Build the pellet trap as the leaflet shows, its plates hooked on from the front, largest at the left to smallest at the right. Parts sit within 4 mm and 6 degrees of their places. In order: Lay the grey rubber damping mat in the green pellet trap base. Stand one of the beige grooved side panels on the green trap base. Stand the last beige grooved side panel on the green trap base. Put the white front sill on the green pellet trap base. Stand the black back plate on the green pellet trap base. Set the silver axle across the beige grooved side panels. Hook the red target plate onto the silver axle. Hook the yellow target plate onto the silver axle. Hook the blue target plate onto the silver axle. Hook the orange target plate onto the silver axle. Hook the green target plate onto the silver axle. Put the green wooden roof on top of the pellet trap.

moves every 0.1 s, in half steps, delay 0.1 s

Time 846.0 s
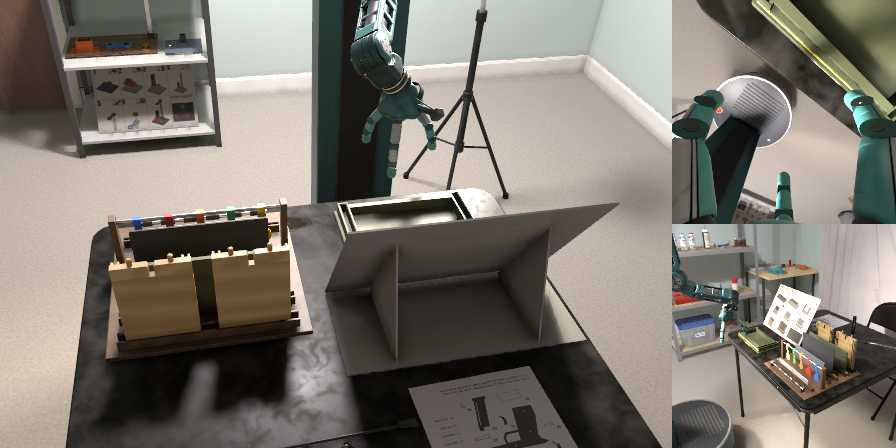C539 R540692551501600499405501468148t500416653i573542653m427542653e531610607

hold
R502494495498500501500t500506500i495497500m505497500
R506484487496500501500t500512500i490494500m510494500
R513464473493500505500t500511500i490494500m510494500
R521442461490502506500t500509500i491495500m509495500
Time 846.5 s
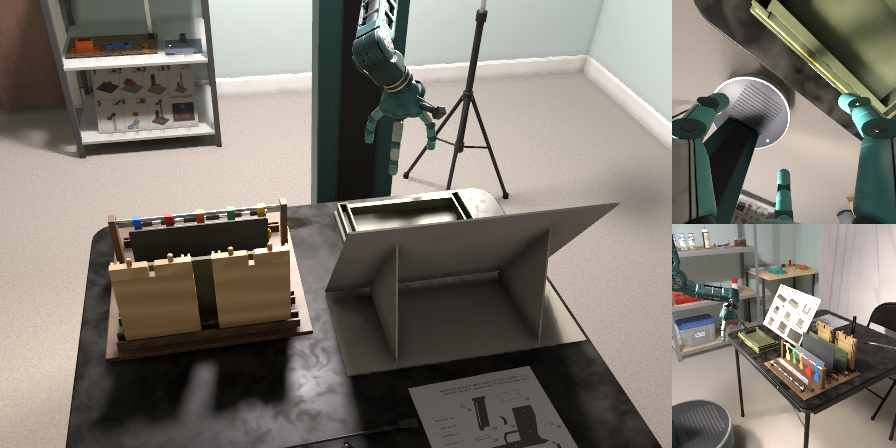C539 R541690549500600497405499468134t500425653i565538653m435538653e531610607

R530426451487502505500t500506500i491495500m509495500
R536420449485502506500t500505500i491495500m509495500
R540416448484504504500t500505500i491495500m509495500
R545410450486506501500t500507500i491495500m509495500
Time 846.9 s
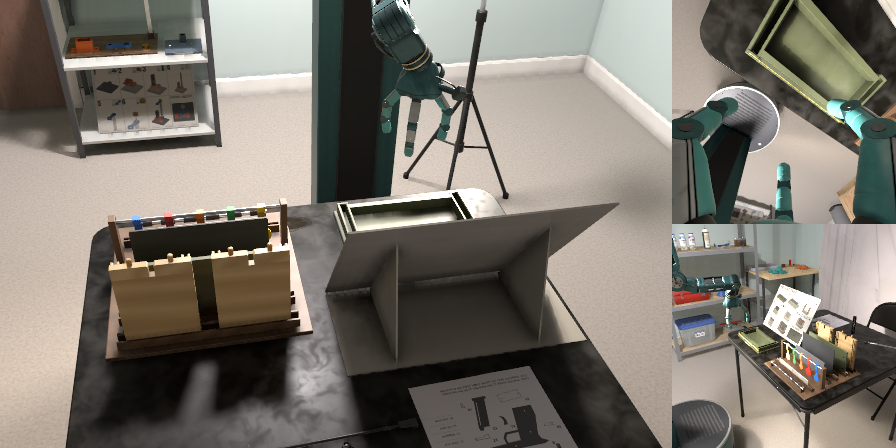C539 R547674539495599487405492469112t500433653i554531653m446531653e531610607

R547406451487506499500t500508500i491495500m509495500
R548406453487506499500t500508500i490494500m510494500
R551408456488506496500t500508500i490494500m510494500
R554408457487508494500t500508500i490494500m510494500
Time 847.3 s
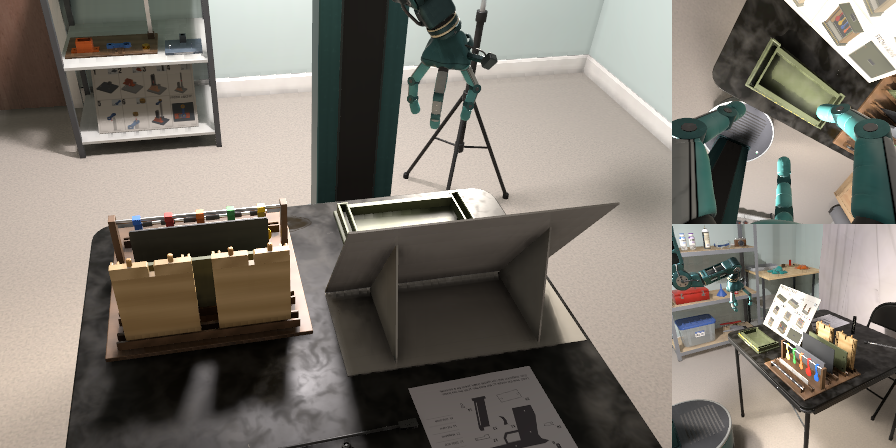C539 R557655529495597478404489475088t500443653i543525653m457525653e533609602

R554414462489508494500t500508500i489494500m511494500
R549424466491506493500t500509500i489494500m511494500
R537442473493504494500t500512500i489494500m511494500
R521460483497504497500t500512500i489493500m511493500
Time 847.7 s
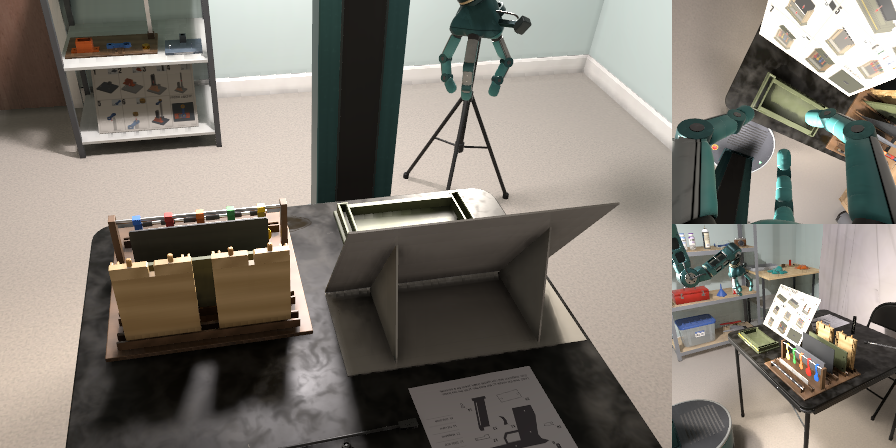C539 R568638520498596470402492480062t500453653i531518653m469518653e536608594

R509478490t500513499i489493499m511493499
R503490497t500513499i489494499m511494499
R500498500499500498500t500513500i495497500m505497500
R500500500t500512500i496498500m504498500
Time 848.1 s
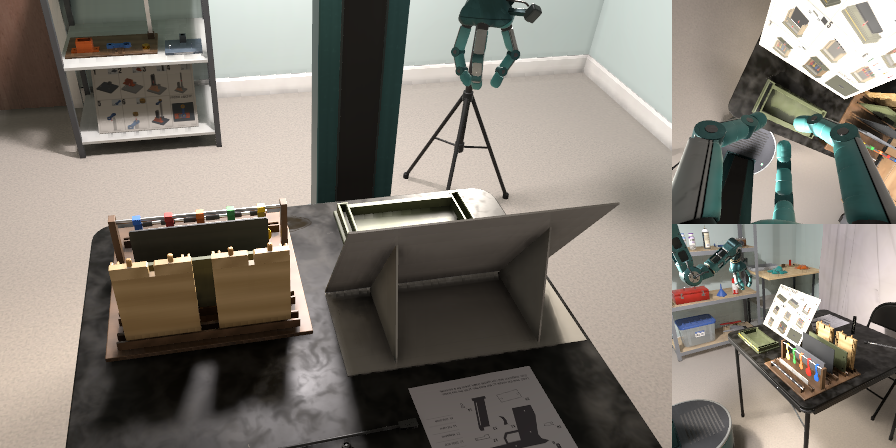C539 R570633519498595470402492482031t500470652i518510652m482510652e538607590

Rt500506500
Rt500508497i487492494m513492494
Rt500502500i499500500m501500500
Rt500504499i496498498m504498498 B500500498
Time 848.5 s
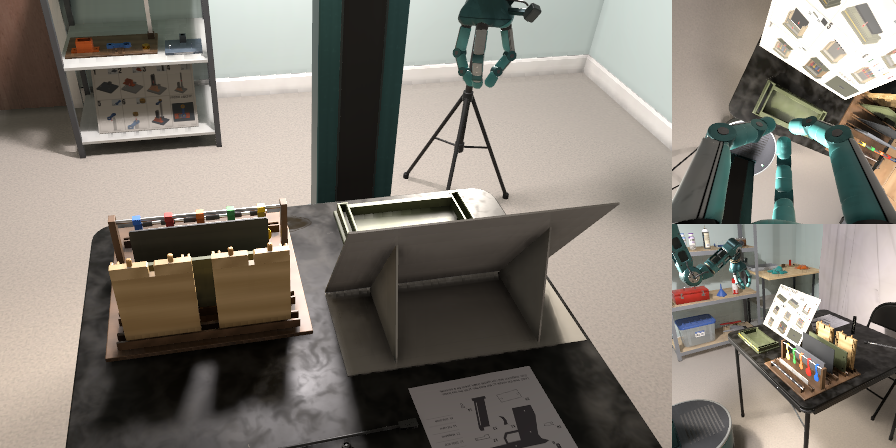C539 R570634519499595469402493482011t500481651i510506650m490506650e537607590

Rt500510496i490494494m510494494 B500500493
Rt500501501i504502502m496502502 B501500487
B501500481
B501500476
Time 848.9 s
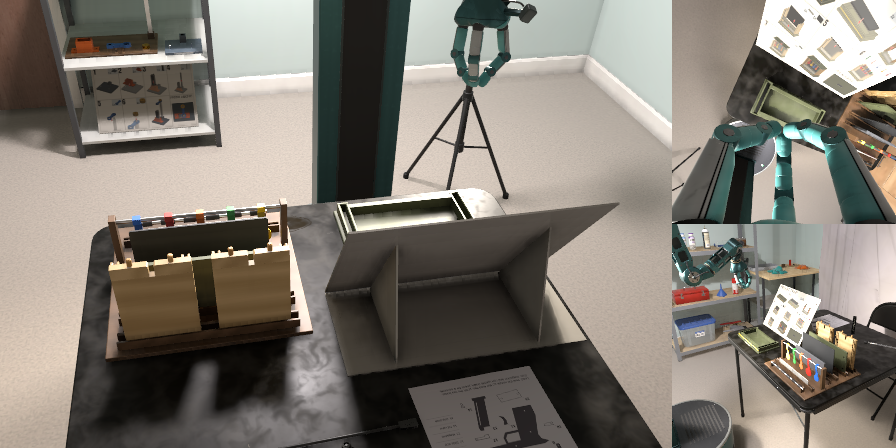C539 R567633518498595469402493484008t500486651i510505650m490505650e537607590

B501500470
R498500501 B501500465
B502500460
B502500456
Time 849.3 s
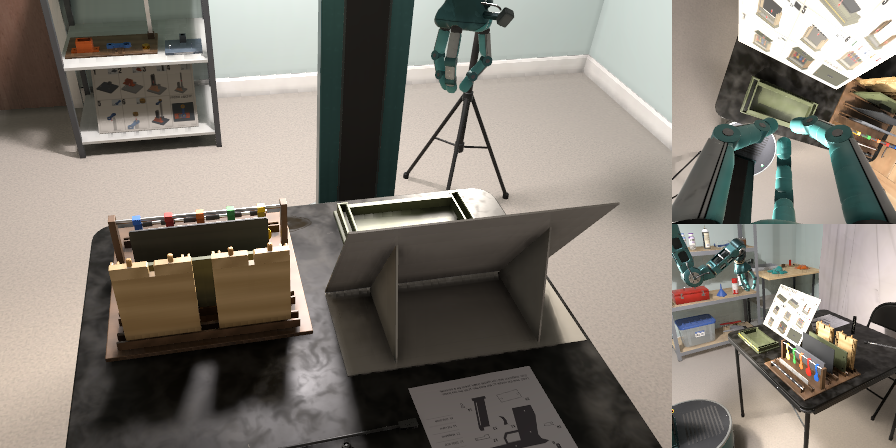C539 R557634514495595470401493493018t500483652i515509653m485509653e533607589

R499500498 B502500450
B502500446
B503500441
B503500437
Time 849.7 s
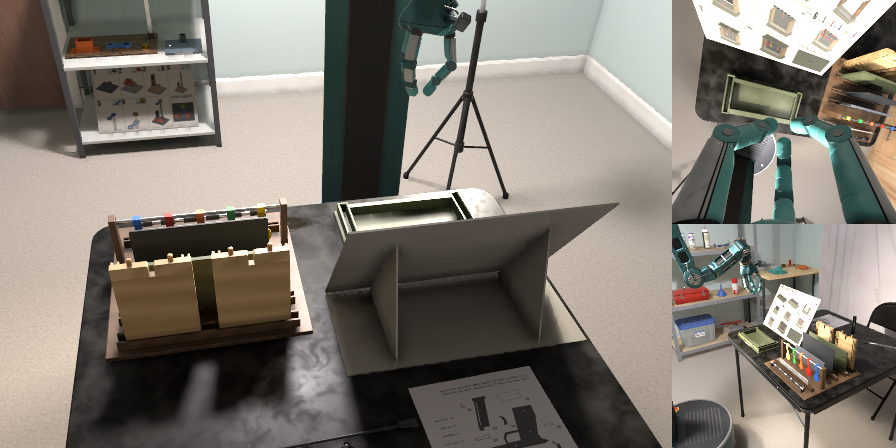C539 R539634510491595471401493508018t500483652i515509653m485509653e527607588

R498500501 B503500434
B503500430
B503500427
B503500423
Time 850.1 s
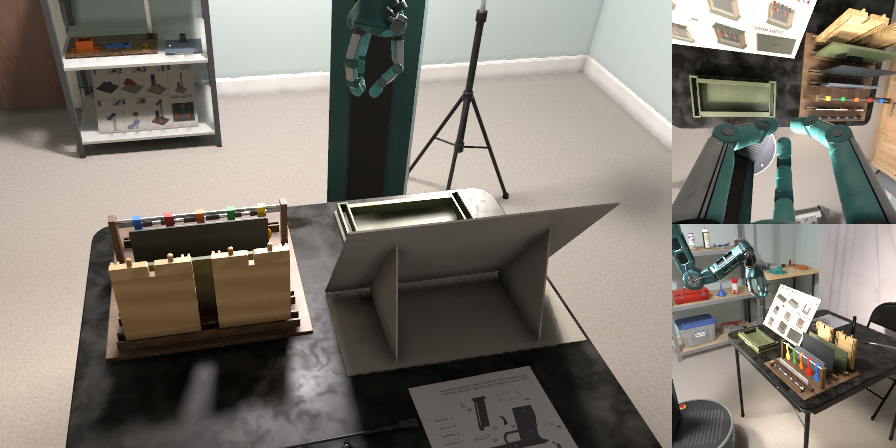C539 R511634509484595474405493530018t500483652i515509653m485509653e516607587

B503500420
B503500418
B504500415
B504500414
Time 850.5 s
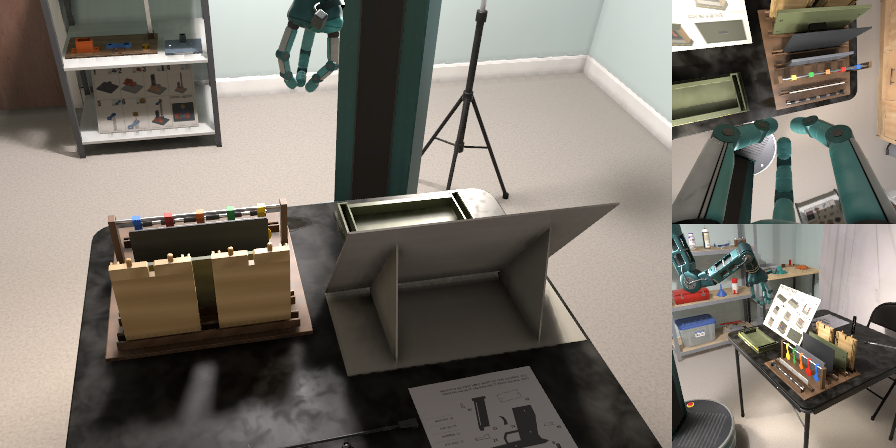C539 R487634514479595477413493549018t500483652i515509653m485509653e509607589

B504500412
B504500411
B504500410
B504500409
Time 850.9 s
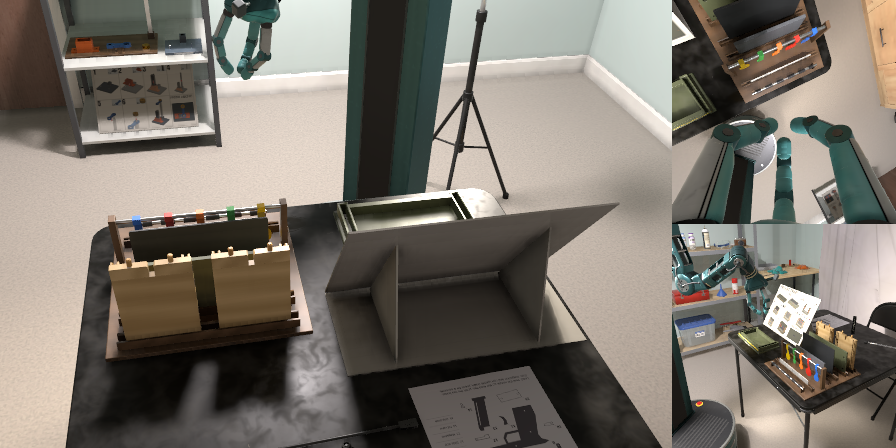C539 R458634526474595483428493569018t500483652i515509653m485509653e499607594

B504500409
B504500409
B504500410
B504500411
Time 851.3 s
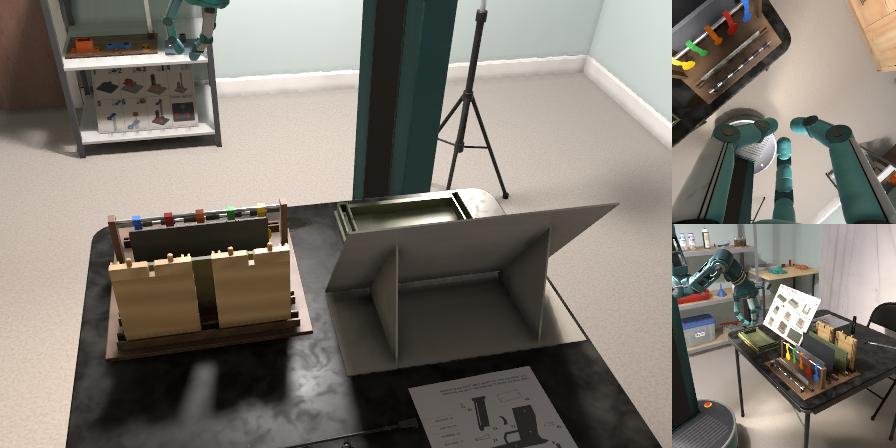C539 R433634546471595491448493585018t500483652i515509653m485509653e490607601

B504499412
B503499414
B503499416
B503499419
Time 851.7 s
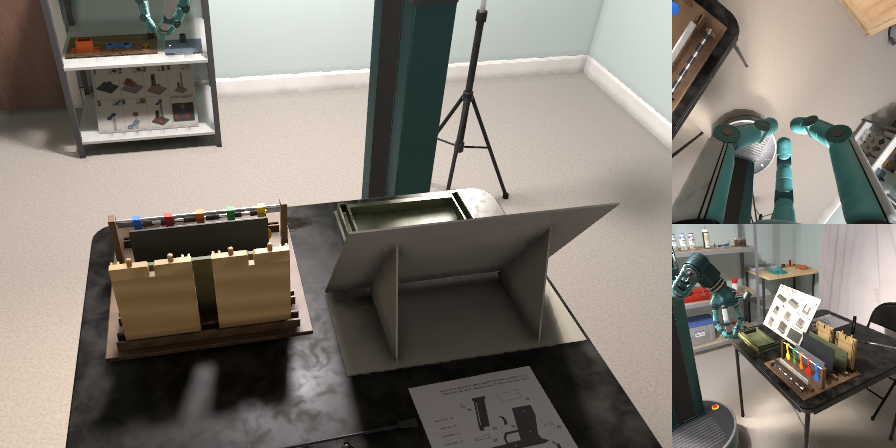C539 R415634571470595498472493596018t500483652i515509653m485509653e483607610

B504500422
B504500424
B503500428
B503500431
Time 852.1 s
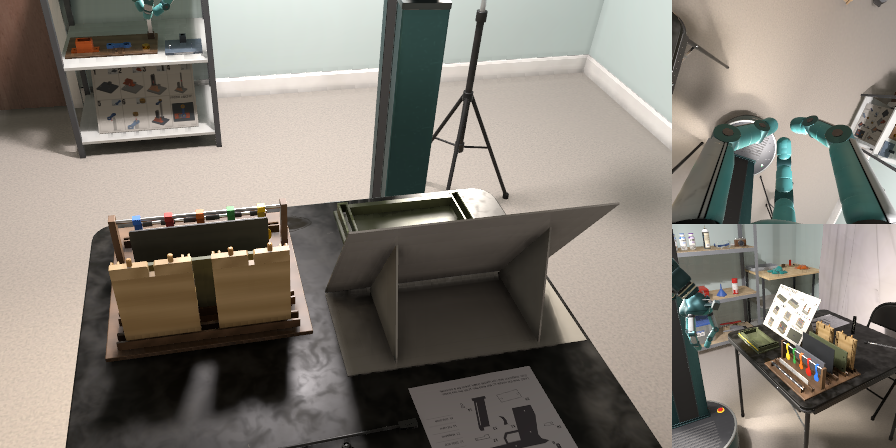C539 R403634600470595506496493600018t500483652i515509653m485509653e479607621

B503500436
B503500440
B502500444
B502500448
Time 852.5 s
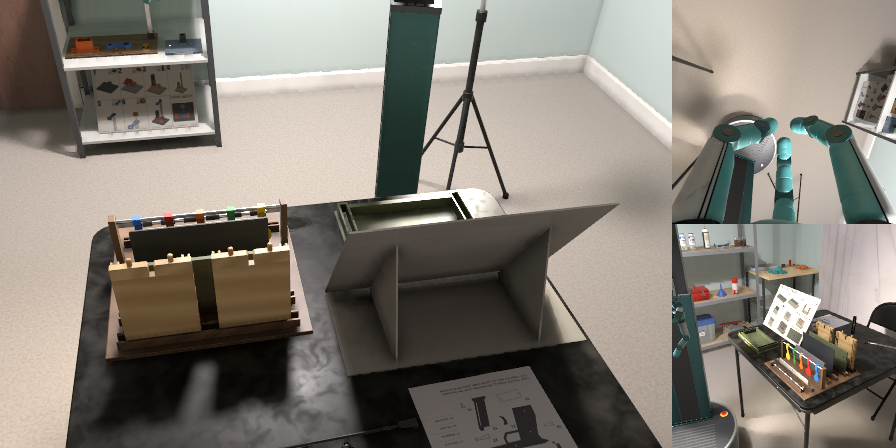C539 R400634619471595510512493599018t500483652i515509653m485509653e478607627

B502500453
B502500458
R499500498 B502500463
B502500468
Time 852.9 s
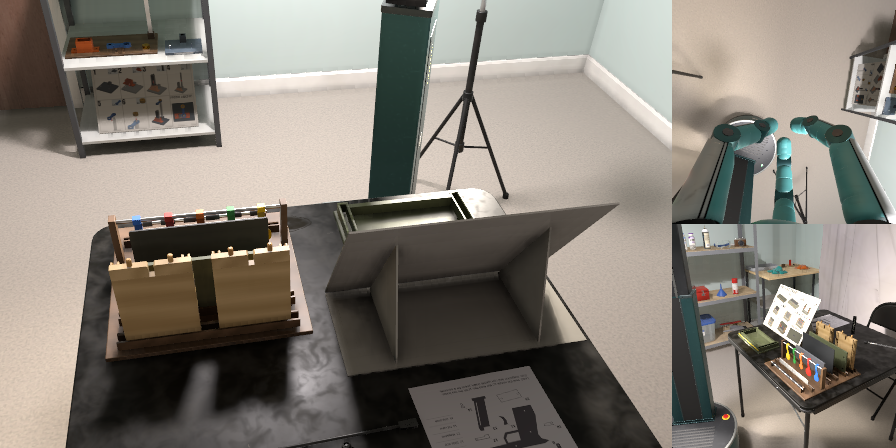C539 R400634635473595514525493597018t500483652i515509653m485509653e478607633

B501500474
B501500479
B500500485
R501498497 B500500490
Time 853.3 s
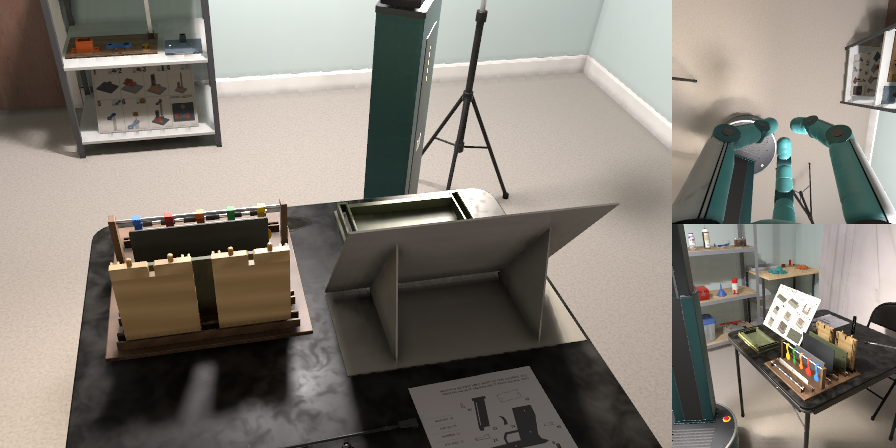C539 R400634644474595516532493594018t500483652i515509653m485509653e478607637

hold
hold
hold
hold
B501500503
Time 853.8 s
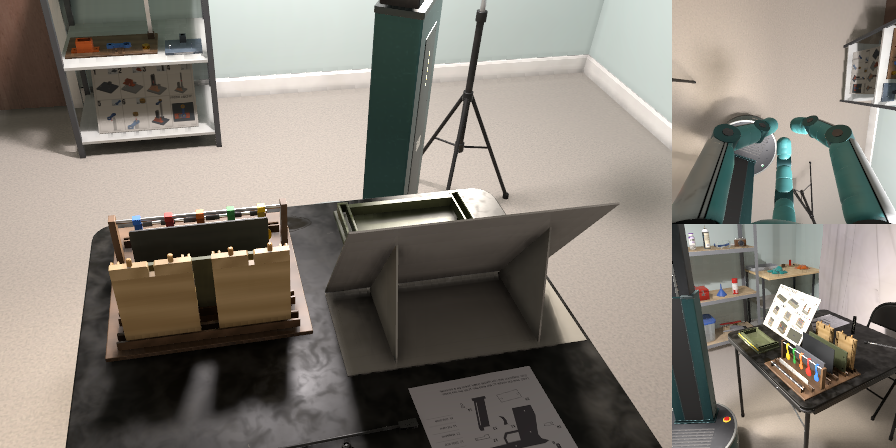C539 R400633645474595517533493594019t500483652i515509653m485509653e479607637

B503500508
B505500516
B507500524
R497500499 B509500531
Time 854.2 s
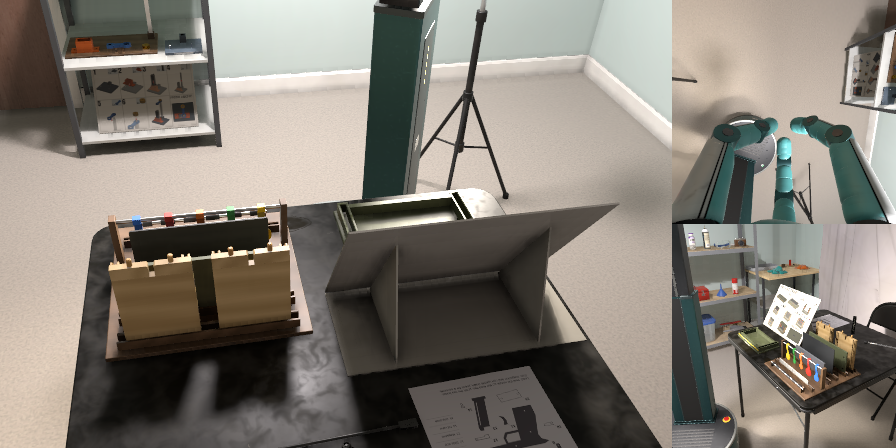C539 R399633642474595516530493595019t500483652i515509653m485509653e477607637

B512500537
R499500498 B514501543
B515501550
B517501555
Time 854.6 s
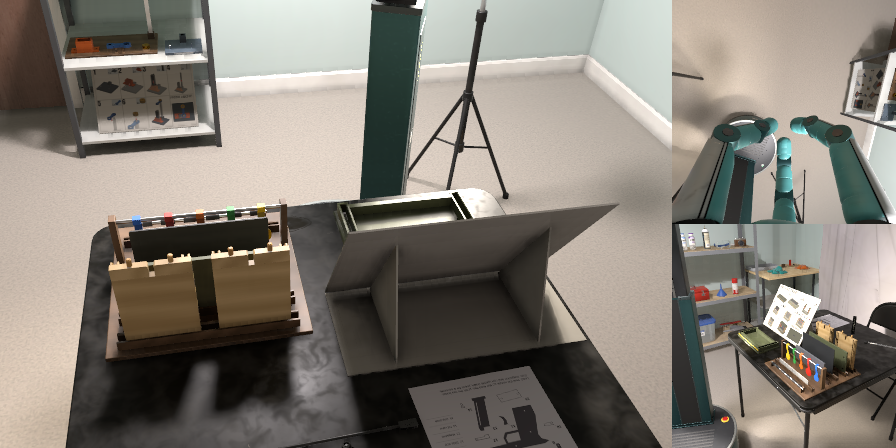C539 R393633629472595513519493598019t500483652i515509653m485509653e472607633

R499500498 B519501560
B521501565
B522501570
B523502575
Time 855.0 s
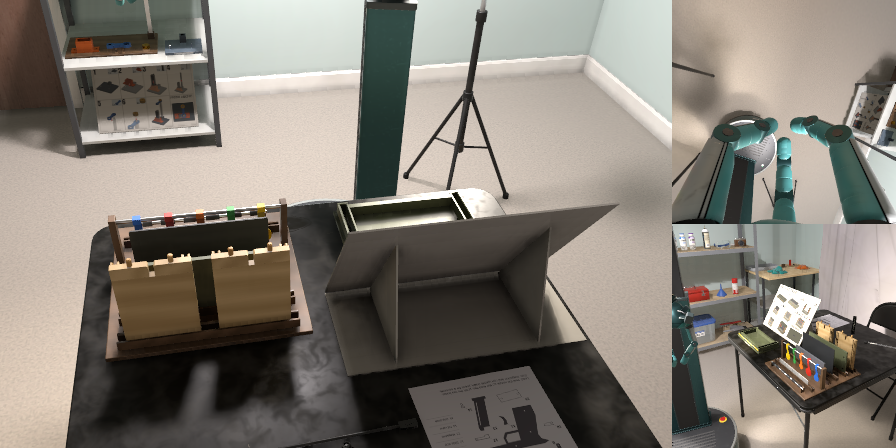C539 R386633608470595507502493600019t500483652i515509653m485509653e464607627

B524502579
B525502581
R501500497 B526502582
B527502585
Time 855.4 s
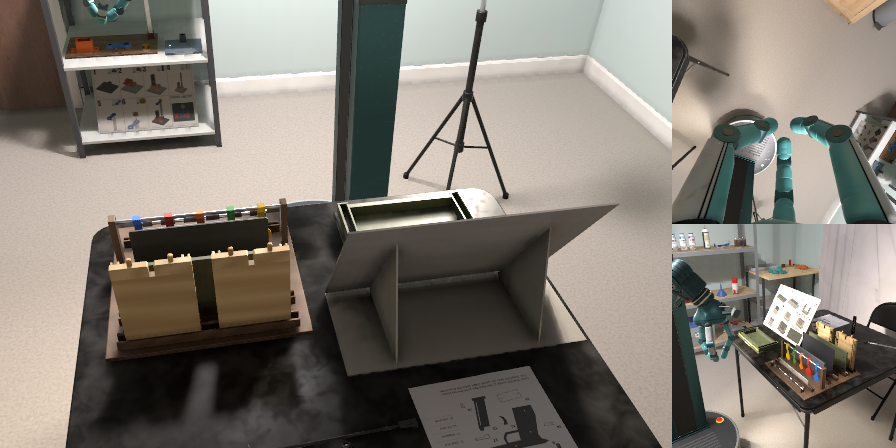C539 R384633576469595500476493597019t500483652i515509653m485509653e453607613

B527502587
B527503588
B527503589
B527503586
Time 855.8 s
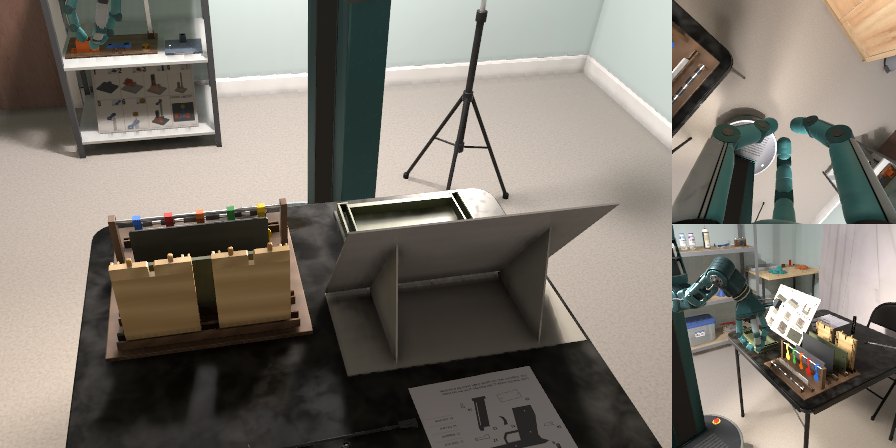C539 R389633545471595492452493587019t500483652i515509653m485509653e447607599

B527502584
B527502584
B526502583
B525502581
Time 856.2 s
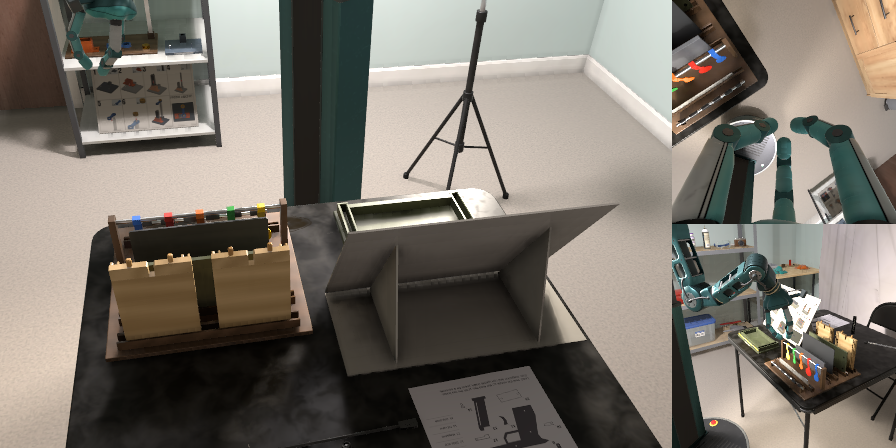C539 R402633518474595485432493573019t500483652i515509653m485509653e444607584

B524502577
B523502573
B521502569
B520502564
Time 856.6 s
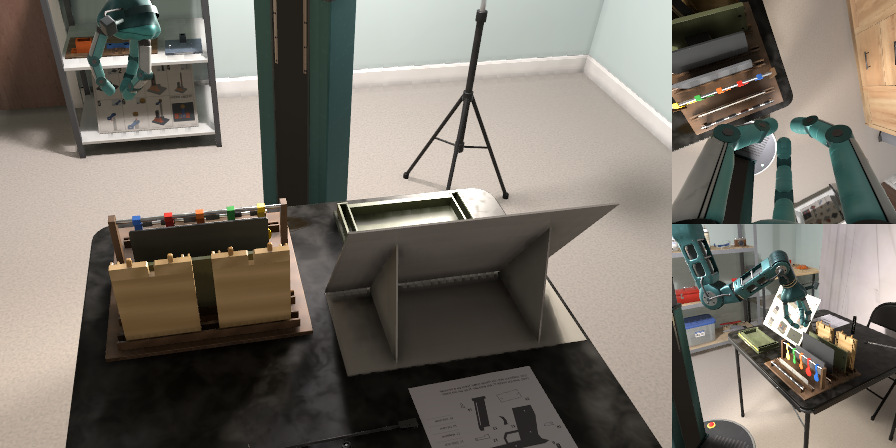C539 R416633499477595480419493558019t500483652i515509653m485509653e445607574

B519502559
R498500501 B517502554
R498500501 B514501548
B513501542
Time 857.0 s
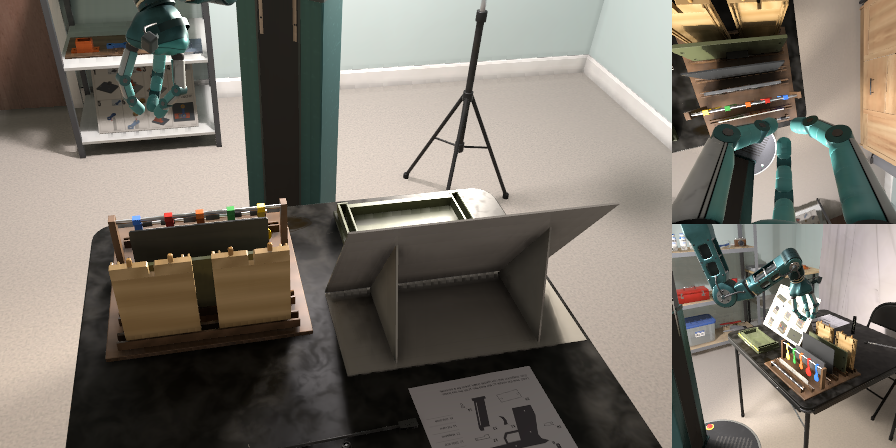C539 R432634485481595476410493544019t500483652i515509653m485509653e447607563

B511501535
B509501529
B506501522
R498500501 B504501516
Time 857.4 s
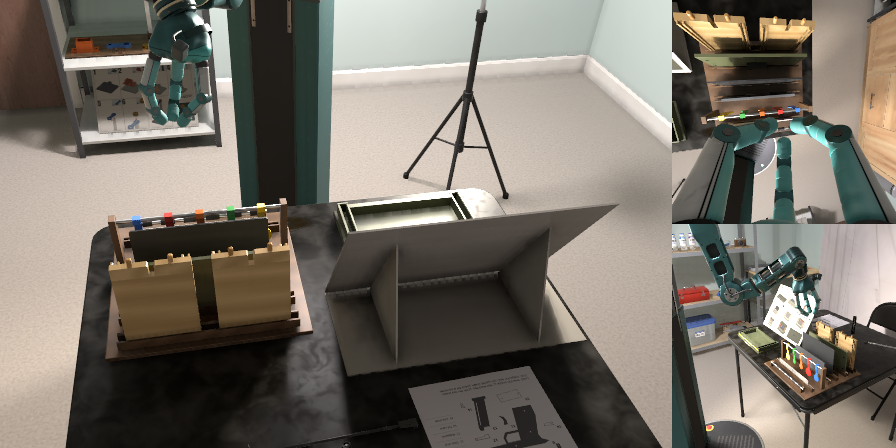C539 R441633479483595475407493535019t500483652i515509653m485509653e450607557

B502501509
hold
hold
B500500500
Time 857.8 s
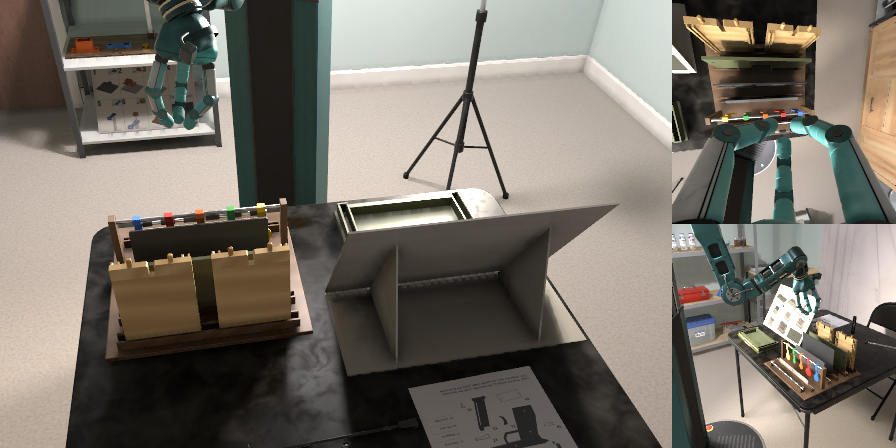C539 R443634478483595474406493533019t500483652i515509653m485509653e450607556

R500504500
R500516500e500516500
R500534500e500534500
R500548500e500546500
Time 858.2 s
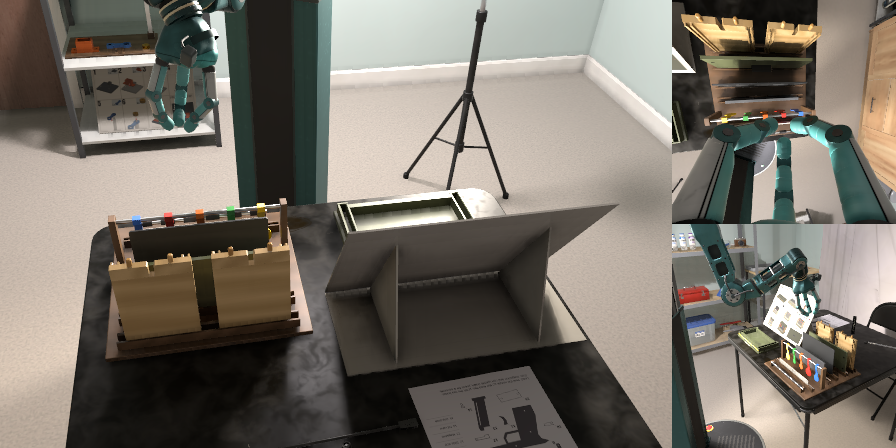C539 R443637478484595474406493533019t500483652i515509653m485509653e450610556

R500554500e501546504
R500550500e501544502
R500546500e501544502
R500542500e500544500
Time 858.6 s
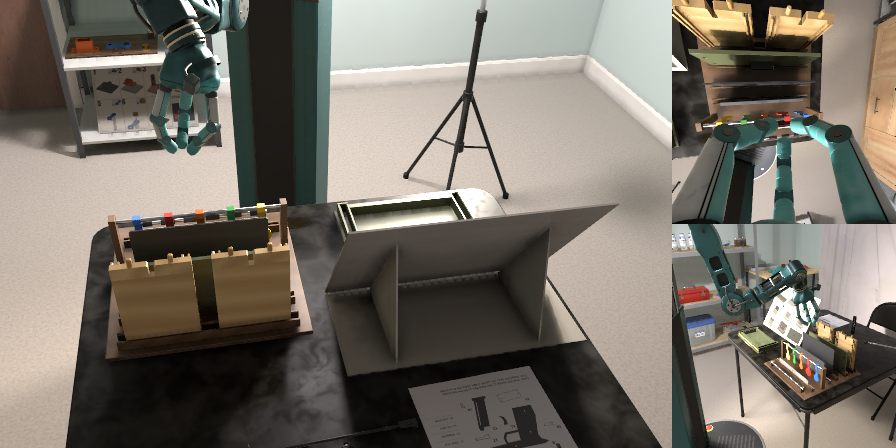C539 R443648478484595474406493533019t500483652i515509653m485509653e451619557

R500542500e500544500
R500542500e500544500
R500540500e499542498
R500532500e499542496
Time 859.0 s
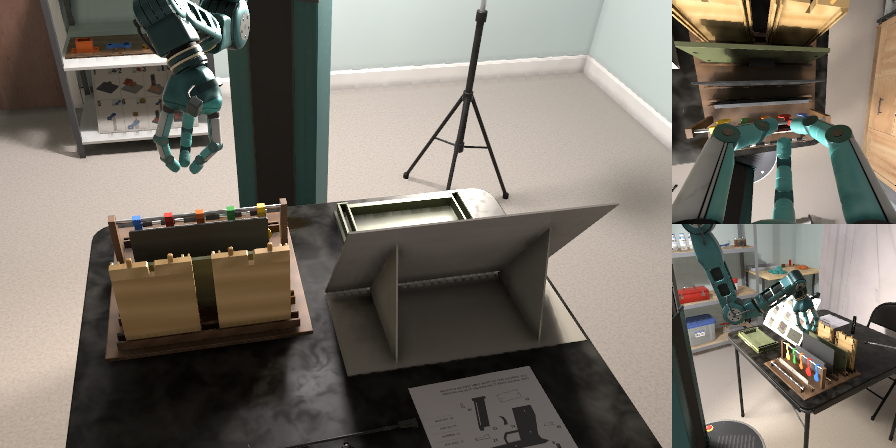C539 R443657478484595474406493533019t500483652i515509653m485509653e451629557

R500516500e498526494
hold
hold
hold
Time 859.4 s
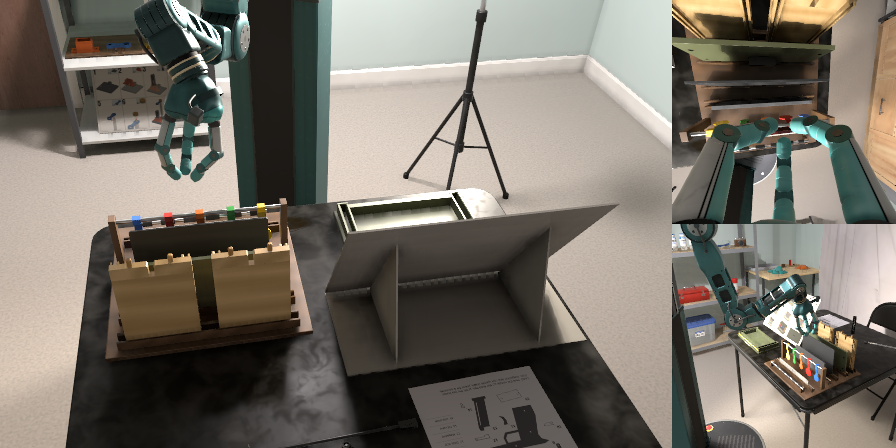C539 R443659478484595474406493533019t500483652i515509653m485509653e450632556

hold
R501508497504500499500
R500516494509500494500
R499528487516500492500
R498540484523500489500
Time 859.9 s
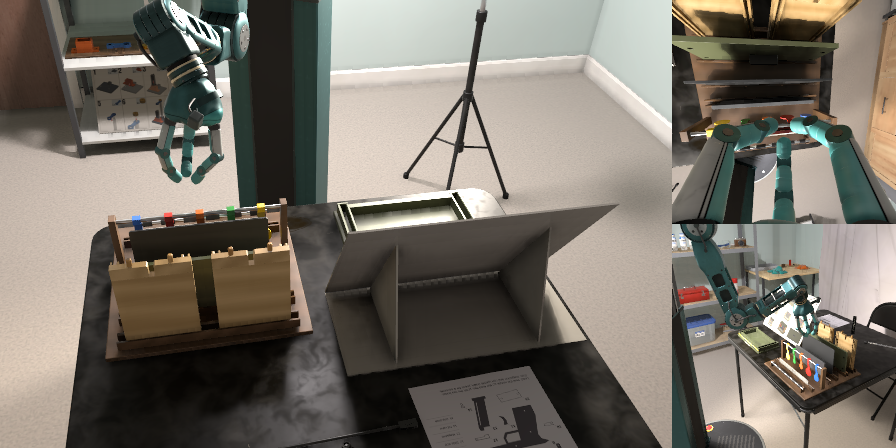C539 R443660477485596477406493533019t500483652i515509653m485509653e450631554

R500548478528500485500
R499552477528500485500
R501554480523500487500
R500556485515500490500
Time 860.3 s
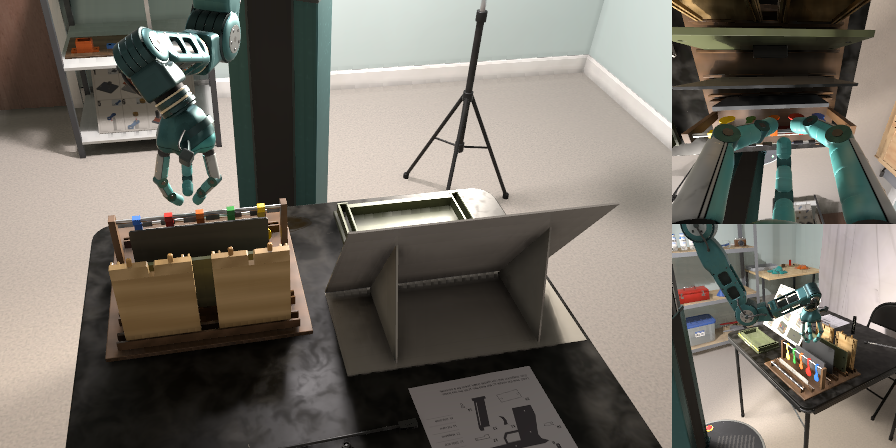C539 R443670474495600495405496532019t500483652i515509653m485509653e447627544

R498546490507500495500
R497532493
R497516497
hold
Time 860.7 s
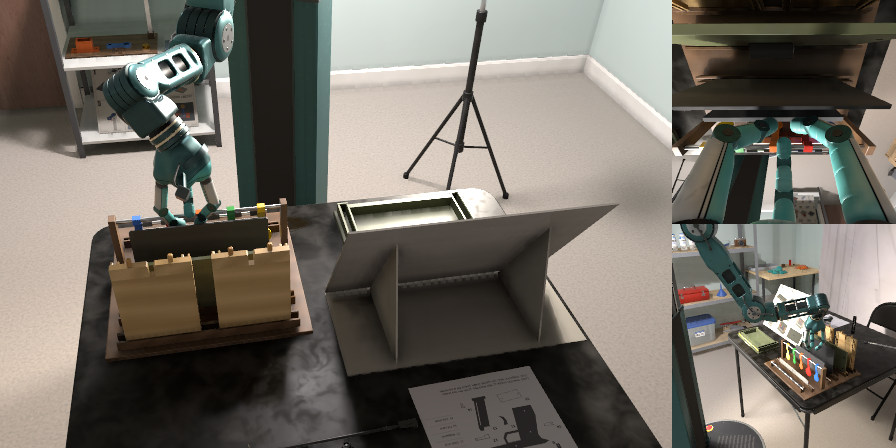C539 R443680471499600503405498532019t500483652i515509653m485509653e445625539

R500500500
hold
R500502500
R500512500
R501524502500498500500
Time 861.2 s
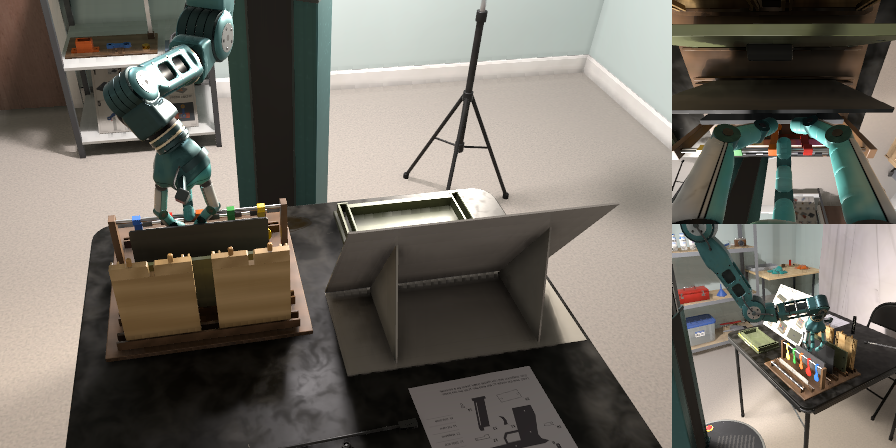C539 R443680471499600502405498532019t500483652i515509653m485509653e445625539

R500536500
R502540499
R502538499499500498500
R501532502
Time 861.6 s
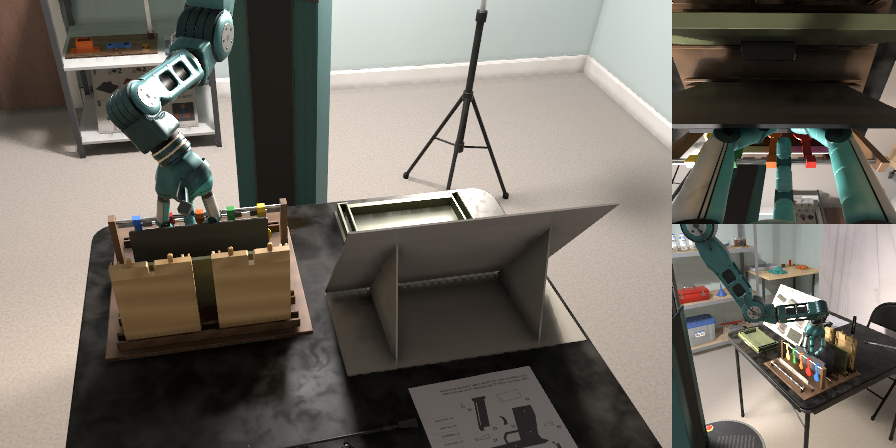C539 R443687471499600503405498531019t500483652i515509653m485509653e445625539

R500522500
R500514500
hold
R500504500
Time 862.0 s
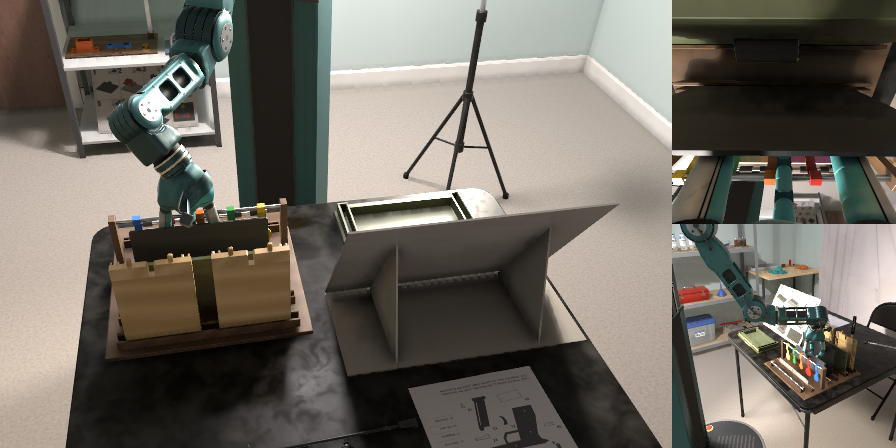C539 R443692471500600502405499531019t500483652i515509653m485509653e445624538

hold
R500500500t500505500i495497500m505497500
hold
Rt500505500i495497500m505497500
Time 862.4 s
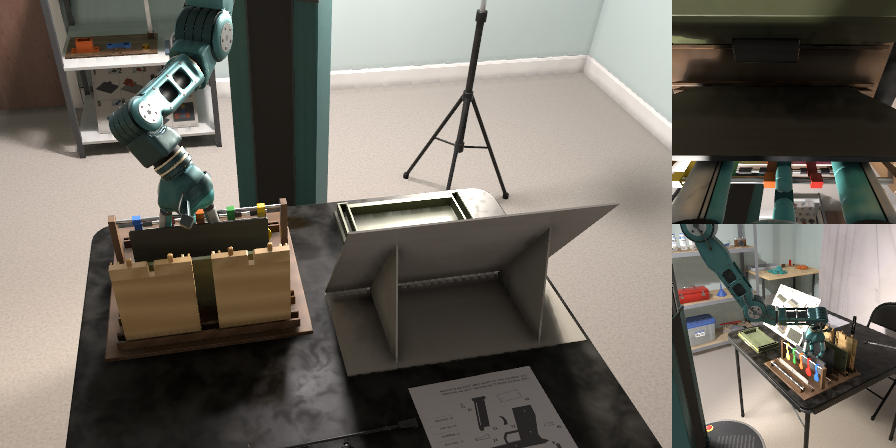C539 R443693471500600502405499531017t500483653i515508653m485509653e445624538

Rt500506499i499499499m501500499
Rt500506499
Rt500506499
Rt500506500
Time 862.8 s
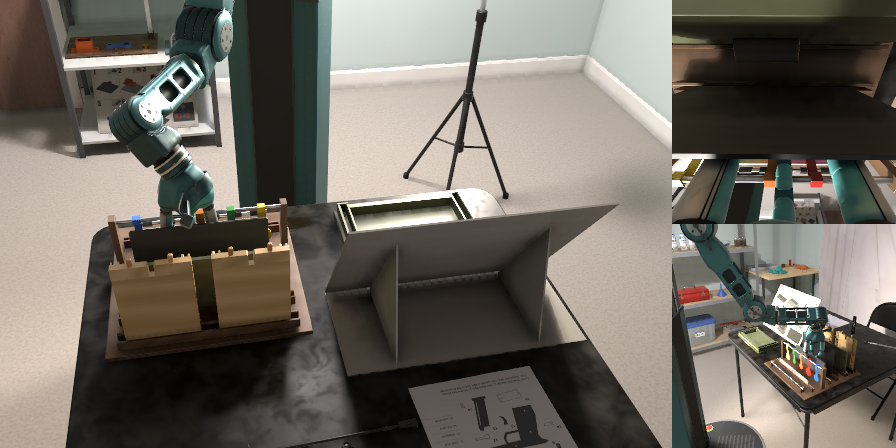C539 R443692471500600502405499531010t500489653i511507652m486508653e445624538

Rt500504499
Rt500511493i486492492m516491491
Rt500521485i474485481m529483479
Rt500528479i468482471m537478468
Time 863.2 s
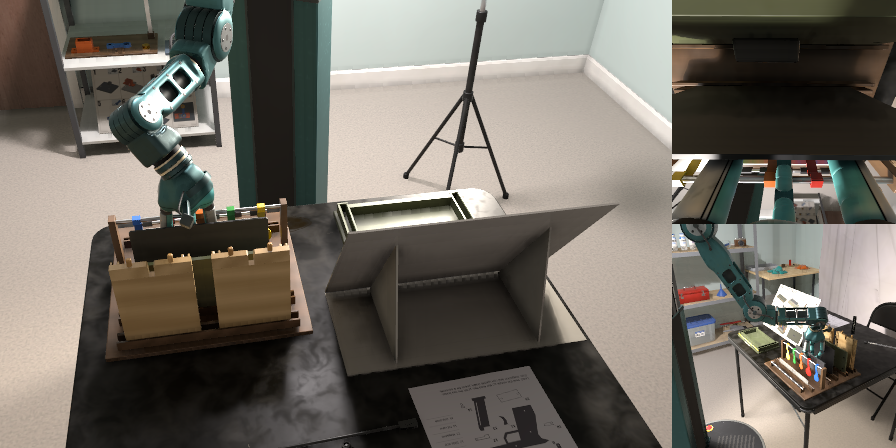C539 R443692471500600502405499531006t500492653i509505651m486508653e445624538

R500496500i471483473
R500488500t500526481
R501472502
R501454504498500501500i472484475
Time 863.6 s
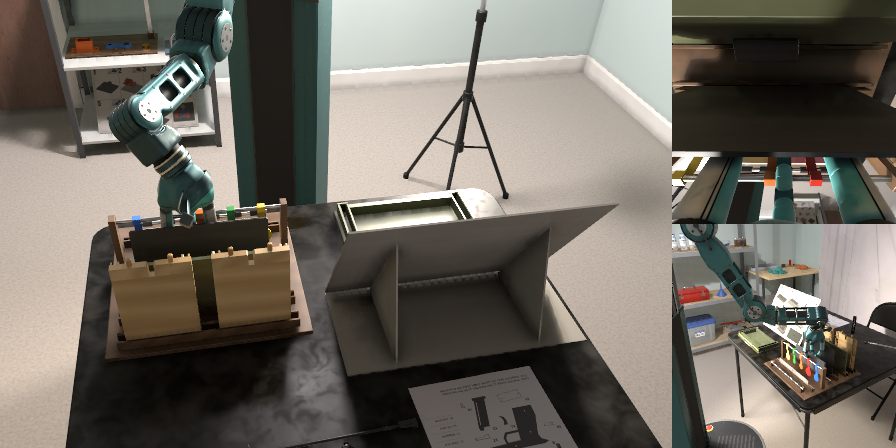C539 R443691471500600502405499531001t500495651i505503649m487508652e445625539

R500432506492500501500
R498412507486500501500
R495402509481500501500
R493400509479500502500
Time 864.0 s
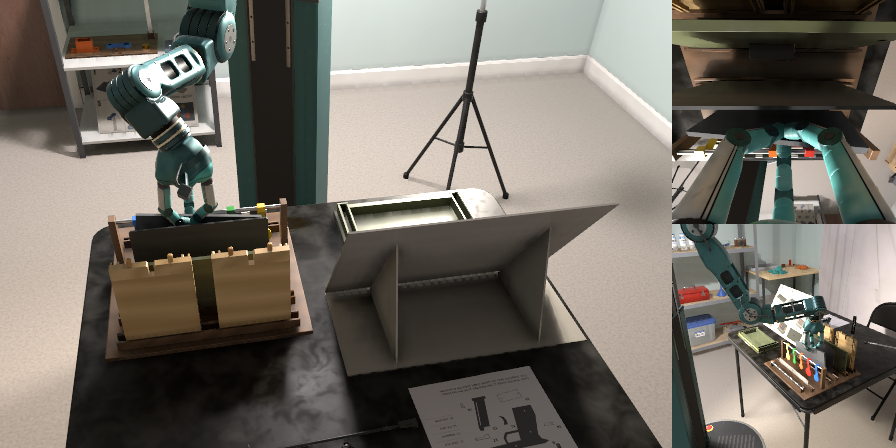C539 R443678472499600496405500531001t500495651i505503649m487508652e446627543

R494418507484500502500
R500444504490500502500
R501470502494500500500
R500488500
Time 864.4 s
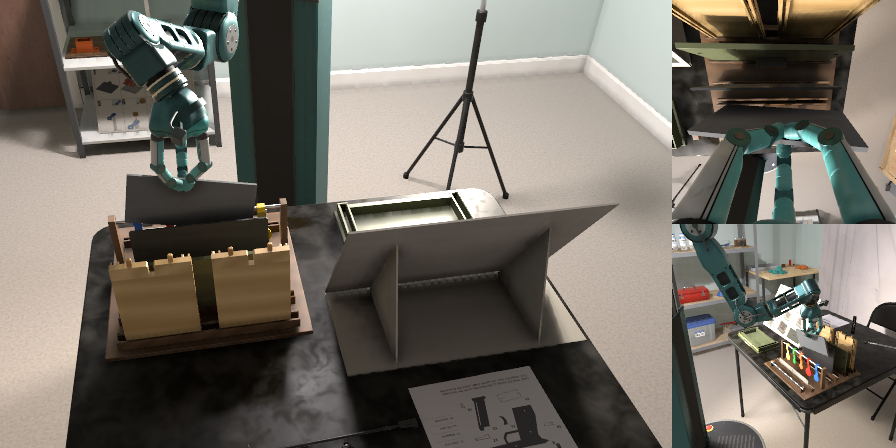C539 R442660473498599483405503531001t500495651i505503649m487508652e446628547

hold
hold
hold
R504492500496496506500
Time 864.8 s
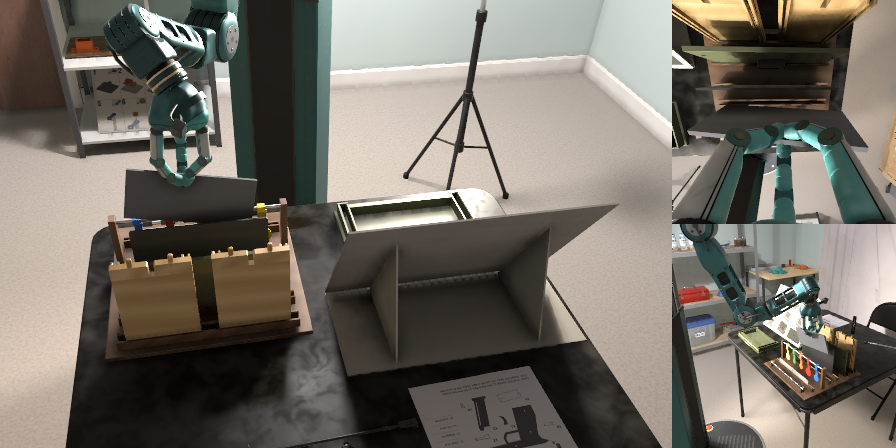C539 R442660473498598483405503531001t500495651i505503649m487508652e446628547

R511482500489490515500
R520464503477482528500
R530450505470474538500
R546448508469468540500
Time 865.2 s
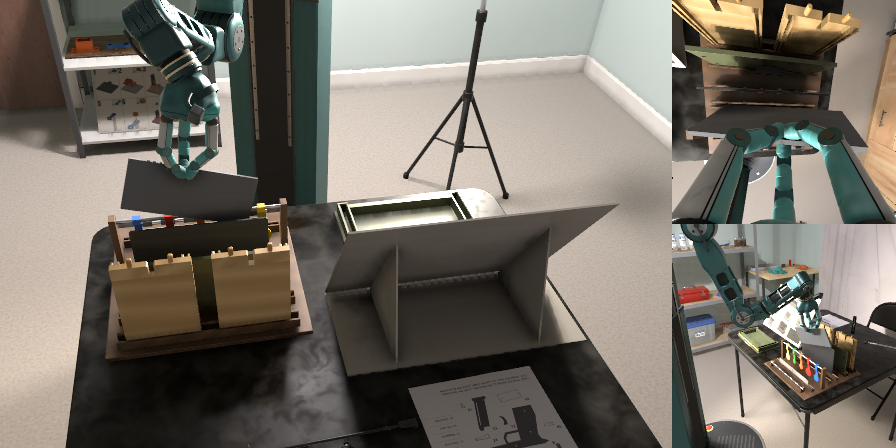C539 R446653473483593468403489520001t500495651i505503649m487508652e450630551

R559456509470464540500
R570472515477460535500
R579486520485458532500
R592496526490456530500
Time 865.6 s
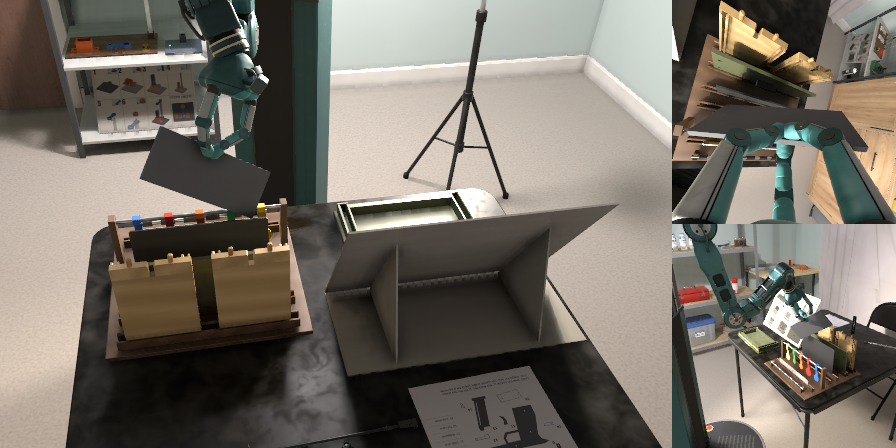C539 R457646475473581448405468499001t500495651i505503649m487508652e455632557

R602502531492454529500
R609502536492450529500
R612500544491448527500
R612500550491446527500
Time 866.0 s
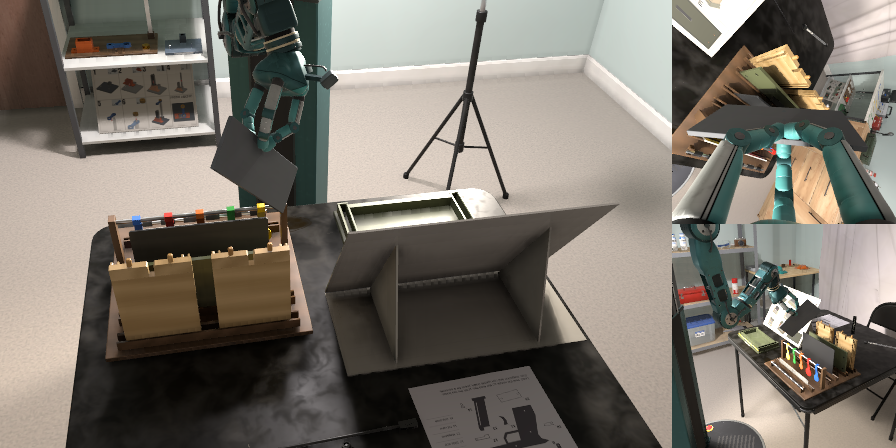C539 R479646481476571434420447472001t500495651i505503649m487508652e460634564

R607504554489446528500
R602510557489446528500
R594518559492446529500
R587530558496448534500
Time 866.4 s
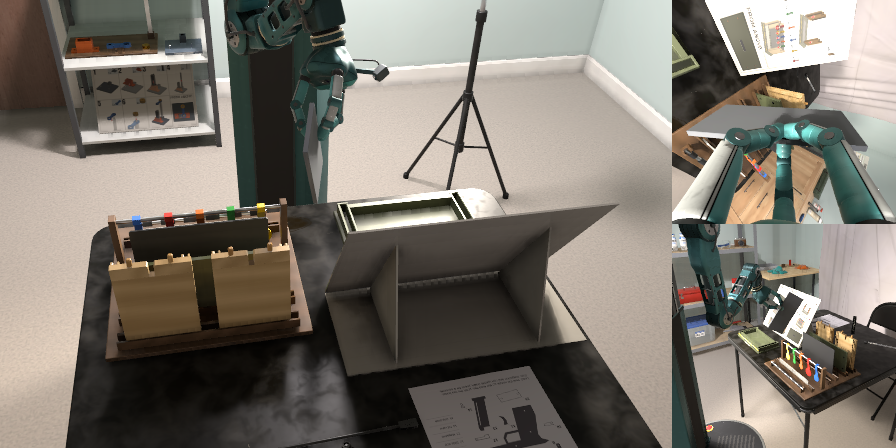C539 R502647493490562423448430450001t500495651i505503649m487508652e462634570

R578540555498452538500
R572554551497454542500
R566562547498456544500
R560564543497458546500
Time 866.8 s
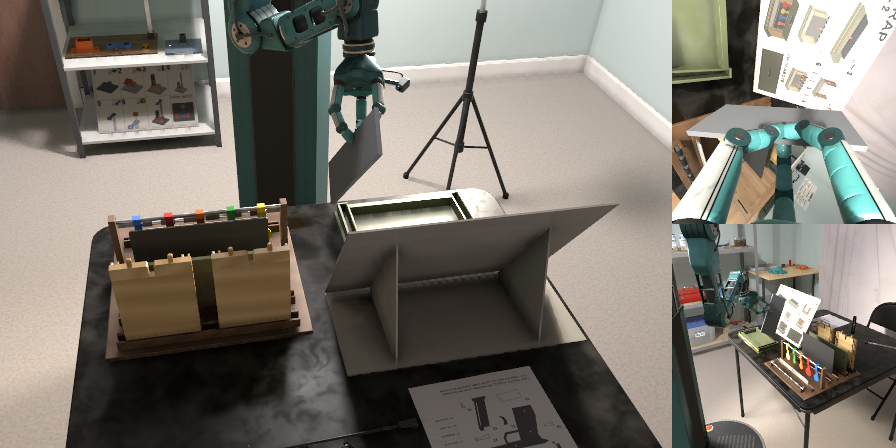C539 R518656504500559419489420441001t500495651i505503649m487508652e464634572

R552560540497458546500
R548556535495460547500
R547554531496460549500
R548552528494460550500
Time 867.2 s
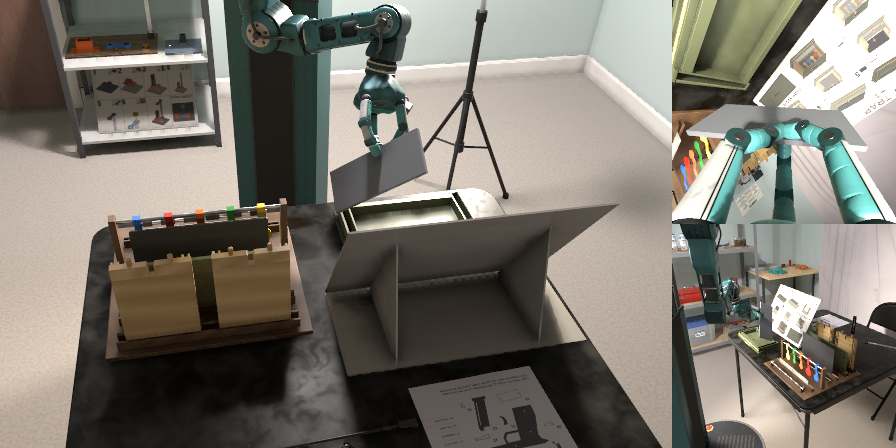C539 R531670512504557418540424449001t500495651i505503649m487508652e473633572

R544548525494462550500
R541542527493464552500
R537538528493466554500
R534536525493468552500
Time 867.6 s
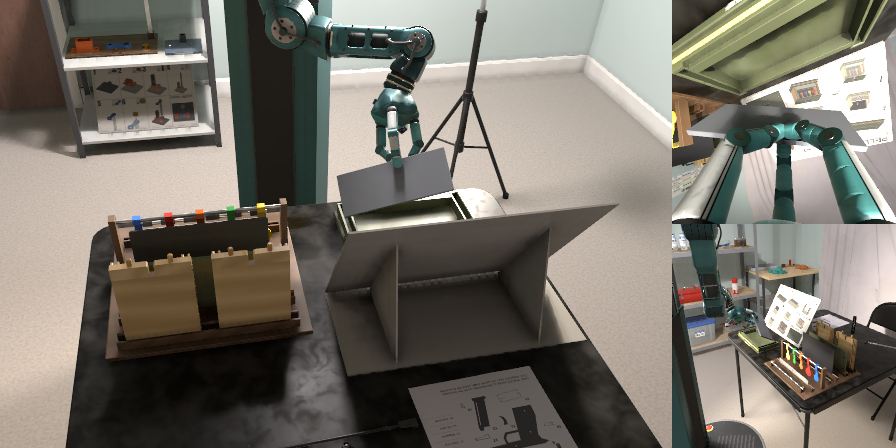C539 R539680518505554416577444468001t500495651i506503649m487508652e486630573

R530538521495474547500
R525546514497482531500
R520550507500492515500
R512542502500498506500
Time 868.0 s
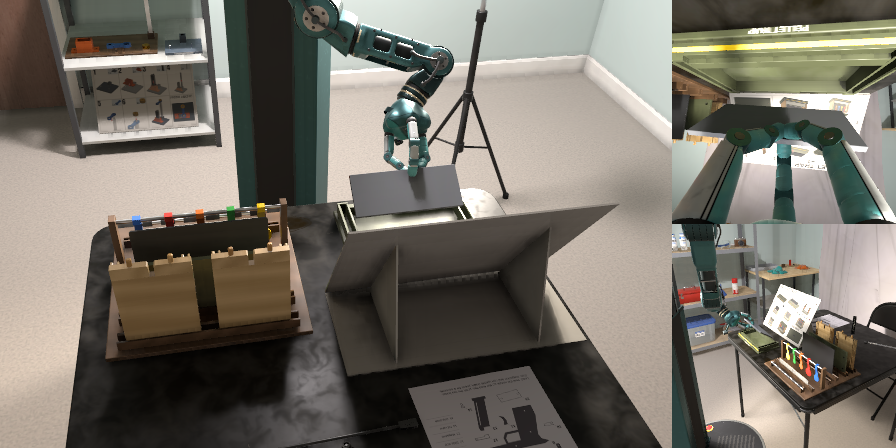C539 R544687521504553415591463481001t500495651i506503649m487508652e497625573

R507526502
R503514501
hold
hold
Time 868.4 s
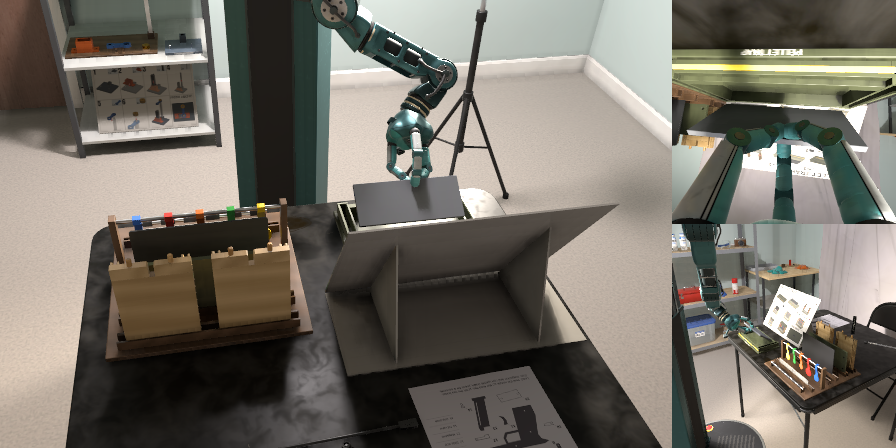C539 R546692521503553415592465482001t500495651i506503649m487508652e505619573

R498500501
hold
hold
R500504500e498506501
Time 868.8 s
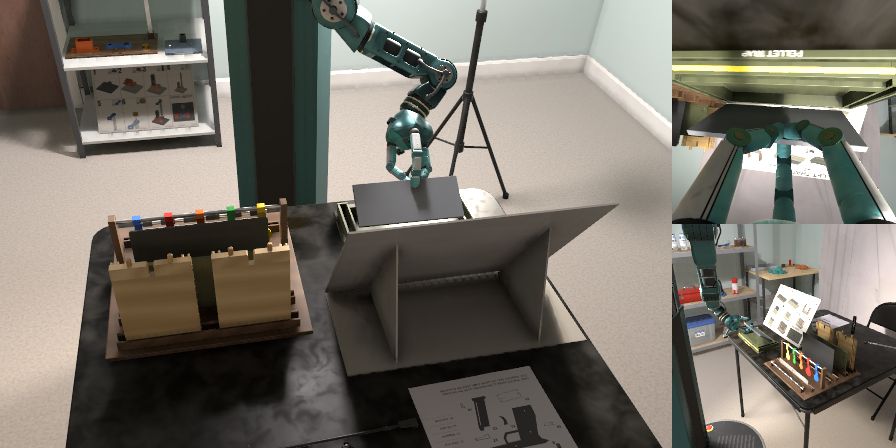C539 R546693521503553415592465481001t500495651i506503649m487508652e505619572

R500516500e498518501
R500528500e498530501
R500528500e498532501
R500516500e498520501
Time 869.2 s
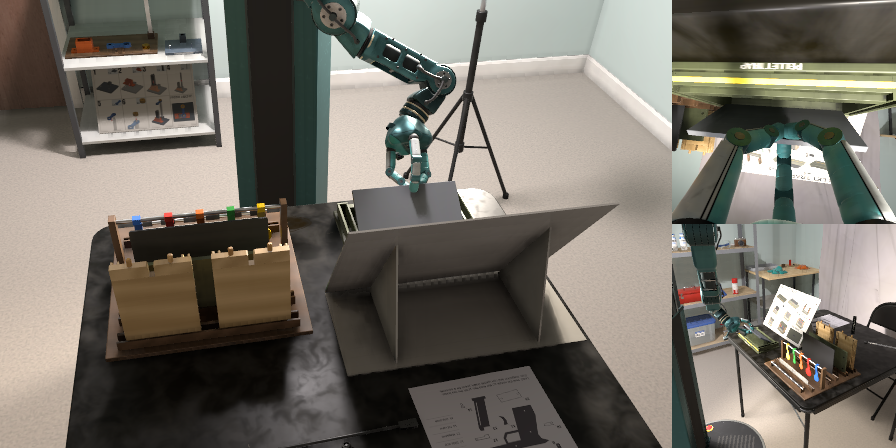C539 R546697521503553415592465481001t500495651i506503649m487508652e505624572

hold
hold
R501502497500498500500
R503502492498496501500
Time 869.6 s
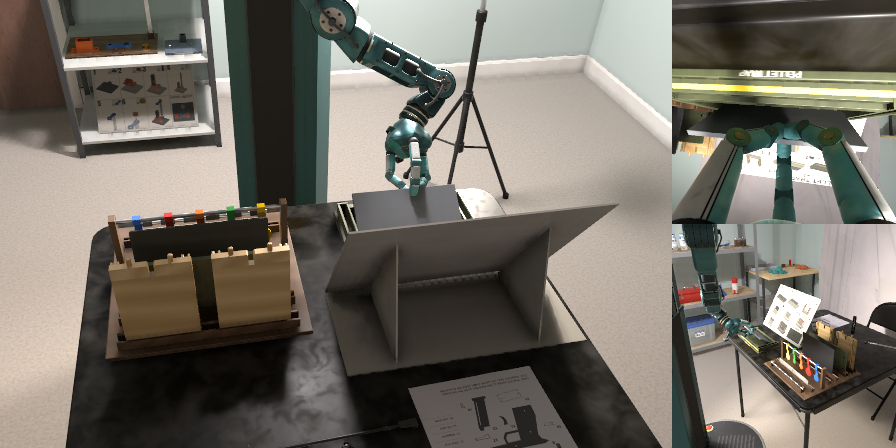C539 R546698521503553415592465482001t500495651i506503649m487508652e505625573

R503502490
R503502492
R502504495
R500506496
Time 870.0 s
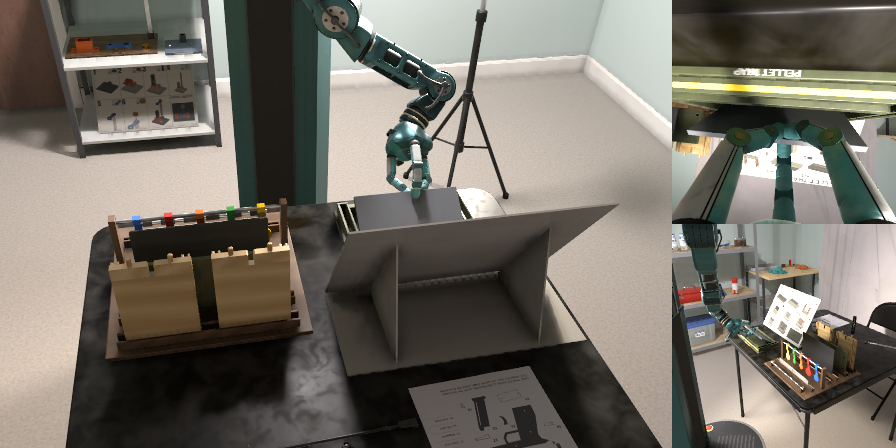C539 R547698519505553415592465483001t500495651i506503649m487508652e506624572

R499506496
R500504496
hold
hold
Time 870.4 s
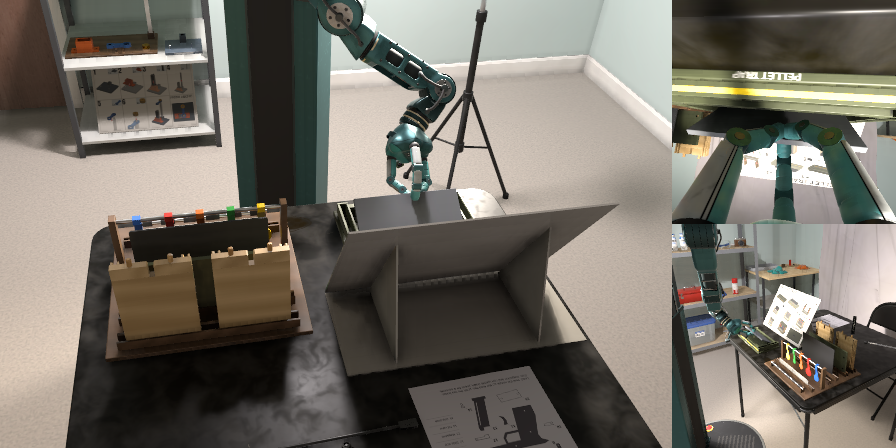C539 R546699519505552415592465483001t500495650i505503649m487508652e508622571

hold
Rt500522484i475486478m533481473
R501500497t500508493i488493491m520488487
R501498497t500492500i505503501m503498497
R500498500t500486502i512507504m496502500
R496498512
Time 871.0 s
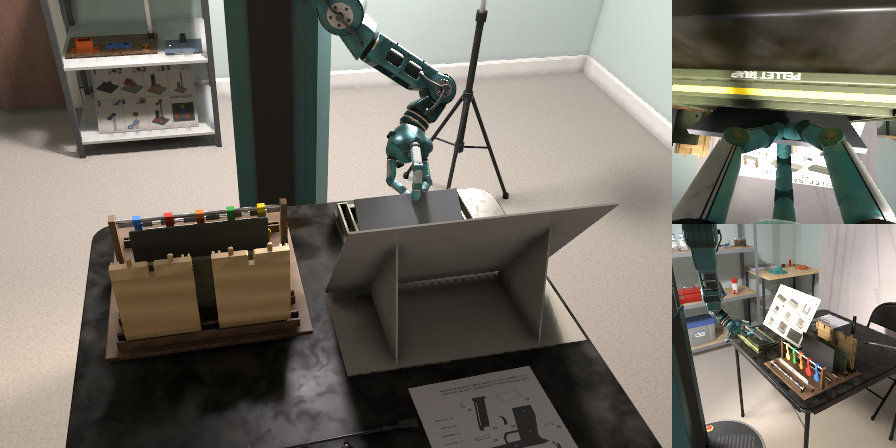C539 R547699518505553415592465483006t500491650i507504649m486508652e508623571

R494498524t500491503i510506504m497502501
R493498531t500497501
R494500533i501500500
R495500532
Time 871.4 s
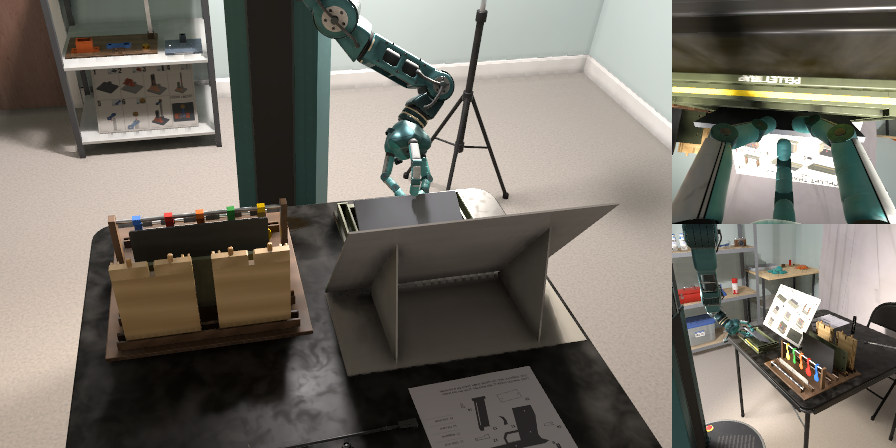C539 R546699522505553415592465483024t500480653i518510653m483510653e505625573

R495500530t500501500m501500500
R495502519
hold
hold
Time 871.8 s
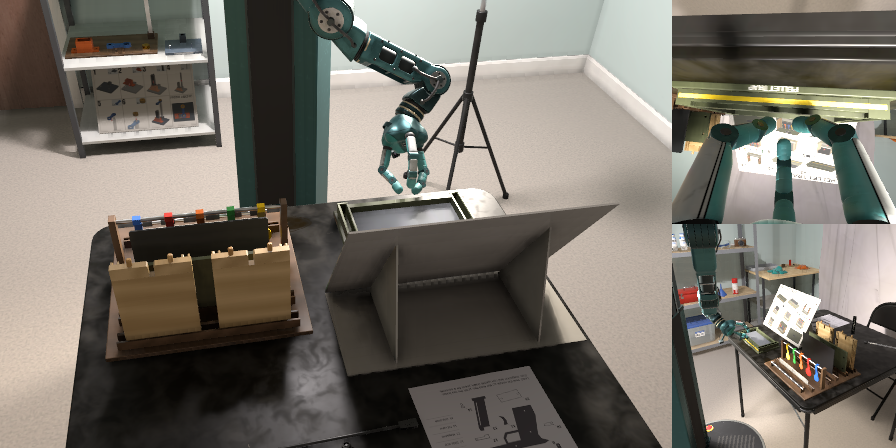C539 R545699528505553415592465483023t500480653i518510653m483510653e503627576

hold
R500494500e497498499
R500482500e496486500
R500472500e497472499
R500470500e500468500
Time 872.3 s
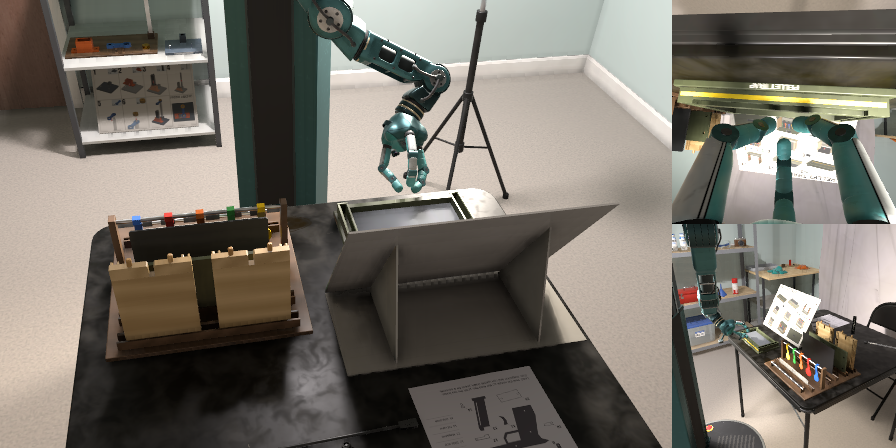C539 R545698528505553415592465483023t500481653i518510653m483510653e502626576

R500482500e500478500
Re500492500
hold
hold
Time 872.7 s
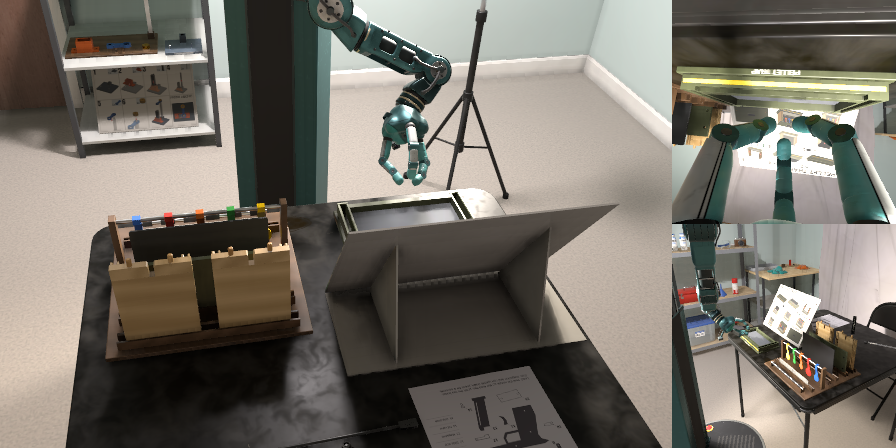C539 R545694528505553415592465483023t500481653i518510653m483510653e503621576

hold
R497482503
R495462504501502497500
R486452497501508487500
R480452487502516473500t500498500i501501500m498501500
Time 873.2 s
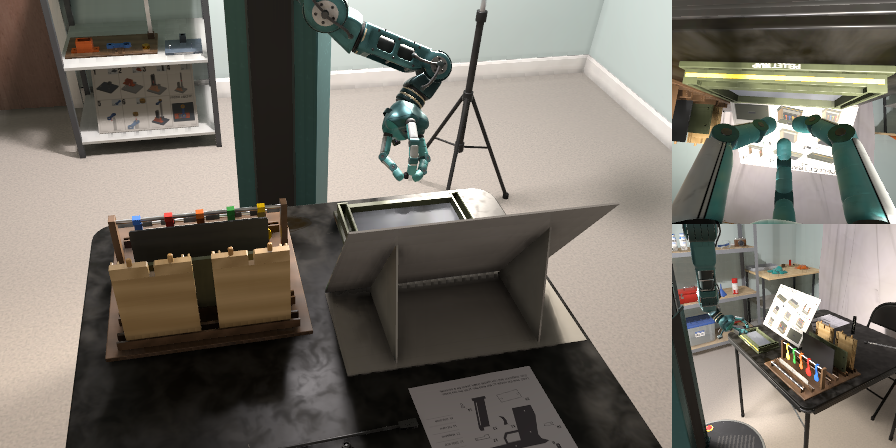C539 R545690529505553415592464483023t500481653i518510653m483510653e499624577

R468464474503526458500t500492500i506504500m493504500
R462478463503536447500t500487500i511506500m488507500
R458484459503542443500t500487500i511506500m488507500
R458480459504546445500
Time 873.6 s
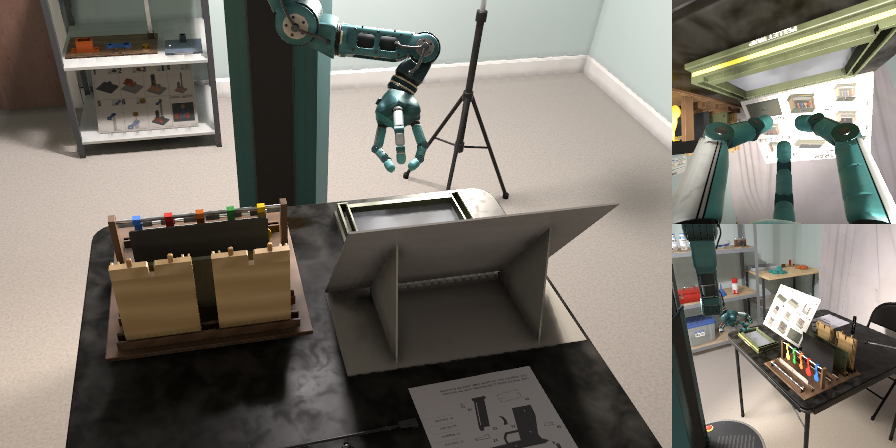C539 R539682524504554416574442467036t500473653i523513653m477513653e485630575

R452478461505548447500
R448478460505550448500i502501500
R443478458504552449500
R438474458504554449500
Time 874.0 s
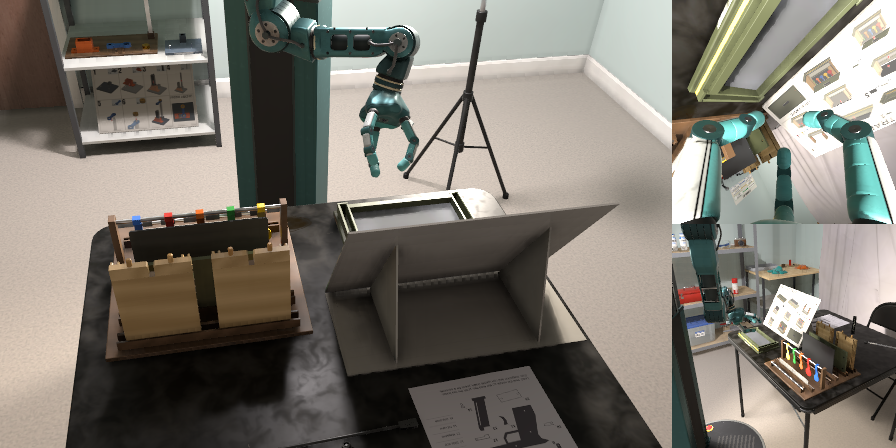C539 R529678516497556418531422446053t500465653i530517653m469518653e473634573

R436474459504556451500
R438474458504556455500
R443476454505558457500
R446476446505562457500
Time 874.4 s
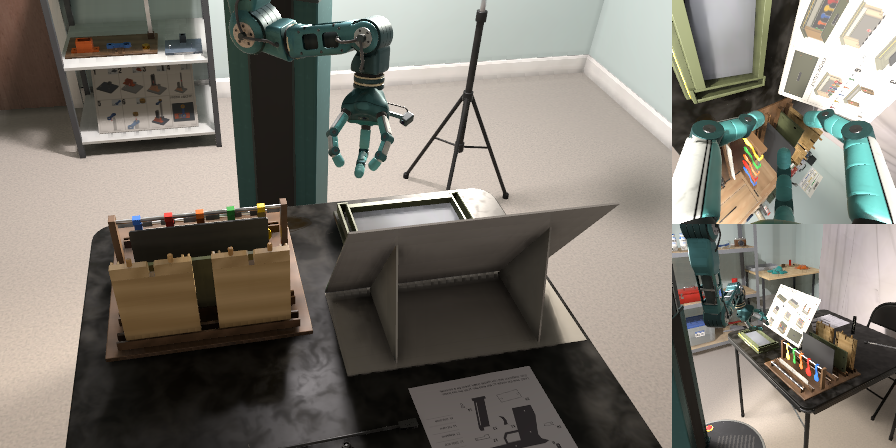C539 R515673507485562423479422441054t500465653i530518653m469518653e464635574

R449482441505562459500
R447486437506562461500
R444486434506562461500
R441482433505564459500
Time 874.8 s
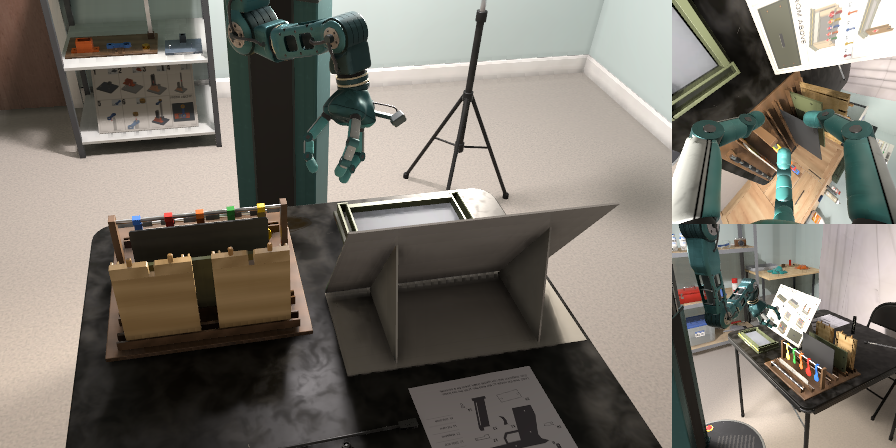C539 R504669496473572436434438458054t500465653i530518653m469518653e463635571

R438482436504562460500
R436480437503562458500
R437478439503560458500
R440474440503556458500
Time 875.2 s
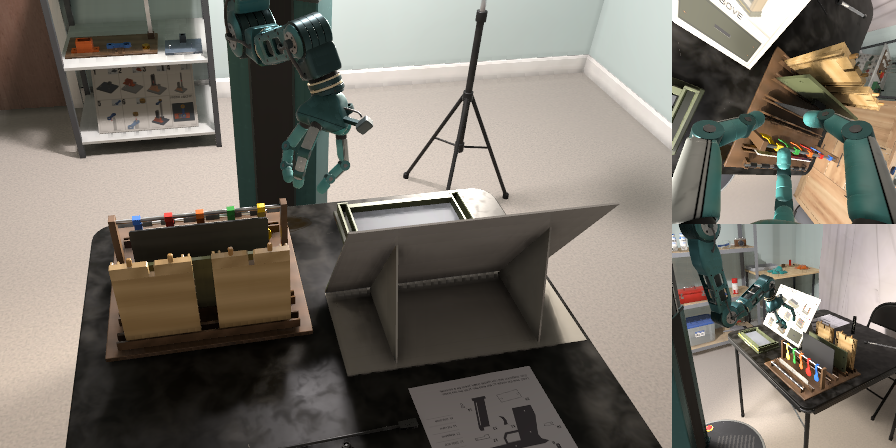C539 R491666482471583452407463493054t500465653i530518653m469518653e463634564

R444470445501554459500
R445466447500552457500
R449462447500548457500
R453460446501546459500
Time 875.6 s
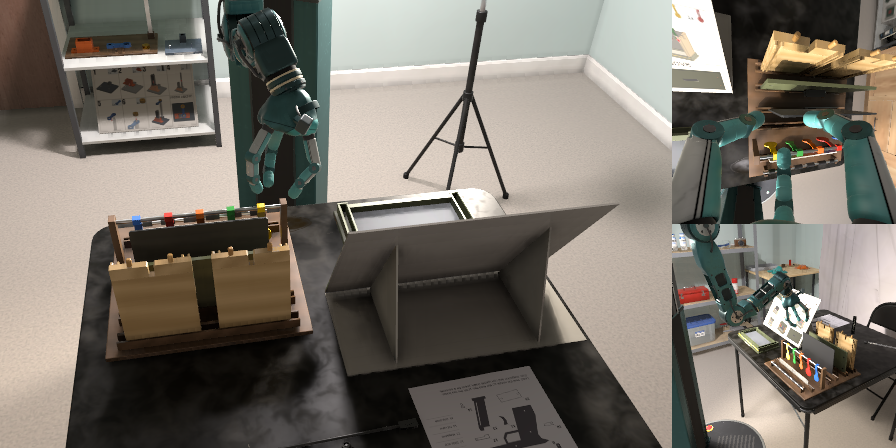C539 R479660471482591463405493531054t500465653i530518653m469518653e460633557

R454464443501546463500
R449474441502546471500
R436488437507548484500
R423500431511552496500
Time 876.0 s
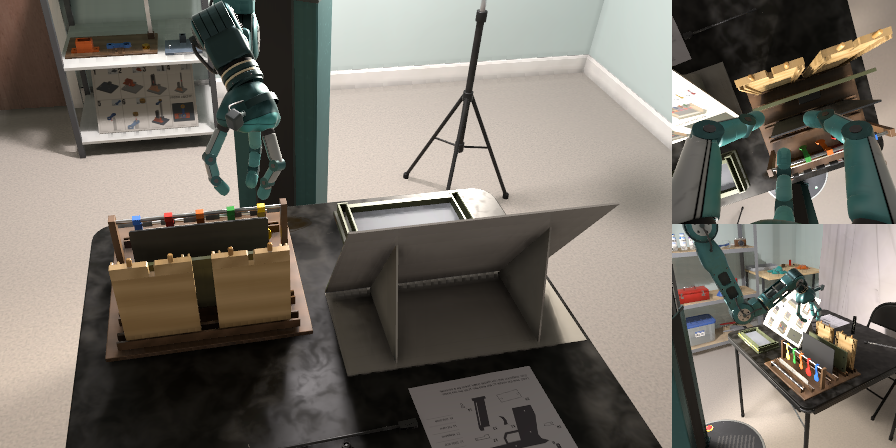C539 R469653459495595468422517561054t500465653i530518653m469518653e457630548

R414512424513556506500
R410524419516558513500
R413534422517554515500
R422538428514548514500
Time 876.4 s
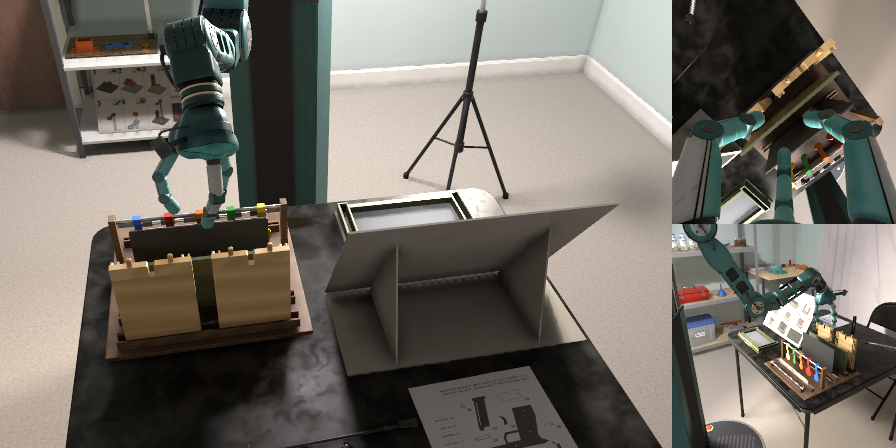C539 R449656442482597485457506590054t500465653i530518653m469518653e454619528

R439534444508536510500
R460528464502524506500
R479518485
hold
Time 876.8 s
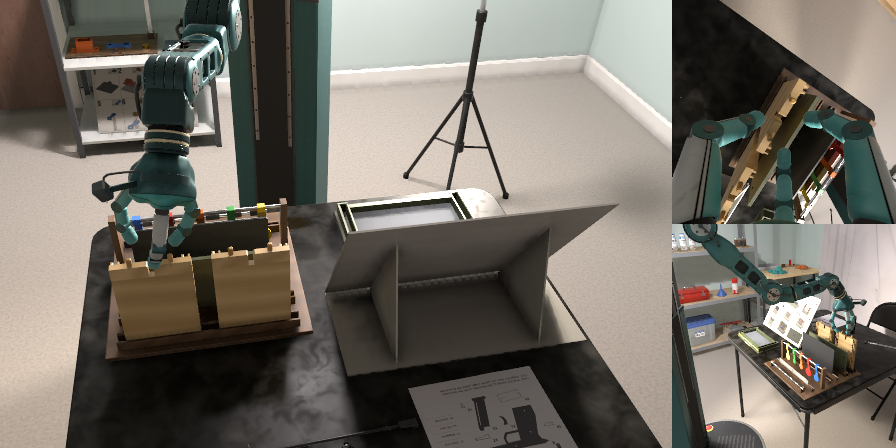C539 R438662432476597495478499598054t500465653i530518653m469518653e452611518

hold
R503502501498500501500
hold
R500500500
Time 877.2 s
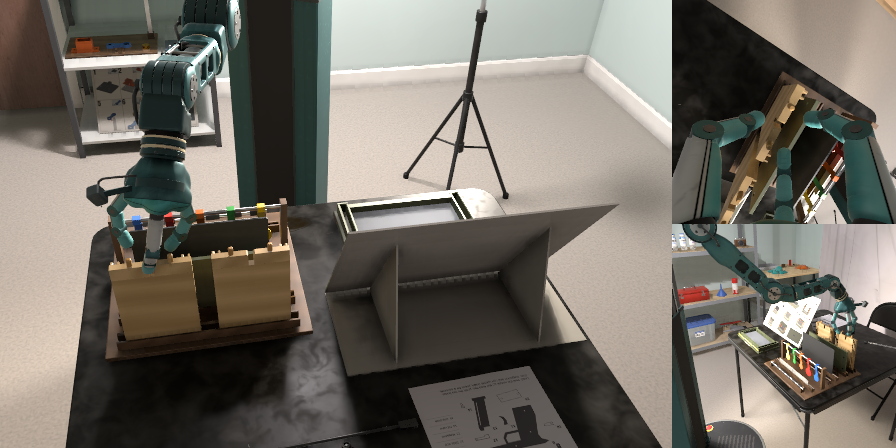C539 R437663432475597495479500598054t500465653i530518653m469518653e452611518

R500500500
R498510501
R499522503501500502500
R499534503
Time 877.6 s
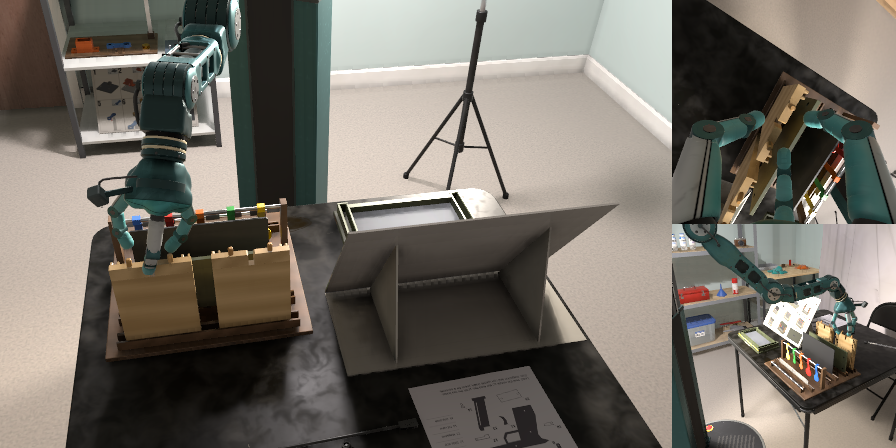C539 R437664432475597495479500598054t500465653i530518653m469518653e452611518

R501542504
R499540503498502501500
R499534503
R501524502
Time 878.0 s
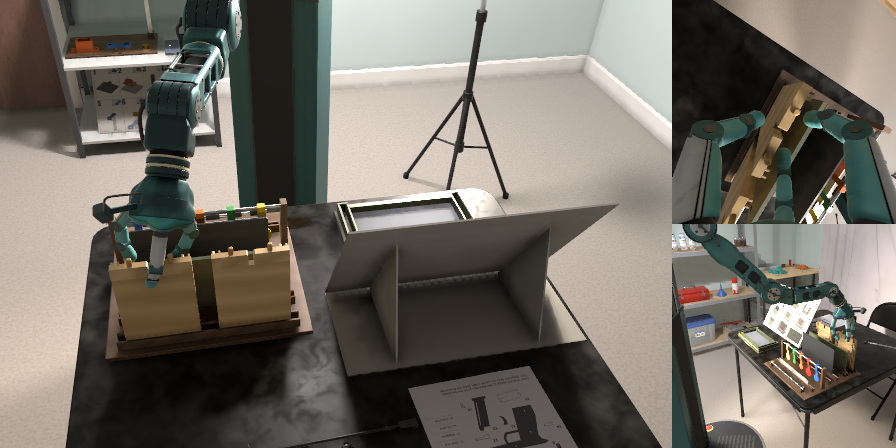C539 R437672432474596495480500598054t500465653i530518653m469518653e452611519

R500514500
R499506498
R500502500
hold
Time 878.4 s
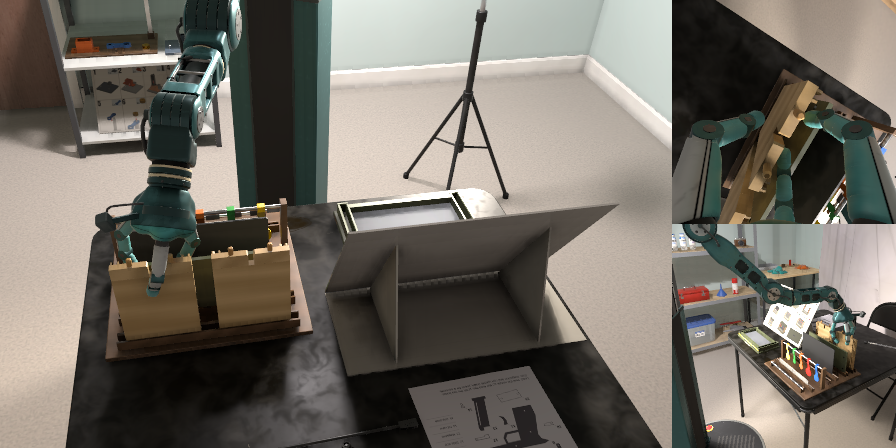C539 R437675432474596494480500598054t500465653i530518653m469518653e452611518

Rt500503500i498499500m503499500
Rt500506500i495497500m505497500
hold
Rt500506500i495497500m505497500
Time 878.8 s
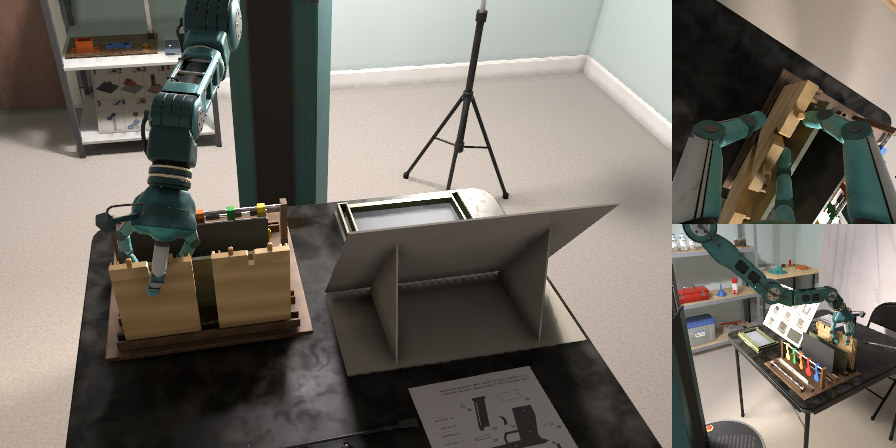C539 R437675433474596494480500598049t500468653i529517653m471517653e452611519

Rt500506500i495497500m505497500
Rt500506500i495497500m505497500
Rt500506500i495497500m505497500
Rt500506500i495497500m505497500
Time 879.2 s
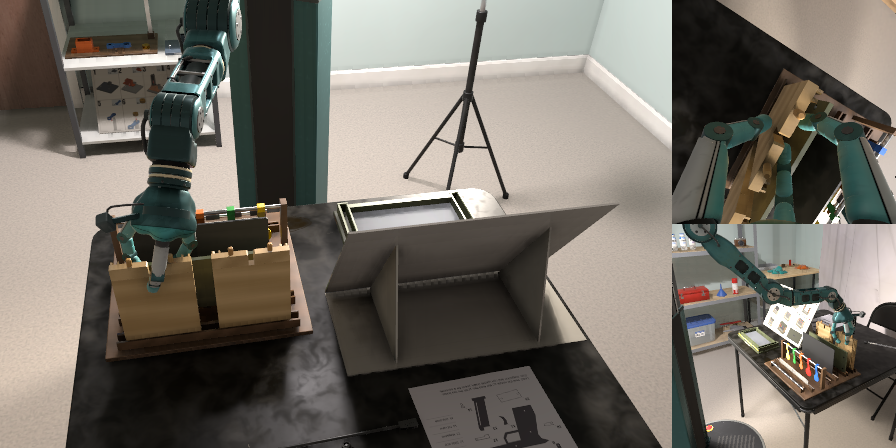C539 R437675433474596494480500598035t500476653i523513653m477513653e452611519

Rt500506500i495497500m505497500
Rt500506500i495497500m505497500
Rt500506500i495497500m505497500
Rt500501500i495497500m505497500
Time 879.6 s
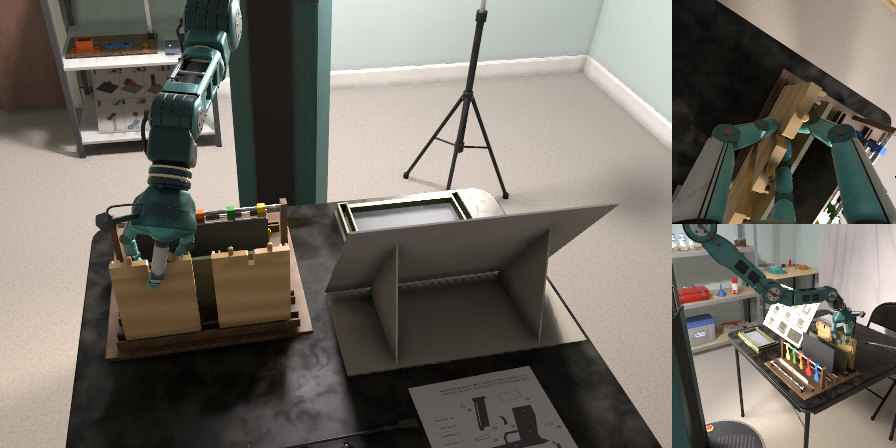C539 R437675433474596494480500598021t500483653i517510653m483510653e452611519

Ri494497499m506497499
Ri498499499m507496499
Rm507496499
Rt500502499m506496499
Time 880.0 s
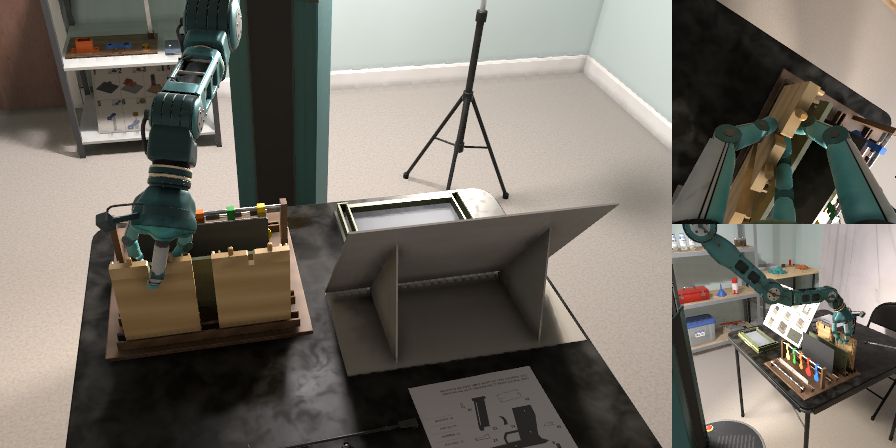C539 R437675433474596494480500598016t500482654i513508653m487507653e452611519

Rm507496499
Rm507496499
Rt500514494i487492493m515491490
Rt500525486i474485482m528484477
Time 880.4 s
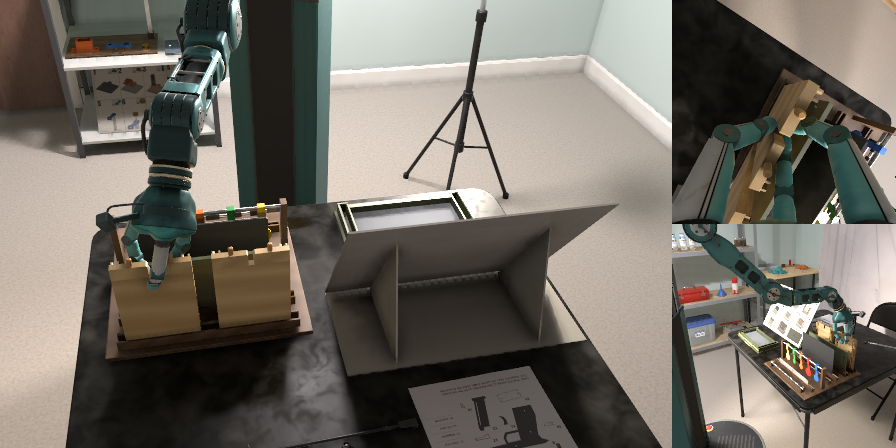C539 R437675433474596494480500598014t500481654i514508653m490506655e452611519

R500492500t500534479i467481471m536479464
R500480500t500534478i473485477m533481469
R500460500i475485478m531482470
R500444500m531482470
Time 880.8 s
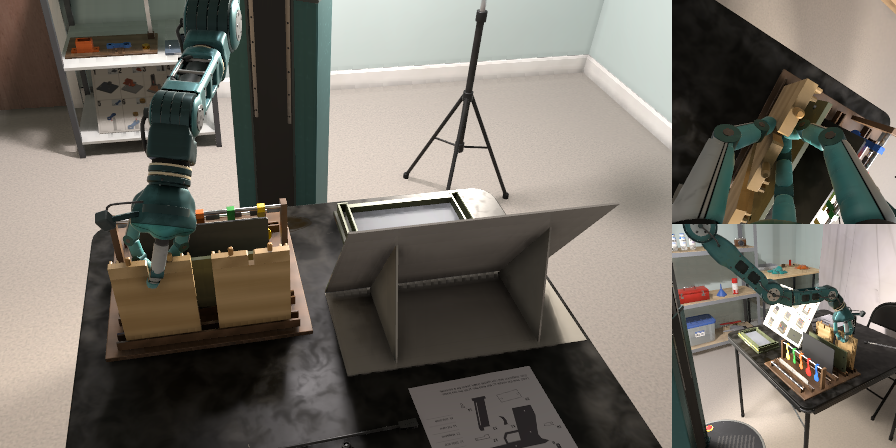C539 R437674432474596494480500598005t500481654i506503649m495503651e452612519

R500424500m530481470
R501412502m530481470
R501406502i473484475m530481471
R503408501502500499500m530481471
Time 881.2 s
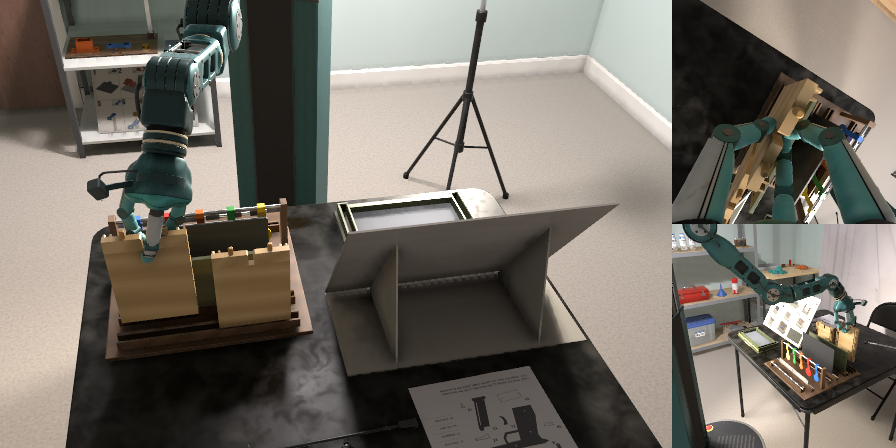C539 R437659433474596494480501598004t500481654i506503649m495503651e452612519

R502418499m529481472
R504432499m529481472
R502452499i473485476m529481473
R501468497m529481473
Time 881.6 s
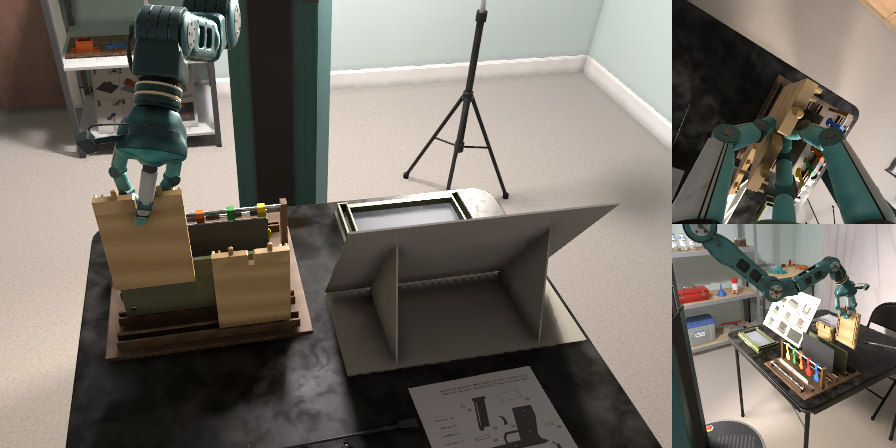C539 R437643433474596494480500598004t500481654i506503649m495503651e452609516

R499484498m529481473
R500494500m528481473
Rm528481473
Rm528481473
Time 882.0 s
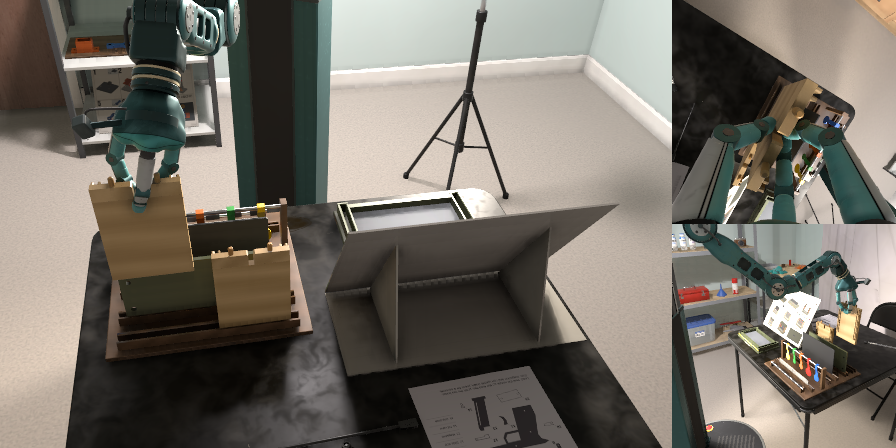C539 R437639432474596495480500598004t500481654i506503649m495503651e452607514

R501498502t500535477m528481473
R511492513m528481473
R527482526m528481473
R550474545500498500500m527481474
R569470561500494500500m527481474
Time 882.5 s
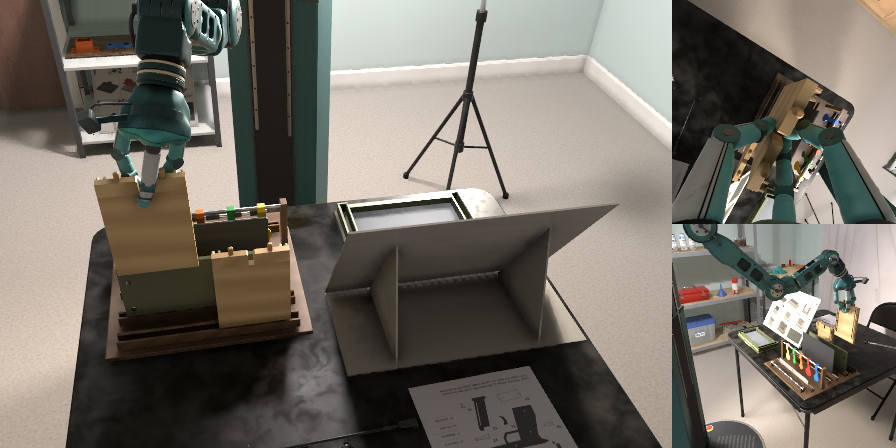C539 R440637435474596495480500598004t500481654i506503649m495503651e454608516

R578478557500488500500m527481474
R582490543501480497500i474484475m527481475
R583502532501474497500i474485476m527481475
R585508529501472497500m526481475
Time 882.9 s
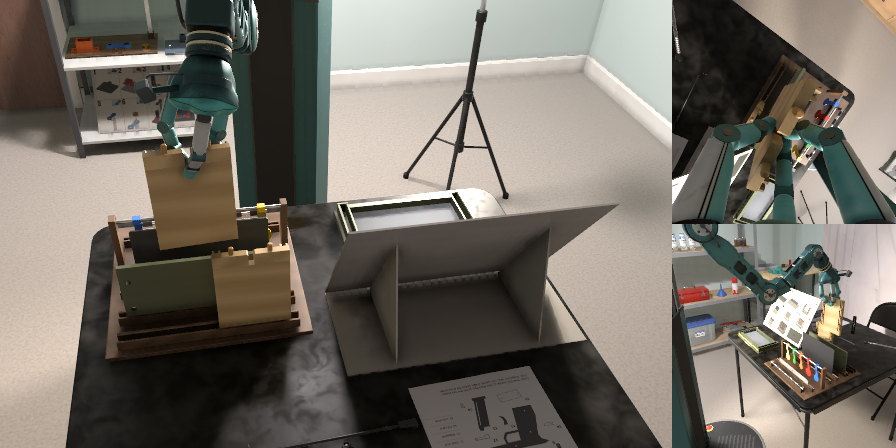C539 R457633446476597491469501595004t500481654i506503649m495503651e462615523

R586506533502470499500m526481476
R589502534501468497500m526481476
R586502539501468497500m526481476
R586504543501468497500i474484476m526481476
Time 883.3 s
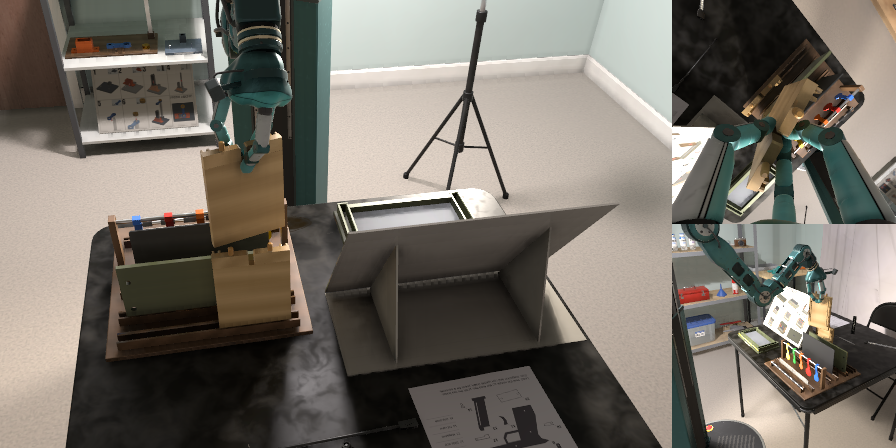C539 R476634453479597487449501586004t500481654i506503649m495503651e468618528

R583504547502468499500i474484475m525481476
R582506549502468499500i474484475m525481476
R581506554502466499500i474484476m525481477
R583506558504464499500i474484475m525481477
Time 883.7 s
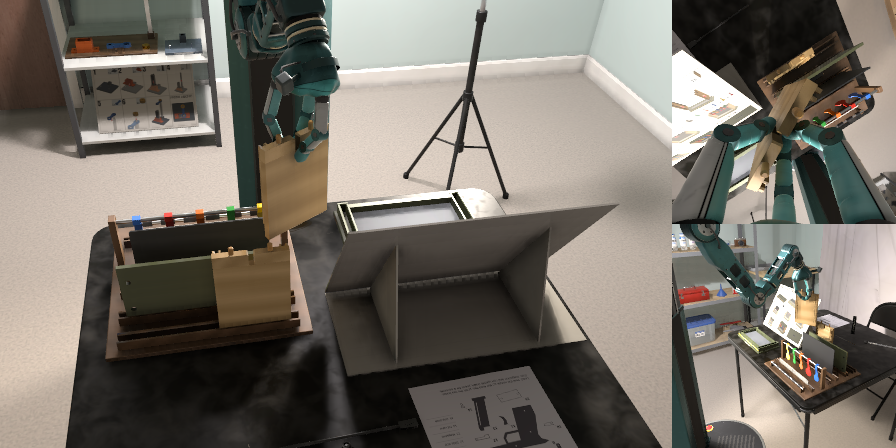C539 R491635461483597483433501574004t500481654i506503649m495503651e472620533

R584504561504464499500i474483475m525481477
R584504561501464497500i474483475m525481478
R585506563502464499500i474483475m524481478
R589510562502464499500i474483475m524480478
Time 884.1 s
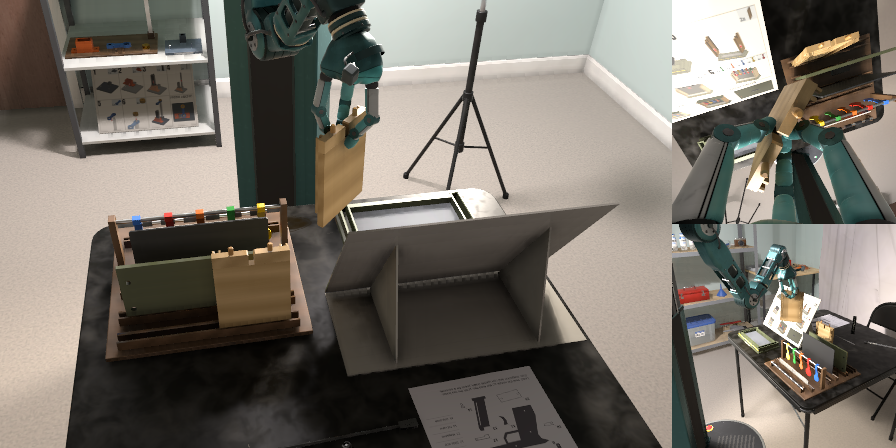C539 R509636473488597481416500554004t500481654i506503649m495503651e477623539

R590518559502464499500t501536476i474483474m524480478
R590524555501464497500t501536476i474482474m524480478
R593524556501464497500t501536476i474482474m524480478
R596522557501466497500t501536476i474482474m523481479
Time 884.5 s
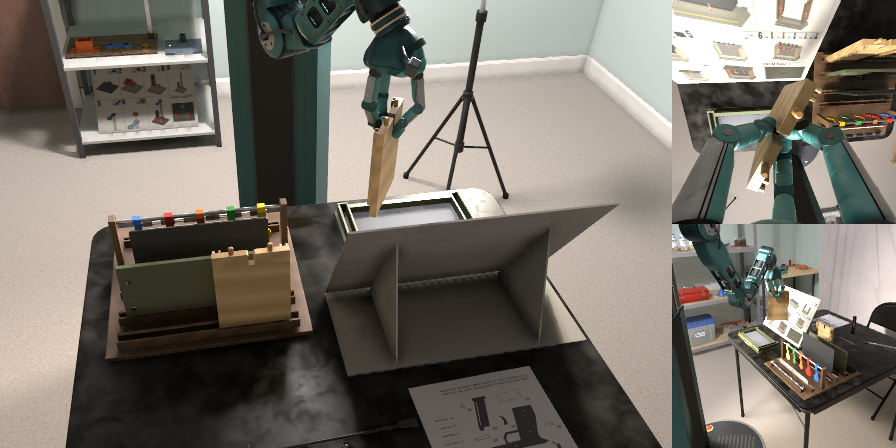C539 R528640486493597479405500530004t500481654i506503649m495503651e483624545

R596522557501466497500t501536476i474482474m523481479
R594526558501468497500t501536476i474482474m523481479
R587530558501468497500t501536476i474482474m523481480
R583532558501470497500t501536476i474482474m522481480
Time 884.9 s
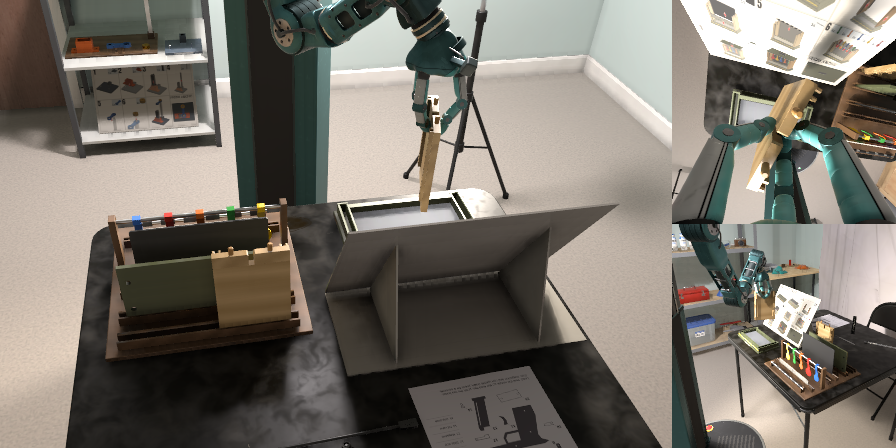C539 R551646499500598479400500503004t500481654i506503649m495503651e490623550

R575532559503472497500t501536476i474482474m522481480
R567530555503474497500t501536476i474482473m522481480
R553536546501480497500i474481473m522481480
R538544532502488499500t501536475i474481473m522481480
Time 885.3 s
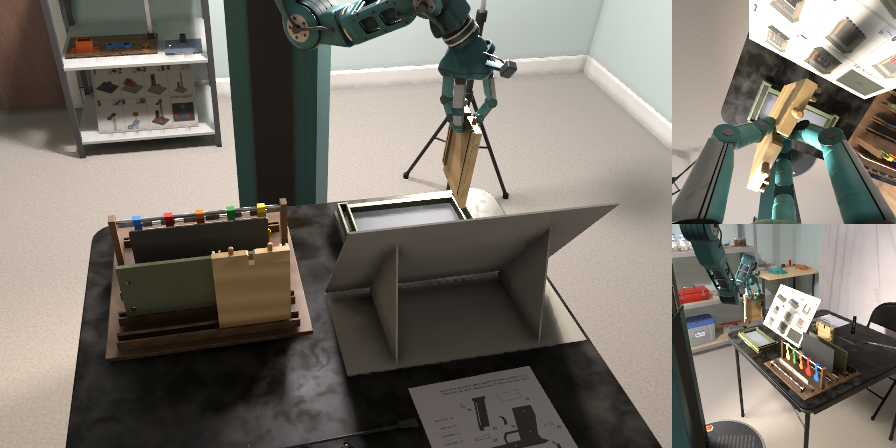C539 R565652510504598480401501485004t500481654i506503648m495503652e494622552

R524552518502494499500t501536476i474481473m521481481
R514552509t501536475i474481473m521481481
R506542504t501536476i474481473m521481482
R503524501t501536476i474481473m521481482
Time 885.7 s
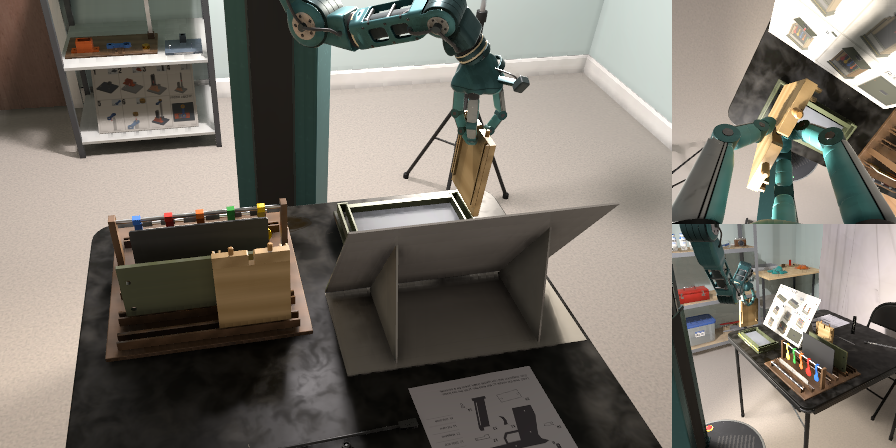C539 R571663514505598481402501479004t500481653i505503648m495503652e496622555

R502508499t501536476i474481473m520481482
R500502500t501536476i474481473m520481482
Rt501536475i474481472m520481482
Rt501536475i474481472m520481482
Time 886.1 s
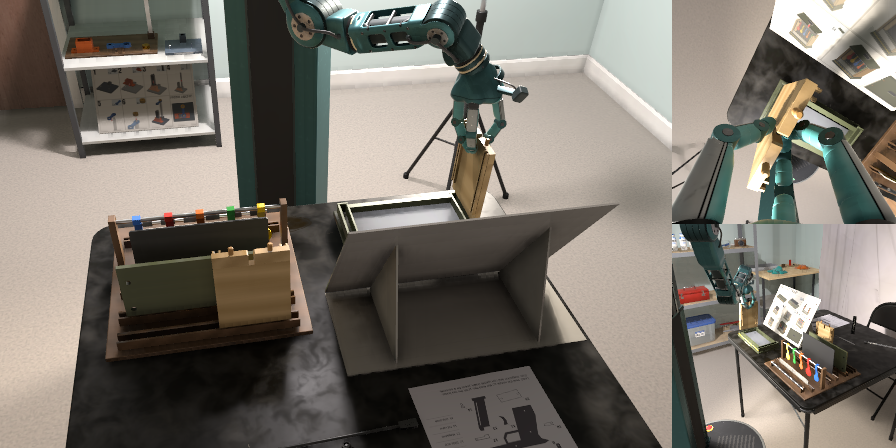C539 R572666515506598481402502480004t500481653i505503648m495503652e495622555

Rt501536475i474481472m519481482
Rt501536476i474480473m519481483
R503500501502502499500t501536475i474480472m519482483
R503502501t501536475i474480472m519482483
R503504501t501536476i474480472m519482484
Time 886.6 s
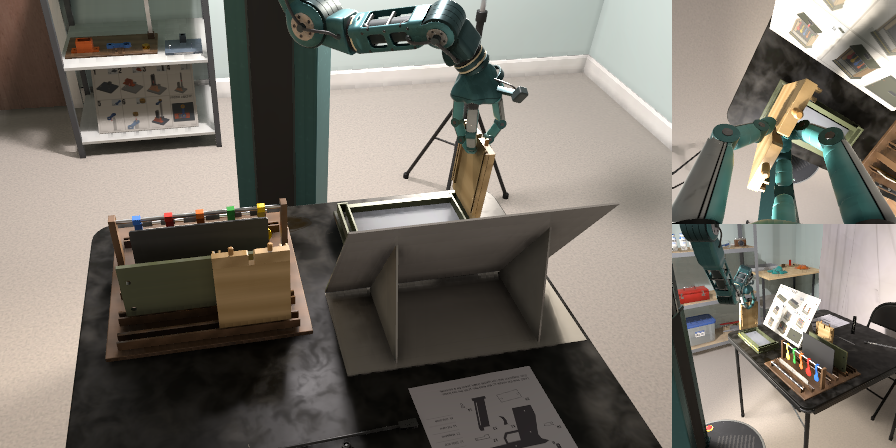C539 R572666515506598482402502480004t500481653i505503648m495503652e495622555

R500508500t501536476i474480472m518482484
R500510500t501536476i474480472m518482484
R499508498t501536475i474480471m518482484
R499508498t501536475i474480471m518482484
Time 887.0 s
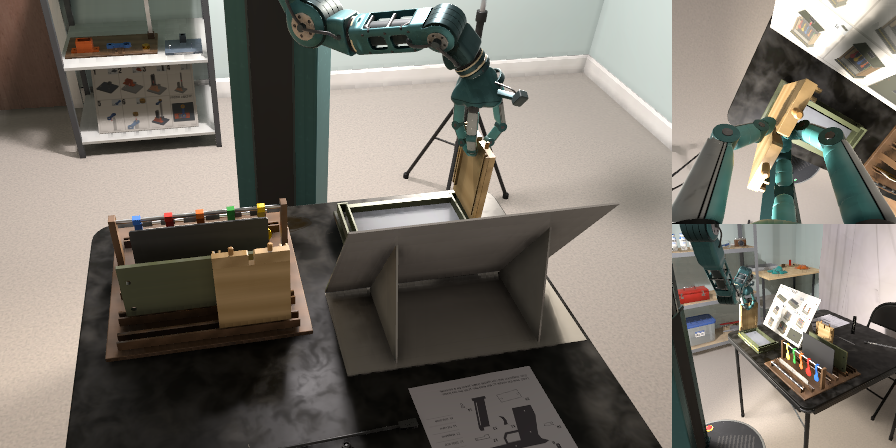C539 R572668515506598482402502480004t500481653i505503648m495503652e495622555

R500504496t501536475i474480471m517482484
R502502495t501536475i474480471m517482485
R502500499497500499500t501536475i474480471m517482485
R498502507495500498500t501536475i474479471m517482485
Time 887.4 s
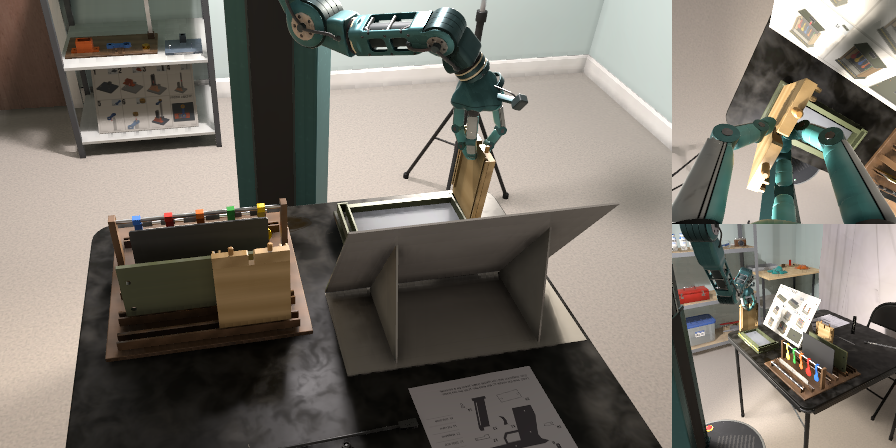C539 R572669514506598482402502480004t500481653i505503648m495503652e495622554

R494504513491500499500t501536475i474479471m517482485
R496504512490500497500t501536475i474479471m517482485
R498506512493500498500t501536476i474479471m517482486
R498506507495500498500t501536476i474479471m517482486
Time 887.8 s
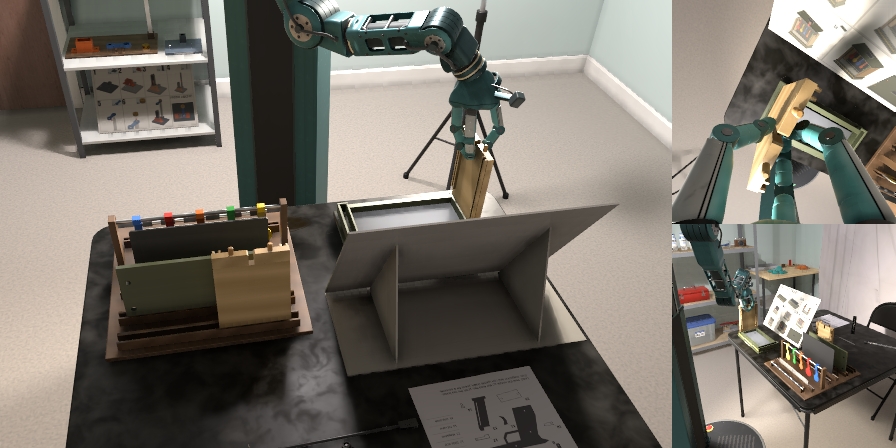C539 R572670516507597477402502480004t500481653i505503648m495503652e493624557

R500504504t501536476i474479471m517482486
Rt501536475i474479470m517482485
Rt501536475i474479470m516482485
Rt501536475i474479470m516483485
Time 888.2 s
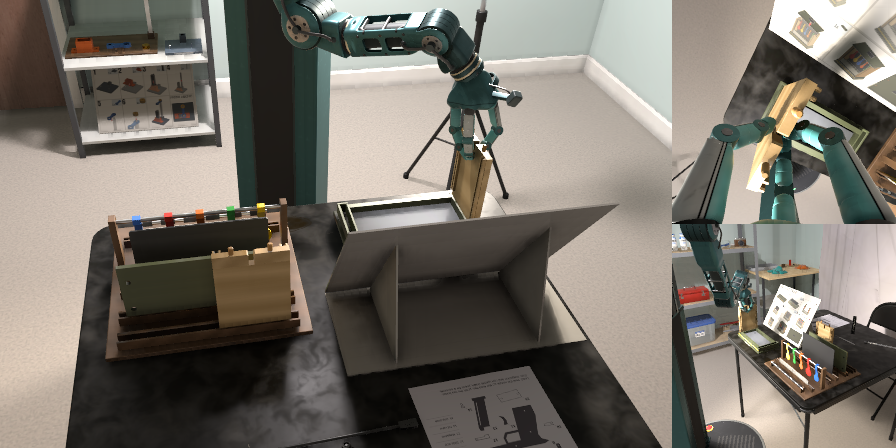C539 R572671516507597475402502480004t500481653i505503648m495503652e492625559

Rt501536475i474479470m516483485
R500500500t501536475i474478470m516483486
R501504502t501537475i474478470m516483486
R499512503t501537475i474478470m516483486
R499518503t501537475i474478470m516483486
R498514501t501537475i474478470m516483486
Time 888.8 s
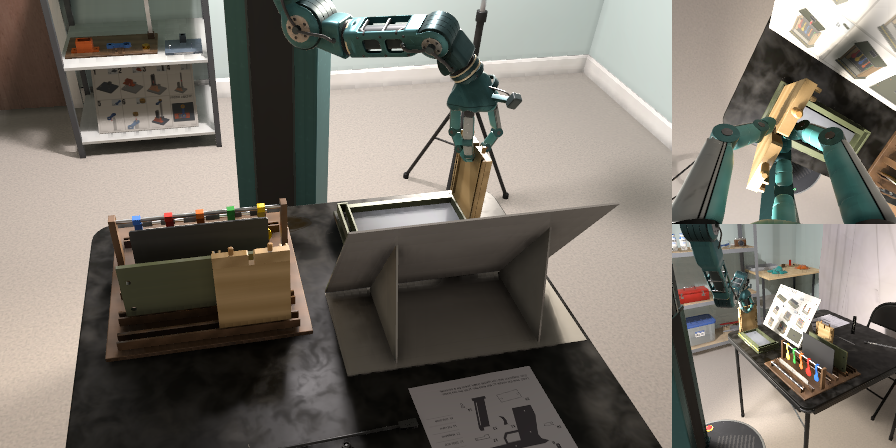C539 R572673517507597475402502481004t500481653i505503648m495503652e492625559

R498508501t501537475i474478470m516483486
R498504501t501537476i474478470m516483487
Rt501537476i474478470m516483487
R500500500t501537475i474478469m516483486
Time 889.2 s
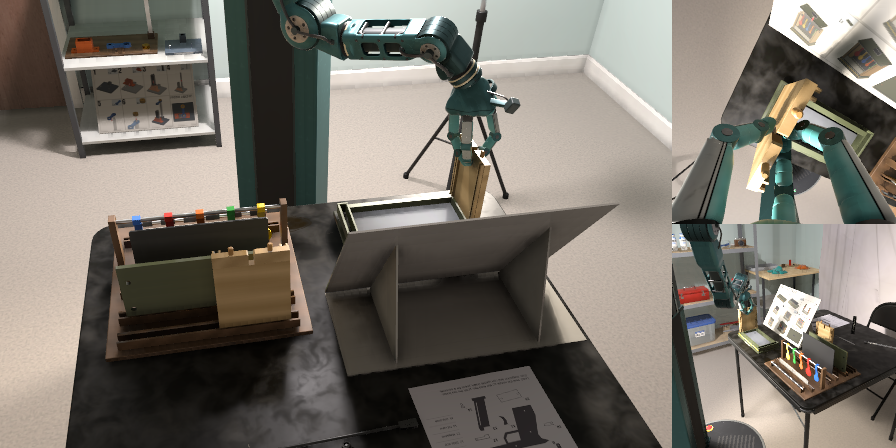C539 R572675517507597475402502480004t500481653i505503648m495503652e492625559

Rt501537475i474478469m516483486
Rt501531481i476483476m514488489
Rt500513495i491492493m505495497
Rt500499500i501500500m499500500
Rt500499500
Rt500499500i502501500m499501500
Rt500499499i502501500m499501499
Rt500496499i505503500m495503499
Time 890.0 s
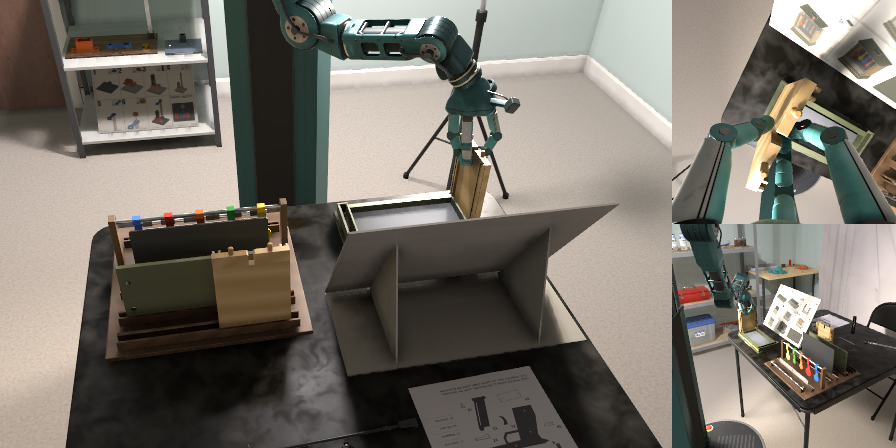C539 R572675517508597475402503480010t500477654i508504649m492504652e492625559

Rt500490498i512507502m483510499
Rt500486499i517510503m478512500
Rt500488500i517510503m482511501
R500500500t500495500i512507502m490506501
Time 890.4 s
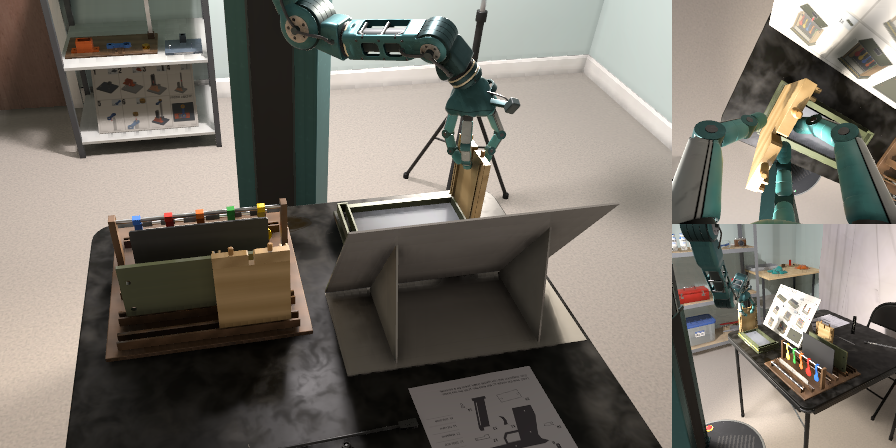C539 R572675517507597475402503480040t500466652i521512651m476514652e492625559

Rt500501500i507504501
hold
hold
R500484500
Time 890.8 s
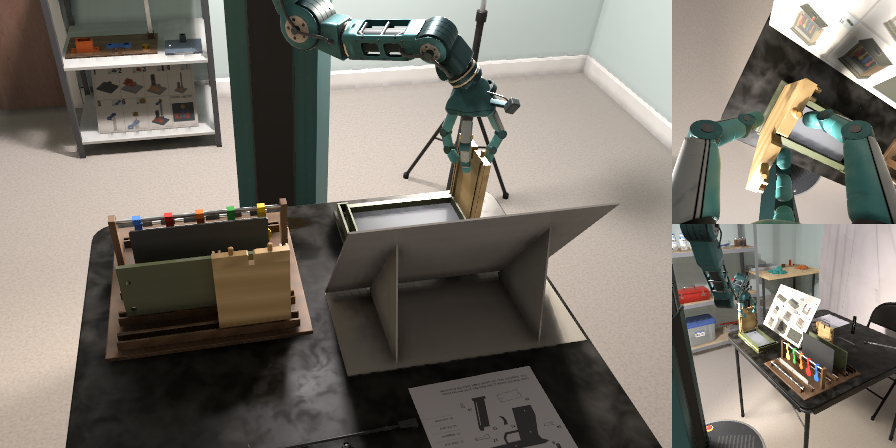C539 R572675517507597475402503480053t500465652i530517652m470517652e492625559

R500464500
R497438497
R491422493
R472424477499504498500
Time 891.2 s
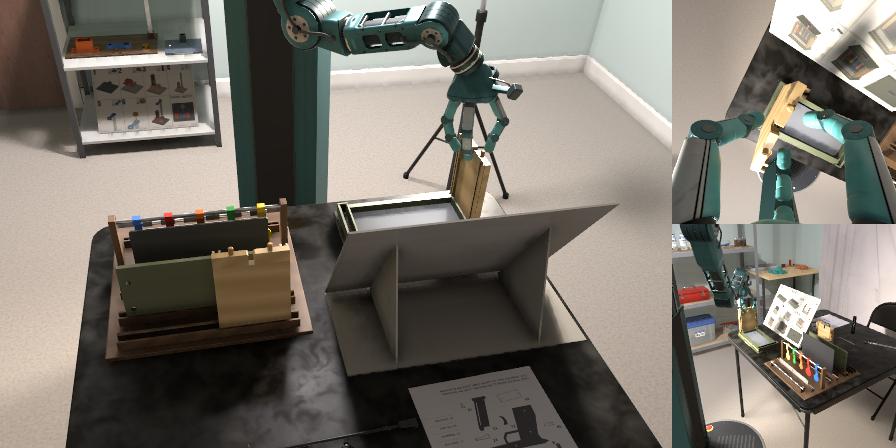C539 R571666516508596475402503480053t500465652i530517652m470517652e492625559

R452440459501508497500
R428464442500510496500
R415480432499510492500
R412490429501512491500
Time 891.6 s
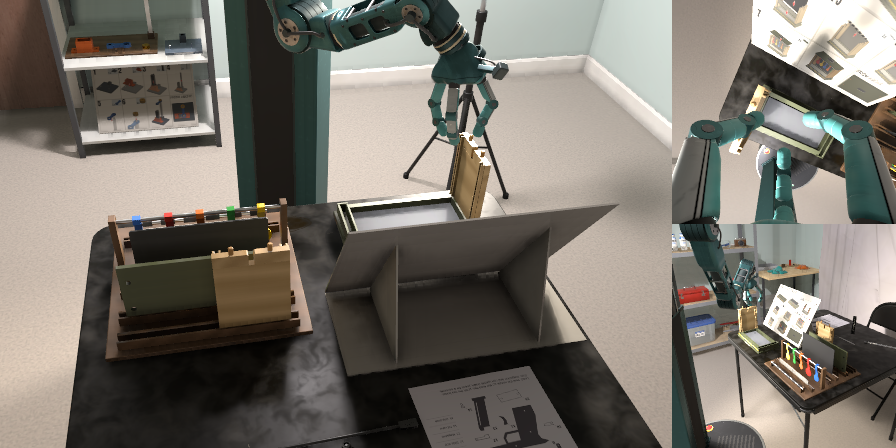C539 R560655507510596474401506486053t500465652i530517652m470517652e489626556

R415490431501512491500
R416488430499512492500
R415486431499512492500
R413486427499512492500
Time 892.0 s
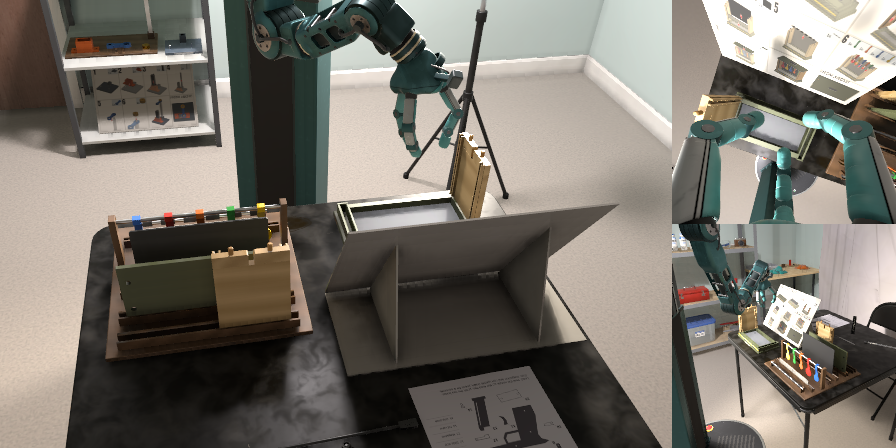C539 R542652493515595473401513494053t500465652i530517652m470517652e479628553

R410490426502512493500
R412496423503512497500
R415500420506514500500
R418506418507514502500
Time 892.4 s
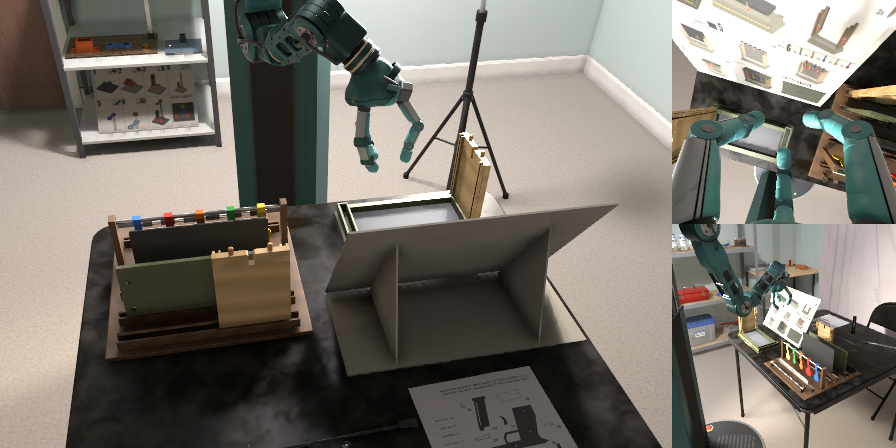C539 R523650477517595473402518503053t500465652i530517652m470517652e472628548

R418510418510514505500
R417514421513514506500
R418516423514516507500
R415516422514516509500
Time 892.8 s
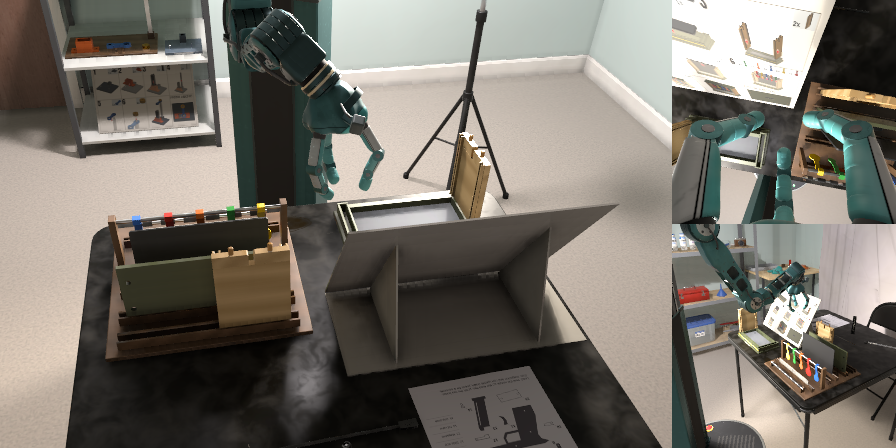C539 R506653460512597480402515514053t500465652i530517652m470517652e467623536

R415514420514516509500
R416512419514514507500
R420516422512514508500
R423524436509512507500
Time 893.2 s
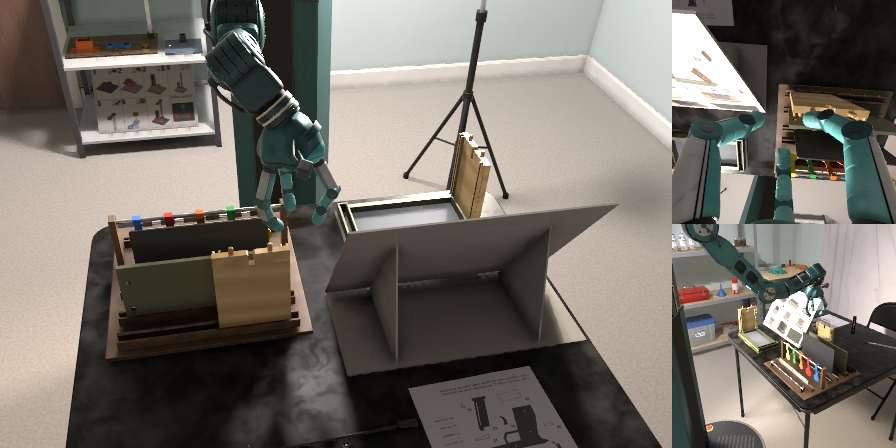C539 R488656444505599490404507526053t500465652i530517652m470517652e463613521

R432532454509508505500
R447532476
R465528492501502502500
R483518500
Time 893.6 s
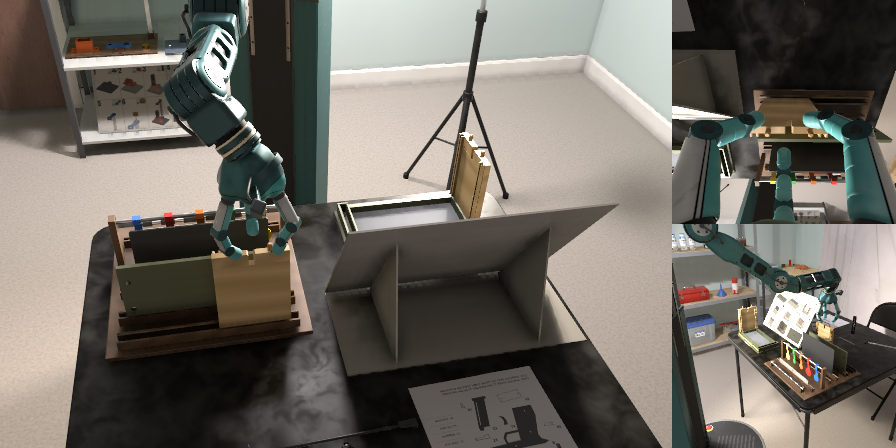C539 R475662436501600496405503531053t500465652i530517652m470517652e457602510

hold
R500500500
hold
R501504502
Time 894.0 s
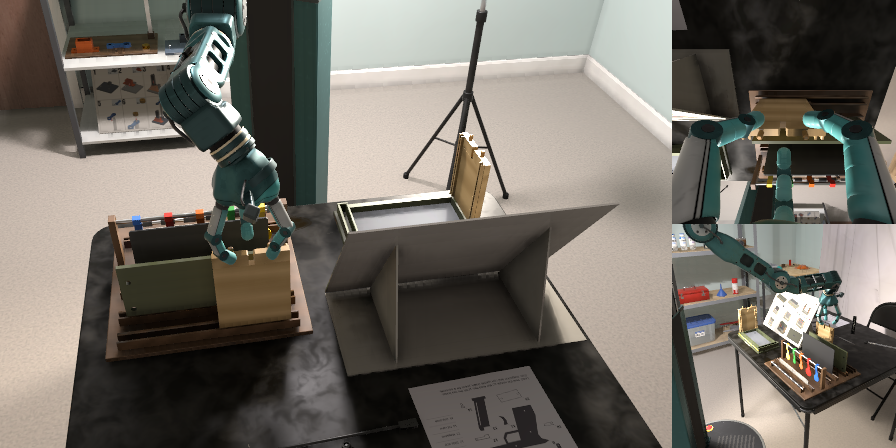C539 R474664436501600495405502531053t500465652i530517652m470517652e456602510

R501512502
R503522503
R503532503
R501536502497500499500
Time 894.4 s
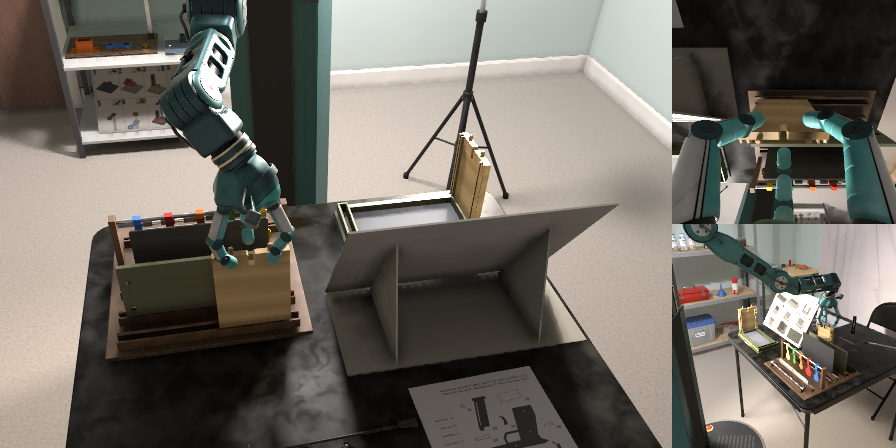C539 R474667436501600495405502531053t500465652i530517652m470517652e456602510

R500534500
R498530501
R500520500
R500512500
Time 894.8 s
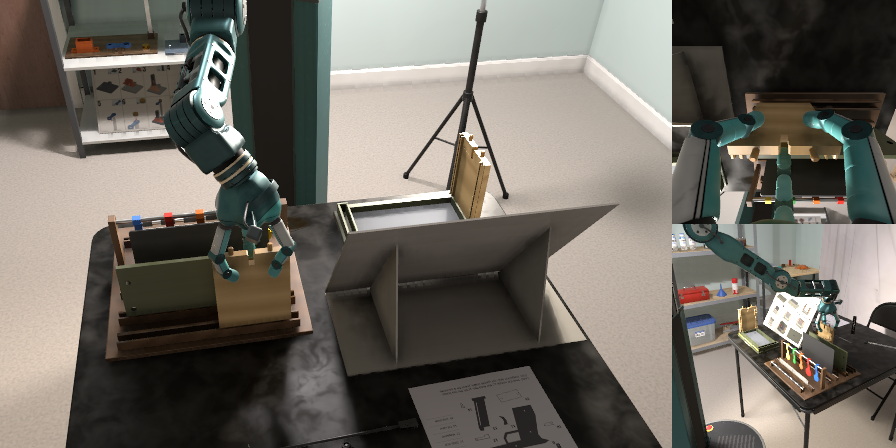C539 R474674436501600494405503531053t500465652i530517652m470517652e456601509

R502506499
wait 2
Rt500502500i498499500m502499500
Rt500505500i496498500m504498500
hold
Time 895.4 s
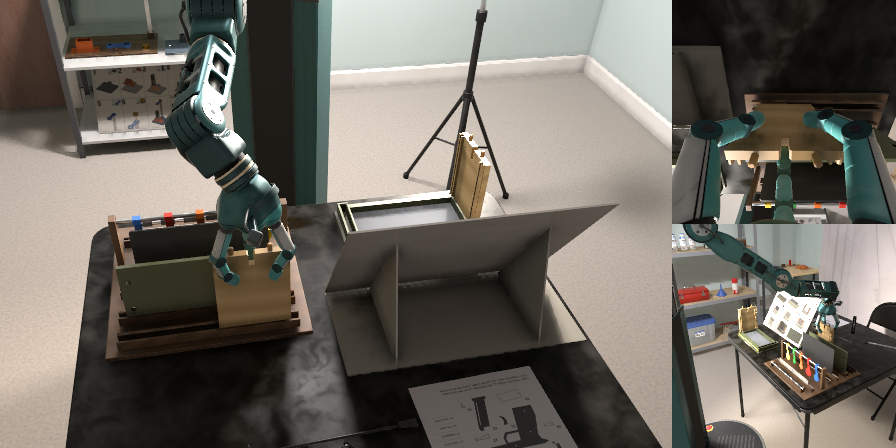C539 R474675436501600494405503531052t500465652i530517652m470517652e456600509

Rt500505500i496498500m504498500
Rt500505500i496498500m504498500
Rt500505500i496498500m504498500
Rt500505500i496498500m504498500
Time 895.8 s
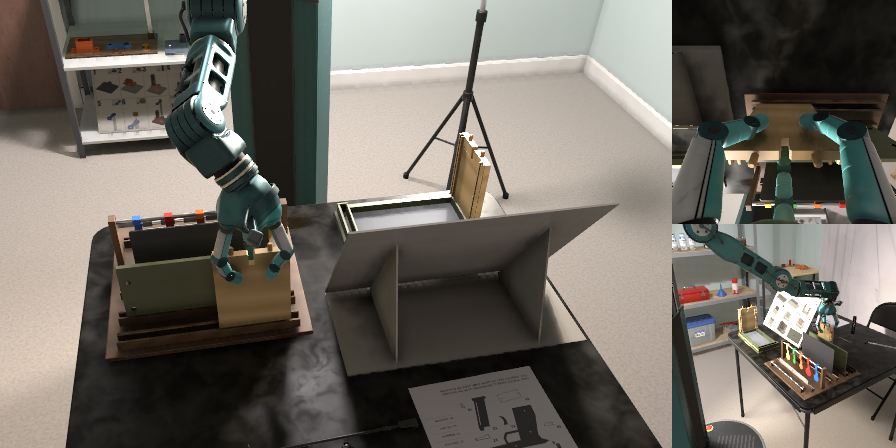C539 R474675436501600494405503531041t500472652i525514652m475515652e456600509

Rt500505500i496498500m504498500
Rt500504500i496498500m504498500
Rt500505500i496498500m504498500
Rt500505500i496498500m504498500
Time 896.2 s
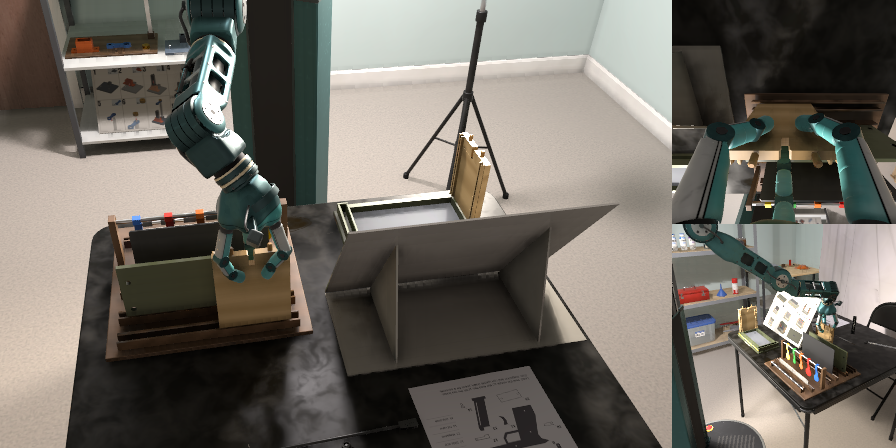C539 R474675436501600494405503531029t500478652i520512652m480512652e456600509

Rt500505500i496498500m504498500
Rt500505500i496498500m504497500
Rt500505500i496498500m504497500
Rt500505500i496498500m501500500
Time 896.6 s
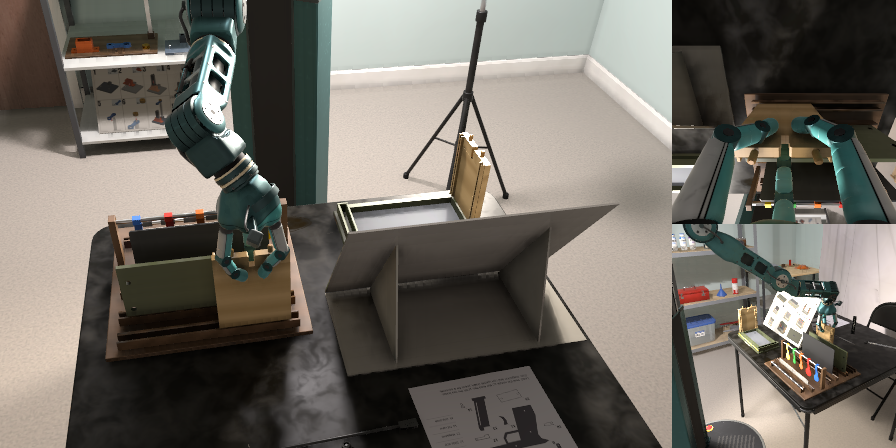C539 R474675436501600494405503531019t500484652i516509652m483510653e456600509

Rt500505500i496498500
Rt500506499i496497500
Rt500506499i496497500
Rt500506499i495497500
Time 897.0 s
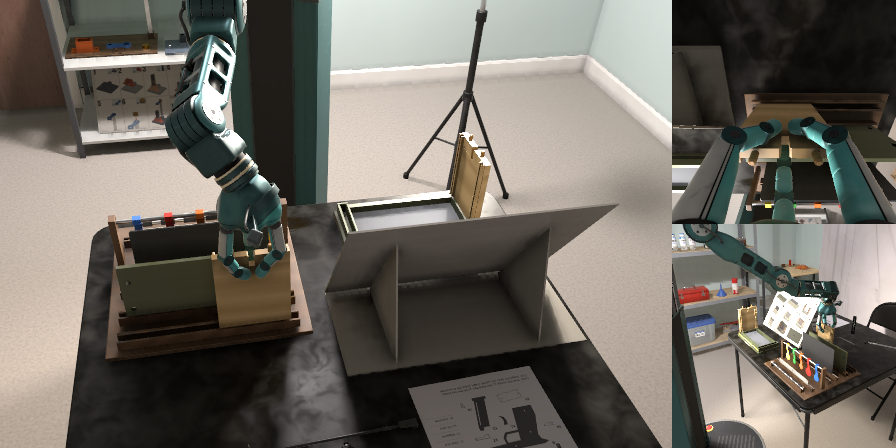C539 R474675436501600494405503531014t500488653i512507653m482510653e456600509

Rt500506500i495497500
Ri495497500
Rt500506497i493496496m509495496
Rt500517489i480488484m524486486
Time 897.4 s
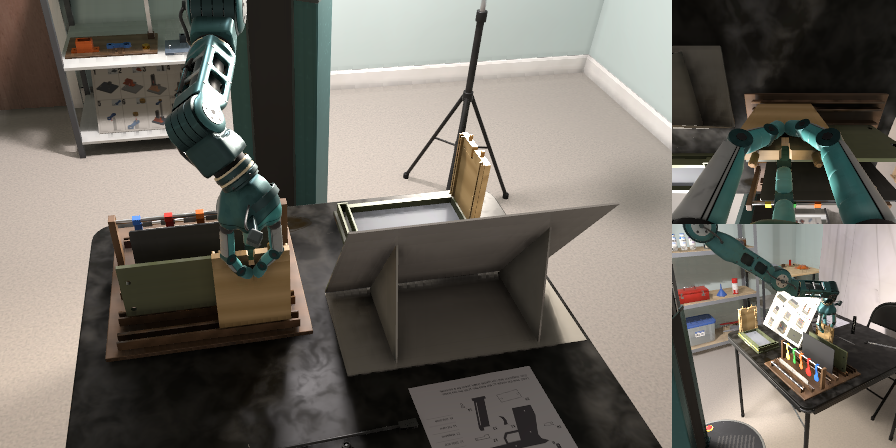C539 R474675436501600494405503531009t500493654i508504654m481511654e456600509

R500500500t500526480i469482471m535480474
R500490500t500529478i467481467m538478469
R499478498i467481468
R499458498m537479470
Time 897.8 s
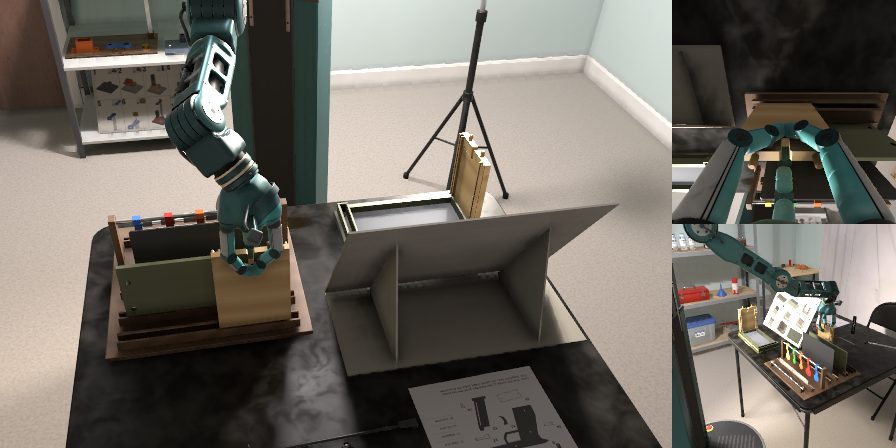C539 R474674436501600494405503531004t500494652i505503651m483510652e456601510

R499440498498500501500
R496422501494500500500
R496410506491500499500
R495406510491500499500
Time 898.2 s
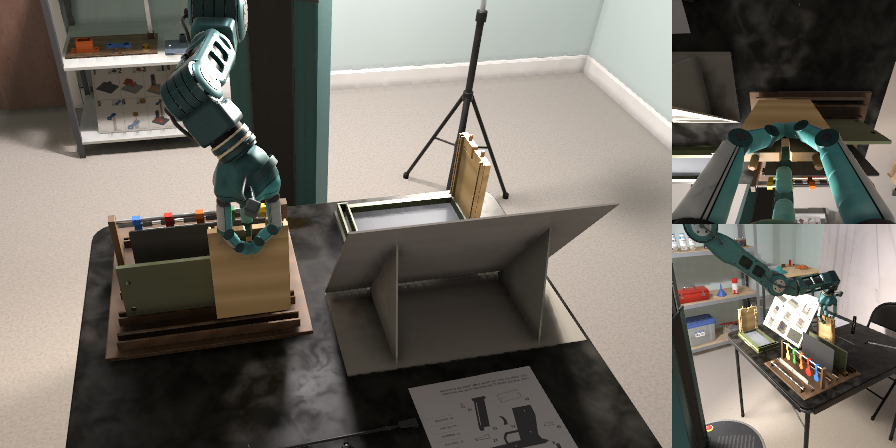C539 R474661436501600491405504531004t500494652i505503651m483510652e456605512

R497408510491500499500
R498418507491500499500
R500434506493500498500
R502454506
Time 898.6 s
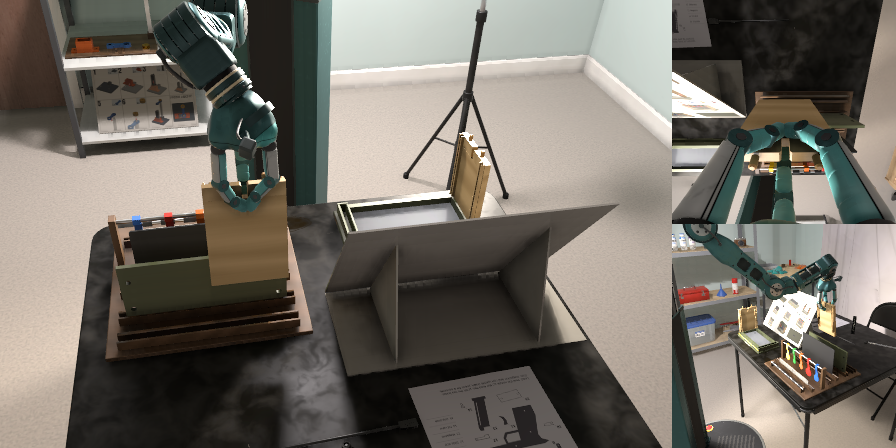C539 R473643438502599484405507531004t500494652i505503651m483510652e456608515

R501470504498500501500
hold
hold
hold
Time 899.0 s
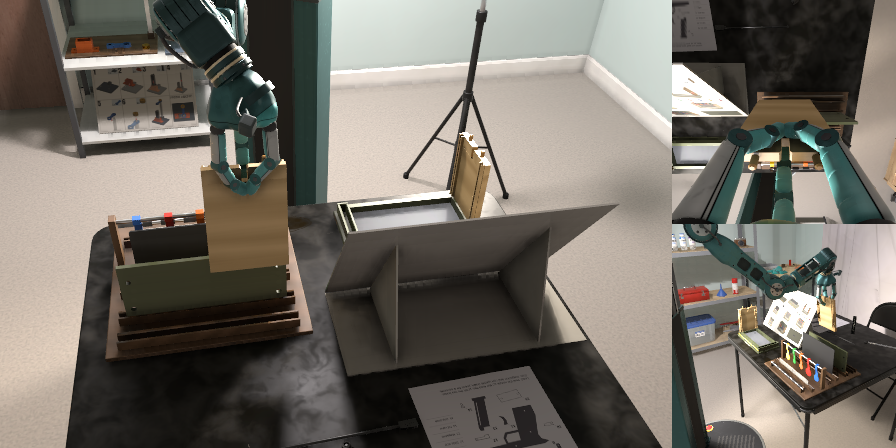C539 R474638439502598483405507531004t500495652i505503651m483510652e456608515

R506482526
R510466548496498501500
R510462541482484514500
R507464517466468528500
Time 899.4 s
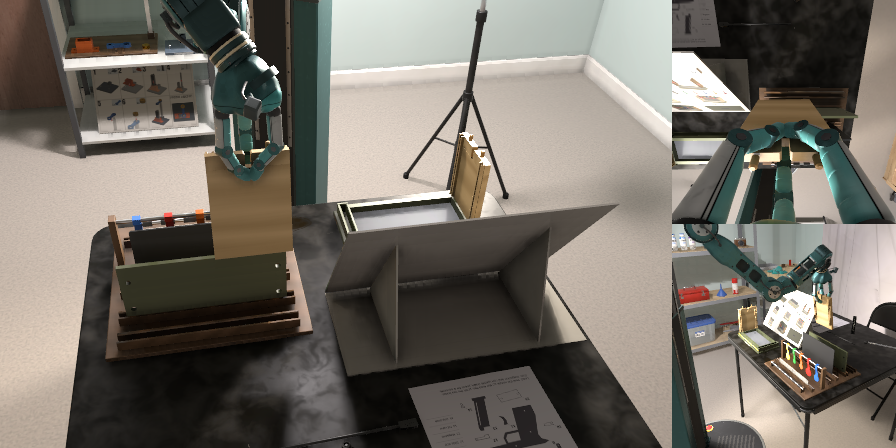C539 R475634444501598480404507529004t500495652i505503651m483510652e456610518

R507466486452450543500
R511466463444438550500
R522460459442432555500
R533454463443430557500
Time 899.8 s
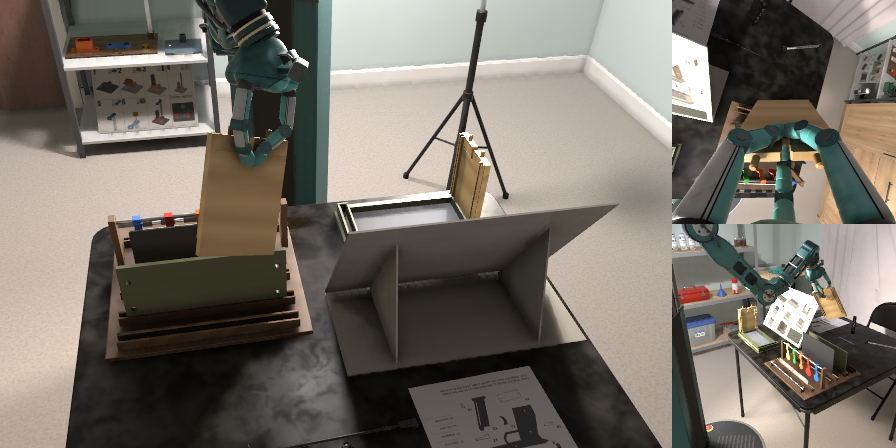C539 R476626440486582445402480494004t500495652i505503651m483510652e461615522

R546450475446428558500
R555448487448428559500
R566446500449426561500
R575450509451426562500
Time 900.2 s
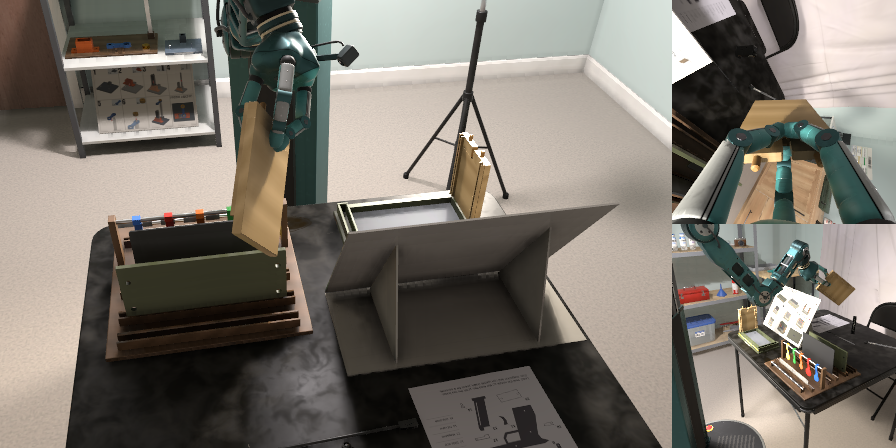C539 R487615434496550413432435466004t500495652i505503651m483510652e466617527

R584456523456426563500
R591466535459426564500
R596474548459426564500
R596484557461426565500
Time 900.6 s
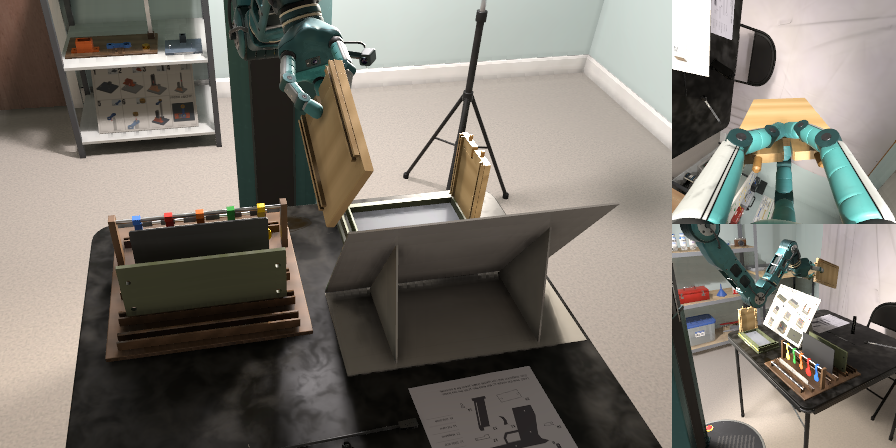C539 R505606439529526408489405470004t500495652i505503651m483510652e471620531

R589500568466426567500
R581514575471428567500
R572534579475428568500
R563552583480428568500
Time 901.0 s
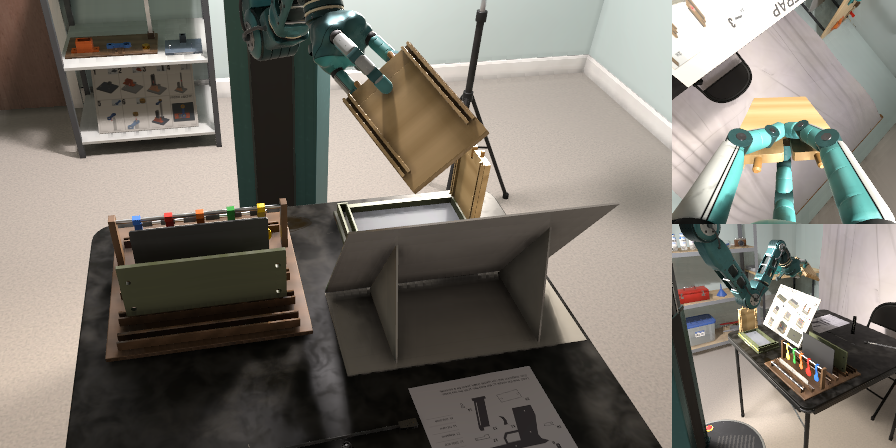C539 R524607454561529426543410501004t500495652i505503651m483510652e476622537

R544570584487430570500
R527582584491434570500
R511586582496434571500
R497586579500432571500
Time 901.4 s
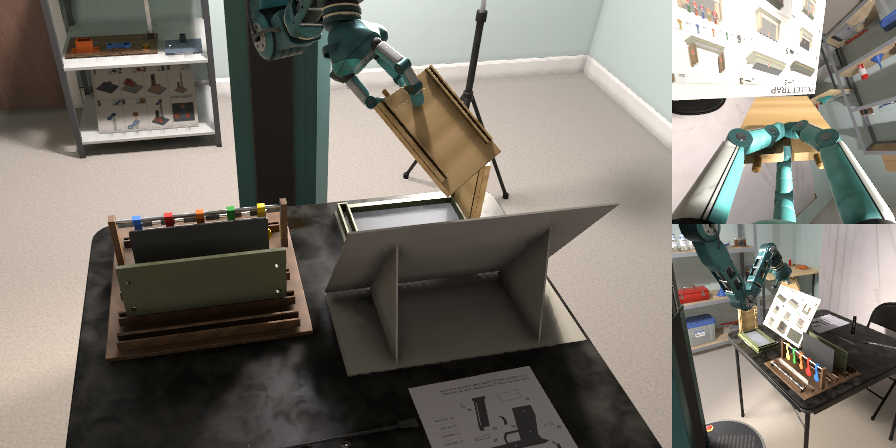C539 R533623472569558456572442538004t500495652i505503651m483510652e479624543

R481584576503432572500
R467582575505432571500
R454574574509432572500
R445564569511432571500
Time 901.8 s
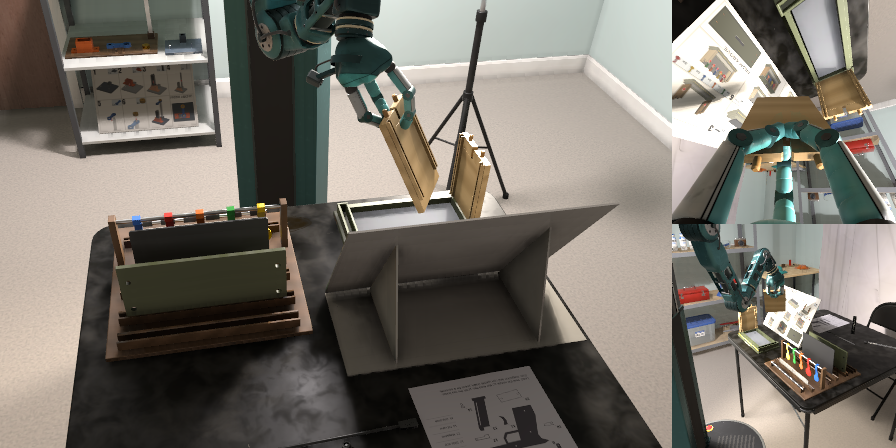C539 R527642489544589488566477572004t500495652i505503651m483510652e480626548

R443554557512440564500
R446550543511450554500
R461550526508464538500
R475554514504478522500
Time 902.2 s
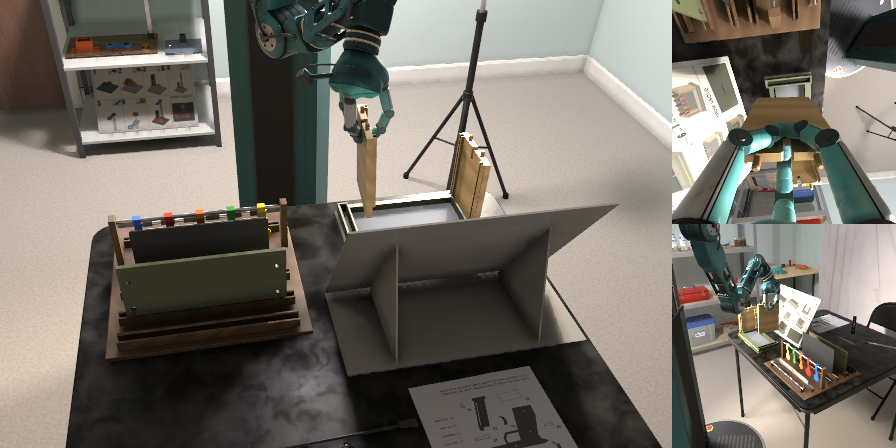C539 R515653500503600505538494592004t500495652i505503651m483510652e480628553

R487554505502490510500
R494550500501498502500
R497538499
R497524499
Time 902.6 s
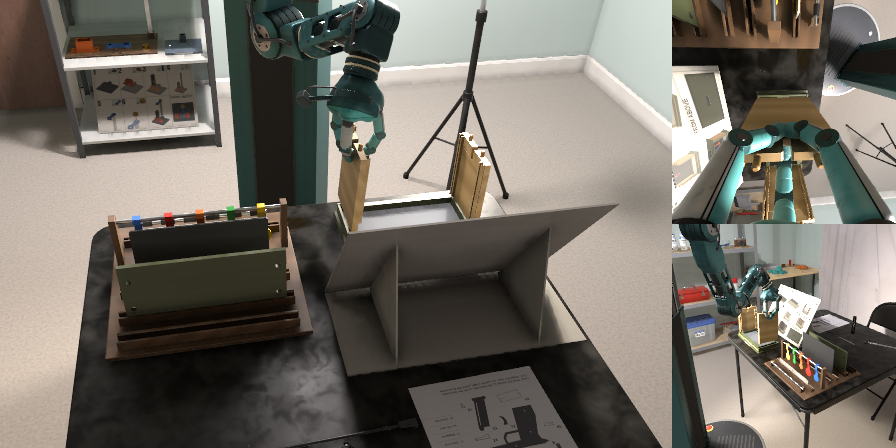C539 R513665501496600507532494595004t500495652i505503651m483510652e477630557

R500508500
hold
hold
hold
R500500500504500499500
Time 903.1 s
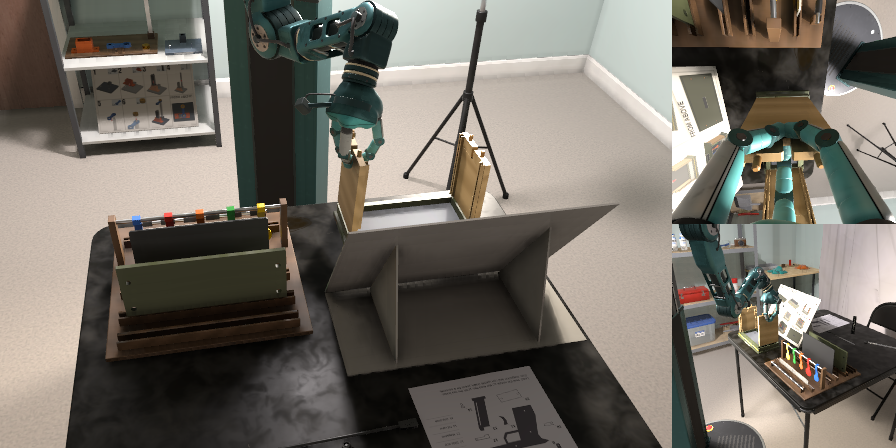C539 R512667501496600507532494595004t500495652i505503651m483510652e476630558

R499500498506500498500
R499498498507500497500
R499498498506500498500
R500502500504500499500
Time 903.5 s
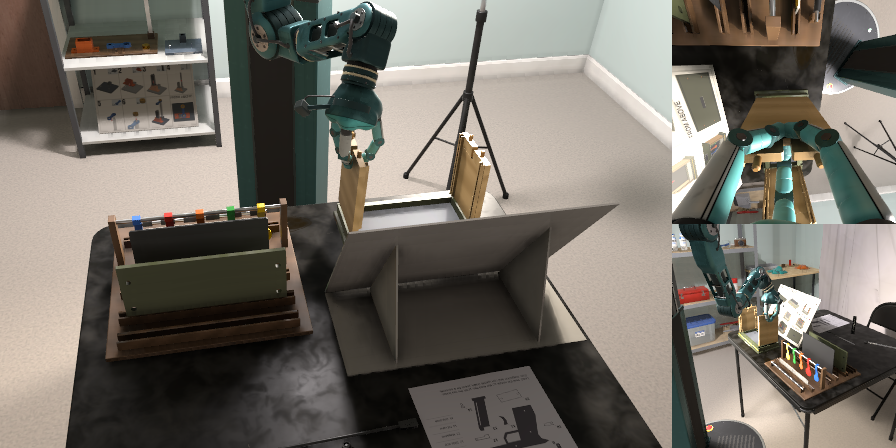C539 R513667501498599511532490594004t500495652i505503651m483510652e477630556

R498504501
R500506500
R500508500
R500508500
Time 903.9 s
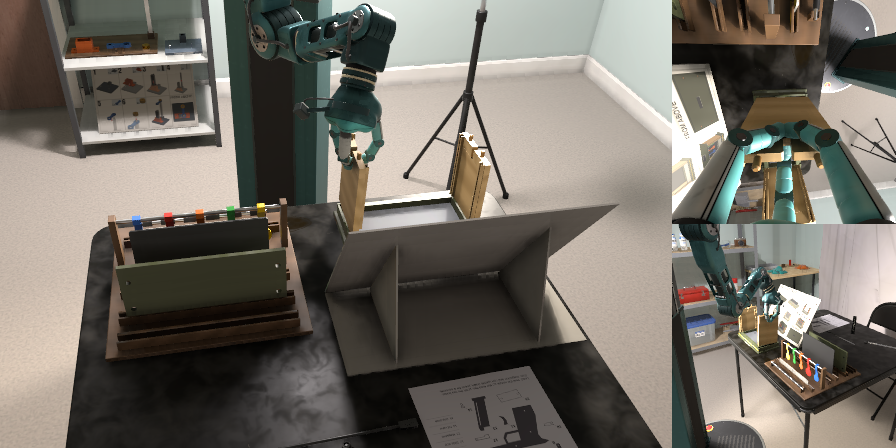C539 R512668501498599512532489594004t500495652i505503651m483510652e477630556

R499506498
R500504496
R500502494
R500502500497500499500
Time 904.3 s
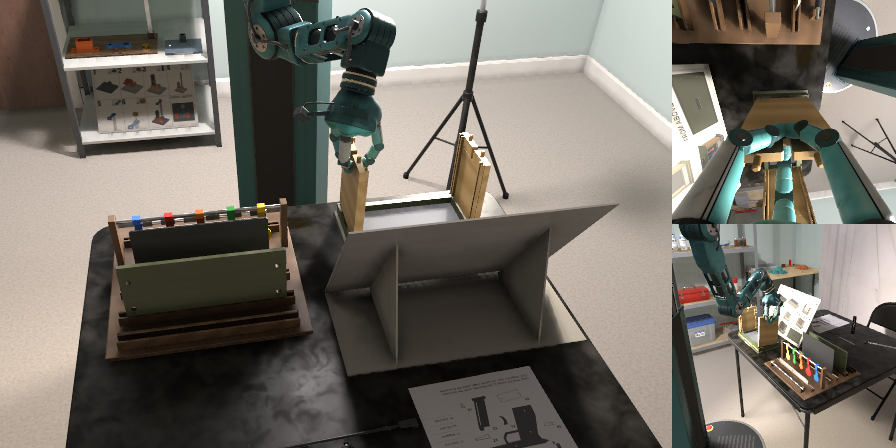C539 R513669500498599512532489594004t500495652i505503651m483510652e476630556

R498504507493500498500
R497506514490500497500
R497504514490500497500
R498506512493500498500
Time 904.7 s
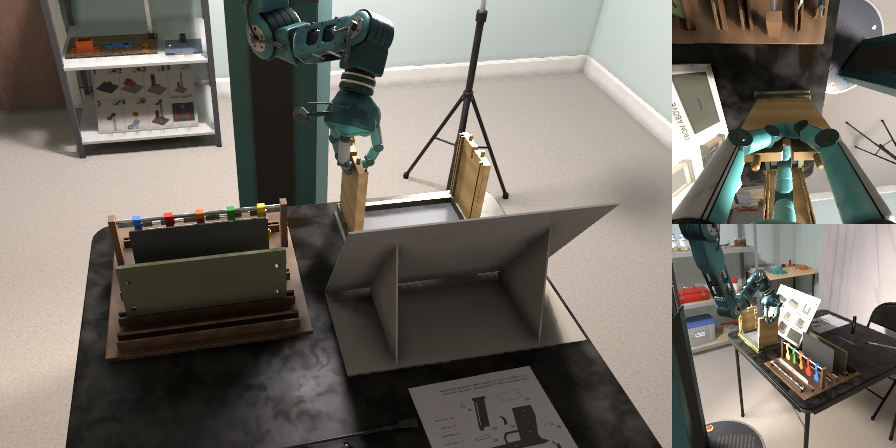C539 R512670502500600507532493595004t500495652i505503651m483510652e474632560

R500504506
R499504503
hold
hold
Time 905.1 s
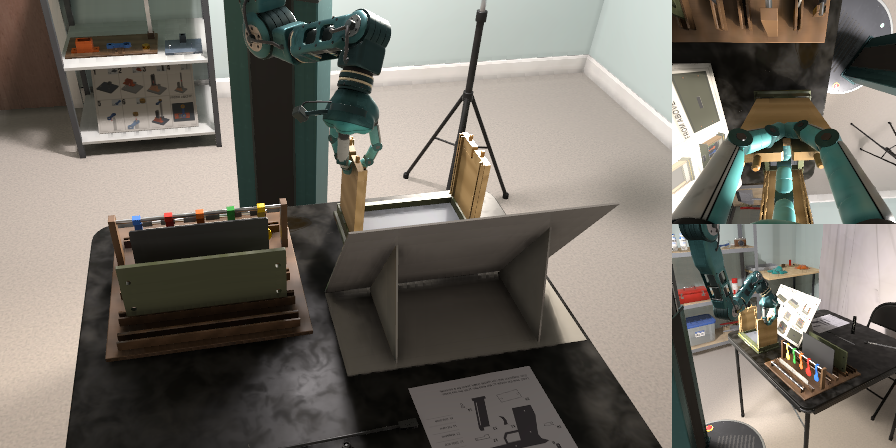C539 R512671503500600505532495595004t500495652i505503651m483510652e473632561

hold
R500500500
R500506500
R500512500
R501516502
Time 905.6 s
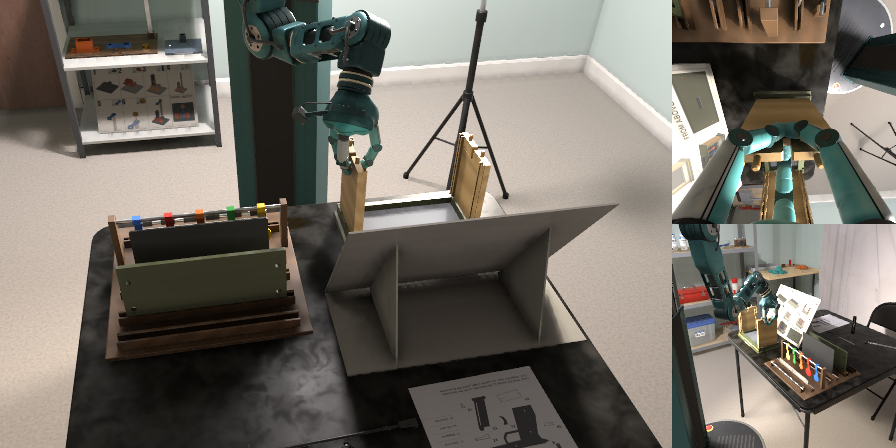C539 R512672503500600505532495595004t500495652i505503651m483510652e473632562

R501514502
R500510500
hold
hold
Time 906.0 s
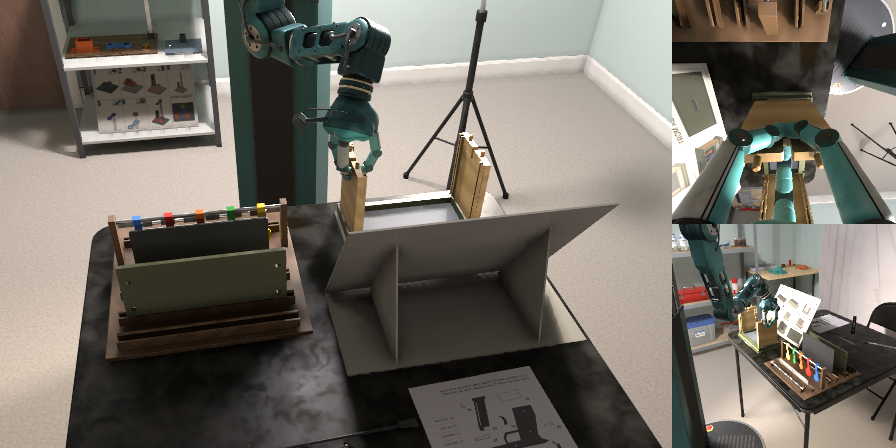C539 R512675503500600505532495595004t500495652i505503651m483510652e472632562

hold
R499504498t500515491i482489487m521488488
Rt500499500i499500500m501500500
Ri501500500m499500500
Rt500499500i501501500m499500500
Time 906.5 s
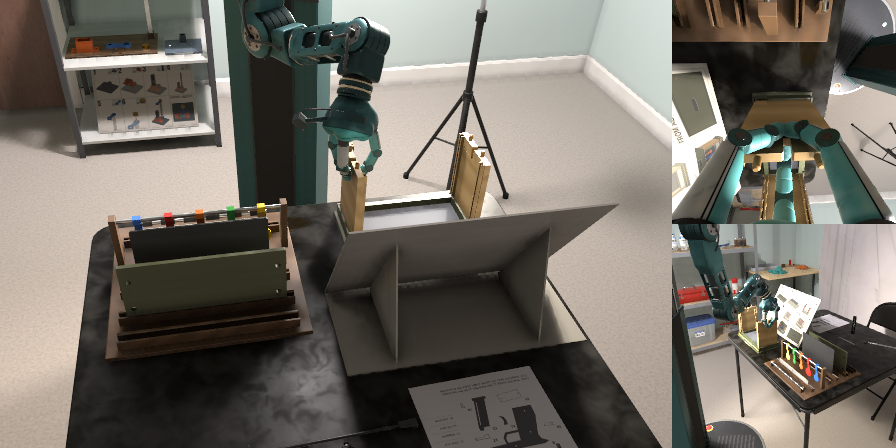C539 R512675503500600505532495595007t500493652i506504652m482511653e472632562

Rt500499499i501501499m499500499
Rt500498499i501501499m499501499
Rt500488500i509505500m494504499
Rt500479500i514508501m488507500
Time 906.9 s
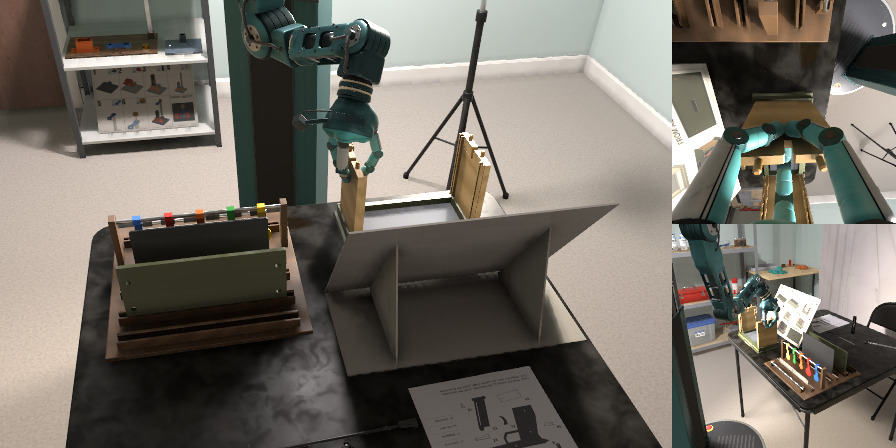C539 R512675503500600505532495595012t500490652i509505651m480512652e472632562

Rt500479500i517510501m485508500
Rt500484500i516509500m488507500
Ri510506500m494504500
Rm499501500
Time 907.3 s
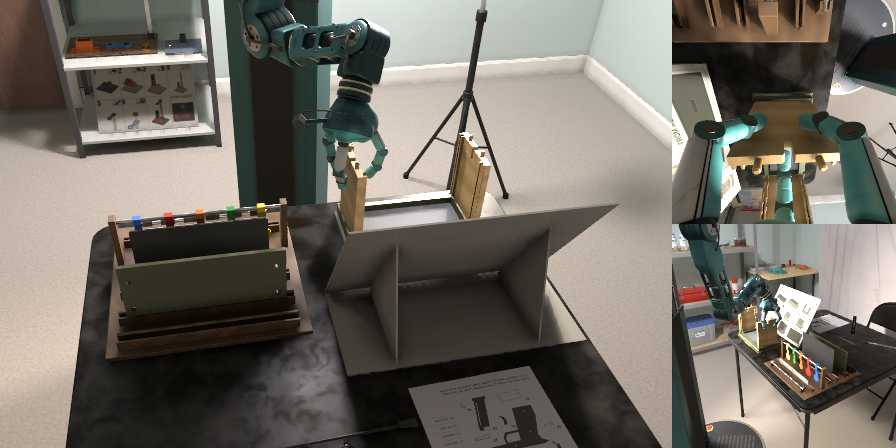C539 R512675503500600505532495595053t500467652i527515652m465520652e472632562

Rm502499500
Rm503498500
Rm504498500
Rm504498500
hold
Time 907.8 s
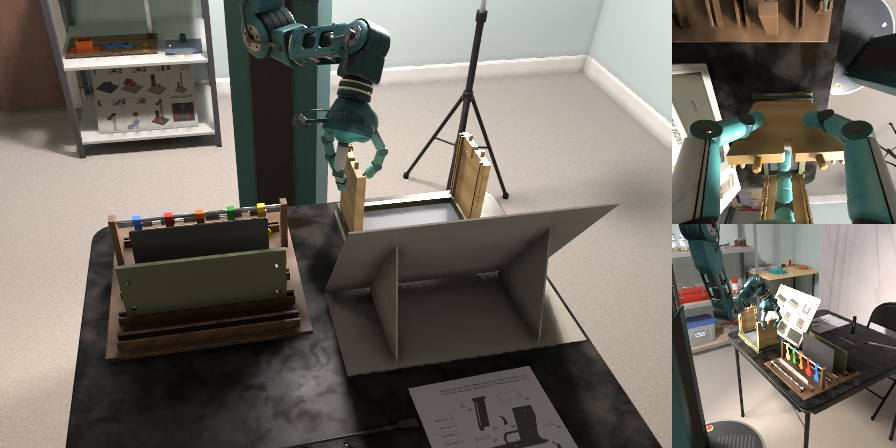C539 R512675503500600505532495595055t500465652i530517652m467519652e472632562

R500488500t500505500i496498500m504498500
R498468501t500510500i491495500m507496500
R498442501499502496500t500502500i497498500m503498500
R502420499499508492500t500511496i485491494m516491494
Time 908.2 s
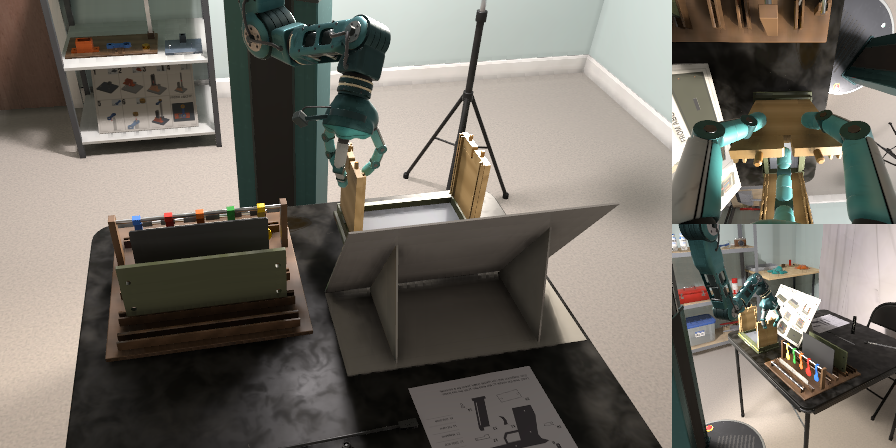C539 R512672503500600505532495595046t500469652i526515652m472516652e473632562

R510424498500522478500t500503500i498499500m503498500
R519450499499540460500t500502501i499499501m502499501
R524474495499554444500m496502502
R521480487501564437500t500509496i487493494m513492494
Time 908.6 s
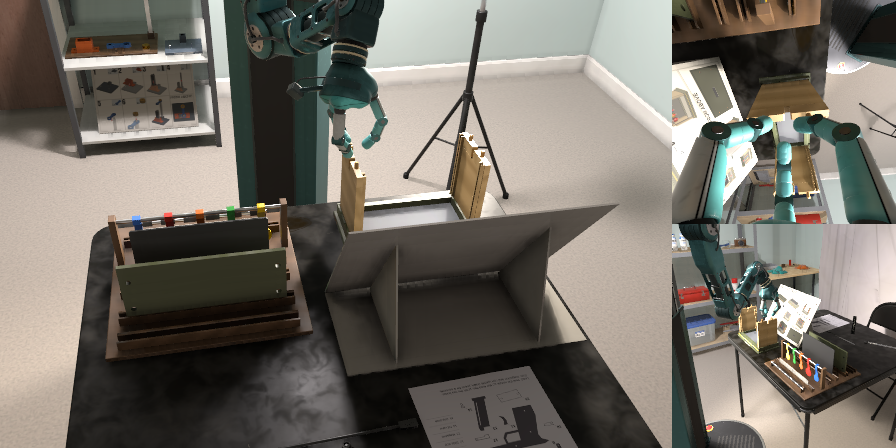C539 R515658503522598501549488586032t500475652i520512652m479512652e472632561

R512476480502570435500t500501501i500500501m501500501
R503470475505574436500t500505499i494496498m507496498
R490466470507576437500t500496502i507504503m494504503
R476464466510578438500
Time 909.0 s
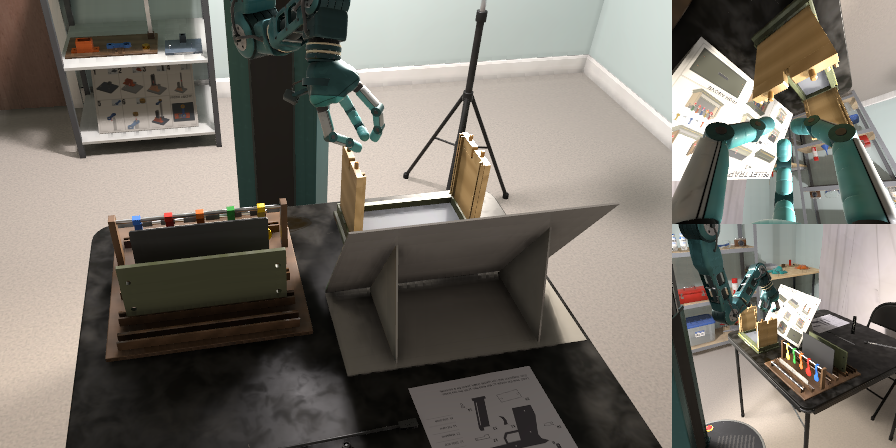C539 R518652498560578481573457554021t500479651i515509650m484509650e464634565

R460464464513580439500
R450466460515582440500
R436474459518584441500
R422480460520586443500
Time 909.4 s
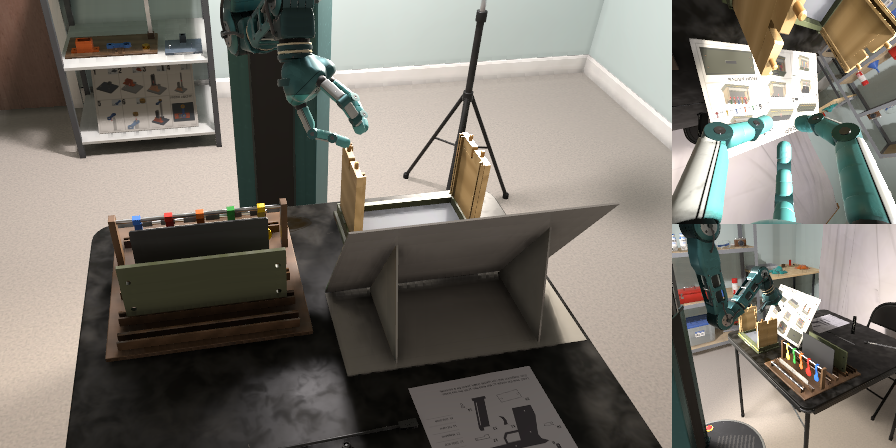C539 R510644489568552448564423506031t500476652i521512652m479512652e459635572

R412490462524586446500
R409502465527586448500
R406516468530586450500
R400530475532586451500
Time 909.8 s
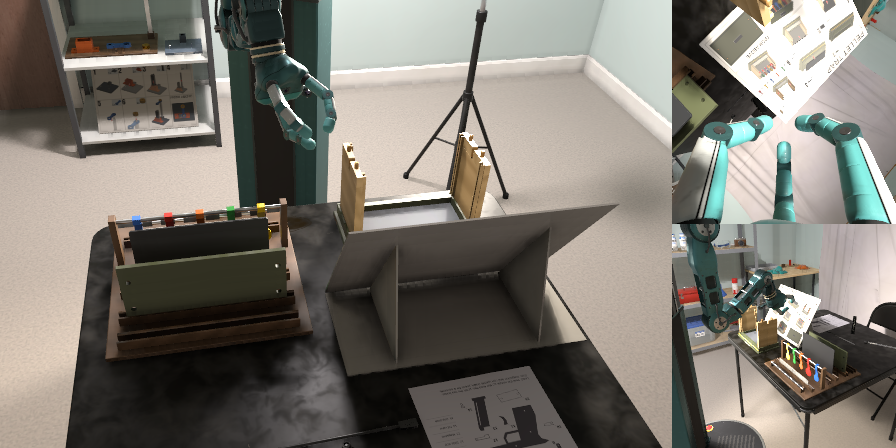C539 R494642482548542423526409467031t500476652i521512652m479512652e457635576

R395538484533586453500
R391546496535588452500
R394550510537588451500
R404556523538586450500
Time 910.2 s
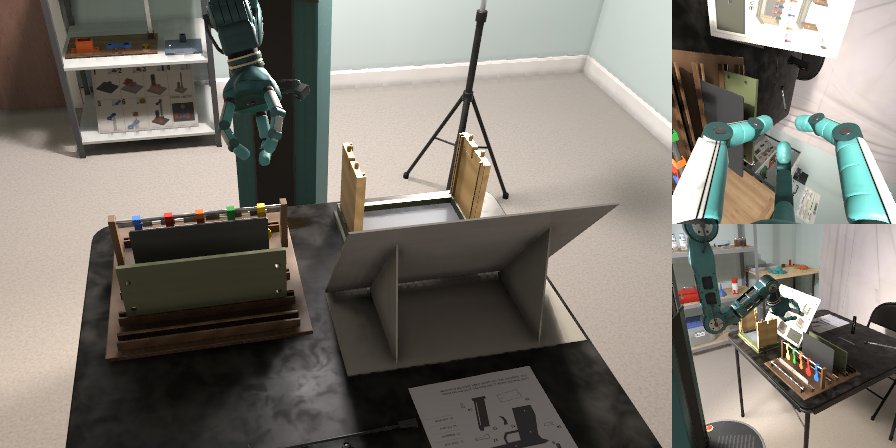C539 R471650478512551415467421449031t500476652i521512652m479512652e456635577

R417558535538586450500
R427558544541586452500
R441556551541584452500
R452554553542580449500
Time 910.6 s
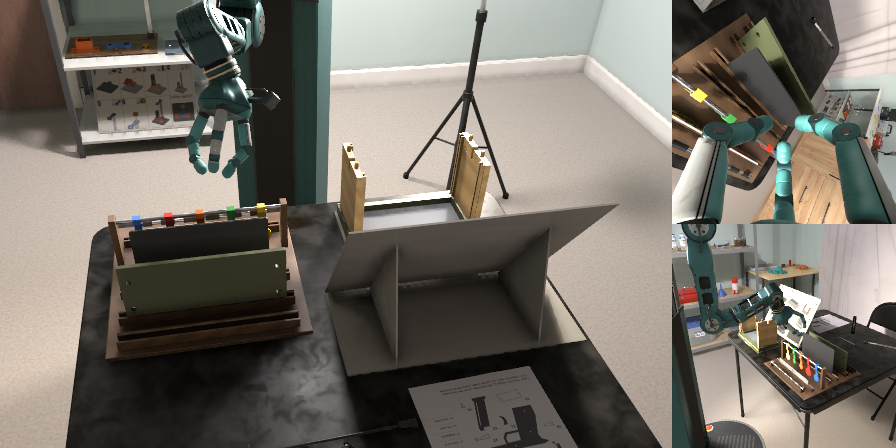C539 R451664487484577438412461474031t500476652i521512652m479512652e456635579

R467552554542576449500
R480548547542570453500
R487552533541556462500
R490560513537538473500
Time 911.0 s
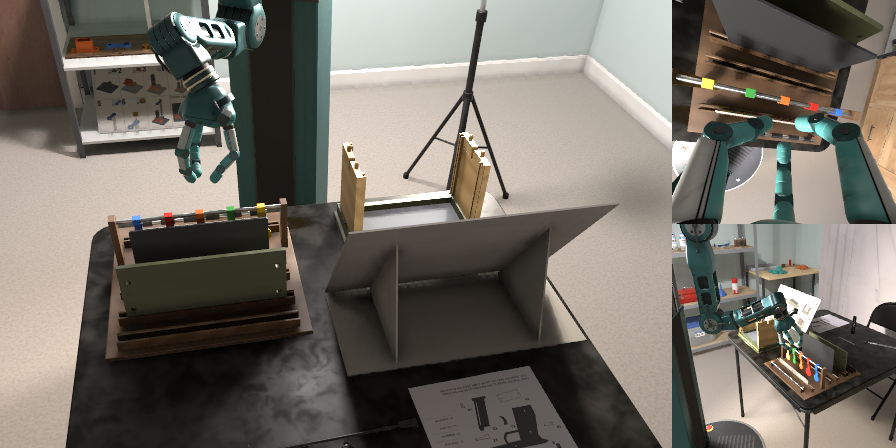C539 R445674497489594468401493513031t500476652i521512652m479512652e456635578

R491566495532520483500
R491566482527508492500
R490554480518502497500
R493538488512500497500
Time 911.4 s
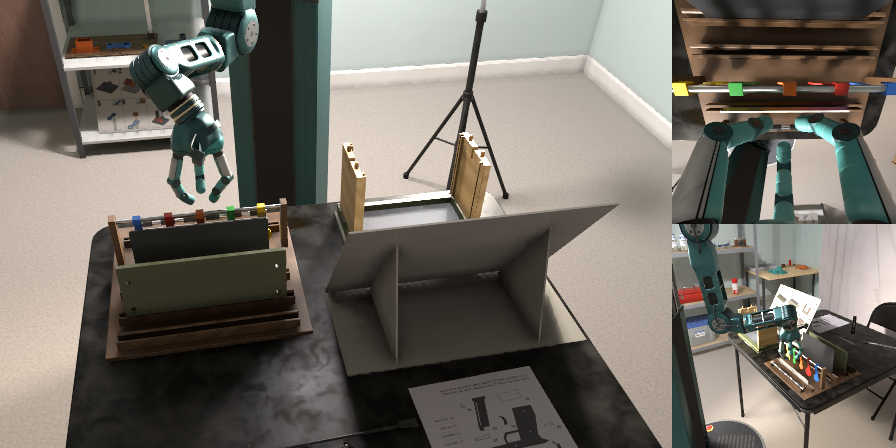C539 R443687498499600493405501531031t500476652i521512652m479512652e452635568

R496520495
hold
hold
hold
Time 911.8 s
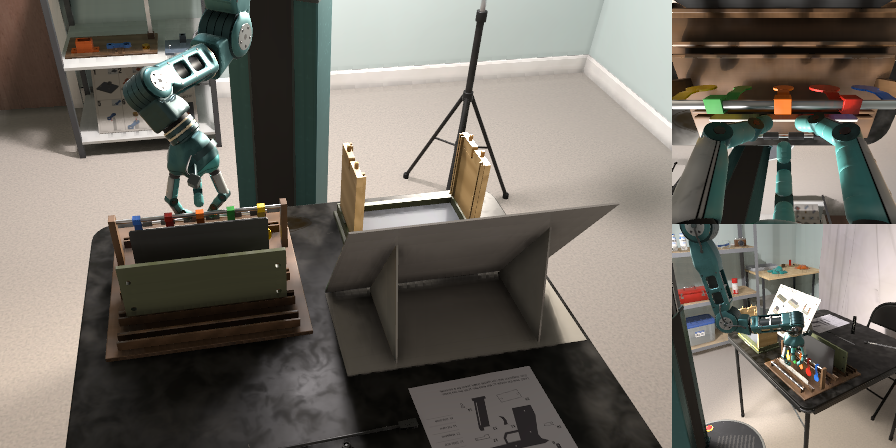C539 R442693496500600498405501531031t500476652i521512652m479512652e450634564

hold
R502512499
R504522499
R504532500
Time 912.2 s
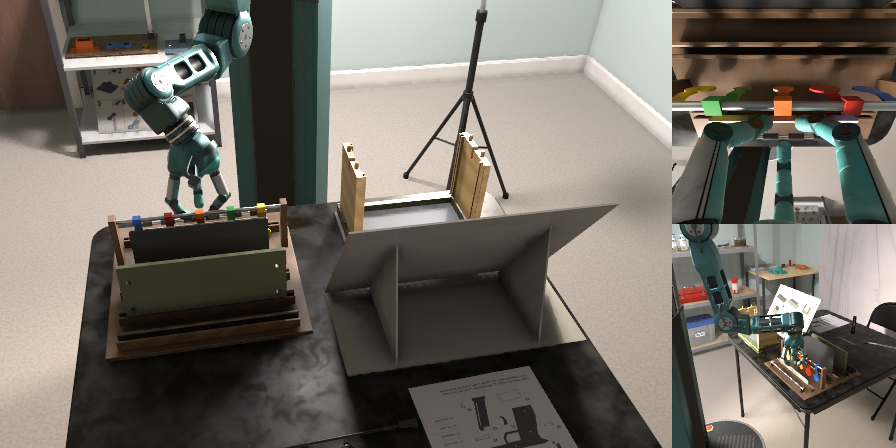C539 R442694496500600498405501531031t500476652i521512652m479512652e450634564

R503534501
R500534500503500501500
R499528498
R499520498500500500500
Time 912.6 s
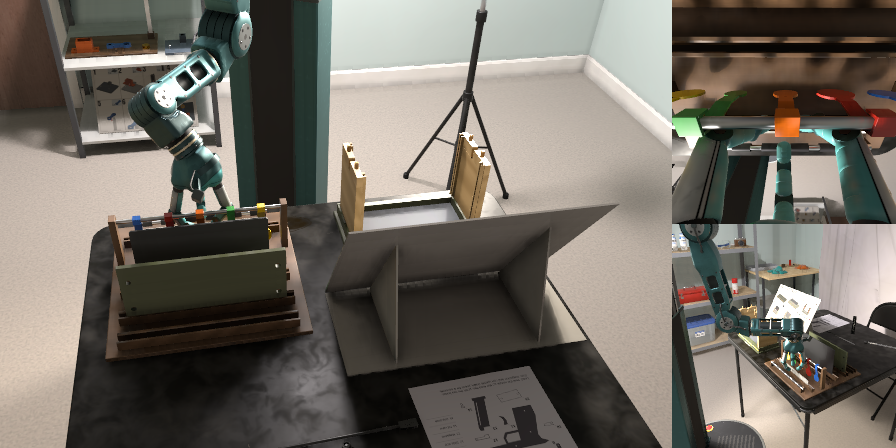C539 R443701496500600499405500531031t500476652i521512652m479512652e450634563

R500512500
R498506501
hold
R500500500
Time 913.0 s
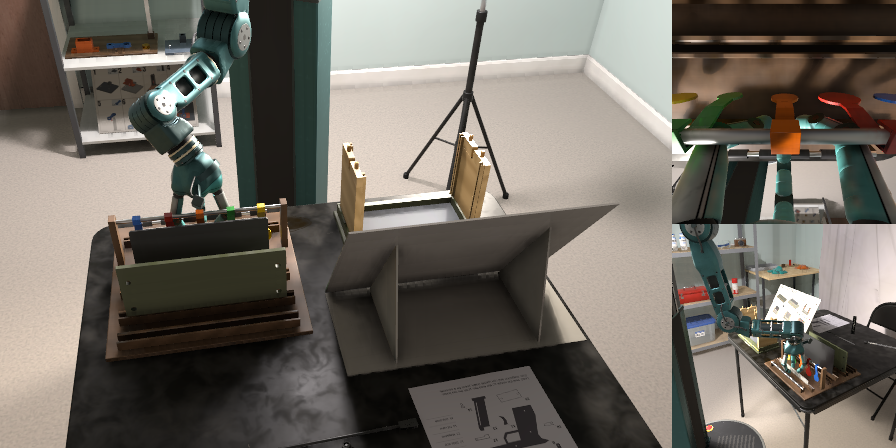C539 R442703496500600499405500531031t500476652i521512652m479512652e450634562

Rt500502500i498499500m502499500
Rt500504500i496498500m504498500
hold
Rt500504500i496498500m504498500
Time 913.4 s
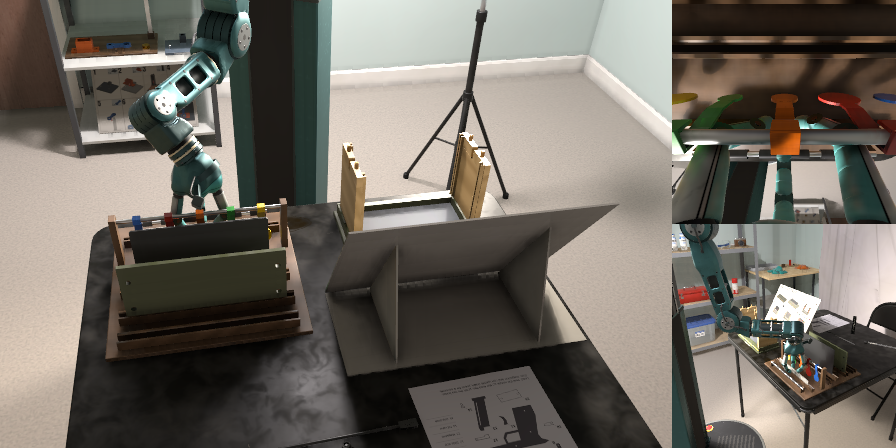C539 R443703496500600499405500531026t500479652i519511652m481511652e450634562

Rt500504500i496498500m504498500
Rt500504500i496498500m504498500
Rt500504500i496498500m504498500
Rt500504500i496498500m504498500
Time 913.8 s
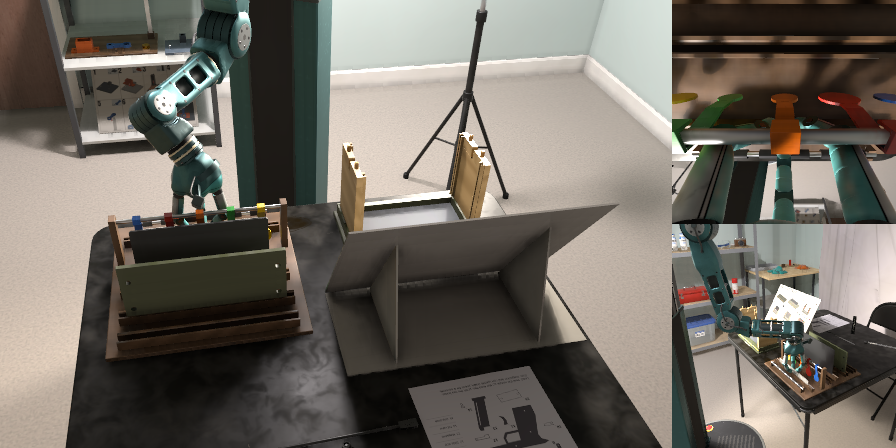C539 R443703496500600499405500531017t500483652i514508652m486508652e450634562

Rt500504500i496498500m504498500
Rt500504500i496498500m504498500
Rt500504500i496498500m504498500
Rt500504500i496498500m500500499
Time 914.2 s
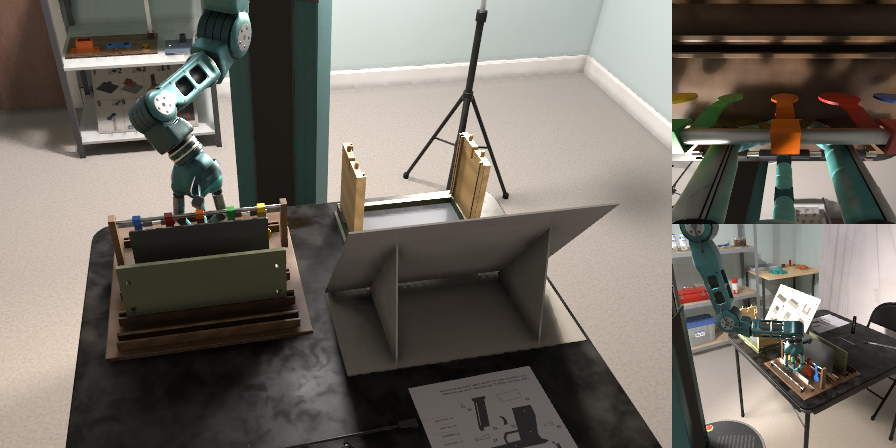C539 R443703496500600499405500531008t500488652i510506653m489506653e450634562

Rt500505500i495497499m500500499
Rt500505500i495497499
Rt500505500i499500500
Rt500506496i491495494m510494495
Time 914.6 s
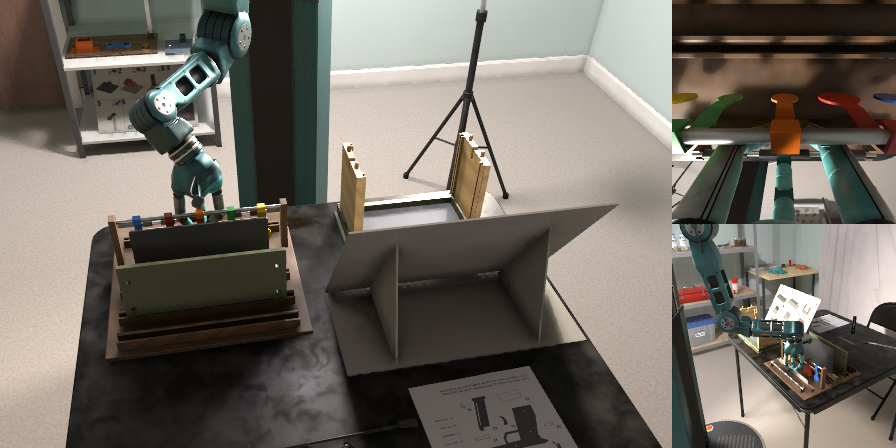C539 R443703496500600499405500531004t500492653i507504653m488507653e450634562

Rt500513491i482490487m519489488
Rt500518487i476486481m525486482
Rt500517489m523487484
R500498500i478487483
R500492500
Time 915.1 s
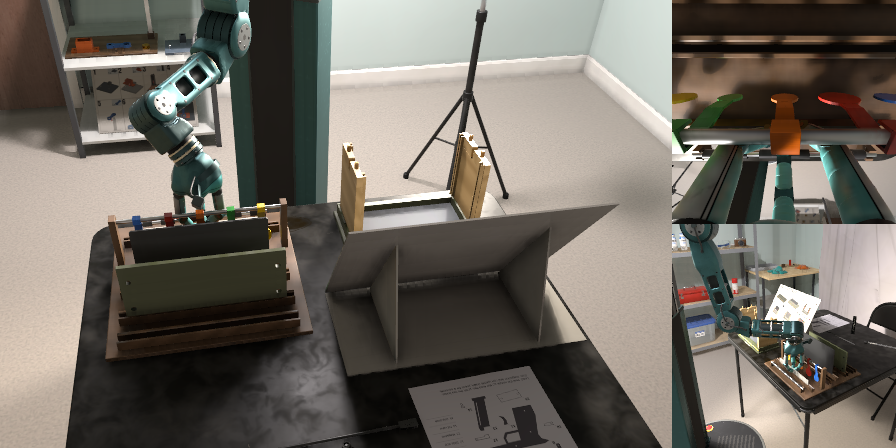C539 R443703496500600499405500531000t500494651i506503651m490506651e450634562

R499480498
R499460498496500501500
R502438499492500501500
R503410503482500503500
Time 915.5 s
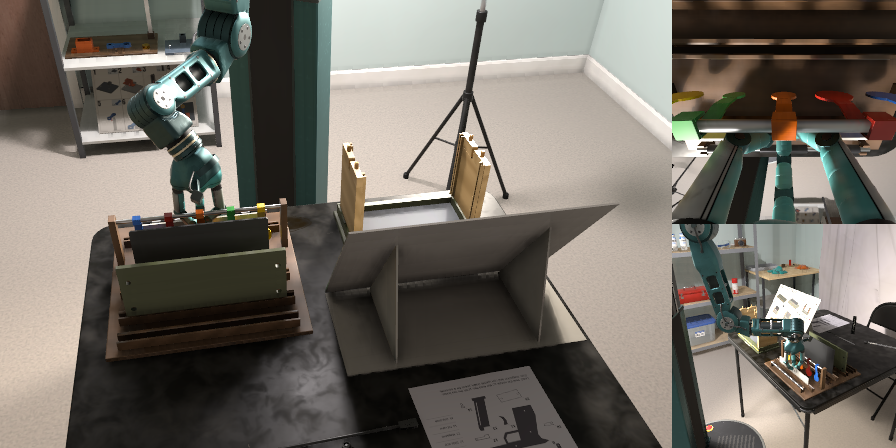C539 R442699496500600498405500531000t500494651i506503651m490506651e450634563

R500394506476500505500
R500410504478500504500
R500442500484500502500
R501474497492500501500
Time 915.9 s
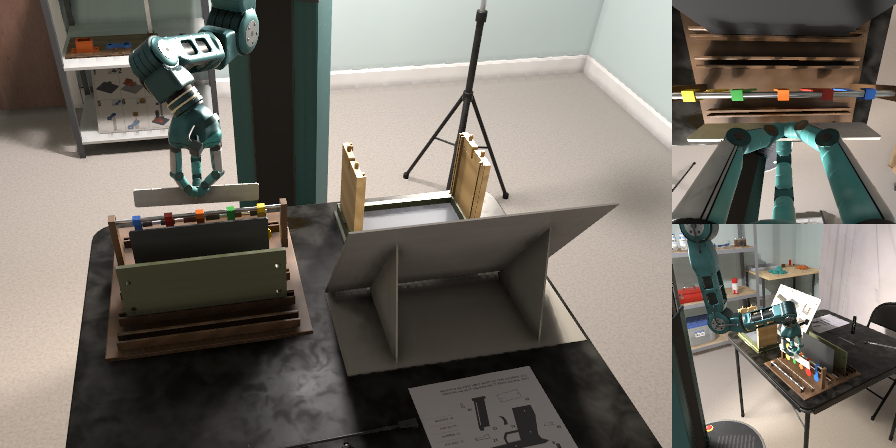C539 R443680496497599483405502531000t500494651i506503651m490506651e453635571

R501492497
hold
hold
R510494503
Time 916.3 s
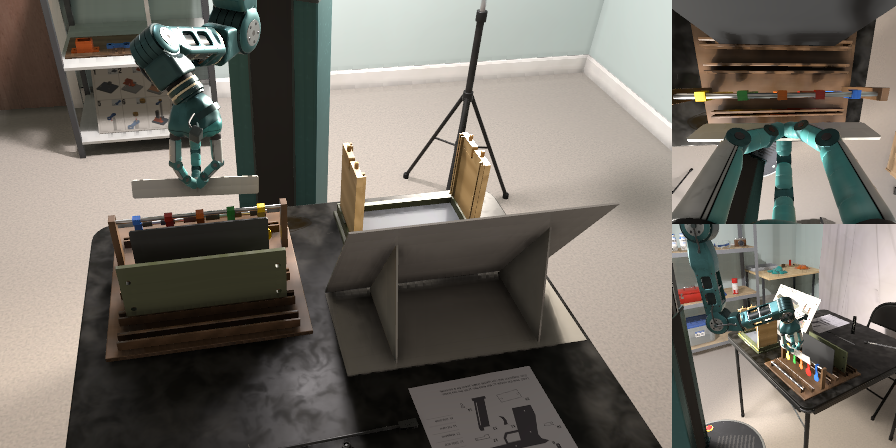C539 R443676496496598480405503531000t500494651i506503651m490506651e454635572

R521484505499500498500
R544470508499500496500
R565458511498498494500
R578448512498498494500
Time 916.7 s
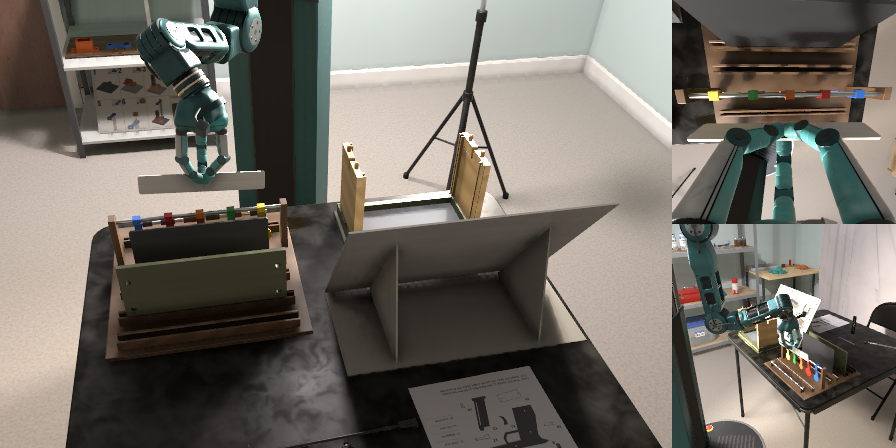C539 R449672497498598479405505531000t500494651i506503651m490506651e455635575

R583442514499498492500
R586440516499498492500
R590440516500498494500
R593448517502500495500
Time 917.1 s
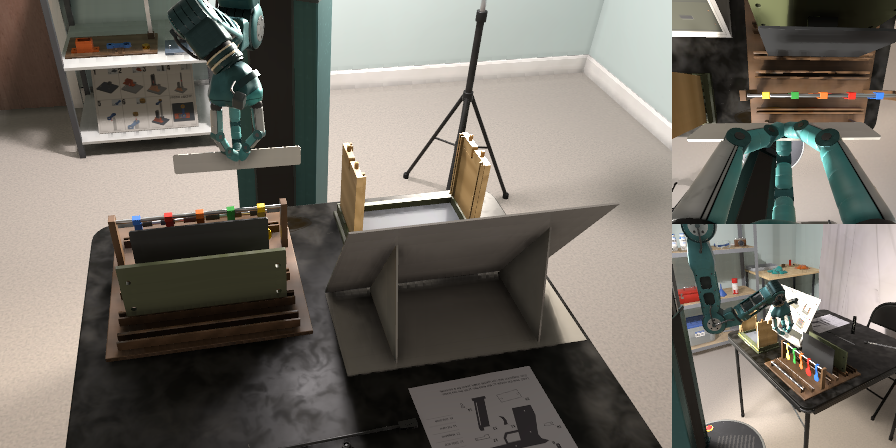C539 R464661499502598478405509530000t500494651i506503651m490506651e456635576

R592454522503500497500
R594464525504500499500
R595474527507500502500
R601484531510500503500
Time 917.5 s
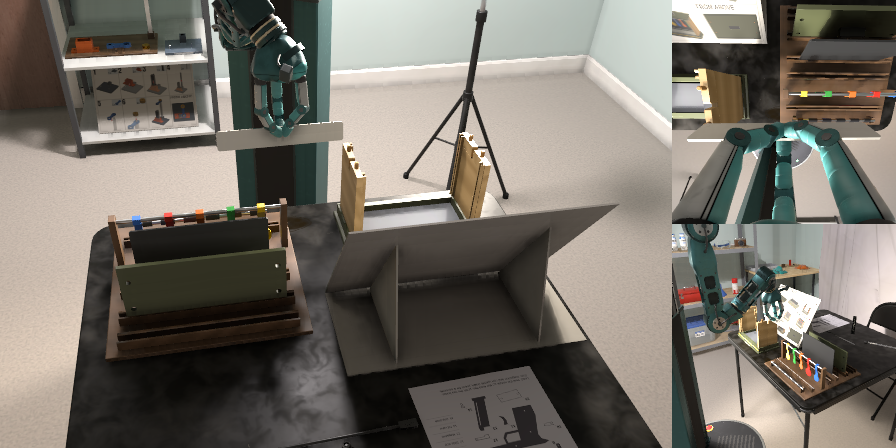C539 R484652504503598480405509530000t500494651i506503651m490506651e457635574

R605490532510500505500
R606496535512500504500
R603498539512500504500
R597498539510500505500
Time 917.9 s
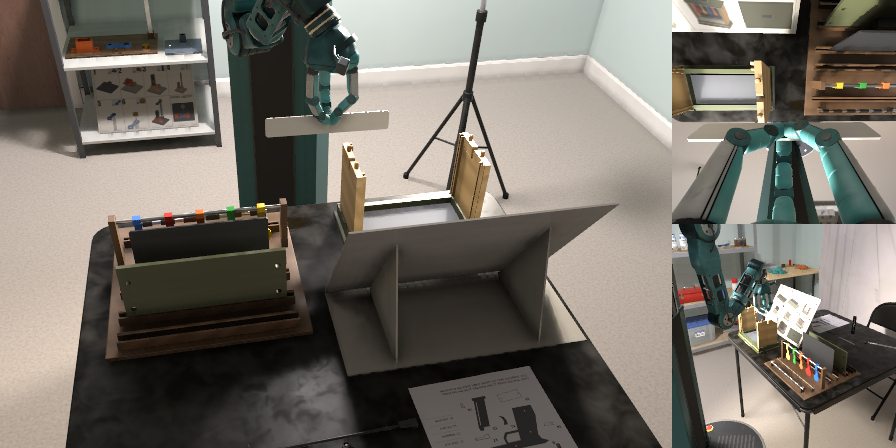C539 R506649510500599487405504530000t500494651i506503651m490506651e462634568

R594498536510500505500
R588504532510500505500
R581512526508500503500
R568522520
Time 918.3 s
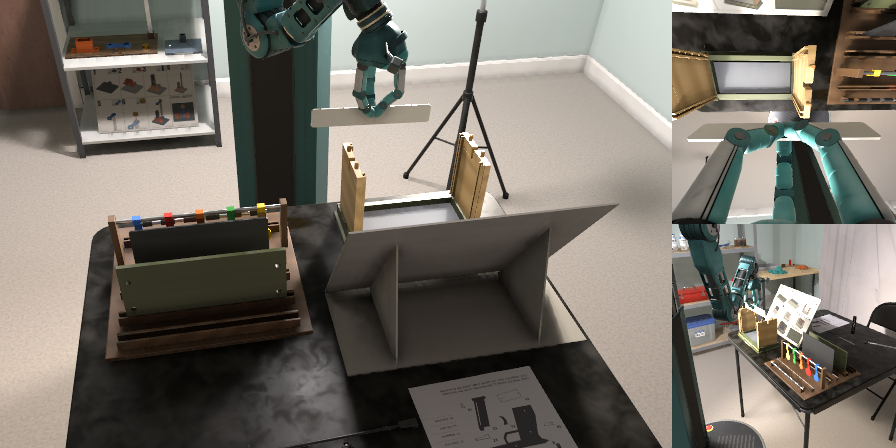C539 R527650519495600495405497531000t500494651i506503651m490506651e475632562

R557528514502500499500
R542528509
R533524506
R521516505
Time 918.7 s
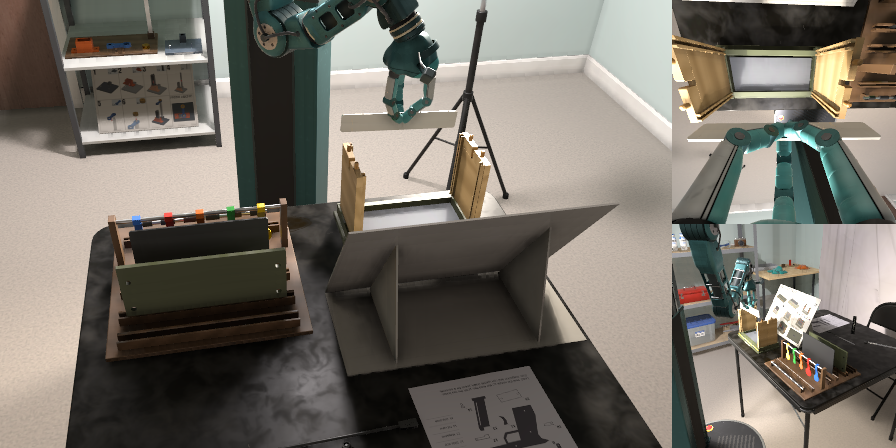C539 R538655521494600497405495531000t500494651i506503651m490506651e478631562

R513510501
R506504500
hold
hold
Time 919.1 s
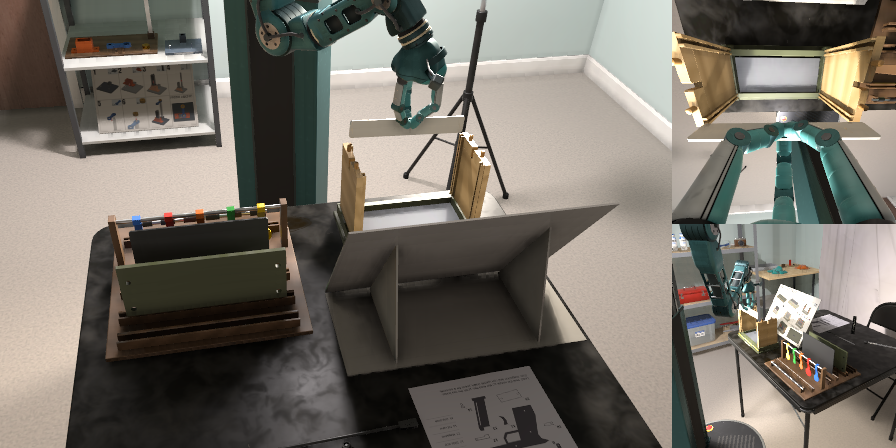C539 R541657522495600497405496531000t500494651i506503651m490506651e479631562

hold
R502502499502502499500
R502504499502504499500
R502506499
R501508502
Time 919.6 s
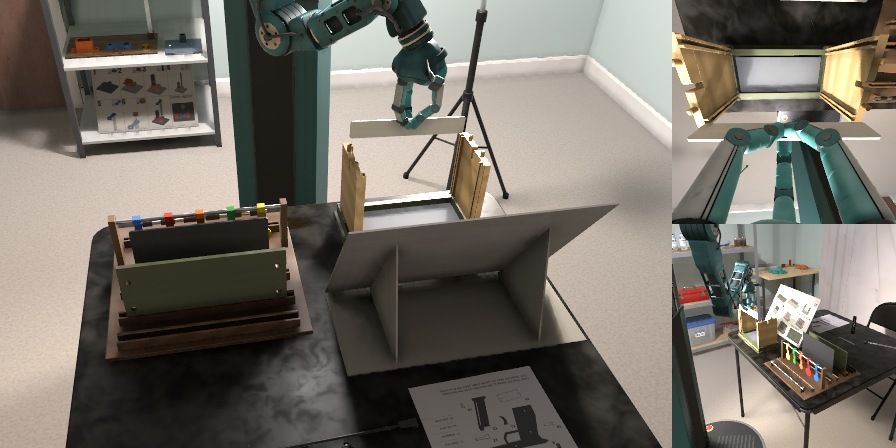C539 R542658522495600498405496532000t500494651i506503651m490506651e479631562

R501510502
R501508502
R503506501
R505504502
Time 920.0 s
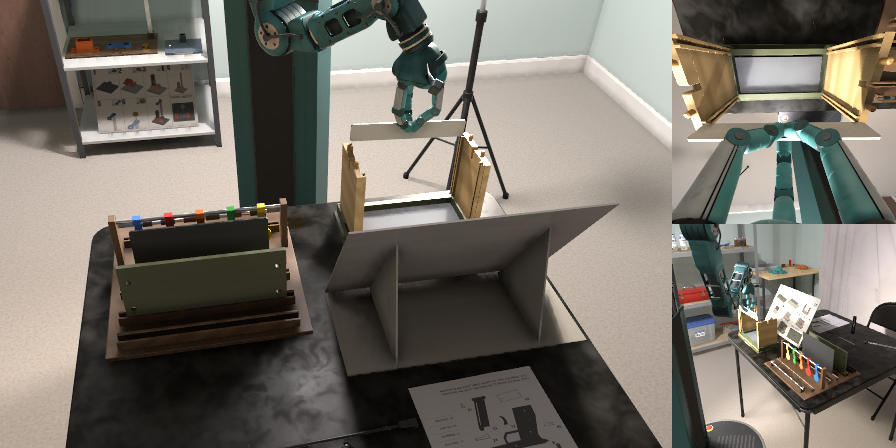C539 R542660522495600498405496532000t500494651i506503651m490506651e479631563

R504504500
R502504499500500496500
R497504499
R496506500502500495500
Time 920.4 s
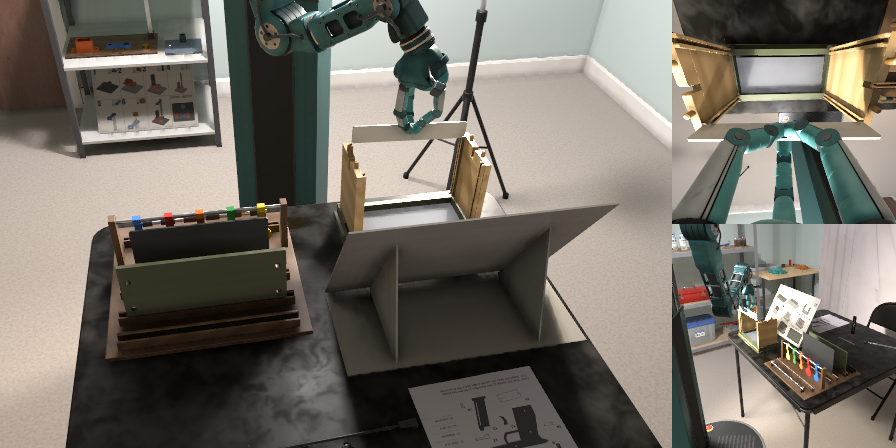C539 R543661522496600498405497532000t500494651i506503651m490506651e479631563

R497506499
R497504499501500497500
hold
hold
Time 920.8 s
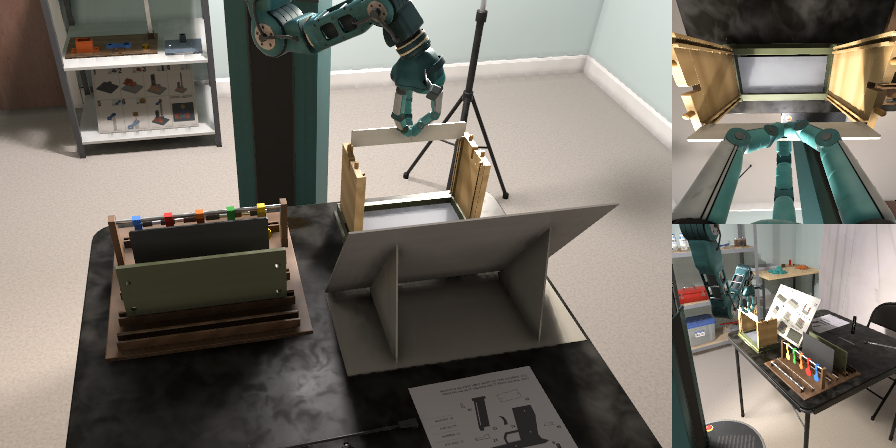C539 R542662522499600499405499532000t500494651i506503651m490506651e477631563

R500500500
hold
R500502500
R500510500
R500522500
R500540500
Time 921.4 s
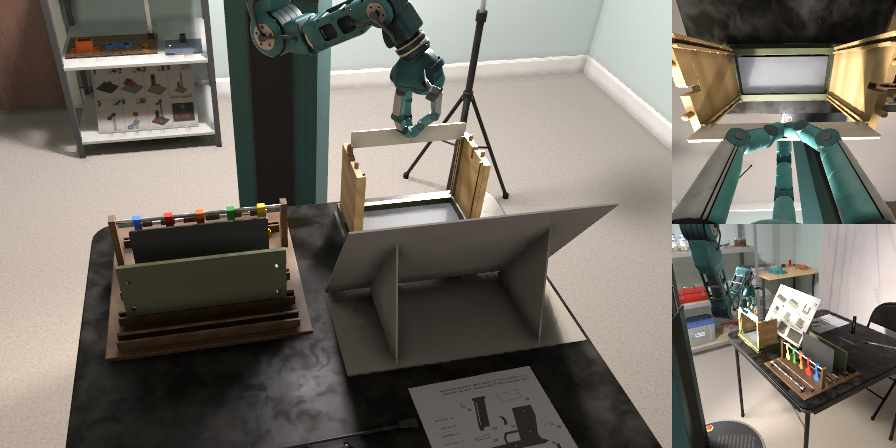C539 R542663522499600499405499532000t500494651i506503651m490506651e477632564

R500556500
R499566498
R499570496
R499572498
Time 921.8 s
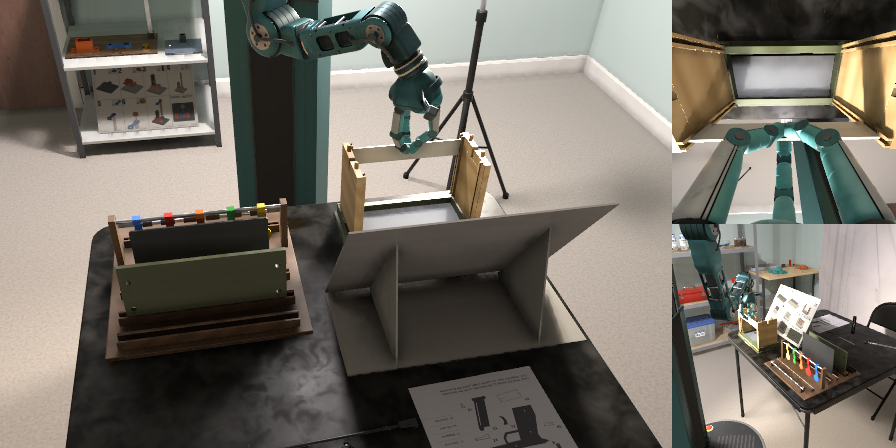C539 R542673522499600499405499532000t500494651i506503651m490506651e474632565

R501572497
R502568499
R500564500
R498552501
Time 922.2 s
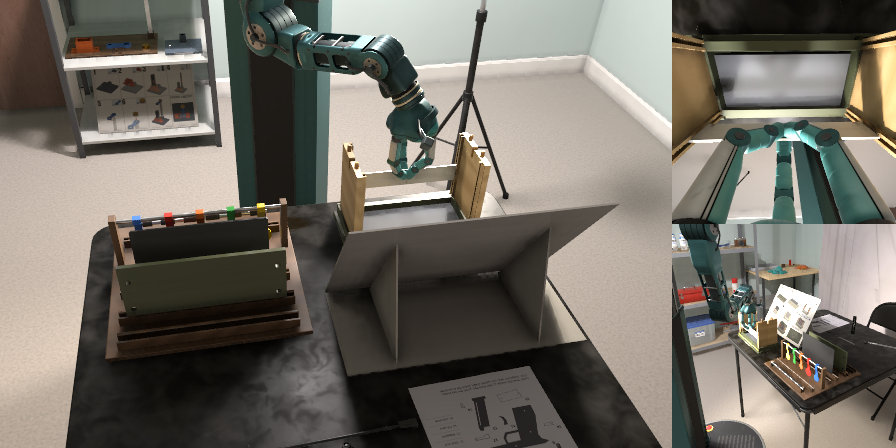C539 R542688522498600499405499532000t500494651i506503651m490506651e472633567

R498538501
R498522501
R498512501
hold
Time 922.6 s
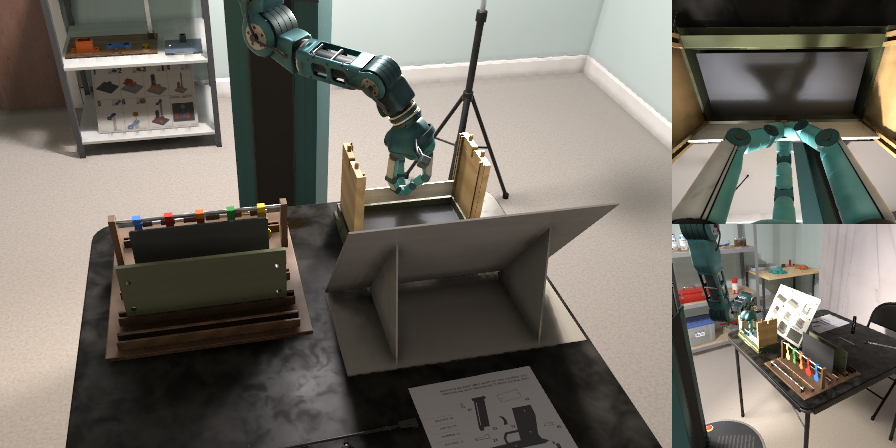C539 R542697522499600499405499532000t500494651i506503651m490506651e472633567

R498502501
hold
hold
Rt500508495i488493492m512493493
Rt500499500i499500500m501500500
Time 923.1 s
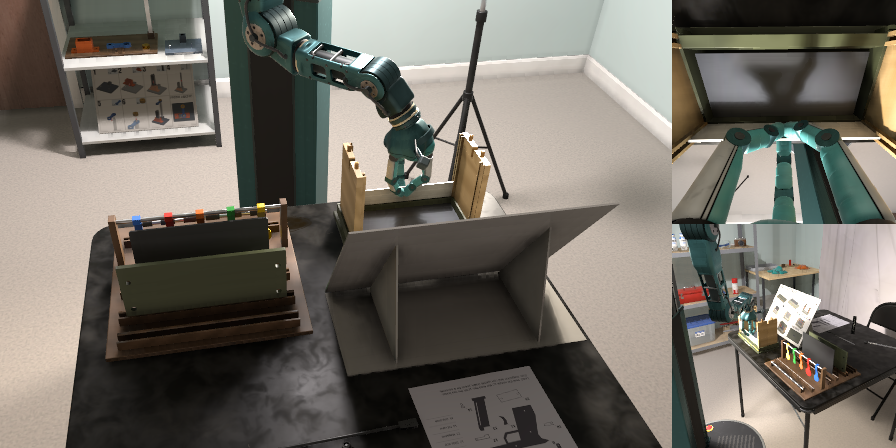C539 R542697522499600499405500532000t500494651i506503651m490506652e472633567

Ri501500500m499500500
Rt500499500i501501500m499501500
Rt500499499i502501499m499501499
Rt500498499i502501499m498501499
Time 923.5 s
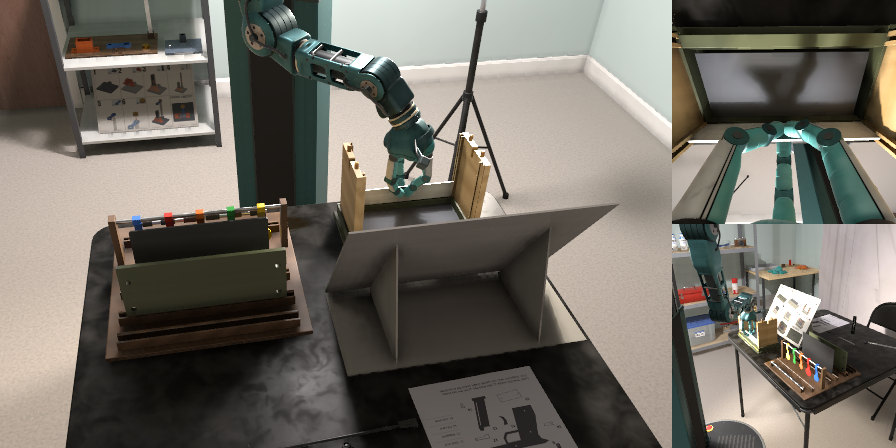C539 R542698522499600499405499532005t500491652i508504652m488507652e472633567

Rt500491500i509505500m492504500
Rt500485501i515509501m488507501
R500500500i512507501m491505501
Rt500493501i506504501m497502501
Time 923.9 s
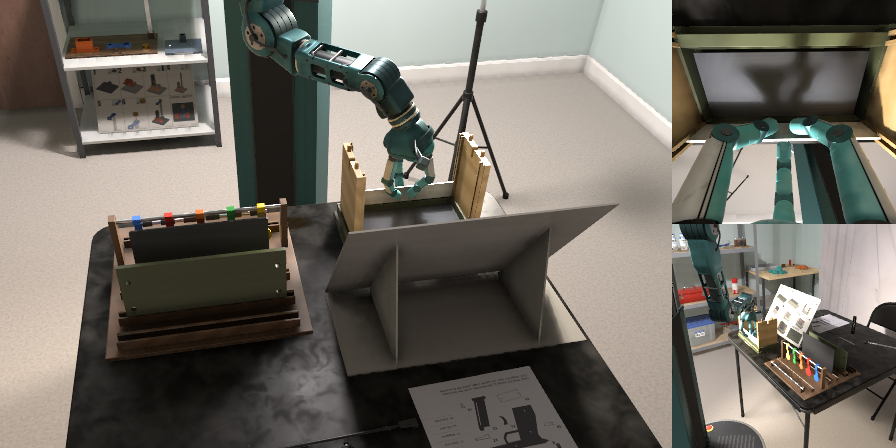C539 R542698522499600499405499532026t500480652i517510652m479512652e472633567

Rm501499500
hold
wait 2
R500490500
R501478502
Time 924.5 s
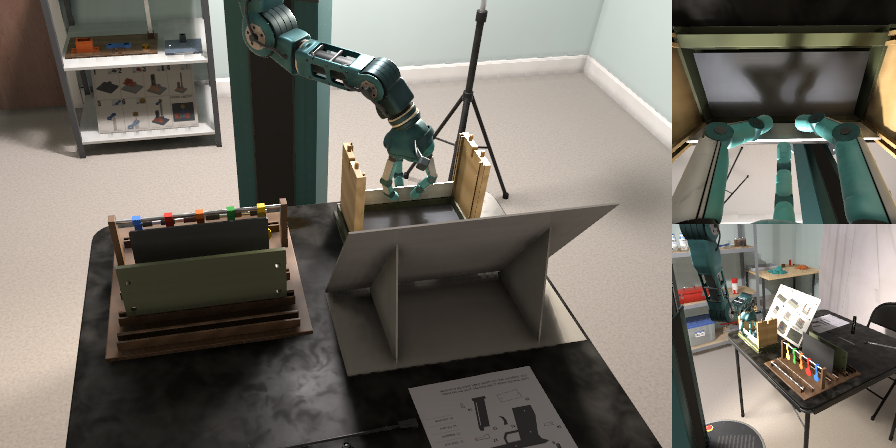C539 R542698522499600499405499532032t500476652i521512652m479512652e472633567

R501458502
R501440504
R500422504
R496408506
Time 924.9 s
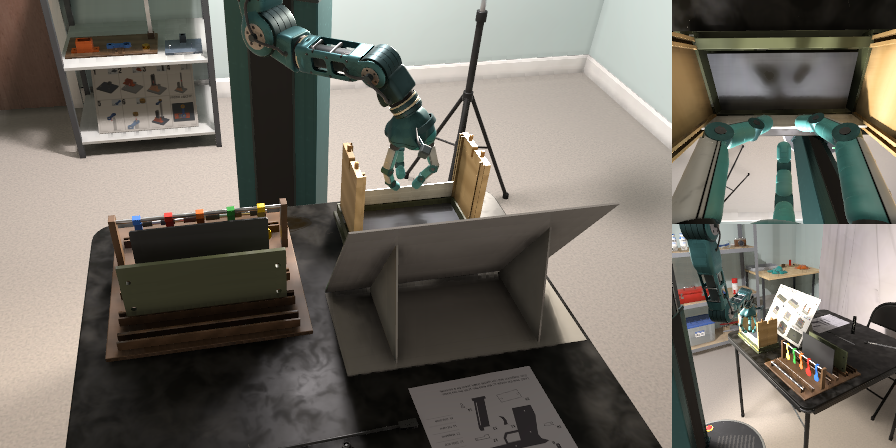C539 R542690522499600499405500532032t500476652i521512652m479512652e472633567

R494398507500500500500
R493398503t500497500i502501500m498501500
R479410491497500499500t500496500i504502500m497502500
R463426476493500498500
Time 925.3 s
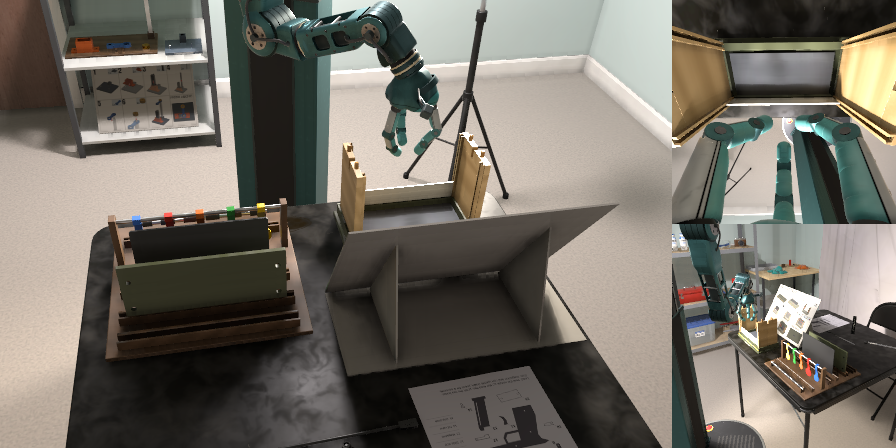C539 R541669524500600498405500532033t500475653i521512652m479512652e473633566

R440448457490500495500
R422468445487498494500
R410482436486498493500
R406486432484500493500
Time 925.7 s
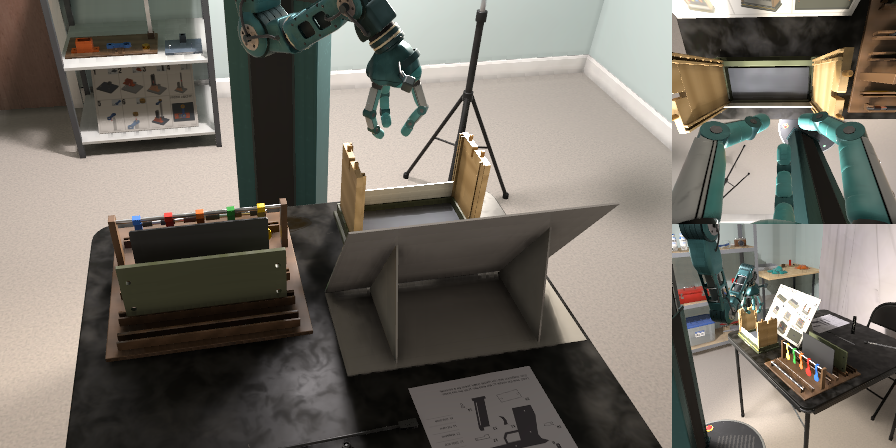C539 R530658516503600491405506532039t500472653i525514652m476514652e469634566

R406488430484500493500
R406488432484500493500
R406492436488500496500
R407496438490502497500
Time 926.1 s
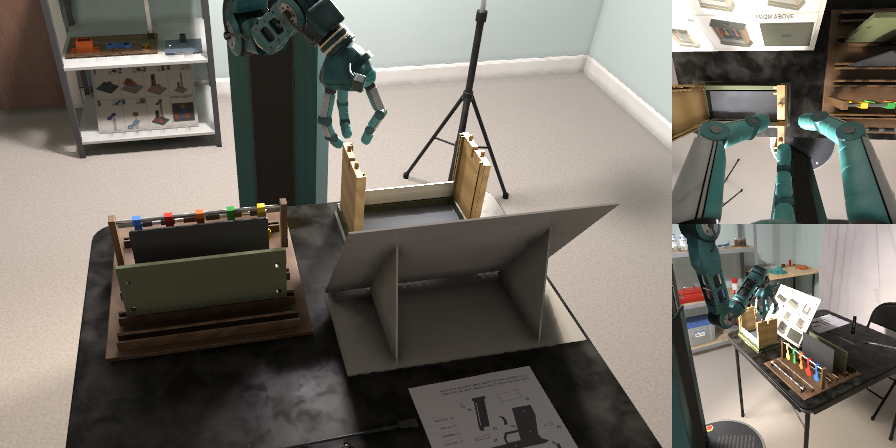C539 R510655501509598480406515530040t500472653i525514652m476514652e461635568

R410500436497502499500
R412502434503500503500
R413508431509498507500
R412514429514498507500
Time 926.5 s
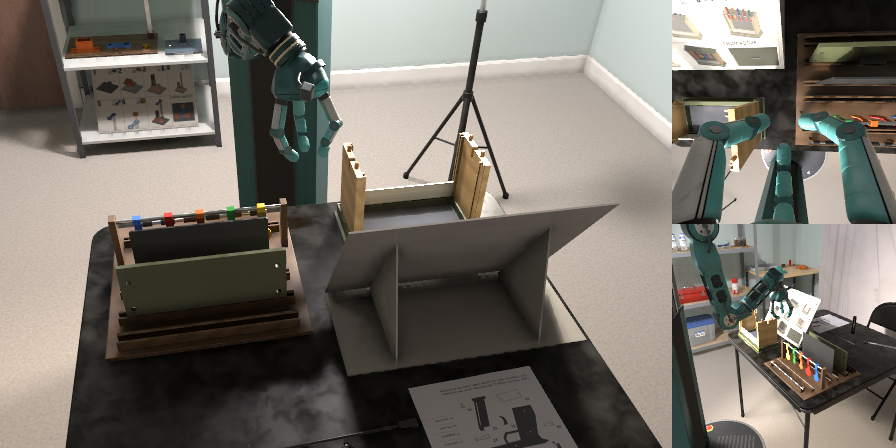C539 R491654488511597478406517530040t500472653i525514652m476514652e459634563

R412514429518500508500
R410514430519500510500
R408514431520500512500
R410520435519500510500
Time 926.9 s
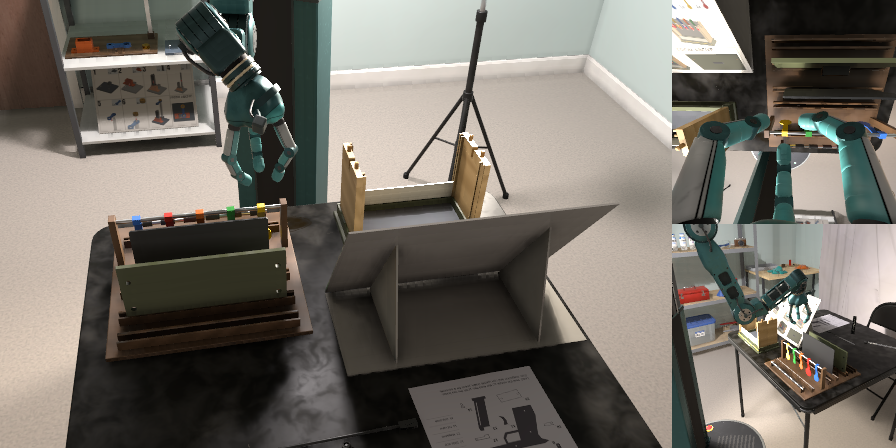C539 R472657474506599490405509530040t500472653i525514652m476514652e455629545

R417528447514500507500
R428536460511500506500
R447534476
R465526488
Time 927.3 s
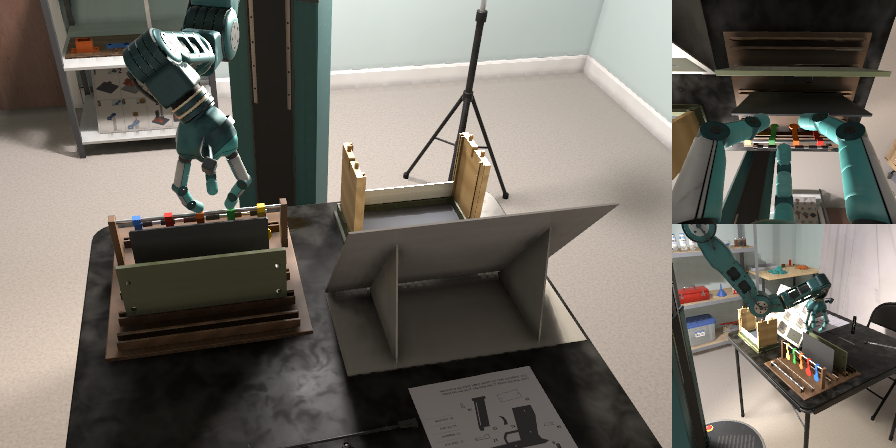C539 R455663463500600501405500531040t500472653i525514652m476514652e448621531

R484516498
hold
hold
hold
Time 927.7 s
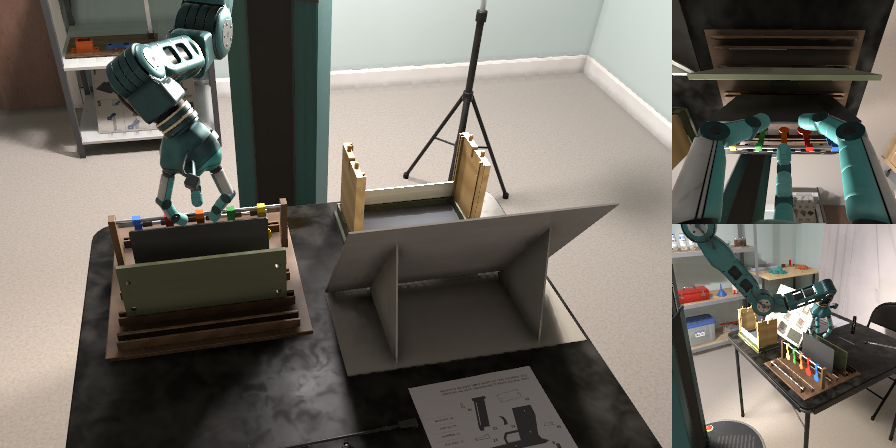C539 R450667461500600502405499531040t500472653i525514652m476514652e446619529

R502510499
R502520499
R500532500498502501500
R500536500
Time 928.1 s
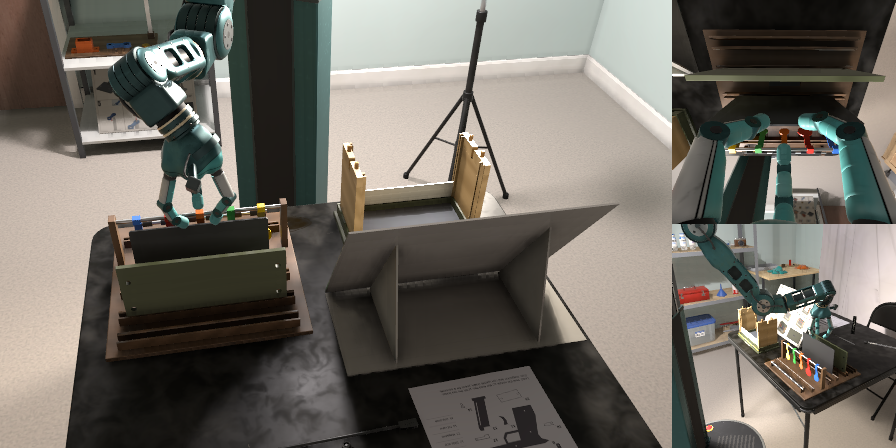C539 R450670461499600502405499531040t500472653i525514652m476514652e446620530

R501536502
R501530502
R499522503
R498514501
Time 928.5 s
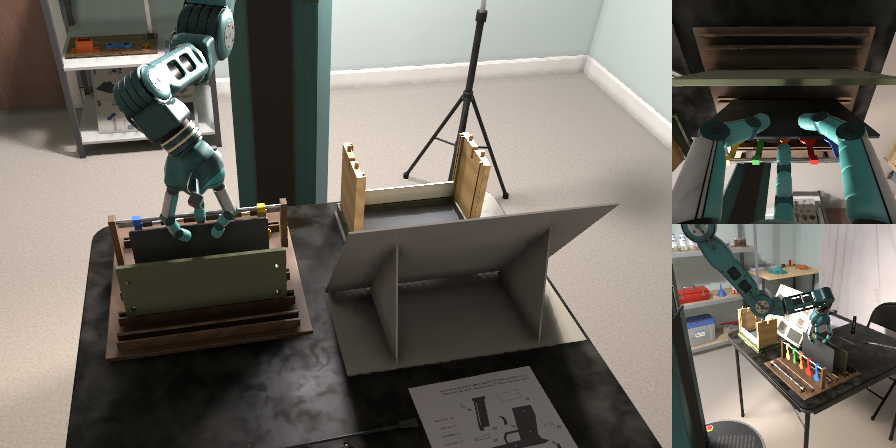C539 R450677461499600501405499532040t500472653i525514652m476514652e447621531

hold
hold
hold
Rt500505500i496498500m504498500
hold
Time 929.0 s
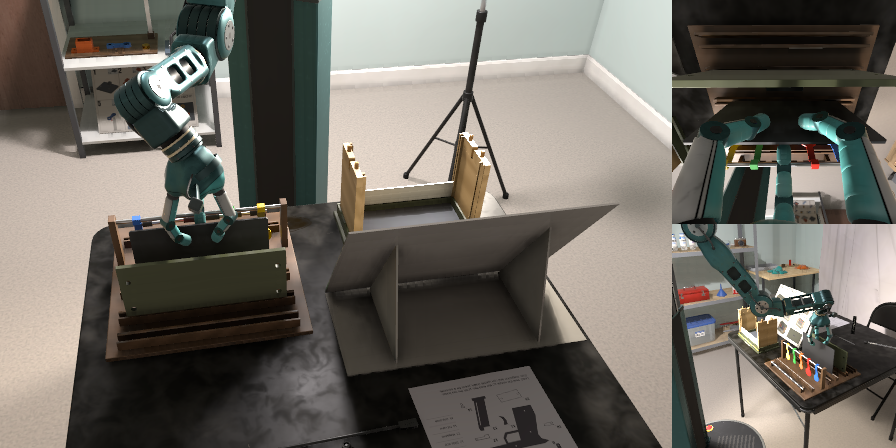C539 R450678461499600501405499532040t500472653i525514652m476514652e447621531

Rt500505500i496498500m504498500
Rt500505500i496497500m504498500
Rt500505500i496498500m504498500
Rt500505500i496497500m504498500
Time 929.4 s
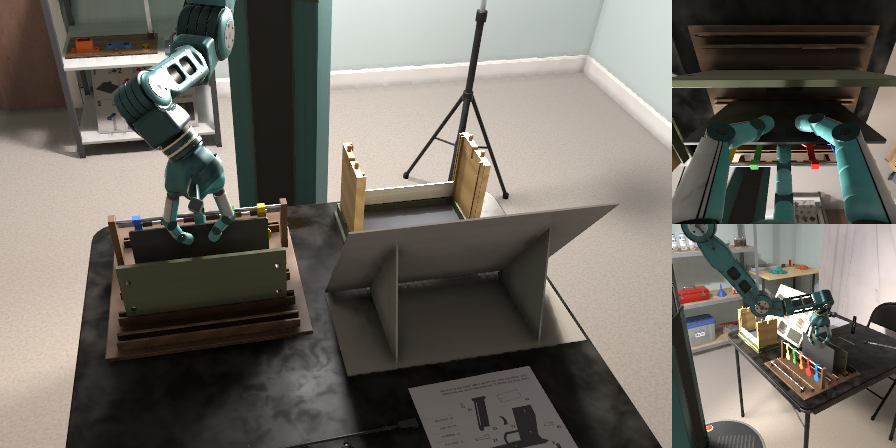C539 R450678461499600501405499532029t500478653i520512652m480512652e447621531

Rt500505500i496497500m504497500
Rt500505500i496497500m504497500
Rt500505500i495497500m504497500
Rt500505500i495497500m505497500
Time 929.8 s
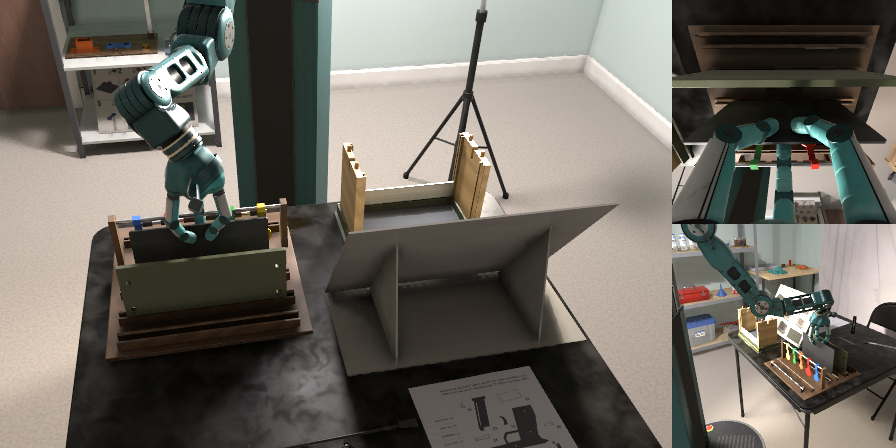C539 R450678461499600501405499532017t500485653i516509653m485509653e447621531

Rt500505500i495497500m505497500
Rt500505500i495497500m505497500
Rt500501500i495497500m501500500
Ri495497499
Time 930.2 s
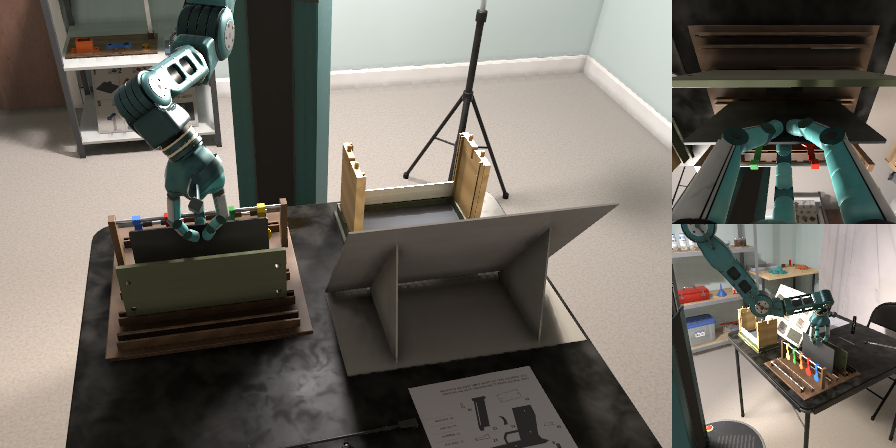C539 R450678461499600501405499532006t500490653i510506653m489506653e447621531

Rt500502499i498499499m503498498
Rt500514493i485491490m518490490
Rt500524486i473485478m530483478
Rt500529479i466480466m537479466
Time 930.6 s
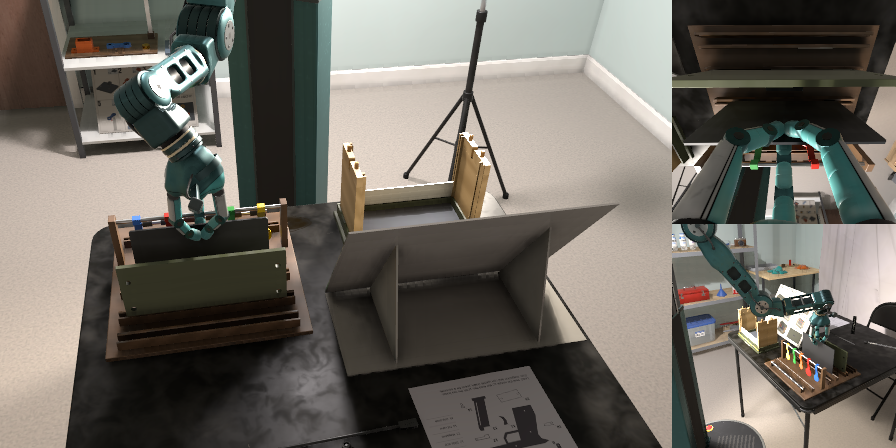C539 R450678461499600501405499532001t500493652i507504652m490506653e447621531

Ri467481468
hold
Rt500526481
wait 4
R501486497
R501472497
R502450499497500499500
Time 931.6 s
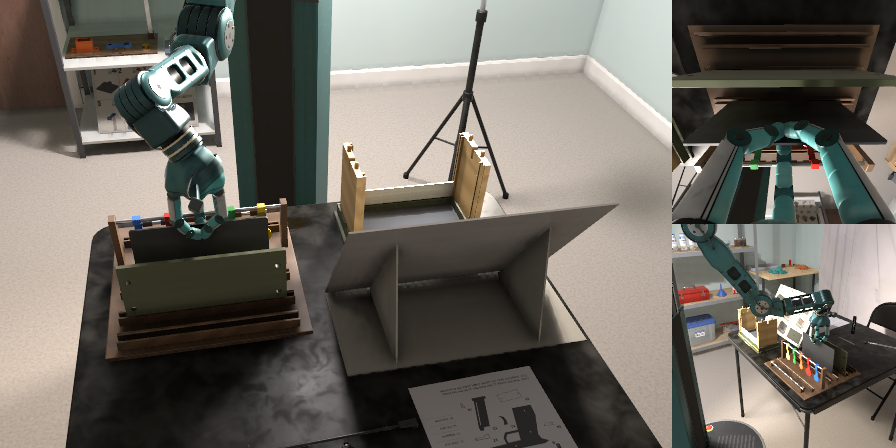C539 R450677461499600501405499532000t500494651i506503651m491505652e447621531

R501430504493500498500
R498408505487500501500
R496398506483500500500
R497402508481500501500t500527480m536479467
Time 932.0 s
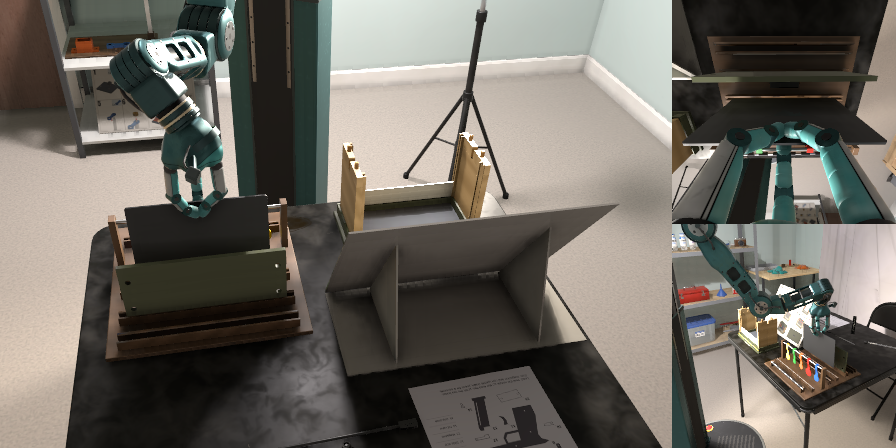C539 R450663461499600496405501532000t500494651i506503651m491505652e447621532

R497418510483500500500
R499440509489500500500
R500462504494500500500
R501482502
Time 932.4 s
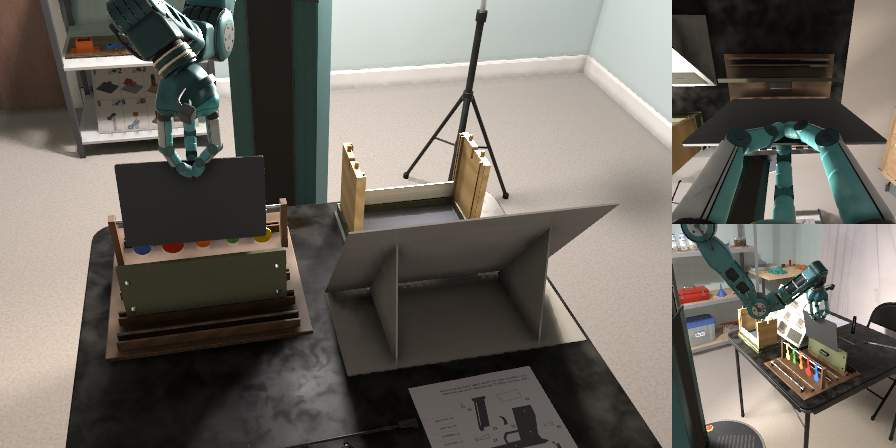C539 R450646463499599484405504531000t500494651i506503651m491505652e446622534

R500494500
hold
hold
hold
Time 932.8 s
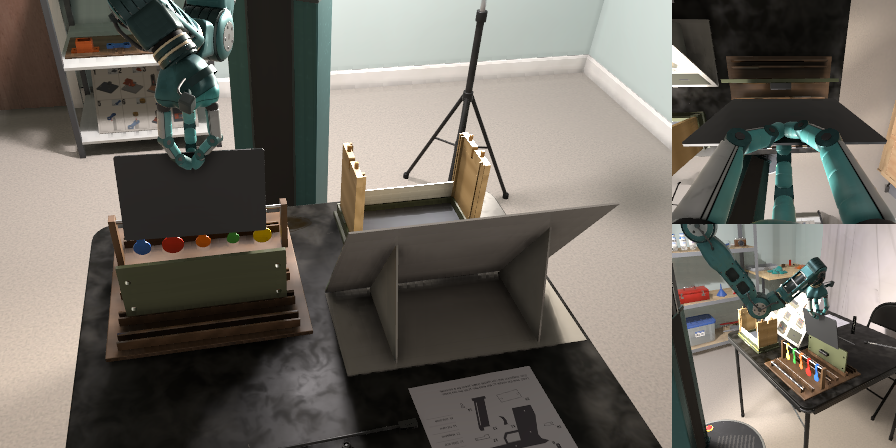C539 R450644463499598482405504531000t500494651i506503651m491505652e446622534

hold
R509496501
R522490500499500503500
R541476501497500503500
R560464504495500504500
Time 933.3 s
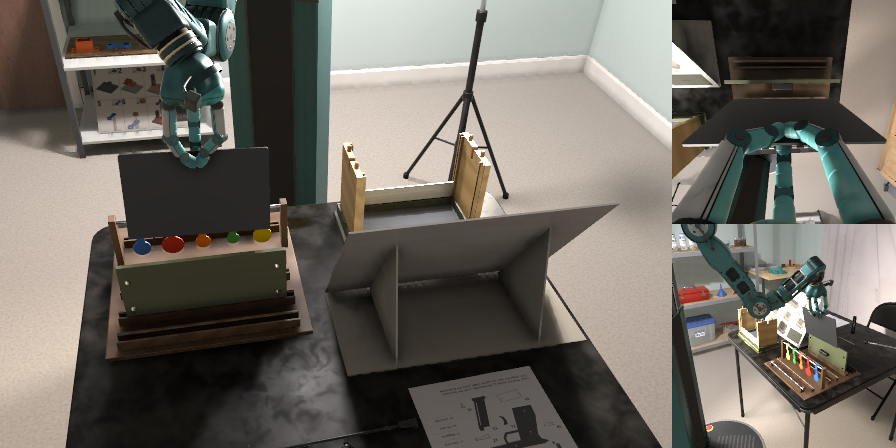C539 R454641463498598482405503531000t500494651i505503651m491505652e448622533

R575454505494502502500
R587450507494502502500
R594450508494500500500
R597454511496500500500
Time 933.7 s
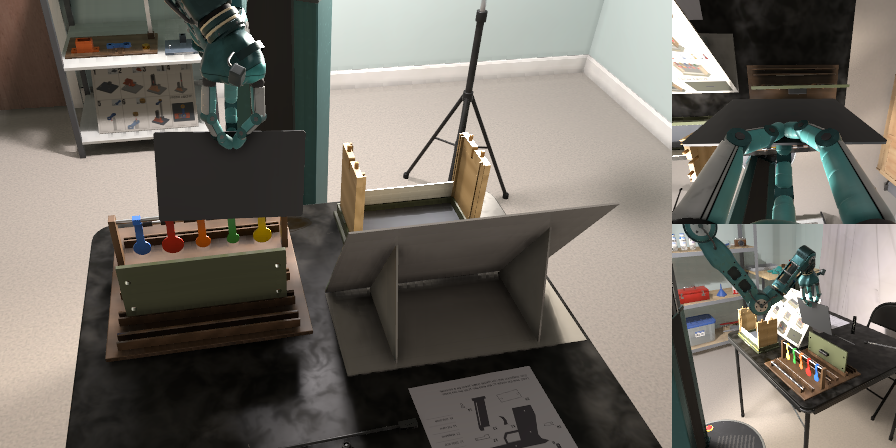C539 R469633464495597478405503532000t500494651i505503651m491505652e454621532

R598464515
R600472519501498497500
R601480527505498496500
R602486535507498497500
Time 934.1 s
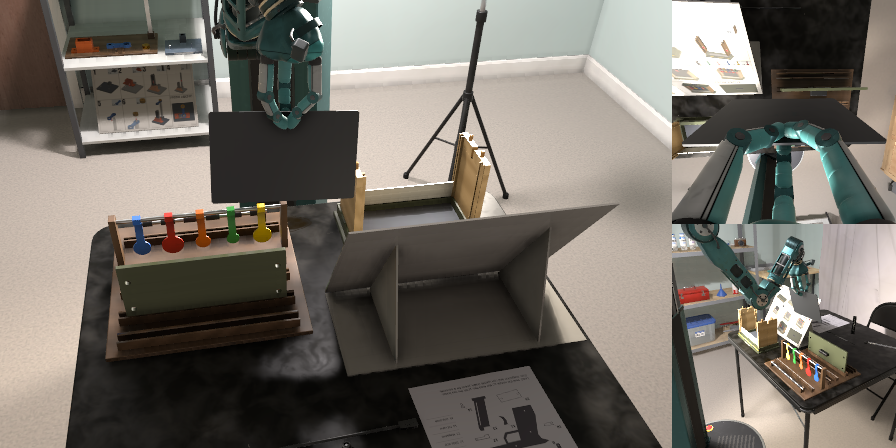C539 R489626467496597478405504531000t500494651i505503651m491505652e464620529

R602492541512498497500
R603498548514498499500
R600500553515498500500
R599500555513498501500
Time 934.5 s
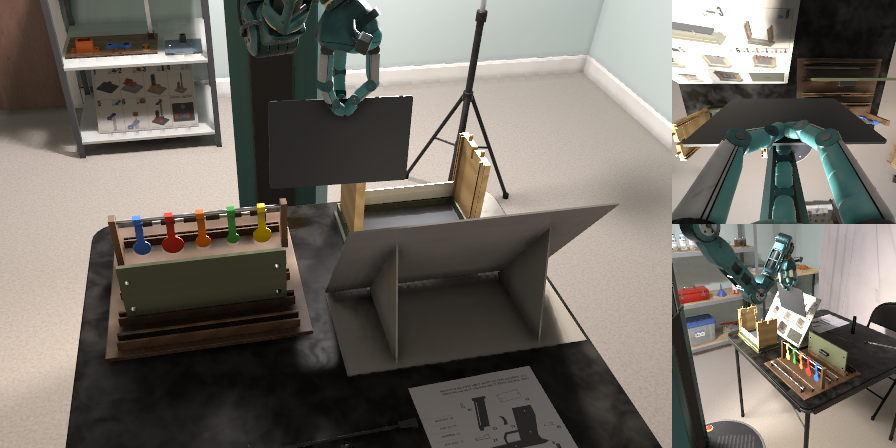C539 R511625476498599486405502531000t500494651i505503651m491505652e476618530

R593500560514500503500
R586500561514502503500
R578502557512502502500
R572504551509502501500
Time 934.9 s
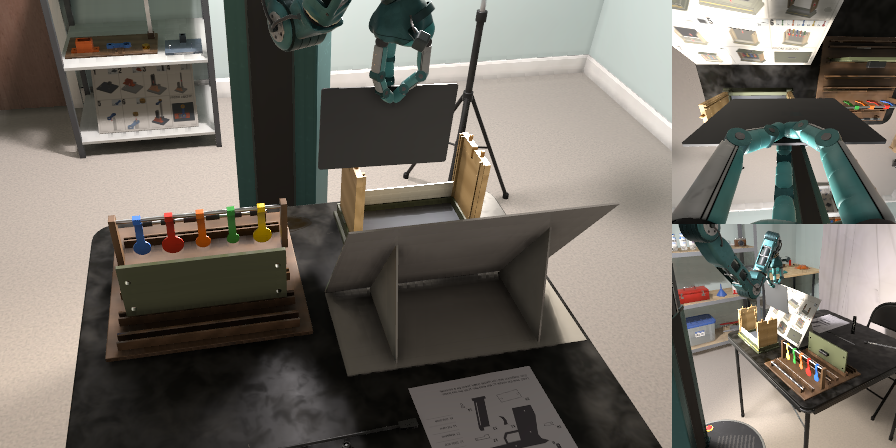C539 R532626490495600497405496531000t500494651i505503651m491505652e490615534

R563512540505502502500
R554520528503502501500
R545524517
R538520509
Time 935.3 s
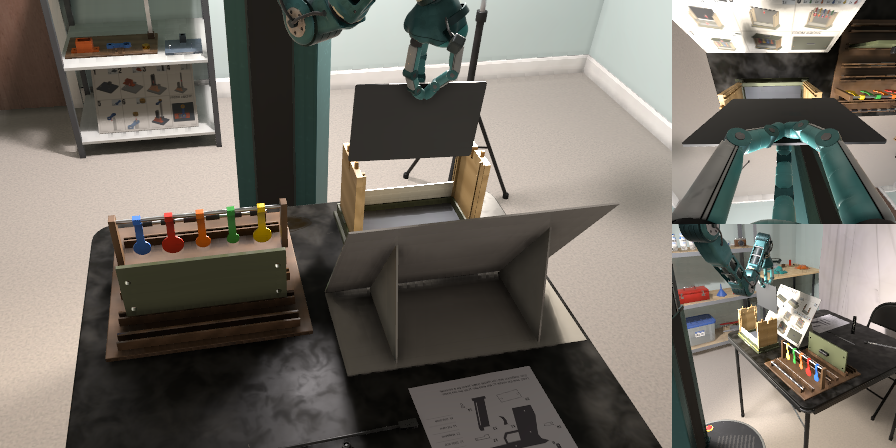C539 R543629496494600500406494532000t500494651i505503651m491505652e495614537

R527512504
R516508502
R507502502
hold
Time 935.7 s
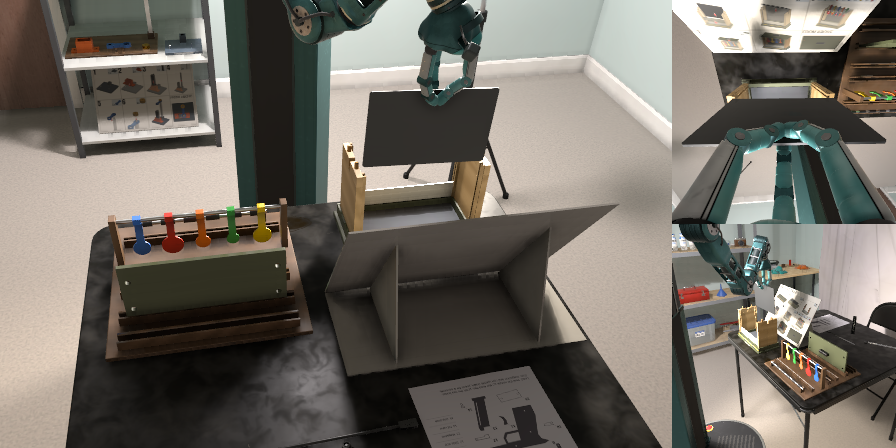C539 R548632497494600500405494532000t500494651i505503651m491505652e497614539

R500498500
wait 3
R498500501
hold
hold
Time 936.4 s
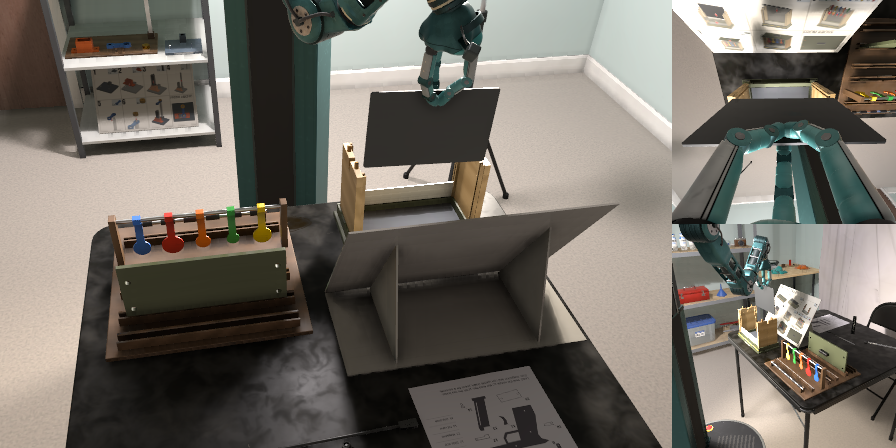C539 R548632497494600500405495532000t500494651i505503651m491505652e497614539

hold
R500502500503500501500
R501506502
R498508501
R498508501
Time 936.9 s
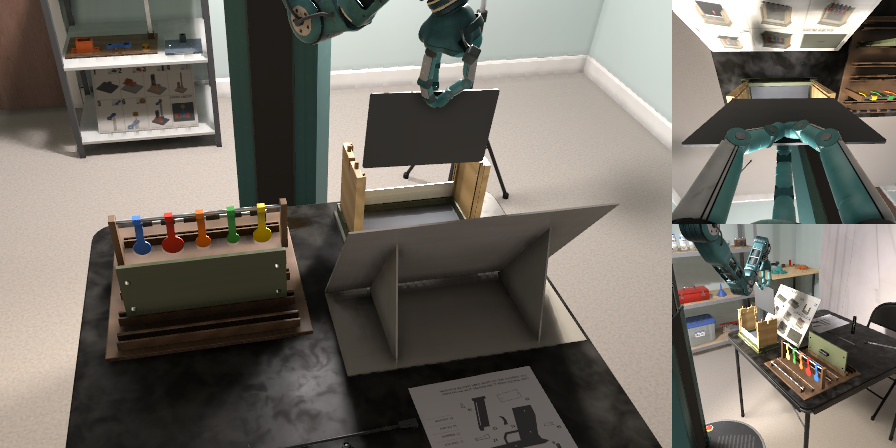C539 R548632497494600501406494532000t500494651i505503651m491505652e497614539

R498506501
R501506502
R504504500
R507502502
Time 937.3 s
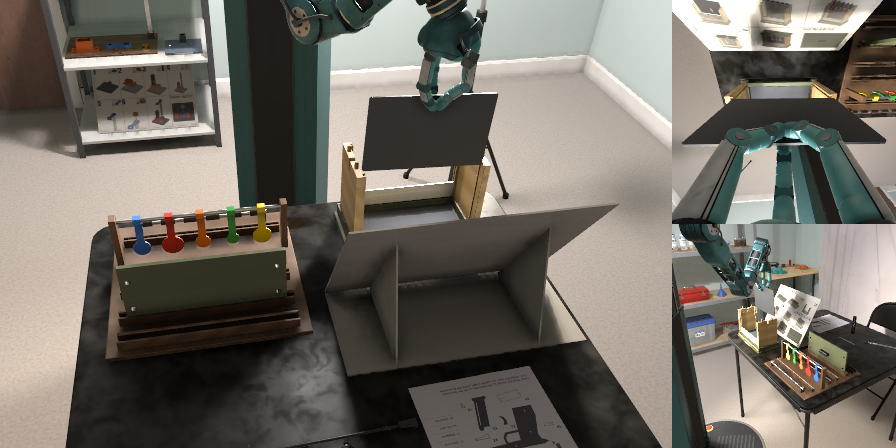C539 R548634497494600501406494532000t500494651i505503651m491505652e496615539

R504502500
R497504499501498497500
R493506498502500495500
R493506498502500493500
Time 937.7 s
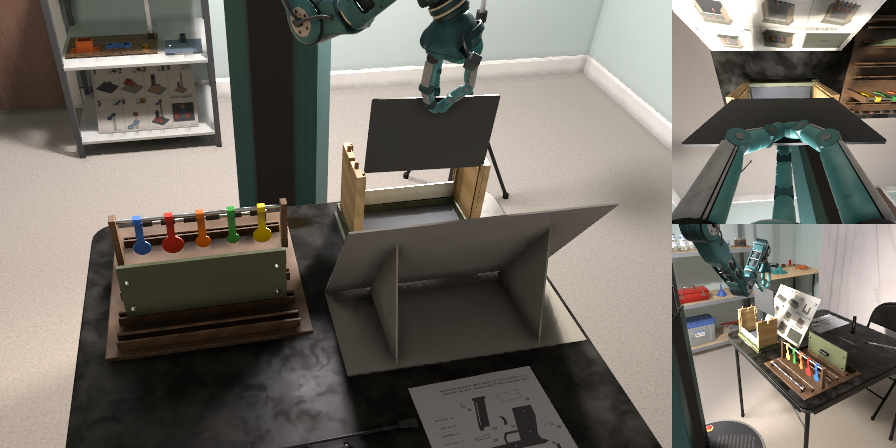C539 R549635497494600501405494532000t500494651i505503651m491505652e496615539

R493506498
hold
R497500499
hold
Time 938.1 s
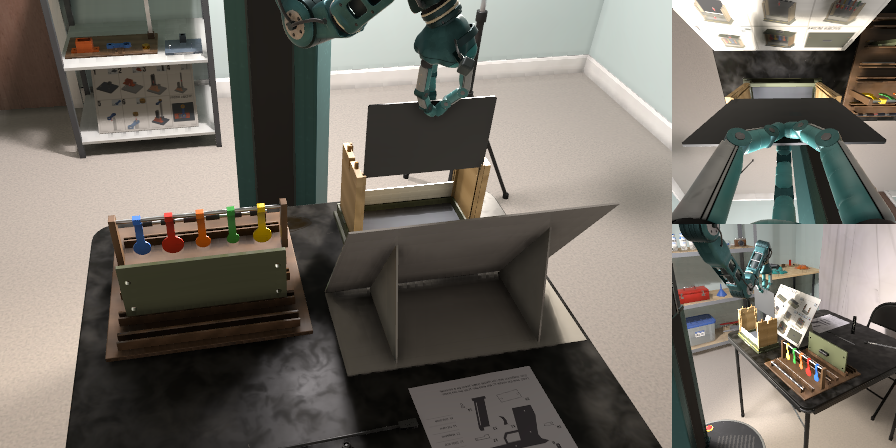C539 R548636497497600502405497532000t500494651i505503651m491505652e494616540

hold
hold
R498508501
R498520501
R498538501
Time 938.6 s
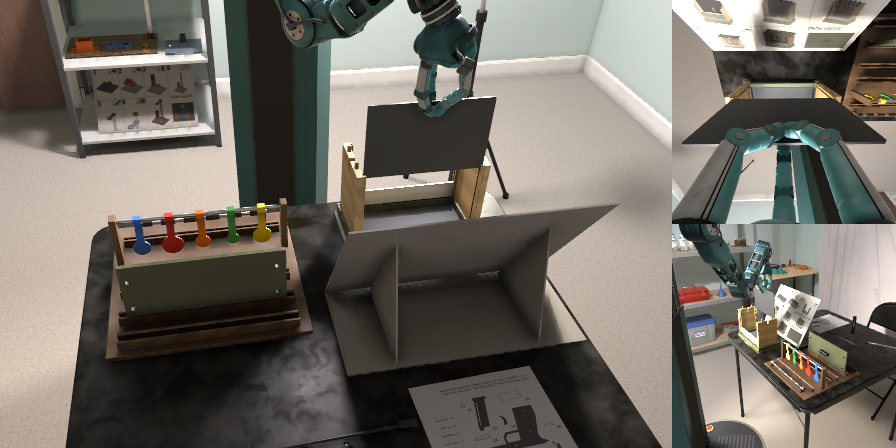C539 R547638497497600502405497532000t500494651i505503651m491505652e493617540

R498552501
R498564501
R500568500
R500568500
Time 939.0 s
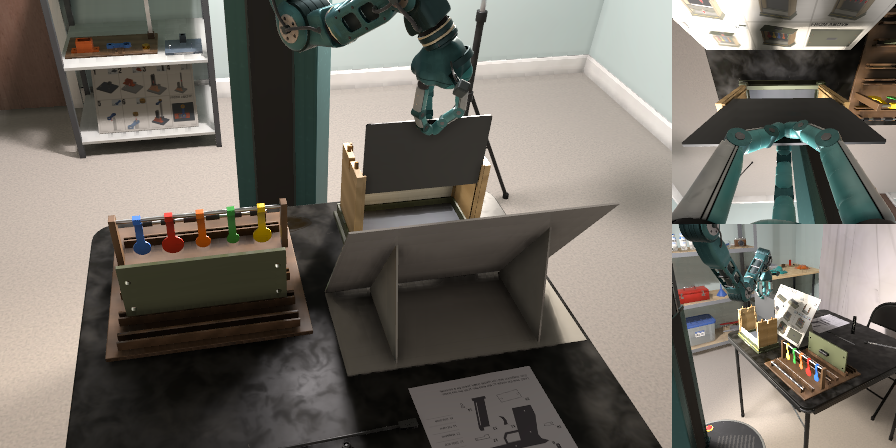C539 R547649497497600502405496532000t500494651i505503651m491505652e490620544

R498568501
R498568501
R498566501
R500554500
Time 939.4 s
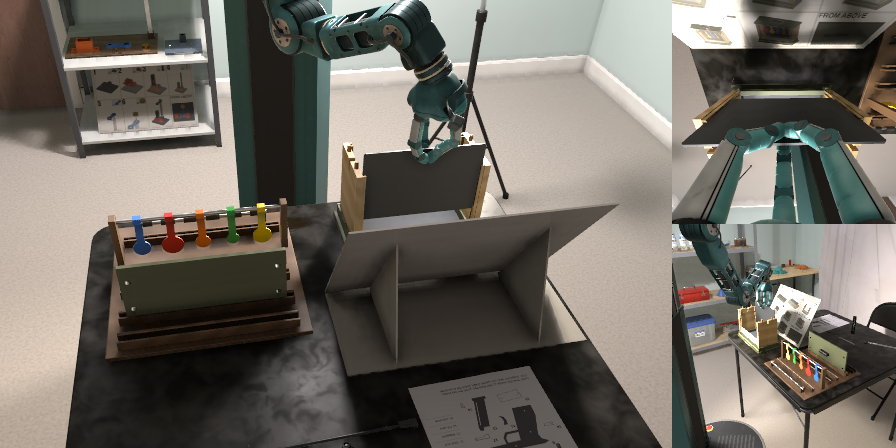C539 R547664497497600502405496532000t500494651i505503651m491505652e487623547

R500538500
R500522500
R500512500
R500504500
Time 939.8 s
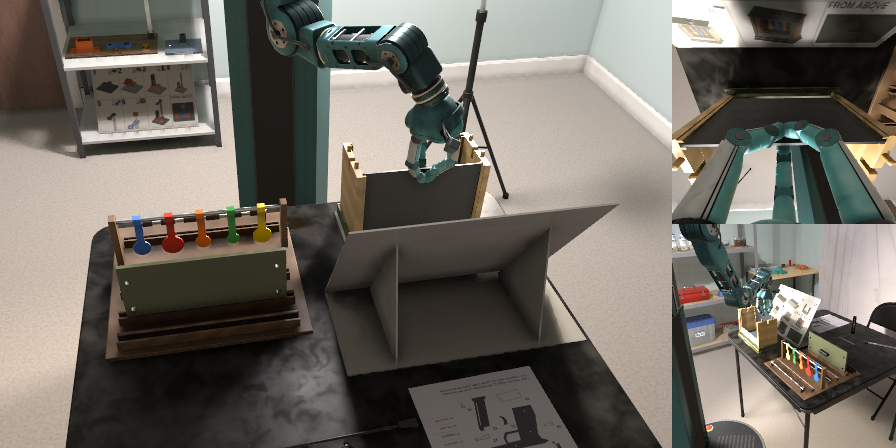C539 R547672497497600502405497532000t500494651i505503651m491505652e486624548

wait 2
Rt500519488i475486480m532481473
Rt500501499i491495494m513493492
Rt500465509i528516508m476514507
Rt500433505i552530506m448530504
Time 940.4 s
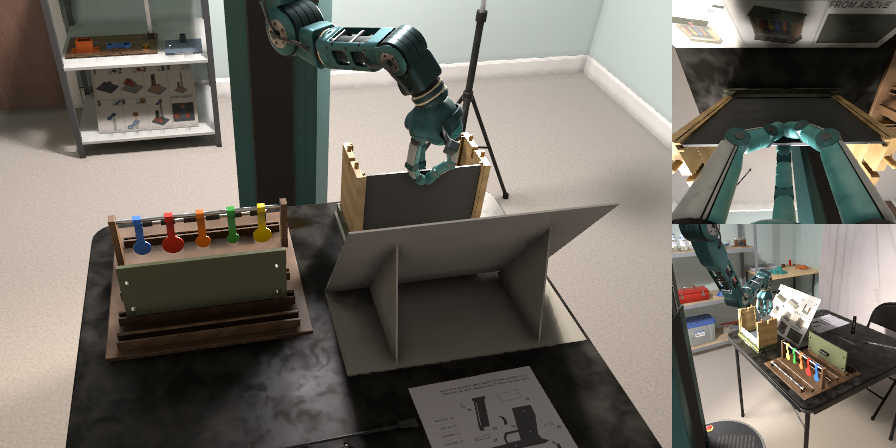C539 R547672496497600502405497532001t500492652i506503651m490506653e486624548

R500502500t500430500i560535502m441534500
Rt500457494i541523497
Rt500483494i525514493m478513493
Rt500493497
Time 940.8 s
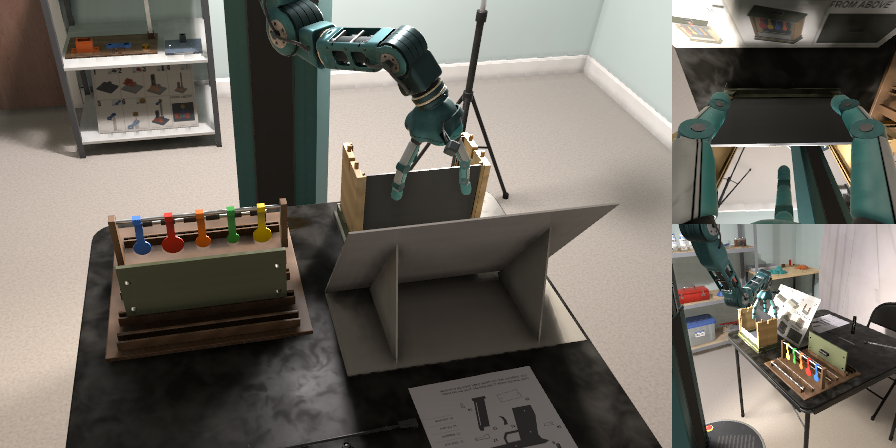C539 R547672497497600502405497532141t500419654i567538655m431540654e486624548

hold
Rt500498500
Rt500499500
Rt500504500i498499500m502499500
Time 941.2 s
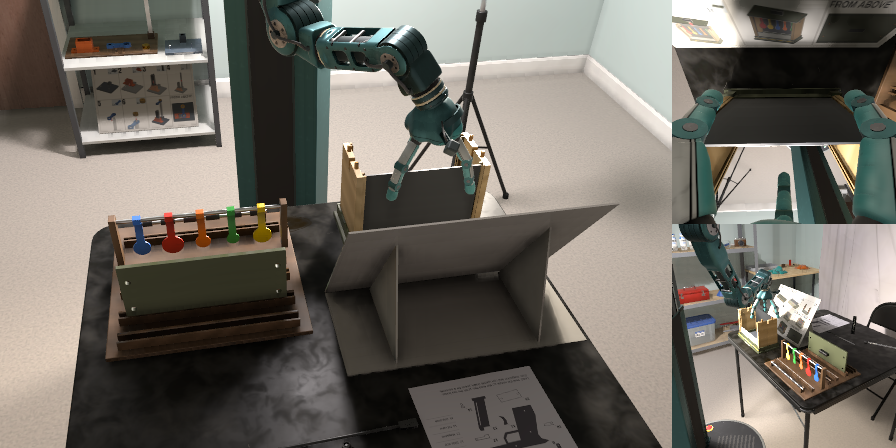C539 R547672497497600502405497532148t500415653i573542652m427542652e486624548

R500492500t500511500i493496500m507496500
R500482500t500512500i489494500m511494500
R500464500t500510500i490494500m510494500
R499446498t500507500i490494500m510494500
R487438499497500497500t500505500i490494500m510494500
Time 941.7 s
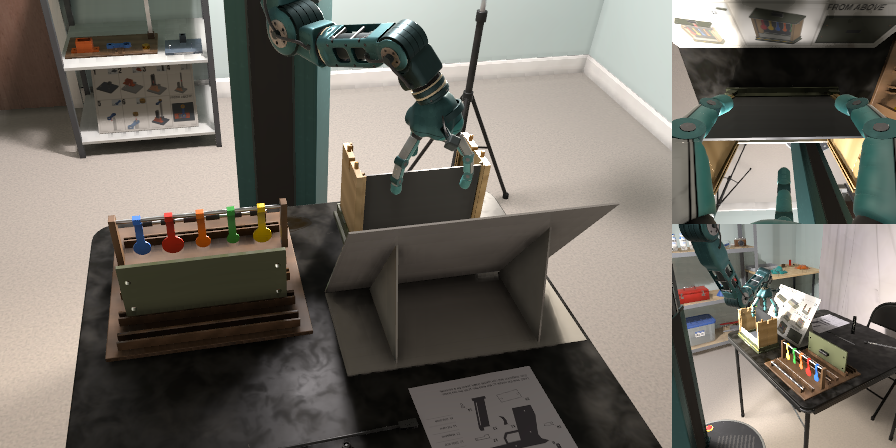C539 R547668497497600502405497532127t500428653i562536653m438536653e486624547

R465442499494500496500t500504500i490494500m510494500
R434460502489500494500t500506500i490494500m510494500
R412478505486500491500t500507499i490494500m510494500
R393494508483500490500t500508499i490494500m510494500
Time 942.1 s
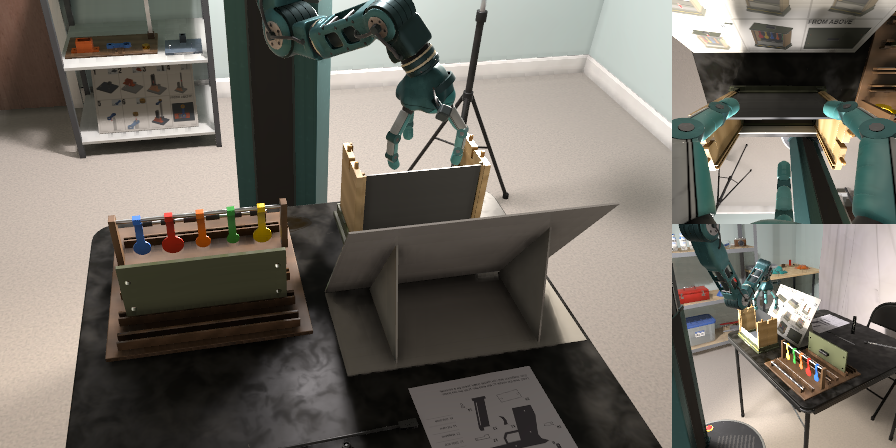C539 R541657496501600497405502532105t500435653i550529653m449529652e483626549

R386500504481498490500t500509500i490494498m510494498
R384502505481498490500t500509500i490494493m510494493
R383502510481498490500t500509500i490494489m510494489
R384506516483500494500t500509500i489494486m511494486
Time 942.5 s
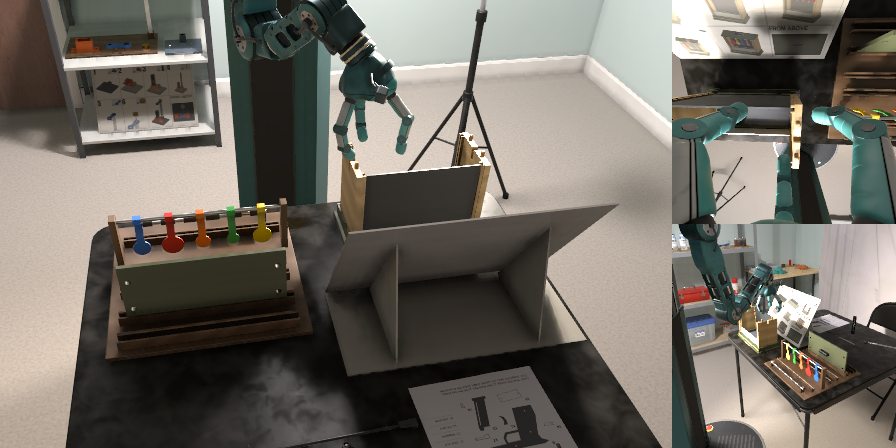C539 R515656497510598482406515529073t500447652i536521648m464521648e462634566

R387514519486500497500t500512494i490494490m510494490
R393522523491500499500t500512490i491495495m510494495
R396530524494502500500t500511487i498499499m503498499
R398538525497502503500t500512490i496498500m504498500
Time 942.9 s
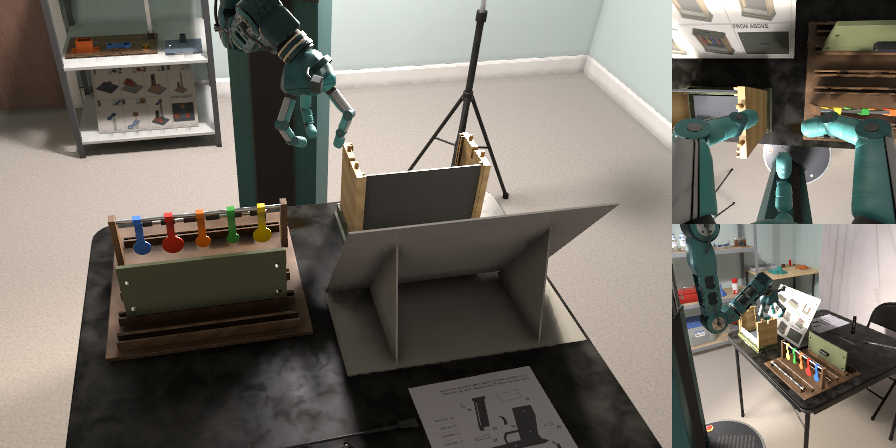C539 R492659501514595473406521527045t500462645i524514637m477514637e455635583

R400546524498502505500t500510494
R399550523498502507500t500508497
R396550524500502506500t500500502i498499499m502499499
R396550526500502506500t500499500i491495495m509495495
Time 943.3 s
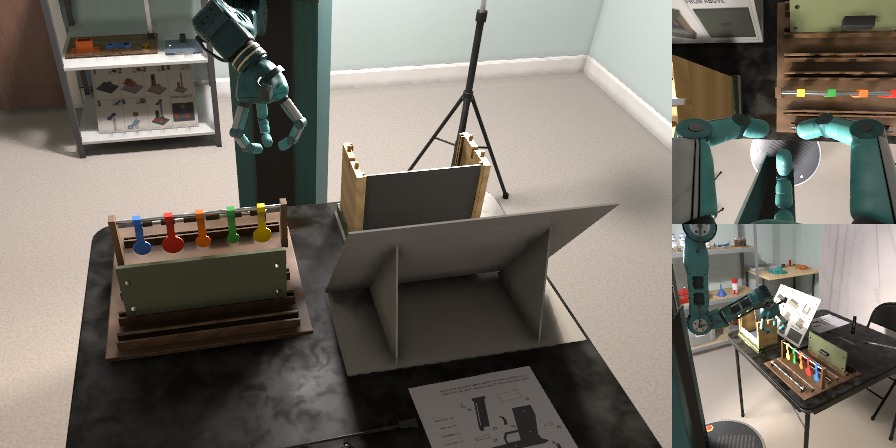C539 R473666506511595470406520528034t500473637i521512637m479512637e458634591

R401550528500502506500t500496499i500500499m499500500
R411552520500502506500t500503498i502501501m498501501
R422554509500500506500t500504499
R437560497
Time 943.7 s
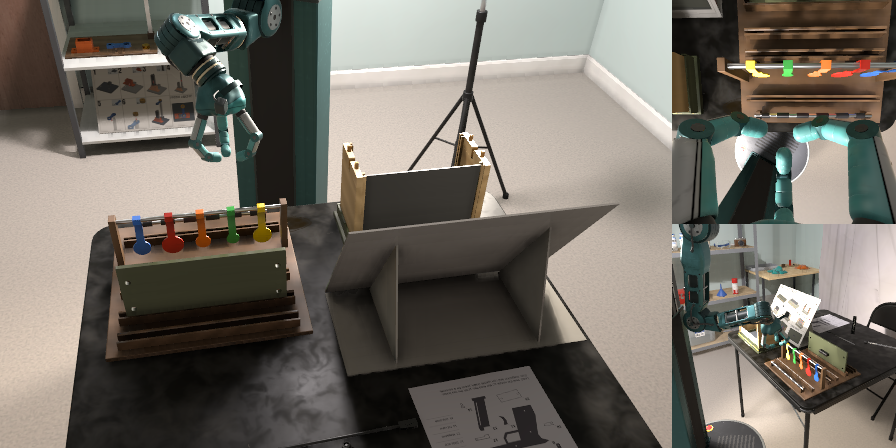C539 R451678511508595469406517529032t500473636i520511636m480511636e464634589

R455566490
R469564486
R477554485
R485540489
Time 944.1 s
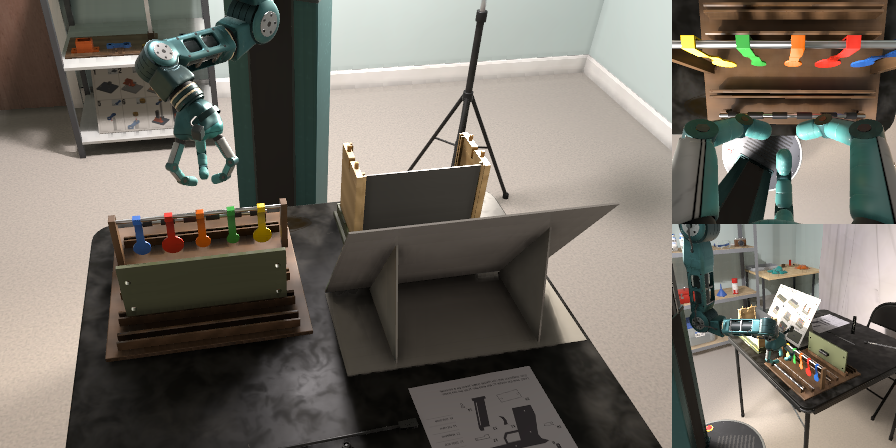C539 R442690510507595470406516529032t500475636i521512636m479512636e461635585

R491526495
R497514497
hold
hold
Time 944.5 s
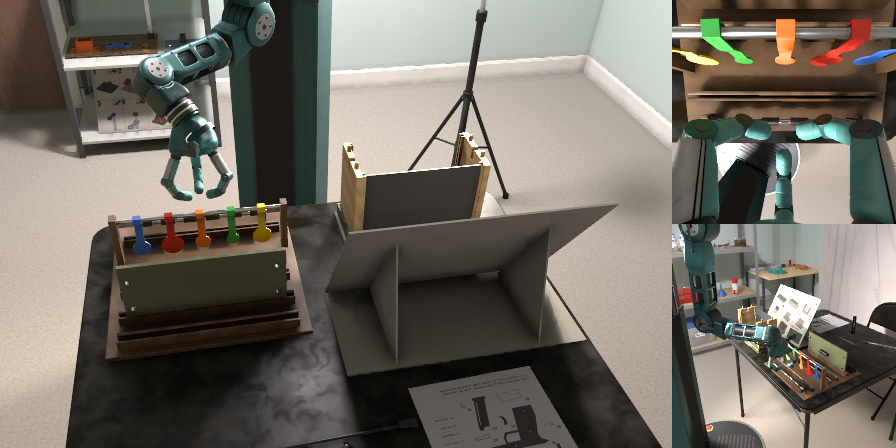C539 R440696508507595470406516529032t500476636i521512636m479512636e460635583

hold
R501510497
R502524495
R503534490
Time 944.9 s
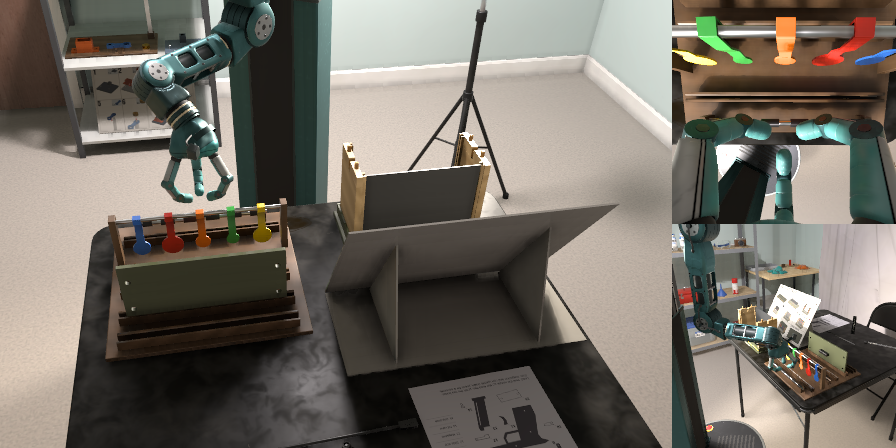C539 R440698508506595470406516529032t500476636i521512636m479512636e459635582

R501538487499502503500
R501534487
R503528490500500500500
R502518495
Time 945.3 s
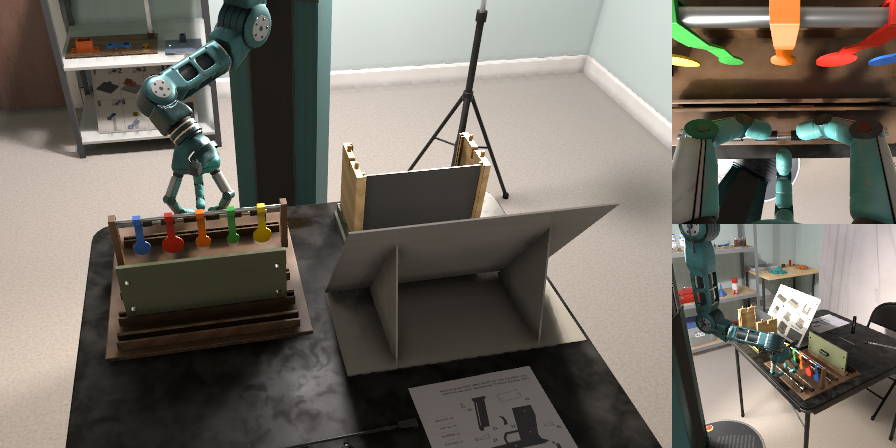C539 R440705505505595469406515530032t500476636i521512636m479512636e458635580

R501512497
R501506497
hold
R500500500
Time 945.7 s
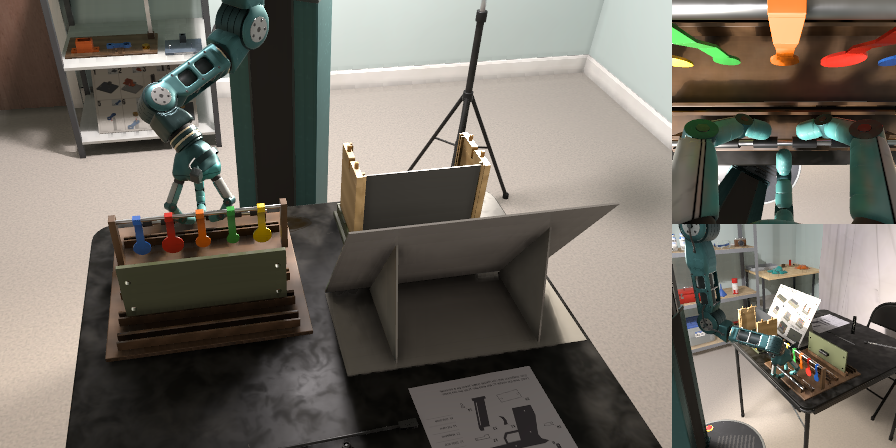C539 R441707504506595470406515529032t500476636i521512636m479512636e457635579

Rt500503500i498499500m502499500
Rt500506500i496498500m504498500
hold
Rt500504500i496498500m504498500
Rt500503500i496498500m504498500
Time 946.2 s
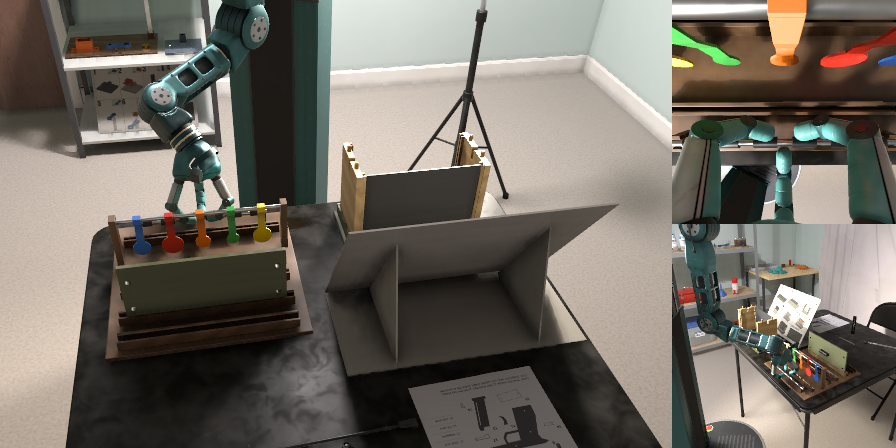C539 R441707505506595470406515529023t500481636i518510636m483510636e457635579

Rt500503500i496498500m504498500
Rt500503500i496498500m504498500
Rt500504500i496498500m500500501
Rt500504500i496498500m499500500
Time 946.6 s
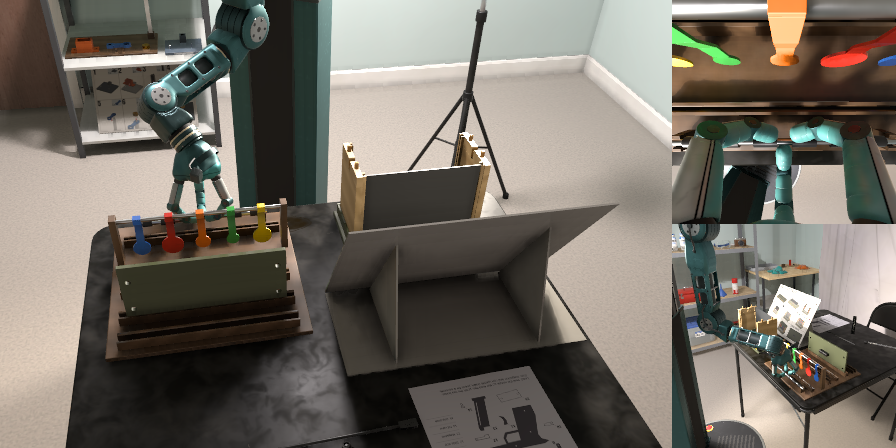C539 R441707505506595470406515529015t500484636i514508636m486508636e457635579

Rt500504500i496497500
Rt500504500i496497500
Rt500505500i496497500
Rt500505500i495497500
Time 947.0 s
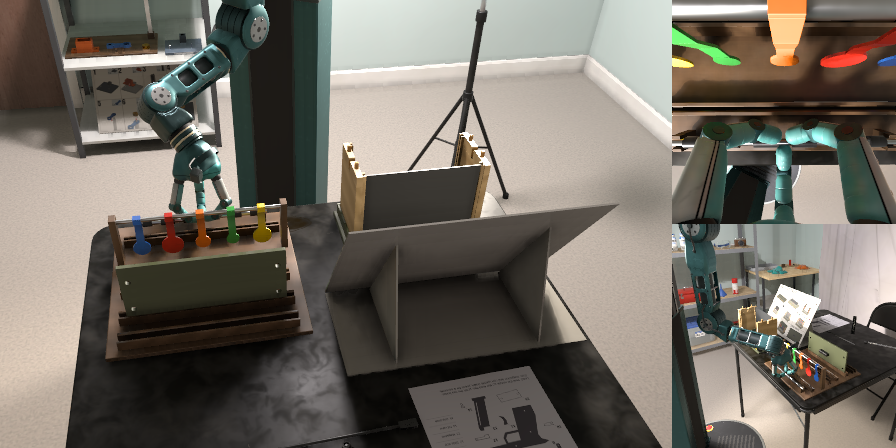C539 R441707505506595470406515529010t500488637i509505637m485509637e457635579

Rt500505500
Rt500501498i498499497m503498498
Rt500503497i496498496m505497497
Rt500504496i494497495m507496496
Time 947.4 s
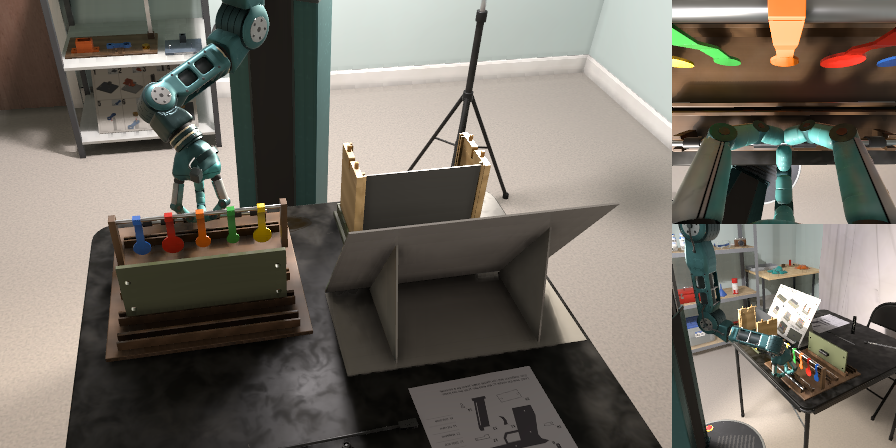C539 R441707504506595470406515529006t500492638i507504638m485509637e457635579

Rt500505497i494496496m508496496
Rt500505497i494496496
R500500500t500505497i493496495m509495495
R500492500t500506496m509495494
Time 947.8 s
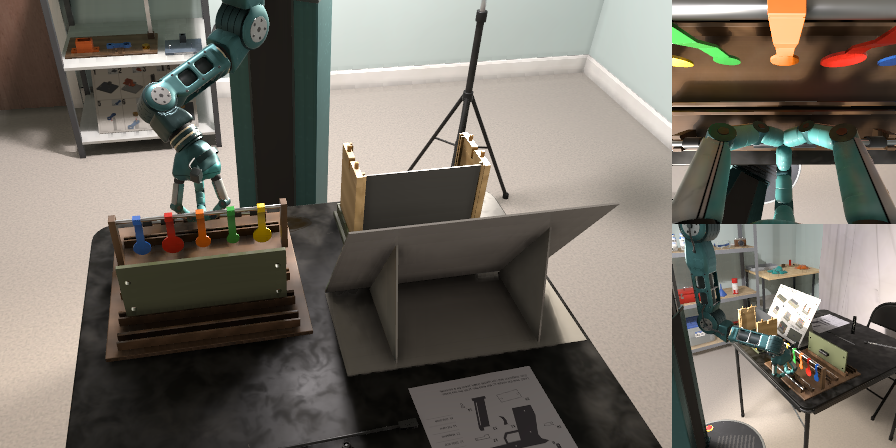C539 R441707505506595470406515529004t500492636i506503636m485509637e457635579

R500480500i492495494m510494493
R501460497t500506496
R502440499
R501422502i491495493m511494492
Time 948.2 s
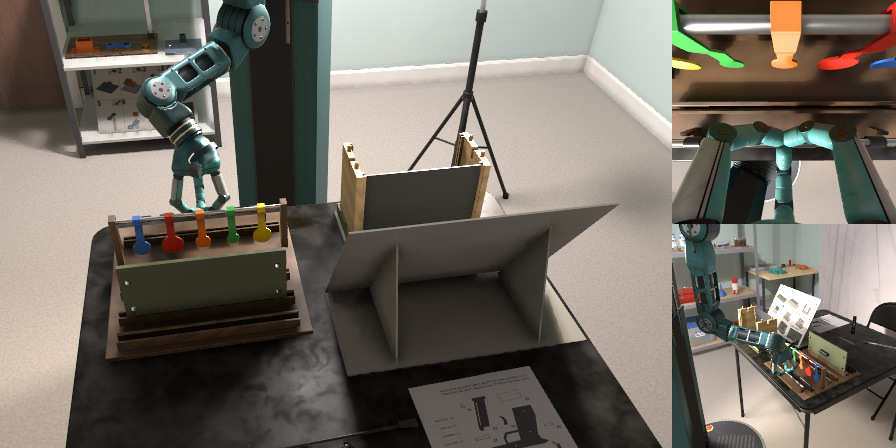C539 R441703504506595470406515529004t500493636i506503636m485509637e457635580

R499416503t500507495i490494492m512493491
R498434501t500508494i489494491m513492490
R497460499i488493491
R499480498t500508494
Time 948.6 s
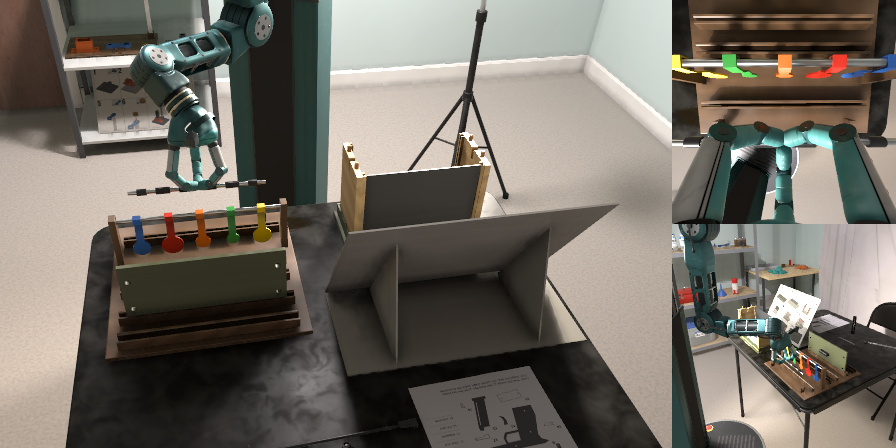C539 R441687505506595469406515529004t500493636i506503636m485509637e459635582

hold
hold
hold
R510492498
R524482495
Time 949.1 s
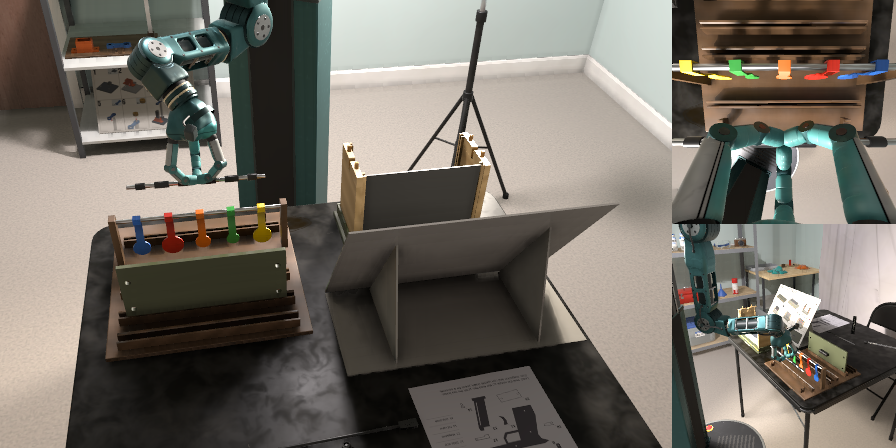C539 R441685505506595470406515529004t500493636i506503636m485509637e459635582

R546468492
R565456490
R579440488
R585432488498500501500
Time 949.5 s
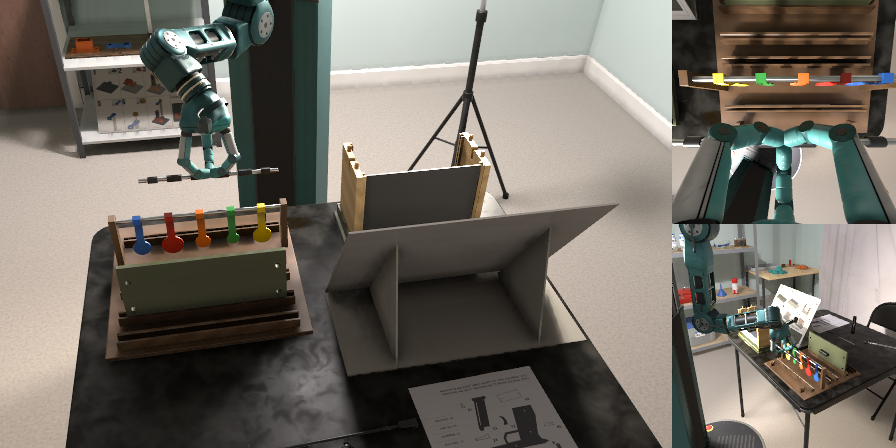C539 R449679503505595470406515529004t500493636i506503636m485509637e459635584

R587432487
R590436488500500500500
R591444492
R595454495500500500500
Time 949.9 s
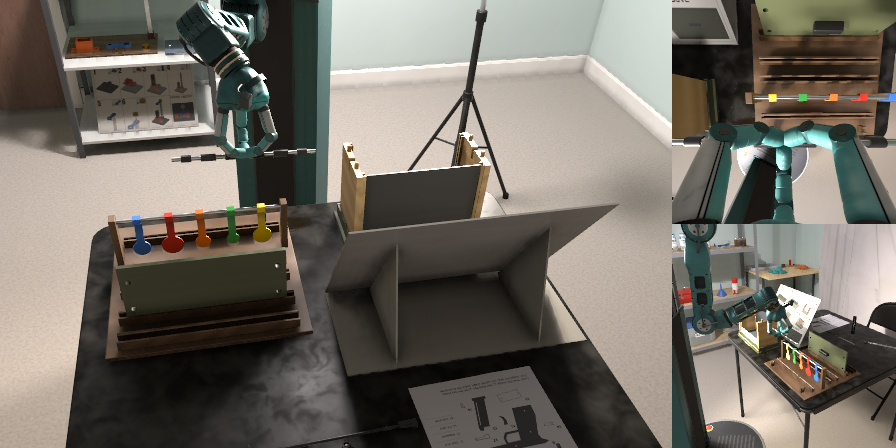C539 R468665500504595470405513530004t500493636i506503636m485509637e457635585

R598462498
R601470501
R607482503
R610492506500498500500
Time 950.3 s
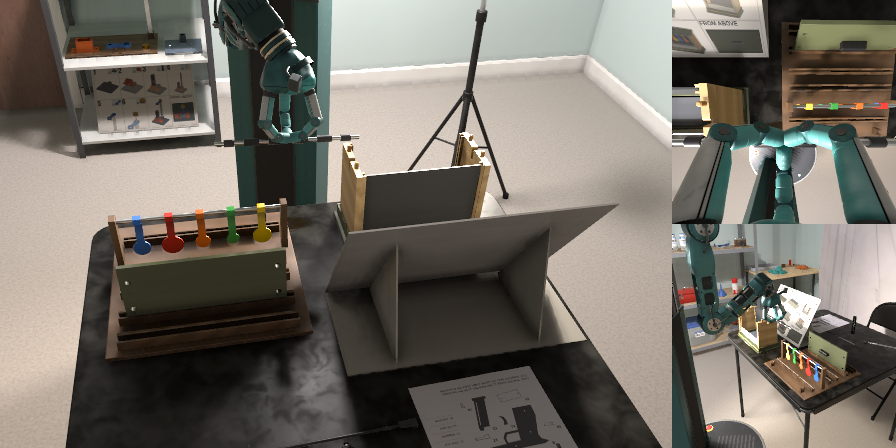C539 R488657500503595470405513530003t500493636i506503636m485509637e456635579

R612494512
R612496516498500501500
R609498515
R608502513
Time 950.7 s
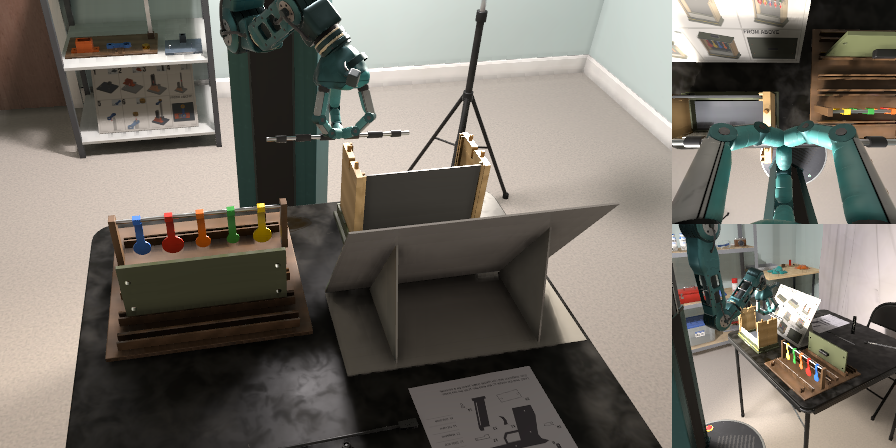C539 R511656502502595469405512530003t500493636i506503636m485509637e460635572

R599506512
R585510514
R570518515
R559524518
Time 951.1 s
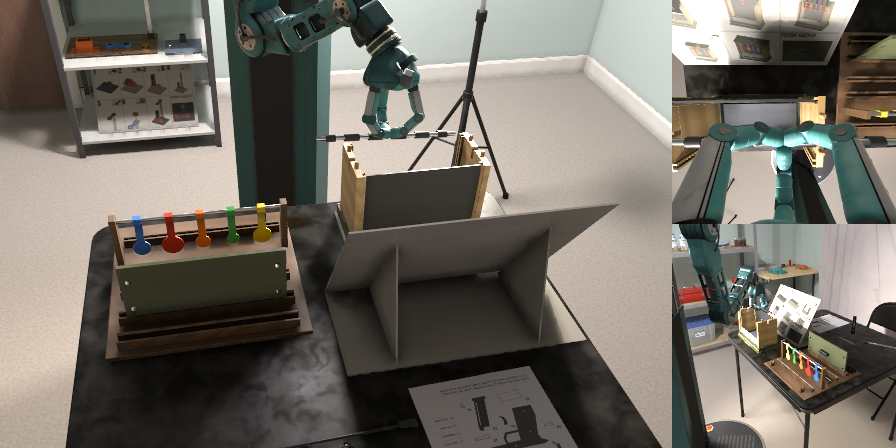C539 R532657504502595469405512530003t500493636i506503636m485508637e469633567

R545526515500500500500
R534524510
R522516506
R513510506
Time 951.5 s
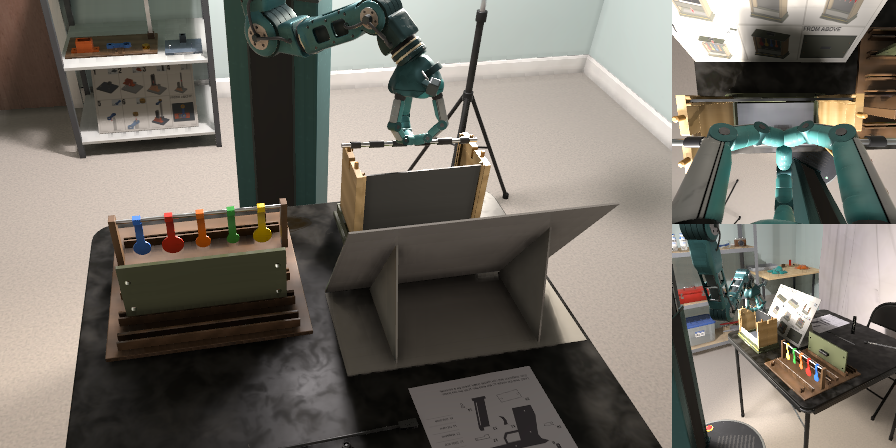C539 R542662507502595469405511530003t500493636i506503636m485508637e474633566

R505504502
hold
hold
R498502501
R497502503500498500500
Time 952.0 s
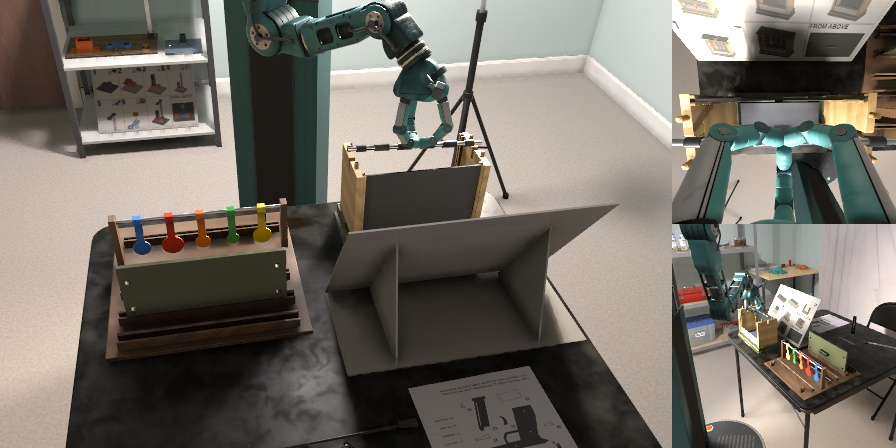C539 R544664508502595469405512530003t500493636i506503636m485508637e474632566

R499504503
R499506503
R501508502
R501508502
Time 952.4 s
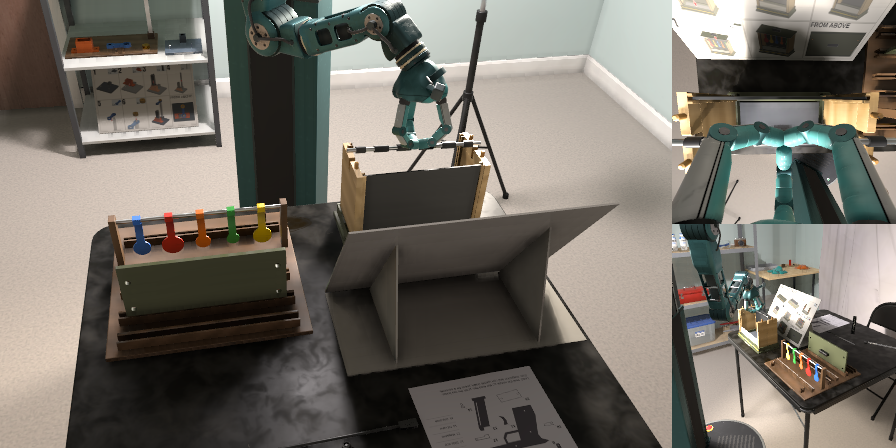C539 R544665508502595469405512529003t500493636i506503636m485508637e474633566

R500508500
R500508500
R503504501
R505502502
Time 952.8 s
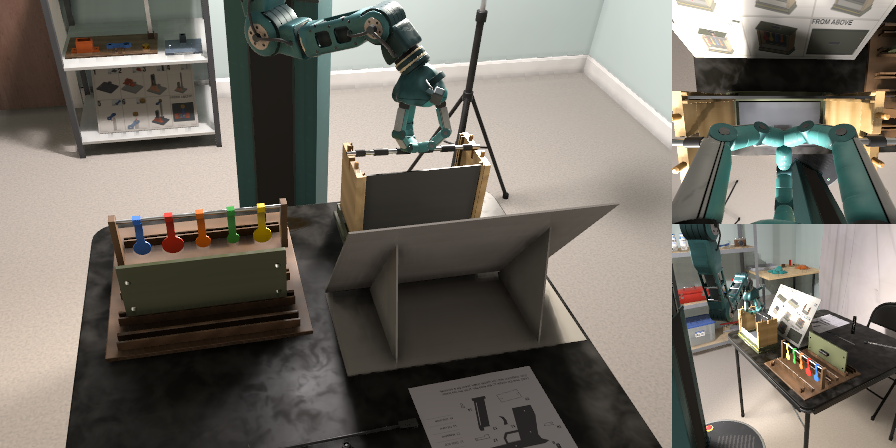C539 R544667508502595469405512529003t500493636i506503636m485508637e473633567

R505502502501500497500
R503504501500500496500
R501506502502500495500
R500506500502500495500
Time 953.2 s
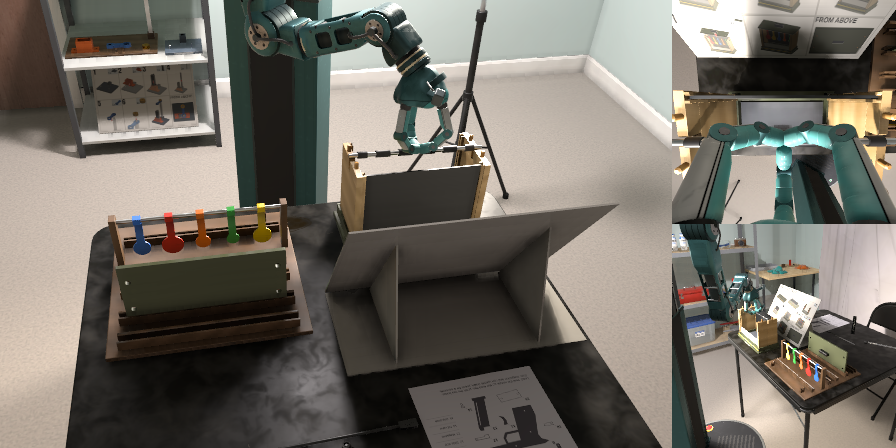C539 R545667509504595469405513529003t500493636i506503636m485508637e473633567

R500504500500500496500
R498504501
R498508501
R496512500
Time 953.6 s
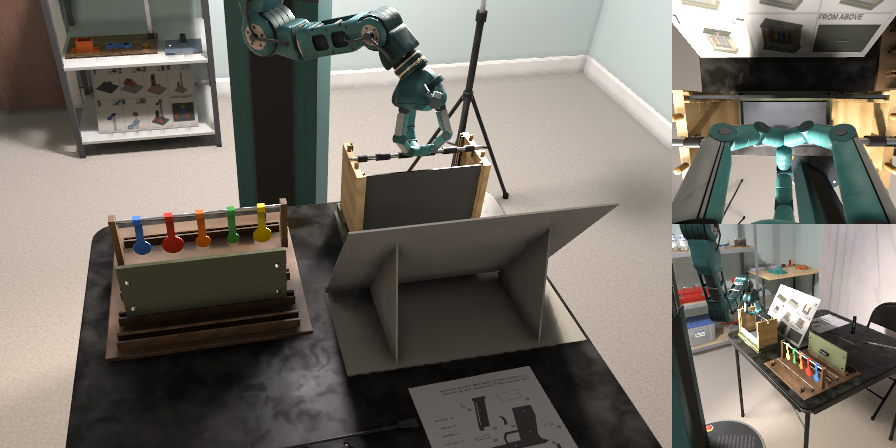C539 R545669509506595470406516529003t500493636i506503636m485508637e472633567

R496516500
R496516500
R498514501
R500510500
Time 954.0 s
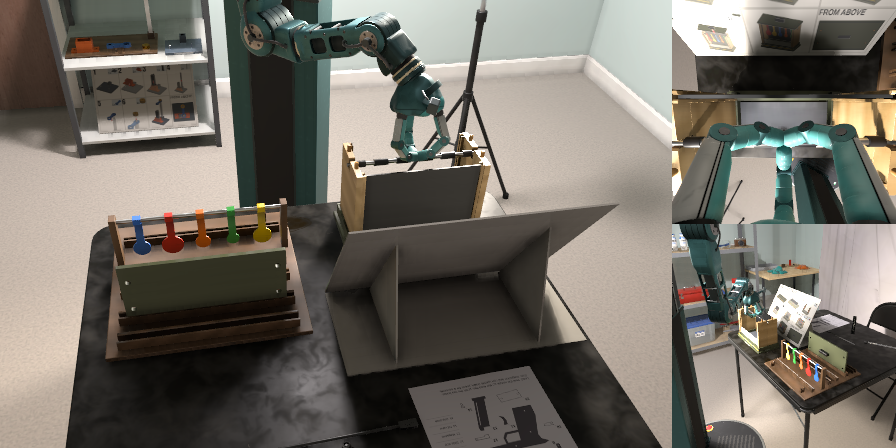C539 R544672508506595470406516529003t500493636i506503636m485508637e471633568

hold
hold
hold
R500500500t500506495i491495492m512493491
Rt500497499i500500497m505497495
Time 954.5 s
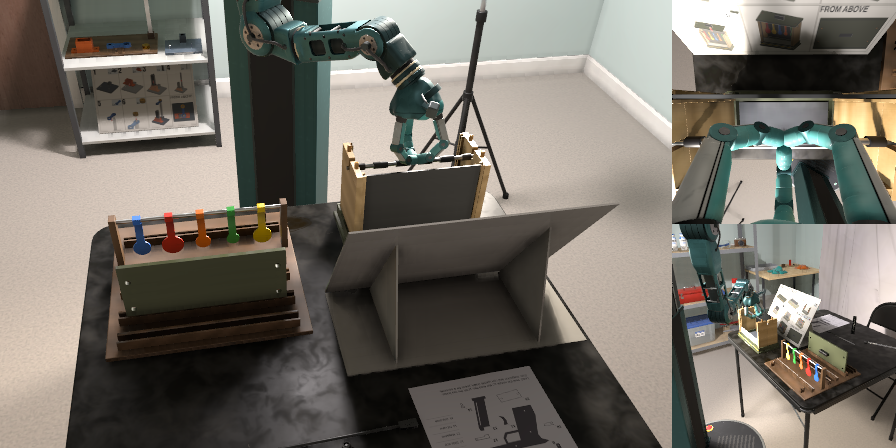C539 R544673508506595470406516529003t500493636i506503636m485508637e471633568

Rt500486501i511507500m497502498
Rt500483501i515509501m494504499
Rt500485501m492505500
Rt500494500m495503501
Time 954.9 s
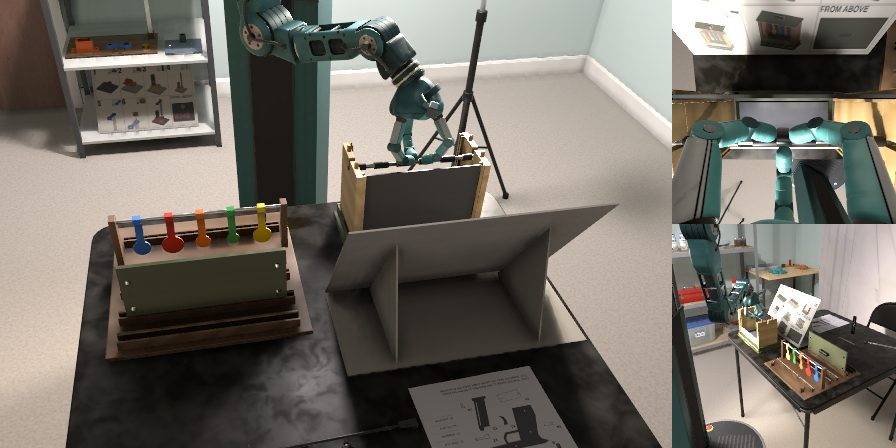C539 R544673508506595470406516529024t500479636i516509636m482510636e471633568

hold
hold
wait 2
R500496500
R499490503
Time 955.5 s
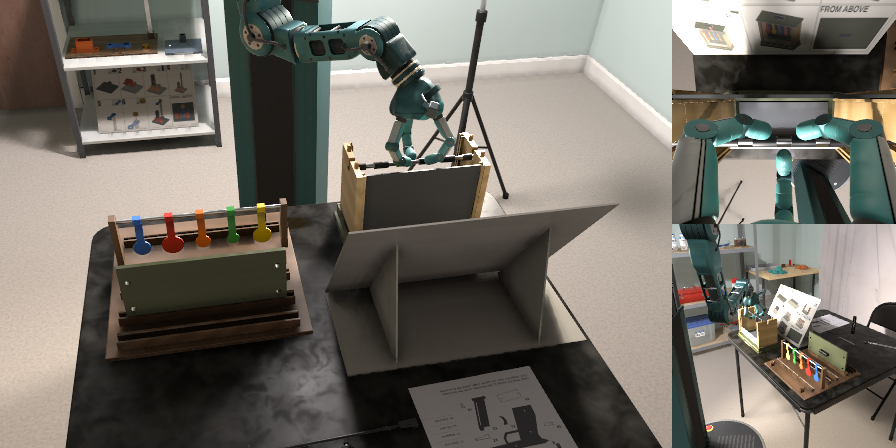C539 R544673509506595470406516529032t500476636i521512636m479512636e471633568

R500476504
R500462504
R501460502
R500472500
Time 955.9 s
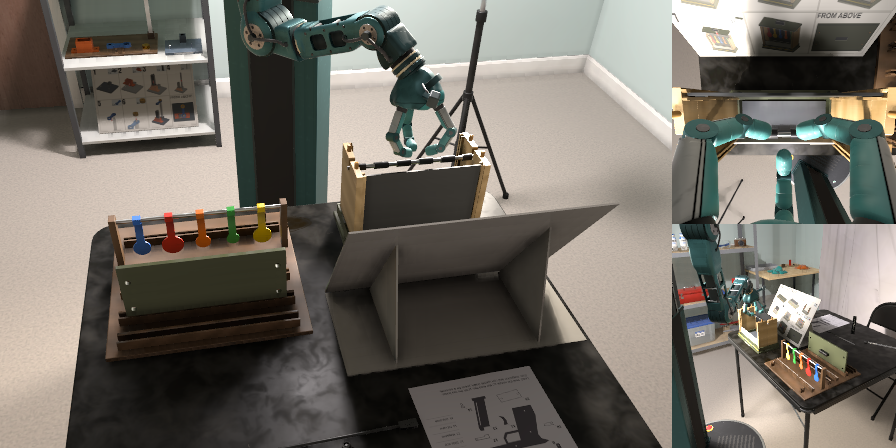C539 R544666509507595470406516529032t500476636i521512636m479512636e472633568

R500486500
hold
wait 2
Rt500498502i502501502m498501502
Rt500486511i513507511m488507511
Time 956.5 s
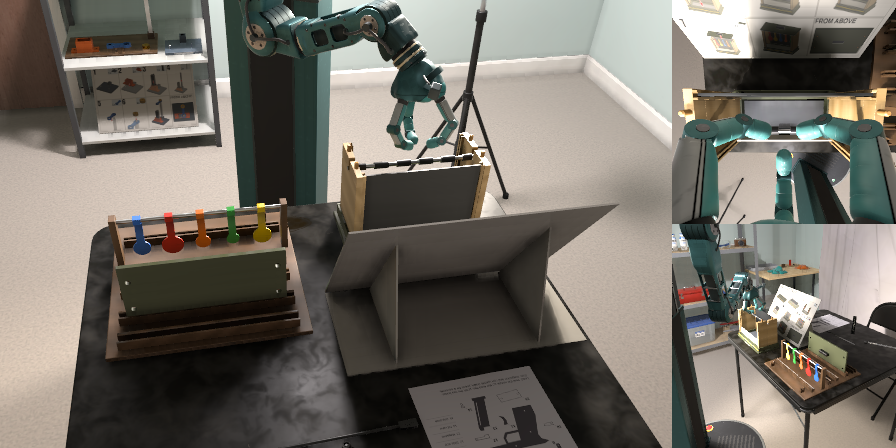C539 R544665509506595470406516529032t500476636i521512636m479512636e472633567

Rt500469517i532518518m469518518
Rt500452514i545526514m456525514
Rt500460505i539522504m461522504
Rt500471499i523513498
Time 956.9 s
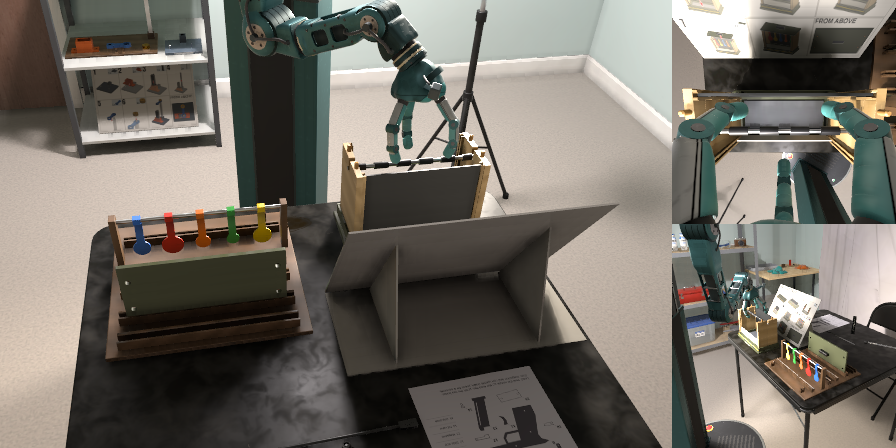C539 R544665509506595470406516529116t500435655i558534655m442533655e472633567

hold
Rt500494499
hold
R490490502t500510500i495497500m505497500
R472470507t500513500i490494500m510494500
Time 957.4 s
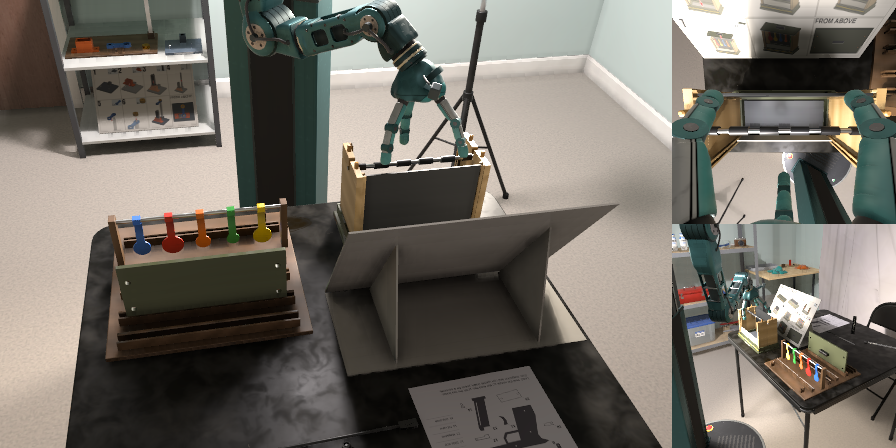C539 R544665509506595470406516529148t500416653i573542653m428542652e472633567

R448462503t500511500i490494500m510494500
R420470493499500498500t500507500i491495500m510494500
R400484481t500505500i491495500m510494500
R395494473499502498500t500504500i491495500m510494500
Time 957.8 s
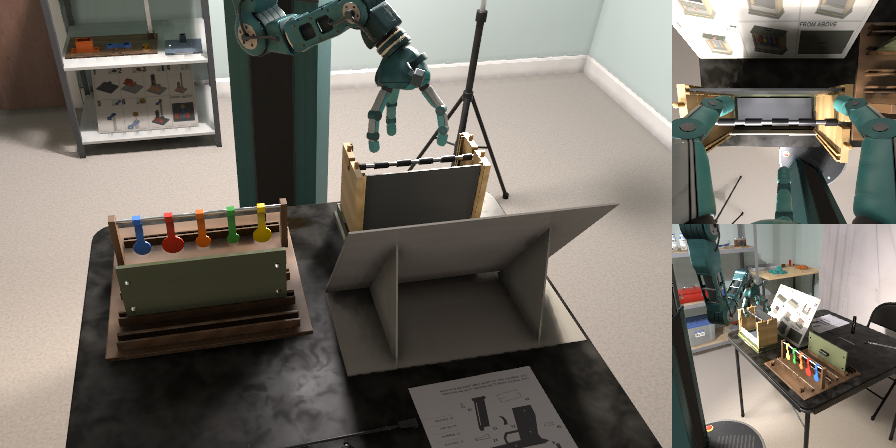C539 R534658509507595470406516529125t500429653i561535653m439535653e467634570

R395500468t500505500i491495500m510494500
R392500465t500507500i491495500m510494500
R392498467497500499500t500508500i491495500m510494500
R394500471t500508500i490494500m510494500
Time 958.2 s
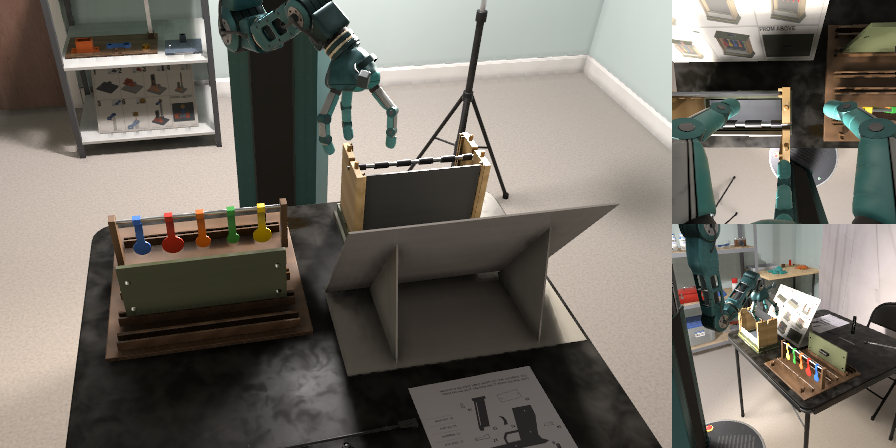C539 R512658503508595469406518529102t500436653i551529653m451528653e458635576

R392504472499502498500t500508500i490494500m510494500
R390508472504502499500t500508500i490494500m510494500
R390514472508502499500t500508500i489494500m510494500
R395518473510500498500t500510500i490494500m505497500
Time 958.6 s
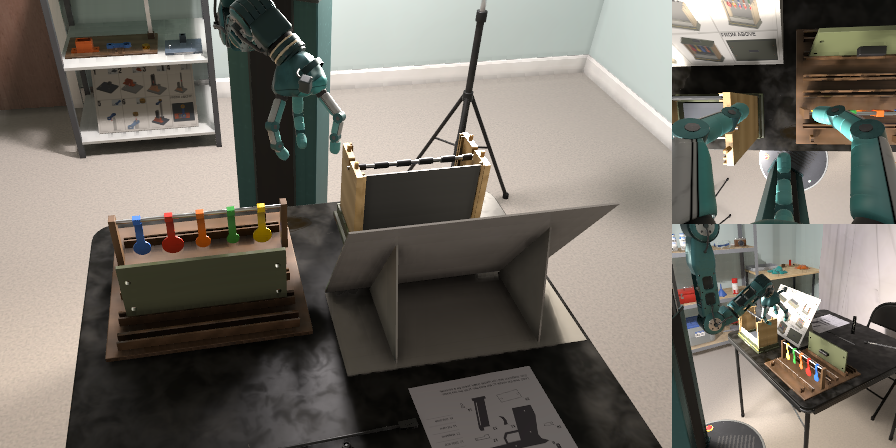C539 R486658497511595470407520530074t500448653i538522653m465520653e456635579

R397520472513498495500t500512500i495497500m505497500
R394520471519496493500t500513500i496498500m502499500
R396520470523496493500t500502499i496498499m504498499
R401524472525496492500t500506498i490494497m509495497
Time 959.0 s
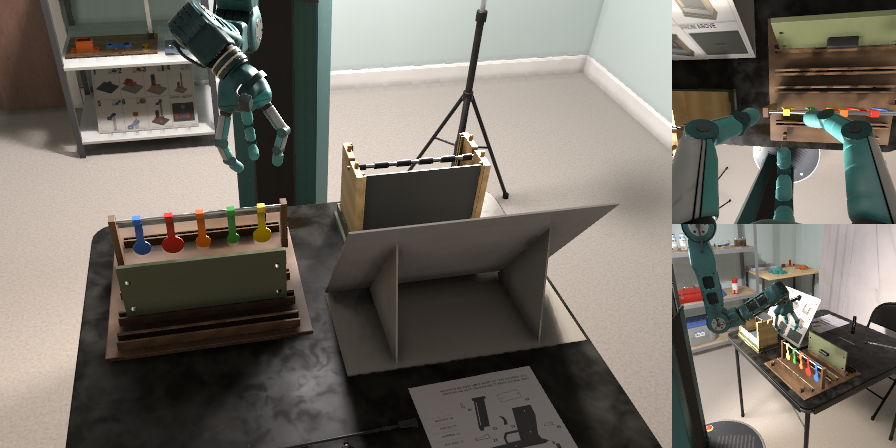C539 R467662492516596478407522530056t500460653i530518653m470517653e454635570

R404526474525496492500t500503499i498499499m501499499
R404526474525496492500t500509498i494497498m506497498
R405530473523496493500t500500501i505503502m495503502
R409538471517496495500t500500501i505503501
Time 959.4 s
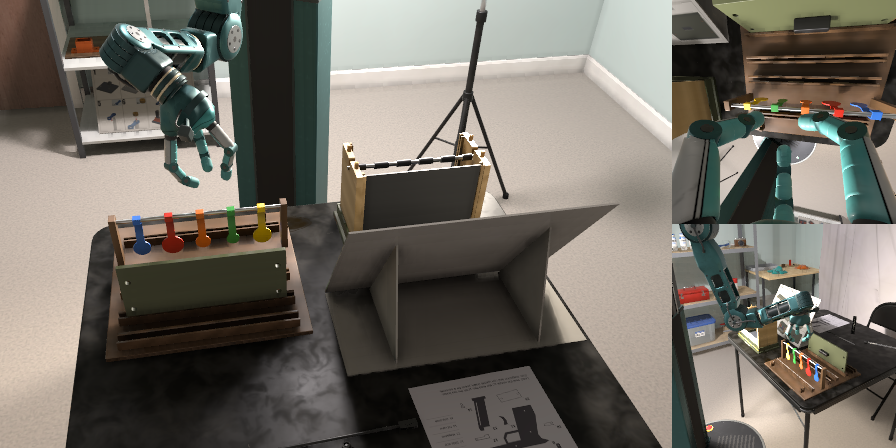C539 R444668487524597498408523531042t500467651i524514651m476514651e441629549

R428542477512498497500t500499501i505503501
R455538483m498501500
R477528492
hold
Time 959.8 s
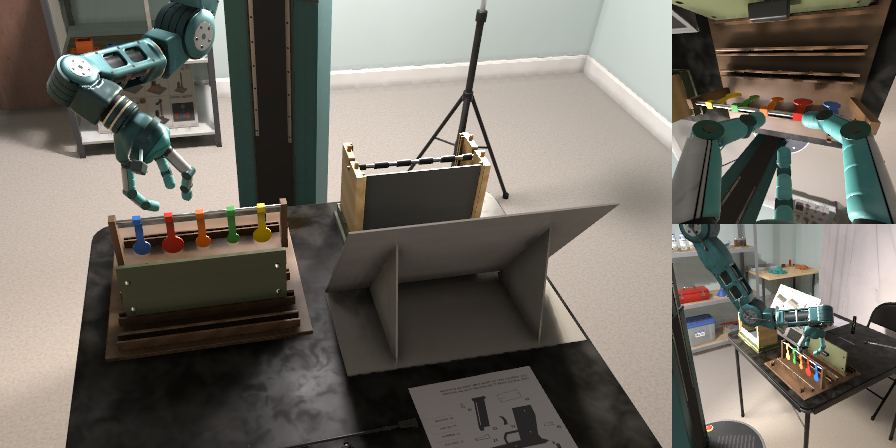C539 R432675483526596506408523531050t500466652i529517652m471517653e434624542

hold
hold
hold
R496514491
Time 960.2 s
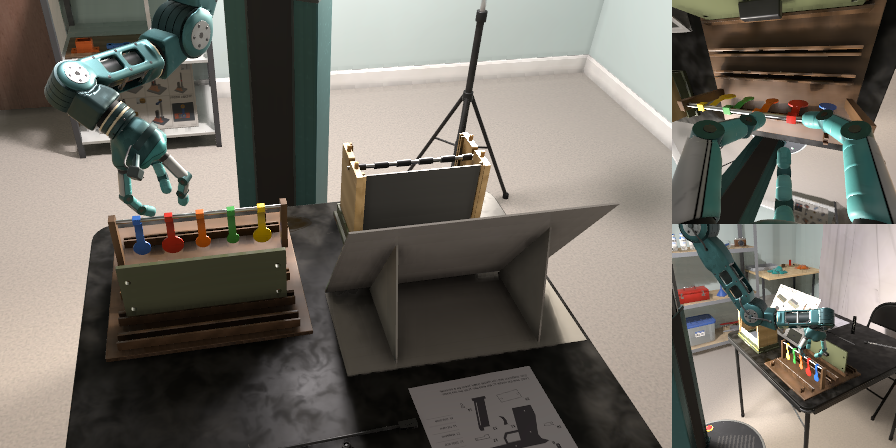C539 R431677482526597505408523531051t500466652i529517652m471517652e434624541

R495526483501502502500
R498534484
R504534488
R504528494
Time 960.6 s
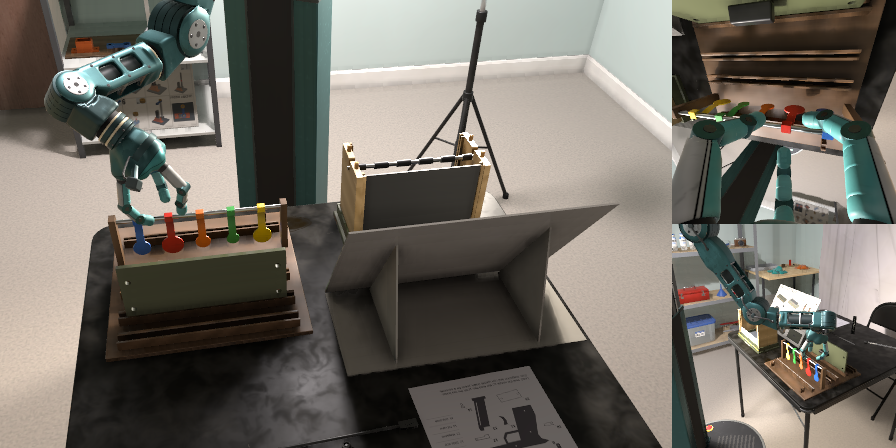C539 R430682480525597506408522532051t500466652i529517652m471517652e433622538

R503520497
R502510499498500501500
hold
R501500502
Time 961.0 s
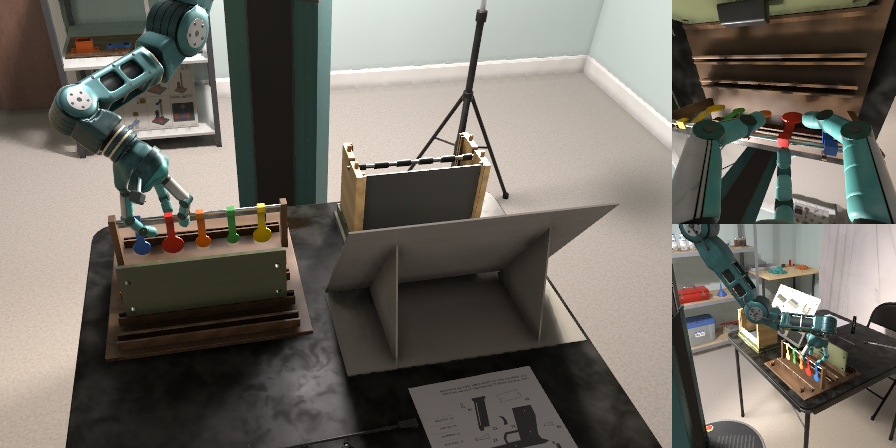C539 R431686479525597505408522532051t500466652i529517652m471517652e433621538

Rt500502500i498499500m502499500
Rt500505500i496498500m504498500
hold
Rt500505500i496498500m504498500
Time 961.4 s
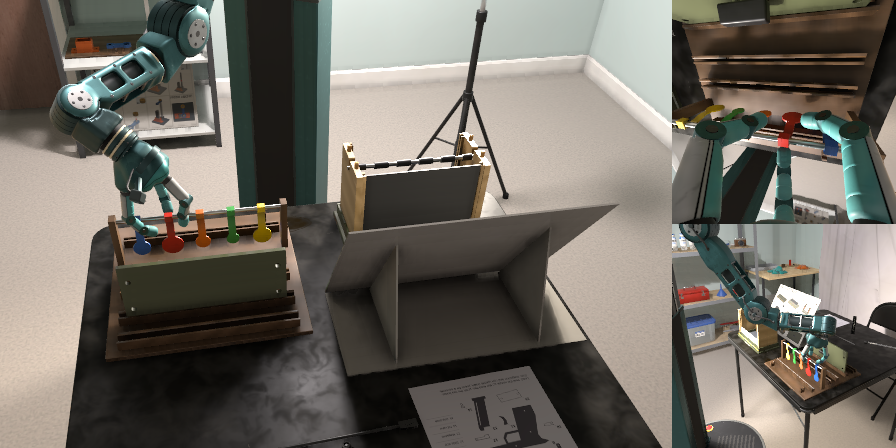C539 R431686479525597505408522532045t500470652i527515652m473516652e433622538

Rt500505500i496498500m504498500
Rt500505500i496498500m504498500
Rt500505500i496498500m504498500
Rt500505500i496498500m504498500
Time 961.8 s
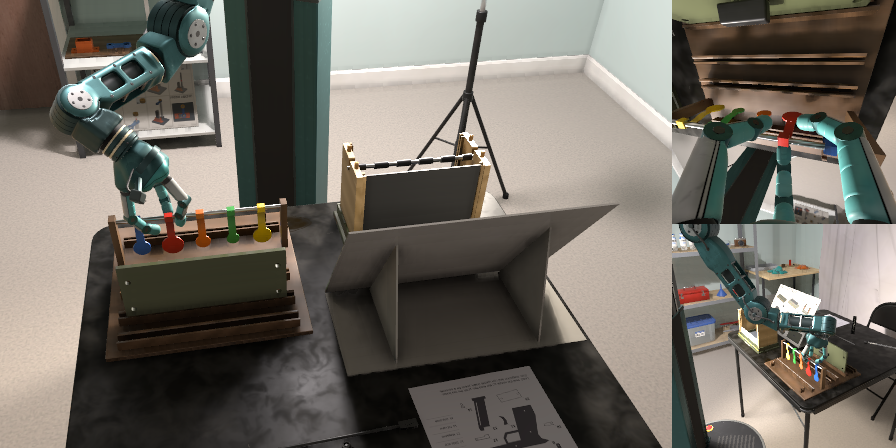C539 R431686479525597505408522532035t500476652i522513652m477513652e433622538

Rt500505500i496498500m499500500
Rt500505500i496498500
Rt500505500i496498500
Rt500505500i496498500
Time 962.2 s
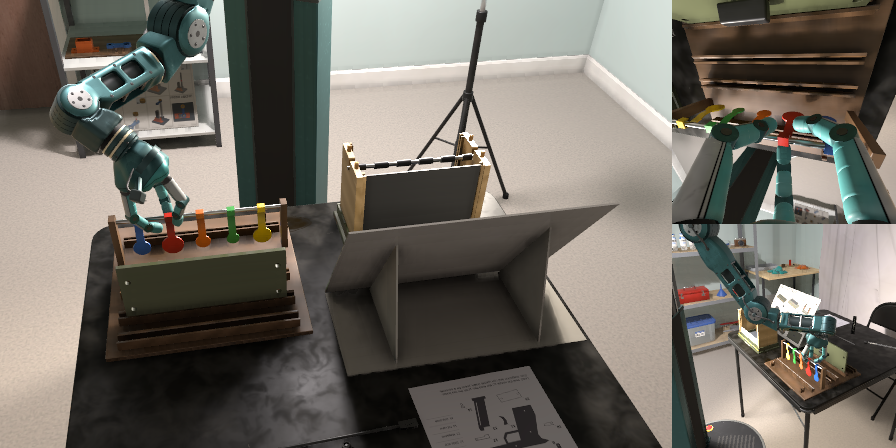C539 R431686479525597505408522532027t500482652i518510652m477514653e433622538

Rt500505500i496498500
Rt500505500i496498500
Rt500505500i496498500
Rt500505500i496498500
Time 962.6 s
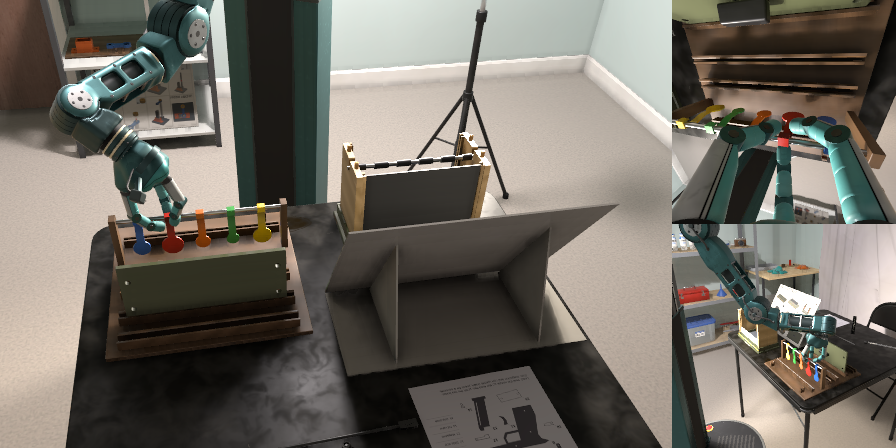C539 R431686479525597505408522532020t500488652i514508652m476514653e433622538

Rt500505500i496498500
Rt500505500i496497500
Ri496497500
Ri495497500
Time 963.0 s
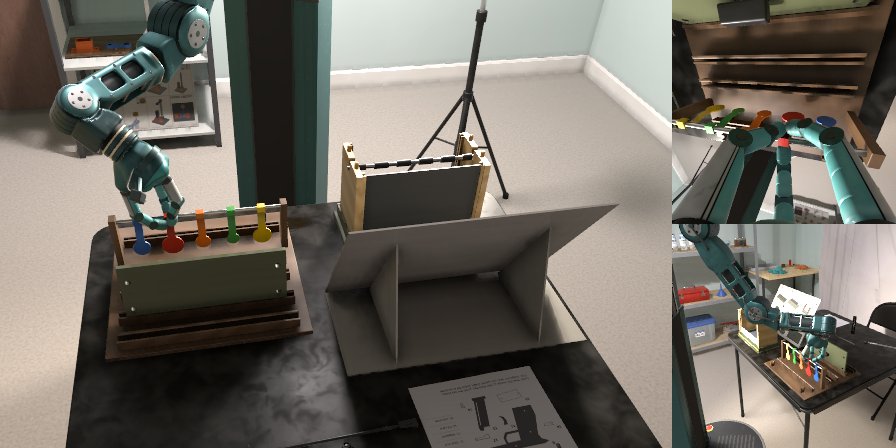C539 R431686479525597505408522532013t500494653i509505653m476514653e433622538

Ri495497500
Rt500504498i495497497m504498499
Rt500509495i490494493m510494496
Rt500502499i496498498m501500500
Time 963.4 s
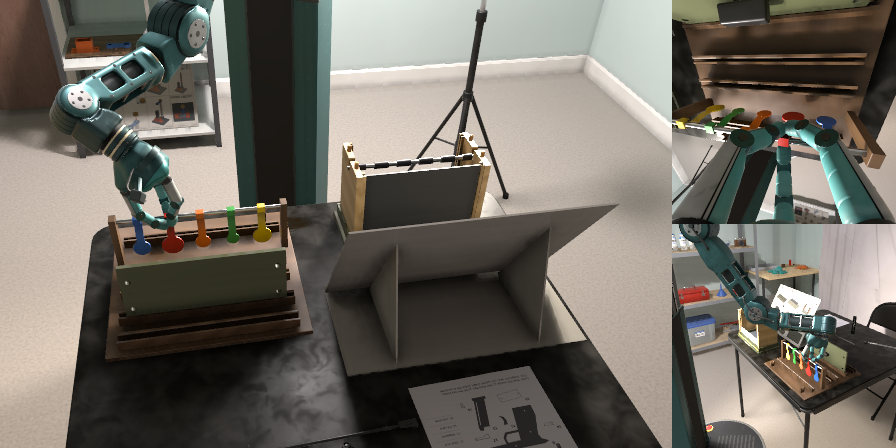C539 R431686479525597505408522532010t500495653i508504653m478513652e433622538

Rt500505497i491495496m505497498
Rt500510495i485491492m510494496
Rm511494495
Ri485491490m511494495
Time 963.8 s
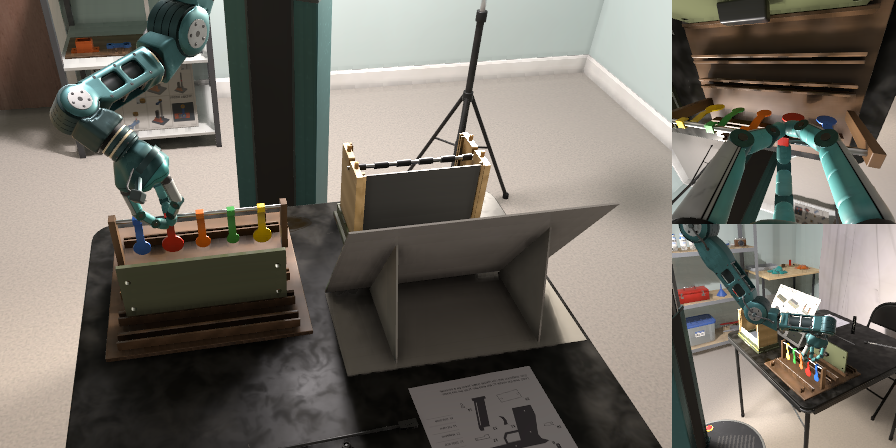C539 R431686479525597505408522532008t500495653i507504654m480512652e433622538

Rt500512493i484491489m512493494
Rt500513493i482490488m513493494
Rt500514492i481489487m514492493
hold
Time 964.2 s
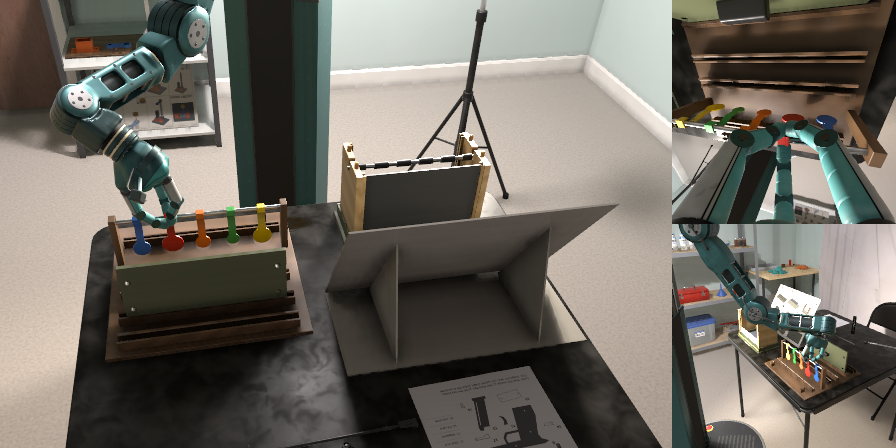C539 R431686479525597505408522532007t500495652i507504653m480511651e433622538

hold
R500492496
R501482497
R501472504493502505500
R503466514487502511500t500512493i484491489m511494495
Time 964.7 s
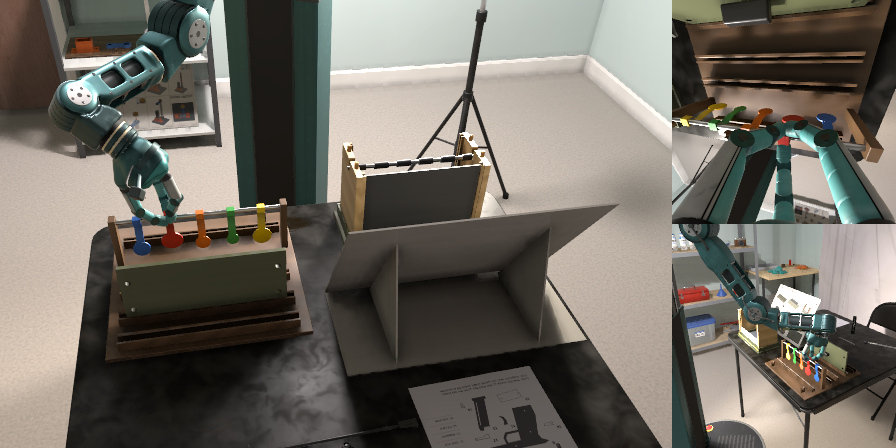C539 R431684479524597504408522532006t500495652i507504653m481511651e433622538

R504460531481504518500t500510495i486492492m508495497
R505458541477504522500t500511494i484491490m510494496
R505460541477504522500t500513493i483490489m512493495
R504466533481504518500t500514492i481489487m513492493
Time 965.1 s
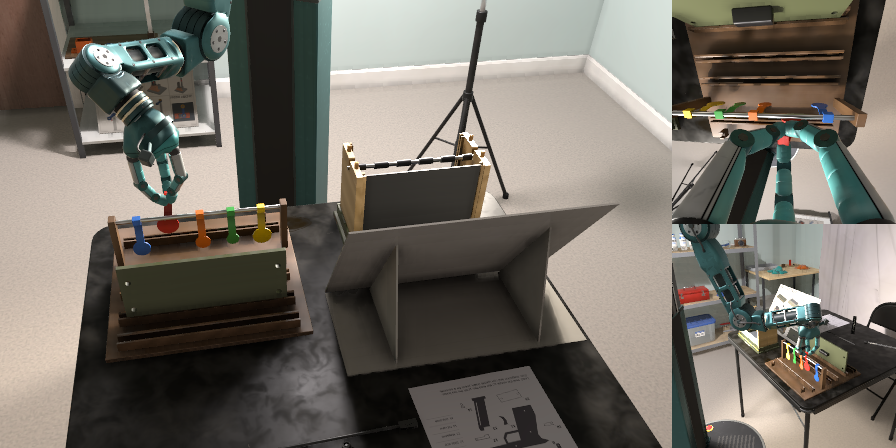C539 R432675485511599489406514532007t500495653i507504653m481511651e440629551

R502476521486504514500
R501484513492502507500t500512493i483490489m511494495
R500492506497500503500t500510494i486492491m508495496
hold
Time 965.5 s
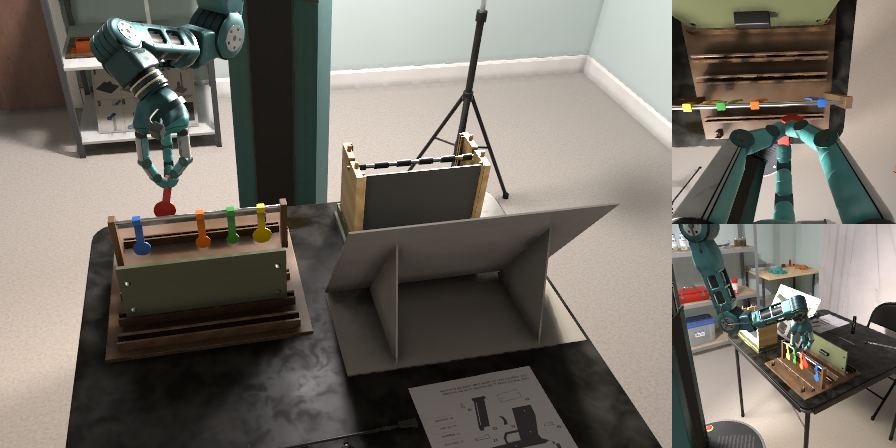C539 R432670489502598480406509533006t500495653i507504653m481511651e446633561

hold
hold
R512496504
R527492513
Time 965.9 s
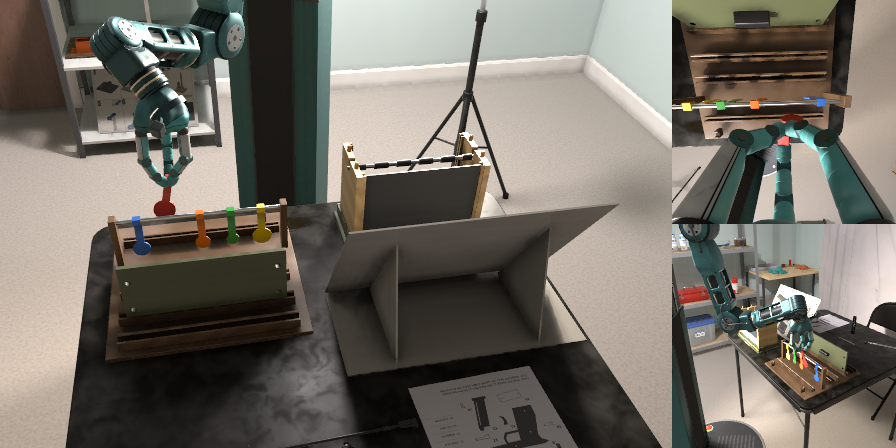C539 R432670489502598480406508533007t500495652i507504653m481511651e446633561

R554484528
R576478539
R593476549
R599474554501498497500t500512494i484491490m510494496
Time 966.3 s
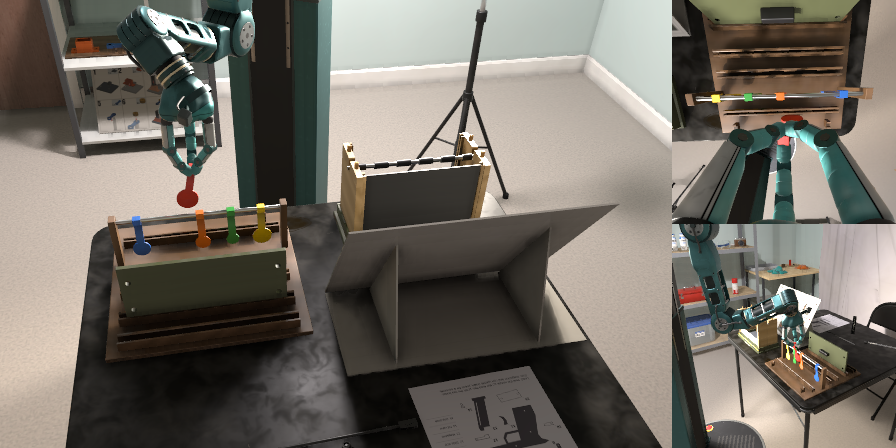C539 R444667495501598480406508533007t500495652i507504653m481511651e451634567

R602476552t500513493i483490488m512493494
R602480550t500514492i481489487m513492493
R602480550499498498500
R601480548501498497500
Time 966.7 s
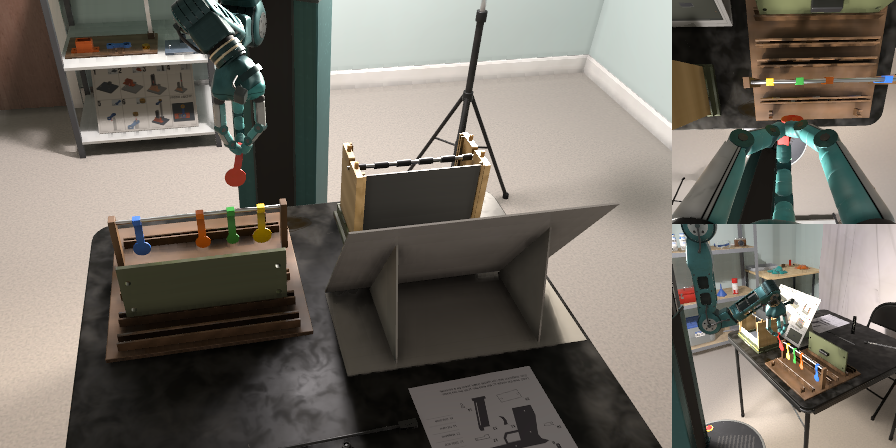C539 R466662506502598481406508532006t500495652i506504653m481511651e457635580

R602480550501496497500m513493494
R602480550503496497500
R603486549502496495500
R606492546503496492500
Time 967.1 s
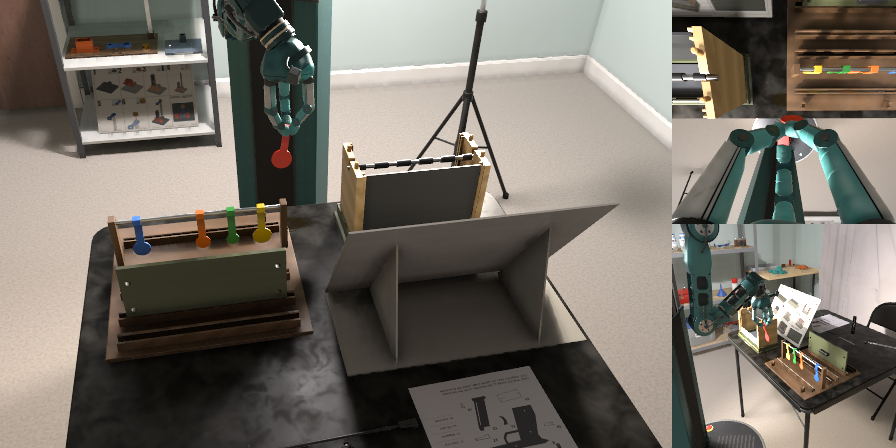C539 R487658516503598482405509530006t500495652i506504653m481511651e454635588

R605496538505496491500
R606500529505496490500
R611508525506494489500
R617514523506494489500
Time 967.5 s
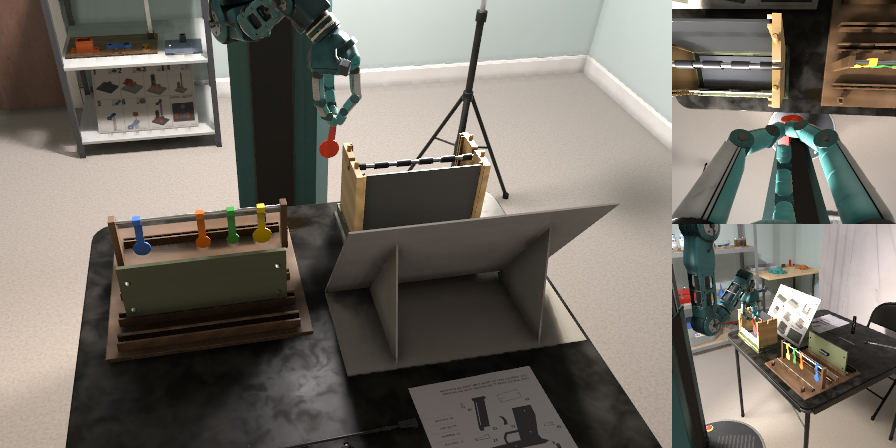C539 R509657524509598485405513528006t500495652i506504653m481511651e451635585

R615514519506494489500
R612514518506494489500
R612512518506494489500
R611510519506496489500
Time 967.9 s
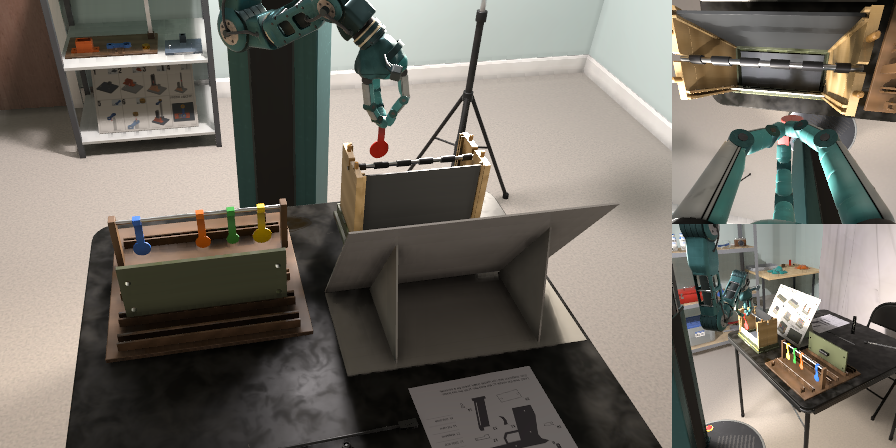C539 R533660529516598490405518524006t500495652i506504653m481511651e458635576

R603510511506496489500
R592514500505498490500
R573512484503502492500
R555510472502504495500
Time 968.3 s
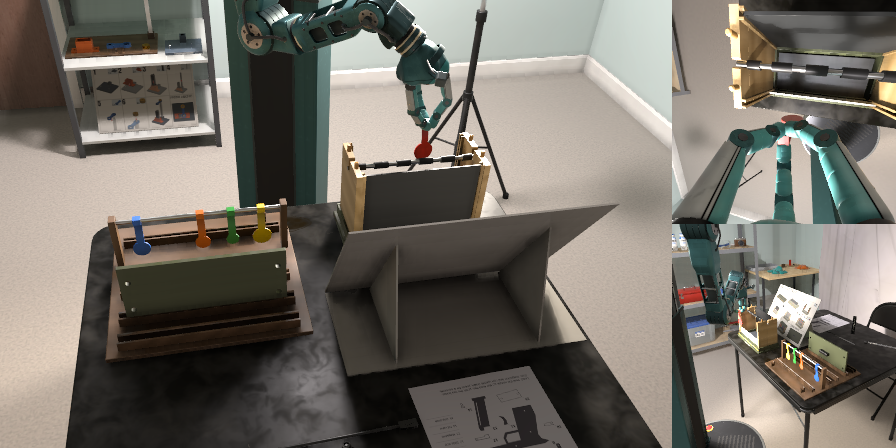C539 R554663531523597494406524523006t500495652i506504653m481511651e469634570

R541508456501506497500
R531510447501508497500
R521510451501510497500
R516510459500508500500
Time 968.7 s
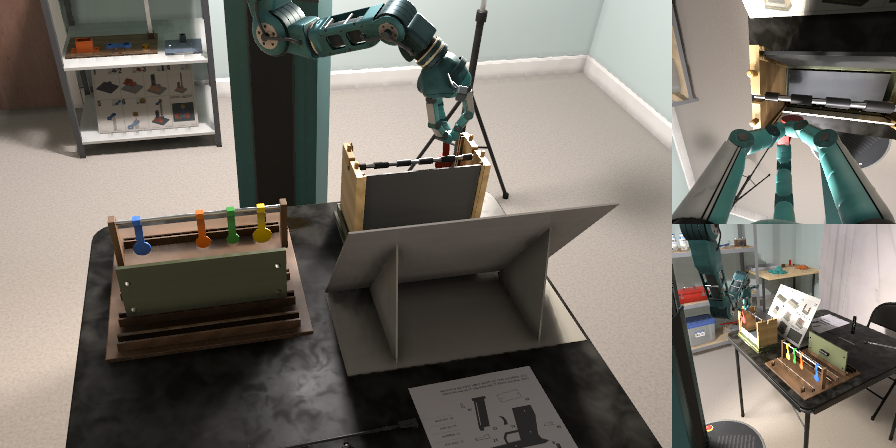C539 R562665522524597494407525528006t500495652i506504653m481511651e477632565

R510506470t500512493i483490489m510494495
R505502481497502499500t500510495i486492491m508495497
R502500493499502498500
hold
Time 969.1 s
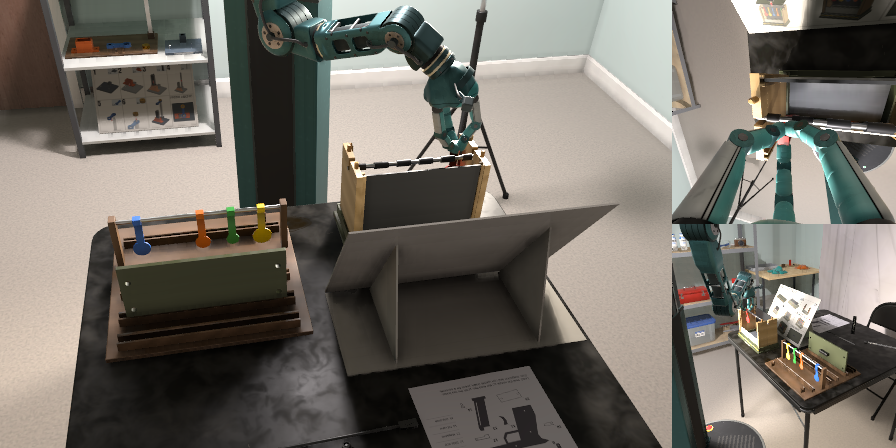C539 R564666516524597493408525531007t500495653i507504653m481511651e481630562

R500500500
hold
hold
R502502495500502500500
R503504490502504499500
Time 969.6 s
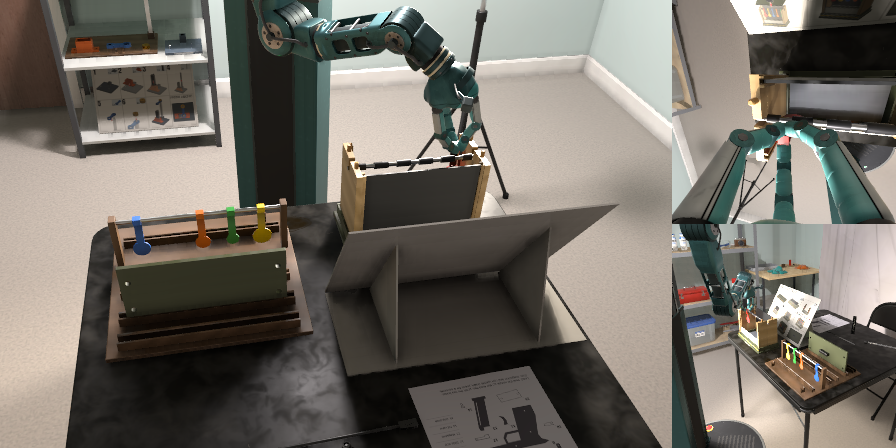C539 R564666516524597493409525532007t500495653i507504653m481511651e481630562

R503506486502506499500
R503506486502506499500
R503506486
R502504488500502500500
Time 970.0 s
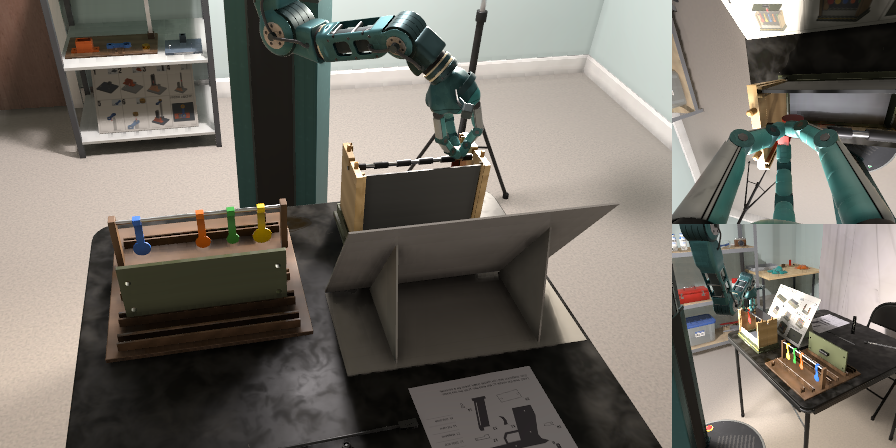C539 R565668514524597494410525535007t500495653i507504653m481511651e482630561

R499508492
R497512497
R500512500
R504510500
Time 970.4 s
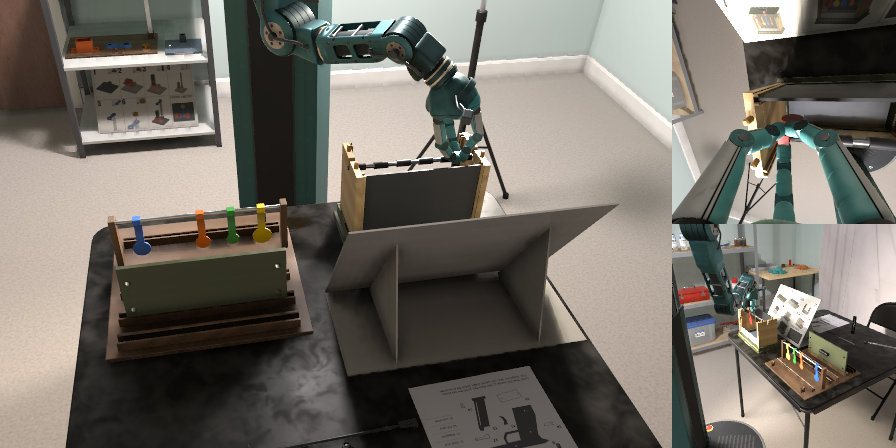C539 R565670512524597493410525536007t500495653i507504653m481511651e482629560

R504508500
R500506500
hold
hold
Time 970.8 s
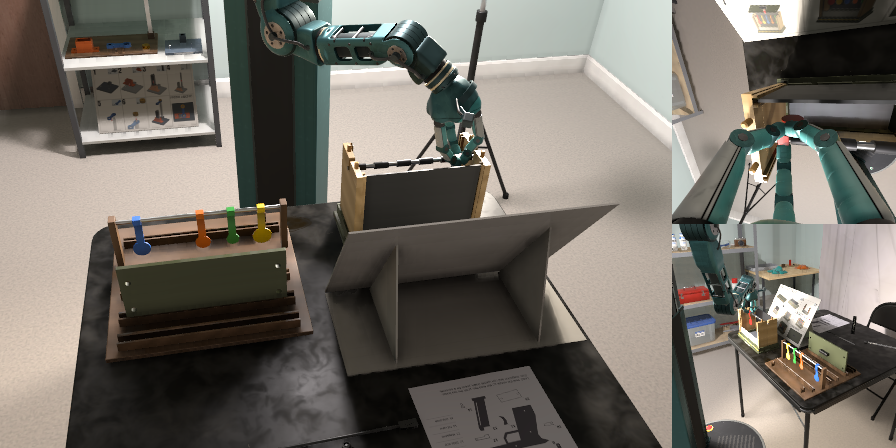C539 R566671512524597493410525536007t500495653i507504653m481511651e482629560

hold
R498502501497500493500t500508496i489494494m507496497
R497502499493500483500t500503499i496498498m502499499
R496504500490500480500t500499500i501500500m499500500
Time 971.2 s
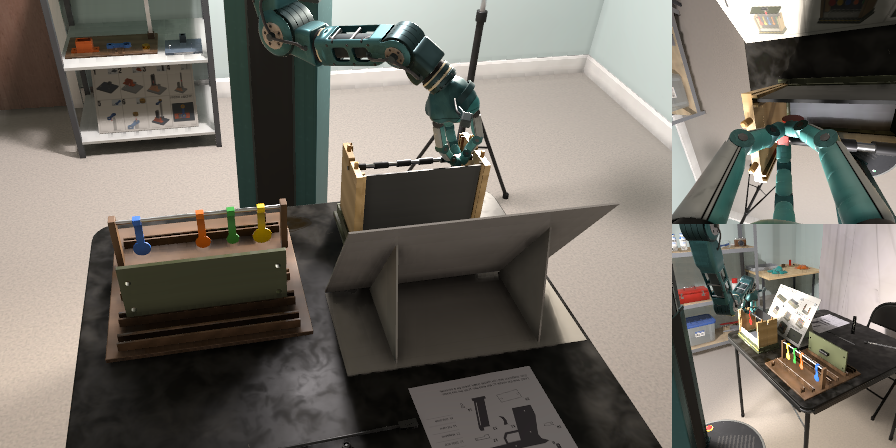C539 R566671512530595491412531535008t500494653i507504654m480511651e479630562

R496504500489500483500t500499500m499501500
R498504501493500488500t500498499i501501499m499501500
R500504500t500501499i499499499m501500500
R496502501503498497500t500498500i502501500m498501500
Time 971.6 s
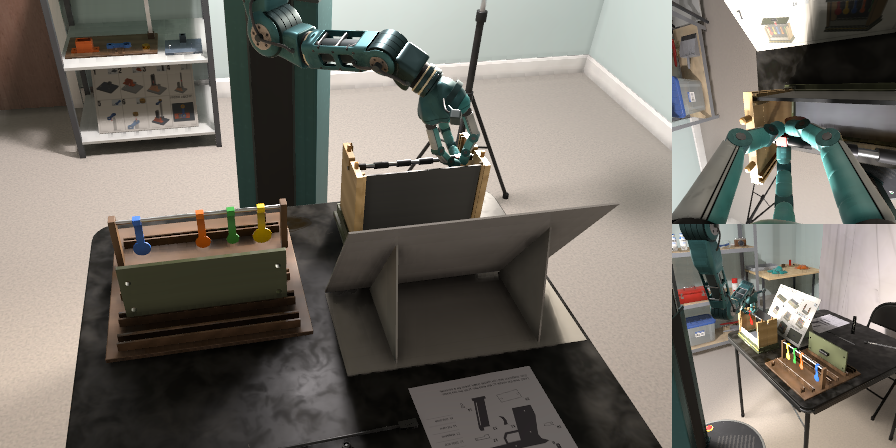C539 R565672512538592487415540533012t500492653i509505654m479512651e475632564

R493496505507498495500t500488500i510506499m492505500
R493496505507500495500t500483500i511507499m489506501
R496498501504500499500t500487500m492505501
Rt500495500m497502501
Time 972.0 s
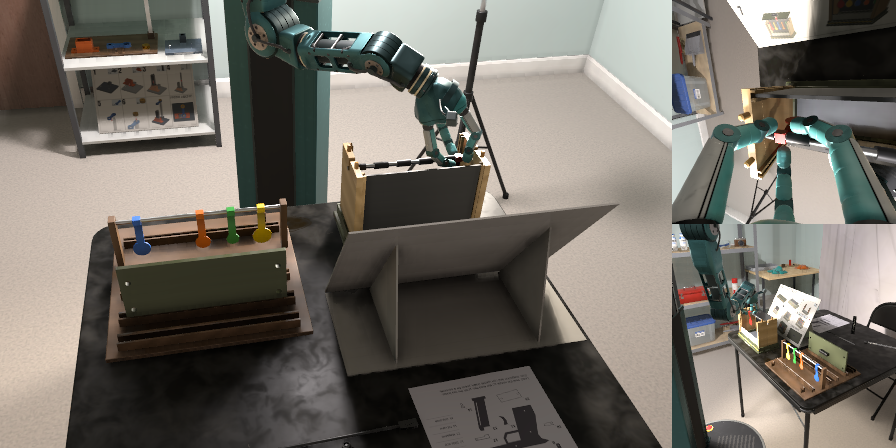C539 R564671513540591490415541534033t500479653i517510653m471517652e474632565

Rm501499500
Rm503498500
Rm504498500
R501492502m504498500
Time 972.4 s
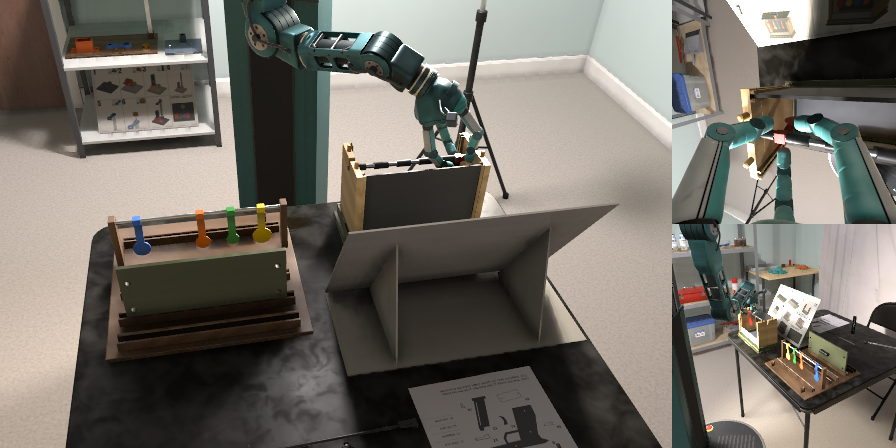C539 R564671513540591490415541534036t500477653i520512653m471517652e474632565

R500482504m504498500
R496466506m504498500
R491452510m504498500
R470446505499500503500t500493500i506503500m497502500
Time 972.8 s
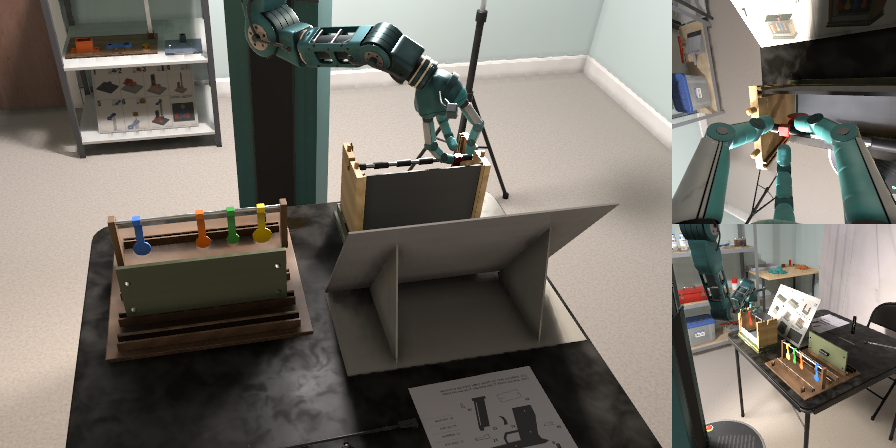C539 R564666514540591490415541534033t500477653i520512653m475514652e474632565

R433456494496500506500t500489500i509505500m493504500
R406472479493502509500m494503500
R396490470490502513500m498501500
R394500465488502513500
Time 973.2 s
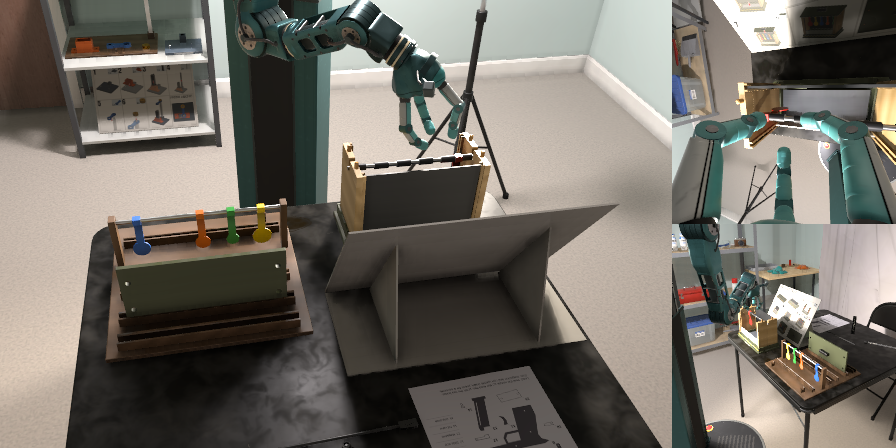C539 R546658511535593485413538533050t500466653i528516653m471517652e466634568

R394500465486502514500
R394500466487502516500
R393500469490502517500
R391508470491502516500
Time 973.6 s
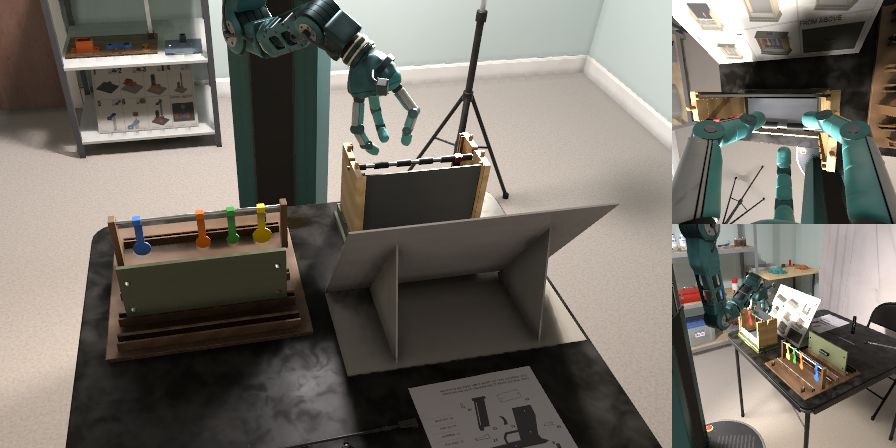C539 R527658505526594478411532531050t500466653i529517653m471517652e461635572

R389516471493502516500
R390524472498500516500
R394530471500500515500
R396532470501500514500
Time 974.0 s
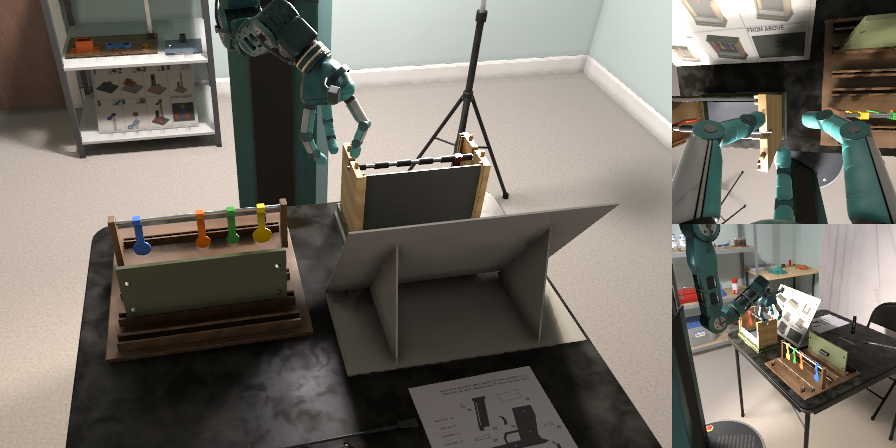C539 R503662499516595474408524531050t500466653i529517653m471517652e457635577

R397534472502500516500
R400536475503500514500
R409542476503500512500
R427542479502500510500
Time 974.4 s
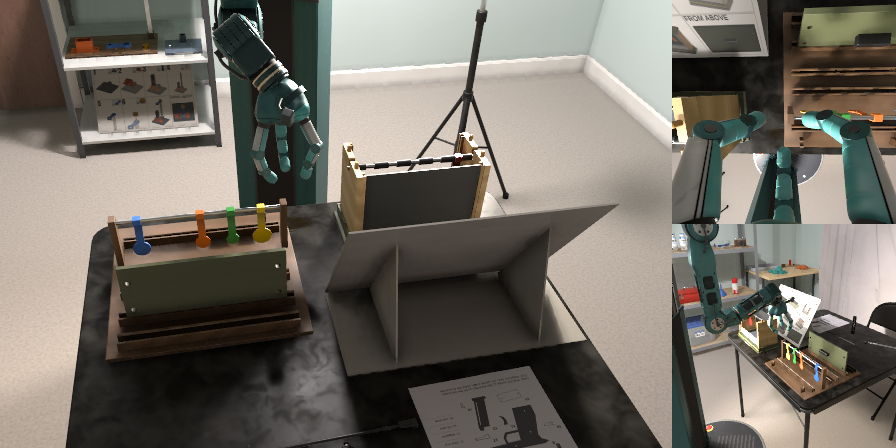C539 R482669493508597476406515531050t500466653i529517653m471517652e456635576

R450538483
R471528488
hold
hold
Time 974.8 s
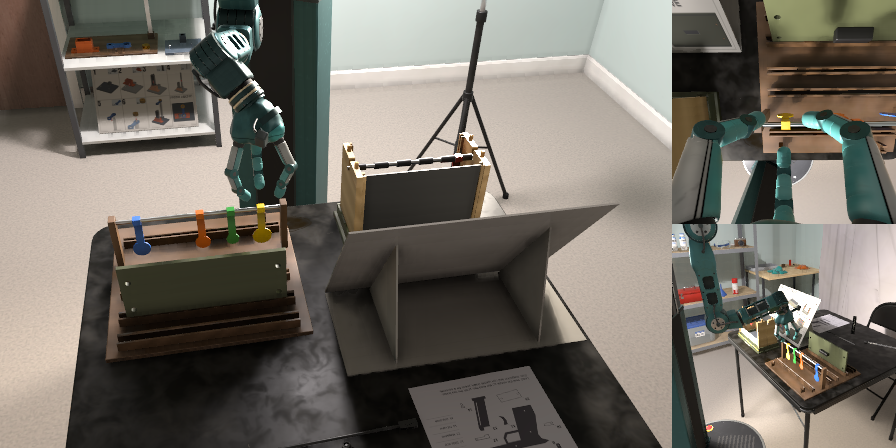C539 R472676490505597476406512531050t500466653i529517653m471517652e456635574

hold
hold
R501514497
R500530494500498500500
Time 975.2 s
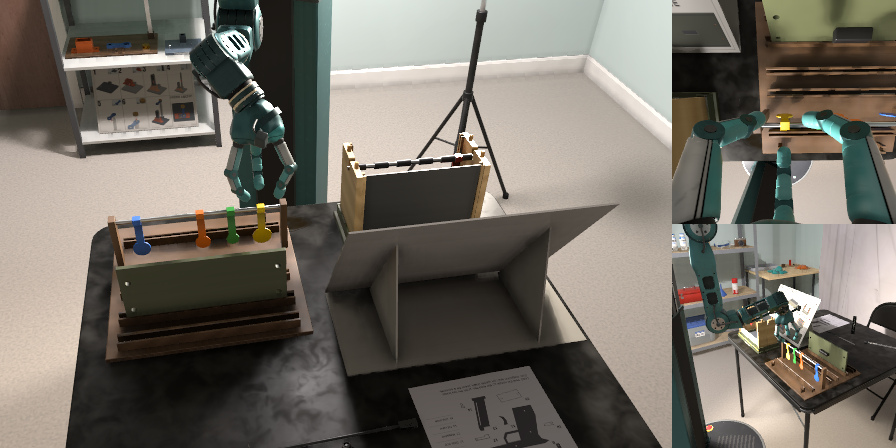C539 R472676490504597476406512531050t500466653i529517653m471517652e456635574

R501538491
R503536490
R503528492
R500516496
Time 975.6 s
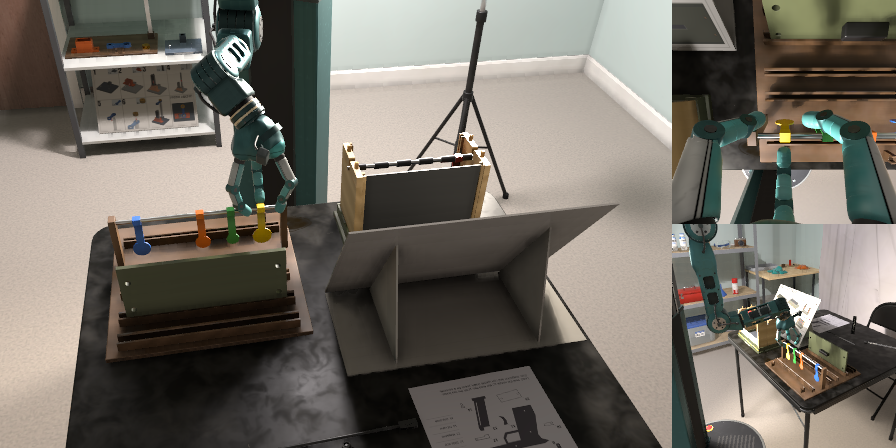C539 R473684488504597477405512530050t500466653i529517653m471517652e456635573

R499506498
R500502500
hold
Rt500504500i497498500m502499500
Rt500506500i495497500m504498500
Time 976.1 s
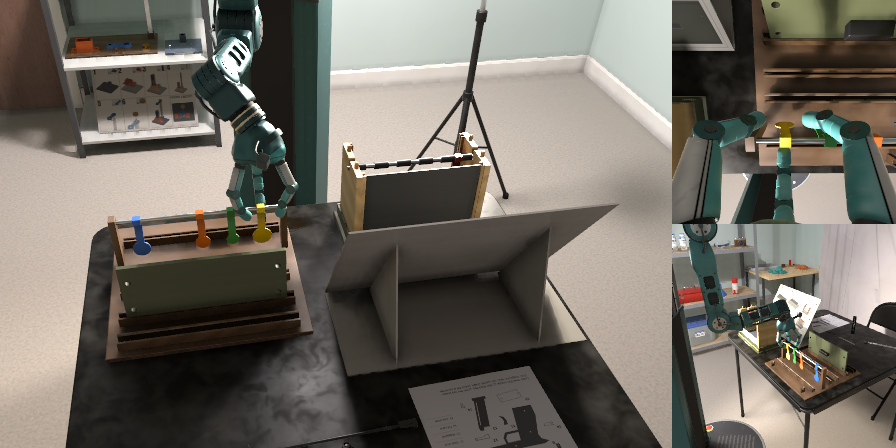C539 R473685488504597476405512530049t500467653i528516653m471516652e456635573

Rt500506500m504498500
Rt500506500i495497500m504498500
Rt500506500i495497500m504498500
Rt500506500i495497500m504498500
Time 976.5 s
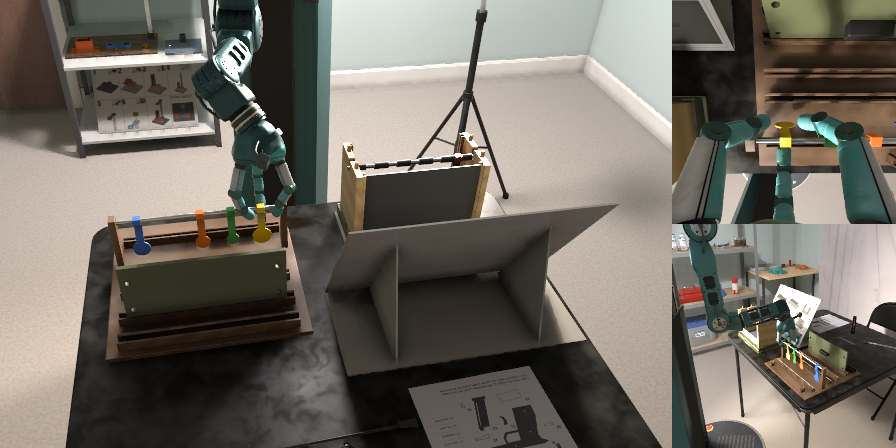C539 R473685488504597476405512530037t500474653i523513653m475514652e456635573

Rt500506500i495497500m504497500
Rt500506500i495497500m501500500
Rt500506500i495497500
Rt500506500i495497500
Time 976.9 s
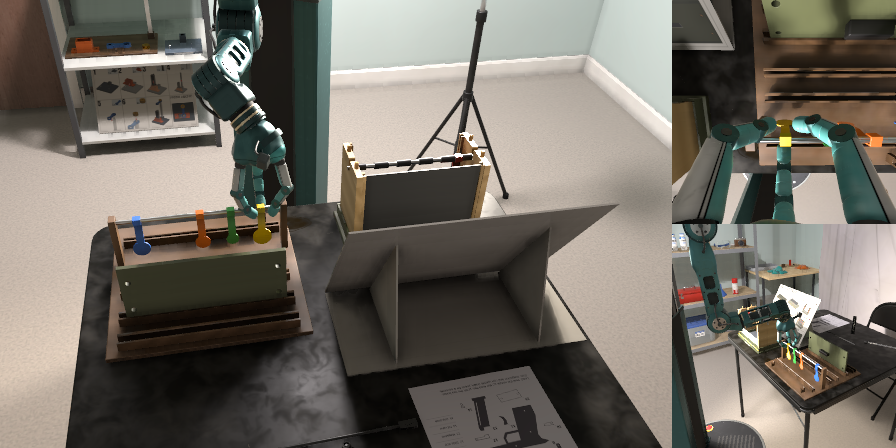C539 R473685488504597476405512530026t500482653i517510653m477513653e456635573

Rt500506500i495497500
Rt500506500i495497500
Rt500506500i495497500
Rt500506500i495497500
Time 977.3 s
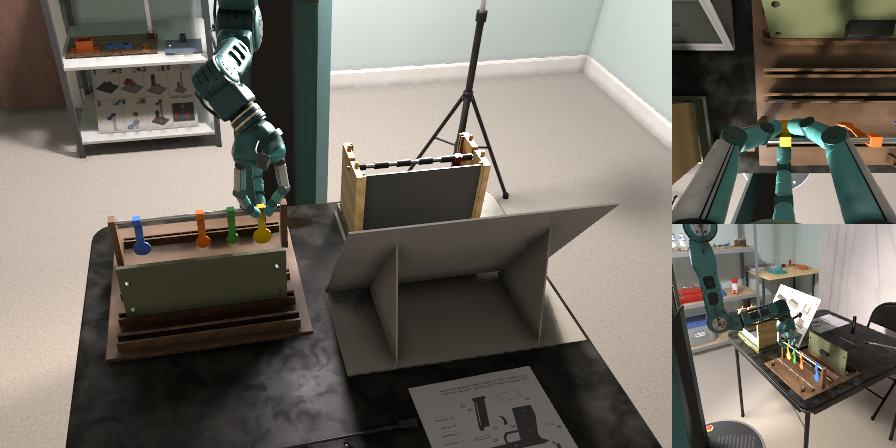C539 R473685488504597476405512530017t500489653i512507653m477513653e456635573

Rt500506499i494497499
Ri494497499
Rt500503498i495497497m505497498
Rt500507495i490494493m511494495
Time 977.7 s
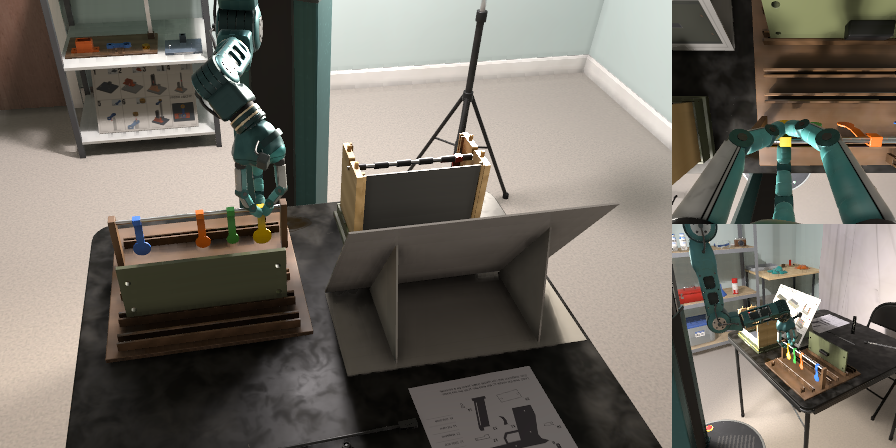C539 R473685488504597476405512530011t500494653i508504654m477513653e456635573

Rt500512493i485491489m517490492
Rt500513493i484491489m517490492
Rt500510494i487492491m513493494
Rt500511493i486492490m514492493
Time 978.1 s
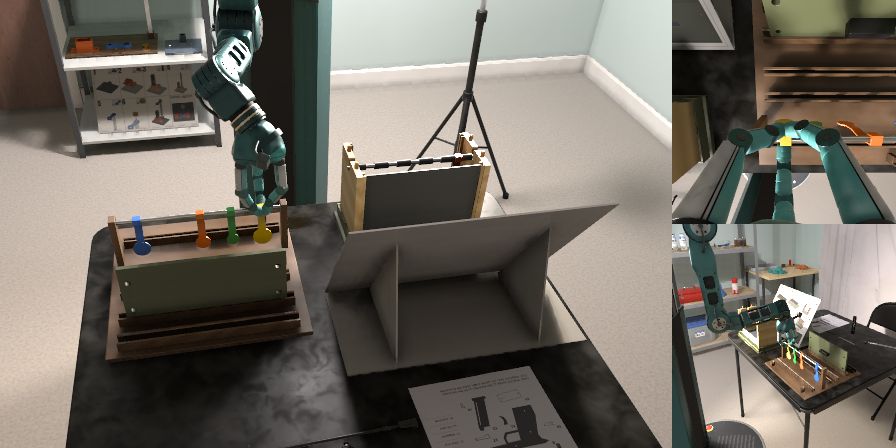C539 R473685488504597476405512530007t500495652i506504652m480511651e456635573

Rt500512493i485491489m515492493
hold
hold
R499490498
R501480502
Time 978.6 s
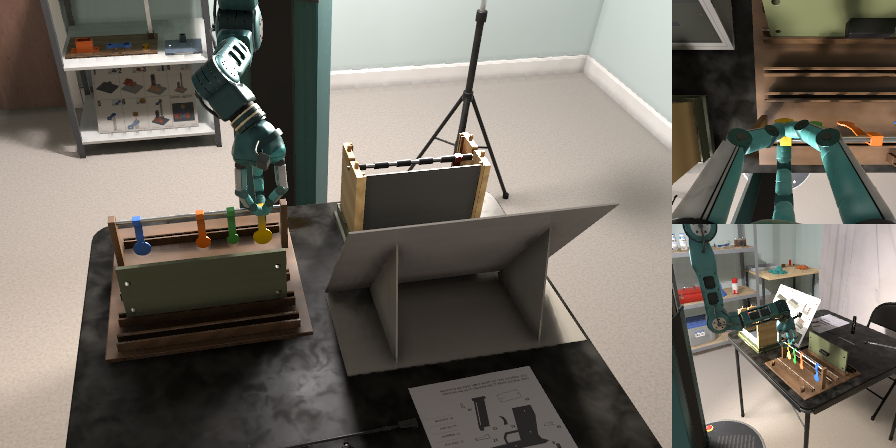C539 R473685488504597476405512530007t500495651i506504652m480511651e456635573

R500466511497500499500
R501456523
R499448537495500498500t500508496i490494494m509495496
R500450543495500498500
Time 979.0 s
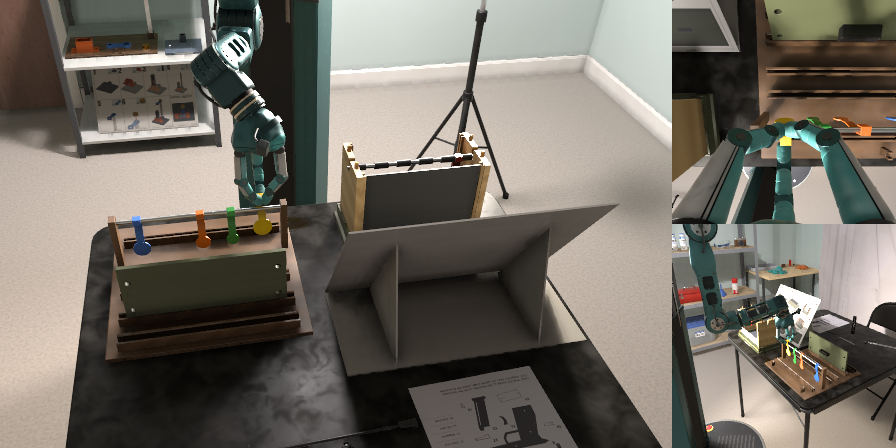C539 R473679490505597475405513530007t500494652i506504652m481511651e456635575

R502460538496500500500t500509495i489494493m510494495
R503474525t500511494i487492491m512493494
R503488512t500509496i489494494m510494496
R501498502500500500500
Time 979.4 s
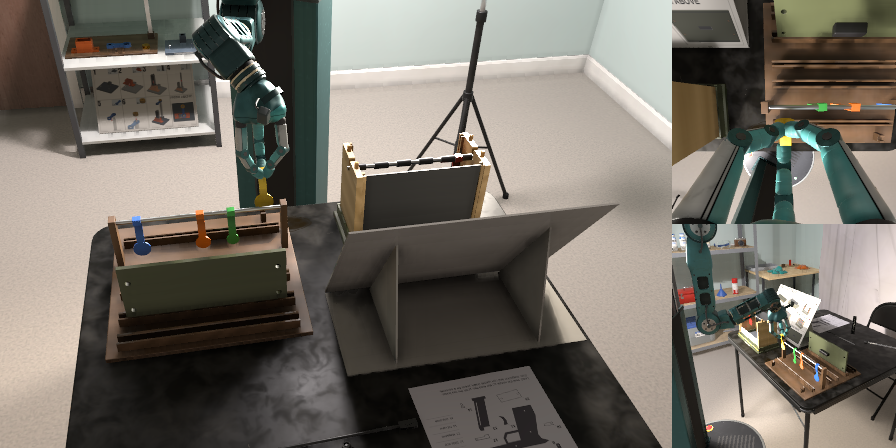C539 R473670498506596472405514529007t500494652i507504652m481511651e456635583

hold
R500500500i489494493
R501498502
R506494509
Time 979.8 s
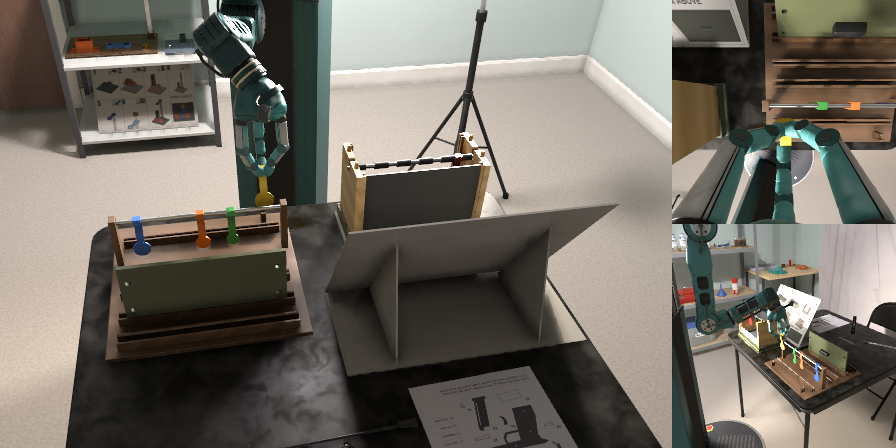C539 R473670498506596472405514529007t500494652i507504652m480511652e456635583

R514486520502500499500
R530474538504500500500
R545464553507500502500
R555458564510500503500
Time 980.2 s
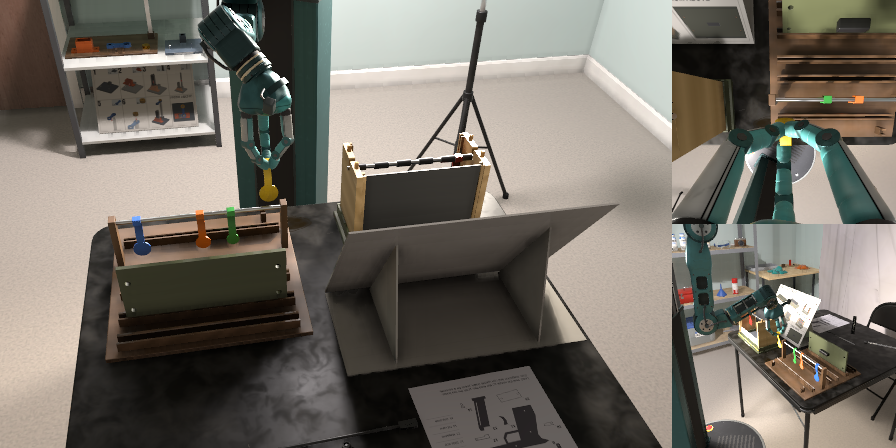C539 R478666504505596474405513530007t500494652i507504652m480511652e456635587

R565458567510498503500
R574464563510498503500
R579474553507498502500t500510494i488493491m512493494
R588488543504496500500t500511493i486492490m513492493
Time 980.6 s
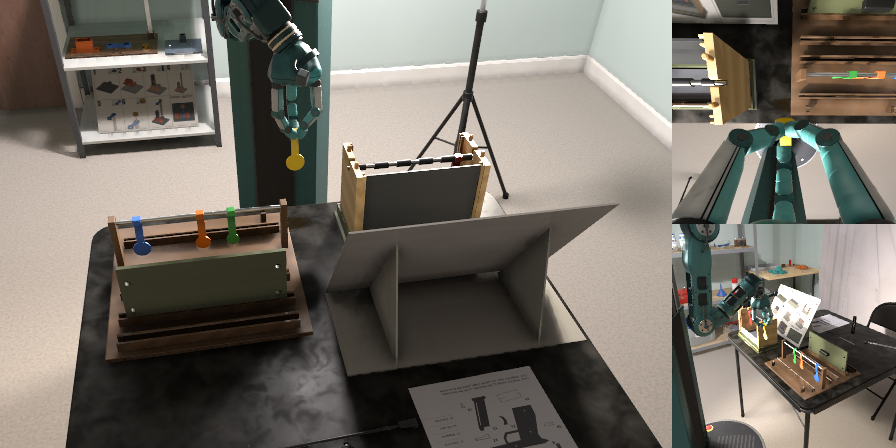C539 R490659516503598479405510530007t500494652i507504652m480511652e453635589

R598500535504496499500t500512492i485491489m515491492
R604506530502494499500t500511494i486492491m513493494
R607506526502494499500t500512494i485491490m514492493
R609510526502494499500
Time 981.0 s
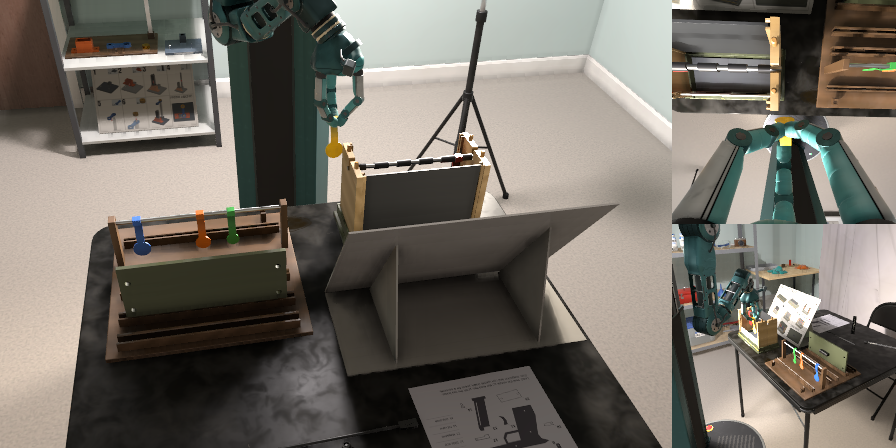C539 R509658523503598481404508527007t500494651i506504652m481511652e452635582

R608514524500494500500t500512493
R607516520500494500500
R603516515
R591514507502498499500
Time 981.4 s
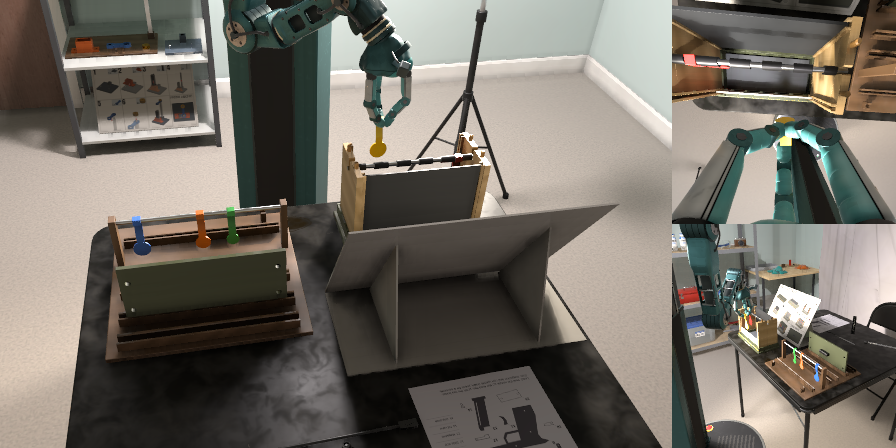C539 R535661529503598482403507523007t500495652i506504652m481511652e466634572

R577512498
R558510484500502500500
R544512470500504500500
R531514458500506500500
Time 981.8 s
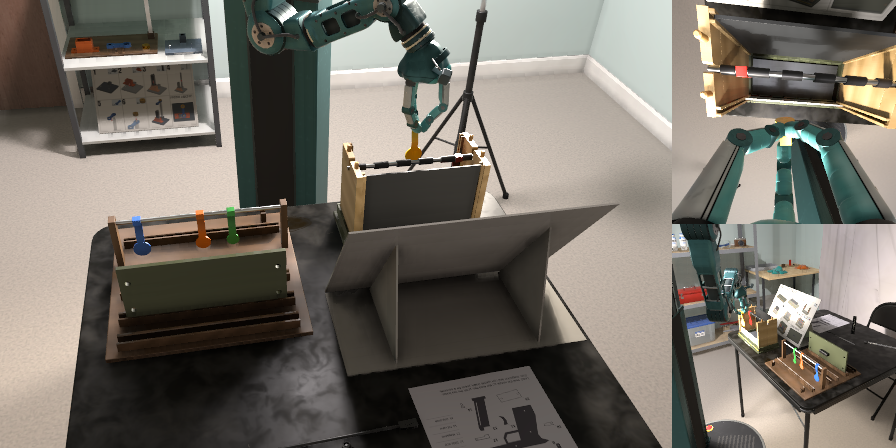C539 R549664528502598482403506523007t500495652i506504652m481511652e475633569

R520514451499508498500
R514510454499508498500
R510508460499506498500
R508504471500504500500t500508496i490494494m509495496
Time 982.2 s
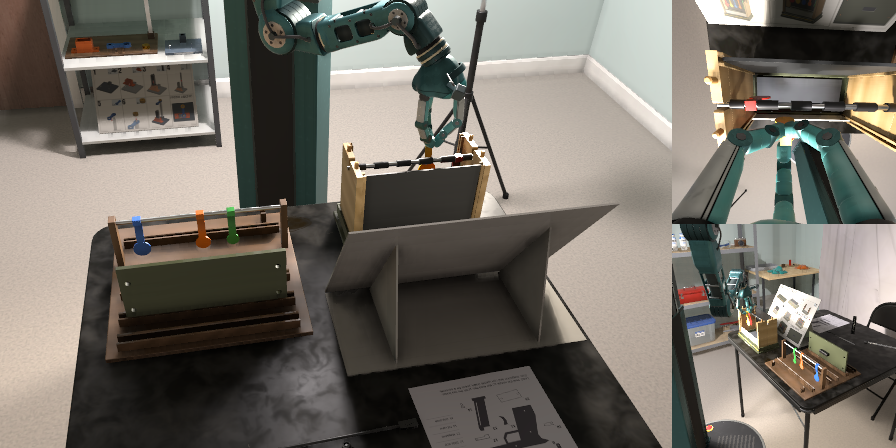C539 R554666519501598482404506528007t500495652i506504652m481511652e481630564

R504502483500504500500
hold
hold
R500498500
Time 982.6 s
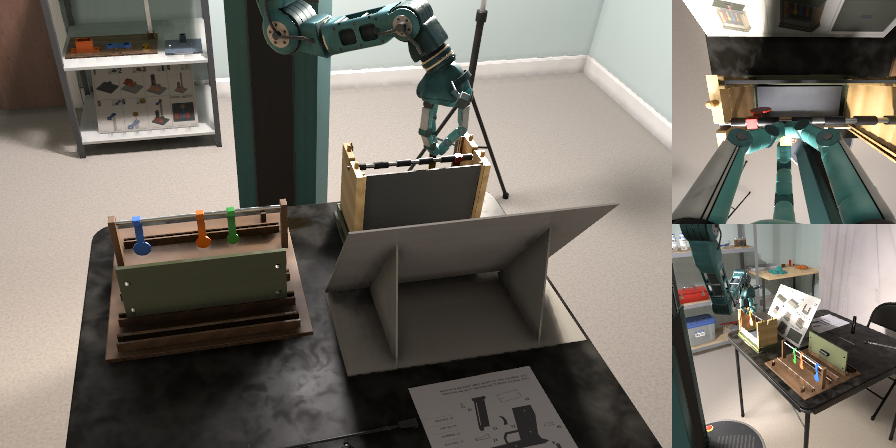C539 R555667515501598482405506531007t500494652i507504652m481511652e483629562

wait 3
R500502496
R502504488502502499500
R500504485503504497500
R501504487
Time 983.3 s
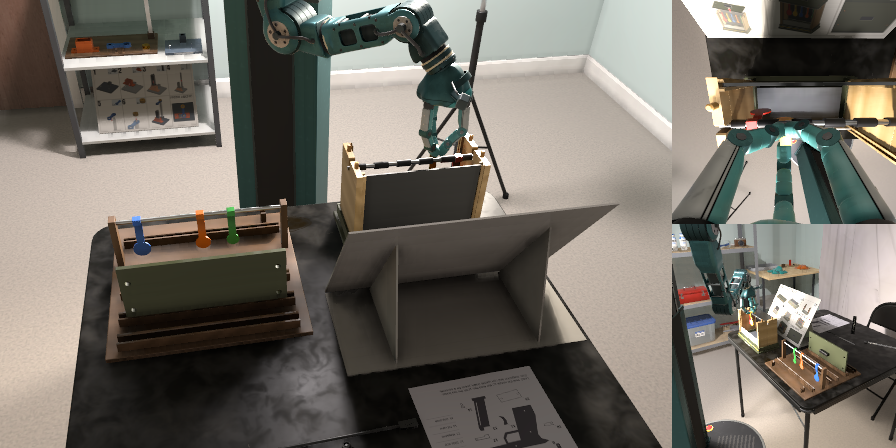C539 R555667514501599483405506531007t500494652i507504652m481511652e483629562

R500504489502502499500
R500504489
R497508493
R497512497
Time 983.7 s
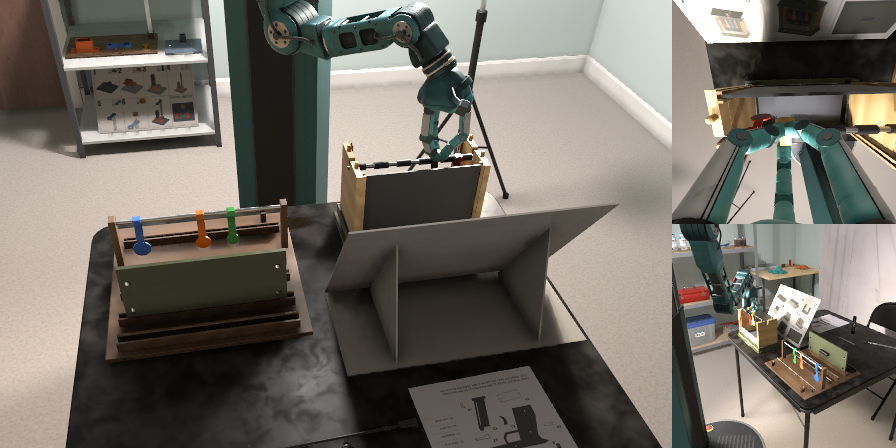C539 R555668511502599484406507533007t500494652i507504652m481511652e484629560

R500512500
R504508500
R503506501
R500506500
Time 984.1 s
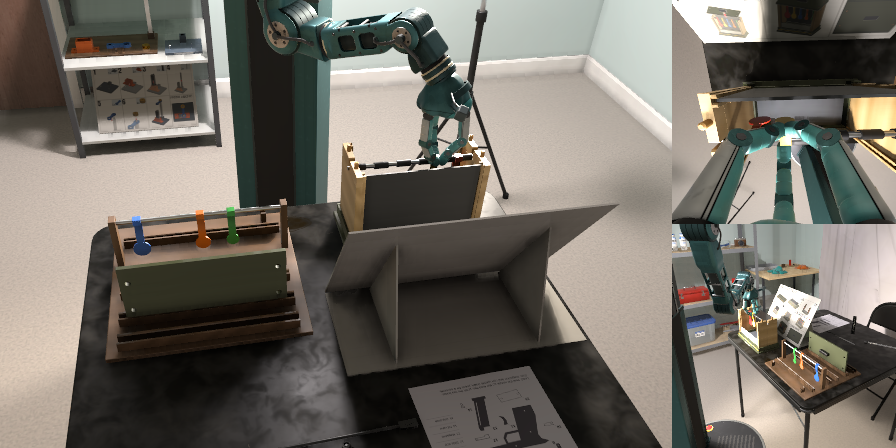C539 R555671510502599484406507533007t500494652i507504652m481511652e484629561

hold
R498502501
hold
hold
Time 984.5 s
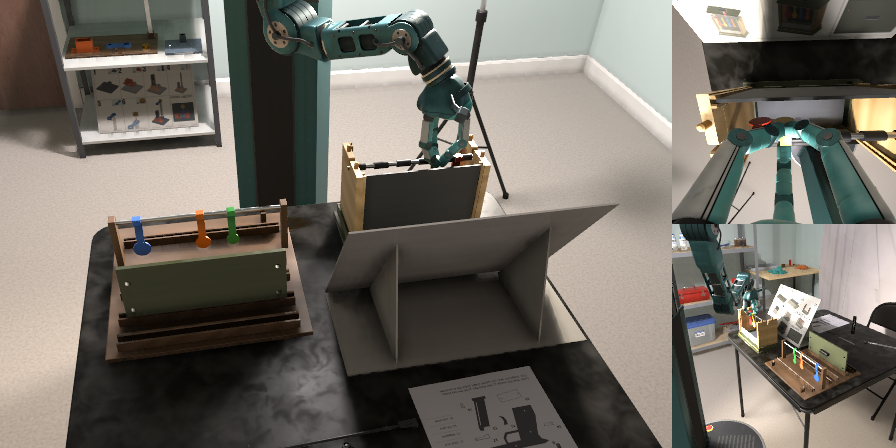C539 R555671510502599484406507533007t500494652i507504652m481511652e483629561

R499502498t500507497i492495495m507496497
R500502496t500502499i497498499m503499499
R499502492t500499500i501500500m499500500
R499502492t500499500i501501500
R502504493t500498500i501501500m499501500
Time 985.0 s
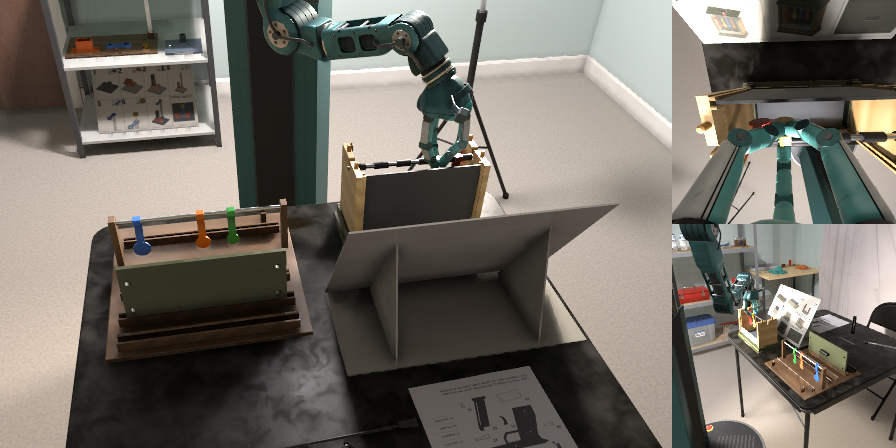C539 R555672510502599484406507533011t500493652i508505653m479512652e483629560

R503504497t500498500i502501500m499501500
R500502504t500493500i506503500m496502500
R498498512t500485500i512507500m491505500
R497498510t500486500m491505500
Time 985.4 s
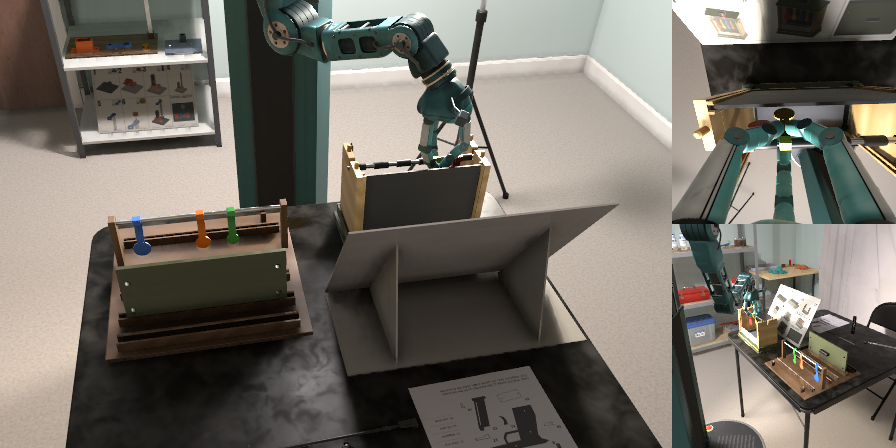C539 R555672509502599484406507533016t500490652i510506652m476514652e483629560

Rm496503500
Rm501500500
R500500500m503498500
Rm504498500
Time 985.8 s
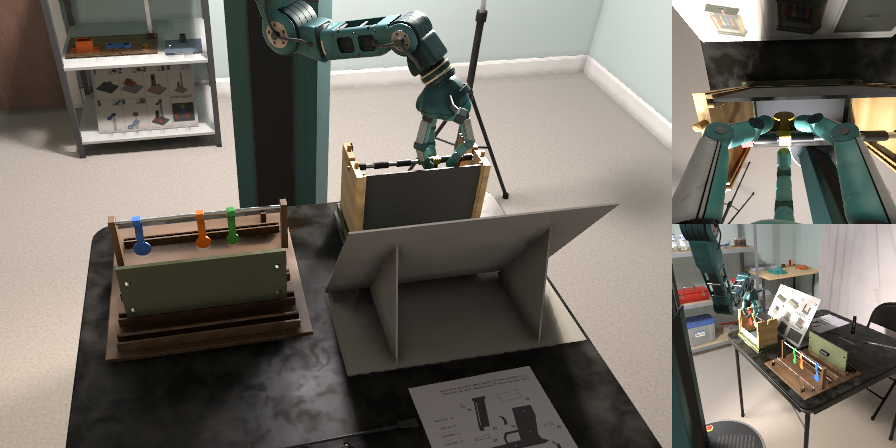C539 R555672511502599484406507533039t500476652i521512653m469518652e483629561

Rm504498500
Rm504498500
Rm504498500
Rm504498500
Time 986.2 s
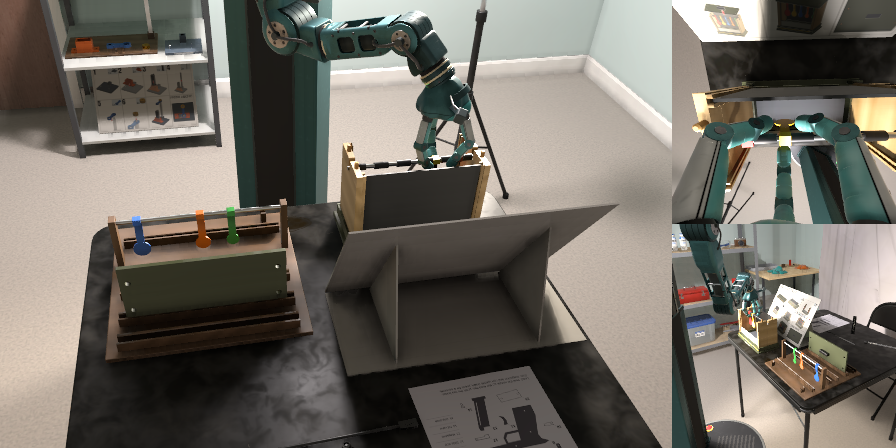C539 R555672511502599484406507533036t500476652i521512653m474515652e483629561

Rm504498500
hold
hold
hold
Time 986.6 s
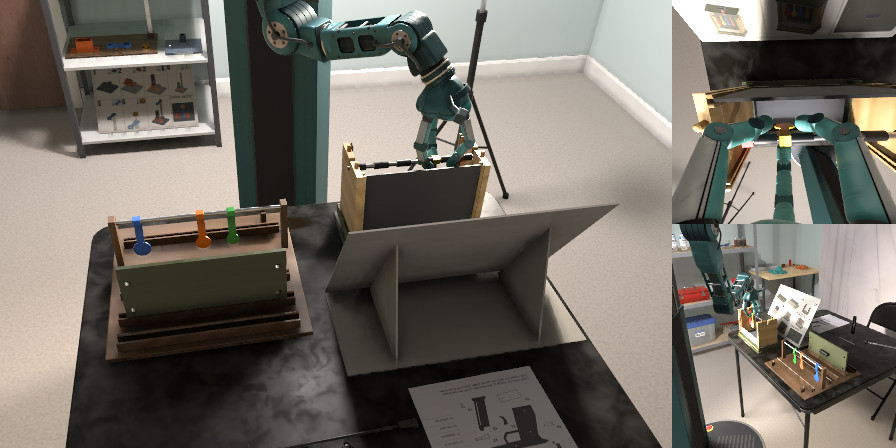C539 R555672511502599484406507533032t500476652i521512653m478513652e483629561

hold
hold
hold
hold
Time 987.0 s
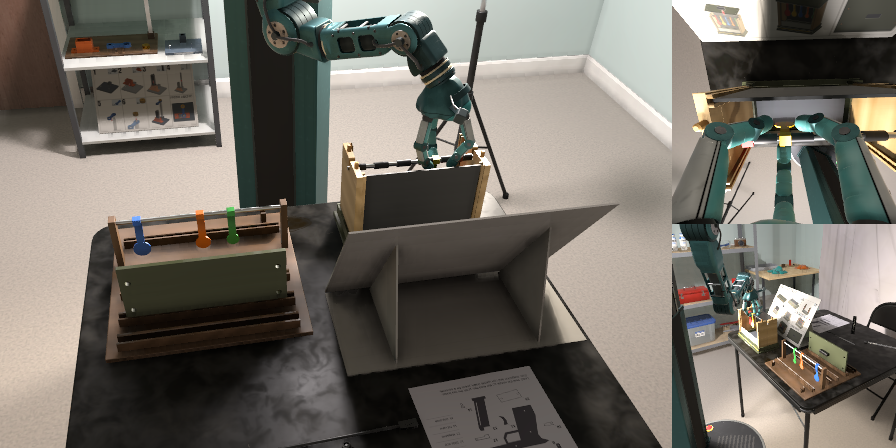C539 R555672511502599484406507533032t500476652i521512653m479512652e483629561

hold
hold
hold
hold
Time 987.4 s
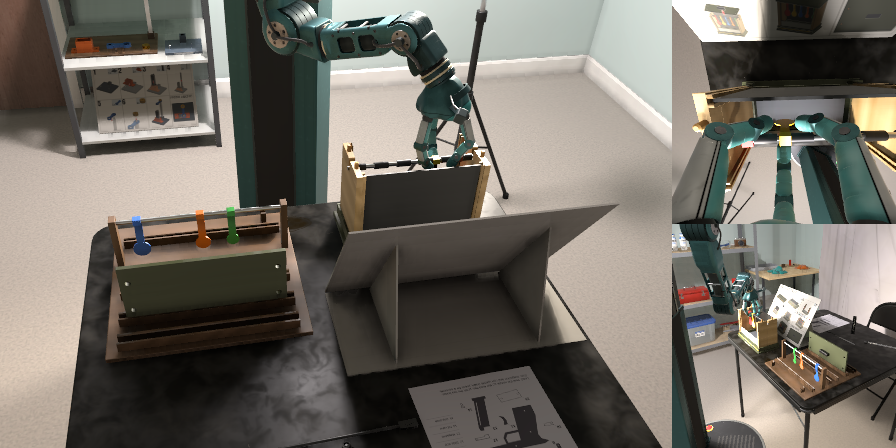C539 R555672511502599484406507533032t500476652i521512653m479512652e483629561

hold
hold
R498490501
R497478503
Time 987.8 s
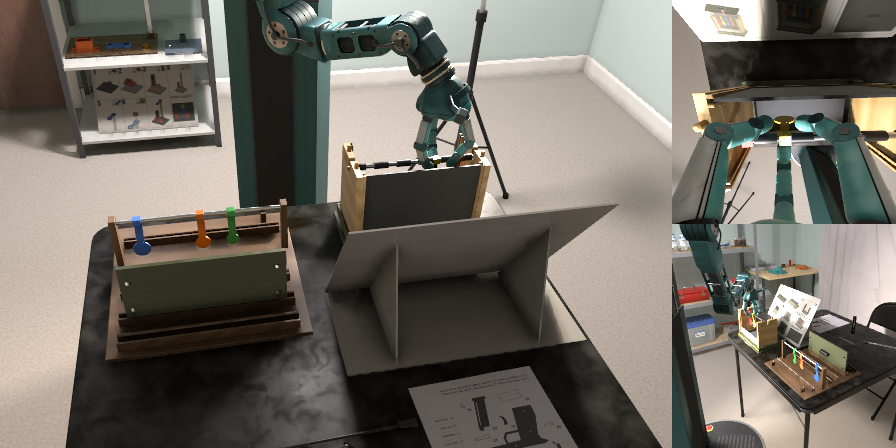C539 R555672511502599484406507533032t500476652i521512653m479512652e483629561

R495460504
R488448503t500497500i502501500m498501500
R458448497497500499500t500491500i507504500m493504500
R424458492497498499500t500491500i508505500m492504500
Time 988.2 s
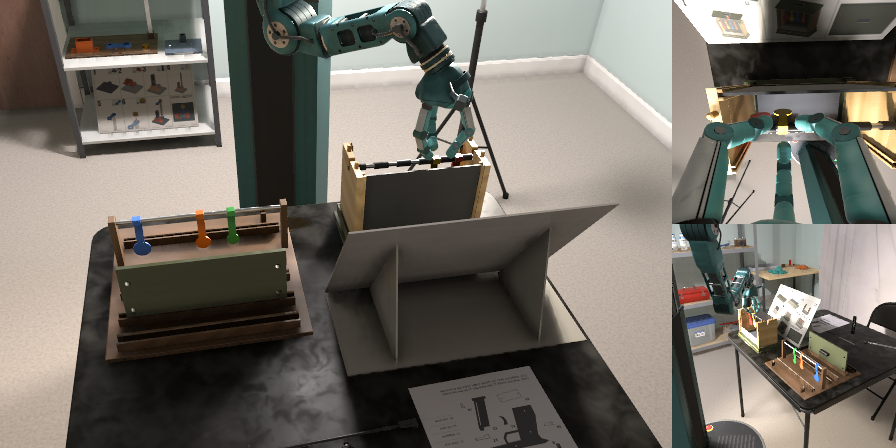C539 R554664511502599484406507533033t500475652i521512653m478512652e483629561

R400476481495498498500
R392490472493500498500
R389498471493500498500
R389498471493500498500
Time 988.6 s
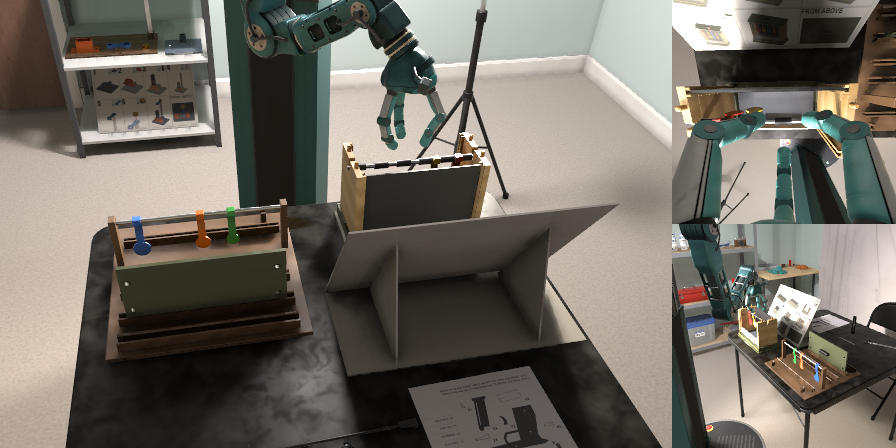C539 R536658508504598480406510532050t500466652i529517653m471517652e472633564

R391498470493498498500
R391500470491498499500
R388502473491500499500
R386502474493500498500
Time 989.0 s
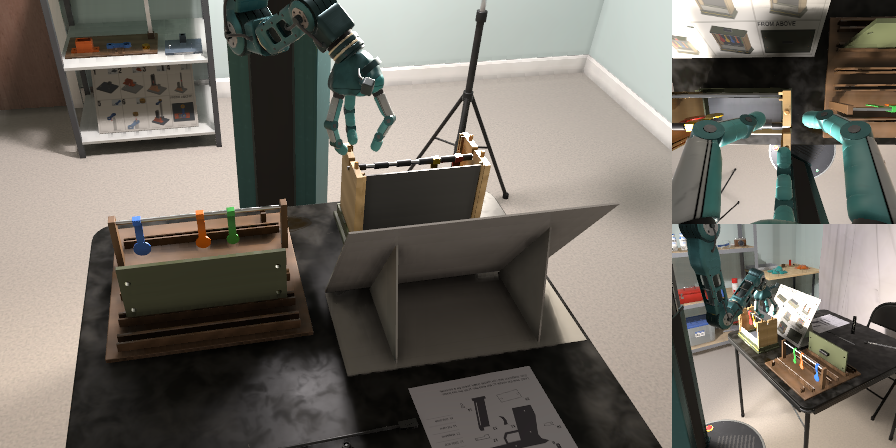C539 R513658501506597475406514530051t500466652i529517653m471517652e461635571

R387502469493500498500
R390504466493500498500
R391508468
R391512474
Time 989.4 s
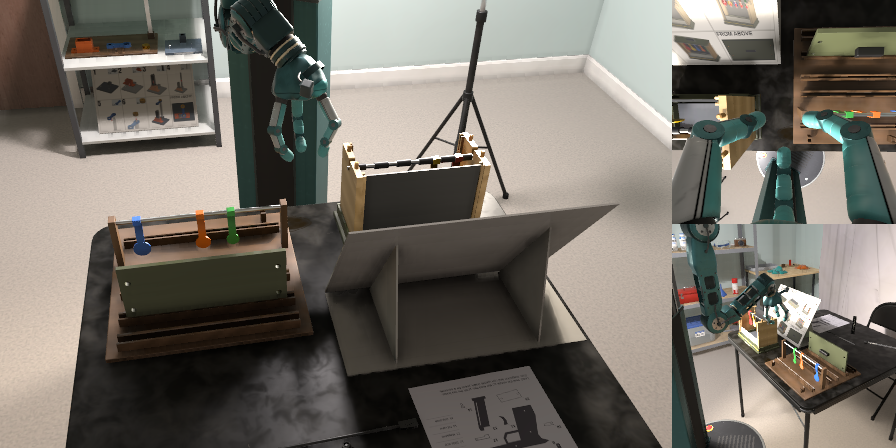C539 R489658495509595470406518529051t500466652i529517653m471517652e456635577

R392514476
R392514478
R393516480503500503500
R394520482506500504500
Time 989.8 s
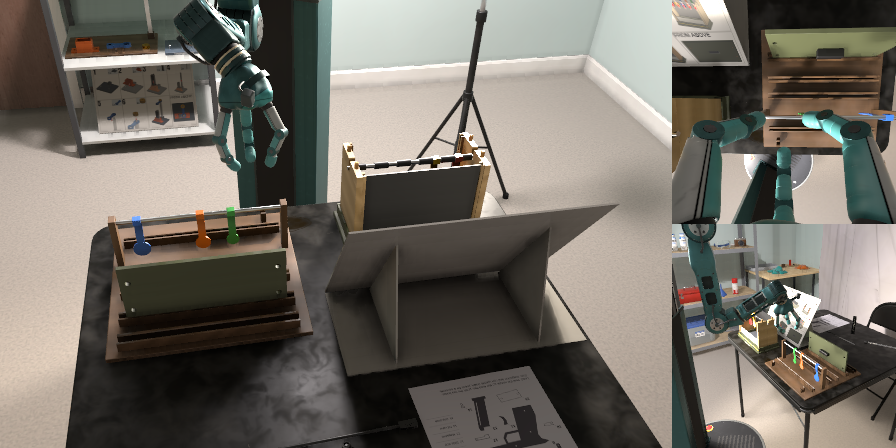C539 R466661490509595469406518529051t500466652i529517653m471517652e455635574

R392522478507500506500
R390522472506500504500
R389522469506500504500
R391524470506500504500
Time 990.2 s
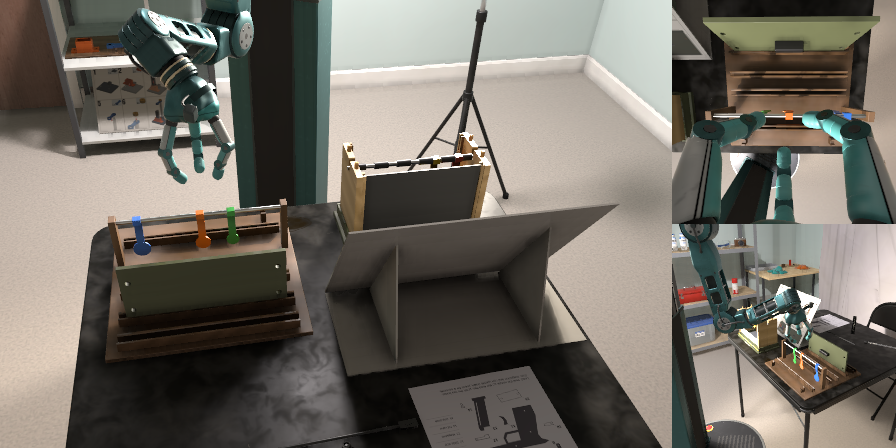C539 R444665486507596472406515529051t500466652i529517653m471517652e449634564

R401528472506500504500
R415534475
R441536480
R464532486
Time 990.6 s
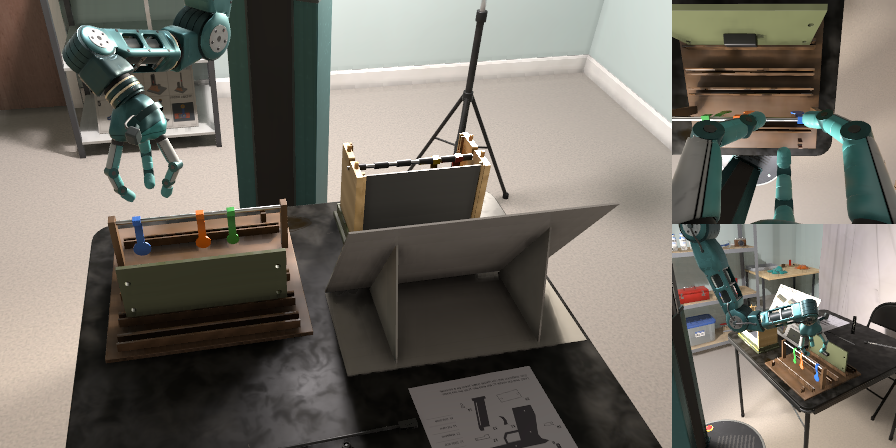C539 R423671480506597476405513529051t500466652i529517653m471517652e439630553

R484520493
R495506498
hold
hold
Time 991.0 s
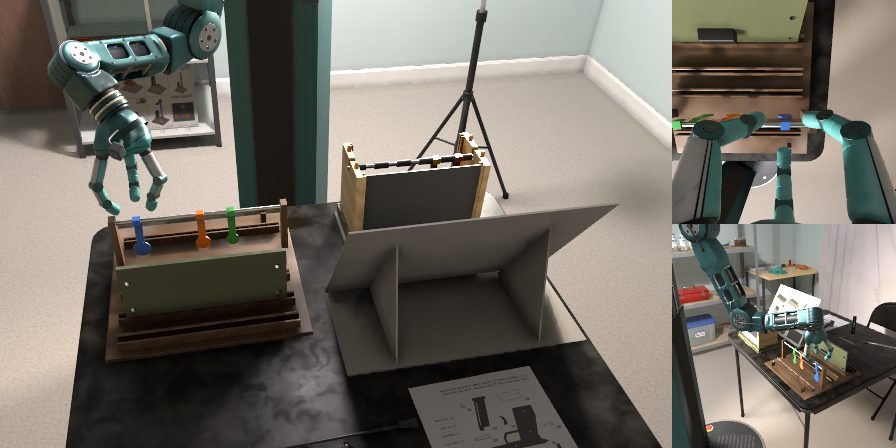C539 R418676478506597476405513529051t500466652i529517653m471517652e436628551

R501516497501502502500
R500532496
R502538493
R501532491
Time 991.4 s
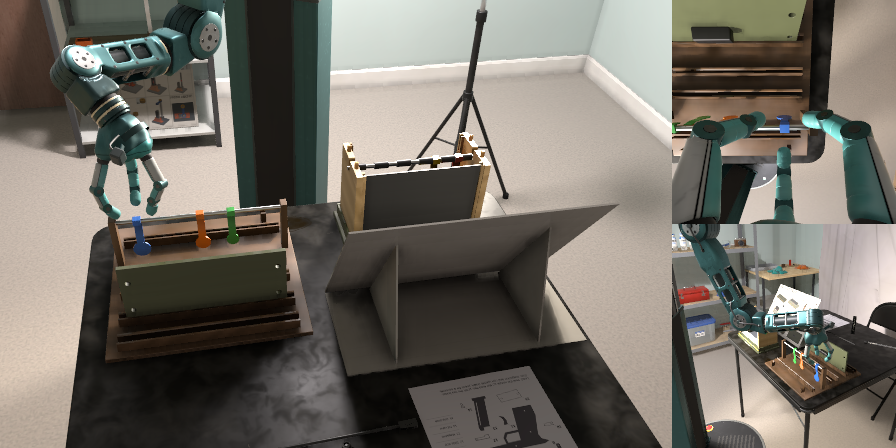C539 R418679478504597476405512530051t500466652i529517653m471517652e437628551

R502524493
R500516496
R502508499
hold
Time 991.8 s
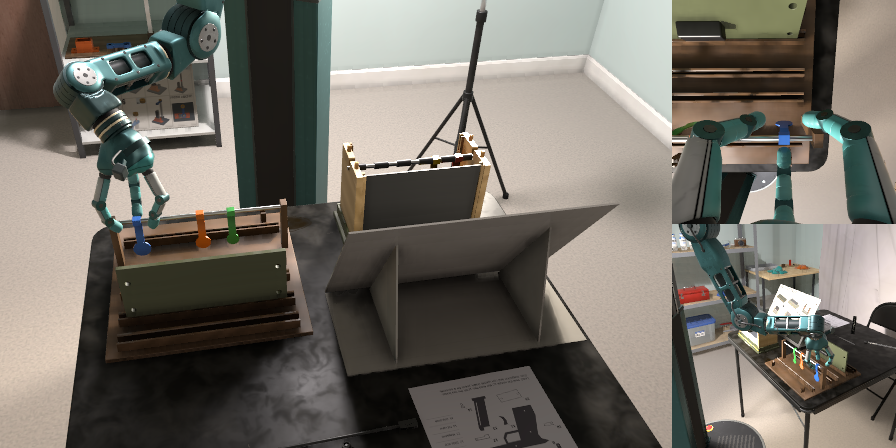C539 R418685476504597476405512530051t500466652i529517653m471517652e436628550

hold
R500500500t500503500i497498500m502499500
Rt500505500i495497500m504498500
Rt500505500
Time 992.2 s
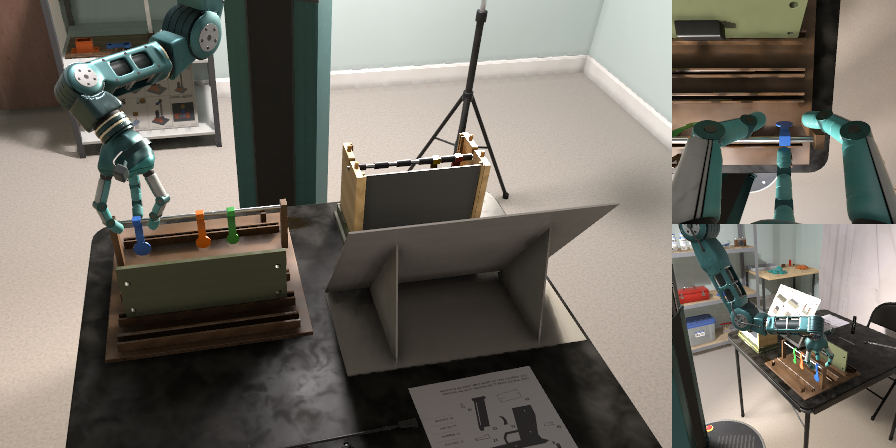C539 R418685476504597476405512530046t500469652i527516653m472516652e436628550

Rt500505500i495497500m504498500
Rt500505500i495497500m504498500
Rt500505500i495497500m504498500
Rt500505500i495497500m504498500
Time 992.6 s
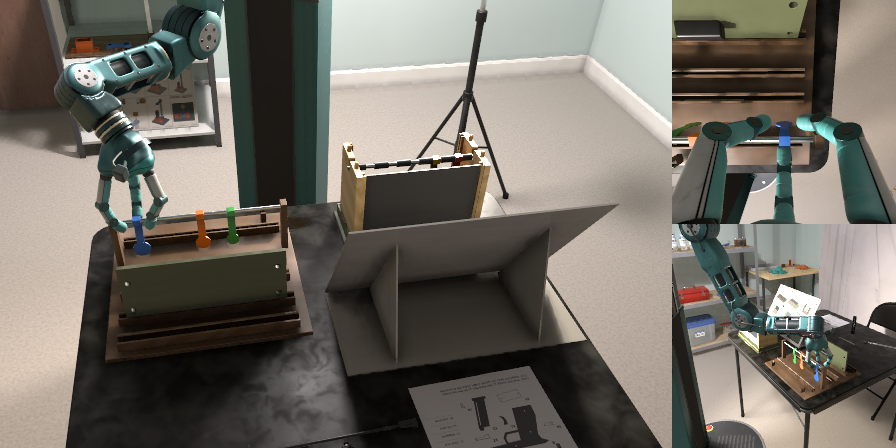C539 R418685476504597476405512530036t500475652i522513653m476514652e436628550

Rt500505500i495497500m504498500
Rt500505500i495497500m501500500
Rt500505500i495497500
Rt500505500i495497500
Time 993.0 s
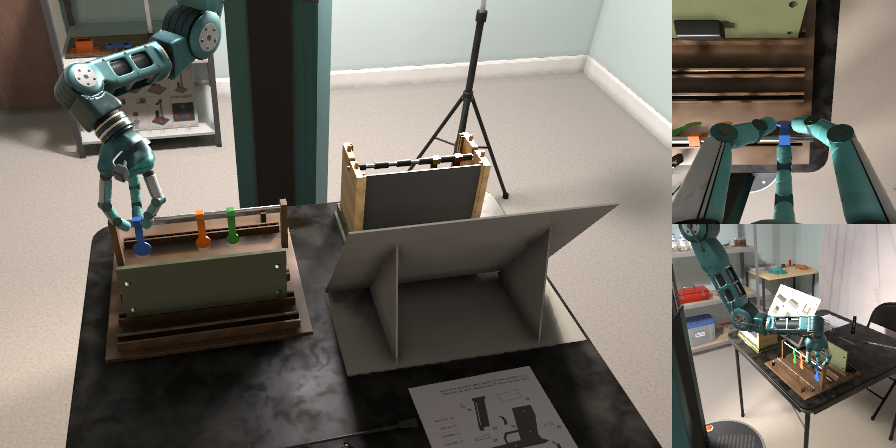C539 R418685477504597476405512530026t500481652i516509653m478513653e436628550

Rt500505500i495497500
Rt500505500i495497500
Rt500505500i495497500
Rt500505500i494497499
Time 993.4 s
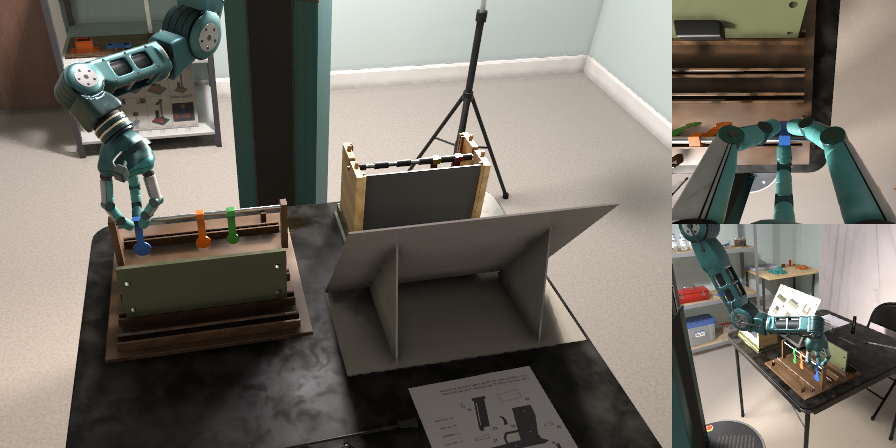C539 R418685477504597476405512530017t500487652i511506653m478513653e436628550

Rt500505500i494497499
Rt500505500
Rt500502499i499499499m502499499
Rt500504497i494497496m506496497
Rt500508495i489494493m512493495
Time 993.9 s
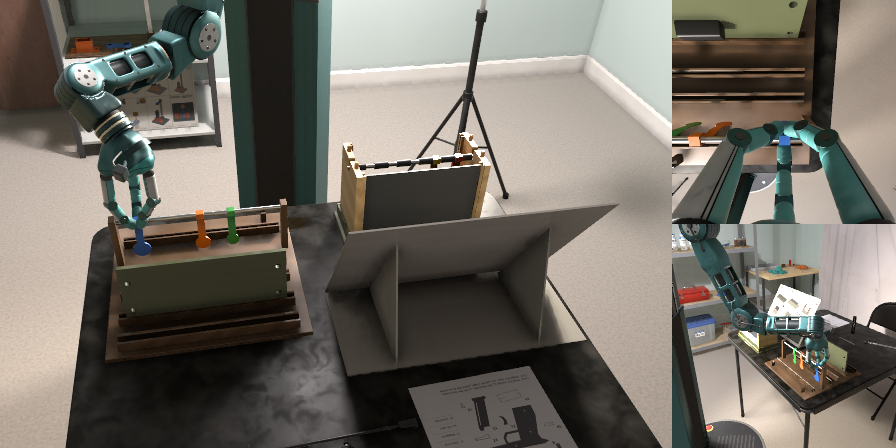C539 R418685477504597476405512530011t500492653i507504653m478513653e436628550

Rt500512493i484491489m517490492
Rt500508496i489493493m511493495
Rt500509495i488493492m512493495
Rt500510495i486492491m513492494
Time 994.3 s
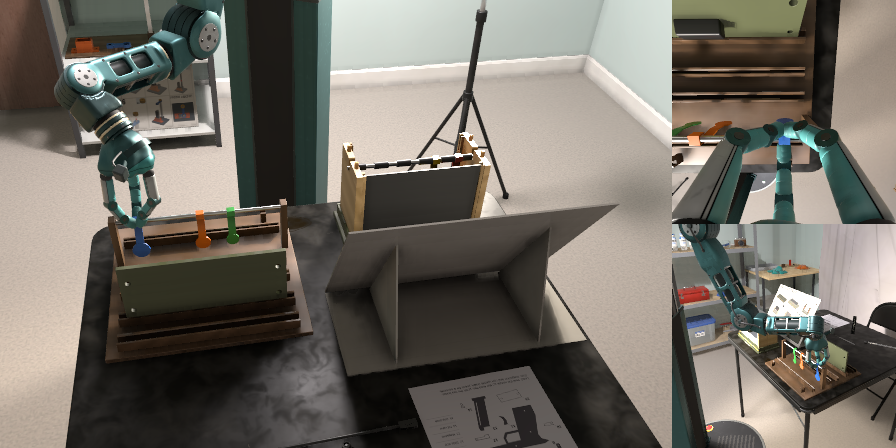C539 R418685477504597476405512530007t500493652i505503652m481511652e436628550

Rt500511494i484491490m515491493
hold
Ri484491489
hold
hold
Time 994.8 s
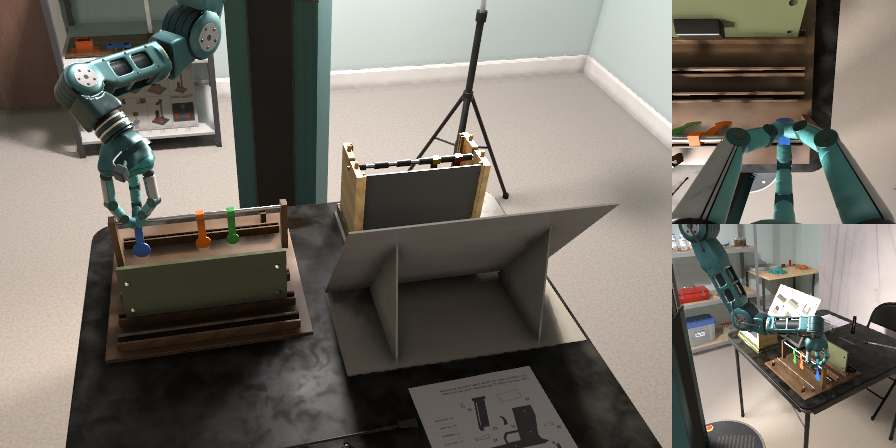C539 R418685477504597476405512530007t500493652i505503652m481511652e436628550

R499492498
R500484500
R500468511498500505500
R503456523497502508500
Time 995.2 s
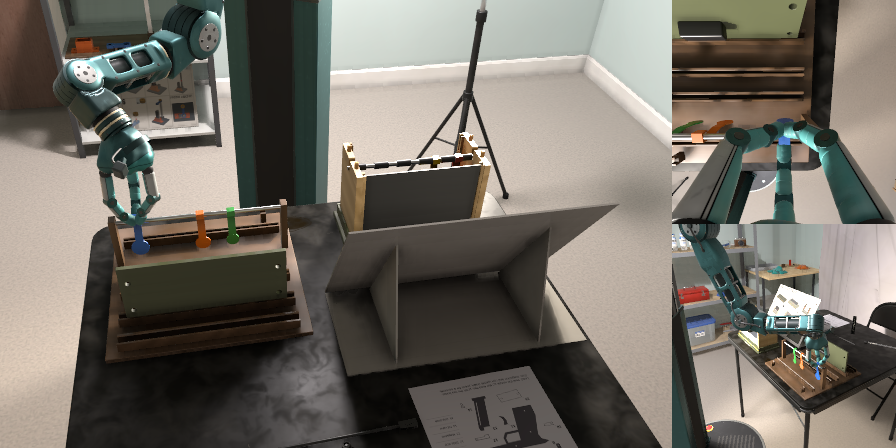C539 R418683477504597476405511530007t500493652i505503652m481511652e436628550

R505448539496502512500t500510495i487492491m512493494
R504446548496504512500t500511494i485491490m514492493
R502456538497504510500i484491489m515492492
R501472523498502507500
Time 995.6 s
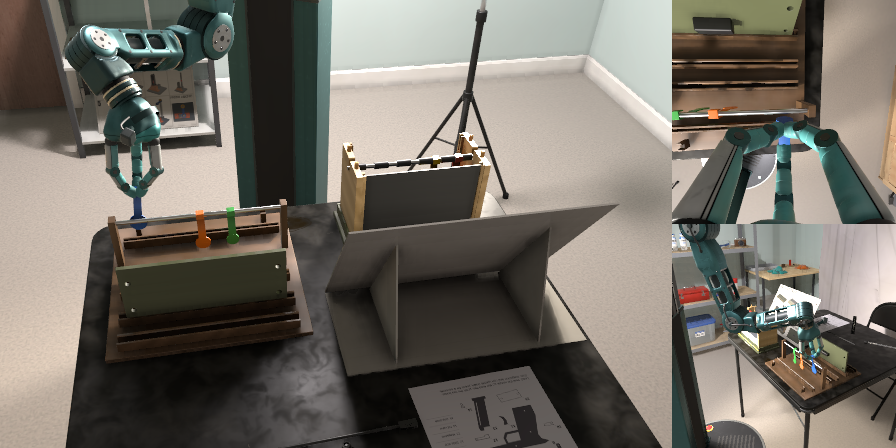C539 R418672485495596473405504532007t500493652i505503652m481511652e441631557

R499488509
Rt500508496i489494493m510494496
hold
hold
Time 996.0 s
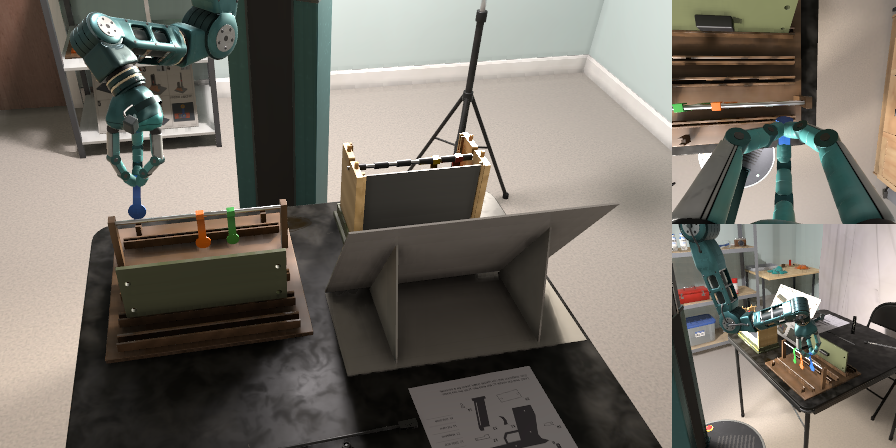C539 R418669487493596473405502532007t500493652i505503652m481511652e443632560

R511498506m510494495
R527494513
R553490524502500499500
R573486533503500497500
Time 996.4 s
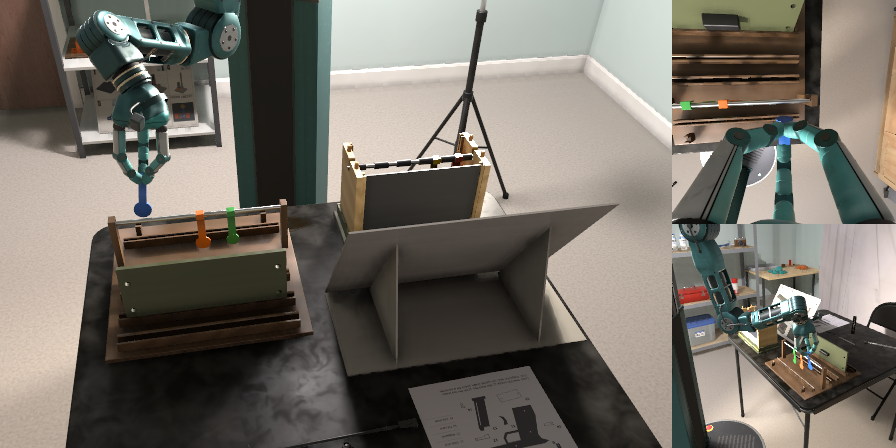C539 R422669488493596473405502532007t500493652i505503652m481511652e444633561

R589484540503500497500
R599482543502498495500
R602482546504498494500
R605480547504498494500t500509495i487493492m512493494
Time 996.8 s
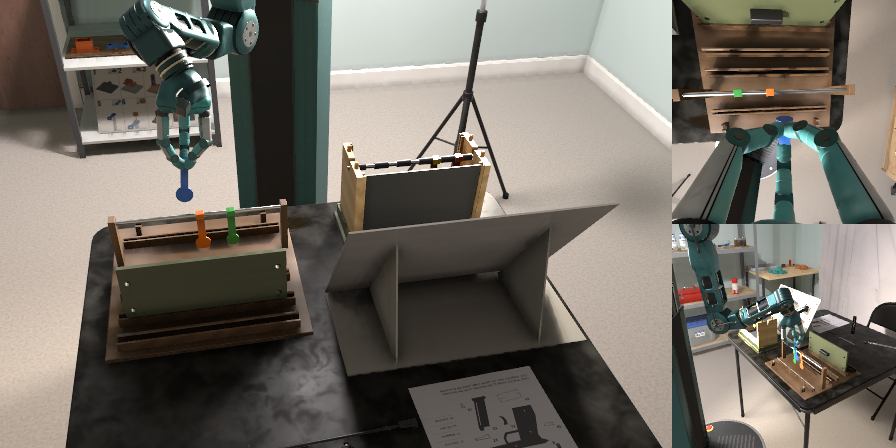C539 R441665497496597475405504532007t500493652i505503652m481511652e452635571

R603480548504498494500t500510494i486492490m513492493
R601480548504498494500t500512493i484491489m515491492
R596480548
R596482546504498494500
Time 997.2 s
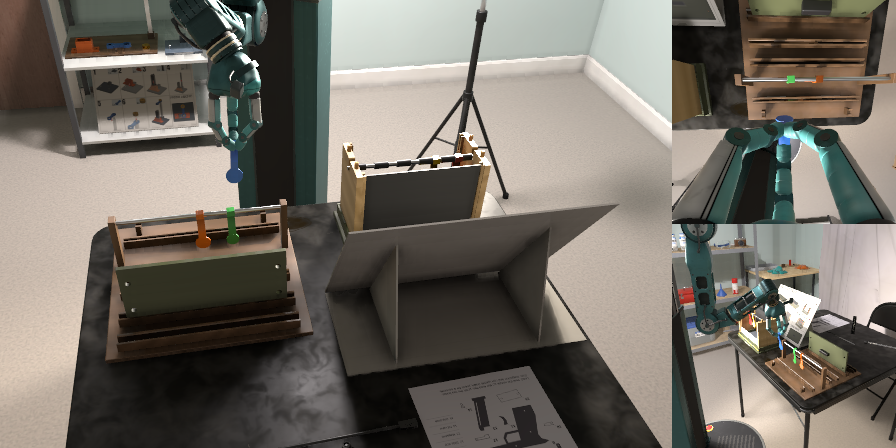C539 R463661507499598478405506531007t500493651i505503652m481511652e457635582

R597484543504498494500
R600486540504498494500
R603488537505496496500
R603492532503496497500
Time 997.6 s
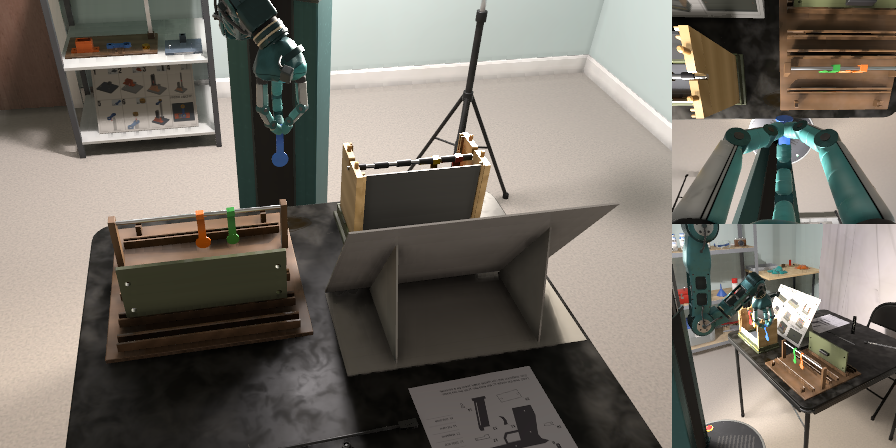C539 R483658516501598481405507530007t500493651i505503652m481511652e454635589

R606498529503494497500
R608504528502494495500
R607510526502492495500
R604514523503492497500
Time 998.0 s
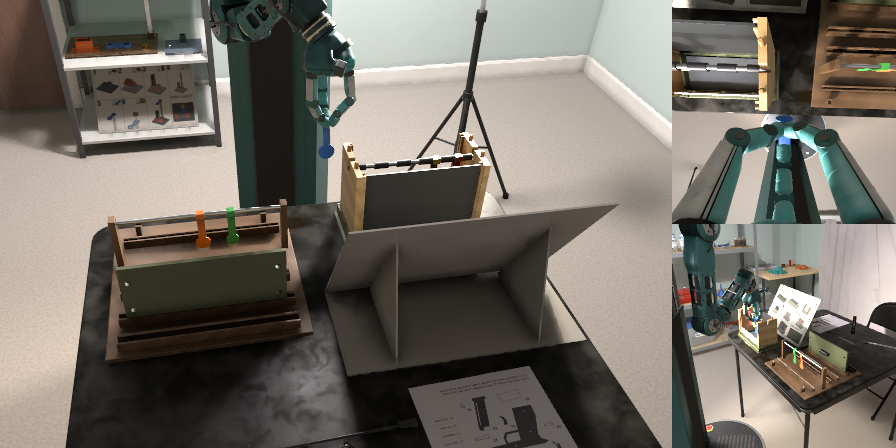C539 R508658523504598483404509526006t500493651i505503652m481511652e452635583

R606516523504492499500
R607516520502492499500
R599516510501494497500
R585516499
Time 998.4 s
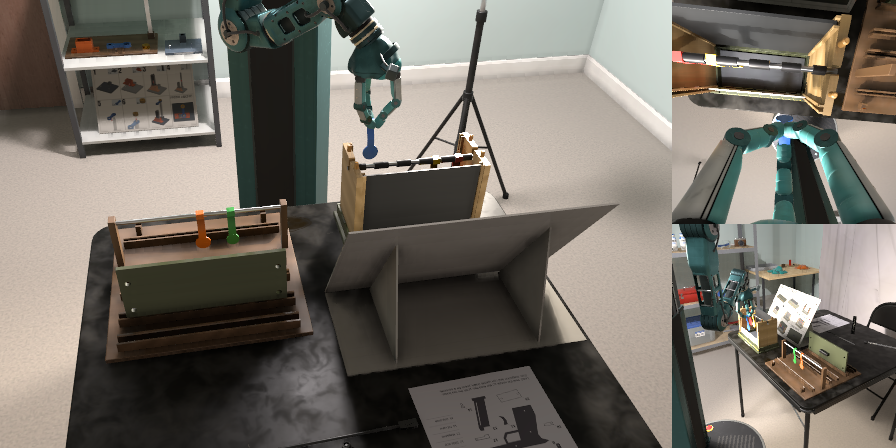C539 R527661527505599484403508521006t500493651i505503652m481511652e459635576

R564514483501502497500
R547512471
R533510459502506499500
R523508450501508497500t500509495i487492491m512493494
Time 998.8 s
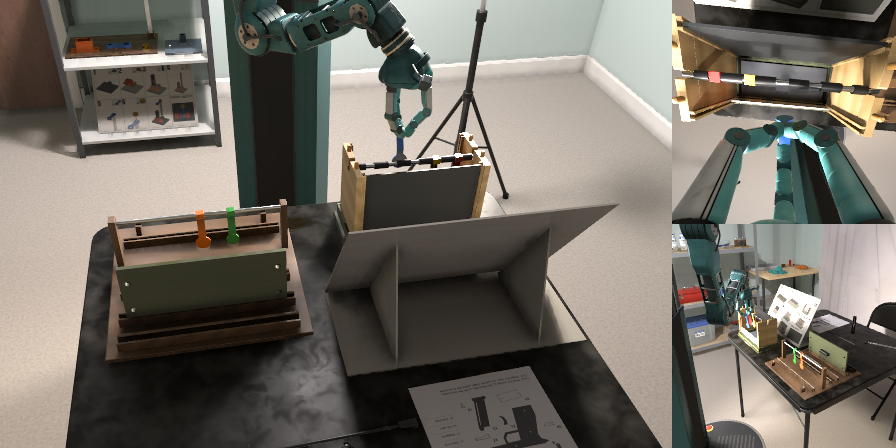C539 R541664522505599485403509523006t500493651i505503652m481511652e470634569

R514508454499508498500t500511494i485491490m514492493
R509506462500506500500t500508496i489494493m510494495
R504504473500504500500
R503502481
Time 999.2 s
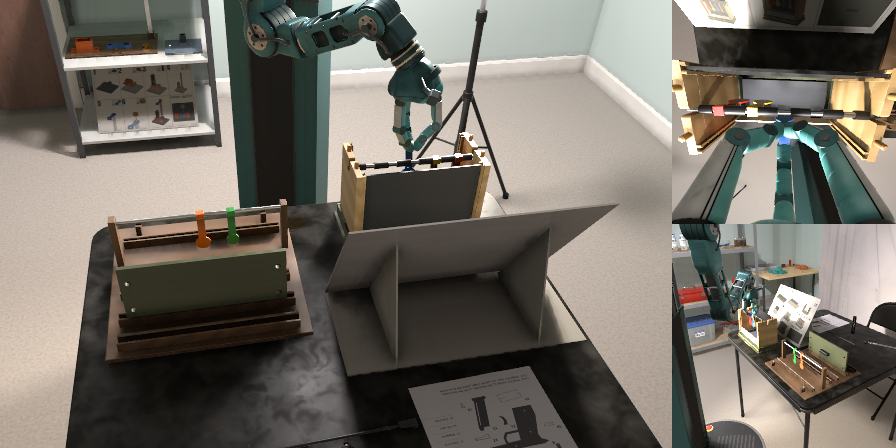C539 R543665514505599486404509528007t500493652i505503652m481511652e473633565

R501502491497502499500t500508496
R501500497
hold
hold
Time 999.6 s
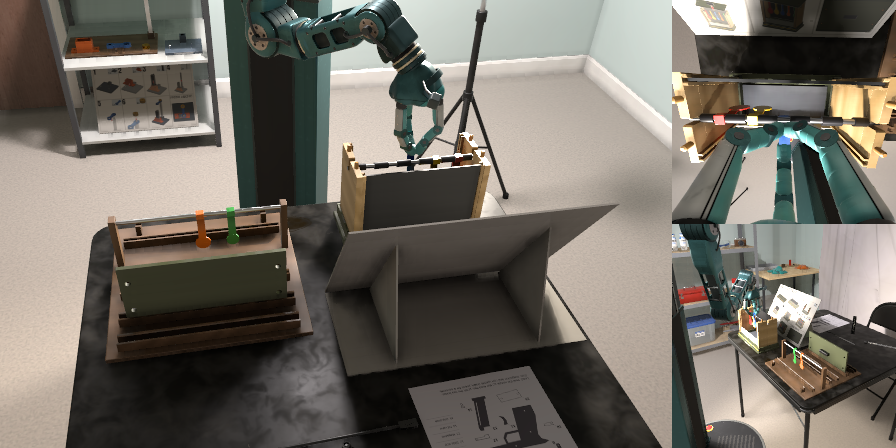C539 R543666512505599484405510529007t500493652i505503652m481511652e474632564

R502502495
R505504490501502502500
R505506485
R505504485500502500500
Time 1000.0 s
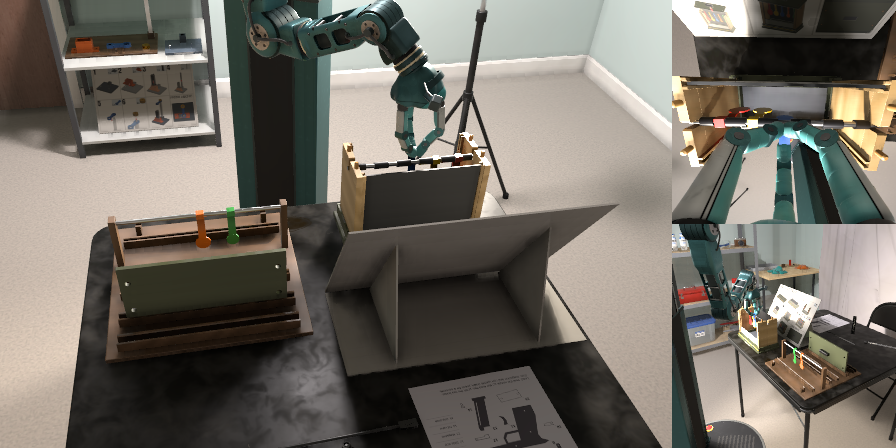C539 R544667511504599485405509529007t500493652i505503652m481511652e475632563

R504506488
R503506490
R500510494
R497512497
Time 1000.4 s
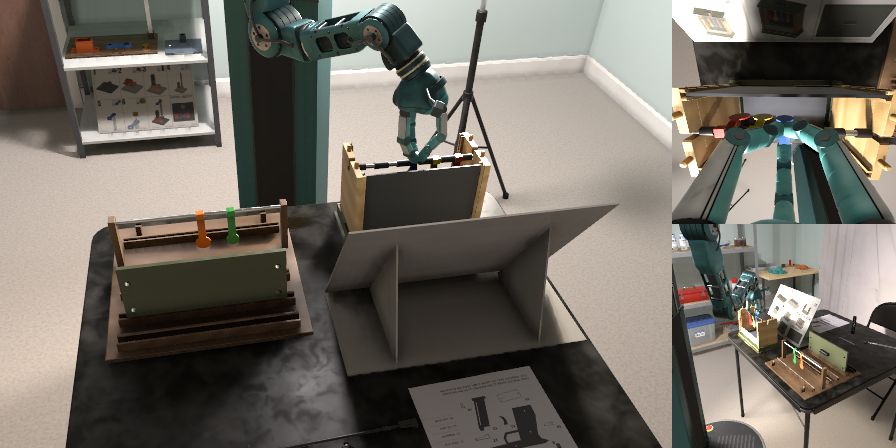C539 R545668508504599485405509530007t500493652i505503652m481511652e476632562

R499512498
R504510499
R502508499
R500506500
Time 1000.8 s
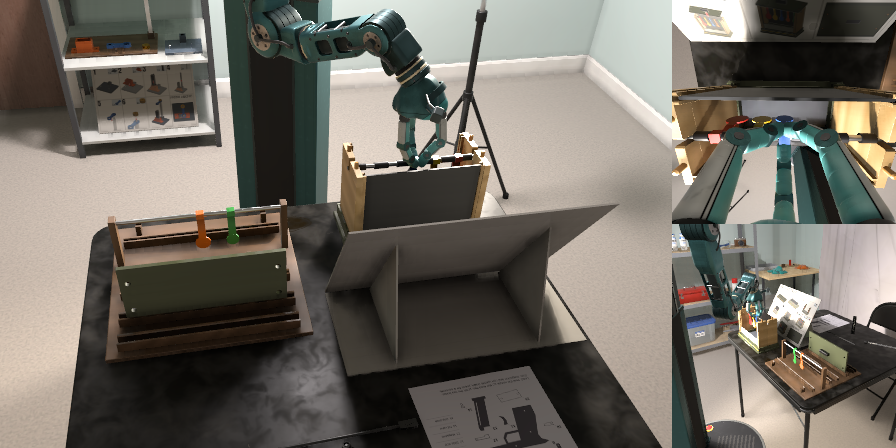C539 R545670508504599485405509530007t500493652i505503652m481511652e476632562

hold
hold
R499502496t500506497i492495495m507496497
R500502494t500502499i497498498m503499499
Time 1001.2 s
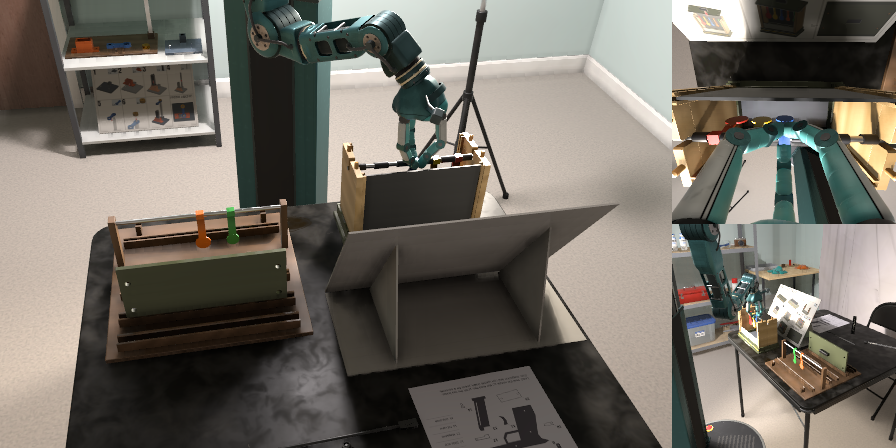C539 R545671508505599485405509530007t500493652i505503652m481511652e475632563

R501502491t500499500i501500500m499500500
R500502489t500499500i501501500
R501504491t500498500i501501500m499500500
R500506496t500498500i502501500m500500499
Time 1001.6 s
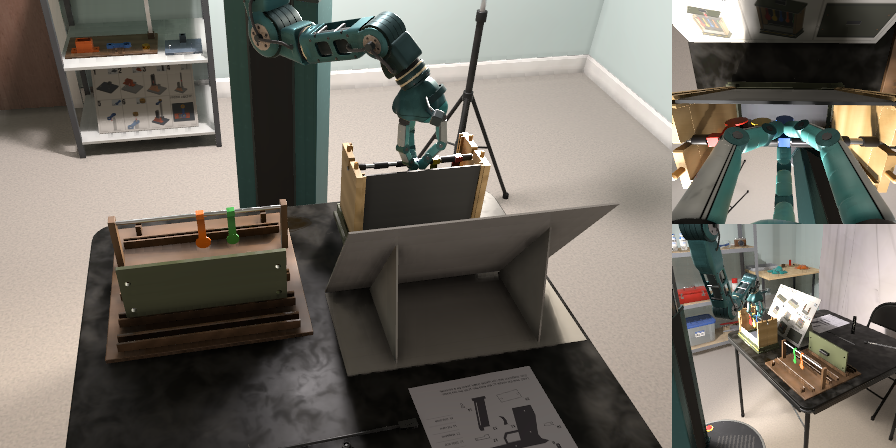C539 R545671507504599485405509530012t500491652i507504652m478513652e476631562

R499502503t500493500i506503500m497502500
R497498510t500487500i513508500m492505500
Rt500488500m491505500
R500500504m496503500
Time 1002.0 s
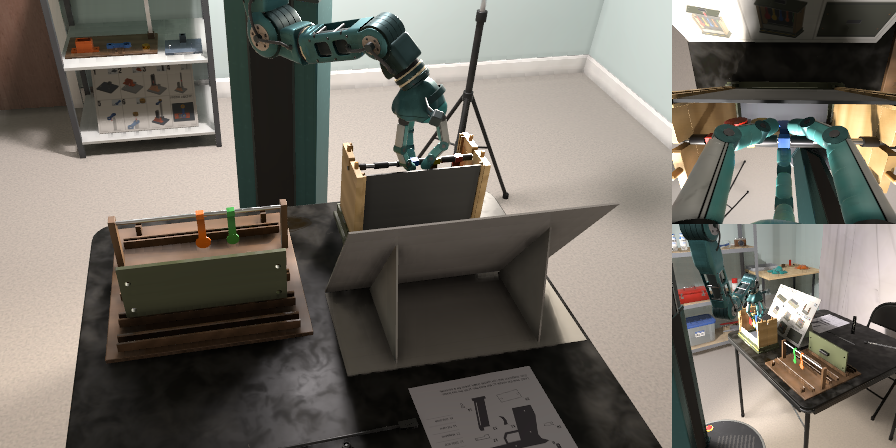C539 R544671508505599485405509530029t500481652i515509652m472516652e475632563

Rm501500500
Rm503498500
Rm504498500
R500496500m504498500
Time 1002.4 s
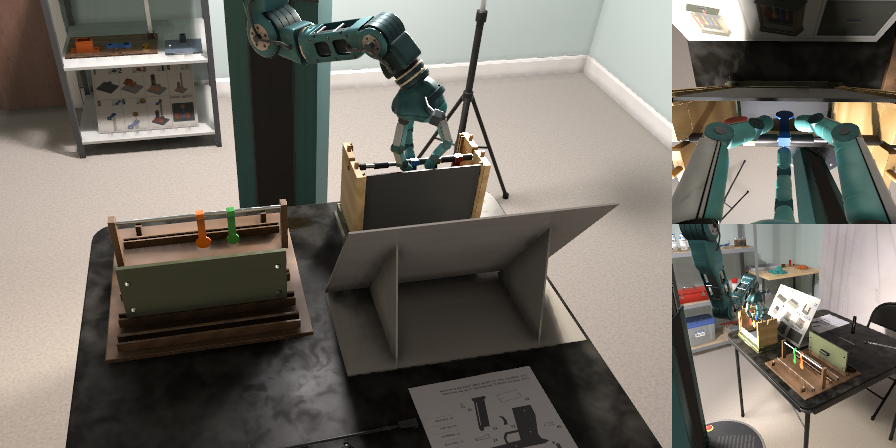C539 R544671508505599485405509530037t500476652i521512652m471517652e475632563

R499488503m504497500
R497474503m504497500
R494458507m504497500
R479448506498500501500t500494500i505503500m498501500
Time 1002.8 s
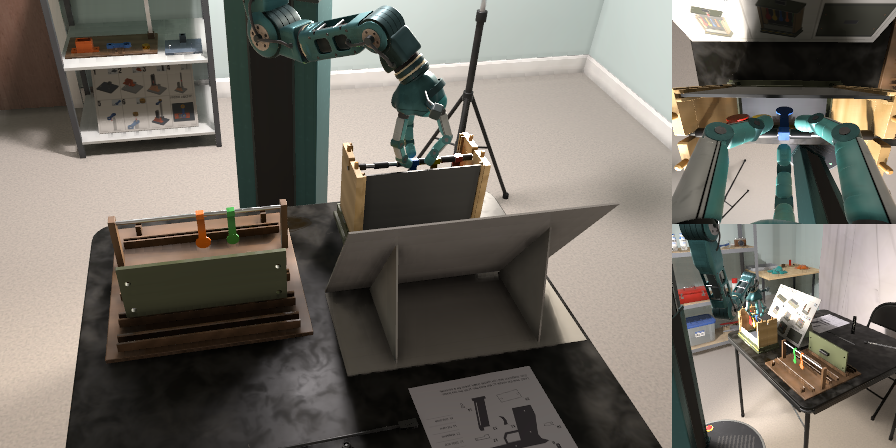C539 R544668509505599485405509530034t500476652i521512652m476514652e475632563

R448452499497500499500t500490500i508505500m494503500
R416466490495500498500
R399484478492500497500
R393496469490500495500
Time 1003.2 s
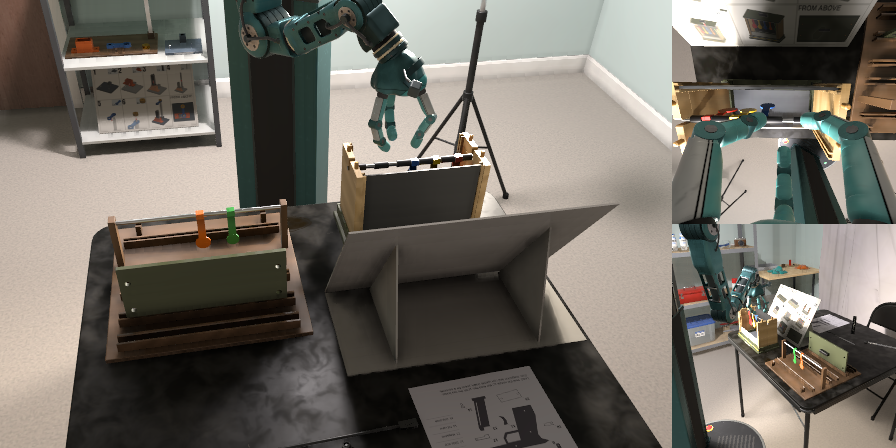C539 R532659508506598481405512529049t500467652i528516652m472516652e470633565

R392500467490500495500
R394498466490500497500
R395500464490500497500
R395504464492500497500
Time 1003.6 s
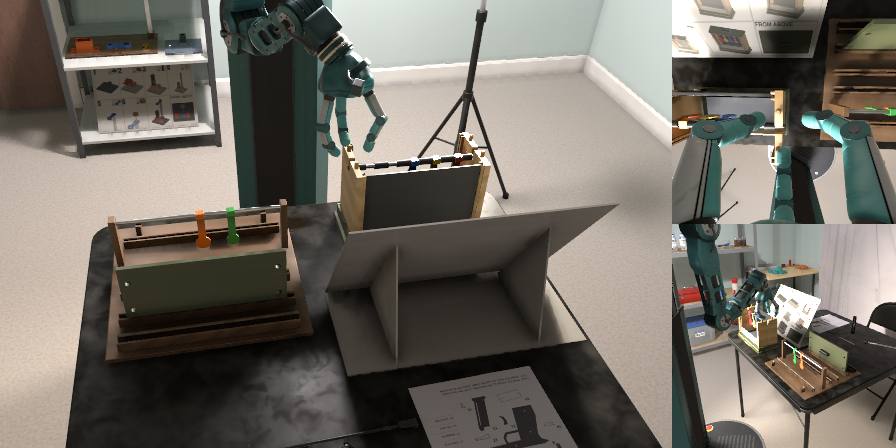C539 R510658501510596474406517528050t500466652i529517653m471517652e460635572

R392508467495500498500
R389510469496500501500
R390516472
R393520474501502504500
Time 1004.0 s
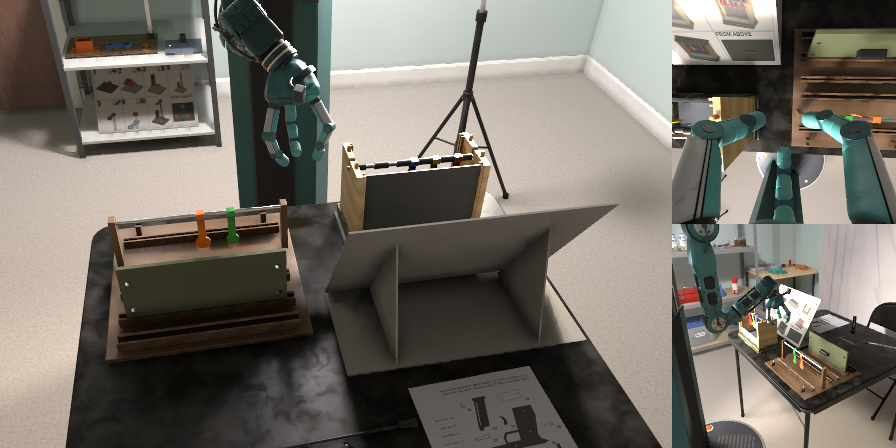C539 R487660494512595471406520527050t500466652i529517653m471517652e456635576

R397526472504502505500
R397528474505502507500
R396530477506502509500
R399534478507502508500
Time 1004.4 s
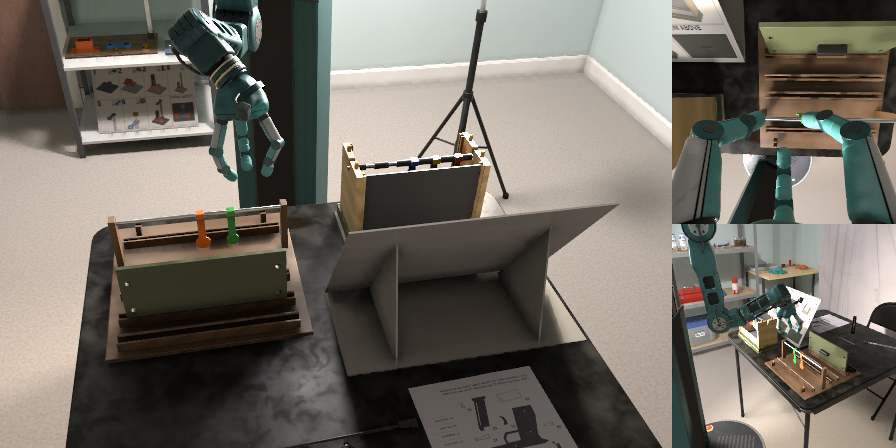C539 R465665489509596473406517528050t500466652i529517653m471517652e455635572

R407538477505502507500
R427540479504500505500
R453536484
R477526490
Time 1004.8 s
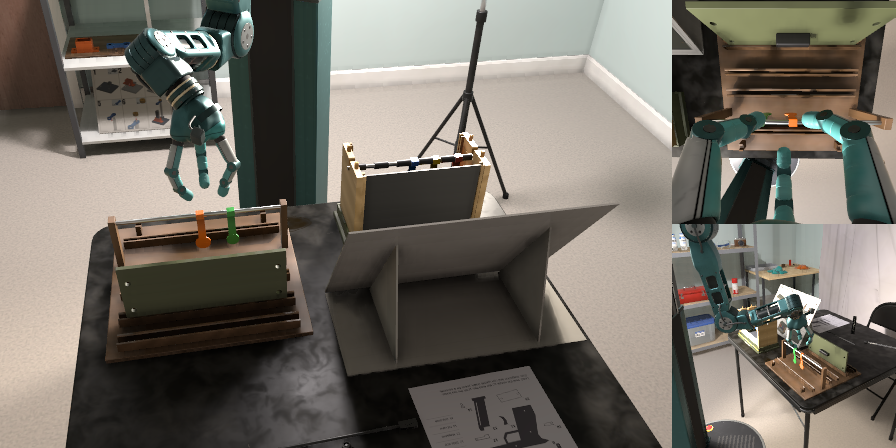C539 R447673485506597476405513529050t500466652i529517653m471517652e451634564

R490514495
R497504499
hold
hold
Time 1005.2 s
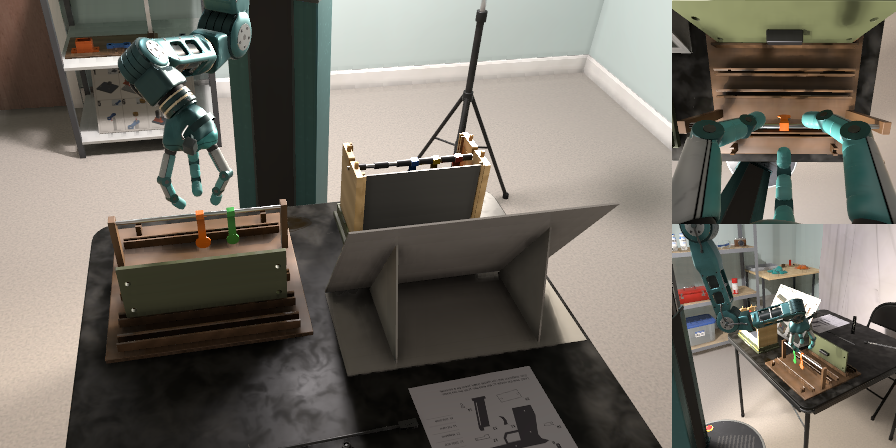C539 R445676484505597476405512529050t500466652i529517653m471517652e450634563

hold
hold
hold
hold
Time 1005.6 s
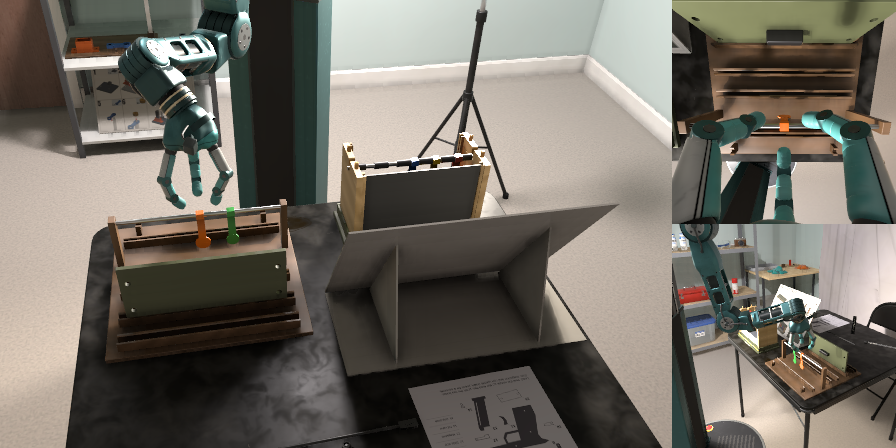C539 R445676483505597476405512529050t500466652i529517653m471517652e450634563

hold
hold
hold
hold
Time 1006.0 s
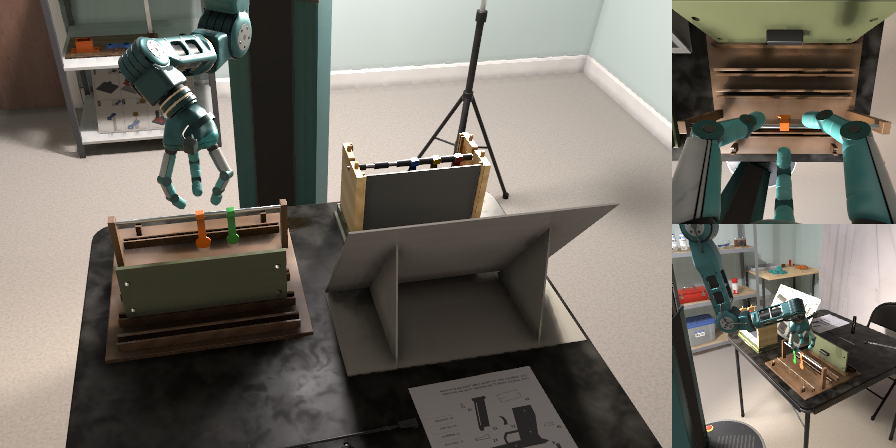C539 R445676484505597476405512529050t500466652i529517653m471517652e450634563

hold
hold
hold
hold
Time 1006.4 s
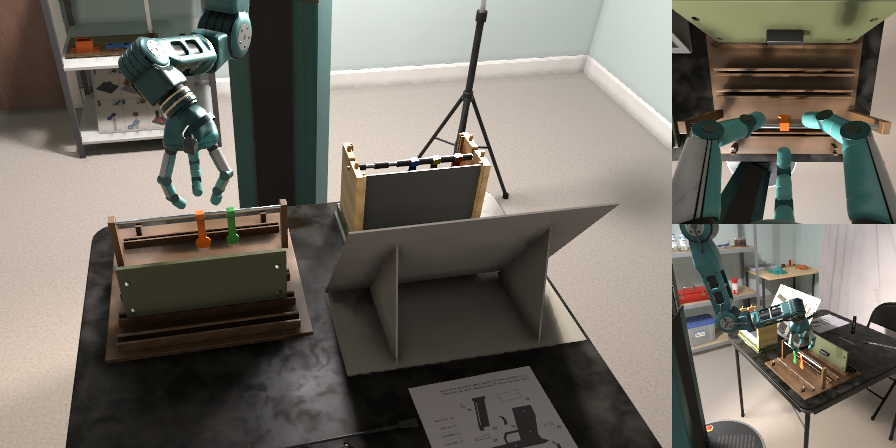C539 R445676484505597476405512529050t500466652i529517653m471517652e450634563

R499514498500502500500
R501528497
R501536497
R500534496
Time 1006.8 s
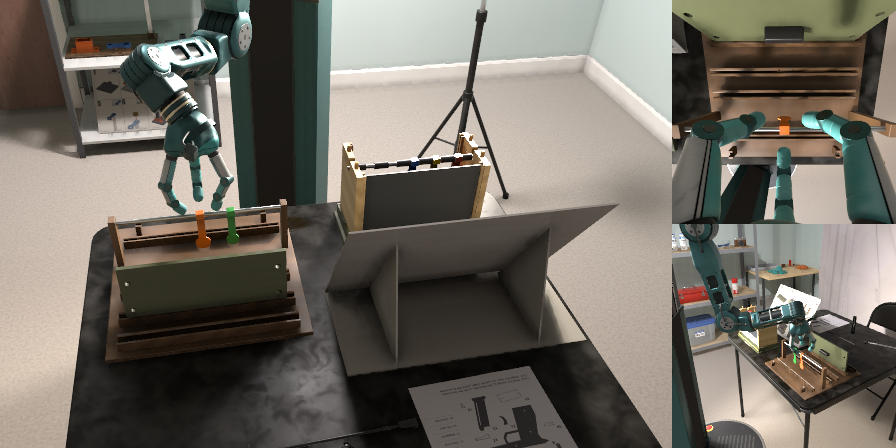C539 R445680483505597477405512530050t500466652i529517653m471517652e450634563

R502528495
R502518495
R501508497
hold
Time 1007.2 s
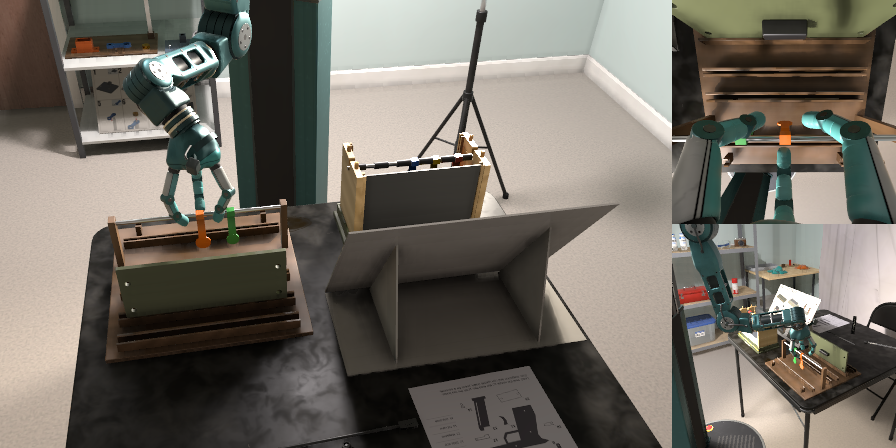C539 R446685482505597476405512530050t500466652i529517653m471517652e450634563

R500500500
Rt500502500i497499500m502499500
Rt500504500i496497500m504498500
Rt500504500
Rt500504500i496497500m504498500
Rt500504500i496497500m504498500
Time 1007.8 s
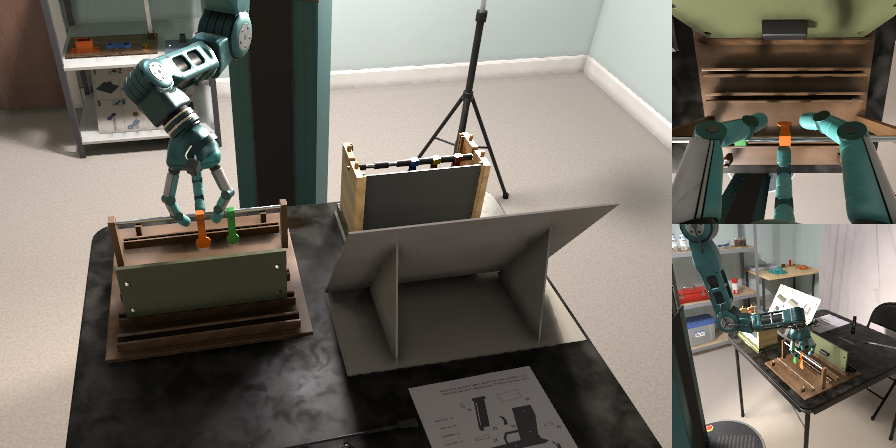C539 R446685482505597476405512530043t500470652i525514653m474515652e450634563

Rt500504500i496497500m504498500
Rt500504500i496497500m504498500
Rt500504500i496497500m504498500
Rt500504500i495497500m504498500
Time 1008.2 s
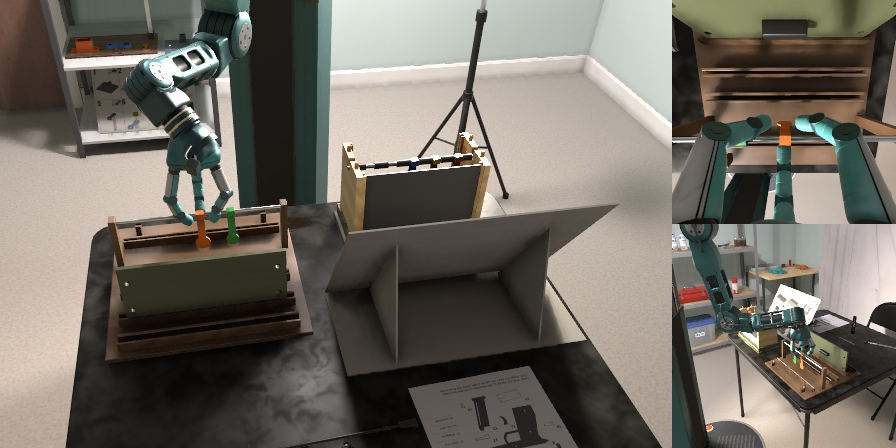C539 R446685482505597476405512530032t500475652i520512653m478513653e450634563

Rt500504500i495497500m500500499
Rt500504501i495497500m499500500
Rt500504501i495497500
Rt500505500i495497500
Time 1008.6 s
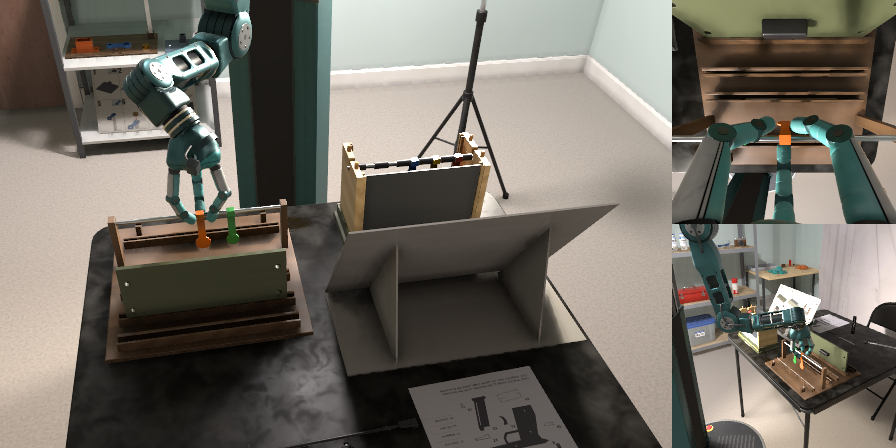C539 R446685482505597476405512530025t500480652i515509653m478513652e450634563

Rt500506500i495497500
Rt500506500i495497500
Rt500506500i495497500
Rt500506500i495497500
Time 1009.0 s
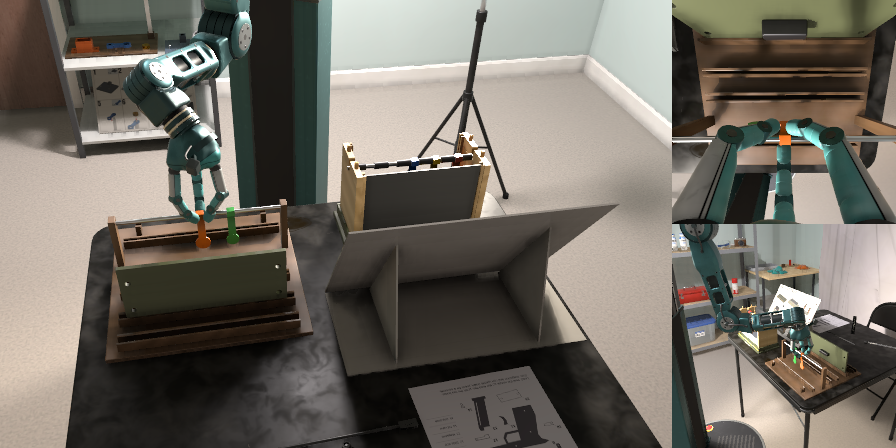C539 R446685482505597476405512530016t500487653i509505653m478513653e450634563

Rt500506499i496497499
Rt500506499
Rt500504498i494497497m506497498
Rt500508495i488493493m512493495
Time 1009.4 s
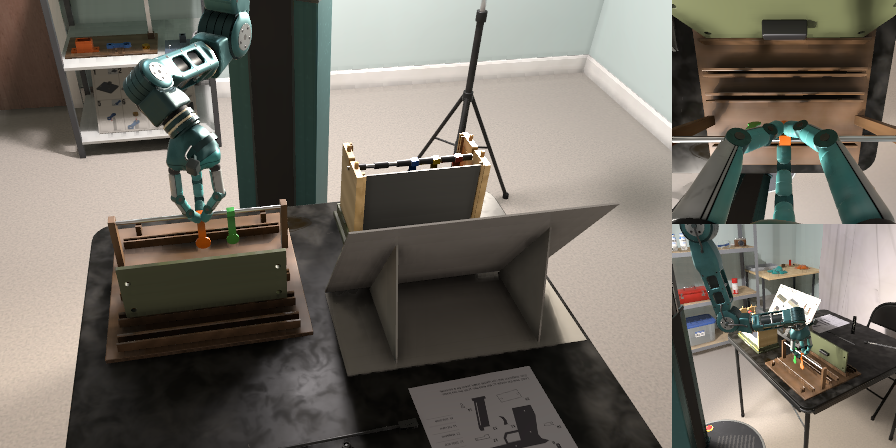C539 R446685482505597476405512530011t500492653i506504653m478513653e450634563

Rt500511493i484491489m516491492
Rt500507496i490494493m509495496
Rt500507496i489493493m510494496
Rt500508495i488493492m511494495
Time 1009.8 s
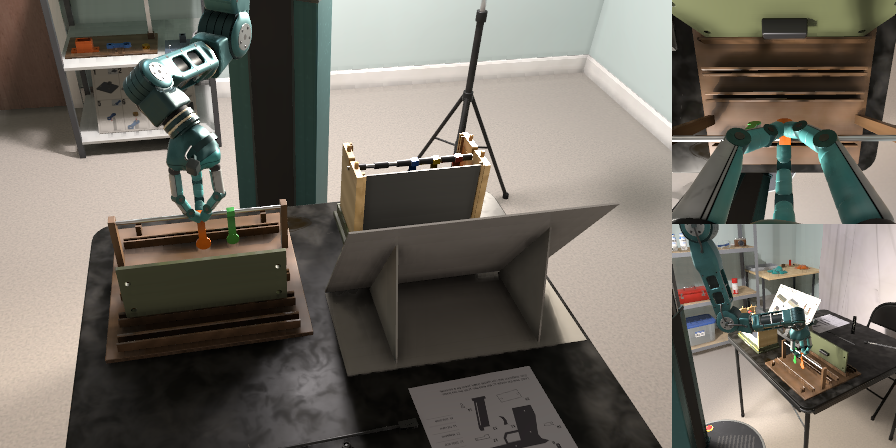C539 R445685482505597476405512530007t500493652i505503653m480511652e450634563

Rt500509495i487492492m512493495
Rt500510494i485492490m513492493
Rt500511494i484491489m515491493
Rt500512493i483490488m516491492
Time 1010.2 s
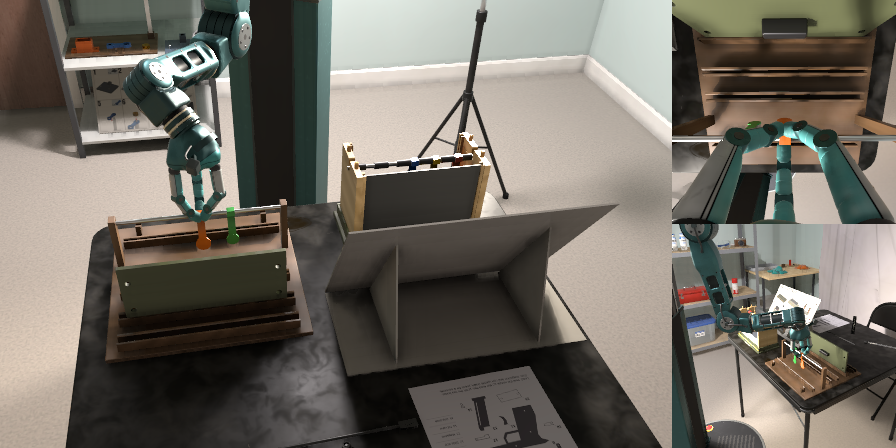C539 R445685482505597476405512530007t500493652i505503653m480511652e450634563

hold
R502492499
R501482502
R502466510499500503500
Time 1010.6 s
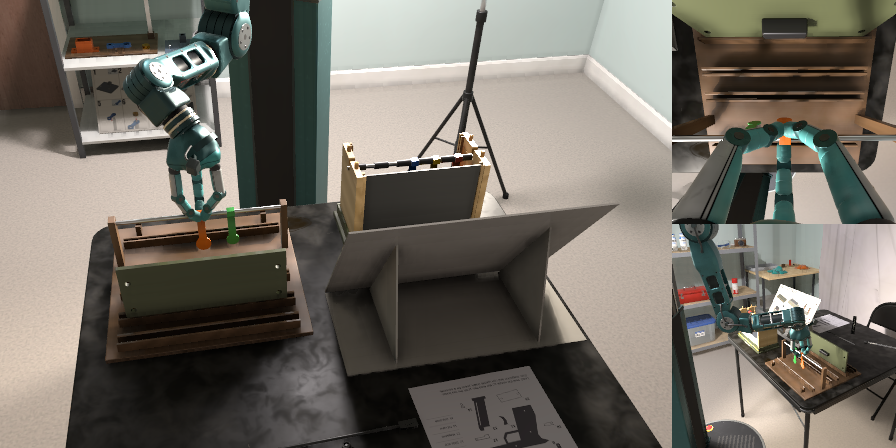C539 R446685483505597476405512530007t500493652i505503652m481511652e450634563

R502454521497502503500
R504446537494502507500t500508496i488493492m510494495
R504446548494502507500i487493492m511494495
R503458540496502506500t500510495i486492490m513493494
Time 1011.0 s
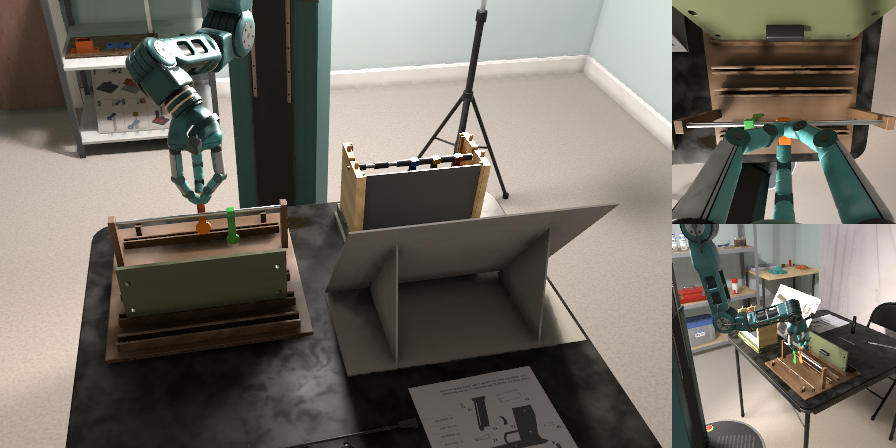C539 R446676486502597474405510531007t500493652i505503652m481511652e452635568

R500474522497502503500t500511494i484491489m514492493
R500488506t500510495i486492491m513493494
Rt500508496i488493493m510494496
hold
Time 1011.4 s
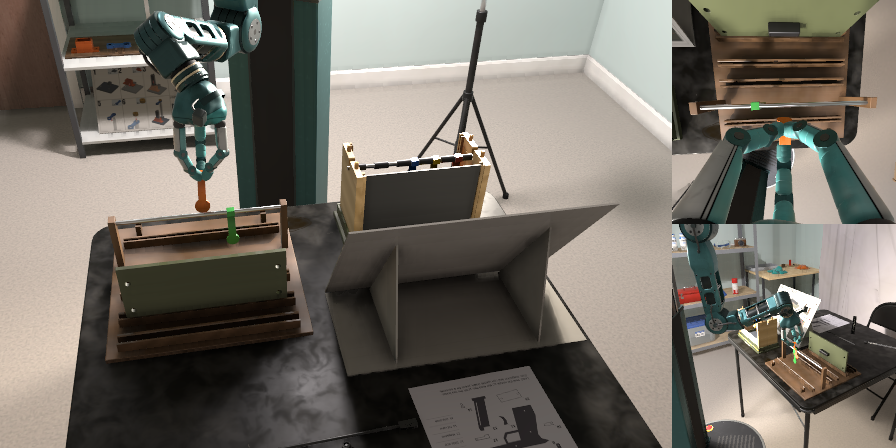C539 R446669492499596471405508532007t500493652i505503652m481511652e454635573

Ri488493492m510494495
R501500504
R510496509
R523492515
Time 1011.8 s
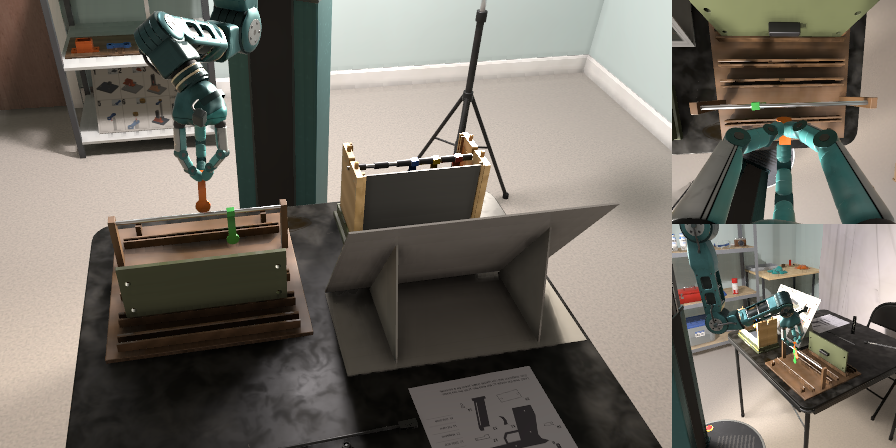C539 R446669492499596471405508532007t500493652i505503653m481511652e454635573

R543484528504498499500
R564478541506498498500
R579476553506498498500
R588476560506500498500
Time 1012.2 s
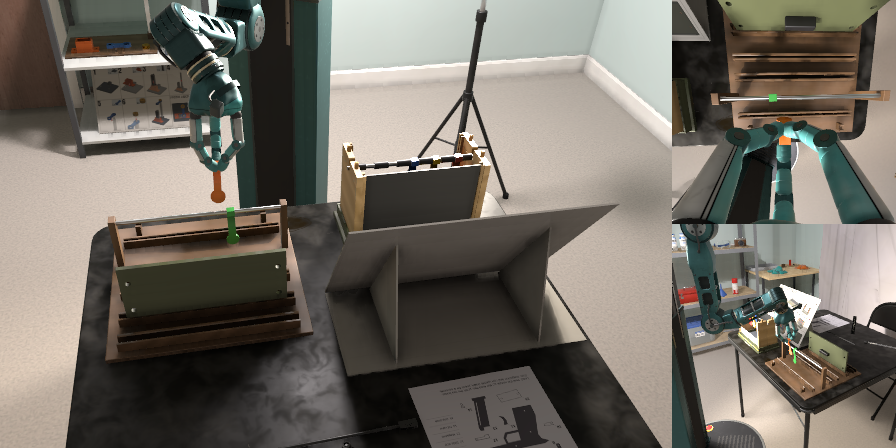C539 R455666498500596473405508531007t500493652i505503653m481511652e456635578

R593476560506500498500
R594476558507498495500
R594476553507498495500t500510495i486492491m512493494
R593476549507496497500t500511494i485491490m514492493
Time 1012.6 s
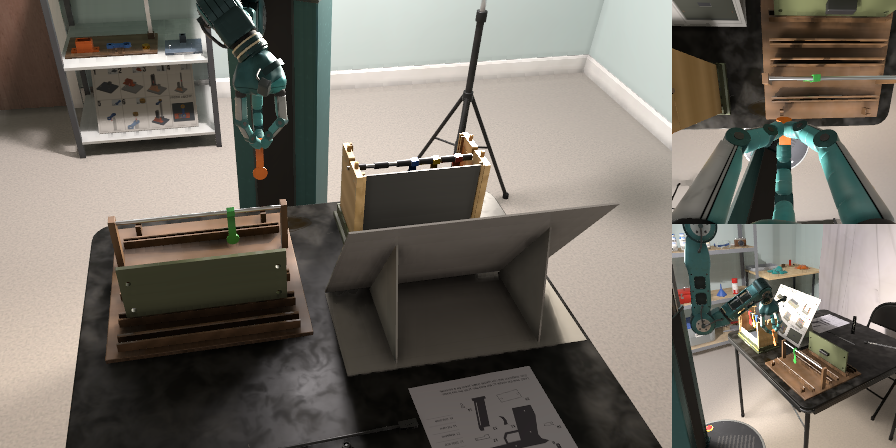C539 R476661511501598478405508531007t500493652i505503653m481511652e455635590

R597482543506494498500t500512493i483490488m515491492
R602492539506494498500
R604500534504492499500
R603506526504490499500
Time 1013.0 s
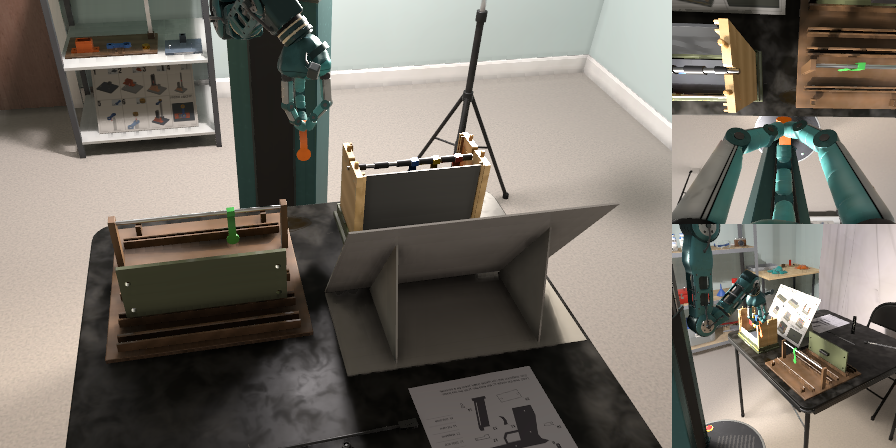C539 R494658520502598482404507528007t500493652i505503652m481511652e452635588

R604512519504490499500
R601516512504490500500
R591518503503492501500
R580516496502494499500
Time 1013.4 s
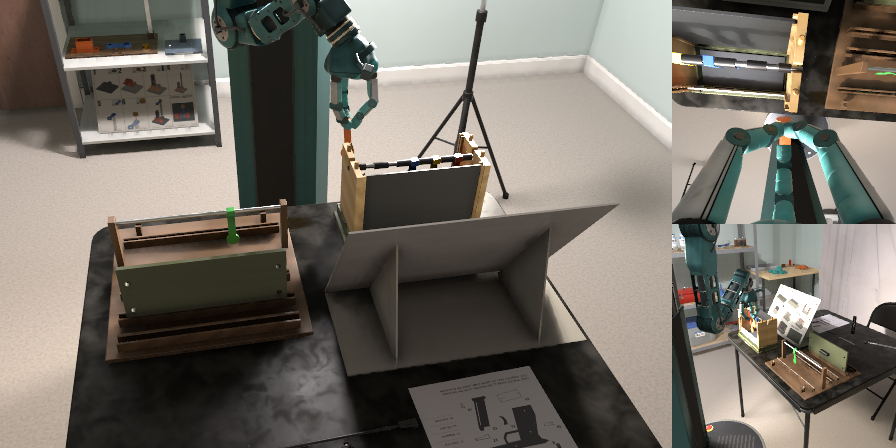C539 R516660524503599484403506522006t500493652i505503652m481511652e456635579

R564514483502498499500
R548514470502502499500
R532514457502506499500
R519512450499508498500
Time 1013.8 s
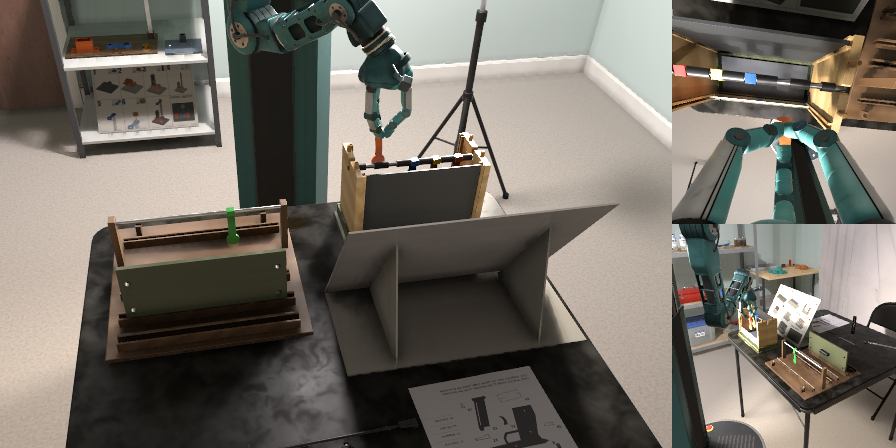C539 R531664520502599486402505521006t500493652i505503652m481511652e466634570

R512510454499508498500
R508508465500506500500t500510495i485491490m513492494
R505504474500504500500t500508496i488493492m510494495
R504502483
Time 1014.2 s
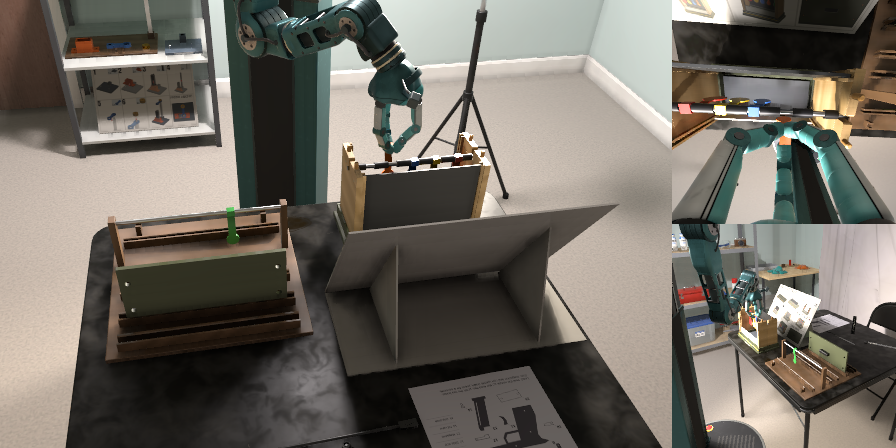C539 R533666512502599486404505526007t500493652i505503652m481511652e469633566

hold
R499500498
hold
hold
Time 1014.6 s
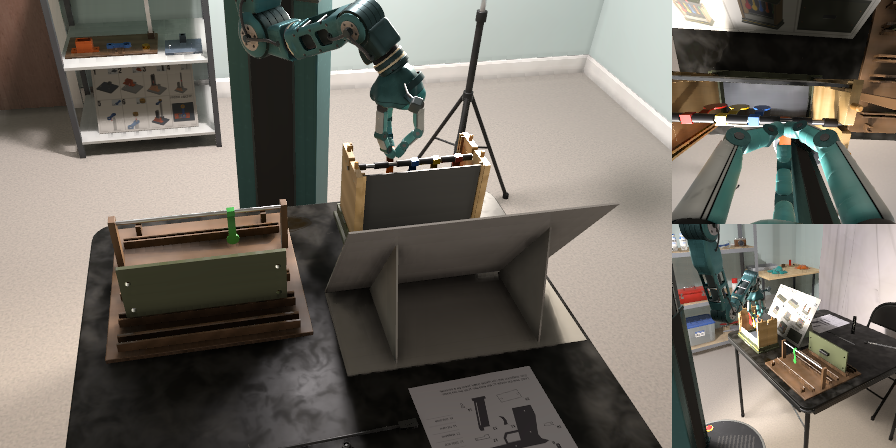C539 R534666510502599486404505526007t500493652i505503653m481511652e470633565

R500502496500502500500
R502506488498504501500
R501506487498504501500
R502506488
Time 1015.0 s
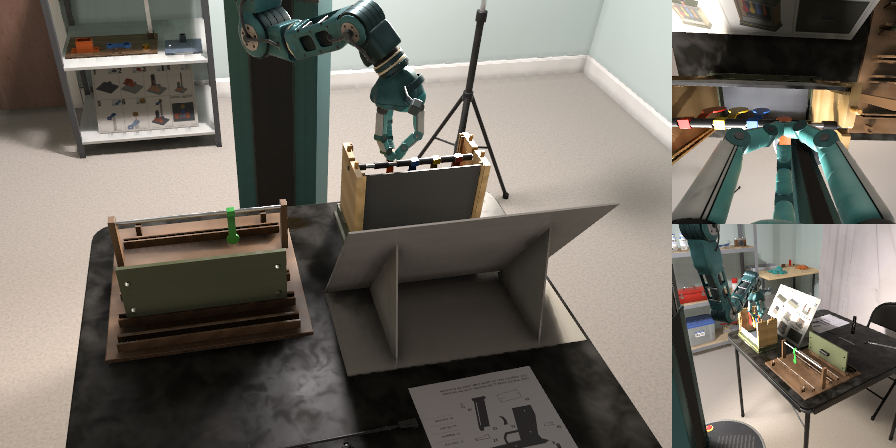C539 R534667508501599485404505528007t500493652i505503653m481511652e471633565

R500506489500502500500
R501506491
R500508494
R500512496
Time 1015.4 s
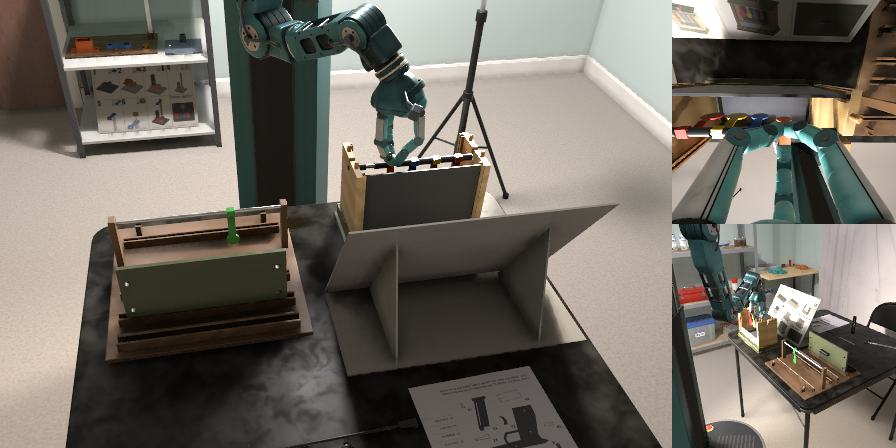C539 R534668506501599485404505529007t500493652i505503653m481511652e471633564

R502512499
R503510503
R501508504
R498508501
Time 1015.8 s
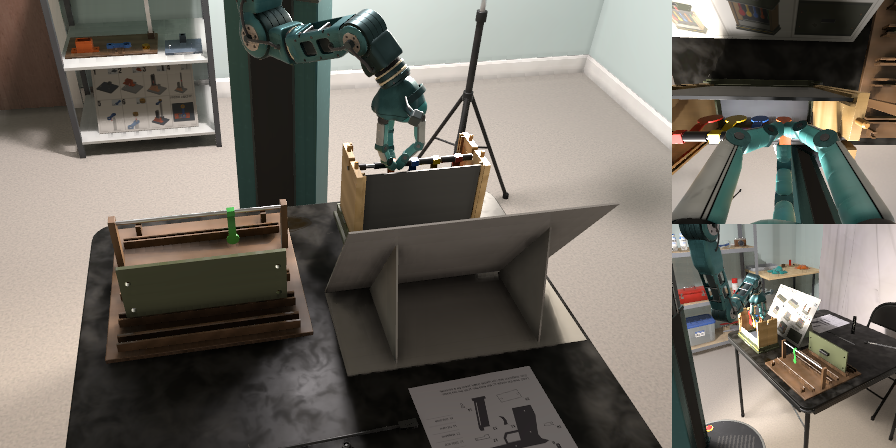C539 R534671506501599485404505529007t500493652i505503653m481511652e471633564

hold
R498504501
Rt500509495i486492491m512493495
Rt500511494i485491490m513492494
Rt500509495i488493492m511494495
R499504498t500503499i496498498m504498499
R500504494t500499500i501500500m499500500
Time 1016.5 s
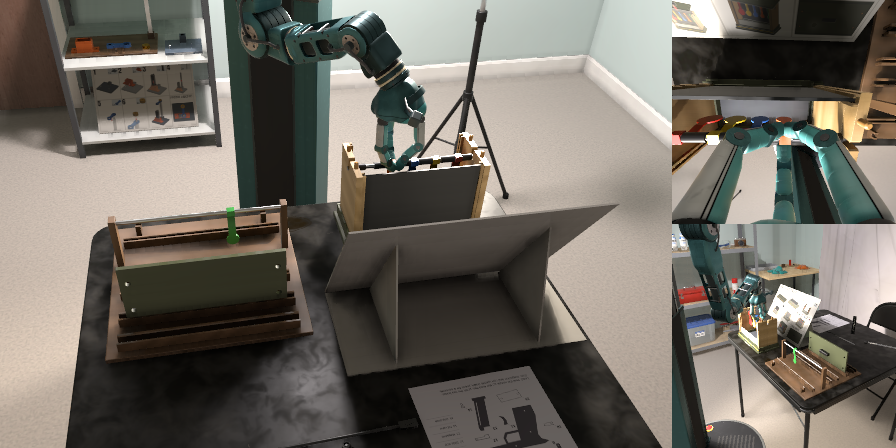C539 R534671506501599485404505529007t500493652i505503652m481511652e471633564

R499504492t500498500i501501500m499501500
R501502491t500498500i501501500m499501500
R503502492t500498500i502501500m499501500
R502502495t500493500i506503500m496502500
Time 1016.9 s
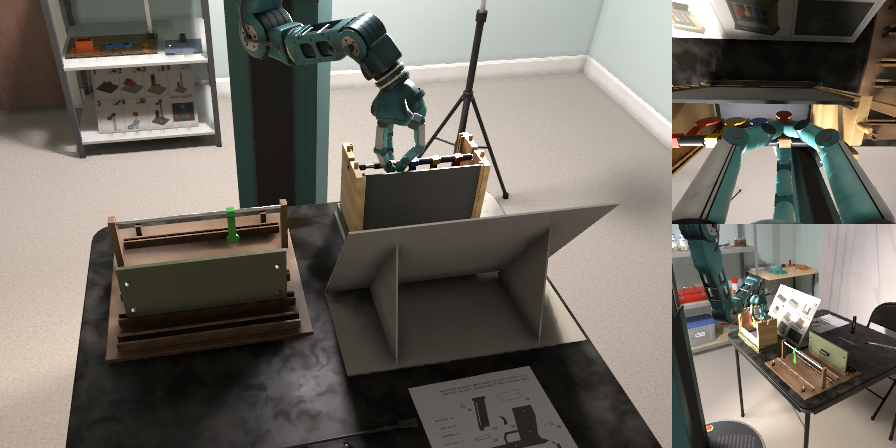C539 R534672505501599485404505529012t500490652i507504653m478513652e471633563

R499502503t500487500i513508500m491505500
R497498508t500488500m490506499
R497498508i509505500m494504500
Rm499500500
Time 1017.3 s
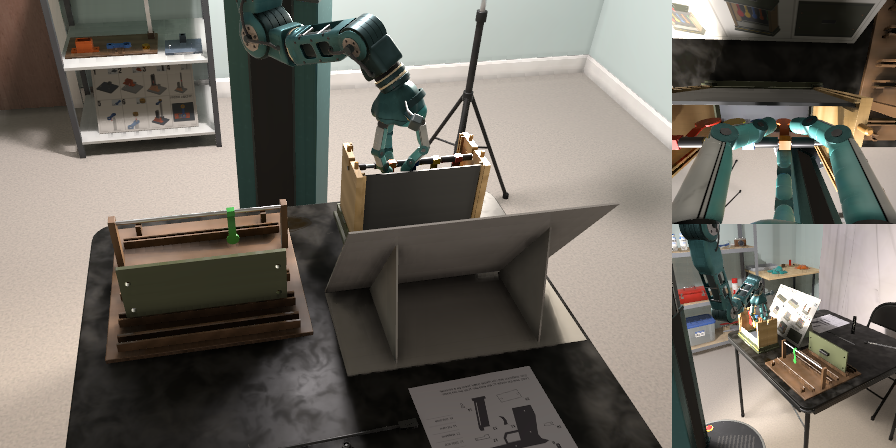C539 R534672505501599485404505529033t500479652i517510653m470517652e471633564

Rm504498500
Rm505497500
Rm505497500
Rm504498500
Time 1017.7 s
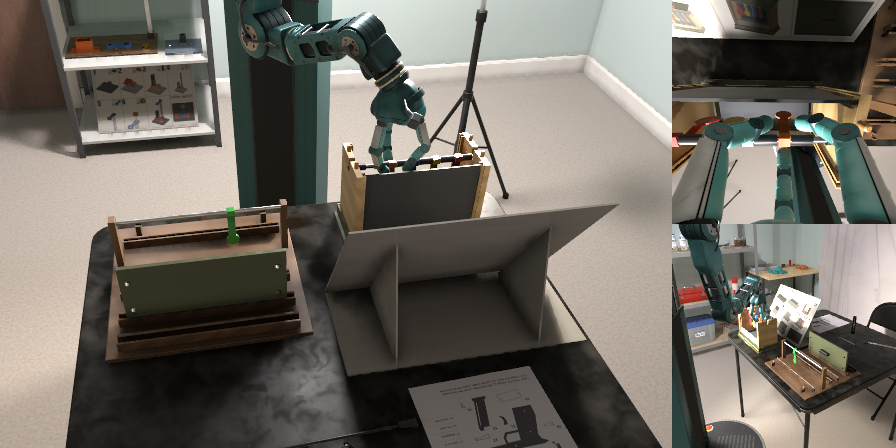C539 R534672506501599485404505529038t500476652i521512653m471517652e471633564

Rm504498500
Rm504498500
Rm504497500
hold
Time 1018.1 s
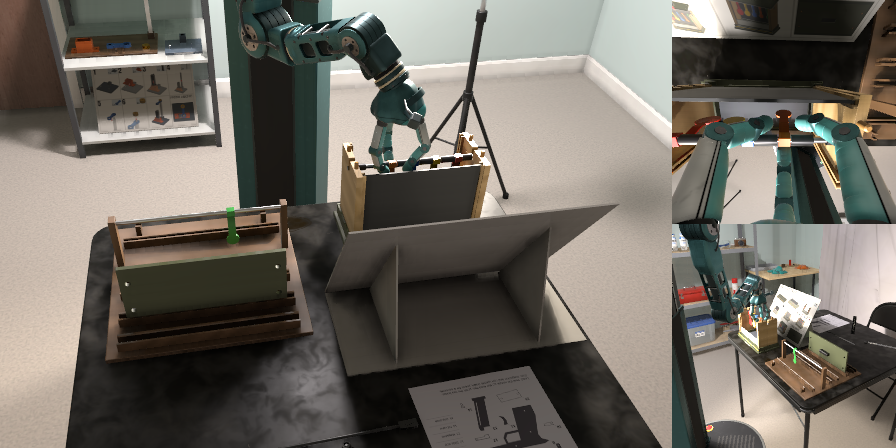C539 R534672506501599485404505529034t500476652i521512653m476514652e471633564

hold
hold
hold
hold
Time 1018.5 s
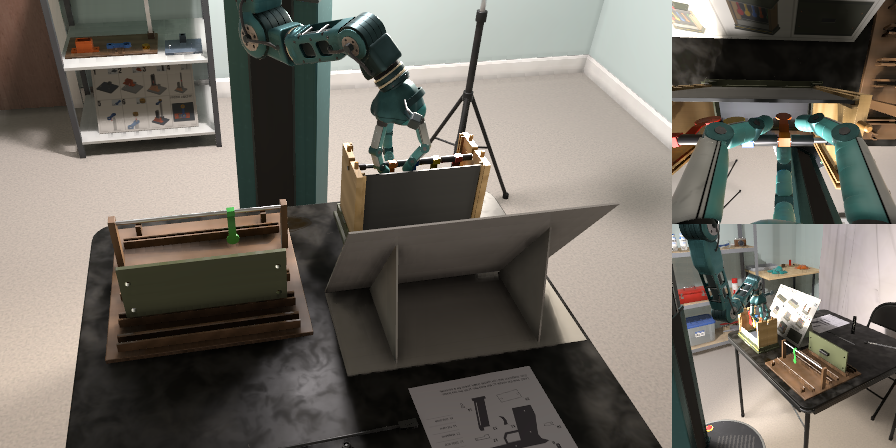C539 R534672506501599485404505529032t500476652i521512653m478512652e471633564

hold
hold
hold
R499492503
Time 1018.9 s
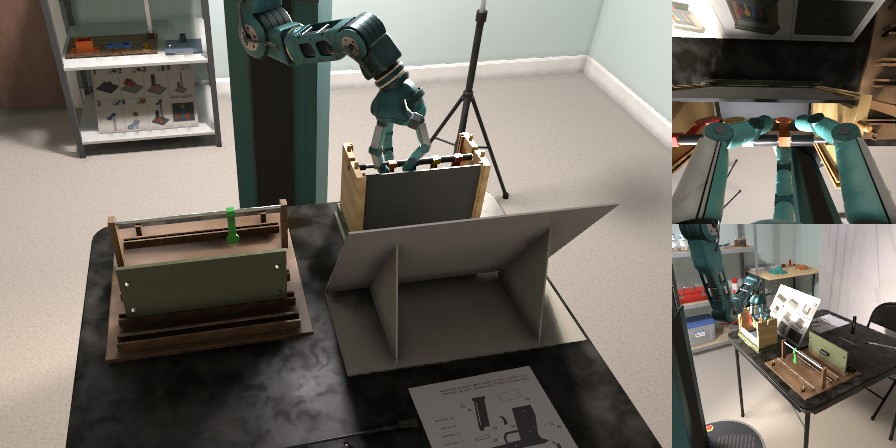C539 R534672506501599485404505529032t500476652i521512653m478512652e471633564

R500480506
R497460508
R490446506t500497500i503501499m498501500
R462446496497500499500t500491500i507504499m493504500
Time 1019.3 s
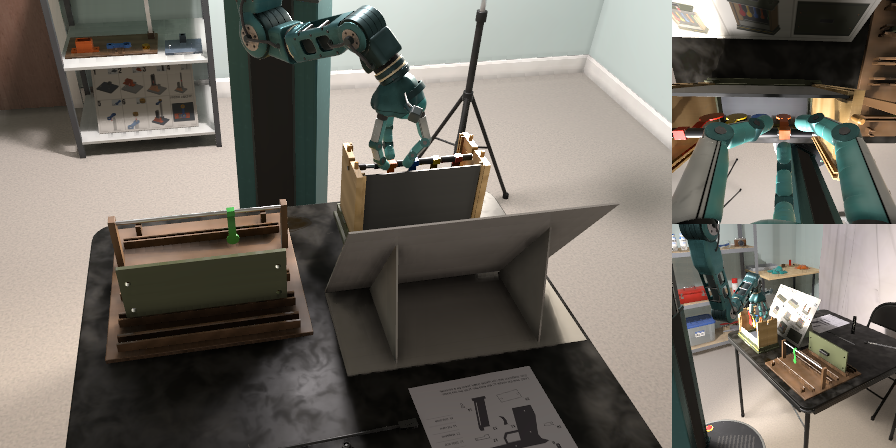C539 R534667507501599485404505529032t500476652i521512653m479512652e471633564

R432456486494498496500t500491500i508504500m493504500
R407476477491498493500m494503500
R397492472488496492500
R393500469486498493500
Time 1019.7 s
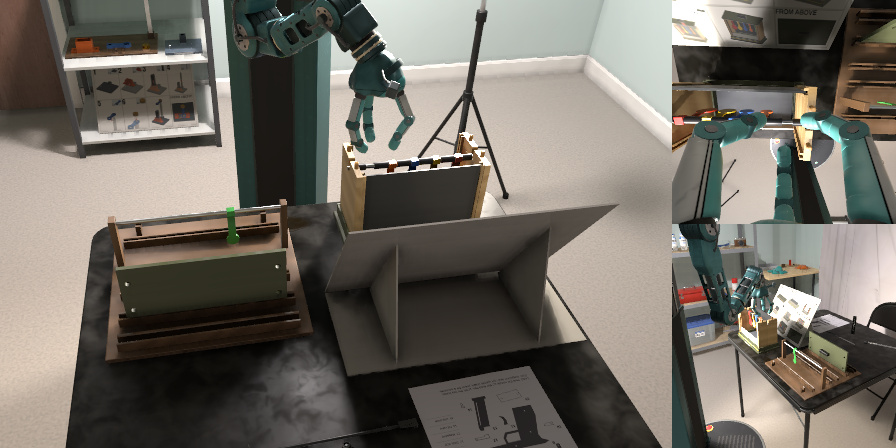C539 R521658504504598481404510528048t500467652i528516652m472516652e465634566

R397502468487498494500
R404508469491500499500
R411512471496500506500
R421514475501502513500
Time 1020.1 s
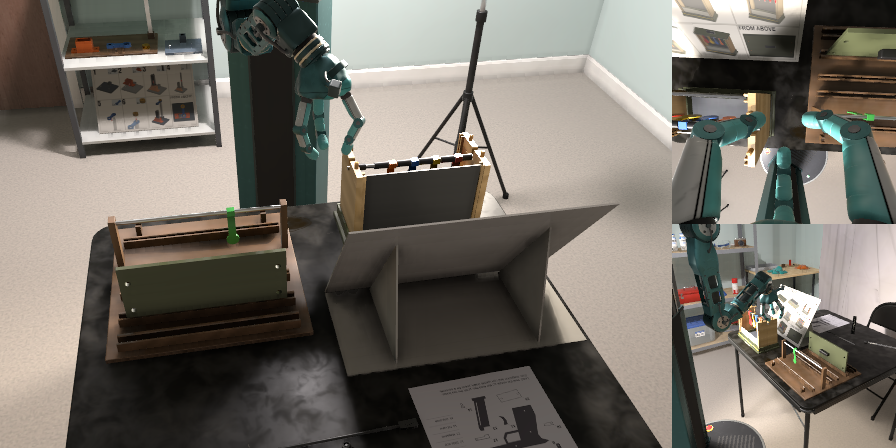C539 R500659498509596473405516525050t500467652i529517652m471517652e458635574

R429518479505504517500
R437520482510504524500
R442524484511506528500
R444526483512506530500
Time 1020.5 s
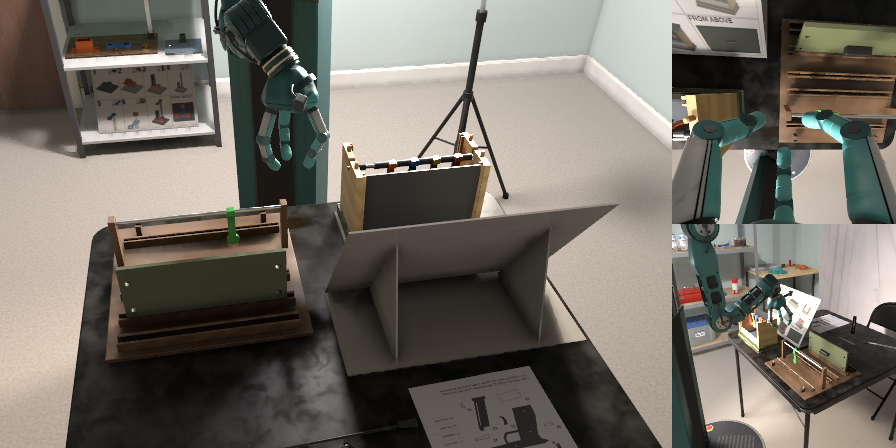C539 R484662493498597476404505527050t500467652i529517652m471517652e457635571

R444528483514508531500
R445526487514508531500
R445526492512506530500
R448530488510504524500
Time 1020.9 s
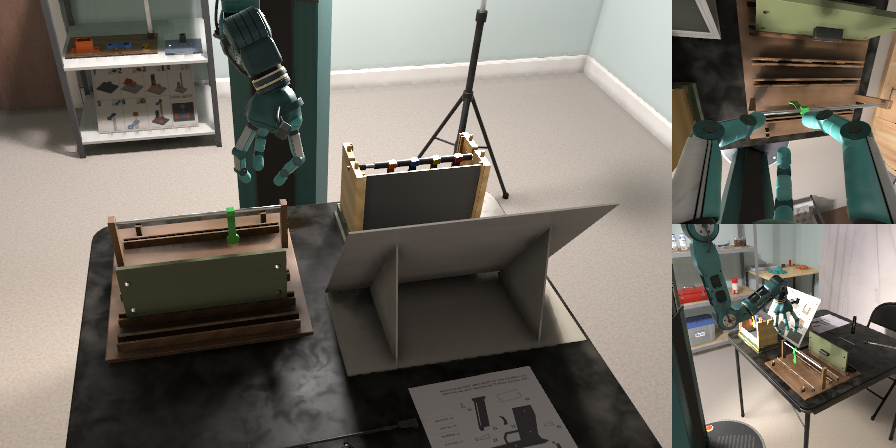C539 R472668490476596486407482531050t500467652i529517652m471517652e458634565

R453536484507504519500
R461536483
R471530486
R484518491500500500500
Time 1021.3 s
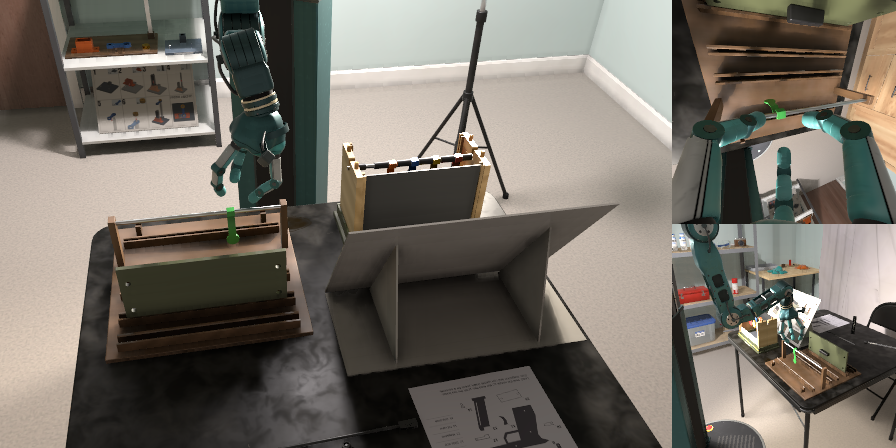C539 R461675488463593492411468532050t500467652i529517652m471517652e458634561

hold
hold
hold
hold
R507510497
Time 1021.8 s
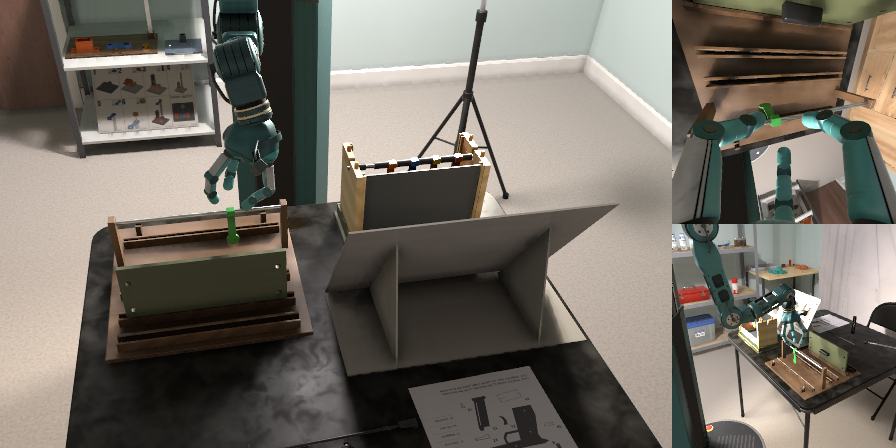C539 R459677487463593492411468532050t500467652i529517652m471517652e458634561

R513522495500498500500
R510532492
R500534494
R494528496
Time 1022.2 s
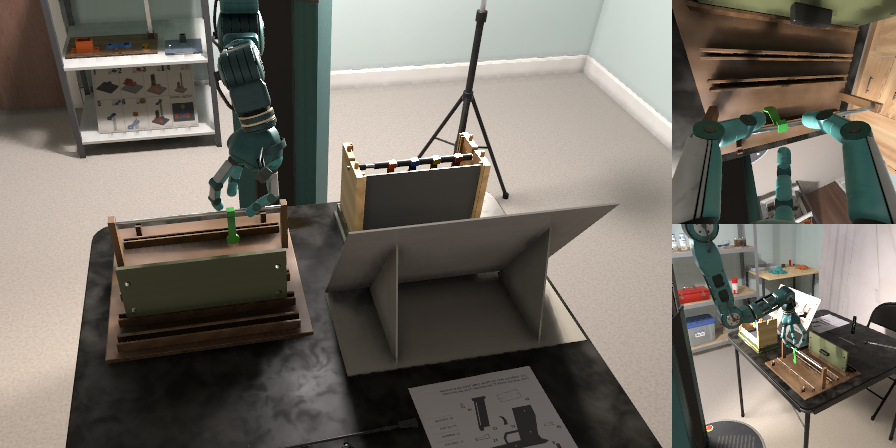C539 R461681486463593492411467531050t500467652i529517652m471517652e458633561

R493522498
hold
hold
hold
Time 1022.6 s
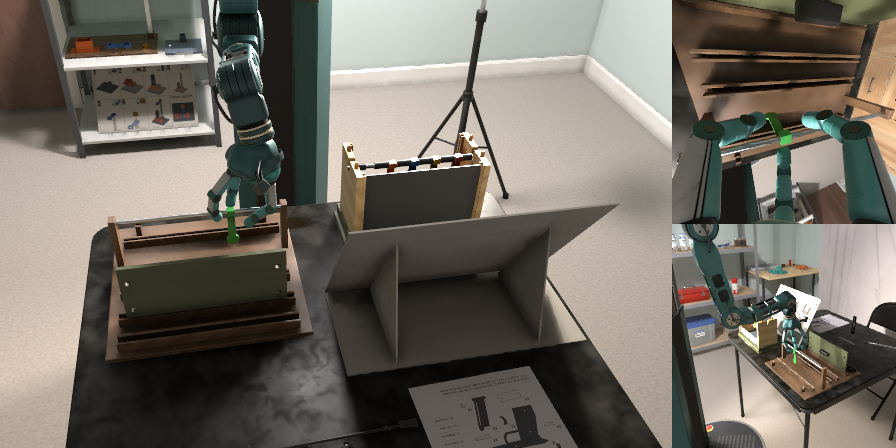C539 R460686485463593492411467531050t500467652i529517652m471517652e458634561

Rt500505500i496498500m504498500
hold
Rt500505500i496498500m504498500
Rt500505500i496498500m504498500
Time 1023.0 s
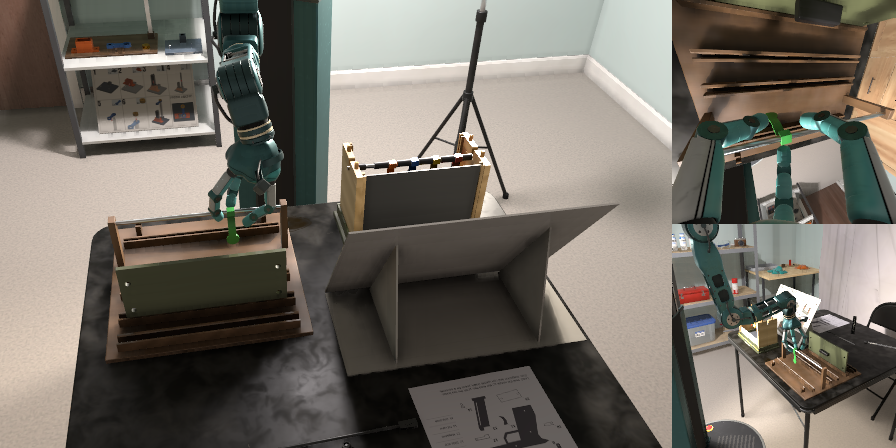C539 R460686485463593492411468531043t500471652i526515652m474515652e458634561

Rt500505500i496498500m504498500
Rt500505500i496498500m504498500
Rt500505500i496498500m504498500
Rt500505500i496498500m504498500
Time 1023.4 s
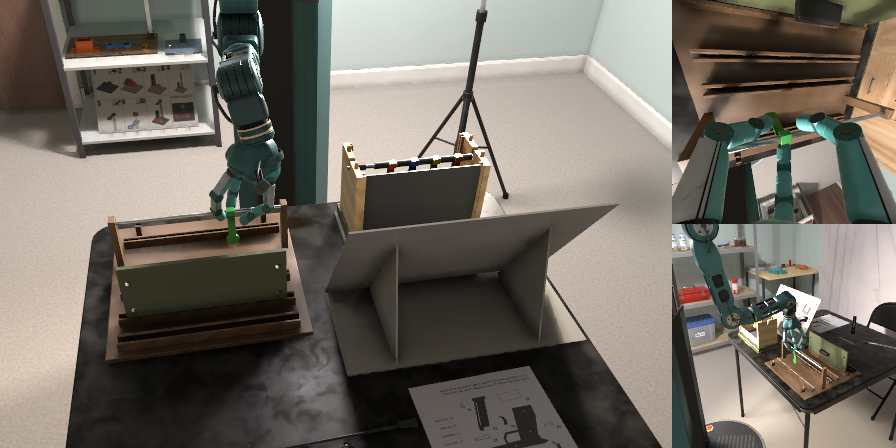C539 R460686485463593492411468531031t500478652i521512652m479512652e458634561

Rt500505500i496497500m504498500
Rt500505500i496497500m504498500
Rt500505500i496497500m499500500
Rt500505500i495497500
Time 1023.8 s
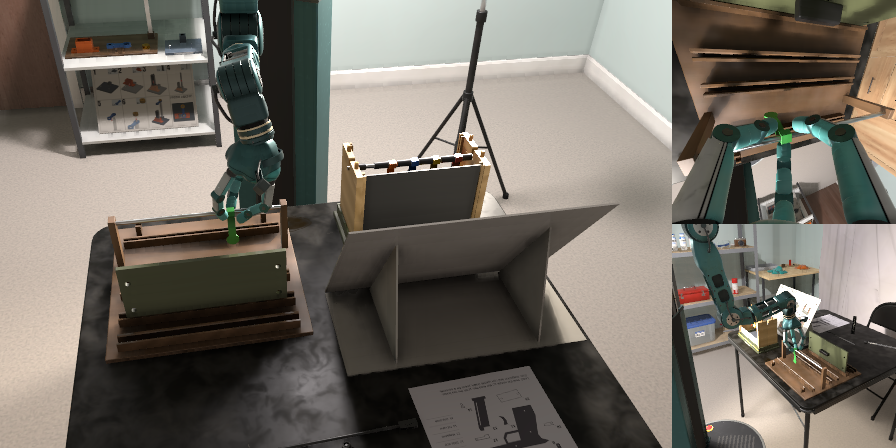C539 R460686485463593492411467531023t500483652i517510653m481511653e458634561

Rt500505500i495497500
Rt500505500i495497500
Rt500505500i495497500
Rt500505500i495497500
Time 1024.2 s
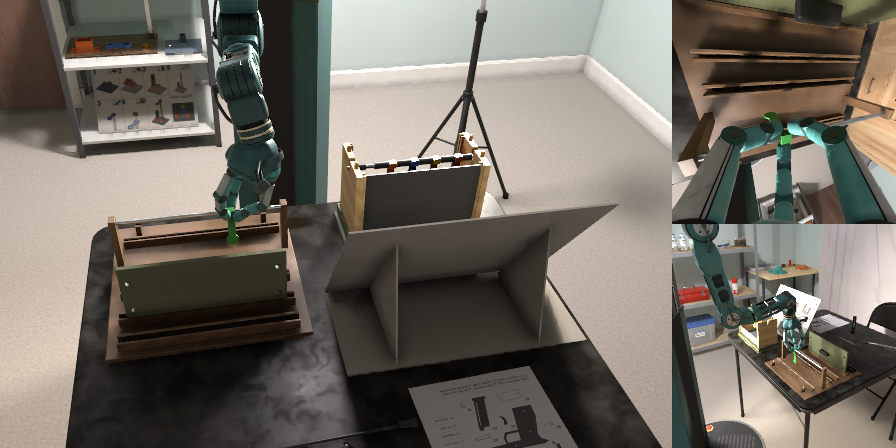C539 R460686485463593492411467531015t500489652i511507653m479512653e458634561

Rt500505500i495497500
Rt500504500i495497500
Rt500503498i496498497m505497498
Rt500507495i490494493m511494495
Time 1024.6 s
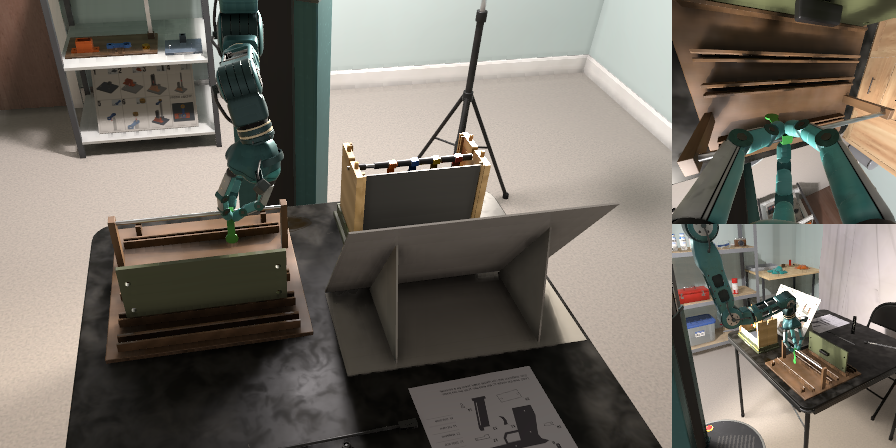C539 R460686485463593492411468531010t500493653i508504654m479512653e458634561

Rt500512492i485491488m516491492
Ri484491489m516491492
Rt500512493
hold
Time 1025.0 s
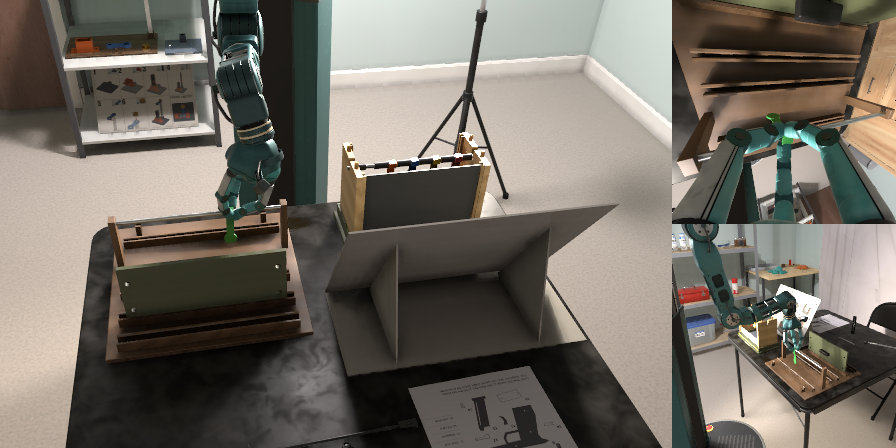C539 R460686485463593492411467531006t500494652i506503652m482511651e458634561

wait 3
R501500497
hold
hold
R501492497
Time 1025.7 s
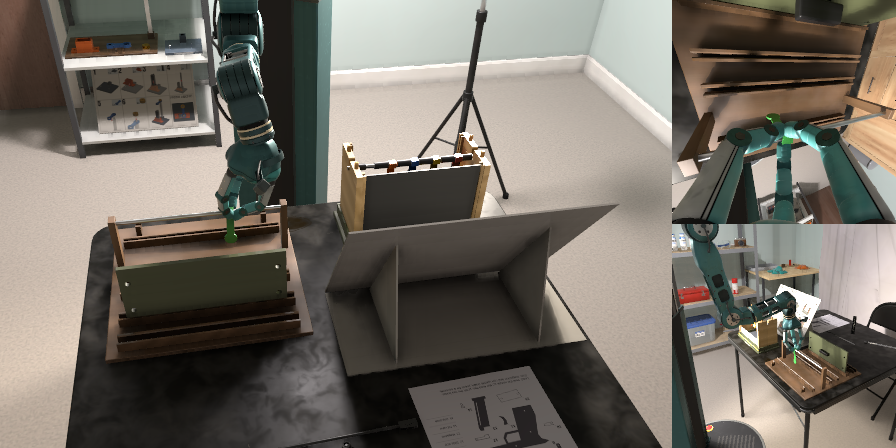C539 R460686485463593492411467531006t500494652i506503652m481511651e458634561

R502484499
R502472506496498495500
R501464514493496488500
R498456529489494478500
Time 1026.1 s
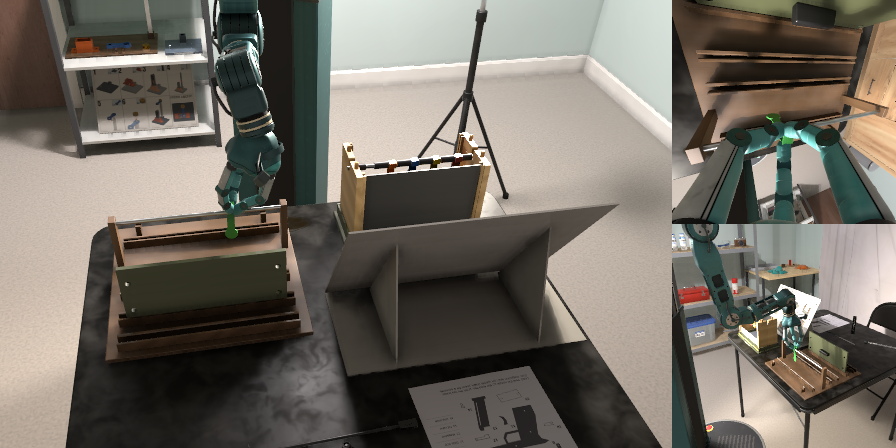C539 R461681486467594489409472531006t500494652i506503652m482511651e457634563

R497454536485492474500
R497458536485492474500
R497466531487492479500
R497476520492496486500
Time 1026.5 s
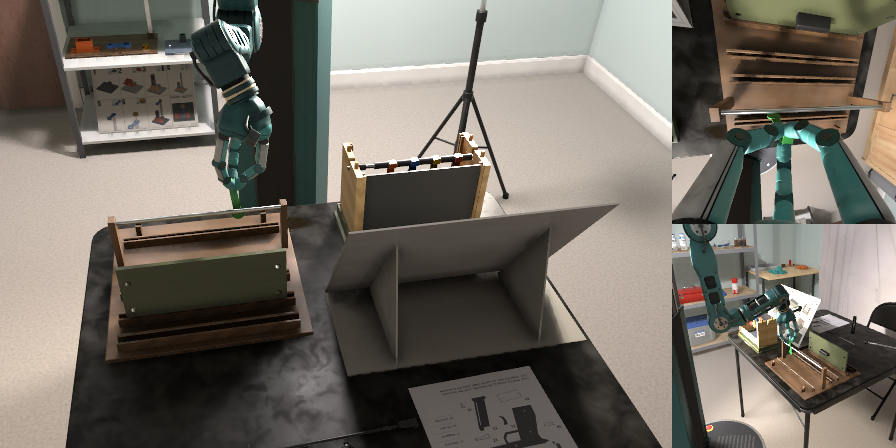C539 R461673492484596479405490528006t500494652i506503652m482511651e456635572

R498486512496498491500
R500494504
hold
hold
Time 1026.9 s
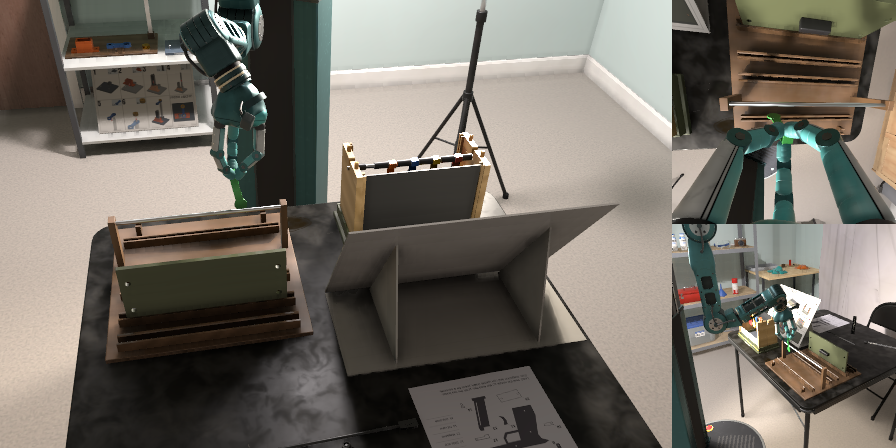C539 R461670495490596476404496527006t500494652i506503652m482511651e456635576

R509496507
R522490517501500497500
R541482533502502493500
R560474547503502490500
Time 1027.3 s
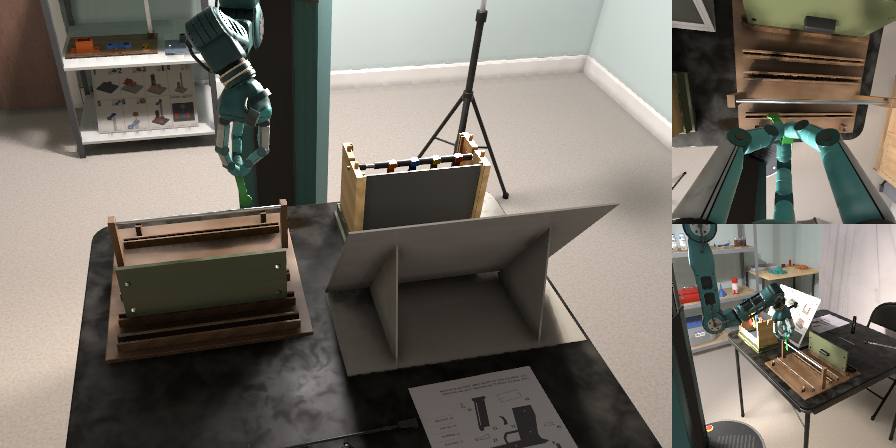C539 R464669497491597476404497527006t500494652i506503652m482511651e456635577

R573468559505502490500
R578462566505502490500
R580464565505502491500
R580470561507500495500
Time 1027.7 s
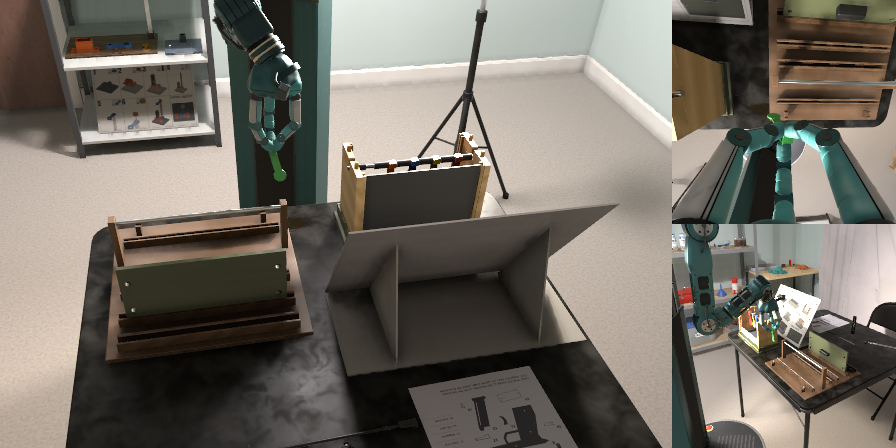C539 R479662509497598478404503529006t500494652i506503652m482511651e455635585

R583480551506498500500
R585488542504496505500
R584498533503492512500
R582506528503490518500
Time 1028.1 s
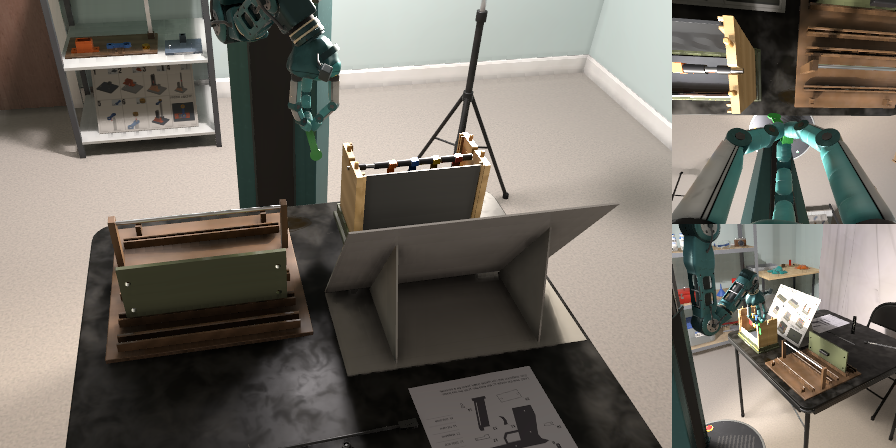C539 R496658520495598482404500527006t500494652i506504652m482511651e453635585

R579514520504490522500
R576518513503490525500
R568520503503492523500
R557518492503494518500
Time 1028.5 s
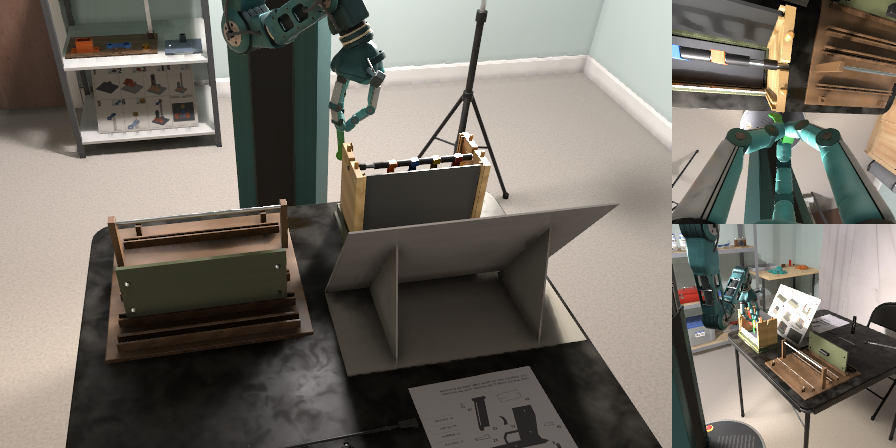C539 R512661523479596483404483520006t500494651i507504652m483510651e460635574

R546516480503498514500
R534514467501502508500
R525510456500504504500
R518508448500506500500
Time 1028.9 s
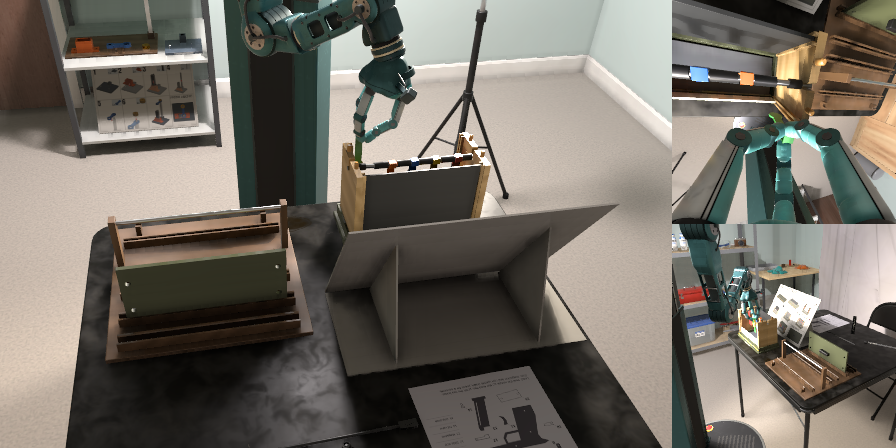C539 R521665517470594484406473520006t500494651i507504652m483510651e473633565

R513508452500508500500
R510508460500506500500
R506506472499504498500
R502504484499502498500
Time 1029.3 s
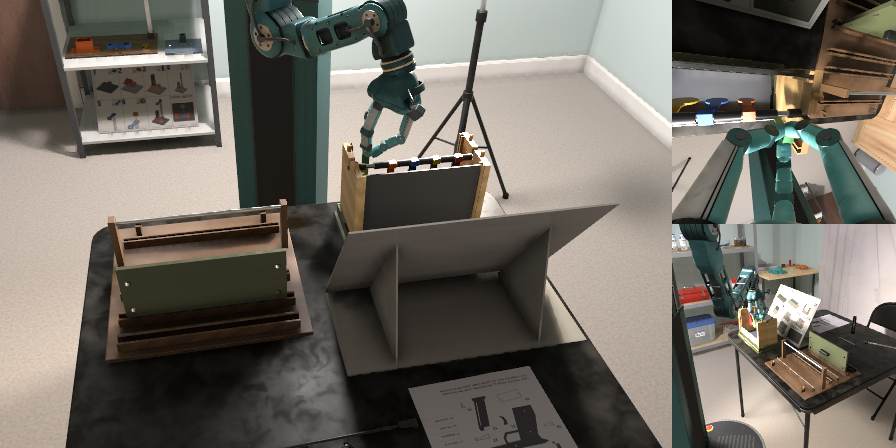C539 R524666509469594486407473524006t500494651i507504652m483510651e477631561

R500502494
hold
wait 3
R501500502
hold
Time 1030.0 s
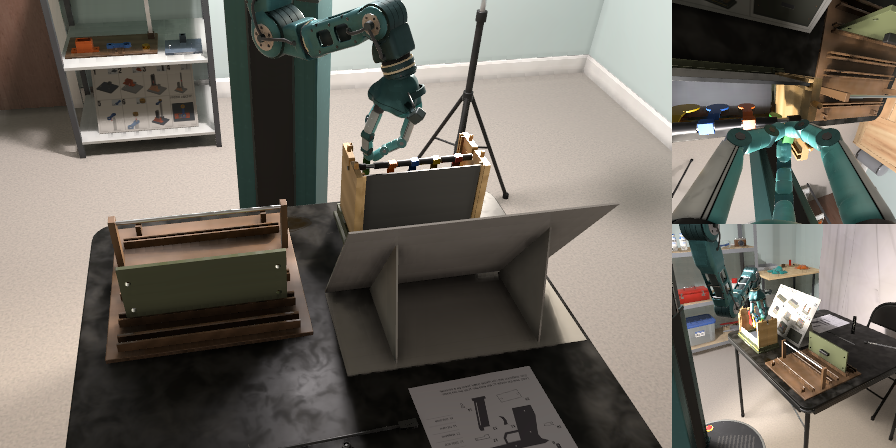C539 R524667508469594486407473524006t500494651i507504652m483510651e477631560

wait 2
R500502496502498499500
R501506491503496497500
R502506488505494496500
R503506490505492496500
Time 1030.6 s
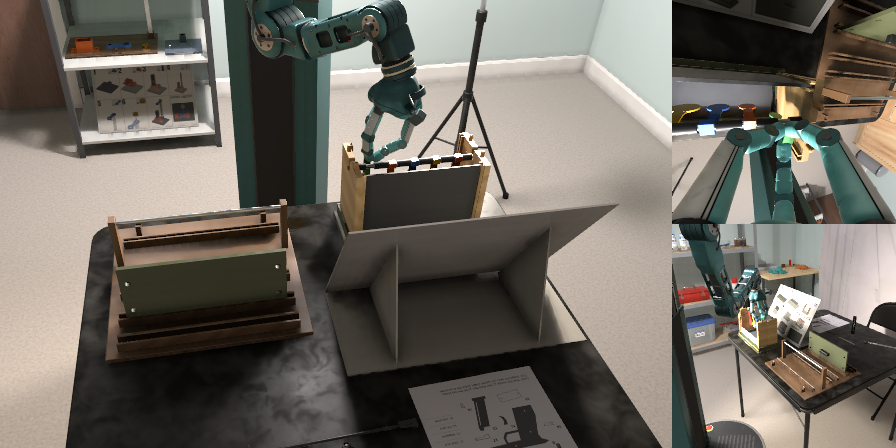C539 R524667507471595486406474523006t500494651i507504652m483510651e477631560

R503508490
R502510488502498499500
R499514492t500508496m514492493
R499516496t500506497m515491492
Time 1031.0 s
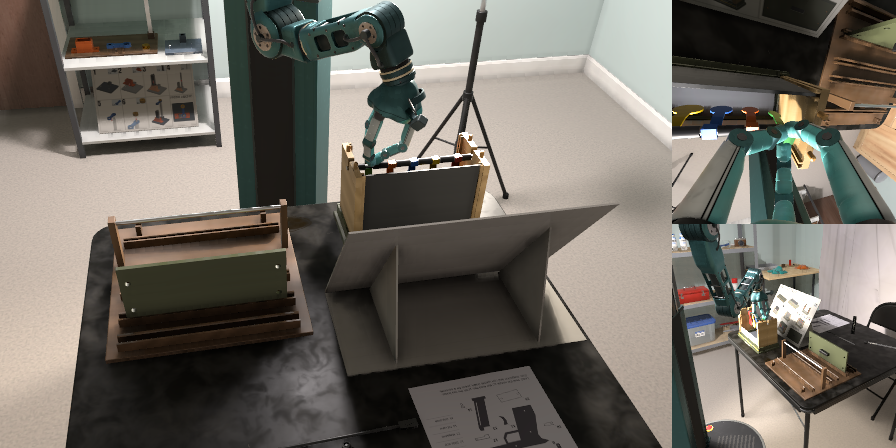C539 R525668505473595488405475519003t500498649i506504652m482510651e478630558

R501516502
R502518506i485492490m514492493
R500520506
R498522507
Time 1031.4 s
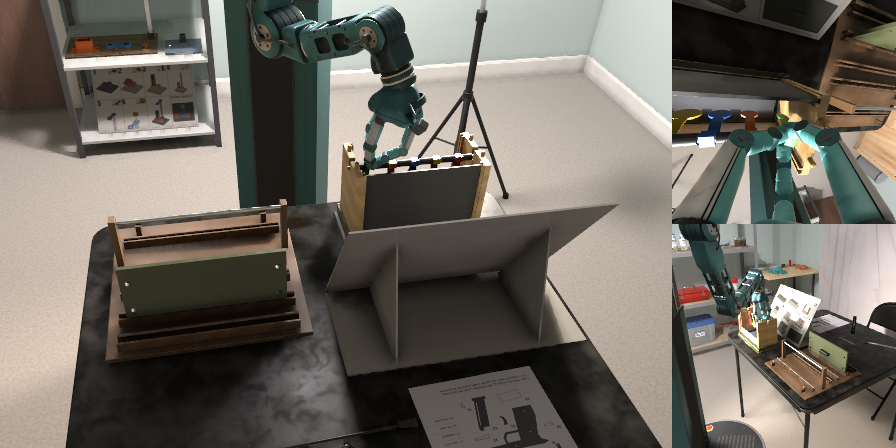C539 R525670504473595487405476519002t500500649i505503651m482511651e478630558

R496520506t500503498m515492493
R496520506t500505497
hold
hold
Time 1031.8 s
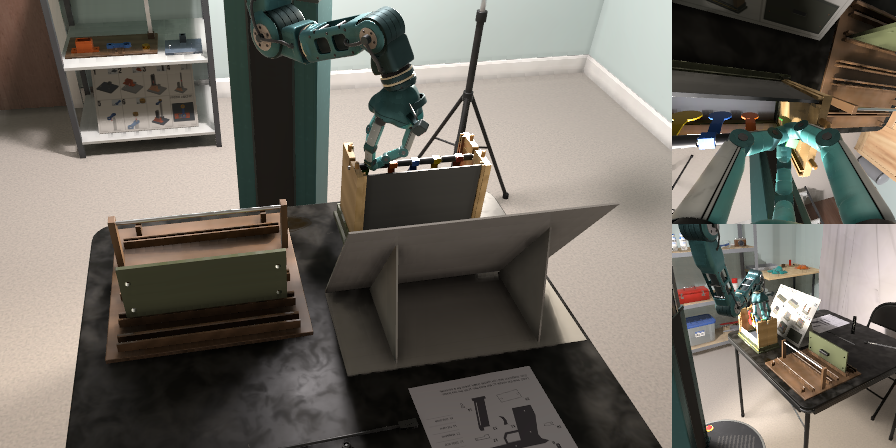C539 R525670504473595487405476519001t500500648i505503651m482511651e478630558

hold
hold
hold
hold
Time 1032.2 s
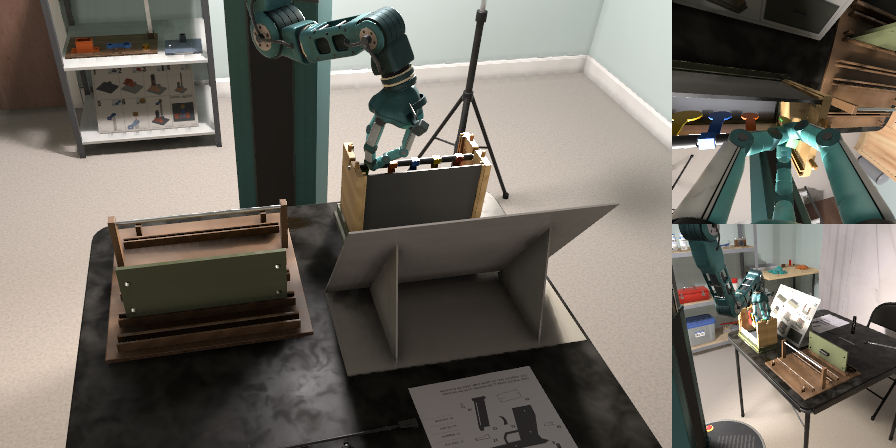C539 R525670504473596487405476519002t500500648i506503651m482511651e478630558

hold
hold
hold
hold
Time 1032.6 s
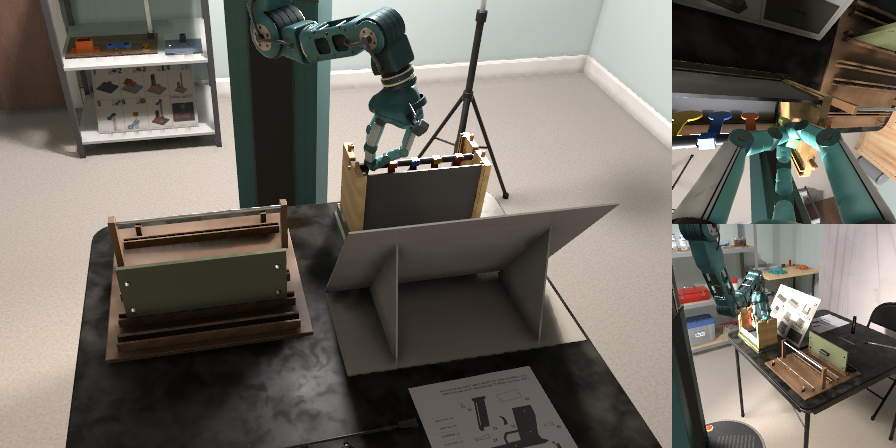C539 R525670504473596487405476519002t500500648i506503651m482510651e478630558

R496518506498500505500t500504498i488493492m513493494
R495518504492500512500t500502499i495497497m505497498
R495518504488500513500t500499500i499500500m500500501
R495518504490500513500i501500500m499500500
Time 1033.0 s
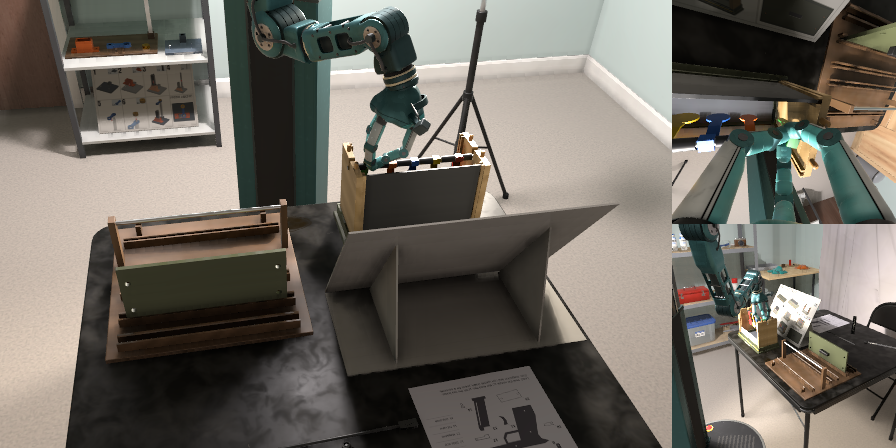C539 R525670504469594483406473520003t500500648i506504651m481511651e478630559

R494518502495500509500t500497501i501501500m499501500
R494516502t500499501i499500500m501500499
R498514505500500504500t500495501i500500499m499500499
R501506508498500505500t500483504i507504500m494504500
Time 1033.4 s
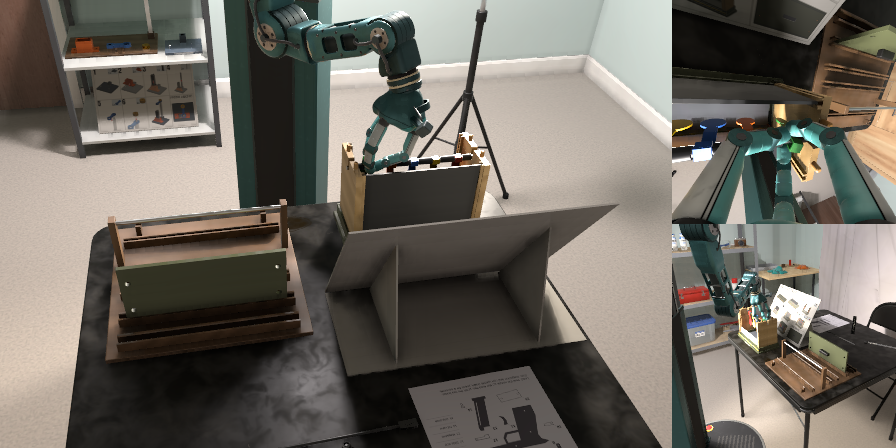C539 R525672504465591480407469521007t500500647i510506652m479512652e479630560

R501502513498502507500t500474505i509505500m491505500
R500502511499502509500t500472506m491505501
R500498506t500480503m497502501
R501498502t500498501m502499500
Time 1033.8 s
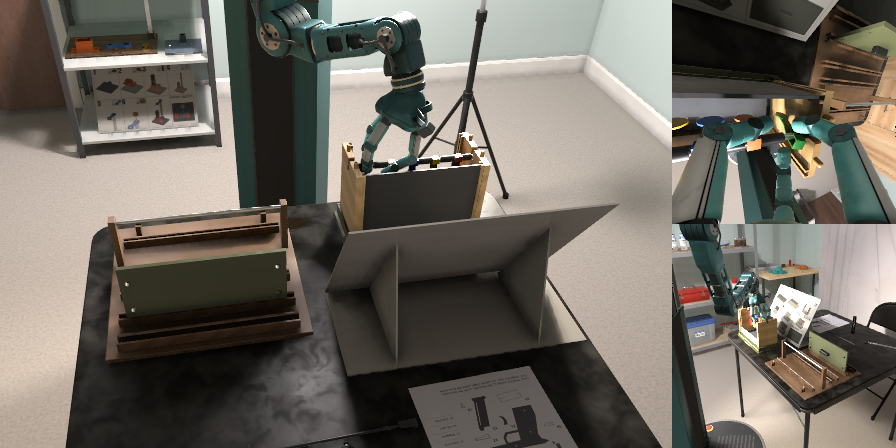C539 R525672505460589479409465523038t500473652i518510652m470517652e480630560

Rt500506500i501501500m504497500
Rt500508499m505497500
Rm505497500
Rt500502500m504498500
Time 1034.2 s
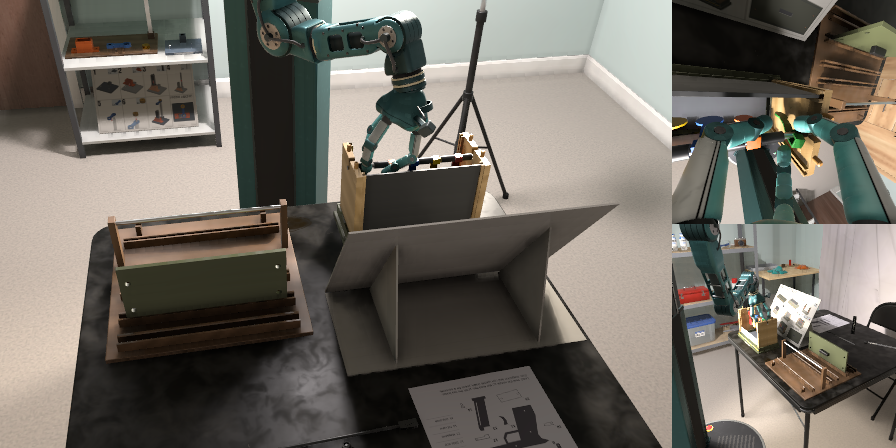C539 R525672505460589479409464523034t500476652i519511652m474515652e480630560

R498500501494498502500m504498500
R496496501483496505500m504498500
R495492504474496506500
R493490503472498507500
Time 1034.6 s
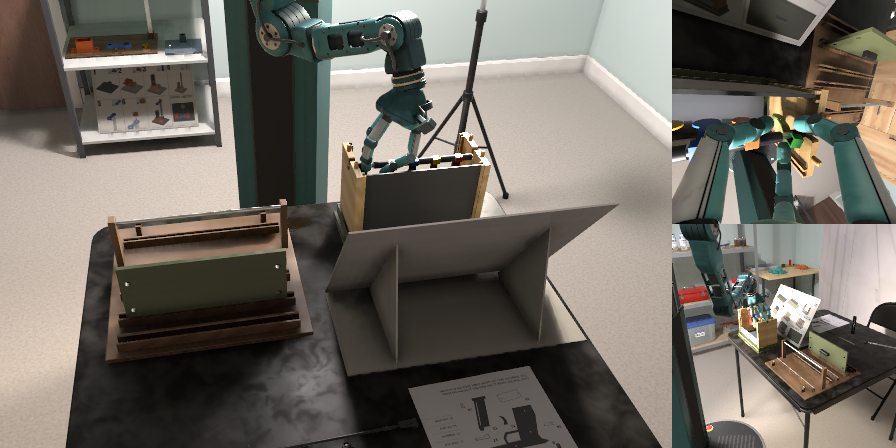C539 R524671505458585469410464525029t500477652i519511652m480512652e479631563

R491492499474498506500
R492496497476496505500
R495498498483496505500
hold
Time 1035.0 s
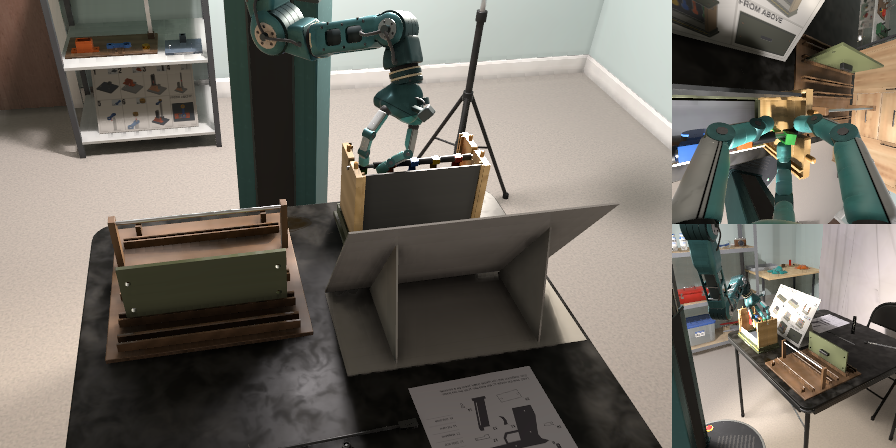C539 R523670505456577455411465528029t500477652i519511652m480512652e476632567

R497500499
hold
hold
hold
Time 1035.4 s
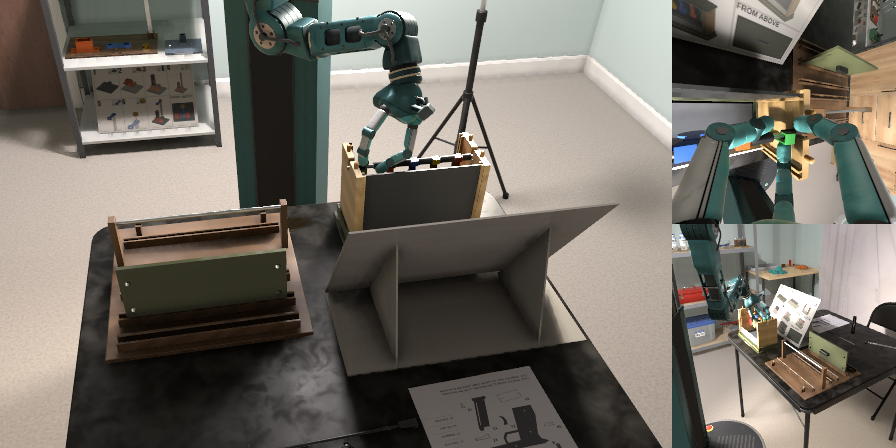C539 R523669505455577454411465528029t500477652i519511652m480512652e476632567

hold
Rm501499500
R499502498
hold
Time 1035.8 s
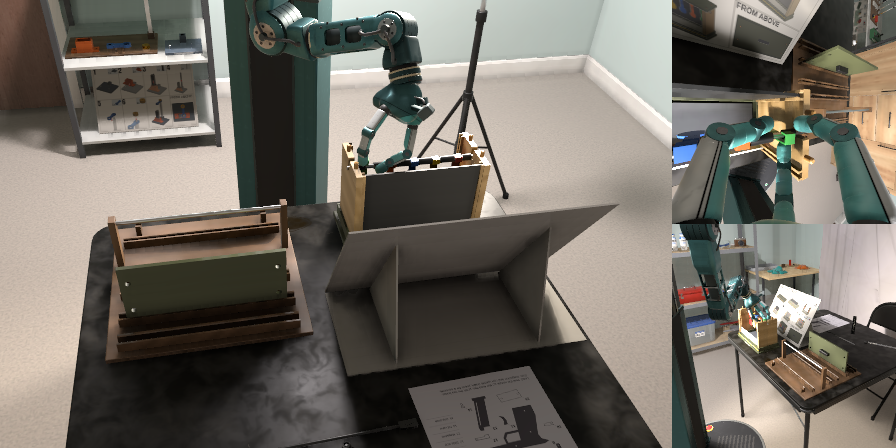C539 R522670505455577454411465528029t500477652i519511652m480512652e476632567

hold
Rm502499500
hold
R502500499
R504500499
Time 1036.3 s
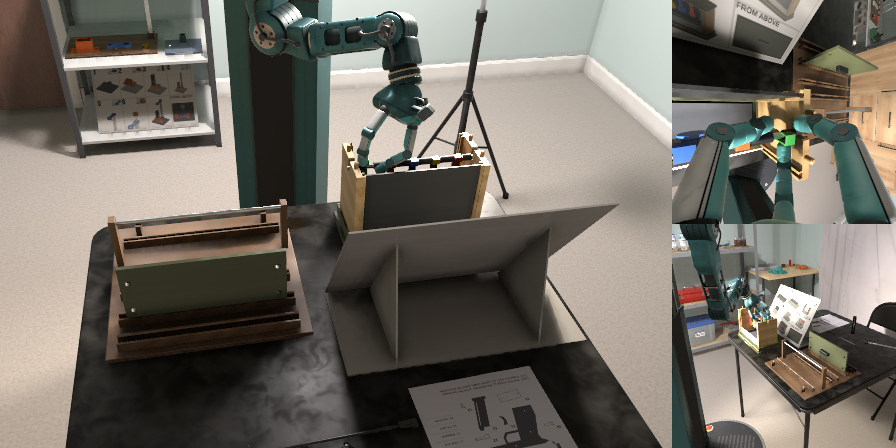C539 R522670505455577454411465528029t500477652i519511652m480512653e476632567

R504502499
R504502500
R506502500m502499499
R506500498
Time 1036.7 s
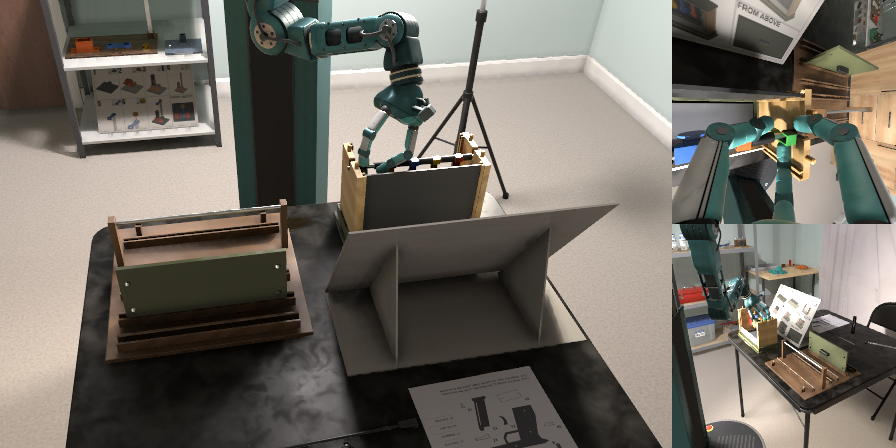C539 R523670505455577454411465529029t500477652i519511652m480512653e476632567

hold
hold
R502502499m503498499
hold
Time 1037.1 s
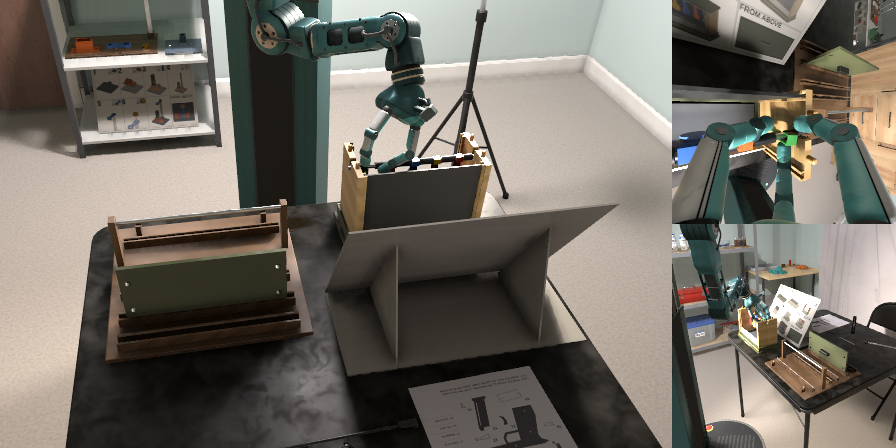C539 R524670505455577454411465529029t500477652i519511652m480512653e477632567

hold
hold
R497498499
R494498500
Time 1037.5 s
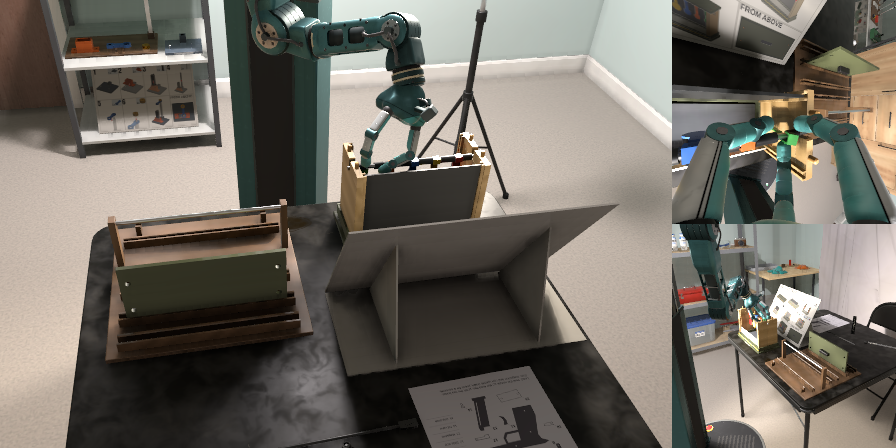C539 R524670505455577454411465529029t500477652i519511652m480511653e477632567

R489498500
R488498498m502499499
R491498495
R496498495m502499499
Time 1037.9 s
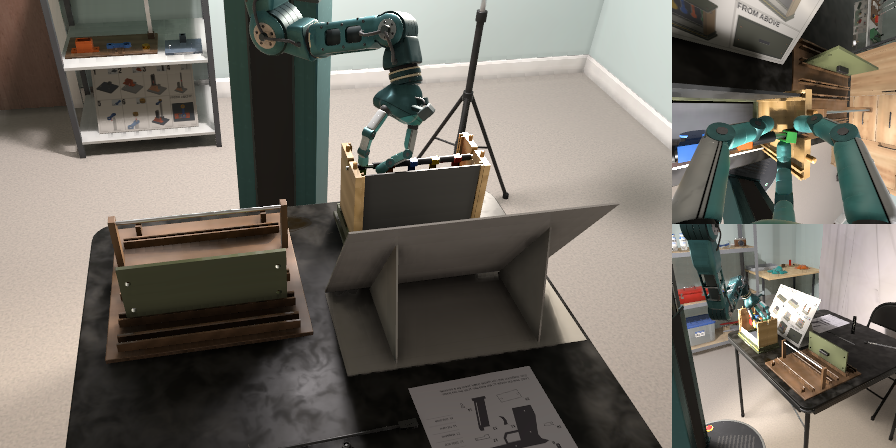C539 R522670505456577454411465528028t500477652i519511652m481511652e475632567

hold
R499500498
R499500498498500501500t500503500i498499500m501500500
Rt500508500i493496500
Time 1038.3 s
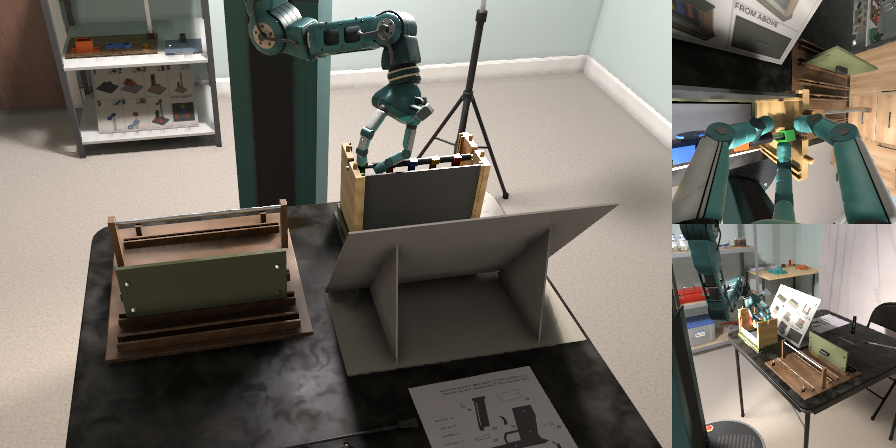C539 R522669504455577454411465528028t500477652i519511652m481511652e475632567

Rt500502500i499499500m502499500
Rt500502498i496498497m506497497
hold
Rt500504498i495497498m508495497
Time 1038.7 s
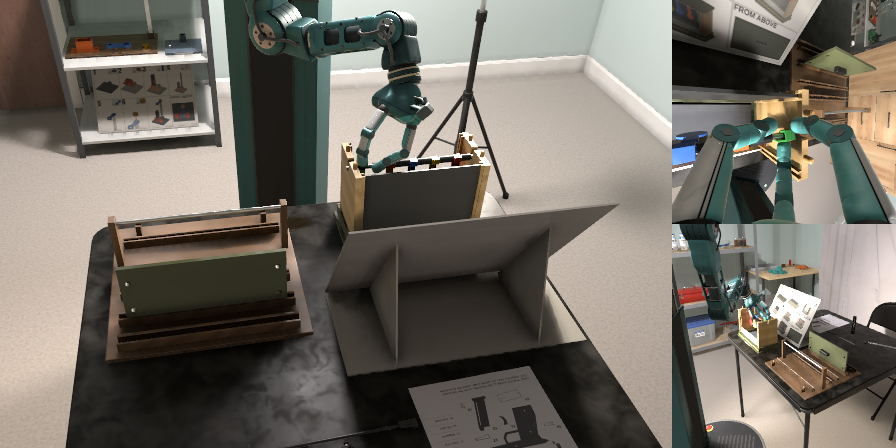C539 R522669504455576454411465529021t500482651i515509651m481511652e475632567

Rt500503500
hold
Rm507496498
hold
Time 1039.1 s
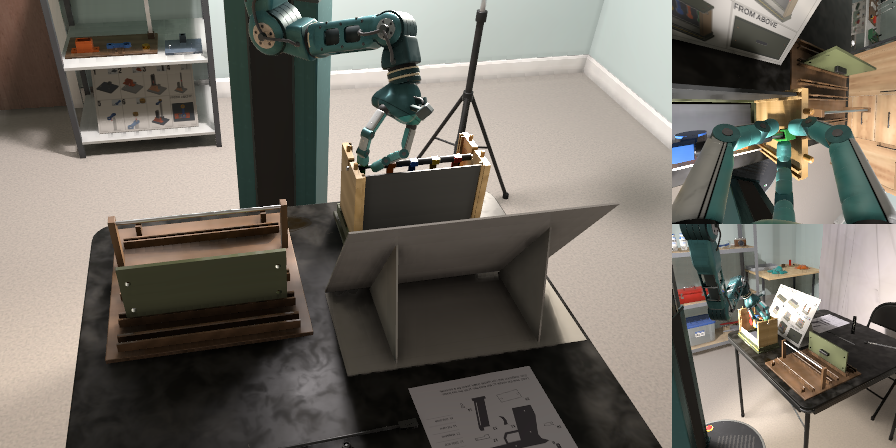C539 R522669504455576454411465529018t500484651i513507651m482510652e475632567

hold
hold
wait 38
R499502498502502499500
R499502496504510500500
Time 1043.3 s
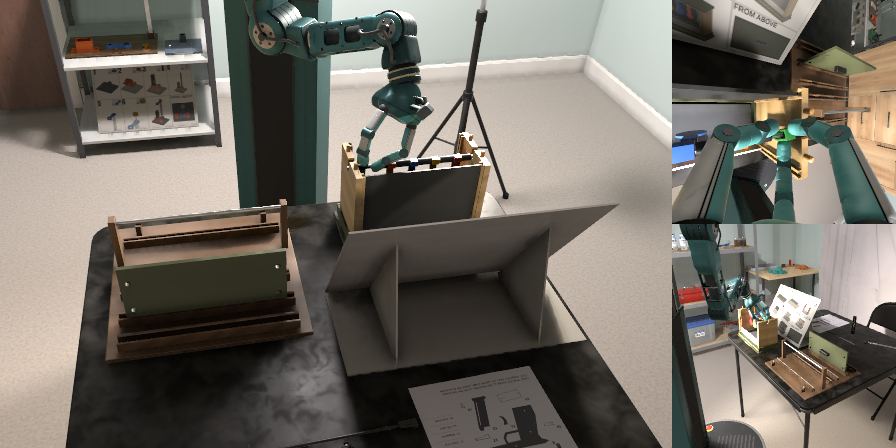C539 R522669504455576454411465529017t500484651i513507651m482510652e475632567

R500502494506520500500
R499502492508524499500
R497504493510522498500
R498504494506514500500
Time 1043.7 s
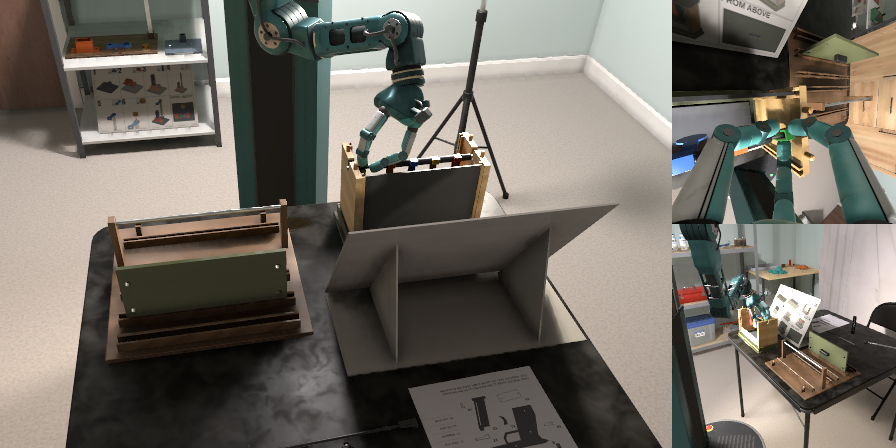C539 R521669504450578463415464538016t500485651i513507650m483510652e479631565

hold
hold
hold
hold
hold
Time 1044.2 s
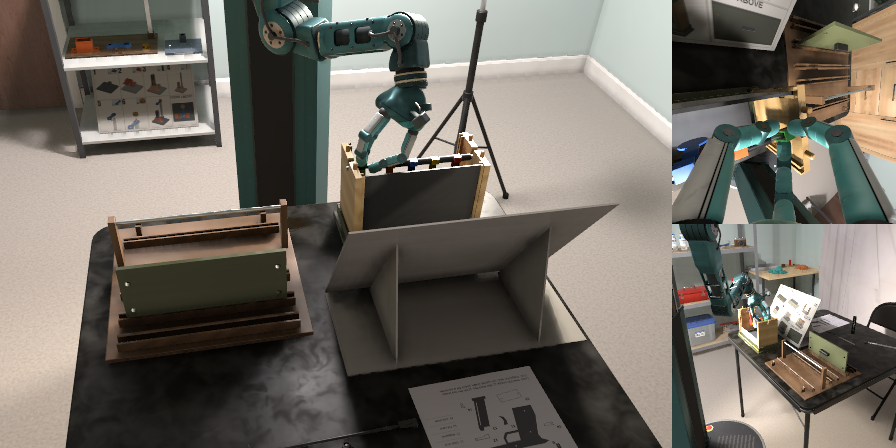C539 R521669504448579468417463542016t500485651i512507650m482510652e481630563

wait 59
R501504497
R503504497
R506504498
R506504498
hold
R503504497
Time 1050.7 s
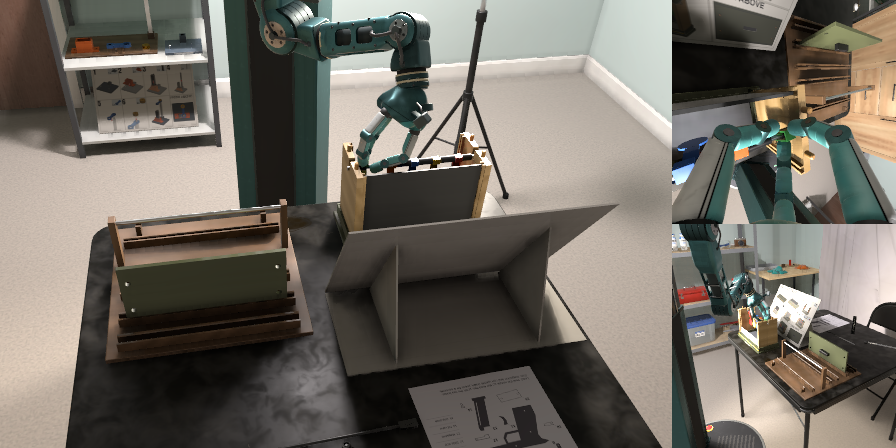C539 R522669504448579468417462542016t500485651i512507650m482510652e482630563

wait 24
R503504497
R506502498i499500500m506497498
R508502499t500499500i500500501m505497498
R508504499
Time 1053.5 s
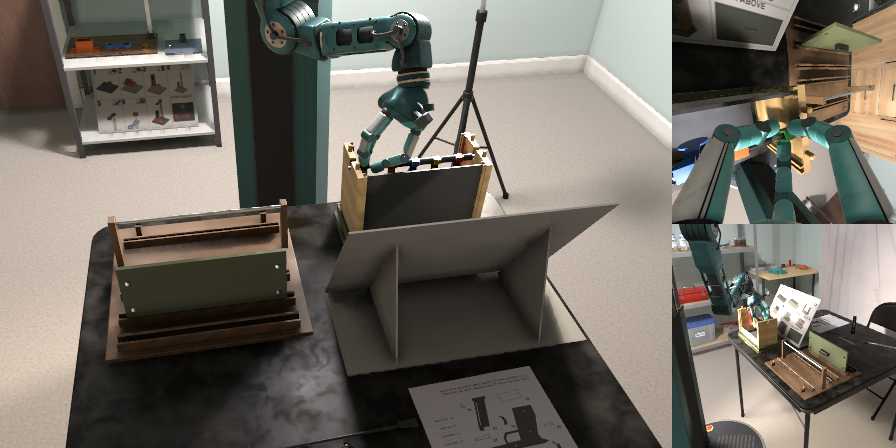C539 R522669504448579468417462542017t500485651i513507650m482510653e482630563

R510504498m505497498
R510502498t500499500i500500499
Ri500500499m504497498
hold
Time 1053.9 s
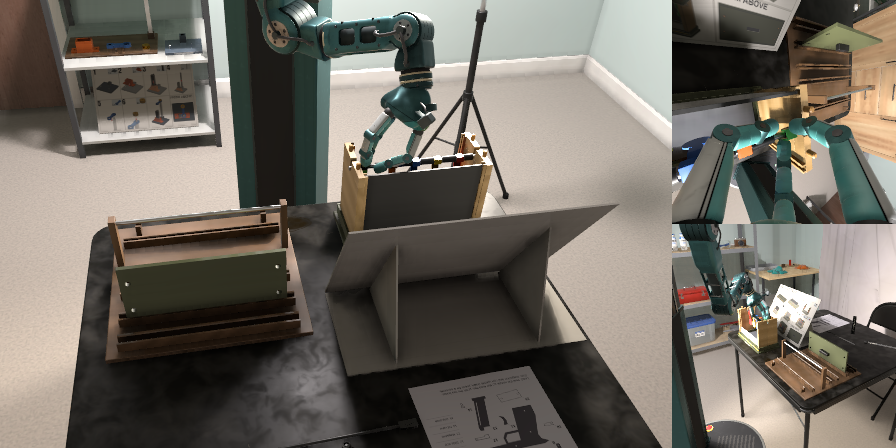C539 R524669504448579468417462542018t500484651i514508651m482510653e483629562

Ri499500500
hold
hold
hold
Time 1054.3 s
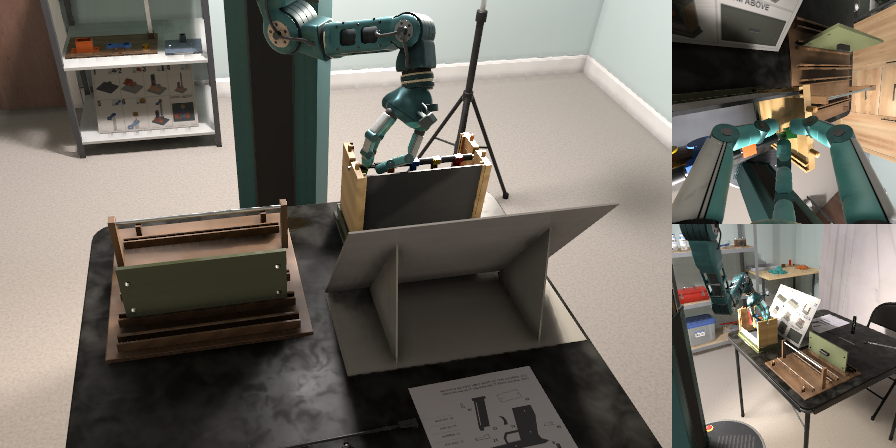C539 R524670504448579468417463542019t500483651i514508651m483510652e483629562

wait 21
Rt500499500i501500500m502499499
Rt500496501i503502501m499500500
Rt500493501i506503501m497502500
Ri506503501m497502500
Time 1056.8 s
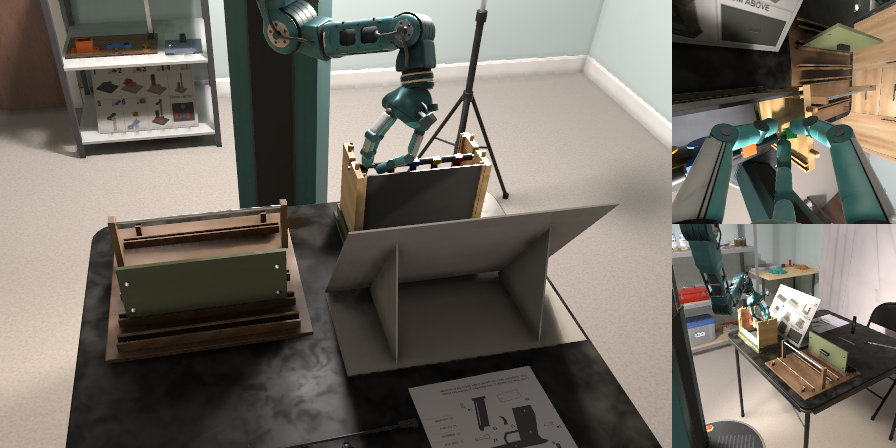C539 R524670504448579468417463542022t500481652i516509652m481511653e483629562

hold
hold
R499500503494498502500t500499500
R496502506484496504500
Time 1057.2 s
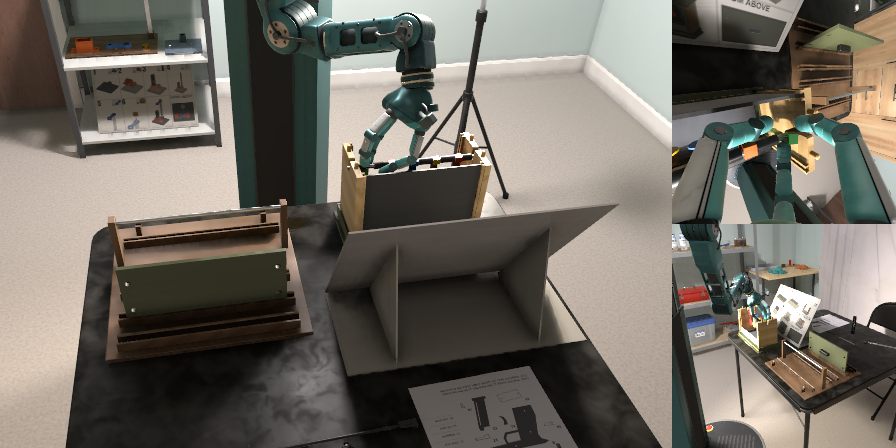C539 R524670504448579468417463542031t500476652i521512652m479512653e483629562

R492502507475494508500
R488502507471494509500
R487500505471494509500
R484502504474494510500
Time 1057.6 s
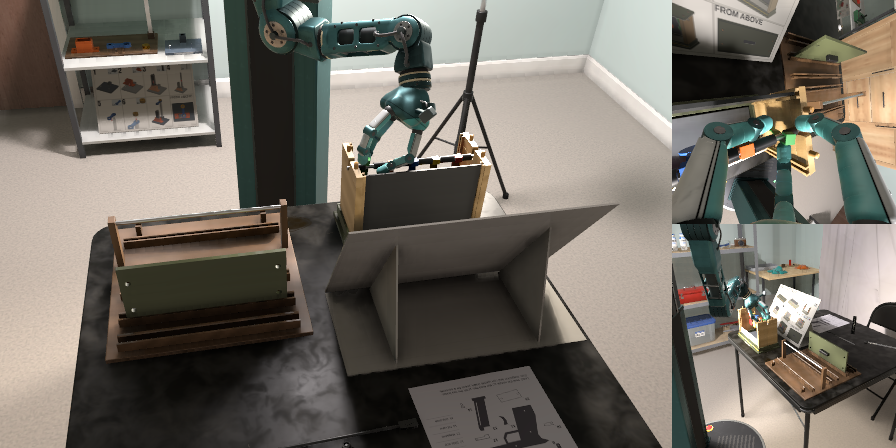C539 R523670505446571455417465544032t500476652i521512652m479512653e480631567

R490500502483496507500
R496500501493498503500
R500500500
hold
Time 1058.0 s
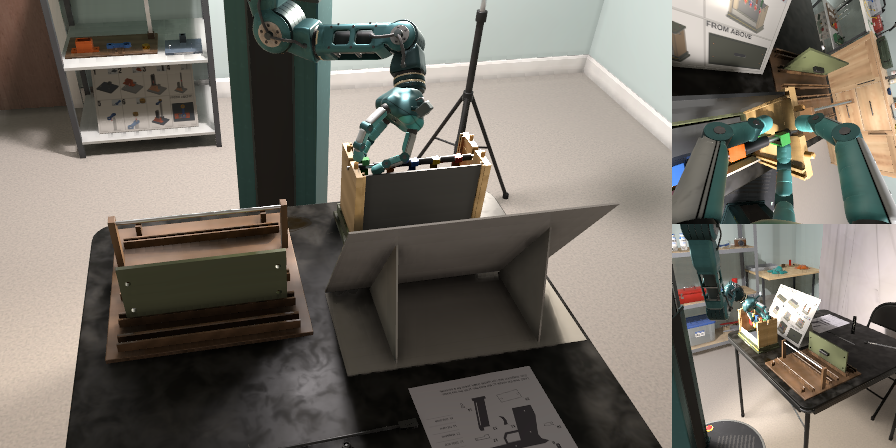C539 R521669505445562445417467546032t500476652i521512652m479512653e477632570

hold
R496500500
R493500498
R495500498
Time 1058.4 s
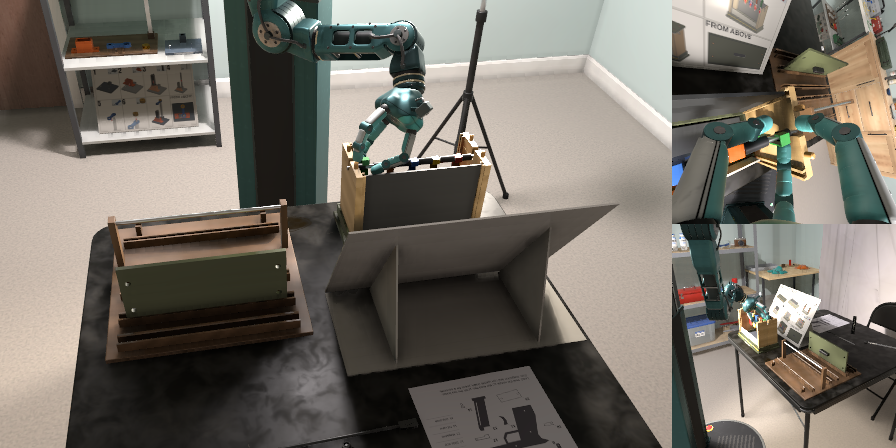C539 R520670505444562445417467546032t500476652i521512652m479512653e477632570

R498500494
R502500495
R503500497
R506500498
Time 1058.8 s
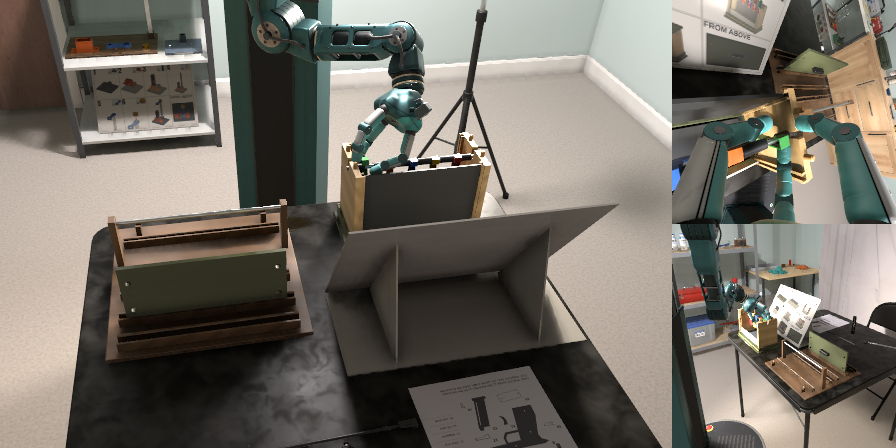C539 R520670504444562445418467546032t500476652i521512652m478513653e477632570

R507500497
R508500499
R509502501m502499499
R509502501
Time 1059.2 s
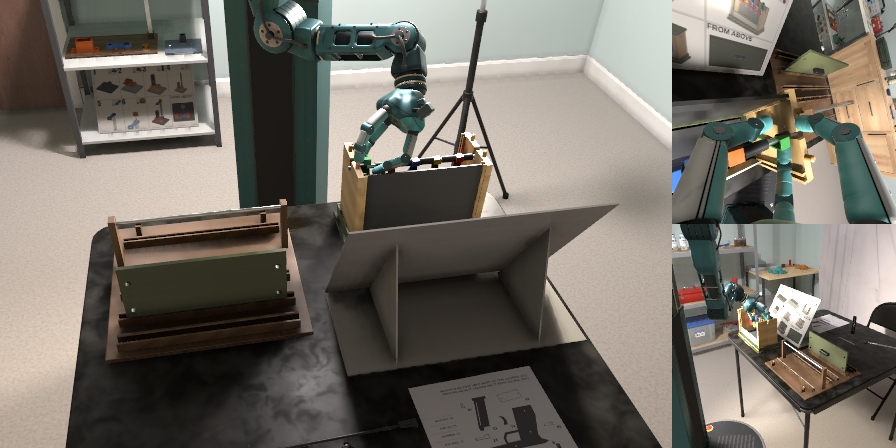C539 R521670504444562445418467546033t500476652i521512652m477513653e478632569

R509500501m503498499
R506500500
hold
hold
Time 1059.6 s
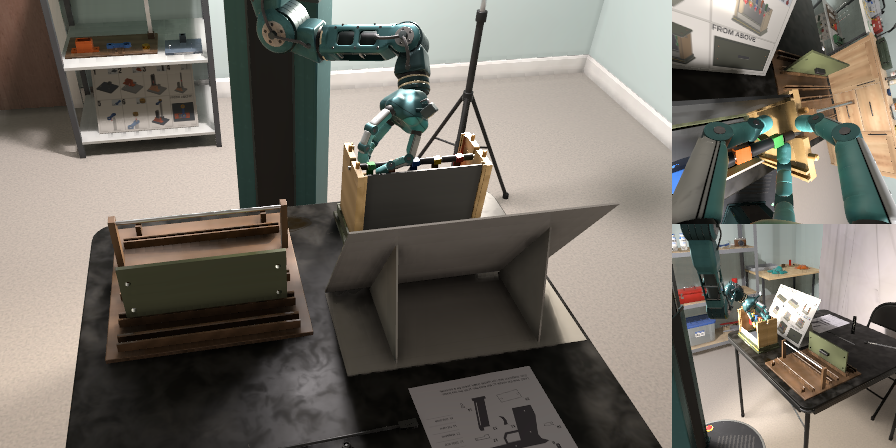C539 R523670504444562445418467546032t500476652i521512652m478513652e479632569

hold
hold
hold
Rm503498499
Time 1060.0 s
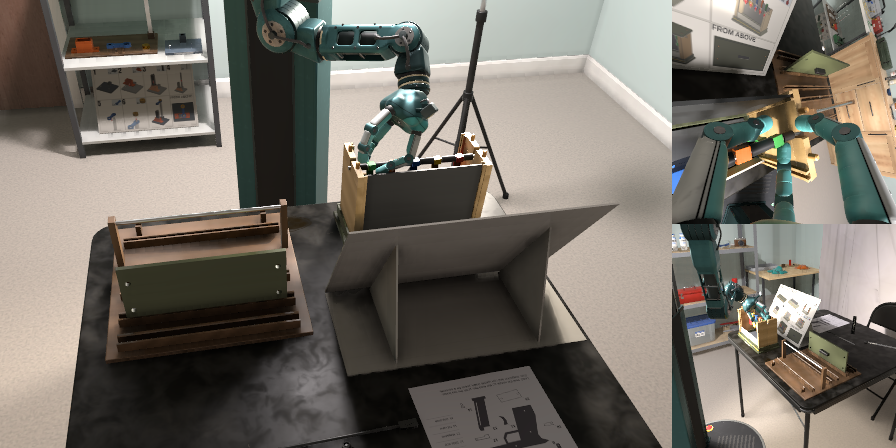C539 R523670504444562445418467546032t500476652i521512652m478513652e479632569

hold
hold
R500500504498500501500
R501496508500500500500m503498500
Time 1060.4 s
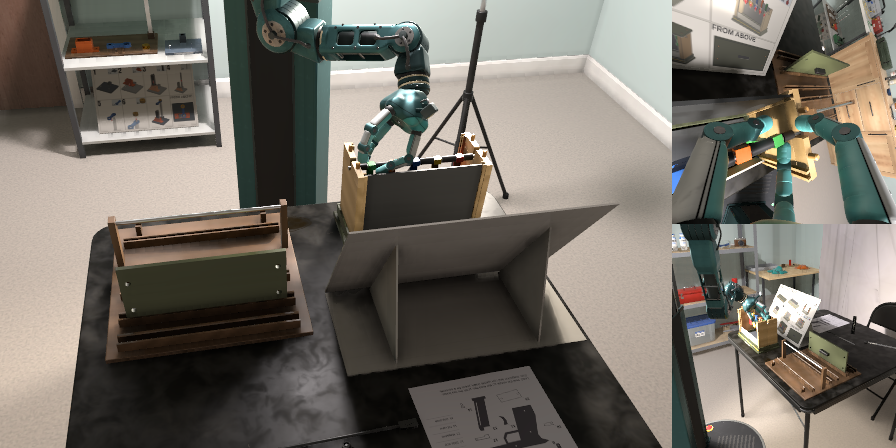C539 R523670504444562445418467546032t500476652i521512652m479512652e479632569

R500488506506500493500
R501480504512500487500m501500500
R500480500514500486500m498501500
R502482499516500485500
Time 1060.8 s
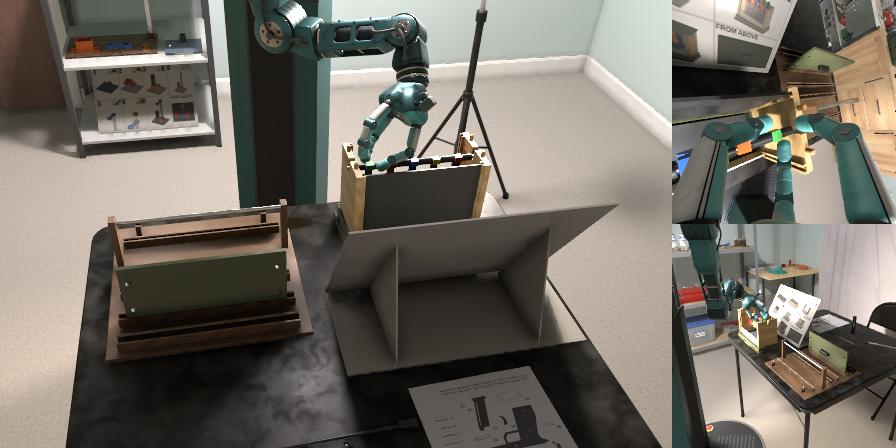C539 R523667506448568448416470544030t500476652i521512652m481511652e478632569

R502482499516500485500
R503482501516500485500
R503484503516502485500
R503484503516500485500
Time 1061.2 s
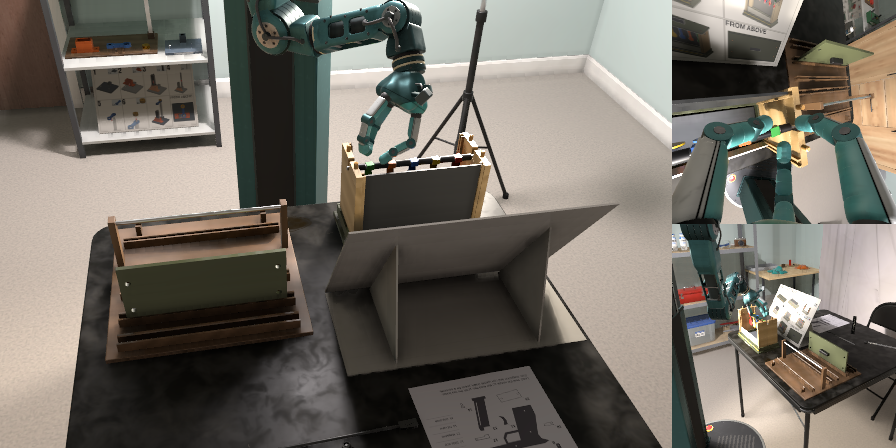C539 R524664506456578456413474541031t500476652i521512652m479512652e477632568

R503484501516500485500
R502484499518500484500
R502486499521502481500
R500490500522500479500
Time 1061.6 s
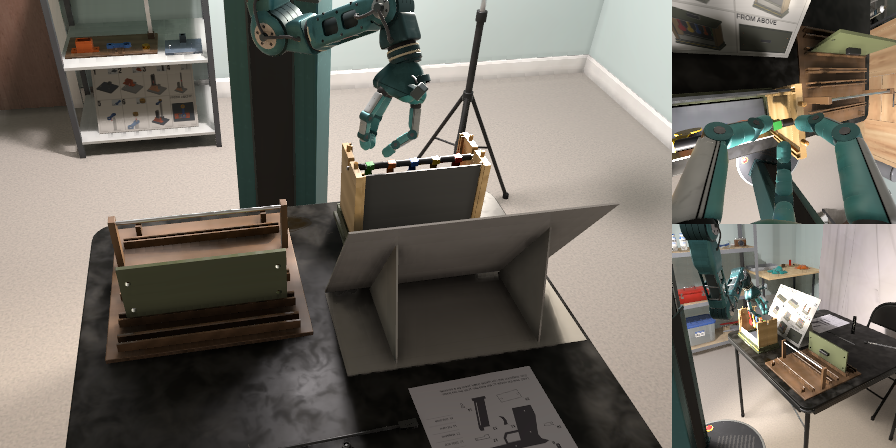C539 R525661506466588466410480539032t500476652i521512652m479512652e476632566

R500494500516500485500
hold
hold
hold
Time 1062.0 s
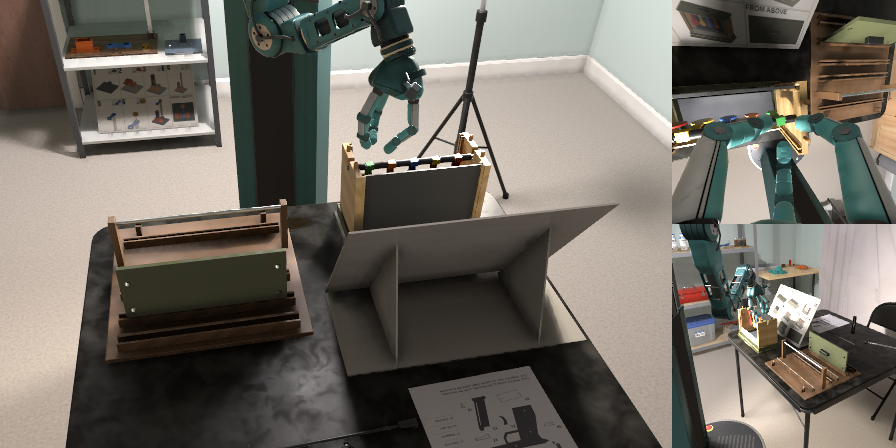C539 R525660507474593474408484537032t500476652i521512652m479512652e476632564

hold
R499514498495496509500
R497528497491490516500
R499540496490490519500
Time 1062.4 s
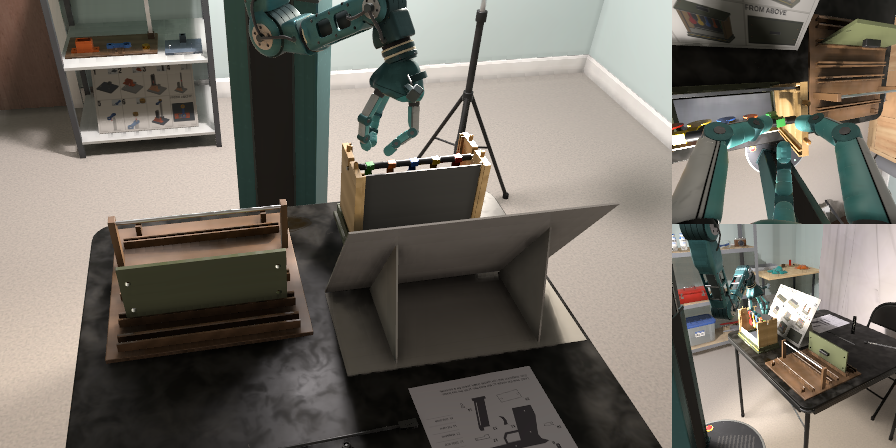C539 R525663506469590471408480535032t500476652i521512652m479512652e476632564

R500542496491492516500
R502538495
R501528497
R500514496
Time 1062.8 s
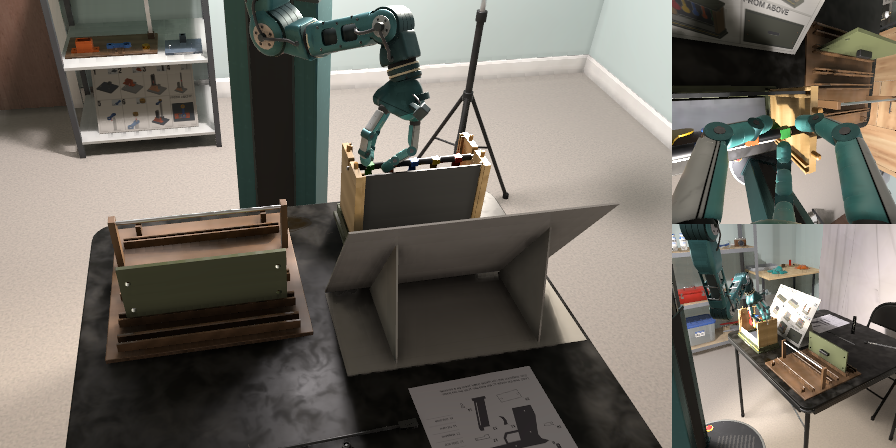C539 R525670505463587466409474532032t500476652i521512652m479512652e476632565

R500504494
R501498491
R501498491
hold
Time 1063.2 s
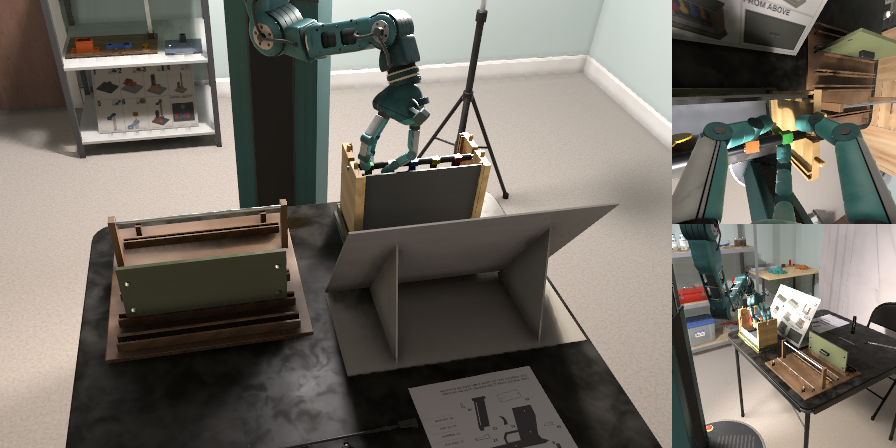C539 R525671504464587466409474532032t500476652i521512652m478512653e476632565

hold
R498500501
R498500505
R497500510
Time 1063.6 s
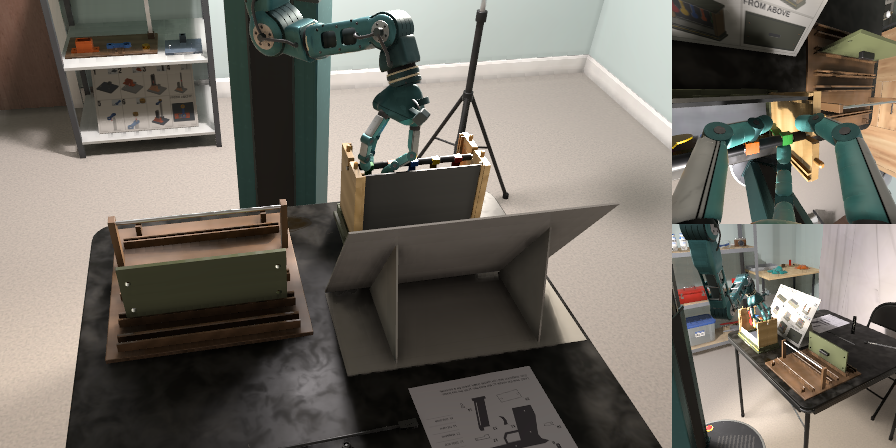C539 R525671504464587466409475532032t500476652i521512652m478513653e476632565

R497498510
R499486509
R500474506
R500460504503504492500
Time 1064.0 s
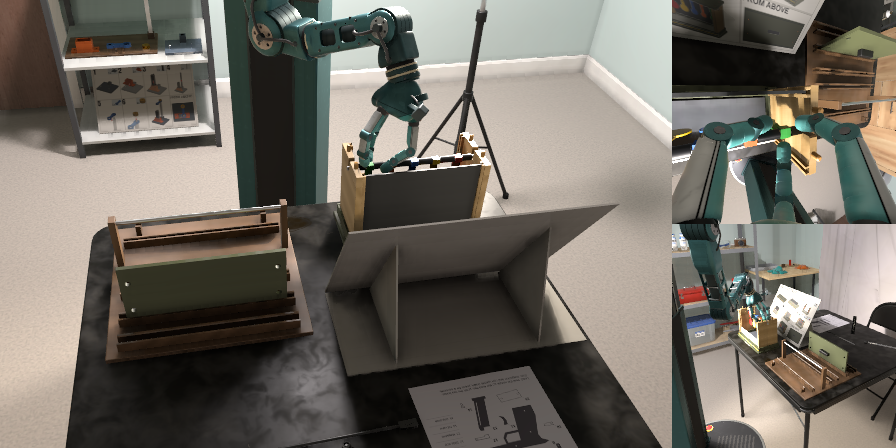C539 R524669506464587466409475532032t500476652i521512652m479512652e475632566

R497456503507506486500
R497464503509508486500
R496478501506506489500
R498490501503504492500
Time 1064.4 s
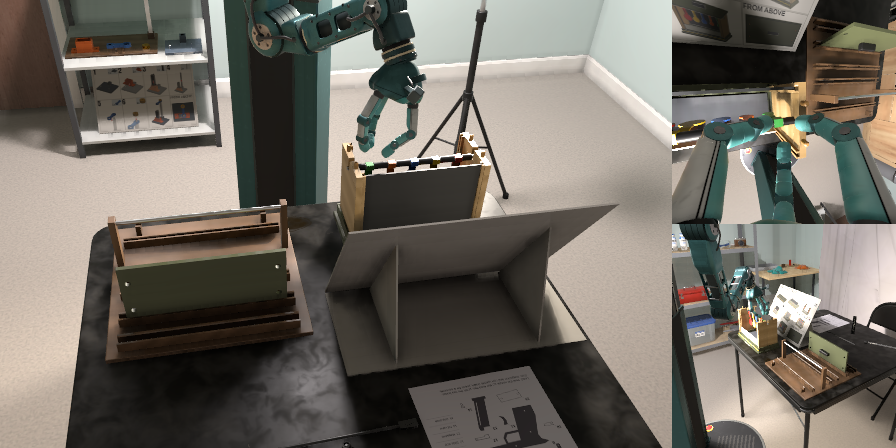C539 R524661507470591472408481535032t500476652i521512652m479512652e476632565

hold
R500498500
hold
R496498500t500497500i503502500m497502500
R477492496501502497500t500495500i505503500m495503500
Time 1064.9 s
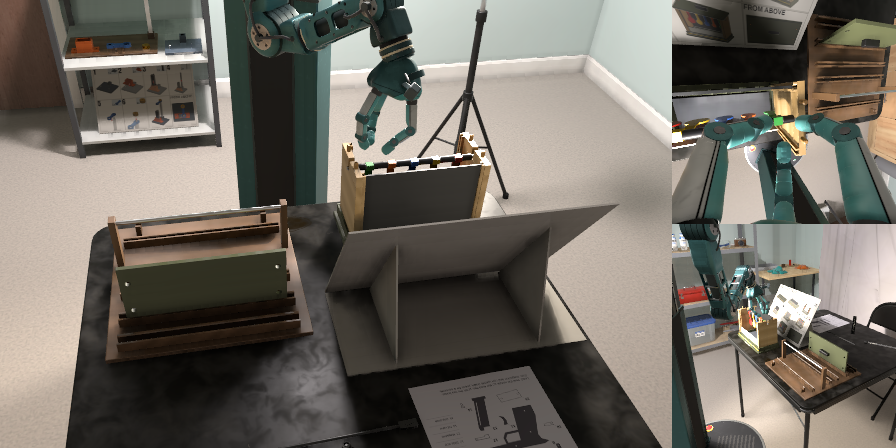C539 R524660507472592473408483536032t500476652i521512652m479512652e475632564

R458484491502504493500
R456488475500508485500
R460496458500512478500
R460500447500514474500
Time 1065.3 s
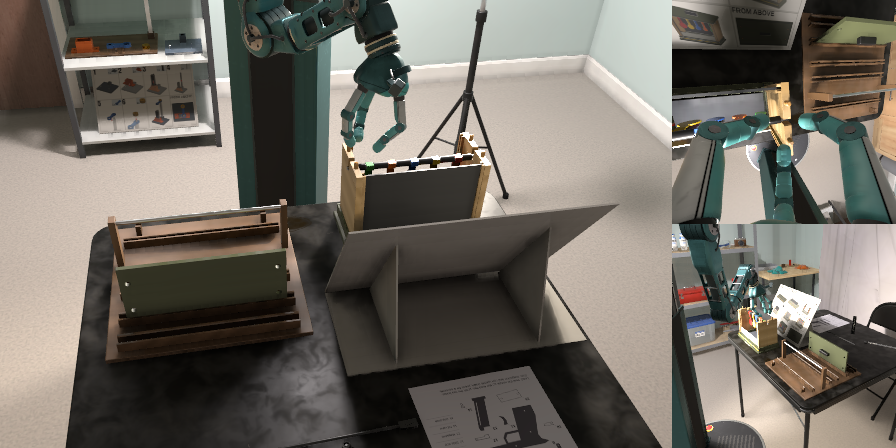C539 R518658504477594474409488539042t500471652i525515652m474515652e471633565

R455500447499516475500
R450496444497520475500
R446494444497522475500
R439490444494522474500
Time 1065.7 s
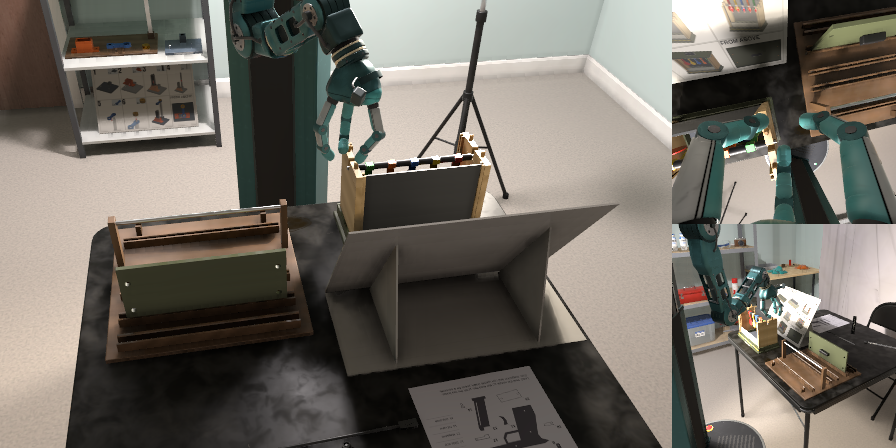C539 R509658493491597475413505549043t500471652i526515652m474515652e465634565

R436486448492524475500
R432484447493526477500
R429490446495528481500
R428498442499530486500
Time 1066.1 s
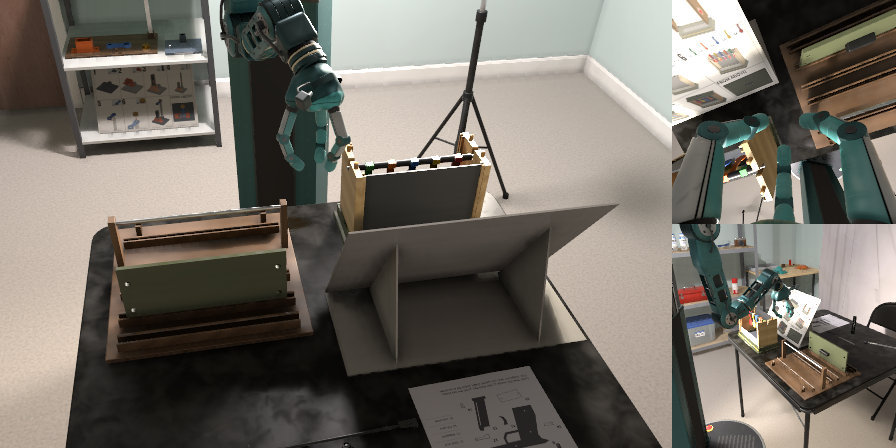C539 R496655482504596472426522563043t500471652i526515652m474515652e461634565

R428504442503530490500
R430510442509530496500
R434514442514530499500
R439512444517532500500
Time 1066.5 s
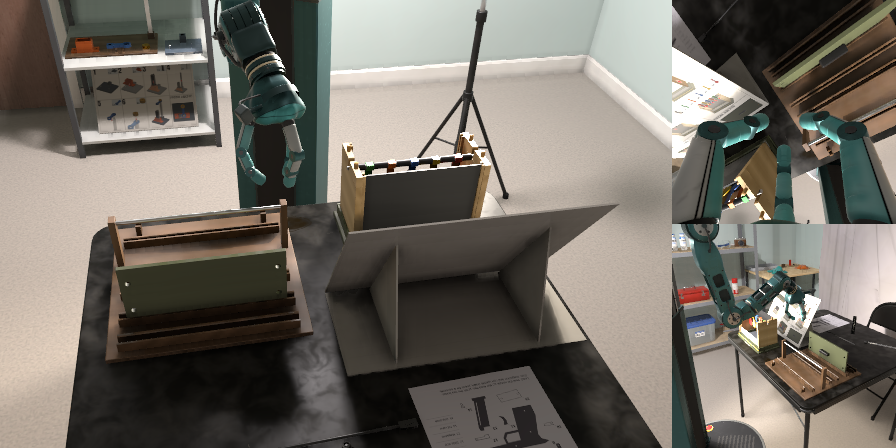C539 R479656469506596474445524580043t500471652i526515652m474515652e458632555

R441512448518532502500
R445512453520530501500
R447514454520528501500
R452518459520526503500
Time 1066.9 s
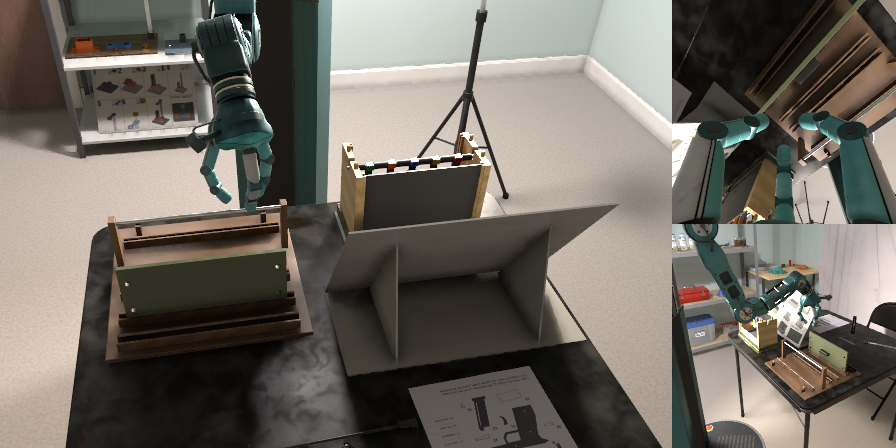C539 R468659459502599486462514591043t500471652i526515652m474515652e457629545

R452524465519524503500
R453538469513518501500
R456550470506510500500
R467546476
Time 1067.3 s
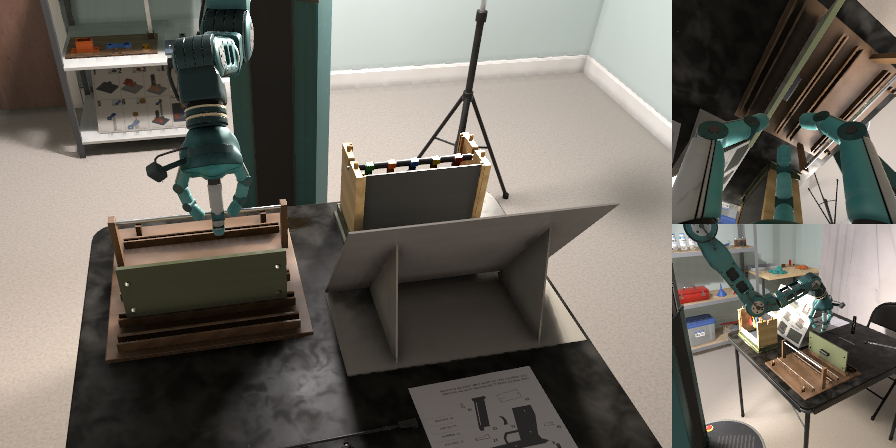C539 R458665452500600499478501598043t500471652i526515652m474515652e455623534

R478534483
R490518491
hold
hold
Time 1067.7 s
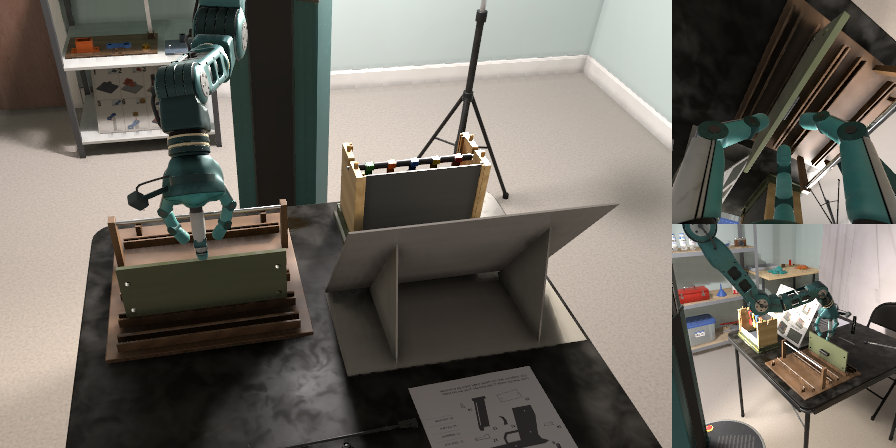C539 R452672448500600500479500598043t500471652i526515652m474515652e453621531

hold
hold
hold
R501510502
R501522502
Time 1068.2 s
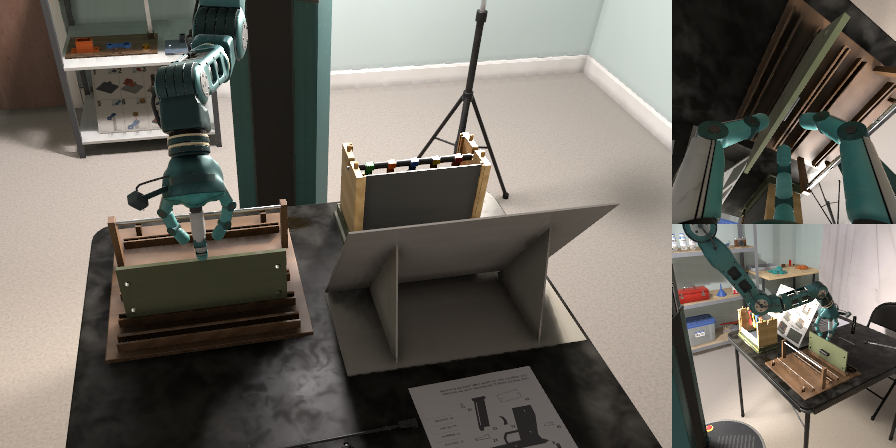C539 R452672448500600499479501598043t500471652i526515652m474515652e453621531

R501536502
R501544502501502502500
R501546502
R503542501500500500500
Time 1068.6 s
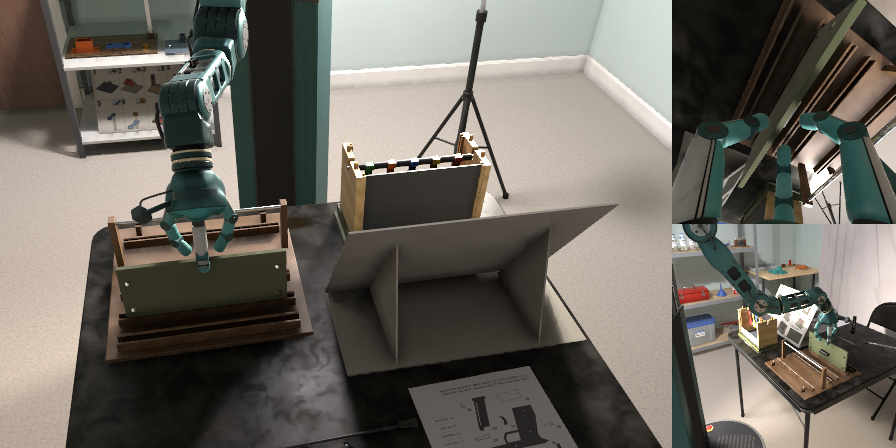C539 R452680449499600500480500598043t500471652i526515652m474515652e453622532

R503534501
R503528501
R500520500
R500512500
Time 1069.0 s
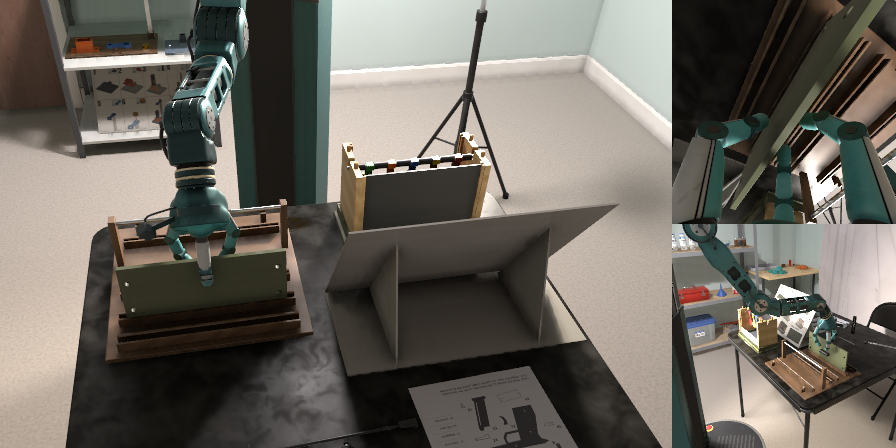C539 R453687449500600500480500598043t500471652i526515652m474515652e453622532

hold
hold
R500500500t500502500i498499500m502499500
Rt500504500i496498500m504497500
Rt500504500
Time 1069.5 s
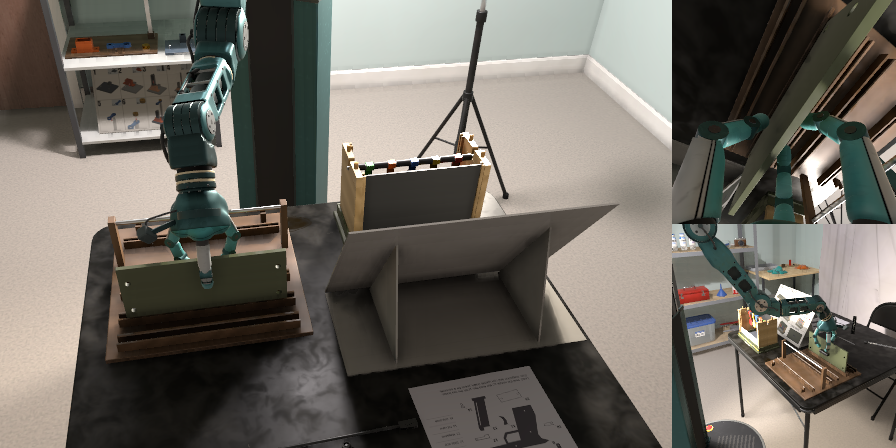C539 R453688449500600500480500598039t500473652i524514652m475514652e453621531

Rt500504500i496498500m504497500
Rt500504500i496498500m504497500
Rt500504500i496498500m504497500
Rt500504500i496498500m504497500
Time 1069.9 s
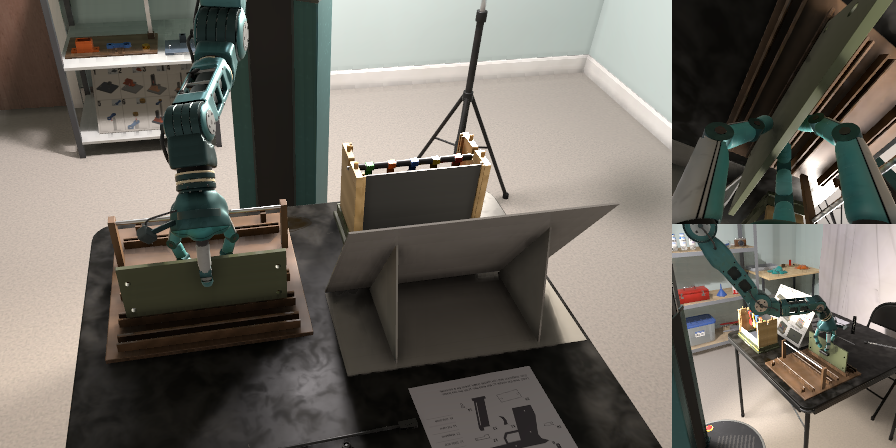C539 R453688449500600500480500598030t500477652i520512652m480512653e453621531

Rt500504500i496498500m505497500
Rt500504500i496498500m505497500
Rt500504500i496497500m505497500
Rt500504500i496497500m505497500
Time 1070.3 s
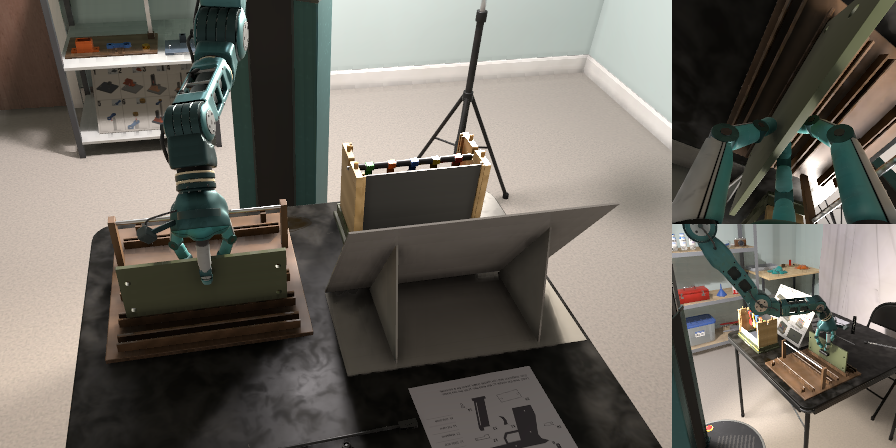C539 R453688449500600500480500598019t500482652i516509653m485508653e453621531

Rt500504500i495497500m505497500
Rt500502500i495497500m505497500
Rt500499500i495497500m506497499
Ri500500499m506496499
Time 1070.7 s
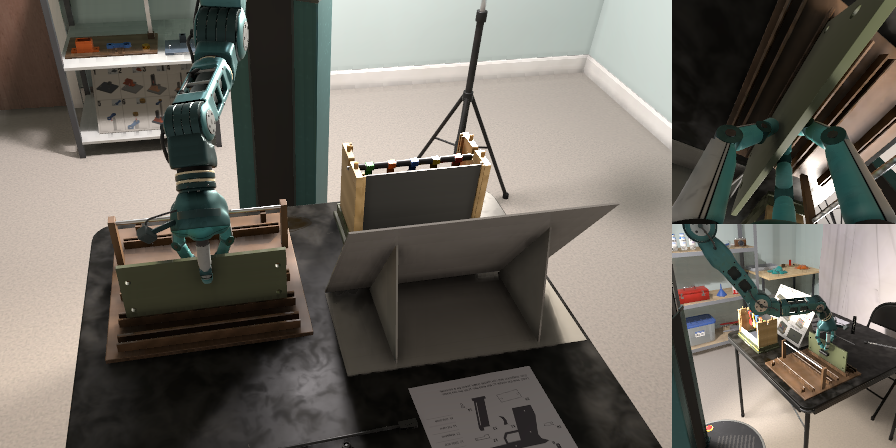C539 R453688449500600500480500598011t500484653i511506653m489506654e453621531

Rt500503499i498499499m503498498
Rt500514494i485491491m515491490
Rt500525486i473484479m527484477
Rt500531480i467481470m534480467
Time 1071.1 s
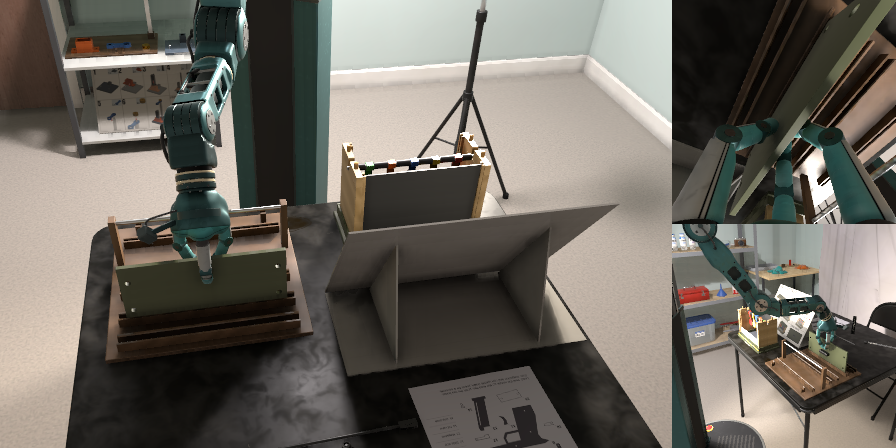C539 R453688449500600500480500598004t500484653i507504651m494504652e453621531

Ri470483472m532481469
hold
Ri470483471m531482470
hold
hold
R501496502
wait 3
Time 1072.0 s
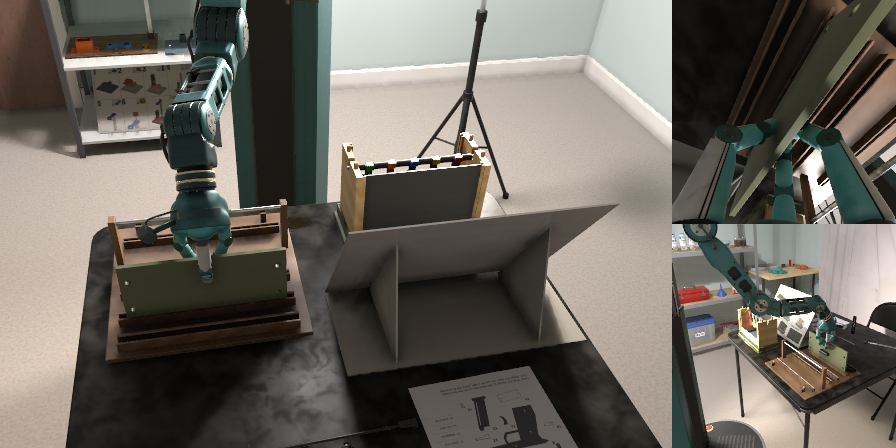C539 R453688449500600500480500598002t500485652i505503650m495503651e453622532

R500488500
R499474498
R499450498498498501500
R500428500494496500500
R498408501488490498500m532482469
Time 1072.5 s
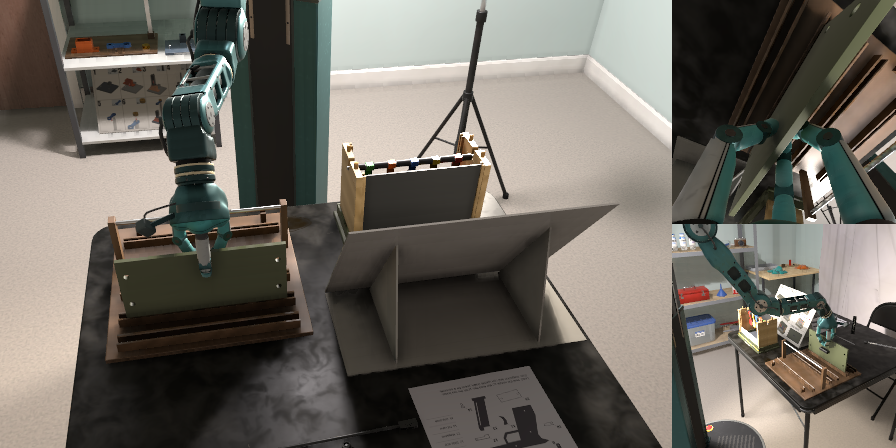C539 R453683448500600499479500598002t500485652i505503650m495503651e453622532

R497396499484486498500
R497400497482484498500
R499416496485486500500
R501440497489490500500
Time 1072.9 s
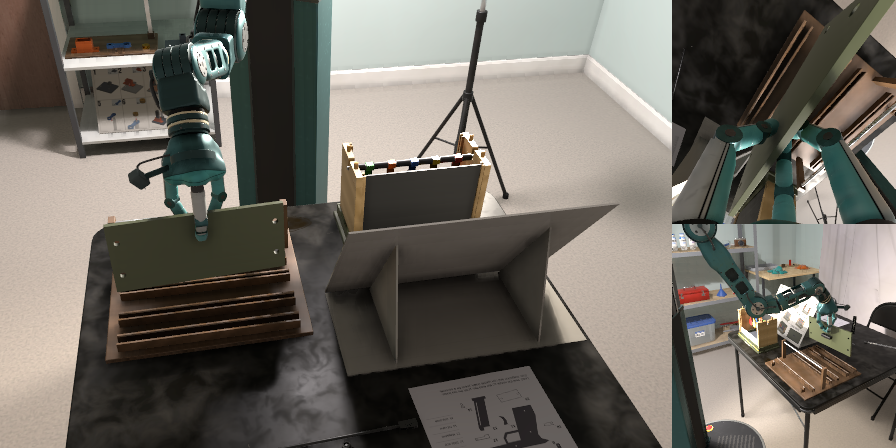C539 R453663448501599489471511595002t500485652i505503650m495503651e452624535

R500460500494494500500
R500480500497498499500
hold
hold
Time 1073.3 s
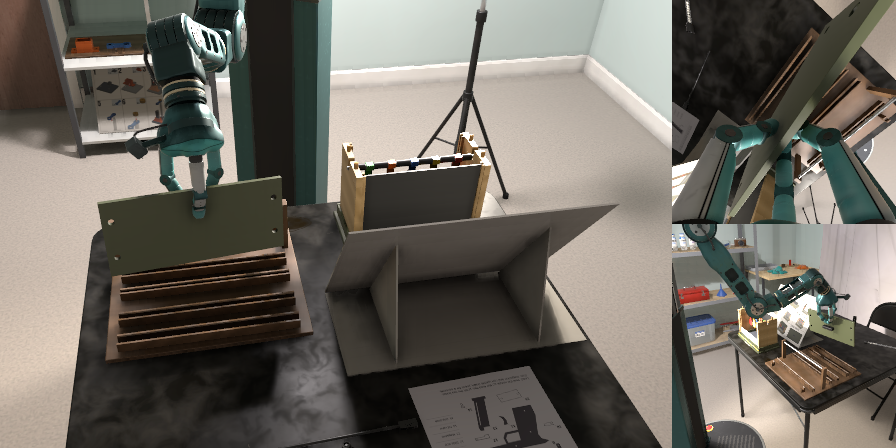C539 R453654448502599483466517593002t500485652i505503650m495503651e452624535

hold
hold
hold
R500500500
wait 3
R511484511
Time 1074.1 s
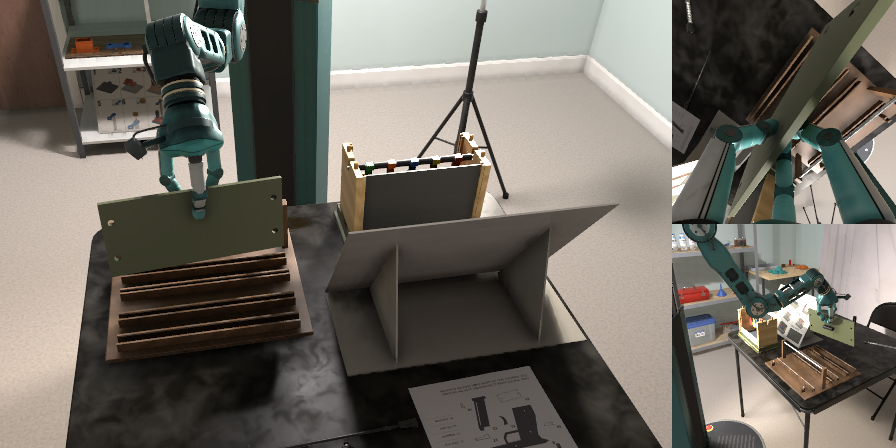C539 R453654447502599483466517593002t500485652i505503650m495503651e452624535

R524466523498500501500
R537448539498498505500
R540442551497494510500
R529462557495488521500
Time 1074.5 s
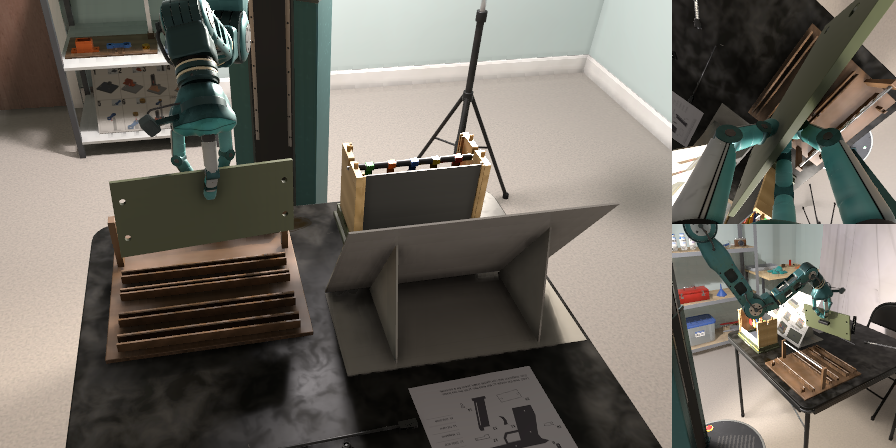C539 R458646453500598482465517592002t500485652i505503650m495503651e454625537

R513492559494482535500
R505510561495476541500i470483472
R503514561494474543500
R505512561496472545500
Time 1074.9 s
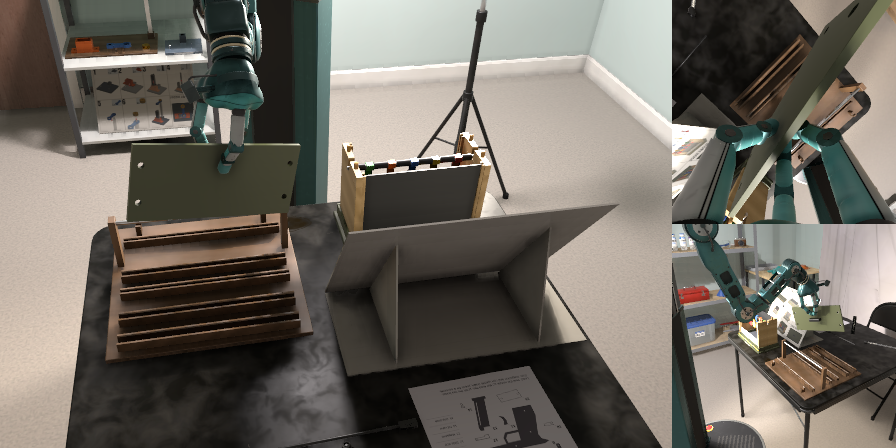C539 R460645467476594475447509584001t500485652i505503650m495503651e459631550

R511508560496468545500
R518506562496464545500
R521508565499462546500
R526504565499460546500
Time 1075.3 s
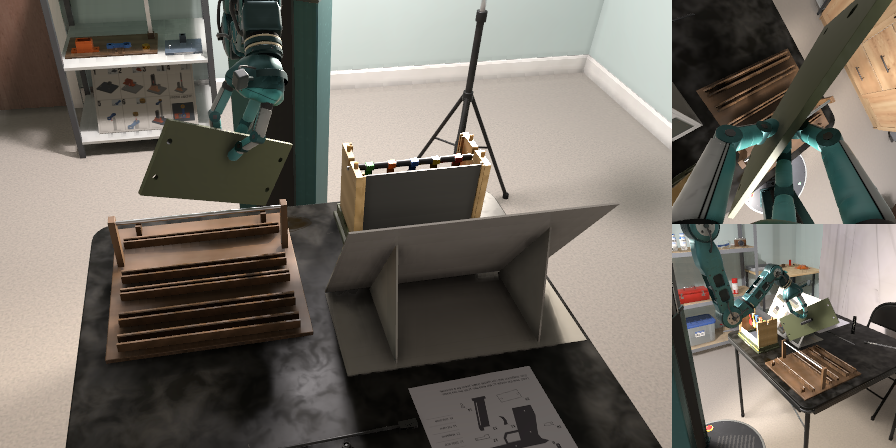C539 R463646479455581463427490568001t500485652i505503650m495503651e460634565

R529502564499456546500
R537500561499452546500
R546502557498448548500
R560504547498446548500
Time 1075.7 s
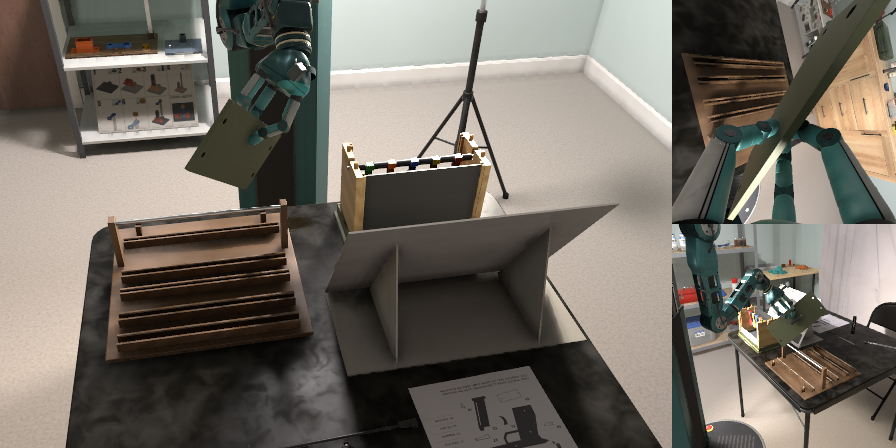C539 R471646492446563444416464541001t500485652i505503650m495503651e455635579

R572506536498444548500
R585508529498444548500
R594510525496444549500
R600510525491442549500
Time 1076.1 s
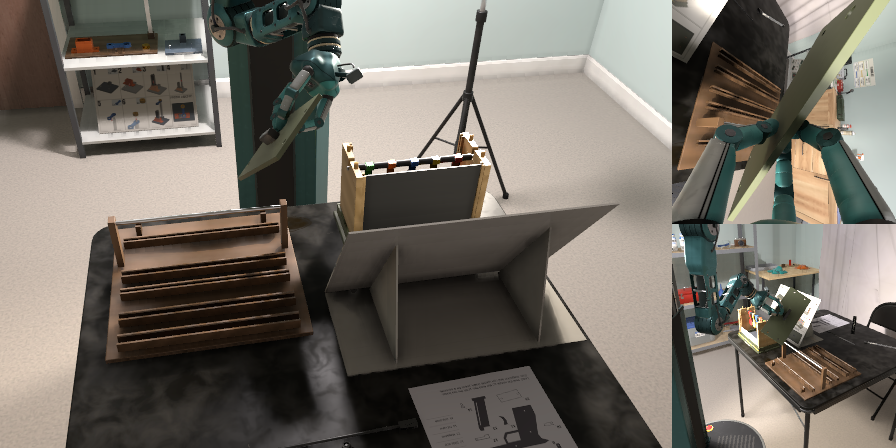C539 R485647497452545425422438512001t500485652i505503650m495503651e452635582

R602510529489442547500
R602508535486444546500
R599506538486446546500
R596506542483448545500
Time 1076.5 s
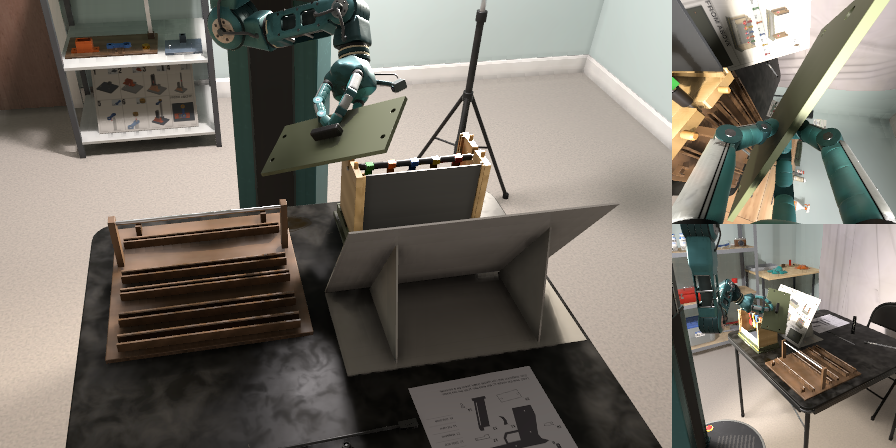C539 R508648503475524406448415492001t500485652i505503650m495503651e452635580

R595506544481450544500
R591508550479452545500
R588510553478456543500
R576520545480464536500
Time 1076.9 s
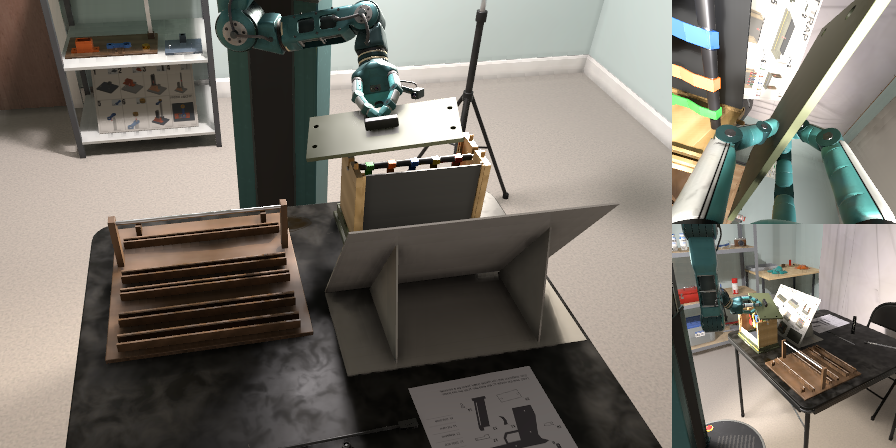C539 R528650513505507400483402492001t500485652i505503650m495503651e456635578

R563532533485474527500
R545542517491484516500
R531546503
R519538499
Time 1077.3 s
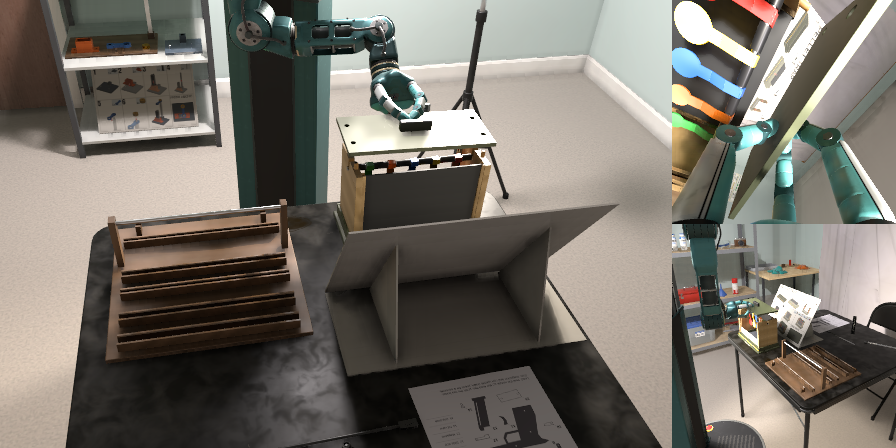C539 R541657519521500402501400501001t500485652i505503650m495503651e462635578

R508524499
R503510501
hold
R500500500
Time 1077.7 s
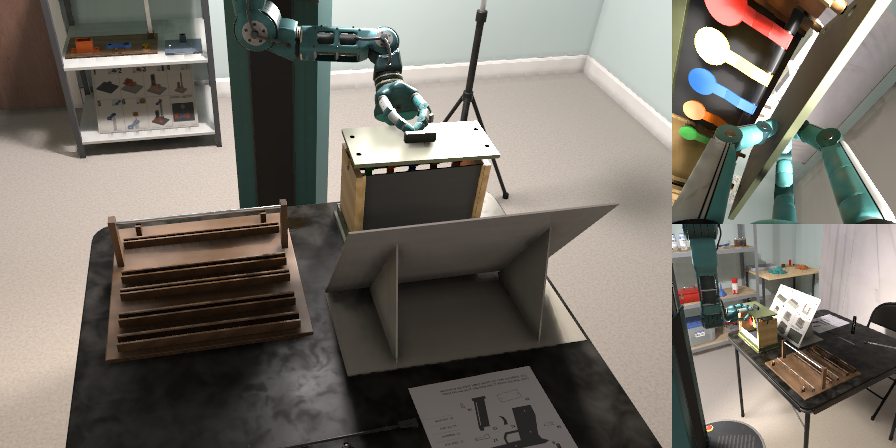C539 R543661519521500402501400500001t500485652i505503650m495503651e465635578

hold
hold
R498500501500498500500
R496504500497498499500
R492512501497496499500
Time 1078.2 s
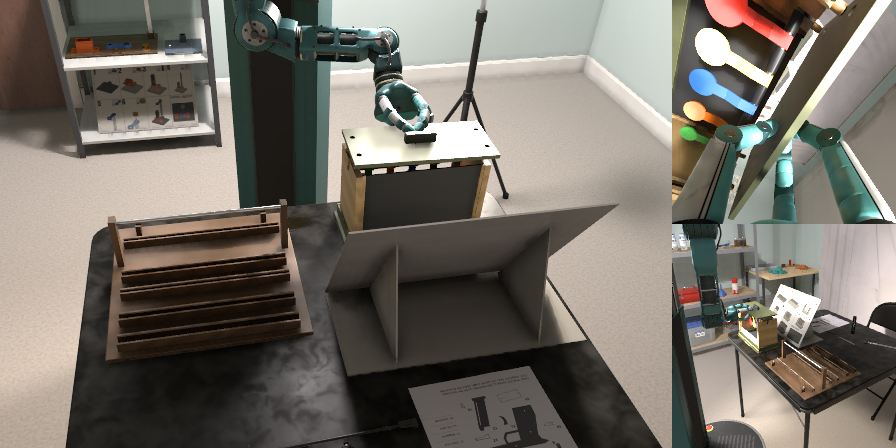C539 R543661519522500402501400500001t500485652i505503650m495503651e465635578

R492516501499496498500
R496518501
R500516500
R502512499
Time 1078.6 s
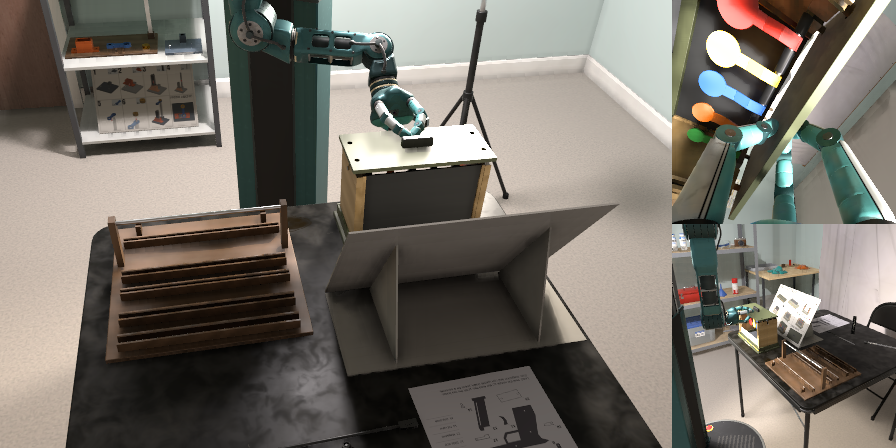C539 R541665519524499403500400501001t500485652i505503650m495503651e463635578

R499506498
R500502500
hold
R500500500
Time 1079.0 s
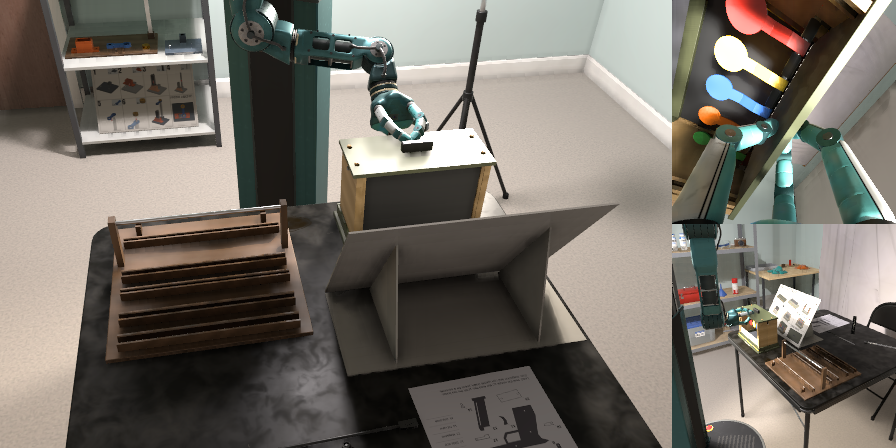C539 R542666519524499403500400501001t500485652i505503650m495503651e463635578

hold
Rt500524486i476486480m525485479
Rt500508496i491495494m509495494
Rt500499500i501500500m499500500
Rt500499500
Rt500499500i501501500m499501500
Rt500499499i501501499m499501499
Rt500495499i506504500m494504499
R500502500t500490499i514508501m486508500
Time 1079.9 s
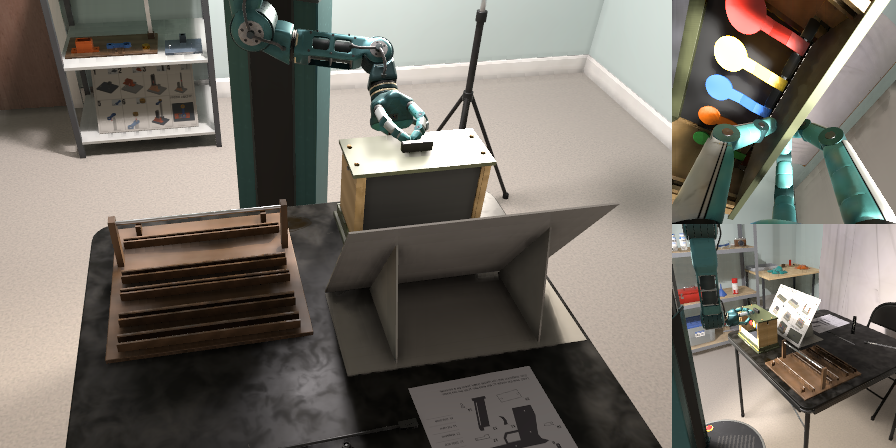C539 R542666519524499403499400501008t500482653i508504651m492504652e463635578

Rt500492500i516509502m484509501
Rt500497501i509505502m490506502
Rt500502501m497502501
R499500509i499500500
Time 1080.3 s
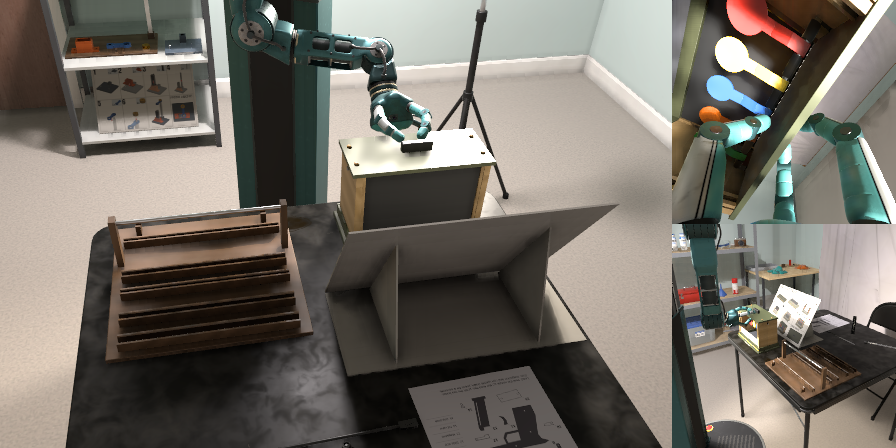C539 R542667519524499403500400501035t500473652i522513652m478513652e463635578

R497500519t500502500i499499500
R492500535
R485502549
R482498552507500502500
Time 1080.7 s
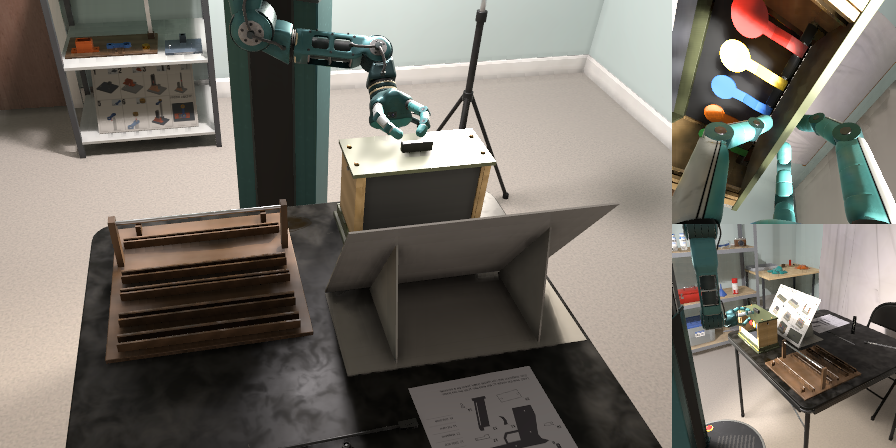C539 R541667522524499403499400501033t500476653i521512652m478513652e462635578

R480490547514500503500t500497500i503501500m498501500
R477480539521502505500t500491500i507504500m493504500
R470476533528502506500t500486500i512507500m489507500
R472474528530500505500t500484500i515509500m485508500
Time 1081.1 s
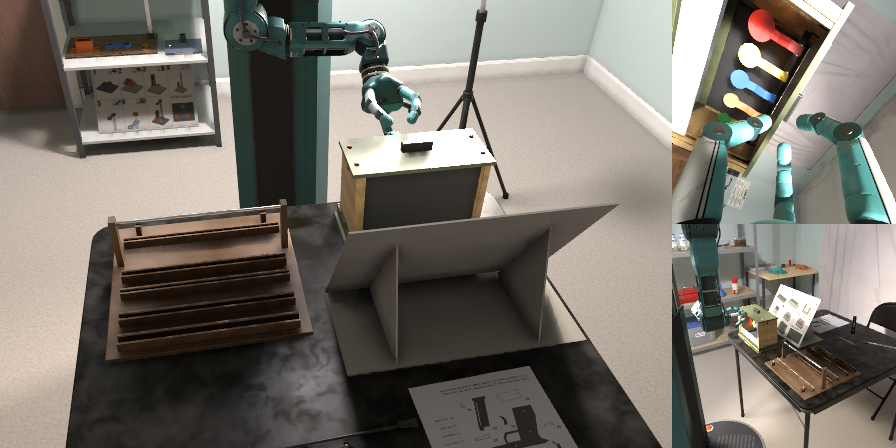C539 R537665533524509403501400492038t500472653i523514652m476514652e458635578

R475476525526500505500t500483500i516509500m484509500
R484482515519500503500t500484500i515509500m485509500
R490490508512500504500
R496496501
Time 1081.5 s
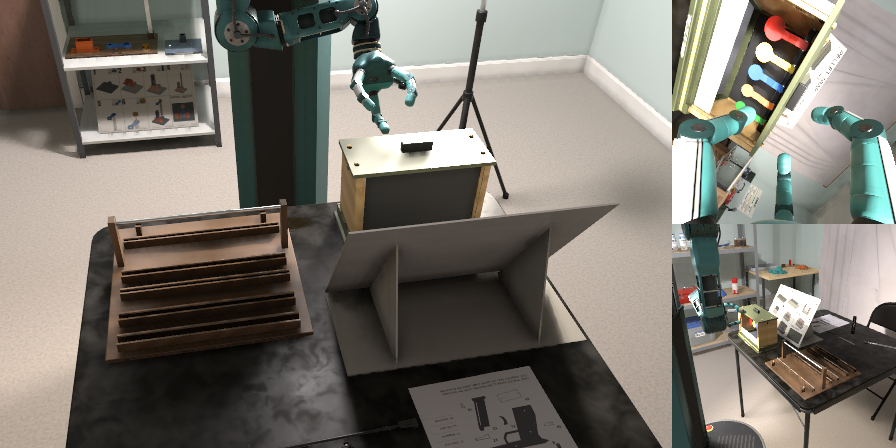C539 R532661538524527407505404473079t500451653i541524653m459524652e454635578

hold
hold
hold
hold
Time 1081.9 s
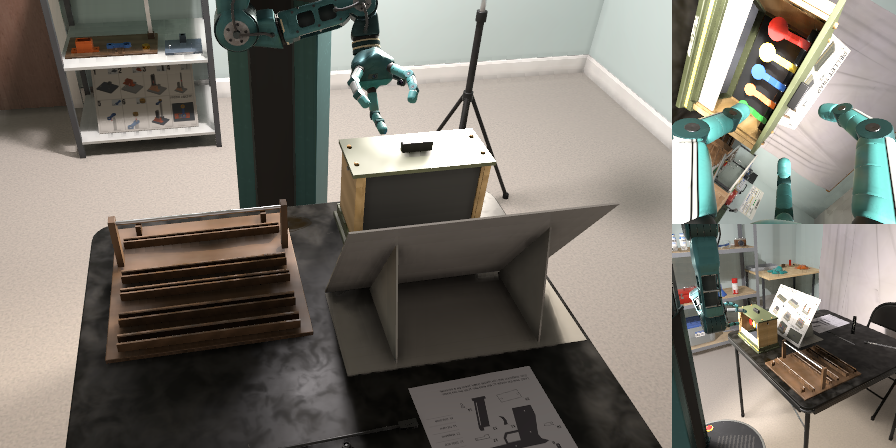C539 R531660538523530407506405471091t500446653i546527652m454527652e454635578

hold
hold
hold
hold
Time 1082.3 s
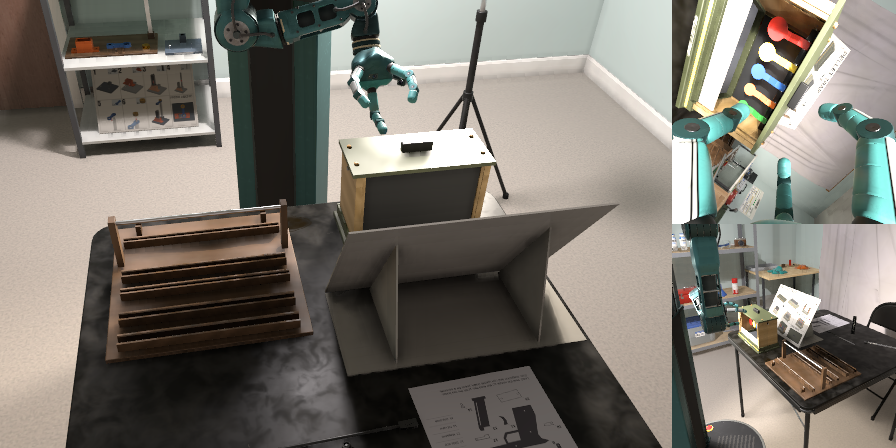C539 R531660538523530407506404471091t500446653i547527652m453527652e454635578

hold
hold
hold
hold
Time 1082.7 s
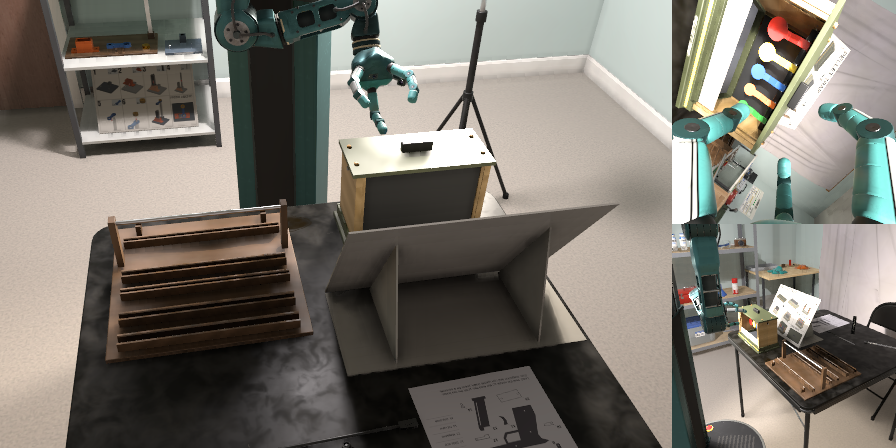C539 R531660538523530407506404471091t500446653i547527652m453527652e454635578

done
